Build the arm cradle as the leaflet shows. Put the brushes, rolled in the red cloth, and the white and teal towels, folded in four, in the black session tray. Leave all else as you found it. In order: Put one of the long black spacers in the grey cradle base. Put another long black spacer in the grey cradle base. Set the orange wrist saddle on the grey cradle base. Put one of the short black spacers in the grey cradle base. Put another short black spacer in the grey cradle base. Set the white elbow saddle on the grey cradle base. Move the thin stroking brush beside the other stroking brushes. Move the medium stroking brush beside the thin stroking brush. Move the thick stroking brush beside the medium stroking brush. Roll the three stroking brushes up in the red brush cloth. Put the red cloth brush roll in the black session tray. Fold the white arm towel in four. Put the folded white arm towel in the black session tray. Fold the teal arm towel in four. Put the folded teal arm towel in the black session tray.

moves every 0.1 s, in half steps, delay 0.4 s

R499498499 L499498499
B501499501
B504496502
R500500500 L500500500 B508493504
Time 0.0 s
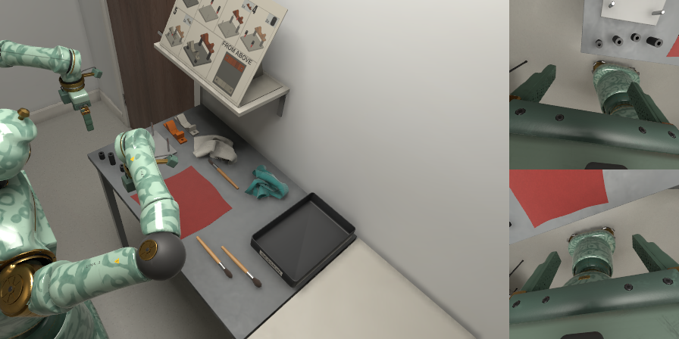C548 R444716406500600500559500420110e469665338 L377717489501600500560499420110e306675501

B511489506
B515486508
B518483510
B520480511
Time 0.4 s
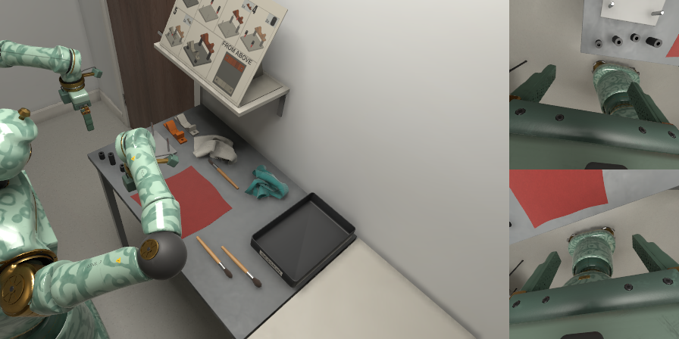C548 R445716406500600500560500420110e470665338 L378716488501600500560499420110e307675501

B522479512
B523478512
B523478512
B522479512
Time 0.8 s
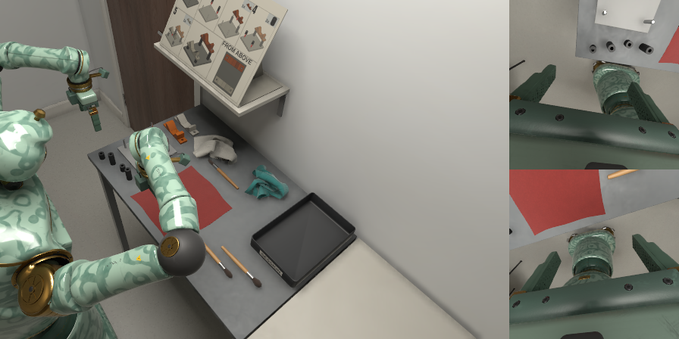C548 R453716408500600500562500421110e479665340 L384717489501600500562499422110e312675499

B521480511
B519481511
B517484509
B513488507
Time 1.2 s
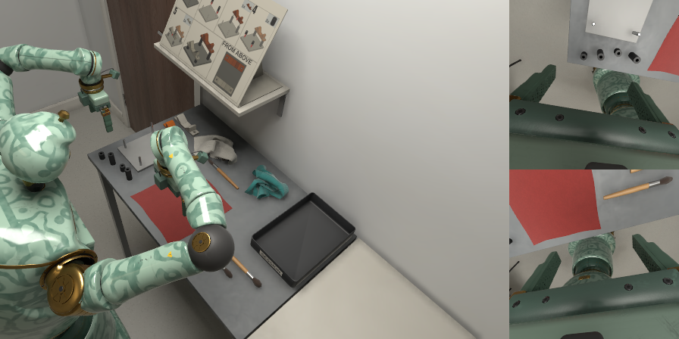C548 R465716410500600500565500424110e493665344 L392717488501600500565499424110e320675496

B510491505
B506494503
hold
hold
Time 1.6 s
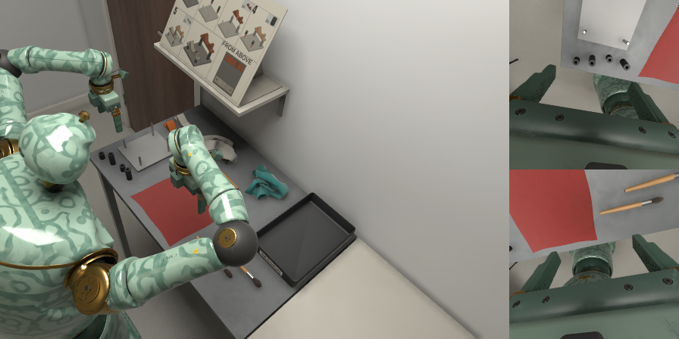C548 R474716412500600500567500425110e504665347 L399717489501600500567500426110e327675494

hold
hold
hold
L501504493500500500496
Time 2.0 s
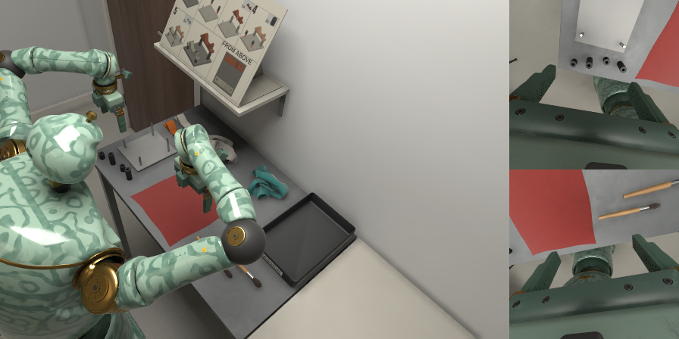C548 R477716413500600500567500426110e508665348 L401717489501600500568500426110e330675494

L506512486500500500485
L513522473e517512511
L519532465500500500486e523514514
L521542456e530508513
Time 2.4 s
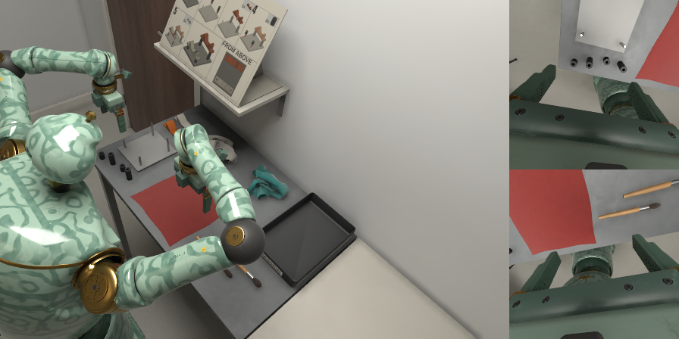C548 R477716413500600500567500426110e508665348 L401717489501600500568499426110e330675494

L526546449500502500486e535502513
L527548448
L527548451499500499489
L523548458499500499500
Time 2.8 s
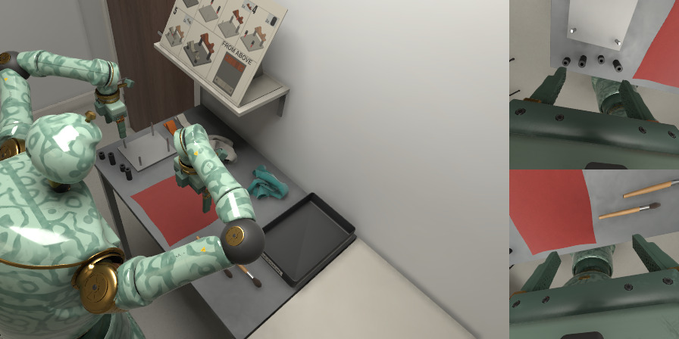C548 R477716413500600500567500426110e508665348 L404721484500600500568500426081e333676496

L517548466499502499492
L510546476
L507544484499500499494
L506540489
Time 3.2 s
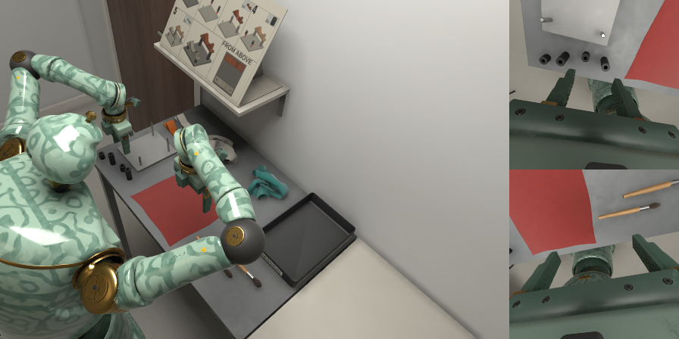C548 R477716413500600500567500426110e508665348 L410733473499600500567500426056e341676498

L504534493
L501524496
L500514497
L500506497
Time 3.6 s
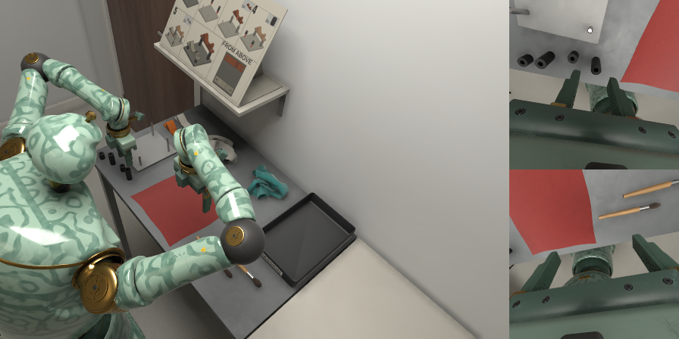C548 R477716413500600500567500426110e508665348 L412743468500600500567500426042e348679500

L500502497501500499497
L499500499501500499497
L500498500500500500500
L500498500
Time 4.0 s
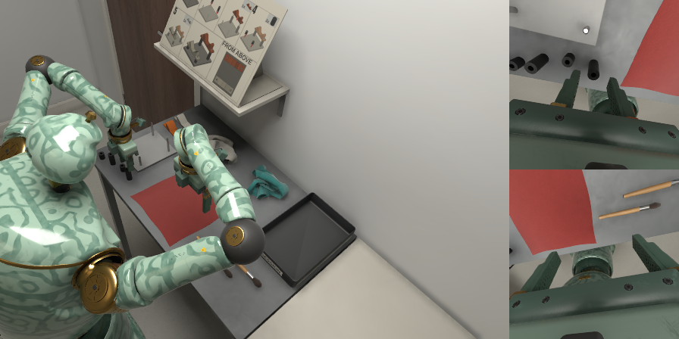C548 R477716413500600500567500426110e508665348 L413748468500600500567500426042e350681501

hold
hold
hold
L499506499
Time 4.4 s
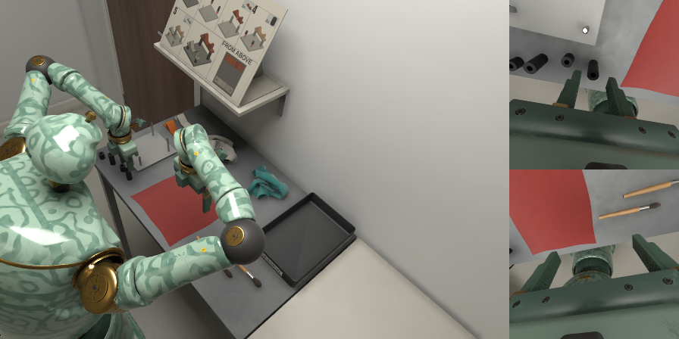C548 R477716413500600500567500426110e508665348 L413748467500600500567500426039e350681501

L499514499
L497522500
L499528499
L499532499
L499532499
L499526499
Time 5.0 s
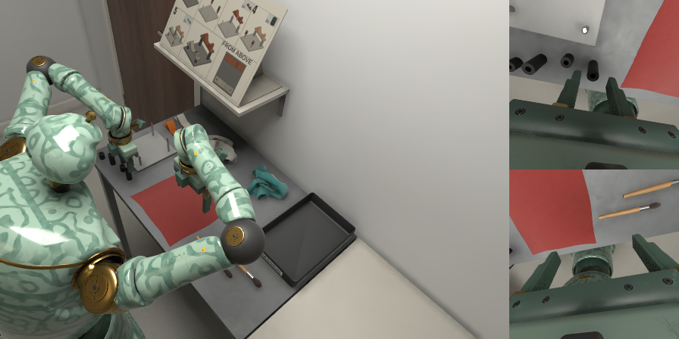C548 R477716413500600500567500426110e508665348 L413749467500600500567500426039e350682502

L499518499
L499510499
hold
hold
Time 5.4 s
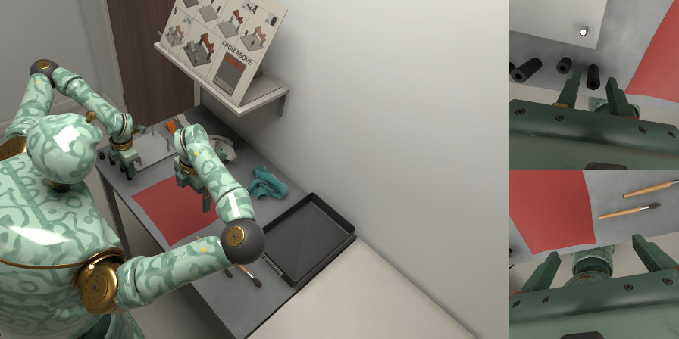C548 R477716413500600500567500426110e508665348 L413756467500600500567500426039e351686503

hold
hold
hold
L499496499
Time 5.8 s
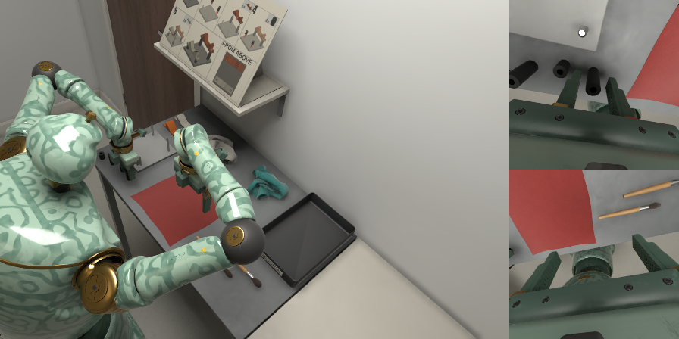C548 R477716413500600500567500426110e508665348 L413759467500600500567500426039e352687503

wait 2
L500500500
hold
L500500500500500500495
hold
L499498499
L499498499500500500495
hold
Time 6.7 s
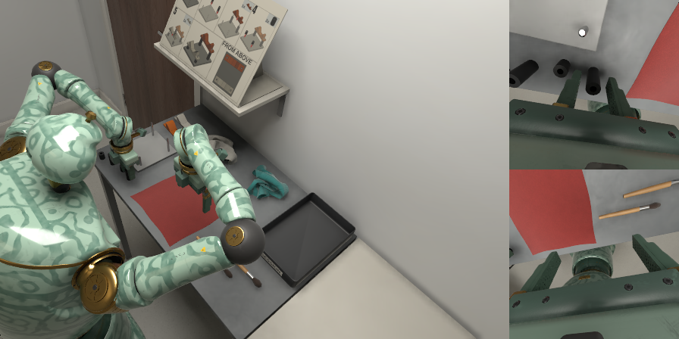C548 R477716413500600500567500426110e508665348 L413758467500600500567500426039e352687503

L500500500500500500495
hold
L499498499500500500495
L499498499
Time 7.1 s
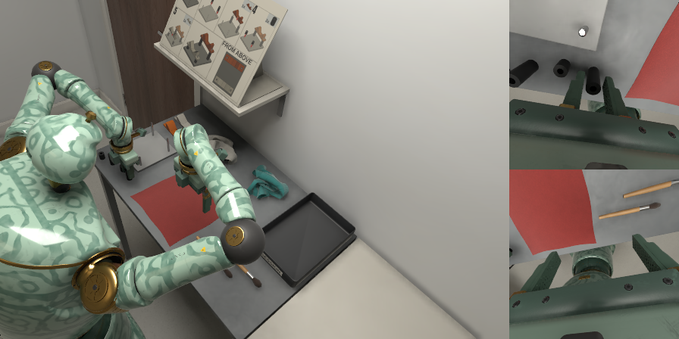C548 R477716413500600500567500426110e508665348 L413758467500600500567500426029e352687503

L500498500500500500495
hold
hold
hold
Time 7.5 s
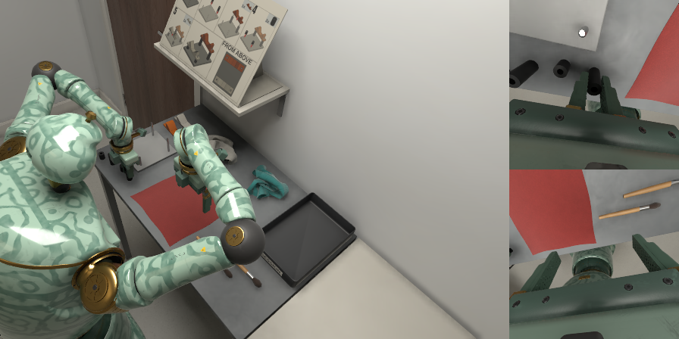C548 R477716413500600500567500426110e508665348 L413758467500600500567500426019e352687503

L499500499501500499495
hold
L499500499500500500500
hold
L499498499
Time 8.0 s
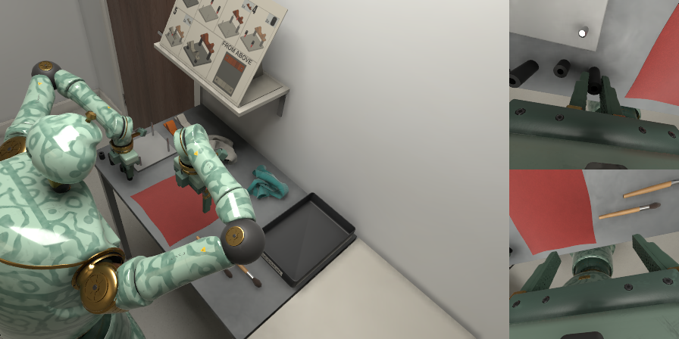C548 R477716413500600500567500426110e508665348 L413758467500600500567500426018e352687503

L500490500
L500478500
L501460501
L503446503
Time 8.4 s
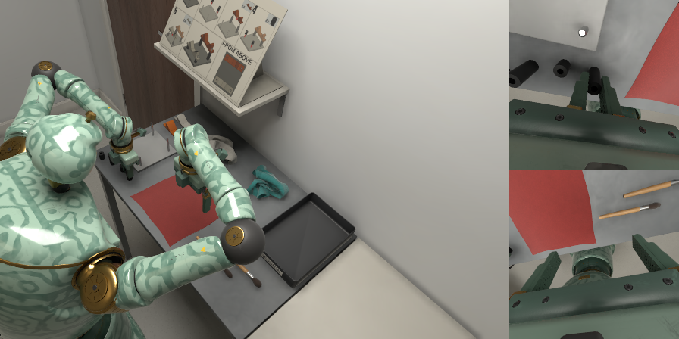C548 R477716413500600500567500426110e508665348 L413758467500600500567500426018e352687503

L511438511
L520436520
L529442533
L538452544
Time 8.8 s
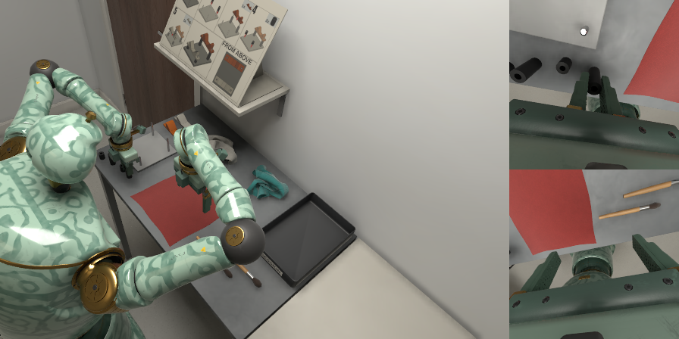C548 R477716413500600500567500426110e508665348 L413754467500600500567500426018e351685502

L542462551
L545472554
L546482553
L545490551
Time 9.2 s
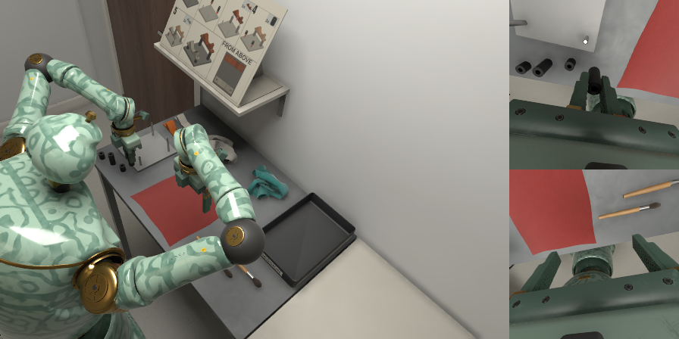C548 R477716413500600500567500426110e508665348 L417741472500600500567499426018e350678501

L541496550503500500500
L539500548
L539502548
L539504548
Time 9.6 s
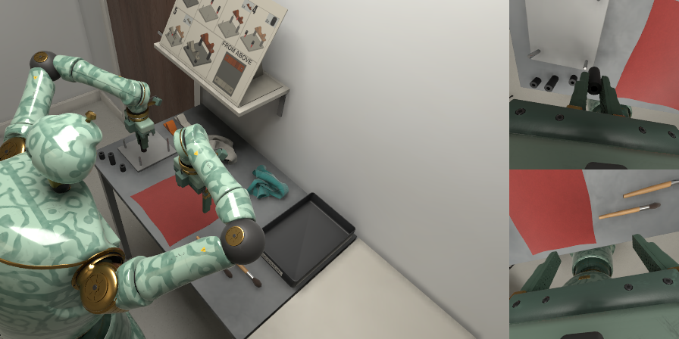C548 R477716413500600500567500426110e508665348 L425735481500600499567499426018e356676500

L535504544
L529502536
L521502527
L514500517
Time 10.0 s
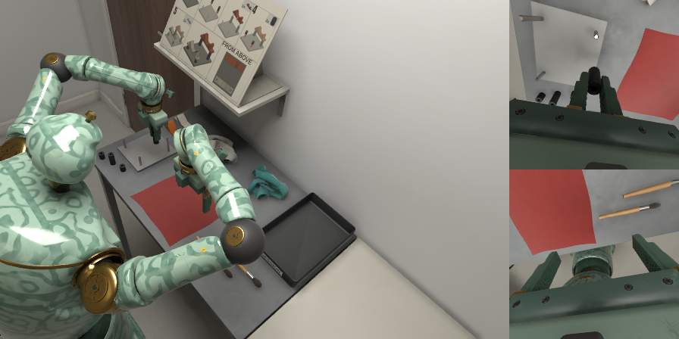C548 R477716413500600500567500426110e508665348 L434734492500600500567500426018e363677500

hold
hold
L499500499
hold
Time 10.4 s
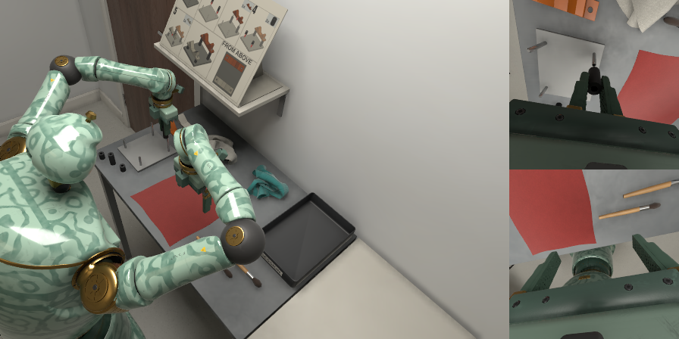C548 R477716413500600500567500426110e508665348 L442735501500600500567500426018e369679500

hold
L499502499
L499504499
L497510500
L497512500
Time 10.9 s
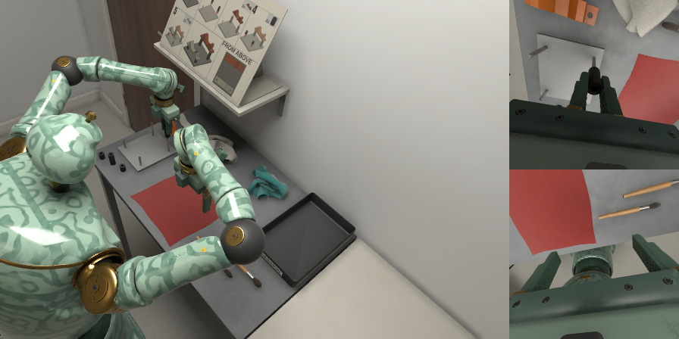C548 R477716413500600500567500426110e508665348 L442735502500600500567500426018e370679500

L497512500
L499508499
L499508499
L500508500
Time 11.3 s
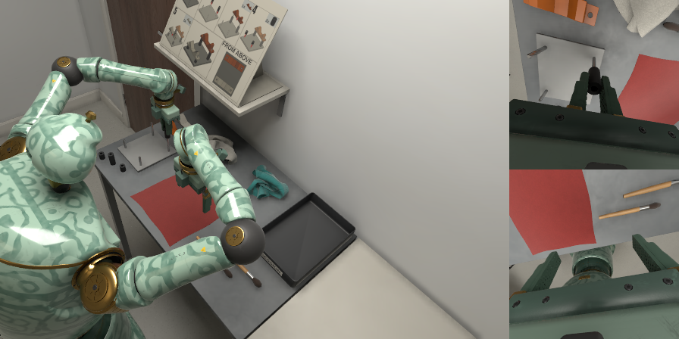C548 R477716413500600500567500426110e508665348 L442736502500600500567500426018e370680501

L500508500
hold
L499502499
hold
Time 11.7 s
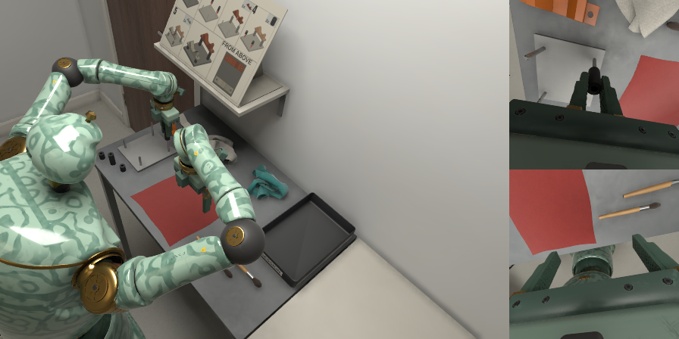C548 R477716413500600500567500426110e508665348 L442738502500600500567500426018e369681501

hold
hold
L499502499
L499510499
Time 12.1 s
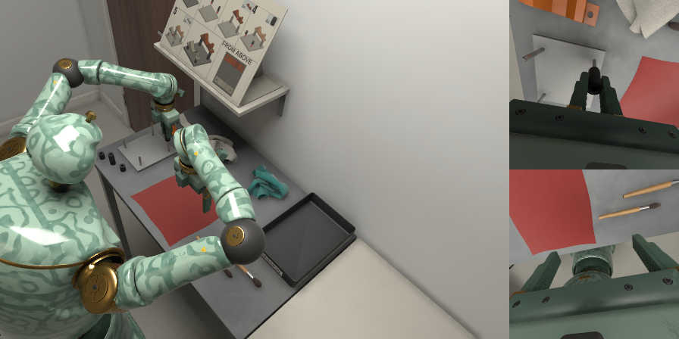C548 R477716413500600500567500426110e508665348 L442740502500600500567500426018e370682501

L499518499
L500522500
L500524500
L499524499
L499524499
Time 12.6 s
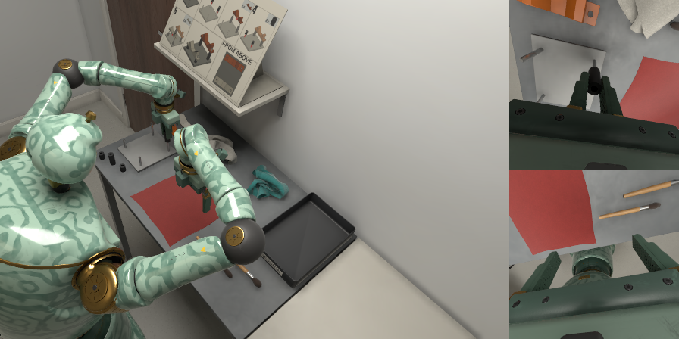C548 R477716413500600500567500426110e508665348 L442742502500600500567500426018e369682501

L499524499
L499524499
L499524499
L499520499
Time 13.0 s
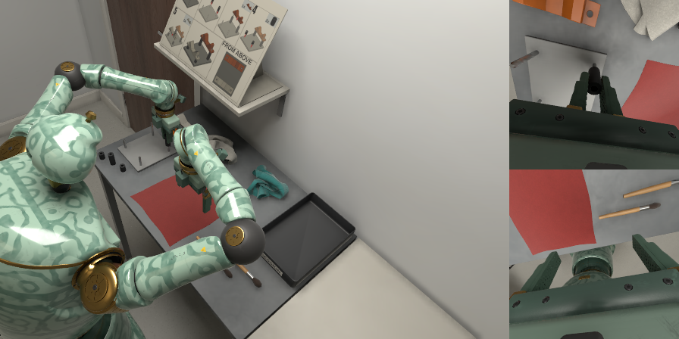C548 R477716413500600500567500426110e508665348 L442746502500600500567500426018e370685502

L499516499
L499512499
L499510499
L499508499
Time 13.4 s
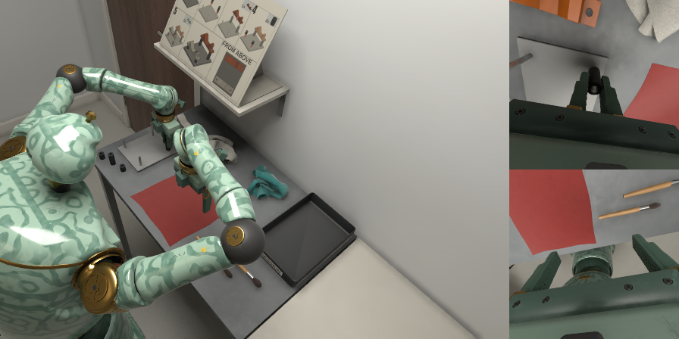C548 R477716413500600500567500426110e508665348 L442752502500600500567500426018e370688502

L499506499
L499508499
L499510499
hold
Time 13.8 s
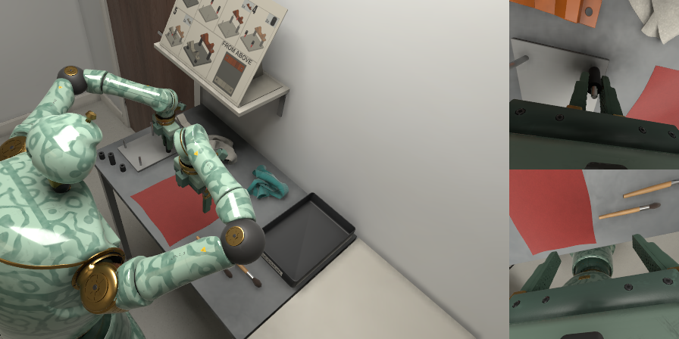C548 R477716413500600500567500426110e508665348 L442755502500600500567500426018e370689503

hold
L499506499
L499500499
L499496499
L499492499
L499490499
hold
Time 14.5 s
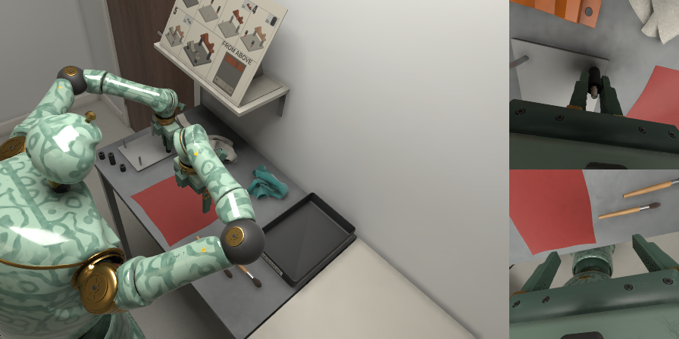C548 R477716413500600500567500426110e508665348 L442755502500600500567500426018e370689503

hold
hold
L500502500
L500506500
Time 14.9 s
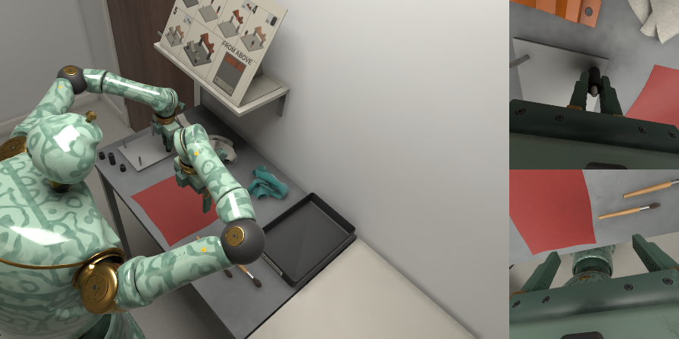C548 R477716413500600500567500426110e508665348 L442754502500600500567500426018e370689503

L499510499
L499510499
L499512499
L499516499
L499520499
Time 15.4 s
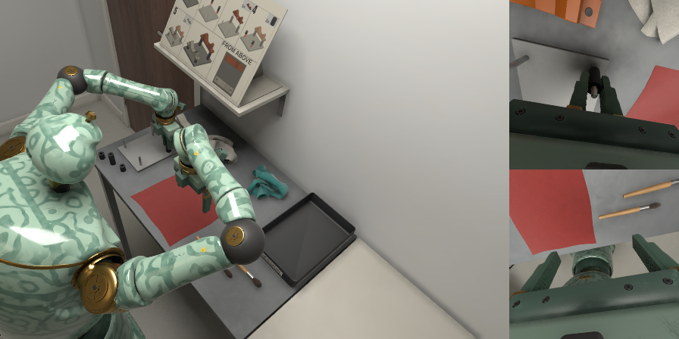C548 R477716413500600500567500426110e508665348 L442755502500600500567500426018e370689503

L499524499
hold
hold
L499518499499500501510
L499512499499500501522e501496499
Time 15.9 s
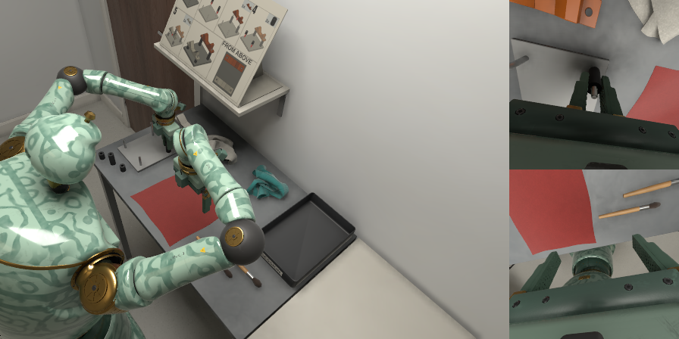C548 R476716413500600500567500426110e508665348 L442755502501600501567500426018e370690503

L499506499
L499486499
L497486497
hold
hold
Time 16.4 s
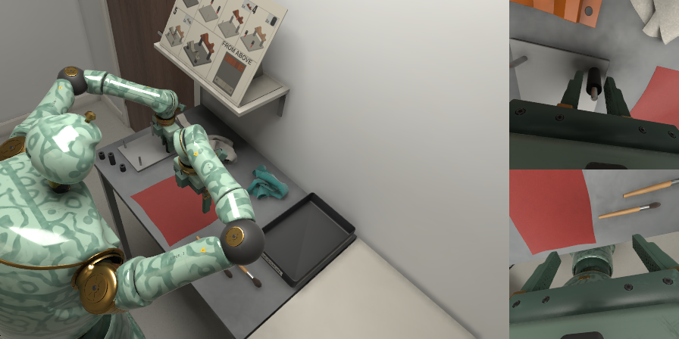C548 R477716413500600500567500426110e508665348 L442757502500600500567500426040e371690503

hold
L500490500
L500480500
L500468500
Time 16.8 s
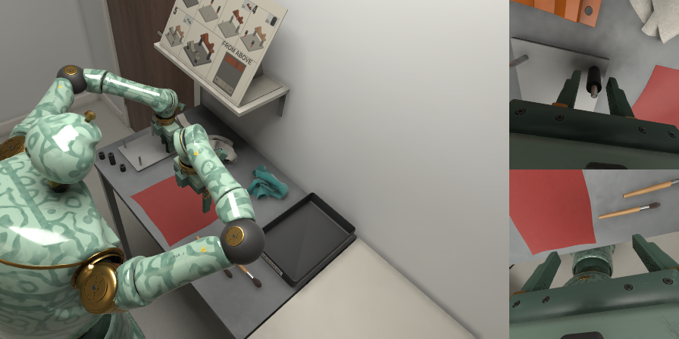C548 R477716413500600500567500426110e508665348 L442755502500600500567500426040e370688502

L496456499
L487450496
L476454490
L458466483
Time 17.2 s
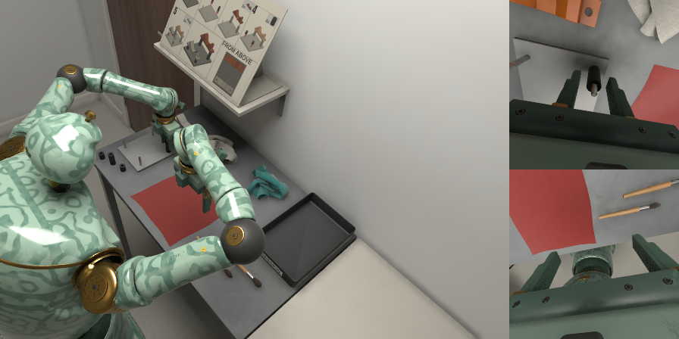C548 R477716413500600500567500426110e508665348 L442753502500600500567500426040e370687502

L441480477
L425492473
L417498470
L413502466
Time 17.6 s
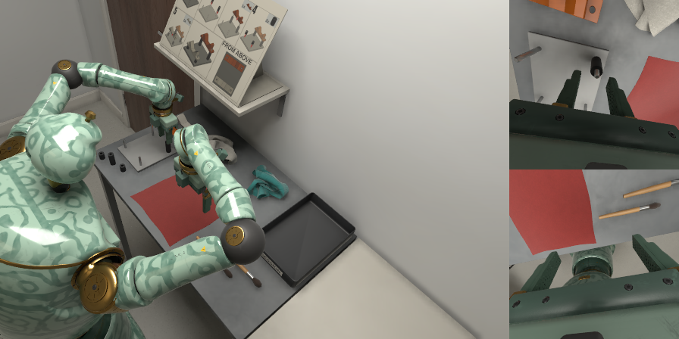C548 R477716413500600500567500426110e508665348 L440744501500600500567500426040e367683502

L413504466
L414506467
L415508468
L425512470
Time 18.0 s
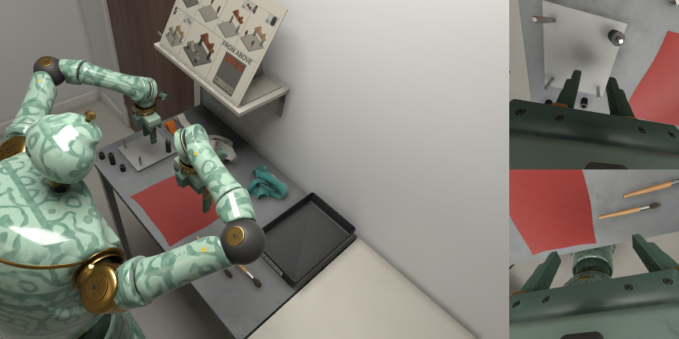C548 R477716413500600500567500426110e508665348 L425741496501600501567500426040e353682502

L435516474499500501500
L448520478
L461520483
L473516487
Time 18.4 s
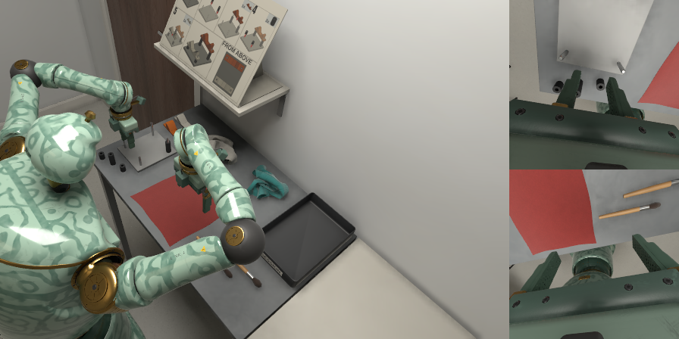C548 R477716413500600500567500426110e508665348 L410742490501600501567500426040e335686499

L484510493
L493504496
L497502497
hold
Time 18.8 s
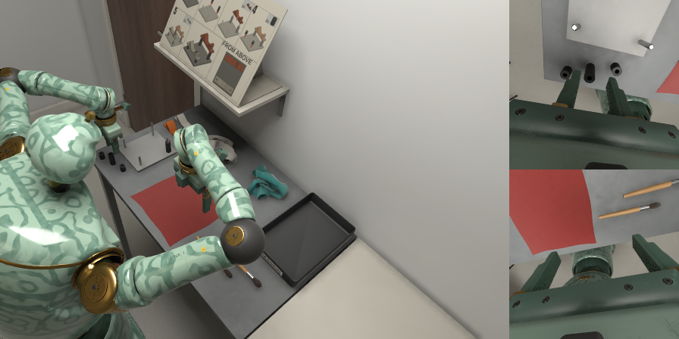C548 R477716413500600500567500426110e508665348 L396747485500600500567500426040e324692496

hold
L500506500
L500512500
L497522500
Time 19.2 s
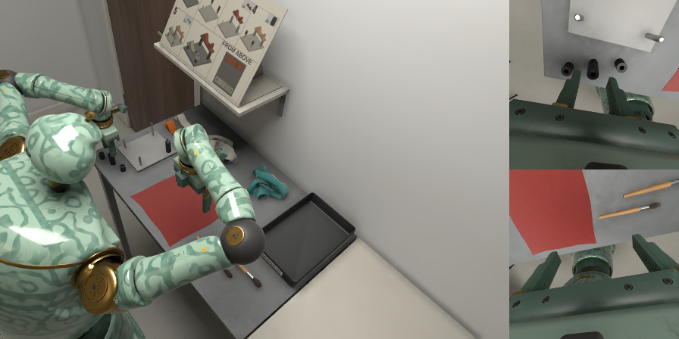C548 R477716413500600500567500426110e508665348 L394748484500600500567500426040e322693495

L497528500
L499530499
L500530500
L500524500
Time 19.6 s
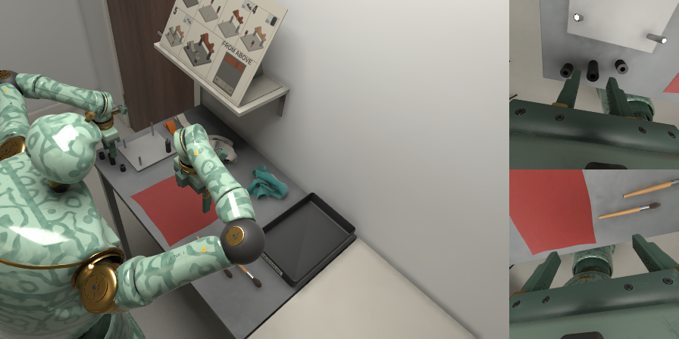C548 R477716413500600500567500426110e508665348 L394750484500600500567500426040e323694495

L500516500
L499508499
hold
hold
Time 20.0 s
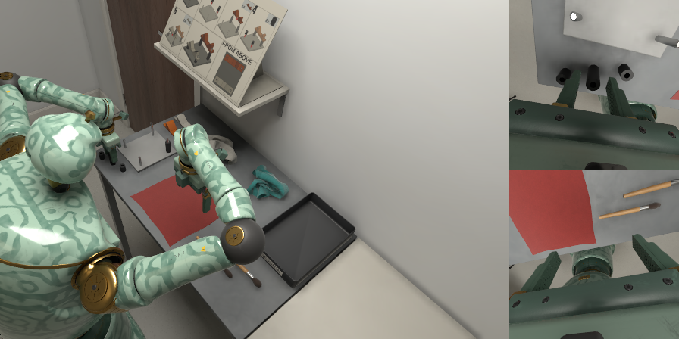C548 R477716413500600500567500426110e508665348 L394757484500600500567500426040e323696496

hold
L500498500500500500495
hold
L500500500500500500495
hold
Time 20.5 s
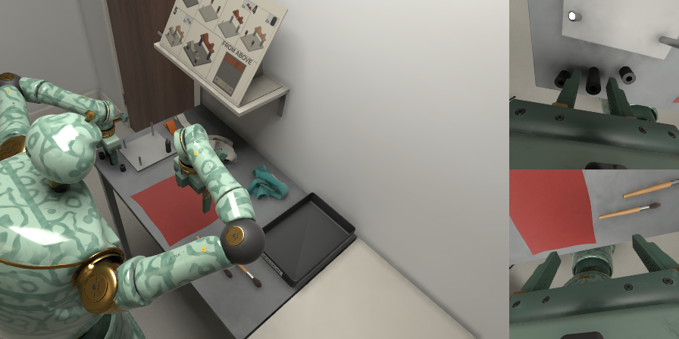C548 R477716413500600500567500426110e508665348 L394758484500600500567500426040e323696496

L499500499500500500495
hold
L499498499500500500495
hold
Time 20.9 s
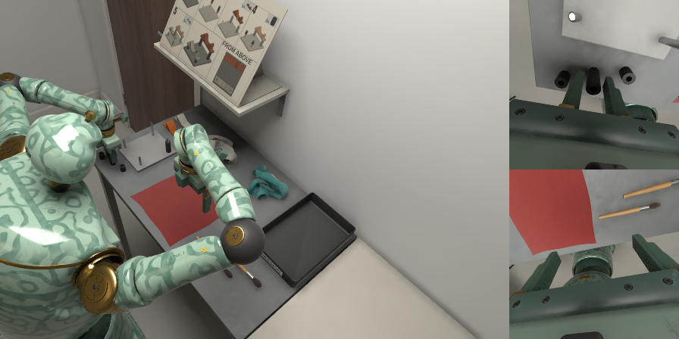C548 R477716413500600500567500426110e508665348 L394758484500600500567500426030e323696496

L500498500500500500495
hold
L500500500500500500495
hold
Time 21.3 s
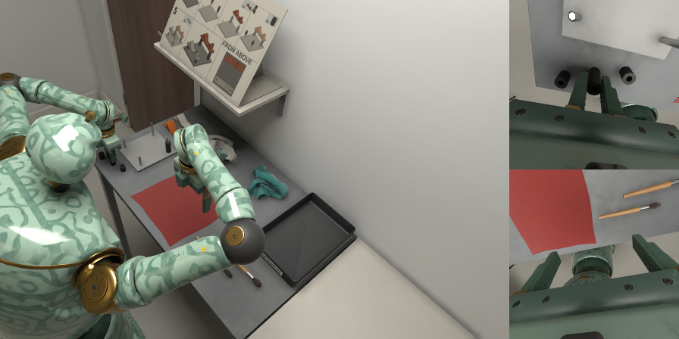C548 R477716413500600500567500426110e508665348 L394758484500600500567500426020e323696496

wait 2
L499490499
L500476500
L501458501
L506446506
L513438513
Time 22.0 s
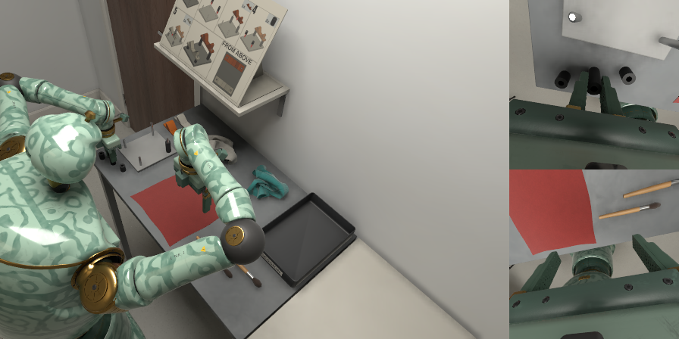C548 R477716413500600500567500426110e508665348 L394758484500600500567500426019e323696496

L521438524
L531444537e530464507
L539454548
L546466555
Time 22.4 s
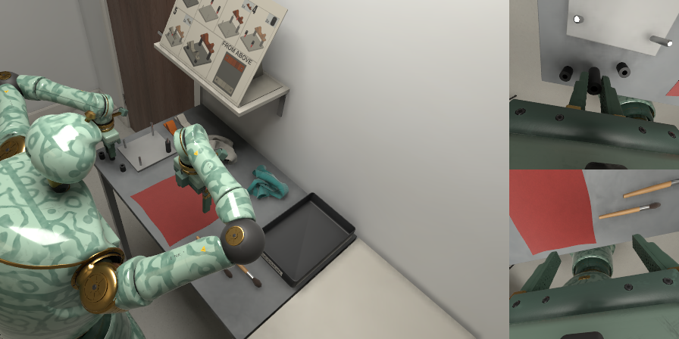C548 R477716413500600500567500426110e508665348 L394752485500600500567500426019e323694495

L548474557
L546482558
L542488557
L539496557
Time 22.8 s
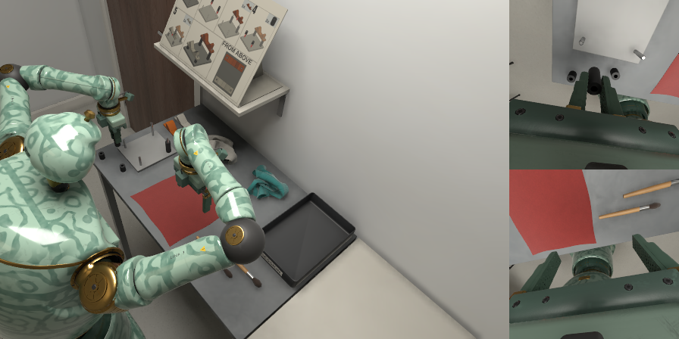C548 R477716413500600500567500426110e508664348 L400740491500600499567500426019e328688497

L538500555
L538502553
L536502551
L532502547
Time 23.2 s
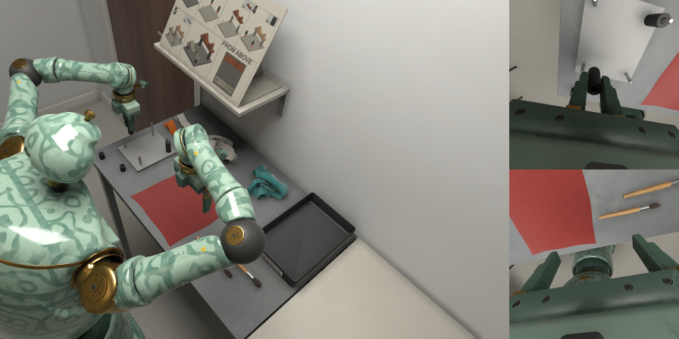C548 R477716413500600500567500426110e508664348 L411735504500600499567499426019e338684500

L527502541
L520502528
L513500518
L506500509
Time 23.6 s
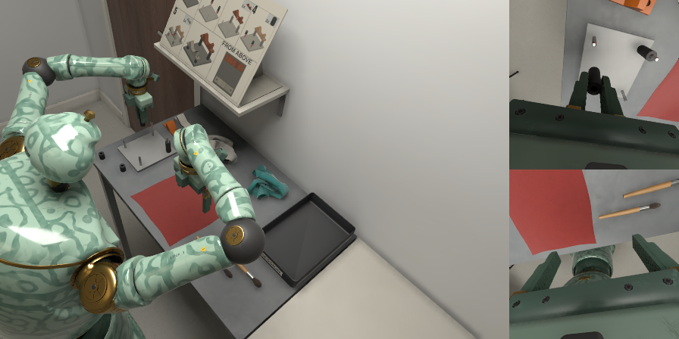C548 R477716413500600500567500426110e508664348 L419735515500600499567499426019e348683502

hold
hold
hold
L500502500
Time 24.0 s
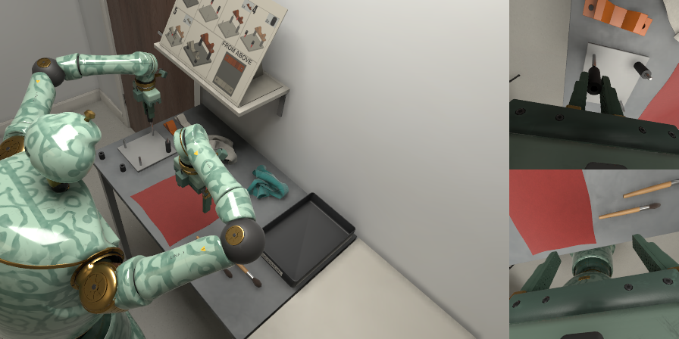C548 R477716413500600500567500426110e508664348 L423735521500600499567499425019e354684502

L500506500
L500510500
L499510499
L499510499
L499510499
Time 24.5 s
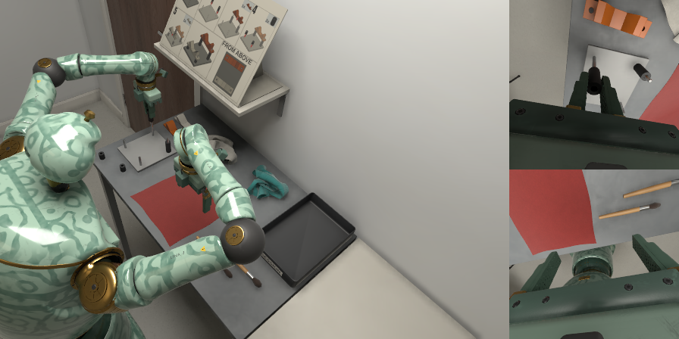C548 R477716413500600500567500426110e508664348 L424735522500600500567500426019e354684502

L499510499
L499508499
L500506500e503496500
L500504500
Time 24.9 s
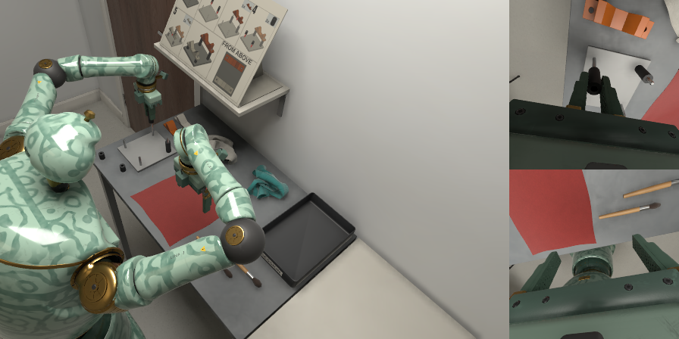C548 R477716413500600500567500426110e508664348 L424738522500600500567500426019e354685503

hold
hold
hold
hold
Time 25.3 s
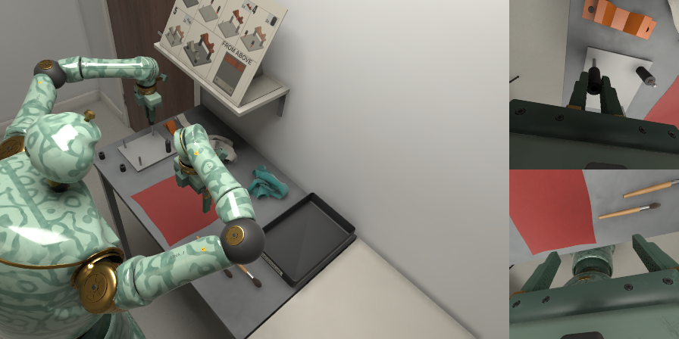C548 R477716413500600500567500426110e508665348 L424740522500600500567500426019e354685503

L499506499
L499510499
L499518499
L499522499
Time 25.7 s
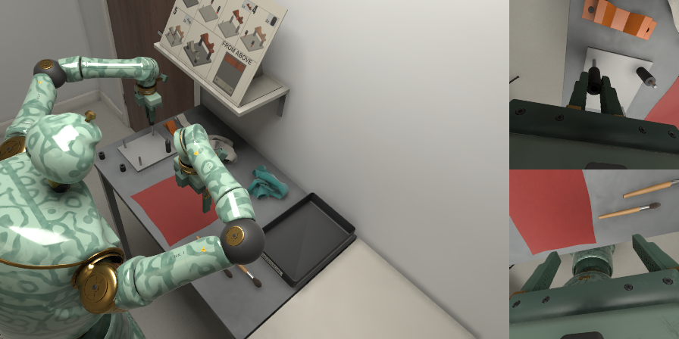C548 R477716413500600500567500426110e508665348 L424740522500600500567500426019e354685503

L499526499
L500526500
L499526499
L499526499
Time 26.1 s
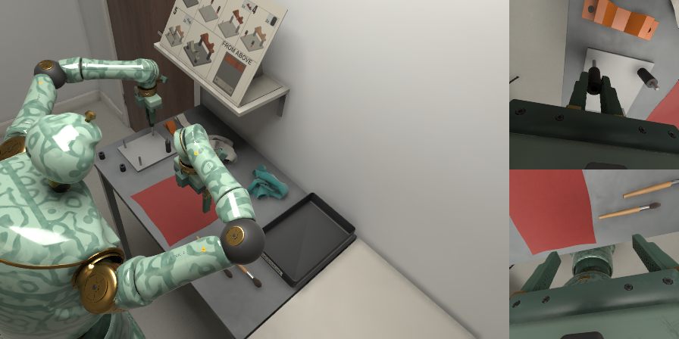C548 R477716413500600500567500426110e508665348 L424742522500600500567500426019e354686503

L499524499
L499522499
L499518499
L499514499
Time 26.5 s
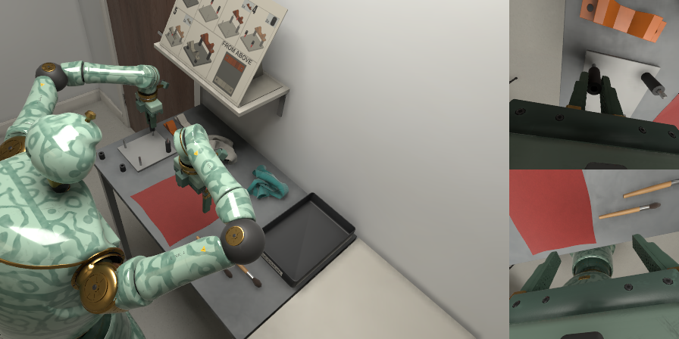C548 R477716413500600500567500426110e508665348 L424748522500600500567500426019e354689503

L499510499
L499508499
L499506499
L499508499
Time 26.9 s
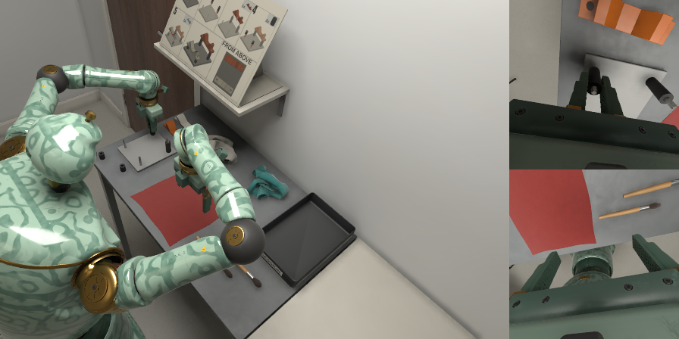C548 R477716413500600500567500426110e508665348 L424753522500600500567500426019e354691504

L499508499
L499510499
hold
hold
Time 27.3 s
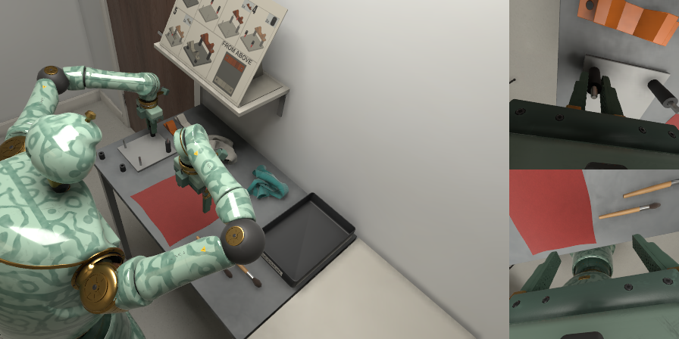C548 R477716413500600500567500426110e508665348 L424755522500600500567500426019e354692504

L499508499500500500510
L499506499500500500531
L500496500
L500488500
hold
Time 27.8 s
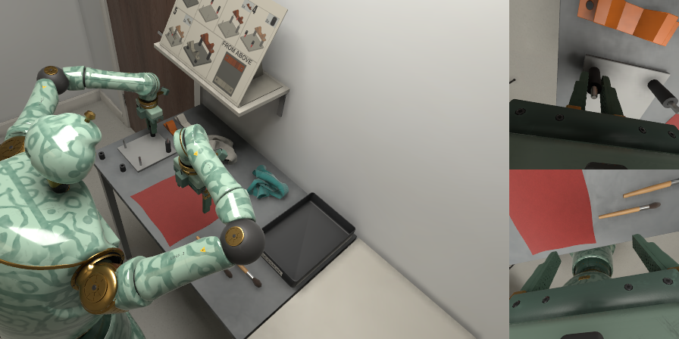C548 R477716413500600500567500426110e508665348 L424755522500600500567500426019e354692504

hold
hold
L501492499500500500509
L501486499501500499531
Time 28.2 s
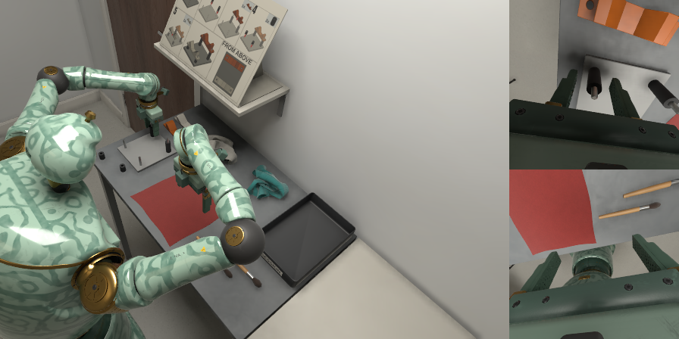C548 R477716413500600500567500426110e508665348 L424755522500600500567500426050e354692504

L504476501504500496500
L507470504506502494518
L517472509507502493500
L525478511509502492505
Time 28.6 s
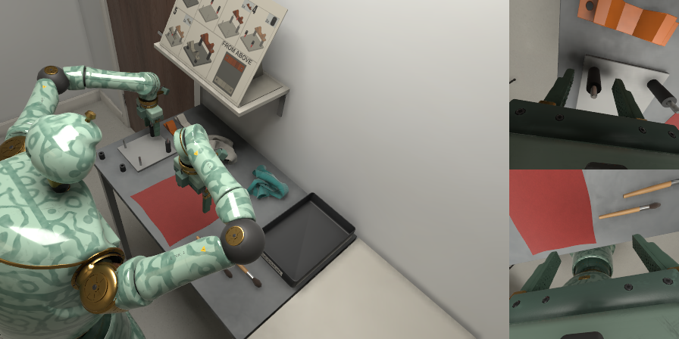C548 R477716413500600500567500426110e508665348 L424755523500600500567500426059e354692504

L535490516510502490500
L544502519509504489503
L549510519510504487500
L551512520510504487500
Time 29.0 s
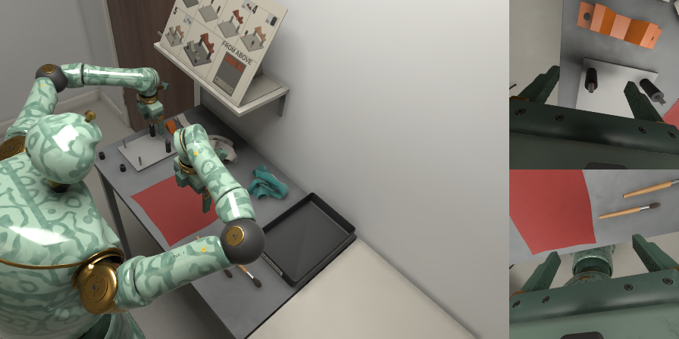C548 R477716413500600500567500426110e508665348 L426749523504600503566500425099e353690504

L545510517510502487500
L538508516510502490503
L528506511507502493500
L518504507506502494500
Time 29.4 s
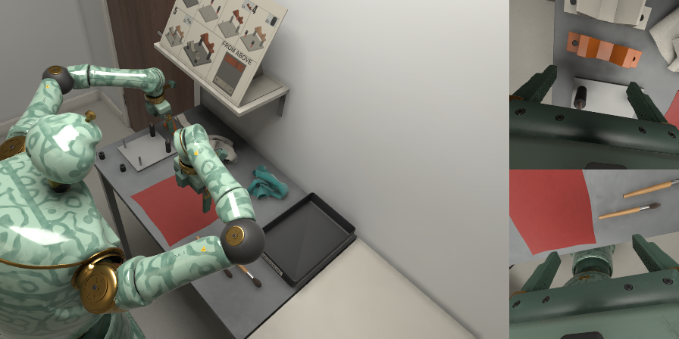C548 R477716413500600500567500426110e508665348 L436749528513599511564500423107e358691504

hold
hold
hold
L500504500e503496500
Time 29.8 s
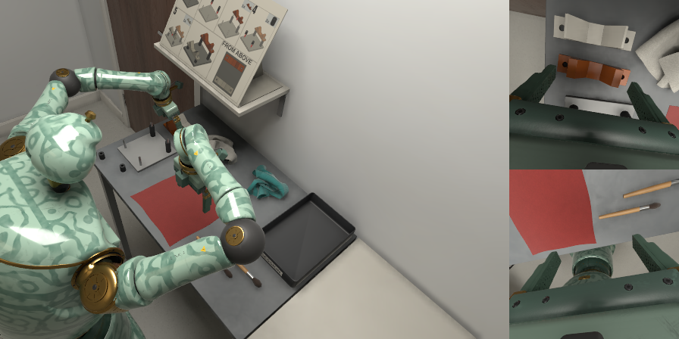C548 R477716413500600500567500426110e508665348 L444751531519597515563500422110e363693504

L500510500e503498500
L501514499
L500520497
L499522499
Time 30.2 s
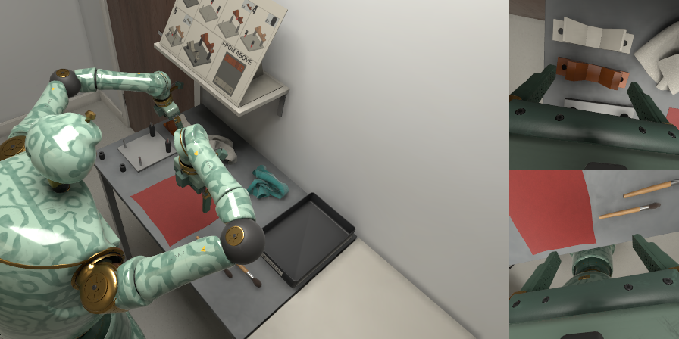C548 R477716413500600500567500426110e508665348 L444751531520597517563500422110e363694504

L497522500
L500518500
L500512500
L499506499
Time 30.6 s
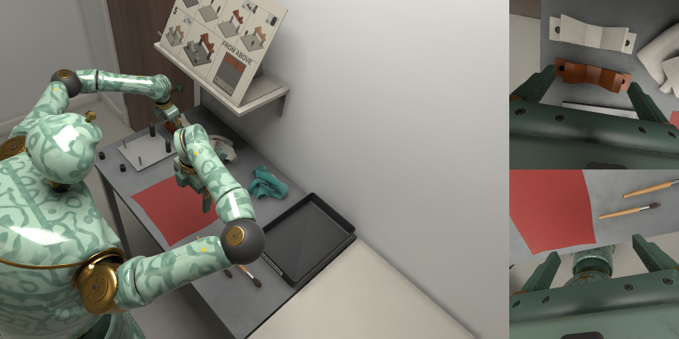C548 R477716413500600500567500426110e508665348 L444755531520597516563500422110e363694504

hold
hold
L500498500
L500498500500500500495
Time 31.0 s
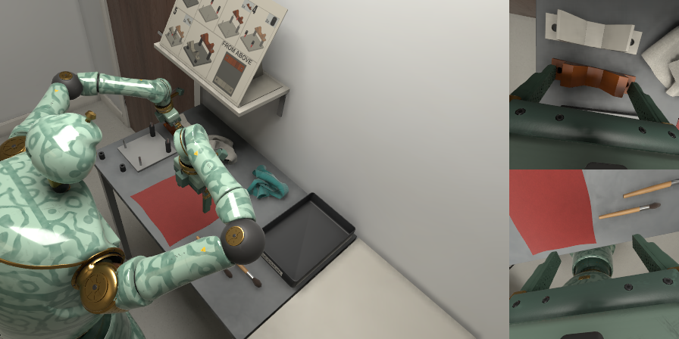C548 R477716413500600500567500426110e508665348 L444759531520597516563500422110e364696504

hold
L499498499500500500495
L499498499500500500495
L500498500500500500495
L500500500500500500495
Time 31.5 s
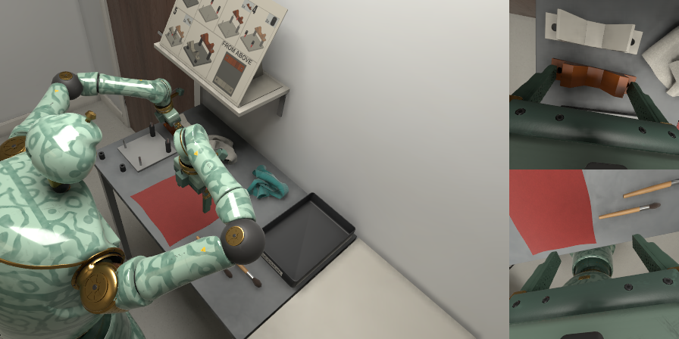C548 R477716413500600500567500426110e508665348 L444759531520597516563500422105e364696504

L499500499500500500495
L499498499500500500495
L500498500500500500495
hold
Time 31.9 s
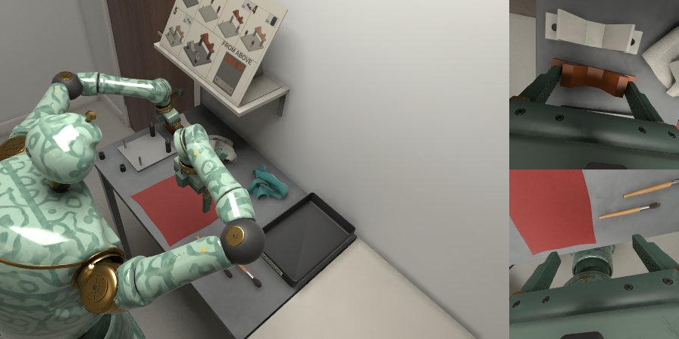C548 R477716413500600500567500426110e508665348 L444759531520597516563500422098e364696504

hold
L499498499500500500495
hold
hold
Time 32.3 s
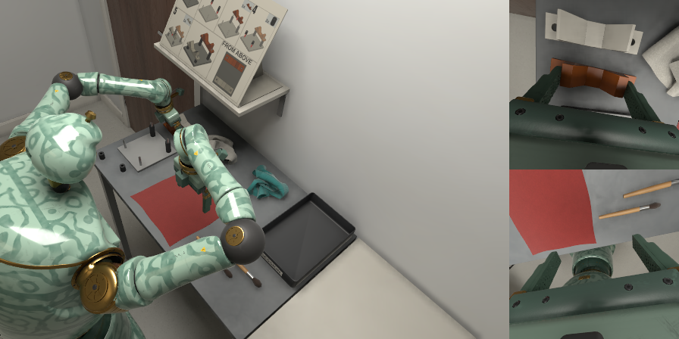C548 R477716413500600500567500426110e508665348 L444759531520597516563500422091e364696504

L499492499
L499486499
L500478497
L499472496
L497462494
L493456493
L492454489
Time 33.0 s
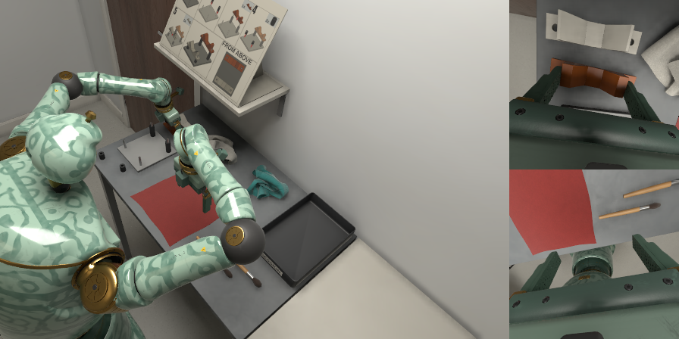C548 R477716413500600500567500426110e508665348 L444758531520597516563500422091e364696504

L490452484500498500500
L489452483
L487452479500498500500
L486456477
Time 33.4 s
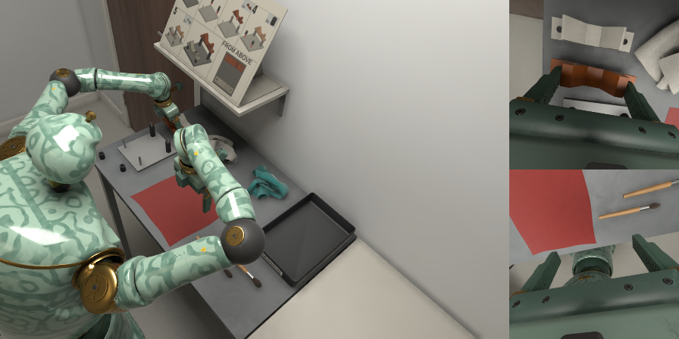C548 R477716413500600500567500426110e508665348 L444751530520597516563500422091e362693504

L485462476500498500500
L483474472500496500500
L483484466e476484496
L480494463500498500500
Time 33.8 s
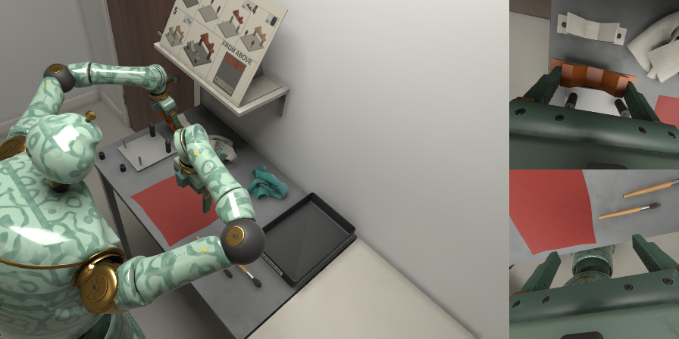C548 R477716413500600500567500426110e508665348 L441741527520597517564500423091e359689503

L479498465499498501500
L479500467499496501500
L483500472
L489498477
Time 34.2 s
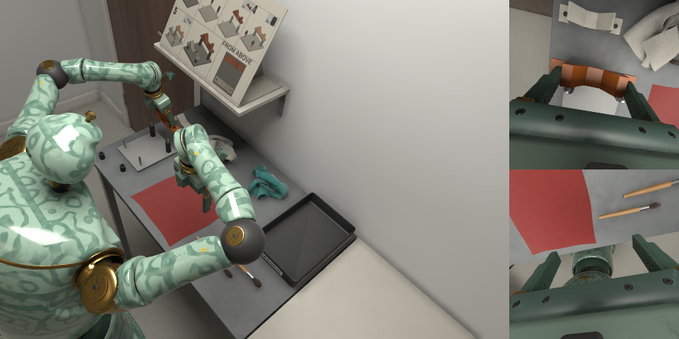C548 R477716413500600500567500426110e508665348 L439736522520596517565500424091e355685503

L493498484
hold
hold
hold
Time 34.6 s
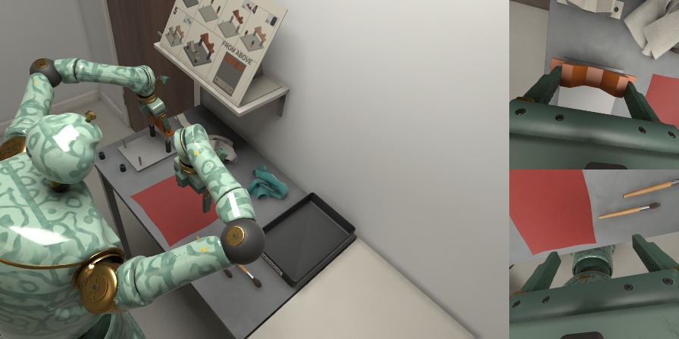C548 R477716413500600500567500426110e508665348 L434736514519597518567500426091e351684502

L499500499500498500500
L499504499
L499508499
L499510499
L497510500501498499500
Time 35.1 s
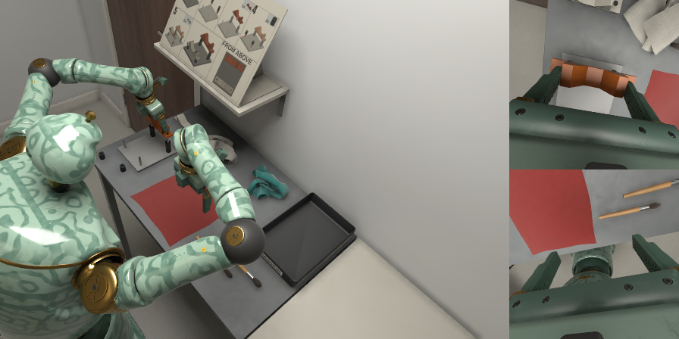C548 R477716413500600500567500426110e508665348 L433736512519597517567500426091e350684502

L499510501
L500510500
L500510500
L499508499
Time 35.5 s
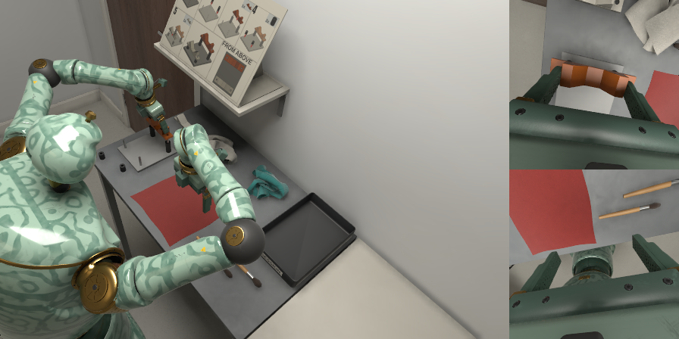C548 R477716413500600500567500426110e508665348 L433737512518597517568500426091e350685502

L499506499500500500500
hold
hold
hold
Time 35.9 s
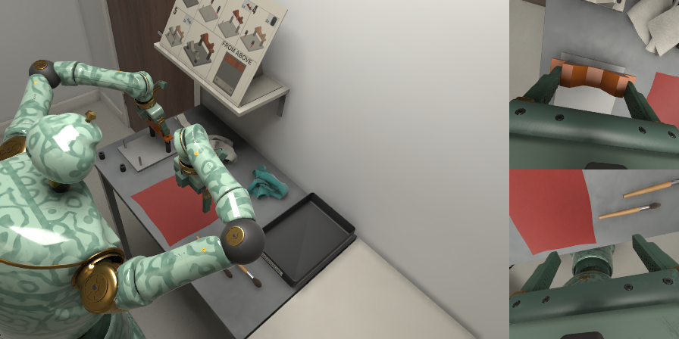C548 R477716413500600500567500426110e508665348 L433740512519597518568500427091e350686503

L500500500
L500504500
L500506500
L499508499
L499508499
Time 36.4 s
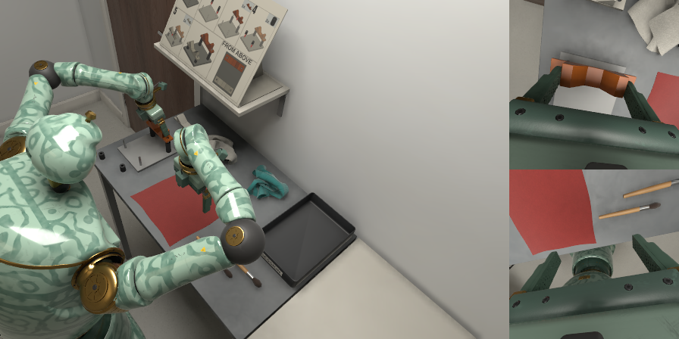C548 R477716413500600500567500426110e508665348 L433741512519597518568500427091e350687503

L500510500
L500508500
L499508499
L499506499
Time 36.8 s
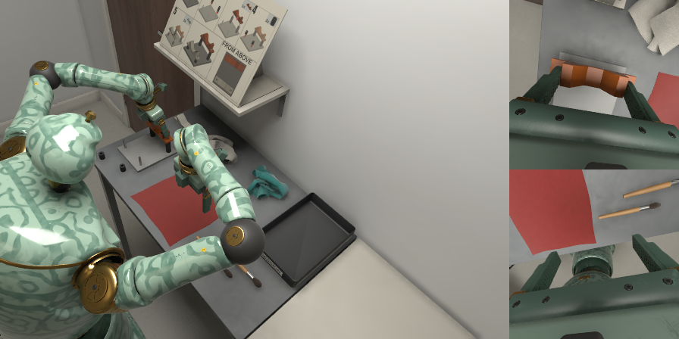C548 R477716413500600500567500426110e508665348 L433742512519597518568500427091e350687503

L499508499
hold
hold
L499504499500500500507
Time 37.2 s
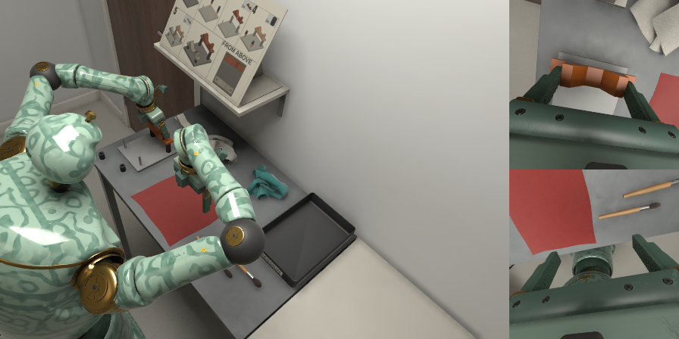C548 R477716413500600500567500426110e508665348 L433744512519597518568500427091e350688503

L500502500500500500515
L500498500
L499494499
hold
hold
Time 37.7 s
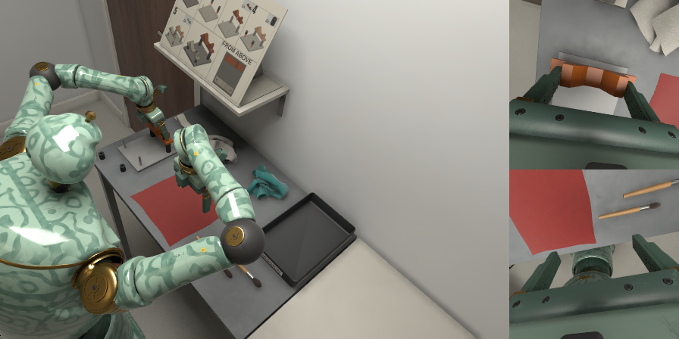C548 R477716413500600500567500426110e508665348 L433744512519596518568500427105e350688503

L500498500
hold
hold
L499494499
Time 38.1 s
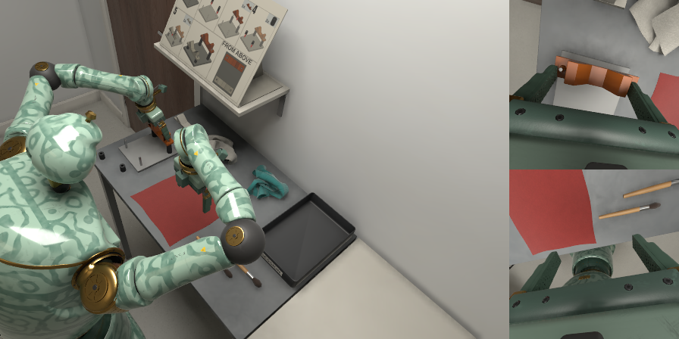C548 R477716413500600500567500426110e508665348 L433743512519596518568500427106e350688503

L497488497500500500497
L493482493499500501500
L487478487497500503495
L479482473496500504500
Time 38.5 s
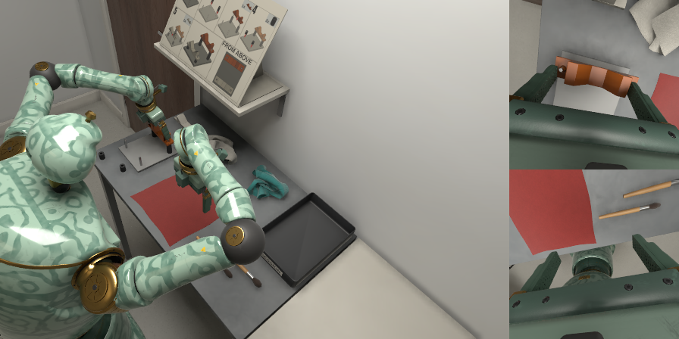C548 R477716413500600500567500426110e508665348 L433743512519597518568500427106e350688503

L468488459494500506495
L455500443491500508500
L448510433489502511495
L444516426487502513500
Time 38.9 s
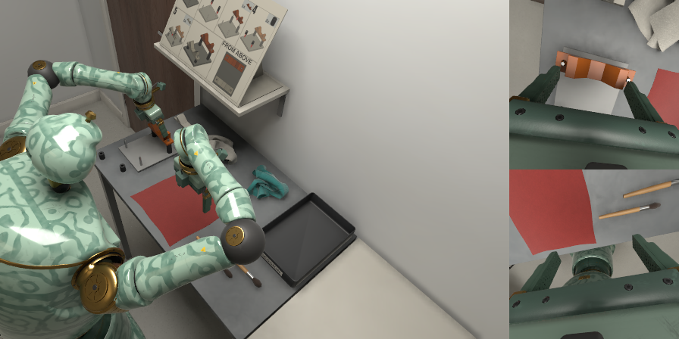C548 R477716413500600500567500426110e508665348 L432740511518597517568500427098e349686502

L442516425489502514495e477494494
L444520429489500514500e479496496
L451522436489500511495e483502497
L458530446490500510500e484510501
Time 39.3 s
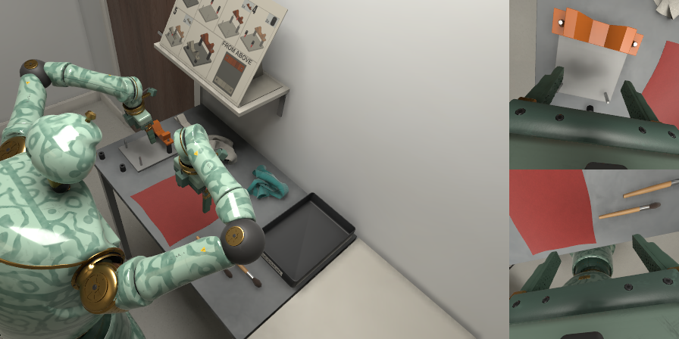C548 R477716413500600500567500426110e508665348 L423740500513598512568500426088e344686501

L465532456493502507495e489510500
L472530463496500504500
L478526472497500503495
L485520482497500503500
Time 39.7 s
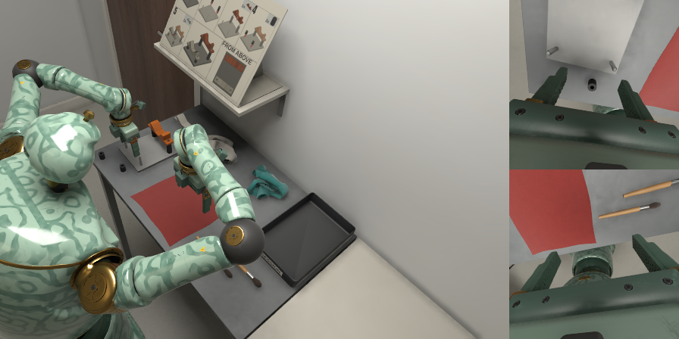C548 R477716413500600500567500426110e508664348 L411745484504600503567500426078e339686500

L492514489497500503495
L496506493
L497500497500500500495
hold
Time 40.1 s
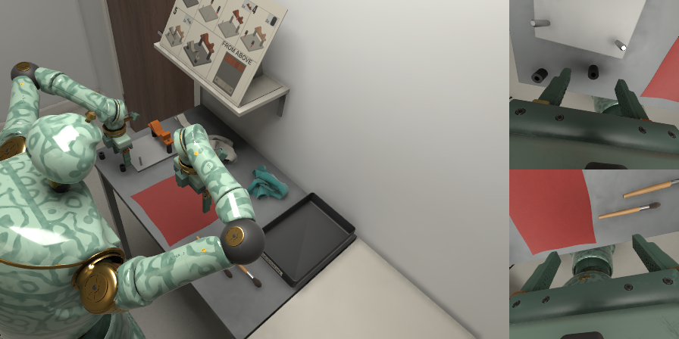C548 R476716413500600500567500426110e508665348 L406751478501600501567500426068e337688500

L500500500500500500495
hold
L499500499500500500495
L499498499
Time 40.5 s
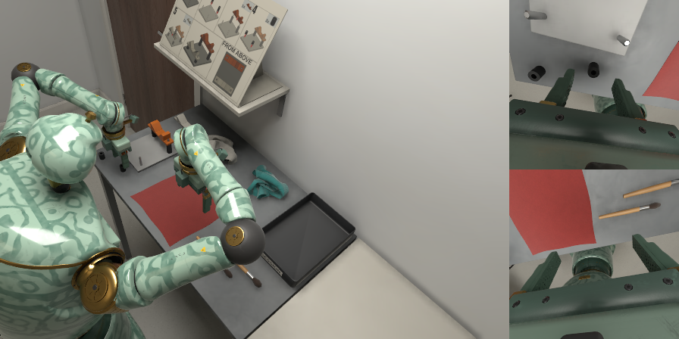C548 R477716413500600500567500426110e508665348 L405753477500600500567500426058e337689500

L499498499500500500495
hold
L500500500500500500497
L500506500
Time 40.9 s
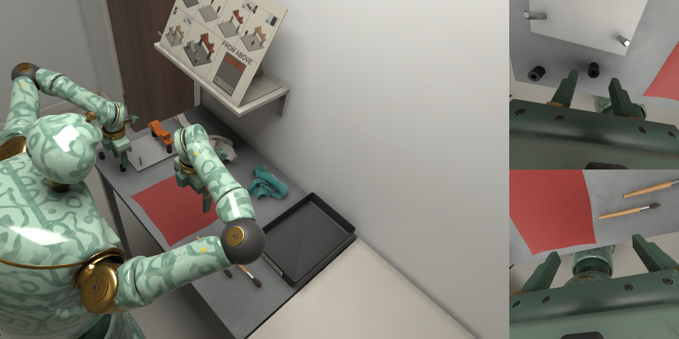C548 R477716413500600500567500426110e508665348 L405753477500600500567500426048e337689500

L500514500
L499522499
L499526499
L499530499
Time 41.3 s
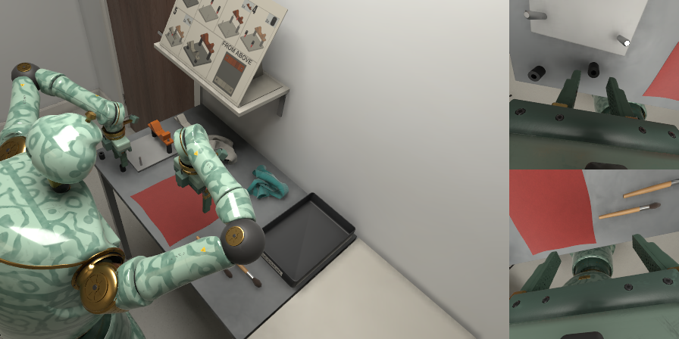C548 R477716413500600500567500426110e508665348 L405753477500600500567500426040e337689500

L500528500
L500524500
L500516500
L499508499
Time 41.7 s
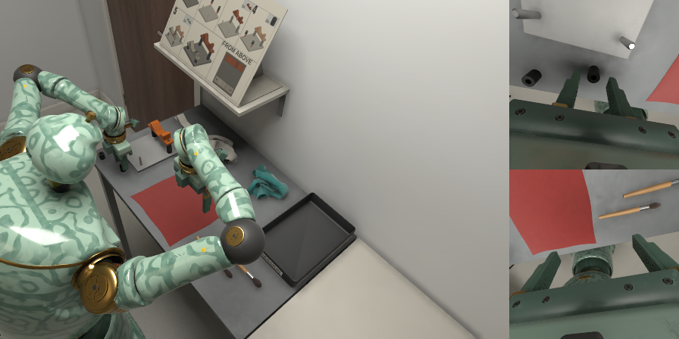C548 R477716413500600500567500426110e508665348 L405758477500600500567500426040e338691501

hold
hold
L500498500500500500495
hold
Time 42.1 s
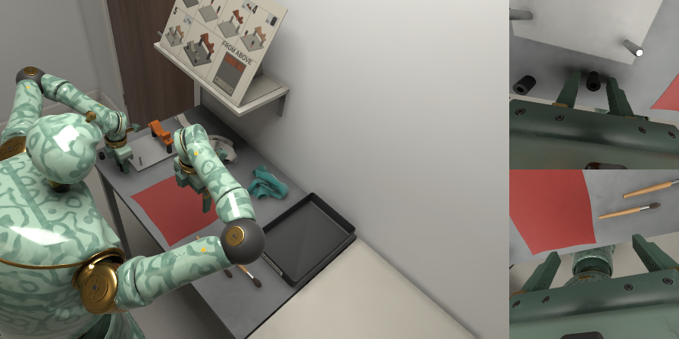C548 R477716413500600500567500426110e508665348 L405763477500600500567500426040e338693501

L499498499500500500495
L499498499500500500495
L499500499501500499495
L500500500501500499495
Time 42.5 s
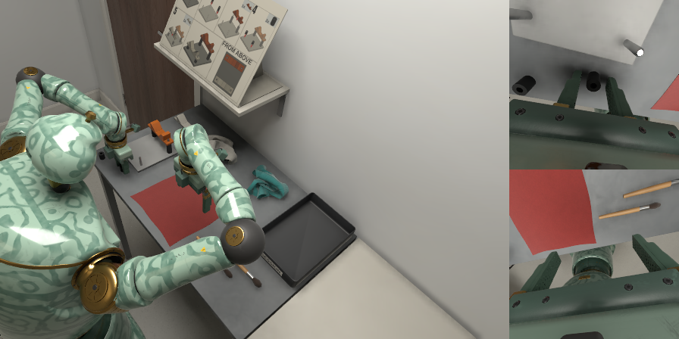C548 R477716413500600500567500426110e508665348 L405763477500600500567500426035e338693501

L500500500500500500495
L500498500500500500495
L499498499500500500495
L499498499500500500495
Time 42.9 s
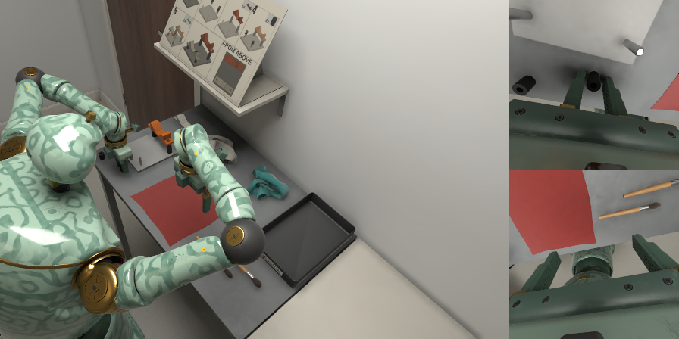C548 R477716413500600500567500426110e508665348 L405763477500600500567500426025e338693501

hold
hold
L500500500500500500495
hold
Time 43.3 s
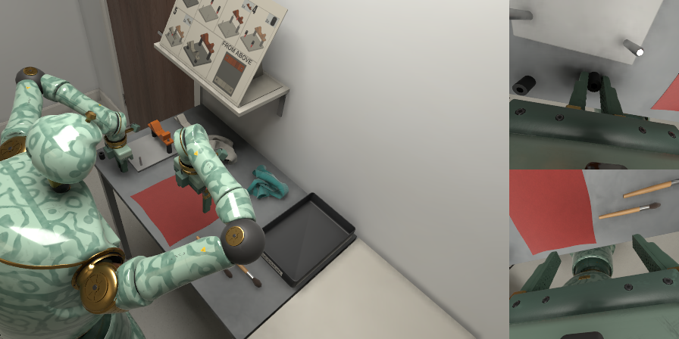C548 R477716413500600500567500426110e508665348 L405763477500600500567500426019e338693501

hold
L500498497
L500492497
L500482500
L501470501
L503460503
L508452503
L516448504
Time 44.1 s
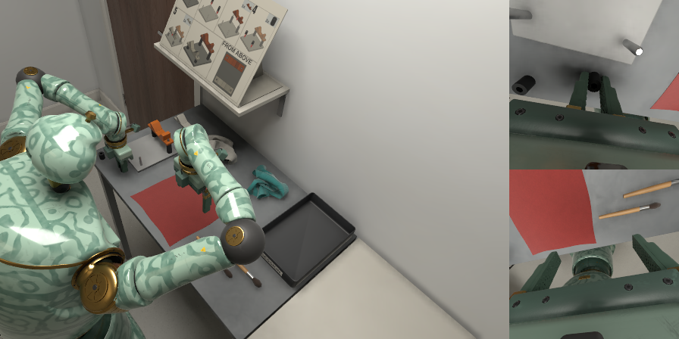C548 R477716413500600500567500426110e508665348 L405762477500600500567500426018e338693501

L527454507
L535462510
L540472512
L541482513
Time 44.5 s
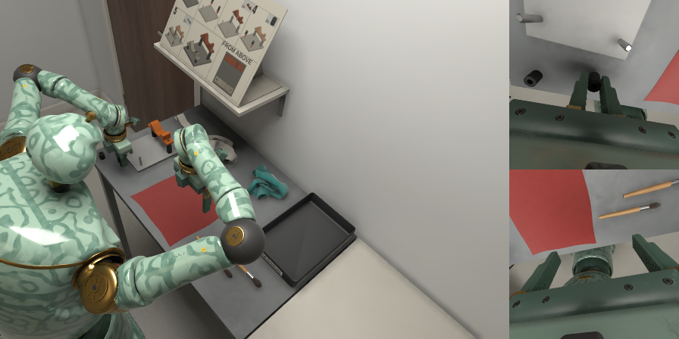C548 R477716413500600500567500426110e508665348 L406756477500600500567500426018e338690501

L537492512
L531498512
L521500507
L513500504
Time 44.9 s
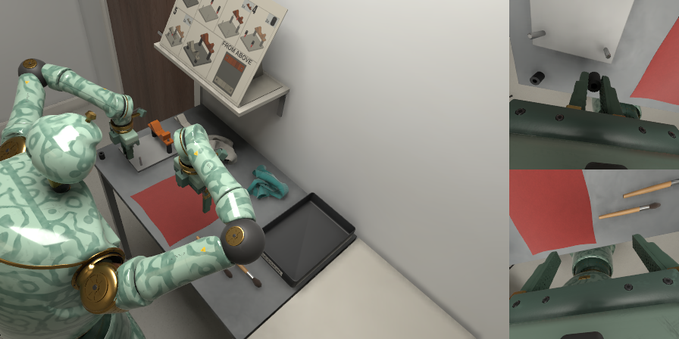C548 R477716413500600500567500426110e508665348 L413746479500600500567500426018e344684501

hold
L503500500
hold
hold
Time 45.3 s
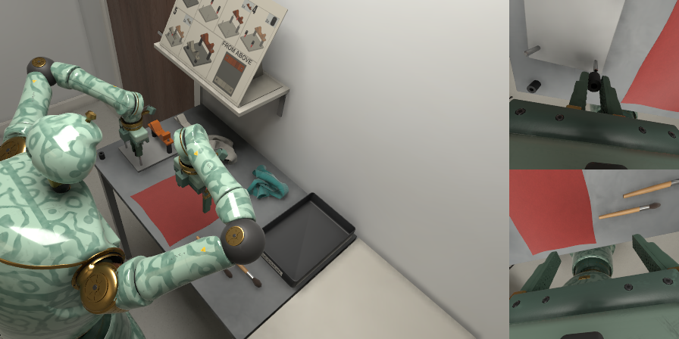C548 R477716413500600500567500426110e508665348 L420745481500600500567500426018e350683502

L497502500
L497506500
L499510499
L499512499
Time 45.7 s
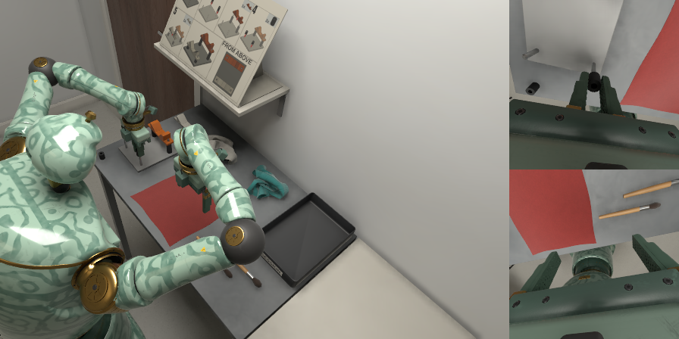C548 R477716413500600500567500426110e508665348 L421745482500600500567500426018e351683502

L499510499
L499510499
L499510499
L499508499
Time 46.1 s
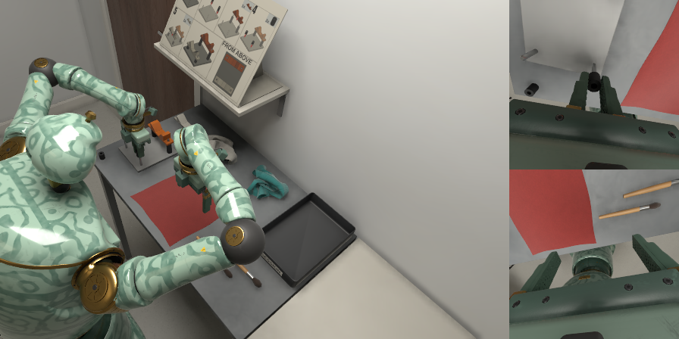C548 R477716413500600500567500426110e508665348 L420747482500600500567500426018e351684502

L499506499
L499506499
hold
hold
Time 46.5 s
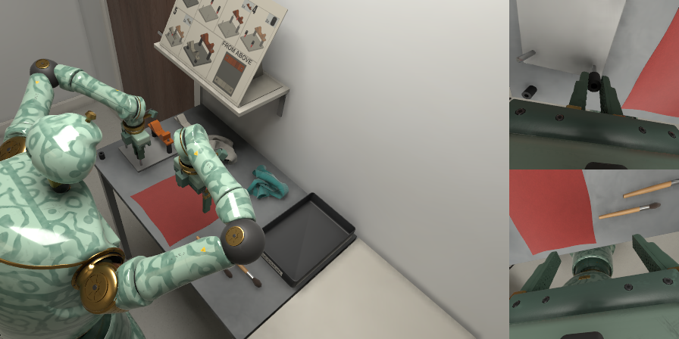C548 R477716413500600500567500426110e508665348 L420749482500600500567500426018e351685502

hold
L499504499
L499510499
L499516499
L499522499
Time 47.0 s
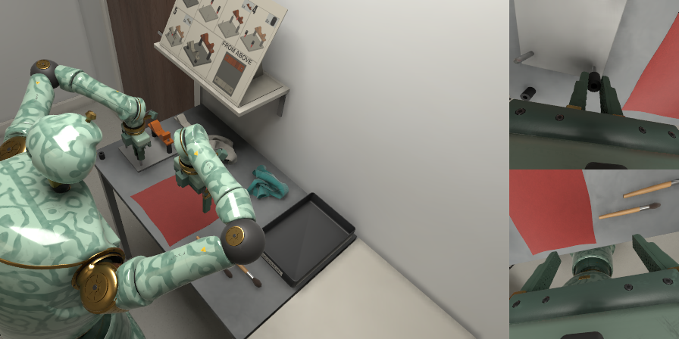C548 R477716413500600500567500426110e508665348 L420750482500600500567500426018e351686503

L499524499
L499522499
L499518499
L499516499
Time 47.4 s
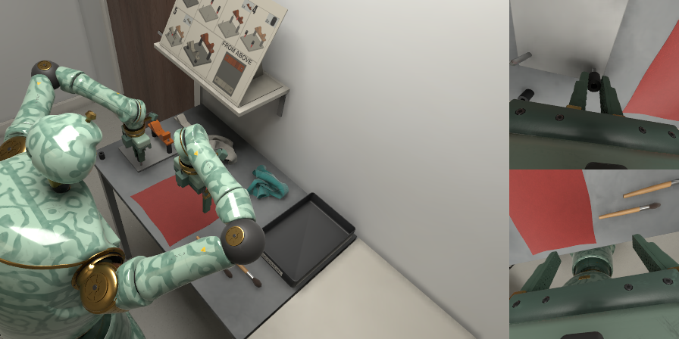C548 R477716413500600500567500426110e508665348 L420753482500600500567500426018e352687503

L499512499
L499510499
L499508499
L499506499
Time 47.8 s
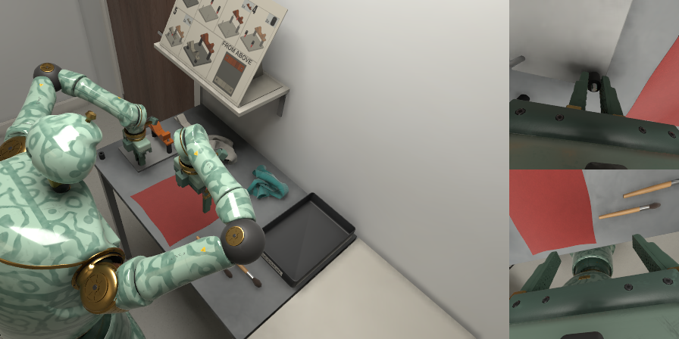C548 R477716413500600500567500426110e508665348 L420758482500600500567500426018e352689503

L499508499
L499510499
hold
hold
L499508499
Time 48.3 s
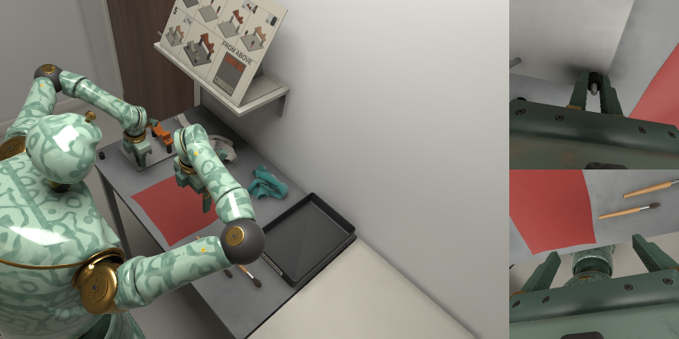C548 R477716413500600500567500426110e508665348 L420760482500600500567500426018e352690503

L499508499499502501510
L499506499
L499504499500500500510
hold
L499494499500500500510
L500496500500500500500
L500496500
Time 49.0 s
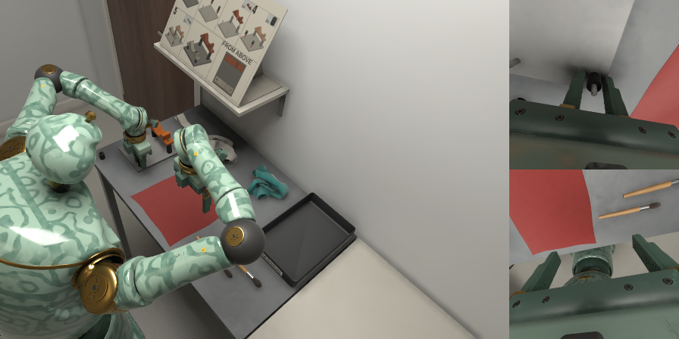C548 R477716413500600500567500426110e508665348 L420761482500600500567500425028e353691504

hold
hold
hold
L500492500
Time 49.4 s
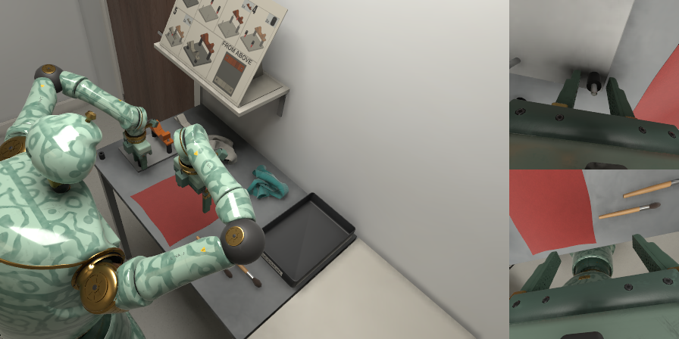C548 R477716413500600500567500426110e508665348 L420760482500600500567500426040e353690504

L499482499
L499468499
L497458500
L489454503
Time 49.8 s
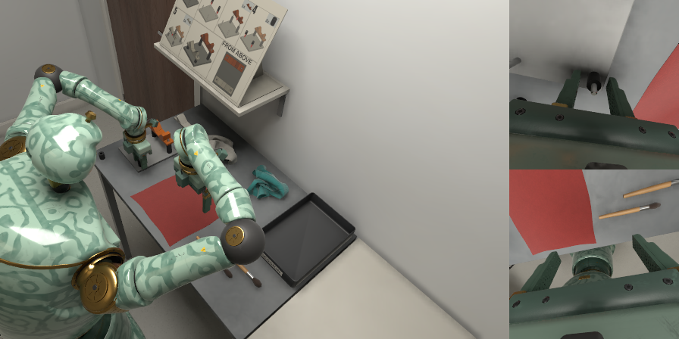C548 R477716413500600500567500426110e508665348 L420760482500600500567500426040e352690503

L475456506
L455466508
L439478512
L425490515
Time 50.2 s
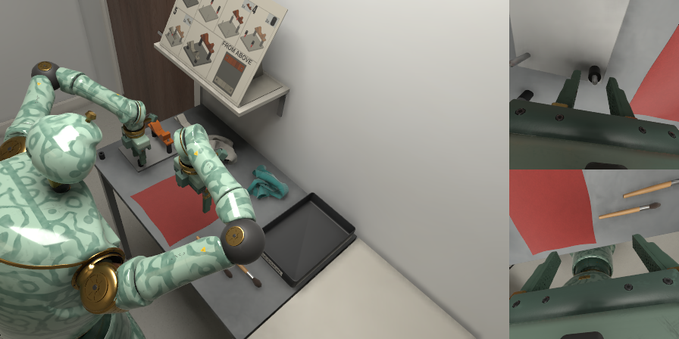C548 R477716413500600500567500426110e508665348 L420753482500600500567500426040e351687503

L418500516
L419506515
L428510515
L435514514
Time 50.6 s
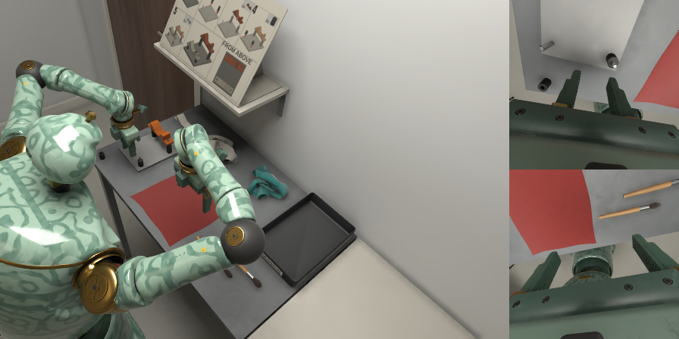C548 R477716413500600500567500426110e508665348 L410746484501600500567500426040e341686501

L443518511
L453520507
L462518507
L473514504
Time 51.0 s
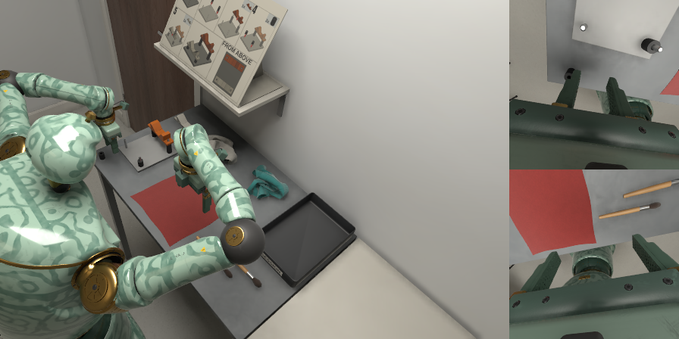C548 R477716413500600500567500426110e508665348 L395747487501600500567499426040e323694496

L483508503
L492504500
hold
hold
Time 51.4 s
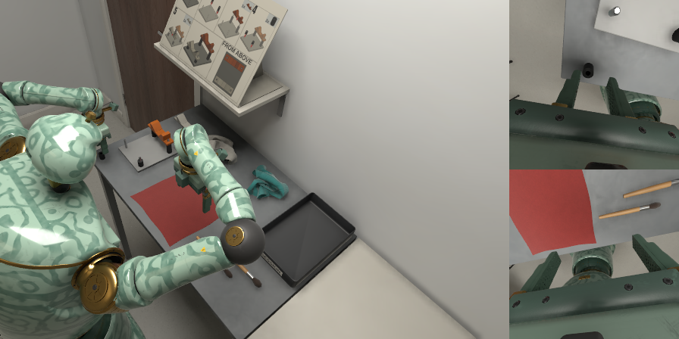C548 R477716413500600500567500426110e508665348 L385752489501600500567499426040e312700490

hold
L500506500
L500512500
L499520501
L499526501
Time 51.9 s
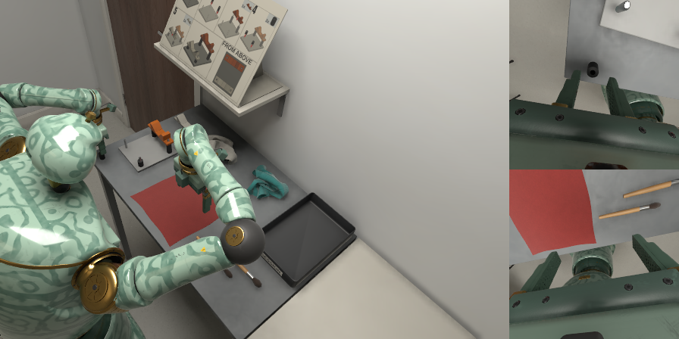C548 R477716413500600500567500426110e508665348 L383753490500600500567500426040e310702488

L497530500
L499530499
L499524499
L500516500
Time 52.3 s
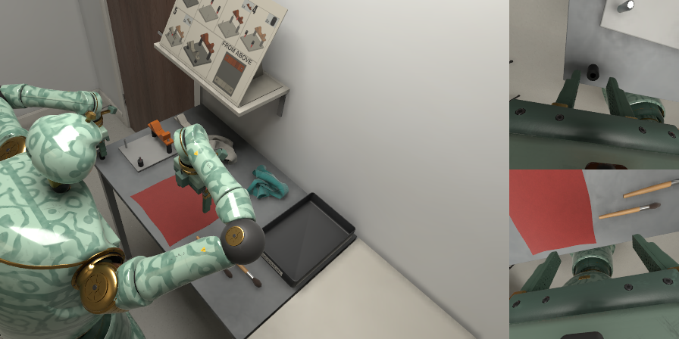C548 R477716413500600500567500426110e508665348 L383756490500600500567500426040e310702488

hold
L499502499
hold
hold
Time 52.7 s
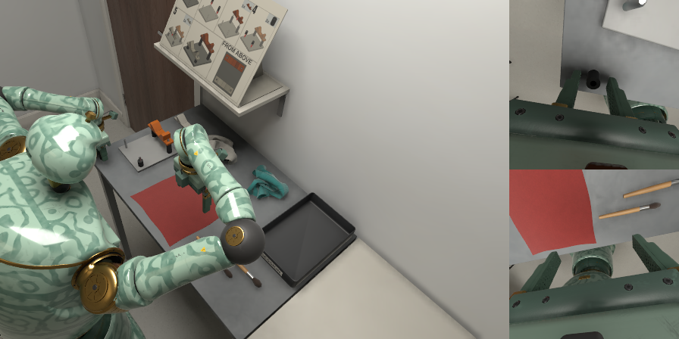C548 R477716413500600500567500426110e508665348 L383762490500600500567500426040e310703488

L500498500500500500495
hold
L500498500500500500495
hold
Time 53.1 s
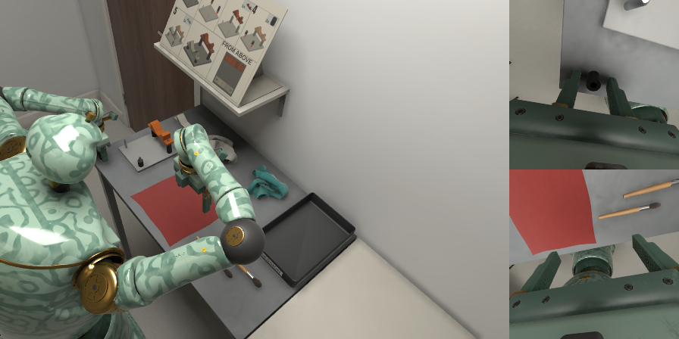C548 R477716413500600500567500426110e508665348 L383763490500600500567500426040e310703488

L499500499500500500495
hold
L499500499500500500495
hold
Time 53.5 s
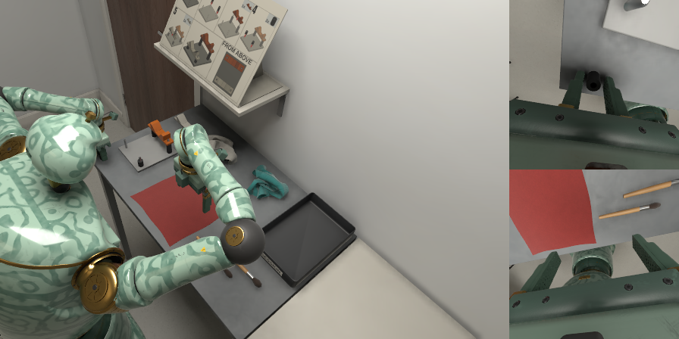C548 R477716413500600500567500426110e508665348 L383763490500600500567500426030e310703488

L500498500500500500495
hold
hold
hold
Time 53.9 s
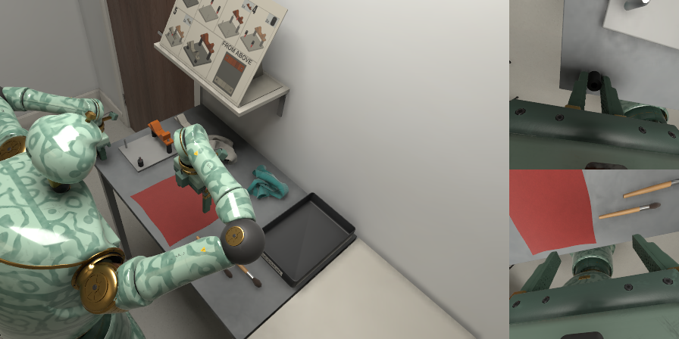C548 R477716413500600500567500426110e508665348 L383763490500600500567500426020e310703488

L500492500500500500495
L501484499
L503472500
L506460503
L511454509
L520452514
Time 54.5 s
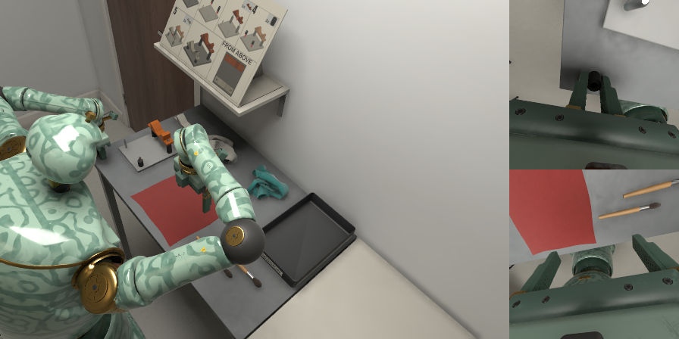C548 R477716413500600500567500426110e508665348 L383762490500600500567500426019e310703488

L530456519
L538462521e537468526
L541472524e539464526
L541480527
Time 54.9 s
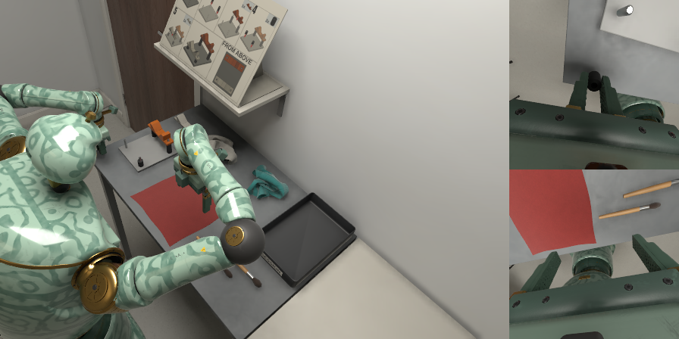C548 R477716413500600500567500426110e508665348 L384756491500600500567500426019e312701489

L539488526
L537494523
L530498521
L524500519
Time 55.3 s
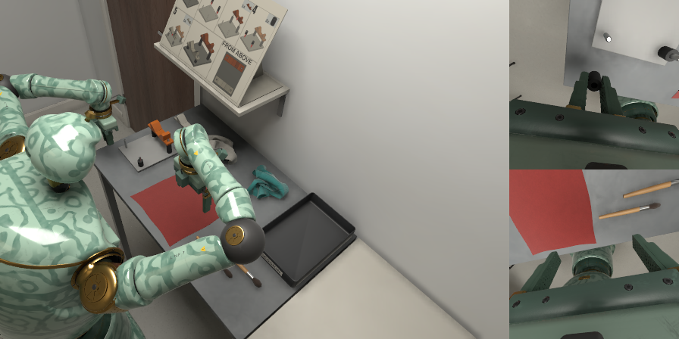C548 R477716413500600500567500426110e508664348 L392747495500600499567500426019e319695494

L518500513
L513500507
hold
hold
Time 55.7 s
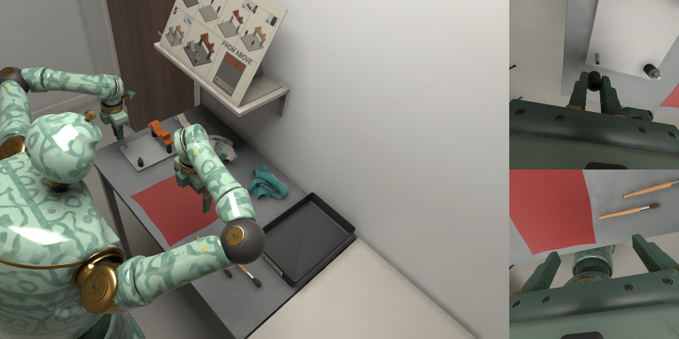C548 R477716413500600500567500426110e508665348 L399745500500600499567500426019e327691497

hold
L500502500
L499506499
L499510499
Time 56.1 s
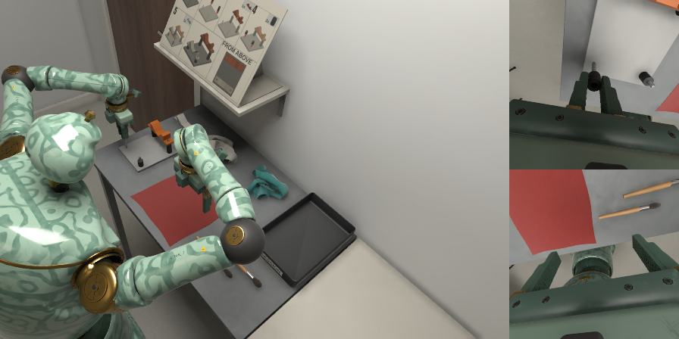C548 R477716413500600500567500426110e508665348 L402745503500600500567500426019e330691498

L499512499
L499512499
L497510500
L497508500
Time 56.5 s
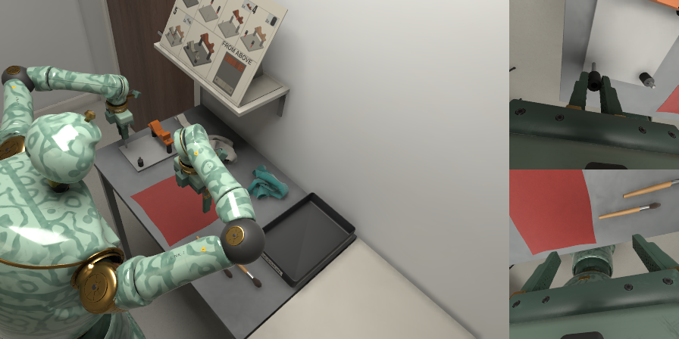C548 R477716413500600500567500426110e508665348 L402746502500600500567500426019e330691498

L499508499
L500508497
hold
L499502499
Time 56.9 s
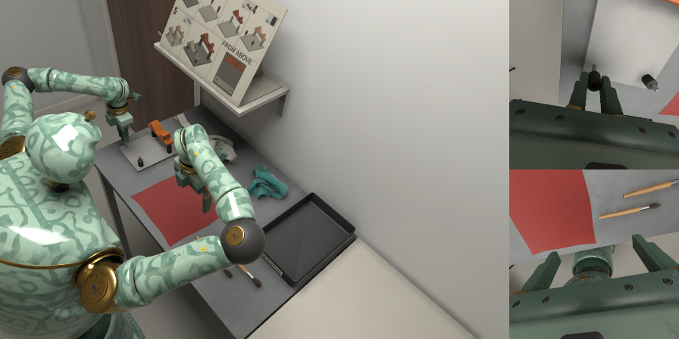C548 R477716413500600500567500426110e508665348 L402749503500600500567500426019e330692498

hold
hold
hold
L499504499
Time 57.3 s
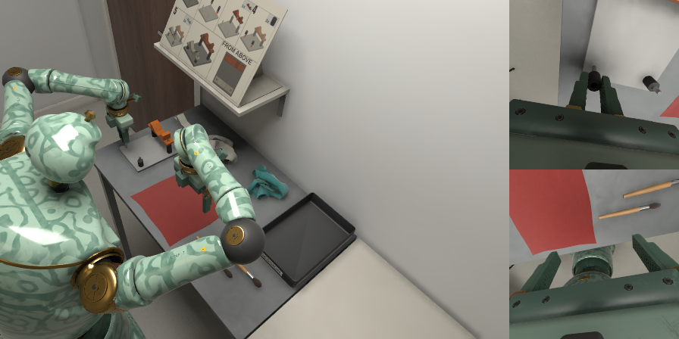C548 R477716413500600500567500426110e508665348 L402750503500600500567500426019e330692498

L499510499
L499516499
L499522499
L499524499500500500500
L499524499
L499520499
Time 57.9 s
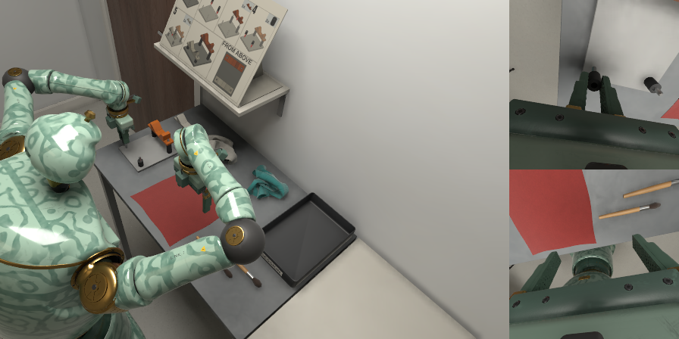C548 R477716413500600500567500426110e508665348 L402752503500600500567500426019e330693498

L499516499
L499510499
L499508499
L499508499
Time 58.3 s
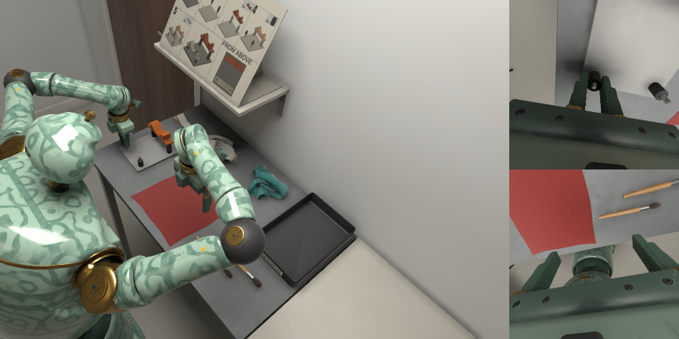C548 R477716413500600500567500426110e508665348 L402757503500600500567500426019e330694499

L499508499
L499508499
L499510499
hold
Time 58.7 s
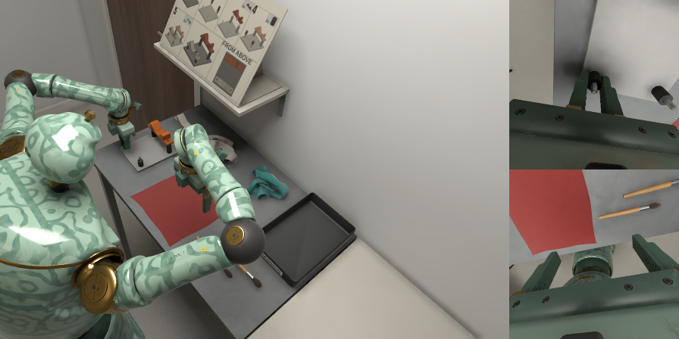C548 R477716413500600500567500426110e508665348 L402759503500600500567500426019e330695499

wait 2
L499508499500500500510
L499506499500500500506
L500502500500500500508
hold
L499494499500500500512
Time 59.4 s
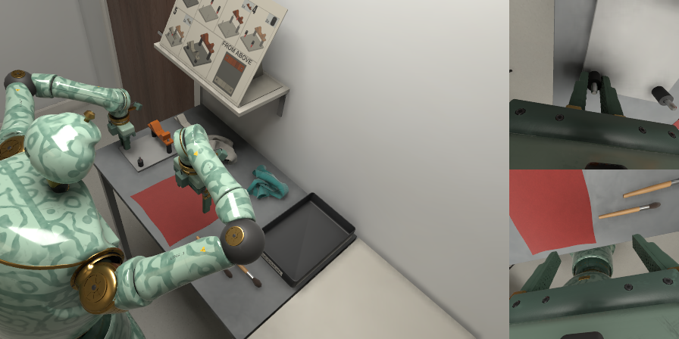C548 R476716413500600500567500426110e508665348 L402760503500600500567500426019e330695499

hold
L500496500
hold
hold
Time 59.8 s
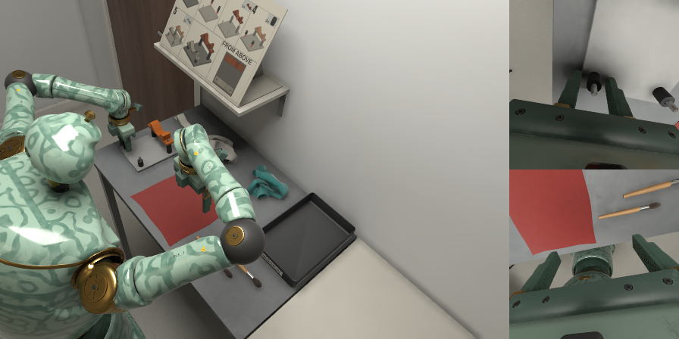C548 R477716413500600500567500426110e508665348 L402760502500600500567500426049e330696499

hold
L500492500501500499504
L500482500501500499512
L503468500501500499500
L504458501503500497513
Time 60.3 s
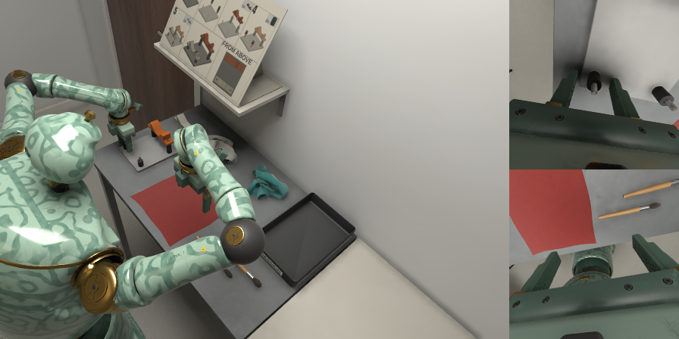C548 R477716413500600500567500426110e508665348 L402760503500600500567500426050e330695499

L507446504504500496500e497478497
L508440509504498496515
L521442516507498493500
L534450526510500490513
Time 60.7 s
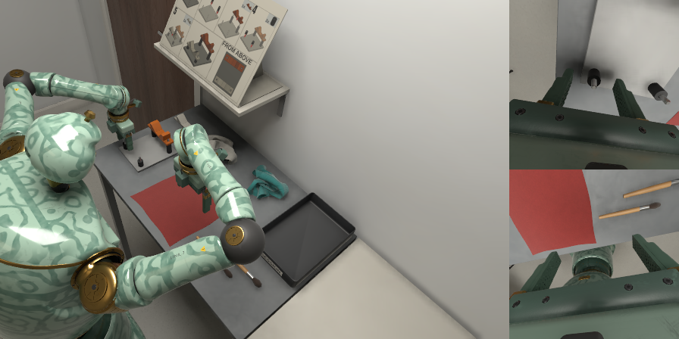C548 R477716413500600500567500426110e508665348 L403755503501600501567500426074e330695499

L548458537511500489500
L558464544511500486507
L563474550511500486500
L568484554511500489500
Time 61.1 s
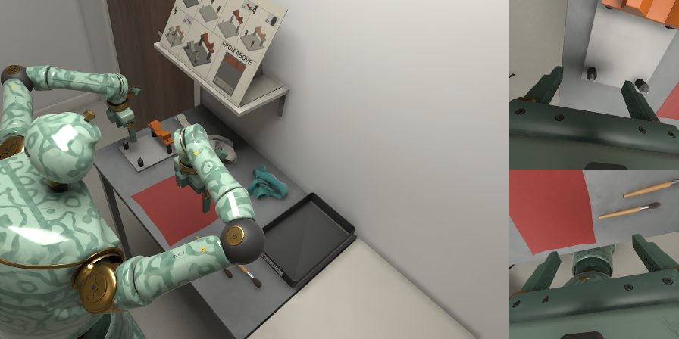C548 R477716413500600500567500426110e508664348 L406743505506600505567500426102e330690498

L569494556509500492500
L568502554506500494500e558490510
L562510548504500496500
L558518544504500496500
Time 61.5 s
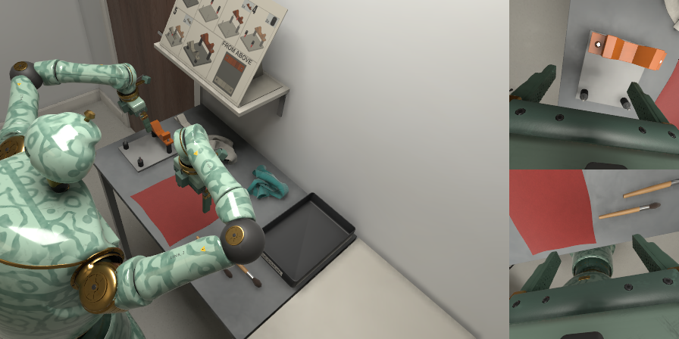C548 R477716413500600500567500426110e508664348 L418737515515598513567500426110e337687500

L551526540
L544536536
L539540531
L538540530
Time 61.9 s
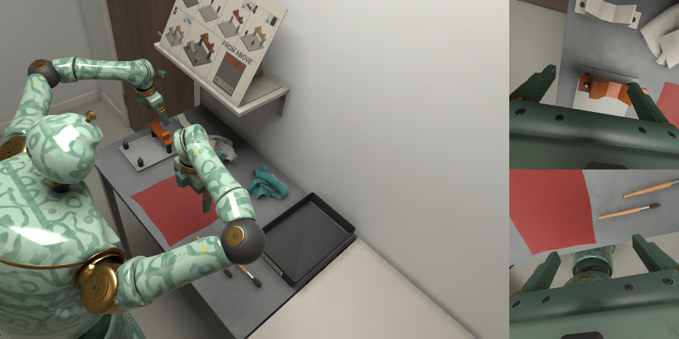C548 R477716413500600500567500426110e508665348 L431737525518597516567500426110e349686502

L535534527
L532528527
L532522527
L532516527
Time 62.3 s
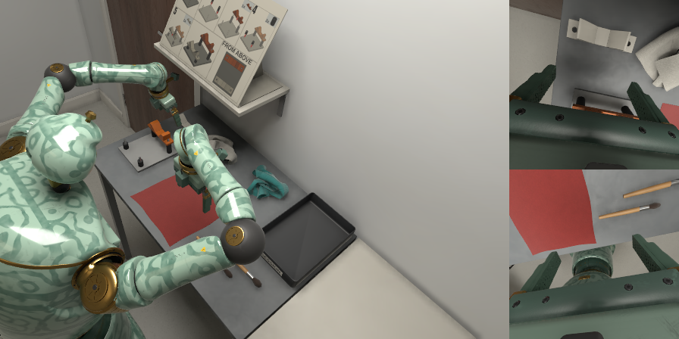C548 R477716413500600500567500426110e508665348 L441744532519597517568500426110e360689503

L528512523
L524508519
L517506514
L511502509
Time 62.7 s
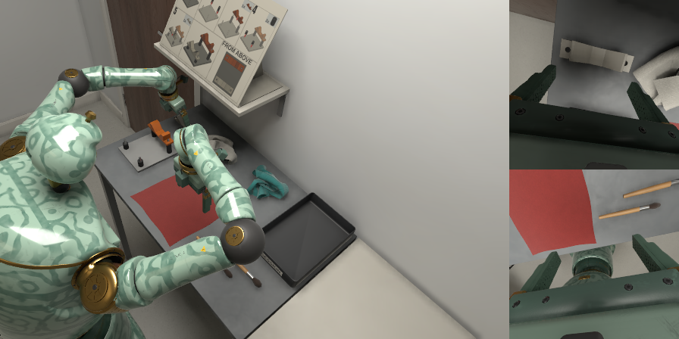C548 R477716413500600500567500426110e508665348 L449750539519597516568499426110e370692503

L504500504
hold
hold
L500504500
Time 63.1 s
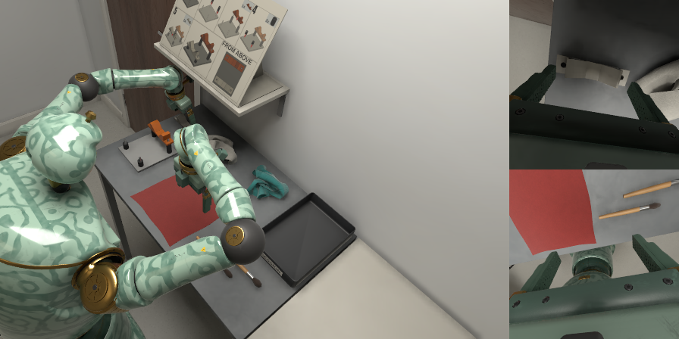C548 R477716413500600500567500426110e508665348 L454752543519597517567500426110e377695502

L500510500
L500516500
L500518500
L500520500
L499520499
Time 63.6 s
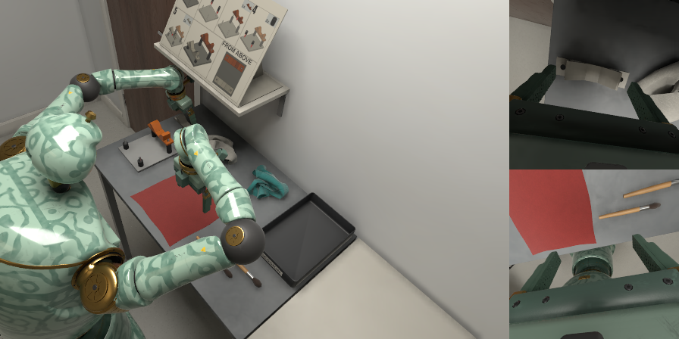C548 R477716413500600500567500426110e508665348 L454752543519597517568500426110e379695502

L497516500
L499510501
L500506500
hold
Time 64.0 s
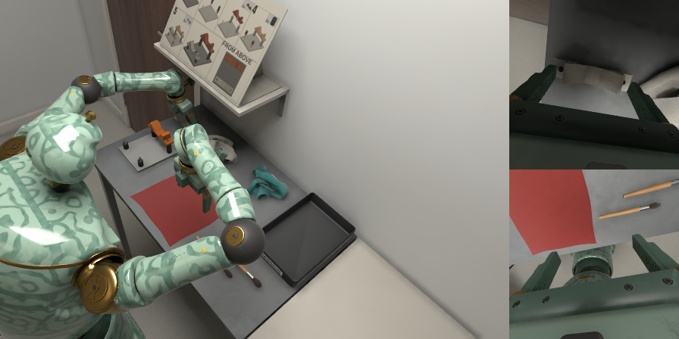C548 R477716413500600500567500426110e508665348 L454756543519597517568500426110e379697502

hold
hold
L499498499500500500495
hold
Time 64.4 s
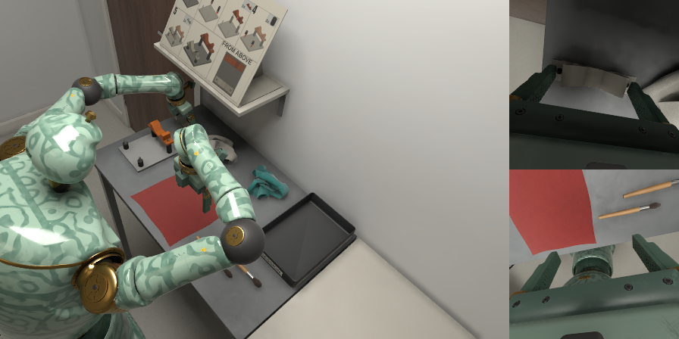C548 R477716413500600500567500426110e508665348 L454759543519597517568500426110e379699502

L499498499500500500495
L499498499500500500495
L500498500500500500495
L500498500500500500495
L499498499500500500495
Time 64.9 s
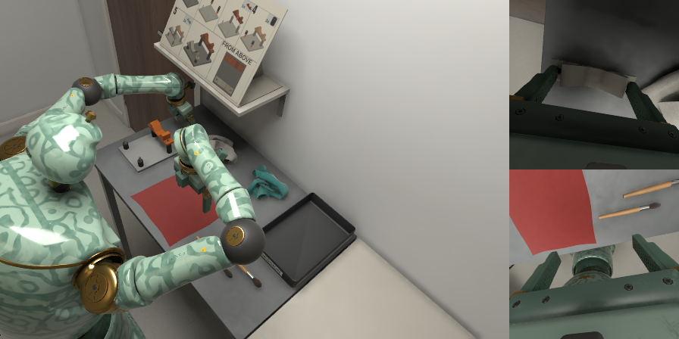C548 R477716413500600500567500426110e508665348 L454759543519597517568500426105e379699502

L499498499501500499495
L499498499501500499495
hold
L500498500
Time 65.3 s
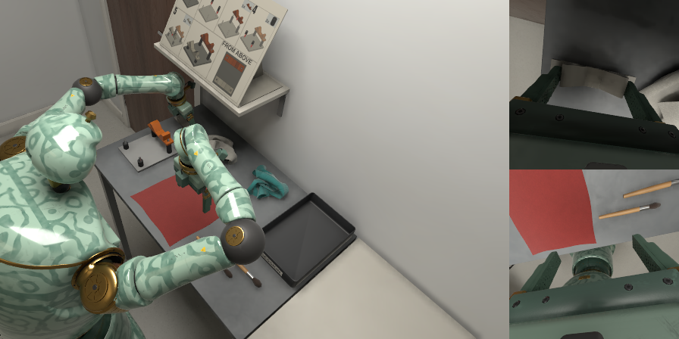C548 R477716413500600500567500426110e508665348 L455759543519597517568500426095e379699502

L500498500500500500495
hold
hold
L499494499
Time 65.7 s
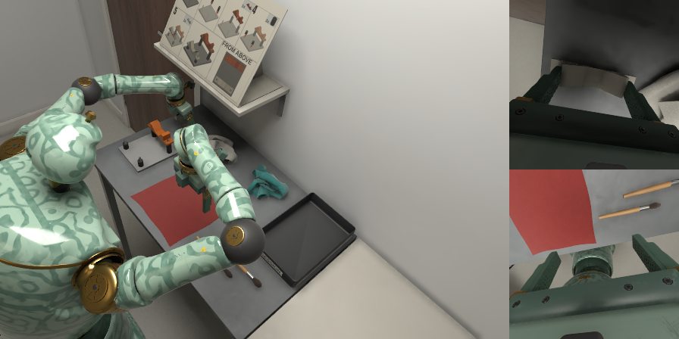C548 R477716413500600500567500426110e508665348 L454759543519597517568500426091e379699502

L497490497
L497482497
L494476494e496480501
L489470489
L480468483
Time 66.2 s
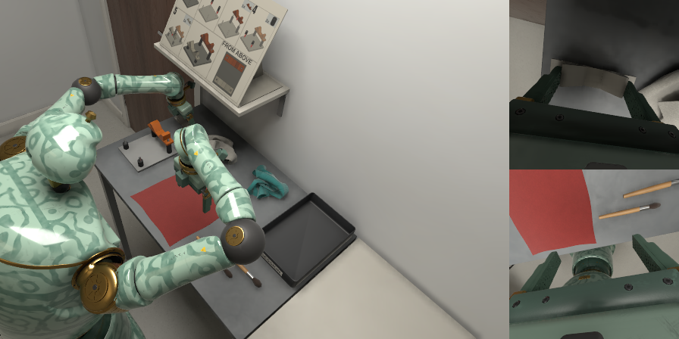C548 R477716413500600500567500426110e508665348 L454759543519597517568500426091e379699502

L469470474
L462470467
L461468466
L463462466
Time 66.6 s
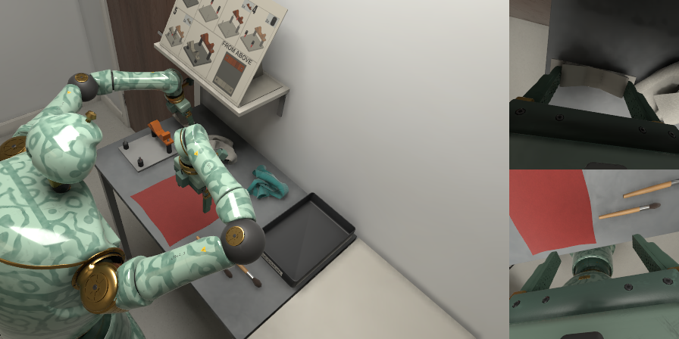C548 R477716413500600500567500426110e508665348 L453754542519596518568500426091e377695502

L468456470
L472448472
L478444472
L478446472
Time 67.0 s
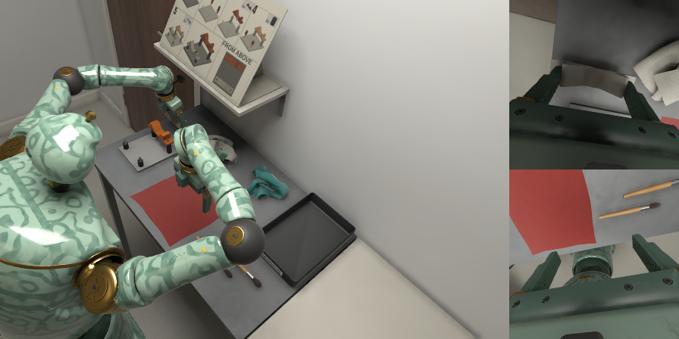C548 R477716413500600500567500426110e508665348 L445747535520596518568500426091e366691503

L472456463
L466466452
L459478442
L454488433499502501500
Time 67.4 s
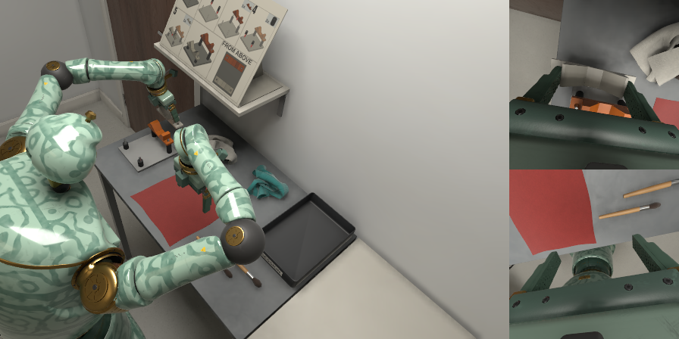C548 R477716413500600500567500426110e508665348 L440737529520596518567500426091e359686503

L450496429e448494490
L450500426e448498490
L451504430499502501500e453500490
L454512436499502501500
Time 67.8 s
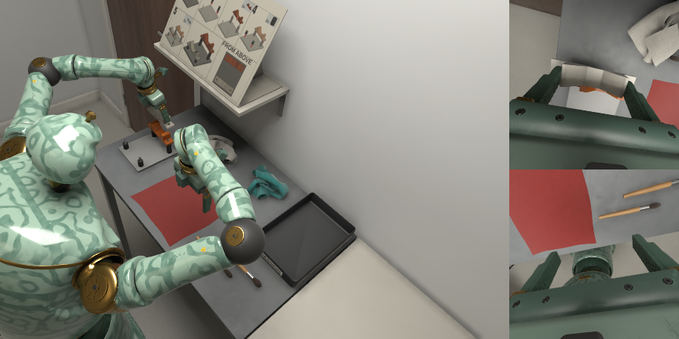C548 R477716413500600500567500426110e508665348 L432731519520596518567500426091e351683502

L456518445
L459524450
L466528460
L473528467
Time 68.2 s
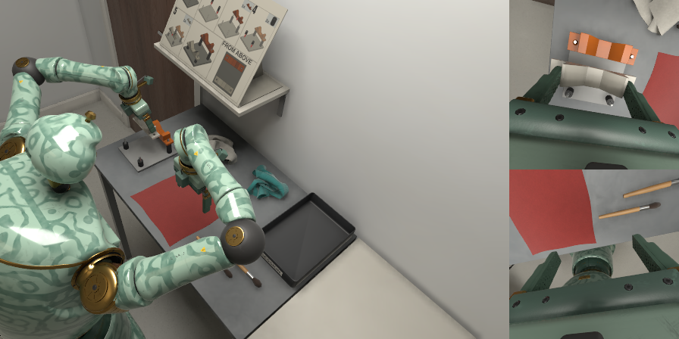C548 R477716413500600500567500426110e508665348 L422732505520596518566500425091e340683500

L480526477
L486522483
L492516491
L494510494
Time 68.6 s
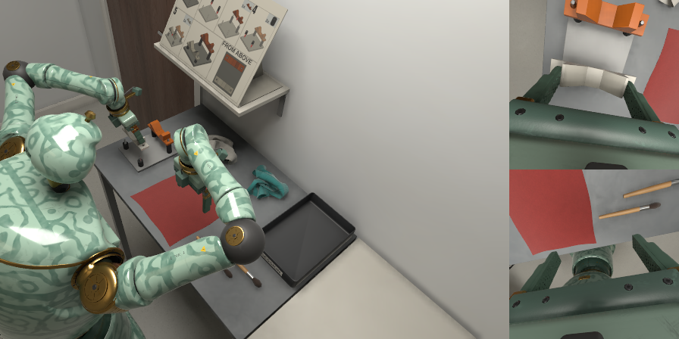C548 R477716413500600500567500426110e508665348 L415736496519597518566500425091e333686499

hold
hold
hold
L500502500
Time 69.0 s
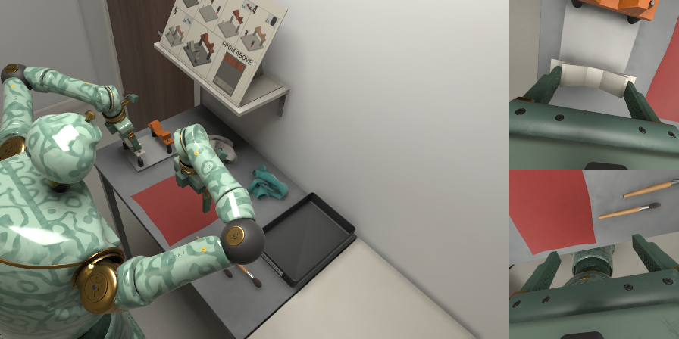C548 R477716413500600500567500426110e508665348 L412741492519597517566500425091e330689498

L500504500
L499508499
L499510499
L499510499
L500510500
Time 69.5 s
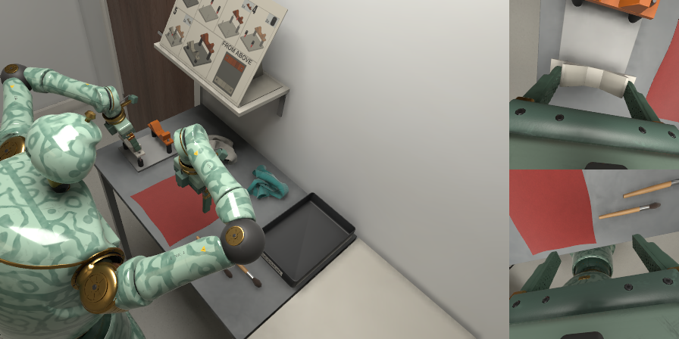C548 R477716413500600500567500426110e508665348 L411742492519597517566500425091e330689498

L500510500
L499510499
L499506499
L499504499
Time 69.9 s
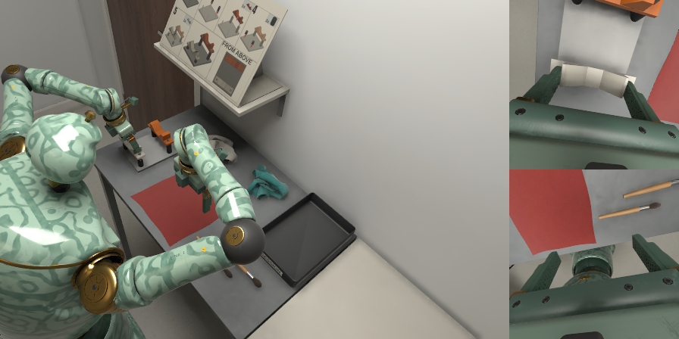C548 R477716413500600500567500426110e508665348 L411744492519597517566500425091e330690498

hold
hold
hold
L500500500
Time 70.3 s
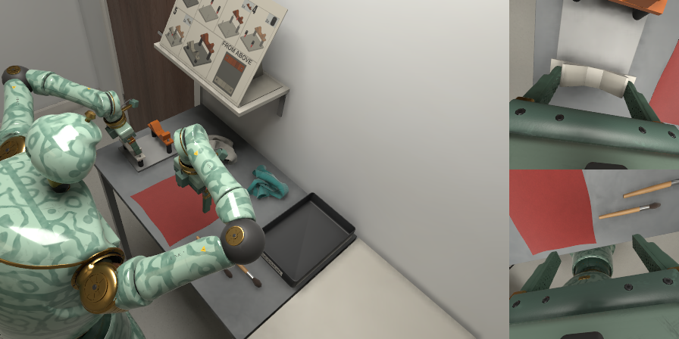C548 R477716413500600500567500426110e508665348 L411747492519597517566500425091e330691498

L500504500
L500506500
L499508499
L499510499
L499510499
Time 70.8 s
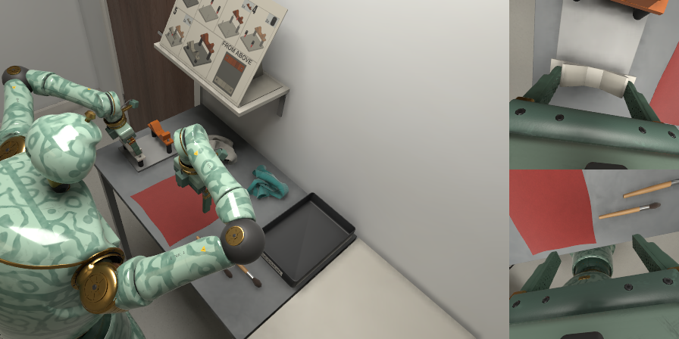C548 R477716413500600500567500426110e508665348 L411747492519597517566500425091e330691498

L500508500
L499508499
L499508499
L499508499
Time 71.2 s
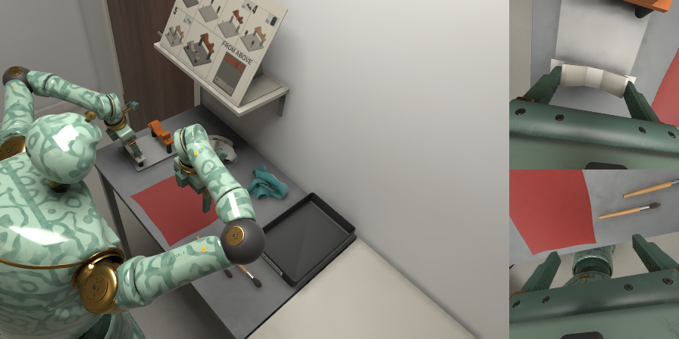C548 R477716413500600500567500426110e508665348 L411750492519597517566500425091e330692499

hold
hold
L499506499500500500508
L499502499500500500517
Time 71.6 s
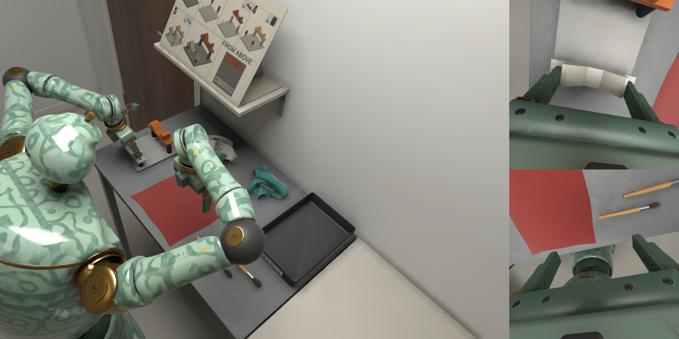C548 R476716413500600500567500426110e508665348 L411750492519597518566500425091e330692499

L499500499
L500496500
hold
L500496500
hold
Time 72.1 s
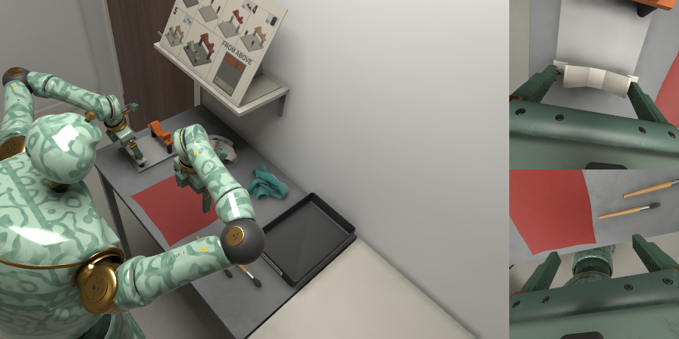C548 R477716413500600500567500426110e508665348 L411751492520597517566500425108e330692499

hold
hold
hold
hold
hold
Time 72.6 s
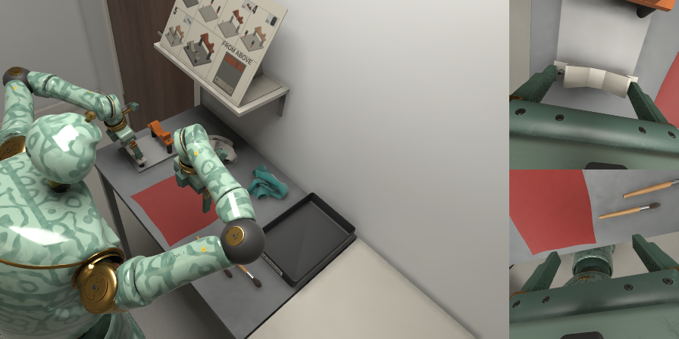C548 R477716413500600500567500426110e508665348 L411750492519597517566500425108e330692499

R500502497500504500500 L499494499
R503504494500508500495 L499486499
R506508492500516500500 L500472500
R509512489500522500494 L500462500
R511518486500528500500 L503458497500502500500
R513520485500532500495 L509458494500506503500
R514520483500534500500 L518462490501514504500
R514520483500534500494 L527468487501520504500
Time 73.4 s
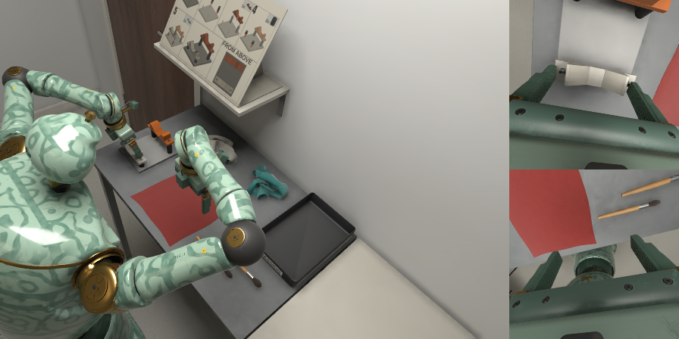C548 R477717412500600500564500423105e509665347 L411748492519597517566500425108e330691498

R513520485500534500500 L534476483501526507500e544470507
R513520485500534500495 L540484480503530509500e552466507
R514520483500534500500 L545490478503532509500
R513520482500534500494 L548494478503534509493
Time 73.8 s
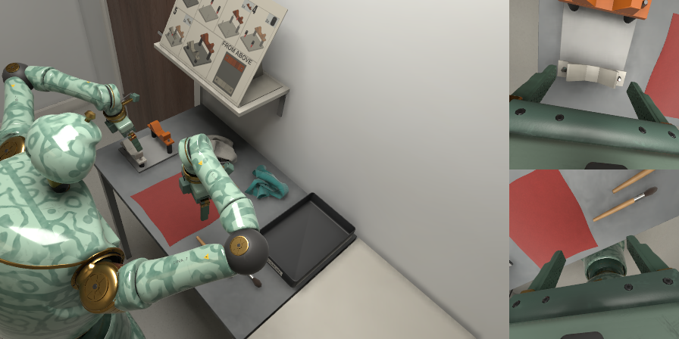C548 R480721409500600500544500410094e511668344 L413739491519597517562501422108e332687499

R511520483500534500500 L550500479501534507500
R513520485500534500495 L552504479501534507492
R513520485500534500500 L555510479503534506500
R514520483500534500494 L557512481504534504491
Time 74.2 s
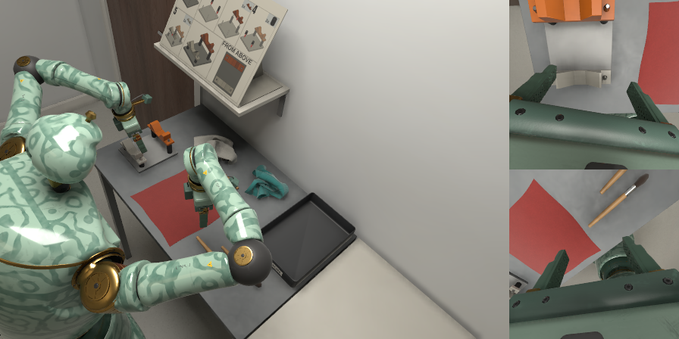C548 R483725406500600500523500403083e512672340 L420735488517597515547505412108e343681500

R514520483500532500500 L557512481503534506500
R513520485499532499495 L557512481501534504492
R511520483499534499500 L555512479501534504500
R511520483500534500494 L557512481503534506492
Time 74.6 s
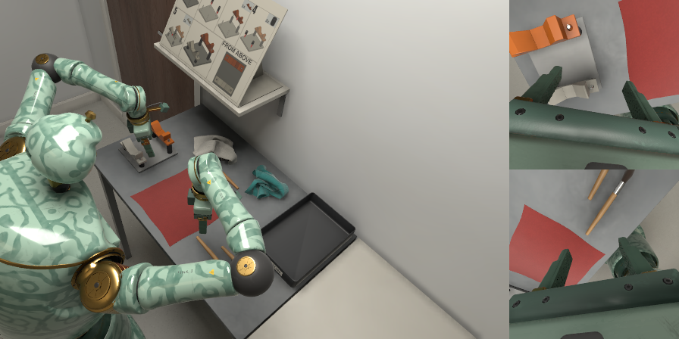C548 R486730403500600500495500400072e514676336 L433736483514598512521509403093e357679501

R514520483501534499500 L558512479503534506500
R514520483501534499495 L557514481504534504492
R513520485500534500500 L557514483503534503500
R513520485500534500495 L558516488503534503493
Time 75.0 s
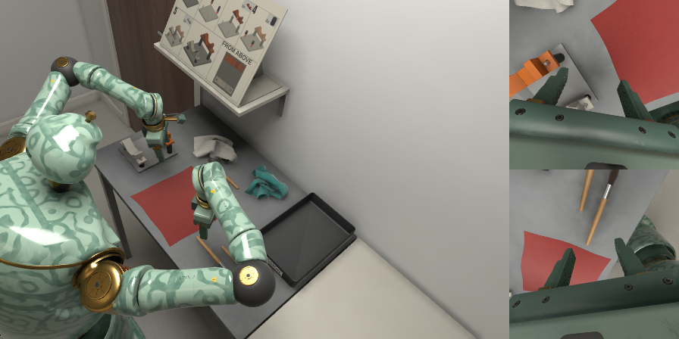C548 R488734400500600500474500403061e515679332 L443738479513599511498511401076e371680501

R511522486500530500500 L559520492504536504500
R510526487500526500497 L561522496504536504493
R506532492500520500500 L561522502503534503500
R503536494500516500497 L562524506504534501494
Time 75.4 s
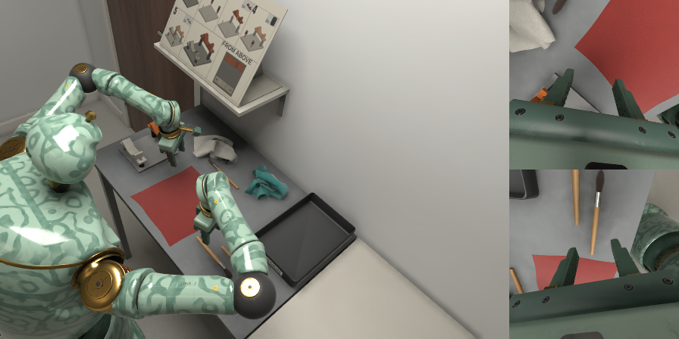C548 R491739396500600500450500413050e515683328 L456741475511599510473512404060e384683498

R500538497500512500500 L562526506504532501500
R501540499500510500500 L559526506504530501496
R500538500500508500500 L557524509503526500500
R500532500500506500497 L552522513503520500500
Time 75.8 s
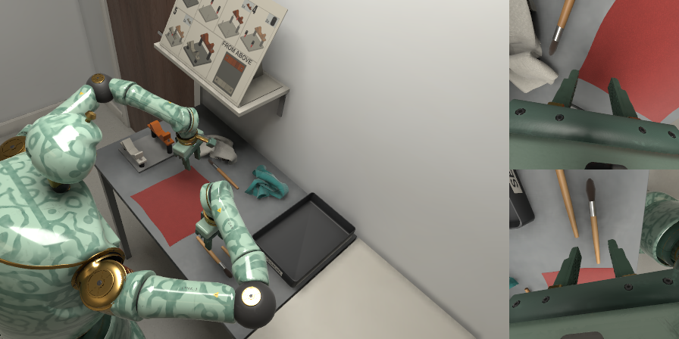C548 R494745393500600500432500427042e516687325 L470746474510599509446512416046e396689494

R499524501501504499500 L547520516503512500500
R500514500 L539516517
R499506499 L534514517
L528512514
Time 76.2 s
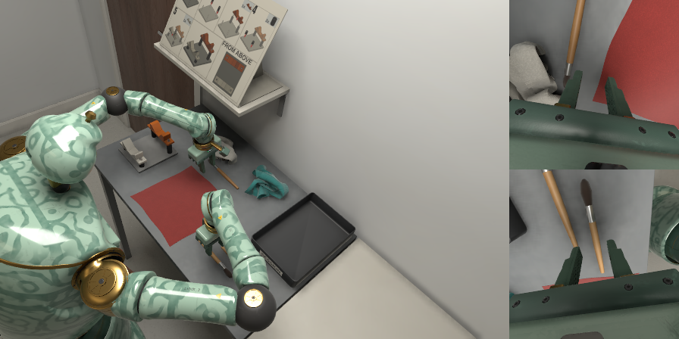C548 R494754393500600500426500432039e517691325 L483752475510599508429513431036e407696487

L521506510
L513504507
hold
L500500503501500499500
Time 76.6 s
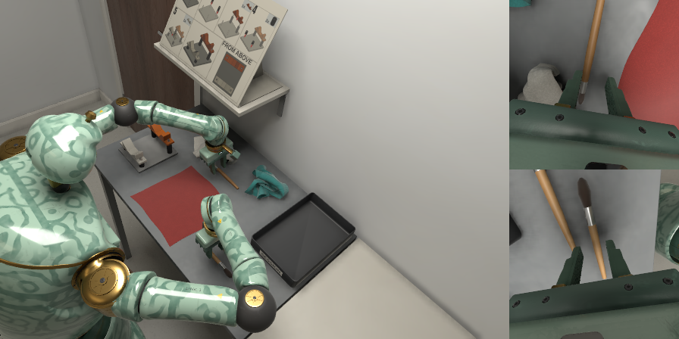C548 R494757393500600500425500434036e517693325 L492756478509599508425513435036e414700481

hold
hold
R499504499 L500504500
R499510499500502500497 L501510501500500500497
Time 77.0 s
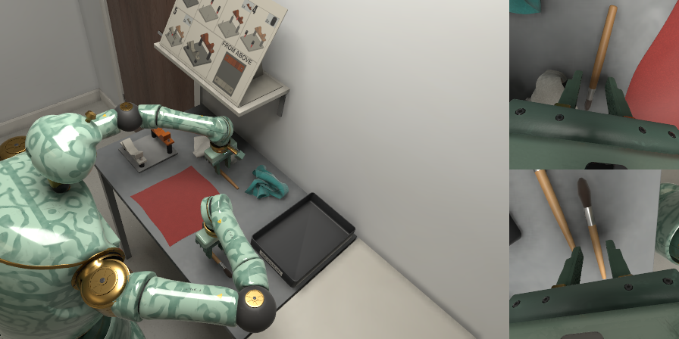C548 R494757393500600500425500434036e517693325 L495757479510599509425513435036e417702478

R497516500 L500518500
R496520499 L500520500
R496524496 L500520500
R497522497 L500514500
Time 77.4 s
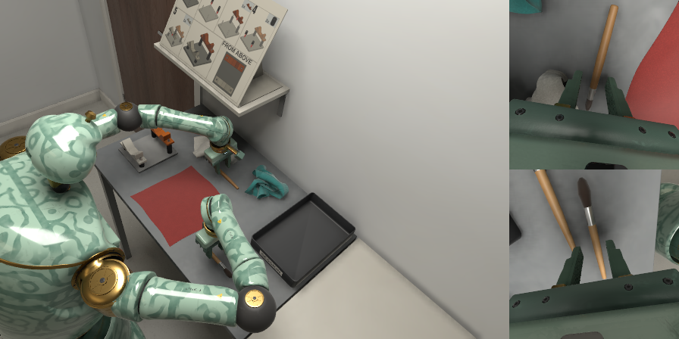C548 R494758393500600500425500434036e517693325 L495758480510599509425514435036e417702478

R499518499 L499508499
R497512500
R499506499
R499502499
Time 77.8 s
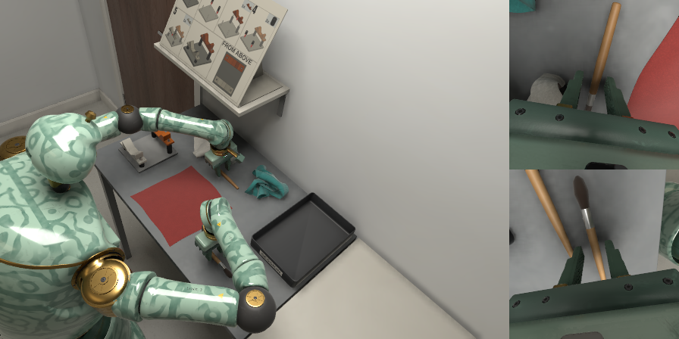C548 R494762393500600500425500434033e517695326 L496762480510599509425514435033e417704478

hold
hold
R499498499500500500497 L500498500500500500497
hold
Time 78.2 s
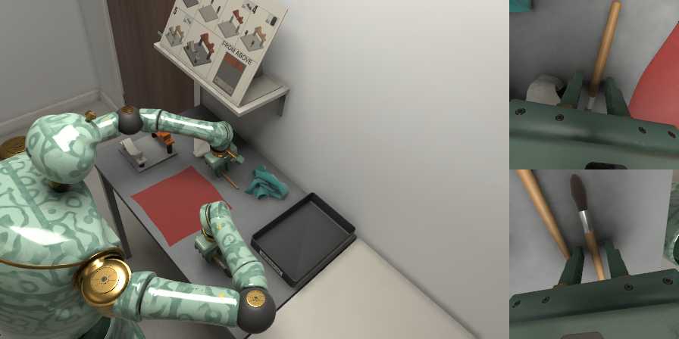C548 R493765393500600500425500434033e517697326 L496763480510599509425514435033e417705478

R500498500500500500497 L499498499500500500497
R499498501500500500497e500492503 L499498499
R499498501500500500497 L500498500500500500497
R499498499500500500497
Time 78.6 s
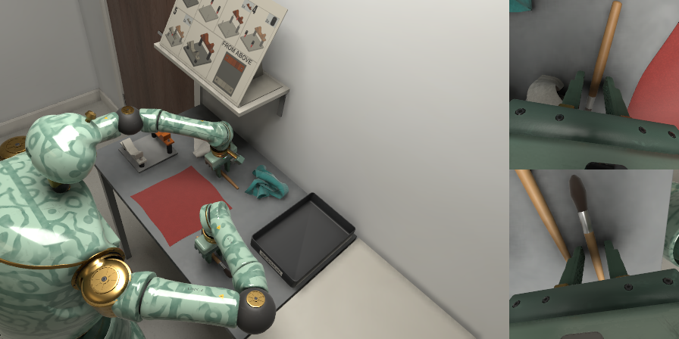C548 R493765393500600500425500434030e517697326 L496763480510599509425514435030e417705478

R500500497500500500497 L499500499500500500497
R499500499500500500497
R499500499500500500497 L499498499501500499497
R499498499500500500497
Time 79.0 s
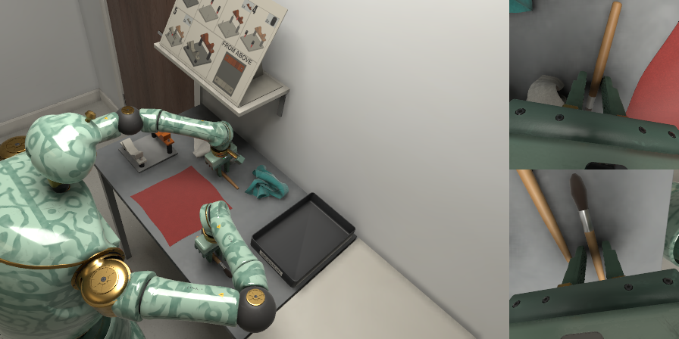C548 R493765393500600500425500434024e517696326 L496763480510599509425513435024e418705477

R499498499500500500497 L500498500500500500497
R500498500500500500497
R500500500500500500497 L499498499500500500497
R499500499500500500497
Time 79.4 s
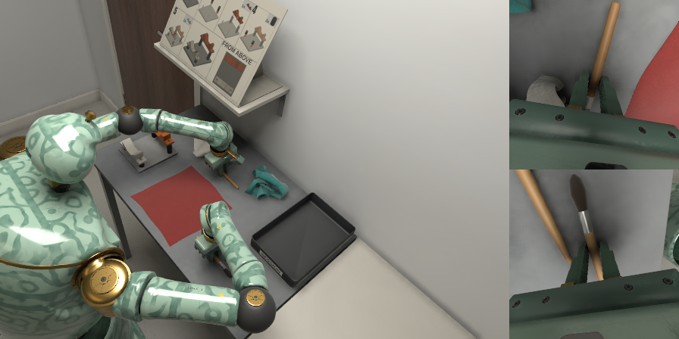C548 R493765393500600500425500434018e517696326 L496763480510599509425514435018e417705478

L499498501500500500497
R499500499500500500497
hold
hold
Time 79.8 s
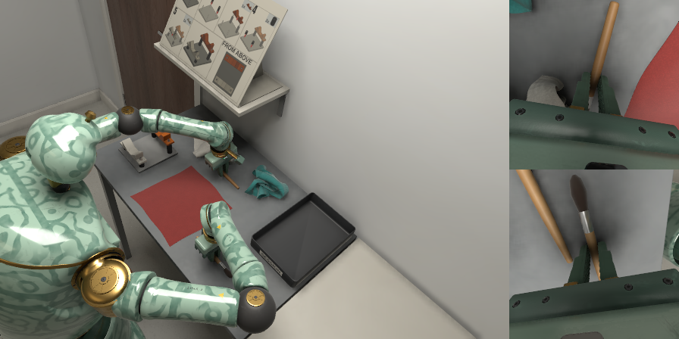C548 R493765393500600500425500434014e517696326 L496763480510599509425514435014e418705477

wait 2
R496492501
R494482503
R490470507 L499498499
R484464513
R473466524
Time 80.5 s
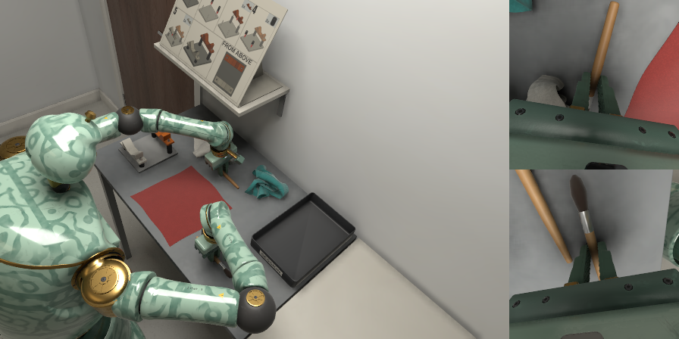C548 R493765392500600500425500434014e517696326 L496763480510599509425514435013e417705478

R463476537
R452486551
R443494559
R439498563
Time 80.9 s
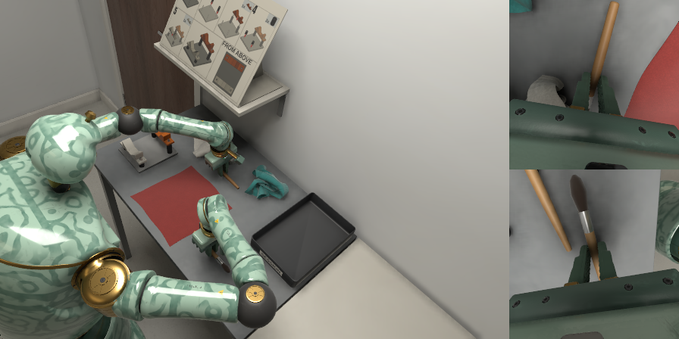C548 R491759395500600500425500434014e517694328 L496763480510599509425514435013e417705478

R439500563
R439498563
R439498563
R440498565
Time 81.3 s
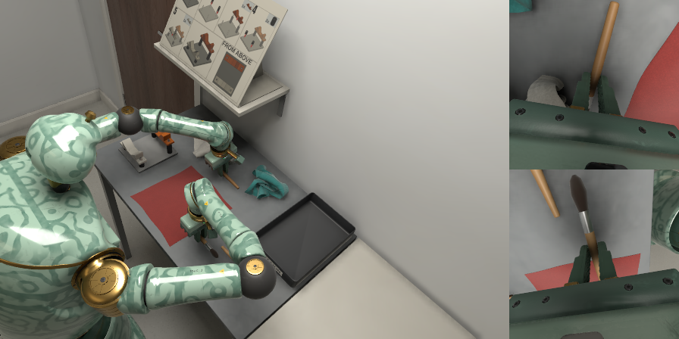C548 R480757406500600500425500434014e517692342 L496763480510599509425514435013e417705478

R440500565
R443502559
R449504553
R460508542
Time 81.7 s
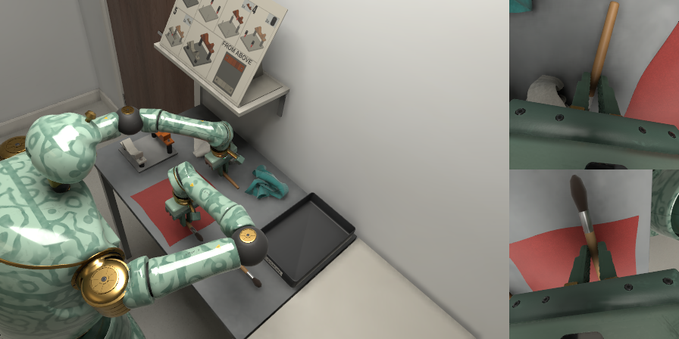C548 R468756419500600499425500434014e514692362 L496763480510599509425514435013e418705477

R472514531
R481518521
R486518514
R491518508
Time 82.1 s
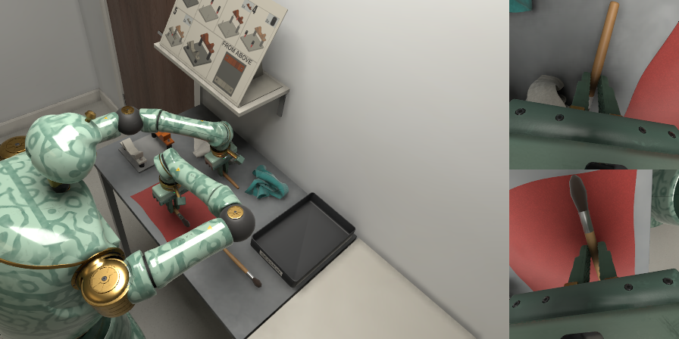C548 R457757432500600499425500434014e506693378 L496763480510599509425514435013e417705478

R496518504
R500514500
R499510499
R499504499
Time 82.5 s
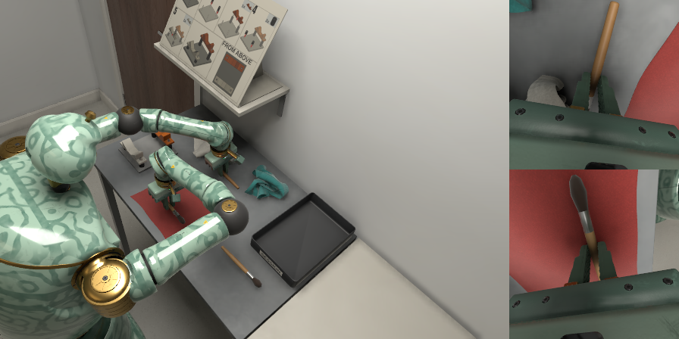C548 R453761436500600500425500434014e502696384 L496763480510599509425514435013e417705478

hold
hold
hold
hold
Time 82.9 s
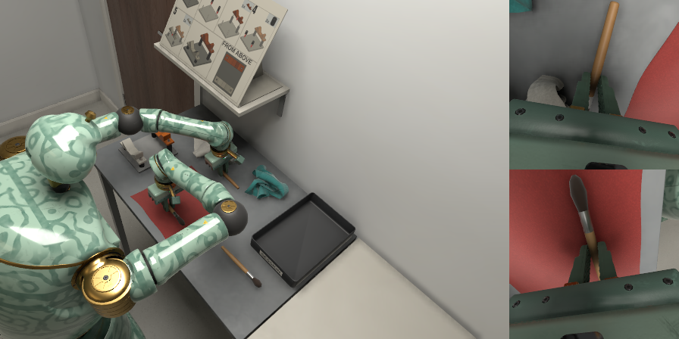C548 R453764436500600500425500434014e502698385 L496763480510599509425514435013e417705478

R499496499
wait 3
R500502500
R500504500
hold
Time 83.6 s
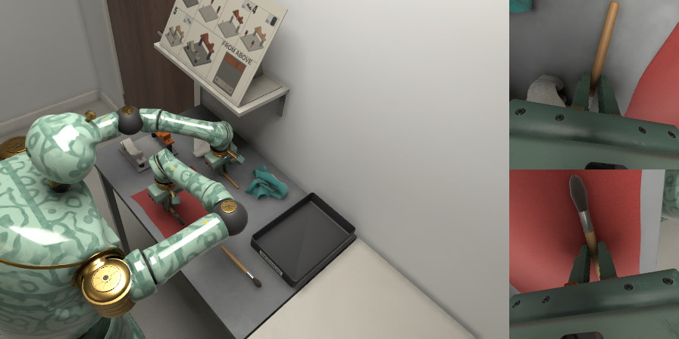C548 R453764436500600500425500434014e502698385 L496763480510599509425514435013e417705478

R499500499
hold
hold
R499498499500500500515
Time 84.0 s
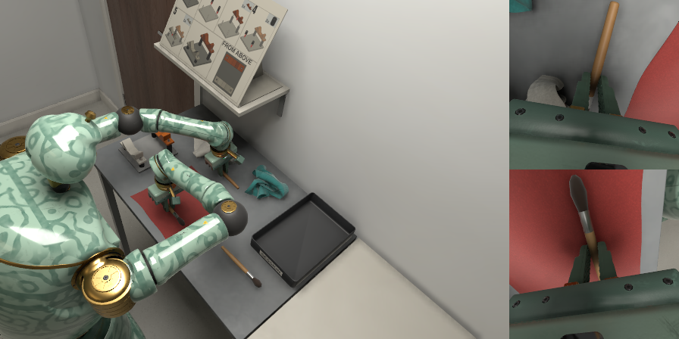C548 R453764436500600500425500434014e502698385 L496763480510599509425514435013e417705478

hold
hold
hold
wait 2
R500492500
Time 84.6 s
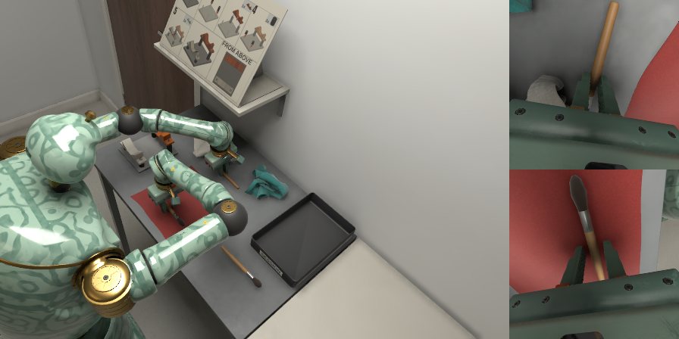C548 R453764436500600500425500434029e502698385 L496763480510599509425514435013e417705478

R501482499
R503468494
R507460490
R521462479
R538472468
R555486454
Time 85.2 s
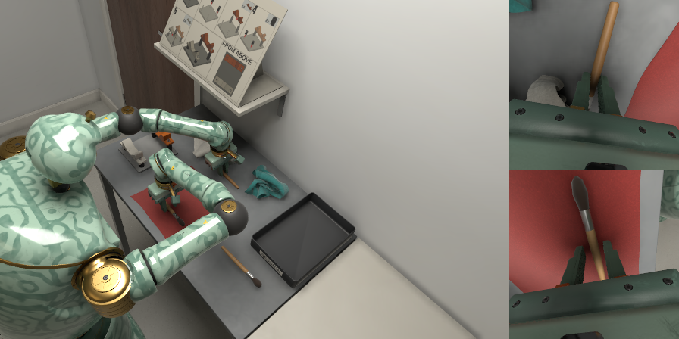C548 R453762436500600500425500434029e502697385 L496763480510599509425514435013e417705478

R567496445500498500503
R571498441
R572498440
R572500440499498499500
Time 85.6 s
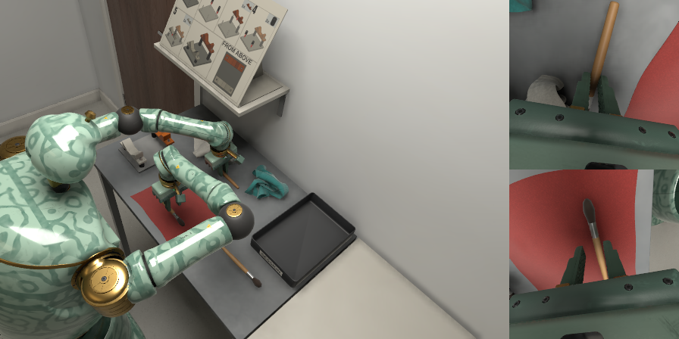C548 R459755431500600501425500434029e505692379 L496763480510599509425514435013e417705478

R572500440
R572498440
R572498440497498500503
R572500440
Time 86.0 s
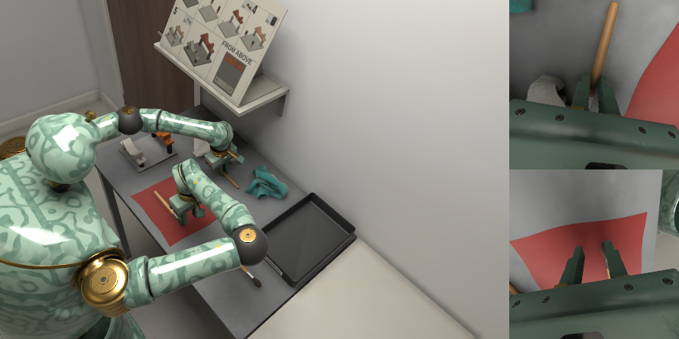C548 R474755419500600501426500433032e514691361 L496763480510599509425514435013e417705478

R572500440500498500500
R572498440
R572500440499498499500
R568502444
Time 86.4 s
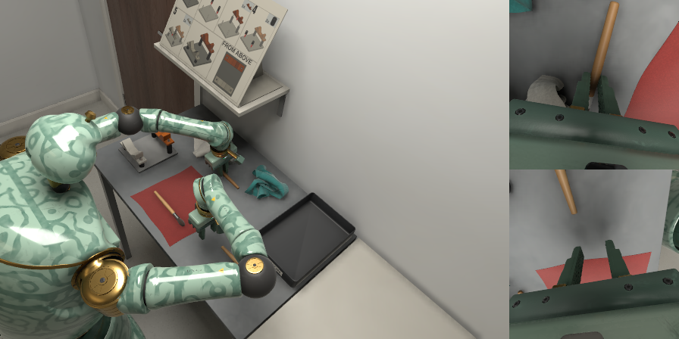C548 R489755406500600500427500432035e517690342 L496763480510599509425514435013e417705478

R561504451
R548512464
R534518475
R520522486
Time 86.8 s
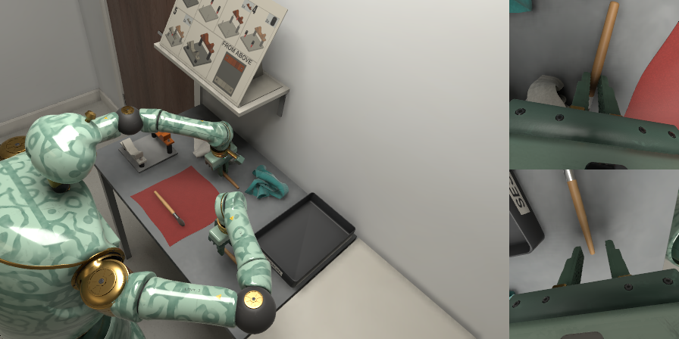C548 R505755393499600500427500431035e517691324 L496763480510599509425514435013e417705478

R511526492
R504526496
R500524500501500499500
R497518500
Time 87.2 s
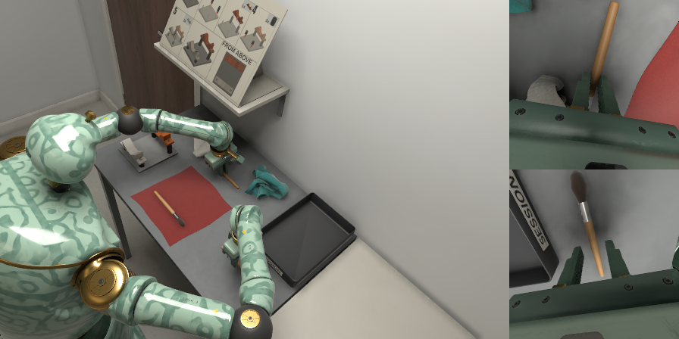C548 R514758386500600500428500431035e515693315 L496763480510599509425514435013e417705478

R499510499
R499504499
hold
hold
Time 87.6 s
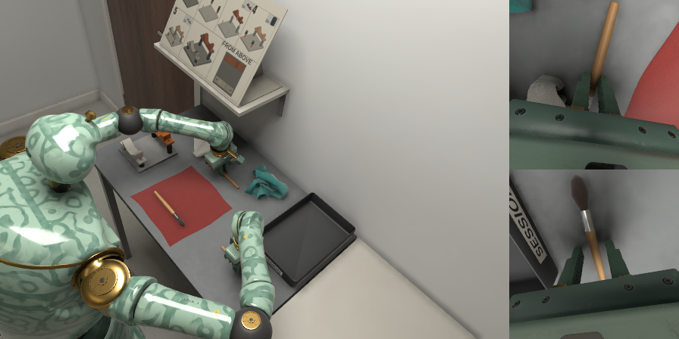C548 R515764386500600500428500431035e515695315 L496763480510599509425514435013e417705478

hold
R500498500500500500497
hold
R499498499500500500497
R499498499500500500497
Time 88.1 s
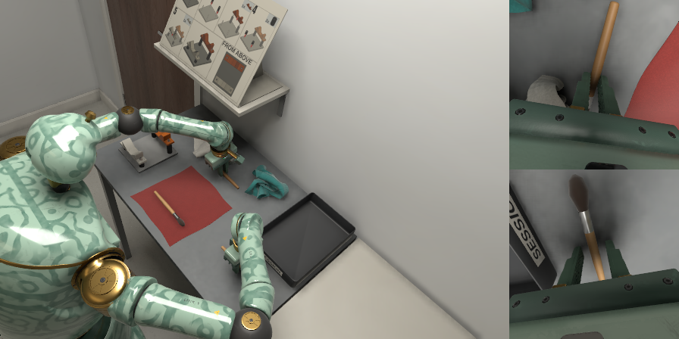C548 R515765385500600500428500431035e515696314 L496763480510599509425514435013e417705478

R499498499500500500497
R500500500500500500497
R499500501500500500497
R497498500500500500497
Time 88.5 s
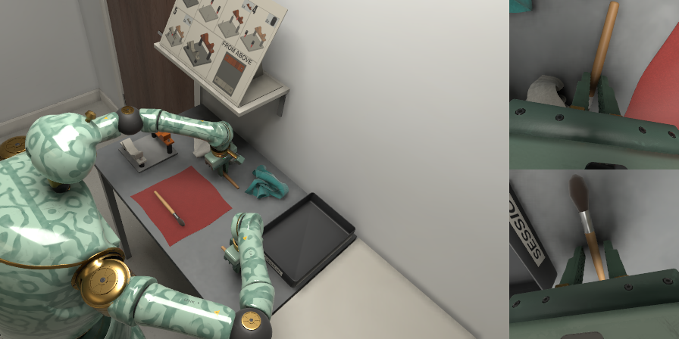C548 R515765385500600500428500431030e515696314 L496763480510599509425514435013e417705478

R499498499500500500497
R499498499500500500497
R500500500500500500497
R500500500500500500497
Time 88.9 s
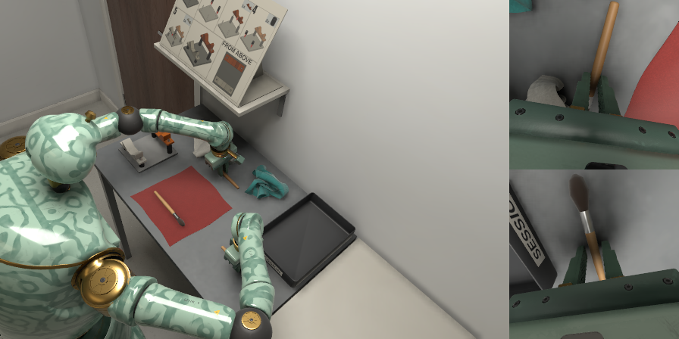C548 R515765386500600500428500431023e515696315 L496763480510599509425514435013e417705478

R499498499500500500497
R499498499500500500497
R499498499500500500497
hold
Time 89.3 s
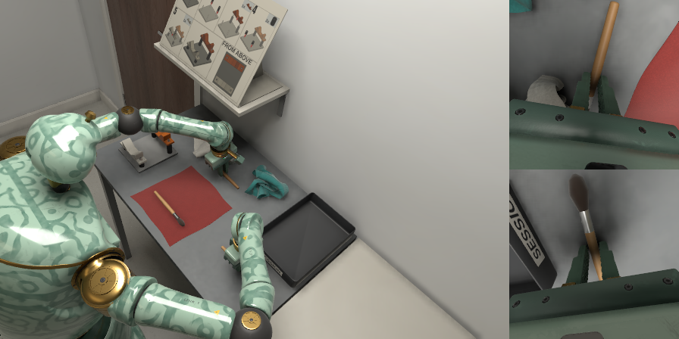C548 R515765386500600500428500431017e515696315 L496763480510599509425514435013e417705478

R500498500500500500497
hold
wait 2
R496492499
R493482501
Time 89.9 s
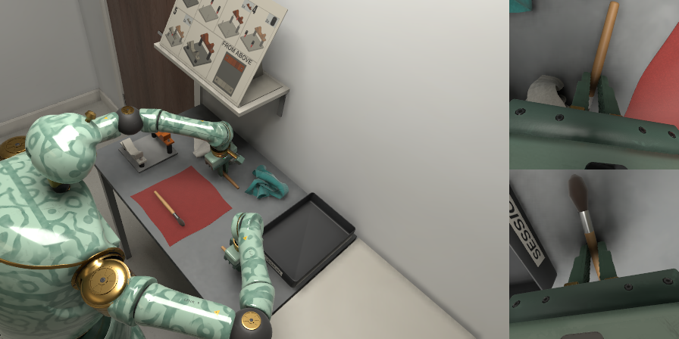C548 R515765385500600500428500431014e515696315 L496763480510599509425514435013e417705478

R489470506
R482464510
R469466522
R457476537
R446486551e511482559
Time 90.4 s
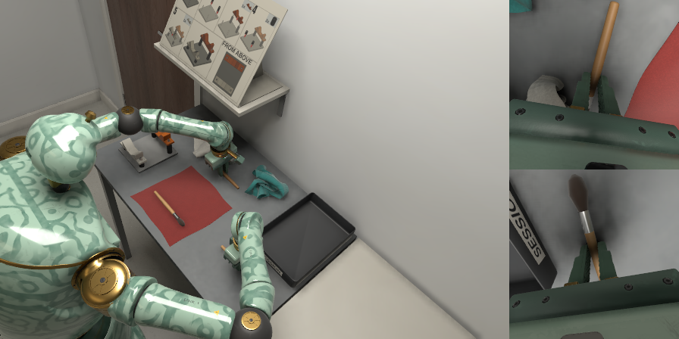C548 R514763386500600500428500431014e515696314 L496763480510599509425514435013e417705478

R437494559500502500500
R435498565
R433500563
R433498563501502501500
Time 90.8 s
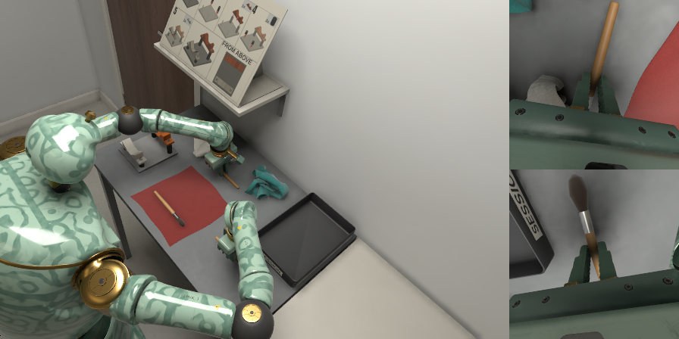C548 R508757390500600500428500431014e516693319 L496763480510599509425514435013e417705477

R433498563
R433500563500502500500
R435500565
R436498563
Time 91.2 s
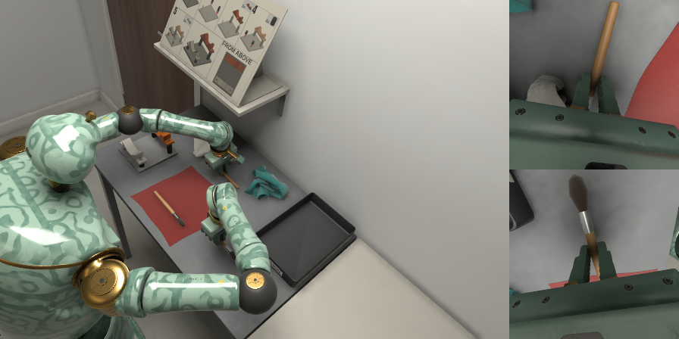C548 R495756404500600500427500432014e518691336 L496763480510599509425514435013e417705478

R435498562501502501500
R433498563
R436500563503502500500
R443502556
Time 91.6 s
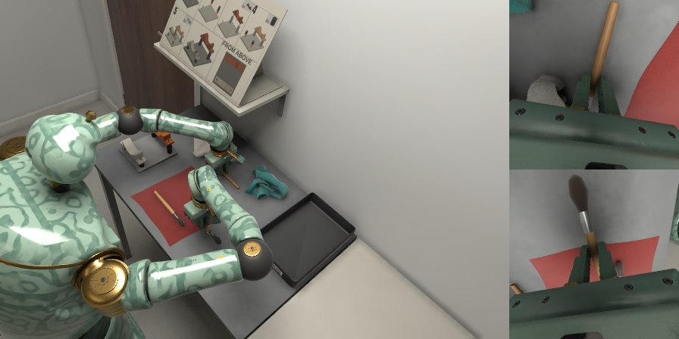C548 R482756417500600499426500433014e516691355 L496763480510599509425514435013e417705478

R452506548
R463512537
R473516527500500500500
R482518518
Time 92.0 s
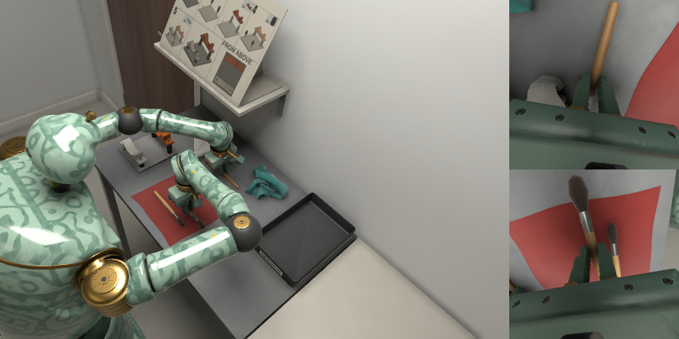C548 R468756431500600499425500434014e509692373 L496763480510599509425514435013e417705478

R487518513
R494518506
R499518501
R500514500
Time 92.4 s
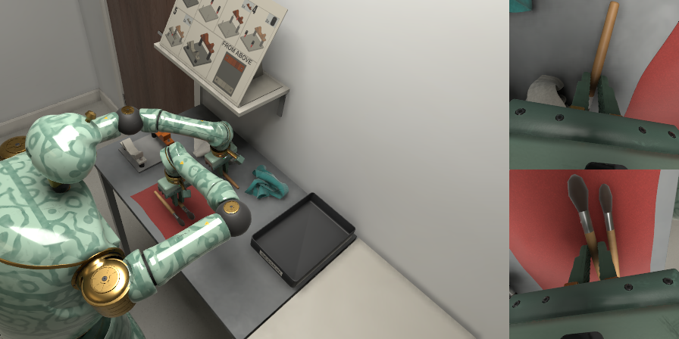C548 R460759439500600500425500434014e503694383 L496763480510599509425514435013e417705478

R500510500
hold
R499500499
hold
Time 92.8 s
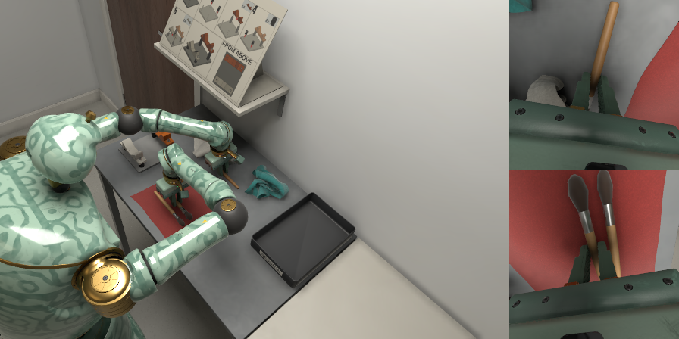C548 R458763441500600500425500434014e502696385 L496763480510599509425514435013e417705478

hold
R499498499500500500506
hold
hold
hold
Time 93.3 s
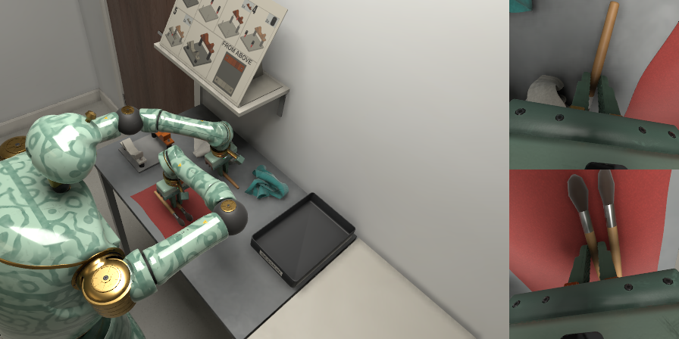C548 R458765441500600500425500434014e502697385 L496763480510599509425514435013e417705478

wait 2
R500494500 L499496499
R500486500 L499494499
R501474496 L499492499
R501466490 L499488499
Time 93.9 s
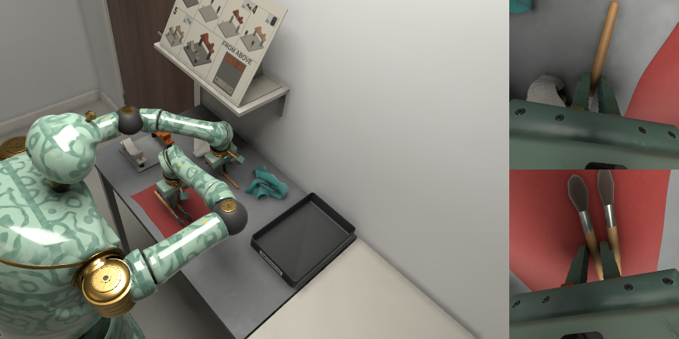C548 R458764441500600500425500434020e502697385 L496763480510599509425514435013e417705478

R504462479 L499484499
R509466463500500500503 L497484497
R516474445 L496484496
R520482429 L494484494
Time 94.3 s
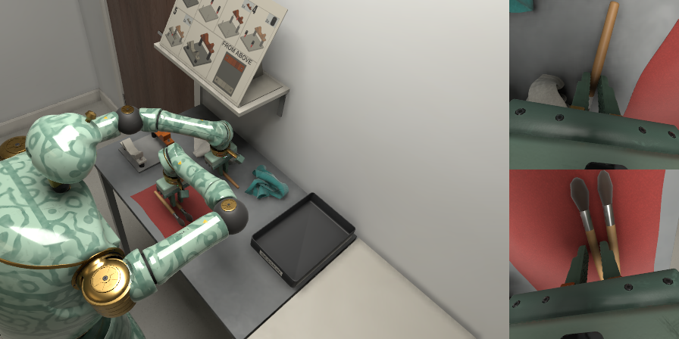C548 R459761441500600500425500434020e502696384 L496762480510599509425514435013e417705478

R525486420 L490486490
R525488414 L486486483
R523490412 L480488477
R526490412499500499503 L476490473
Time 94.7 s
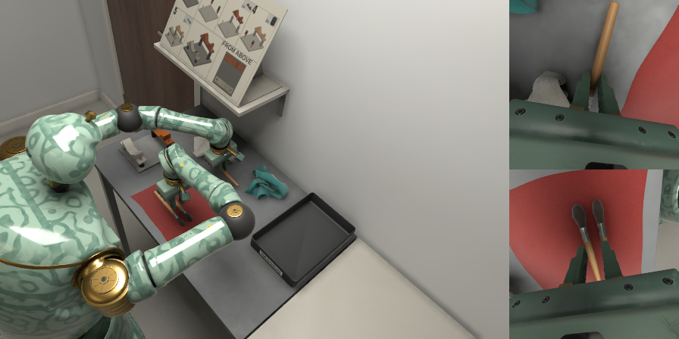C548 R461755434500600500425500434023e506691378 L495759480510599509425514435013e417703478

R526490412 L475492472e484484515
R525492414 L478490472
R522492420 L476488470
R517492432 L473490467
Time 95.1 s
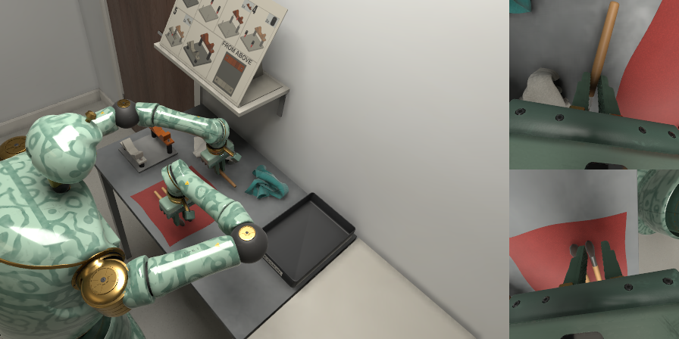C548 R466752414500600501425500434023e513690362 L492756476510599509425514435013e415701481

R513496451 L469494466499500501500
R509498469 L465496464497500503500
R504498484 L459498459496500504500
L455500454494500506500
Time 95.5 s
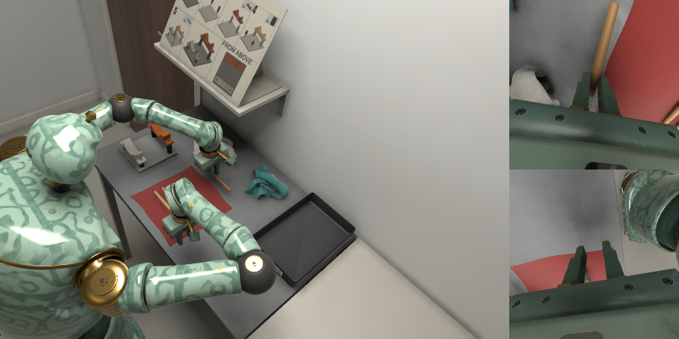C548 R471751397500600501425501434026e517689344 L487755470510599510425514435013e412698484

L452500452494500506500
L449500452494500506500
L451502450494500506500
L451502450494500506500
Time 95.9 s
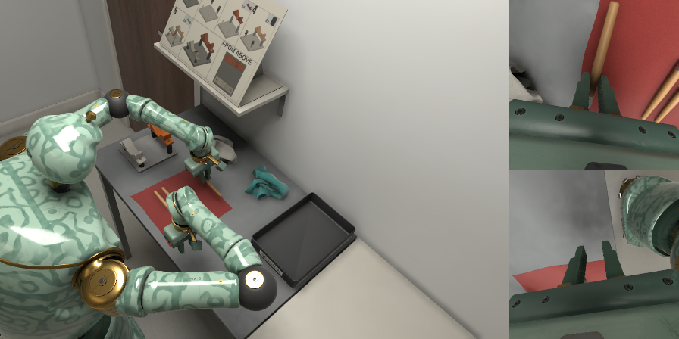C548 R473750391500600500425500434026e517689335 L480754463509599508425512435013e408696486

L449502452494500506500
L451500453496500507500
L456500456496500507500
L463500460496500504500
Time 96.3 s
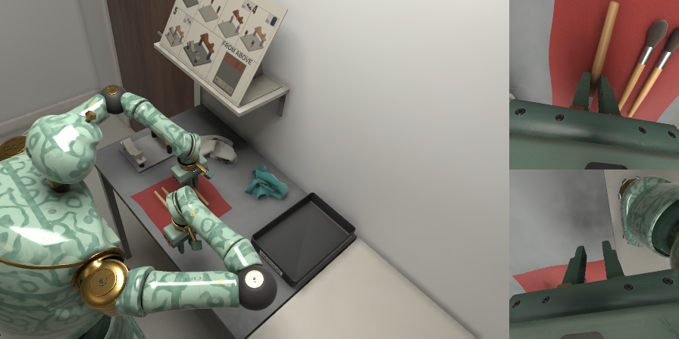C548 R473750391500600500425500434026e517689335 L469755452505600504425507434013e406694488

L472502472497500503500
L480500483497500503500
hold
L497498497
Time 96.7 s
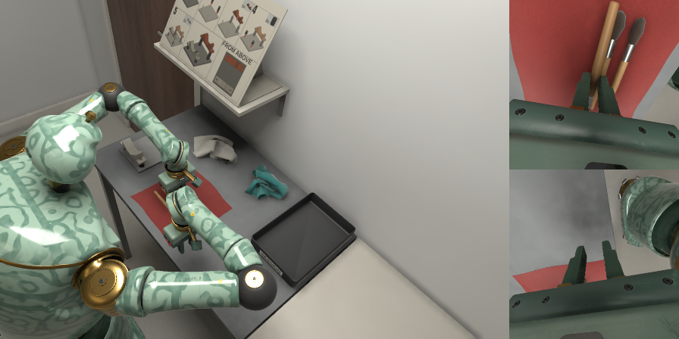C548 R473750391500600500425500434026e517689335 L460755442501600501425502434013e404692489

hold
hold
L499504499
L499508499
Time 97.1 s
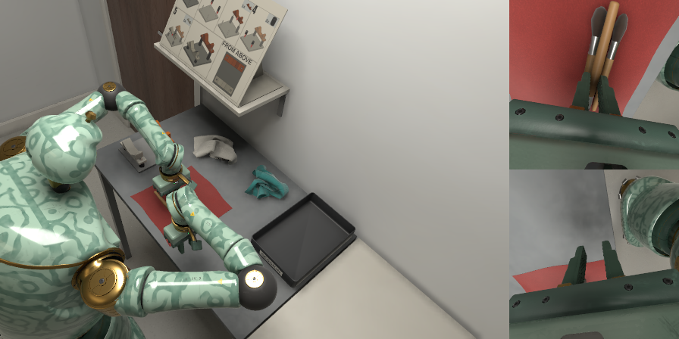C548 R473750391500600500425500434026e517689335 L456756439500600500425500434013e404691489

L497512497
L496516496
L496514496
L497510497
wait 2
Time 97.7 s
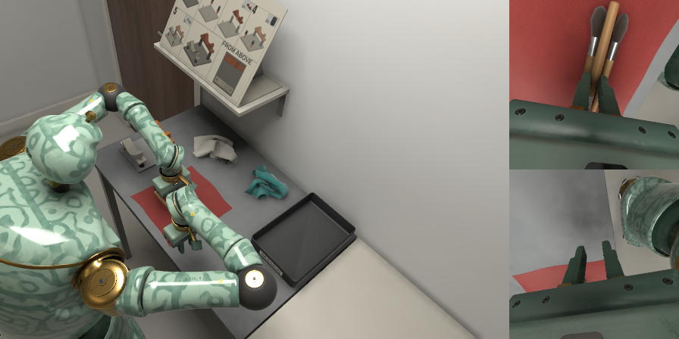C548 R473750391500600500425500434026e517689335 L456757439500600500425500434013e404692489

hold
L500500500500502500513
hold
hold
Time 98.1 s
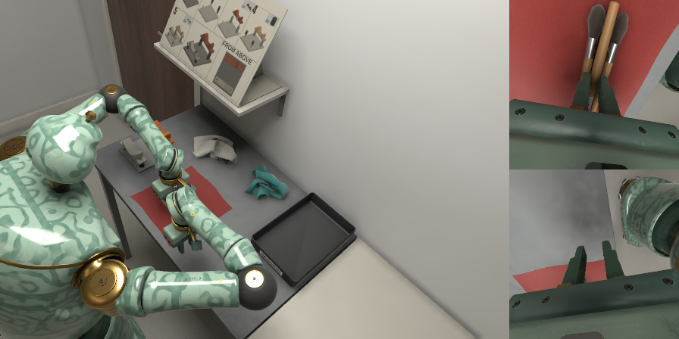C548 R473750391500600500425500434026e517689335 L456760438500600500425500434013e405694489

hold
hold
hold
L497492500
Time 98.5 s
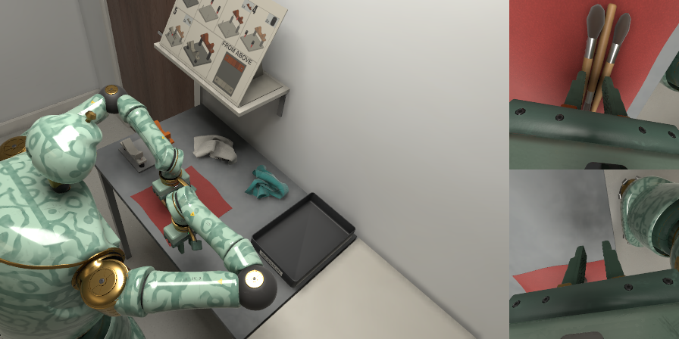C548 R473750391500600500425500434026e517689335 L456760439500600500424500435026e405694489

L494486500
L487480501
L479478504
L463480505
L450484507
R494500503 L439492507
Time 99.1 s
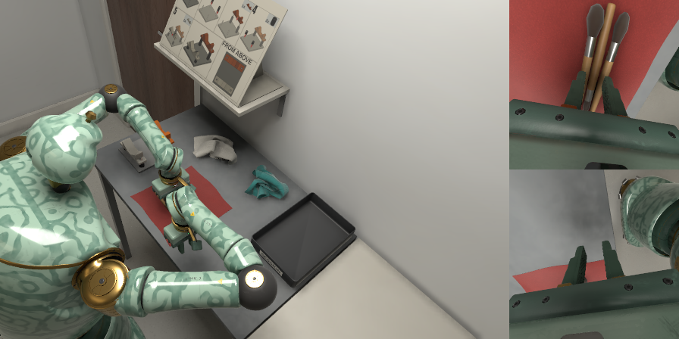C548 R473750391500600500425500434026e517689335 L455758439500600500424500435026e404693489

R489502508 L432498508
R480506520 L431502509
R470508530 L432504508
R460512537 L442508507
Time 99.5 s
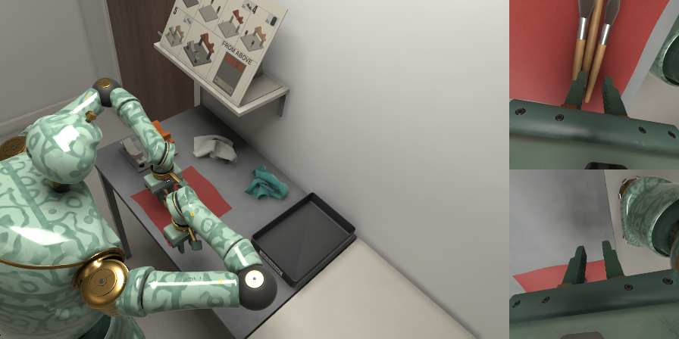C548 R473750391500600500425500434026e517689335 L448755440500600500424500435026e399690492

R454514542 L453514504
R452514545 L469518503
R452514545 L482518501
R459518541 L492516500
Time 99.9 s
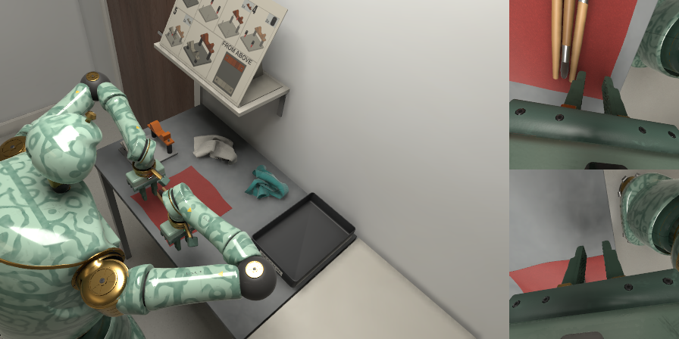C548 R470751394500600500425500434026e517689342 L436755441500600500424500435026e389689497

R467520532 L496512499
R477522520
R486520511
R493516504501500501500
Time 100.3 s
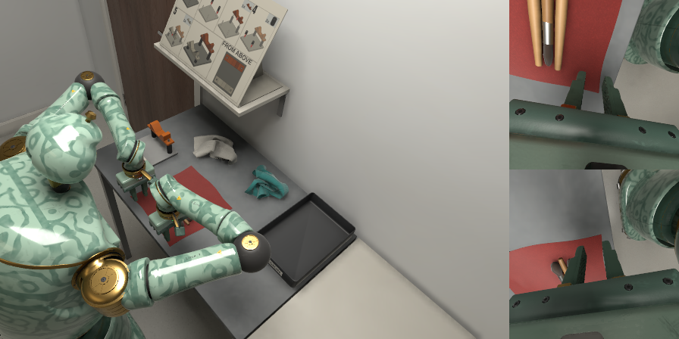C548 R459755405501600499425500434026e514691359 L427758443500600500424500435026e384691499

R497510503
R500506500
hold
hold
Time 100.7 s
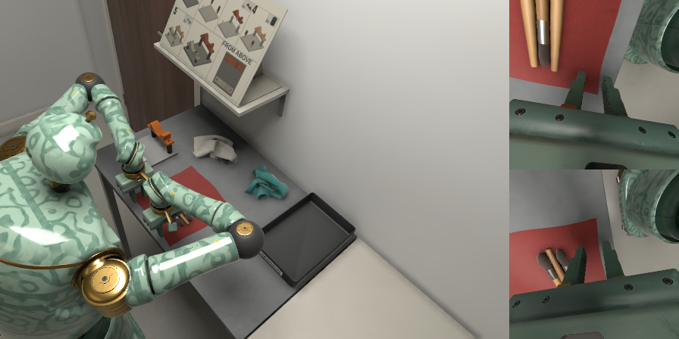C548 R454759409500600500425500434026e512695368 L427760442500600500424500435026e384692500

hold
R499502499 L500502500
R500506500 L500506500
R500510500 L500512500
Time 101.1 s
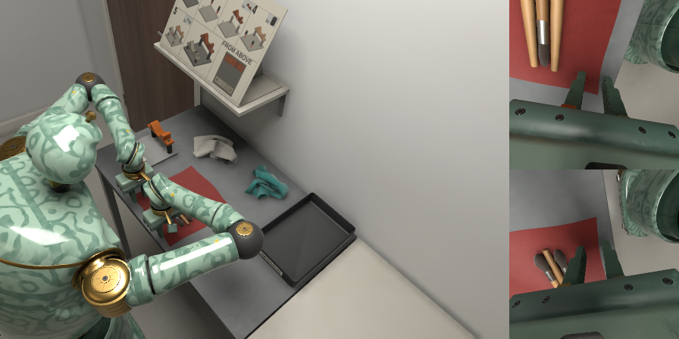C548 R454761410500600500425500434026e512696368 L427760442500600500424500435026e384692500

R500512500 L500514500
R500514500 L500514500
R501514501 L500514497
R500512500 L500512497
R500510500 L500508500
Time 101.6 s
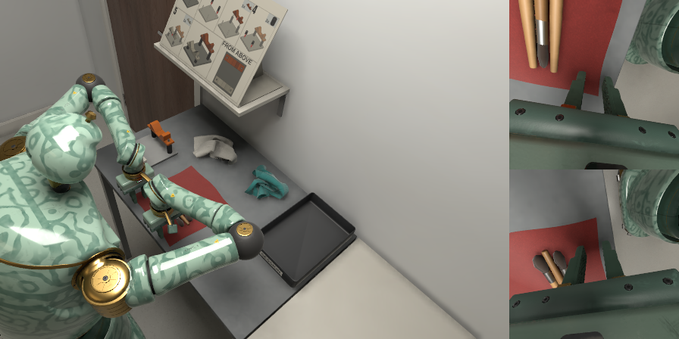C548 R454762410500600500425500434026e512697368 L427762443500600500424500435026e384693500

hold
hold
R500502500500500500496 L500506500500500500495
hold
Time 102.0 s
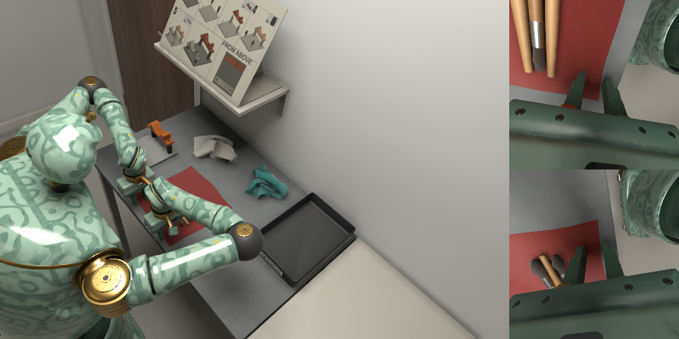C548 R454765410500600500425500434026e512698368 L427764442500600500424500435026e385695500

hold
hold
R499502499500500500496 L497506500499500501496
hold
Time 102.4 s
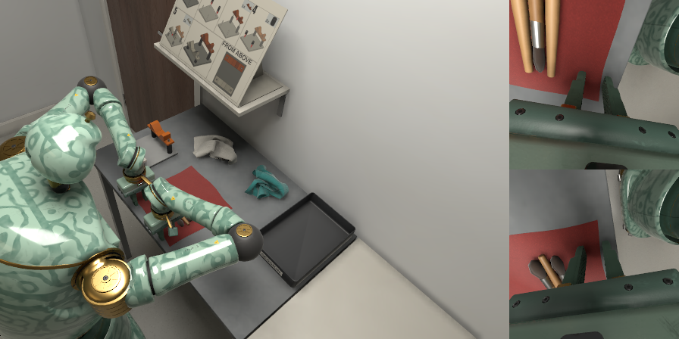C548 R454766410500600500425500434024e512699368 L427764443500600500424500435021e385695500

R500502500500500500497
hold
R500502500499500501497 L499506499500500500494
hold
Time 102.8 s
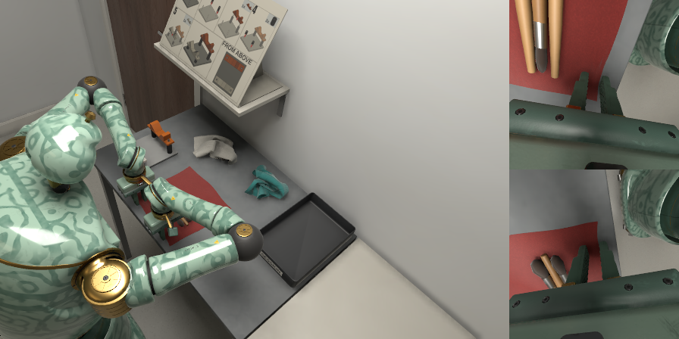C548 R454766410500600500425500434018e512699368 L427764443500600500424501435019e385695500

R500502500500500500500
hold
R500502500500500500496 L500506500499498501496
hold
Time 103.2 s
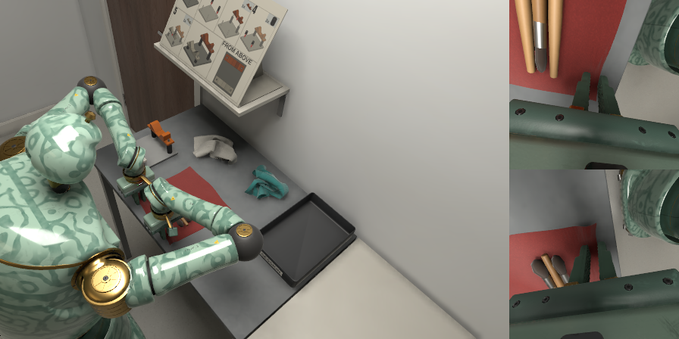C548 R454766410500600500425500434013e512699368 L427764443500600500424500435013e385695500

L499506501500500500500
hold
R500502500500500500497 L499506499500500500497
hold
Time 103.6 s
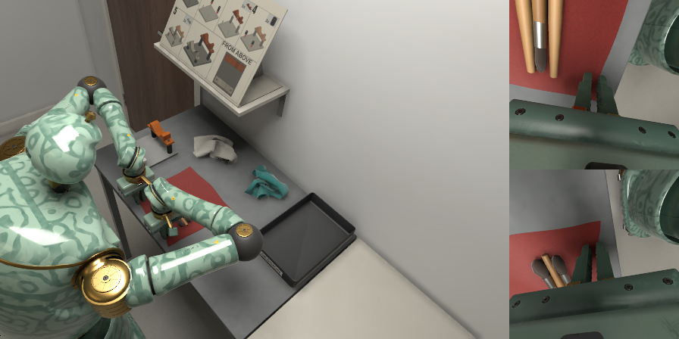C548 R454766410500600500424500434009e512699368 L427764443500600500425500434009e385695500

R499502499500500500506 L499506499500500500504
hold
R500502500500500500497 L497506500500500500497
hold
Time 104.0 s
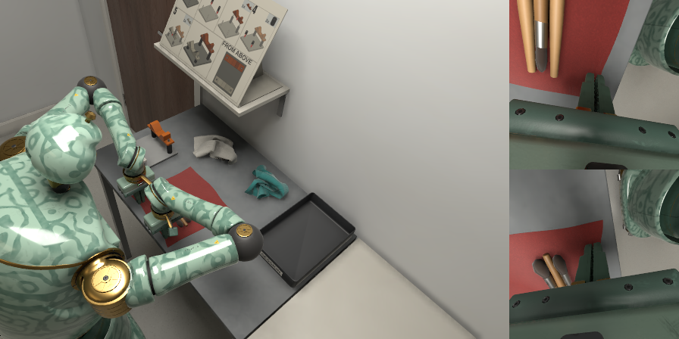C548 R454766410500600500424500434001e512699368 L427764443500600500425500434003e385695500

hold
L500506500
hold
hold
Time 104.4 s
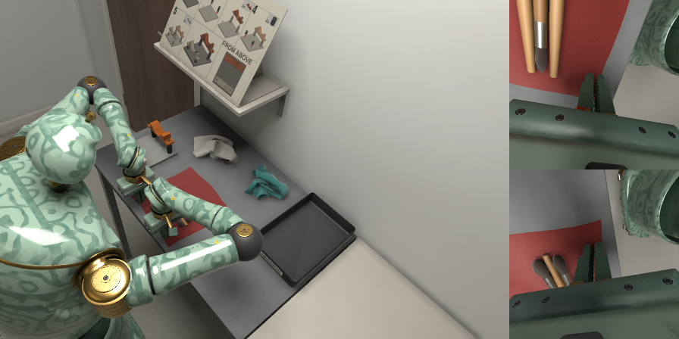C548 R454766410500600500424500435003e512699368 L427764443500600500425501434000e385695500

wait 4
R500496500 L500500500
R500490500500500500506 L500494500500500500506
R501484499 L500484500
R501480496500500500513 L499478501500500500512
R507484496 L499484507
R514492497500500500514 L498492516500500500514
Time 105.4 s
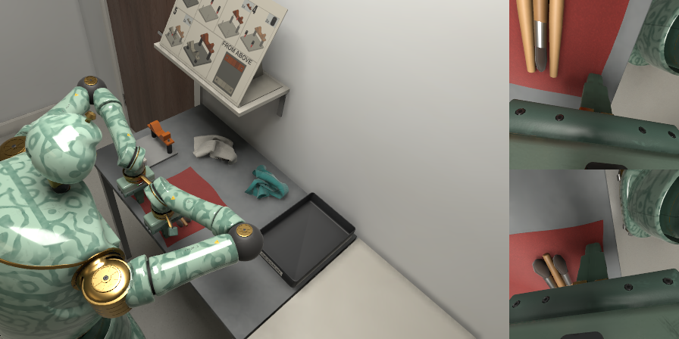C548 R454765410500600500424500435000e512699368 L427764443500600500425500434000e385695500

R517498497 L500496520
R516500496500500500514 L500498520500500500514
R517500494 L498500521
R518500496500500500511 L498500521500500500512
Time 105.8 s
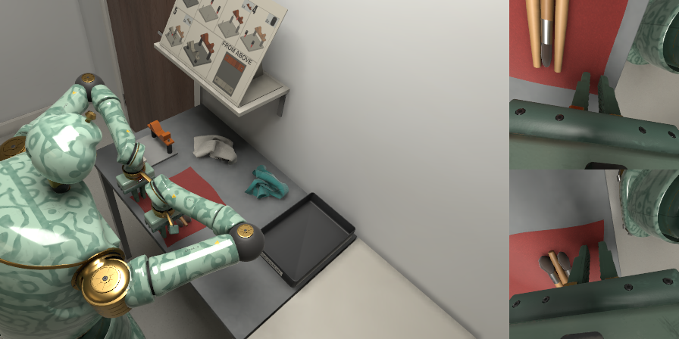C548 R456762410500600500424500435028e512696367 L427761444500600500424500434027e384693500

R517500497 L498500518
R514502497 L498502516
R509506497 L499508513
R504510499 L500512506
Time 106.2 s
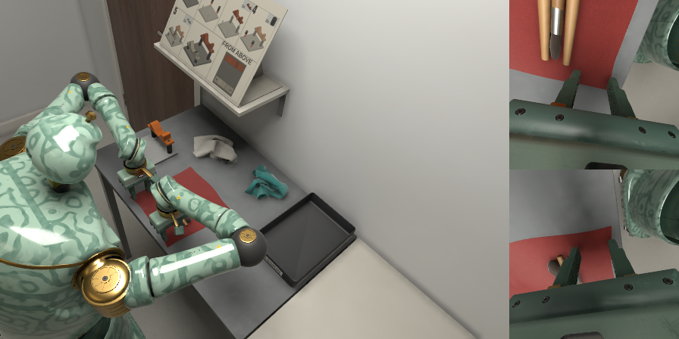C548 R459762409500600500424500435043e514696363 L427761448500600500424500434042e380693501

R501514499 L500514500
R499514499500500500503 L499512499500500500503
R499512499 L499510499
R500508500 L500508500
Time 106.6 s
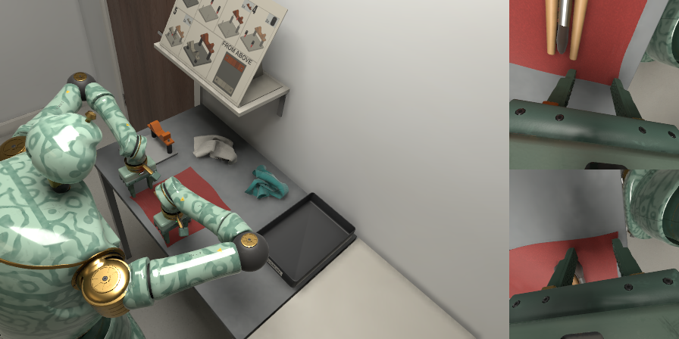C548 R462762409500600500424500435054e515696360 L427762451500600500424500434054e376694502

hold
R500502500500500500497 L499504499501500501497
hold
hold
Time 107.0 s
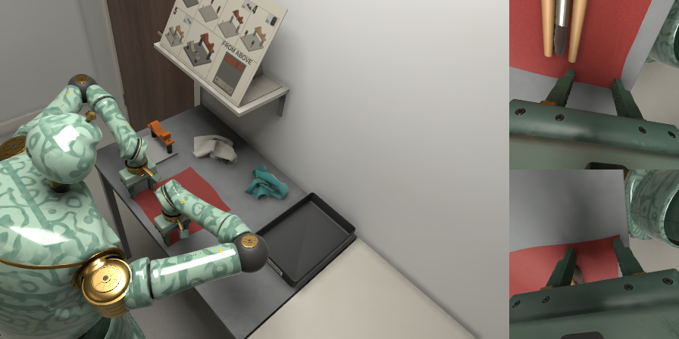C548 R462766409500600500424500435057e515698361 L427764451500600500425500434057e377696502

hold
hold
R499502499500500500497 L500504500500500500497
R499502499500500500496 L500504500500500500496
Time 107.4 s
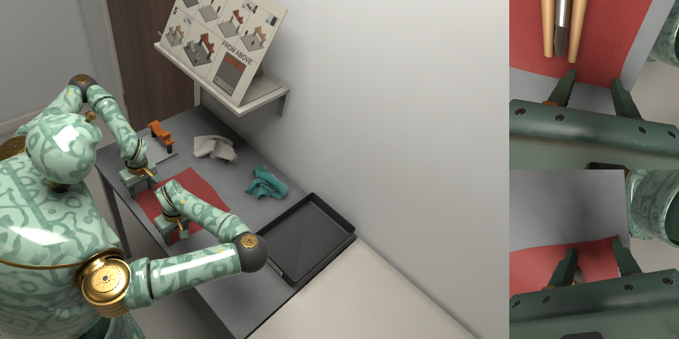C548 R462766409500600500424500435054e515698361 L427764451500600501424500434054e377696502

hold
hold
R500502500500500500497 L497504500500500500497
hold
hold
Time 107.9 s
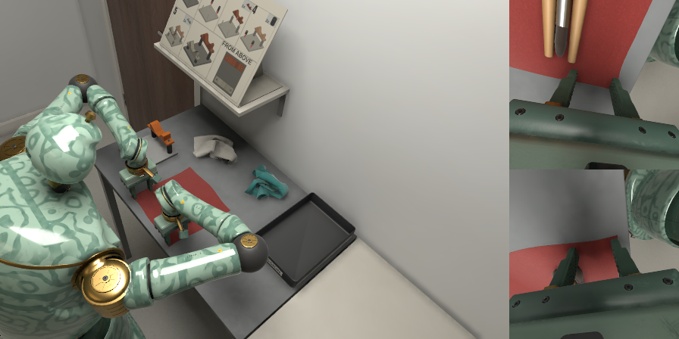C548 R462766409500600501424500435050e515698361 L427764451500600500424500434050e377696502

hold
R499502499500498500497 L500504500500500500497
hold
hold
hold
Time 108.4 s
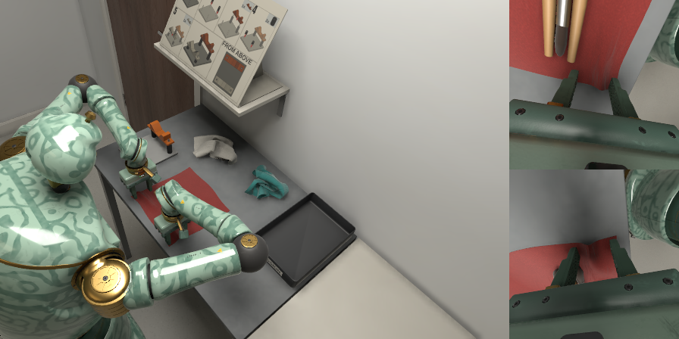C548 R462766409500600501424500435047e515698361 L427764451500600500424500434047e377696502

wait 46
R500502500500500500496 L499504499500500500496
hold
L500504500500500500497
L499504501500500500490
R501502499500500500496 L499504501500500500497
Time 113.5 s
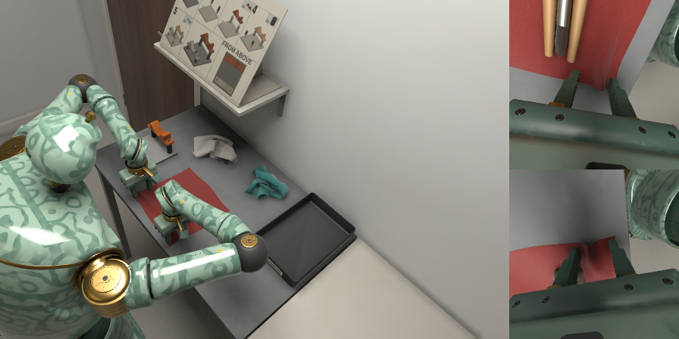C548 R462766409500600501425501434044e515698361 L427764451500600500424500434044e377696502

L497504500500500500506
hold
R499502499
hold
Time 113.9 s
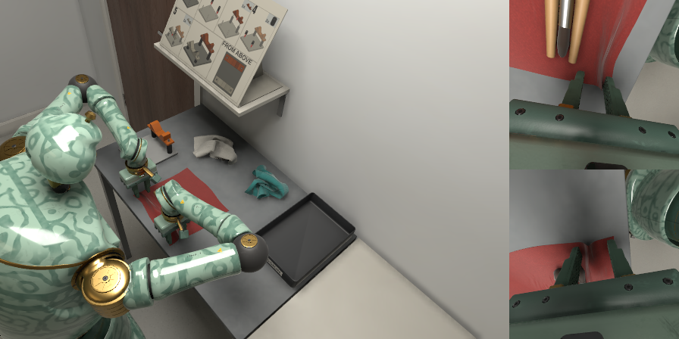C548 R462766409500600501425501434040e515698361 L427764451500600500424500434030e377696502

hold
hold
hold
hold
hold
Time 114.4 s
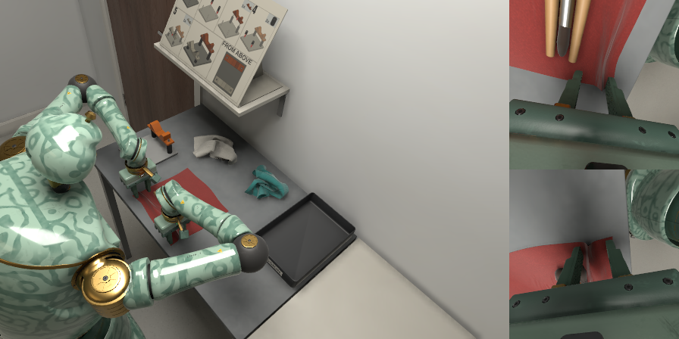C548 R462766409500600501425501434036e515698361 L427764451501600500424500434036e377696502

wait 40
R499502499499500501496 L499504499500500500496
hold
hold
hold
hold
hold
hold
hold
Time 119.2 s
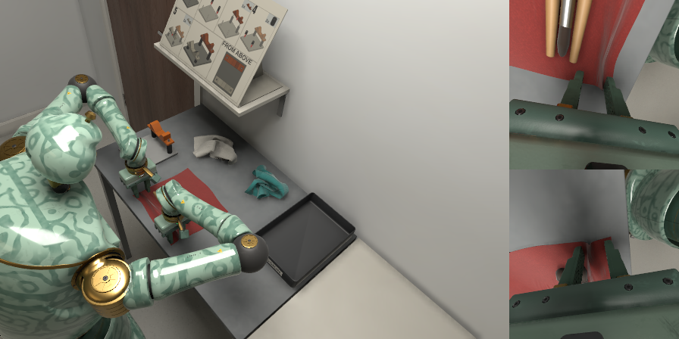C548 R462766409500600500425500434032e515698361 L427764451501600500425500434032e377696502

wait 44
R500502500500500500494 L500504500500500500494
hold
hold
hold
R499502499500500500495 L497504500501500501495
hold
hold
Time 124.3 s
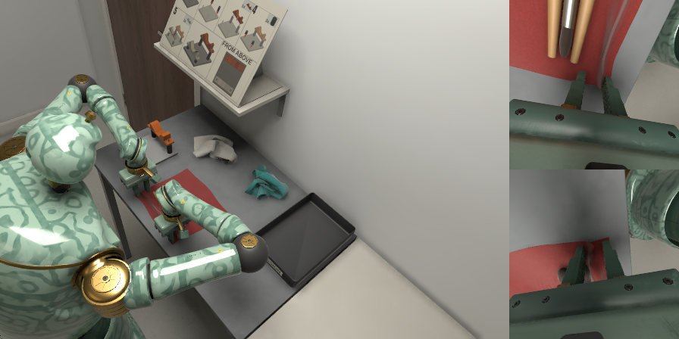C548 R462766409500600501425500434026e515698361 L427764451501600500425500434026e377696502

hold
R499502499500500500495 L500504500500500500494
hold
R500502500499500501497
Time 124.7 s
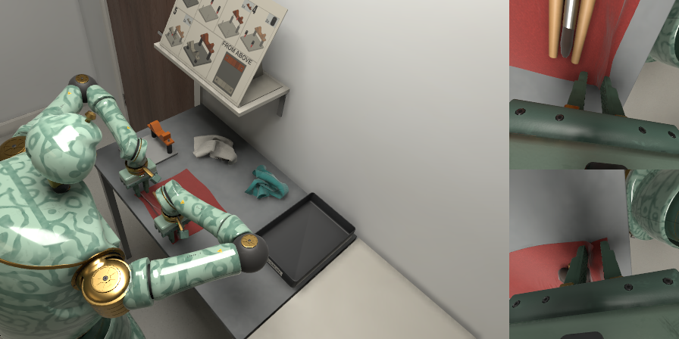C548 R462766409500600501425500434021e515698361 L427764451500600500425500434021e377696502

hold
R500502500500500500497 L499504501500500500495
hold
hold
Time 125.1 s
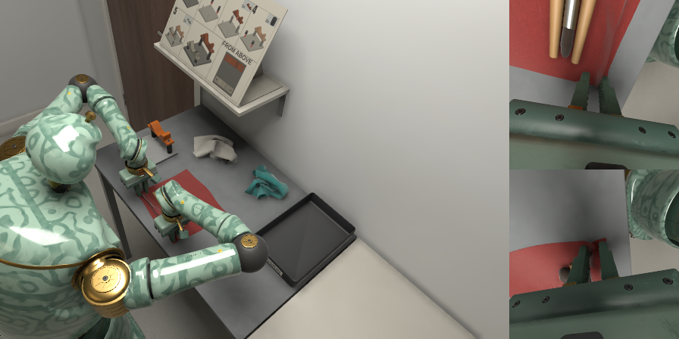C548 R462766409500600501425501434017e515698361 L427764451500600500425500434016e377696502

hold
R499502499499500499497 L500504500500500500496
R499502499499500499497
R499502499500500500497 L497504500499500501497
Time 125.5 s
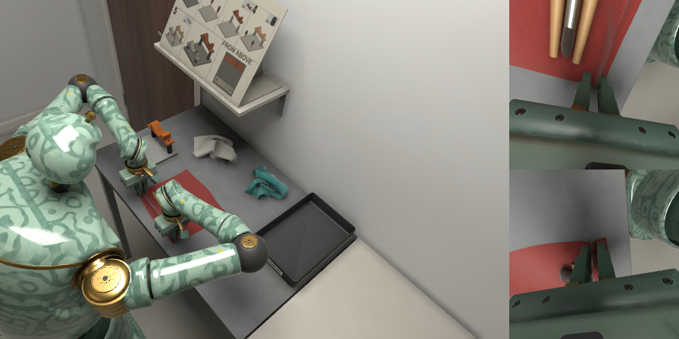C548 R462766409500600501425500434011e515698361 L427764451500600500424500434012e377696502

hold
hold
hold
R501502499499500501497
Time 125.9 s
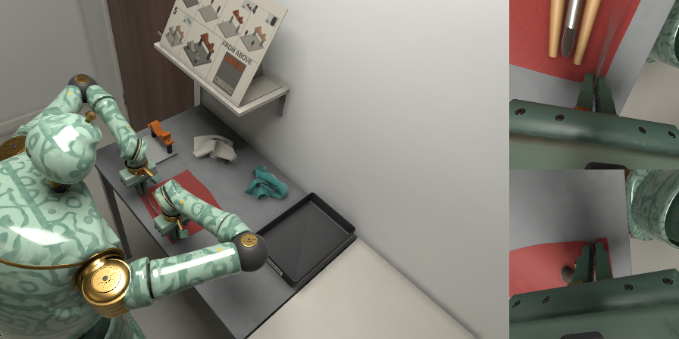C548 R462766409501600500425501434006e514698361 L427764451501600500424500434006e377696502

hold
hold
R500502497499500499504
hold
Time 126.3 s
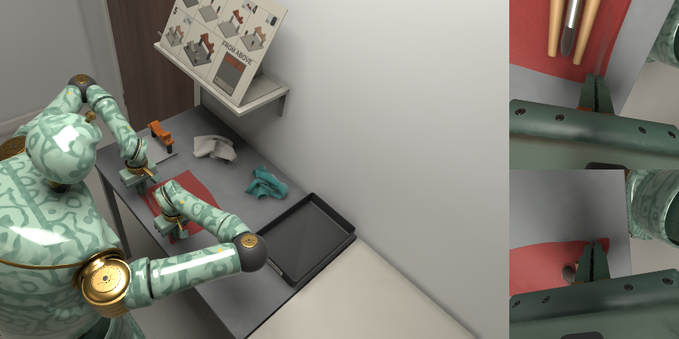C548 R462766409500600501425501434002e515698361 L427764451500600500424500434002e377696502

hold
hold
hold
R499500499 L500500500
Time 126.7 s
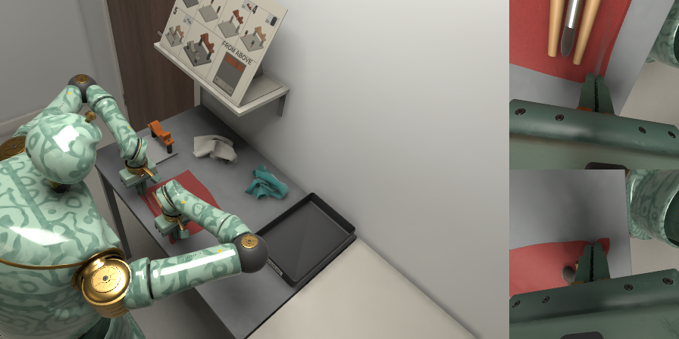C548 R462766409500600500425500434002e515698361 L427764451500600500424500434002e377696502

R500496500 L500496500
R501490499 L499490501
R501484499 L499484501
R501482499 L501482501
R500482500 L501482501
R501484501 L501482501
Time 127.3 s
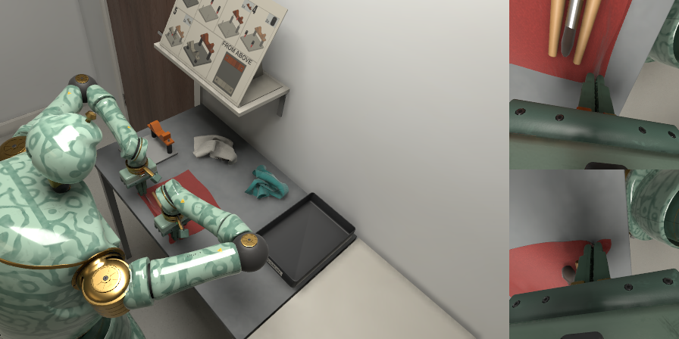C548 R462765409500600500425500434002e515697361 L427764451500600499424500434002e377696502

R501484501499500501500 L501484501499500501500
R503484503497500503500 L504486501499500504500
R503486503496500504500 L504486501497500506500
R504486504497500506500 L503486503496500504500
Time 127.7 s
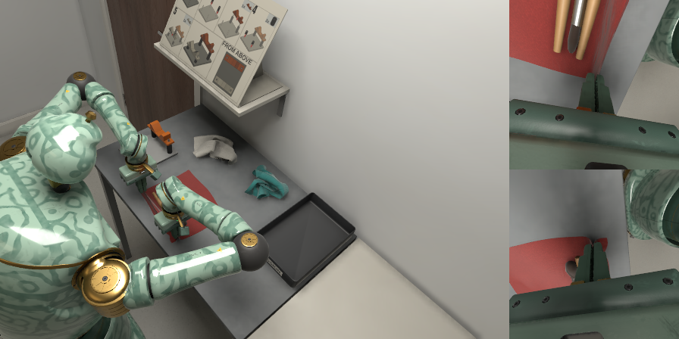C548 R462761409500600500425500434002e515695360 L427760452500600500424500434002e376694502

R503486503497502506500 L503486506496500504500
R503486503496500504500 L504486504496500504500
R503488503496500504500 L504488501496500504500
R503490503496500504500 L503490503
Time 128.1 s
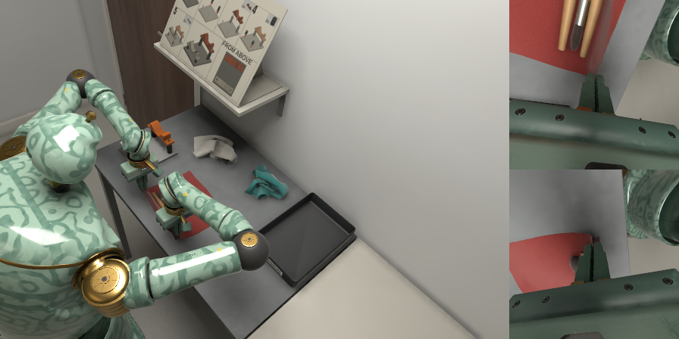C548 R463759410498600498425497434002e514694360 L428757452497600498424496435002e377691502

R503492503 L501492501500500503500
R500494500
L500498500499500501500
hold
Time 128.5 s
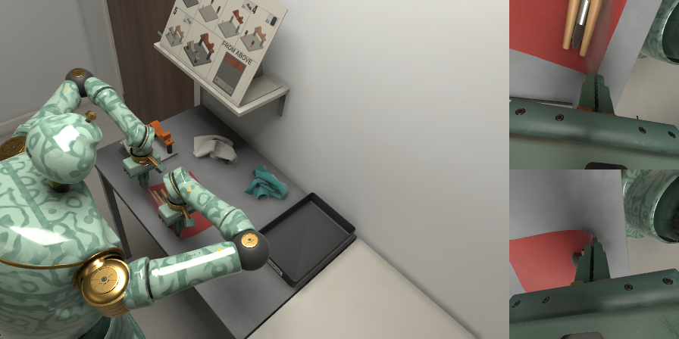C548 R464756410494600495425492434002e515693359 L429755453494600495425492435002e376690502

hold
hold
hold
hold
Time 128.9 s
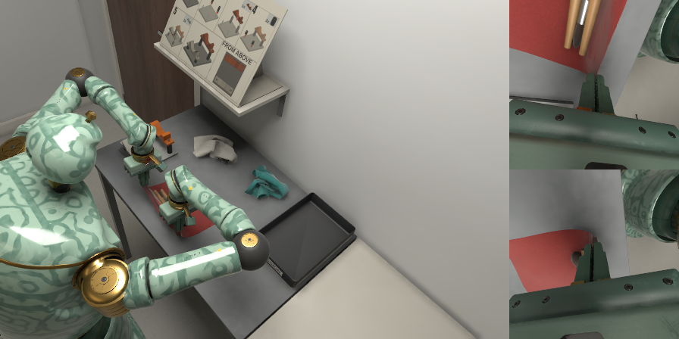C548 R464755411494600494425492435002e515692359 L429754453493600494425491435002e377689501

hold
R501496501499500501500 L500498500
R503494503 L501494501499500501500
R503492503497500503500 L503490503497500503500
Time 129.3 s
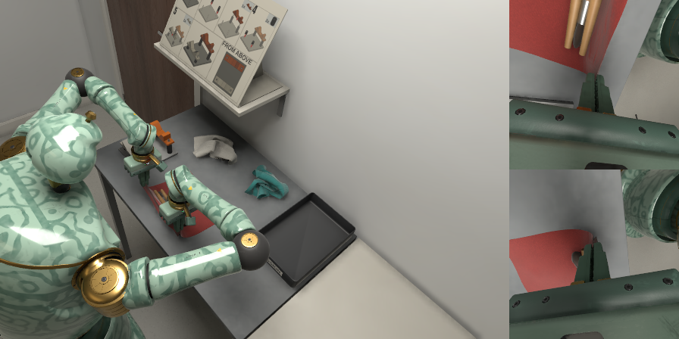C548 R464755411494600494425492435002e515692359 L429754453493600494425491435002e377690501

R504490504497500503500 L504490504497500503500
R506488503496500504500 L504490504497500506500
R504488504497500506500 L506488506497500506500
R506488506497500506500 L507488504496500504500
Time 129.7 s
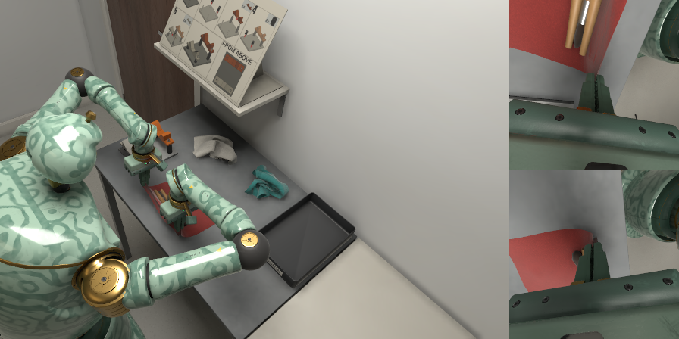C548 R465754411493600494425490435002e514692359 L430753454493600493425490435002e377689501

R506490506496500504500 L507490504496500504500
R510494507494500506500 L507494507494500506500
R511496509493500507500 L510498510496500507500
R513498510493500507500 L513500510494500508500
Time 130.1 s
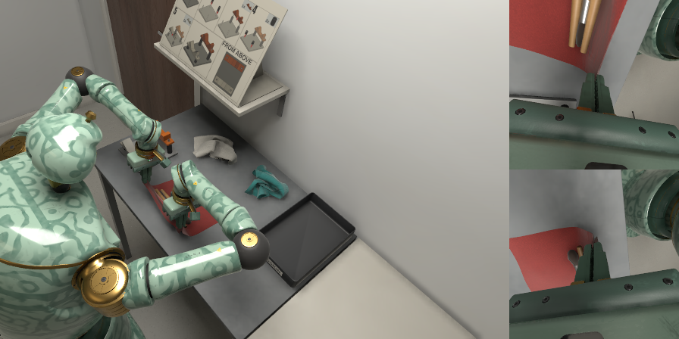C548 R466752412489599491425486435002e514691359 L431751455490599491425486435002e377688501

R511498511493500507500 L513500510493500507500
R511500511494500508500 L511498511493500507500
R511500511494500508500 L511498511494500508500
R513500510494500508500 L513502510493500510500
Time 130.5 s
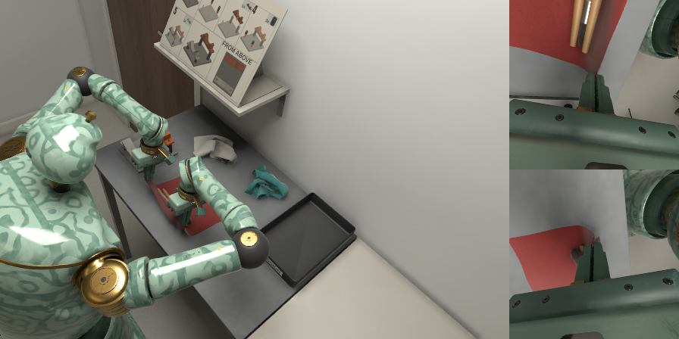C548 R468751414485598487426480436002e514691360 L433750457485598487426481436002e379688501

R513502510493500507500 L513504510491500508500
R510506510493500507500 L511506511493500507500
R510508510493500507500 L510508510494500508500
R513508510494500508500 L510508510494500508500
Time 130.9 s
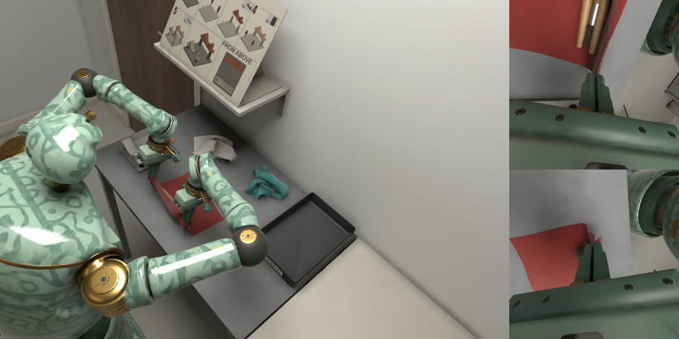C548 R470751416480596483427473437002e514692361 L435750459480596483427474437002e382689500

R511508509493500510500 L511508509493500507500
R508506509493500507500 L508506509494500506500
R504504507496500504500 L506506506496500504500
hold
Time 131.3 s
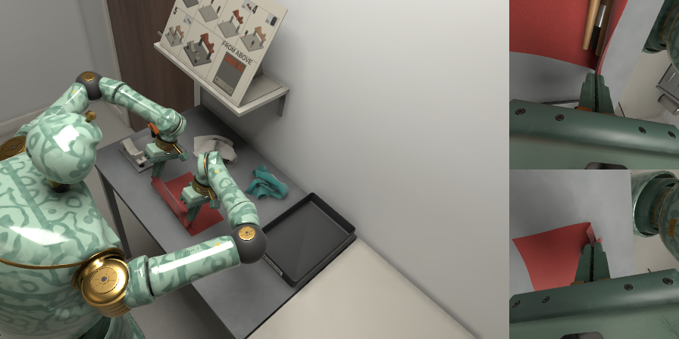C548 R473752418475594478429466438002e513693364 L438751461474594477429465439002e385690499

hold
hold
hold
R503502500497500503500 L501500501500500503500
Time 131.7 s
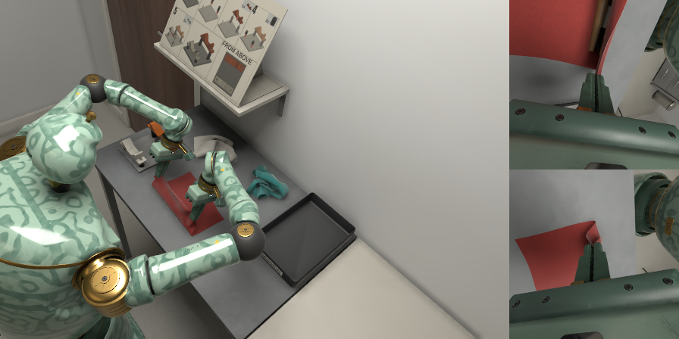C548 R475754420469591474431459440002e512694366 L440753463470591473431459440002e388692498

R504504501496500504500 L503504503497500506500
R506508506493500507500 L504508504493500507500
R506510509491500508500 L506510506491500508500
R507510507491500508500 L507510507493500510500
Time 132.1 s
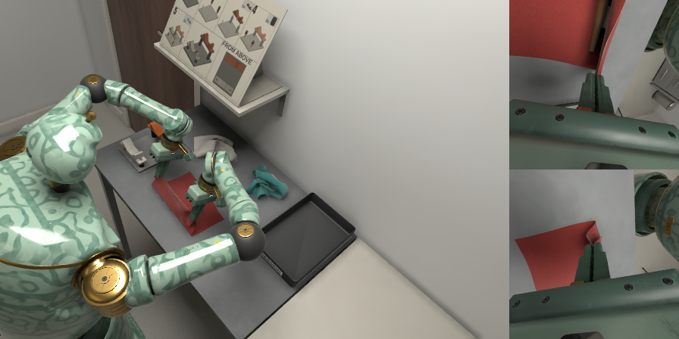C548 R475754420469591474431459440002e512694366 L440753463470591473431459440002e388692498

R508510506493500510500 L508510506493500510500
R506510506493500510500 L507510504493500510500e518532493
R506510506493500507500 L506510506493500507500e511546497
R506510506494500506500 L503508506496500504500e504544499
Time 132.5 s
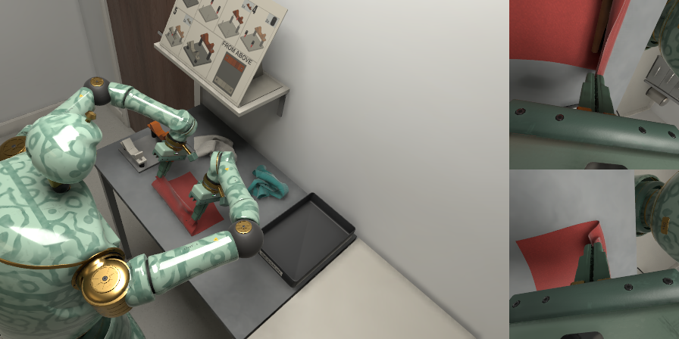C548 R477756421464588469434452442002e511695369 L442755464464588469433453442002e391694497

R504510504494500506500 L501504504e501532499
Le500518500
R500502500499500501500 L500500500500498500500
L499500499
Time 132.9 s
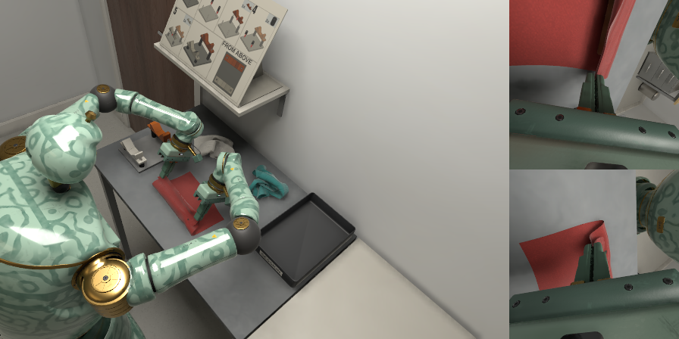C548 R478758423459584464437445445002e510697372 L443757466459584464436446445002e394700496

hold
R499498499
hold
hold
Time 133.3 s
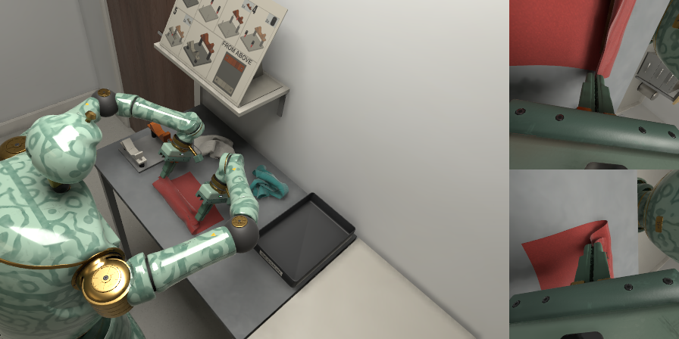C548 R479760423457582462438443446002e509699374 L444758466459584464437445445002e394704496

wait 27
R500500500501500499500 L500502500
R500502500503500497500 L501504501501502499500
R501504501504500496500 L504506501504502496500
R503506503506500494500 L504508501506500494500
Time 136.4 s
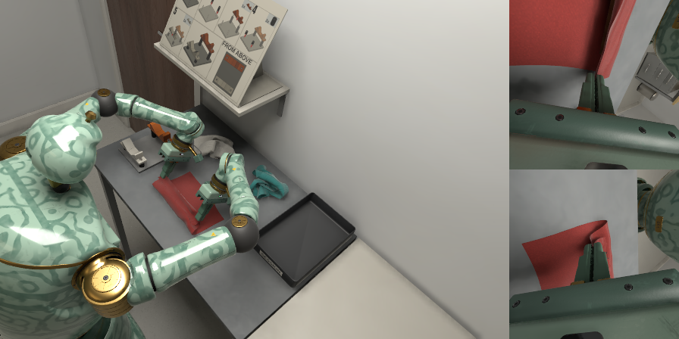C548 R479759423457582462438443446002e509698374 L443758466459584464437445445002e394704496

R503506503507500493500 L503510503506500494500
R503506503507500493500 L503510503504500496500
R504508501507500493500 L503508503504500496500
R503508500504502493500 L503508503504500496500
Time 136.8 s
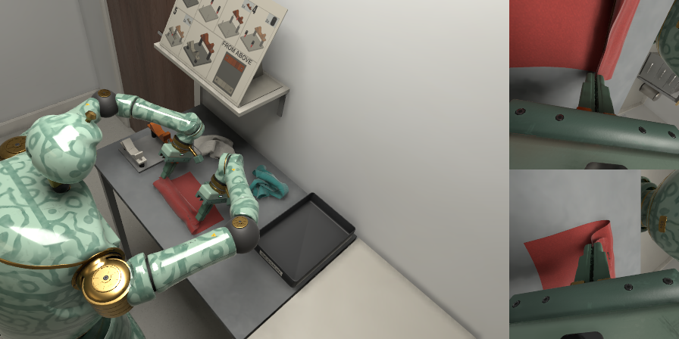C548 R479760424459584464437446445002e509699373 L444759466460585466436447444002e394705496

R501508501503500494500 L501508501503500494500
R501506501503500497500 L501508501
R501506501503500497500 L501506501503500497500
R500504500
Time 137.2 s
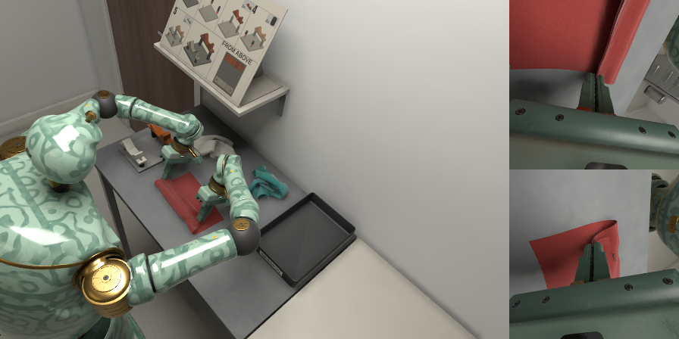C548 R480762424463587468434451442002e510699372 L445761467463587468434451443002e394706496

hold
hold
R500500500
hold
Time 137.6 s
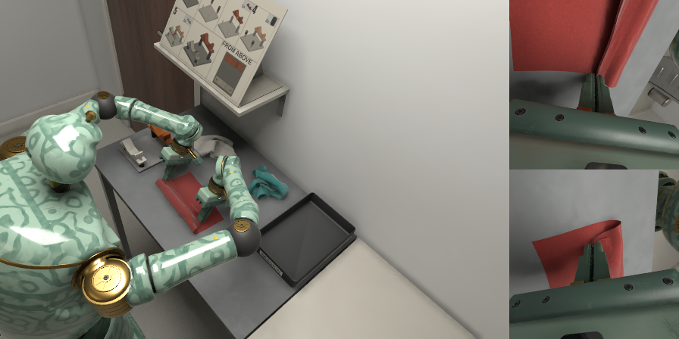C548 R481763425465589470433454442002e510699371 L445763467465589470433454442002e393708496

hold
hold
hold
hold
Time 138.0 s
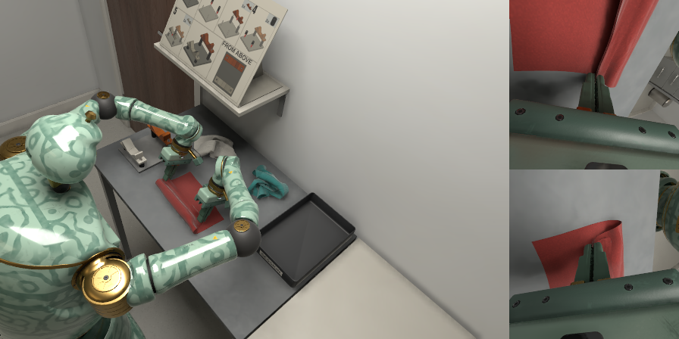C548 R481764425465589470433454442002e510699371 L445763467465589470433454442002e393707496

R500498500500500500510 L500498500500500500510
R500496500500500500512 L501496501500500500513
R501494501 L500498503
R501492501501500499508 L501496501500500500507
R501492501 L500494500
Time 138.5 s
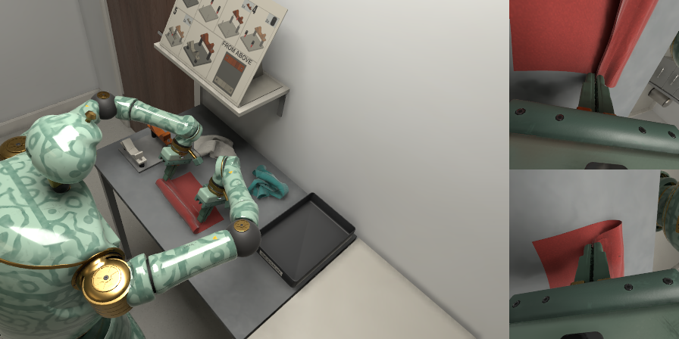C548 R481764425465589470433454442002e510699371 L445763467465589470433454442004e393707496

R501494501500500500500 L500496500
R500496500
hold
hold
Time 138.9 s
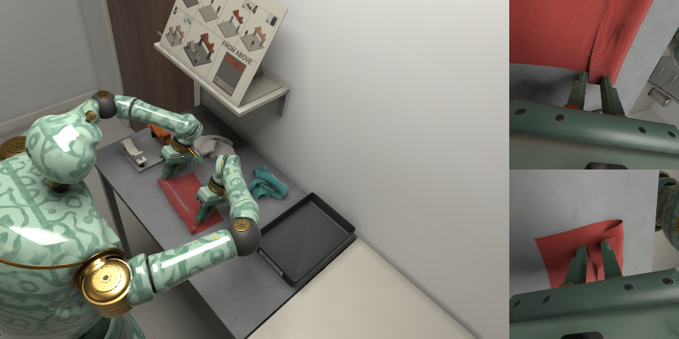C548 R481763425466589471433455442022e510699371 L446761468465589470433454442022e393707496

hold
R500496500501500499500 L501494501501500499500
R501490501501500499503 L503490503503500497503
R506482503503500497500 L504484504503500497500
R507478504504500496506 L507478504504500496503
R508474506504500493500 L510474507506500494500
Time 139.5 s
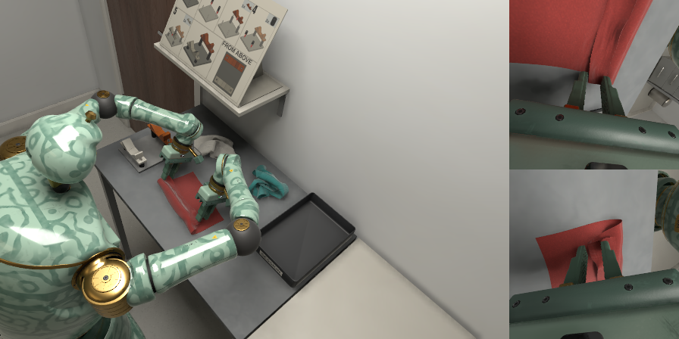C548 R481762425465589470433454442022e510698372 L446761468465589470433454442022e393706496

R507474507504500493503 L508472506506500494503
R504474507507500493500 L507474504506500492500
R500476506509500492506 L506476500507500490506
R493480501511500486500 L500480492511500486500
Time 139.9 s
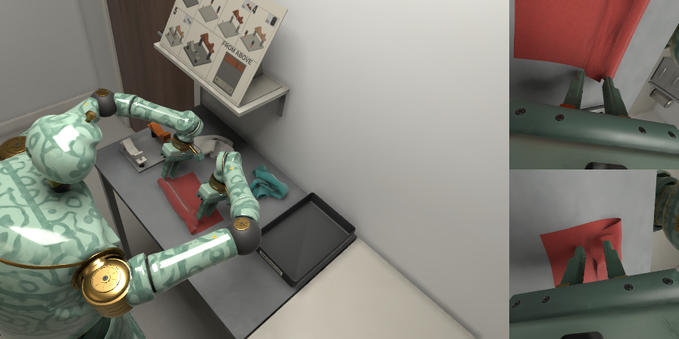C548 R482759426467590472432457441028e510696371 L447758469467590472432457441028e393704496

R484484498516500482507 L496484484514500483507
R477484494517500480500 L493484479517500480500
R476486493519500479507 L493484476519502479507
R476486493519500479500 L492484474519500479500
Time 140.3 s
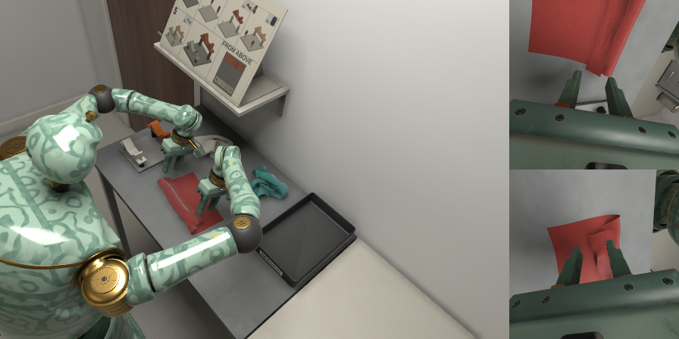C548 R483754428471593476430463439037e510692370 L449754470472593475430463439037e392701497

R475488494519500479504 L492486474519500479504
R476490496519500479500 L492488477517500477500
R477492494519500479500 L490492479517500477500
R480496491519500479500 L489496480519500479500
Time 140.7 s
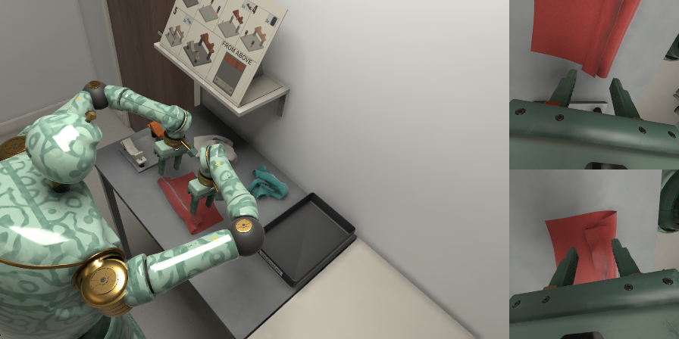C548 R480751427486598488426482436051e512689366 L448750466486598488426481436051e388699499

R482500490519500479503 L489500480519500479503
R482502490519500479500 L489502480519500479500
R480502491519500479500 L487502482517500480500
R482502490517500480500 L489500483517502480500
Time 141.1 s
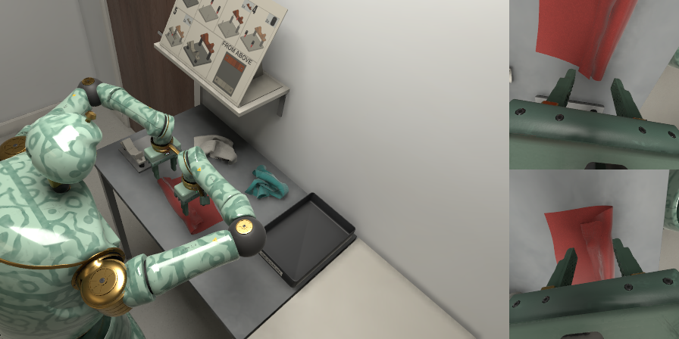C548 R475749426502600502425502434055e512686365 L446748461502600501424502435055e384697500

R483502491516500482500 L490500484516502482500
R487502493513500485500 L493500487511500486500
R490500496509500489500 L494500491507500490500
L497500494504500496500
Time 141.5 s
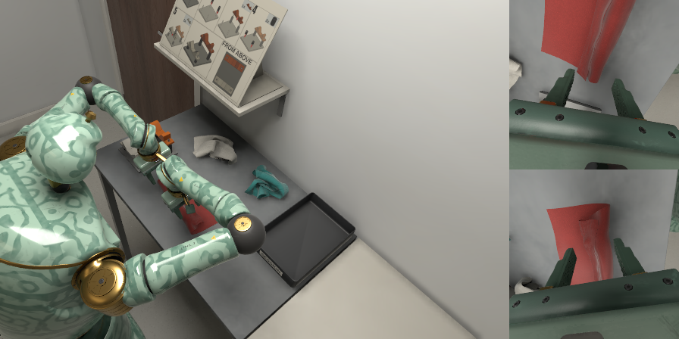C548 R471749425517597515426523436058e511684365 L444748458517597515427523436058e383696501

R499500499 L497500497501500499500
hold
hold
R504494493499500501500 L499498499499496501503
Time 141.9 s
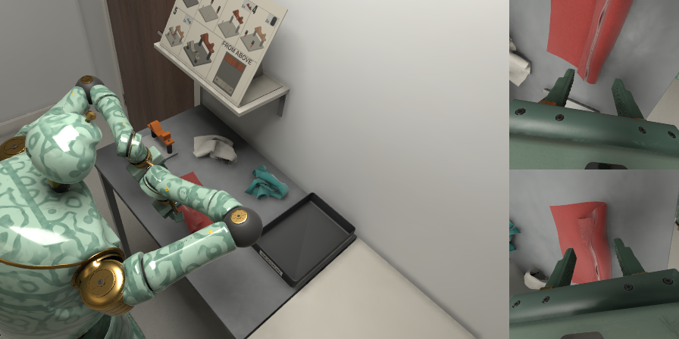C548 R468749423528593524430537439058e509681368 L442748455528593524429536439058e383696500

R511490483497502506500 L500500497496492501505
R520484469494502508500 L501500493493486501500
R527478459491504511500 L500500492490480504500e510500496
R536470448490504513500 L500500489486474506500
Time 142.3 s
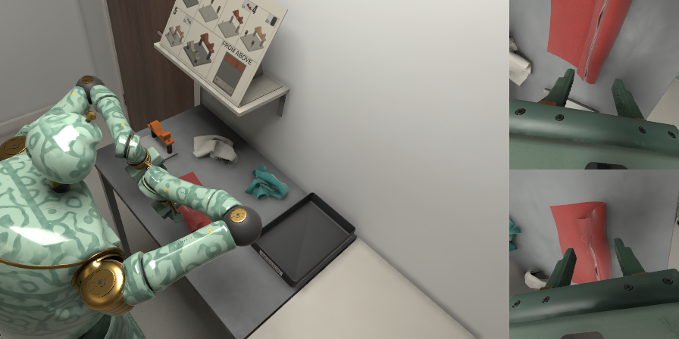C548 R468750423528593524430537439058e509681368 L442749455528593524430537439058e384696500

R541466439487504515500 L501502487483470506505
R541464437486504517500 L503500486484468504500
R540460438486506517500 L501500487486468506500
R537456444487506515500 L501502487486468506500
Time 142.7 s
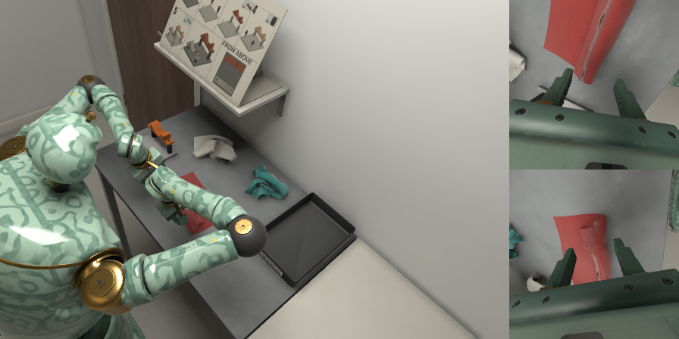C548 R472746418523595520427531439058e512681359 L442749454525594522435533431063e385695500

R533452451486504514500 L503502486487468504504
R526450463486502514500 L504502484489468503500
R517450475489502511500 L506502486491466503500
R510458485491500508500 L507502484493466501500
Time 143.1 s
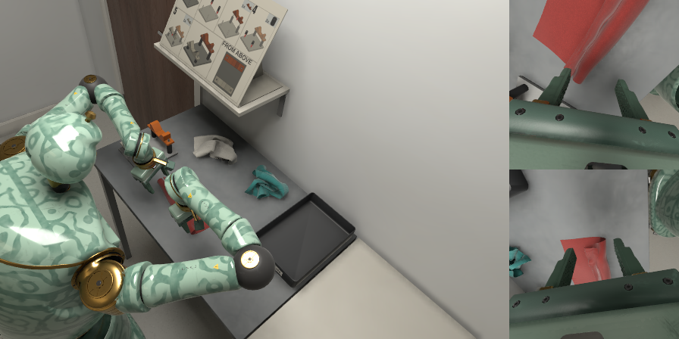C548 R479740406514598513423519439058e515680340 L443749452518597517450523417068e387693499

R504472490494500506500 L506502483493466501504
R501486496 L507504484494464503500
R500494500 L507504484494464503500
L509502483493466501500
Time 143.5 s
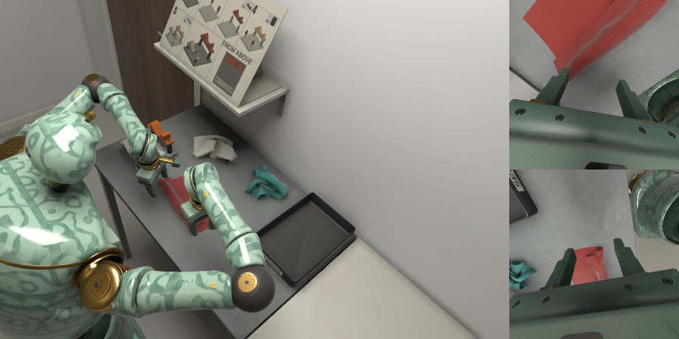C548 R486729397502600503420503440058e514677329 L444750448511599511474513404072e390691497

L507504482493466501503
L506504483496466501500
L507504484496466501500e516496490
L509502483493464501500e514500492
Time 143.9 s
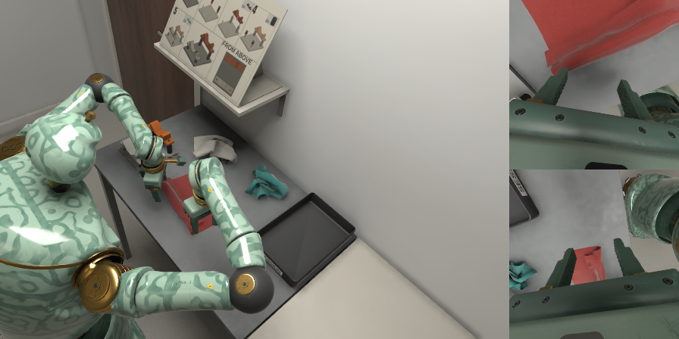C548 R487725396500600500420500440058e513676328 L445751446507599509496510401076e394688494

L507504482493464501504
L509504483494466503500
L507504484494468503500
L507508484496472501500
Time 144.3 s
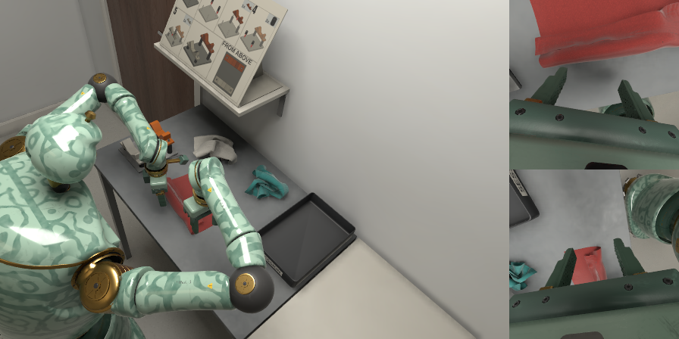C548 R487725396500600500420500440058e513676329 L447752442503600506524505403079e398686492

L507514487497478500500
L507520490497486500500
L506524492497492500500
L504524496
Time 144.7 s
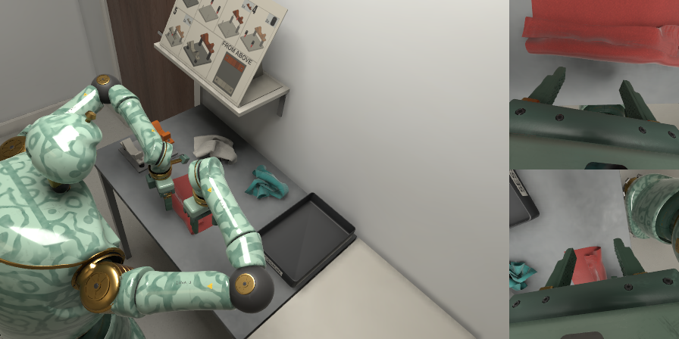C548 R487725396500600500420500440058e513676329 L449753439501600503545502411083e401685490

L503522497
L503516497
L501510496
L500504497
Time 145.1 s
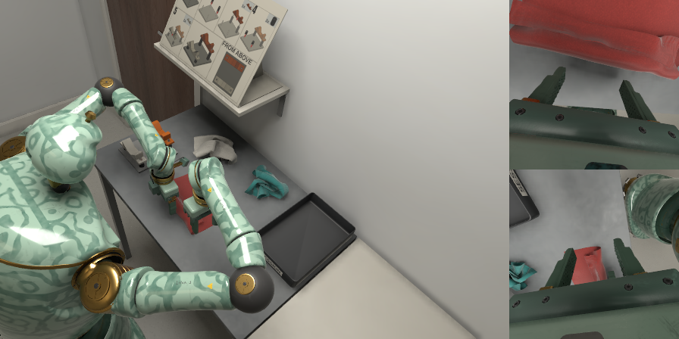C548 R487725396500600500420500440058e513676329 L450756436500600500558500418083e403687489

hold
hold
L501496501
L504492504
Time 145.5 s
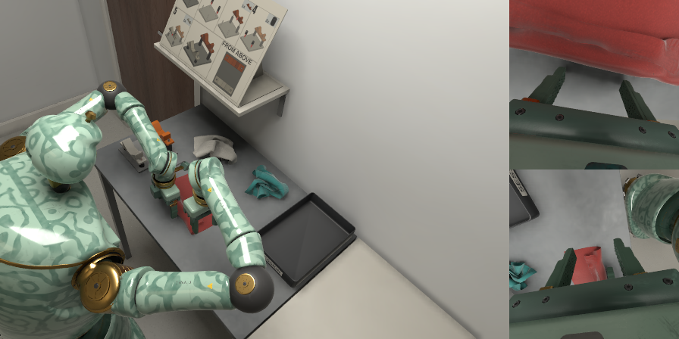C548 R487725396500600500420500440058e513676329 L451761435500600500558500419083e404690489

L506490506
L508488506
L510492507
L511496509
L511500509
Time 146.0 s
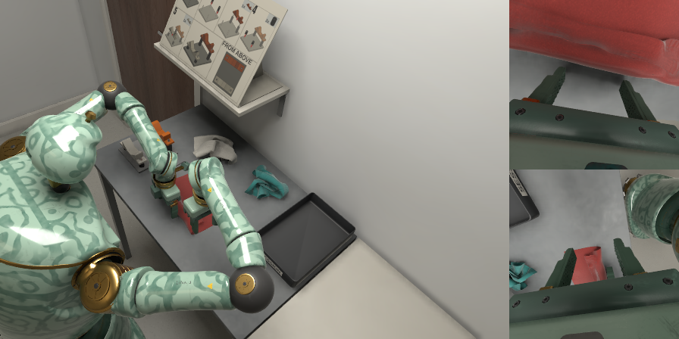C548 R487725396500600500420500440058e513676329 L452760436500600500558500419083e404690489

L511502509
L511504509
L511504509
L511504509
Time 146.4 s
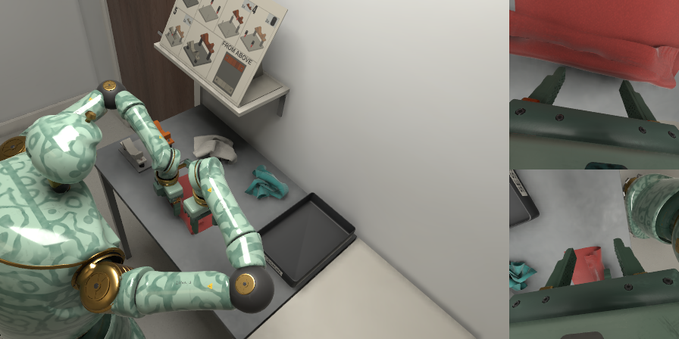C548 R487725396500600500420500440058e513676329 L454759437500600500558500419083e404689488

L511504509
L511502509
L511502509
L513500510
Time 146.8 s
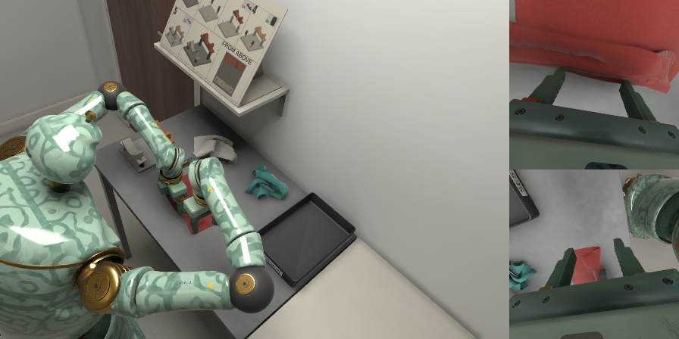C548 R487725396500600500420500440058e513676329 L456759439500600500558500419083e405690488

L511500509
L510500507
L506500506
hold
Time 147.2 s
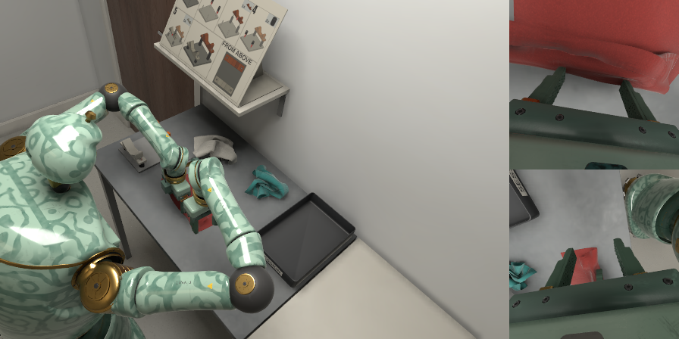C548 R487725396500600500420500440058e513676329 L459760441500600500558500419083e405691488

hold
hold
L501496499
L504494501
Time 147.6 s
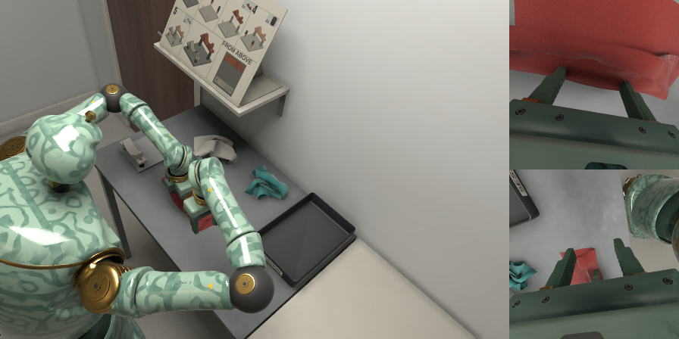C548 R487725396500600500420500440058e513676329 L461760443500600500558500419083e406692488

L507492504
L507492507
L508496506
L508502506
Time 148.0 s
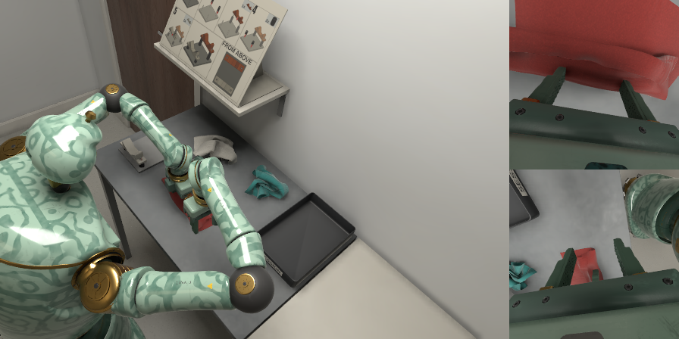C548 R487725396500600500420500440058e513676329 L462760443500600500558500419083e406692488

L506506503
L503508503
L500508500
L500506500
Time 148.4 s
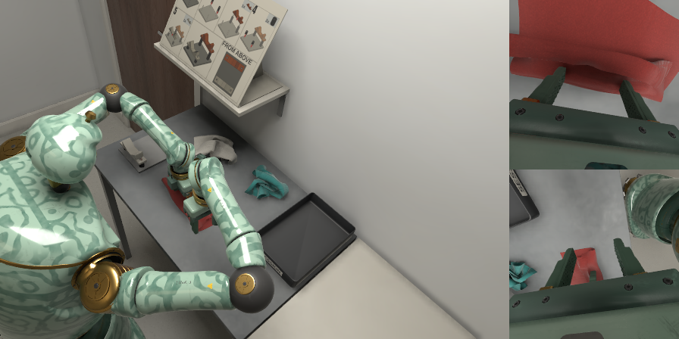C548 R487725396500600500420500440058e513676329 L464759444500600500558500419083e406691488

L500506500
hold
hold
hold
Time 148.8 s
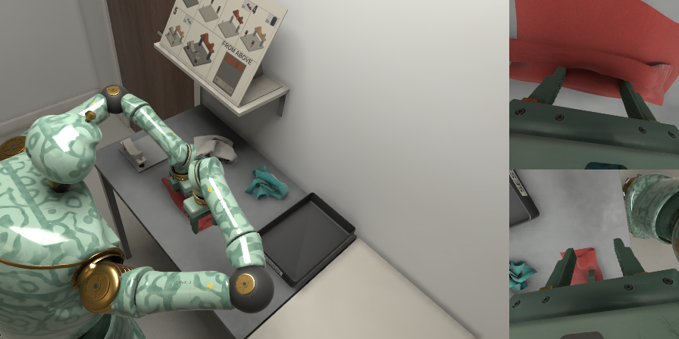C548 R487725396500600500420500440058e513676329 L464760445500600500558500419083e407693487

L496506499
L493506496
L490504493
L486504491
L486504491
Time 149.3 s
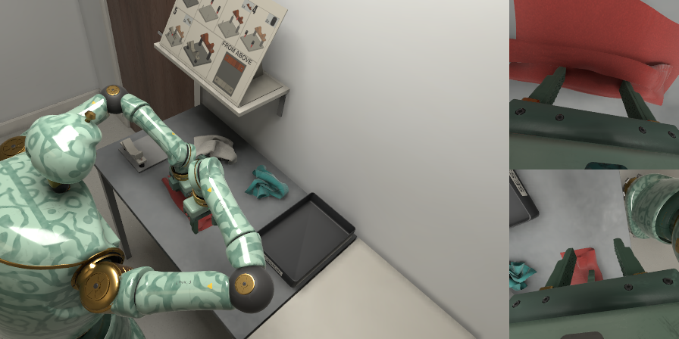C548 R487725396500600500420500440058e513676329 L464761445501600499558499419083e406693488

L485504490
L485504490e500504500
L485502490e499504501
L485502490
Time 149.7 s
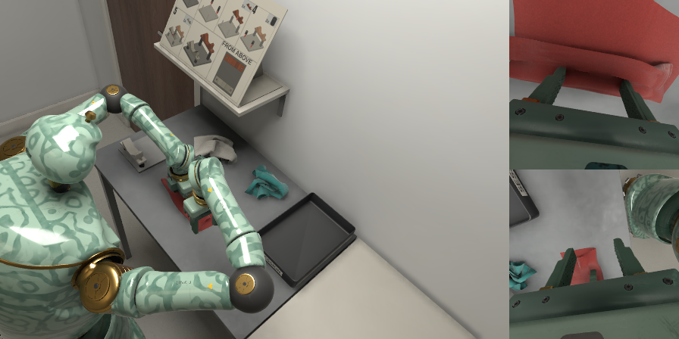C548 R487725396500600500420500440058e513676329 L463761444501600499558499419083e406693488

L486502491
L486502491
L485502490
L485502490
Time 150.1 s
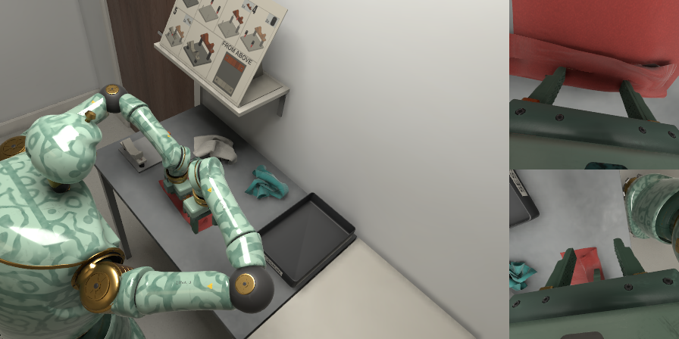C548 R487725396500600500420500440058e513676329 L460761442501600500558499419083e405693488

L485502490
L487502493
L492502494
hold
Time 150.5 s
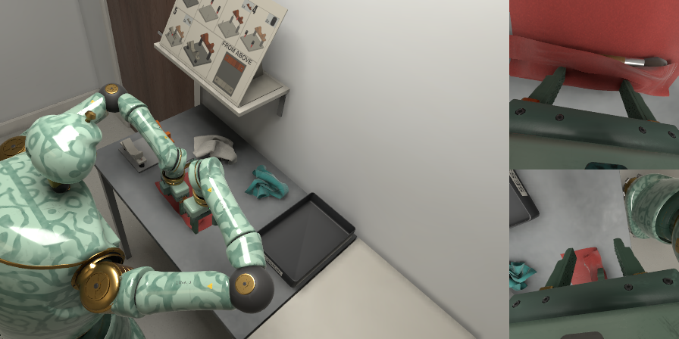C548 R487725396500600500420500440058e513676329 L458761440500600500558500419083e405692488

hold
hold
hold
hold
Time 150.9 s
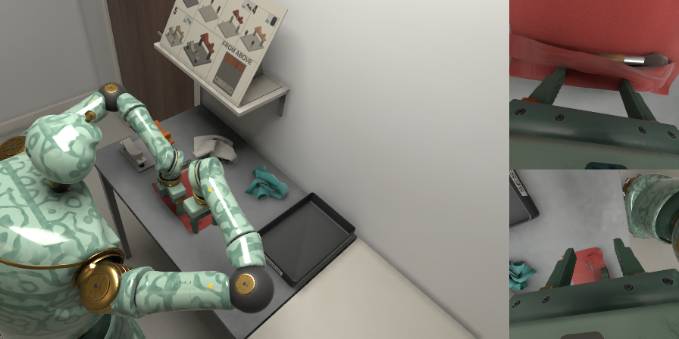C548 R487725396500600500420500440058e513676329 L456761439500600500558500419083e405691488

hold
hold
L497498500
L497492500
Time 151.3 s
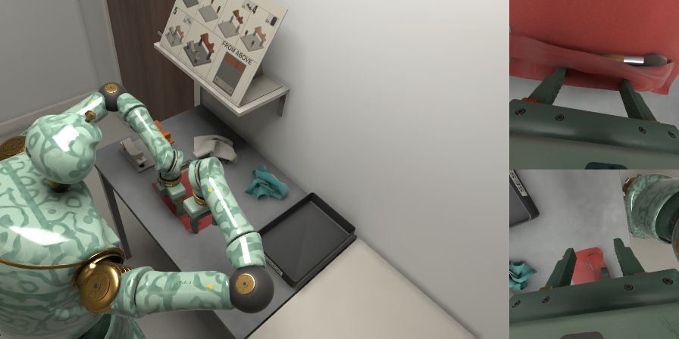C548 R487725396500600500420500440058e513676329 L455761438500600500558500419083e405691488

L499484499
L499476499500502500497
L499474504500506500500
L501474510500510500500
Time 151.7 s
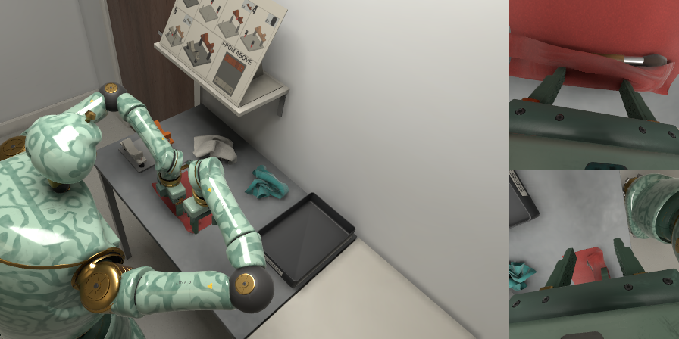C548 R487725396500600500420500440058e513676329 L455761438500600500558500419083e405691488

L501482516500516500500
L501488521500524500494
R500504503 L501494527500530500500
R501508510 L501496530500534500495
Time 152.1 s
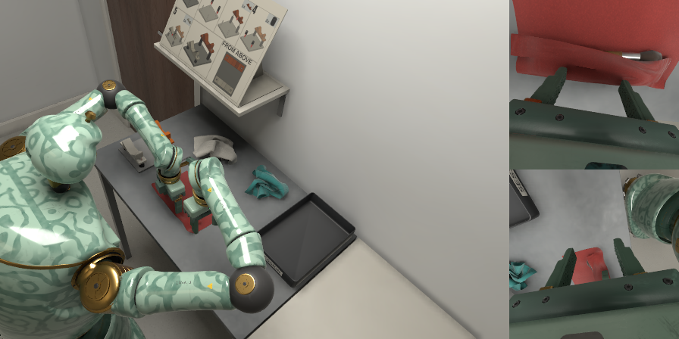C548 R487725396500600500420500440058e513676329 L455757439500600500556500417080e404689489

R501516521 L503498531500534500500
R503522528500500500495 L503500531500534500496
R504528535500498500500 L503500531500534500500
R503532540500498500496 L501498530503534500495
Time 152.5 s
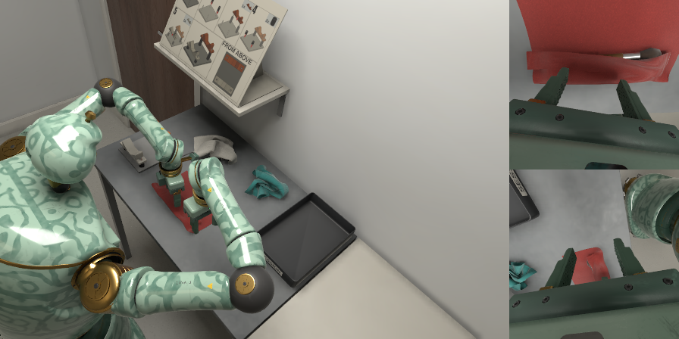C548 R487725396500600500420500440058e514676329 L456754442500600500545500411074e401689490

R503534542 L501498530503534500500e487522510
R504534544501498499497 L503498531500534500495e487522510
R504534544 L503498531500534500500e489518508
R504534544500498500496 L501498530500536500496
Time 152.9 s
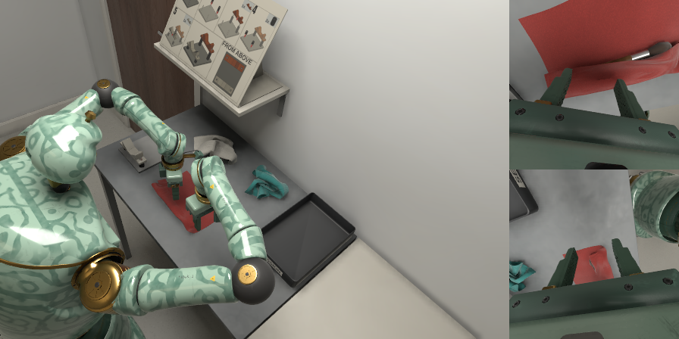C548 R488730401500600500420500440053e514677334 L456754450500600499518499402065e398692493

R504532544 L501498530500534500500
R503534542503500500497 L501498530500534500495
R504534541503500500500 L503498531500534500500
R505534542 L503498531500534500496
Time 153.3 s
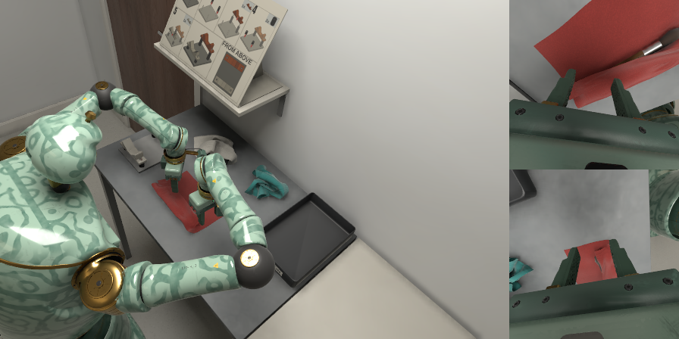C548 R489738411500600500421500439046e515680344 L457754456500600500493500400055e396696495

R504534538500498500500 L503500528501534499500
R504532533501498499497 L503502528501534499497
R507532527 L501508527500534500500
R508532523 L503512525501532501500
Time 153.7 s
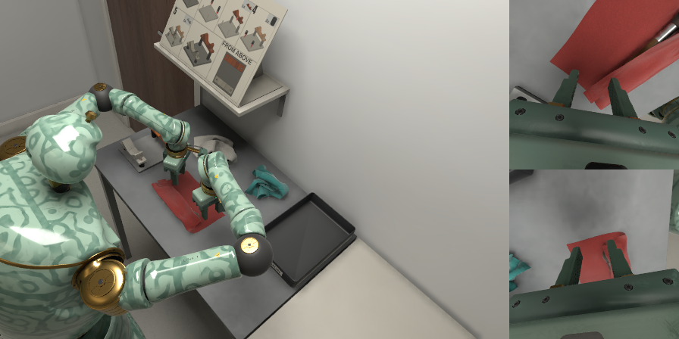C548 R490745420500600500421500438039e515684352 L458753463500600500468499405046e393699496

R507532518 L504520524500532500500
R507530516 L503524523500530500497
R507526513 L503522520501528499500
R506522511 L503518517501524499500
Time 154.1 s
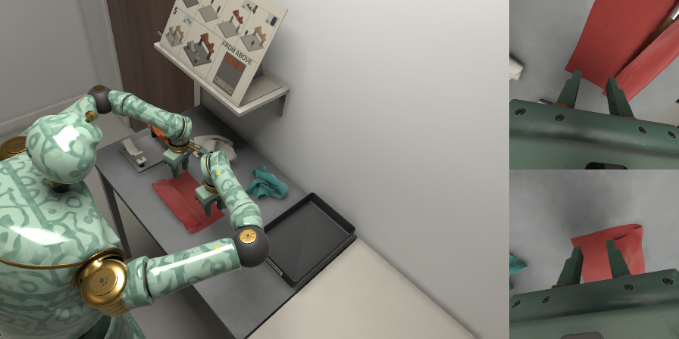C548 R491752427500600500422500438036e514688359 L458754469500600500445500417039e391703497

R504516507 L503514511500516500500
R503510506 L501510507500510500500
hold
hold
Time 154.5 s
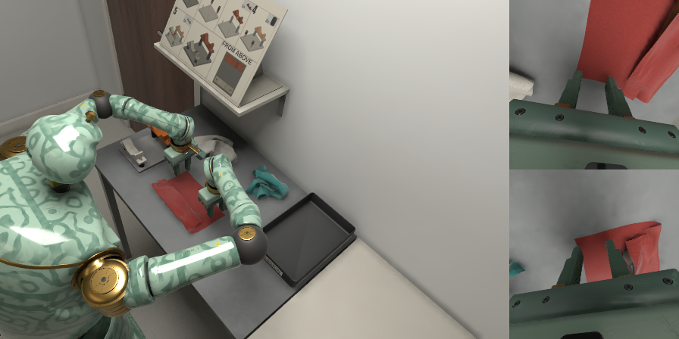C548 R493758430500600500422500438036e513692363 L459758473499600500429499429036e390708497

hold
R500502500 L499502499
R500506500 L499506499
R500508500 L497512497
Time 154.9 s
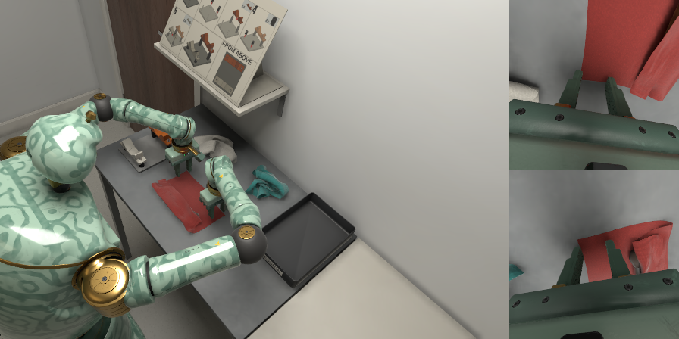C548 R494762432500600500422500438036e513694364 L460761476500600500422500438036e390711497

R499510499 L497514497
R499512499 L497512497
R500512500 L499508499
R500508500 L500504500
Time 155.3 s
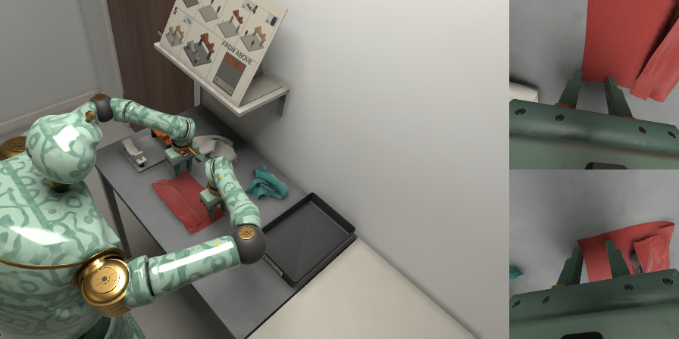C548 R494763432500600500422500438036e513694364 L460762476500600500422500437036e390711497

R500506500
hold
hold
hold
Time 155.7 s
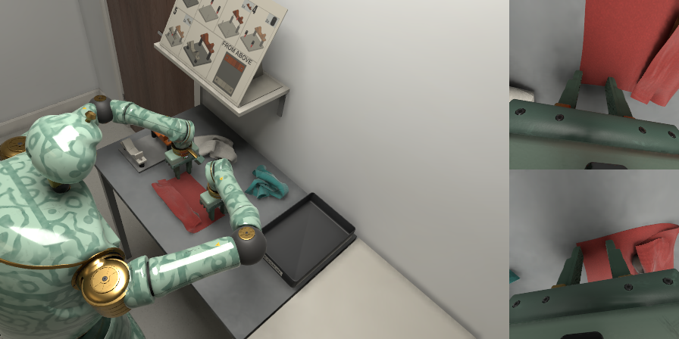C548 R494765432500600500422500438036e513696364 L459764475500600500422500437036e390713497

R500500500500500500497 L499504499500500500496
hold
hold
hold
hold
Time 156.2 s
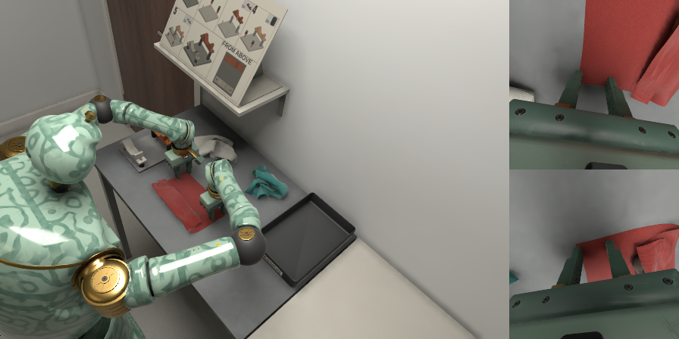C548 R494766432500600500422500438036e513696364 L459764475500600500422500437035e390713497

hold
hold
hold
hold
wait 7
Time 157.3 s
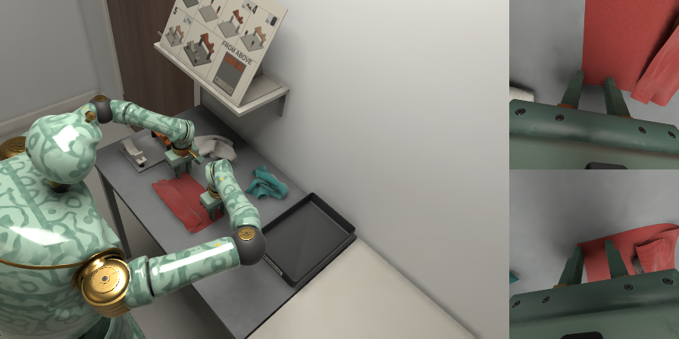C548 R494766432500600500422500438033e513696364 L459764475500600500422500437032e390713497

hold
hold
hold
hold
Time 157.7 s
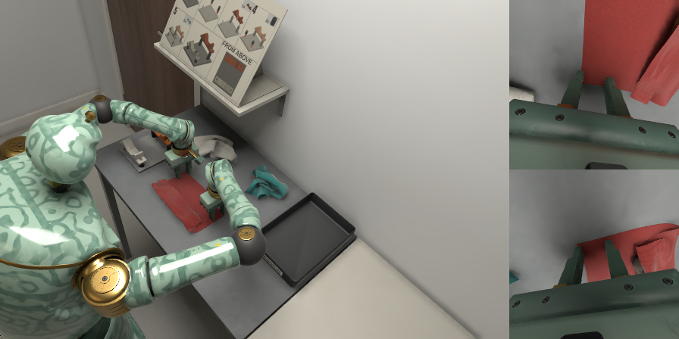C548 R494766432500600500422500438033e513696364 L459764475500600500422500437032e390713497

hold
hold
hold
hold
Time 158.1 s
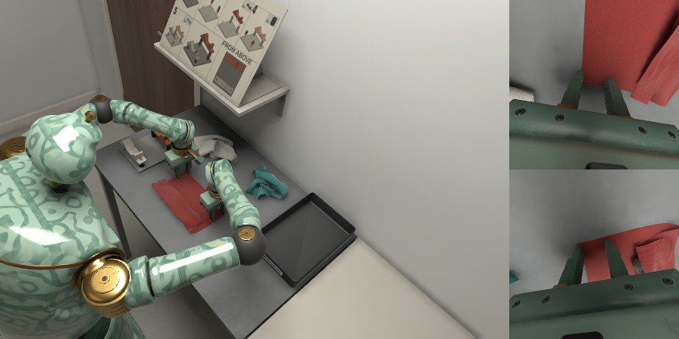C548 R494766432500600500422500438033e513696364 L459764475500600500422500437032e390713497

hold
hold
hold
hold
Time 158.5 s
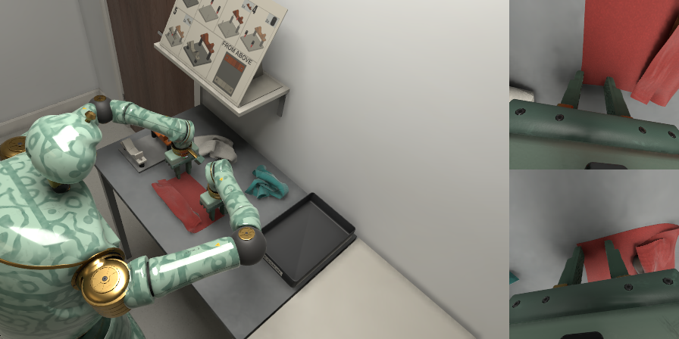C548 R494766432500600500422500438033e513696364 L459764475500600500422500437032e390713497

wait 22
R500500500500500500496 L500504500500500500497
hold
hold
hold
hold
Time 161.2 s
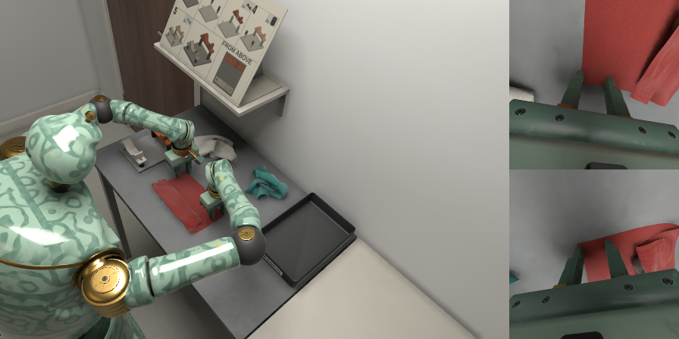C548 R494766432500600500422500438033e513696364 L459764475500600500422500437032e390713497

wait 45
R500500500500500500496 L499504499501500501496
hold
hold
hold
R500500500500500500497 L500504500500500500496
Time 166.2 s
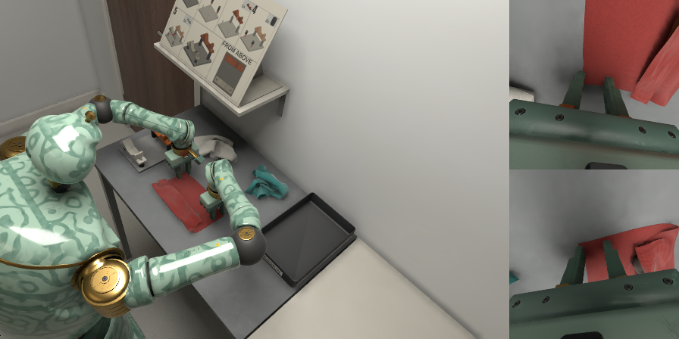C548 R494766432500600500422500438029e513696364 L459764475500600500422500437029e390713497

hold
hold
hold
hold
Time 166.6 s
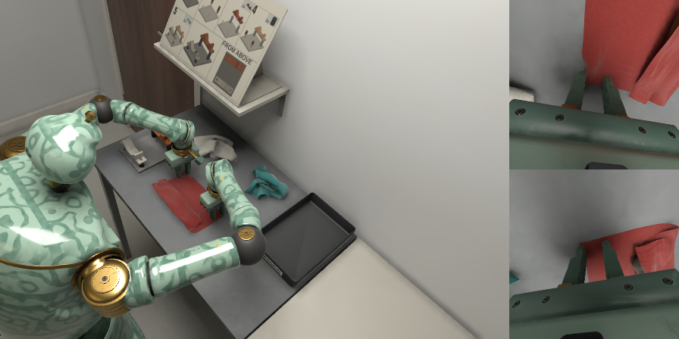C548 R494766432500600500422500438022e513696364 L459764475500600500422500437022e390712497

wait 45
R499500499500500500496 L500504500500500500496
hold
hold
hold
hold
hold
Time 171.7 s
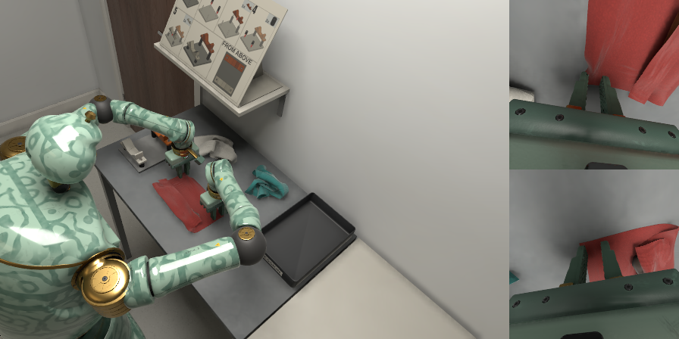C548 R494766432500600500422500438022e513696364 L459764475500600500422500437019e390713497

hold
hold
R500502500
hold
R500502500
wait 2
R500498500 L499504499500500500497
R500492500500500500503 L499504499500500500505
R499488499
R496486499500500500510 L499504501500500500506
R494492497
R493496496500500500508 L500504500500500500505
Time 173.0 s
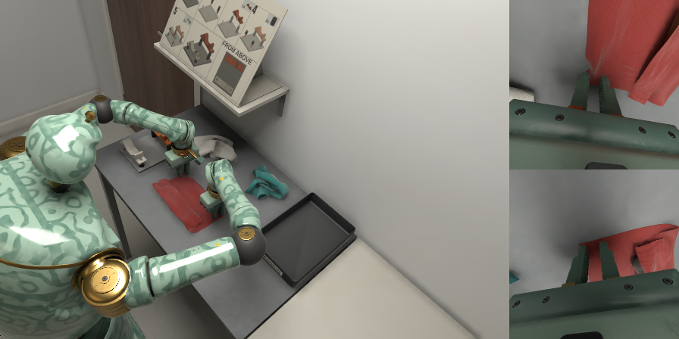C548 R494766432500600500422500438018e513696364 L459764475500600500422500437014e390713497

R493500493
R490498493500500500506 L499504499501500501504
R492500494
R494500494
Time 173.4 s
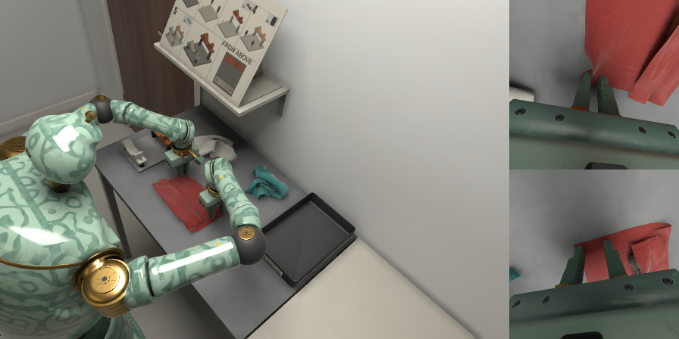C548 R493764432500600500422500438038e513695364 L459764475500600500422500437010e390713497

R496500496
hold
hold
L499504499500500500504
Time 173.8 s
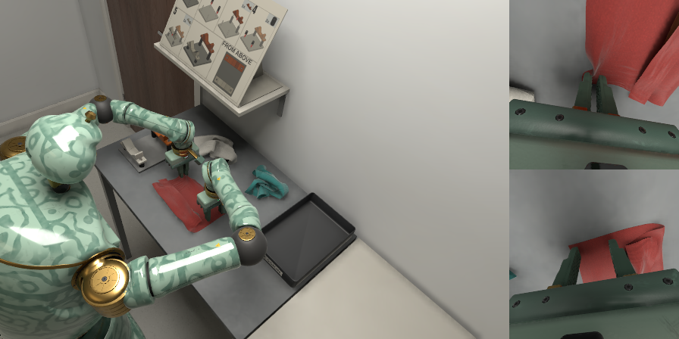C548 R491763431500600500422500438044e513695363 L459764475500600500422500437009e390712497

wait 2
R500500500
R500502500
R500506500
R500508500 L499506501
R500510500
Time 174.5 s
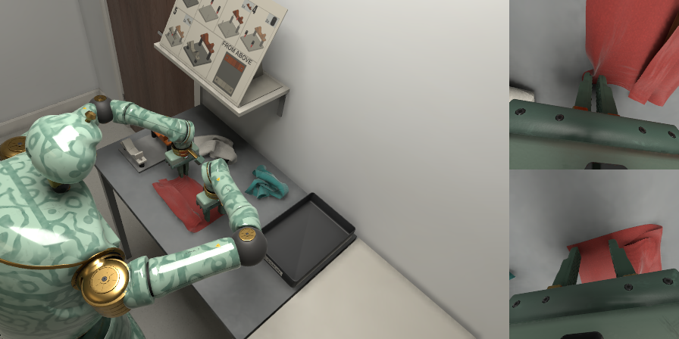C548 R491763430500600500422500438044e514695363 L459764475500600500422500437009e390713497

R499510499
R500508500
R500506500
hold
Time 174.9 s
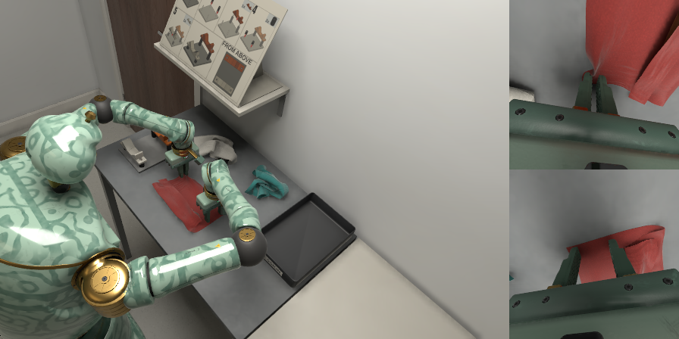C548 R491765430500600500422500438044e514695363 L459764475500600500422500438009e390713497

hold
R499502499
R499498501
R500494503
R504490504
R510492507
R511498509
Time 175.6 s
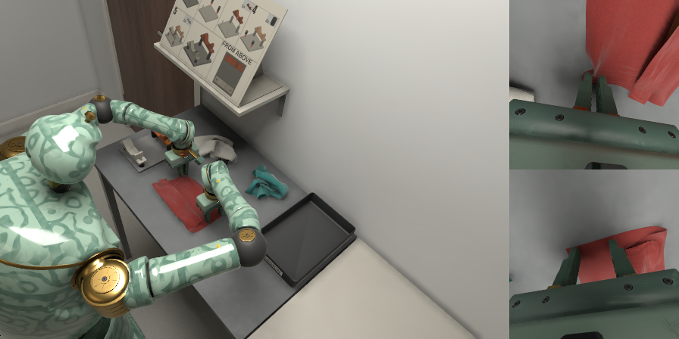C548 R491766430500600500422500438044e514696363 L459764475500600500422500437009e390713497

R507506507
R503510503
R501510501
R500508500
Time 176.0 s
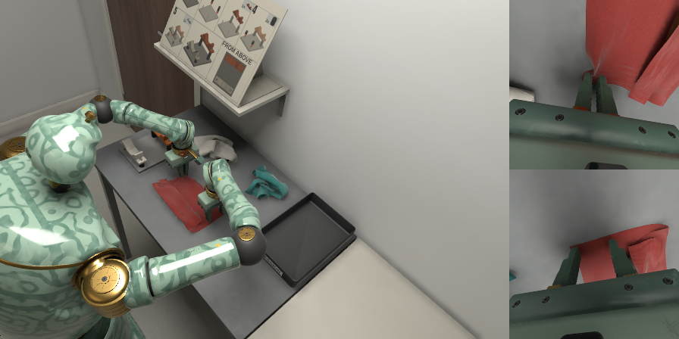C548 R492764431500600500422500438044e513695364 L459764475500600500422500438009e390713497

hold
hold
R500506500499500501496
hold
R500508500500500500500
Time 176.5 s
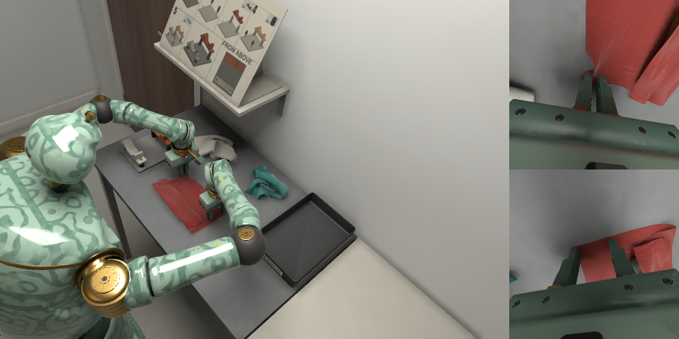C548 R493766432500600500422500438044e513696364 L459764475500600500422500437009e390713497

hold
hold
hold
hold
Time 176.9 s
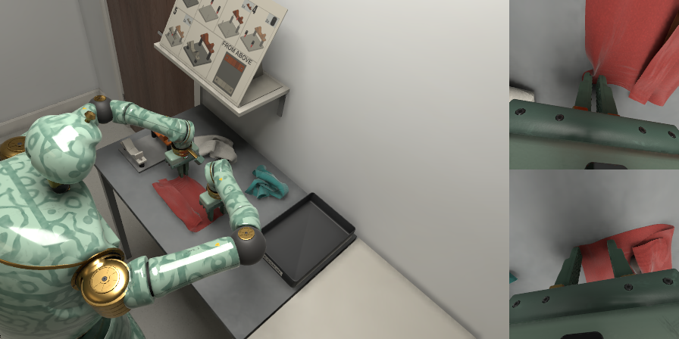C548 R493766432500600500422500438040e513696364 L459764475500600500422500437009e390713497

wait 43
R499506499500500500495
hold
hold
hold
R500508500499500501495
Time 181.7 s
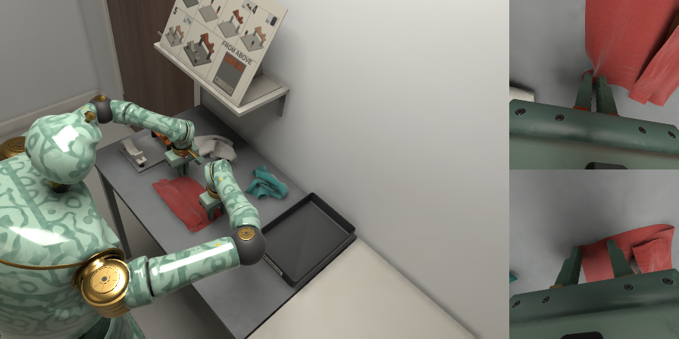C548 R493766432500600500422500438040e513696364 L459764475500600500422500437009e390713497

hold
hold
hold
R500508500500500500496
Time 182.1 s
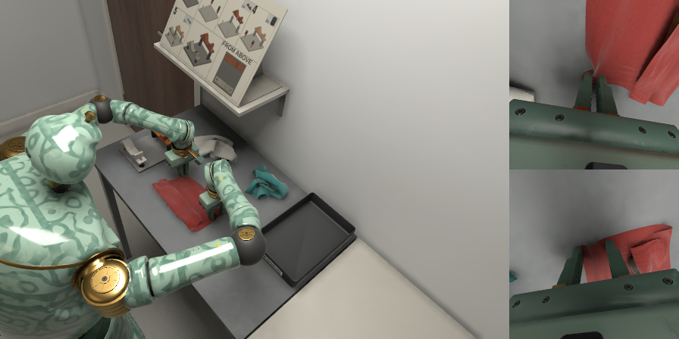C548 R493766432500600500422500437030e513696364 L459764475500600500422500437009e390713497

hold
hold
hold
R499508499500500500495
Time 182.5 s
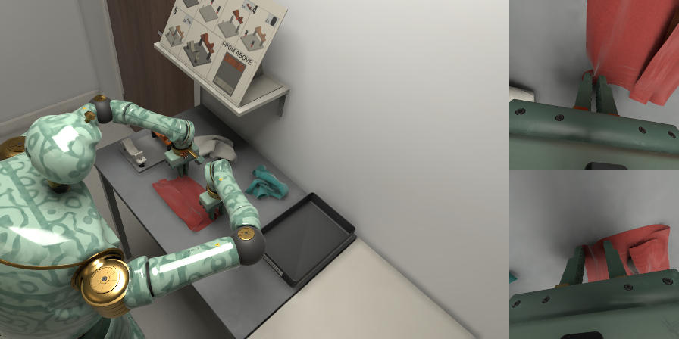C548 R493766432500600500422500438026e513696364 L459764475500600500422500437009e390713497

hold
hold
R499508499499500501500
R499508499499500501496
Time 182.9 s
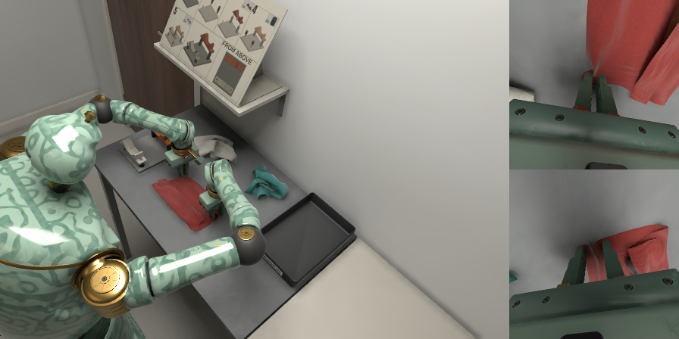C548 R493766432500600500422500438021e513696364 L459764475500600500422500437009e390713497

hold
hold
hold
R499508499500500500494
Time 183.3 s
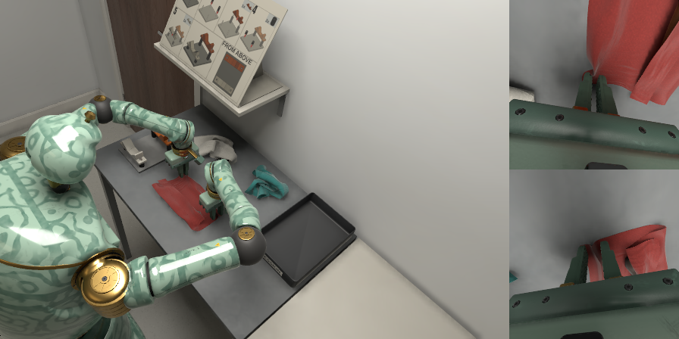C548 R493766432500600500422500437017e513696364 L459764475500600500422500437009e390713497

hold
R500508500499500501496
hold
R501508499500500500497
hold
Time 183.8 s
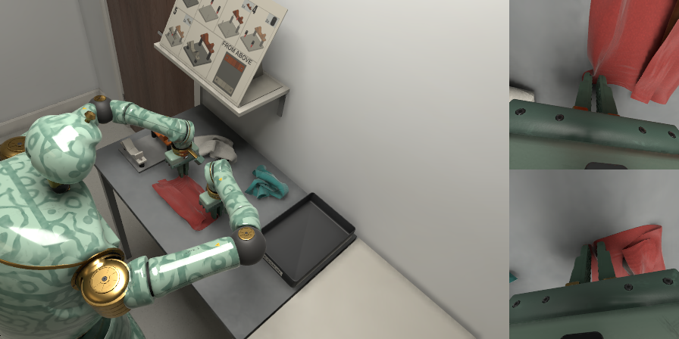C548 R493766432500600500422500437011e513696364 L459764475500600500422500437009e390713497

hold
hold
hold
R499508499499500501504
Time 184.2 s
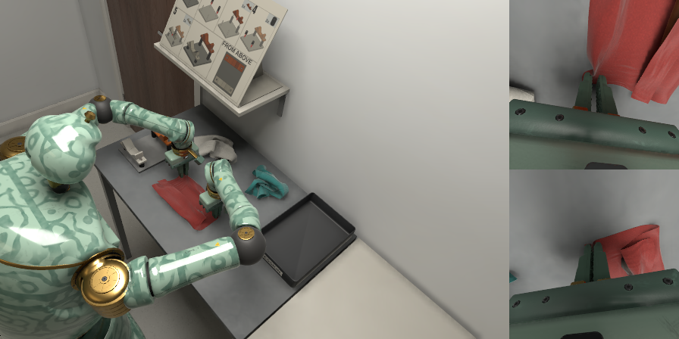C548 R493766432500600500422500437002e513696364 L459764475500600500422500437009e390713497

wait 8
R500506497 L499502499
R500502497 L499500499
R499496499 L499494499
R497490497 L499488499
R497484497 L496486499500500500504
R499484499 L496490499499500501504
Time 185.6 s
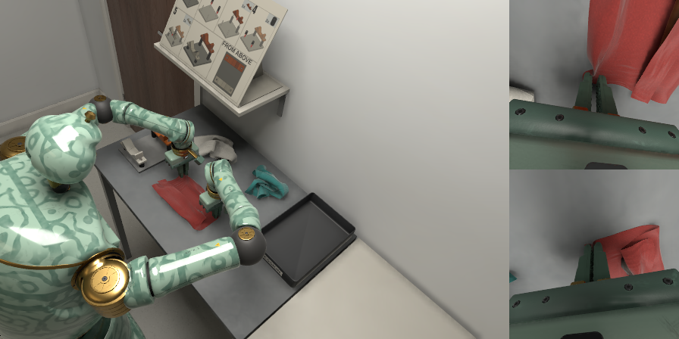C548 R493766432500600500422500437002e513696364 L459764475500600500422500437008e390713497

R499484499 L499488499500500500504
R499486499 L499486499500500500504
R497488497 L499486499
R499490499 L499492499
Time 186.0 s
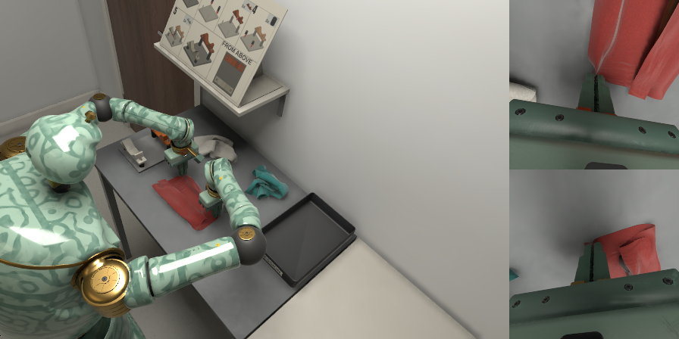C548 R493764432500600500422500437002e513695364 L459761475500600500422500438002e390711497

L499496499
hold
hold
R499500499
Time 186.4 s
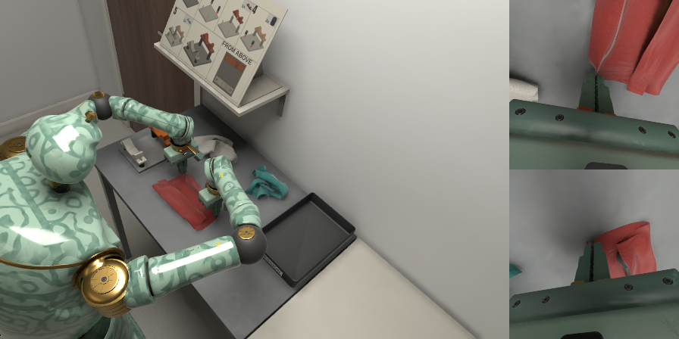C548 R493761432499600500422499437002e513693364 L459759475500600500422500438002e390709498

hold
hold
hold
R499496499501500499500 L499496499
R497492497 L497492497501500499500
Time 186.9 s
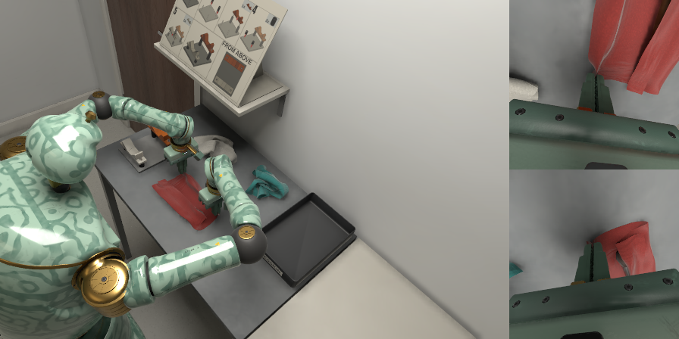C548 R493760432499600500422499437002e513693364 L459759475500600500422500438002e390709498

R494486494501500496500 L494486494
R493484493 L492484494503500497500
R492482494503500497500 L492482494
R492482494 L492482494503500497500
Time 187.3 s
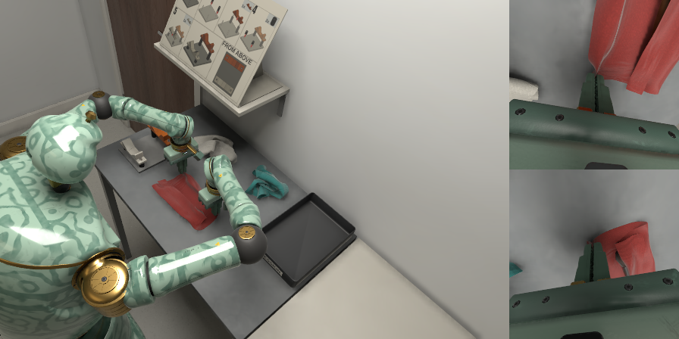C548 R492760432500600500422500437002e513693363 L459758475500600500422500438002e390709498

R493482493501500499500 L493482493
R493484493501500496500 L493484493501500496500
R490484493 L493484493e491500503
R489486491503500497500 L490486493503500497500
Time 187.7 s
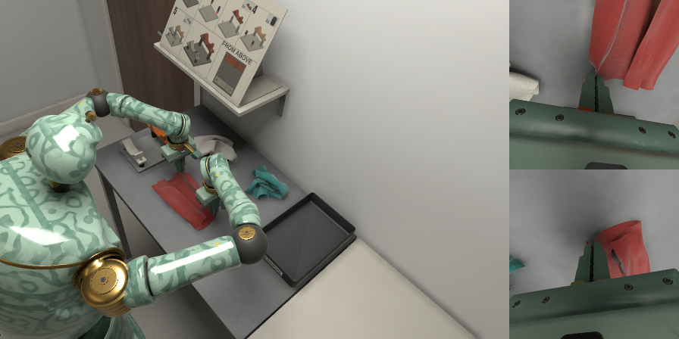C548 R491757431502600502422502437002e513691362 L457756474502600502422502438002e389707498

R490488490504500496500 L489488491504500496500
R489490489506500494500 L487488490504500496500
R487490490503500494500 L487488490504500496500
R487490490503500494500 L487490490504500496500
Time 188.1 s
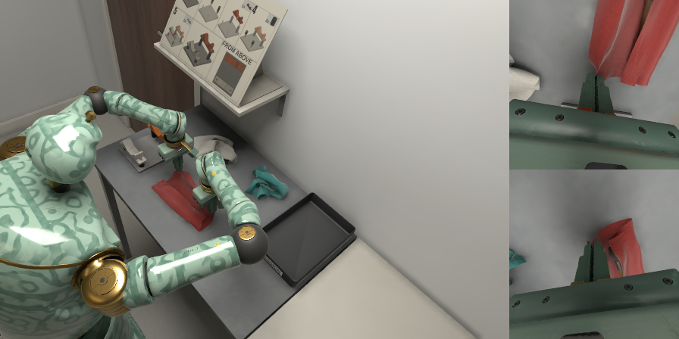C548 R489754429504600503422505437002e513689361 L456752472504600503422505438002e387705499

R487490490503500494500 L487492490504500493500
R489492489506500494500 L487492490504500493500
R486496489506500494500 L486496489504500493500
R485500487506500494500 L485500487506500494500
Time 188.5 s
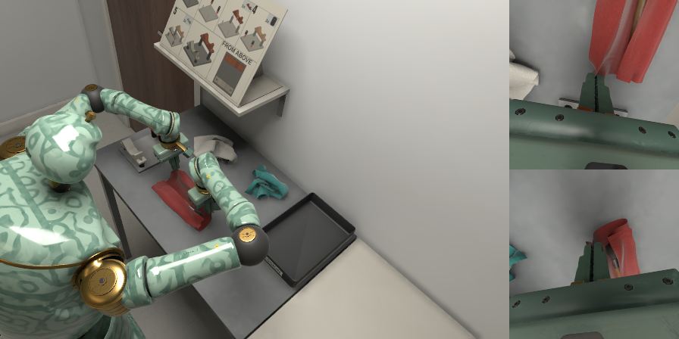C548 R487752427507600506422510438002e514687359 L454750471507600506422509438002e385704500

R483502486504502493500 L483502486506500494500
R483504486506500492500 L483502486504500493500
R483506486506500492500 L483504486504500493500
R485506487507500493500 L485504487507500493500
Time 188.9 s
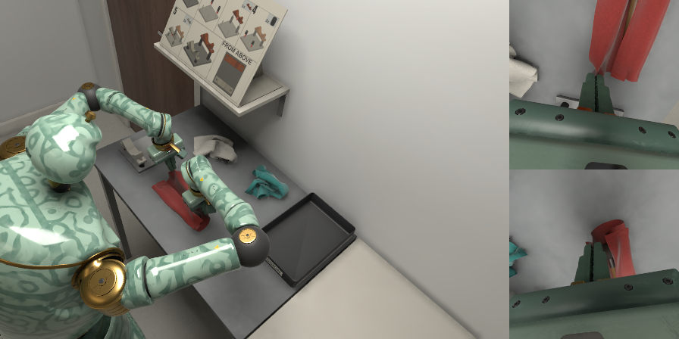C548 R484750425512599510423516438002e514686358 L451749468513599510423516439002e382703501

R489504489506500494500 L486504489506500494500
R492502491 L489502491504500496500
R494500494500500497500
hold
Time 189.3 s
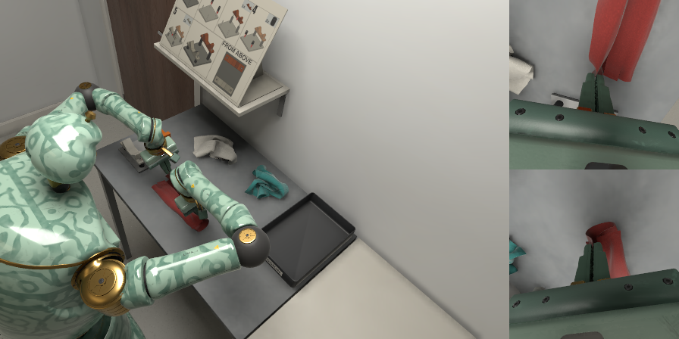C548 R481751423518597514424522439002e514686358 L447750466517598514424522439002e380704501

hold
hold
R497500497501500499500 L497500497501500499500
R492502494503500497500 L493502493501500496500
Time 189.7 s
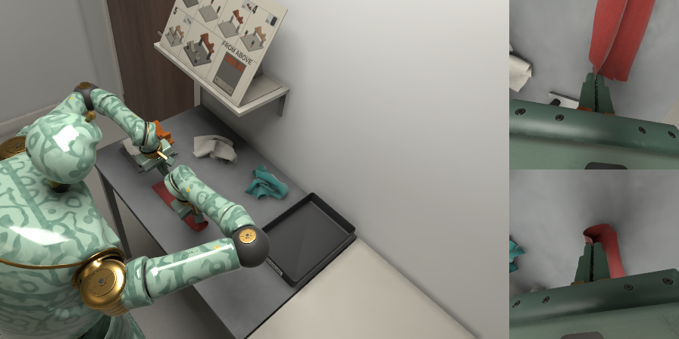C548 R479752421520597516425526439002e514686358 L446750465520597516424526440002e379704502

R489504491504500496500 L487504490503500494500
R486506489506500494500 L486506489504500493500
R485508487504500493500 L485508487506500494500
R485508487504500493500 L485508487506500494500
R485508487504500493500 L485506487506500494500
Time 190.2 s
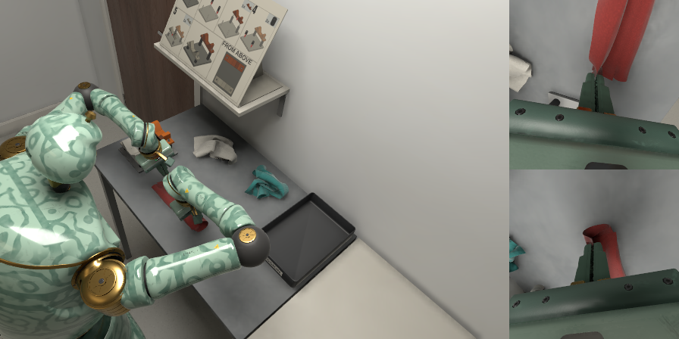C548 R479752421521596517425526440002e514685358 L445751464520596517425526440002e379704502

R485508487506500494500 L485506487504500493500
R487510487506500494500 L486508489504500493500
R489510489504500493500 L487512490504500496500
R489512491503500494500 L487512490504500496500
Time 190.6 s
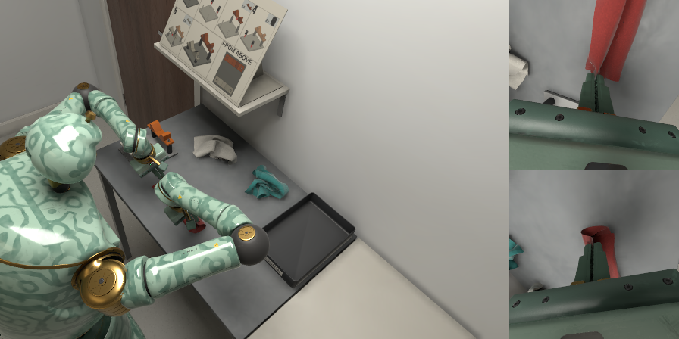C548 R476754419525595520426531441002e513686359 L443752462525595520426532441002e377705502

R489512491504500496500 L487512490503500494500
R490512490504500496500 L487512490503500494500
R489512491504500493500 L489512491504500496500
R490510493 L492510491504500496500
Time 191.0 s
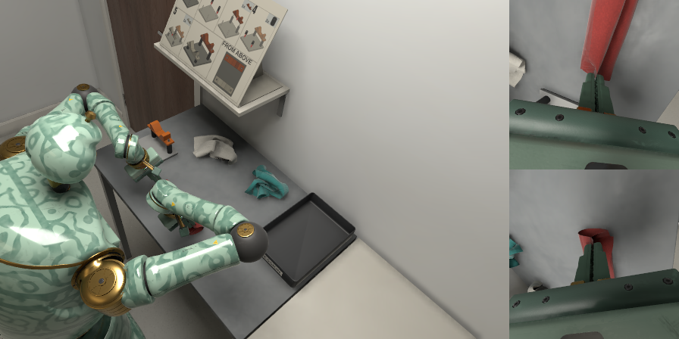C548 R473756416529593523427537442002e513686361 L440754460529593523427537442002e377706502

R493506493503500497500 L493506496504500496500
R496502496 L496502496
L499500499
hold
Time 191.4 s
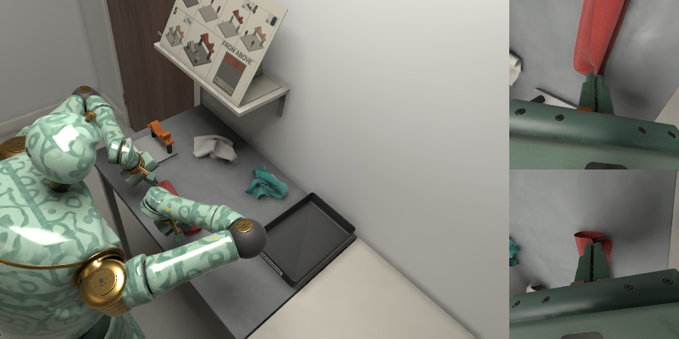C548 R471759414533591526429542443002e512687365 L437757458533591526429542443002e376708502

R500500500
hold
R497500497499500501500 L497500497499500501500
R496502496497500503500 L496502496497500503500
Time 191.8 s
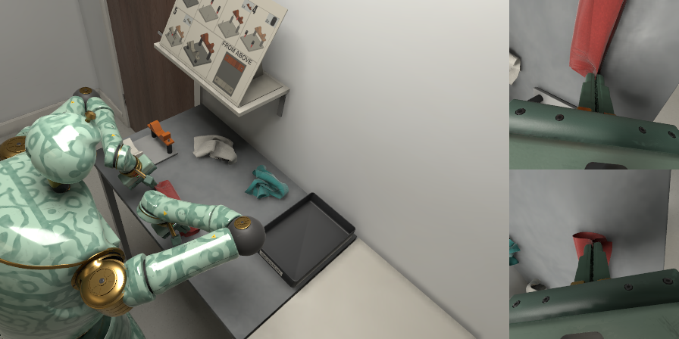C548 R470760414534590528430544444002e511687366 L436758457534590528430544444002e377709502

R493504493496500504500 L493504496494500506500
R492506491494500506500 L490506493494500508500
R490506493493500507500 L489506491494500508500
R490506493494500508500 L492506491494500508500
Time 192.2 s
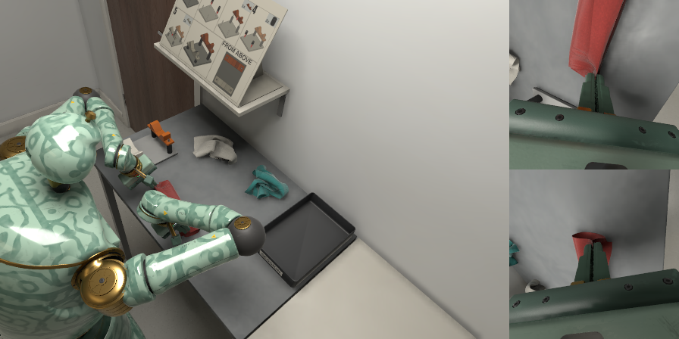C548 R470760414533590527430543444002e511687366 L436758457534590527430543444002e377709502

R492506491494500508500 L490506493494500508500
R493506493494500508500 L492506494494500506500
R494506494493500507500 L493506496494500506500
R494506494494500506500 L496506496496500507500
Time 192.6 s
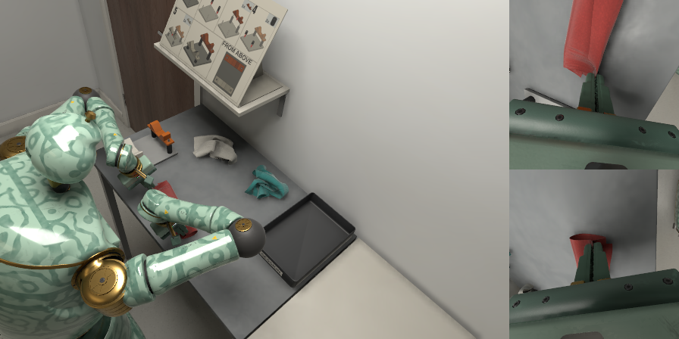C548 R468761412530593524428538442002e512689365 L435760456529593524428538442002e377709502

R496506496496500504500 L496504496496500507500
R496506496496500504500 L496504496
R497504497 L496502499499500501500
hold
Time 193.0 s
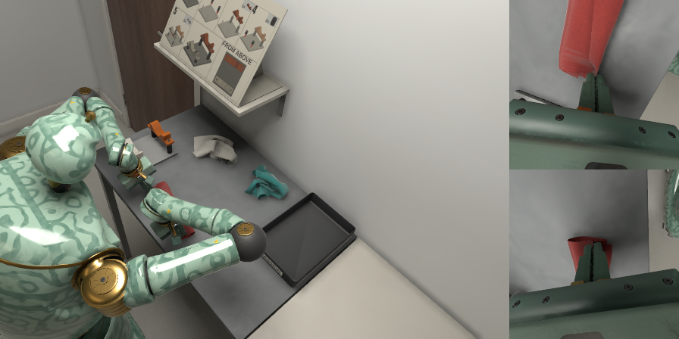C548 R467763411524595520426531440002e513691364 L433761454525595519426531441002e376709502

hold
L500500500
R499504499499500501514 L500500500500500500514
hold
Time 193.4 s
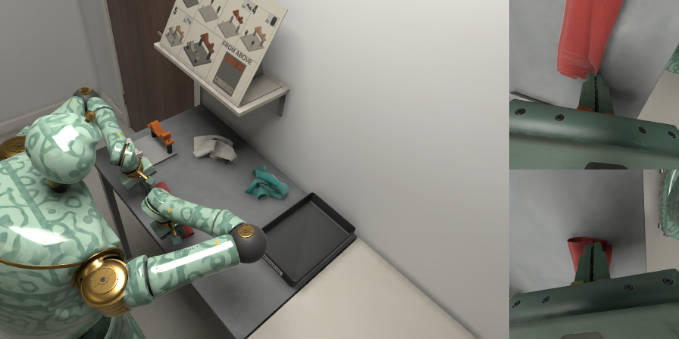C548 R466763411522596518425528440002e513692363 L432762454522596518425528440002e377710502

hold
hold
hold
hold
hold
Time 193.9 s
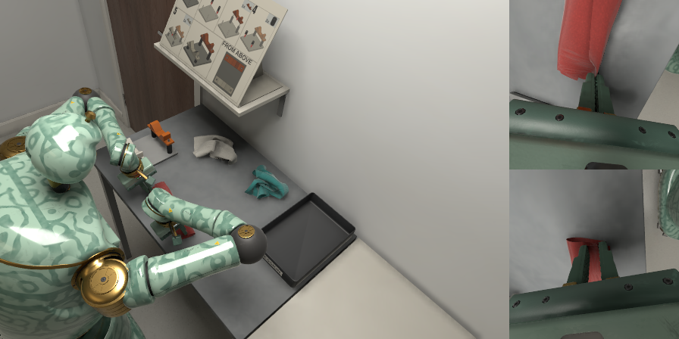C548 R466764411521596517425527440016e513692363 L432762454522596517425528440002e376710502

hold
hold
hold
R497498497 L497498497499500501500
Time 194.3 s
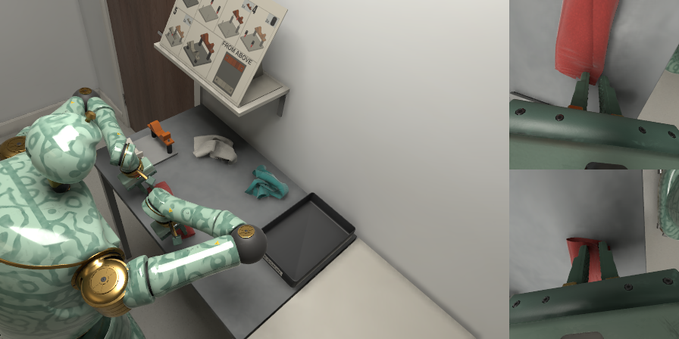C548 R466764411521596517425527440016e513692363 L432762454522596517425528440016e376710502

R494498494497500503503 L494498494497500503503
R492498491496500504500 L490498493494500506500
R489498491494500506500 L487498490494500508500
R487496490493500507500 L487496490494500508500
R487494490494500508500 L487494490496500507503
R489490491496500507503 L490490493494500506500
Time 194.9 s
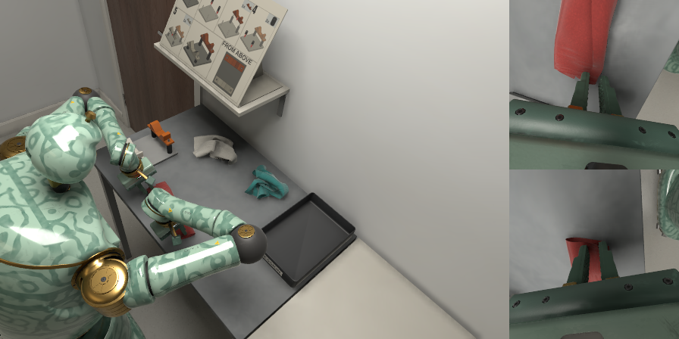C548 R466764410520597516425526440016e513692363 L432762453521596517425526440019e377709502

R490486493496500507506 L492486494494500506503
R494478494494500506500 L494478497494500508500
R497472497494500506503 L497472497494500508503
R499470499494500506500 L500470497496500507500e504482501
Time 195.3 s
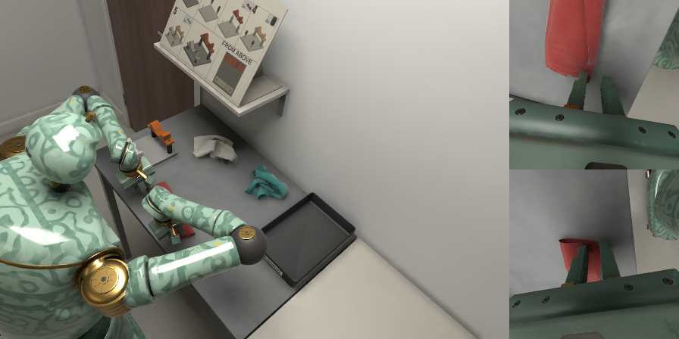C548 R463763408515598512424520439019e513693363 L429761452515598513423520439022e377708502

R499472499494500506500 L497472497496500504500
R499476499496500507500 L499476499496500504500
R499480499 L500482500
R499490499499500501500 L499490499500500503500
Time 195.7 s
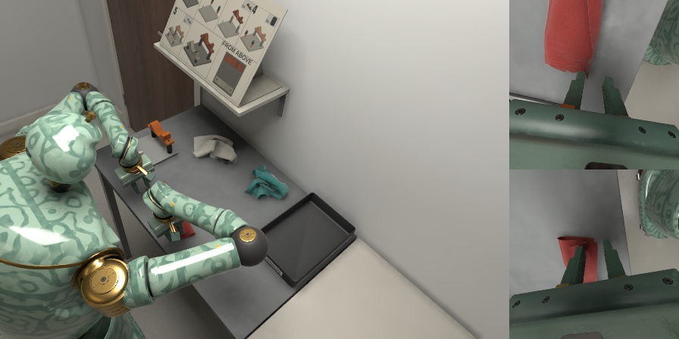C548 R462759407511599509423514438028e514691361 L428757451510599508422513438028e377704502

R499496499497500500503 L499496499500500503503
hold
R500500500500500500500
hold
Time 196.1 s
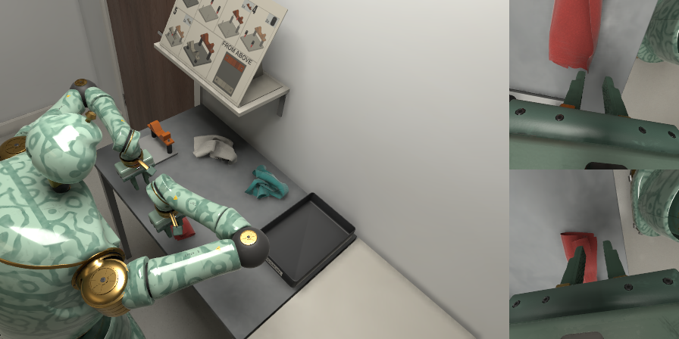C548 R462754407507600506422509438028e514689359 L428752450508600506422509438028e377701502

hold
hold
R500498500500500500497 L496492501500496500500
R500498503500500500495 L493482504499492501500
R500496506499502501500 L486466508496486504500
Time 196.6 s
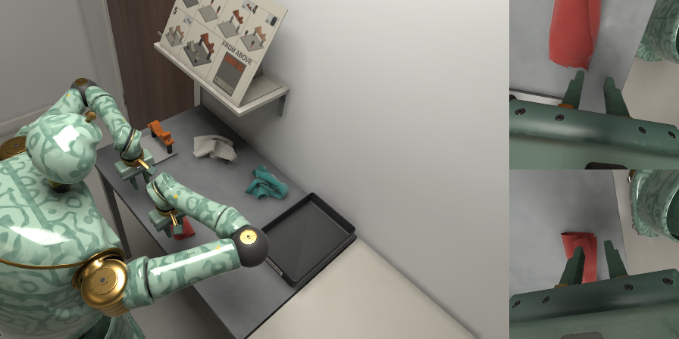C548 R462753407507600505422508438031e514689360 L428752450506600506422508438031e377700502

R501494507499502504496 L482456513494478506500
R501492507499502504500 L474450517494472506500
R501492510497502503496 L469452522494468506505
R501492513496502504500 L460460528494466506500
R501494513496502504497 L456470535497466503505
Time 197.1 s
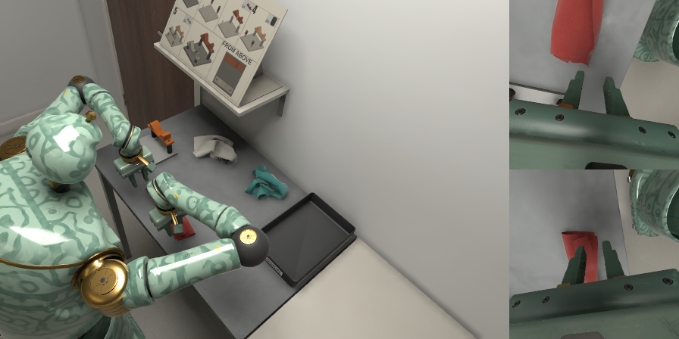C548 R462753408506600505422508438026e514689360 L427749451505600505424507435031e375697503

R501494513497502506500 L452480536499466501500
R500494514499502504500 L450484538499464501505
R497496523 L449488539500464503500
R494496531499502501500 L450488541501466501505
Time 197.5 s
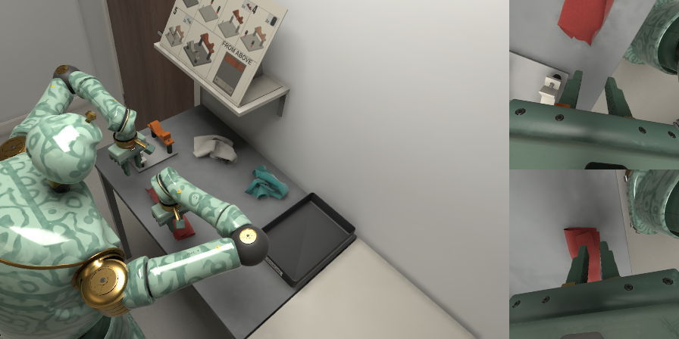C548 R463752410503600502421504439018e514689360 L420738456501600501442501418036e365689503

R488498540 L450488541501466501500
R486500545500500500497 L449488539501464501505
R483502548500500500497 L449488539501464501500
R483502548 L450488541501466501503
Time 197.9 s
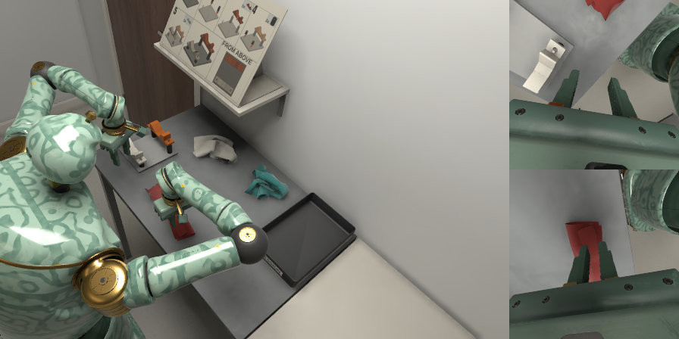C548 R463751414500600501420501440015e513689362 L410735464500600499465499406045e349687503

R486502548 L452488539501466501500
R486502545 L455490536501466501500
R487506538 L460494534501464501500
R488510531 L464496532501464501500
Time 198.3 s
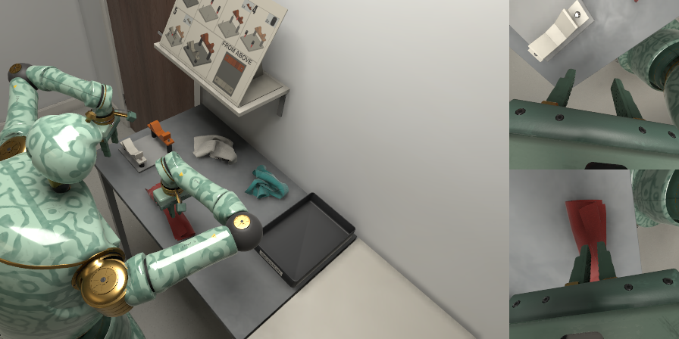C548 R460751423500600500420500440012e510689371 L400732473500600500490500400055e333689499

R494514520 L469498531500464500500
R496516510 L470498530500466500500
R499518504 L470498530501466501500
R500520500 L470498527501466501500
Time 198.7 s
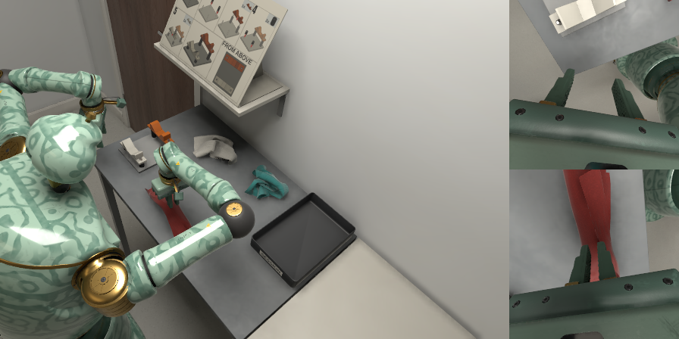C548 R457752432500600499420499441012e505690379 L390731481500600500516500401058e321693495

R500518500 L473500524501468501500
R499516499 L477500522501474501500
R499510499 L484500515500480500500
R500506497 L490498510500488500500
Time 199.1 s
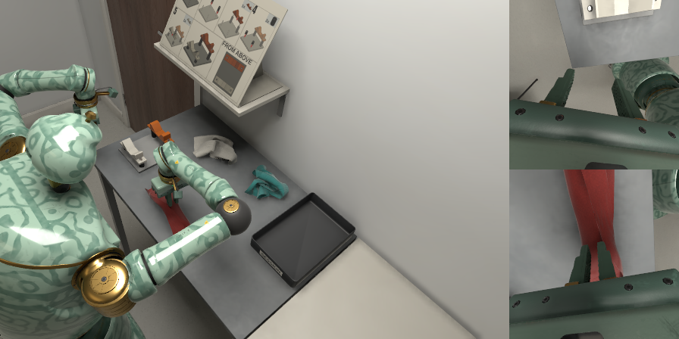C548 R456756435500600500420500441012e504692382 L384730487500600500540500408058e314697491

L494498503500494500500
R500502500
R500500500
hold
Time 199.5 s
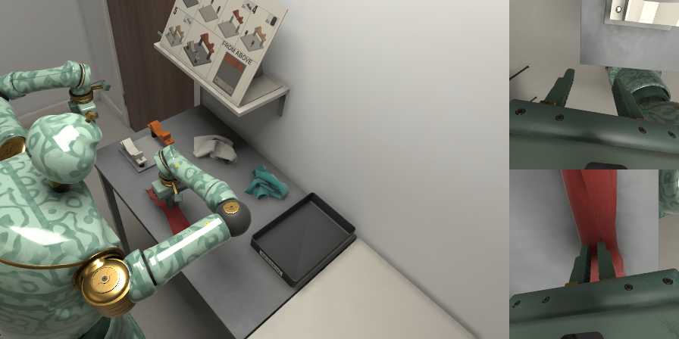C548 R456759436500600500420500441012e504694382 L379730492500600500557500418058e311699488

hold
hold
R497500497
R493500496
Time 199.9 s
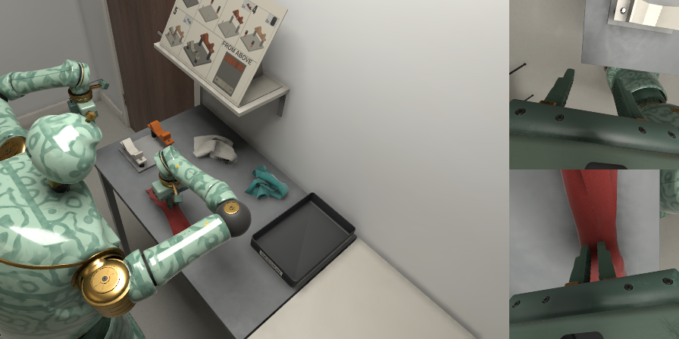C548 R457759435500600500420500441012e504694382 L379730493500600500560500420058e310699488

R490498493
R487496490
R487494487
R489494486
R490494487
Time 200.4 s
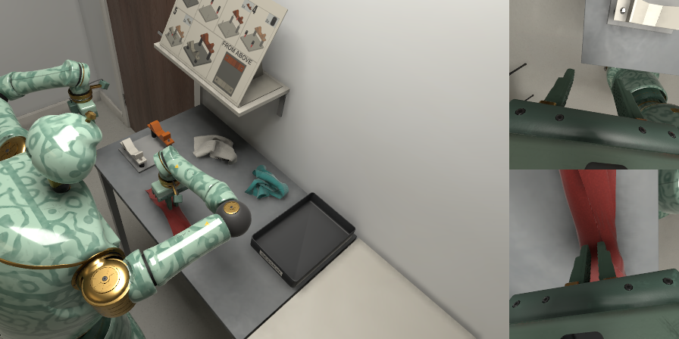C548 R456759435500600500420500440012e504694382 L379730493500600500559500420058e310699488

R489494489
R489496489
R490498487
R489500486
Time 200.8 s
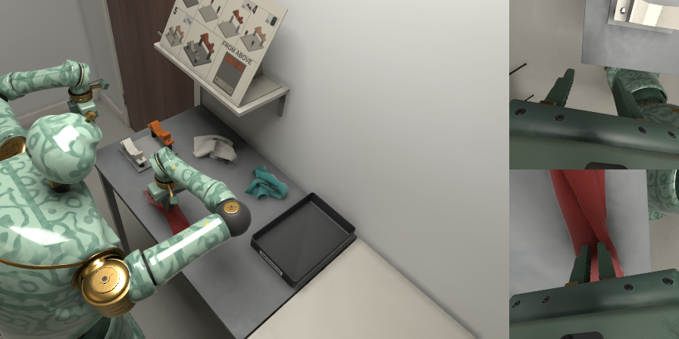C548 R454759433500600500420500441012e504694382 L379730493500600500559500420058e310699488

R489502486
R490504487
R490506487
R490508487
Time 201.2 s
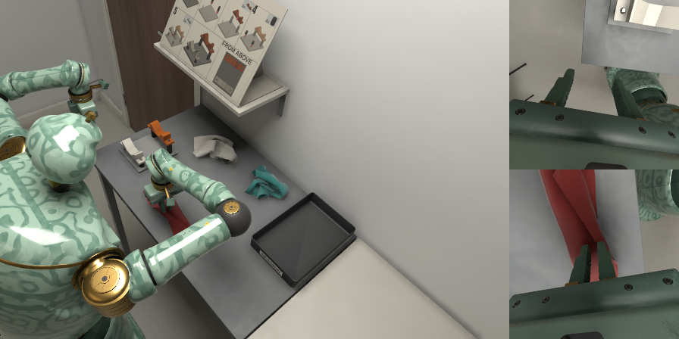C548 R452758431500600500420500441012e504694382 L379730493500600500559500420058e310699488

R492508489
R494508491
R496506493
hold
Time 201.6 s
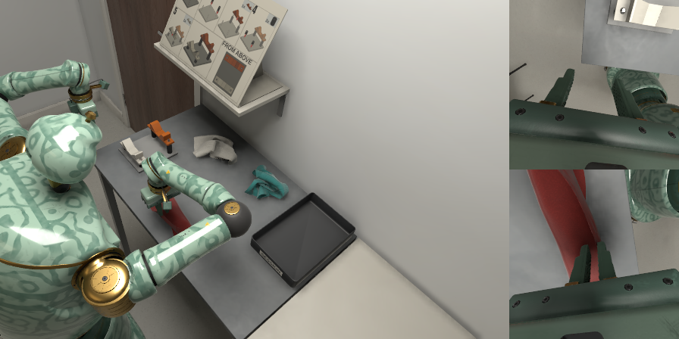C548 R449759428500600500420500441012e504694382 L379730493500600500559500420058e310699488

hold
hold
R500494500
R499488501500500500503
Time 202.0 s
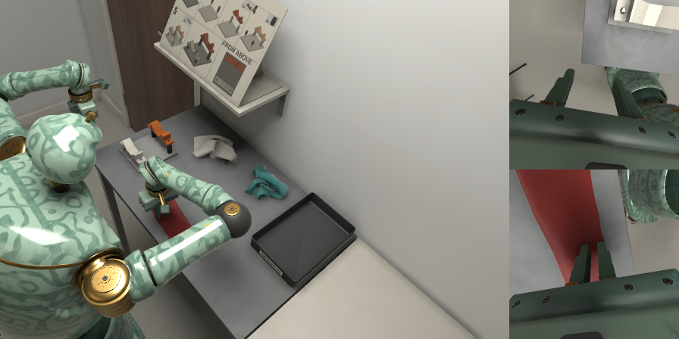C548 R448761426500600500420500441012e504695382 L379730493500600500559500420058e310699488

R500482506
R501478507499500499511
R503482511497502497500
R506488514494502494514
R508494517492504494500
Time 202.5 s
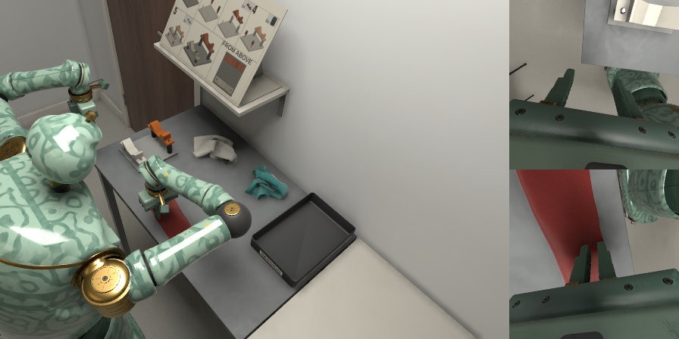C548 R448760426500600500420500441015e504695382 L379730493500600500559500420058e310699488

R508496520492504494514
R510498521492504494500
R508500520492504494513
R508500520492504494500
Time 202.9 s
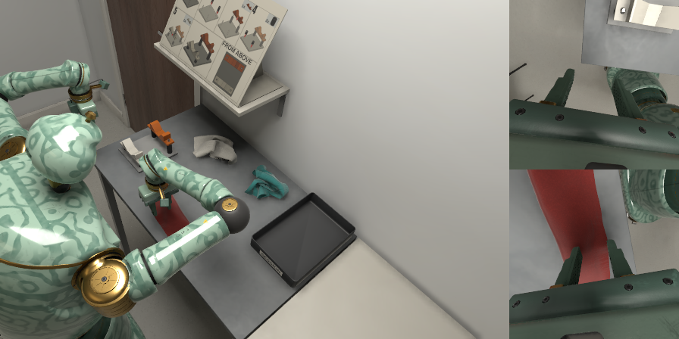C548 R448756428501600498419500441039e502692384 L379730493500600500559500420058e310699488

R507500518492504494507
R507504516494504494500
R506510511496502496500
R503514506
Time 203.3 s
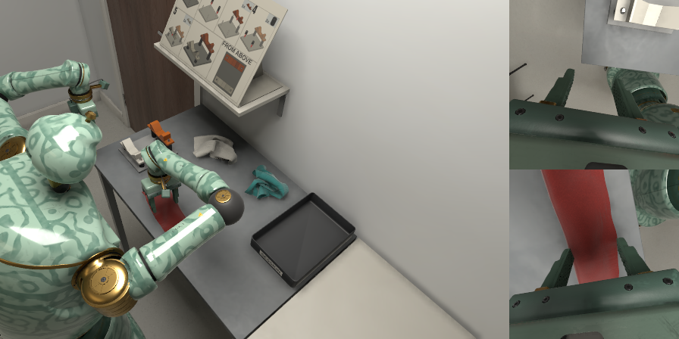C548 R451756432505600492417500443067e498690388 L379730493500600500559500420058e310699488

R500518500
R500520500
R500520500
R500520500
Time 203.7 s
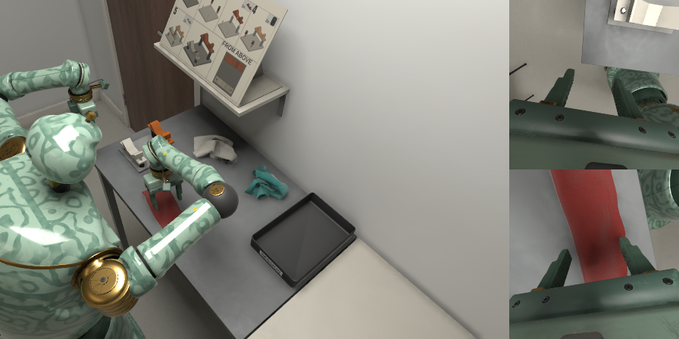C548 R452757436509599486416500446074e495689392 L379730493500600500559500420058e310699488

R499518499
R499514499
R499508499
R500504500
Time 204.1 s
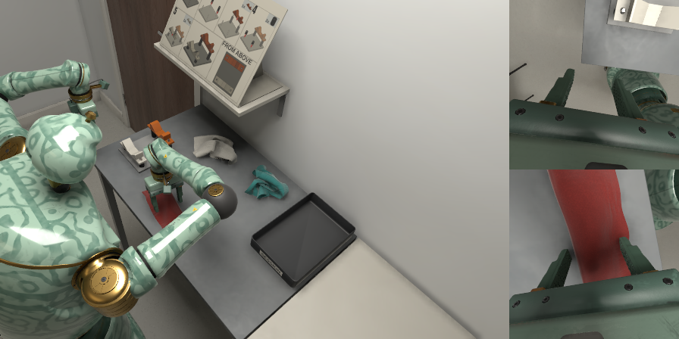C548 R453761437509598485416500446074e495692392 L379730493500600500559500420058e310699488

hold
hold
hold
R500498497506500503500
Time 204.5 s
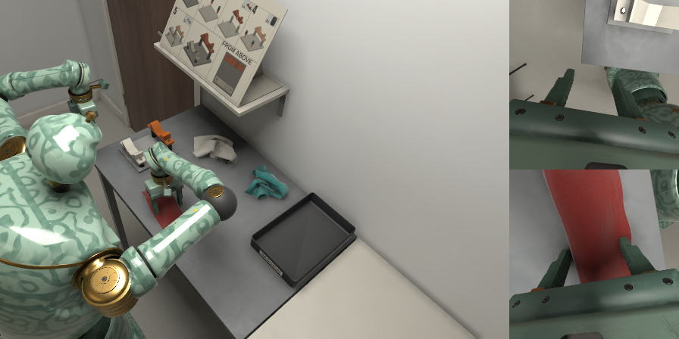C548 R452765437509599485416500446074e495694393 L379730493500600500559500420058e310699488

R500498497513500507500
R501500499520502511500 L500498500
R500500500524500516500
R500500500525500517500
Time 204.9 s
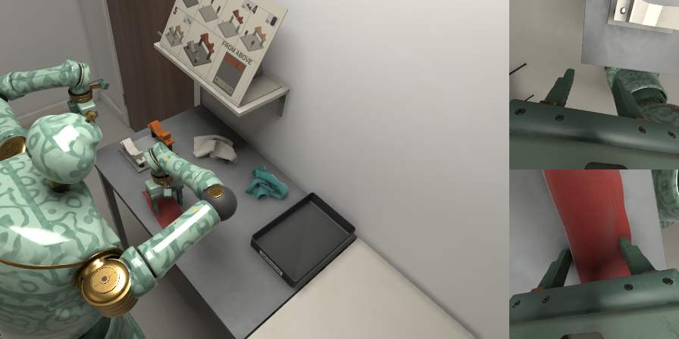C548 R452765437509599485416500446074e495694393 L379730493500600500559500420058e310699488

R500498500525500517500
R499498499521500513500
R499498499515500510500
R499498499508500506500
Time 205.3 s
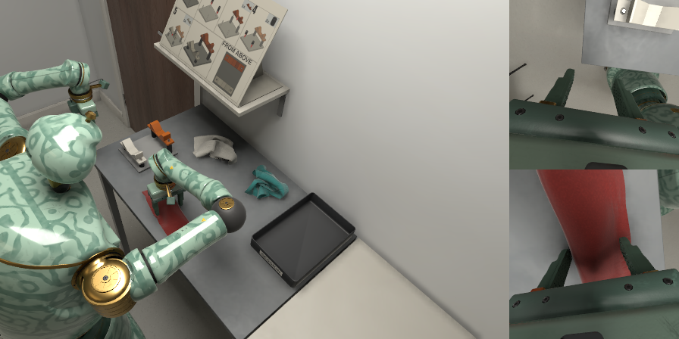C548 R453765437500600500416500446074e501697386 L379730493500600500559500420058e310699488

R500498500
hold
hold
R499500499500500500497
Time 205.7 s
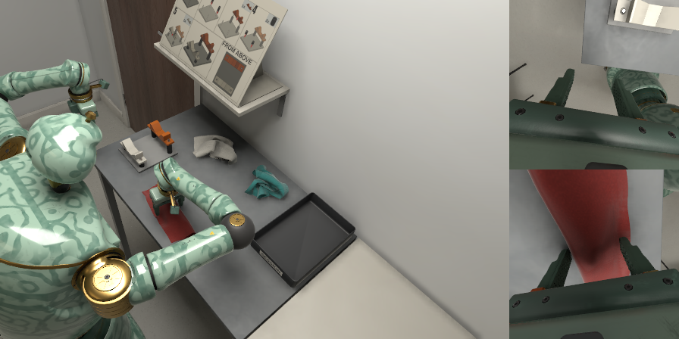C548 R452765436491599514416500446074e507702378 L379730493500600500559500420058e310699488

hold
R500500500500500500497
hold
R501498499500500500497
R500498497
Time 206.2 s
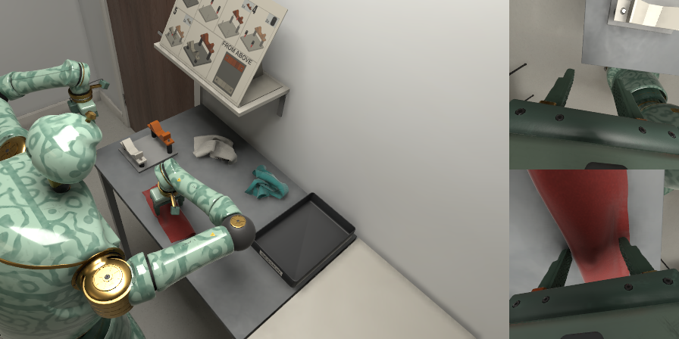C548 R452765437491598515416500446073e507702377 L379730493500600500559500420058e310699488

R499498499500500500497
hold
R500500500500500500497
hold
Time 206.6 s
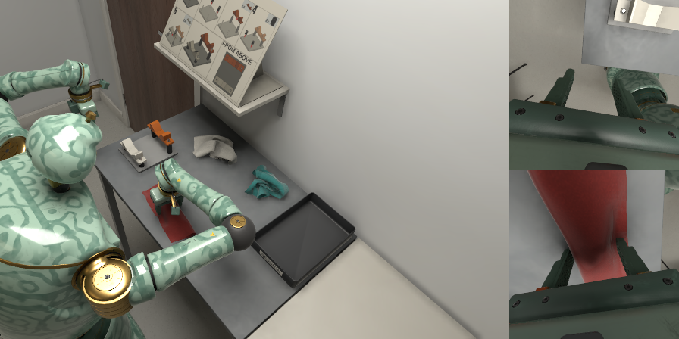C548 R453765437491599515416500446065e507702377 L379730493500600500559500420058e310699488

R500500500500500500497
R499498499
R499498499500500500497
hold
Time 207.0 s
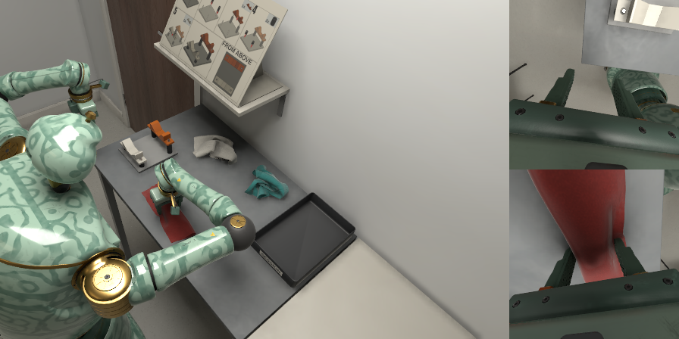C548 R452765436491599514416500446059e507702377 L379730493500600500559500420058e310699488

R500500500500500500497
hold
R499500499500500500497
hold
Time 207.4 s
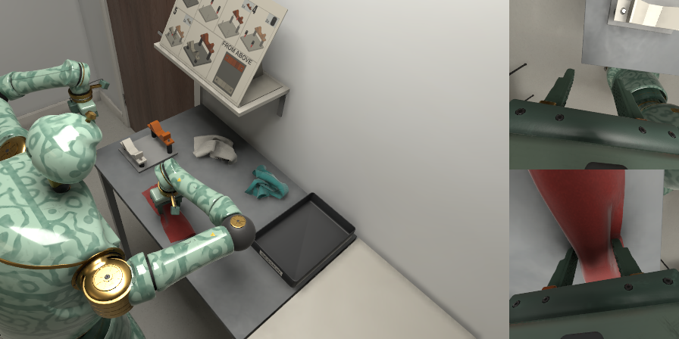C548 R452765436491599514416500446053e507702377 L379730493500600500559500420058e310699488

R500498500500500500497
hold
R500498500500500500497
hold
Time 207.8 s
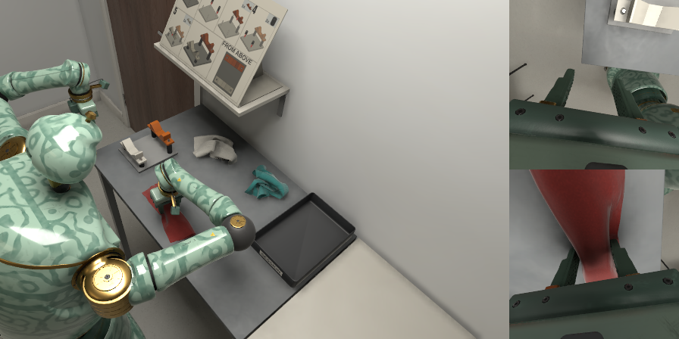C548 R452765437491599514416500446047e507702377 L379730493500600500559500420058e310699488

R499500499500500500497
hold
R500500497500500500497
hold
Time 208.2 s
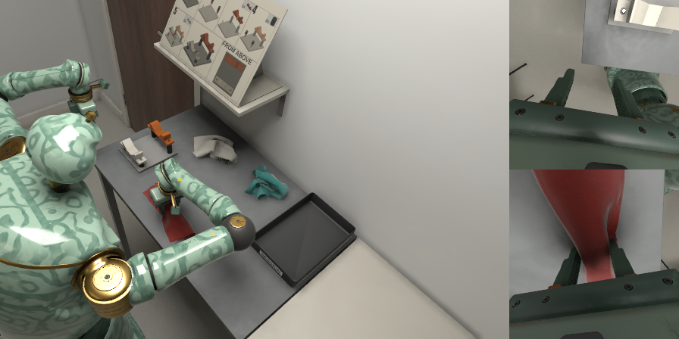C548 R453765437491599514416500446042e507702377 L379730493500600500559500420058e310699488

hold
hold
hold
hold
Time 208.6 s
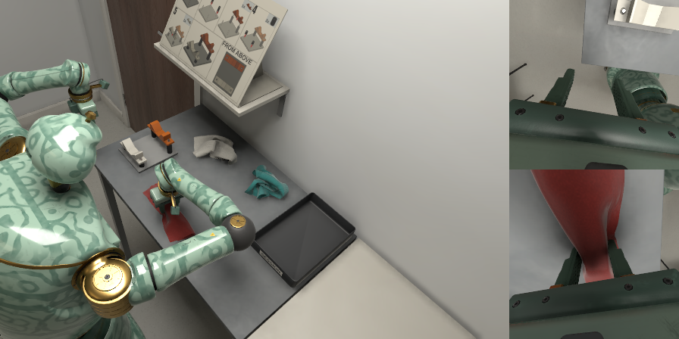C548 R452765437490599514416500446039e507702377 L379730493500600500559500420058e310699488

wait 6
R500496500
R500492500
R500484500
R499478499
R500474497
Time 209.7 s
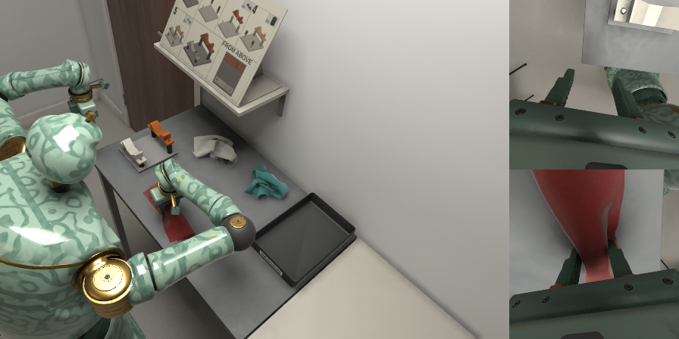C548 R453765436490599514416500446039e508702377 L379730493500600500559500420058e310699488

R503470497
R507468496
R509466494
R511462492
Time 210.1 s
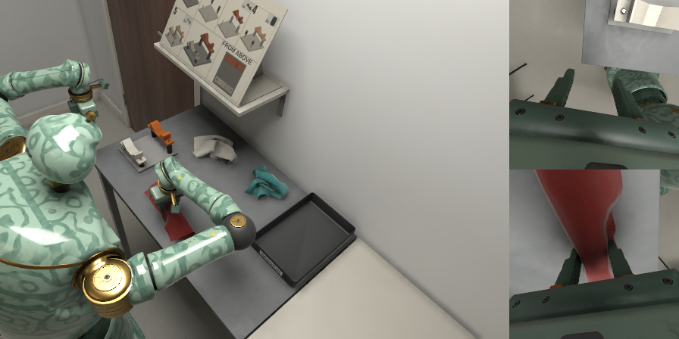C548 R453762436490599514416500446039e508701377 L379730493500600500559500420058e310699488

R514460489
R516460490
R513466490
R510472493
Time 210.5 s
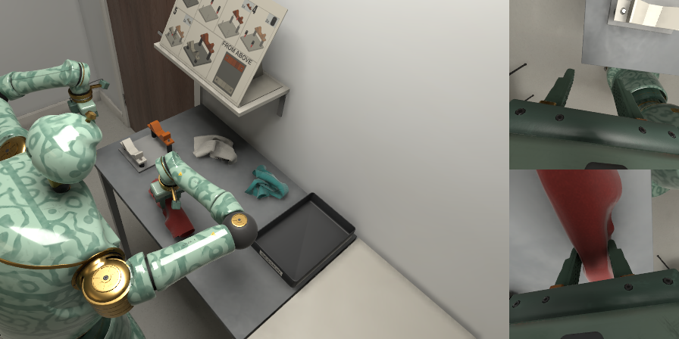C548 R454757436490599514416500446039e508697375 L379730493500600500559500420058e310699488

R506482494
R503490497
hold
hold
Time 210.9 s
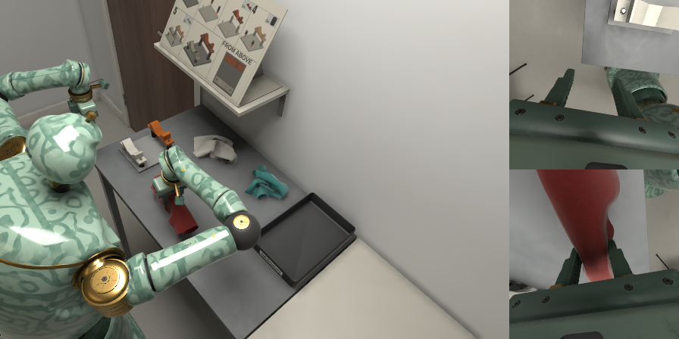C548 R457749434490598514416500446039e510692372 L379730493500600500559500420058e310699488

hold
R509498494500504500500
R518496490500508500500
R535492482500516500500
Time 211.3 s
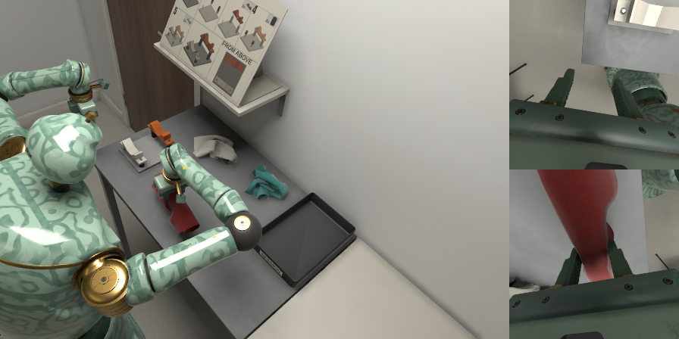C548 R458745433490599514416500446039e510691371 L379730493500600500559500420058e310699488

R548490475500522500500
R561488468500528500500
R568486464501530499500
R572486462500532500500
R574486461499534499500
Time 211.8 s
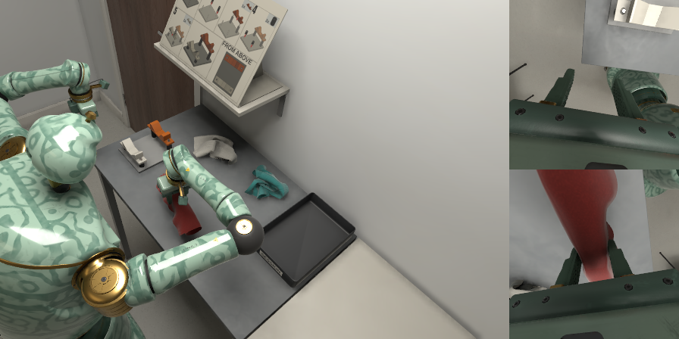C548 R462745431491599515413500451039e512690367 L379730493500600500559500420058e310699488

R575486462499534499500
R575486465499532499500
R575490471500532500500
R578492479500532500500
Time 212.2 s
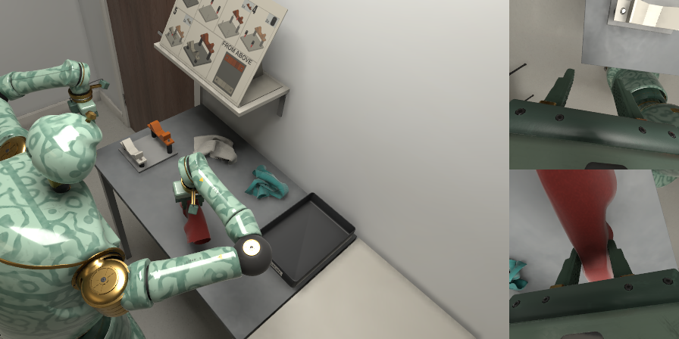C548 R474743425494598517405500468039e516690353 L379730493500600500559500420058e310699488

R581494485499532499500
R582496492499532499500
R583496496500532500500
R583498496500530500500
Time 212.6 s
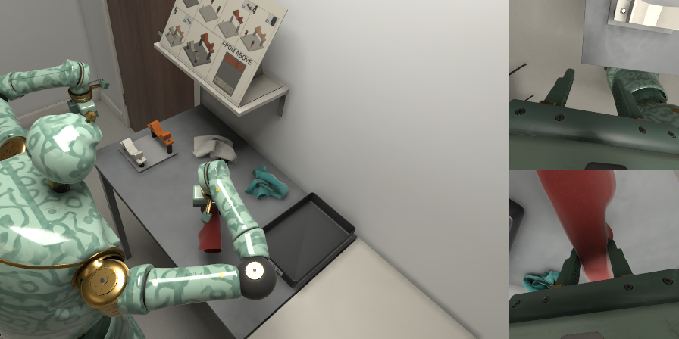C548 R490740418498598517400500492039e517690340 L379730493500600500559500420058e310699488

R583498496501530499500
R583498496500530497500
R585498498499530499500
R585498498500530500500
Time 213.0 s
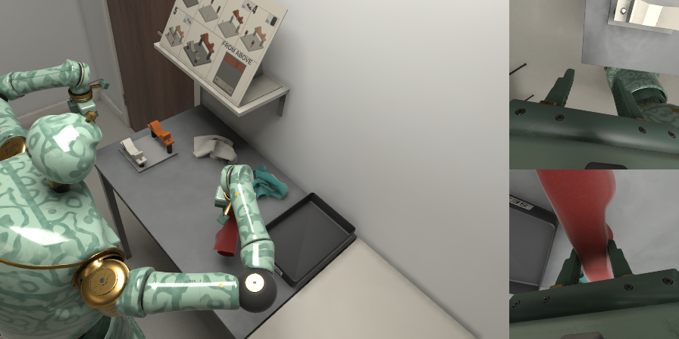C548 R509739415502599517402499518039e517690334 L379730493500600500559500420058e310699488

R583500496501532499500
R583498496500532497500
R579500498500530497500
R575500502501526499500
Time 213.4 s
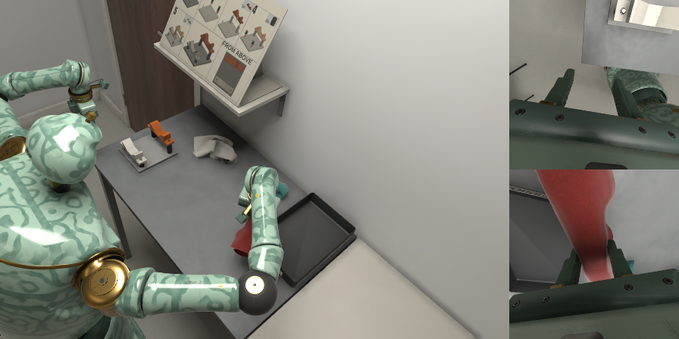C548 R527739414506599515408500539039e517691334 L379730493500600500559500420058e310699488

R565506503501524499500
R554510509500520500500
R540516514499516499500
R527518519500510497500
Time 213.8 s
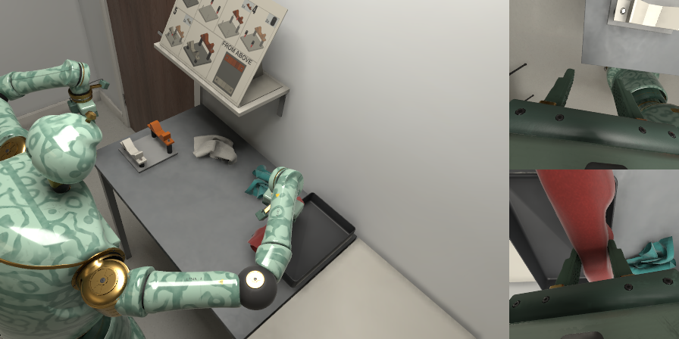C548 R545739413510599514419500559039e518691337 L379730493500600500559500420058e310699488

R517522517501508499500
R514524514501506499500
R510524510500504500500
R506524506
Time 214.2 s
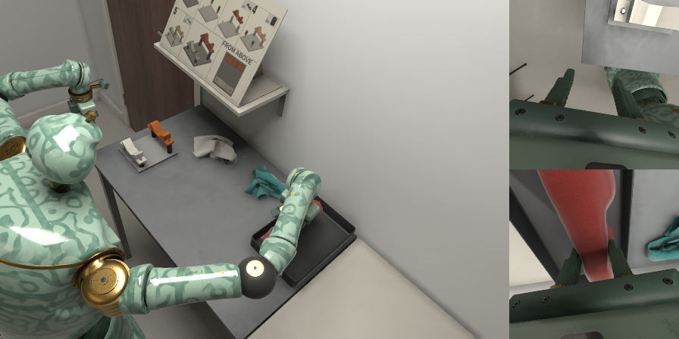C548 R557742414511599512429500571039e518692343 L379730493500600500559500420058e310699488

R501522501
R500518500
R499512499
R499508501
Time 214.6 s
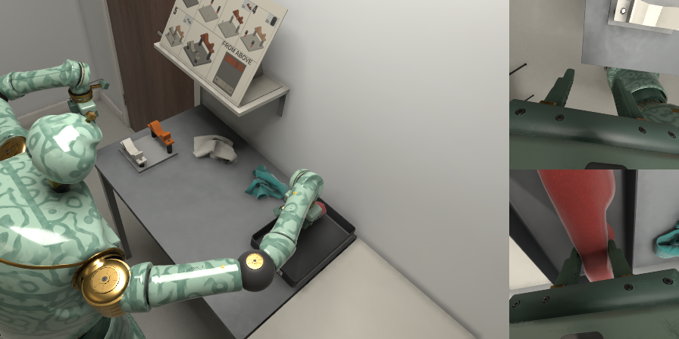C548 R560747417512599511433500574039e517695348 L379730493500600500559500420058e310699488

hold
hold
hold
hold
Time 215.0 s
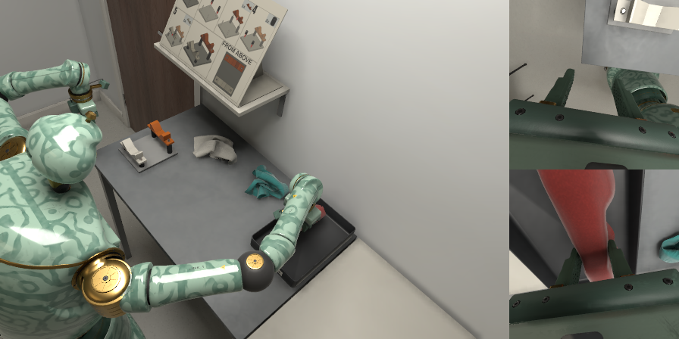C548 R561751417512599511433500574039e517697349 L379730493500600500559500420058e310699488

hold
R499496499
hold
hold
R499498499
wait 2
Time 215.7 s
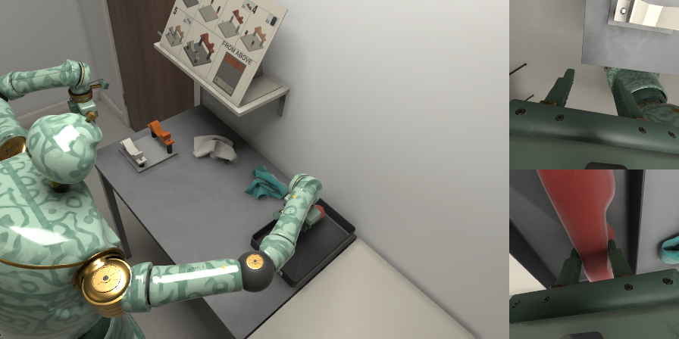C548 R561752417512599511433500574039e517697349 L379730493500600500559500420058e310699488

R501502499
R503510497
R504516499
R507520499
R507522499
R506522500501502499500
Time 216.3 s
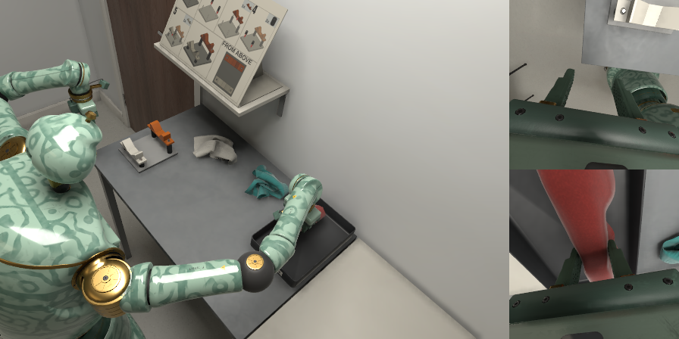C548 R561752417512599511433500574039e517697349 L379730493500600500559500420058e310699488

R500518503
R494514506
R491510508
R491508508
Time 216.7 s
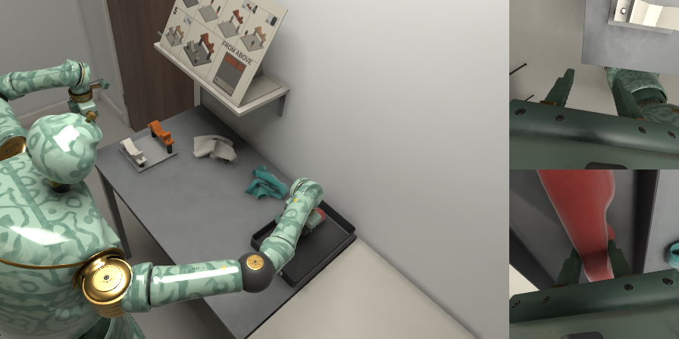C548 R562756417512599511432500574039e517700349 L379730493500600500559500420058e310699488

R490508510
R490508510
R490506510
R490504507
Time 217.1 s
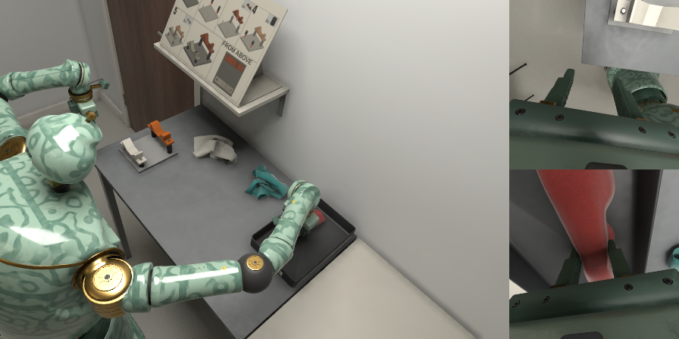C548 R561760418513598512433500574039e517702350 L379730493500600500559500420058e310699488

R490504507
R491502508
R493502507
R496500504
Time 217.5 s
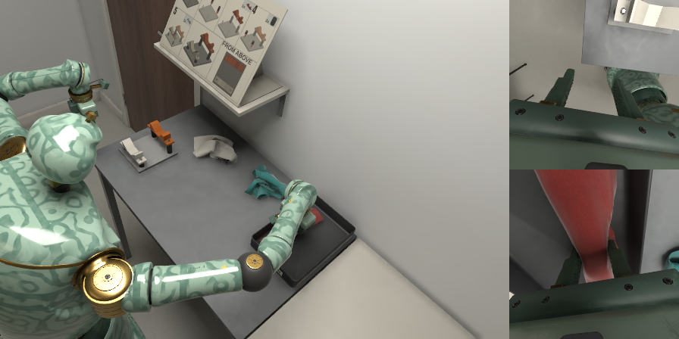C548 R560762420513598512433500574039e517703351 L379730493500600500559500420058e310699488

hold
hold
hold
R499500499500500500508
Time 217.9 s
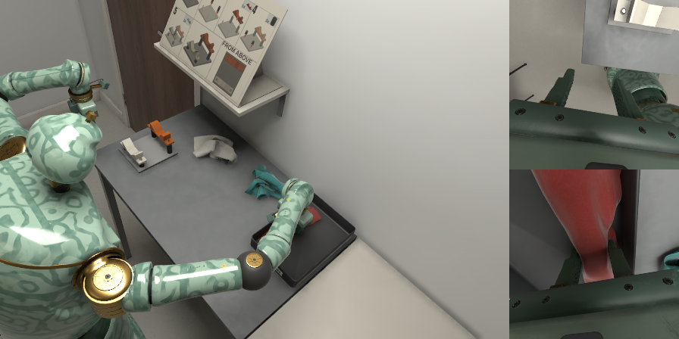C548 R558763422513598512433500574039e517703352 L379730493500600500559500420058e310699488

hold
hold
hold
hold
hold
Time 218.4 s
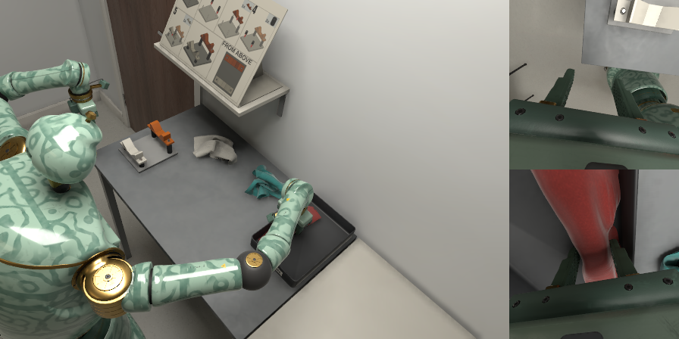C548 R558763423513598512433500574047e517703352 L379730493500600500559500420058e310699488

R500494500
R499488499
R499478499
R500472497
R500468497
R499468499
R499466499
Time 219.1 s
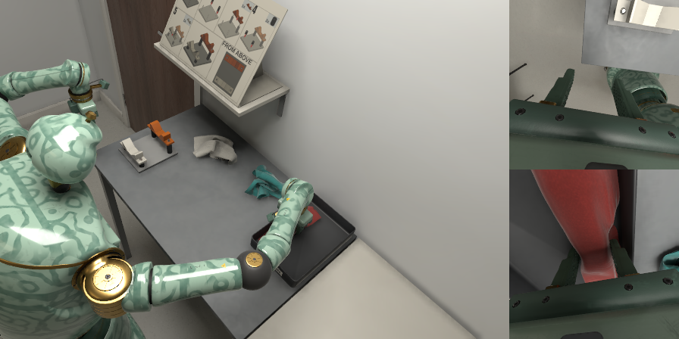C548 R558762423513598512433500574047e517703352 L379730493500600500559500420058e310699488

R497468497
R497466494
R494466491
R489466483
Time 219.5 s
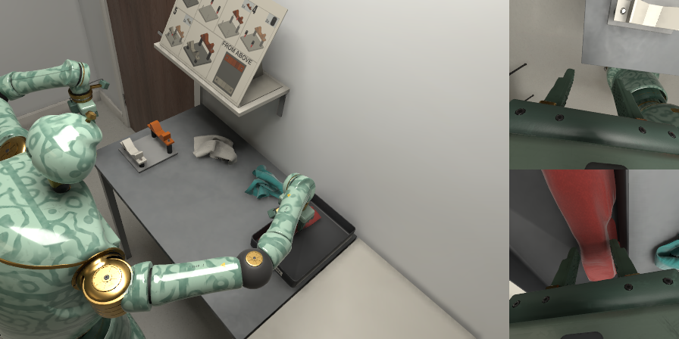C548 R558756422513598512433500574047e517699352 L379730493500600500559500420058e310699488

R480466474
R475466469
R473468467
R478476474
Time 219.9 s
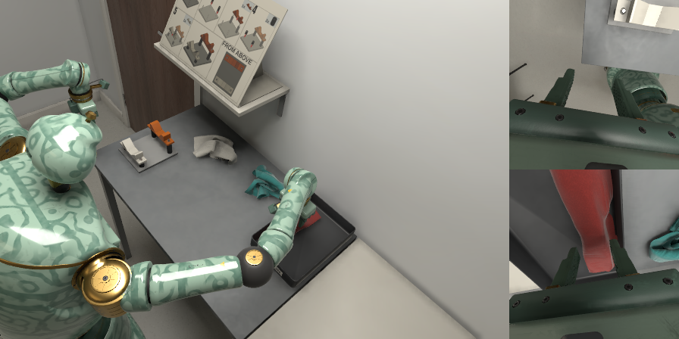C548 R557749421513598512433500574047e517696350 L379730493500600500559500420058e310699488

R485484482
R492492491
hold
R499500499
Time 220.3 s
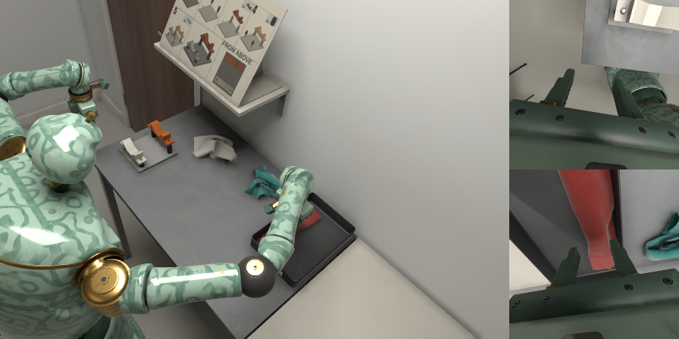C548 R553742416513598512433500574047e518692342 L379730493500600500559500420058e310699488

hold
R499498499500498500500
R496496496499496501500 L507500496500504500500
R489496491497492500500 L517500494501508499500
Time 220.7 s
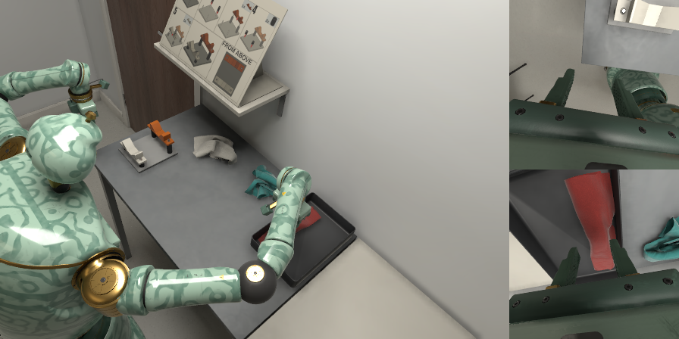C548 R550740413513598512433500574047e518691340 L379730493500600500559500420058e310699488

R480494483496484501500 L533500490503516500500
R472492477496478501500 L544500488504522499500
R466490472494474503500 L557502483503528497500
R462490467494470503500 L565502481503532497500
R458488466493466504500 L569502482503534497500
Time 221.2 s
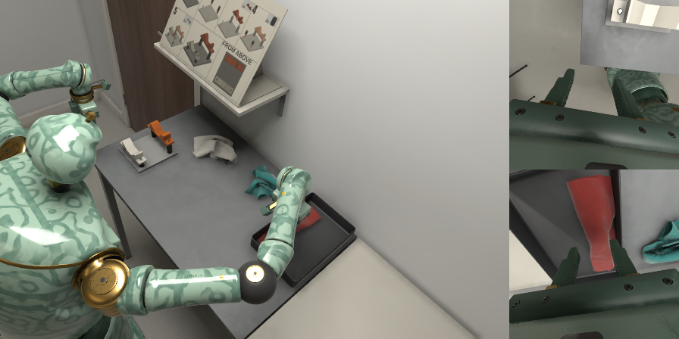C548 R550740413512599511432500573047e518691339 L380730492500600500558500418058e311699489

R458488466493466504500 L571502481504534496500
R458486466493468504500 L569502482503534494500
R458488466493468504500 L568502483503534494500e559484520
R458488466493466504500 L565504486503534497500e559484517
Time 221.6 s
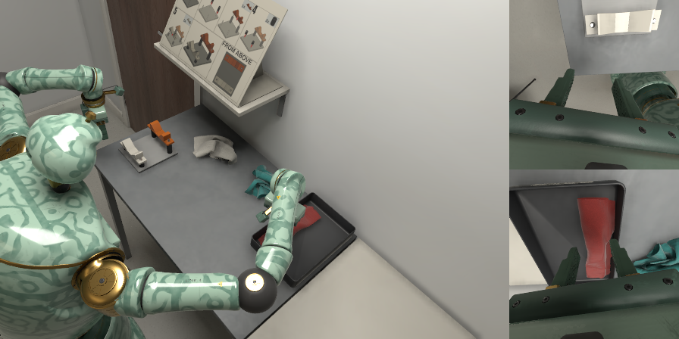C548 R543738407509599510419502558047e517690333 L392731489501600502540502409058e321694495

R458488466493466504500 L562504489504536499500
R459488464491468503500 L561506493504534499500
R461488466491468503500 L561506496504534499500
R462486467494466503500 L559506498504534499500
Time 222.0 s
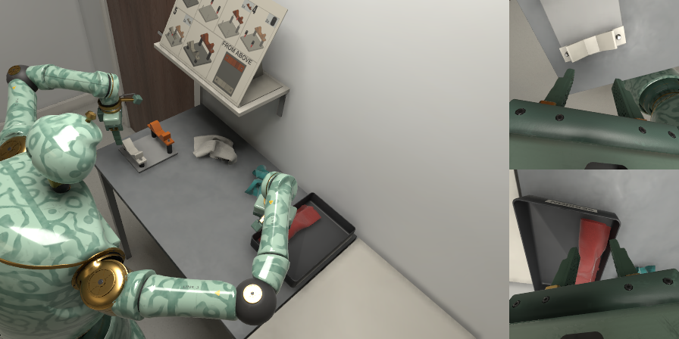C548 R534736400504600506407502537047e516688326 L406732486504600504517503401058e335690500

R463486469497466503500 L558506496506534497500
R466488469497466503500 L558506496506534497500
R466486469499466501500 L559508498504534499500
R468486470499468501500 L559508498504534499500
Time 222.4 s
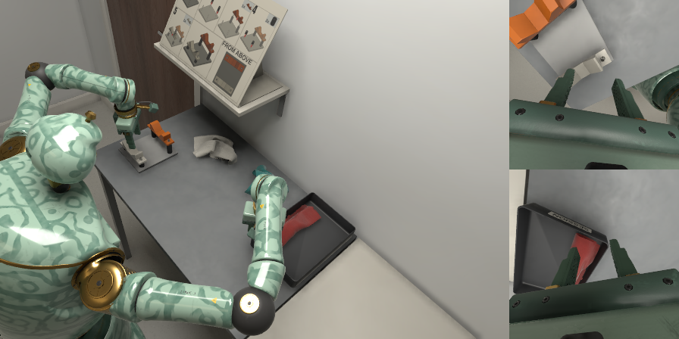C548 R525734393502600502401501513047e515686321 L420733484505600506492506401058e348688503

R468486470500468500503 L558506496506534500500
R468488470500466500500 L555506499506534500500
R468486470500466500500 L555508502504534499500
R468486470499466501500 L552512507504530499500
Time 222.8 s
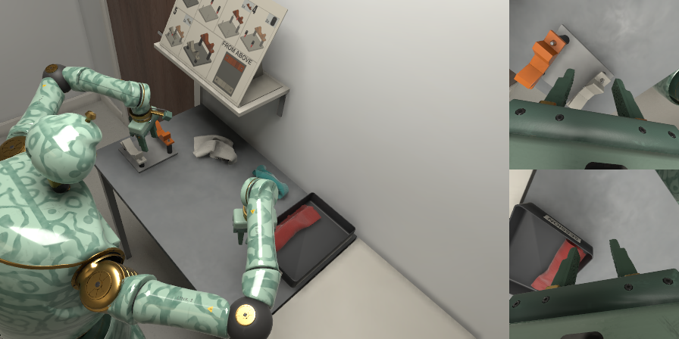C548 R518731387500600500401500488047e513685315 L432735483507599507467509406058e360690504

R469486472499466501500 L548514514504526499500
R472488474500470500500 L544518521507524499500
R475490477500476500500 L539520529507522499500
R483492483500482500500 L537522531504520499500
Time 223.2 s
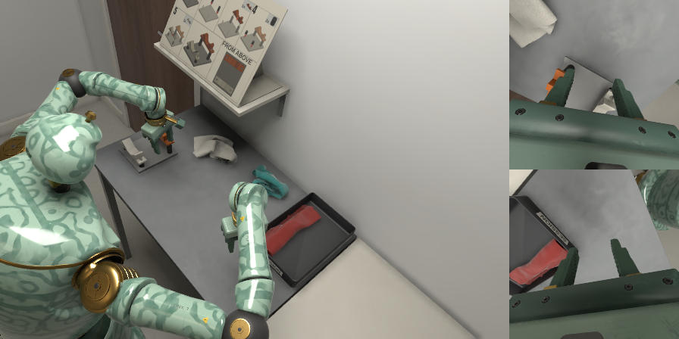C548 R511728381500600501407500464050e511685309 L444736483509599508445512417058e372693503

R489494489499488501500 L537522531504520499500
L532520530504518499500
L525516526504514499500
L518510518504510499500
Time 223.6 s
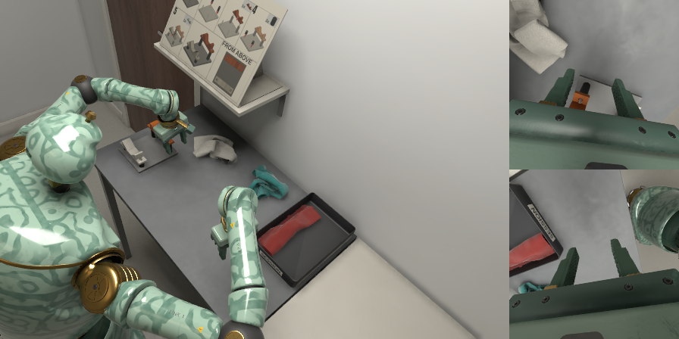C548 R506726376500600501417500445050e509685305 L454740487511599510431515429058e379698502

L513508513503506500500
hold
hold
hold
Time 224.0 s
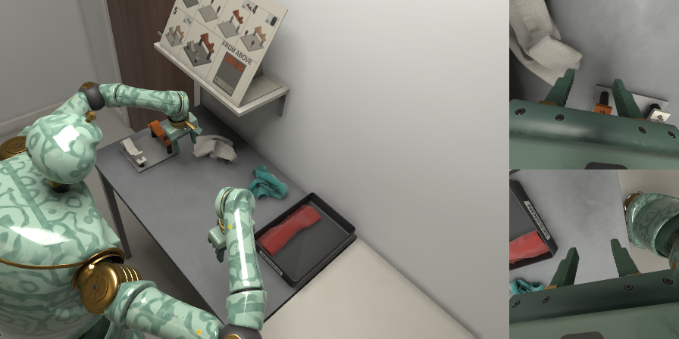C548 R504725374500600500420500440050e509685304 L461744493512599511422516439058e384703500

hold
hold
L503502506
L506506511499500501500
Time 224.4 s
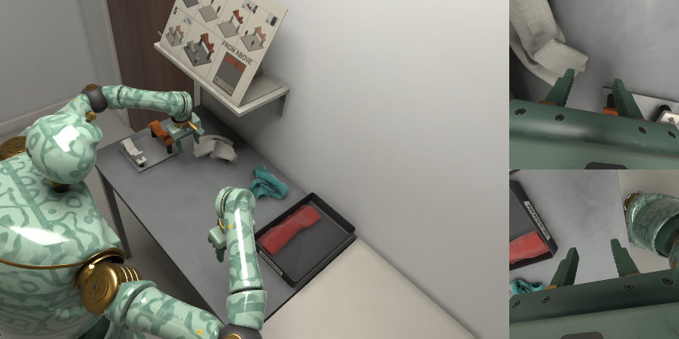C548 R504725374499600500420499441050e509685304 L463746494512599511421517441058e385704500

L511514520494498503500
L514518528494496503496
L518522535496496504500
L520522537494496506500
L520524534494496506500
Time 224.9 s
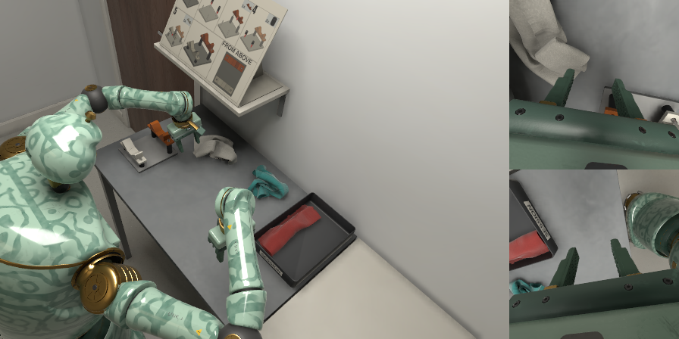C548 R504725374499600500420499441050e509685304 L463746495512599511421517441058e386704500

L521522533496496504500
L520520528497498503500
L520518526499498501497
L520518523
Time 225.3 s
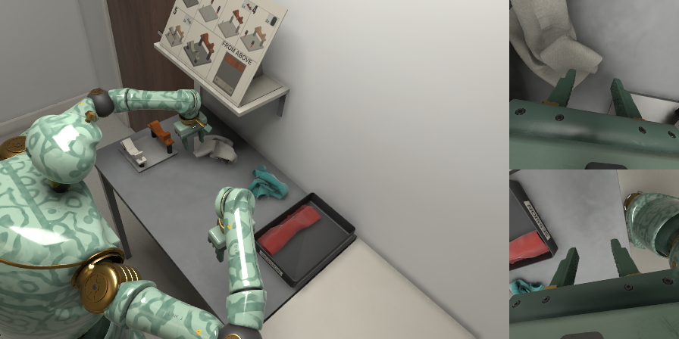C548 R504725374500600500420500441050e509685304 L467751503508599507422511438054e391707497

L520516517
L514516511
L507514507
L503514503
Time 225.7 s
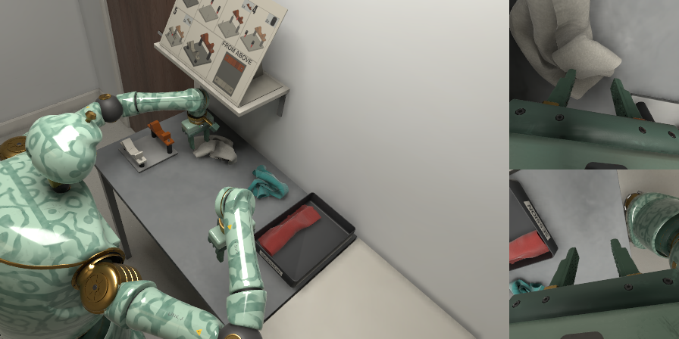C548 R504725374500600500420500441050e509685304 L472755509505600504423506437054e398709494

L500514500
L500516500
L500514500
L499510499
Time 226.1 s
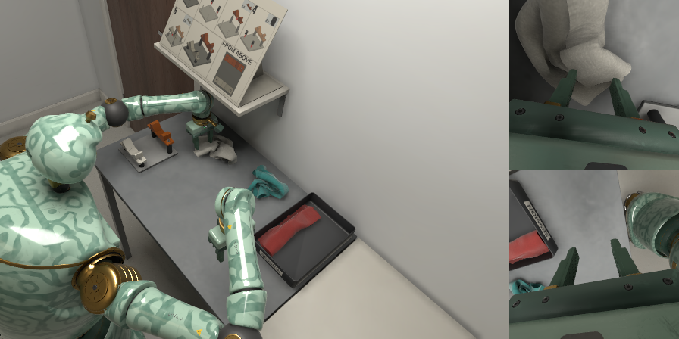C548 R504725374499600500420499441050e509685304 L475759512505600504423506436051e402710491

L499506499
hold
hold
L499504499500500500494
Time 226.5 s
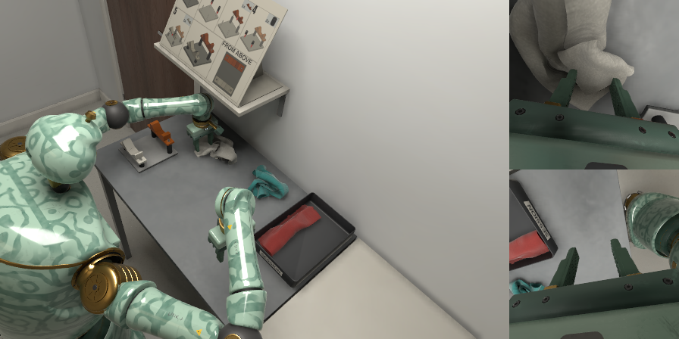C548 R504725374499600500420499441050e509685304 L475762512506600504423507436051e402712491

hold
L500502500500500500497
hold
hold
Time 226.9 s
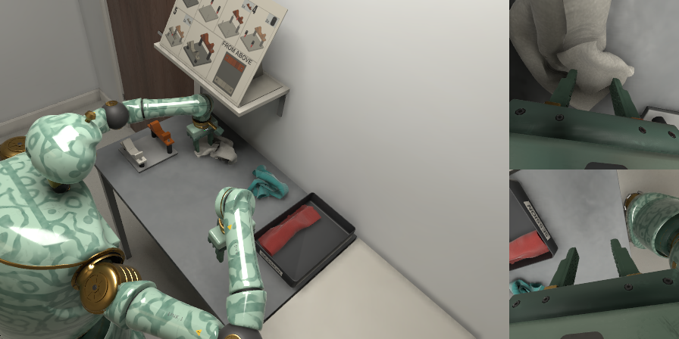C548 R504725374499600500420500441050e509685304 L475763512506600504423507436050e402712491

hold
L500502500503500500494
hold
hold
hold
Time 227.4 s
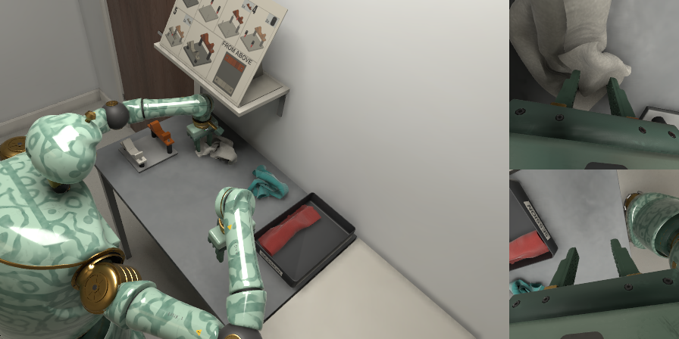C548 R504725374499600500420499441050e509685304 L475763512505600503423506436042e402712490

L499500499500500500494
hold
L500500500500500500497
hold
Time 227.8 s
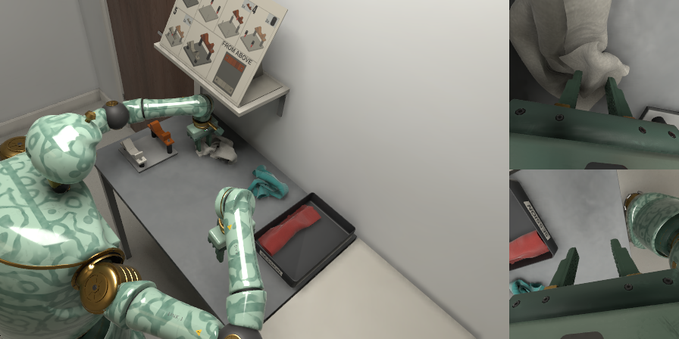C548 R504725374499600500420500441050e509685304 L475763512505600504423507436036e402712490

hold
hold
L499500499501502499494
hold
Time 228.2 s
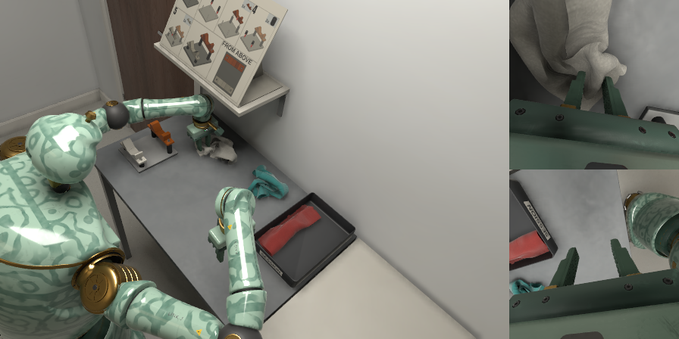C548 R504725374499600500420499441050e509685304 L475763512505600504423506436027e402712490

L499500501500500500497
L499500501
hold
hold
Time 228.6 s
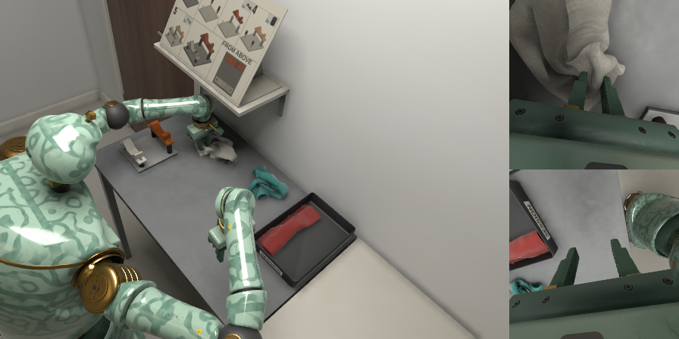C548 R504725374499600500420499441050e509685304 L475763512505600505423507437021e402712491

L500500500500500500494
hold
hold
L499500499500500500496
hold
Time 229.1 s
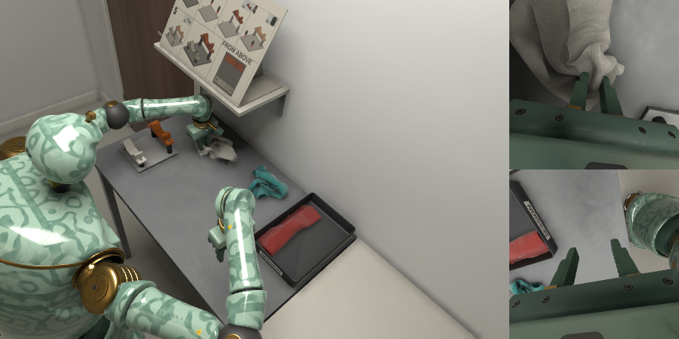C548 R504725374499600500420499441050e509685304 L475763512505600504423507437019e402712491

L499500499500500500497
hold
L500502500500500500497
hold
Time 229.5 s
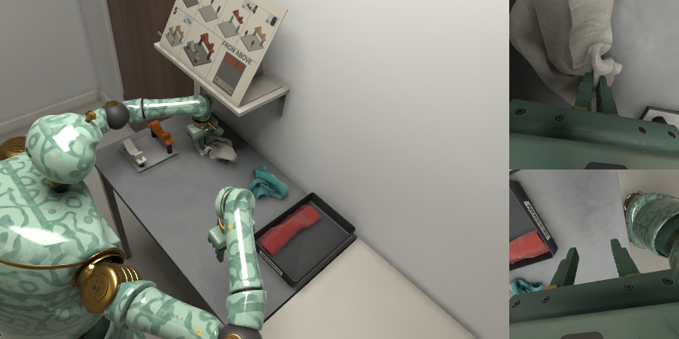C548 R504725374499600500420500441050e509685304 L475763512505600504423507437009e402712490

hold
L497502500500500500504
hold
hold
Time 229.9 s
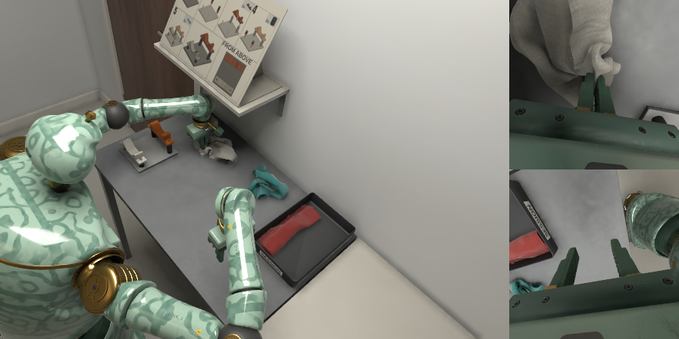C548 R504725374499600500420500441050e509685304 L475763512505600504423507437004e402712491

L500502500
hold
hold
hold
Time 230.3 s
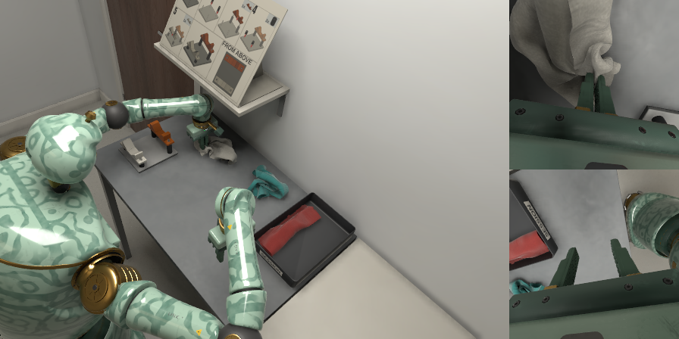C548 R504725374499600500420499441050e509685304 L475763512505600504423507437004e402712491

L499498499
L500492497
L500486497
L500480494
L500478494
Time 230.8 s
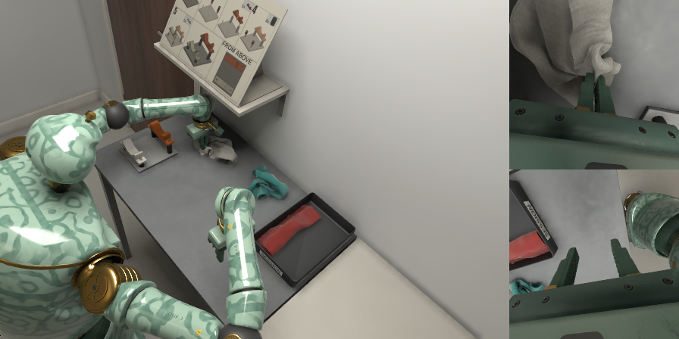C548 R504725374499600500420500441050e509685304 L475763512505600504423507437004e402712491

L500478494
L501478493
L501478493
L501482496
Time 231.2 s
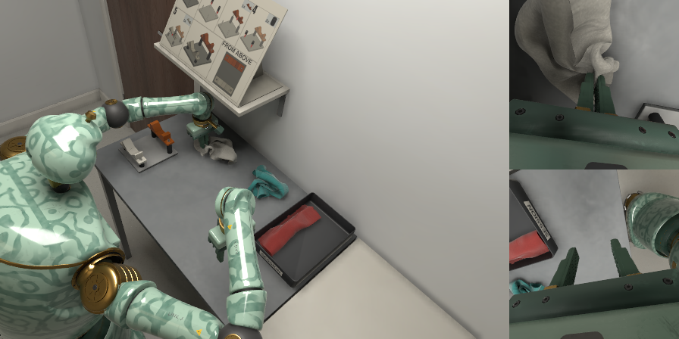C548 R504725374499600500420499441050e509685304 L475760511505600504423507437004e402711491

L500486497
L500492497
hold
hold
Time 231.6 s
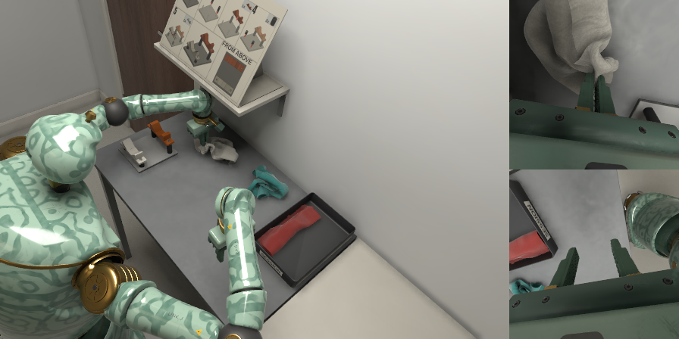C548 R504725374499600500420499441050e509685304 L476755510505600504423507437004e402709491

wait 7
L501498490497498497500
L506496477494496497500
L513494459489494494500
L520492444486494491500
L523490429482492490500
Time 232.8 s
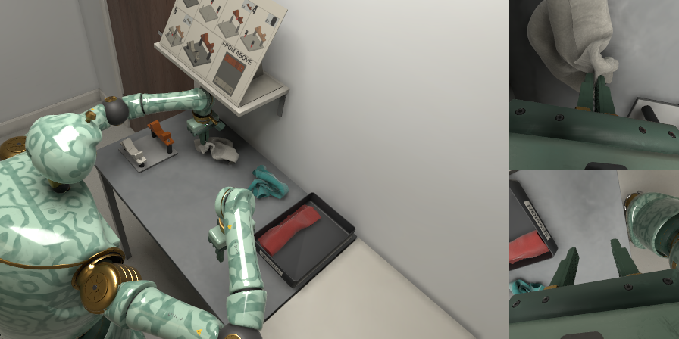C548 R504725374499600500420499441050e509685304 L476754509505600504423507437004e402708491

L525488420477490489500
L522484414477488486500
L516482414480488486500
L505476417482488484500
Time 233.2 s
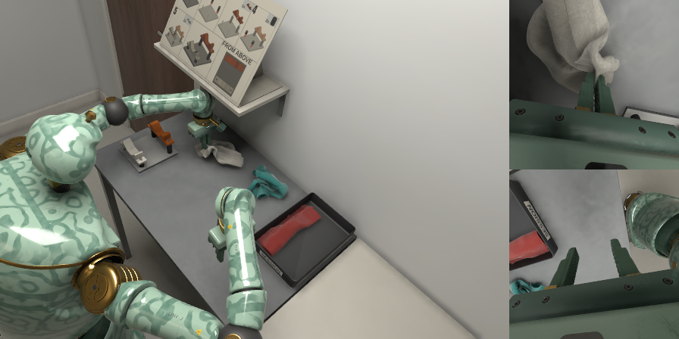C548 R504725374499600500420499441050e509685304 L478753502509600498425505434004e402708491

L496472419482488484500
L488470419485486484500
L484468421486486486500
L482464422486488483500
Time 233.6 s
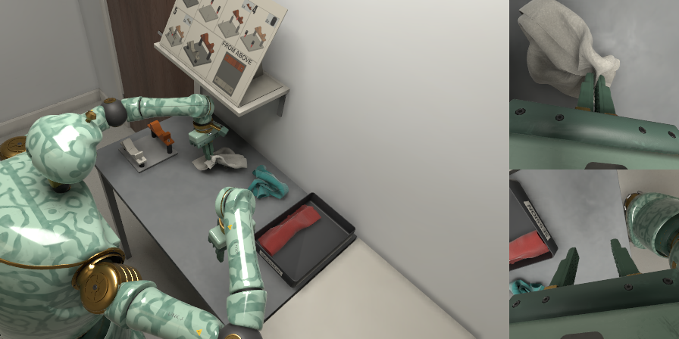C548 R504725374499600500420499441050e509685304 L483751487518597486430502428004e401710492

L483460426486488483500
L483454432487488484500
L483446438487486484500
L485438445489486483500
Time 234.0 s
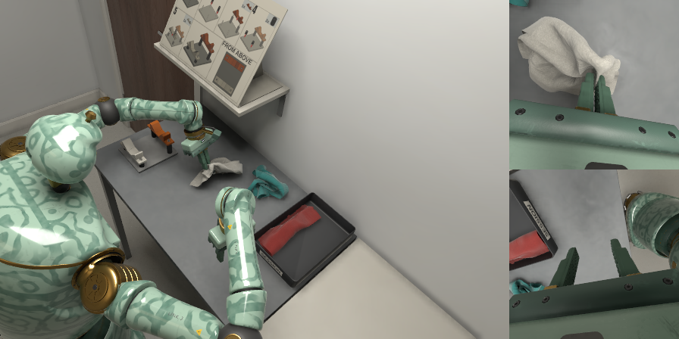C548 R504725374499600500420499441050e509685304 L481745468531592477439501421004e395712495

L483430452489488483500
L483426455490488482500
L485426456492488483500
L486426460490488484500
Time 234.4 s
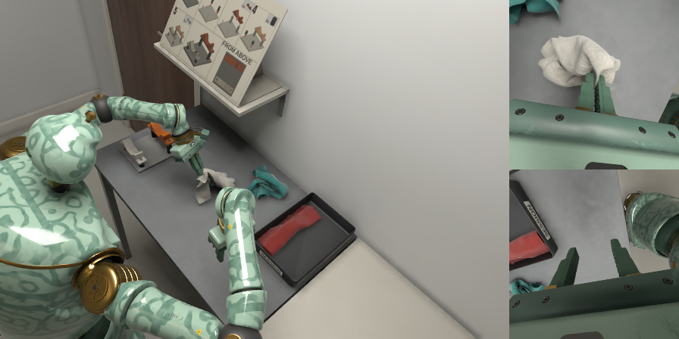C548 R504725374499600500420499441050e509685304 L478737455543586473445501416004e390711497

L489424466490490484500
L492424472492492486500
L493426479494492489500
L496426484496494490500
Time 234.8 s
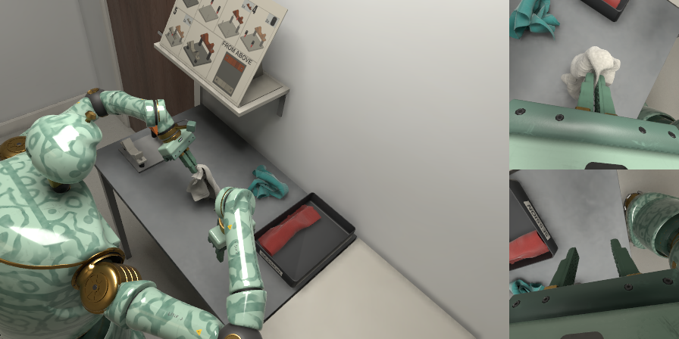C548 R504725374499600500420499441050e509685304 L474721443557577472455501411004e388706499

L499428490497494489500
L499428493497494489500
L499426493496496490500
L499426493497496491500
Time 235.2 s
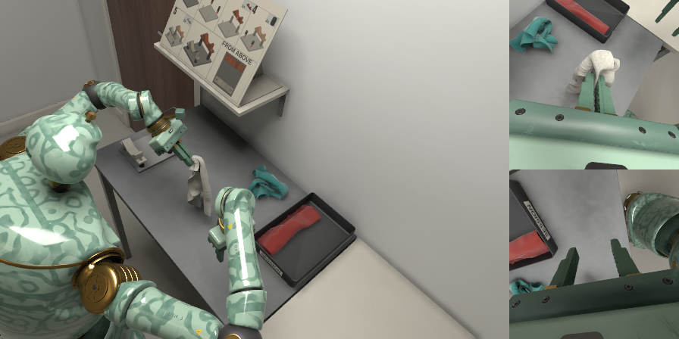C548 R504725374499600500420499441050e509685304 L472705437566569472461500408004e388698499

L499428493497496491500
L500434494497494491500
L499444496497496491500
L499460496497498494500
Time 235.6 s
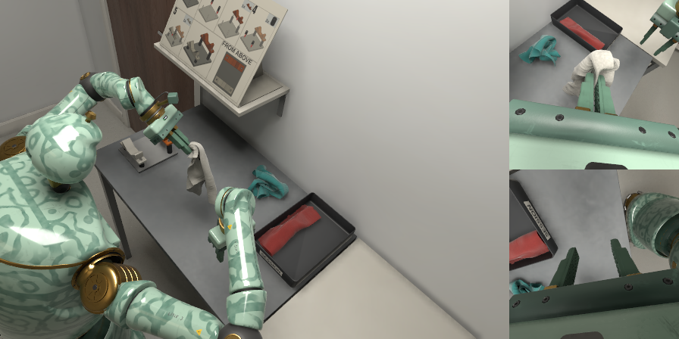C548 R504725374499600500420499441050e509685304 L472690436572564473465500406004e388689498

L497474497499498496500
L499486499
hold
hold
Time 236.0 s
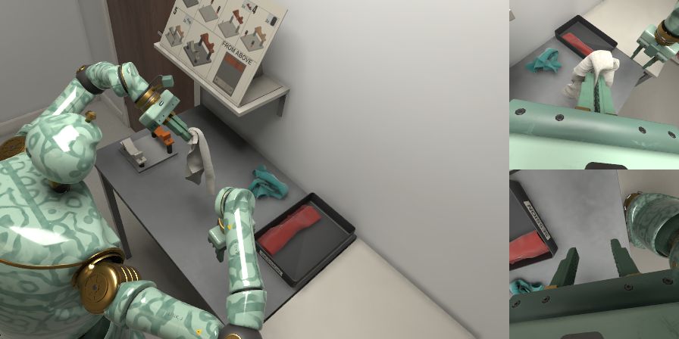C548 R504725374499600500420499441050e509685304 L472676434576559474467500405004e389681496

hold
hold
hold
hold
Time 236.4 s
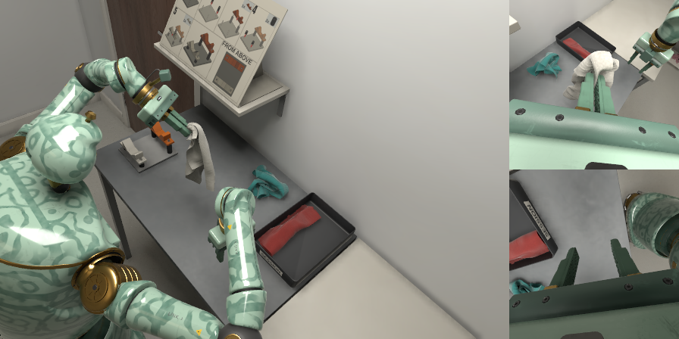C548 R504725374499600500420499441050e509685304 L472673434578558474468500405004e388680495

hold
hold
hold
hold
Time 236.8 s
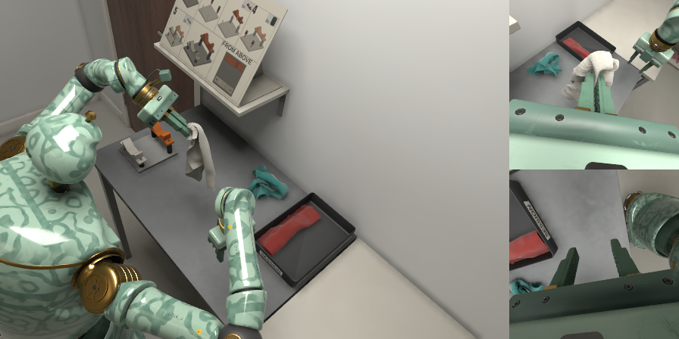C548 R504725374499600500420499441050e509685304 L472673434578558474468500405004e388680495

hold
hold
R497500503504500501500
R494500506507500504500
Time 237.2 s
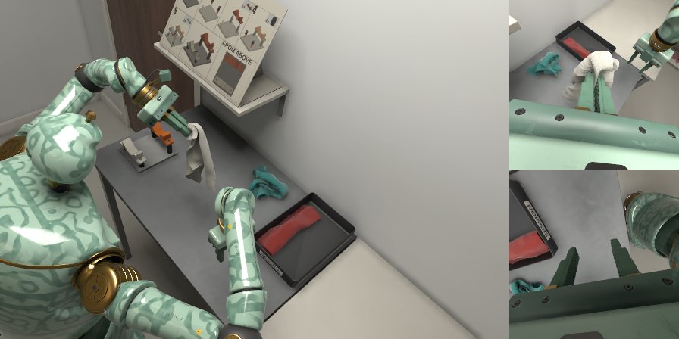C548 R504725374499600500420499441050e509685304 L472673434578558474468500405004e388680495

R493502510511500509500
R491504514518500513500
R489504517523500517500
R489504520525500520500
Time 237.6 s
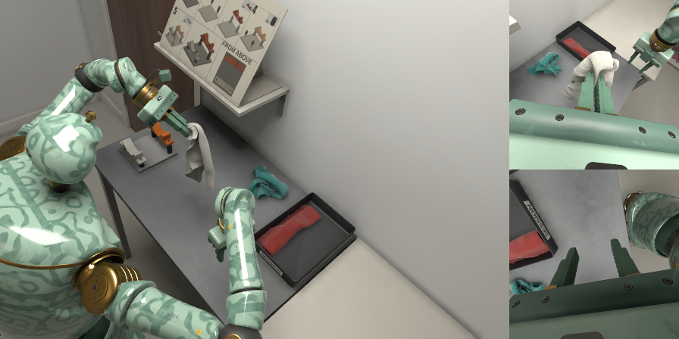C548 R504725374499600500420500441050e509685303 L472673434578558474468500405004e388680495

R489504523528500520500
R487504521528500520500
R486502523528500520500
R487500524528500520500
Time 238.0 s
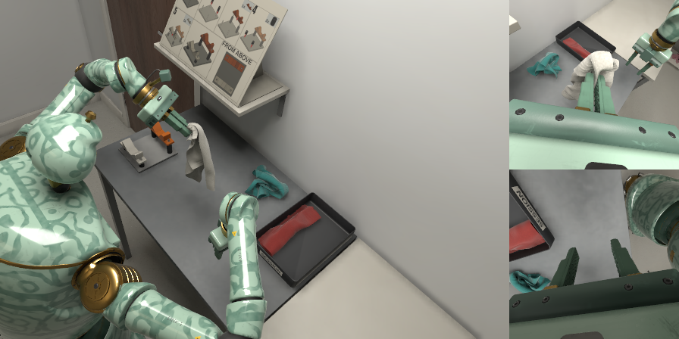C548 R502726377490599512420500441050e508689300 L472673434578558474468500405004e388680495

R489500523528500520500
R489502520528500523500
R487502521528502523500
R486502523528502520500
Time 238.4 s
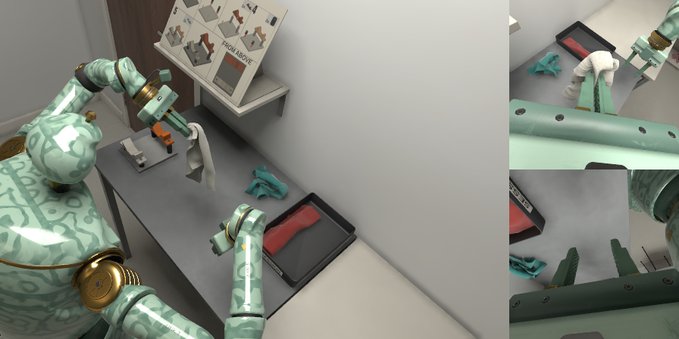C548 R500727382477592531420500440050e506694295 L472673434578558474468500405004e388680495

R484504524530502519500
R486504523528502520500
R487504524528504520500
R487502524528504520500
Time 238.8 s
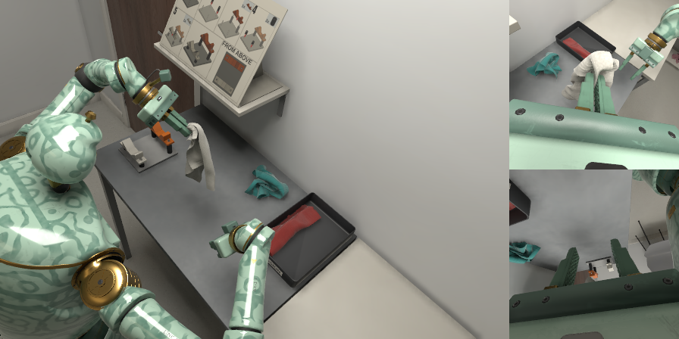C548 R498728387463579549419499441050e503698291 L472673434578558474468500405004e388680495

R486502523530504519500
R486502523530506519500
R489502523528506520500
R489502523527504519500
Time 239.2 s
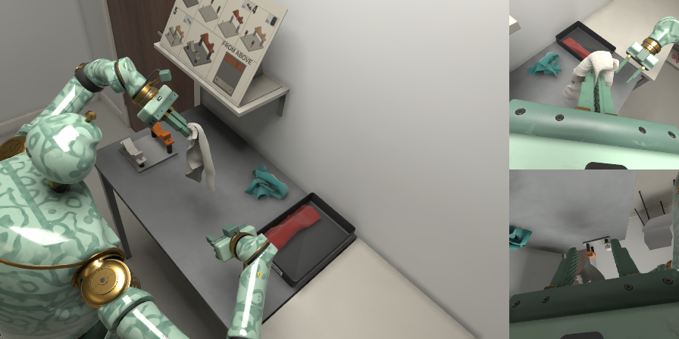C548 R495729392455562564418500442050e501700288 L472673434578558474468500405004e388680495

R489502520525504517500
R490502515521504516500
R494502511515502510500
R497500506510502507500
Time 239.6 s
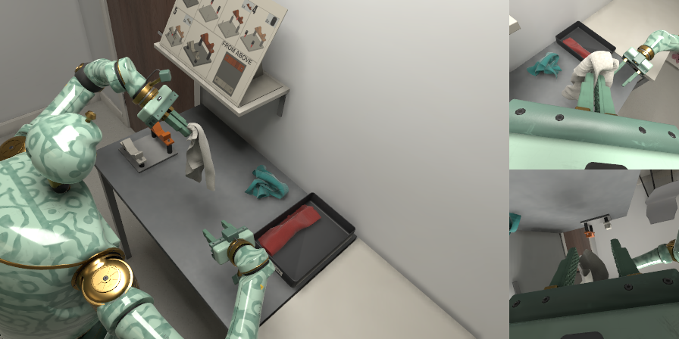C548 R492730397450541576416500445050e499702286 L472673434578558474468500405004e388680495

R497500503
hold
hold
R500498500
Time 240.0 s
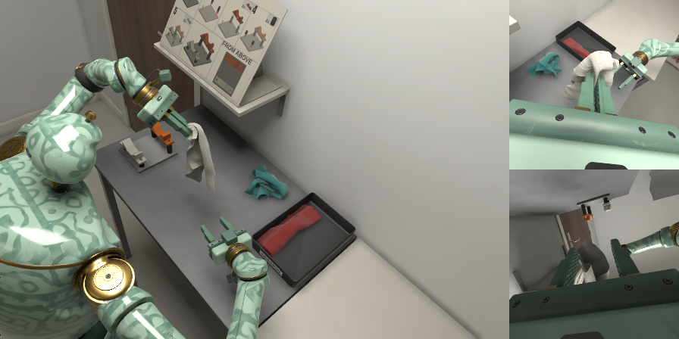C548 R491730401449525582415500447050e500703287 L472673434578558474468500405004e388680495

hold
R500496500501502499500 L503500500500496500500
R504494501503506500500 L508504500500494500500
R507492504504510501500 L516510502500488500500
R511490506504514501500 L523514503499484499500
R514486509504520501500 L528518503499480499500
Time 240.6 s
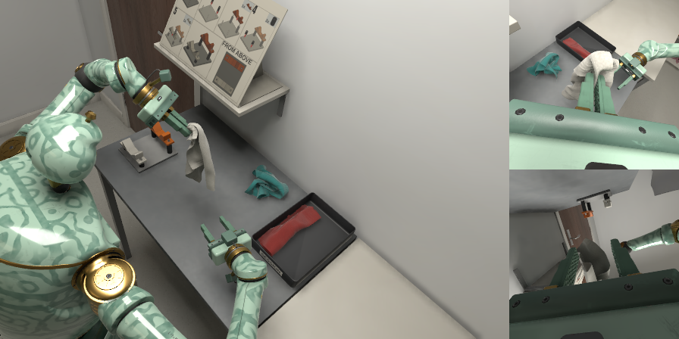C548 R490730401449521583415499448050e500704287 L472673434578558474468500405004e388680495

R515484510506522503500 L533520504500476500500
R517484509506524503500 L533522504501474499500
R517484509506524503500 L533522504501474499500
R517482511506524503500 L533522504500474500500
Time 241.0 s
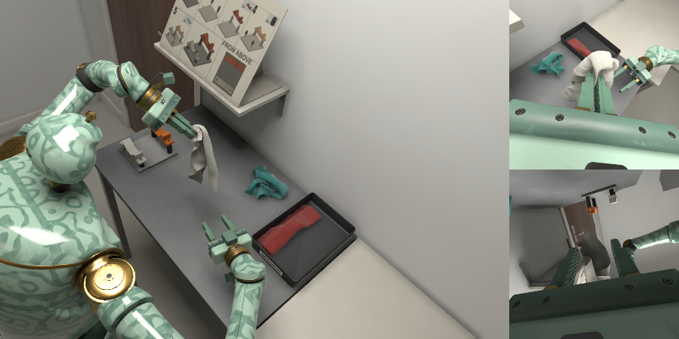C548 R492729402454519587411500454050e499704286 L475675435579558480476500403004e390679494

R518482513507524501497 L534522506500474500500
R518480516507524501500 L533522504500476500500
R517482517507522501500 L530520504501476499500
R511488511 L517512503
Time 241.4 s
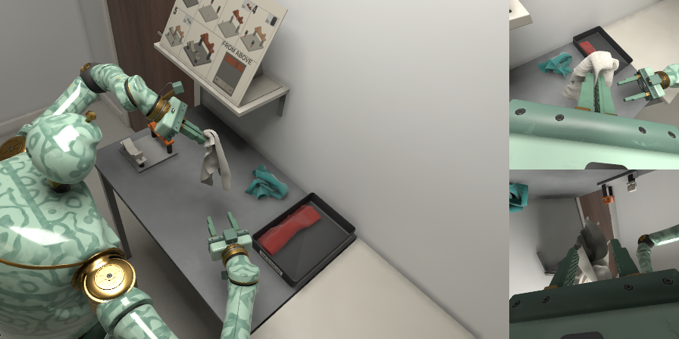C548 R496726404469515594405500469050e497703284 L482680436582557494493500400004e395676491

L506502500500494500500
L500500500
hold
hold
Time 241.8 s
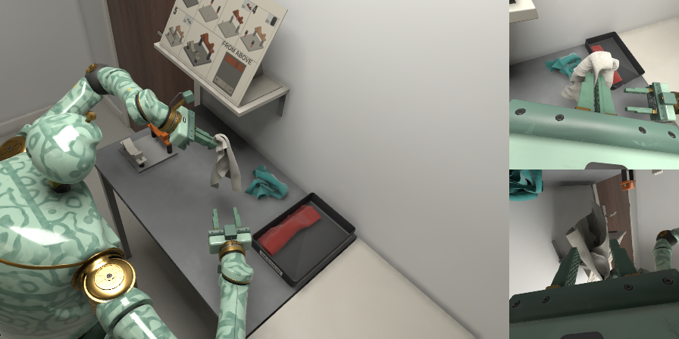C548 R500722408485510598401500485047e497703284 L490685437581558509511500401004e401674486

R497500500500502500500 L497498500
hold
R499498499
hold
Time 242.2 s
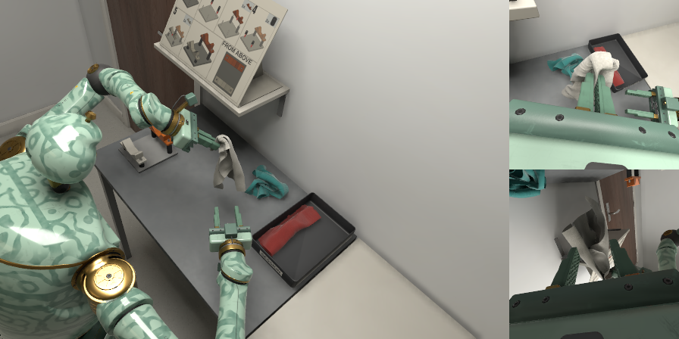C548 R500722408487509599401500487047e497703284 L491686437581558511514500401004e402673485

hold
hold
hold
hold
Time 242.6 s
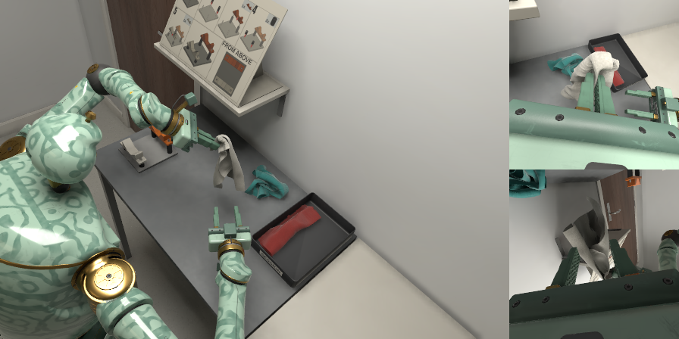C548 R500722408488509599401500488047e497703284 L490685437581558511514500401004e401673485

Re500500500
Re500500500
Re500500500
R500498500500500500497e500498500
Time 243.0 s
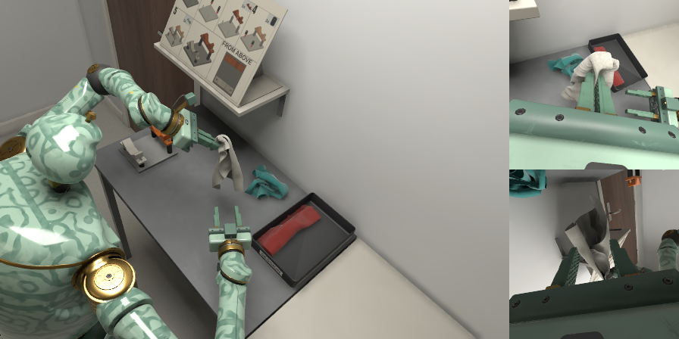C548 R500722408488509599401500488047e497703284 L490685437581558511514500401004e401673485

R506494509503506500500e506500506 L508504500500494500500
R514488520503514500497e511504514 L521514502500484500500
R518484530506520500500 L531522503501476499500
R521480533506522500497 L534524506501474499500
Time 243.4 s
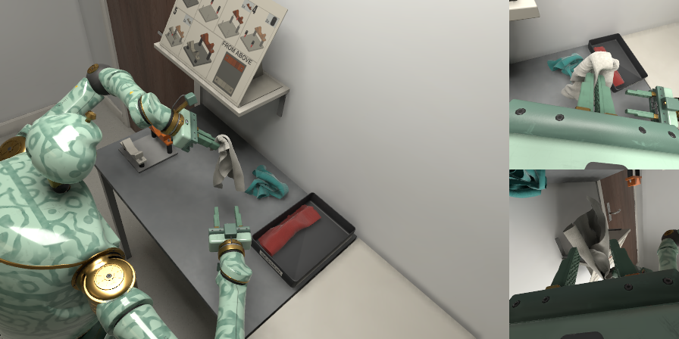C548 R500722408488509599401500488047e497703284 L491685437581558511514500401004e401673485

R520480534508526500500 L531520506500476500500
R517476534511530500497e504592533 L524512504500480500500e519478468
R520454534518534499500e498590538 L517508500501484499500
R531448531521538499500e497598545 L506502497501490499500e509482483
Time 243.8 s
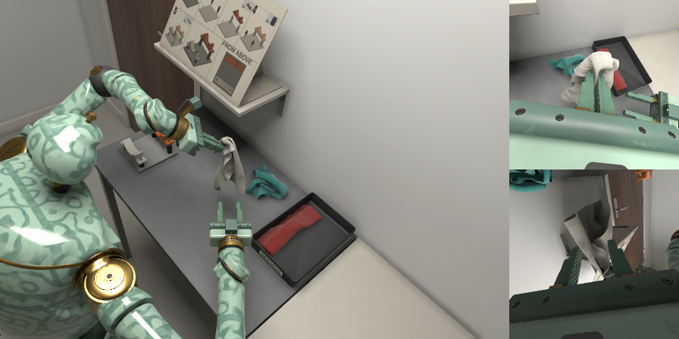C548 R503720412495508600400500495041e500705286 L494688437580558519523500403004e405673482

R548482529518538504500e494612545 L504512499500494500500
R552506522513532507500e491592534
R523506511e498542518
Re503508509 L496494499
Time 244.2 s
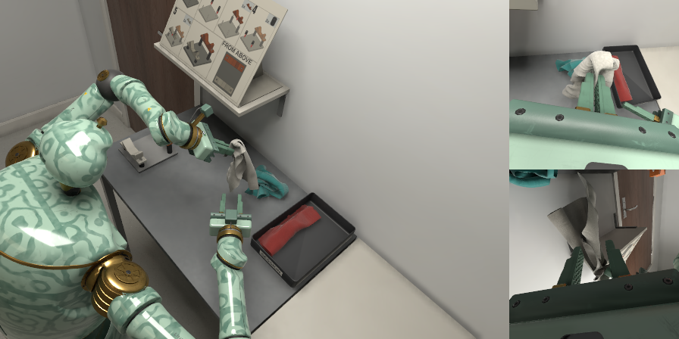C548 R504718418500509600400502500035e504711291 L501692439576558530536500407004e410670475

hold
hold
hold
R499498499
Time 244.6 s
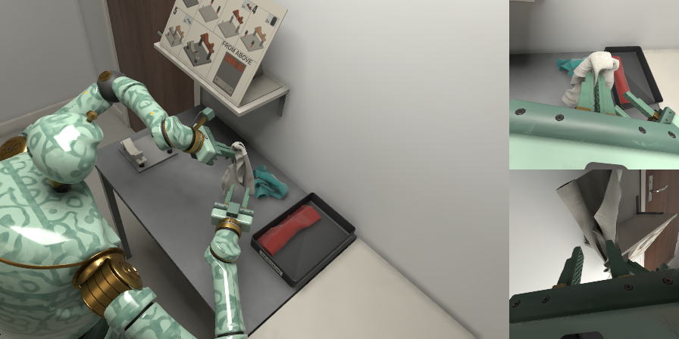C548 R510714423519500598402500519035e503726297 L502693439575558533540500408004e412670474

hold
L497498500
hold
hold
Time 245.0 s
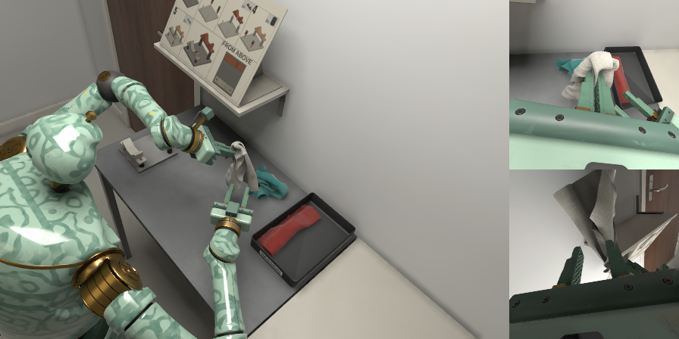C548 R509714423520500598402500520035e503726298 L501693439575557533540500408004e412670474

hold
hold
hold
hold
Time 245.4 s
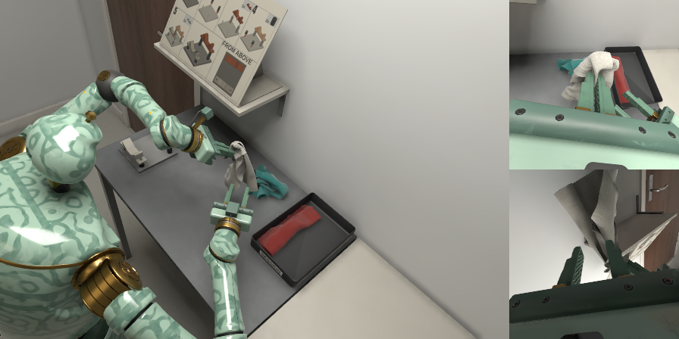C548 R509714423519500598402500519035e503726298 L501693439575557533540500408004e412670475

hold
hold
hold
hold
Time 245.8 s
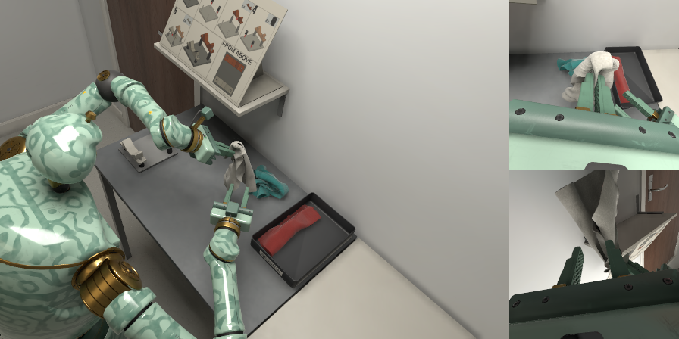C548 R509714423519500598402500519035e503726298 L501693439575557533540500408004e412670475

hold
hold
hold
hold
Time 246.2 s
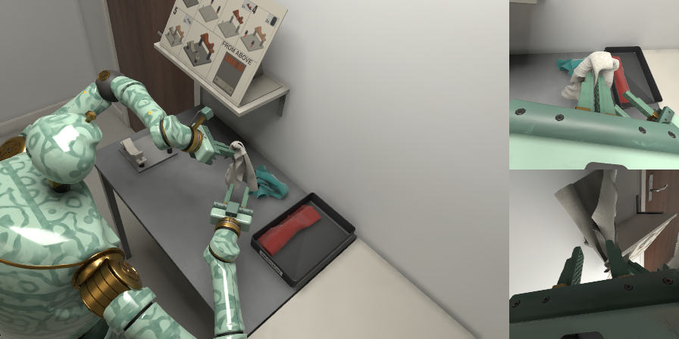C548 R509714423519500598402500519035e503726298 L501693439575557533540500408004e412670475

hold
hold
hold
hold
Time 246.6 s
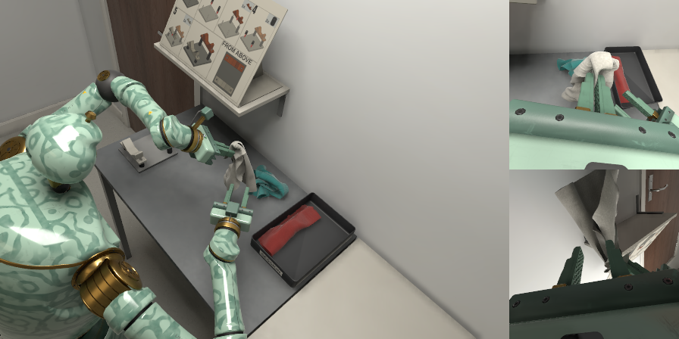C548 R509714423519500598402500519035e503726298 L501693439575557533540500408004e412670475

hold
hold
hold
hold
hold
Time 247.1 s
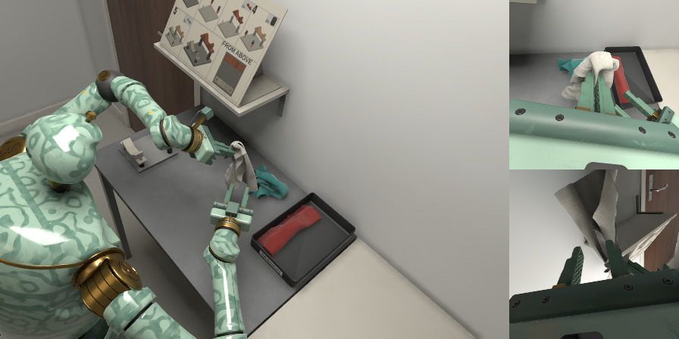C548 R509714423519500598402500519035e503726298 L501693439575557533540500408004e412670475

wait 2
R499498501
R496500504500500500496
R494502508
R491502511
R491502514
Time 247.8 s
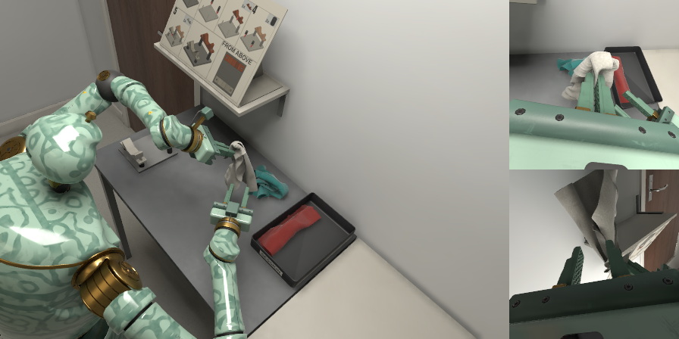C548 R509714423519500598402500519035e503726298 L501693439575557533540500408004e412670475

R490504515500500500496
R491504517
R494502520
R498500521
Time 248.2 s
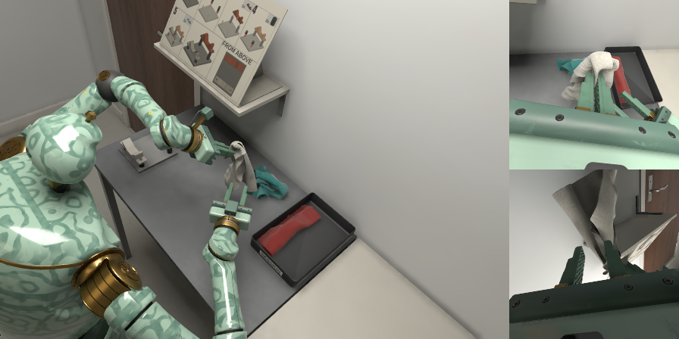C548 R508714424519500598402500519031e504728300 L501693439575557533540500408004e412670474

R500500523
R503500523
R503498523
R503498520
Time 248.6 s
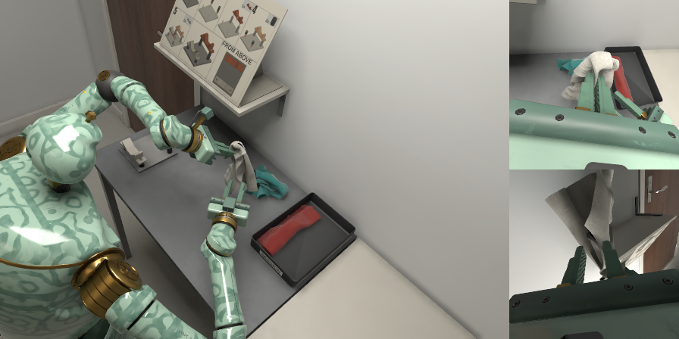C548 R507715428519500598402500519027e505732304 L501693439575557533540500408004e412670474

R501500518
R501498513
R500498508500500500497
hold
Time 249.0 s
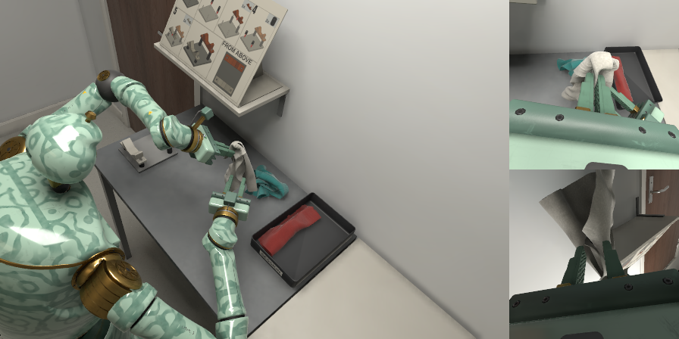C548 R508715433519500598402500519027e506734310 L501693439575557533540500408004e412670474

hold
hold
hold
hold
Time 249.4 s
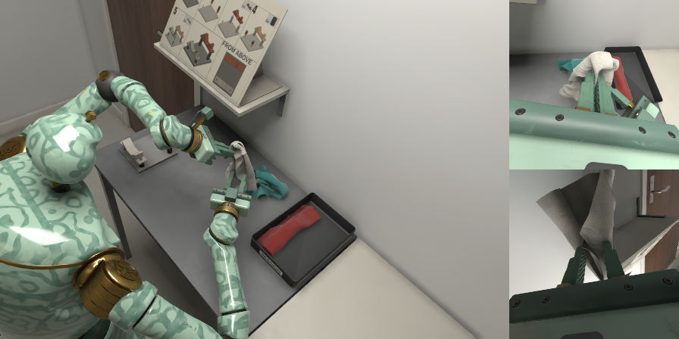C548 R508715436519500598402500519024e507735313 L501693439575557533540500408004e412670474

R499498499500500500503
hold
hold
R500500500500500500497
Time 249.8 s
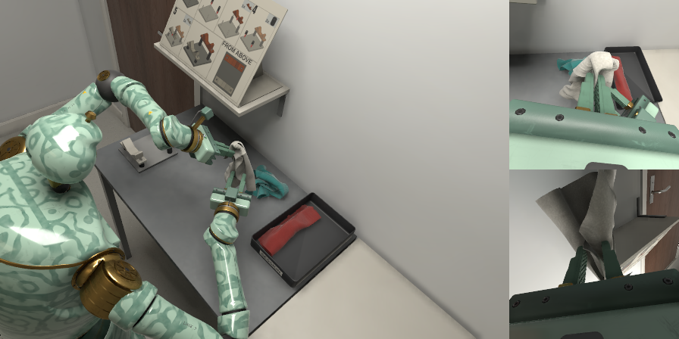C548 R508715436520500598402500520024e507735314 L501693439575557533540500408004e412670475

R500500500500500500496
R499500499500500500497
hold
hold
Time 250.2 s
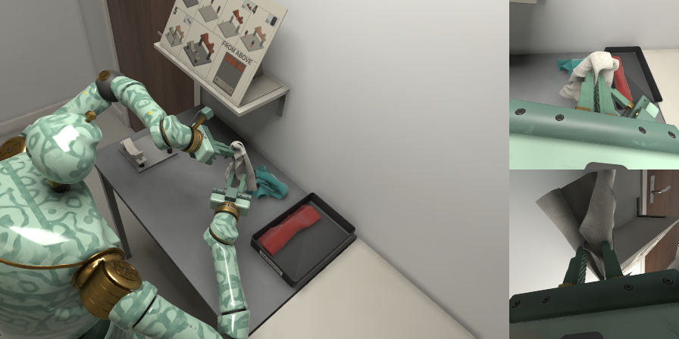C548 R508715436520500598402500520026e507735314 L501693439575557533540500408004e412670475

hold
hold
hold
hold
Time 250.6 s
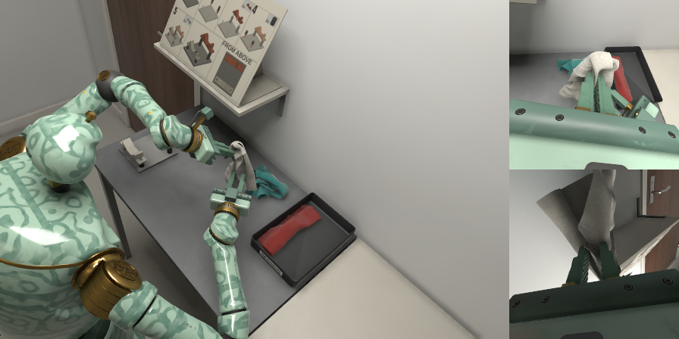C548 R508716436520500598402500520018e507735313 L501693439575557533540500408004e412670475

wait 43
R499498501500500500495
hold
R500500500
hold
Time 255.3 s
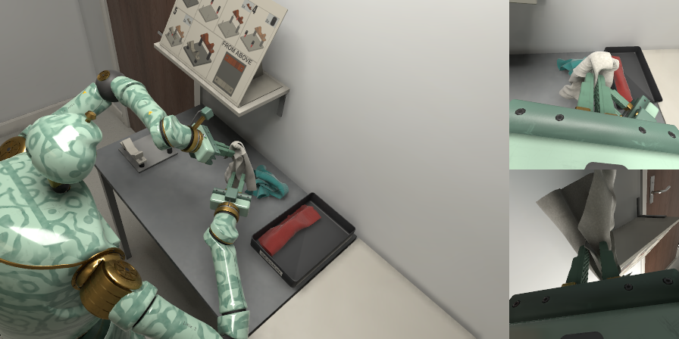C548 R508716436520500598402500520018e507735313 L501693439575557533540500408004e412670475

R499498499500500500496
R499498499
R499498499500500500497
hold
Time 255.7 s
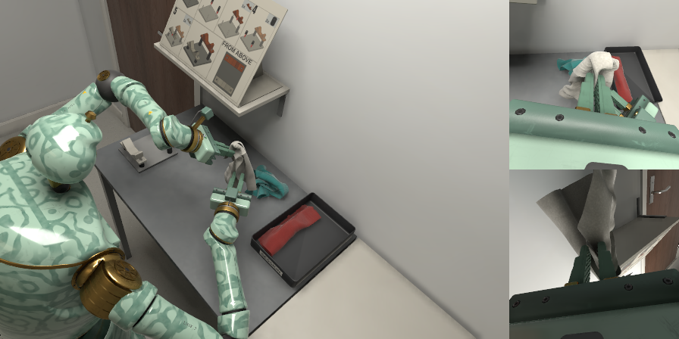C548 R508716436520500598402500520013e507735314 L501693439575557533540500408004e412670475

R499498499500500500497
hold
hold
R499500501501500499504
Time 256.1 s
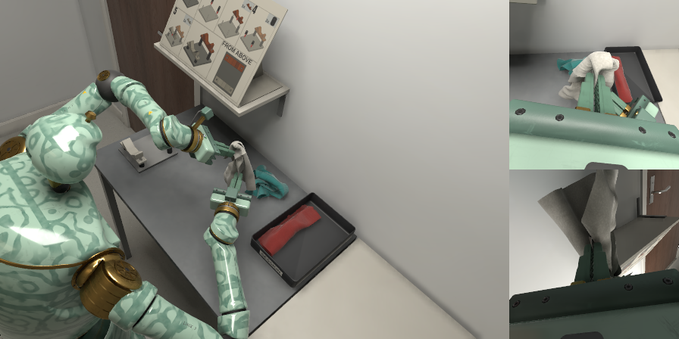C548 R508716436520500598402500520002e507735314 L501693439575557533540500408004e412670475

hold
hold
R499498499
hold
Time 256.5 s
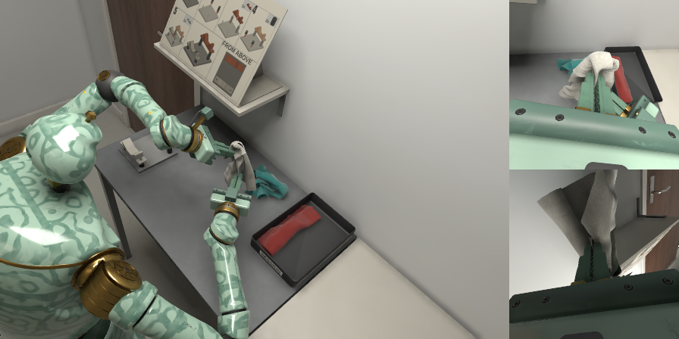C548 R508716436519500598402500519002e507735313 L501693439575557533540500408004e412670475

hold
hold
hold
hold
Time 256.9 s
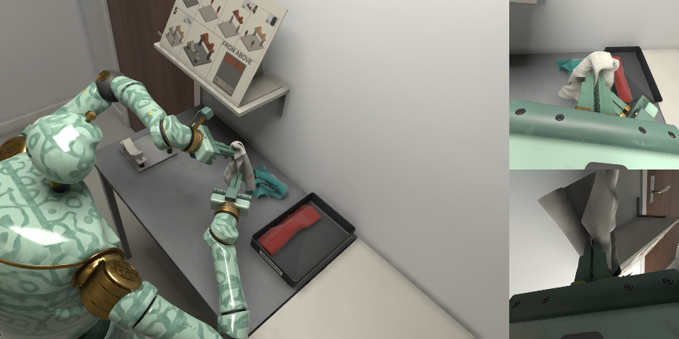C548 R508716436519500598402500519002e507735314 L501693439575557533540500408004e412670475

L499498499500500500490
hold
L497498500500500500511
L497498500
L496496499500500500519
hold
L494496497500500500511
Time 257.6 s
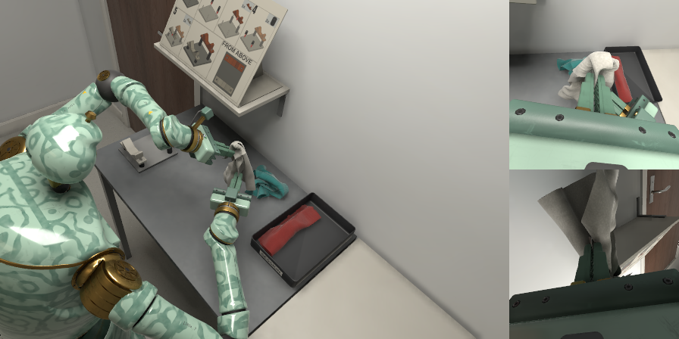C548 R508716436519500598402500519002e507735314 L501693439575558533540500408004e412670475

L492494497
L486492497500500500505
L480492500
R499498499 L476490501
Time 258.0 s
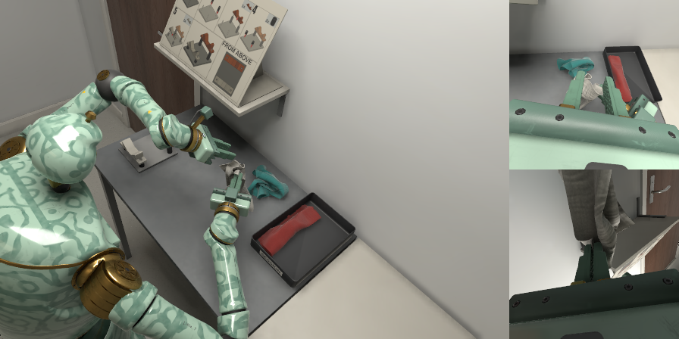C548 R508716436519500598402500519002e507735314 L500693439575558533540500408029e411670475

R497494497499496501500 L470488501
R496490496497490500500 L467488504
R492486494497484497500 L463494508500504497500
R489482491497478497500 L460500517500508497500
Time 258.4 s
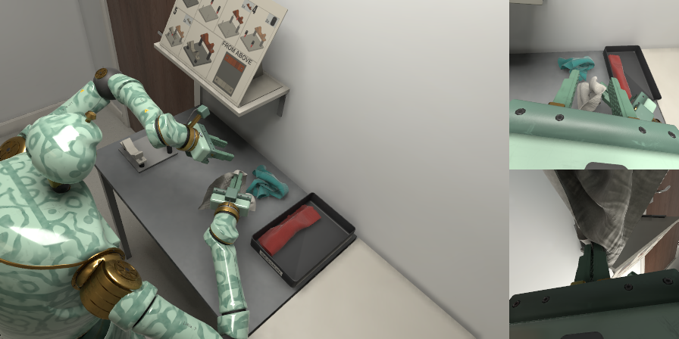C548 R508716436519500598402500519002e507735314 L498691438575558532540500408045e410669475

R486478491496474499500 L456508524500512497500
R487478490497474500500 L460510525500512497500
R490482490497480500500 L469510520500510497500
R493486493497484500500 L477508517501508499500
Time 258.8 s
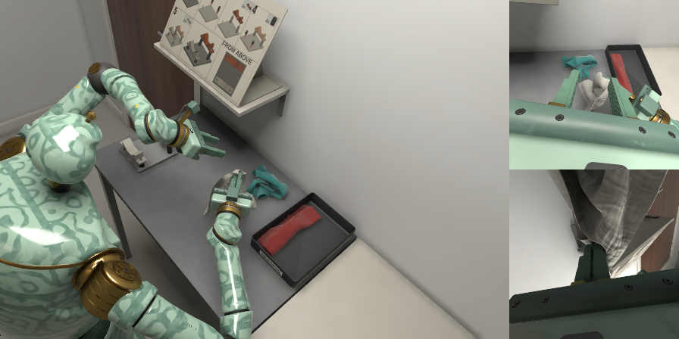C548 R507714436513501599401500513002e508730311 L491689439576557532539500408045e405667479

R489488497497484500500 L480508514501508499500
R493488496499488499500 L479508515500508497500
R492488497500488500500 L480508514500506497500
R492490497497488500500e500408508 L480506511501506499500
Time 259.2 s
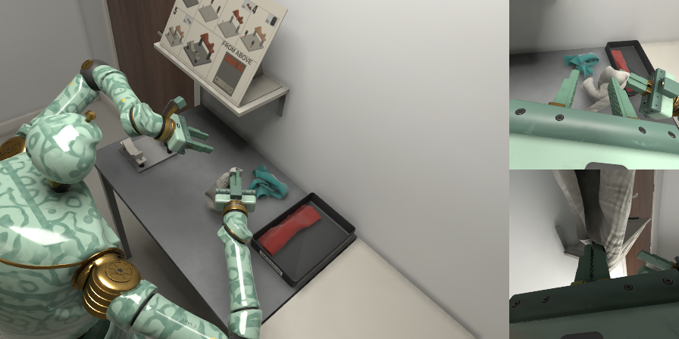C548 R505710434497503600400501496002e511715307 L483691444580555525531499405045e396671488

R500490492497490500500e494402506 L482504513501506499500
R501490490497492497500e493428504 L482506513500506497500
R497490491497490497500 L482506510500506497500
R494488491497484500500 L474510517500510497500
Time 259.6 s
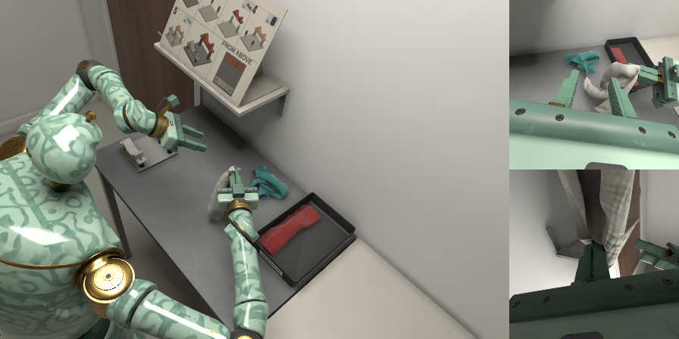C548 R504708433487504599401500487002e512701307 L479693447582553521526499403045e391676493

R490482490497478500500 L463514528501514496500
R486476489493474499500e490452513 L455516534501516496500e429554534
R485472490490476496500e489456511 L453518532501516496500
R484470493486480494500e486452511 L457518528500516494500
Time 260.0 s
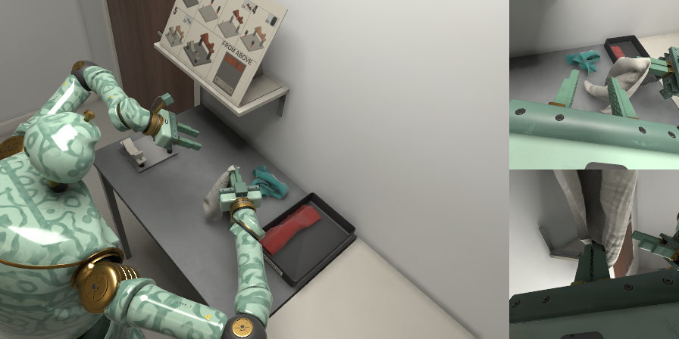C548 R504706431480505598402501480002e511685308 L476694450584552518521499402045e385679496

R482464496482486493500e482446513 L460514525501518493500
R477462500476492490500e477444511 L465514518500518492500
R477462503473496487500e473442513 L473514513499518490500
R484470504477498489500e486468508 L486510506499512493500
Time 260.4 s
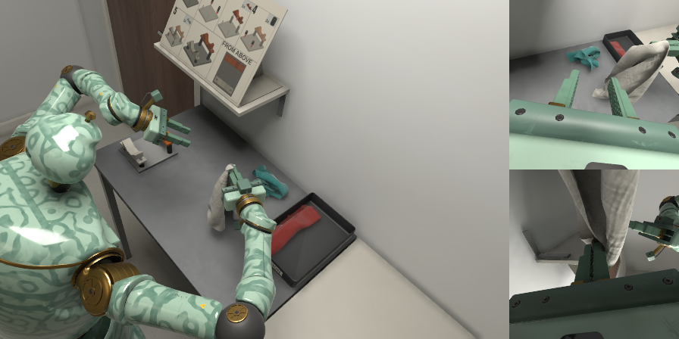C548 R502701429465509593407500464002e509676310 L467698456587549509510500401045e371689503

Re504508499 L494504503
Re517534494
Re521546490 L501500499500500500500
R499498499e520546492 L499498499
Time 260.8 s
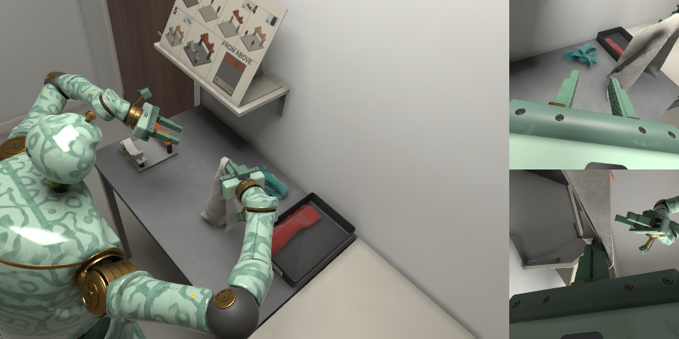C548 R498694429459526587409500458002e504664312 L460701461590544497497499400045e356698504

Re517544492
Re517544497
Re517546500
Re514542500
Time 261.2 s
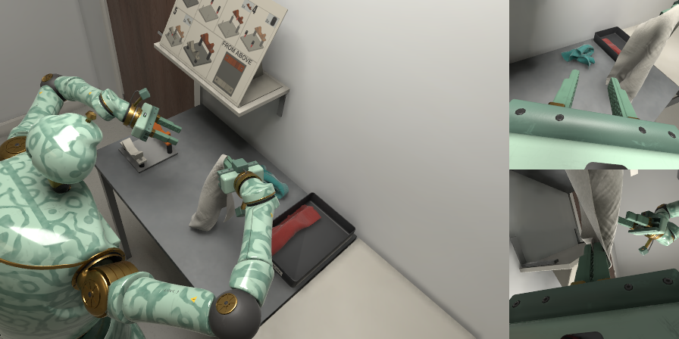C548 R497692430460532586409500458002e506669311 L460702461590543495495499400045e354700504

R499498499e514542503
R499496499499498499500e513536504 L499500499500502500500
R492482500489498494500e506500514 L494504500499508496500
R482468501479498490500e497462523 L487510501499514490497
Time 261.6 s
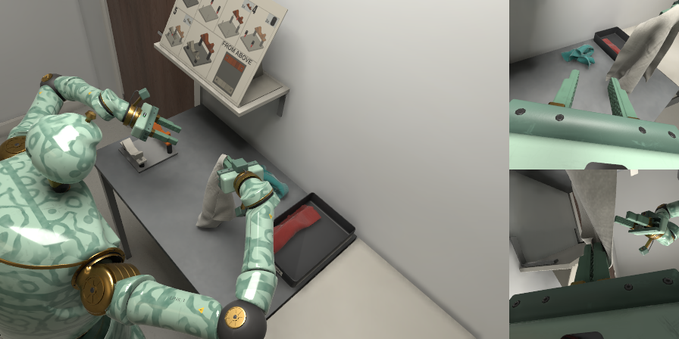C548 R497692430460532586409500458002e510678311 L460702461590542495495499400045e354700504

R476456504472500486500e491440531 L483512503499518487500
R477458503470500484500e487434535 L484512501497518489500
R482458501470500484500e481430535 L486512500497518489500
R482458501472498486500 L486514500497518489500
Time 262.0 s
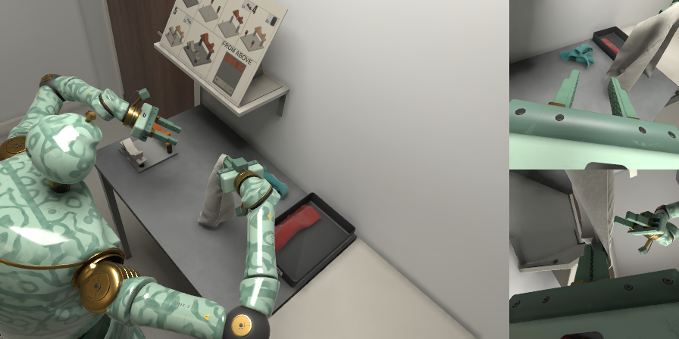C548 R497691429460535585410500457002e512683312 L460702461591542493493499400045e352701504

R479456501472498486500 L483514500496518487500
R480458503472498486500e478446552 L484512501497518489500
R480456503472498486500e478452558 L484512501497518489500
R480456500472498486500e476454561 L486512500497518489500
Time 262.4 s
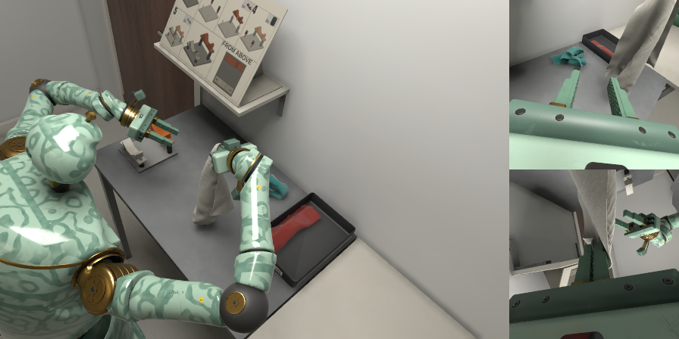C548 R493682430464555575410500457002e509670319 L457705461592534481480498402042e343706503

R480456500470500484500e470454561 L486510500497516489497
R480458500472500486500e466456562 L489508500499514490497
R483460500476498487500e466460559 L490506501500510492497
R486466500479498490500e469470551 L494504500500506494500
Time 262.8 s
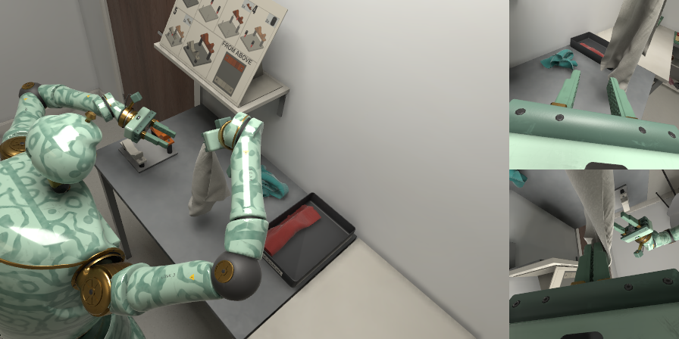C548 R489673431470573562410500456002e505658329 L453708462591525468468498405042e335708501

R489474500484500493500e476478538
R492484500489500494500e484488527 L499498499500502500500
R496492499 L499498499
hold
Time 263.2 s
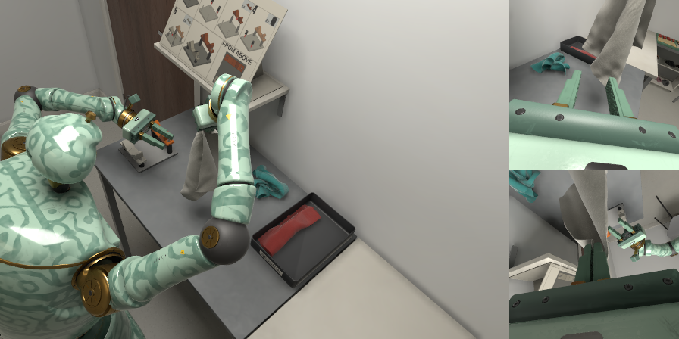C548 R486665431477585547410500456002e498649341 L451710462590519460459499409039e331711499

hold
hold
hold
hold
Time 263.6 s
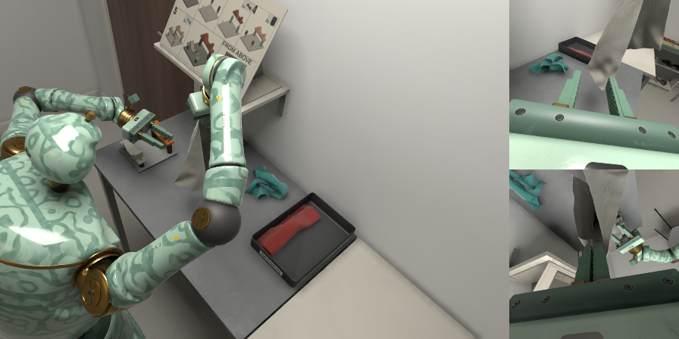C548 R484660431481591538411500455002e494646348 L451710462589517458457500410039e331711499

L501500499
hold
hold
L499500499
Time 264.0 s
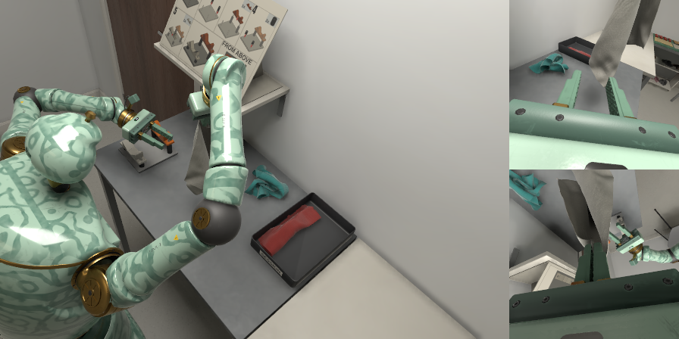C548 R484660431481591538411500455002e494646348 L451710462589517458457500410039e331711499

hold
hold
hold
hold
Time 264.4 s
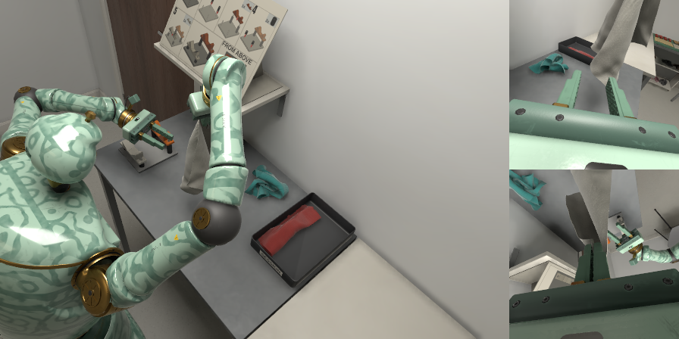C548 R484660431481591538411500455002e494646347 L451710462589517458457500410039e331711499

hold
hold
hold
hold
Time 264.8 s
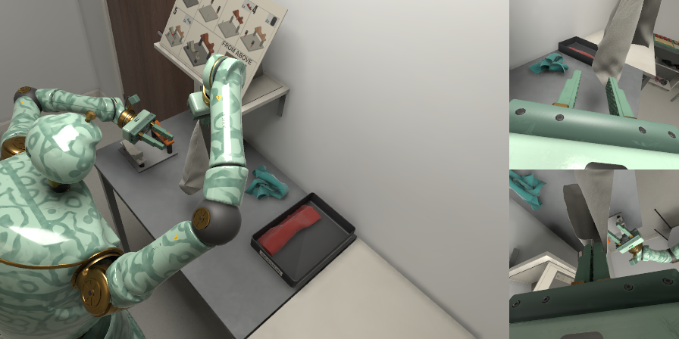C548 R484660431481591538411500455002e494646347 L451711462589517458457500410039e331711499

hold
hold
hold
hold
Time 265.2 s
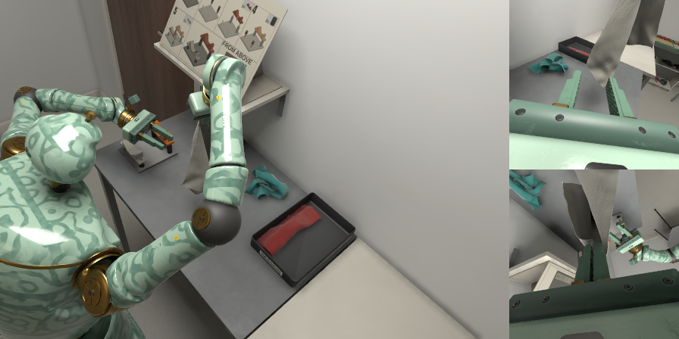C548 R484660431481591538411500455002e494646347 L451711462589517458457500410039e331711499

hold
hold
hold
hold
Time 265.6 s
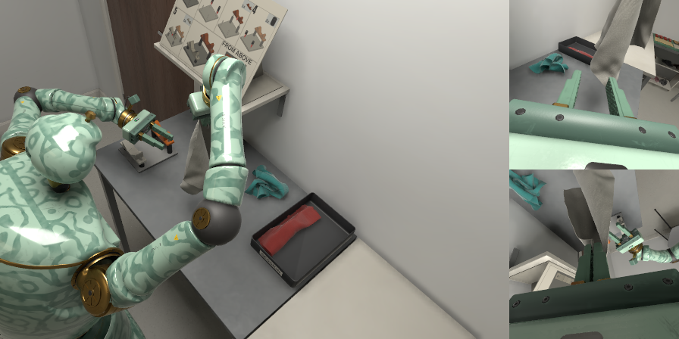C548 R484660431481591538411500455002e494646347 L451711462589517458457500410039e331711499

hold
hold
hold
hold
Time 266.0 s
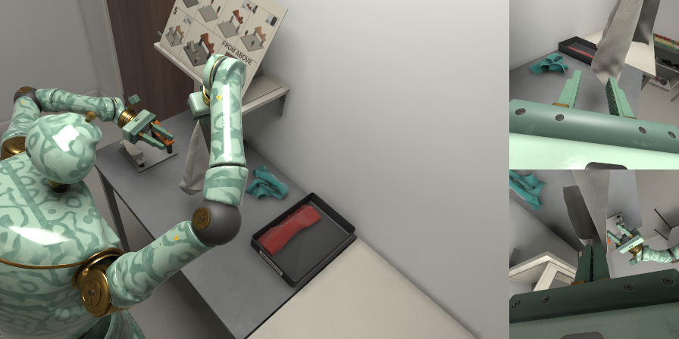C548 R484660431481591538411500455002e494646347 L451711462589517458457500410039e331711499

hold
hold
hold
hold
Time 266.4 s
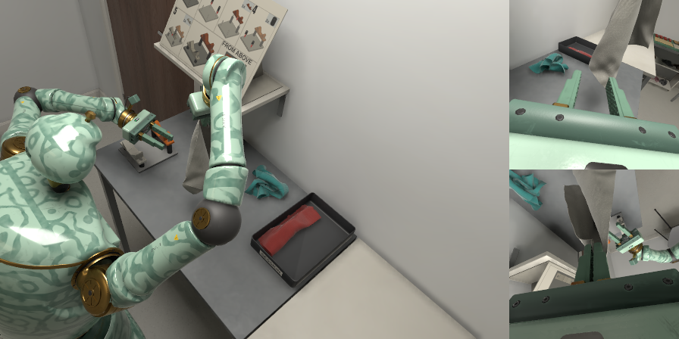C548 R484660431481591538411500455002e494646347 L451711462589517458457500410039e331711499

hold
hold
hold
hold
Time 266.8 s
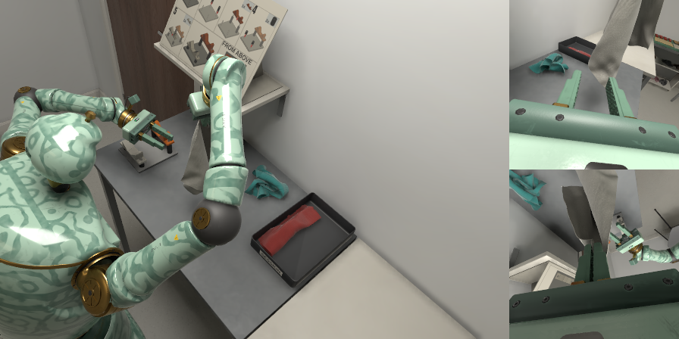C548 R484660431481591538411500455002e494646347 L451711462589517458457500410039e331711499

hold
hold
hold
hold
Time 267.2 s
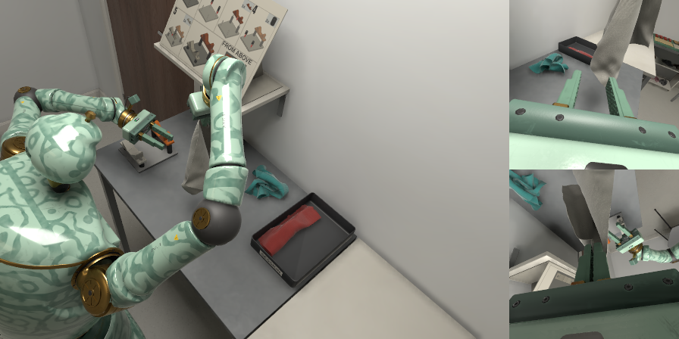C548 R484660431481591538411500455002e494646347 L451711462589517458457500410039e331711499

hold
hold
hold
hold
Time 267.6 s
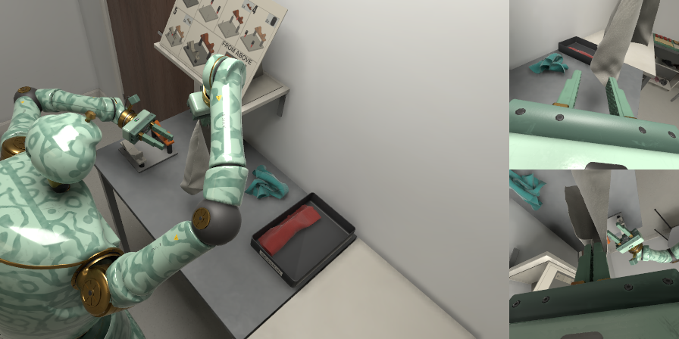C548 R484660431481591538411500455002e494646347 L451711462589517458457500410039e331711499

hold
hold
hold
hold
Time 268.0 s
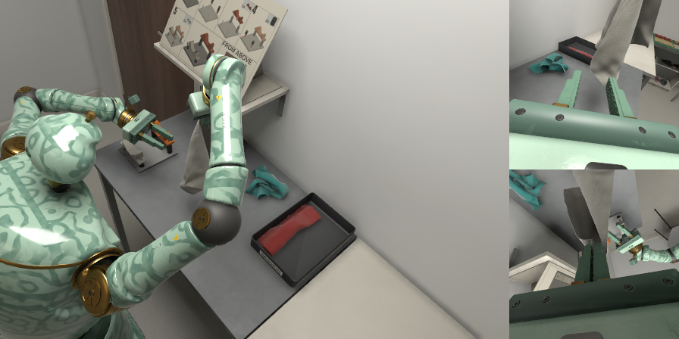C548 R484660431481591538411500455002e494646347 L451711462589517458457500410039e331711499

hold
hold
hold
hold
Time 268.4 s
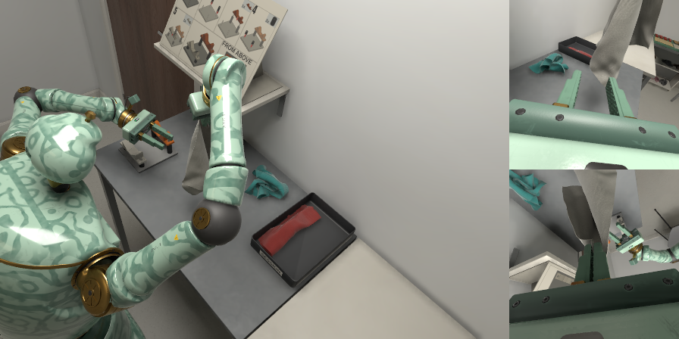C548 R484660431481591538411500455002e494646347 L451711462589517458457500410039e331711499

hold
hold
hold
hold
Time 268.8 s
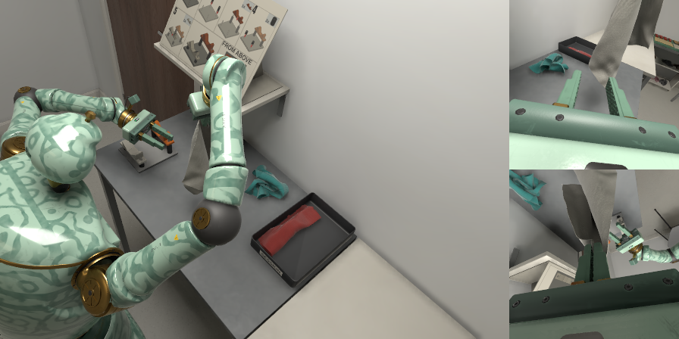C548 R484660431481591538411500455002e494646347 L451711462589517458457500410039e331711499

hold
hold
hold
hold
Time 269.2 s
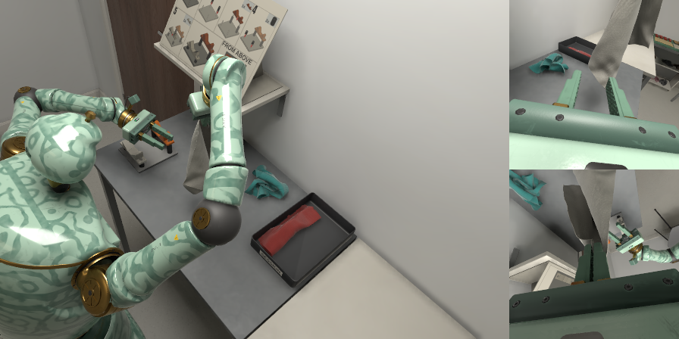C548 R484660431481591538411500455002e494646347 L451711462589517458457500410039e331711499

hold
hold
hold
hold
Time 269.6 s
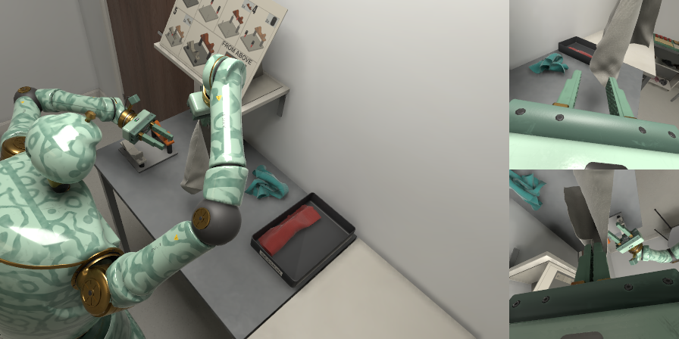C548 R484660431481591538411500455002e494646347 L451711462589517458457500410039e331711499

hold
hold
hold
hold
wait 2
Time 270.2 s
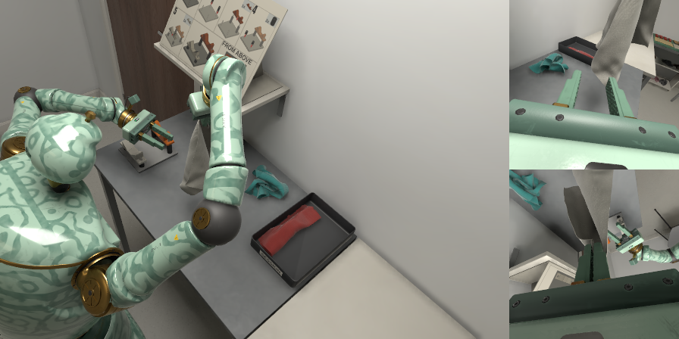C548 R484660431481591538411500455002e494646347 L451711462589517458457500410039e331711499

hold
hold
hold
hold
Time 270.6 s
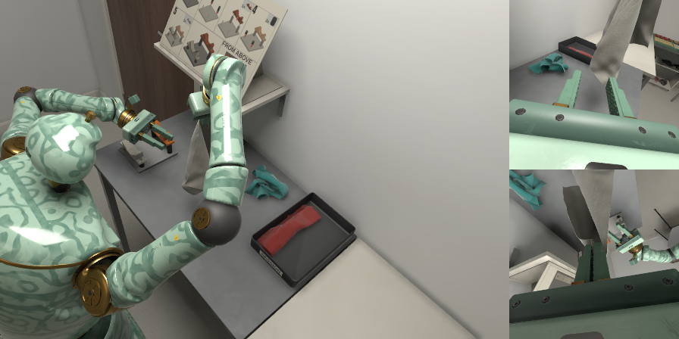C548 R484660431481591538411500455002e494646347 L451711462589517458457500410039e331711499

hold
hold
hold
R500500500500502500500 L501498496
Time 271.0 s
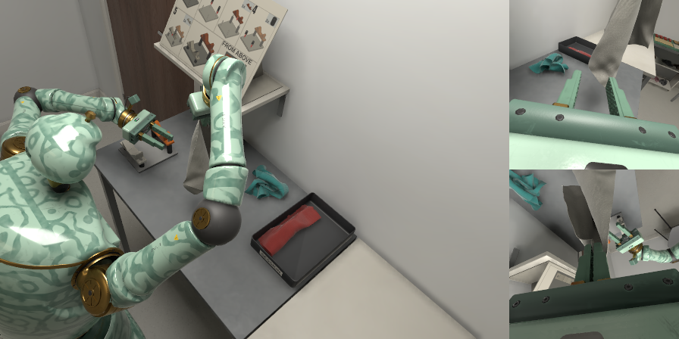C548 R484660431481591538411500455002e494646347 L451711462589517458457500410039e331711499

R503500500500504500500e504506504 L503496492500502500500
R506498503500508500500e504506507 L507494484
R510498507500512500500e504506507 L510492482500504500500
R511498509500516500500e501502507 L513490476
R511500509500520500500 L516490473500504500500
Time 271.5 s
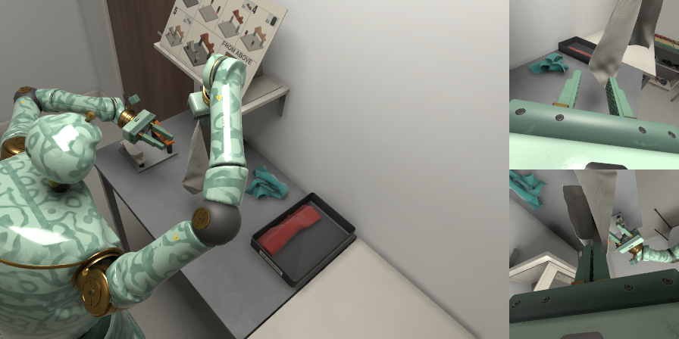C548 R484660431481591538410500456002e494646347 L451711462589517458457500410039e332711499

R513500510501520499500 L517490469500504500500
R513498510501520499500 L517490469500506500500
R513498510500520500500 L516488470
R514498509500520500500 L517488472500504500500
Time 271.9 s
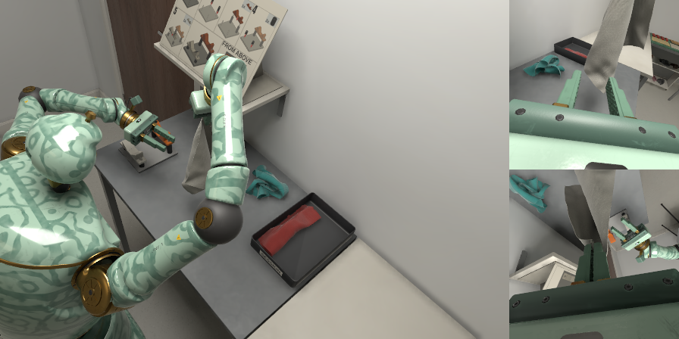C548 R486660432484591539407499463002e495647349 L453709458588517456455500411039e335711500

R514500509500520500500 L516490470500506500500
R513500510500520500500 L516490470
R511498509500518500500 L516490470500504500500
R510498507501516499500 L516488470500504500500
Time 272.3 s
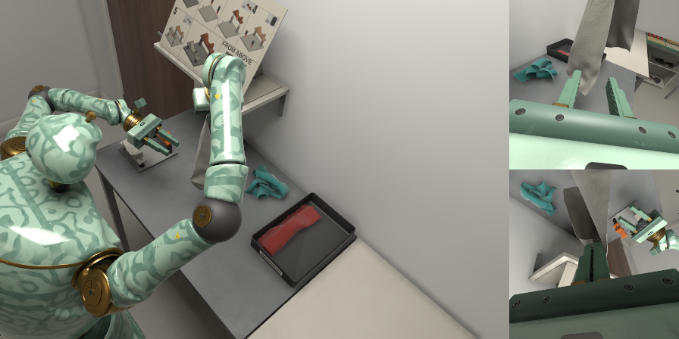C548 R489660435490591541403500477002e495647350 L457707452586518453452500412039e342711502

R507498504501512499500 L517488472501506499500
R504500501500506500500 L517490472
R501498501 L514492475500504500500
R500498500500502500500 L511492477
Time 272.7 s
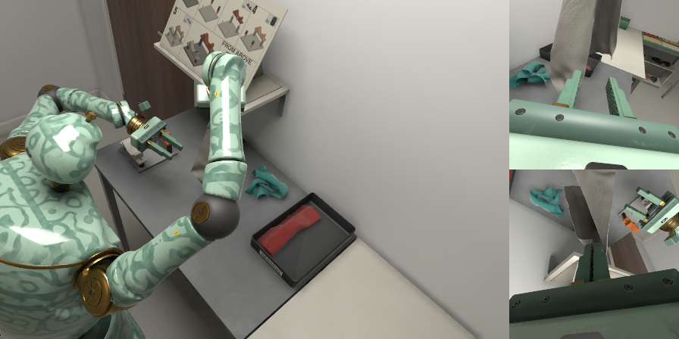C548 R492660437496591542400499491002e494646351 L461705446585518450449500414039e349711504

L507492484500502500500
L504494487500502500500
hold
hold
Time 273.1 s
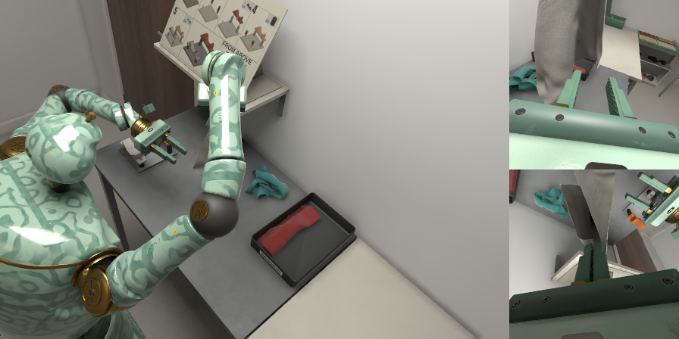C548 R493660438498591542400500497002e493646351 L464704441583518447446500416039e357710504

hold
hold
hold
hold
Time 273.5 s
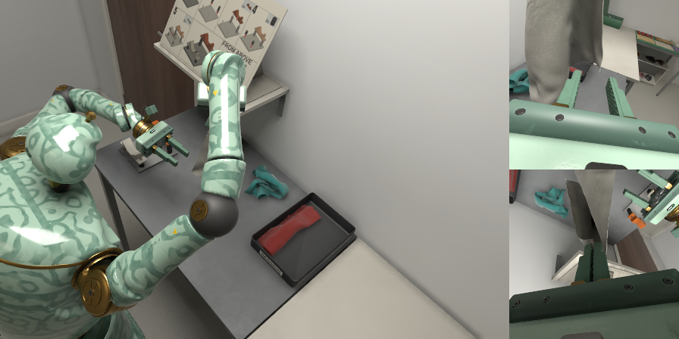C548 R493660438499591542400500497002e493646351 L466703438582518446445500417039e360710504

hold
hold
hold
hold
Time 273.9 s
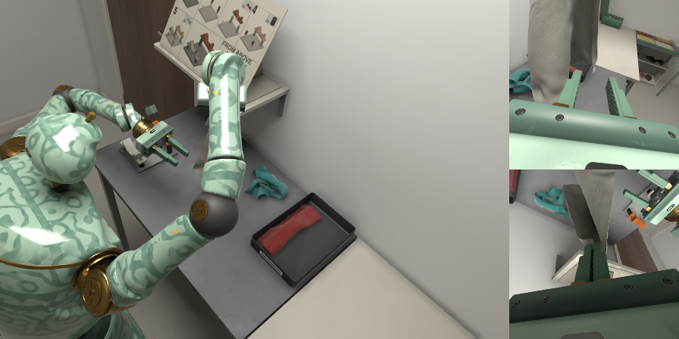C548 R493660438499591542400500497002e493646351 L466703438582518446445500416039e360710504

hold
hold
hold
hold
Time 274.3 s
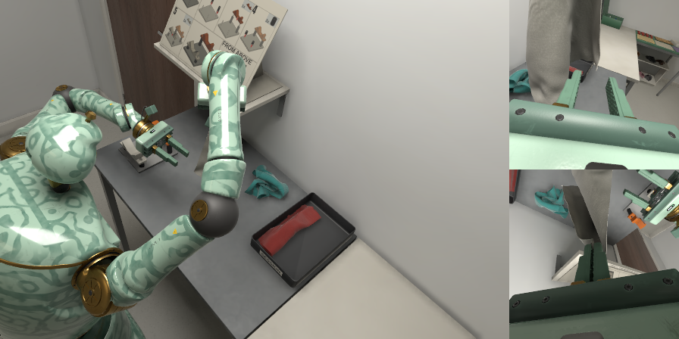C548 R493660438499591542400500497002e493646351 L466703438582518446445500416039e360710504

hold
hold
hold
hold
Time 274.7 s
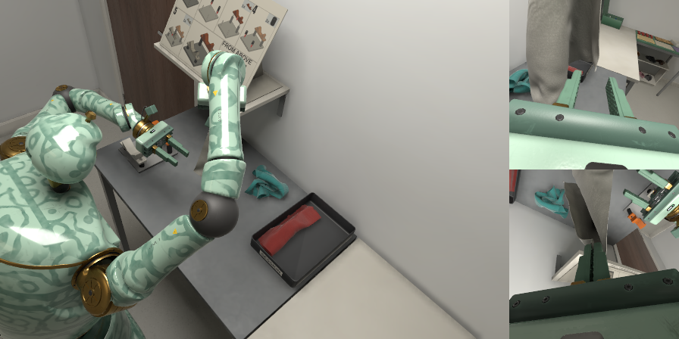C548 R493660438499591542400500497002e493646351 L466703438582518446445500416039e360710504

hold
hold
hold
hold
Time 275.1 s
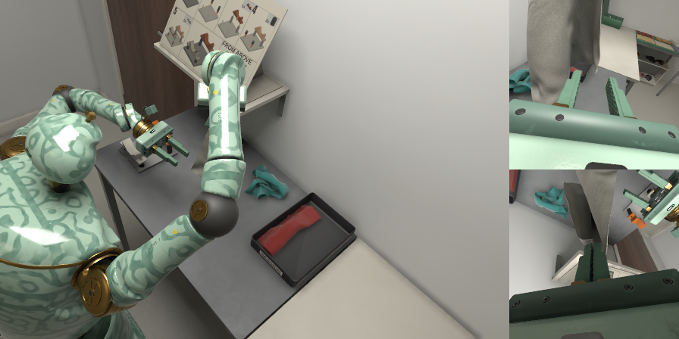C548 R493660438499591542400500497002e493646351 L466703438582518446445500416039e360710504

hold
hold
hold
hold
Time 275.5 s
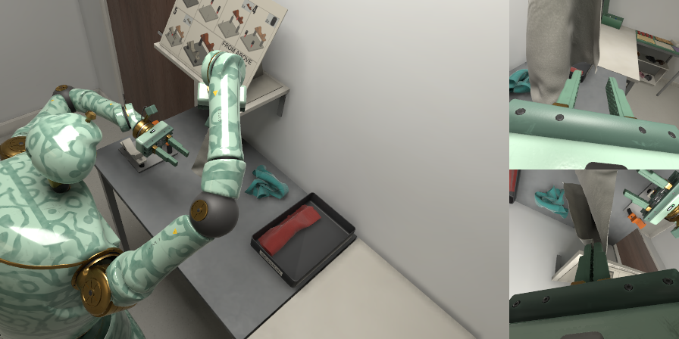C548 R493660438499591542400500497002e493646351 L466703438582518446445500416039e360710504

hold
hold
hold
hold
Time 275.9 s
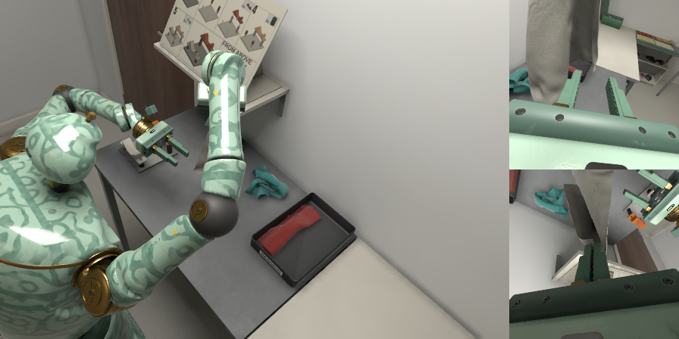C548 R493660438499591542400500497002e493646351 L466703438582518446445500416039e360710504

hold
hold
hold
hold
hold
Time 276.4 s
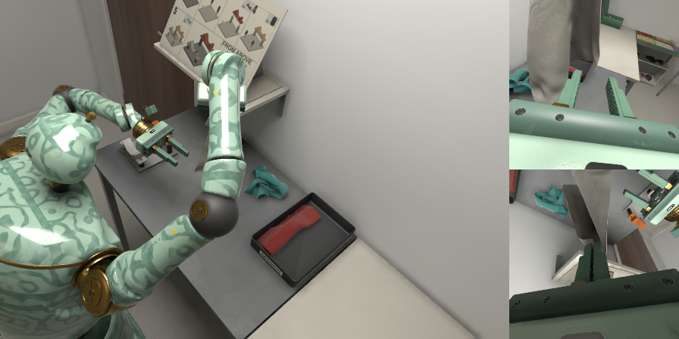C548 R493660438499591542400500497002e493646351 L466703438582518446445500416039e360710504

hold
hold
hold
hold
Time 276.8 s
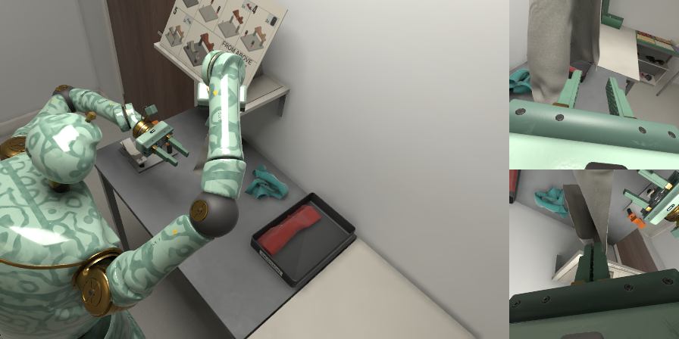C548 R493660438499591542400500497002e493646351 L466703438582518446445500416039e360710504

hold
hold
hold
L503500497
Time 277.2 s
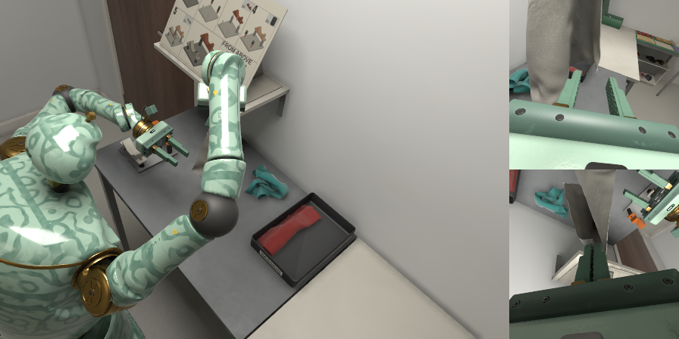C548 R493660438499591542400500497002e493646351 L466703438582518446445500416039e360710504

L507500493500500500496
L514502489e520498500
L520502483500500500495e527500499
L526504480e534504497
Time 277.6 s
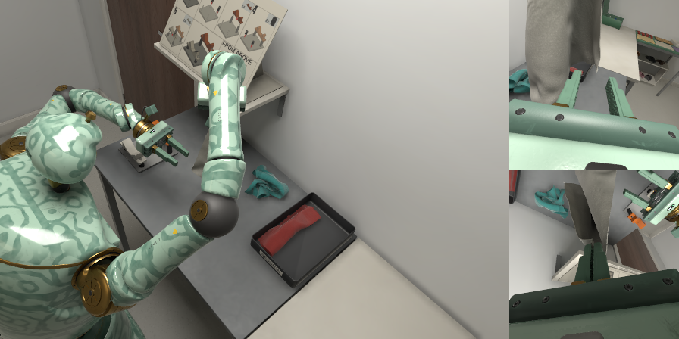C548 R493660438499591542400500497002e493646351 L466703438582518446445500416039e360710504

L528504478500500500495
L530504479
L530504479499500499497
L526504480
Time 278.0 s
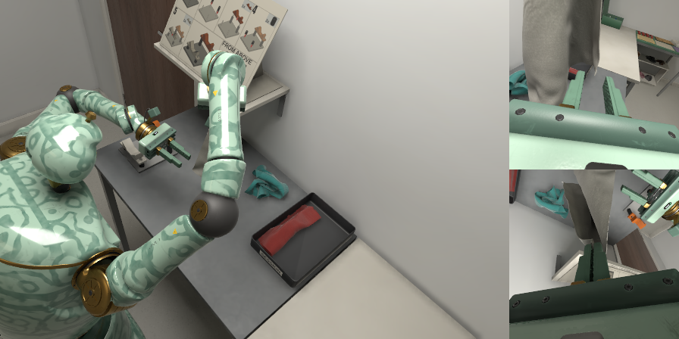C548 R493660438499591542400500497002e493646351 L469703436582518446445500417030e364710504

L521502482
L516500487
L511500492
hold
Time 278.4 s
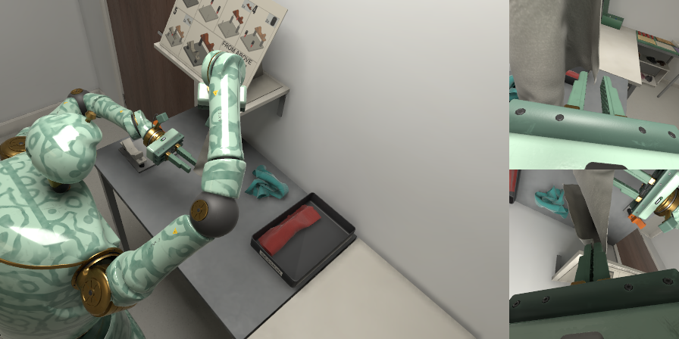C548 R493660438499591542400500497002e493646351 L474704432582518446445500417022e373712503

hold
hold
L499500499500500500494
hold
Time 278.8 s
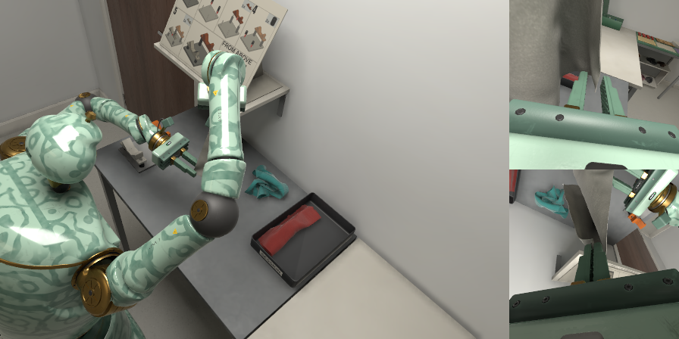C548 R493660438499591542400500497002e493646351 L479705429582517445445500417022e378714501

hold
L499498499500500500494
hold
L499498499501500499497
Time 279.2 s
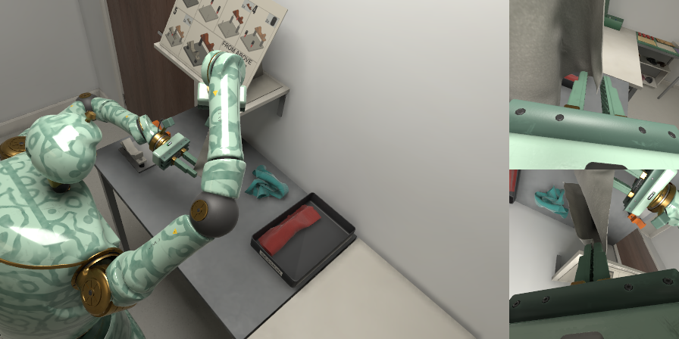C548 R493660438499591542400500497002e493646351 L479705428582517446445500417020e378714501

hold
L500500500500500500497
hold
hold
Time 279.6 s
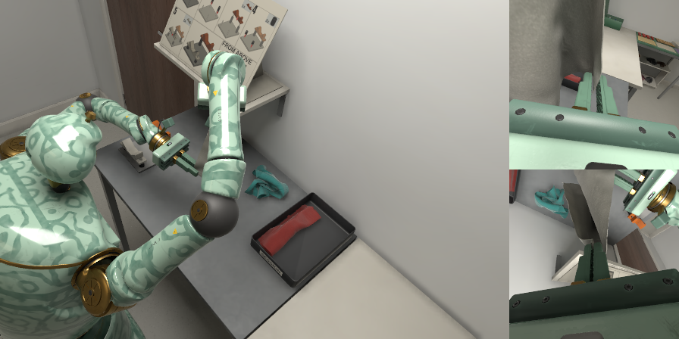C548 R493660438499591542400500497002e493646351 L479705428582517445445499417009e378714501

L499498499500500500504
hold
hold
hold
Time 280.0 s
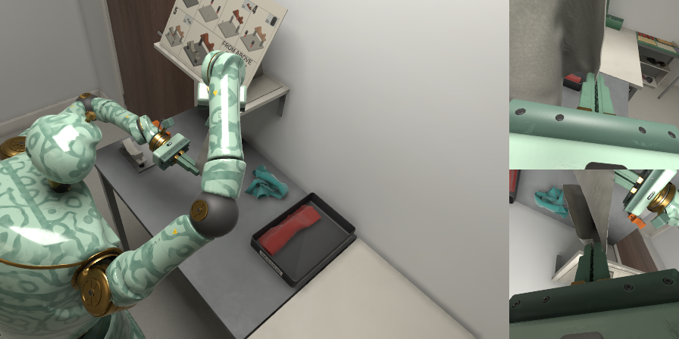C548 R493660438499591542400500497002e493646351 L479705428582517446445500417002e378714501

hold
hold
hold
hold
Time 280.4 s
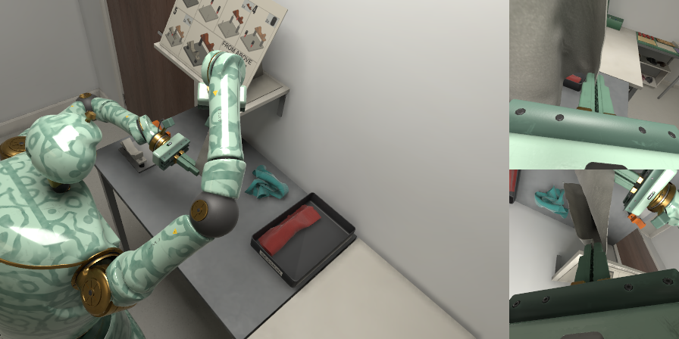C548 R493660438499591542400500497002e493646351 L479705428582517446445500417002e378714501

hold
Le496460507
Le490426510
Le490418507
Le491426503
Le494436500
Le497444497
Le499454496
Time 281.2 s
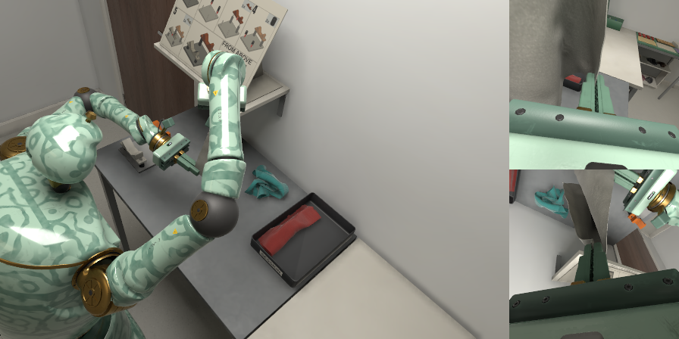C548 R493660438499591542400500497002e493646351 L479705428582517446445500417002e377707502

L497498497e499462496
Le500466494
hold
Le500472494
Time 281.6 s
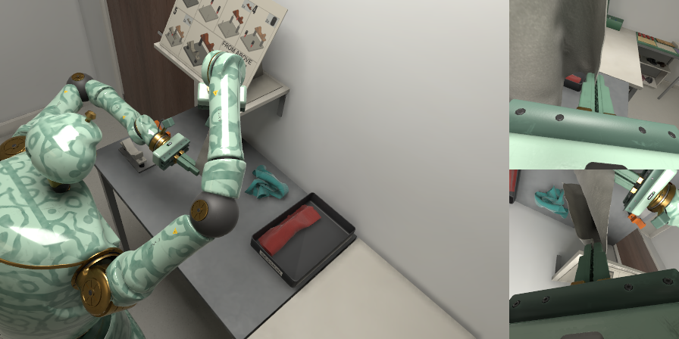C548 R493660438499591542400500497002e493646351 L479705429582517446445500416002e376694502

hold
Le500474494
R499500499
Le501474493
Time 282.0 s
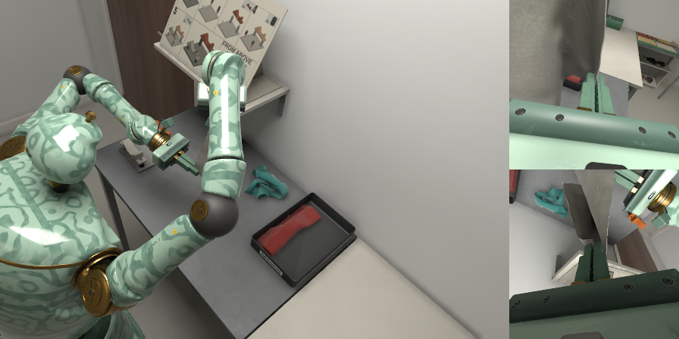C548 R493660438499591542400500497002e493646351 L479705428582517446445500416002e376687501

hold
Le499472493
L497500500501500501500e501472490
R499500496499498499500 L494498503501502504500e496476493
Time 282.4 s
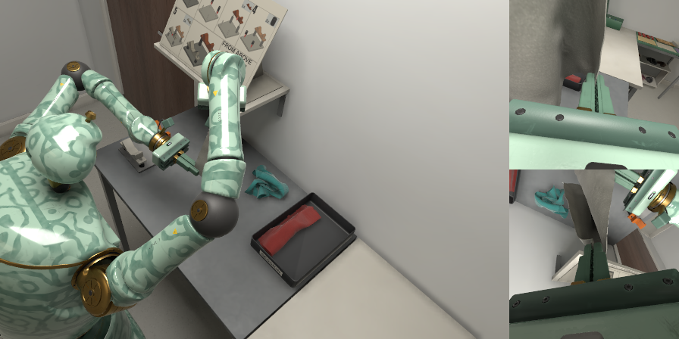C548 R493660438499591542400500497002e493646351 L479705428582517446445500416002e376683500

R500506494497496500500 L491500508504502507500
R497506491494492500500 L489496517510502513500
R496510487493488499500 L483496520514504517500
R496514484493486499500 L477494525515506521500
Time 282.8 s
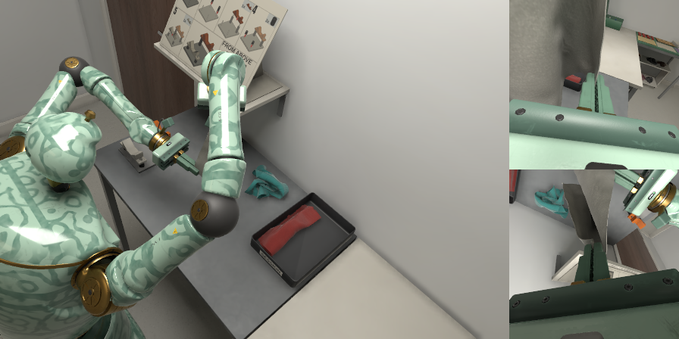C548 R493660438499590543400500497002e493646351 L479705428582517446445500416002e376677499

R497518483493486499500 L473496530518506524500
R496518482490484499500 L473494532520506526500
R494516480490482499500 L473494532521506527500
R496516482490484499500 L472494534521506527500
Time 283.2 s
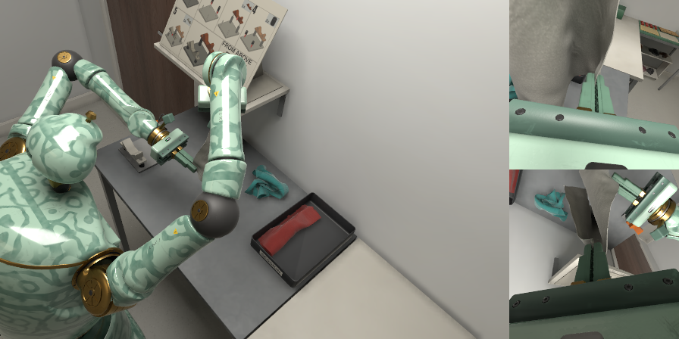C548 R493662436497592540400500493002e493646351 L477705431580525446444500417002e372671497

R499518482492484497500 L473496532520506526500e486466480
R497518480492484497500 L473494532520506526500e492478486
R496518482492484497500 L473492532520506526500e496482487
R496520484490484499500 L474492531521506527500e503482486
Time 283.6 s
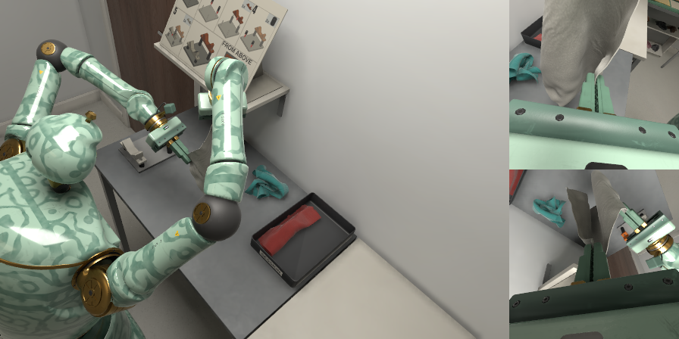C548 R492665433494594534402501482002e494647350 L472704437572545447440501420002e366661492

R496522484490482499500 L476490527522506526500e509476480
R494524486490482496500 L480490523522506526500
R494526486492484494500 L483486517521506524500
R493528487492484494500 L484486515522506523500
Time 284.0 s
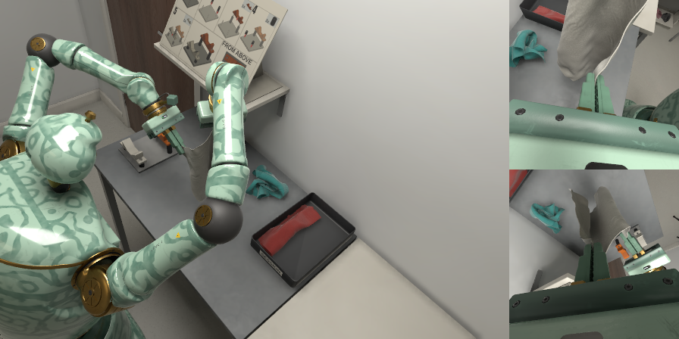C548 R492669429492596527405501470002e495648349 L466702445560564452437500422002e364655489

R494530489492484494500 L486486514524506524500
R494530489492484494500 L486484514524506524500
R494530489492484494500 L486484514524506524500
R494530489492484494500 L486484514522506523500
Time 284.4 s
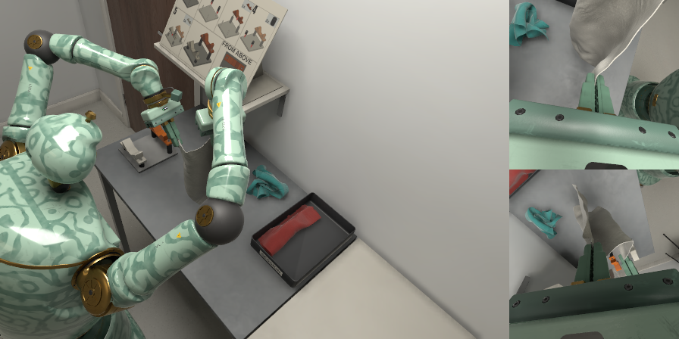C548 R491675426492598518410501457002e496648349 L461700451543582462434500425002e366650484

R494530489492486494500 L486482514522506523500
R494530489490486496500 L484482515522506523500
R494530489490484496500 L487482515522506523500e531484463
R496526490492486494500 L489484514521504521500e530494476
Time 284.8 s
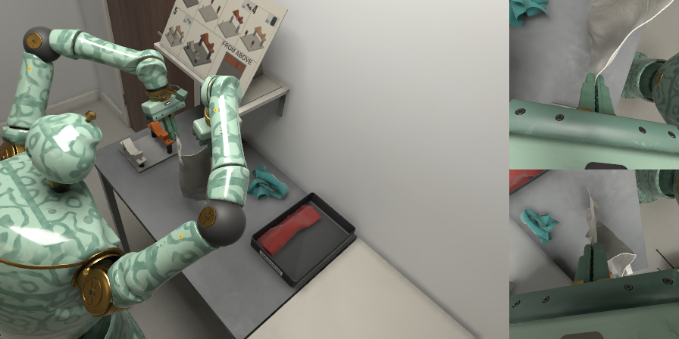C548 R490682424494599511415501447002e497649349 L458697454527593475431501428002e371643476

R496522493494488494500 L489488511518504518500e526500486
R497516494496492496500 L491490508513504513500e518500493
R496510496496494499500 L496492504507502507500e511500497
L497496500e506502500
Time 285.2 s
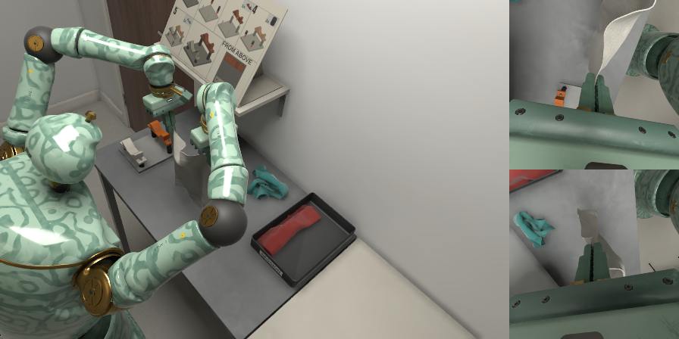C548 R489689422497600504422500438002e498650350 L455693457510599490428501431002e377638468

L497500500501500501500
hold
hold
hold
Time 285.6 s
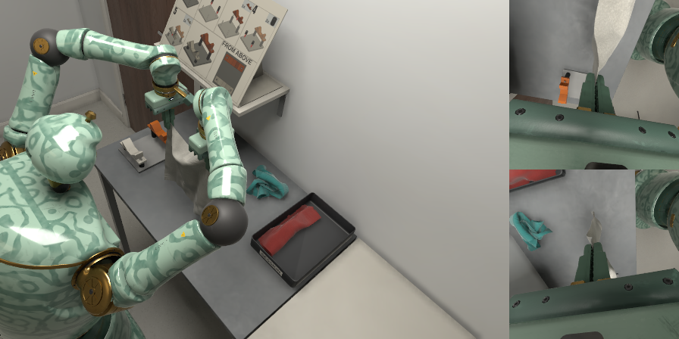C548 R488692420500600500426500433002e498650350 L453691459501600499426500432002e381638466

hold
hold
hold
hold
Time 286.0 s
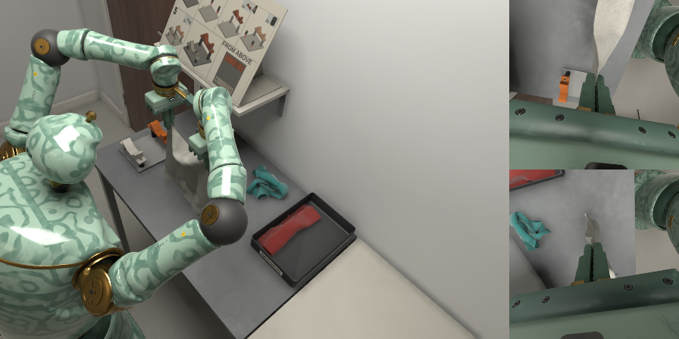C548 R488693420500600499426499433002e498651350 L453691459500600500426500432002e381638466

hold
hold
hold
hold
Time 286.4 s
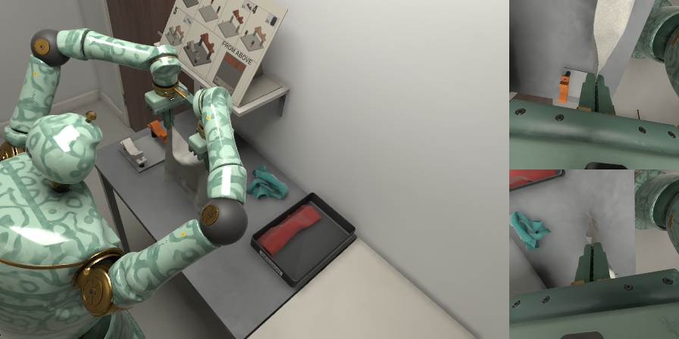C548 R488693420500600500426499433002e498651350 L453691459500600500426500432002e381638466

hold
hold
hold
hold
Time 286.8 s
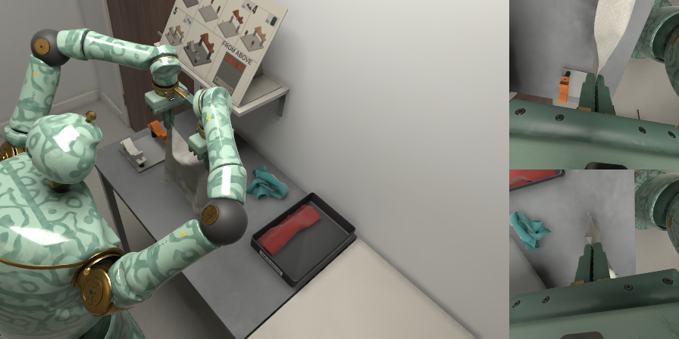C548 R488693420500600500426499433002e498651350 L453691459500600500426500432002e381638466

hold
hold
hold
hold
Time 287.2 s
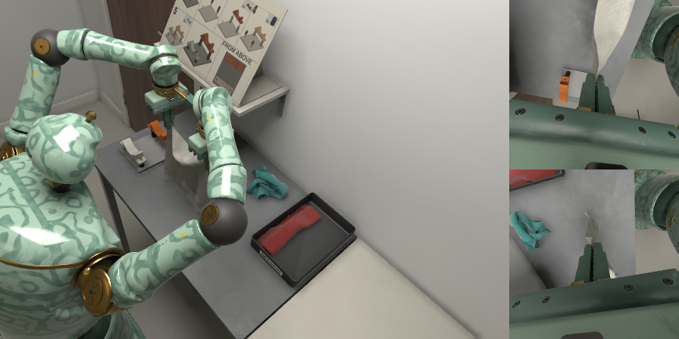C548 R488693420500600500426499433002e498651350 L453691459500600500426500432002e381638466

hold
hold
hold
hold
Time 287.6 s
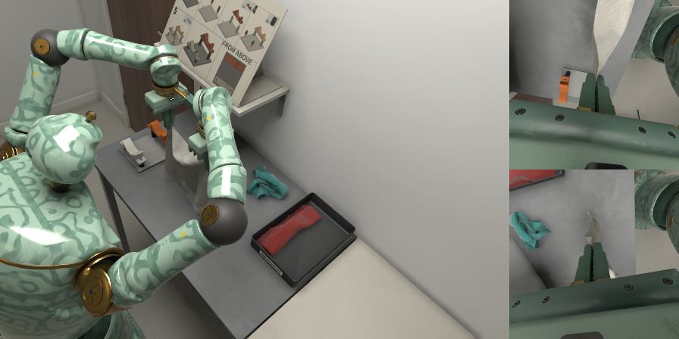C548 R488693420500600500426499433002e498651350 L453691459500600500426500432002e381638466

hold
hold
hold
R504500501501500499500 L501500501
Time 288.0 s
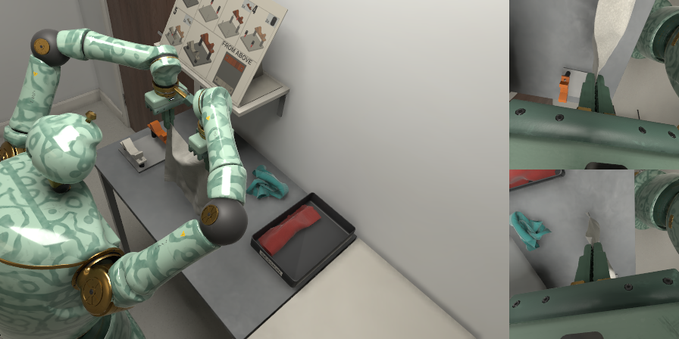C548 R488693420500600500426499433002e498651350 L453691459500600500426500432002e381638466

R507502504 L506502506501502499500e506508511
R514506511503500497500 L513506513e510518521
R520510517 L517510520503500497500e514522526
R525512520504500496500 L522514526504500496500e517526526
R530512521504500496500 L524514527504500496500e517528526
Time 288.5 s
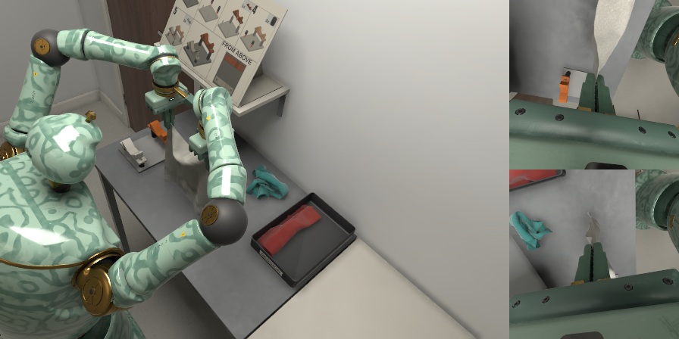C548 R489693421500600500426500433002e498651350 L453691460500600500426500432002e381638466

R531514523504500496500 L525514528504500496500e515526521
R531514523504500496500 L525514528506500494500e515520516
R527516519504500496500 L522514526e513516510
R521514516504498496500 L515516518503500497500e510512507
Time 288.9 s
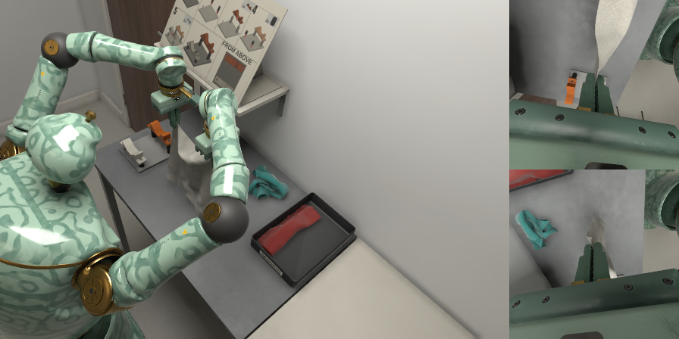C548 R492695424502600502426502433002e499652352 L457693463502600502426502433002e384643471

R510516507 L507516510
R500518500 L499518501
R490516490499500501500 L489516491499500501500
R483514483497500503500 L483516483497500503500
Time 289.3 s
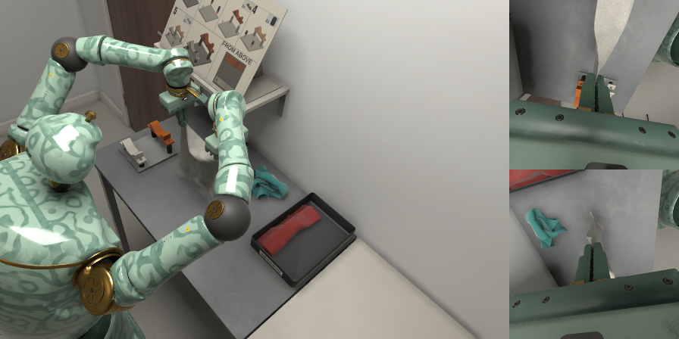C548 R500698429505600504426507433002e500654355 L463697470505600505426507433002e388647474

R478514477496500504500 L476514479496502504500
R475514474494500506500 L473514476496500504500
R472514474494500506500 L472514474494500506500
R470516473494500506500 L470514473494500506500
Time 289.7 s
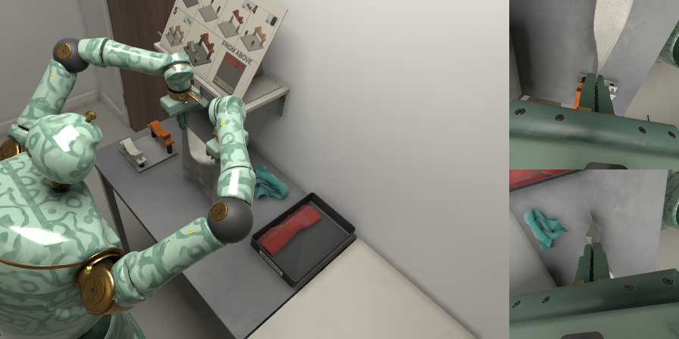C548 R499702428505600504427506432002e501656355 L462701470504600505426506433002e388649476

R470520473494500506500 L470518473494500506500
R470522473493500507500 L470522473494500506500
R472524472494500508500 L470524473493500507500
R470526473494500508500 L470526473493500507500
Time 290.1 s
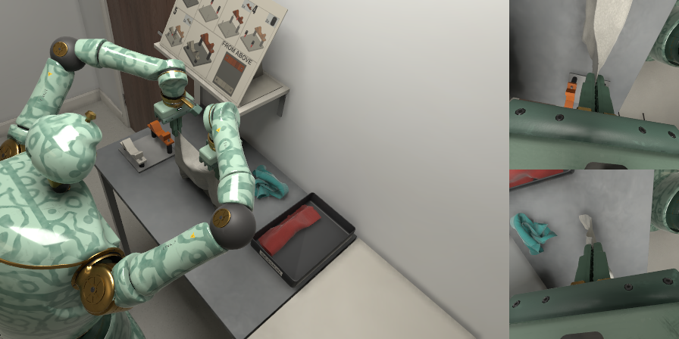C548 R494705423501600501426502432002e503657352 L457704465501600501426501433002e385649478

R470528473494500506500 L469528472493500507500
R470528473494500506500 L470528473494500506500
R472526474494500506500 L470526473494502506500
R473526473493500507500 L470526473493502507500
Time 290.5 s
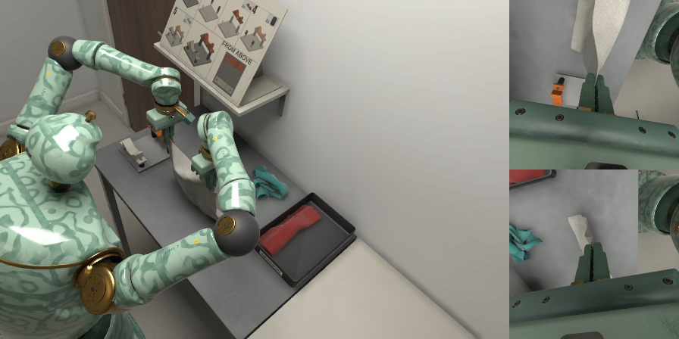C548 R489710419497600497426496433002e505659349 L451709460497600498426496433002e383650480

R473528473493500507500 L470528473493500507500
R472528474494500506500e509512492 L472528474494500506500
R472528474494500506500e507510493 L473528476494500506500
R472528474494500506500 L473528476494500506500
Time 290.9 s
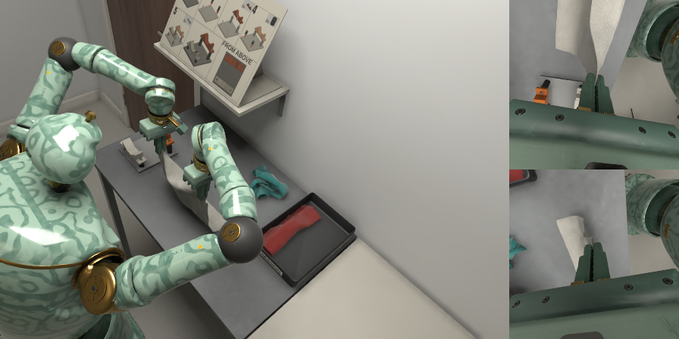C548 R482717413492599493427490433002e507662348 L445715454492599493426490433002e381653483

R475530474496500507500 L473528476494500506500
R476528476496500507500 L473528476494500506500e501508504
R475528477494500506500 L473528476494500506500
R475528477494500506500 L473528476496500507500
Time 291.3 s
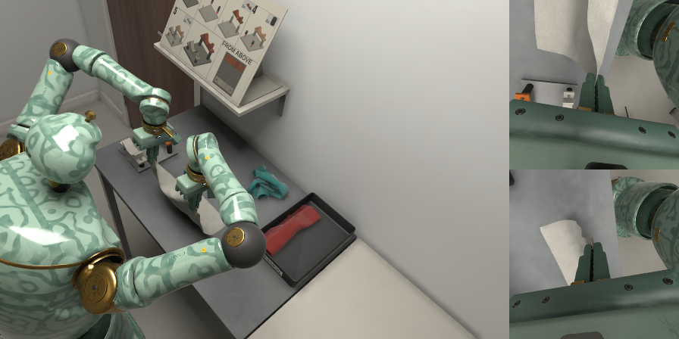C548 R477722408489599489427484433002e509665346 L440721449488599489427484434002e381655485

R476526479494500506500 L476524479494500506500
R482520482496500504500 L482520482496500504500
R486514486497500503500 L486514486497500503500
R490510490 L490510490
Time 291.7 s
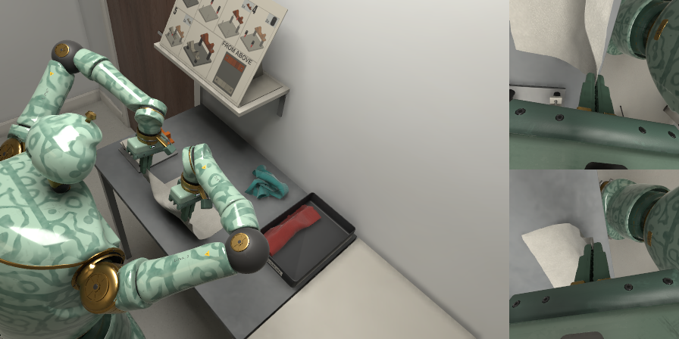C548 R471729402484598485428478434002e511669346 L434728444484598485428478434002e381657487

L494504494
hold
hold
R501500501499500501500 L501500504499500501500
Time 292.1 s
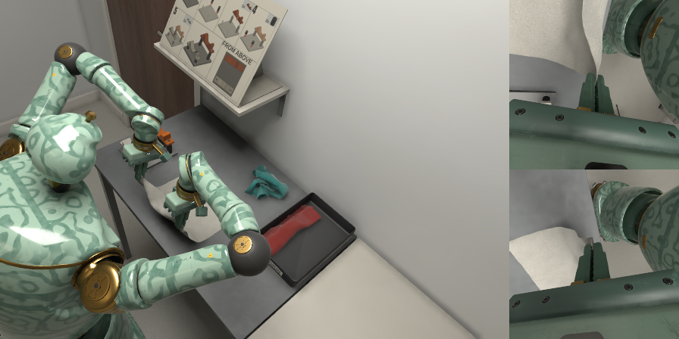C548 R467734399481597483428474435002e512672346 L430732441481597483429474435002e382660488

R506502506497500503500 L506502509497500503500
R511504511496500504500 L510504516496500504500
R517504517496500504500 L514506520496500504500
R523506520497500506500 L517508526497500506500
R525510523496500507500 L520510528496500507500
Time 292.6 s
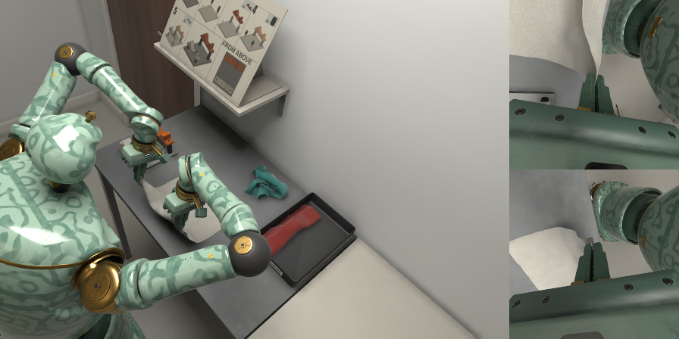C548 R467734399481597482429474435002e512672346 L430733441481597482429474435002e382660488

R527514524493500507500 L521514530493500507500
R528516526493500507500 L522518528493500507500
R527520524493500507500 L522520528494500508500
R525522523493500507500 L524522524494500508500
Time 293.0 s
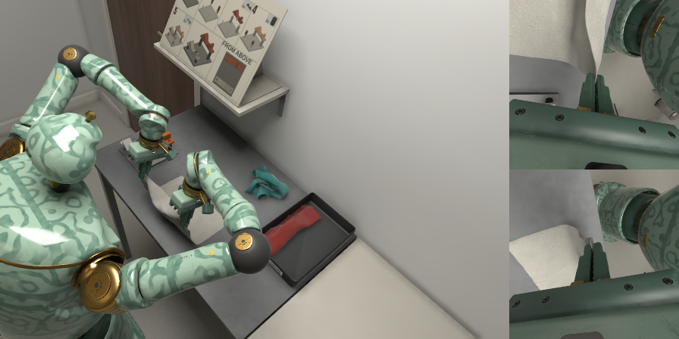C548 R470735402478595480429470436002e512674348 L432734444478595480430470436002e384662489

R527526524493500507500 L524526524491500508500
R527526524493500510500 L522528526491500508500
R528526523493500510500 L524528527493500507500
R527526521493500507500 L524526524494500508500
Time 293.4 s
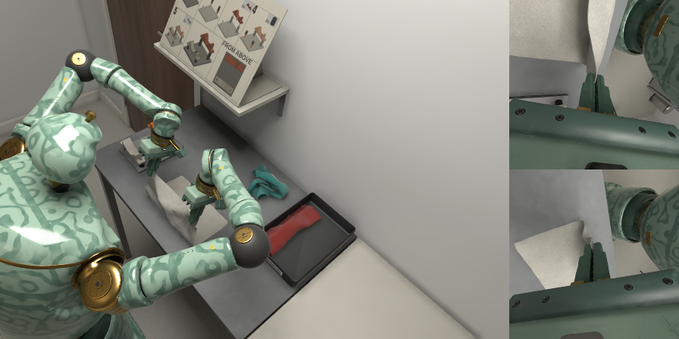C548 R476738407473593475431463437002e512676353 L437737450473593475431463437002e388666490

R524526521494500506500 L522526523494500508500
R522528523494500506500 L522528523494500506500
R521528521494500506500 L521530521494500506500
R521528519496500504500 L521528519496500504500
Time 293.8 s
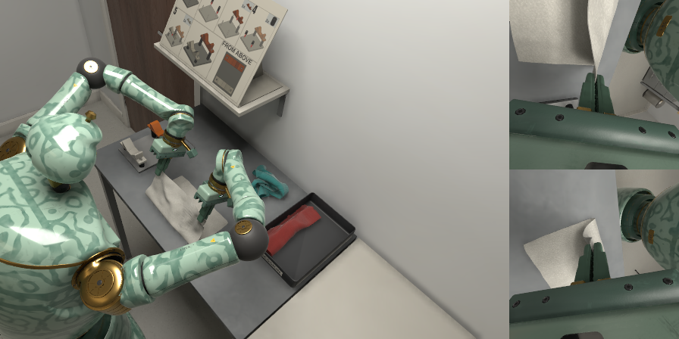C548 R483745412466589469434454440002e512681359 L443743457466589469434454440002e394672489

R521528519497500506500 L520528517496500504500
R520528517497500506500 L517528517496500504500
R518530518496500504500 L518530518496500504500
R518528518497500503500 L518530518497500506500
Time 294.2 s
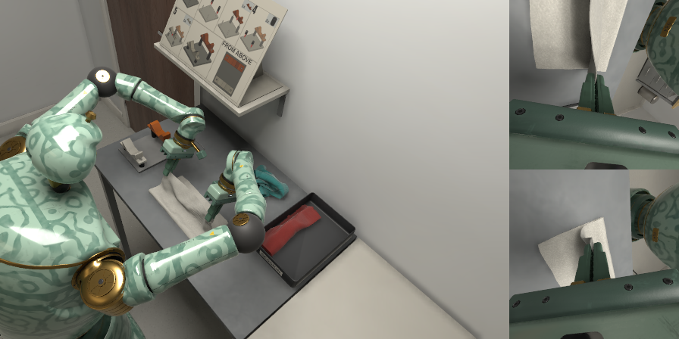C548 R488751417462586465437448443002e511685366 L448749461462586465437448443002e401678488

R517526517497500503500 L518526516499500504500
R515522513497500503500 L515522513497500503500e517536492
R510514510 L510514510e509530497
R506510506499500501500 L506510506499500501500
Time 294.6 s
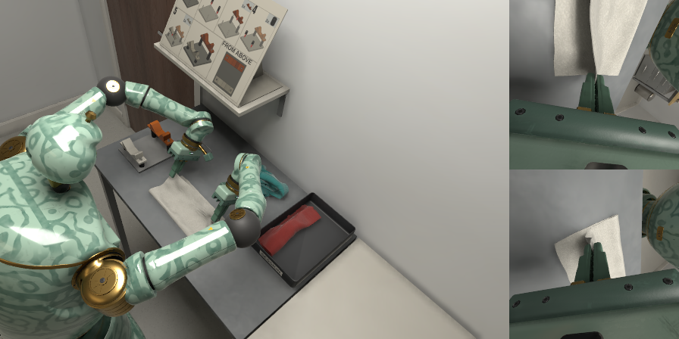C548 R492756420459583463439445444002e509690373 L452755465459583463438445444002e407685485

hold
hold
hold
hold
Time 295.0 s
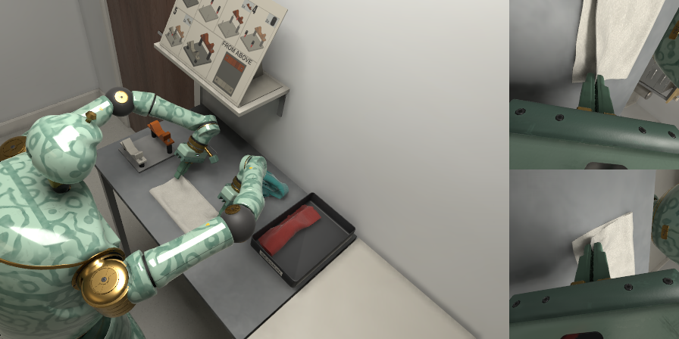C548 R496762424457581461440442445002e506694378 L456760469457581460440441446002e411692483

hold
R500498500
R500498500500500500510 L499500501500500500510
R500498500500500500506 L499498501500500500506
R500498500500500500503 L500498500
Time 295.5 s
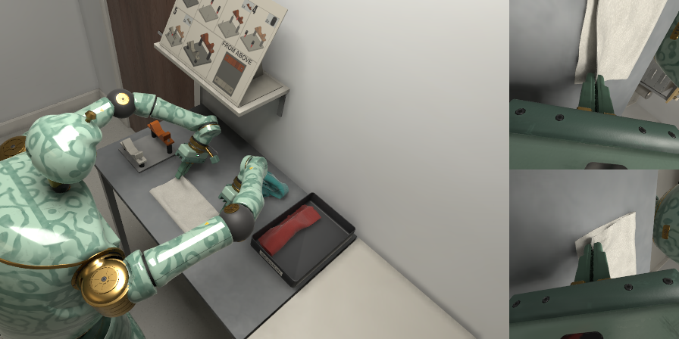C548 R496762424457581460440441445002e506694379 L456761469456581461440441446002e412692482

hold
R501496501 L501496501500500500507
R504494504500500500503 L504494504
R507490507 L508490506
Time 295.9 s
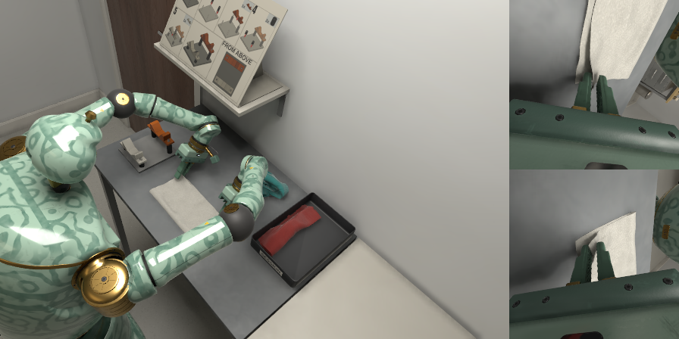C548 R497762424457581460440441446006e506694379 L456761469456581460440441446006e412693483

R510486510 L511488509
R513484513 L514484511
R514484514 L514482514e514510489
R514484514 L514484514
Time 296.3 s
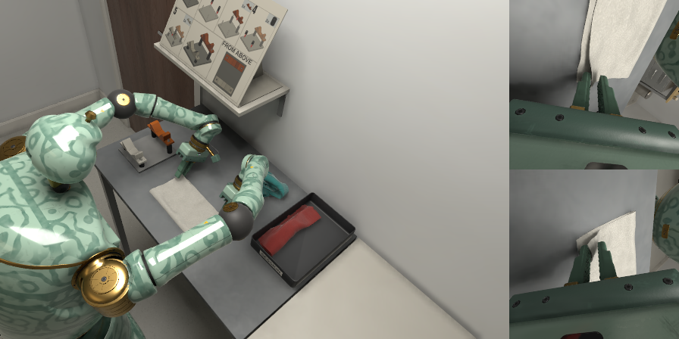C548 R497761425456581460440441446013e505694380 L457760470456581460440441446013e413693482

R513484513 L513486513
R510488507 L508488509
R506492506 L507490504
R503496503 L503494503
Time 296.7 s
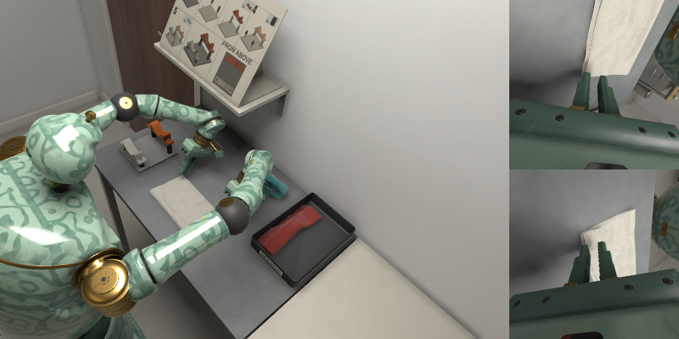C548 R500758428456581460440441446013e503694383 L460757473456581460440441446013e415693479

hold
R499498499
hold
hold
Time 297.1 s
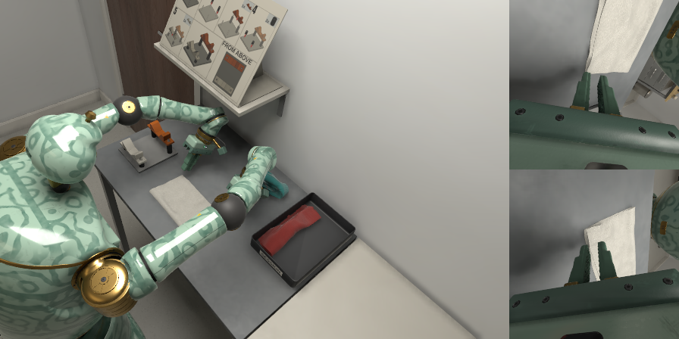C548 R502756430457581460440441446013e500693386 L462755474457581460440441446013e418694477

R499498499499504499500 L497498497501504499503
R497498500499508496504 L494498494501508496504
R497498500499514493500 L490498490501516493500
R494496500496520490503 L487498487501522490503
R493496499494526489500 L485496484504528487500
R492496500494528486503 L482496482504532484503
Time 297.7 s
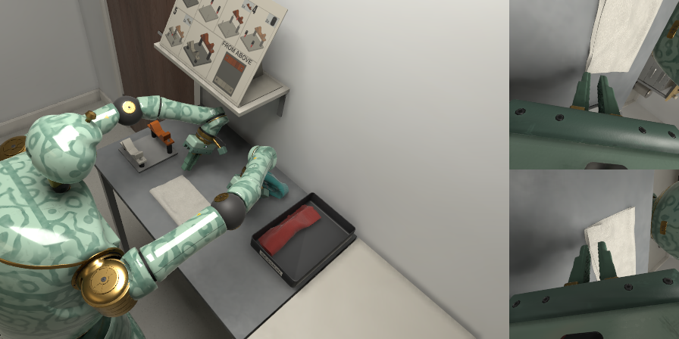C548 R502756430456581460439441447013e500693386 L462755474456581461439442446016e418694477

R493496501494530486500 L482496479504534484500
R493496501494532486503 L482498479504534484503
R493496501494532486500 L483496480504534484500
R493496499496532484503 L483496480504534484503
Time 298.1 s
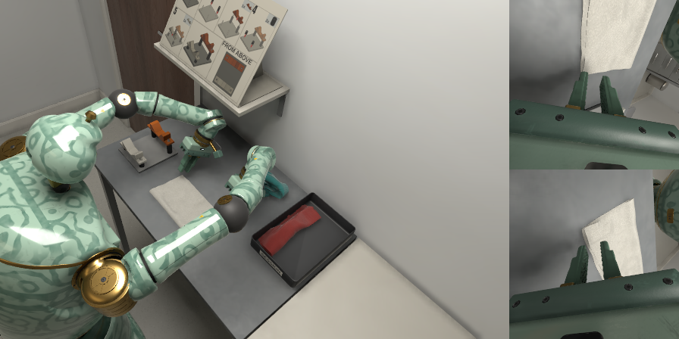C548 R501756430457583464429444457020e502692383 L460755472457585469428447455020e414689480

R492496500496532484500 L483496480504534484500
R493498499494532486503 L482498479504534484503
R494498500492530486500e503486489 L483496480503534483500
R494496500493530484503 L483496480503534486503
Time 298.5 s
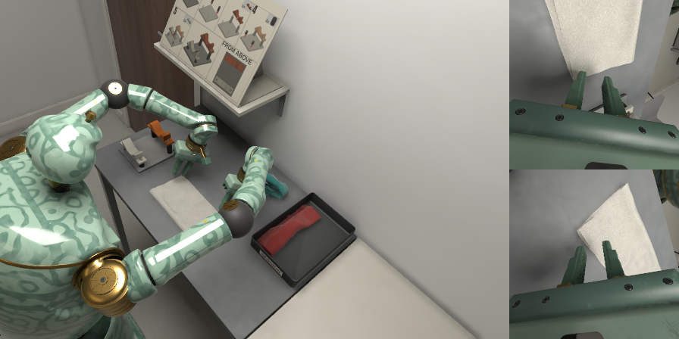C548 R500755430458585469417450474026e505691379 L456755468460590481415456471026e409684484

R492496500494532486500 L485496479503534486500
R493496499494532486503 L485496479504534484503
R494496500494532486500 L485496479504534484500
R494496500493530484503 L485496479504534484504
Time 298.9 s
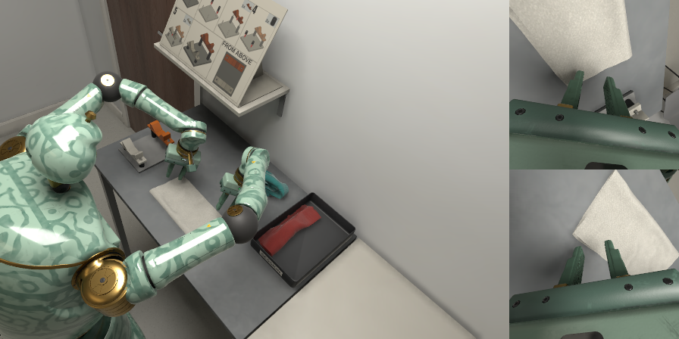C548 R499755430461589476409459496032e507689375 L453754464467594494406467492032e404679486

R493498499493530484500 L485496476504536484500
R493498499494532486503 L485496476504536484500
R494496500494532486500 L486496477504534484500
R496496499494530486503 L486496477504534484506
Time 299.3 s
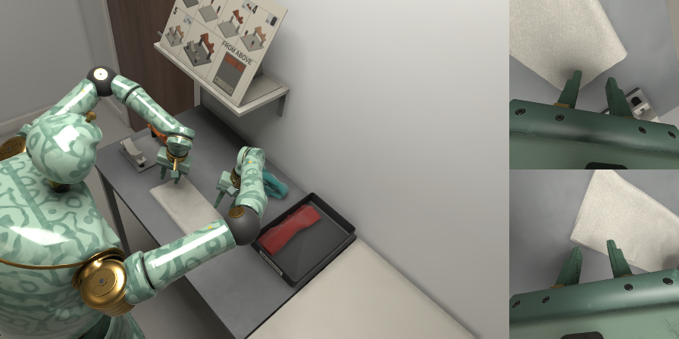C548 R498755431466592480407469519038e509686372 L450754460478597504404477515038e400676488

R494496500494530486500 L485496476504534484500
R493496499494530486503 L485494476503534486500
R492498500494530486500 L487494476503532486500
R490500501494528486500 L490498476503530486504
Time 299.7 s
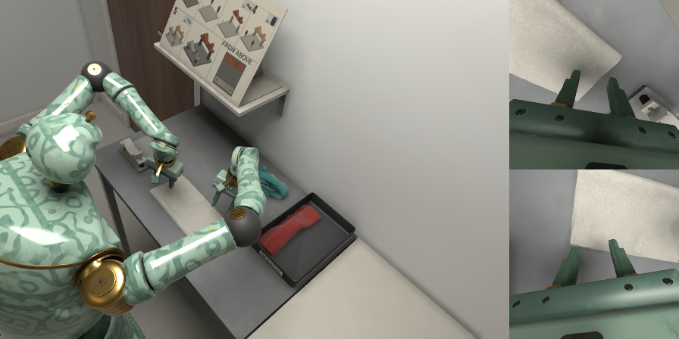C548 R496754431471594483411481542044e509685370 L447753455491599511409487539042e396673489

R487502507496524487500 L497500472503526489500
R482504515497518491500 L506504469501520490500
R474506522497510494500 L517508466
R470510530 L526512463500504497500
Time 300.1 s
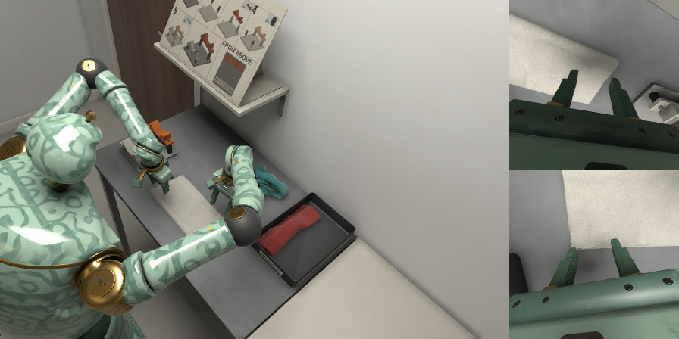C548 R495754431479596485423493563050e509683369 L443752450507599515422496563048e393671490

R466512534500502500500 L531512463
R464514535 L534512463e547504468
R464514535 L534514463e545508469
R464514535 L533514462e544510468
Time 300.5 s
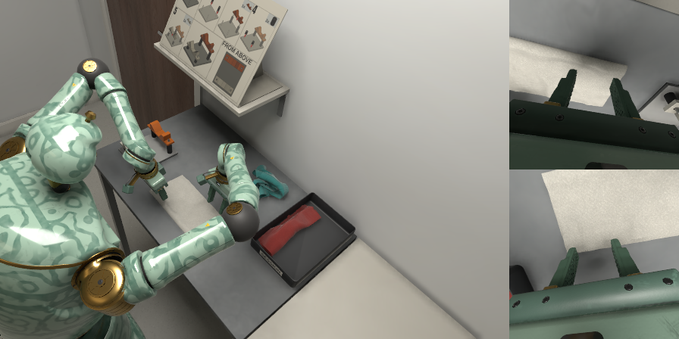C548 R491755434483597485432500573050e507682373 L445754444516598515432500573052e395672489

R469514531 L530512465e537514475
R474506528 L526508472e530510476
R479508518 L516508479
R487504513 L511504486
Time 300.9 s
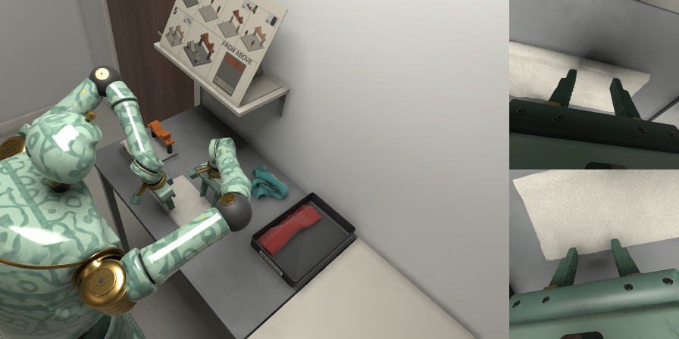C548 R485757440483597484433500574050e503685381 L451756437516597515432500574052e405673482

R494502506
hold
R499498499
hold
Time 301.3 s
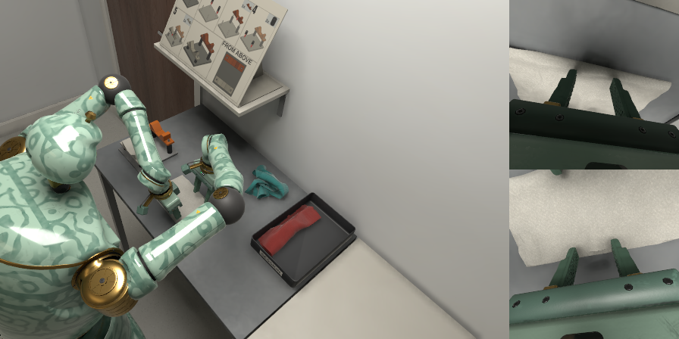C548 R479760447483597485433500574050e499688387 L457759430516598515432500574052e412676477

hold
R499500499 L501500499
R497502497 L501502499
R496504496 L500504500
R497506494 L499506501
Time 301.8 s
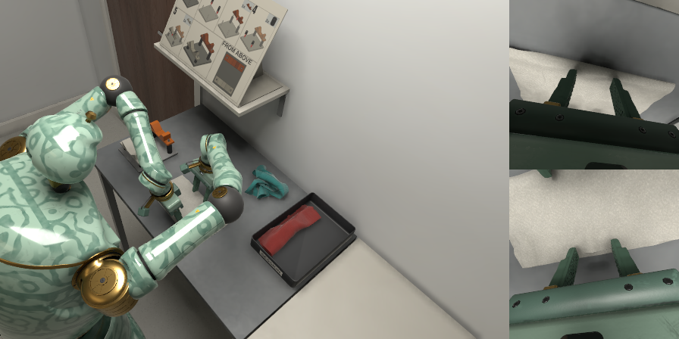C548 R478760448483597485433500574050e498688387 L458759429516597515432500574052e413676477

R496508493 L501510501
R496510493 L501510501
R494508494 L500510500
R496508496 L500508500
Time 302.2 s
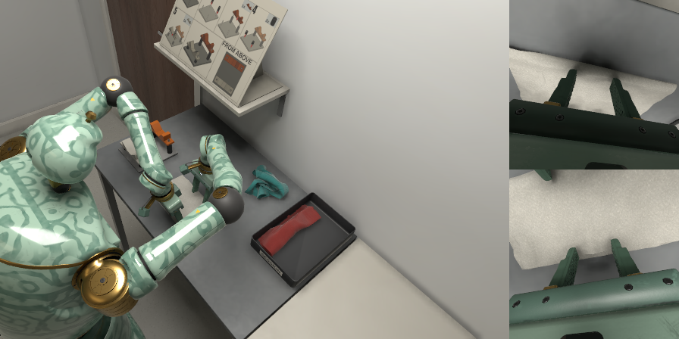C548 R478761448483597485433500574050e499688387 L458760429516597515432500574052e413676476

R497508497 L500508500
R500508497 L500508500
R499506499 L499506499
R499504499 L499504499
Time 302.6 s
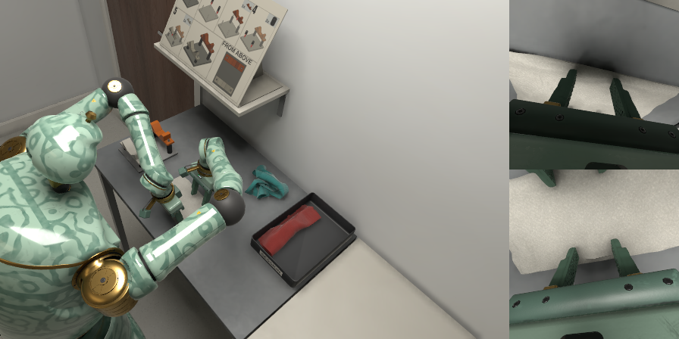C548 R477763446483597485432500574050e499689387 L458762430516598515432500574052e413678477

R499504499 L499504499
hold
hold
R500504500500500500497 L500504500500502500496
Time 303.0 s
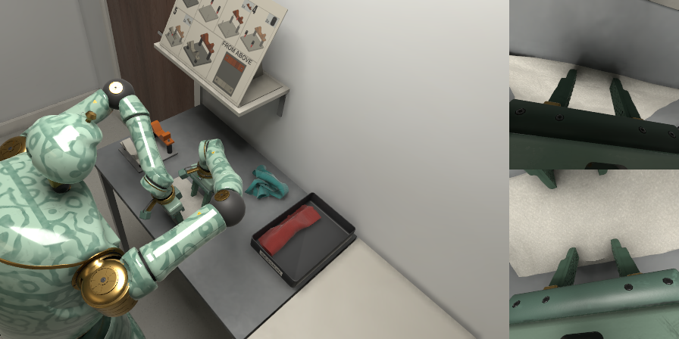C548 R477765446483597485433500574051e500690387 L459764430517597515432500574052e414679477

hold
L499504499500500500497
R499504499 L499504501500500500490
R499504499500500500495 L499504501500500500497
hold
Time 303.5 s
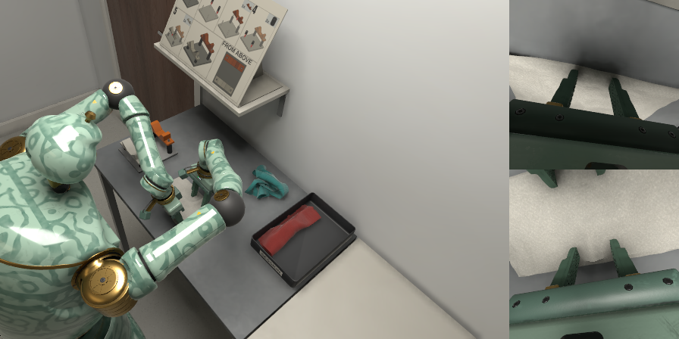C548 R477765446484597485433500574048e500690387 L459764430517597515433500574048e414679476

hold
hold
R500504500499500501496 L500504500500500500496
hold
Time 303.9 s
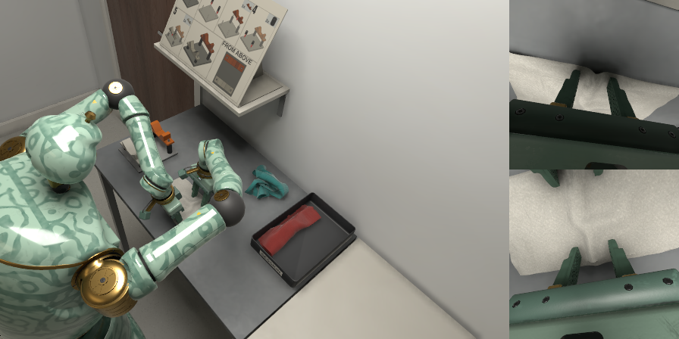C548 R477765446484598485433500574043e500690387 L458764430517597515433500574042e414679477

hold
hold
hold
hold
hold
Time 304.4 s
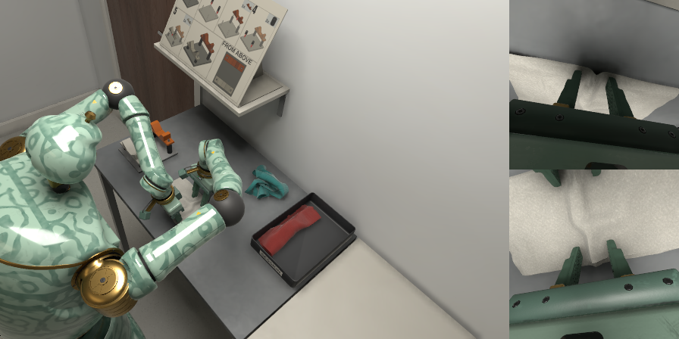C548 R477765446483597484433500574039e499690387 L459764430517597515433500574038e414679477

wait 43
R499504499500500500495 L499504501500500500496
hold
R500504500
hold
hold
hold
hold
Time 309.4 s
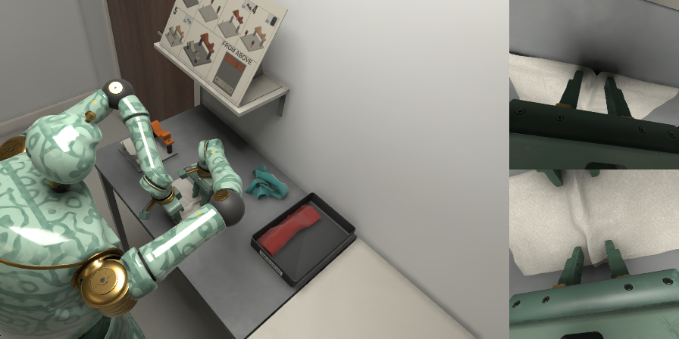C548 R477765446483597484433500574034e499690387 L458764430517597515433500574034e414679477

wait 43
R500504500500500500495 L500504500501500501495
hold
hold
hold
R499504499500500500496 L499506501499500501495
hold
hold
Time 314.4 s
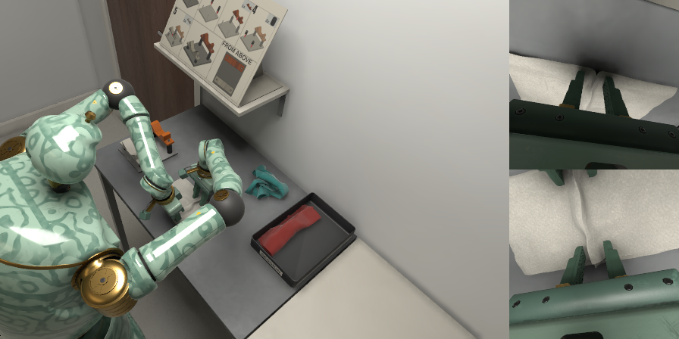C548 R477765446483597484433500574029e499690387 L458764430517597516433500574029e414679476

hold
R500504500500500500495 L500504500500500500496
hold
hold
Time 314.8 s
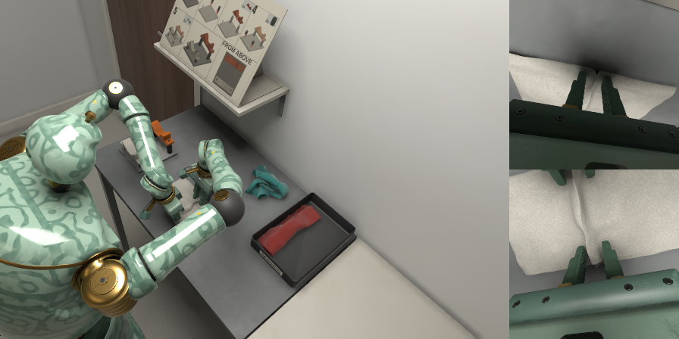C548 R477765446483597485433500574025e499690387 L458764430516598515433500574025e414679477

hold
R500504500500498500496 L499506501500500500495
hold
R499504499500500500497
hold
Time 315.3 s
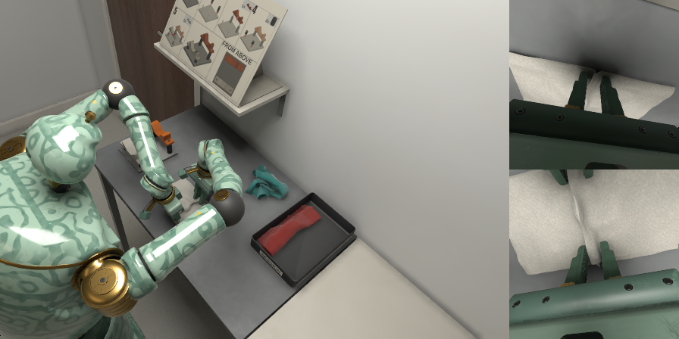C548 R477765446483597485433500574020e499690387 L459764430517598515433500574021e414679477

R500504500500500500495 L500506500501500501494
hold
R500504500500500500496 L500506500500500500497
hold
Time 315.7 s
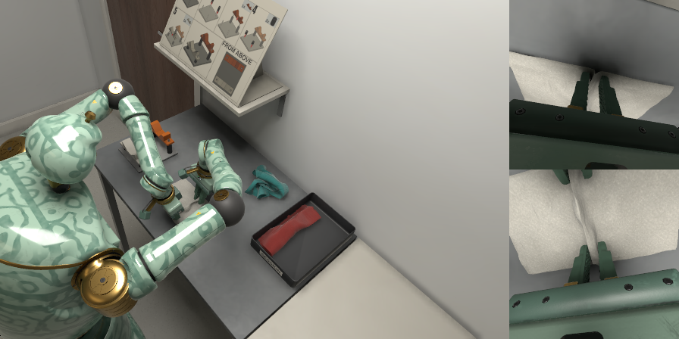C548 R477765446484597485433500574014e499690387 L458764430517597515433500574016e414679477

L499506501500500500497
hold
R499504501500500500497
R499504501500500500497
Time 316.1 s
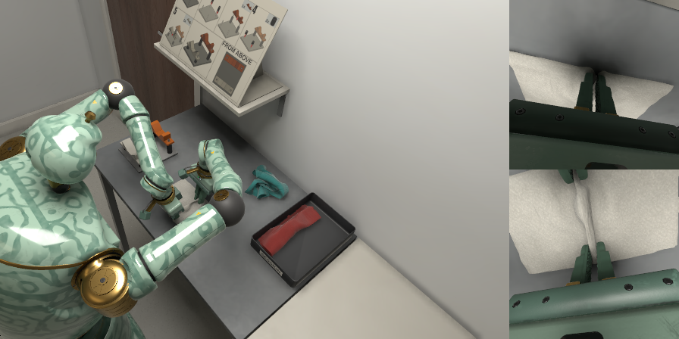C548 R477765446484597485433500574010e499690387 L459764430517597515433500574006e414679476

hold
L499506501500500500504
R500506500501500501497
hold
hold
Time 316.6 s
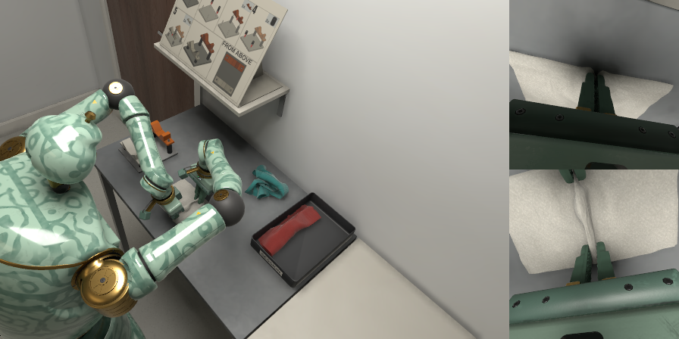C548 R477765446484597485433500574010e499690387 L459764430517597515433500574003e414679476

R500506500500500500497
hold
R500506500500500500497
hold
R500506500500498500497
R500506500500498500497
hold
R500506500500500500497
R500504500500500500497 L499504501
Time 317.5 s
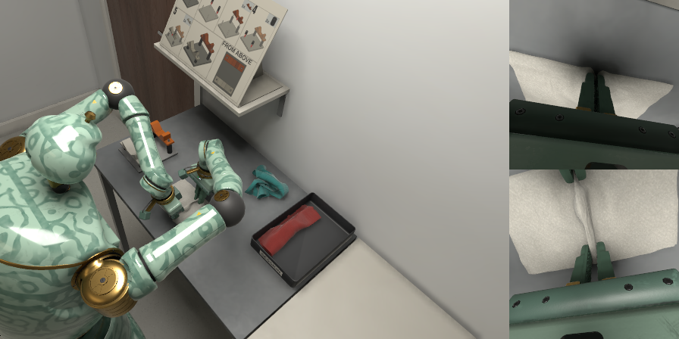C548 R477765446483597485433500574010e500690387 L459764430517597515433500574003e414679477

R500500500 L499502501
R500496500500500500497 L499496501
R499488499500500500497 L500490500
R497480500500500500497 L499482499
R499476499500500500497 L499476499
R500474500 L499474499
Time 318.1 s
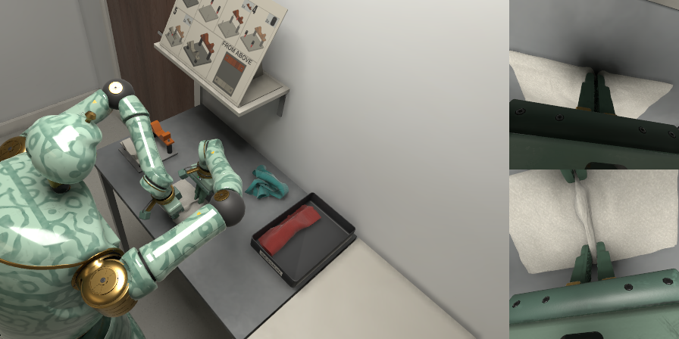C548 R477765446484597485432500574010e500690387 L459764430517597515433500574003e414679477

R500474500 L500474500
R499476499 L500476500
R499480499 L500478500
R500482500 L500484500
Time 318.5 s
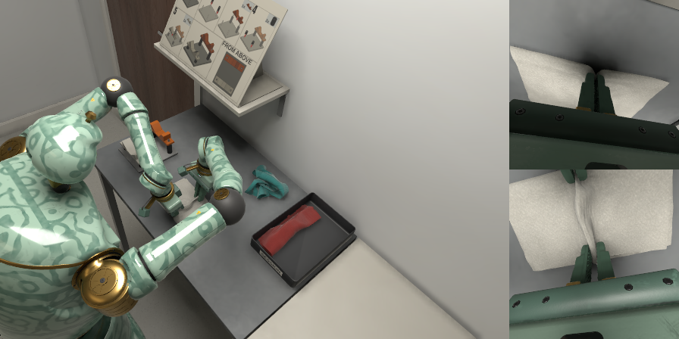C548 R477761446484597485432500574010e499688386 L458760430517597515433500574003e413677477

R500488500 L499488499
R499494499 L499492499
hold
R499498499
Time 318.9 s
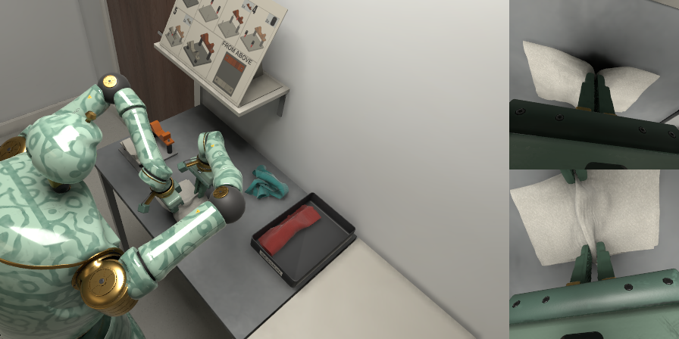C548 R477757446484597485432500574010e499685386 L458755430517597515433500574003e412674477

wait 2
R499494499 L500496500
R499488499 L500490500
R500480500 L499480499
R500474500 L499472499
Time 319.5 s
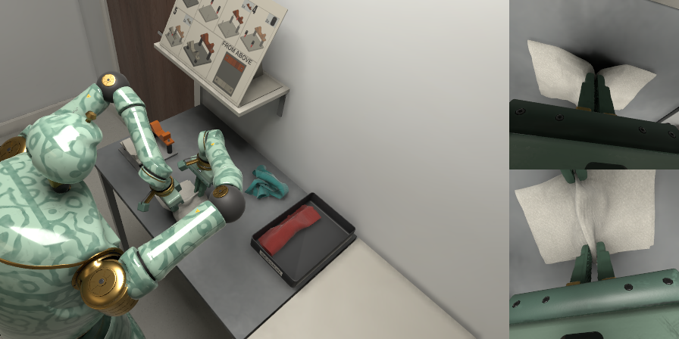C548 R477755446484597485432500574010e499684385 L458754430517597515433500574003e411673477

R499466499 L499466499
R499460499 L500460500
R499458499 L500458500
R499460499 L500460500
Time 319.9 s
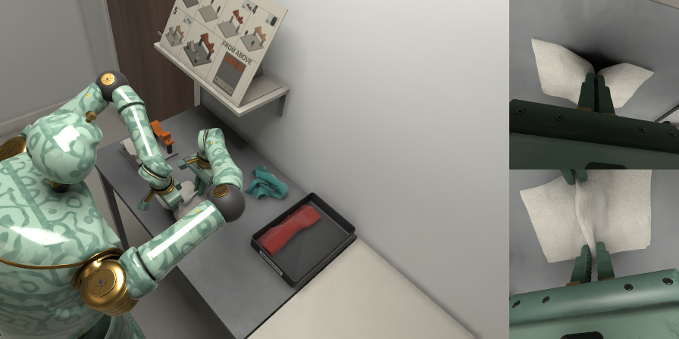C548 R477753446484597485432500574010e499683385 L459752430517597515433500574003e410672477

R500460500 L500460500
R501460499499504501500 L500460500500502500500
R503462494499510501500 L499462501500508500500
R506466489500516500500 L499468501501514501500
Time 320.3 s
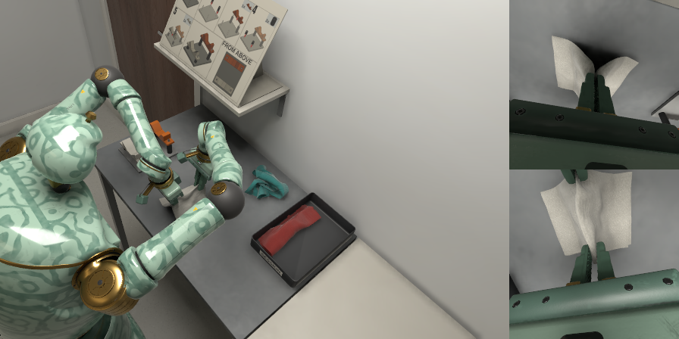C548 R477745446484597485432500574010e498679384 L458744430517597515433500574003e408668477

R509472486500522500500 L500472503500522500500
R511476483500528500500 L500476503500530500500
R513478482499532499500 L500478506500534500500
R514478480499534499500 L500478506500534500500
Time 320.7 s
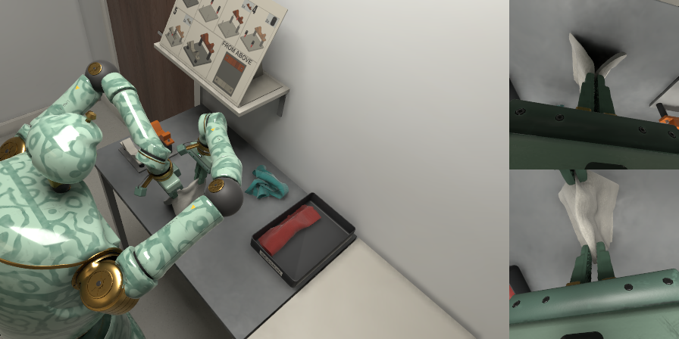C548 R477737446482597485435500576010e497674383 L458736430517597514435500576003e405664476

R513478479500534500500 L501478507500534500500
R513478479500534500500 L501478507500534500500
R511478477500534500500 L503478506500534500500
R510478476500536500500 L503480506500536500500
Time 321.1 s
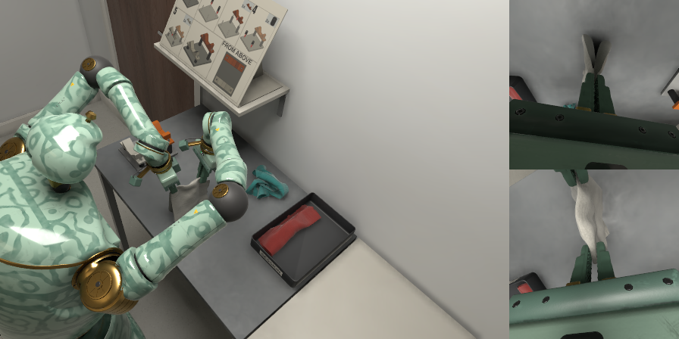C548 R480732443480597489451500587010e500672377 L459731431519597511451500587003e401662478

R510478476500536500500 L504480507500536500500
R509478477499534501500 L506480509500534500500
R509478477499534501500 L507478507500534500500
R506478477500534500500e506486466 L507478507500534500500
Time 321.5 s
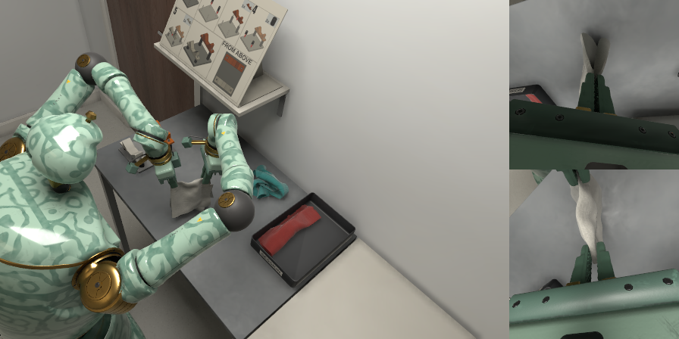C548 R483727438478597494474500597010e504670370 L459726432522597506474500597003e397661481

R506480477500534500500e503482463 L508480506500534500500
R504482476499534499500e506490463 L510484507500536500500
R503486477497534500500e507496465 L511488509500536500500
R503492477499534501500 L511490509500534500500
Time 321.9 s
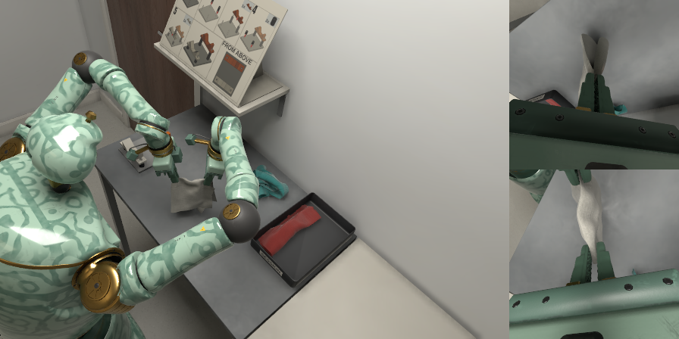C548 R485723433477597500500500600010e506668362 L460722434522597500500500600003e395661483

R502494479500534500500 L511494506500534500500
R502496479500534500500 L513496504500536500500
R500498480500534500500 L514500506500536500500
R500500480500534500497 L514500506500534500500
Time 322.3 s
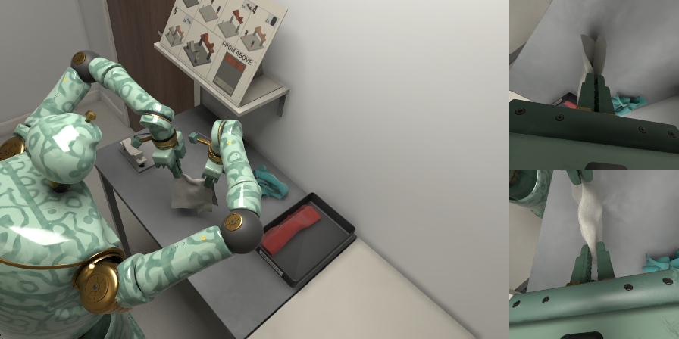C548 R486719429478597505525500597010e508666354 L463718436521598494526500597003e394662484

R499498482499532499500 L513500504500530500500
R497498483499526499500 L511498503500526500500
R499498487500518500500 L507500501500520500500
R500500492500512500500 L504500501500512500500
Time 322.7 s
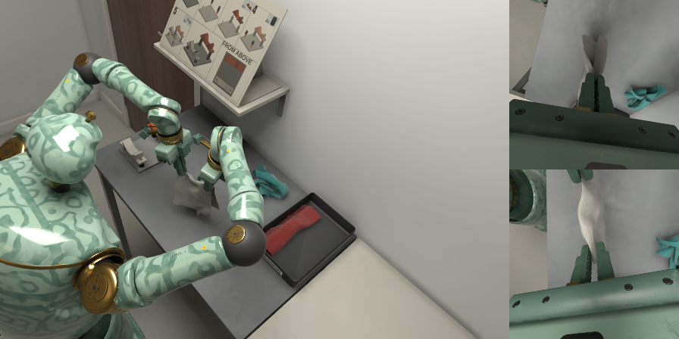C548 R486719424480597511549500587010e509666347 L465718437519598489549500587003e395664484

hold
R499498499500502500500 L500498500
hold
hold
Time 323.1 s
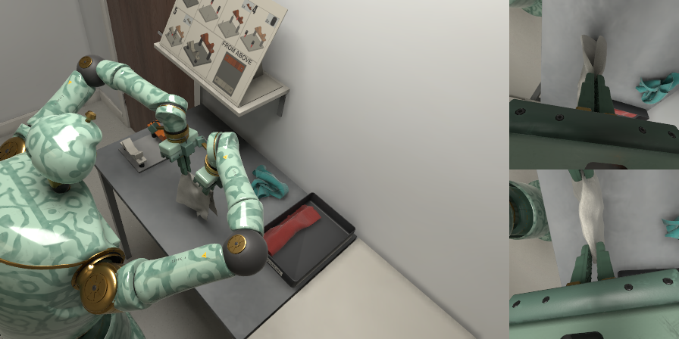C548 R486719421483597514565500576009e510666343 L468718438516598485565500576003e397666484

L499498499500502500500
hold
hold
hold
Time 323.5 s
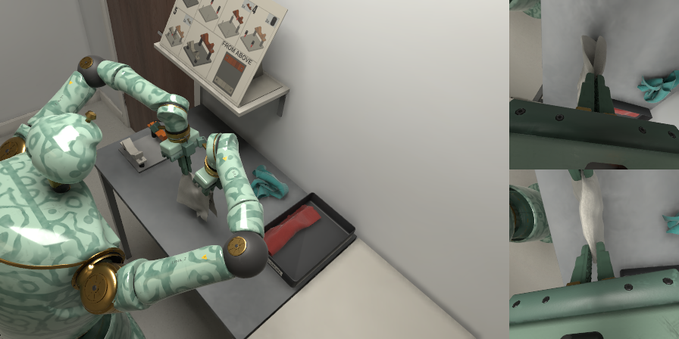C548 R486719421483597515567500574009e510666342 L468718438516598485567500575003e397666484

hold
R497502500503500503500 L499498501501500501500
R497502503506500506500 L497496503506500506500
R494504506510500510500 L496492504510500510500
R493508507514500514500 L494490506514500514500
R490510510517500520500 L493488507518500518500
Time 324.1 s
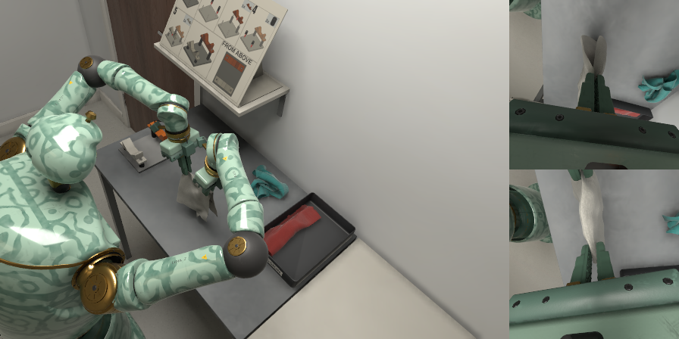C548 R486719421483597515567500574009e510666342 L468718438516598485567501574003e397666484

R489510511520500523500 L491486508521500521500
R490512513521500524500 L493484510522500523500
R487512513521500524500 L493486510521500524500
R487512513522500523500 L493486507521500524500
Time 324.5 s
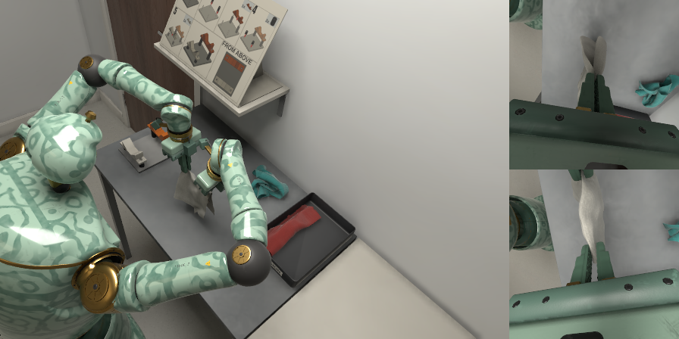C548 R485720422475594523567500574009e512670340 L467716439508599492567500574003e399663480

R487510515522500523500 L493486507521502524500
R487508515521500524500 L494486508522502523500
R486510514521500524500 L494488508522500523500
R484510515521500524500 L496488507521500521500
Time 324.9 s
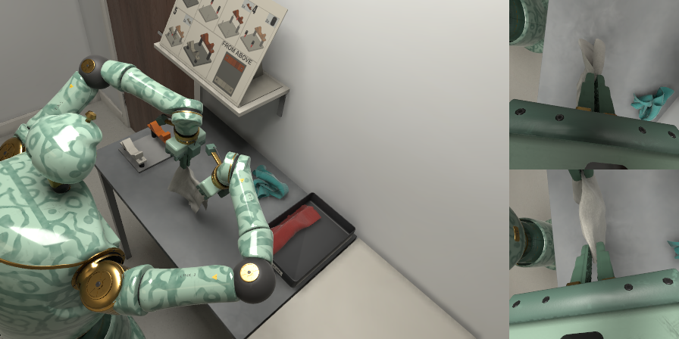C548 R483723425461586534567501574009e515680335 L466714441493600506567500574003e405656470

R484510515521502524500 L497488506520500523500
R486510517521502524500 L496488507521500524500
R486508517521500521500 L497488506522500523500e530510445
R486506514520500520500 L497488503520502520500e527514456
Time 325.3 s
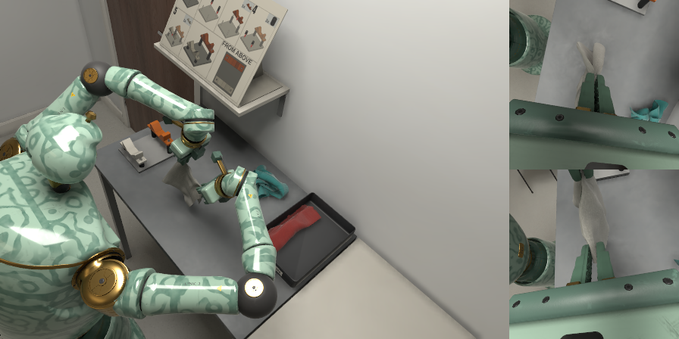C548 R480725428448572546567500575009e517689331 L465711443477595521567500574003e411652458

R487506513517500517500 L497492503517502517500e521514462
R490504510513500513500 L497494503513500513500e514512472
R493502507508500509500 L499496501508500509500
hold
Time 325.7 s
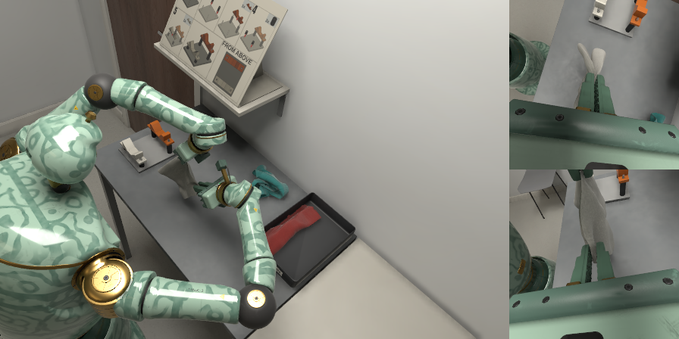C548 R477728432437553557567500574009e518699329 L465709444460584536567500574003e417653445

hold
hold
hold
hold
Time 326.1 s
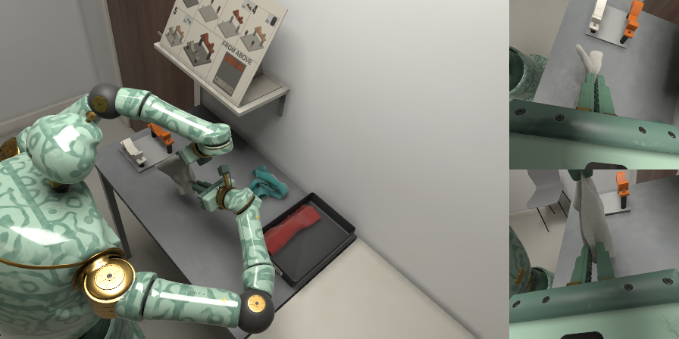C548 R475729434433543561567500574009e518705329 L465708445453578542567500574003e420655439

hold
hold
hold
hold
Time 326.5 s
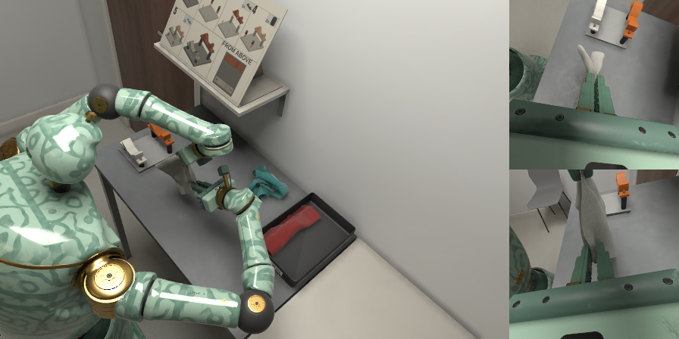C548 R475729434433542561567500574009e518705329 L464708445453578542567500574003e420655438

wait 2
R499500501500500500505
R497500503
R497500503500500500508
R497500503
R499500504500500500511
R497502506
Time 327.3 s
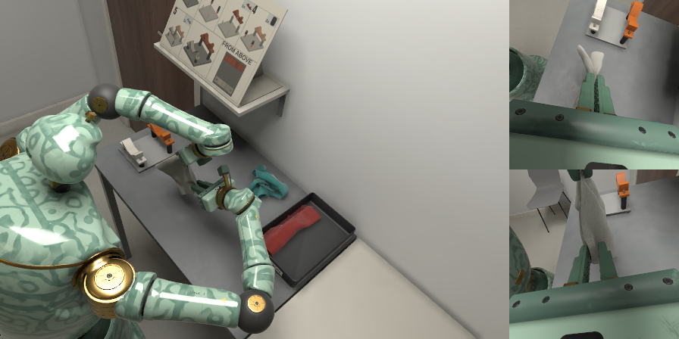C548 R475729434433542561567500574014e518705329 L464708445453578542567500574003e420655438

R499502504500500500508
R499500504
R497500503500500500503
hold
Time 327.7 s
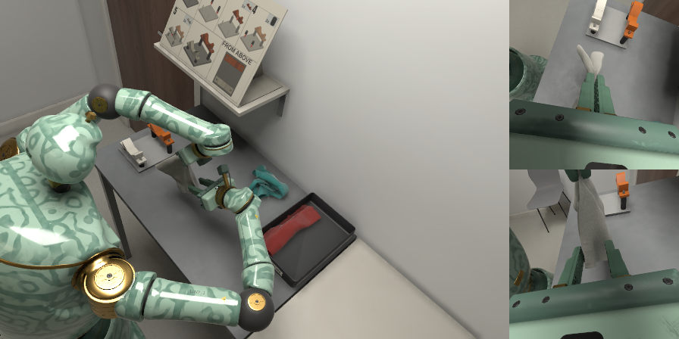C548 R475729435433542561567500574034e518705330 L464708445453578542567500574003e420655438

hold
hold
hold
hold
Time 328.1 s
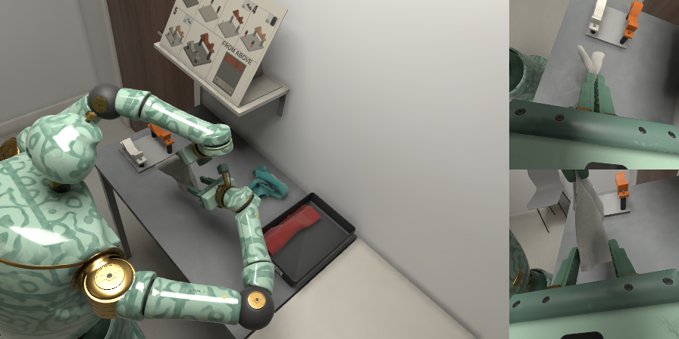C548 R475729436433542561567500574045e518706331 L464708445453578542567500574003e420655438

hold
R499500501500500500503
R499500501500500500511
R496502501
R493502501500500500507
R490504504
R489508506500500500503
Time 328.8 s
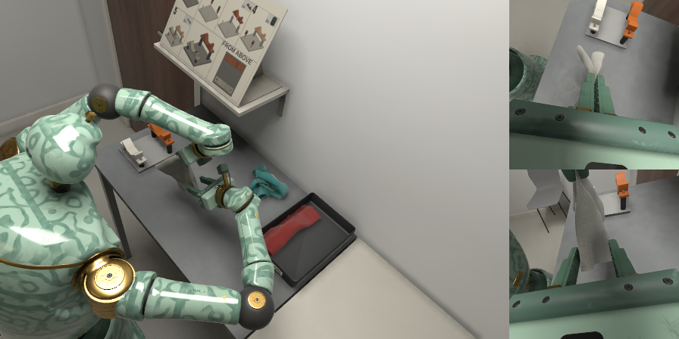C548 R475730436433542561567500574046e518706331 L464708445453578542567500574003e420655438

R486510508
R484510513
R482512515
R480514517e500498520
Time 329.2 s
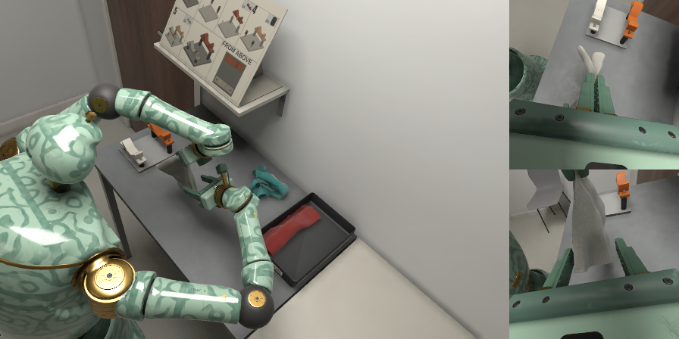C548 R474730437433542560567500574063e518706332 L464708445453578542567500574003e420655438

R482514518
R482514518
R483514514
R484512513
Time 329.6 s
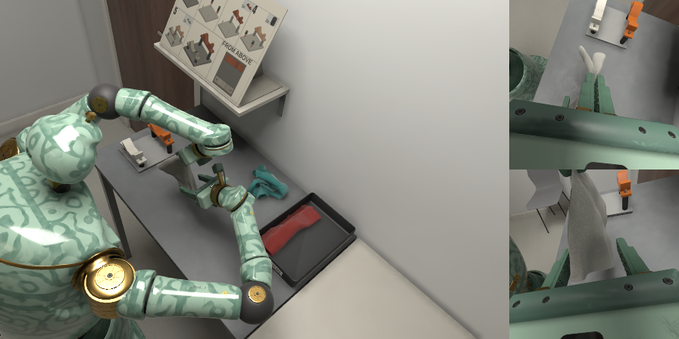C548 R470733439432542560567500575066e518707335 L464708445453578542567500574003e420655438

R489508508
R491504506
hold
hold
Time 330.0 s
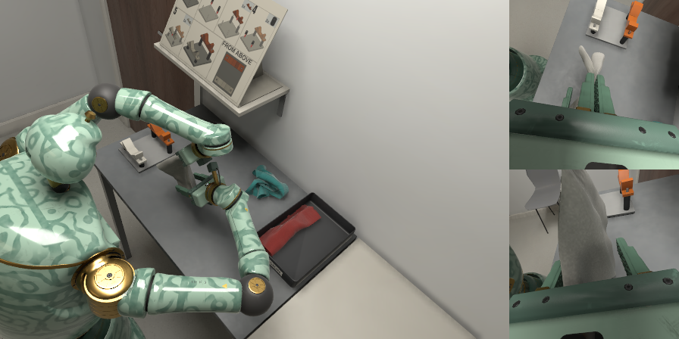C548 R467736443432542560567500575066e518708339 L464708445453578542567500574003e420655438

R500498500
hold
hold
hold
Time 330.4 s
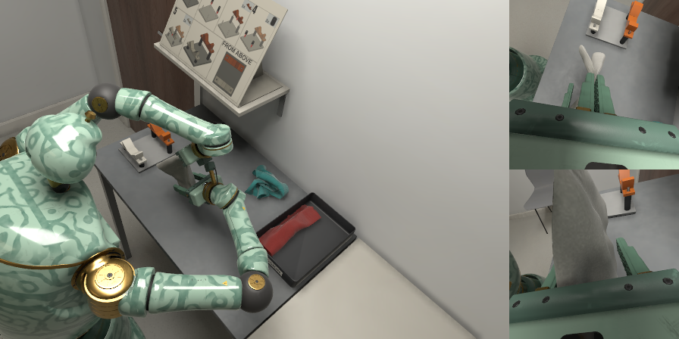C548 R465737445432542560567500574066e518708341 L464708445453578542567500574003e420655438

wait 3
R499498499500500500493
hold
R497498497
hold
R497500500500500500492
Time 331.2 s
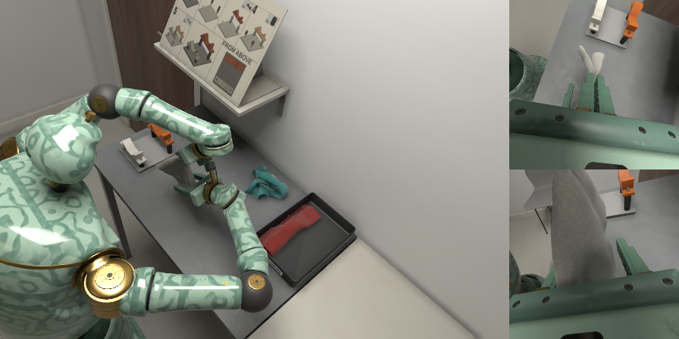C548 R465737445432542560567500574066e518708341 L464708445453578542567500574003e420655438

hold
R499500499500500500492
R497498497
R497498497500500500493
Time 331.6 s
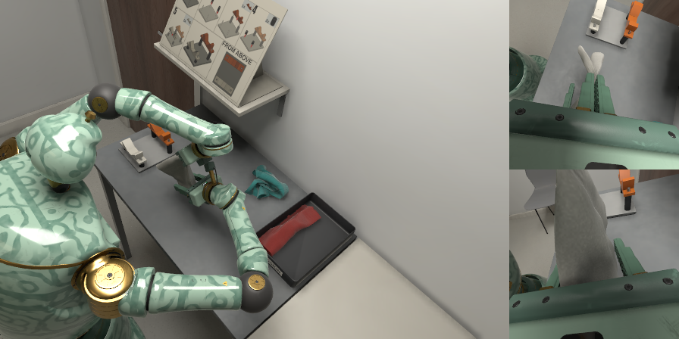C548 R465737444432542560567500574059e518708341 L464708445453578542567500574003e420655438

R497498497
R497500497500500500492
R497500497
R497498497500500500493
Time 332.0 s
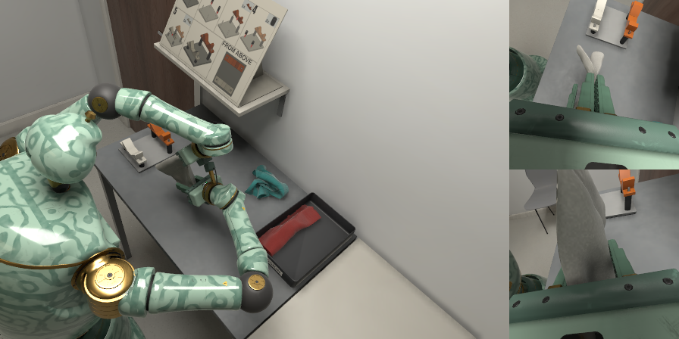C548 R465737444432542560567500574043e518708341 L464708445453578542567500574003e420655438

R497498497
hold
hold
R499500499500500500494
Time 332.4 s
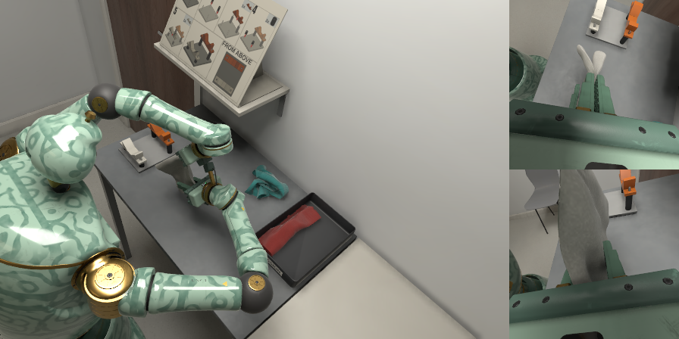C548 R464737444432542560567500574028e518708341 L464708445453578542567500574003e420655438

hold
R497498497501500499497
hold
R497498500500500500500
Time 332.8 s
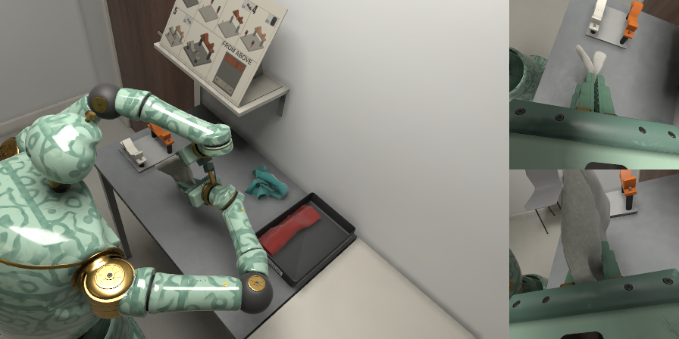C548 R464737444432542560567500574021e518708340 L464708445453578542567500574003e420655438

hold
hold
hold
hold
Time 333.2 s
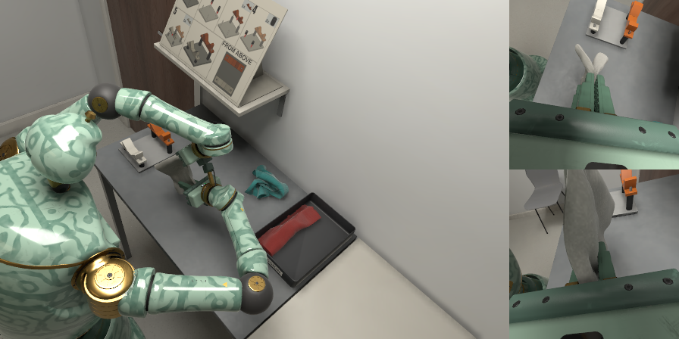C548 R464737443433542561567500574012e518708340 L464708445453578542567500574003e420655438

hold
hold
hold
hold
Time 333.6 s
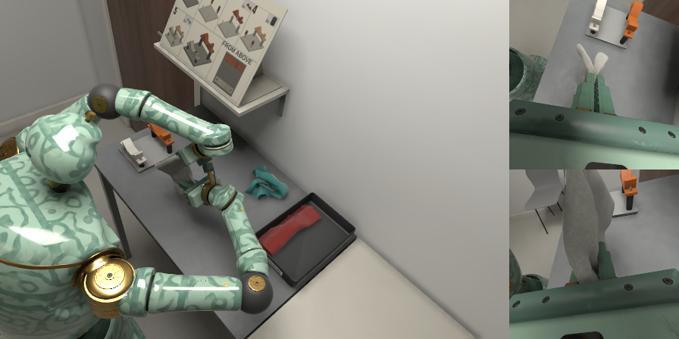C548 R464737443432542561567500574012e518708340 L464708445453578542567500574003e420655438

hold
R501498499
R504496496
R507492493
R509490489
R513488487
R514488486
R516486487
R514486486
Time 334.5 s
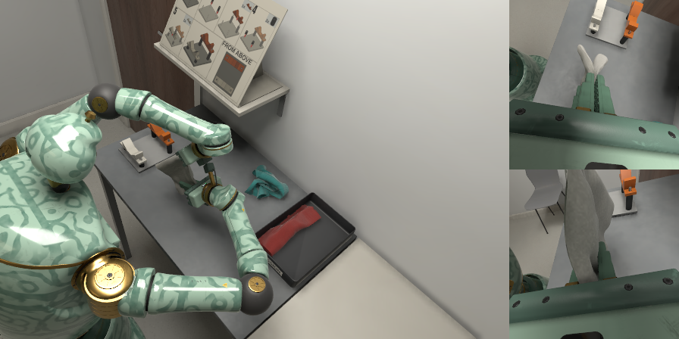C548 R465737443433542561567500574012e518708339 L464708445453578542567500574003e420655438

R516486487
R514488486
R516488487
R511490489
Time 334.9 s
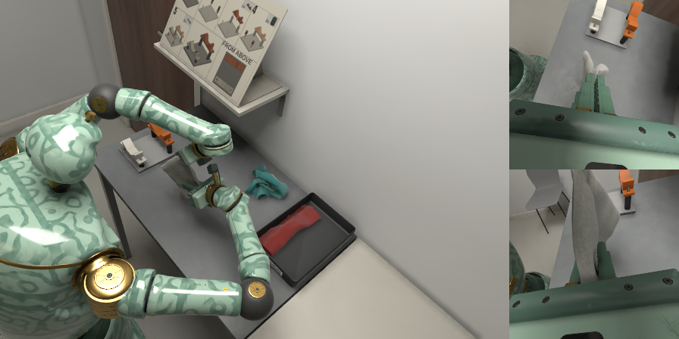C548 R468734440433542561567500574012e518707336 L464708445453578542567500574003e420655438

R507492493
R503494494
R501496496
hold
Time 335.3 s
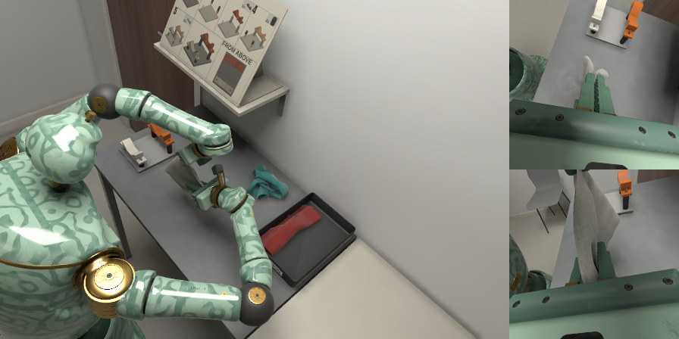C548 R471732437433542561567500574012e518706333 L464708445453578542567500574003e420655438

hold
hold
hold
R499500501500500500503
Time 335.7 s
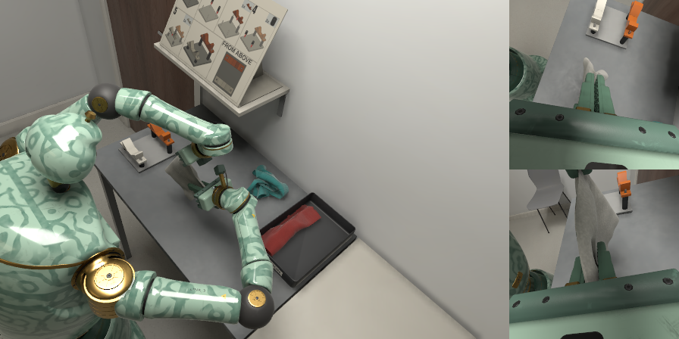C548 R473731436433542561567500574012e518705331 L464708445453578542567500574003e420655438

hold
R499500499500500500505
R499498499
R497498500500500500504
R497500503
hold
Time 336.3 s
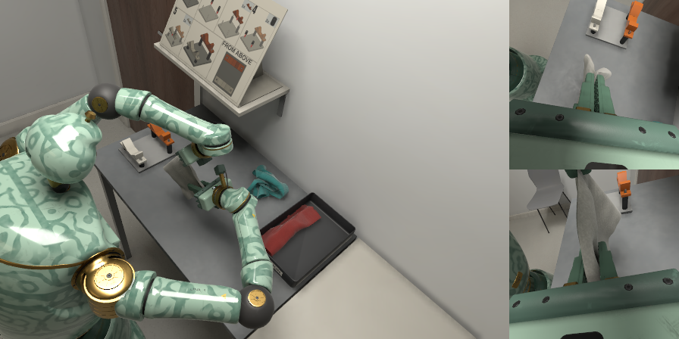C548 R473731436432542561567500574015e518706331 L464708445453578542567500574003e420655438

R497500500
R497500500500500500503
R497500500
hold
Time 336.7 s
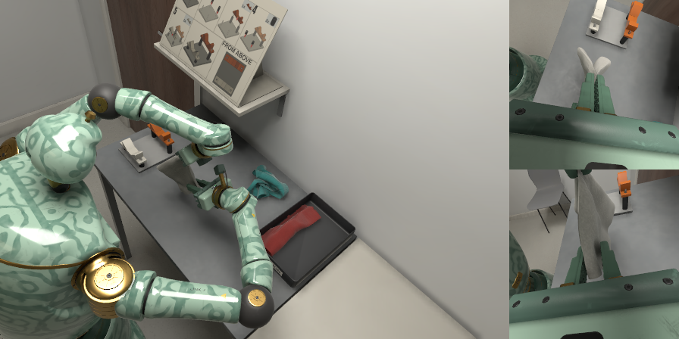C548 R472731437432542560567500574021e518706332 L464708445453578542567500574003e420655438

hold
hold
hold
hold
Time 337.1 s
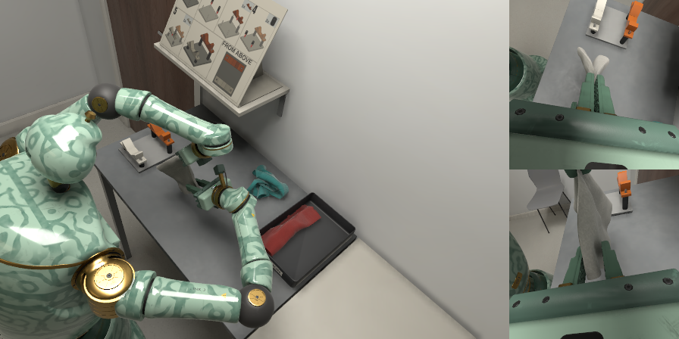C548 R472731437432542560567500574024e518706332 L464708445453578542567500574003e420655438

hold
hold
hold
R497500500501500499497
R496500501501500499504
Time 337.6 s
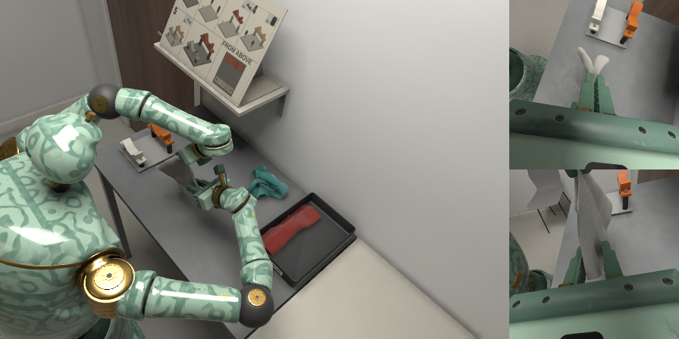C548 R472731437432542560567501574024e518706332 L464708445453578542567500574003e420655438

R494500503500500500500
R494502503500500500497
R496502504
R494502503500500500497
hold
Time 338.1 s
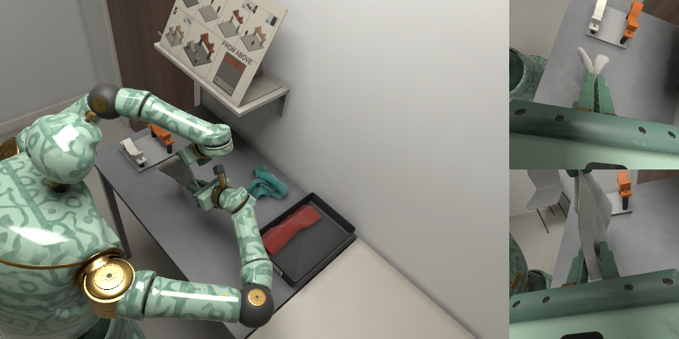C548 R472731437433542561567500574018e518706332 L464708445453578542567500574003e420655438

R496500501
hold
R499500501500500500494
R500498500500500500494
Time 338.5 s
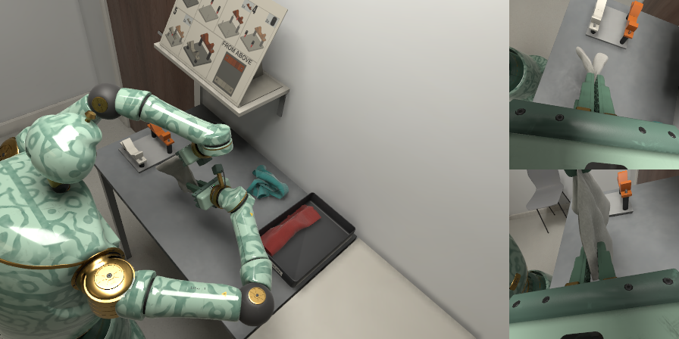C548 R471732438433542561567500574012e518706333 L464708445453578542567500574003e420655438

R499498499
hold
hold
hold
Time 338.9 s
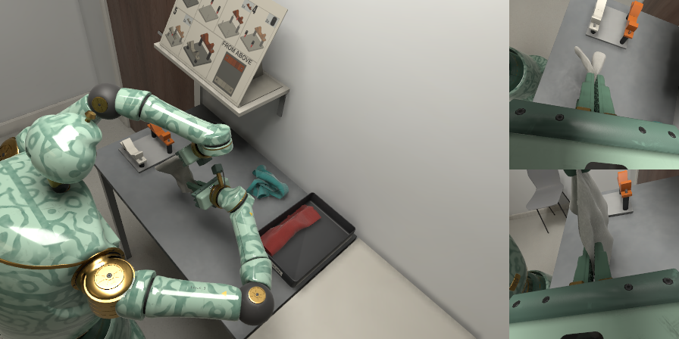C548 R471732438433542561567500574004e518706333 L464708445453578542567500574003e420655438

hold
hold
hold
hold
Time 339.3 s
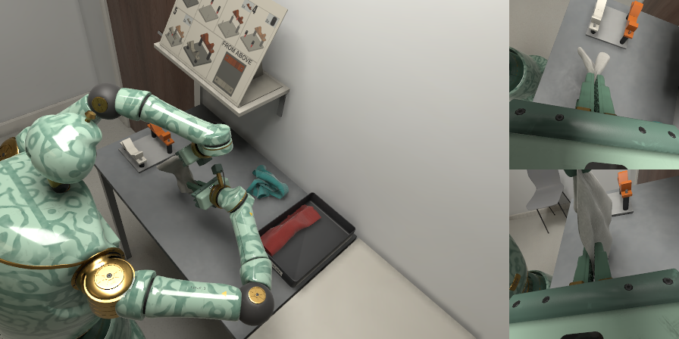C548 R471732438433542561567500574004e518706333 L464708445453578542567500574003e420655438

hold
hold
hold
hold
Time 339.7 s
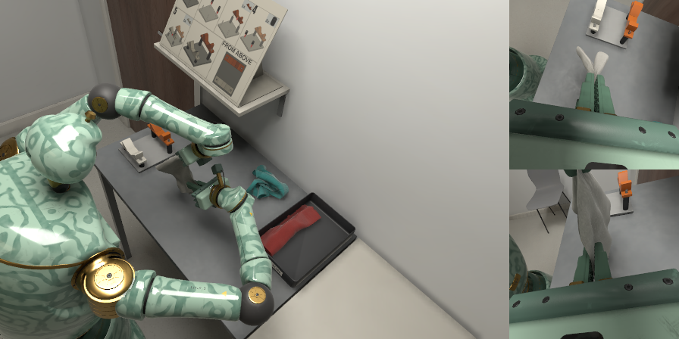C548 R471732438433542561567500574004e518706333 L464708445453578542567500574003e420655438

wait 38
R501498499497500497500 L499498499497500497500
R506498494494500494500 L500500497494500494500
R509498489492500489500 L501502499490500490500
R511496486487500484500 L503506497486500486500
R517494483483500480500 L503508494483500480500
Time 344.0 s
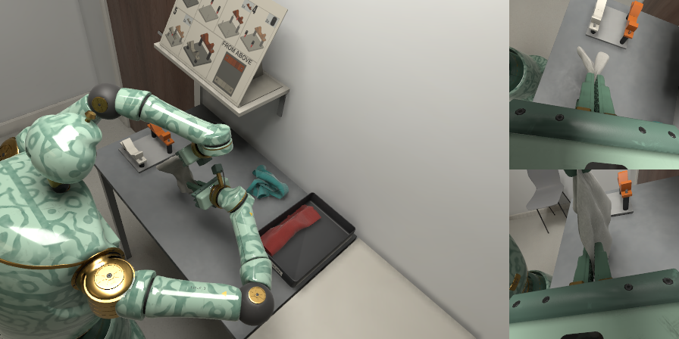C548 R471732438433542561567500574004e518706333 L464708445453578542567500574003e420655438

R520494480479500479500 L503508494480500477500
R521494479479500476500 L504508493479500476500
R521492479479500476500 L504508493478500477500e478518569
R519492479479500476500 L506508492478500477500
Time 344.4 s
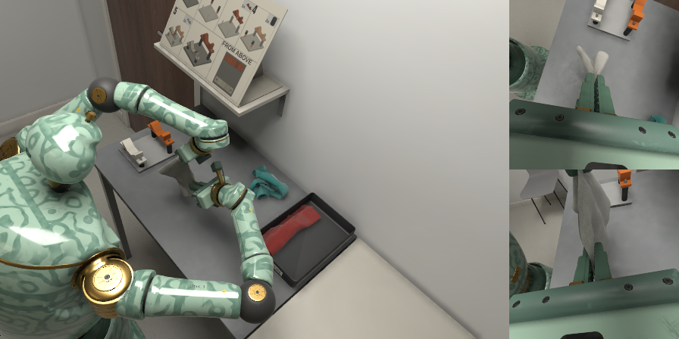C548 R473731436437552557567500574004e518701333 L465709444460584536567500574003e419655444

R519490479479500476500 L506510492479500476500
R519490479479500476500 L507510490479500476500
R519488479479500476500 L506508489479500476500
R518490482478500477500 L507508490479500479500
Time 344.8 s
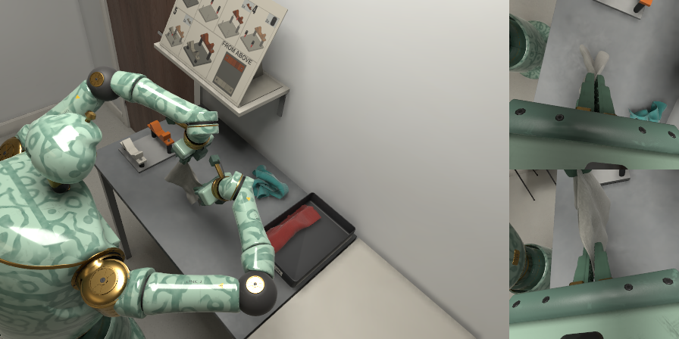C548 R477730432445568549567500574004e518692333 L466710443473593524567500574003e414656458

R518490482478500477500 L507510490479500479500
R517488480479500476500e483448517 L509512489479500476500
R517486480479500476500 L509512489479500476500
R514486483480498477500 L507508490482500479500
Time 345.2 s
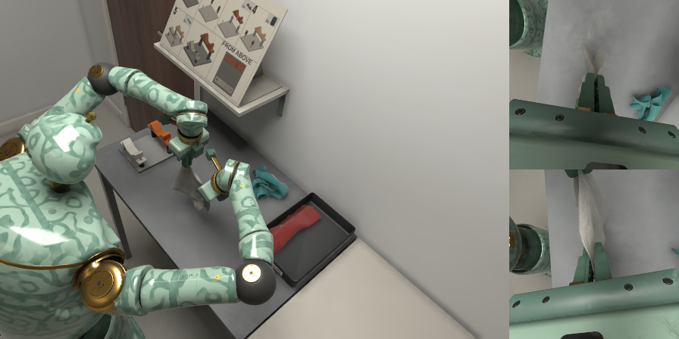C548 R482728427460584537567500574004e516683335 L468713441492599508567500574003e409662470

R513492487483498483500 L507508490483500483500
R510494490487500487500 L507506493487500487500
R506494492492500491500 L503504494493500493500
hold
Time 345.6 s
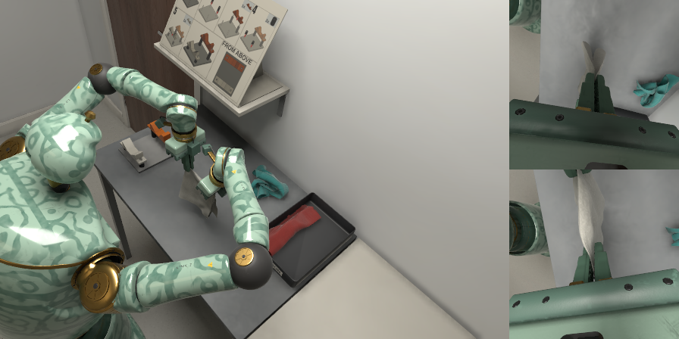C548 R486726423475594523567500574004e513673339 L470715439508599493567500574003e405669480

R499498499499500499500 L499500499499500499500
hold
hold
hold
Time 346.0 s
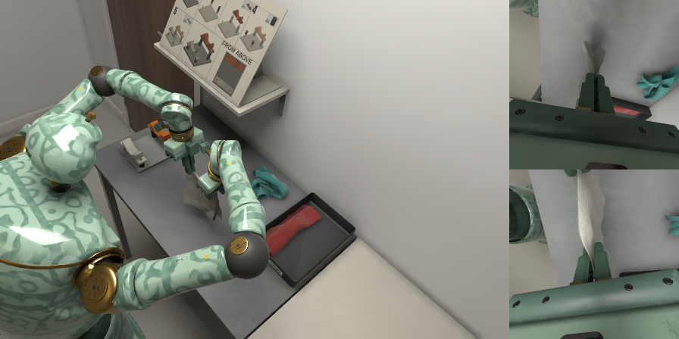C548 R488724421483597515567500574004e510668342 L471716438516598485567500574003e402674485

hold
hold
hold
hold
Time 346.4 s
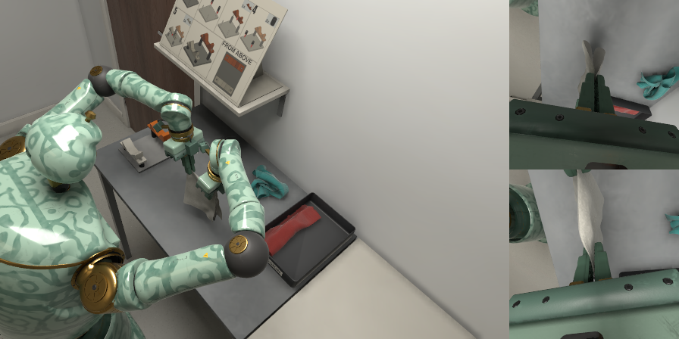C548 R488724422483597515567501574004e510667342 L471717438517597485567500574003e402675486

hold
hold
hold
hold
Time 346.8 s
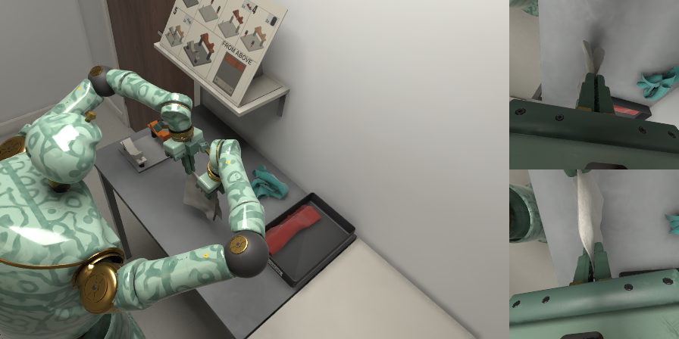C548 R488724421483597515567500574004e510667342 L471717438516597485567500574003e402675486

B501493498
B503480494
B505465489
B506453484
B506445482
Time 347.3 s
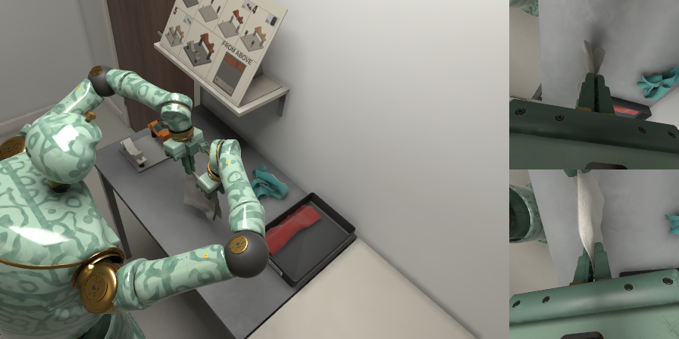C548 R488724421483597515567500574004e510667342 L471717438516597485567500574003e402675486

B506441481
B507443482
B506449484
B505459487
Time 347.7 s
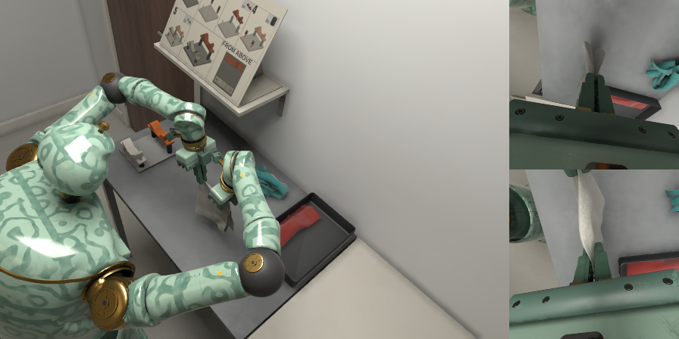C548 R500725410484598515569501572004e520667330 L483717427516597484569500572003e416675476

B503473491
hold
hold
hold
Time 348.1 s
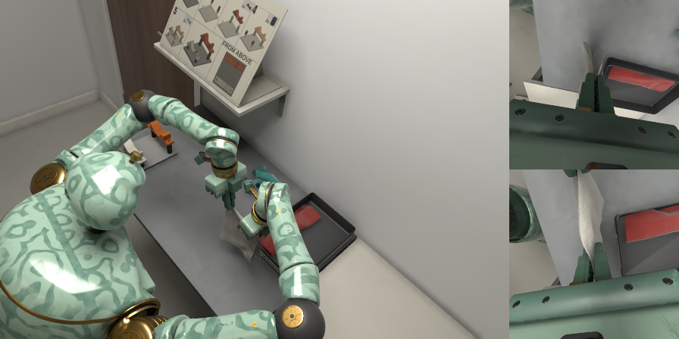C548 R520725387484597516573501569004e535667307 L505717405515598484573500569003e439675458

hold
hold
hold
hold
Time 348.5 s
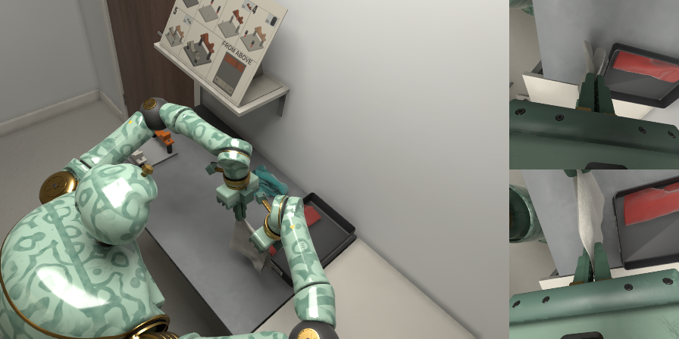C548 R525724381484597516574500568004e540667300 L510716399515597483574500568003e446675453

hold
hold
hold
hold
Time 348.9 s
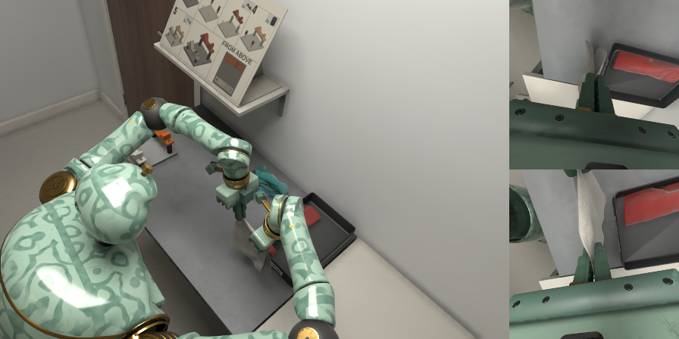C548 R525724381484597516574500568004e540667300 L510717399515597483574500568003e446675453

hold
hold
hold
hold
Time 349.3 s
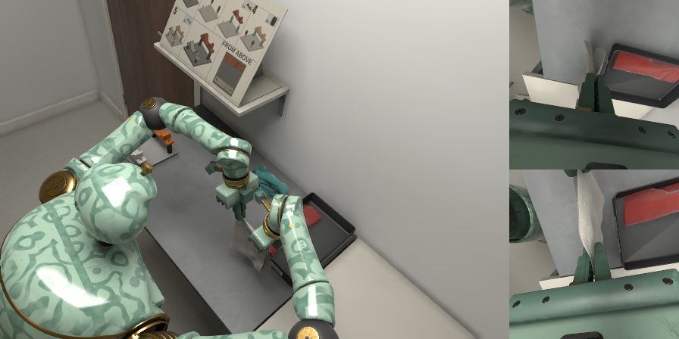C548 R525724381485597516574500568004e540667300 L510717399515597483574500568003e446675453

hold
hold
hold
hold
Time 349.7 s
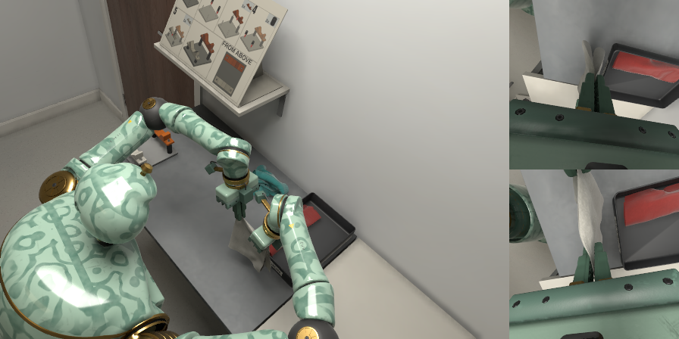C548 R525724381485597516574500568004e540667300 L510717399515597483574500568003e446675453

hold
R507498501501500499500 L507498501501500499500
R517498506504500496500 L516498504504500496500
R531498512507500493500 L528498509509500492500
R542498514511502489500 L541498513510502487500
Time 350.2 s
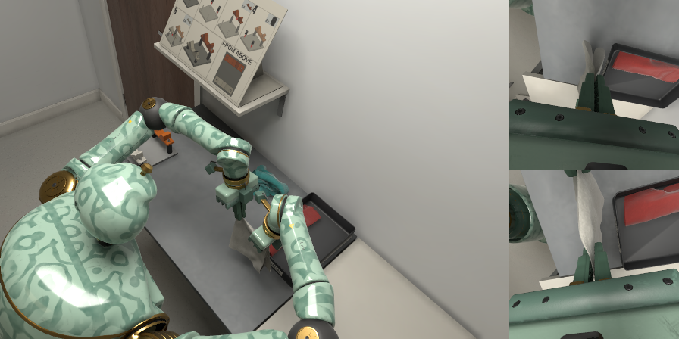C548 R525724381485597516574500568004e540667300 L510717399515597483574500568003e446675453

R555496519513502485500 L552496516513502485500
R564496522514500483500 L561496519514500483500
R568494523514500483500 L564496519516500482500
R568496523517502483500 L565494520516500482500
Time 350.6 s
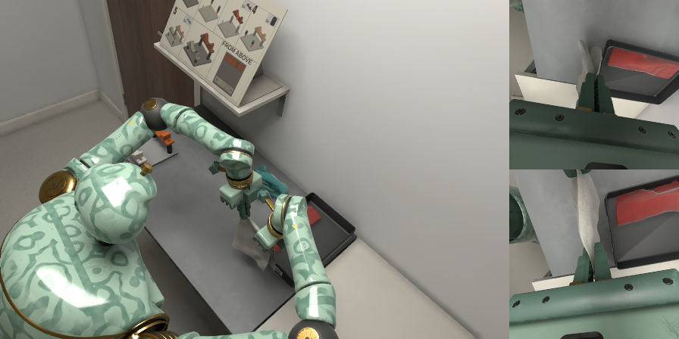C548 R530724383488597520574495568004e540668300 L514716400519597487574495567003e447674452

R568496526517502483500 L564494522517500483500
R566496527516500482500 L563496524516502482500
R563496533514500483500 L562500529514502483500
R562498537514502486500 L559502534513500485500
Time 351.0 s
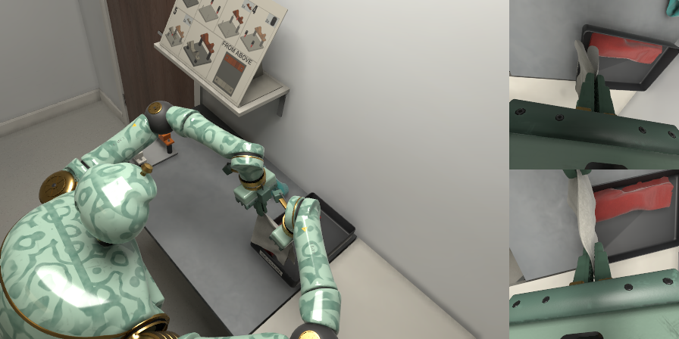C548 R542724386498596528573482566004e541669299 L526716403528596495573482566003e451673447

R561500541514500486500e506512525 L558502539513500485500
R559504546513500485500e504510533 L558504541513500485500
R558504547511500486500e504512533 L558506544511500486500
R558504547513500487500 L558506544511500486500
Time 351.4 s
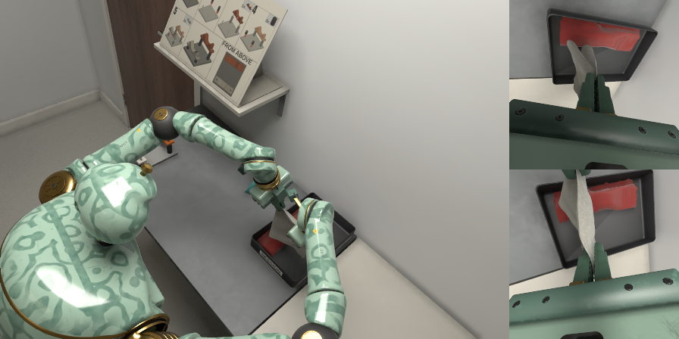C548 R558723393510591539570465563004e542672299 L541716410540591506570465562003e455673442

R561502547513502487500 L558504544513500487500
R561502547513502487500 L556504543513500487500
R558502547513500487500 L556504543513500485500
R556502546513500487500 L556506543513500485500
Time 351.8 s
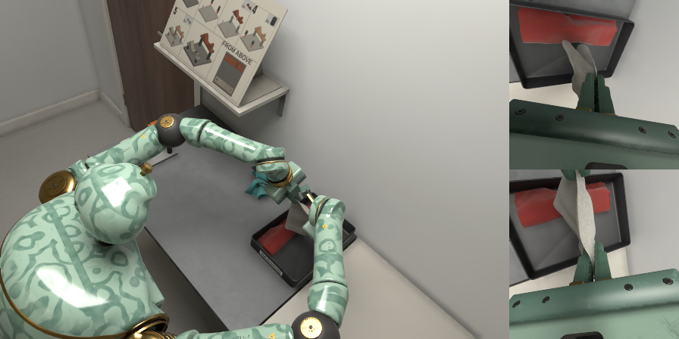C548 R571724402518587547566454560004e543674306 L553717418548586513566454559003e459676439

R551506543513500487500 L549508538510500487500
R542508537510500490500 L542510531509500489500
R531514528507500493500 L532516524507500493500
R521518519506502494500 L521520519504500496500
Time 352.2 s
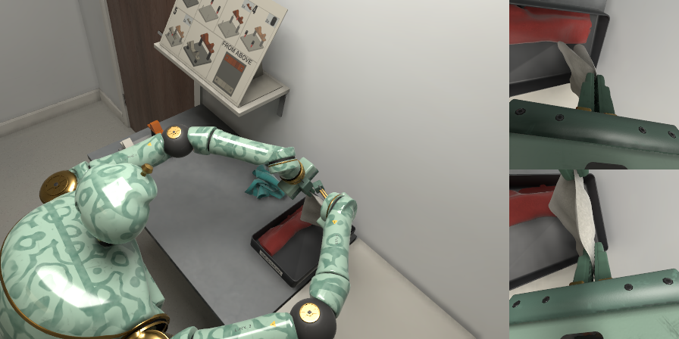C548 R582725411525581552562445556004e543679314 L564718426555581520562444555003e463681434

R511518511 L511520511
R506516506501500499500 L504518504
R501512504 L501514501
R499510501 L501508501
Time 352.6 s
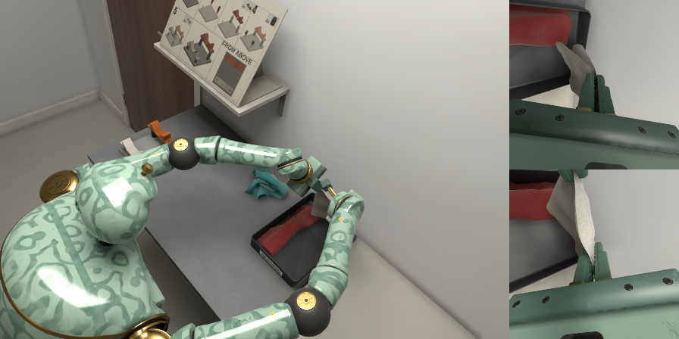C548 R592728419530576558558437552004e543685322 L573721434561576525558437551003e468686428

hold
hold
hold
R500498500
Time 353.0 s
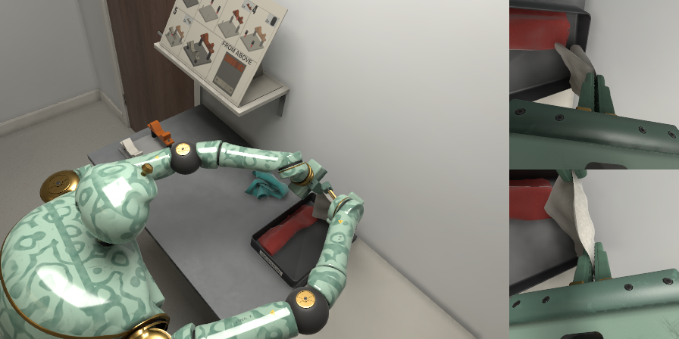C548 R593732420531575558557436552004e543688324 L575725435561575525558436551003e469689426

hold
hold
hold
hold
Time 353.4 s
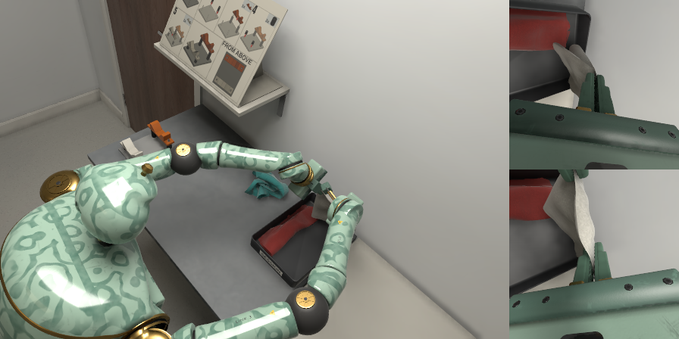C548 R593732420531575558557436552004e543688324 L575725435561575525557436551003e469690426

hold
hold
hold
L499498499501500499500
hold
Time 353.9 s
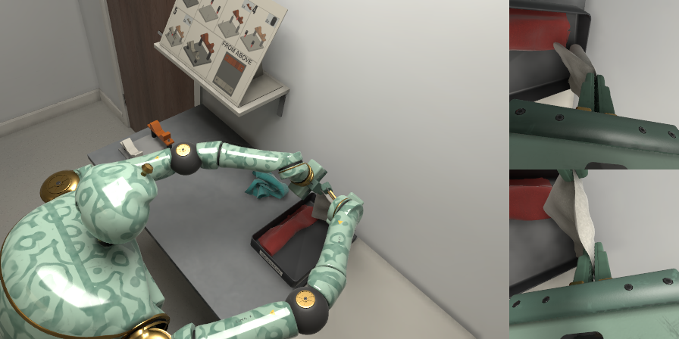C548 R593732420531575558557436552004e543688324 L575725435561575525557436551003e469690426

hold
hold
hold
hold
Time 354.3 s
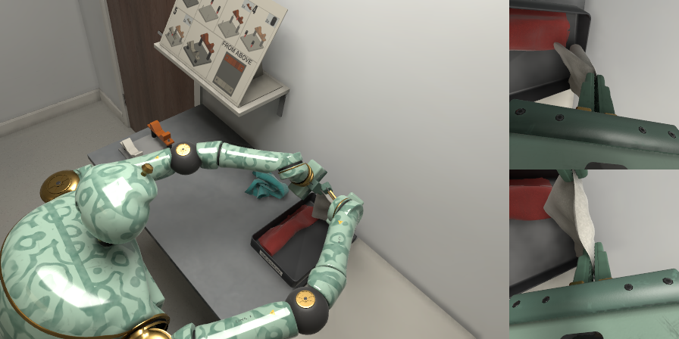C548 R593732420531575558557436552004e543688324 L575725435561575525557436551003e469690426

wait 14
R497500500 L497502500
R497502500 L497504500
R496508501 L496508501
R494512500 L496512501
R493518501 L494518500
R493520501 L492520500
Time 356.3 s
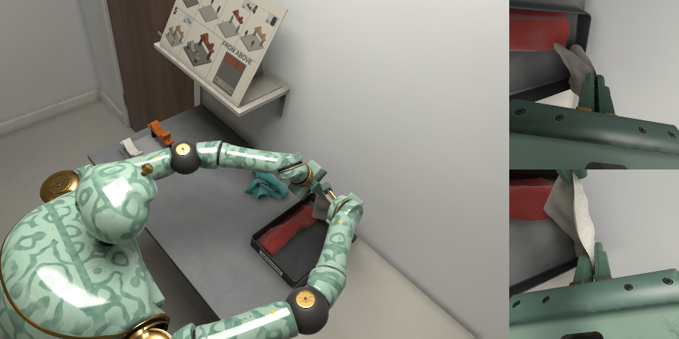C548 R593732420531575558557436552004e543688324 L575726435561575525557436551003e469690427

R493522499 L490520499
R492520494 L490520496
R489518491 L489520491
R486518489 L487520490499500501500
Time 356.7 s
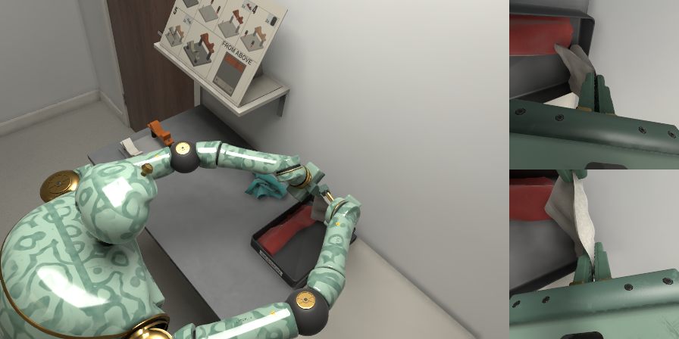C548 R592736421531575558557436552004e543689324 L574729435561575525557436551003e468691429

R483518486 L483518486
R482518484499500501500 L480516483
R480516480 L479514481499500501500
R479516481499500501500 L479516481
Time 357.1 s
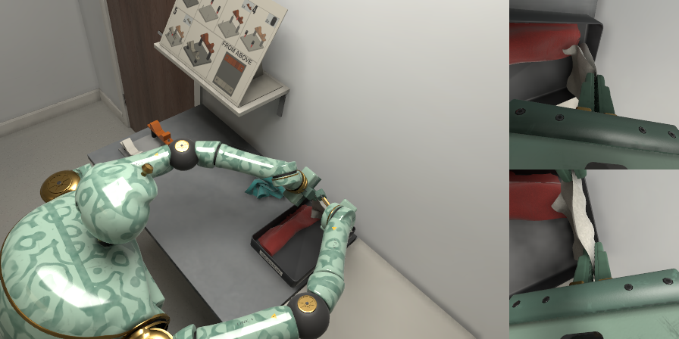C548 R591740419531575558557436552004e544691322 L572733435561575525557436551003e467692432

R479518481499500501500 L480518483499500501500
R480518483 L480520483499500501500
R483518486499500501500e500494486 L485518484499500501500
R487516487 L487516487499500501500
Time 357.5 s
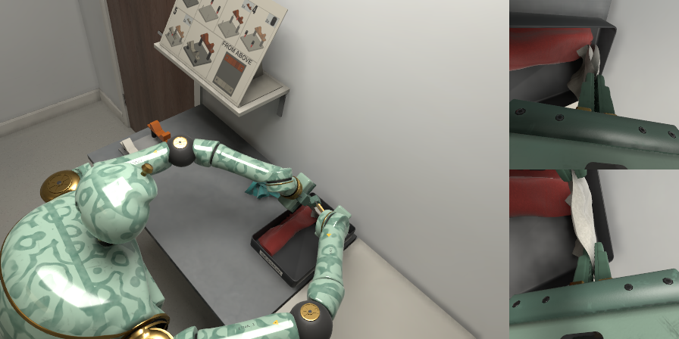C548 R587744416531576558558437552004e545691318 L568737431561576524558437552003e465692436

R489512491499500501500 L489512491499500501500
R493510493 L493508496
R497504497499500501500
hold
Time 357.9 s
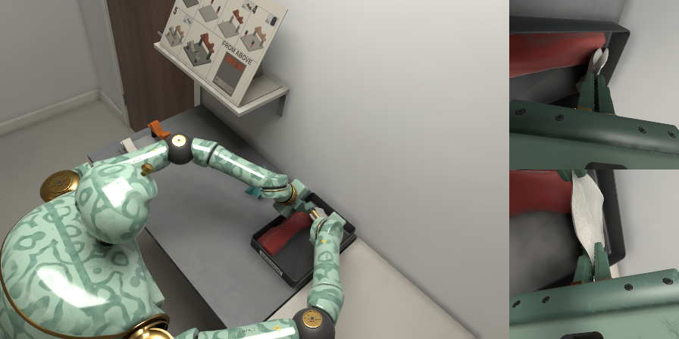C548 R583748413530576557558438552004e546691314 L565741428560576524558438552003e463693438

hold
hold
hold
hold
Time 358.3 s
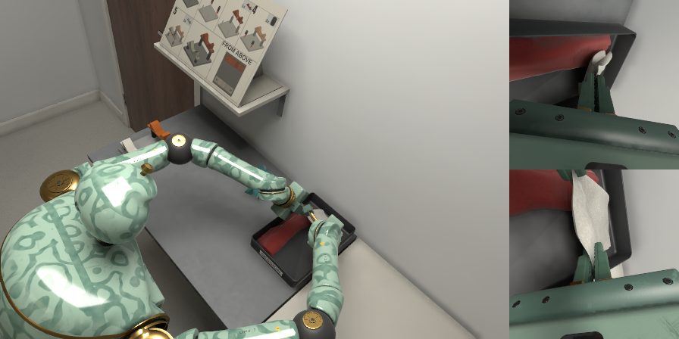C548 R582750412529577556559439553004e546691313 L564743427559577523559439553003e463693439

R499494499499500501500 L499494499
R499488499497500503500 L500488500499500501500
R500480500494500506500 L501480501
R499476501490500510500 L501474501497500503500
R499472501487500513500 L503470503497500503500
R500466503487500515500 L504466504497500503500
R503466503487500515500 L506466506497500503500
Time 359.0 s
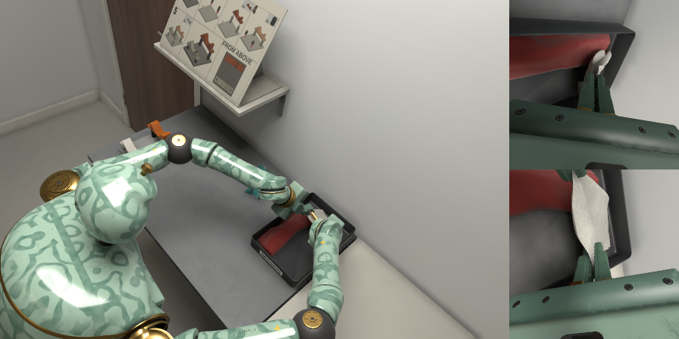C548 R582749412528578556560440554004e546691314 L564742427559577523559439553003e463693439

R503472503489500514500 L507468507496500504500
R506476506487500513500 L510474510496500504500
R508478509489500511500 L511476511497500503500
R511482511489500511500 L513480513497498503500
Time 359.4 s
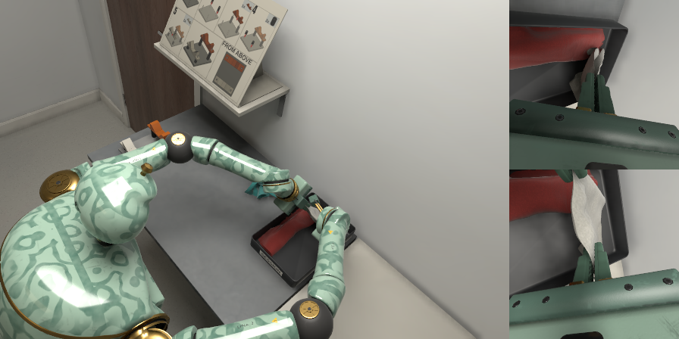C548 R582745412523584550564449557004e544688319 L565737428558579522560441554003e464690437

R510484510489500511500 L514480511499500504500
R510486510490500510500 L511484511499500504500
R508488509491500508500 L508486509497500503500
R503490506494500506500 L507490507
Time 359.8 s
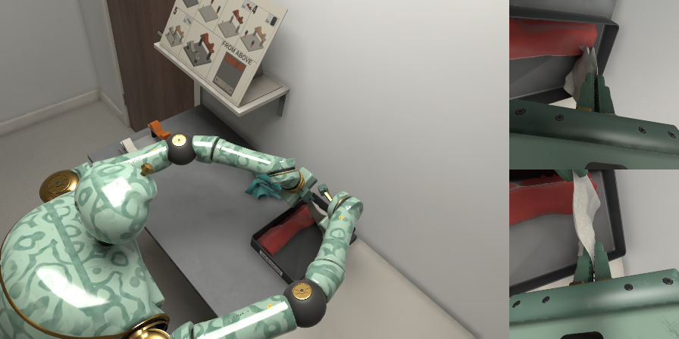C548 R584739413513590542569461561004e541686328 L567732430555581519562445556003e465689434

Re457524562 L504492504499500501500
R501496499500500500500e473516538
hold
R496500501
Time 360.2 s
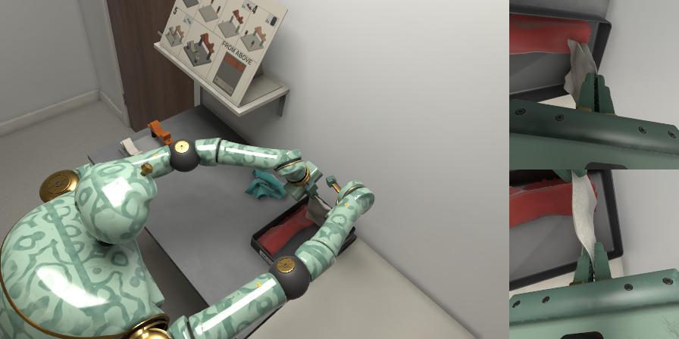C548 R586736415506593535571471564004e534689344 L569728432553583518563448557003e468689427

hold
hold
hold
hold
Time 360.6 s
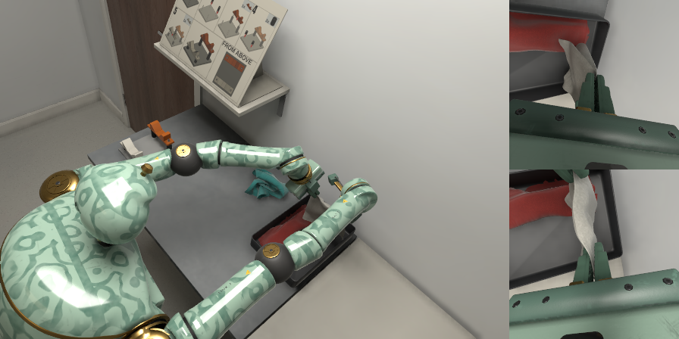C548 R586735416504594534572474565004e528692352 L570727433552584517564449557003e469689425

hold
hold
hold
hold
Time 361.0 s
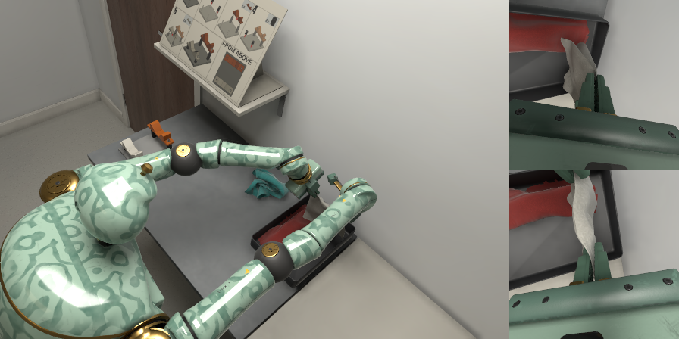C548 R586735416504594534572474565004e528692352 L570727433552584517564449557003e469689425

hold
hold
hold
R497500497499500501500e517488475 L496500496
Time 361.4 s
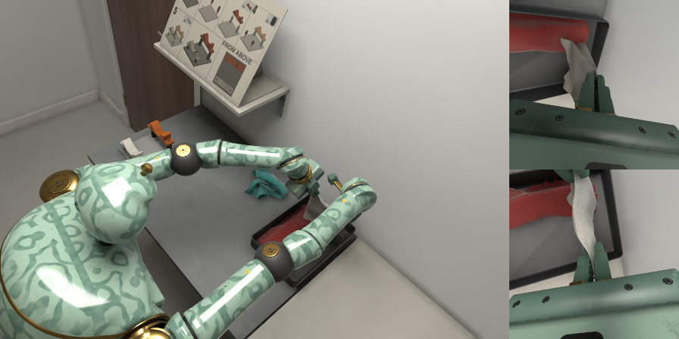C548 R586735416504594534572474565004e528692352 L570727433552584517564449557003e469689425

R493502493e536476448 L493502493
R486508483497502503500e541474437 L486504489
R479506481500500503500 L480508483
R473514476497500503500 L475514477
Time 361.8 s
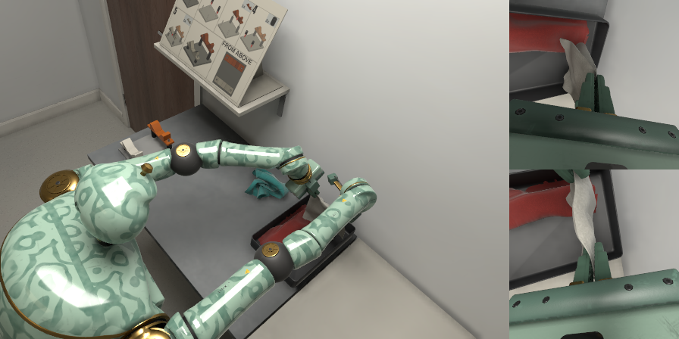C548 R586735416504594534572474565004e528692352 L570727433552584517564449557003e469689425

R470518473 L472520474
R469522472 L468522473
R468524470 L466524472
R470526473503498497500 L470526473500500500500
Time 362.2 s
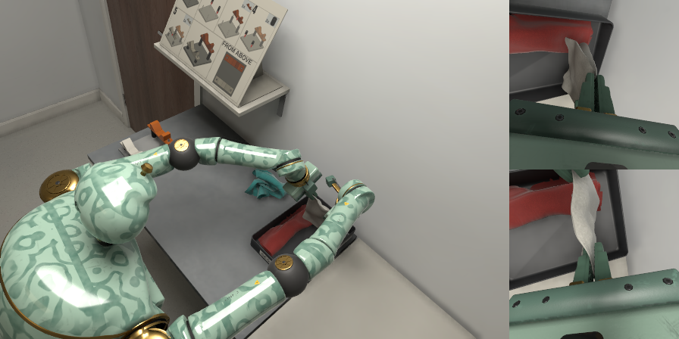C548 R584737414503594533572475565004e535687341 L568728431552583517564448557003e467688430

R476526476506500494500 L475528477
R482524482506500494500 L479526481501500499500
R485520487506500494500 L482520484
R486514491504500496500 L487514490
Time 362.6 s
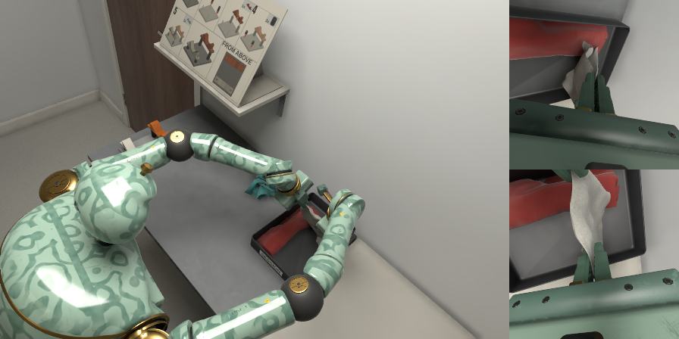C548 R579741409502595532572477565004e541685328 L563732426552583517564448557003e463687437

R490508493 L492510494
L496504496
hold
R499500499
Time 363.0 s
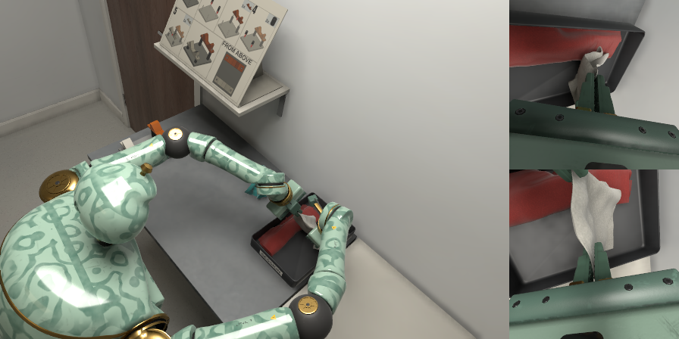C548 R574747405507593536571470564004e544686318 L557739421553583518563447557003e461688440

hold
hold
hold
R497490497 L497492497
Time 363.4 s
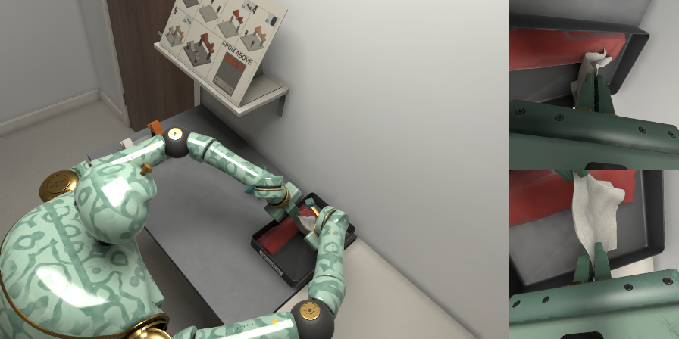C548 R573748404507593537571469563004e545686316 L556740421553583518563448557003e461689440

R494482494 L494482494499500501500
R489470491499500501500 L489468491497500503500
R485460487 L486458489496500504500
R480448483497500503500 L482450484494500506500
R476444479496498504500 L477442480493500507500
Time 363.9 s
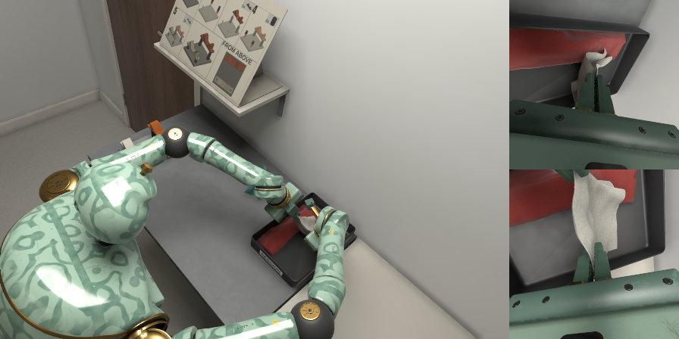C548 R573748404507593537571470564004e545686316 L556740420553583518563448557003e461688440

R470446473494498506500 L473446476491500508500
R465452470493500507500 L468452473491500511500
R461460463493500507500e493466470 L462460467490500513500
R455466457493500510500e492470466 L456466462489500514500e494484500
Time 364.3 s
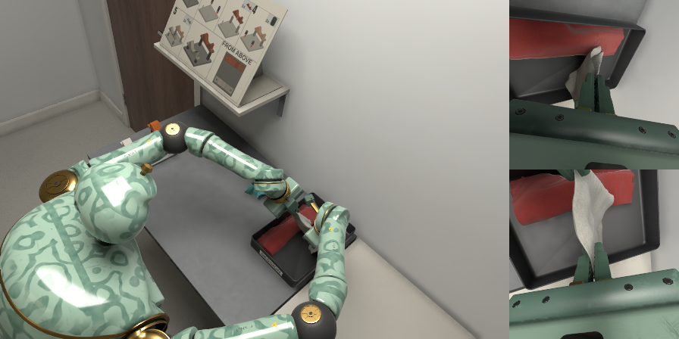C548 R570740401506593536571471564004e544681313 L554732418550585515565451558003e460683440

R451470456493500510500 L452470457486500514500e496486501
R449476454491500508500 L452474457487500515500
R448480453490500510500 L451478456487500515500
R447486452490500510500 L449484452486500517500
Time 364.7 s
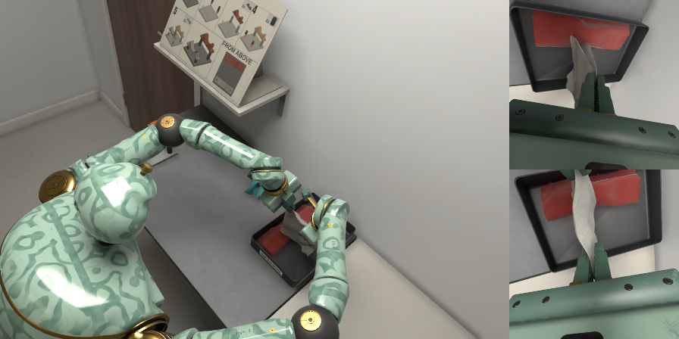C548 R564731396503595532572476565004e543675308 L548723413545589511568458561003e458677440

R445494450489500511500 L448492453484500518500
R445500450489500511500 L449502454483500520500
R451508453490498513500 L454508459483500517500
R456514459491498511500 L458514463486500514500
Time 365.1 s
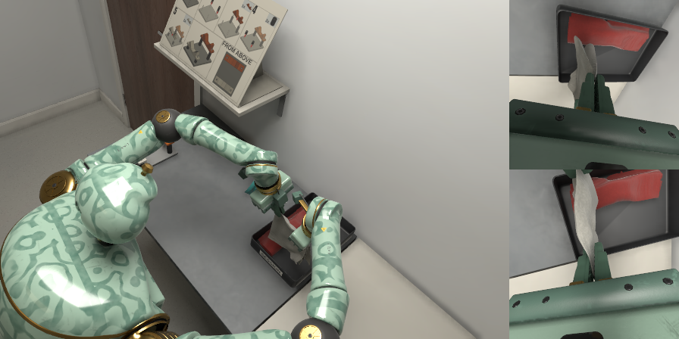C548 R553725386496596527574485566004e541670300 L537717403535594501572473564003e456673440

R466522469491500508500 L469522472489500511500
R477530480493500507500 L477530480493500510500
R487538490493500507500 L486536489496500507500
R496540496494500506500e506510511 L496538496496500504500
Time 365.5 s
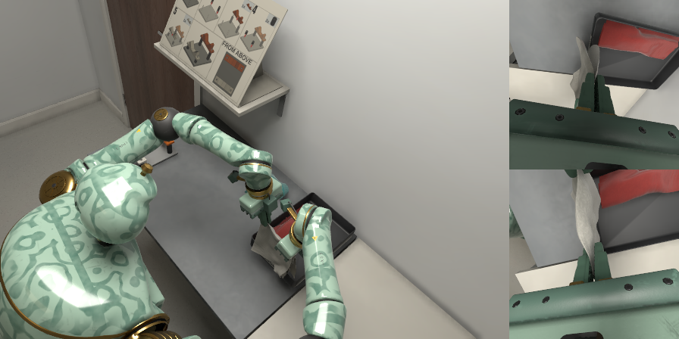C548 R542725376489597520574495567004e540670293 L527716394523597490574489566003e456673441

R504536504494500506500 L506536506
R513528513494500506500 L513530513497500503500
R520524520494500506500 L522524523497500503500
R527518527496500507500 L531520528497500503500
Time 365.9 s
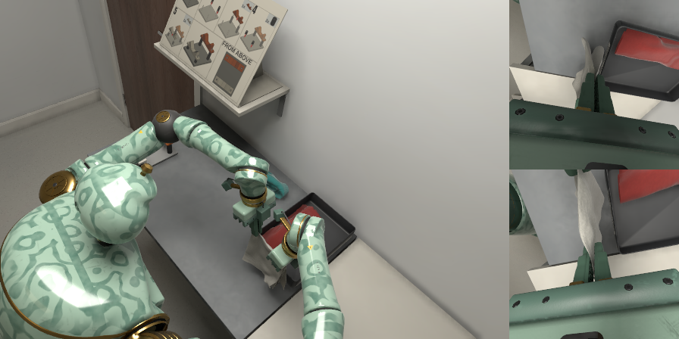C548 R537731371483597515574502567004e541672291 L522722390516598485574498567003e456677443

R531514531496500507500 L534516531497500503500
R534512531494500506500 L535512533
R534512531494500506500 L535514533499500501500
R532516530494500506500 L532518530
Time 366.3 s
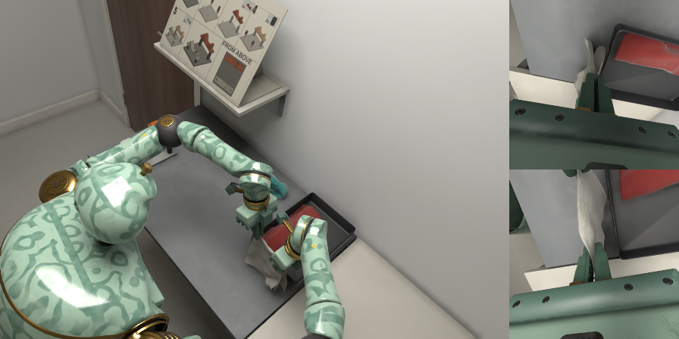C548 R539738373479597511574508567004e543674296 L525729392514597482574502567003e458682443

R531520528496500504500 L531522528
R527524527497500503500 L530524527
R525528526499500501500 L525528526503500497500
R524530524499500501500 L524530521504500496500
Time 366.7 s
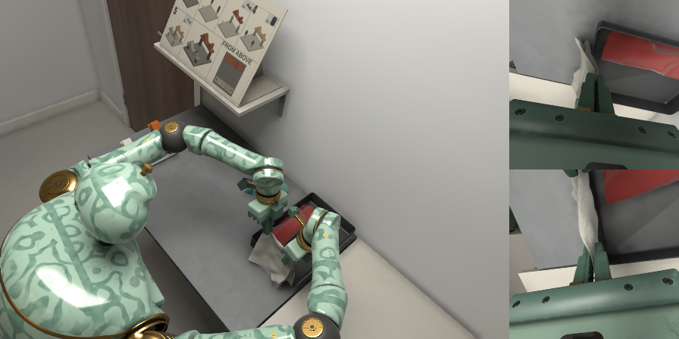C548 R547741380474596507573515566004e543677307 L532733399512597481574504567003e460684440

R523528520499502501500 L523528520504500496500
R520524517499502501500 L520524517
R513516513 L513516513503498497500
R508510509 L508510509
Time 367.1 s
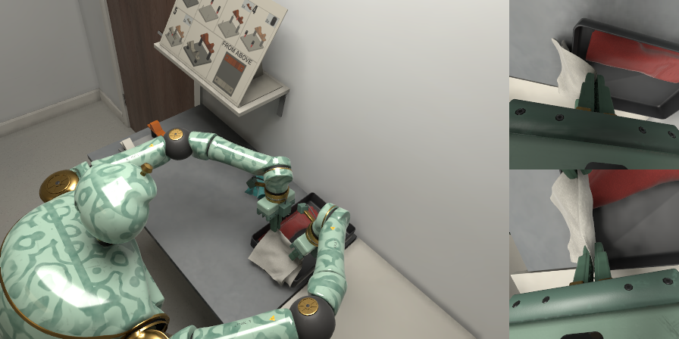C548 R553746386471596504573519566004e543681317 L539738405512597481575504567003e463688437

hold
hold
hold
hold
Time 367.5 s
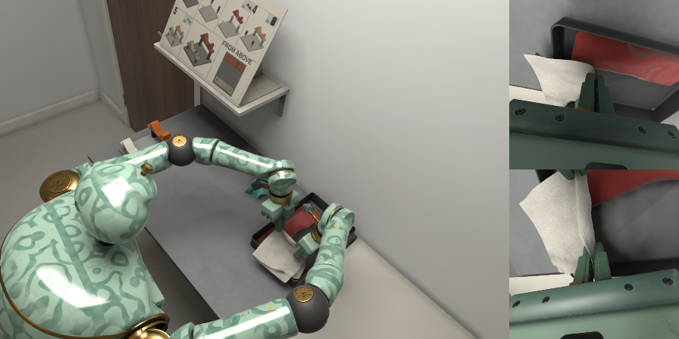C548 R557752390470595503573521565004e543685324 L543743409514598483574501567003e465691435

hold
hold
hold
R501500501 L501500501
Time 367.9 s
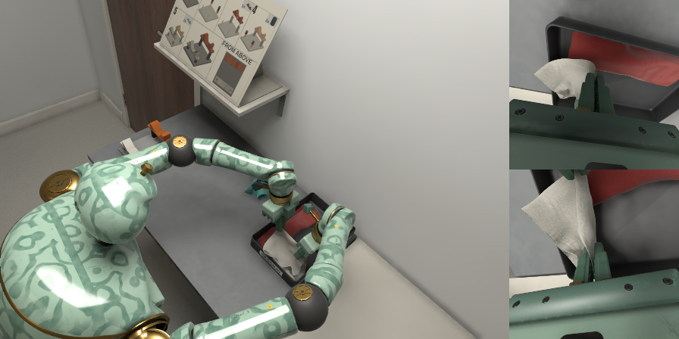C548 R558752390470595503573521565004e542686324 L544744409515598483574500567003e465692435

R504502504 L504502504501502499500
R508506509501500499500 L508504509503502497500
R513508513 L511506511503500494500
R515508516503500497500 L514508514503500494500
R517510517503500497500 L517510517506500494500
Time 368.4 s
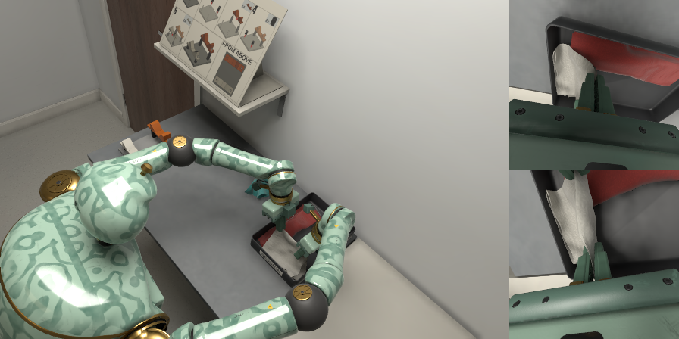C548 R558752390470595504573520565004e542686325 L544744409515598483574500567003e465692435

R518512518504500496500 L518512516506500494500
R520512517504500496500 L518514516506500494500
R517514517504500496500 L517514514506500494500
R515514516503500494500 L514514514506500494500
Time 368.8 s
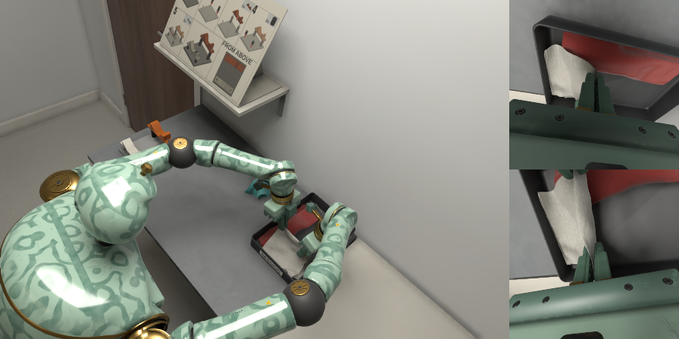C548 R560754392471596504573520565004e542688328 L546745411517597485574497567003e466693434

R514512514503500494500 L513512513506500494500
R513510510 L511510511503500494500
R508508509503500497500 L508506506501500496500
R506504506 L504504504503500497500
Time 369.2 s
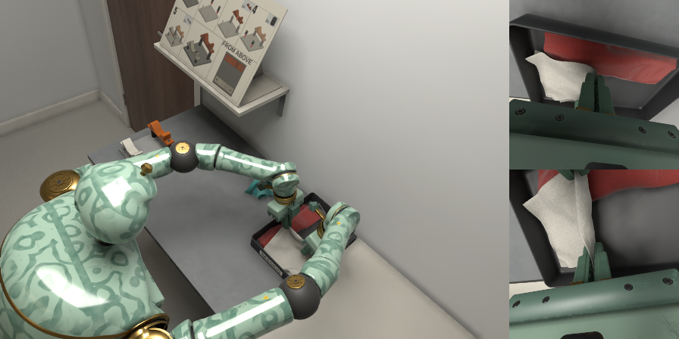C548 R565757396473596507573516566004e540692333 L550749415521597489574491566003e467695432

R501502501 L501502501
hold
hold
hold
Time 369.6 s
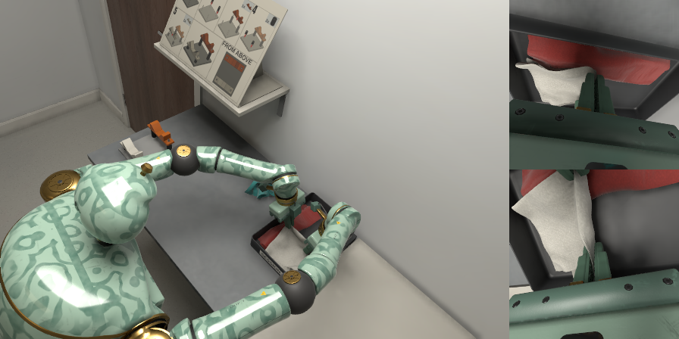C548 R567759399476597508574513566004e539694336 L553751418524597491574487566003e467697431

R501498501501500499503 L500498500500500500509
R503498503503500497514 L501496501501500499510
R507498507504500496500 L503496503503500497506
R510496510506500494518 L504496504501500496504
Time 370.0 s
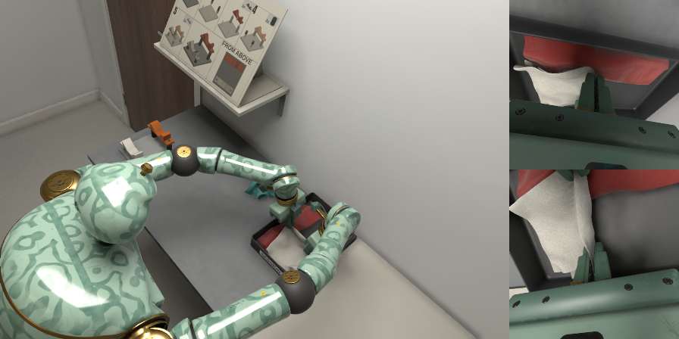C548 R568760399476597509574512567004e539695336 L553752418525597493574486566003e468697431

R513496513507500493500 L506498506503500494500
R515496513509500492518 L507498507504500496514
R517498514510500490500 L507496507506500494500
R515498516510500490517 L508494506506500494508
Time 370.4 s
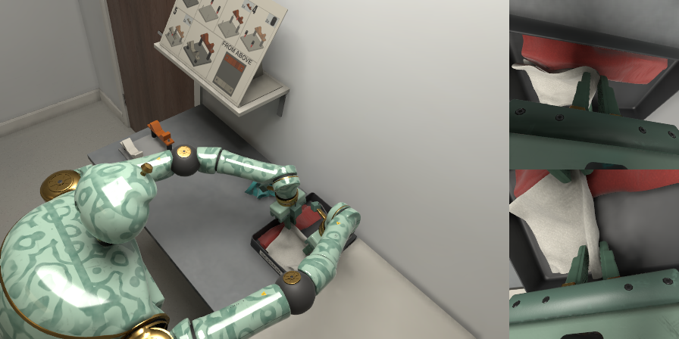C548 R569760400478597510574510567018e539695336 L554751418526596493574485566009e468697431

R514496514509502489500 L508496509506500494500
R514496514509502489511 L508496509504500496505
R515496513510500490500 L507496507504500493500
R514496514509500492503 L507496507504500493500
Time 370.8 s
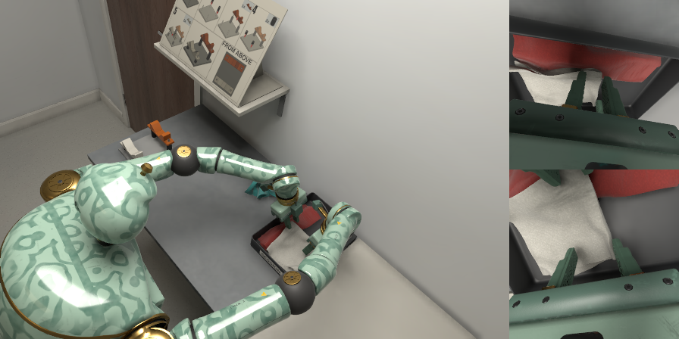C548 R571759402483597515574503567054e539695336 L555751420528596495573482566025e467697431

R513496513507500493500 L508496509506500494500
R513494513507500493500 L510496510506500494500
R513492510507500493500 L508494509507500493500
R510488507506500492500 L508492509507500493500
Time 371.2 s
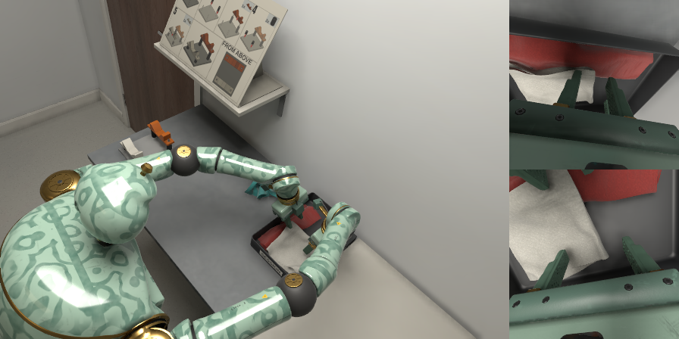C548 R575759406491597522574492567082e540695335 L557750421533594499572476565038e467697431

R506480506504500493500 L506482506506500494500
R504470501506500494500 L500472503503500494500
R501458499506500494500 L497462503503500494500
R500450497504500496500 L496458501503500497500
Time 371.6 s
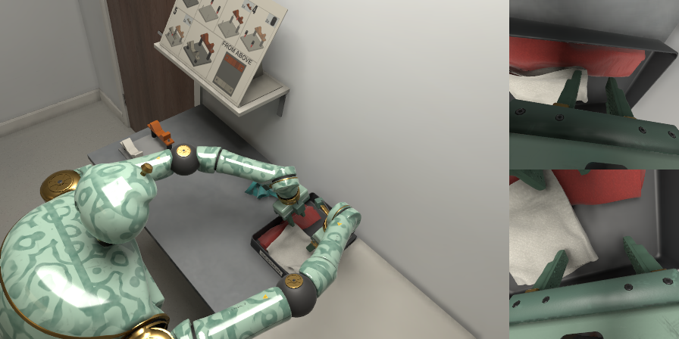C548 R578758409496596527573485566085e540695335 L559750423537593503571470564038e467696432

R499452496503500497500 L494458500503500497500
R499458496503500497500 L494462500
R497470497 L496472501501500499500
R497478497501500499500 L496482499
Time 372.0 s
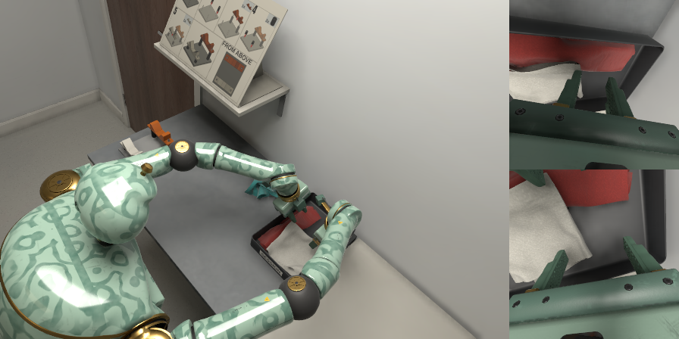C548 R579754409500595530573480565085e541692332 L560746425540591506570465563038e466694434

L497490497
L499494499
hold
R500498500
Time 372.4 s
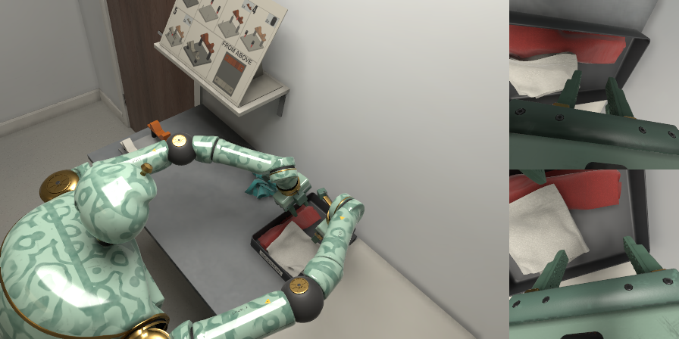C548 R579744409502595532572476565085e541687329 L559737425542590507569463562038e465689435

hold
hold
R494494494 L492498500
R490490490 L482498501497498500500
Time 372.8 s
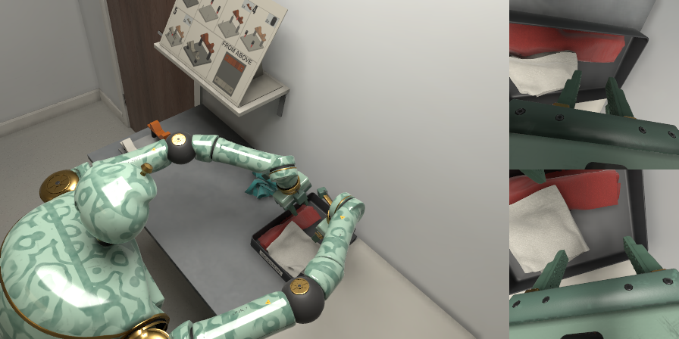C548 R579743409502594533572476565085e541686328 L559736425542591507569463562038e465688435

R486482483 L469496505494498497500
R480476480 L458494505492496497495
R476470473 L448492507490496499500
R470466470501500501497 L442492507489496497500
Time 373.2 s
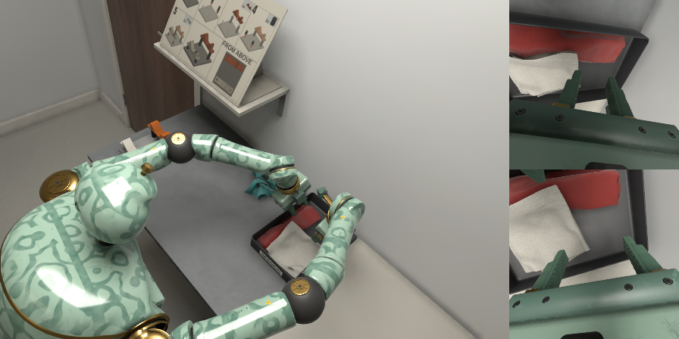C548 R579743408502594533572476565085e541686328 L559736425542591507569463562038e464688435

R465468470504500504500e503470455 L438494511487494496500
R459472476507502507497e502476453 L438498514484494496497e444514560
R452476480508504511500e506492455 L439502518483492494500
R448480484513504516495e507502451 L443506525482488493500
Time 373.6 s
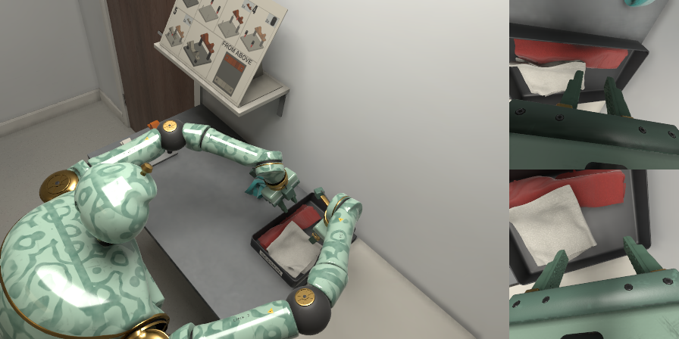C548 R576738404503594533572475565085e542682321 L551736426543590504567465565033e457687445

R445480487514504517500 L446508531479486490500
R444482488515504518496 L446512534477484489500
R442484490518506518500 L447512538476484487500
R442484490518506518496 L449514536476484487500
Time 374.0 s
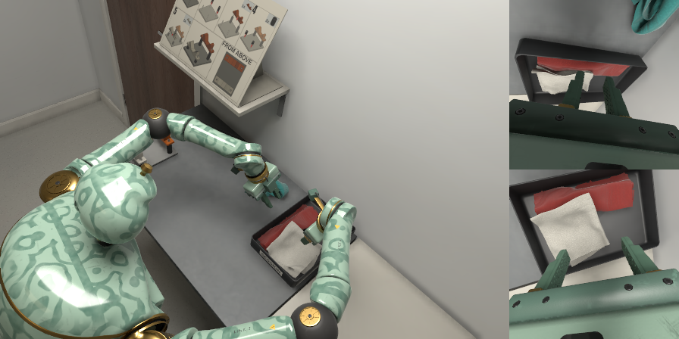C548 R566732399498592538575476562074e543677311 L537735430548588496561470573030e445689458

R444484488517506520500 L449514536476484487500
R444484488515504518495 L449512536476484487500
R444484488515504518500 L447512538477484489500
R444482488518504518496 L449512536479484487500
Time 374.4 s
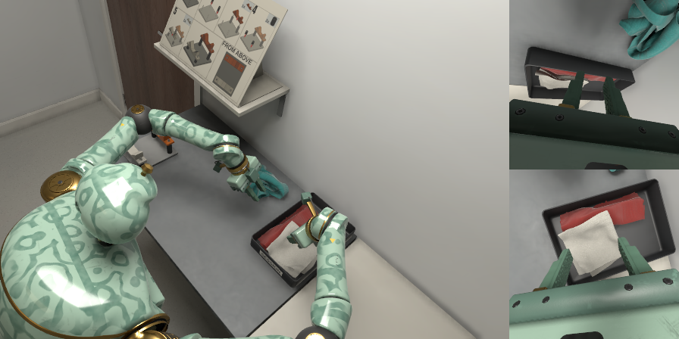C548 R554729397489586550580478556066e544679300 L526738437556582488550478584030e429696469

R444484488518506518500 L455512536479484487500
R445482490518506518496 L459514535479486487500
R445482490515504518500 L469516531483486486500
R445484490515504518495 L480520525487488487500
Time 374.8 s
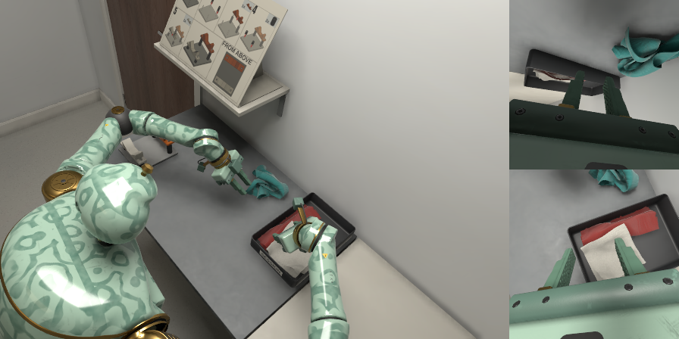C548 R544726395481579559584482551061e545682291 L517740445564575483539487591030e412704475

R445484487518506518500 L494524520492490486500
R445482487518506518496 L506526517494490486500
R446482488515504518500 L511528514496490487500
R445482490515504518497 L513526513497490489500
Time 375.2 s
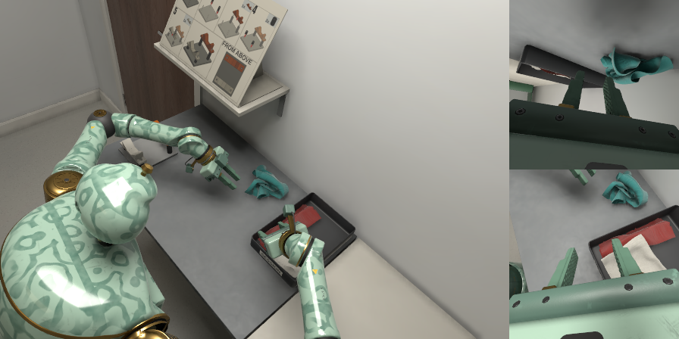C548 R531722393474566570589488545048e544686283 L508744453574564481527498596030e396710476

R451484490515504516500e492506474 L511524511497492489500
R459486490514504514500 L510520510499494490497
R470490493510502510500 L506514509500496492500
R479496496506500506500 L504510504500496494500
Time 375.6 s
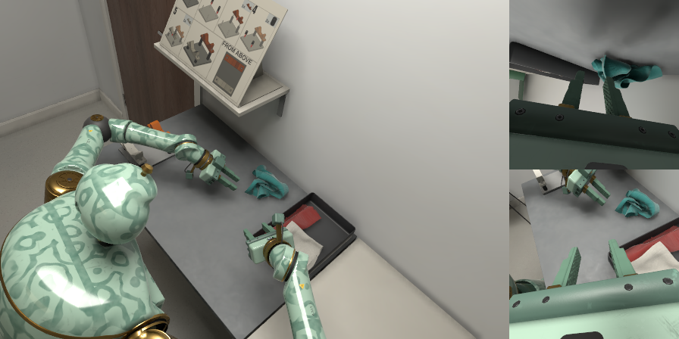C548 R521719391470555578591494540044e543690276 L509749456580557483521500598030e392715475

R490496499503500503500
L500500500
hold
hold
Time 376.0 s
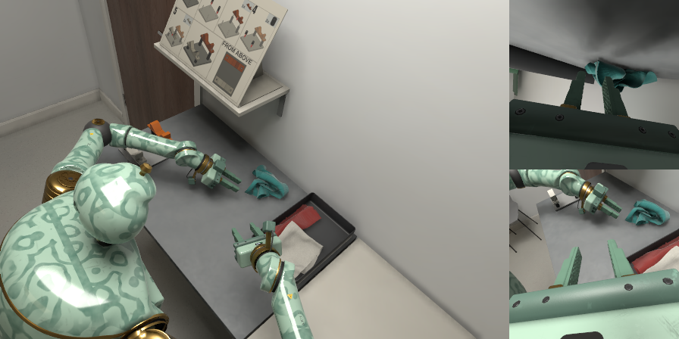C548 R512716389467543584593499537041e541691272 L511754459585551487516500599027e392719474

R499500499
hold
L501500499
L507502499
L513506499
L517510497500500500497
L520514497
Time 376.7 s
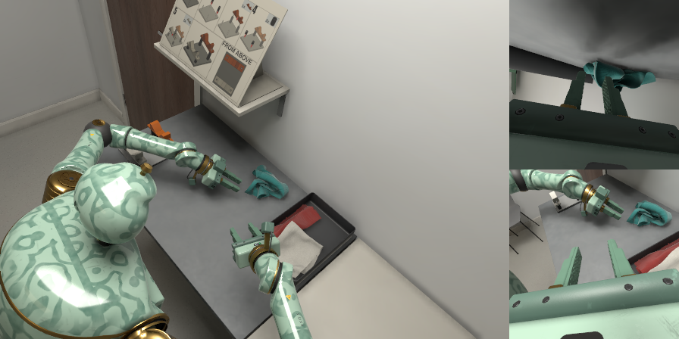C548 R511716389467542584593500537041e541692271 L511754459586550487515500599027e392719474

L524514496
L525514497
L525514497
L523514497
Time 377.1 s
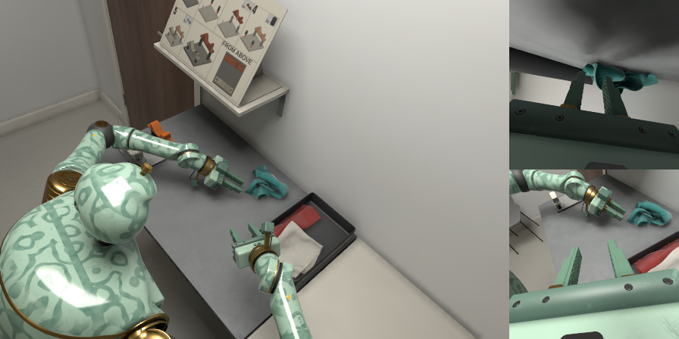C548 R511716389467542584593500537041e541692271 L514756459586550487515500599024e395720474

L520512497500500500497
L514508497
L507504499
L503502500
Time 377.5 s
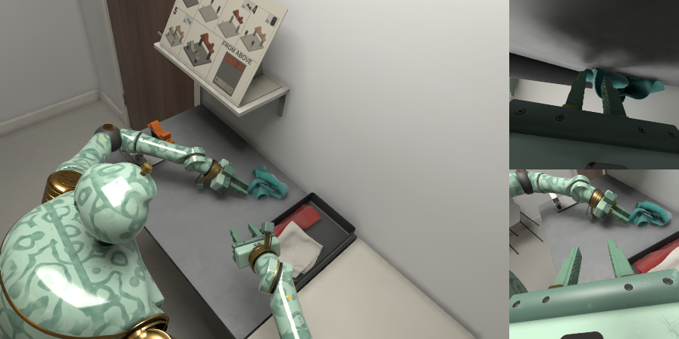C548 R511716389467542584593500537041e541692271 L519759458586550487515500599024e400723473

hold
hold
hold
L499498499500500500494
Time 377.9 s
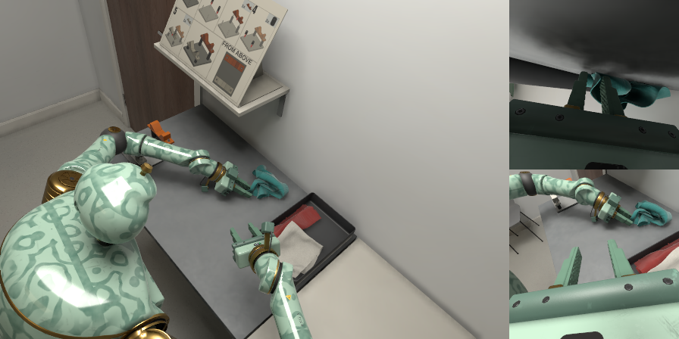C548 R511716389467542584593500537041e541692271 L523761458586550487515500599021e404725472

hold
L499498499
L499498499500500500494
hold
L499498499500500500497
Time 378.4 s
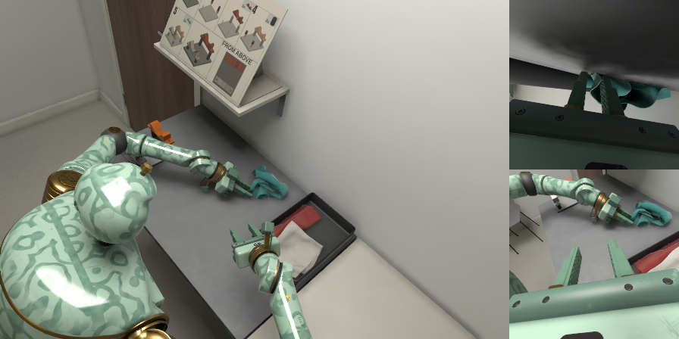C548 R511716389467542584593500537041e541692271 L523761458585550487515500599015e404725472

hold
L500500500500500500497
L500500500
hold
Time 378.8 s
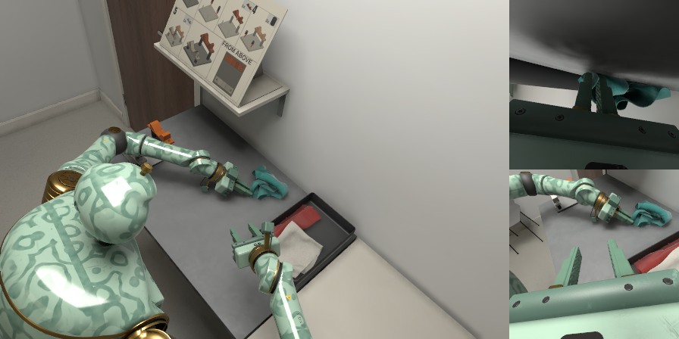C548 R511716389467542584593500537041e541692271 L523761457585550487515500599002e404725472

L499498499500500500504
Le501494501
hold
hold
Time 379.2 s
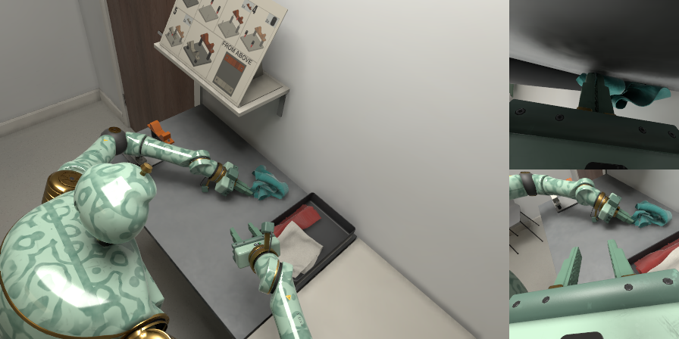C548 R511716389467542584593500537041e541692271 L523761457585550487515500599002e404725472

hold
hold
L496494499
L490486496
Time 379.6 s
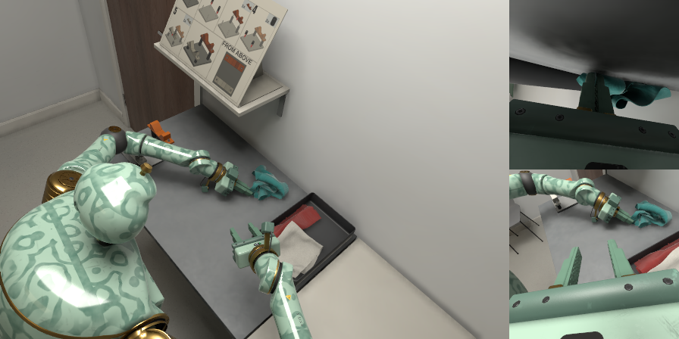C548 R511716389467542584593500537041e541692271 L523761457585550487515500599002e404724473

L483476494501502501500
L477468491
L472458489500504503500
L466454486500504506500
L465448484500506506500
L465446481500506506500
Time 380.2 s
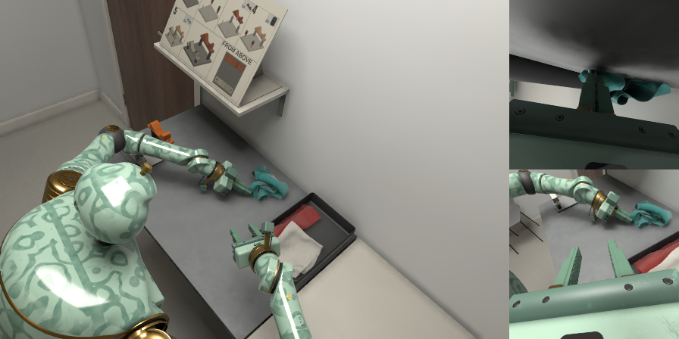C548 R511716389467542584593500537041e541692271 L521759457585551487515500599002e402723473

L466444477501508507500
L469442474503510509500
L469440474503510509500
L469438472503510509500
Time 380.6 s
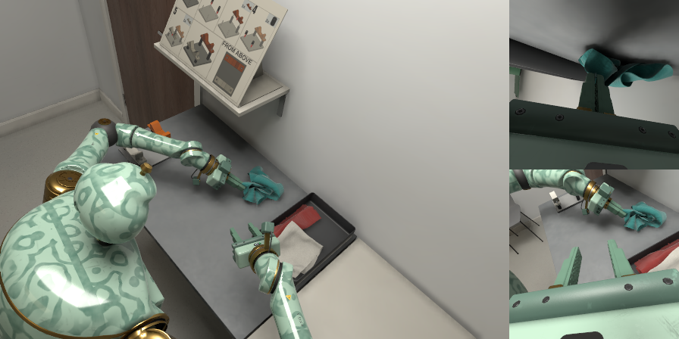C548 R511716389467542584593500537041e541692271 L514749454583553485518500598002e397717475

L468438473503512509500e491460503
L469438472501512510500
L470438473501512510500
L469438474503510511500
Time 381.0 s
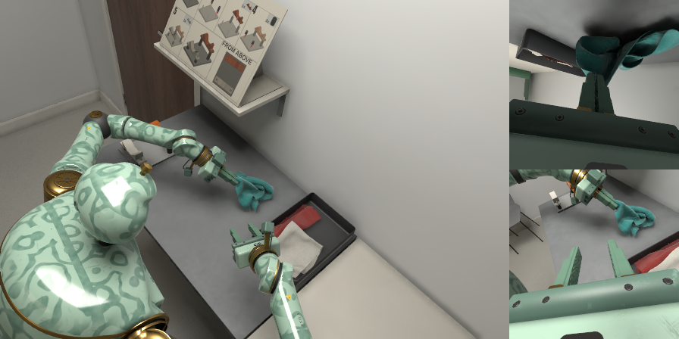C548 R511716389467542584593500537041e541692271 L507738449579558481524500597002e393710476

L472436474504512510500
L476436476504512510500
L483432480506514511500
L489430483507514513500
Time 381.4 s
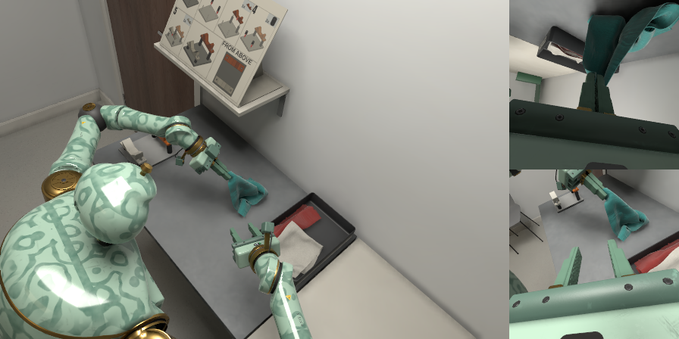C548 R511716389467542584593500537041e541692271 L501725444574563476531500595002e391703476

L492428483507514513500
L493426484507514513500
L492426486507514513500
L492428486508514514500
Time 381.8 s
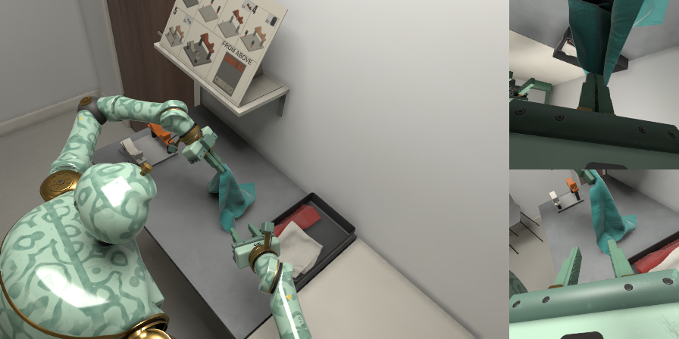C548 R511716389467542584593500537041e541692271 L495712439567569472539499592002e393696476

L493428484510514513500
L494426486508514511500
L492426486507516513500
L492428486507516513500
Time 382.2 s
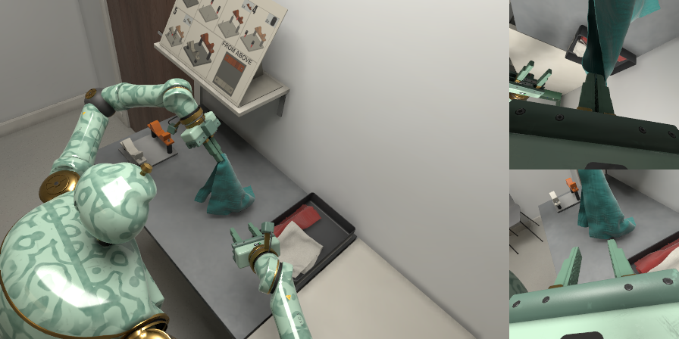C548 R511716389467542584593500537041e541692271 L494696436557577470548499588002e401686475

L493428487510514513500
L493428487510512513500
L493436487508512511500
L494446489506510509500
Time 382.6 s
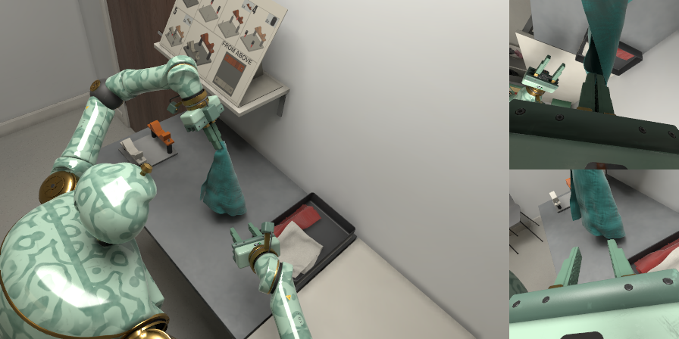C548 R511716389467542584593500537041e541692271 L492681433546583469558499582002e409674470

L496460493504508507500
L496472496503506506500
L497486497
hold
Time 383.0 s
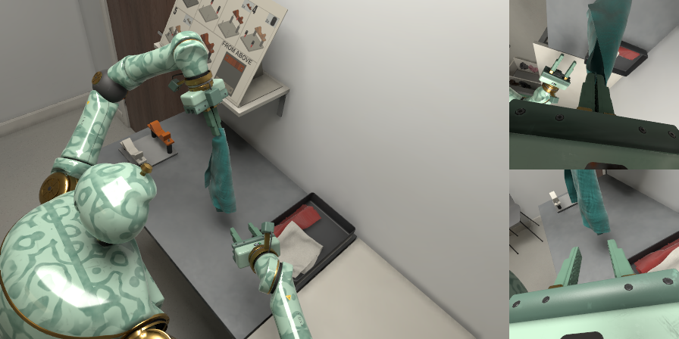C548 R511716389467542584593500537041e541692271 L490667430535589470566499575002e415661463

hold
hold
hold
hold
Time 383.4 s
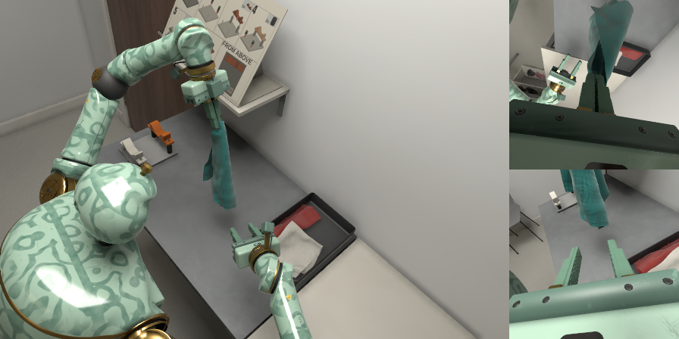C548 R511716389467542584593500537041e541692271 L490661429530591471569501573002e417655458

hold
hold
hold
hold
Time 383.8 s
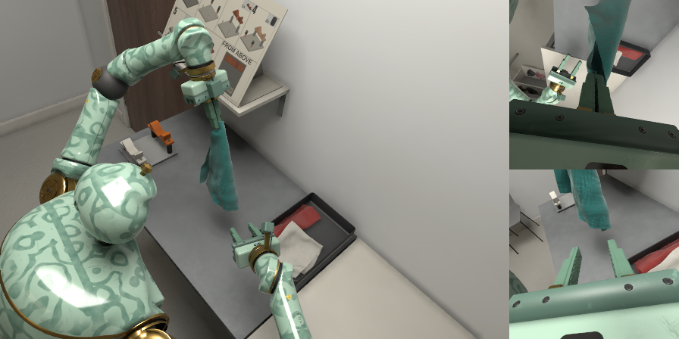C548 R511716389467542584593500537041e541692271 L490660429530591471569500573002e417655458

hold
hold
hold
hold
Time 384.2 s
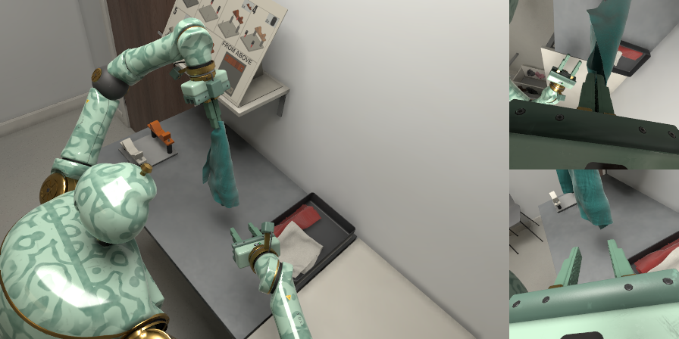C548 R511716389467542584593500537041e541692271 L490661429530591471569500573002e417655458

hold
hold
hold
hold
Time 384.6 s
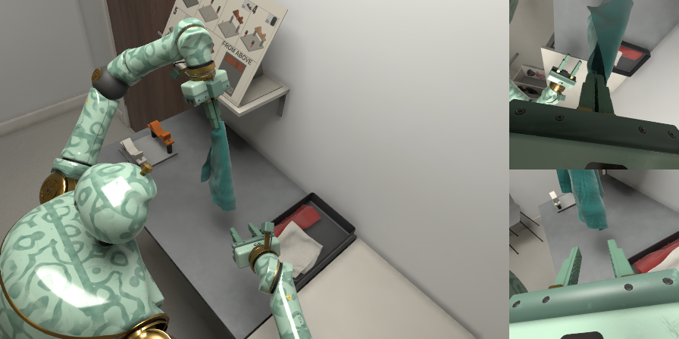C548 R511716389467542584593500537041e541692271 L490661429530591471569500573002e417655458

hold
hold
hold
hold
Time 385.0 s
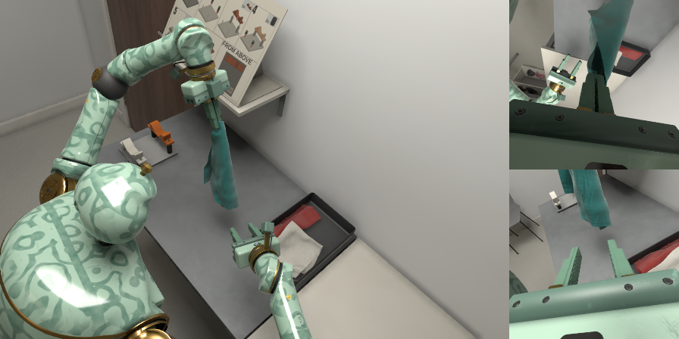C548 R511716389467542584593500537041e541692271 L490661429530591471569500573002e417655458

hold
hold
hold
hold
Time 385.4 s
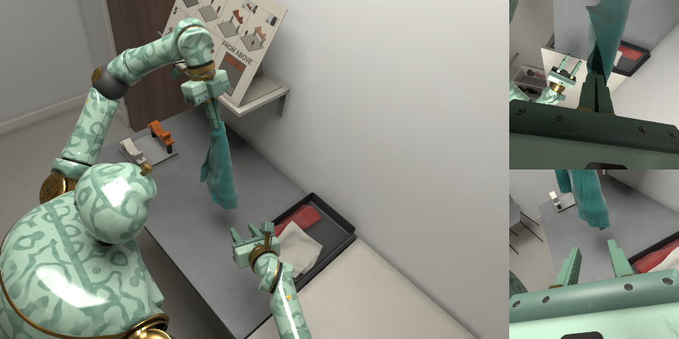C548 R511716389467542584593500537041e541692271 L490661429530591471569500573002e417655458

hold
hold
hold
hold
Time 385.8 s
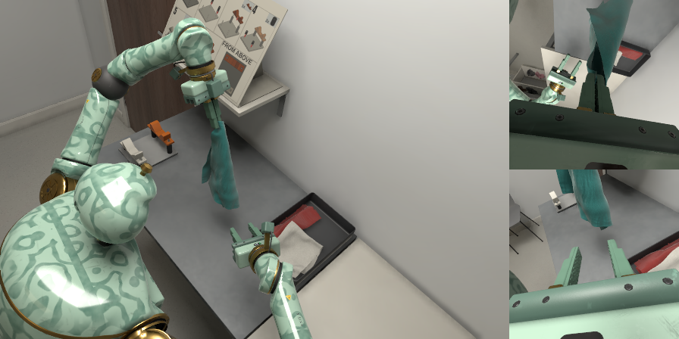C548 R511716389467542584593500537041e541692271 L490661429530591471569500573002e417655458

hold
hold
hold
hold
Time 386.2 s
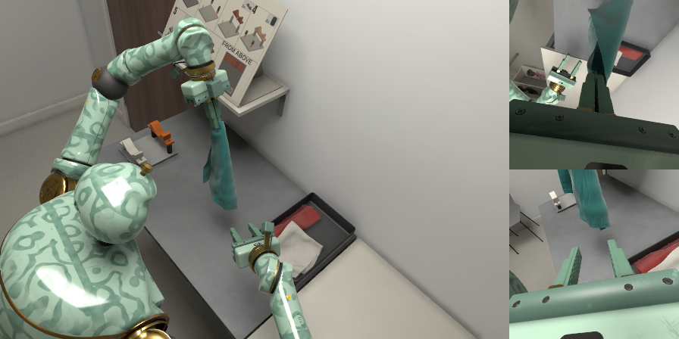C548 R511716389467542584593500537041e541692271 L490661429530591471569500573002e417655458

hold
hold
hold
hold
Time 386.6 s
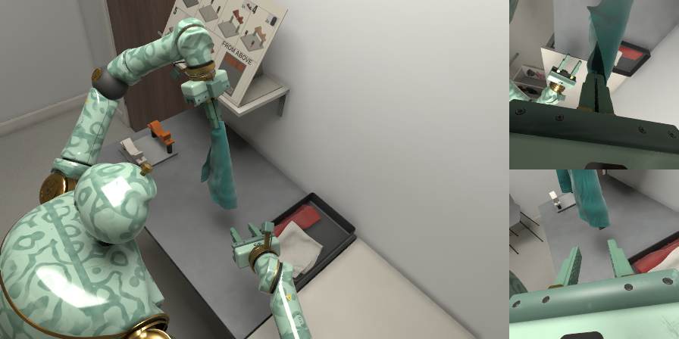C548 R511716389467542584593500537041e541692271 L490661429530591471569500573002e417655458

hold
hold
hold
hold
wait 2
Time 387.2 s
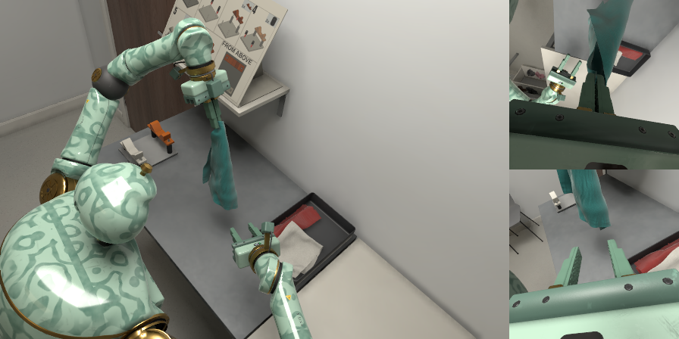C548 R511716389467542584593500537041e541692271 L490661429530591471569500573002e417655458

R499498501 L499500499500496500500
R497496506501498501497 L500500500500492500500
R494494508503496500500 L501498501500484500500
R494492511503494500500 L501498501501478499500
R491488514503494500500 L501498501501472499500
R489488517503494503500 L501498501500468500500
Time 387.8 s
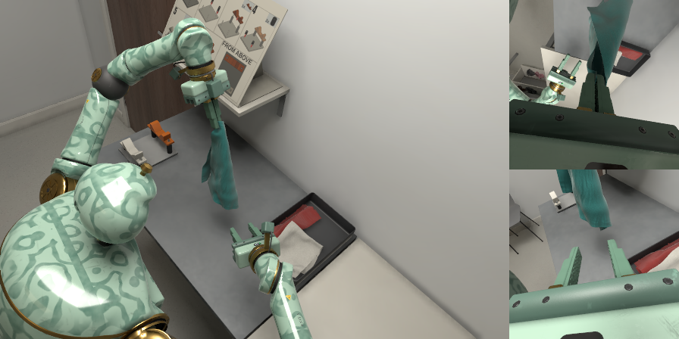C548 R511716389467542584593500537041e541692272 L490661429530591471568501573002e417655458

R490486518503492503500 L503498503500466500500
R490488518503492503500 L501498501500466500500
R491488517503492500500 L501498501501466499500
R491486517503492500497 L500498503501466499500
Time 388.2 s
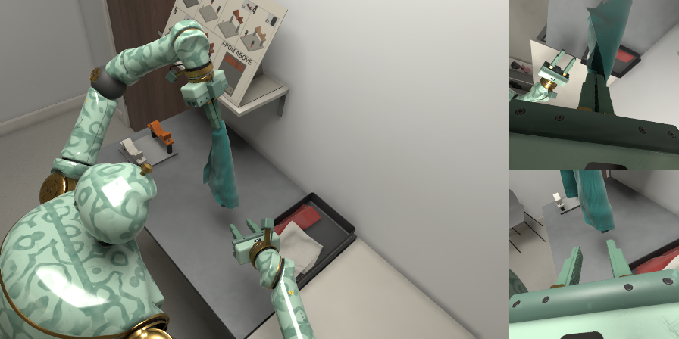C548 R510714392463541584592500540038e542692274 L490661429535591476556500583002e416655458

R490486518503492503500 L500498503500466500500e492490494
R490488518503492503500 L503500503500466500500
R491488517504492501500 L501498501500466500500
R491488517504492501500 L501498501500466500500
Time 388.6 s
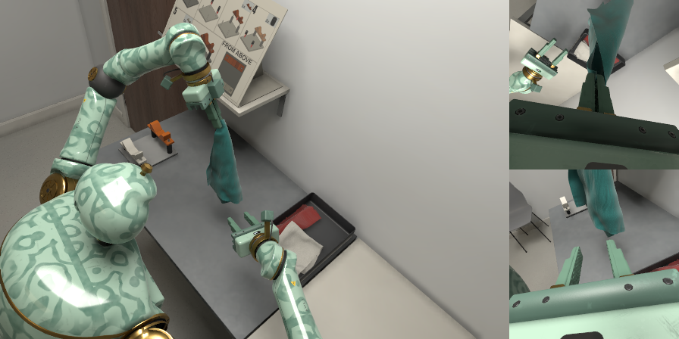C548 R508712396458539582589500545038e544693279 L491661430539591486534500594002e415654458

R490486518503492500500 L500498503501466499500
R489488517503492500500 L500498503501466499500
R489490517501494501500 L500498503500466500500
R490492518501496501500 L501500501500466500500
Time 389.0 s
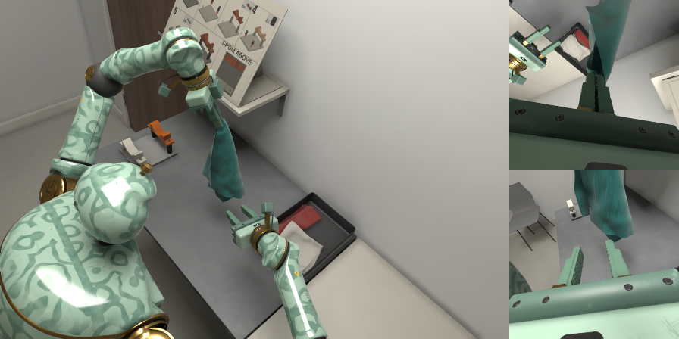C548 R506710399453537580586500551035e545694285 L492661431542591496510500600002e414652457

R489496520 L500500503500466500500
R486500520503498500500 L499498501501466499500
R483500520 L499498501501470501500
R484502521 L499498501501474501500
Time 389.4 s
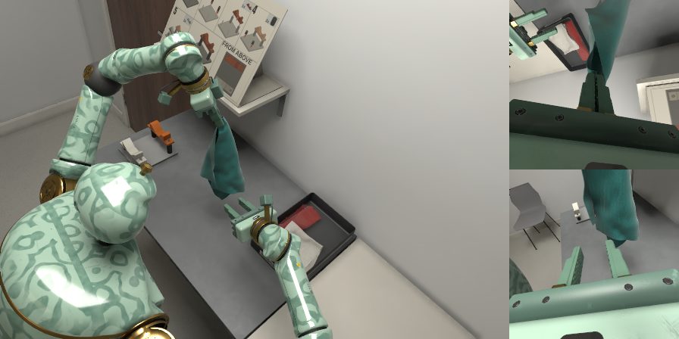C548 R504707403448535578583500555035e546695290 L492660431542591506485500599002e414650455

R484504521 L499498501500480500500
R484502521 L497498500500488500500
R484502518 L499500499500494500500
R489502514
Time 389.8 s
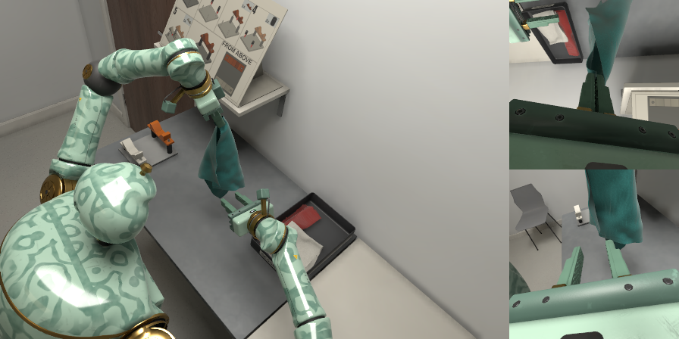C548 R502707408447534578582499557035e547694295 L492661432539591516462500592002e415648452

R491502511
R493500507
hold
hold
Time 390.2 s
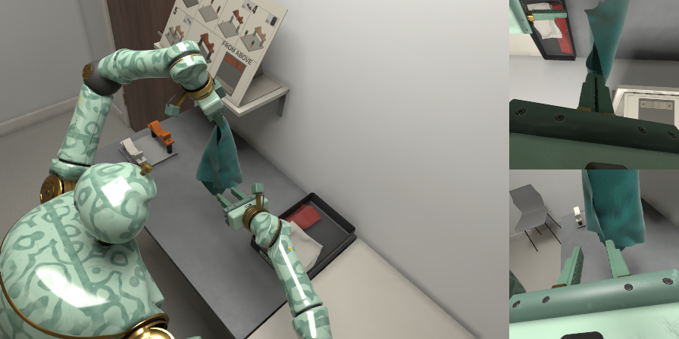C548 R499708412447534578582499557035e547693300 L492661432537591520452500588002e416646450

hold
R500498500
hold
hold
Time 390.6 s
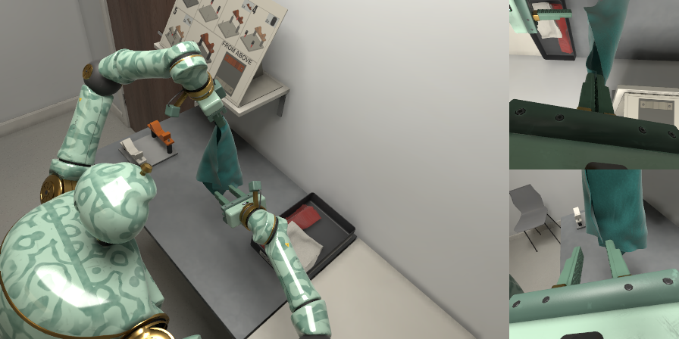C548 R497708414447534578582499557035e547693302 L492661432537591520452500588002e416646450

hold
hold
hold
hold
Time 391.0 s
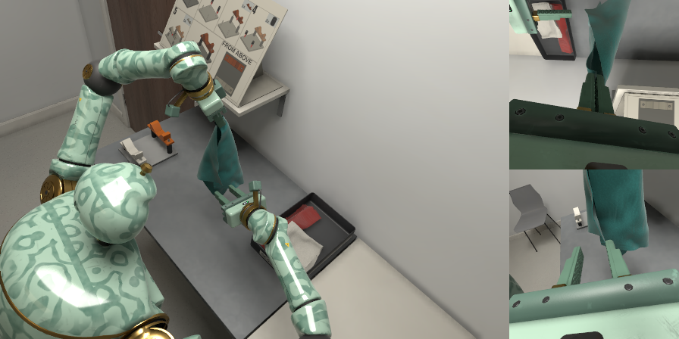C548 R498708414447534578582499557035e547693302 L492661432537591520452500588002e416646450

hold
hold
hold
hold
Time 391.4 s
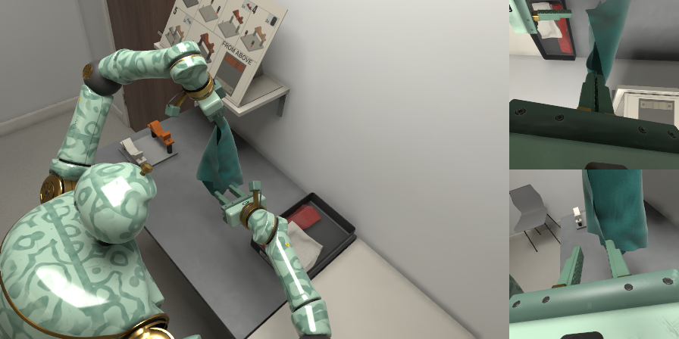C548 R498708414447534578582499557035e547693302 L492661432537591520452500588002e416646450

R500500500
R500500503500500500497
R501500507
R503500511
R503500514
R500502514
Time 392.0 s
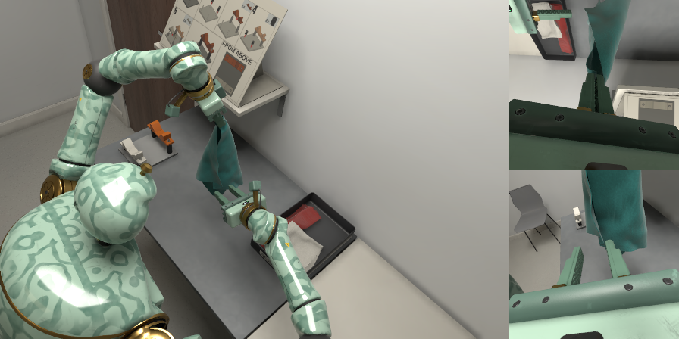C548 R498708414447534578582499557035e547693302 L492661432537591520452500588002e416646450

R500502514
R497502514500500500497
R496502513
R496502510
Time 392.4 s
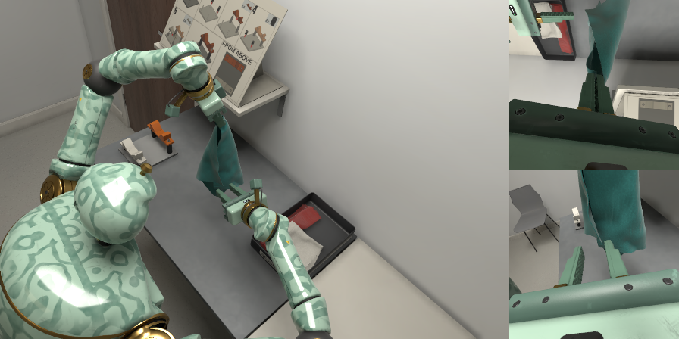C548 R498709417447534578582500557032e547693304 L492661432537591520452500588002e416646450

R497500506
R497500503
hold
hold
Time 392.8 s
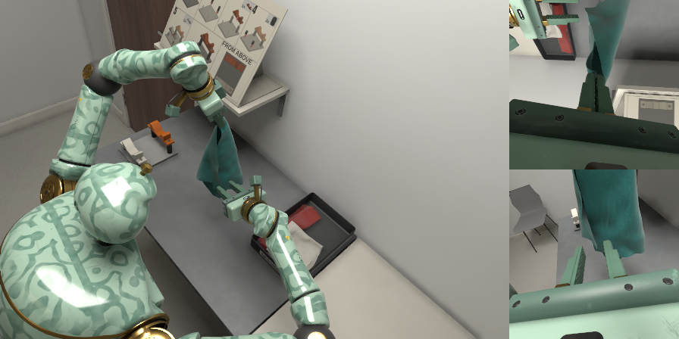C548 R498710420447534577582500557029e547693308 L492661432537591520452500588002e416646450

hold
R499500501
R497500506
R496502510
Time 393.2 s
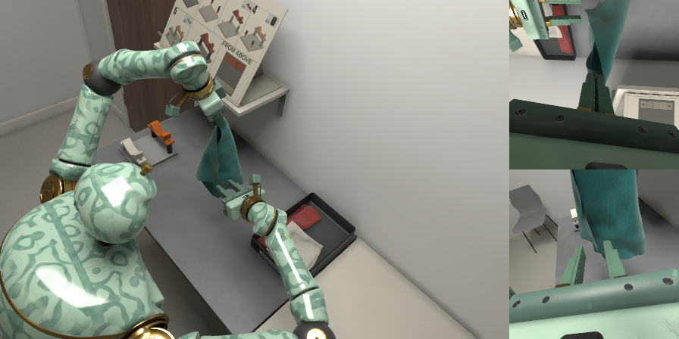C548 R498710421447534578582500557029e547693309 L492661432537591520452500588002e416646450

R493504513
R491504517
R490504518500500500497
R489506517
R489506517
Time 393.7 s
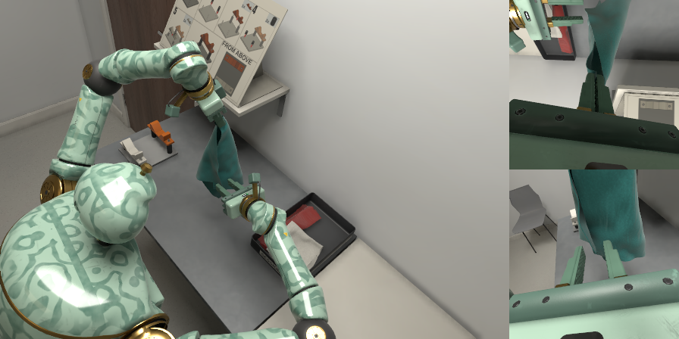C548 R497710422447534577582500557029e547693310 L492661432537591520452500588002e416646450

R490506515
R491504511
R494502508
R496500504
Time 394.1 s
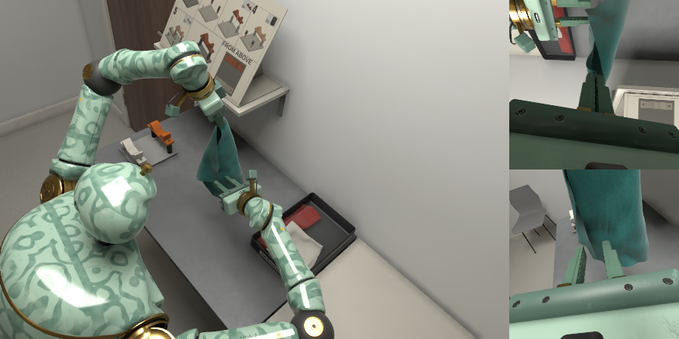C548 R495712426447534577582500557026e546693314 L492661432537591520452500588002e416646450

R497500503
hold
hold
hold
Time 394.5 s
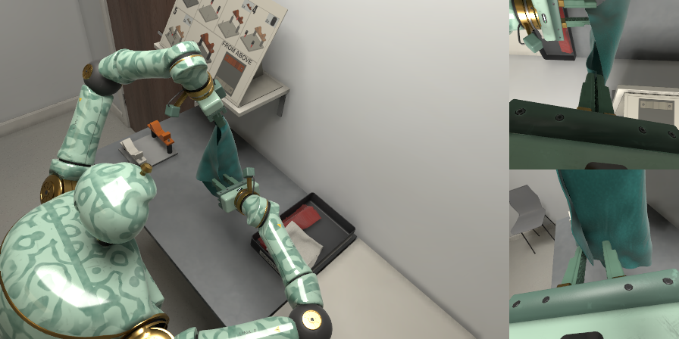C548 R494713429447534577582500557026e545693317 L492661432537591520452500588002e416646450

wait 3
R499500499500500500494
R496500499
R496500499500500500494
hold
R500498500500500500494
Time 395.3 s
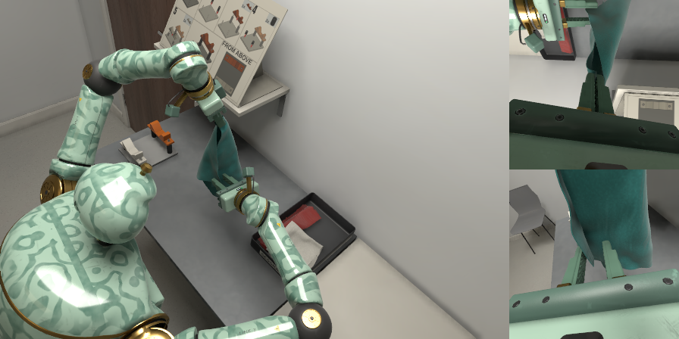C548 R494713429447534577582500557026e545693318 L492661432537591520452500588002e416646450

hold
R499498499500500500497
hold
R499500499500500500497
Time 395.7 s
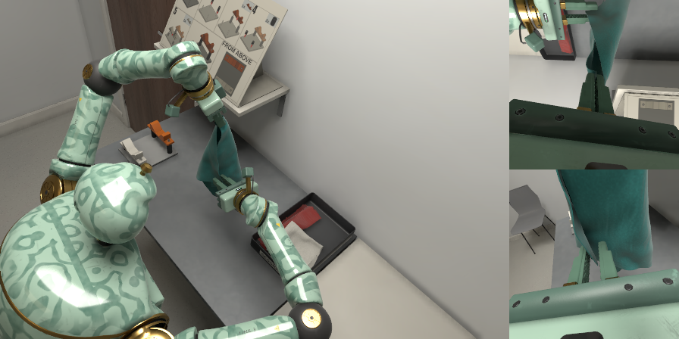C548 R493713429447534577582500557015e545693318 L492661432537591520452500588002e416646450

hold
hold
R500498500500500500504
hold
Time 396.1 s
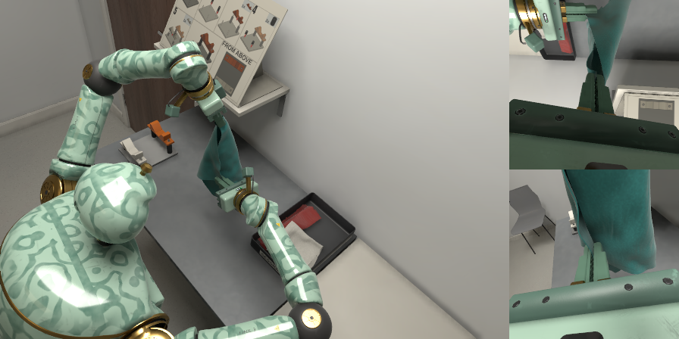C548 R493713429447534577582500557002e545693318 L492661432537591520452500588002e416646450

hold
hold
hold
hold
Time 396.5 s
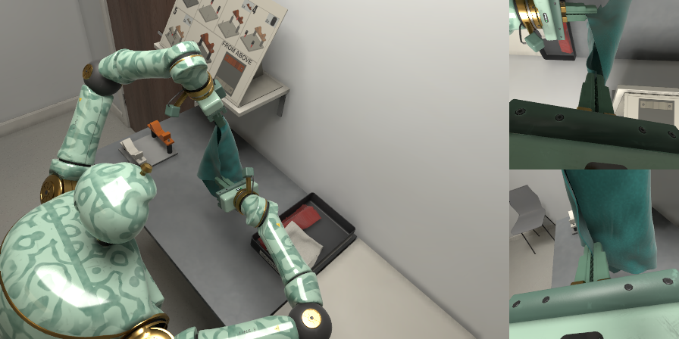C548 R493713429447534577582500557002e545693318 L492661432537591520452500588002e416646450

hold
R499498499499500499500 L497498500499496499500
R499498496497500497500 L496500501497490500500
R500496494496500496500 L491502503496484499500
R503494492494500494500 L489504503493478499500
R503494489492500494500 L487504504490470499500
R501494487490498493500 L487506504489466500500
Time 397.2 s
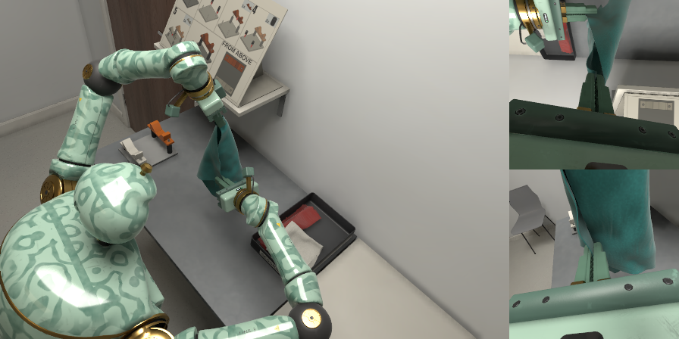C548 R493713429447534577582500557002e545693318 L492661432537591520451500587002e416646451

R503494486489498491500 L486506503489466500500
R504494487489498491500 L484506504490466499500
R503492489489498491500 L484506504490464499500
R501492487490498493500 L484506504489464500500
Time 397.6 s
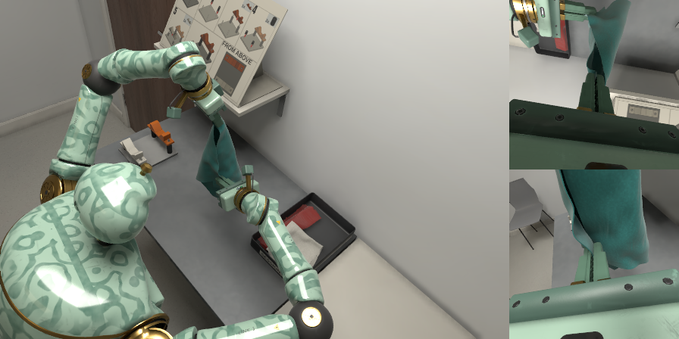C548 R494712427448539576582500557002e545689317 L490662433534592521438505578002e415647451

R503494486490500493500 L486506506489464500500
R504494487489500491500 L486506506489466500500
R503492489489498491500 L484506504489466500500
R503492489489498491500 L484506504490464499500
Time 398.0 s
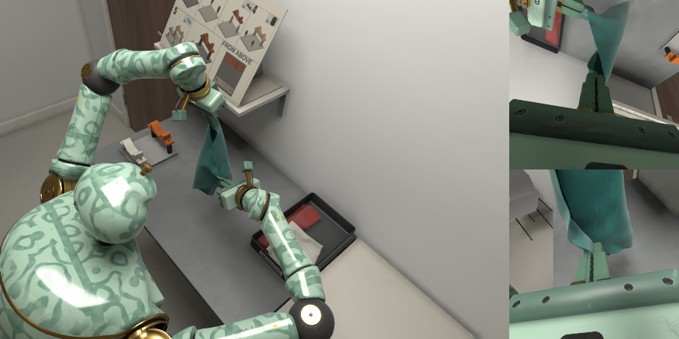C548 R495711425449547572582499558002e544683316 L488663434530593522423511563002e414647451

R503492486490498493500 L486508503490464499500
R504492487490498493500 L487508504490464499500
R503492489489498491500 L487508504490466499500
R500490492489498491500 L486508506490466499500
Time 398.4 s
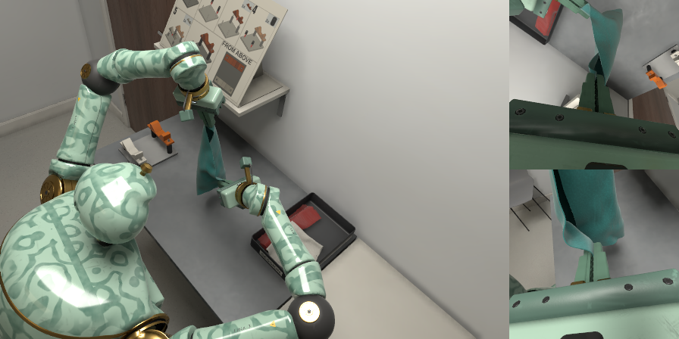C548 R496710422452556567581499559002e543678316 L485665435524595520408516537002e414647452

R500488492489498491500 L484510507490464499500
R501488493487498490500 L487510507490464499500
R503488494487498490500 L487510507493464499500
R501488496487498490500 L487510507493464499500
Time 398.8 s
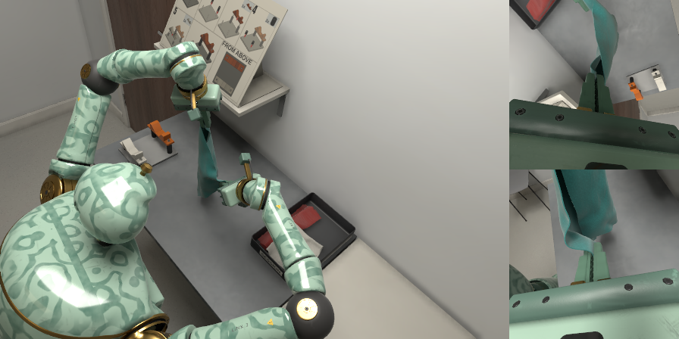C548 R497708420454563563580499559002e541674316 L482666436521596519403518513002e413648453

R500488494489498491500 L487510507493464499500
R500488494490498490500 L487510507492464497500
R501488493487498490500 L487510507492464497500
R501486493487498490500 L487510507492464497500
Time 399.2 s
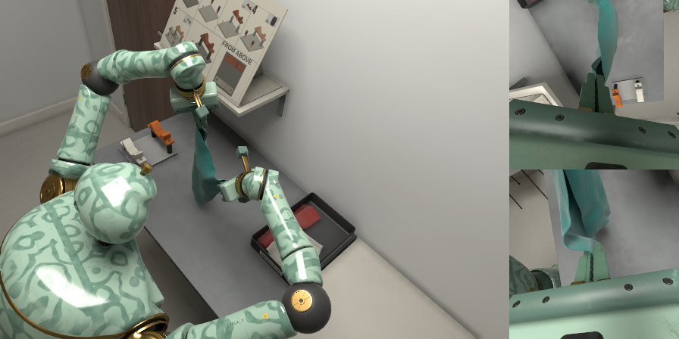C548 R497706418458572555579500561002e538668318 L479669438517597517403519483002e412650455

R501488493487498490500 L487512507492464500500
R503488494490498490500 L487512507492464500500
R501488493489498491500 L487510507493464499500
R501486493487498490500 L487510507492464497500
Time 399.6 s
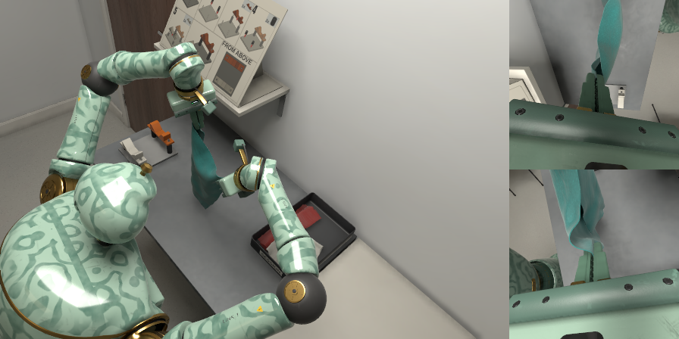C548 R498703417462579548579500562002e535663320 L477671440514598515412519458002e411652458

R500486494487498490500 L487510507492464497500
R501488496489498489500 L487512507493464499500
R501488496489500489500 L489512508493464499500
R500488497489500489500 L490514510494464500500
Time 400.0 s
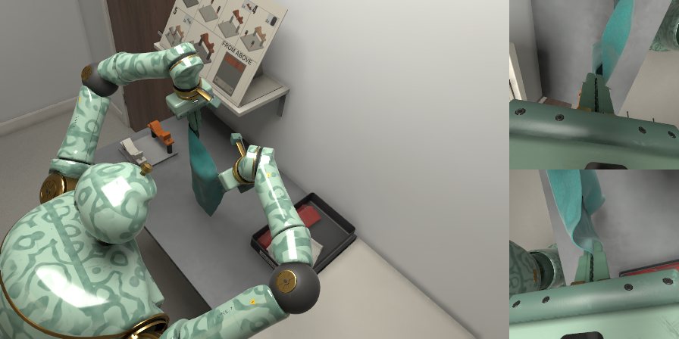C548 R499701416467584542578499563002e531659323 L475674441511599513424517437002e410655460

R499490499489498489500 L491514511496464499500
R501492499490498490500 L491514511496464499500e489506506
R501492499490498490500 L491516514496464499500
R500492500490498487500 L491514511496464499500
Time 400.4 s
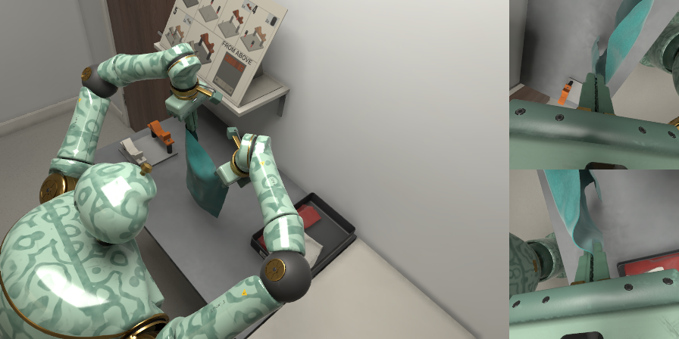C548 R499699415473590534577499564002e526654326 L472676443510599510443514419002e409658462

R499492501490498487500 L491516511494464500500
R500492500490498487500 L491516514496464501500
R501492501489500489500 L493516513497464500500e489508506
R501492501489500489500 L493516513497462500500e489508506
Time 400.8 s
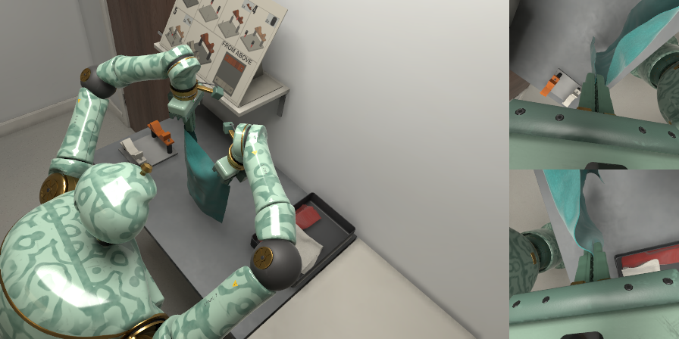C548 R499697415480595526576499564002e522651330 L471680446508599509470511405002e407660464

R500492500490498487500 L491514511496464499500e491514508
R500492500490498487500 L491514511496464499500e491514508
R500492500489498489500 L493516513496464499500e496518510
R501490501489498489500 L493516513496464501500e497516508
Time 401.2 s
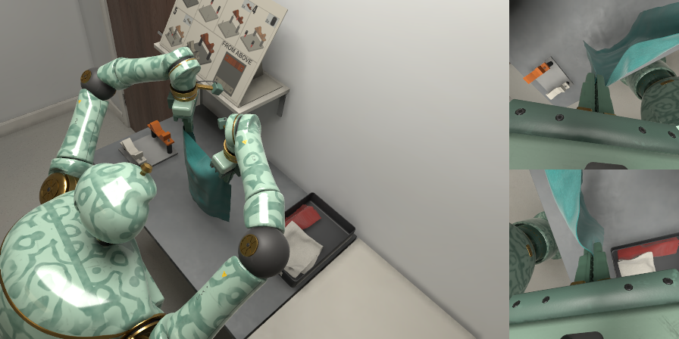C548 R500695416488598518576497565002e516648334 L469684449506600507496507400002e405663466

R501492501492500489500 L494514511496468501500
R500492500493500490500 L494510508497472500500
R500494497494498494500 L494508506499480499500
R500496500496498496500 L496504504499486499500
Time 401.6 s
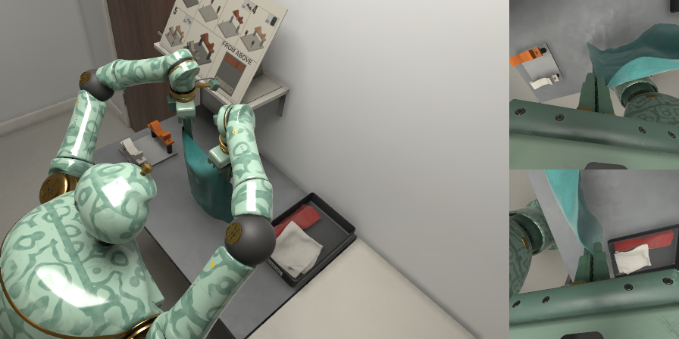C548 R500694416497599510575496566002e509645338 L468687452505600505523504403002e404666468

L499502501
hold
hold
hold
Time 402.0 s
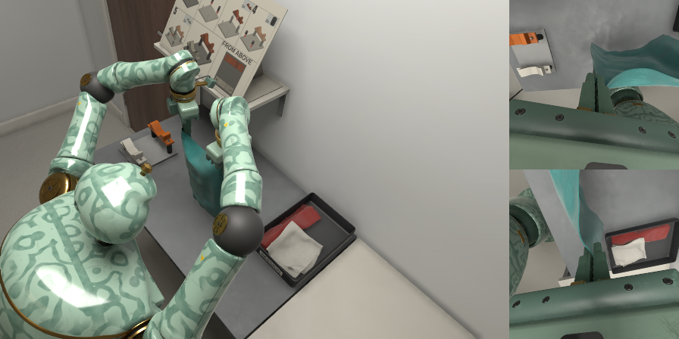C548 R500692416503600505574495567002e504644342 L467690454504600504542502409002e403669469

L499498499
hold
hold
hold
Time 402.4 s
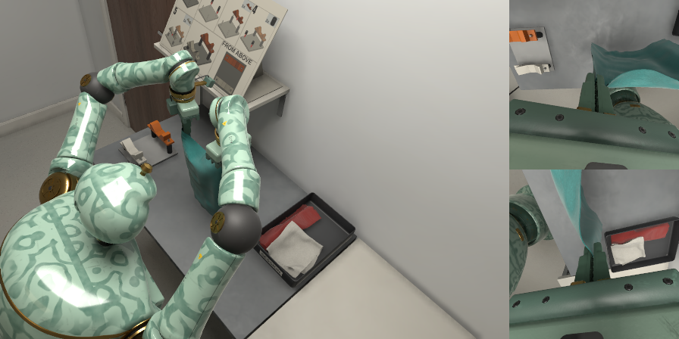C548 R500692416504600504574495567002e504644342 L467690455504600503545501410002e403670469

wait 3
R497500497500502500500 L501500501
R496502496 L503502503
R496504496501504499500 L507506507
R494506494501508499500 L508508511501500499500
R492510494500510497500 L511508514500502497500
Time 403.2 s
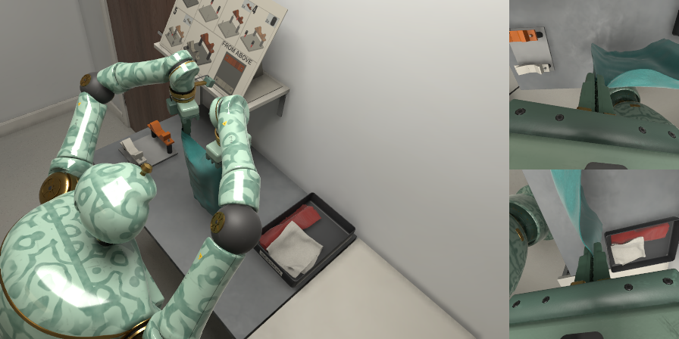C548 R500692416504600504574495567002e504644342 L467690455504600503544501410002e403670469

R490510493500510497500 L513508516
R490510493501510499500 L514510517500502497500
R490510493501512499500 L515512518
R490512493501512499500e510504499 L515512518501502496500
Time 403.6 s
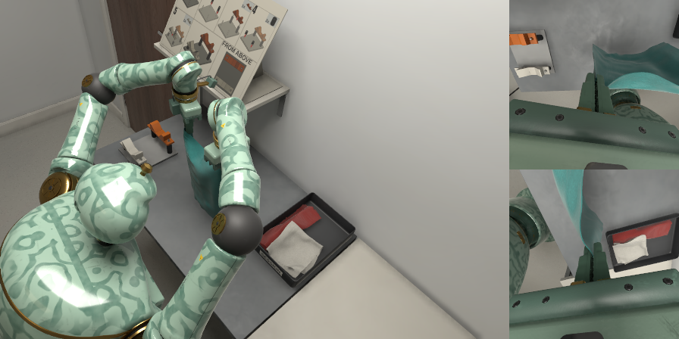C548 R500693415505600504577494564002e504644341 L468692457504600503544501410002e404670470

R489512491499510499500e511508500 L514512517
R490512493499510499500e508506500 L513512516
R490512493500508500500 L510512513
R489514494501506499500 L504514507500502500500
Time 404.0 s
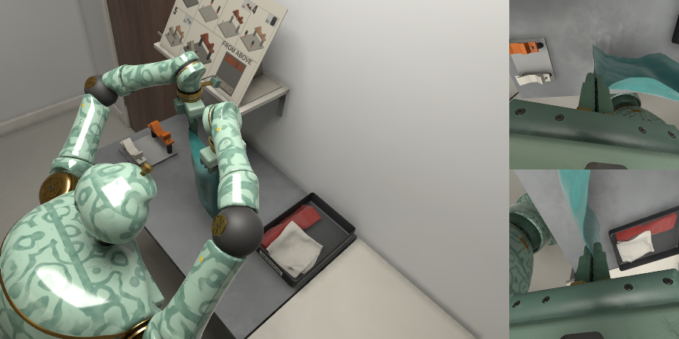C548 R498696414507600504582492557002e504643340 L472694460506600503543500410002e405672470

R487516493500504500500 L497516503
R487516493 L492516500
R486516491499502504500 L486516494499500501500
R480516491499500504500 L480516489499502504500
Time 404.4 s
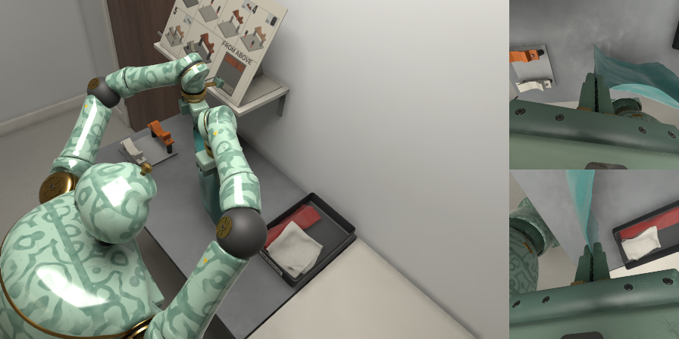C548 R496698413507600503585492552002e506644340 L474696463507600503542500409002e406674471

R475516489499498504500 L475514489497504506500
R470514487497498506500 L470512487497504506500
R468512484497496506500 L468512484497504506500
R465514484497496508500 L465514484497506508500
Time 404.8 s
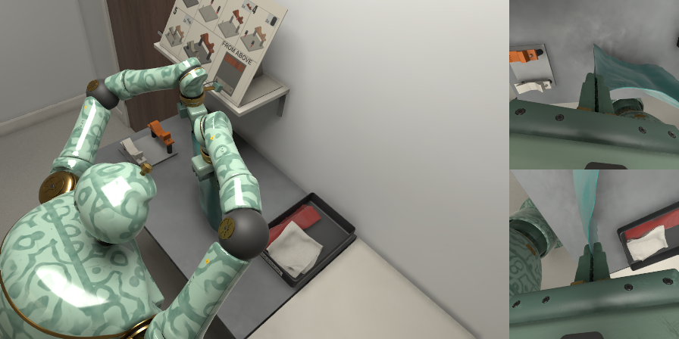C548 R493703412506600503586493550002e507645340 L473701463506600503541500409002e404677472

R465516484497496508500 L465516484497506508500
R466520486497496508500 L465520484496504507500
R465522484497496508500 L465524484496504507500
R465526484497496508500 L463524486496506507500
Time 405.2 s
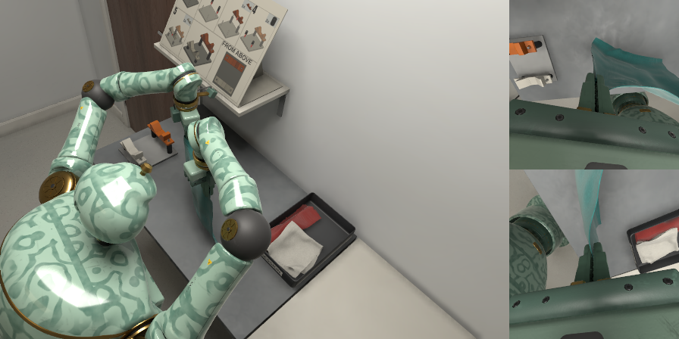C548 R487706409502600501585497553002e508646340 L466704461502600501538500408002e401678473

R465526484496496507500 L465526484496506510500
R465526484496496507500 L465526484496504510500
R465526484497496508500 L465526484496504507500
R465528484497496508500 L465526484496506507500
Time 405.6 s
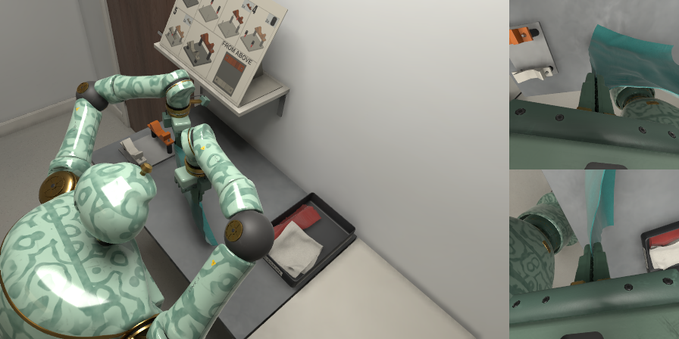C548 R479710406496600499583504555002e510647341 L459709458497600499535500406002e396681474

R466526486499496507500 L465526484496506507500
R468528484499496507500 L465526484496504507500
R468528484499496507500e499506507 L466528486497504506500
R468528484499496507500 L469528486497504506500
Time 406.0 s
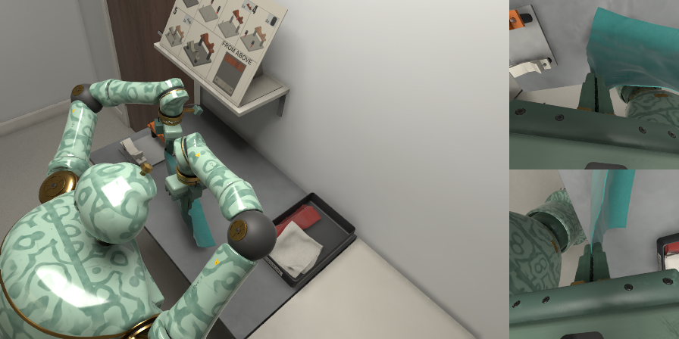C548 R473716403492600496582509557002e511650343 L453714455492600496532499405002e391684474

R468526487497496506500 L468526487497504506500
R469526486497496506500 L468526484497502506500
R469528486500496506500 L468526484497502506500
R469528486500496506500 L469528486497504506500
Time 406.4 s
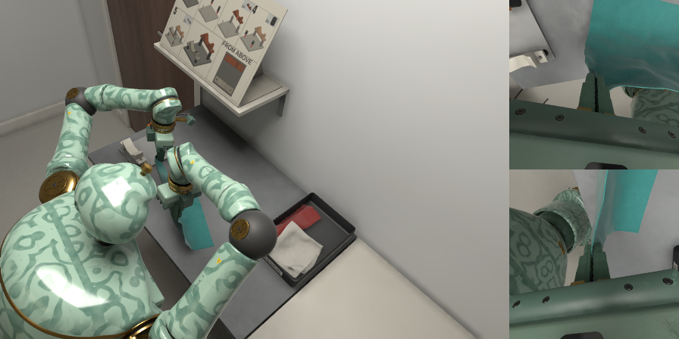C548 R465723400486599495579514560002e512652345 L445721452486599494528498404002e386688474

R470528487499496504500 L470526487
R472526489499496504500 L472524489497502503500
R476520490499498504500 L476520490497502503500
R483514491499498504500 L483514491499502504500
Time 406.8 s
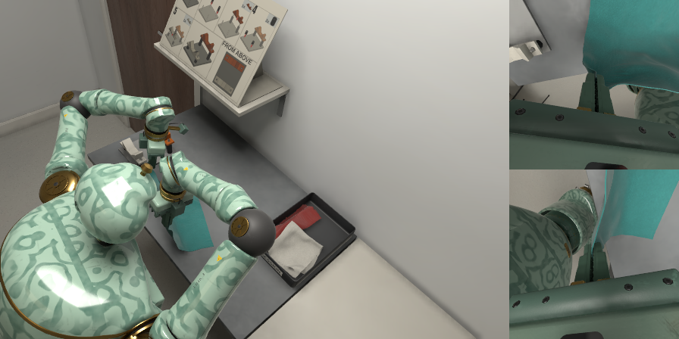C548 R458729397483598493577518562002e512655347 L438727449482598493526497403002e381691474

R489508494 L489508494
R494504497 L494504497
hold
hold
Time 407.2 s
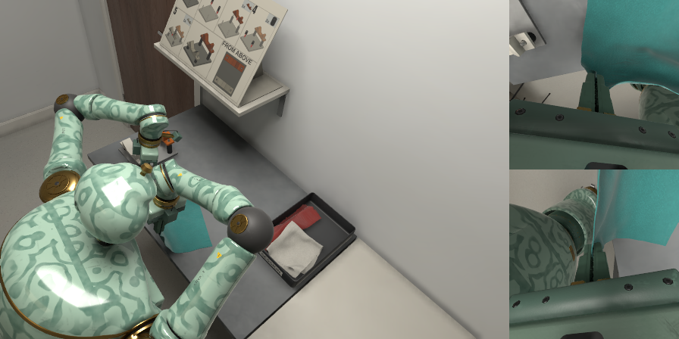C548 R453733396481598492575520563002e511657350 L433731447480598492525497403002e377694473

L499498499
hold
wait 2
R504500499 L503500500
R508502500499502501500 L507502501499500501500
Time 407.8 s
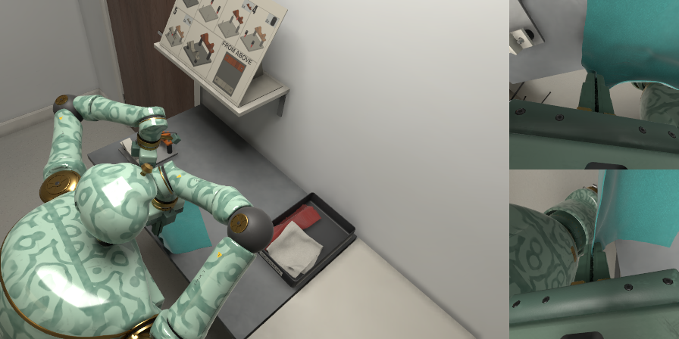C548 R452735395479598492574521564002e511658351 L432733447479597492524497403002e376695473

R513504501497504503500 L513506504500498503500
R518506504497506503500 L520508506500496503500
R524510504497508503500 L524510507500494506500
R528512506496508504500 L525510509500492506500
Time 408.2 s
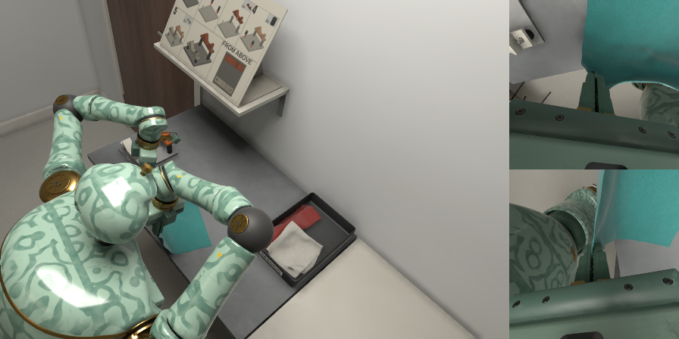C548 R453735395479598492574521563002e512658351 L432733447479597491524497403002e376695473

R531514506494510506500 L528514509500490506500
R531516506493510507500 L530518510500490506500
R530520507494510508500 L531522512501490507500
R531524509494510508500 L531524512501488507500
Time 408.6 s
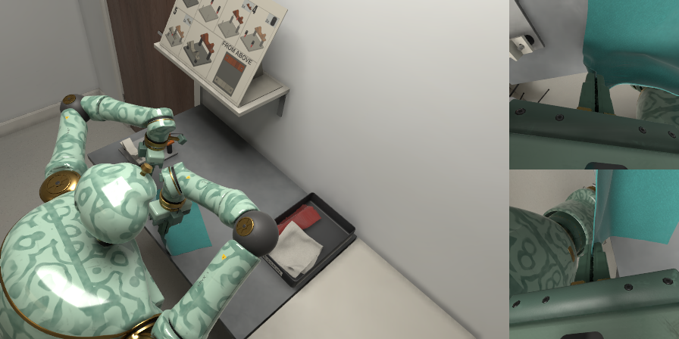C548 R457737396477597490577524559002e514660350 L436735448475596490528497404002e381695474

R532524507493510510500 L531526512501486507500
R532526507491510508500 L532526510503486506500
R531526509491510508500 L532526510504488507500e541520502
R531526509493510510500 L531526512503488509500e542524500
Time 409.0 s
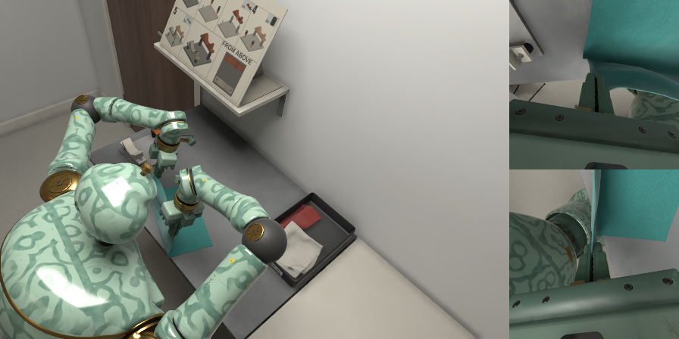C548 R463741398471595488579531553002e519665349 L443739451471595488535499406002e388696476

R530526507493508510500 L530526510501488510500e537522500
R527526507494506508500 L527526510501488510500e538518499
R525526509494506508500 L527526510501490510500
R525526509493506507500 L527528510501492510500
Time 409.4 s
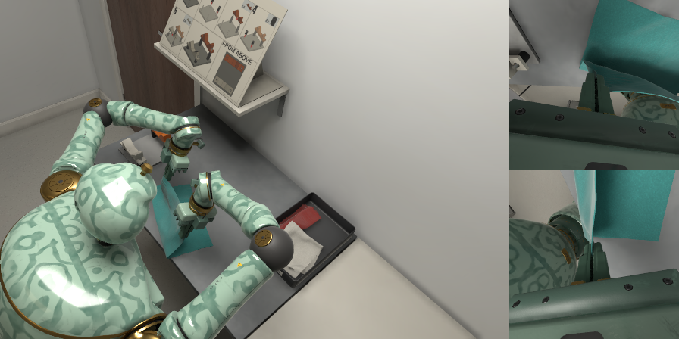C548 R470746399463592485580540545002e524671349 L450744453467593487544503410002e396699476

R525526509493504507500 L525528509501492510500
R523526509496504507500 L524528510500492511500
R523528509496504507500 L524528510500490511500
R524526507496504507500 L525526509500492511500
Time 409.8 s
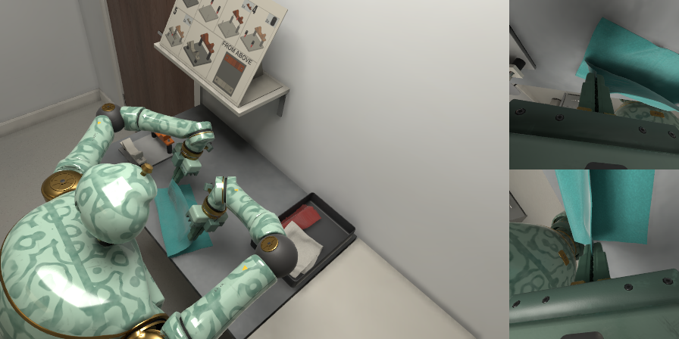C548 R476752401456588482579547539002e527678348 L456750455461591484551507414002e405703476

R521522507496504507500 L521524507501492510500
R518520507497504506500 L518520507501494510500
R513516504496502504500 L513514504500496506500
R508510503 L508508503500498503500
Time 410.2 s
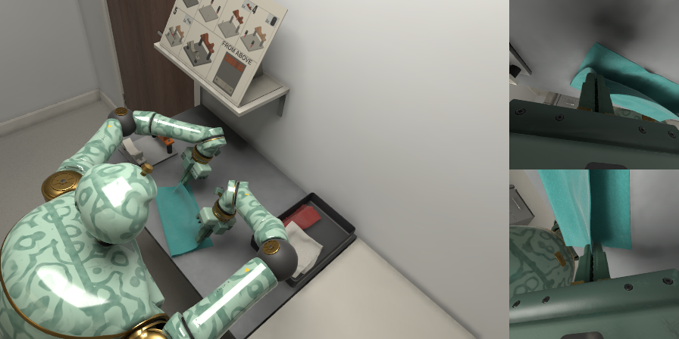C548 R482758403451585480578553534002e529685350 L461756458454587481555511417002e413705475

L503504500501498501500
L500500500
hold
hold
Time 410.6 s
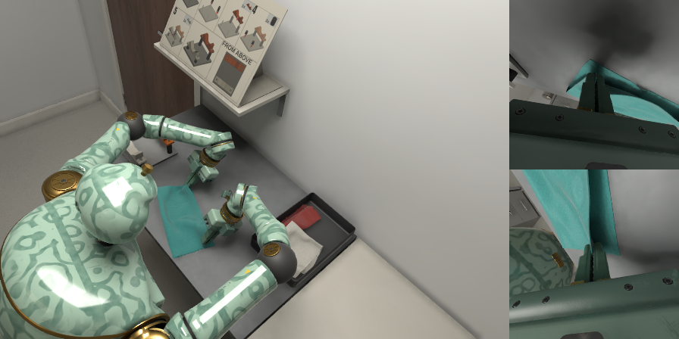C548 R485762404447582478576557531002e529690350 L465760459450584479558515420002e420706473

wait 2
R500498500501500501510 L500498500500500500510
R500498500501500501506 L499498501500500500506
R501498499 L499498501500500500503
R501498499500500500505 L500496503
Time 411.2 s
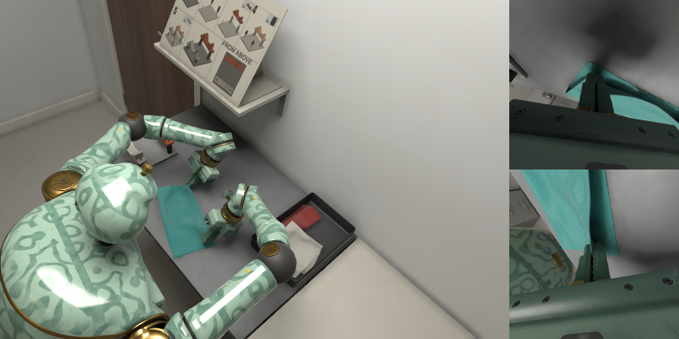C548 R486763404448582478576557531002e529690351 L465761459449584479558515420002e421706472

R504494501500500500508 L501494504500502497503
R506490503 L504492504501504493500
R508486503 L504488507500508489500
R513482504 L506484509500510486500
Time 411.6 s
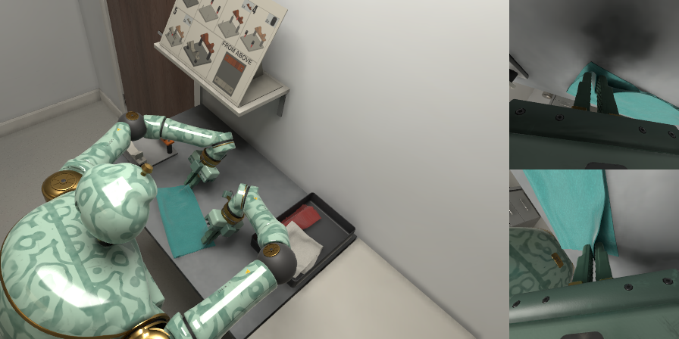C548 R486763404447582479576557532006e529690350 L465761460449584479558515420010e421706472

R514480506 L508480509500512483500
R516478507 L508480509502512482500
R514478506501498499500 L504480507500516480503
R513480504503494497500 L500482506499520482500
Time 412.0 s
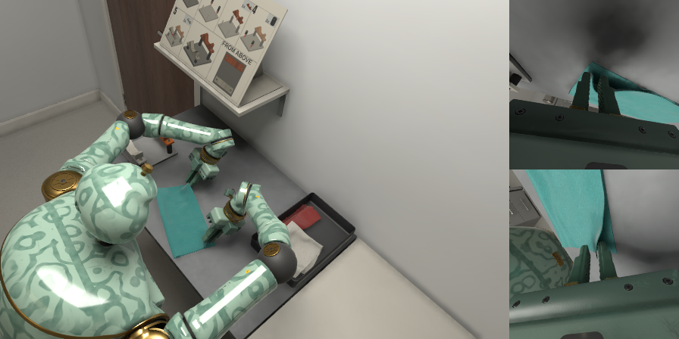C548 R488760405447582479576557532014e529689350 L466759461453586481555512418013e420705473

R508482503506490497503 L494486503499524482500
R504484501509484497500 L489488497500528483500
R500484500513482496506 L484490496500530483505
R499484499514480494500 L483490494499532482500
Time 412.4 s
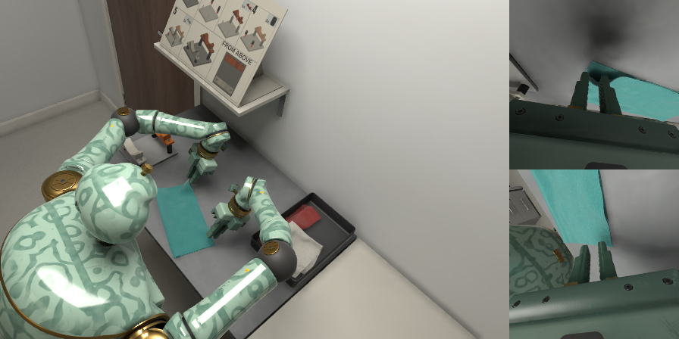C548 R491756406448582479576557533014e529687350 L468755463464592486547505412016e416704474

R499486499514478494500 L482490493499534482503
R500486500514478494500 L482490493499534482500
R497486500514478494504 L482490493499532482503
R497484500516478496500 L482492493499532484500
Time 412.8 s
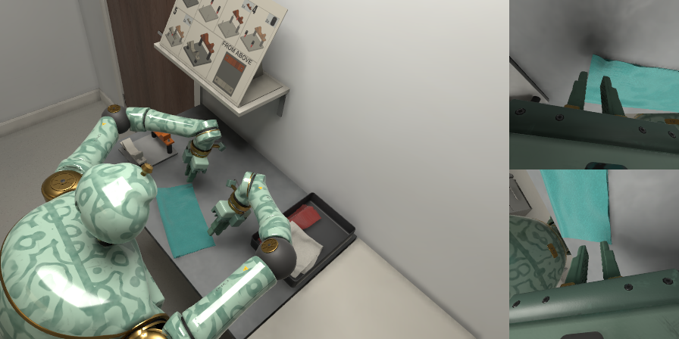C548 R492753407452585479573552545020e528684350 L466753463474596492529500404021e409703475

R497484500516478496503 L483490491499534484503
R500486500514478494500 L483490491500534486500
R500486500514478494500 L483490491500534489500
R497486500514478494500 L484490493500536492500
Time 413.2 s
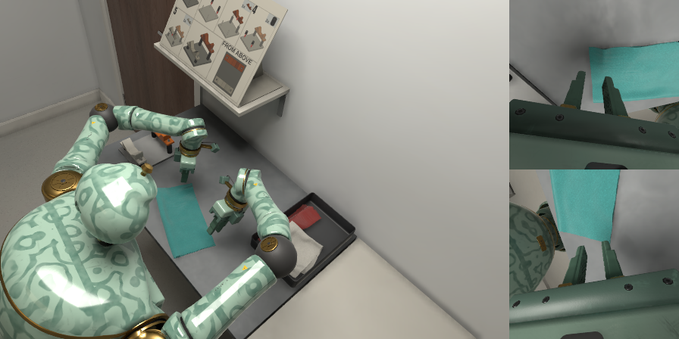C548 R492750407459589481566543561024e527681350 L462751461486599497504497400027e399703476

R497488500513478496504 L486488494500538494504
R497488500513476496500 L484488493501538496500
R497490500513474499500 L484488493501536496500
R496492501511472500500 L486488491503536497500
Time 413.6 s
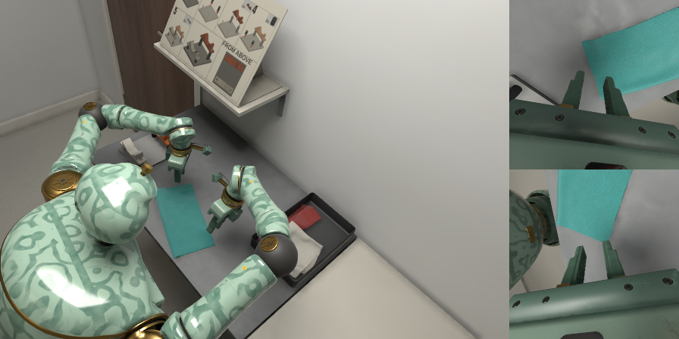C548 R492747407465592485556534576027e527677348 L458749460495600499479498402030e391703476

R496494501508472500504 L487490493503538497503
R496496501508472500500 L487490493501538496500
R496496501510472499500 L486488491501538496500
R496494501510470499500 L486488491503536497500
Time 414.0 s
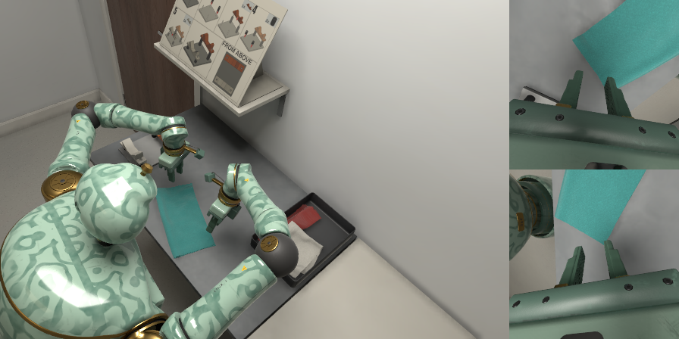C548 R491745408470594487542525587031e527675347 L455747459499600501453500412034e387702476

R494494503510470501503 L486488491503536497504
R494494503510472501500 L486490491501538496500
R496496501510472499500 L487488493501538496500
R496494501510470499500 L486488491501536496500
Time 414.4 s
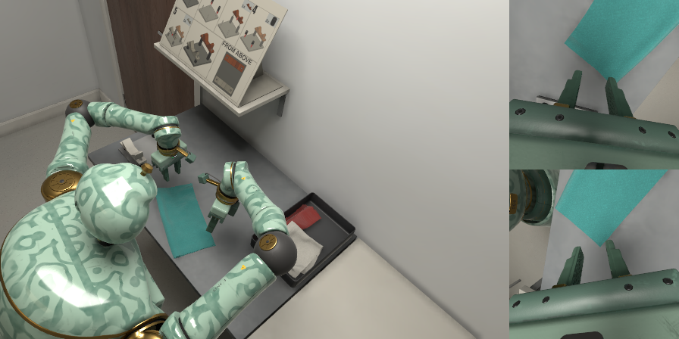C548 R490744408473595487522519596035e526675348 L453745457502600503430504428037e383700475

R496494501508470500504 L486490491503534497503
R494496503508472500500 L489492491503532497500
R494496503511472500500 L492492494503524497500
R494494503511470500500 L494494497500516497500
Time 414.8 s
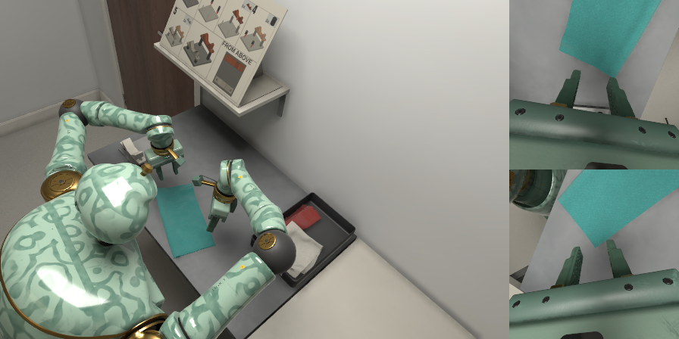C548 R490743409475596488501512599038e526674348 L450743456506600504414507450041e378700474

R496494501508472500503 L497496497500510500500
R496496501506476500500 L499498499500504500500
R497496500506482500500
R497496500506488500500
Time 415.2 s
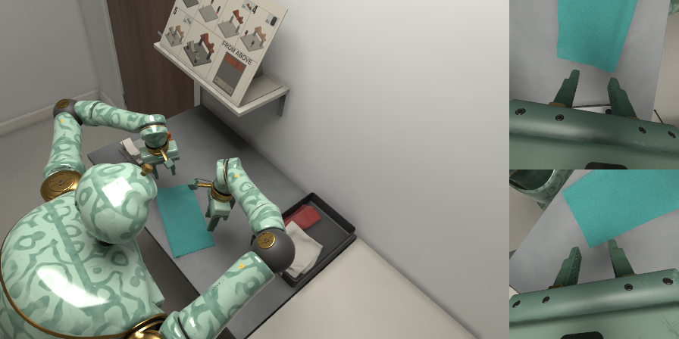C548 R489742409478597490480505598042e525673349 L448741454509600504405510469044e375699473

R497498500503492500500 L499498499
hold
hold
hold
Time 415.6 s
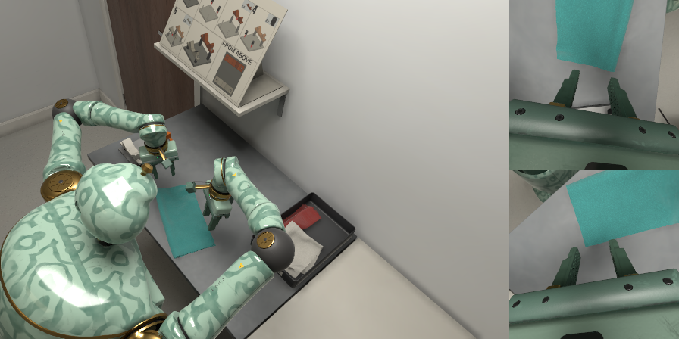C548 R488742410479597491464501593045e525673349 L448741454509599504405510472044e374699473

hold
R503498497 L501500499 B500501500
R506498494 L504500496 B499502500
R509500494 L509498494 B498504500
R511500492 L511498492 B497507500
R514498492 L513498490 B497509500
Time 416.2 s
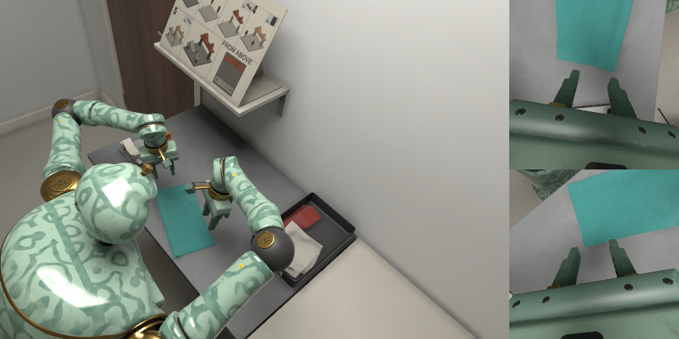C548 R488742410479597491462500592045e525673349 L448741454509599504405510472044e374699473

R517498489 L517500489 B496510500
R520498486 L520500486e525492506 B496511500
R521498485 L523500483 B495512500
R524500485 L524498485 B495514500
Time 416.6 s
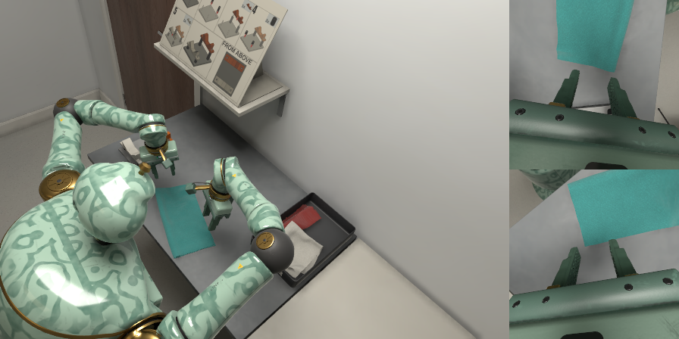C548 R488742410479597491462500592045e524673348 L448741454509599504405510472044e375699475

R526500483 L526498483 B495515500
R527498485 L527498485 B494515500
R527498482 L528500483 B494515500
R527498482 L527498482 B494515500
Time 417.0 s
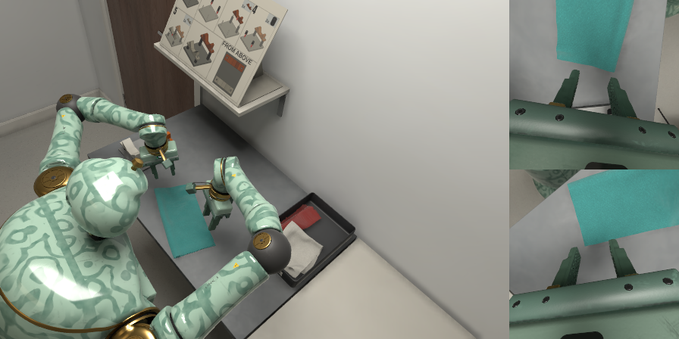C548 R488741410479597491462500592045e522673348 L448741454509600504405510472044e376698478

R526500483 L527498482 B494515500
R526500483 L526500483 B494515500
R526498483 L524500482 B495515500
R524498485 L521500485 B495514500
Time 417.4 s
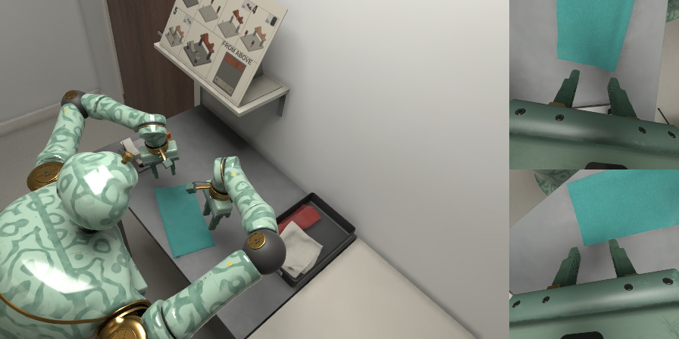C548 R488742410479597491462500592045e520672347 L448741454509600504405510472044e378698483

R521500487 L521498487 B495512500
R518500487 L518498487 B496510500
R516498487 L517498489 B497509500
R514498492 L514500492 B497508500
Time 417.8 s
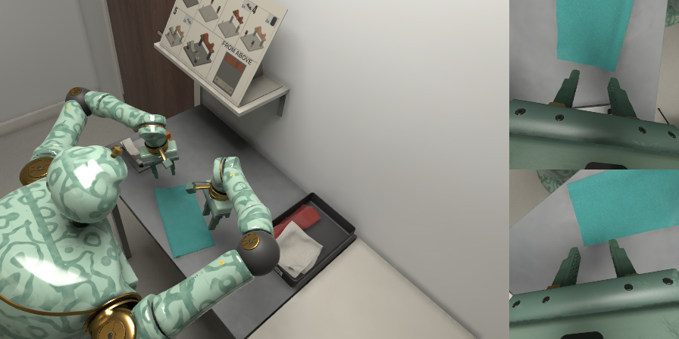C548 R488742410479597491462500592045e516672346 L448741454509600504405510472044e380698487

R509498494 L509498494 B497506500
R504498496 L504498496 B498504500
L501498496
R501500499
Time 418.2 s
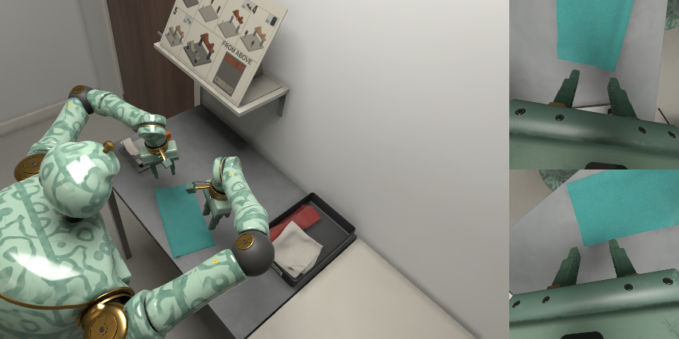C548 R488742410479597491462500592045e514672346 L448741454509600504405510472044e381698489

hold
hold
hold
R499500501 L499500499500504500500
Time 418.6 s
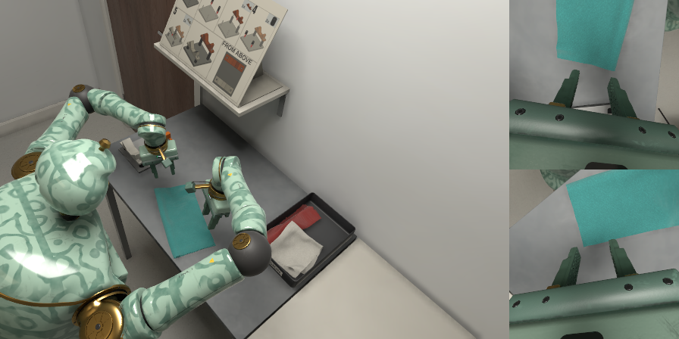C548 R488742410479597491462500592045e512672346 L447741455509600504405510472044e381698490

R499502501 L499502496501510499500
R499502504 L497502491503516500500
R497504508500500500503 L497504491504522499503
R497506511500500500503 L497506489506530500500
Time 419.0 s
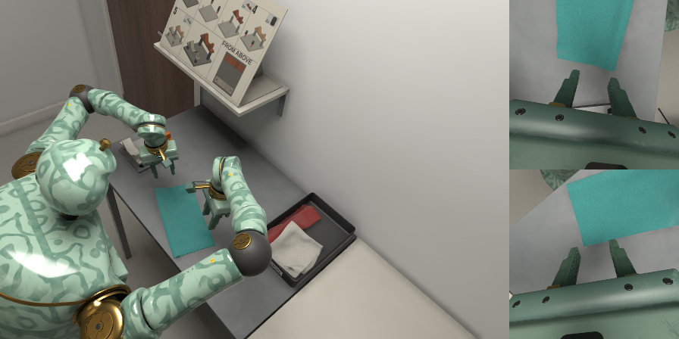C548 R488742410479597491462500592045e512672346 L447741454509600504405510472044e381698490

R497508511 L496506487506534500500
R497508511 L496506484506536500500
R497508511 L496506484504536499500
R496508513 L497508486504536499500
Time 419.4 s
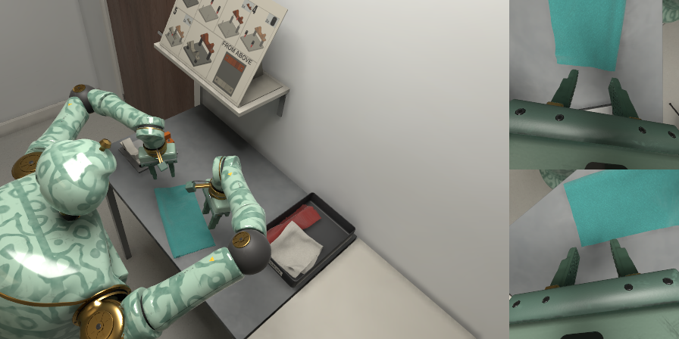C548 R488743412479597491462500592048e512673347 L447742453510599505402511485047e382697490

R496508513500500500503 L497508486507534499503
R497508511 L496506484507534499500
R497508511 L496506484504536499500
R497508511 L494506486504536499500
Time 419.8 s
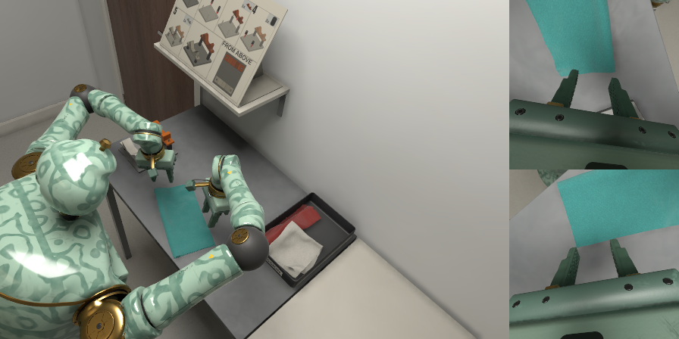C548 R487744414479597491462501592048e511674350 L447743450512599506401511509047e382697490

R497508514 L497508486506536500500
R497508514 L499508484506534500500
R494510514 L499508482506534500500
R493510516 L500510477507534499500
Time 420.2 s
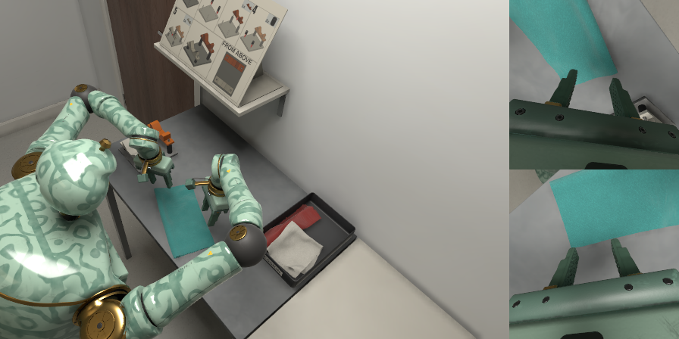C548 R487746417479597491462501592051e510676353 L446745447514599507408511537050e383697490

R490512518 L504512473507534499500
R489516520 L509516469506534500500
R487518521 L512518466506532500500
R486518523 L513518465506532500500
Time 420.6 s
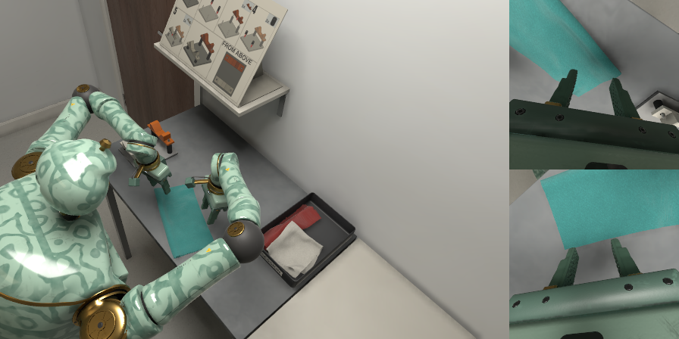C548 R486748420479597491462501592051e509677356 L446747444516598507418509557050e384697490

R484518524 L512518463506532500500
R484518524 L512518463506532500500
R484520524 L513518465506530500500
R486520520 L512518469506524500500
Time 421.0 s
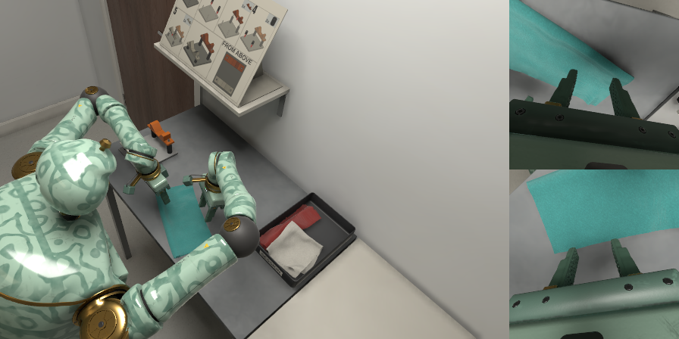C548 R484752425479597491462501592051e507680360 L448751437518598508437505578050e390697489

R486518517 L510518473504516499500
R486518514 L509516477501510499500
R487518513 L507516482
R490516510 L506516486500502500500
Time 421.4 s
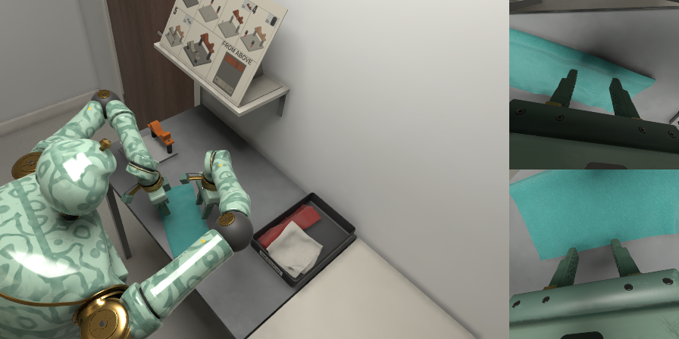C548 R481756429479597490462501592051e504684366 L450755431519598508454502589050e399698487

R491516508 L506514489e516502493
R493514504 L504512493
R494512503 L501512496
R497512503 L500512497
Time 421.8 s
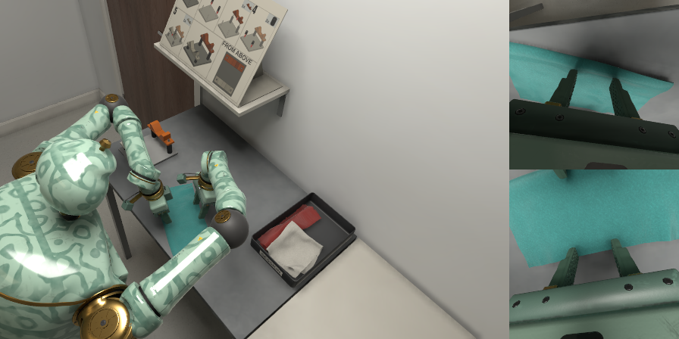C548 R478760433479597491462501592051e502687369 L452758426521598508462500592050e405700484

R499512501 L499510499
R499510499 L500508500
R500508497 L499508499
R500508497 L499506499
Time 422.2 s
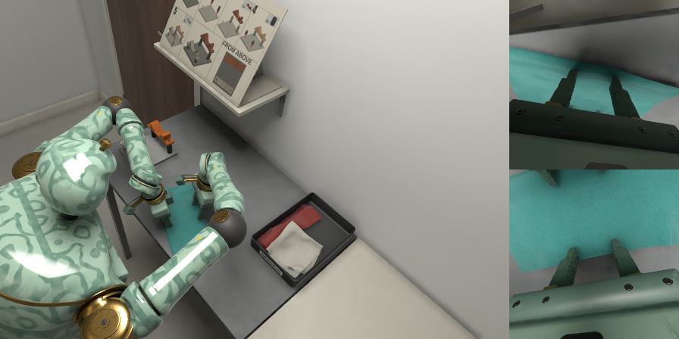C548 R477764434479597491462501592051e501689371 L453762425520598509462500593050e407701483

R500510497
L500504500
hold
hold
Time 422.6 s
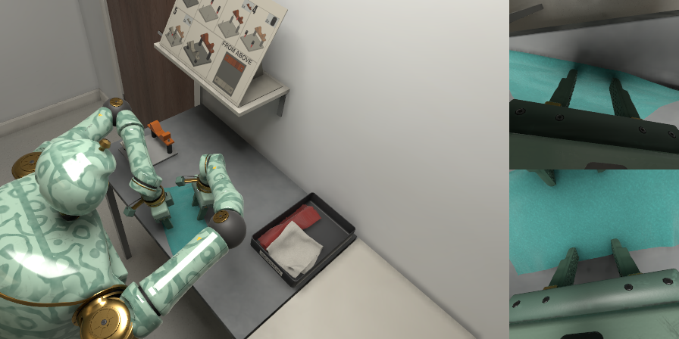C548 R477765434479597491462500592051e501690371 L453764425521597509462500593050e407702483

R500510497500500500497 L499504501499500501497
hold
R499510499500500500497
R499510499499500501490
R499510499499500501497 L500504500500500500495
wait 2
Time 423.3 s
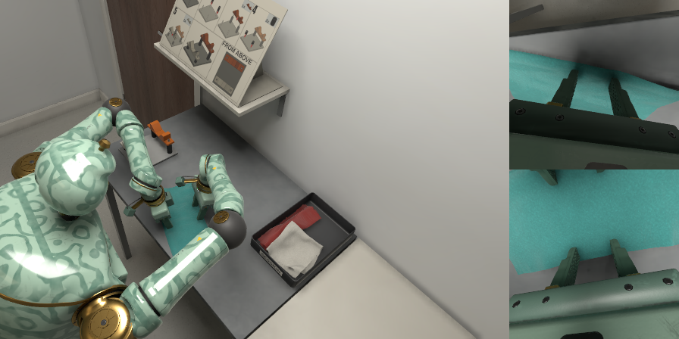C548 R477765434480598492462500592048e501690371 L453764425521598508462500593047e407702483

R499510499500500500496 L500504500500500500496
hold
hold
hold
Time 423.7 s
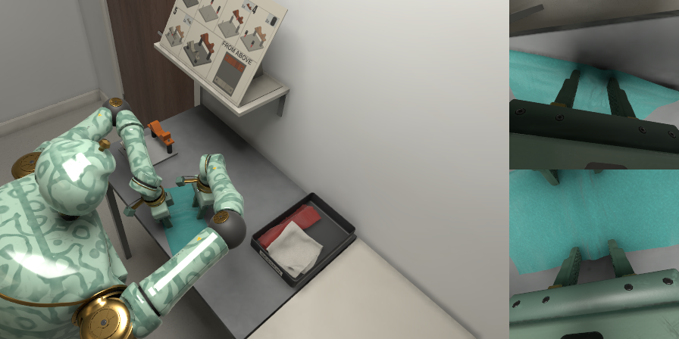C548 R477765434479597491462500593042e501690371 L453764425521597508462500593043e407702483

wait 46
R500510500500500500495 L500504500500500500495
hold
hold
hold
R499510499499500501496 L499504501500500503496
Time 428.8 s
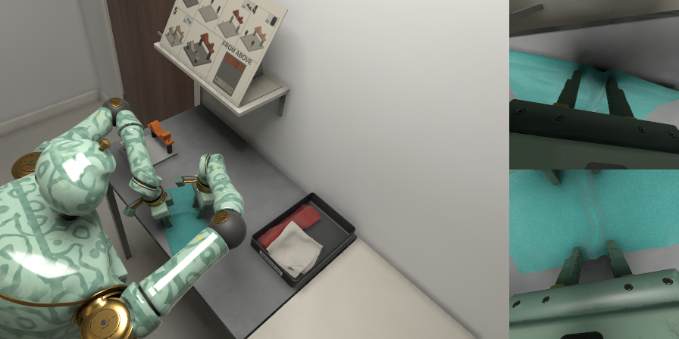C548 R477765434479597491462500593038e501690371 L453764425521597508462500593039e407702483

hold
hold
hold
hold
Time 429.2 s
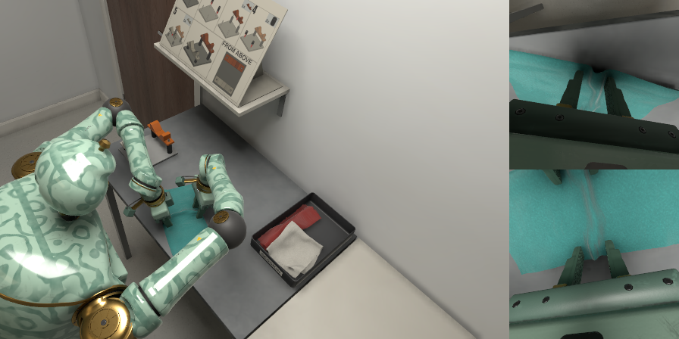C548 R477765434480598492462500593030e501690371 L453764425521597508462500593030e407702483

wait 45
R500510497500500500495 L499504501500500500495
hold
hold
hold
R500510500500500500495 L499504499500498500496
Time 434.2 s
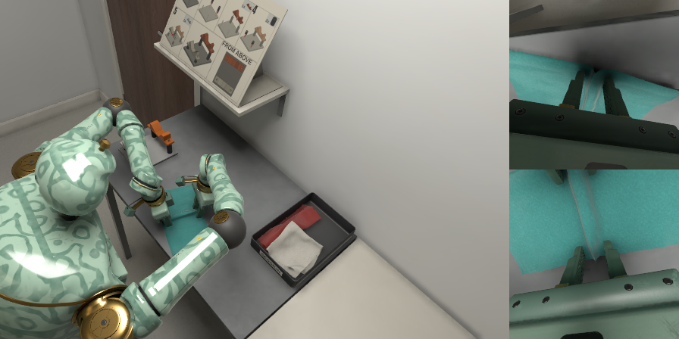C548 R477765434479597491462500593030e501690371 L453764425520598508462500593030e407702483

hold
hold
L499504501
hold
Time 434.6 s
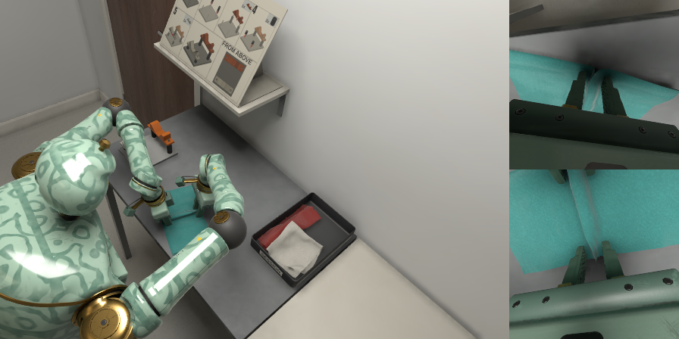C548 R477765434479597492462500593021e501690371 L453764425521597508462500593021e407702483

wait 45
R499510499500498500495 L499504501500500503495
hold
hold
L500504500500500500500
R500510500499500501492 L500504500500500500492
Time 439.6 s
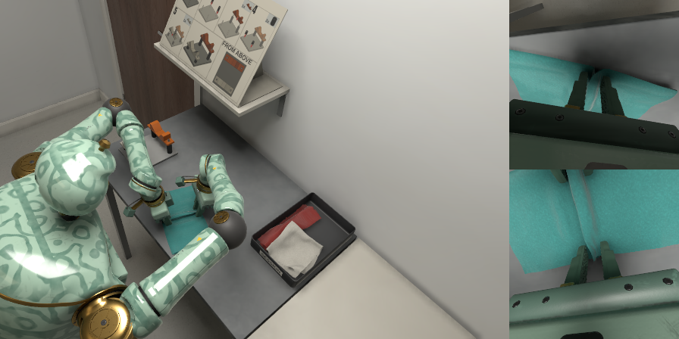C548 R477765434479597492462500593019e501690371 L453764425521597508462500592021e407702483

R500510500499500501492 L500504500500500500492
R500510497500500500495 L499504501500500500495
L499504501500500500495
hold
hold
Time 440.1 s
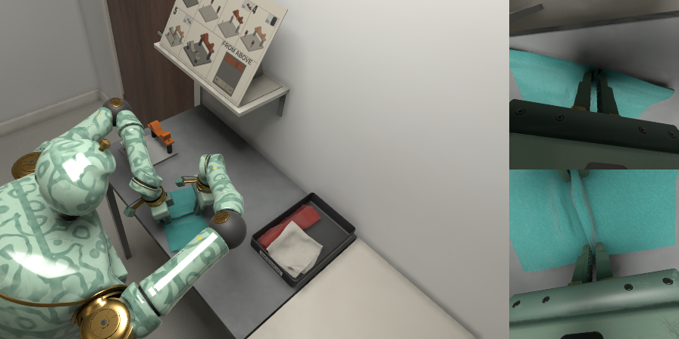C548 R477765434479597491462500592007e501690371 L453764425520598508462500592010e407702483

hold
hold
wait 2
R501512499
hold
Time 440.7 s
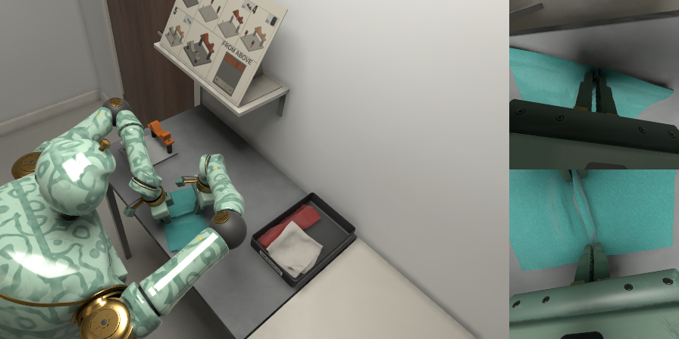C548 R477765434479597492462499592003e501690371 L453764425521597509462500592008e407702483

L499506499
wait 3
R500508497 L499502499
R500504497 L499498499
R501498499 L500492500
R501490499 L499484499
R499482499 L499478499
R499474499 L499474499
R500470500 L499474501
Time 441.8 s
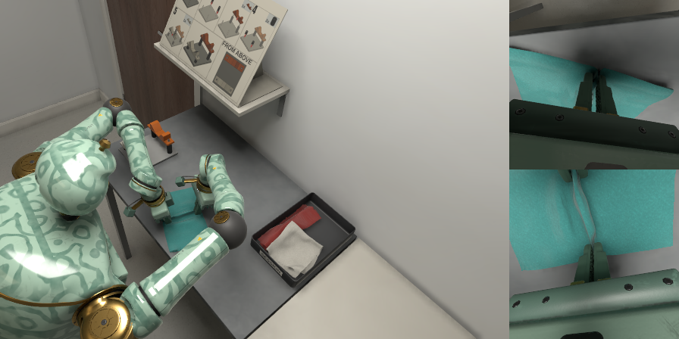C548 R477765434479597492462500592003e501690371 L453764425521597509462500592007e407702483

R501470499 L499472501
R501470499 L500470500
R500468500 L503466500
R500464500 L503464500
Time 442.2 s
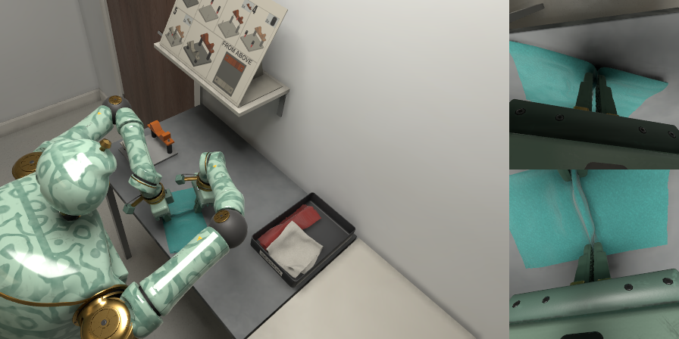C548 R477761434479597492462500592003e501688370 L453760424521597508462500592007e407700483

R500464500 L501464501
R501462501 L501464501
R501464501 L501464501
R500464500 L501464501
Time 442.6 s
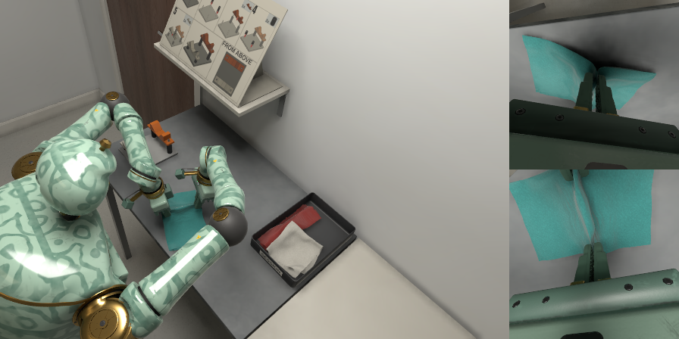C548 R477755434479597492462500592003e501684370 L453753425521597508462500592007e407696483

R501464499 L501464501501502501500
R503464500499502499500 L501464501
R503466500499504499500 L501466501500504500500
R504468499500506500500 L503470503500506500500
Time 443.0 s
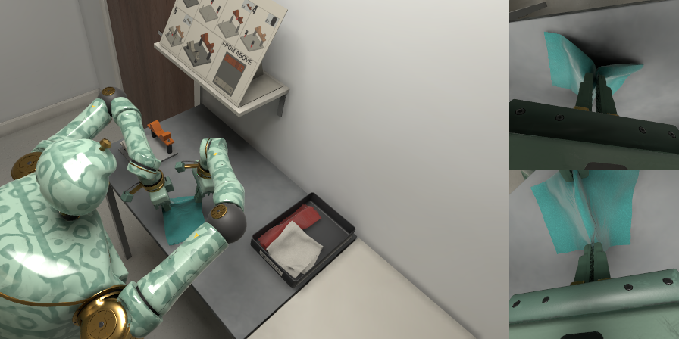C548 R477747434479597492462500592003e500680369 L454746425521598508462500592007e406691483

R506470497500506500500 L504470504500506500500
R506470497500508500500 L506470503500508500500
R504472499500508500500 L504472504500508500500
R504474499500508500500 L503476506500506500500
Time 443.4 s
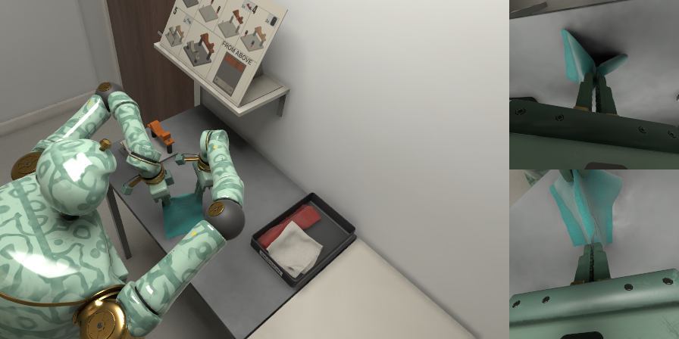C548 R478741435480598491463501593003e498676368 L454739425520598508463500593007e405687483

R503478497500506500500 L504478504500506500500
R503484497500504500500 L501484501
R503490497 L500490500
L500494500500502500500
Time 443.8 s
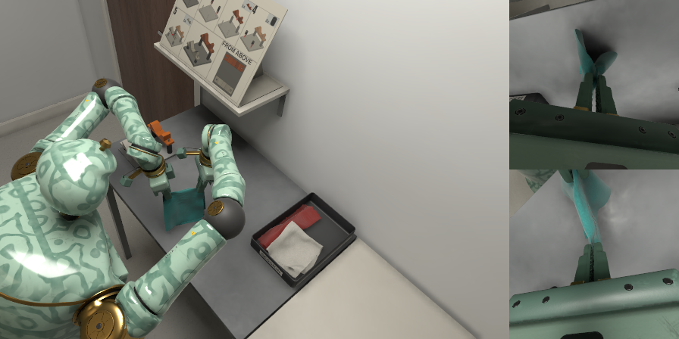C548 R479734434479598493468500595003e498673367 L455732426521598507469500595007e403684483

R500498500
hold
hold
hold
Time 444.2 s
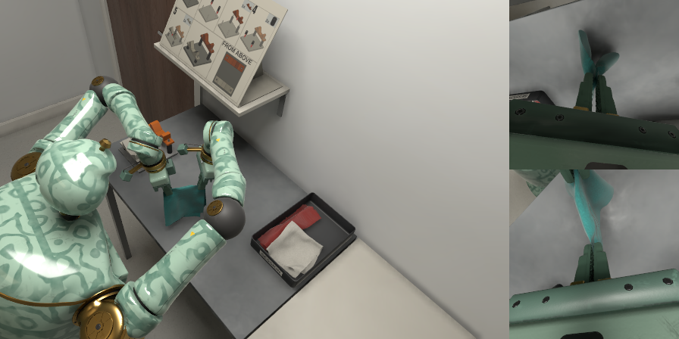C548 R480730434479598493471500596003e498671366 L456729427521598506471500596007e402682483

hold
hold
hold
R501496496500504500500 L500496500500502500500
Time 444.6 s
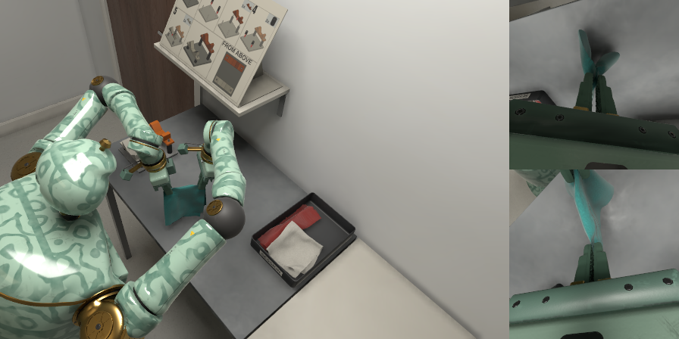C548 R480730434479597493471500596003e498671366 L456728427521598506472500596007e402682483

R504494493500508500500 L504494499500506500500
R509488489500512500500 L510488499501510499500
R513484485500514500500 L513484499501516499500
R518480482500518500500 L516480499500520500500
R520478480500522500500 L517480500500522500500
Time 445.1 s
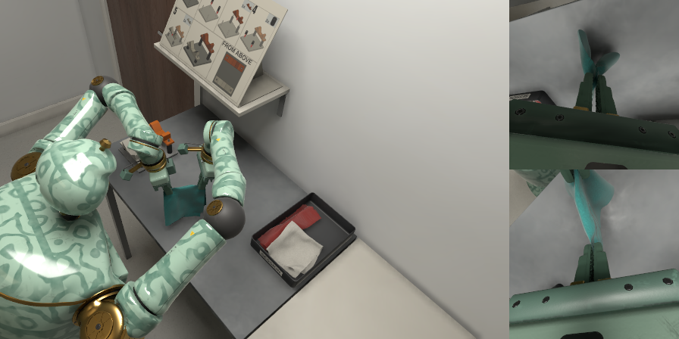C548 R480730434479597493472500596003e498671366 L456728427521598506472500596007e402682483

R521476479500524500500 L520478500500524500500
R520476477500524500500 L520476500500524500500
R521478476499524501500 L523478497500524500500
R526478475499524501500 L525480497500524500500
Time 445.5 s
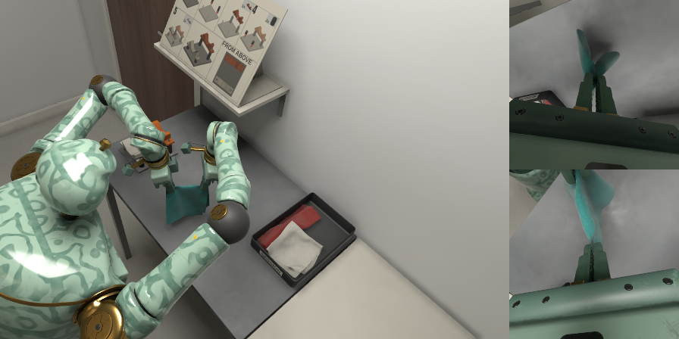C548 R483727431478598496482500598003e501669361 L459725427522598504483500599007e403680482

R530482473500526500500 L531484495500524500500
R534484472499526499500 L535486493500524500500
R537486469499524499500 L542488492501524499500
R538486471500524500500 L545488492500524497500
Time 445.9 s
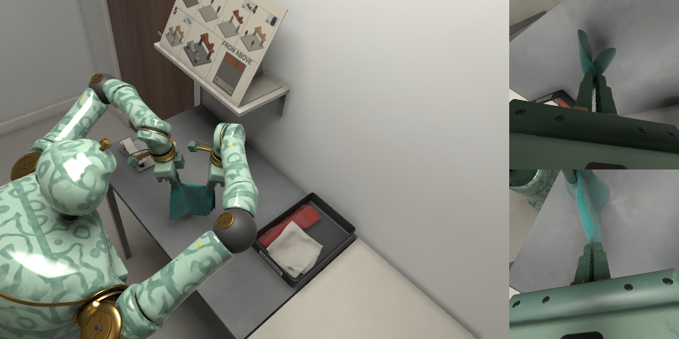C548 R488722427478597500500500600003e505666354 L463721427522598500501500600007e404678481

R540488469500526500500 L547488490499524499500
R541488471500526500500 L547488490500526500500
R540490469500526500500 L547488490500526500500
R540488469500524500500 L547490490501524499500
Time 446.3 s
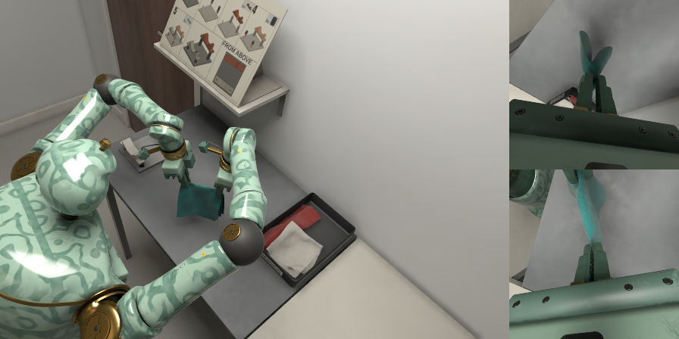C548 R495719421478598504518500598003e508664346 L471718426521598496518500598007e408677478

R540490469500524500500 L547492490501524499500
R540492472500524497500e504492465 L547492490500524497500
R540494472501522496500e503490466 L550494490501522496500
R538492473503522497500 L550496490503520497500
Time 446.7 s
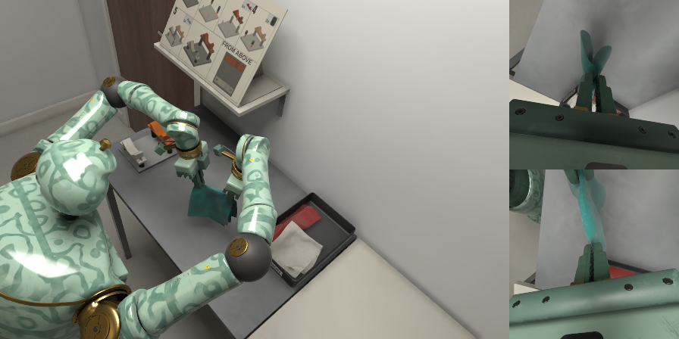C548 R502717415479597508534500594003e511664338 L479716424520598492534500594007e415676474

R538496473503522497500 L551496489503520497500
R540498475503522497500 L551498489504522496500
R540496475503522497500 L551498489504522496500
R540494475503522497500 L548496489504520496500
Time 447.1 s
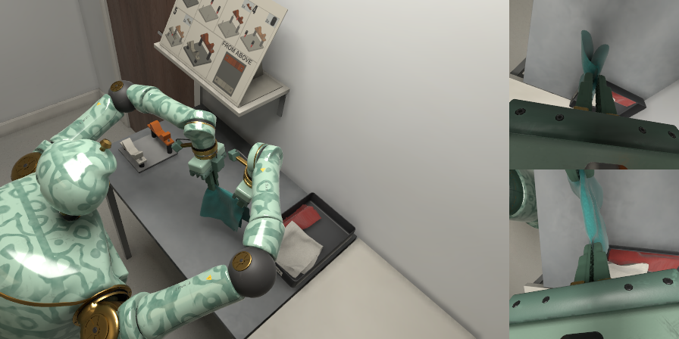C548 R511716409481598512550499587002e513662330 L490714422519598489550500586007e421675468

R536494476503518497500 L544496490503518497500
R528496480503516497500 L538496493503516497500
R521498485501512499500 L528496495503510497500
R513498490501508499500 L518498496503506497500
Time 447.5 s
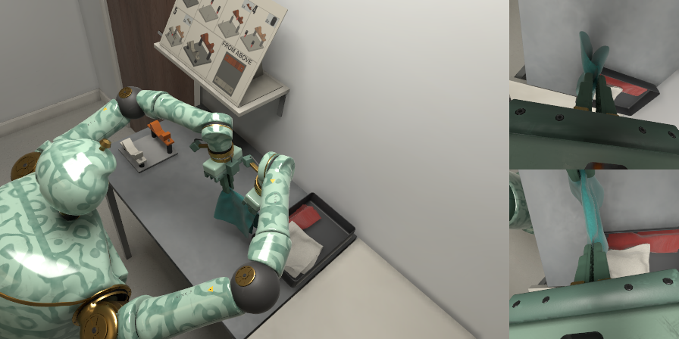C548 R521715403486597517565496576002e514663323 L502714420519597488565496576007e429674461

R506498494 L507498499
hold
hold
L497498500500500500500
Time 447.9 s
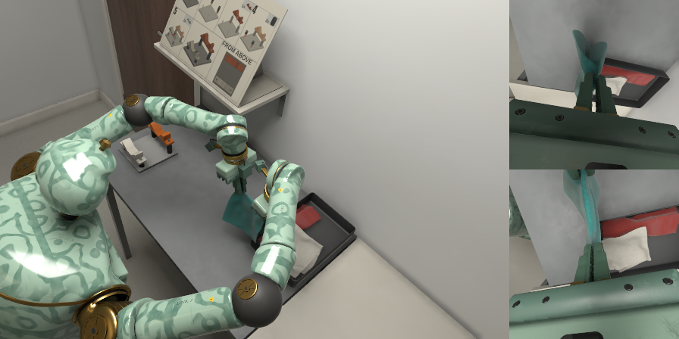C548 R527714399489597521573494568002e515664318 L510713418519597488573494568007e434674454

hold
hold
hold
hold
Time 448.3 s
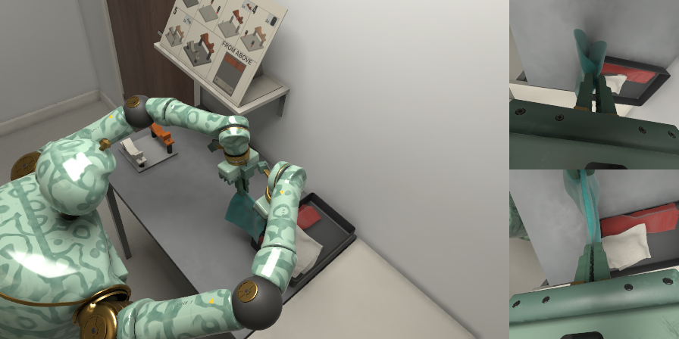C548 R528714398490597521574493567002e515664317 L512713418520597488574493567007e435674453

hold
hold
hold
hold
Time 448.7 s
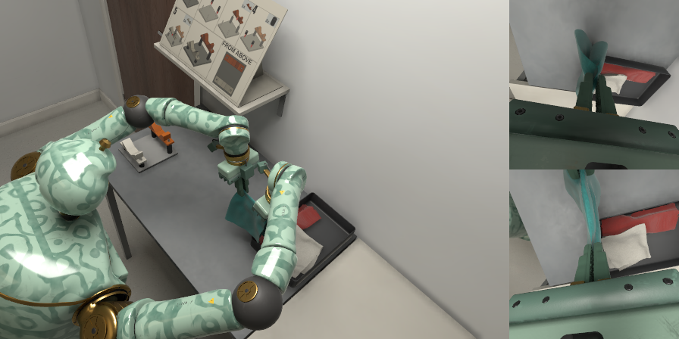C548 R528714398490597521574493567002e515664317 L511713418520597488574493567007e435674453

hold
hold
hold
hold
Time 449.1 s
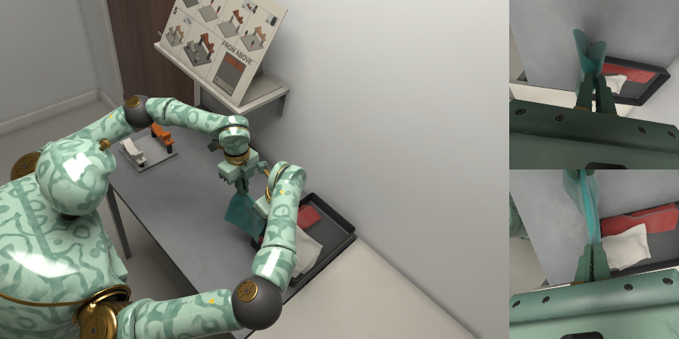C548 R528714398490597521574493567002e515664317 L511713418520597488574493567007e435674453

hold
hold
hold
R497498500
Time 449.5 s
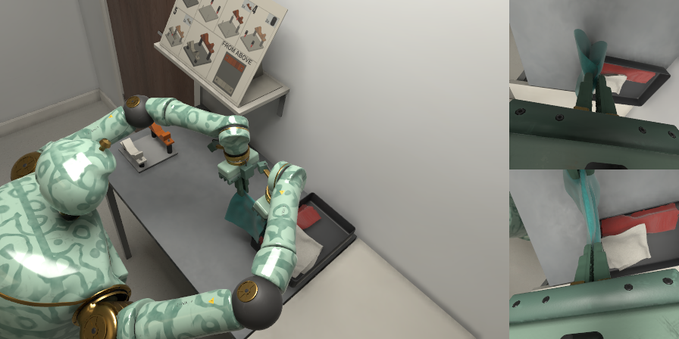C548 R528714398490597521574493567002e515664317 L511713418520597488574493567007e435674453

R494498503 L496498504 B501498499
R491498506 L490498507 B501496499
R489500508 L489500508 B502495499
R484500513 L483498511 B503493498
R482498515500498500500 L479498515500498500500 B503491497
R479498515 L477500517 B504489496
R474498517 L473498518500498500500 B504488496
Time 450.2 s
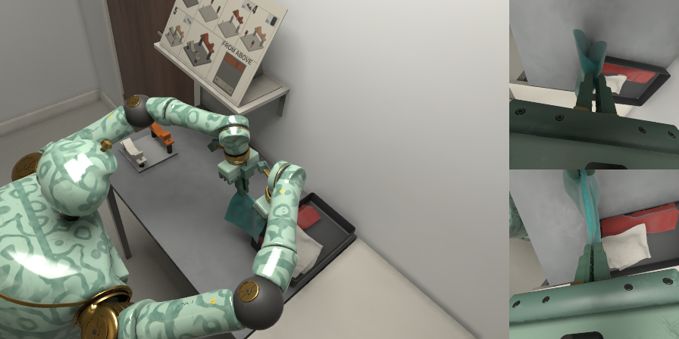C548 R528714398490597521574493567002e515664317 L511713418520597488574493567007e435674453

R473500521 L472498522 B505487496
R470500524500498500500 L469498522 B505486496
R470498524 L467498524500498500500 B505485496
R470498524500498500500 L467498524 B505485495
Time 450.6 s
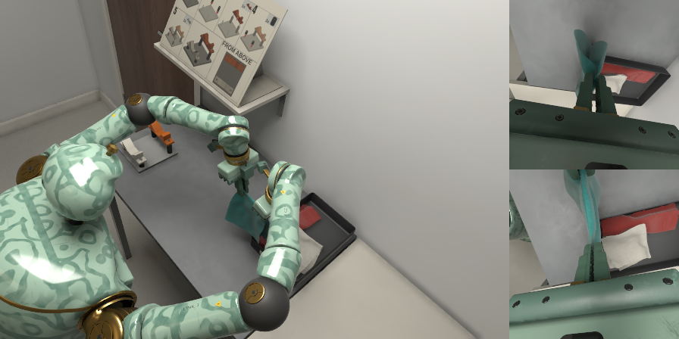C548 R528714398490597521574493567002e518663316 L511713418520597488574493567007e436674455

R469498525 L466498525500498500500 B506484495
R467498527500498500500 L466500525 B506484495
R469498525 L467500524500498503500 B506485495
R470498524500498500500 L467498524 B505486495
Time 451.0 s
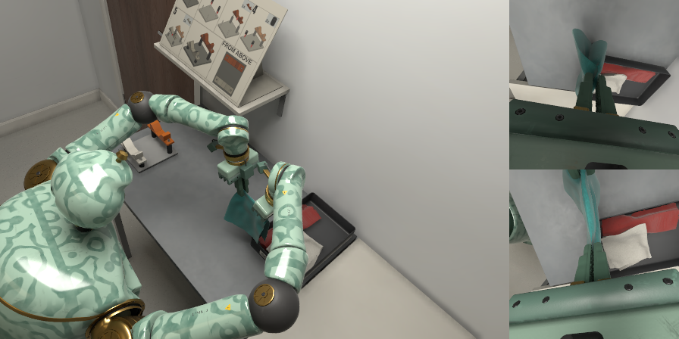C548 R528714398490597521574493567002e522663315 L511713418520597488574493567007e437674457

R472498522 L469496522500498500500 B505486496
R473498521 L470498521 B505486496
R476500518 L476498518500498500500 B504488496
R479500515500498500500 L477500517 B504490497
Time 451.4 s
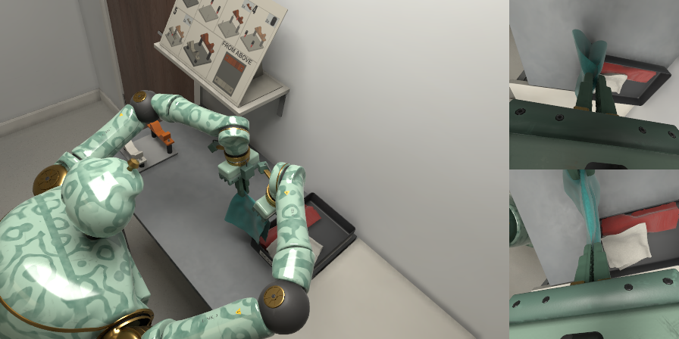C548 R528714398490597521574493567002e527662315 L512713418520597488574493567007e438674459

R480498514 L479498515 B503491498
R486498511 L484498513 B503493498
R490498507 L487498507 B502495498
R493498504 L490498504 B501496499
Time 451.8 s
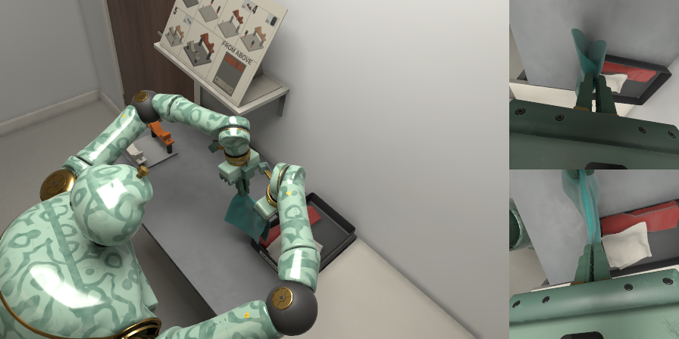C548 R528714398490597521574494566002e530661314 L512713417520597488574493567007e439674460

hold
hold
R499498499
hold
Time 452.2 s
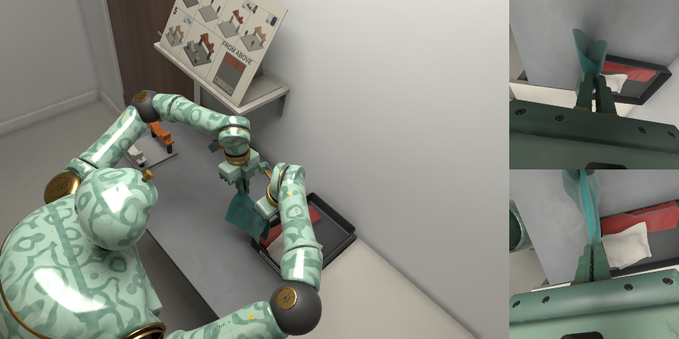C548 R528714398490597521574494567002e532661314 L512713417520597487575493566007e439675460

R499498499
hold
hold
hold
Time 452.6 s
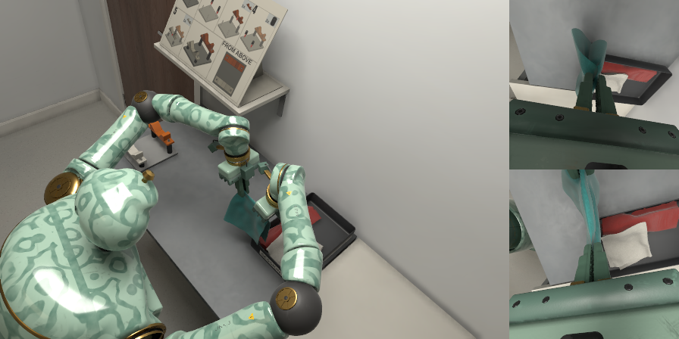C548 R528714398490597521574494567002e532661314 L512713417520597487575493566007e439675460

hold
R494500500501500501500 L497496500501500501500
R490500501504500504500 L493494501504500504500
R486500503508502509500 L486490503508502509500
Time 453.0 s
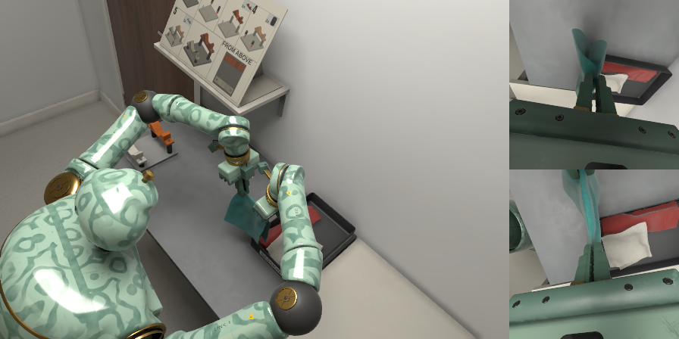C548 R528714398490597521574494567002e532661314 L512713417520597487575493566007e439675460

R482500504513502513500 L483486503513502513500
R476502504515502516500 L480482506515502516500
R473502507518504518500 L476480507518502518500
R472502508518504518500 L474480508520502520500
R469502508520502520500 L476480507520502520500
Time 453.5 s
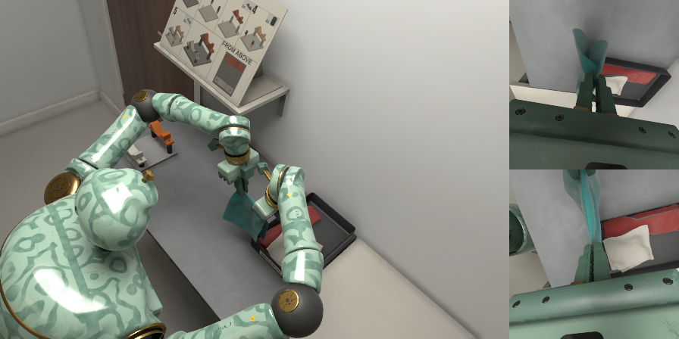C548 R527714398488597523574494566002e533662313 L511712418518598489575494566007e439673458

R469504508520502520500 L476480507520504520500
R469506508521504521500 L475482506521504519500
R466508511521504521500 L473484507523502520500
R465512515524504521500 L473486507524502521500
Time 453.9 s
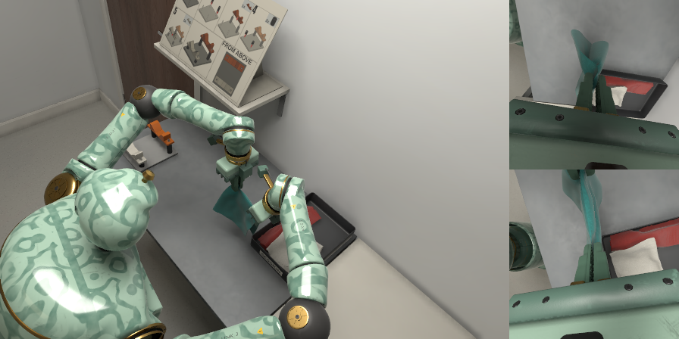C548 R521715400476590535577495564002e537668308 L506709419504600502577495564007e441665453

R463514517524504521500 L475488506524504521500
R462516515525502523500 L475490506525504523500
R462516515525504523500 L475490506525504523500
R463516517527504521500 L475490506527504521500
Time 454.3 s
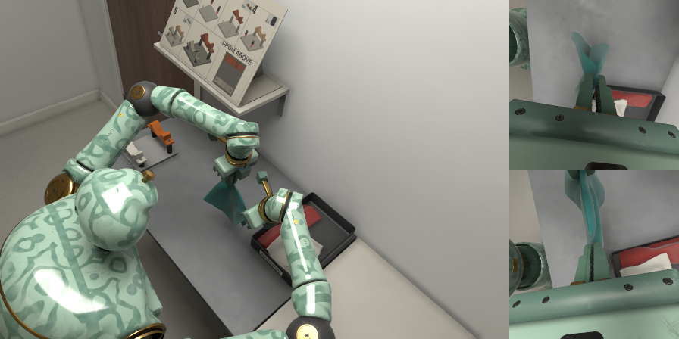C548 R515717402465580548579497562002e541676304 L501705421490598517579497562007e442657446

R463514517527504521500 L476492504525504520500
R465514515527504521500 L477492503525502520500
R469516517525504520500 L480494503525502520500
R469516517525504520500 L482496501525504517500
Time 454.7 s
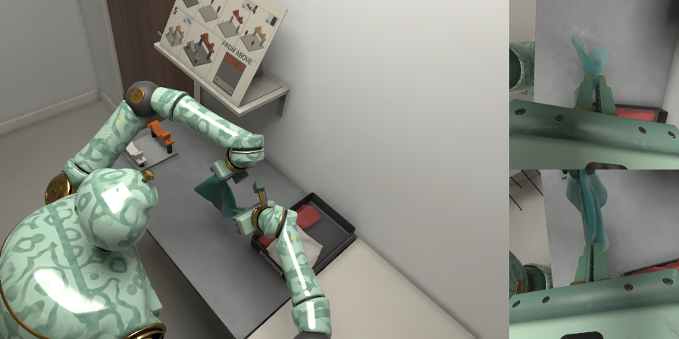C548 R507720406455564562580499560002e544687301 L496703422476591534581499559007e444650436

R469516517524504519500 L483498503525504517500
R472514517525504517500 L484500501524504516500
R473514518524504516500 L486500500524504516500
R473516518524504516500 L486500500524504516500
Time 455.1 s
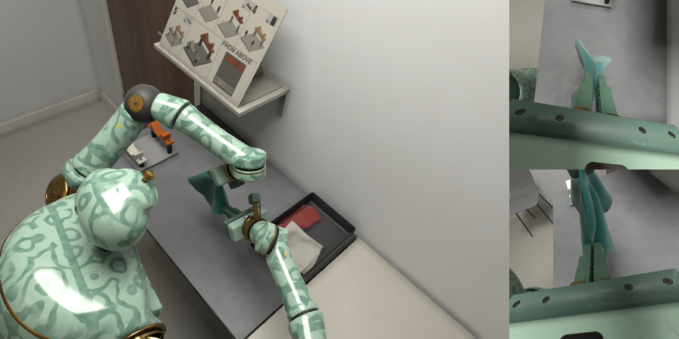C548 R500723410449544574582500557002e545699299 L491702423464578551582500557007e447645426

R476514515523504514500 L487500499521504516500
R479512513520504511500 L490500499518504513500
R486510508514502509500 L493500499514502509500
R489506506508502506500 L493498499508500506500
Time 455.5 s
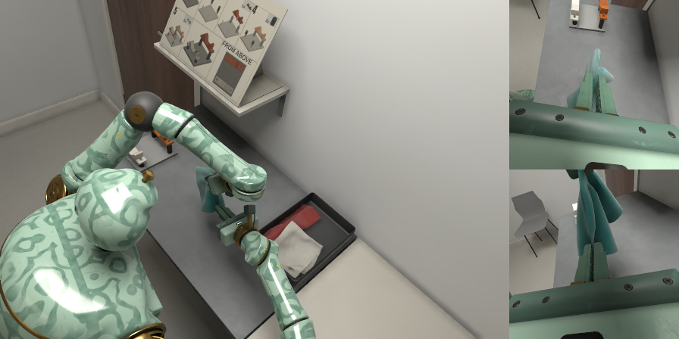C548 R495726413446526580583500556002e545713300 L489702423459566563583500555007e449644416

R494504503 L496498499504500501500
hold
R499502499500500500500
hold
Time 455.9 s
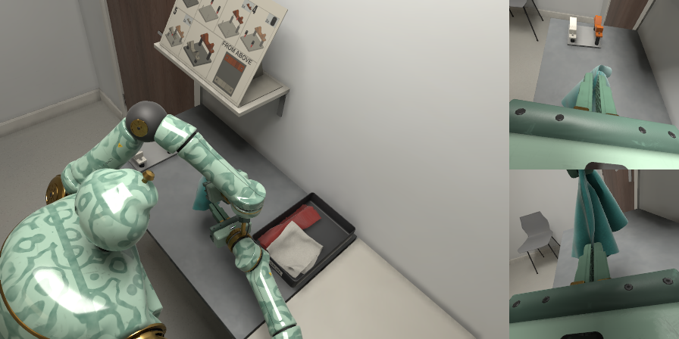C548 R490729416446508584584500554002e541727301 L486703423454550573585500553007e452644409

hold
hold
hold
R500502500500500500510
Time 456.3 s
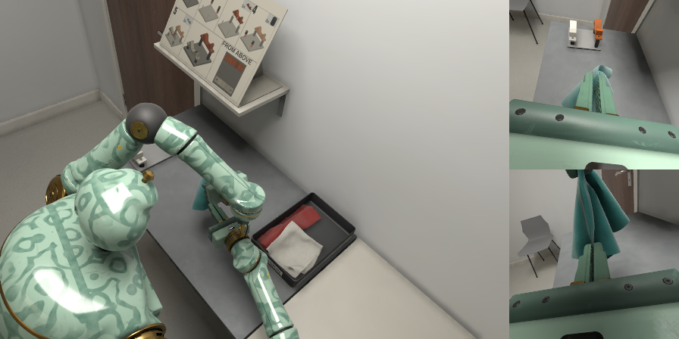C548 R489729417447505585585500553002e540729302 L486703423454549574585500553007e452644408

R499502499500500500505
R497502500499500499509
hold
R499498501500500500516
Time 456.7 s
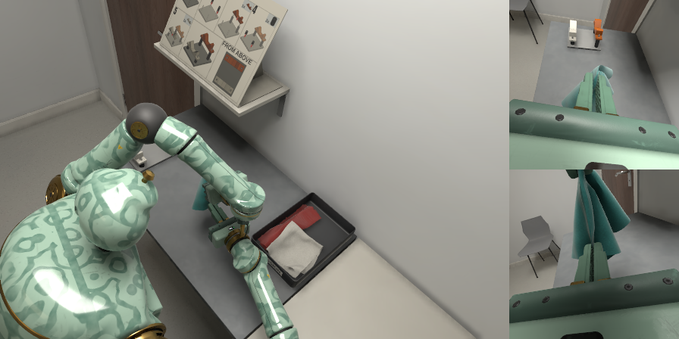C548 R489729416447505585585500553002e540729301 L486703423454549574585500553007e452644408

hold
R499498499
hold
R499498499500500500517
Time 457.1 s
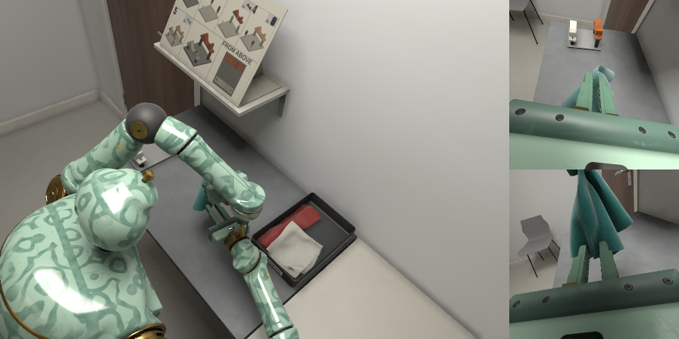C548 R489729417447506585585500553031e540729302 L486703423454549574585500553007e452644408

hold
R499498501500500500516
R497498503
R494498503500500500517
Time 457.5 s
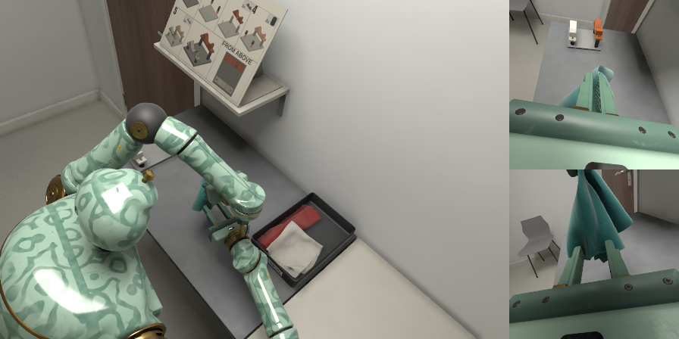C548 R489729417447505585585501553033e540729302 L486703423454549574585500553007e452644408

R494498503
R493496504500500500512
R494498506
R493498504500500500505
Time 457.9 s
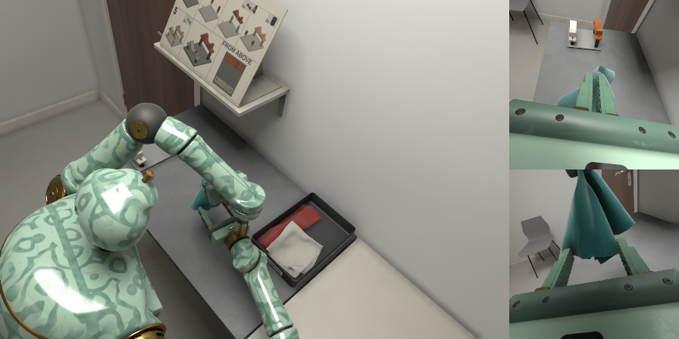C548 R489729417447505585585501553081e540729302 L486703423454549574585500553007e452644408

R494498503
hold
R499498501
hold
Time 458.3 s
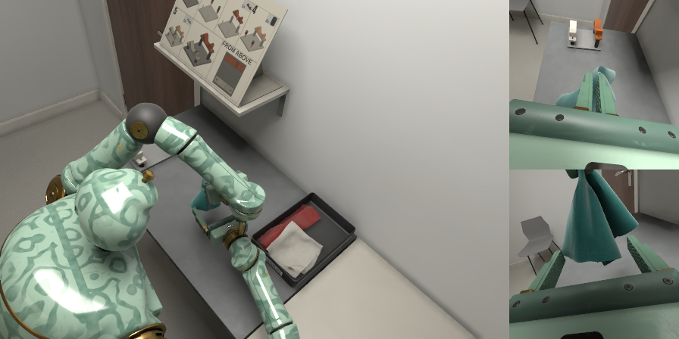C548 R488729418447505585585501553100e541728303 L486703423454549574585500553007e452644408

hold
hold
hold
hold
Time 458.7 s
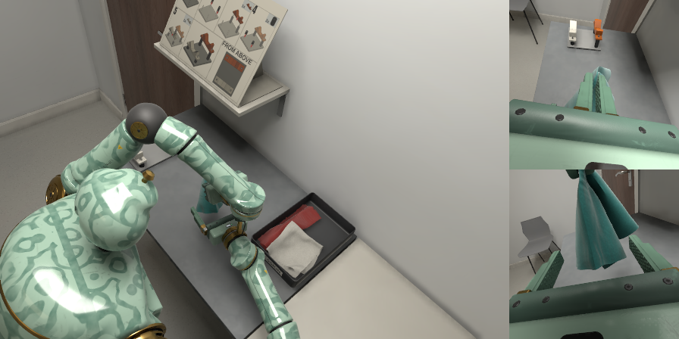C548 R487729418447505585585501553100e541727304 L486703423454549574585500553007e452644408

hold
hold
hold
hold
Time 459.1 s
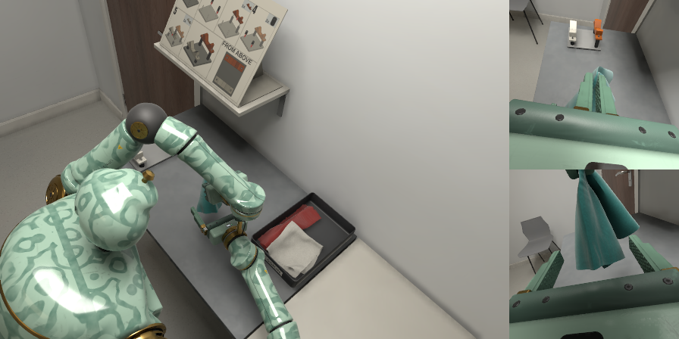C548 R487729419447505585585501553100e541727304 L486703423454549574585500553007e452644408

hold
hold
hold
hold
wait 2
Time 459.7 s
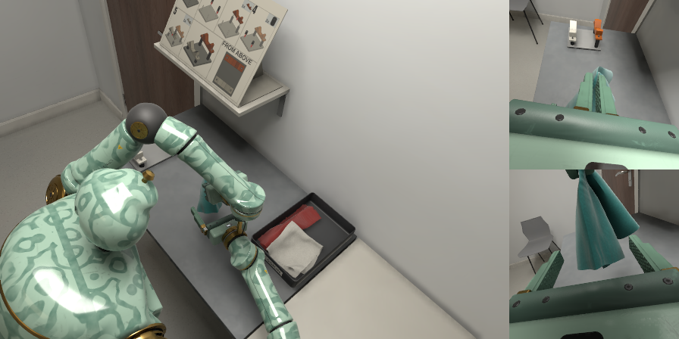C548 R487729418447505585585501553100e541727304 L486703423454549574585500553007e452644408

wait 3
R501500499500500500496 L499498501500496500500
R503498497 L499498501500494500500
R507498496501500499496 L499500499500490500500
R509498497 L499500499500488500500
R510500496500500500496 L499498499500486500500
R510498496 L500498500500486500500
R510498496500500500496 L497498500500486500500
R507498496 L497500500500486500500
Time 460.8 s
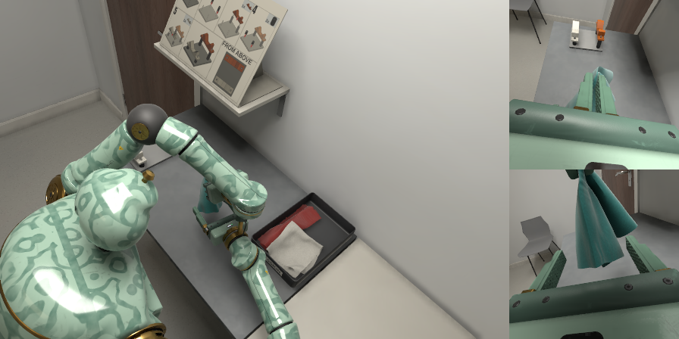C548 R488728418447505585585500553092e541728303 L486703423450549572582500557007e453644407

R507498496500500500497 L500500500500486500500
R507498496 L499498499500488500500
R509500497 L499498499500490500500
R506498497 L497498500503492500500
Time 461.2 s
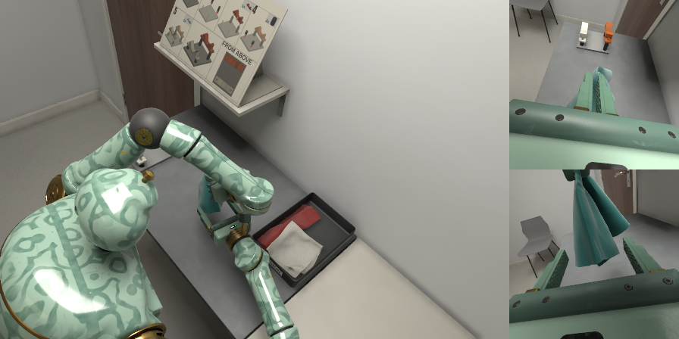C548 R490728417447505585585500553084e540729302 L486703423444549567577500564007e454645405

hold
L500498500500498500500
hold
L499500499
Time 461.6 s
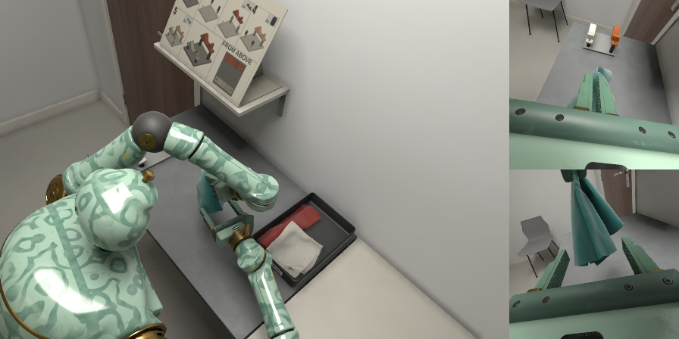C548 R492728417447505585585500553081e540730301 L486703423438549561571501571007e456647404

R500500500 L499500499
hold
hold
hold
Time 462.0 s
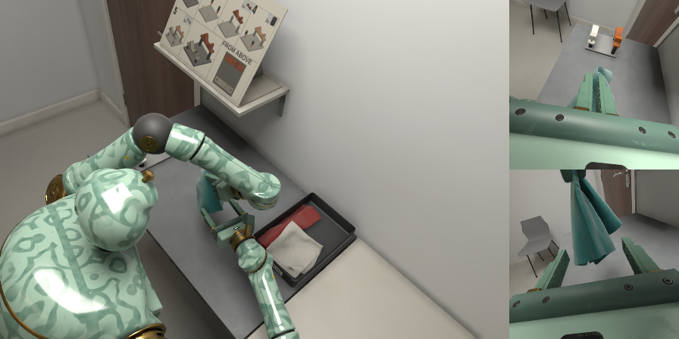C548 R492728416447505585585500553081e540731300 L486703424436549559568501573007e456647403

hold
hold
hold
hold
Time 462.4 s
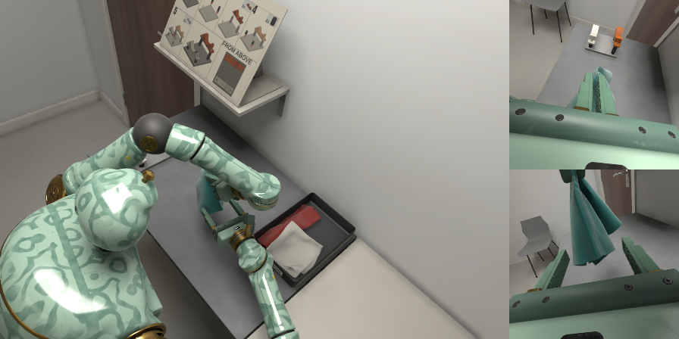C548 R493728417447505585585500553081e540731300 L486703423436549559568500573007e456647403

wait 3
R499498499500500500497
hold
R500498497500500500495
R501498496
R500496494500500500493
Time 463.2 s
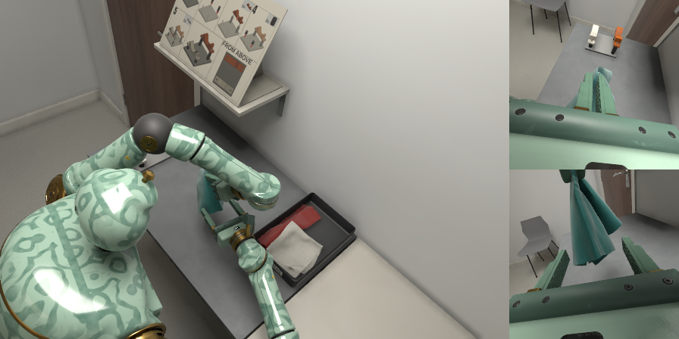C548 R493728417447505585585500553081e540731300 L486703423436549559568500573007e456647403

R500496494
R500496494500500500493
R501496493
R500496494500500500494
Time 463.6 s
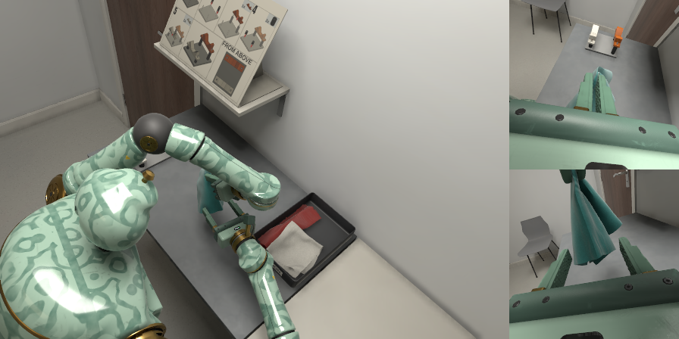C548 R493728416447505585585500553073e540731300 L486703423436549559568500573007e456647403

R499498496
hold
hold
R500498500500500500494
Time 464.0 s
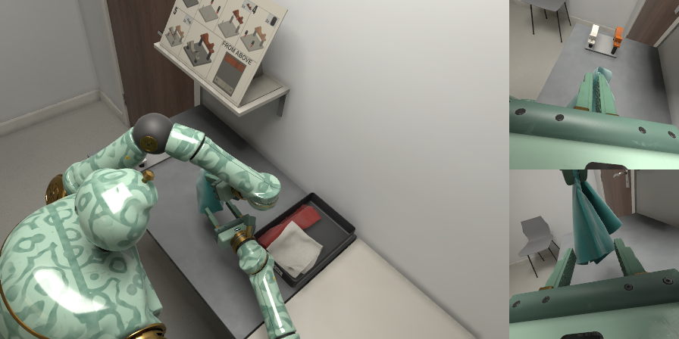C548 R493728415447505585585501553059e540730299 L486703423436549559568500573007e456647403

hold
R499498499
R499500499500500500494
R499500499
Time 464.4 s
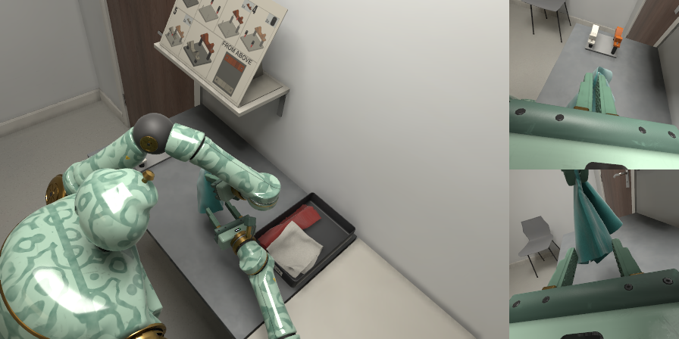C548 R493727414447505585585501553047e540730298 L486703423436549560568500573007e456647403

hold
hold
R499498499500500500494
hold
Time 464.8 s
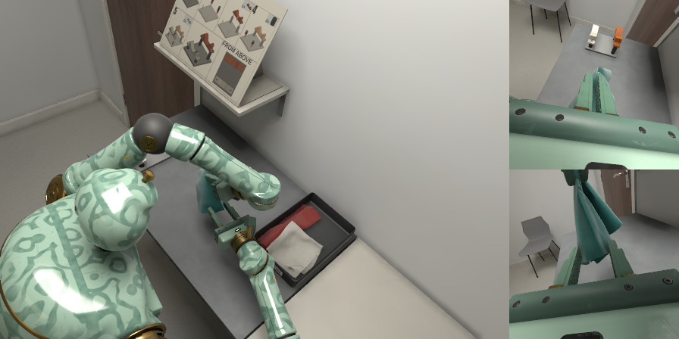C548 R493727414447505585585501553041e540730298 L486703423436549560568500573007e456647403

hold
hold
R497498500500500500494
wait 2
R499500499
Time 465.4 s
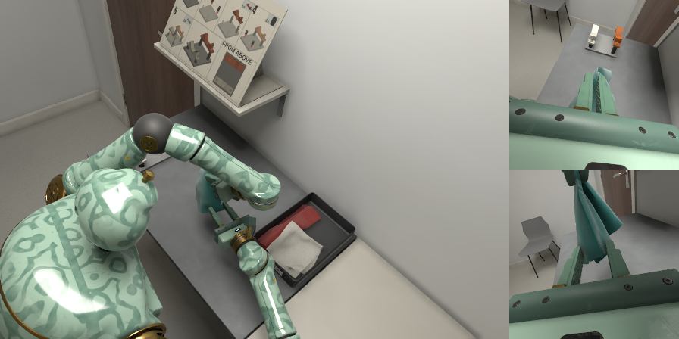C548 R493727414447505585585501553035e540730298 L486703423436549560568500573007e456647403

R499500499501500499495
hold
hold
hold
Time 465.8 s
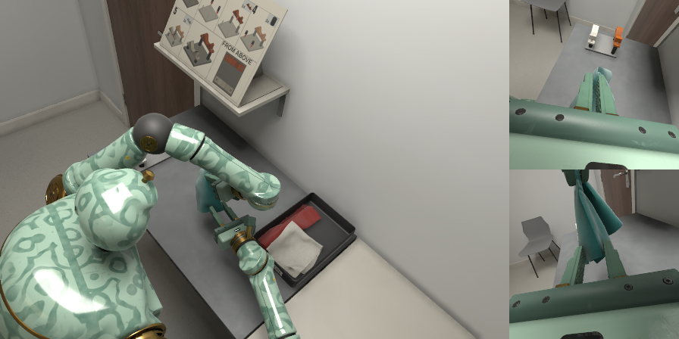C548 R493727414447505585585501553029e540730298 L486703423436549560568500573007e456647403

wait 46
R499498499500500500495
hold
hold
hold
R499498499500500500497
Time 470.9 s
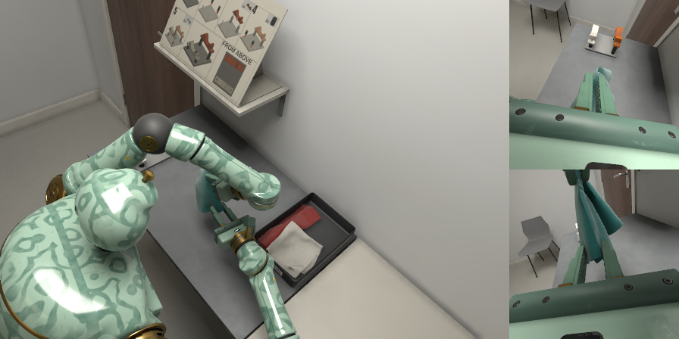C548 R493727414447505585585500553024e540730298 L486703423436549560568500573007e456647403

R499498499500500500509
hold
hold
R499500501
hold
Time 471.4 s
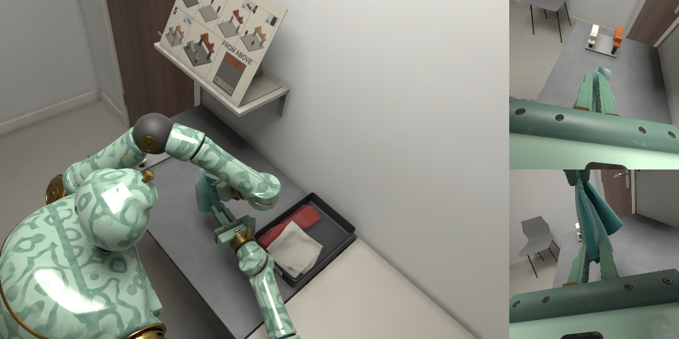C548 R493727414447505585585500553016e540730298 L486703423436549559568500573007e456647403

hold
hold
hold
R499498499500500500495
hold
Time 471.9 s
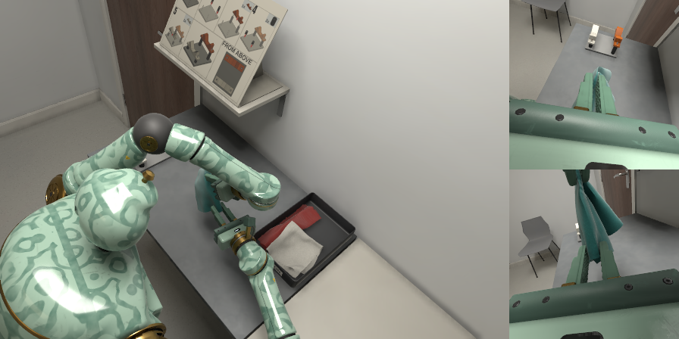C548 R493727414447505585585500553018e540730298 L486703423436549560568500573007e456647403

hold
hold
R500500500500500500493
R500500500500500500493
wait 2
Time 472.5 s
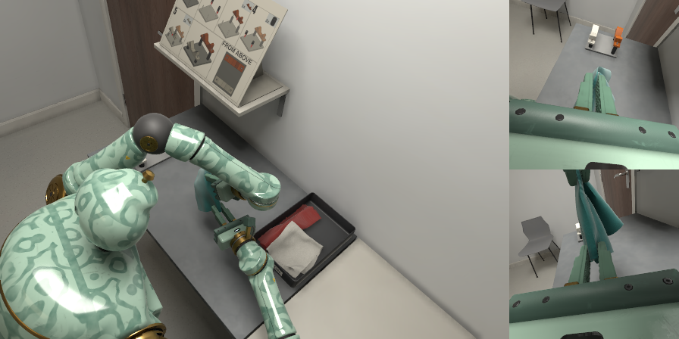C548 R493727414447505585585500553013e540730298 L486703423436549559568500573007e456647403

hold
hold
hold
hold
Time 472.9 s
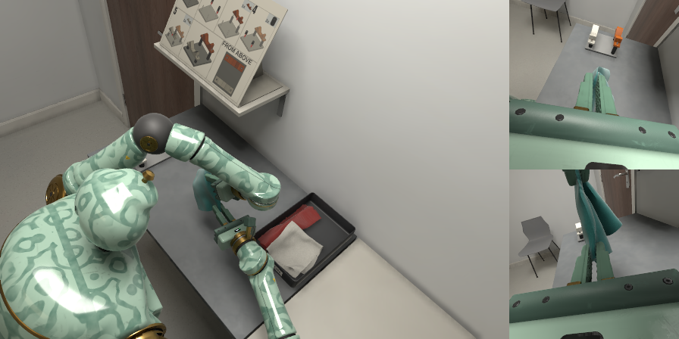C548 R493727414447505585585500553009e540730298 L486703423436549559568500573007e456647403

hold
R497498500499500499507
hold
R500500500
R500504500
R499508501
R497510500
R497510500
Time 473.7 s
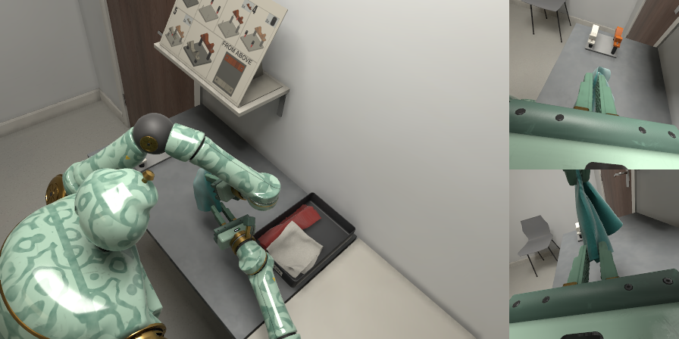C548 R493727414447506585585500553016e540729298 L486703423436549559568500573007e456647403

R499508501
R499504501
hold
hold
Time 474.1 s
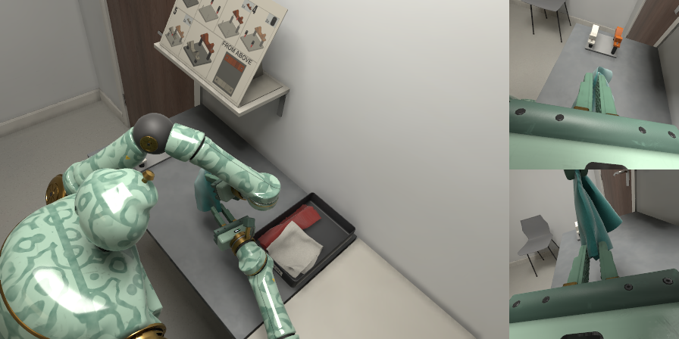C548 R493729414447506585585500553016e540731298 L486703423436549559568500573007e456647403

hold
R499502501
R499504501
R499504501
R499502501
R499500501
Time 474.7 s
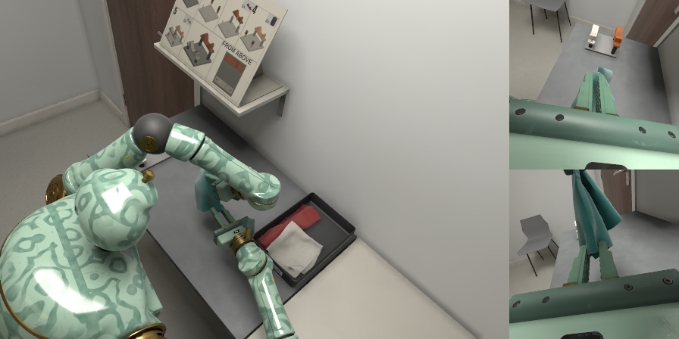C548 R493730415447506585585500553016e539732298 L486703423436549560568500573007e456647403

hold
R500498500501500501492
R499498499501500501492
hold
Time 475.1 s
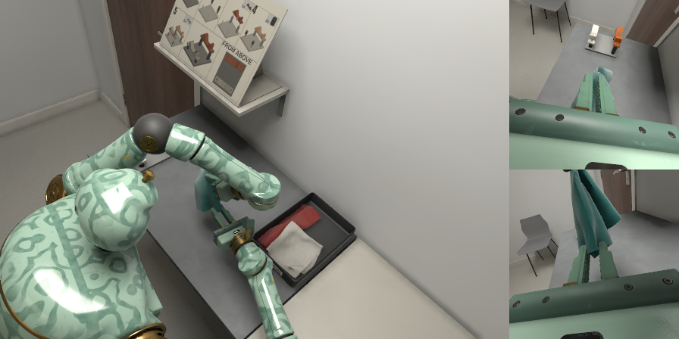C548 R493731415447506585585500553016e539732299 L486703423436549560568500573007e456647403

R497500500499500499495
hold
hold
hold
hold
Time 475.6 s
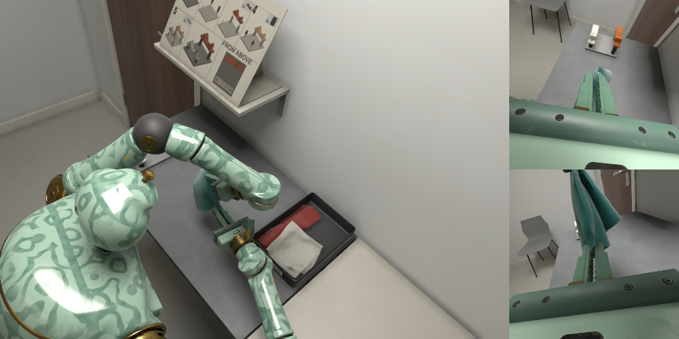C548 R493731415447505585585501553006e539733299 L486703423436549559568500573007e456647403

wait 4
R503496497499498499500 L500498500497500497500
R504496496496496496500 L501500499494502494500
R510494493492494494500 L504500499489502489500e490496538
R514494492487494490500 L507500499485502484500
R518490490485492487500 L510500501480504480500
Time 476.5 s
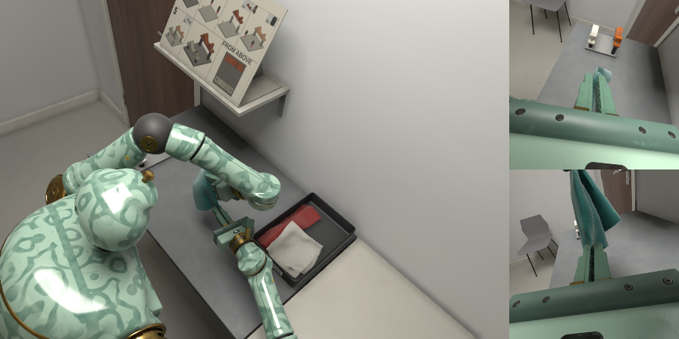C548 R493731415447506585585500553004e539732299 L486703423436549559568500573007e456647403

R521490487482490484500 L511502500478504477500
R523490486480490486500 L513502499476504476500
R521488485480488486500 L513500496476504476500
R524488485480488483500 L513500496476506476500
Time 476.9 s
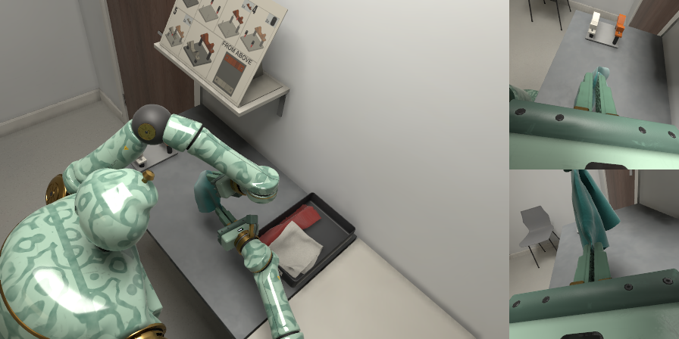C548 R495730414444513582583500556004e541727299 L487703423441557556569501572007e454646410

R524488485480490483500 L516500496476506476500
R527488482480492483500 L518502493476504476500
R531488478480494483500 L521502490478502477500
R537486472482498482500 L526504486479502479500
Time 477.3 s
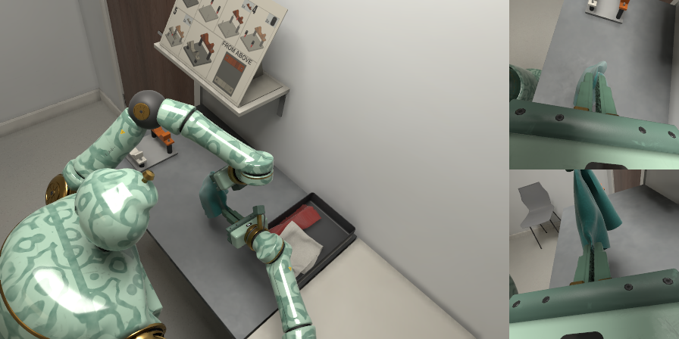C548 R500728411440531574578500563004e544717299 L490703423455577546572501569007e450646423

R540484469482500479500 L530504482482502479500
R541484468482500479500 L531504478482502479500
R543482469480500477500 L531504478482502479500
R543484469479502479500 L533506479482502479500
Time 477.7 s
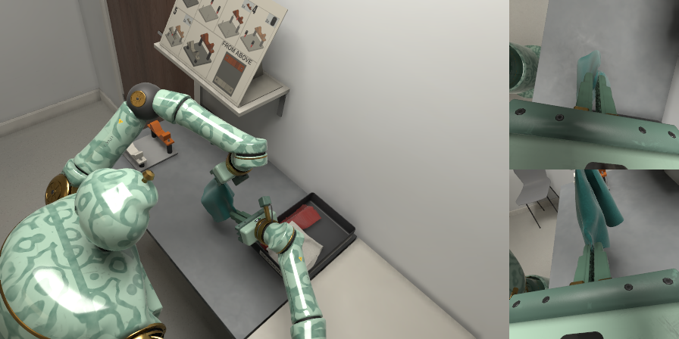C548 R507726407442549565575500567004e545706299 L495704421471590533574500567007e446649434

R543482469480502480500 L533506479482502479500
R544484468483502480500 L534506478482502479500
R545486469483500480500 L537506478483502480500
R545490472485500482500 L540508478486500483500
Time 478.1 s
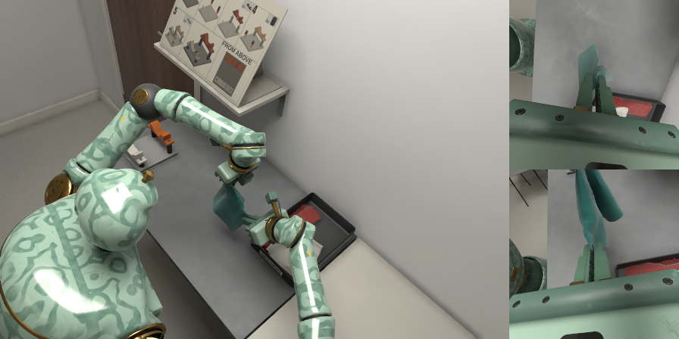C548 R516722400451565558575497566004e545695297 L501705417485597521575498566007e446654440

R548494475489500483500 L544510479487500484500
R550496476490500484500 L545512478490502484500
R551498478490500484500 L547512479490502484500
R551498478493500484500 L547512479492500486500
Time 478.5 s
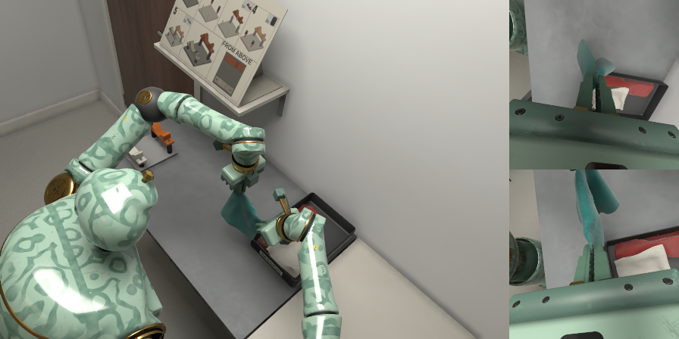C548 R526719393461578549575496566004e544686295 L509706413499600508576495565007e447660444

R551500478493502484500 L548514480492500486500
R552498476492502486500 L548514478493500484500
R551498478492500486500 L547512479493500484500
R545498480493500487500 L543512480492500486500
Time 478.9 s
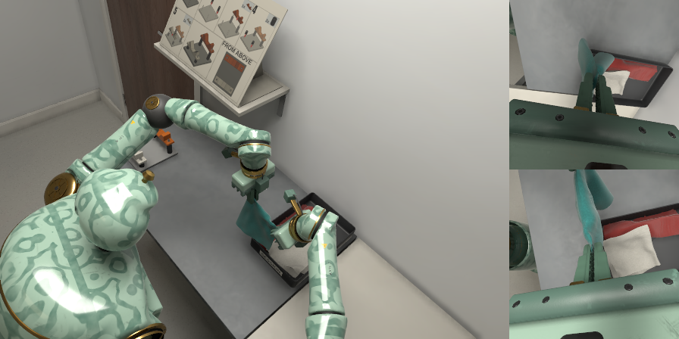C548 R537719388470585544575492566004e543681294 L519709408510600501575492565007e451665444

R537498483494500489500 L537508483493500487500
R527498487494500491500 L526506489
R517498492497500494500 L516504493497502494500e508518500
R507498496499500496500 L507502496
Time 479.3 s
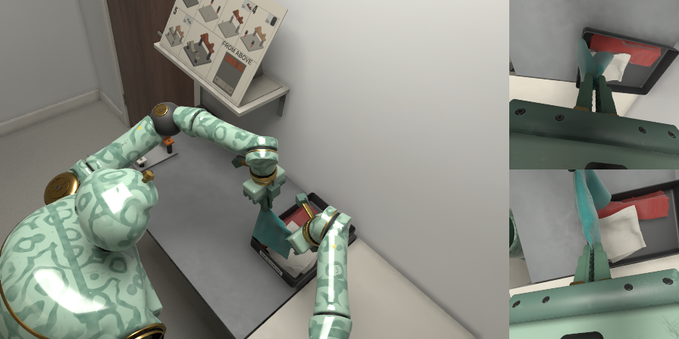C548 R548719384479590539574489566004e542679293 L529712404520598495574488566007e456670442

hold
hold
hold
hold
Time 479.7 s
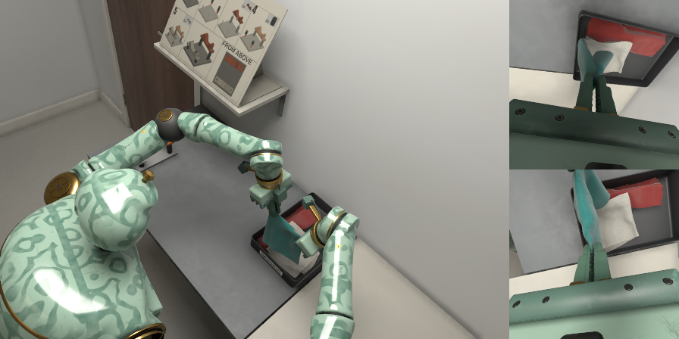C548 R553719381484592536574487566004e542677293 L534714402524597492574487566007e459673441

hold
hold
hold
hold
hold
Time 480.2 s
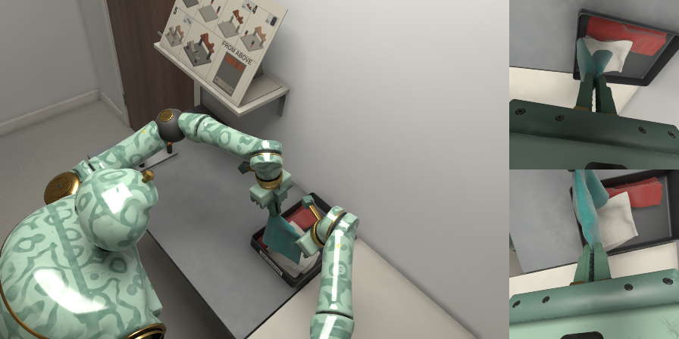C548 R553718381484592536574487566004e541677293 L535714402525597492574487566007e459674441

L500496500
R499496499e501502499 Le500502500
Re501506499 L499496499e503506503
Le506512503
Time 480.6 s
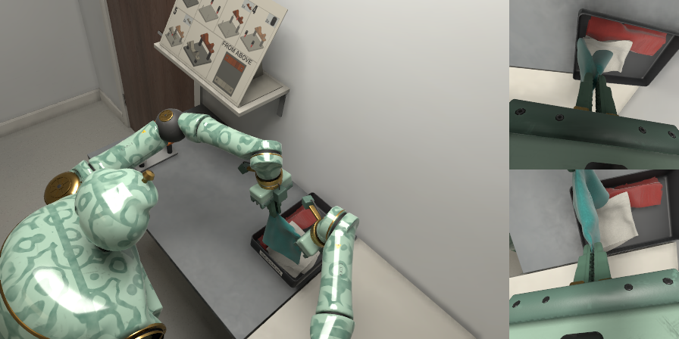C548 R553718381484592536574487566004e541677293 L535714402525597492574487566007e459674441

Re506518500 L499498501e504512504
Re507520501 Le504508504
Re508526503 Le507516504
Re507524501 Le508518503
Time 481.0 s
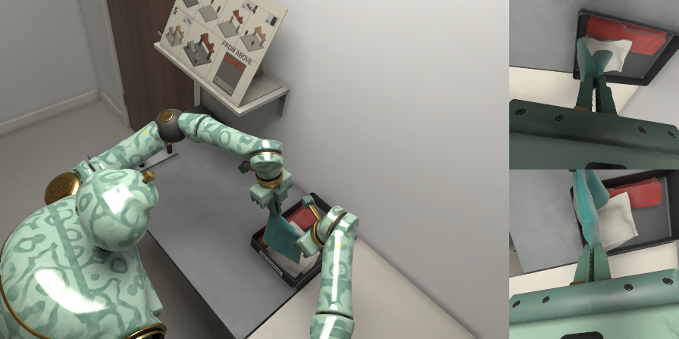C548 R553718381485592536574486566004e542677293 L535713401525596492574486566007e459675441

Re508524503 L500496500e508518500
Re508524503 Le508518500
R497496497e507524504 Le507516501
R499500499e507524504 L499500499e507518501
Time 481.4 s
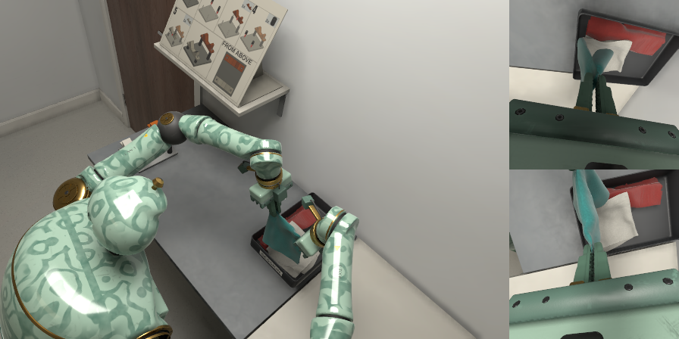C548 R553718381485592536574486566004e543682293 L534713402525597492574486566007e460678442

Re507522504 L500502500500498500500e507518501
Re506518506 Le506514500
R497498500e504514504 Le504512499
Re504512504 L499502499
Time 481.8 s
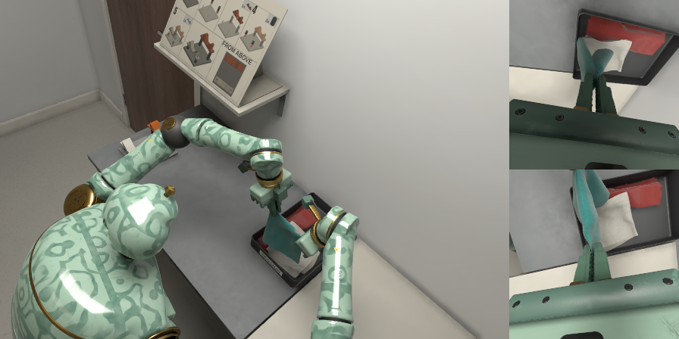C548 R553718381485592536574486566004e545687294 L534713402525596492574486566007e462682443

R500502500 L500502500
hold
hold
hold
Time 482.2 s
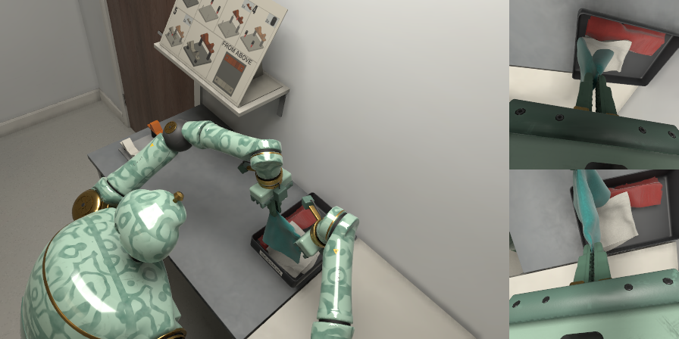C548 R553718381484592536574487566004e546691295 L534713402525596492574486566007e463685443

hold
hold
hold
hold
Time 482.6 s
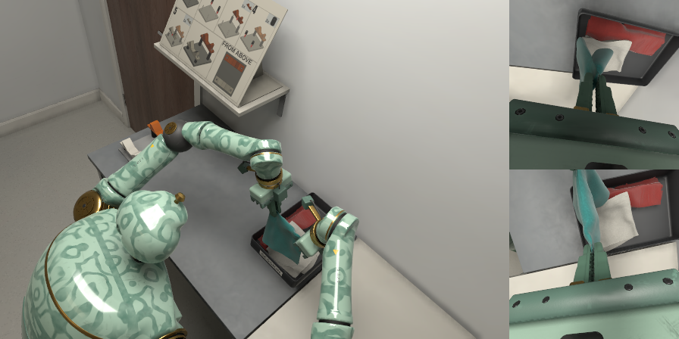C548 R553718381484592536574486566004e546691295 L534713402525596492574486566007e463685443

hold
hold
R499502499500500500500 L500502500
R500506500 L501506499
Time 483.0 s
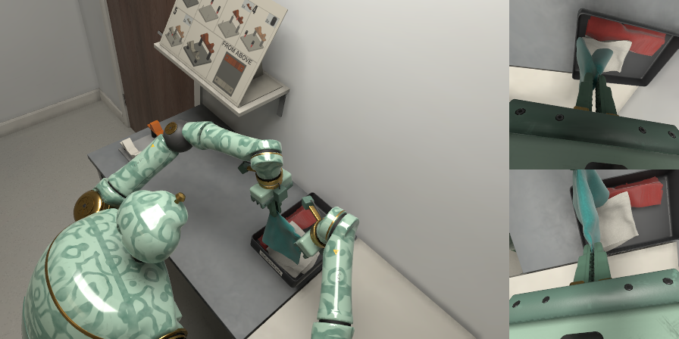C548 R553719381484592536574487566004e546692295 L535713402525596492574486566007e463685443

R503514500499500501500 L501514499499500501500
R504520501497500503500 L501520499497500503500
R504526501497500503500 L504526501497500503500
R504530501497500503500 L506530500497500503500
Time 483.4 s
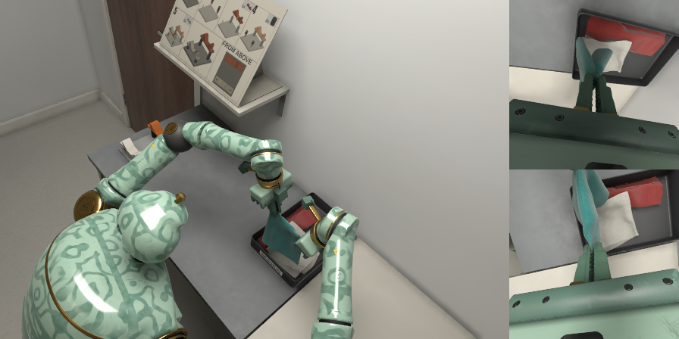C548 R553719381484592536574487566004e546692295 L535714402525596492574486566007e463685443

R504532501497500503500 L504532499497500503500
R506530503497500503500 L504532499497500503500
R507528504497500503500 L507528504497500503500
R510526507 L508524506497500503500
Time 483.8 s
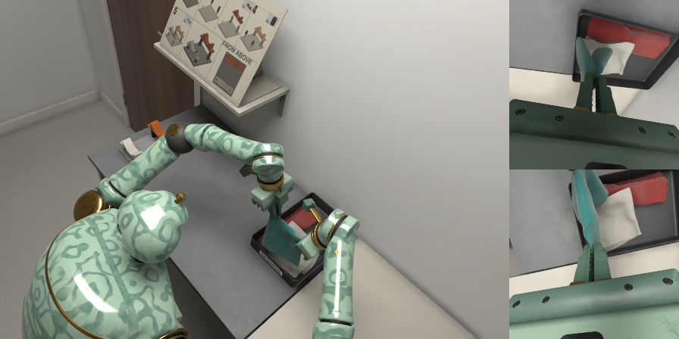C548 R554723381483592534574489566004e547693295 L536718402523597490574489566007e464688444

R514522511499500501500 L513522510497500503500
R517520514 L517518514
R520516520499500501500 L521514519499500501500
R521512521 L523510520
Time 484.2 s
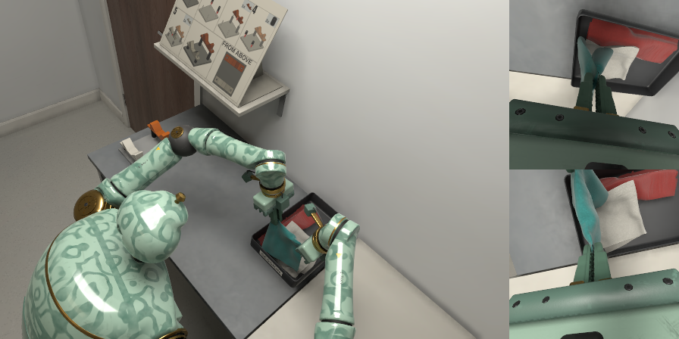C548 R555730382480593532574493567004e549696297 L537725402521597488574492566007e466692445

R524512521 L524508521
R524510521500500500500 L525508523500500500500
R522510523 L525508523
R524512524 L525508523
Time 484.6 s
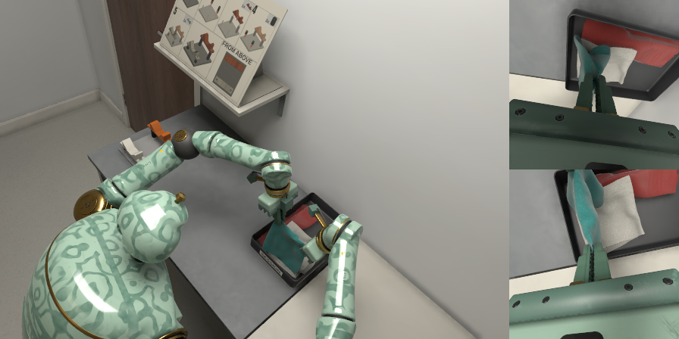C548 R559734385479593531574494567004e550698301 L541729405519597487574494567007e468695445

R525510523 L524508524501500499500
R525508523 L525508523
R524508521501500499500 L525506523503500497500
R522510523 L525506523504500496500
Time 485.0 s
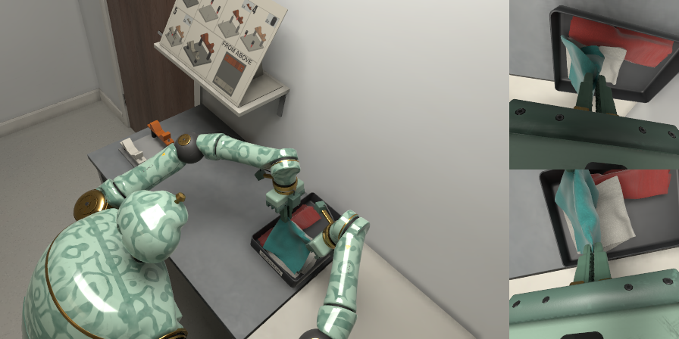C548 R564737390478593530574496567004e550699307 L546731410519597486575495566007e470696442

R524508524 L525506523
R524508524501500499500 L524506524503500497500
R523506520503500497500 L524506521503500497500
R518506516 L521504519
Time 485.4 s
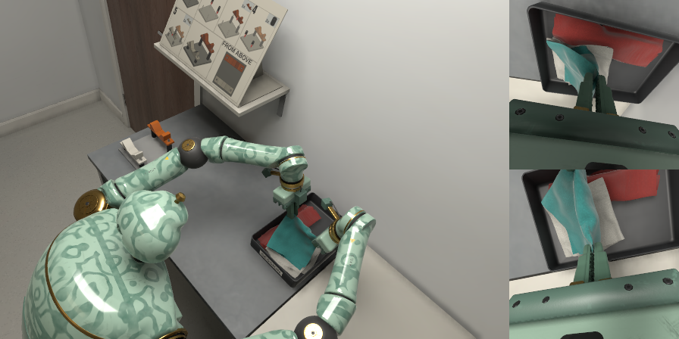C548 R569739394478593530574495567004e550701314 L551733414519597487575495566007e473698439

R513502513 L514502511
R508502509 L507500507
L503500503500498497500
L500498500
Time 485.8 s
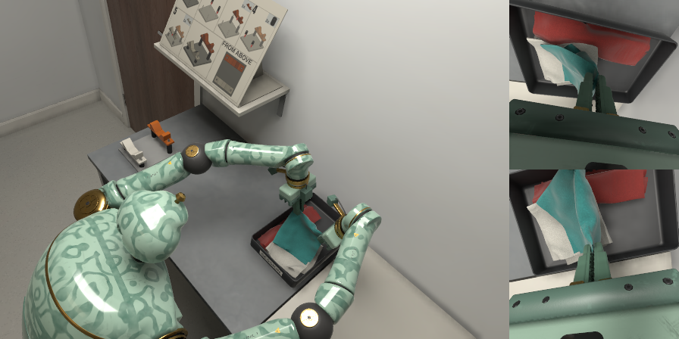C548 R575741400479593531574494567004e549702322 L557734420521597489575491566007e476699435

L500498500501500499500
hold
L499498499
hold
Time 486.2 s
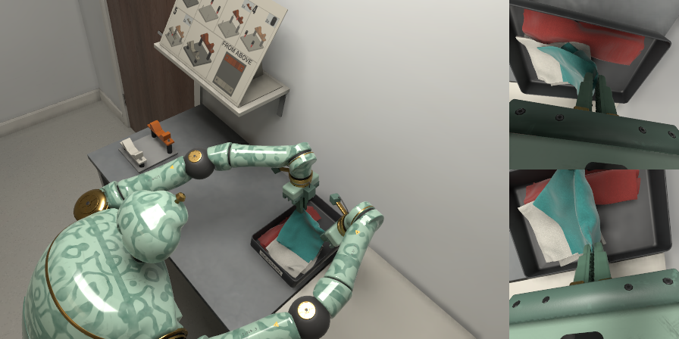C548 R577742401479593532574494567004e548703325 L560735422522597489574491566007e478700432

R500498500 L499498501
R503500503501500499500 L501500504501500499500
R506504506503500497500 L506502506503500497500
R510506510504500496500 L511504509504500496500
R514506514504500496500 L515508513506500494500
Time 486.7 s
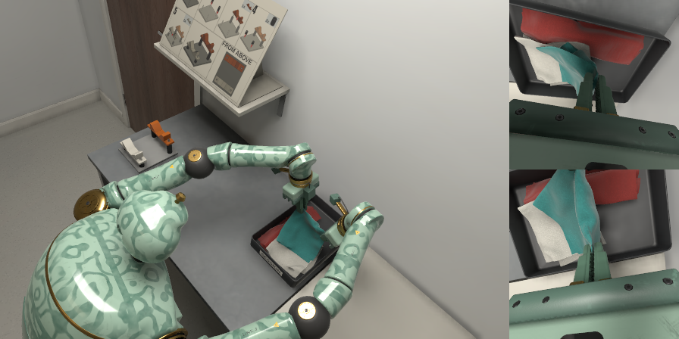C548 R577742401479593532574494567004e548703325 L560735422522597490574490566007e477700433

R518508518506500494500 L520510517509500492500
R520512520506500492500 L520510520507500490500
R521512519506500492500 L523510520507500490500
R521510519507500493500 L523510520507500490500
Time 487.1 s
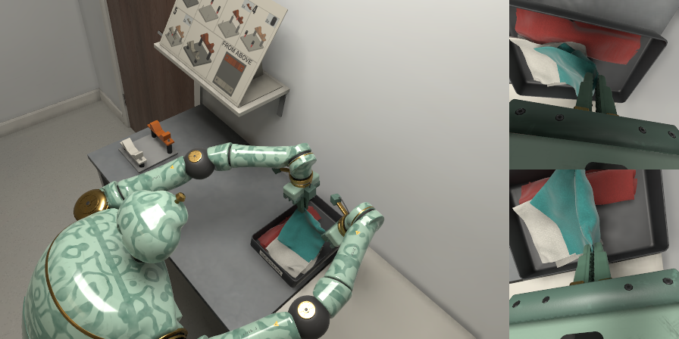C548 R579743403481592533574492567004e548704326 L561736423524597491574488566007e478701432

R520512520507500493500 L521514519509500492500
R518514518507500493500 L518516518509500492500
R517516517506500492500 L520518517507500493500
R518516516509502492500 L518518516506500492500
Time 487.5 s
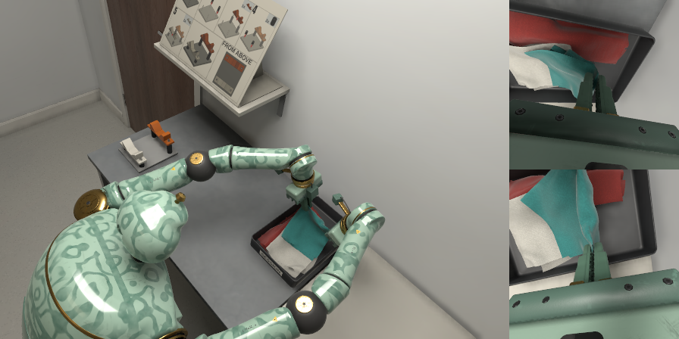C548 R583745406484592536574487566004e547706330 L565738427529596495573481565007e479703432

R518518516509502492500 L518518516506500492500
R518518516507500493500 L517520517507500493500
R515516516506500492500 L515520516507500493500
R513516513506500492500 L514520511506500494500
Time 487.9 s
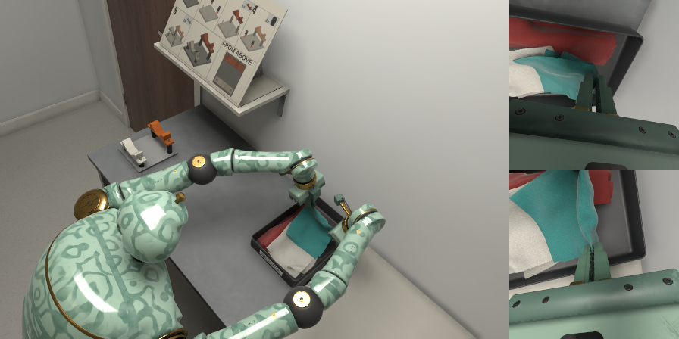C548 R587749410488591540573481566004e547709334 L570741431535594501572473564007e480706431

R513514510507500493500 L514518511503500494500
R513514510506500494500 L513516510503500494500
R510514510506500494500 L510518510504500496500
R507512510506500494500 L510516510
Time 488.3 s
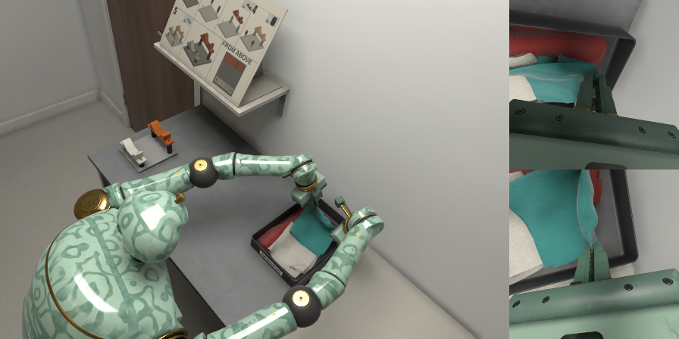C548 R591753414494589545572473564004e547712335 L574746435540592505570466562007e481709431

R510508507506500494500 L510514507503500497500
R508508506504500496500 L506510506
R503506506 L503508506503500497500
L503502503
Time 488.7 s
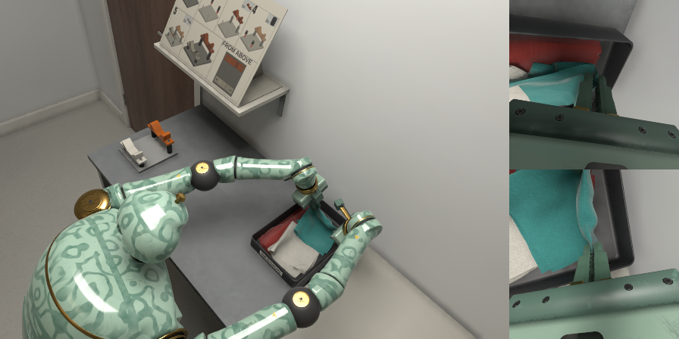C548 R593756416497588547570468563004e547715336 L577750437543590507569462562007e482712431

R500498500501500499500
L499498499
hold
hold
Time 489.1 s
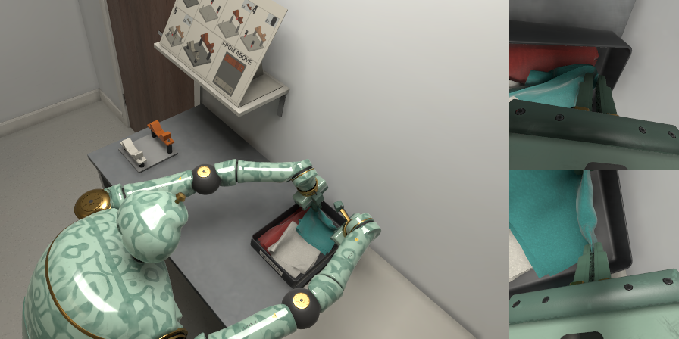C548 R595759417500587550569464563004e547717336 L579753439544590509569461561007e483714429

R500496500501500499509
R500496500501500499510 L500496500500498500506
R501494501501500499505 L500494500501500499500
R501494501500500497503 L500494500503500497504
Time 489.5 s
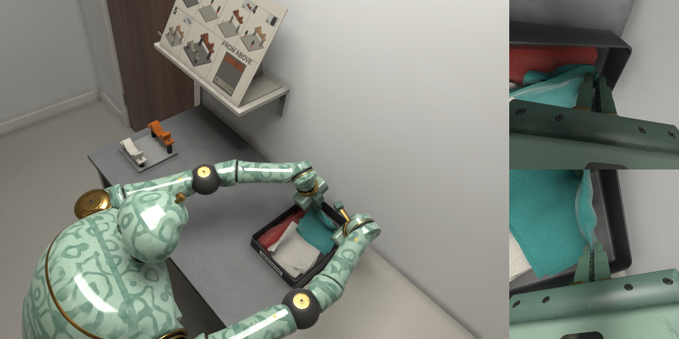C548 R595759418500586551569463562004e547717336 L579754439544589509569460560007e483714429

R501492504501500496500 L500492503
R504490504503500497513 L501490501501500496505
R507488504504500496500 L503488500501500496500
R504486507504500496500 L503488503503500497500
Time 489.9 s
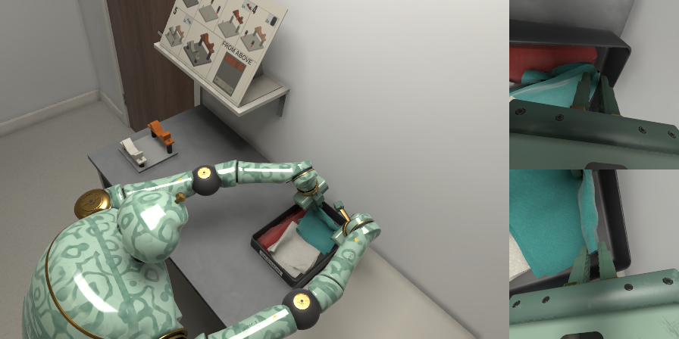C548 R596759418501586551569463562009e547717336 L579754439544589510568459561013e483714429

R504484507504500496500 L501486501504500496503
R506482509506500494504 L503486503504500496504
R506482509506500494500 L501484504504500496500
R506480506506500494500 L503482500504500496500
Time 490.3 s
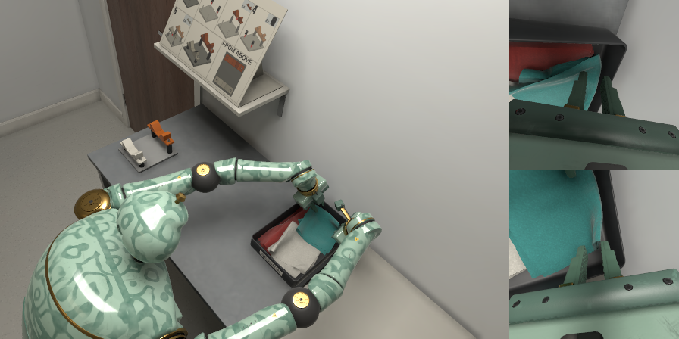C548 R597757419503585552568460562022e547716336 L580752440547588511567457560022e482713431

R503476506504502496500 L501478501
R501472504504502496504 L500476500503500497504
R500470500504500496500 L497474497501500496500
R497468497 L493472496501500496503
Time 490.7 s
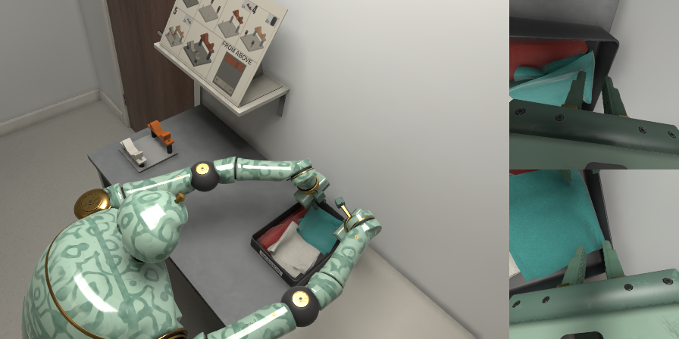C548 R598754421505583555566456560026e547716337 L580750440549586513566454559026e482712431

R489466491 L486468491500500500500
R482464482500500500507 L477466486499500501504
R473458470497500503500 L469462477496500504500
R466456466494500506504 L462458473493500507504
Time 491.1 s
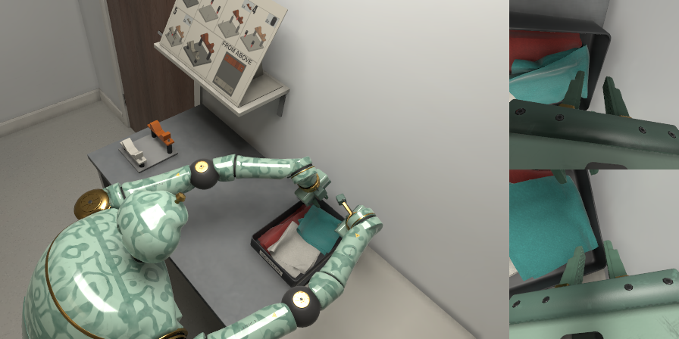C548 R599749421509581558565451558030e547714336 L581745440551585515565451558030e481710432

R462454462491498508500 L458456469493500510500
R461456457491498508505 L456456467493500510505e482474513
R461456457491500508500 L455456469491500508500
R461456460491500508503 L455456469491500508503
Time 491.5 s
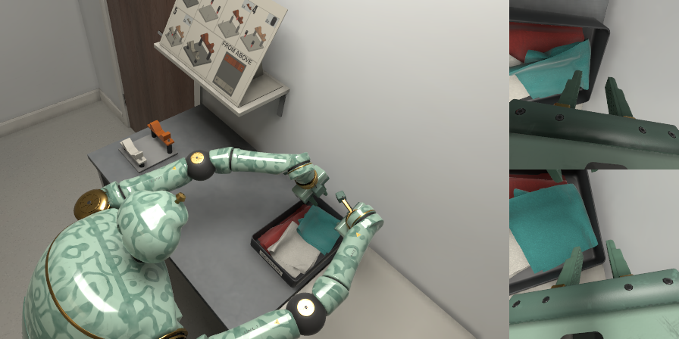C548 R596742418508581558566452558037e548709329 L577738437550585515565452558037e478705436

R462456464491498508500 L459460470491500508500
R468464467493498507500 L465466473493500507500
R478476477494500506500 L476476481496500507500
R485484484496500504500 L483484489
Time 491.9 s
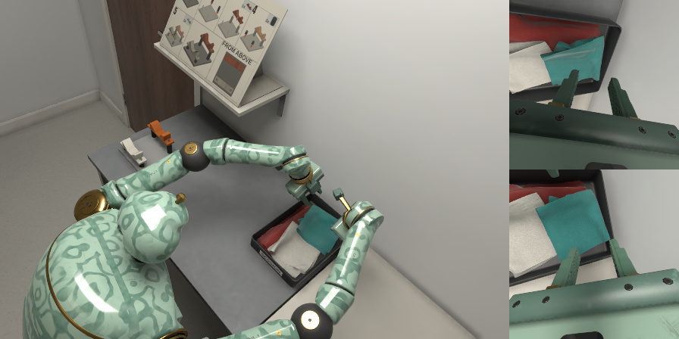C548 R589734411504584554567458561046e549703321 L569731432546588511568458560046e474699439

L490490493
hold
R499498499
R499498499
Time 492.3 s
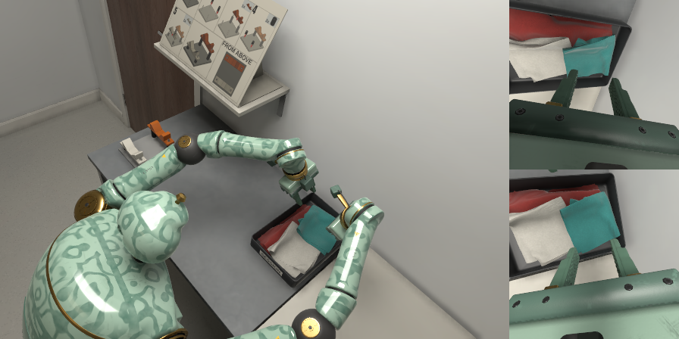C548 R582726404500587550569464563049e548698316 L561723426541591506570464562049e471693439

R497496497500500500503 L497498500499500501503
R493496493 L490496499
R487494484499500501505 L480496497499500501505
R479490473496500501500 L465492496497500503500
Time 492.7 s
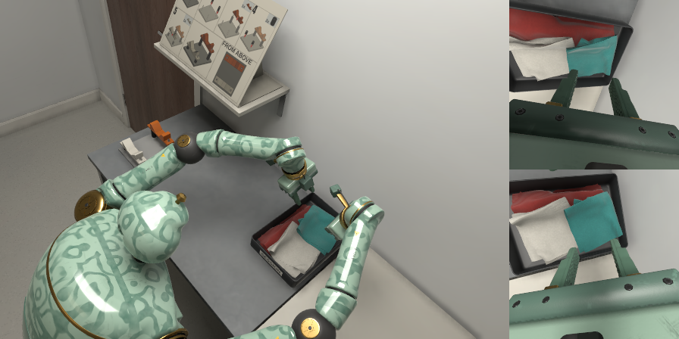C548 R581725403499588548570466563049e548697316 L560722425540592506570466563049e470693439

R468488462493502501508e496478465 L449488494496500504508
R459488450490502501500 L434486493496500504500
R455484443487502501507 L427484491494500506507
R454484439487500501500 L424486491493500507500
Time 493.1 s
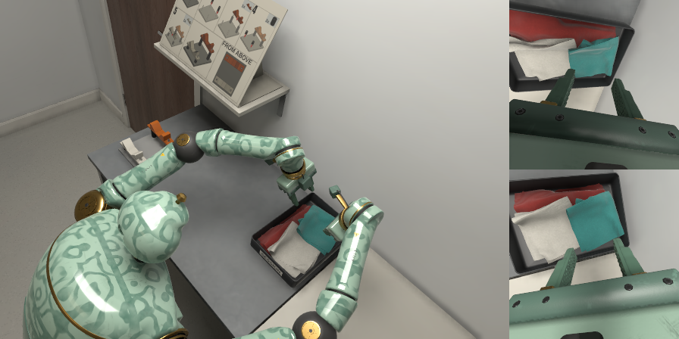C548 R580724401498588548570467563057e548697314 L558722425539592505570467563057e469692441

R454484439489500503507 L424486491493500507507
R454484439489502503500 L421484491494500508500
R452484440486502503507 L421484488494500508507
R452484440486500503500 L421484488491500508500
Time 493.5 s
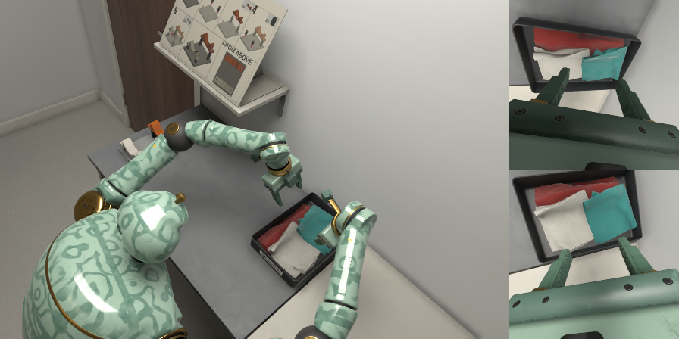C548 R573722393498590544571470564072e547692305 L547719424537593503571470564072e461689449

R452484440489500503508e493500462 L422486490491500508508
R454484439489500503500e500512466 L424486491494500508500
R454484439487502504507e500514469 L424484491494500508507
R451482439486502503500e500512475 L421484491494500508500
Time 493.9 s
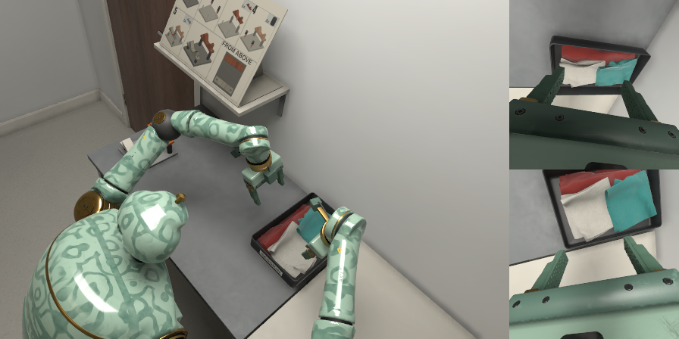C548 R563718380498594535572477565086e545689294 L529716422532595498572477565086e452687456

R452484440487500501505e497508475 L422486490494500508505
R458486446489500503500e496504476 L432486491494500508500
R465486453490502504500e497506480 L441488491494500506500
R473490467 L456490495496500504500
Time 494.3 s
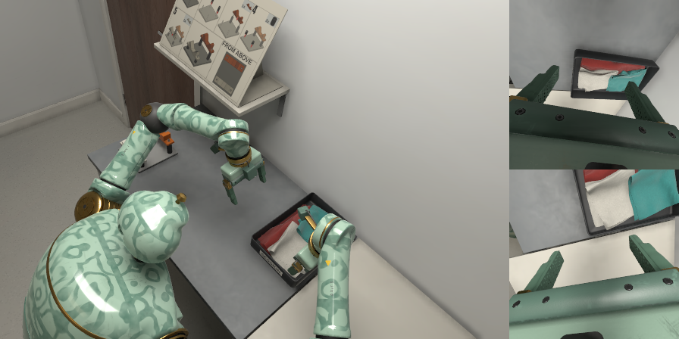C548 R553715367496596528573484566101e544690286 L514714420527596494573484566101e442686462

R483494480496500501500 L472494497
R492496489 L486496497
R496498496497500500500
hold
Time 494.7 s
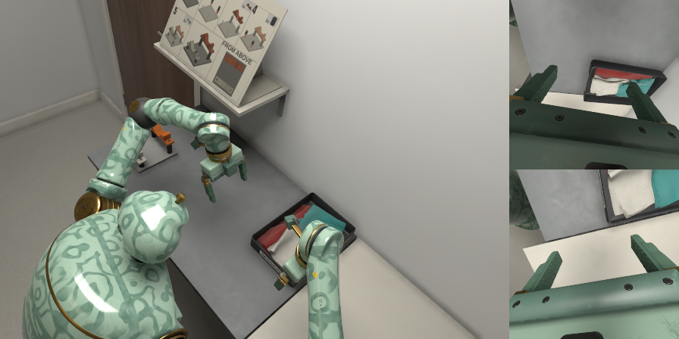C548 R545713357496598521574489566106e543692281 L501711418523597490574489566106e434686466

hold
hold
hold
hold
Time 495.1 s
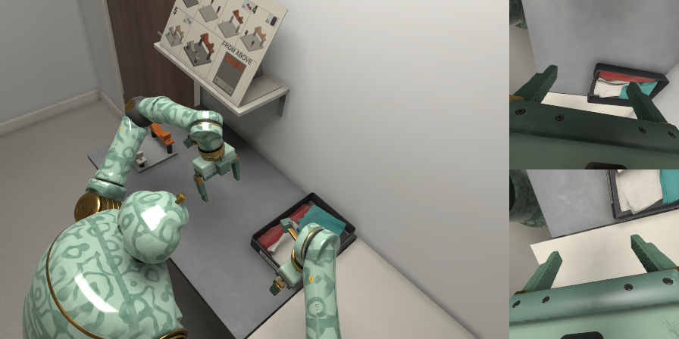C548 R542712353495598519574491566106e543692280 L495710418522597489574491567106e432686466

hold
hold
hold
hold
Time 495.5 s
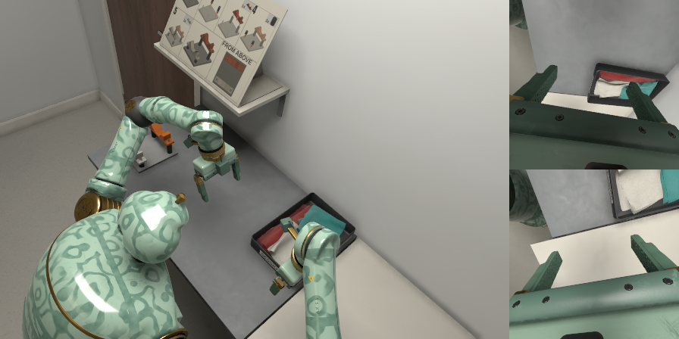C548 R542712354495598518574492566106e543692280 L495710418522597489574491567106e432686466

hold
hold
hold
hold
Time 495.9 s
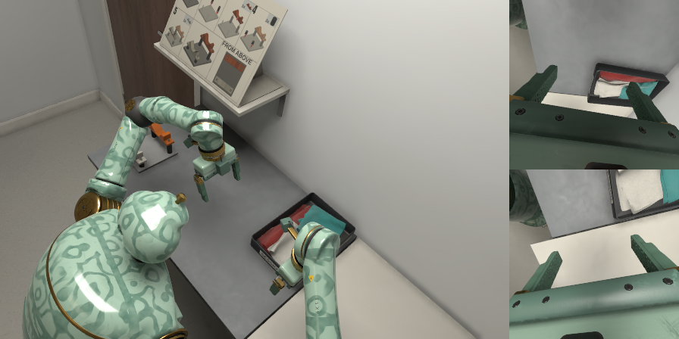C548 R542712354495598518574492566106e543692280 L495710418522597489574491567106e432686466

done
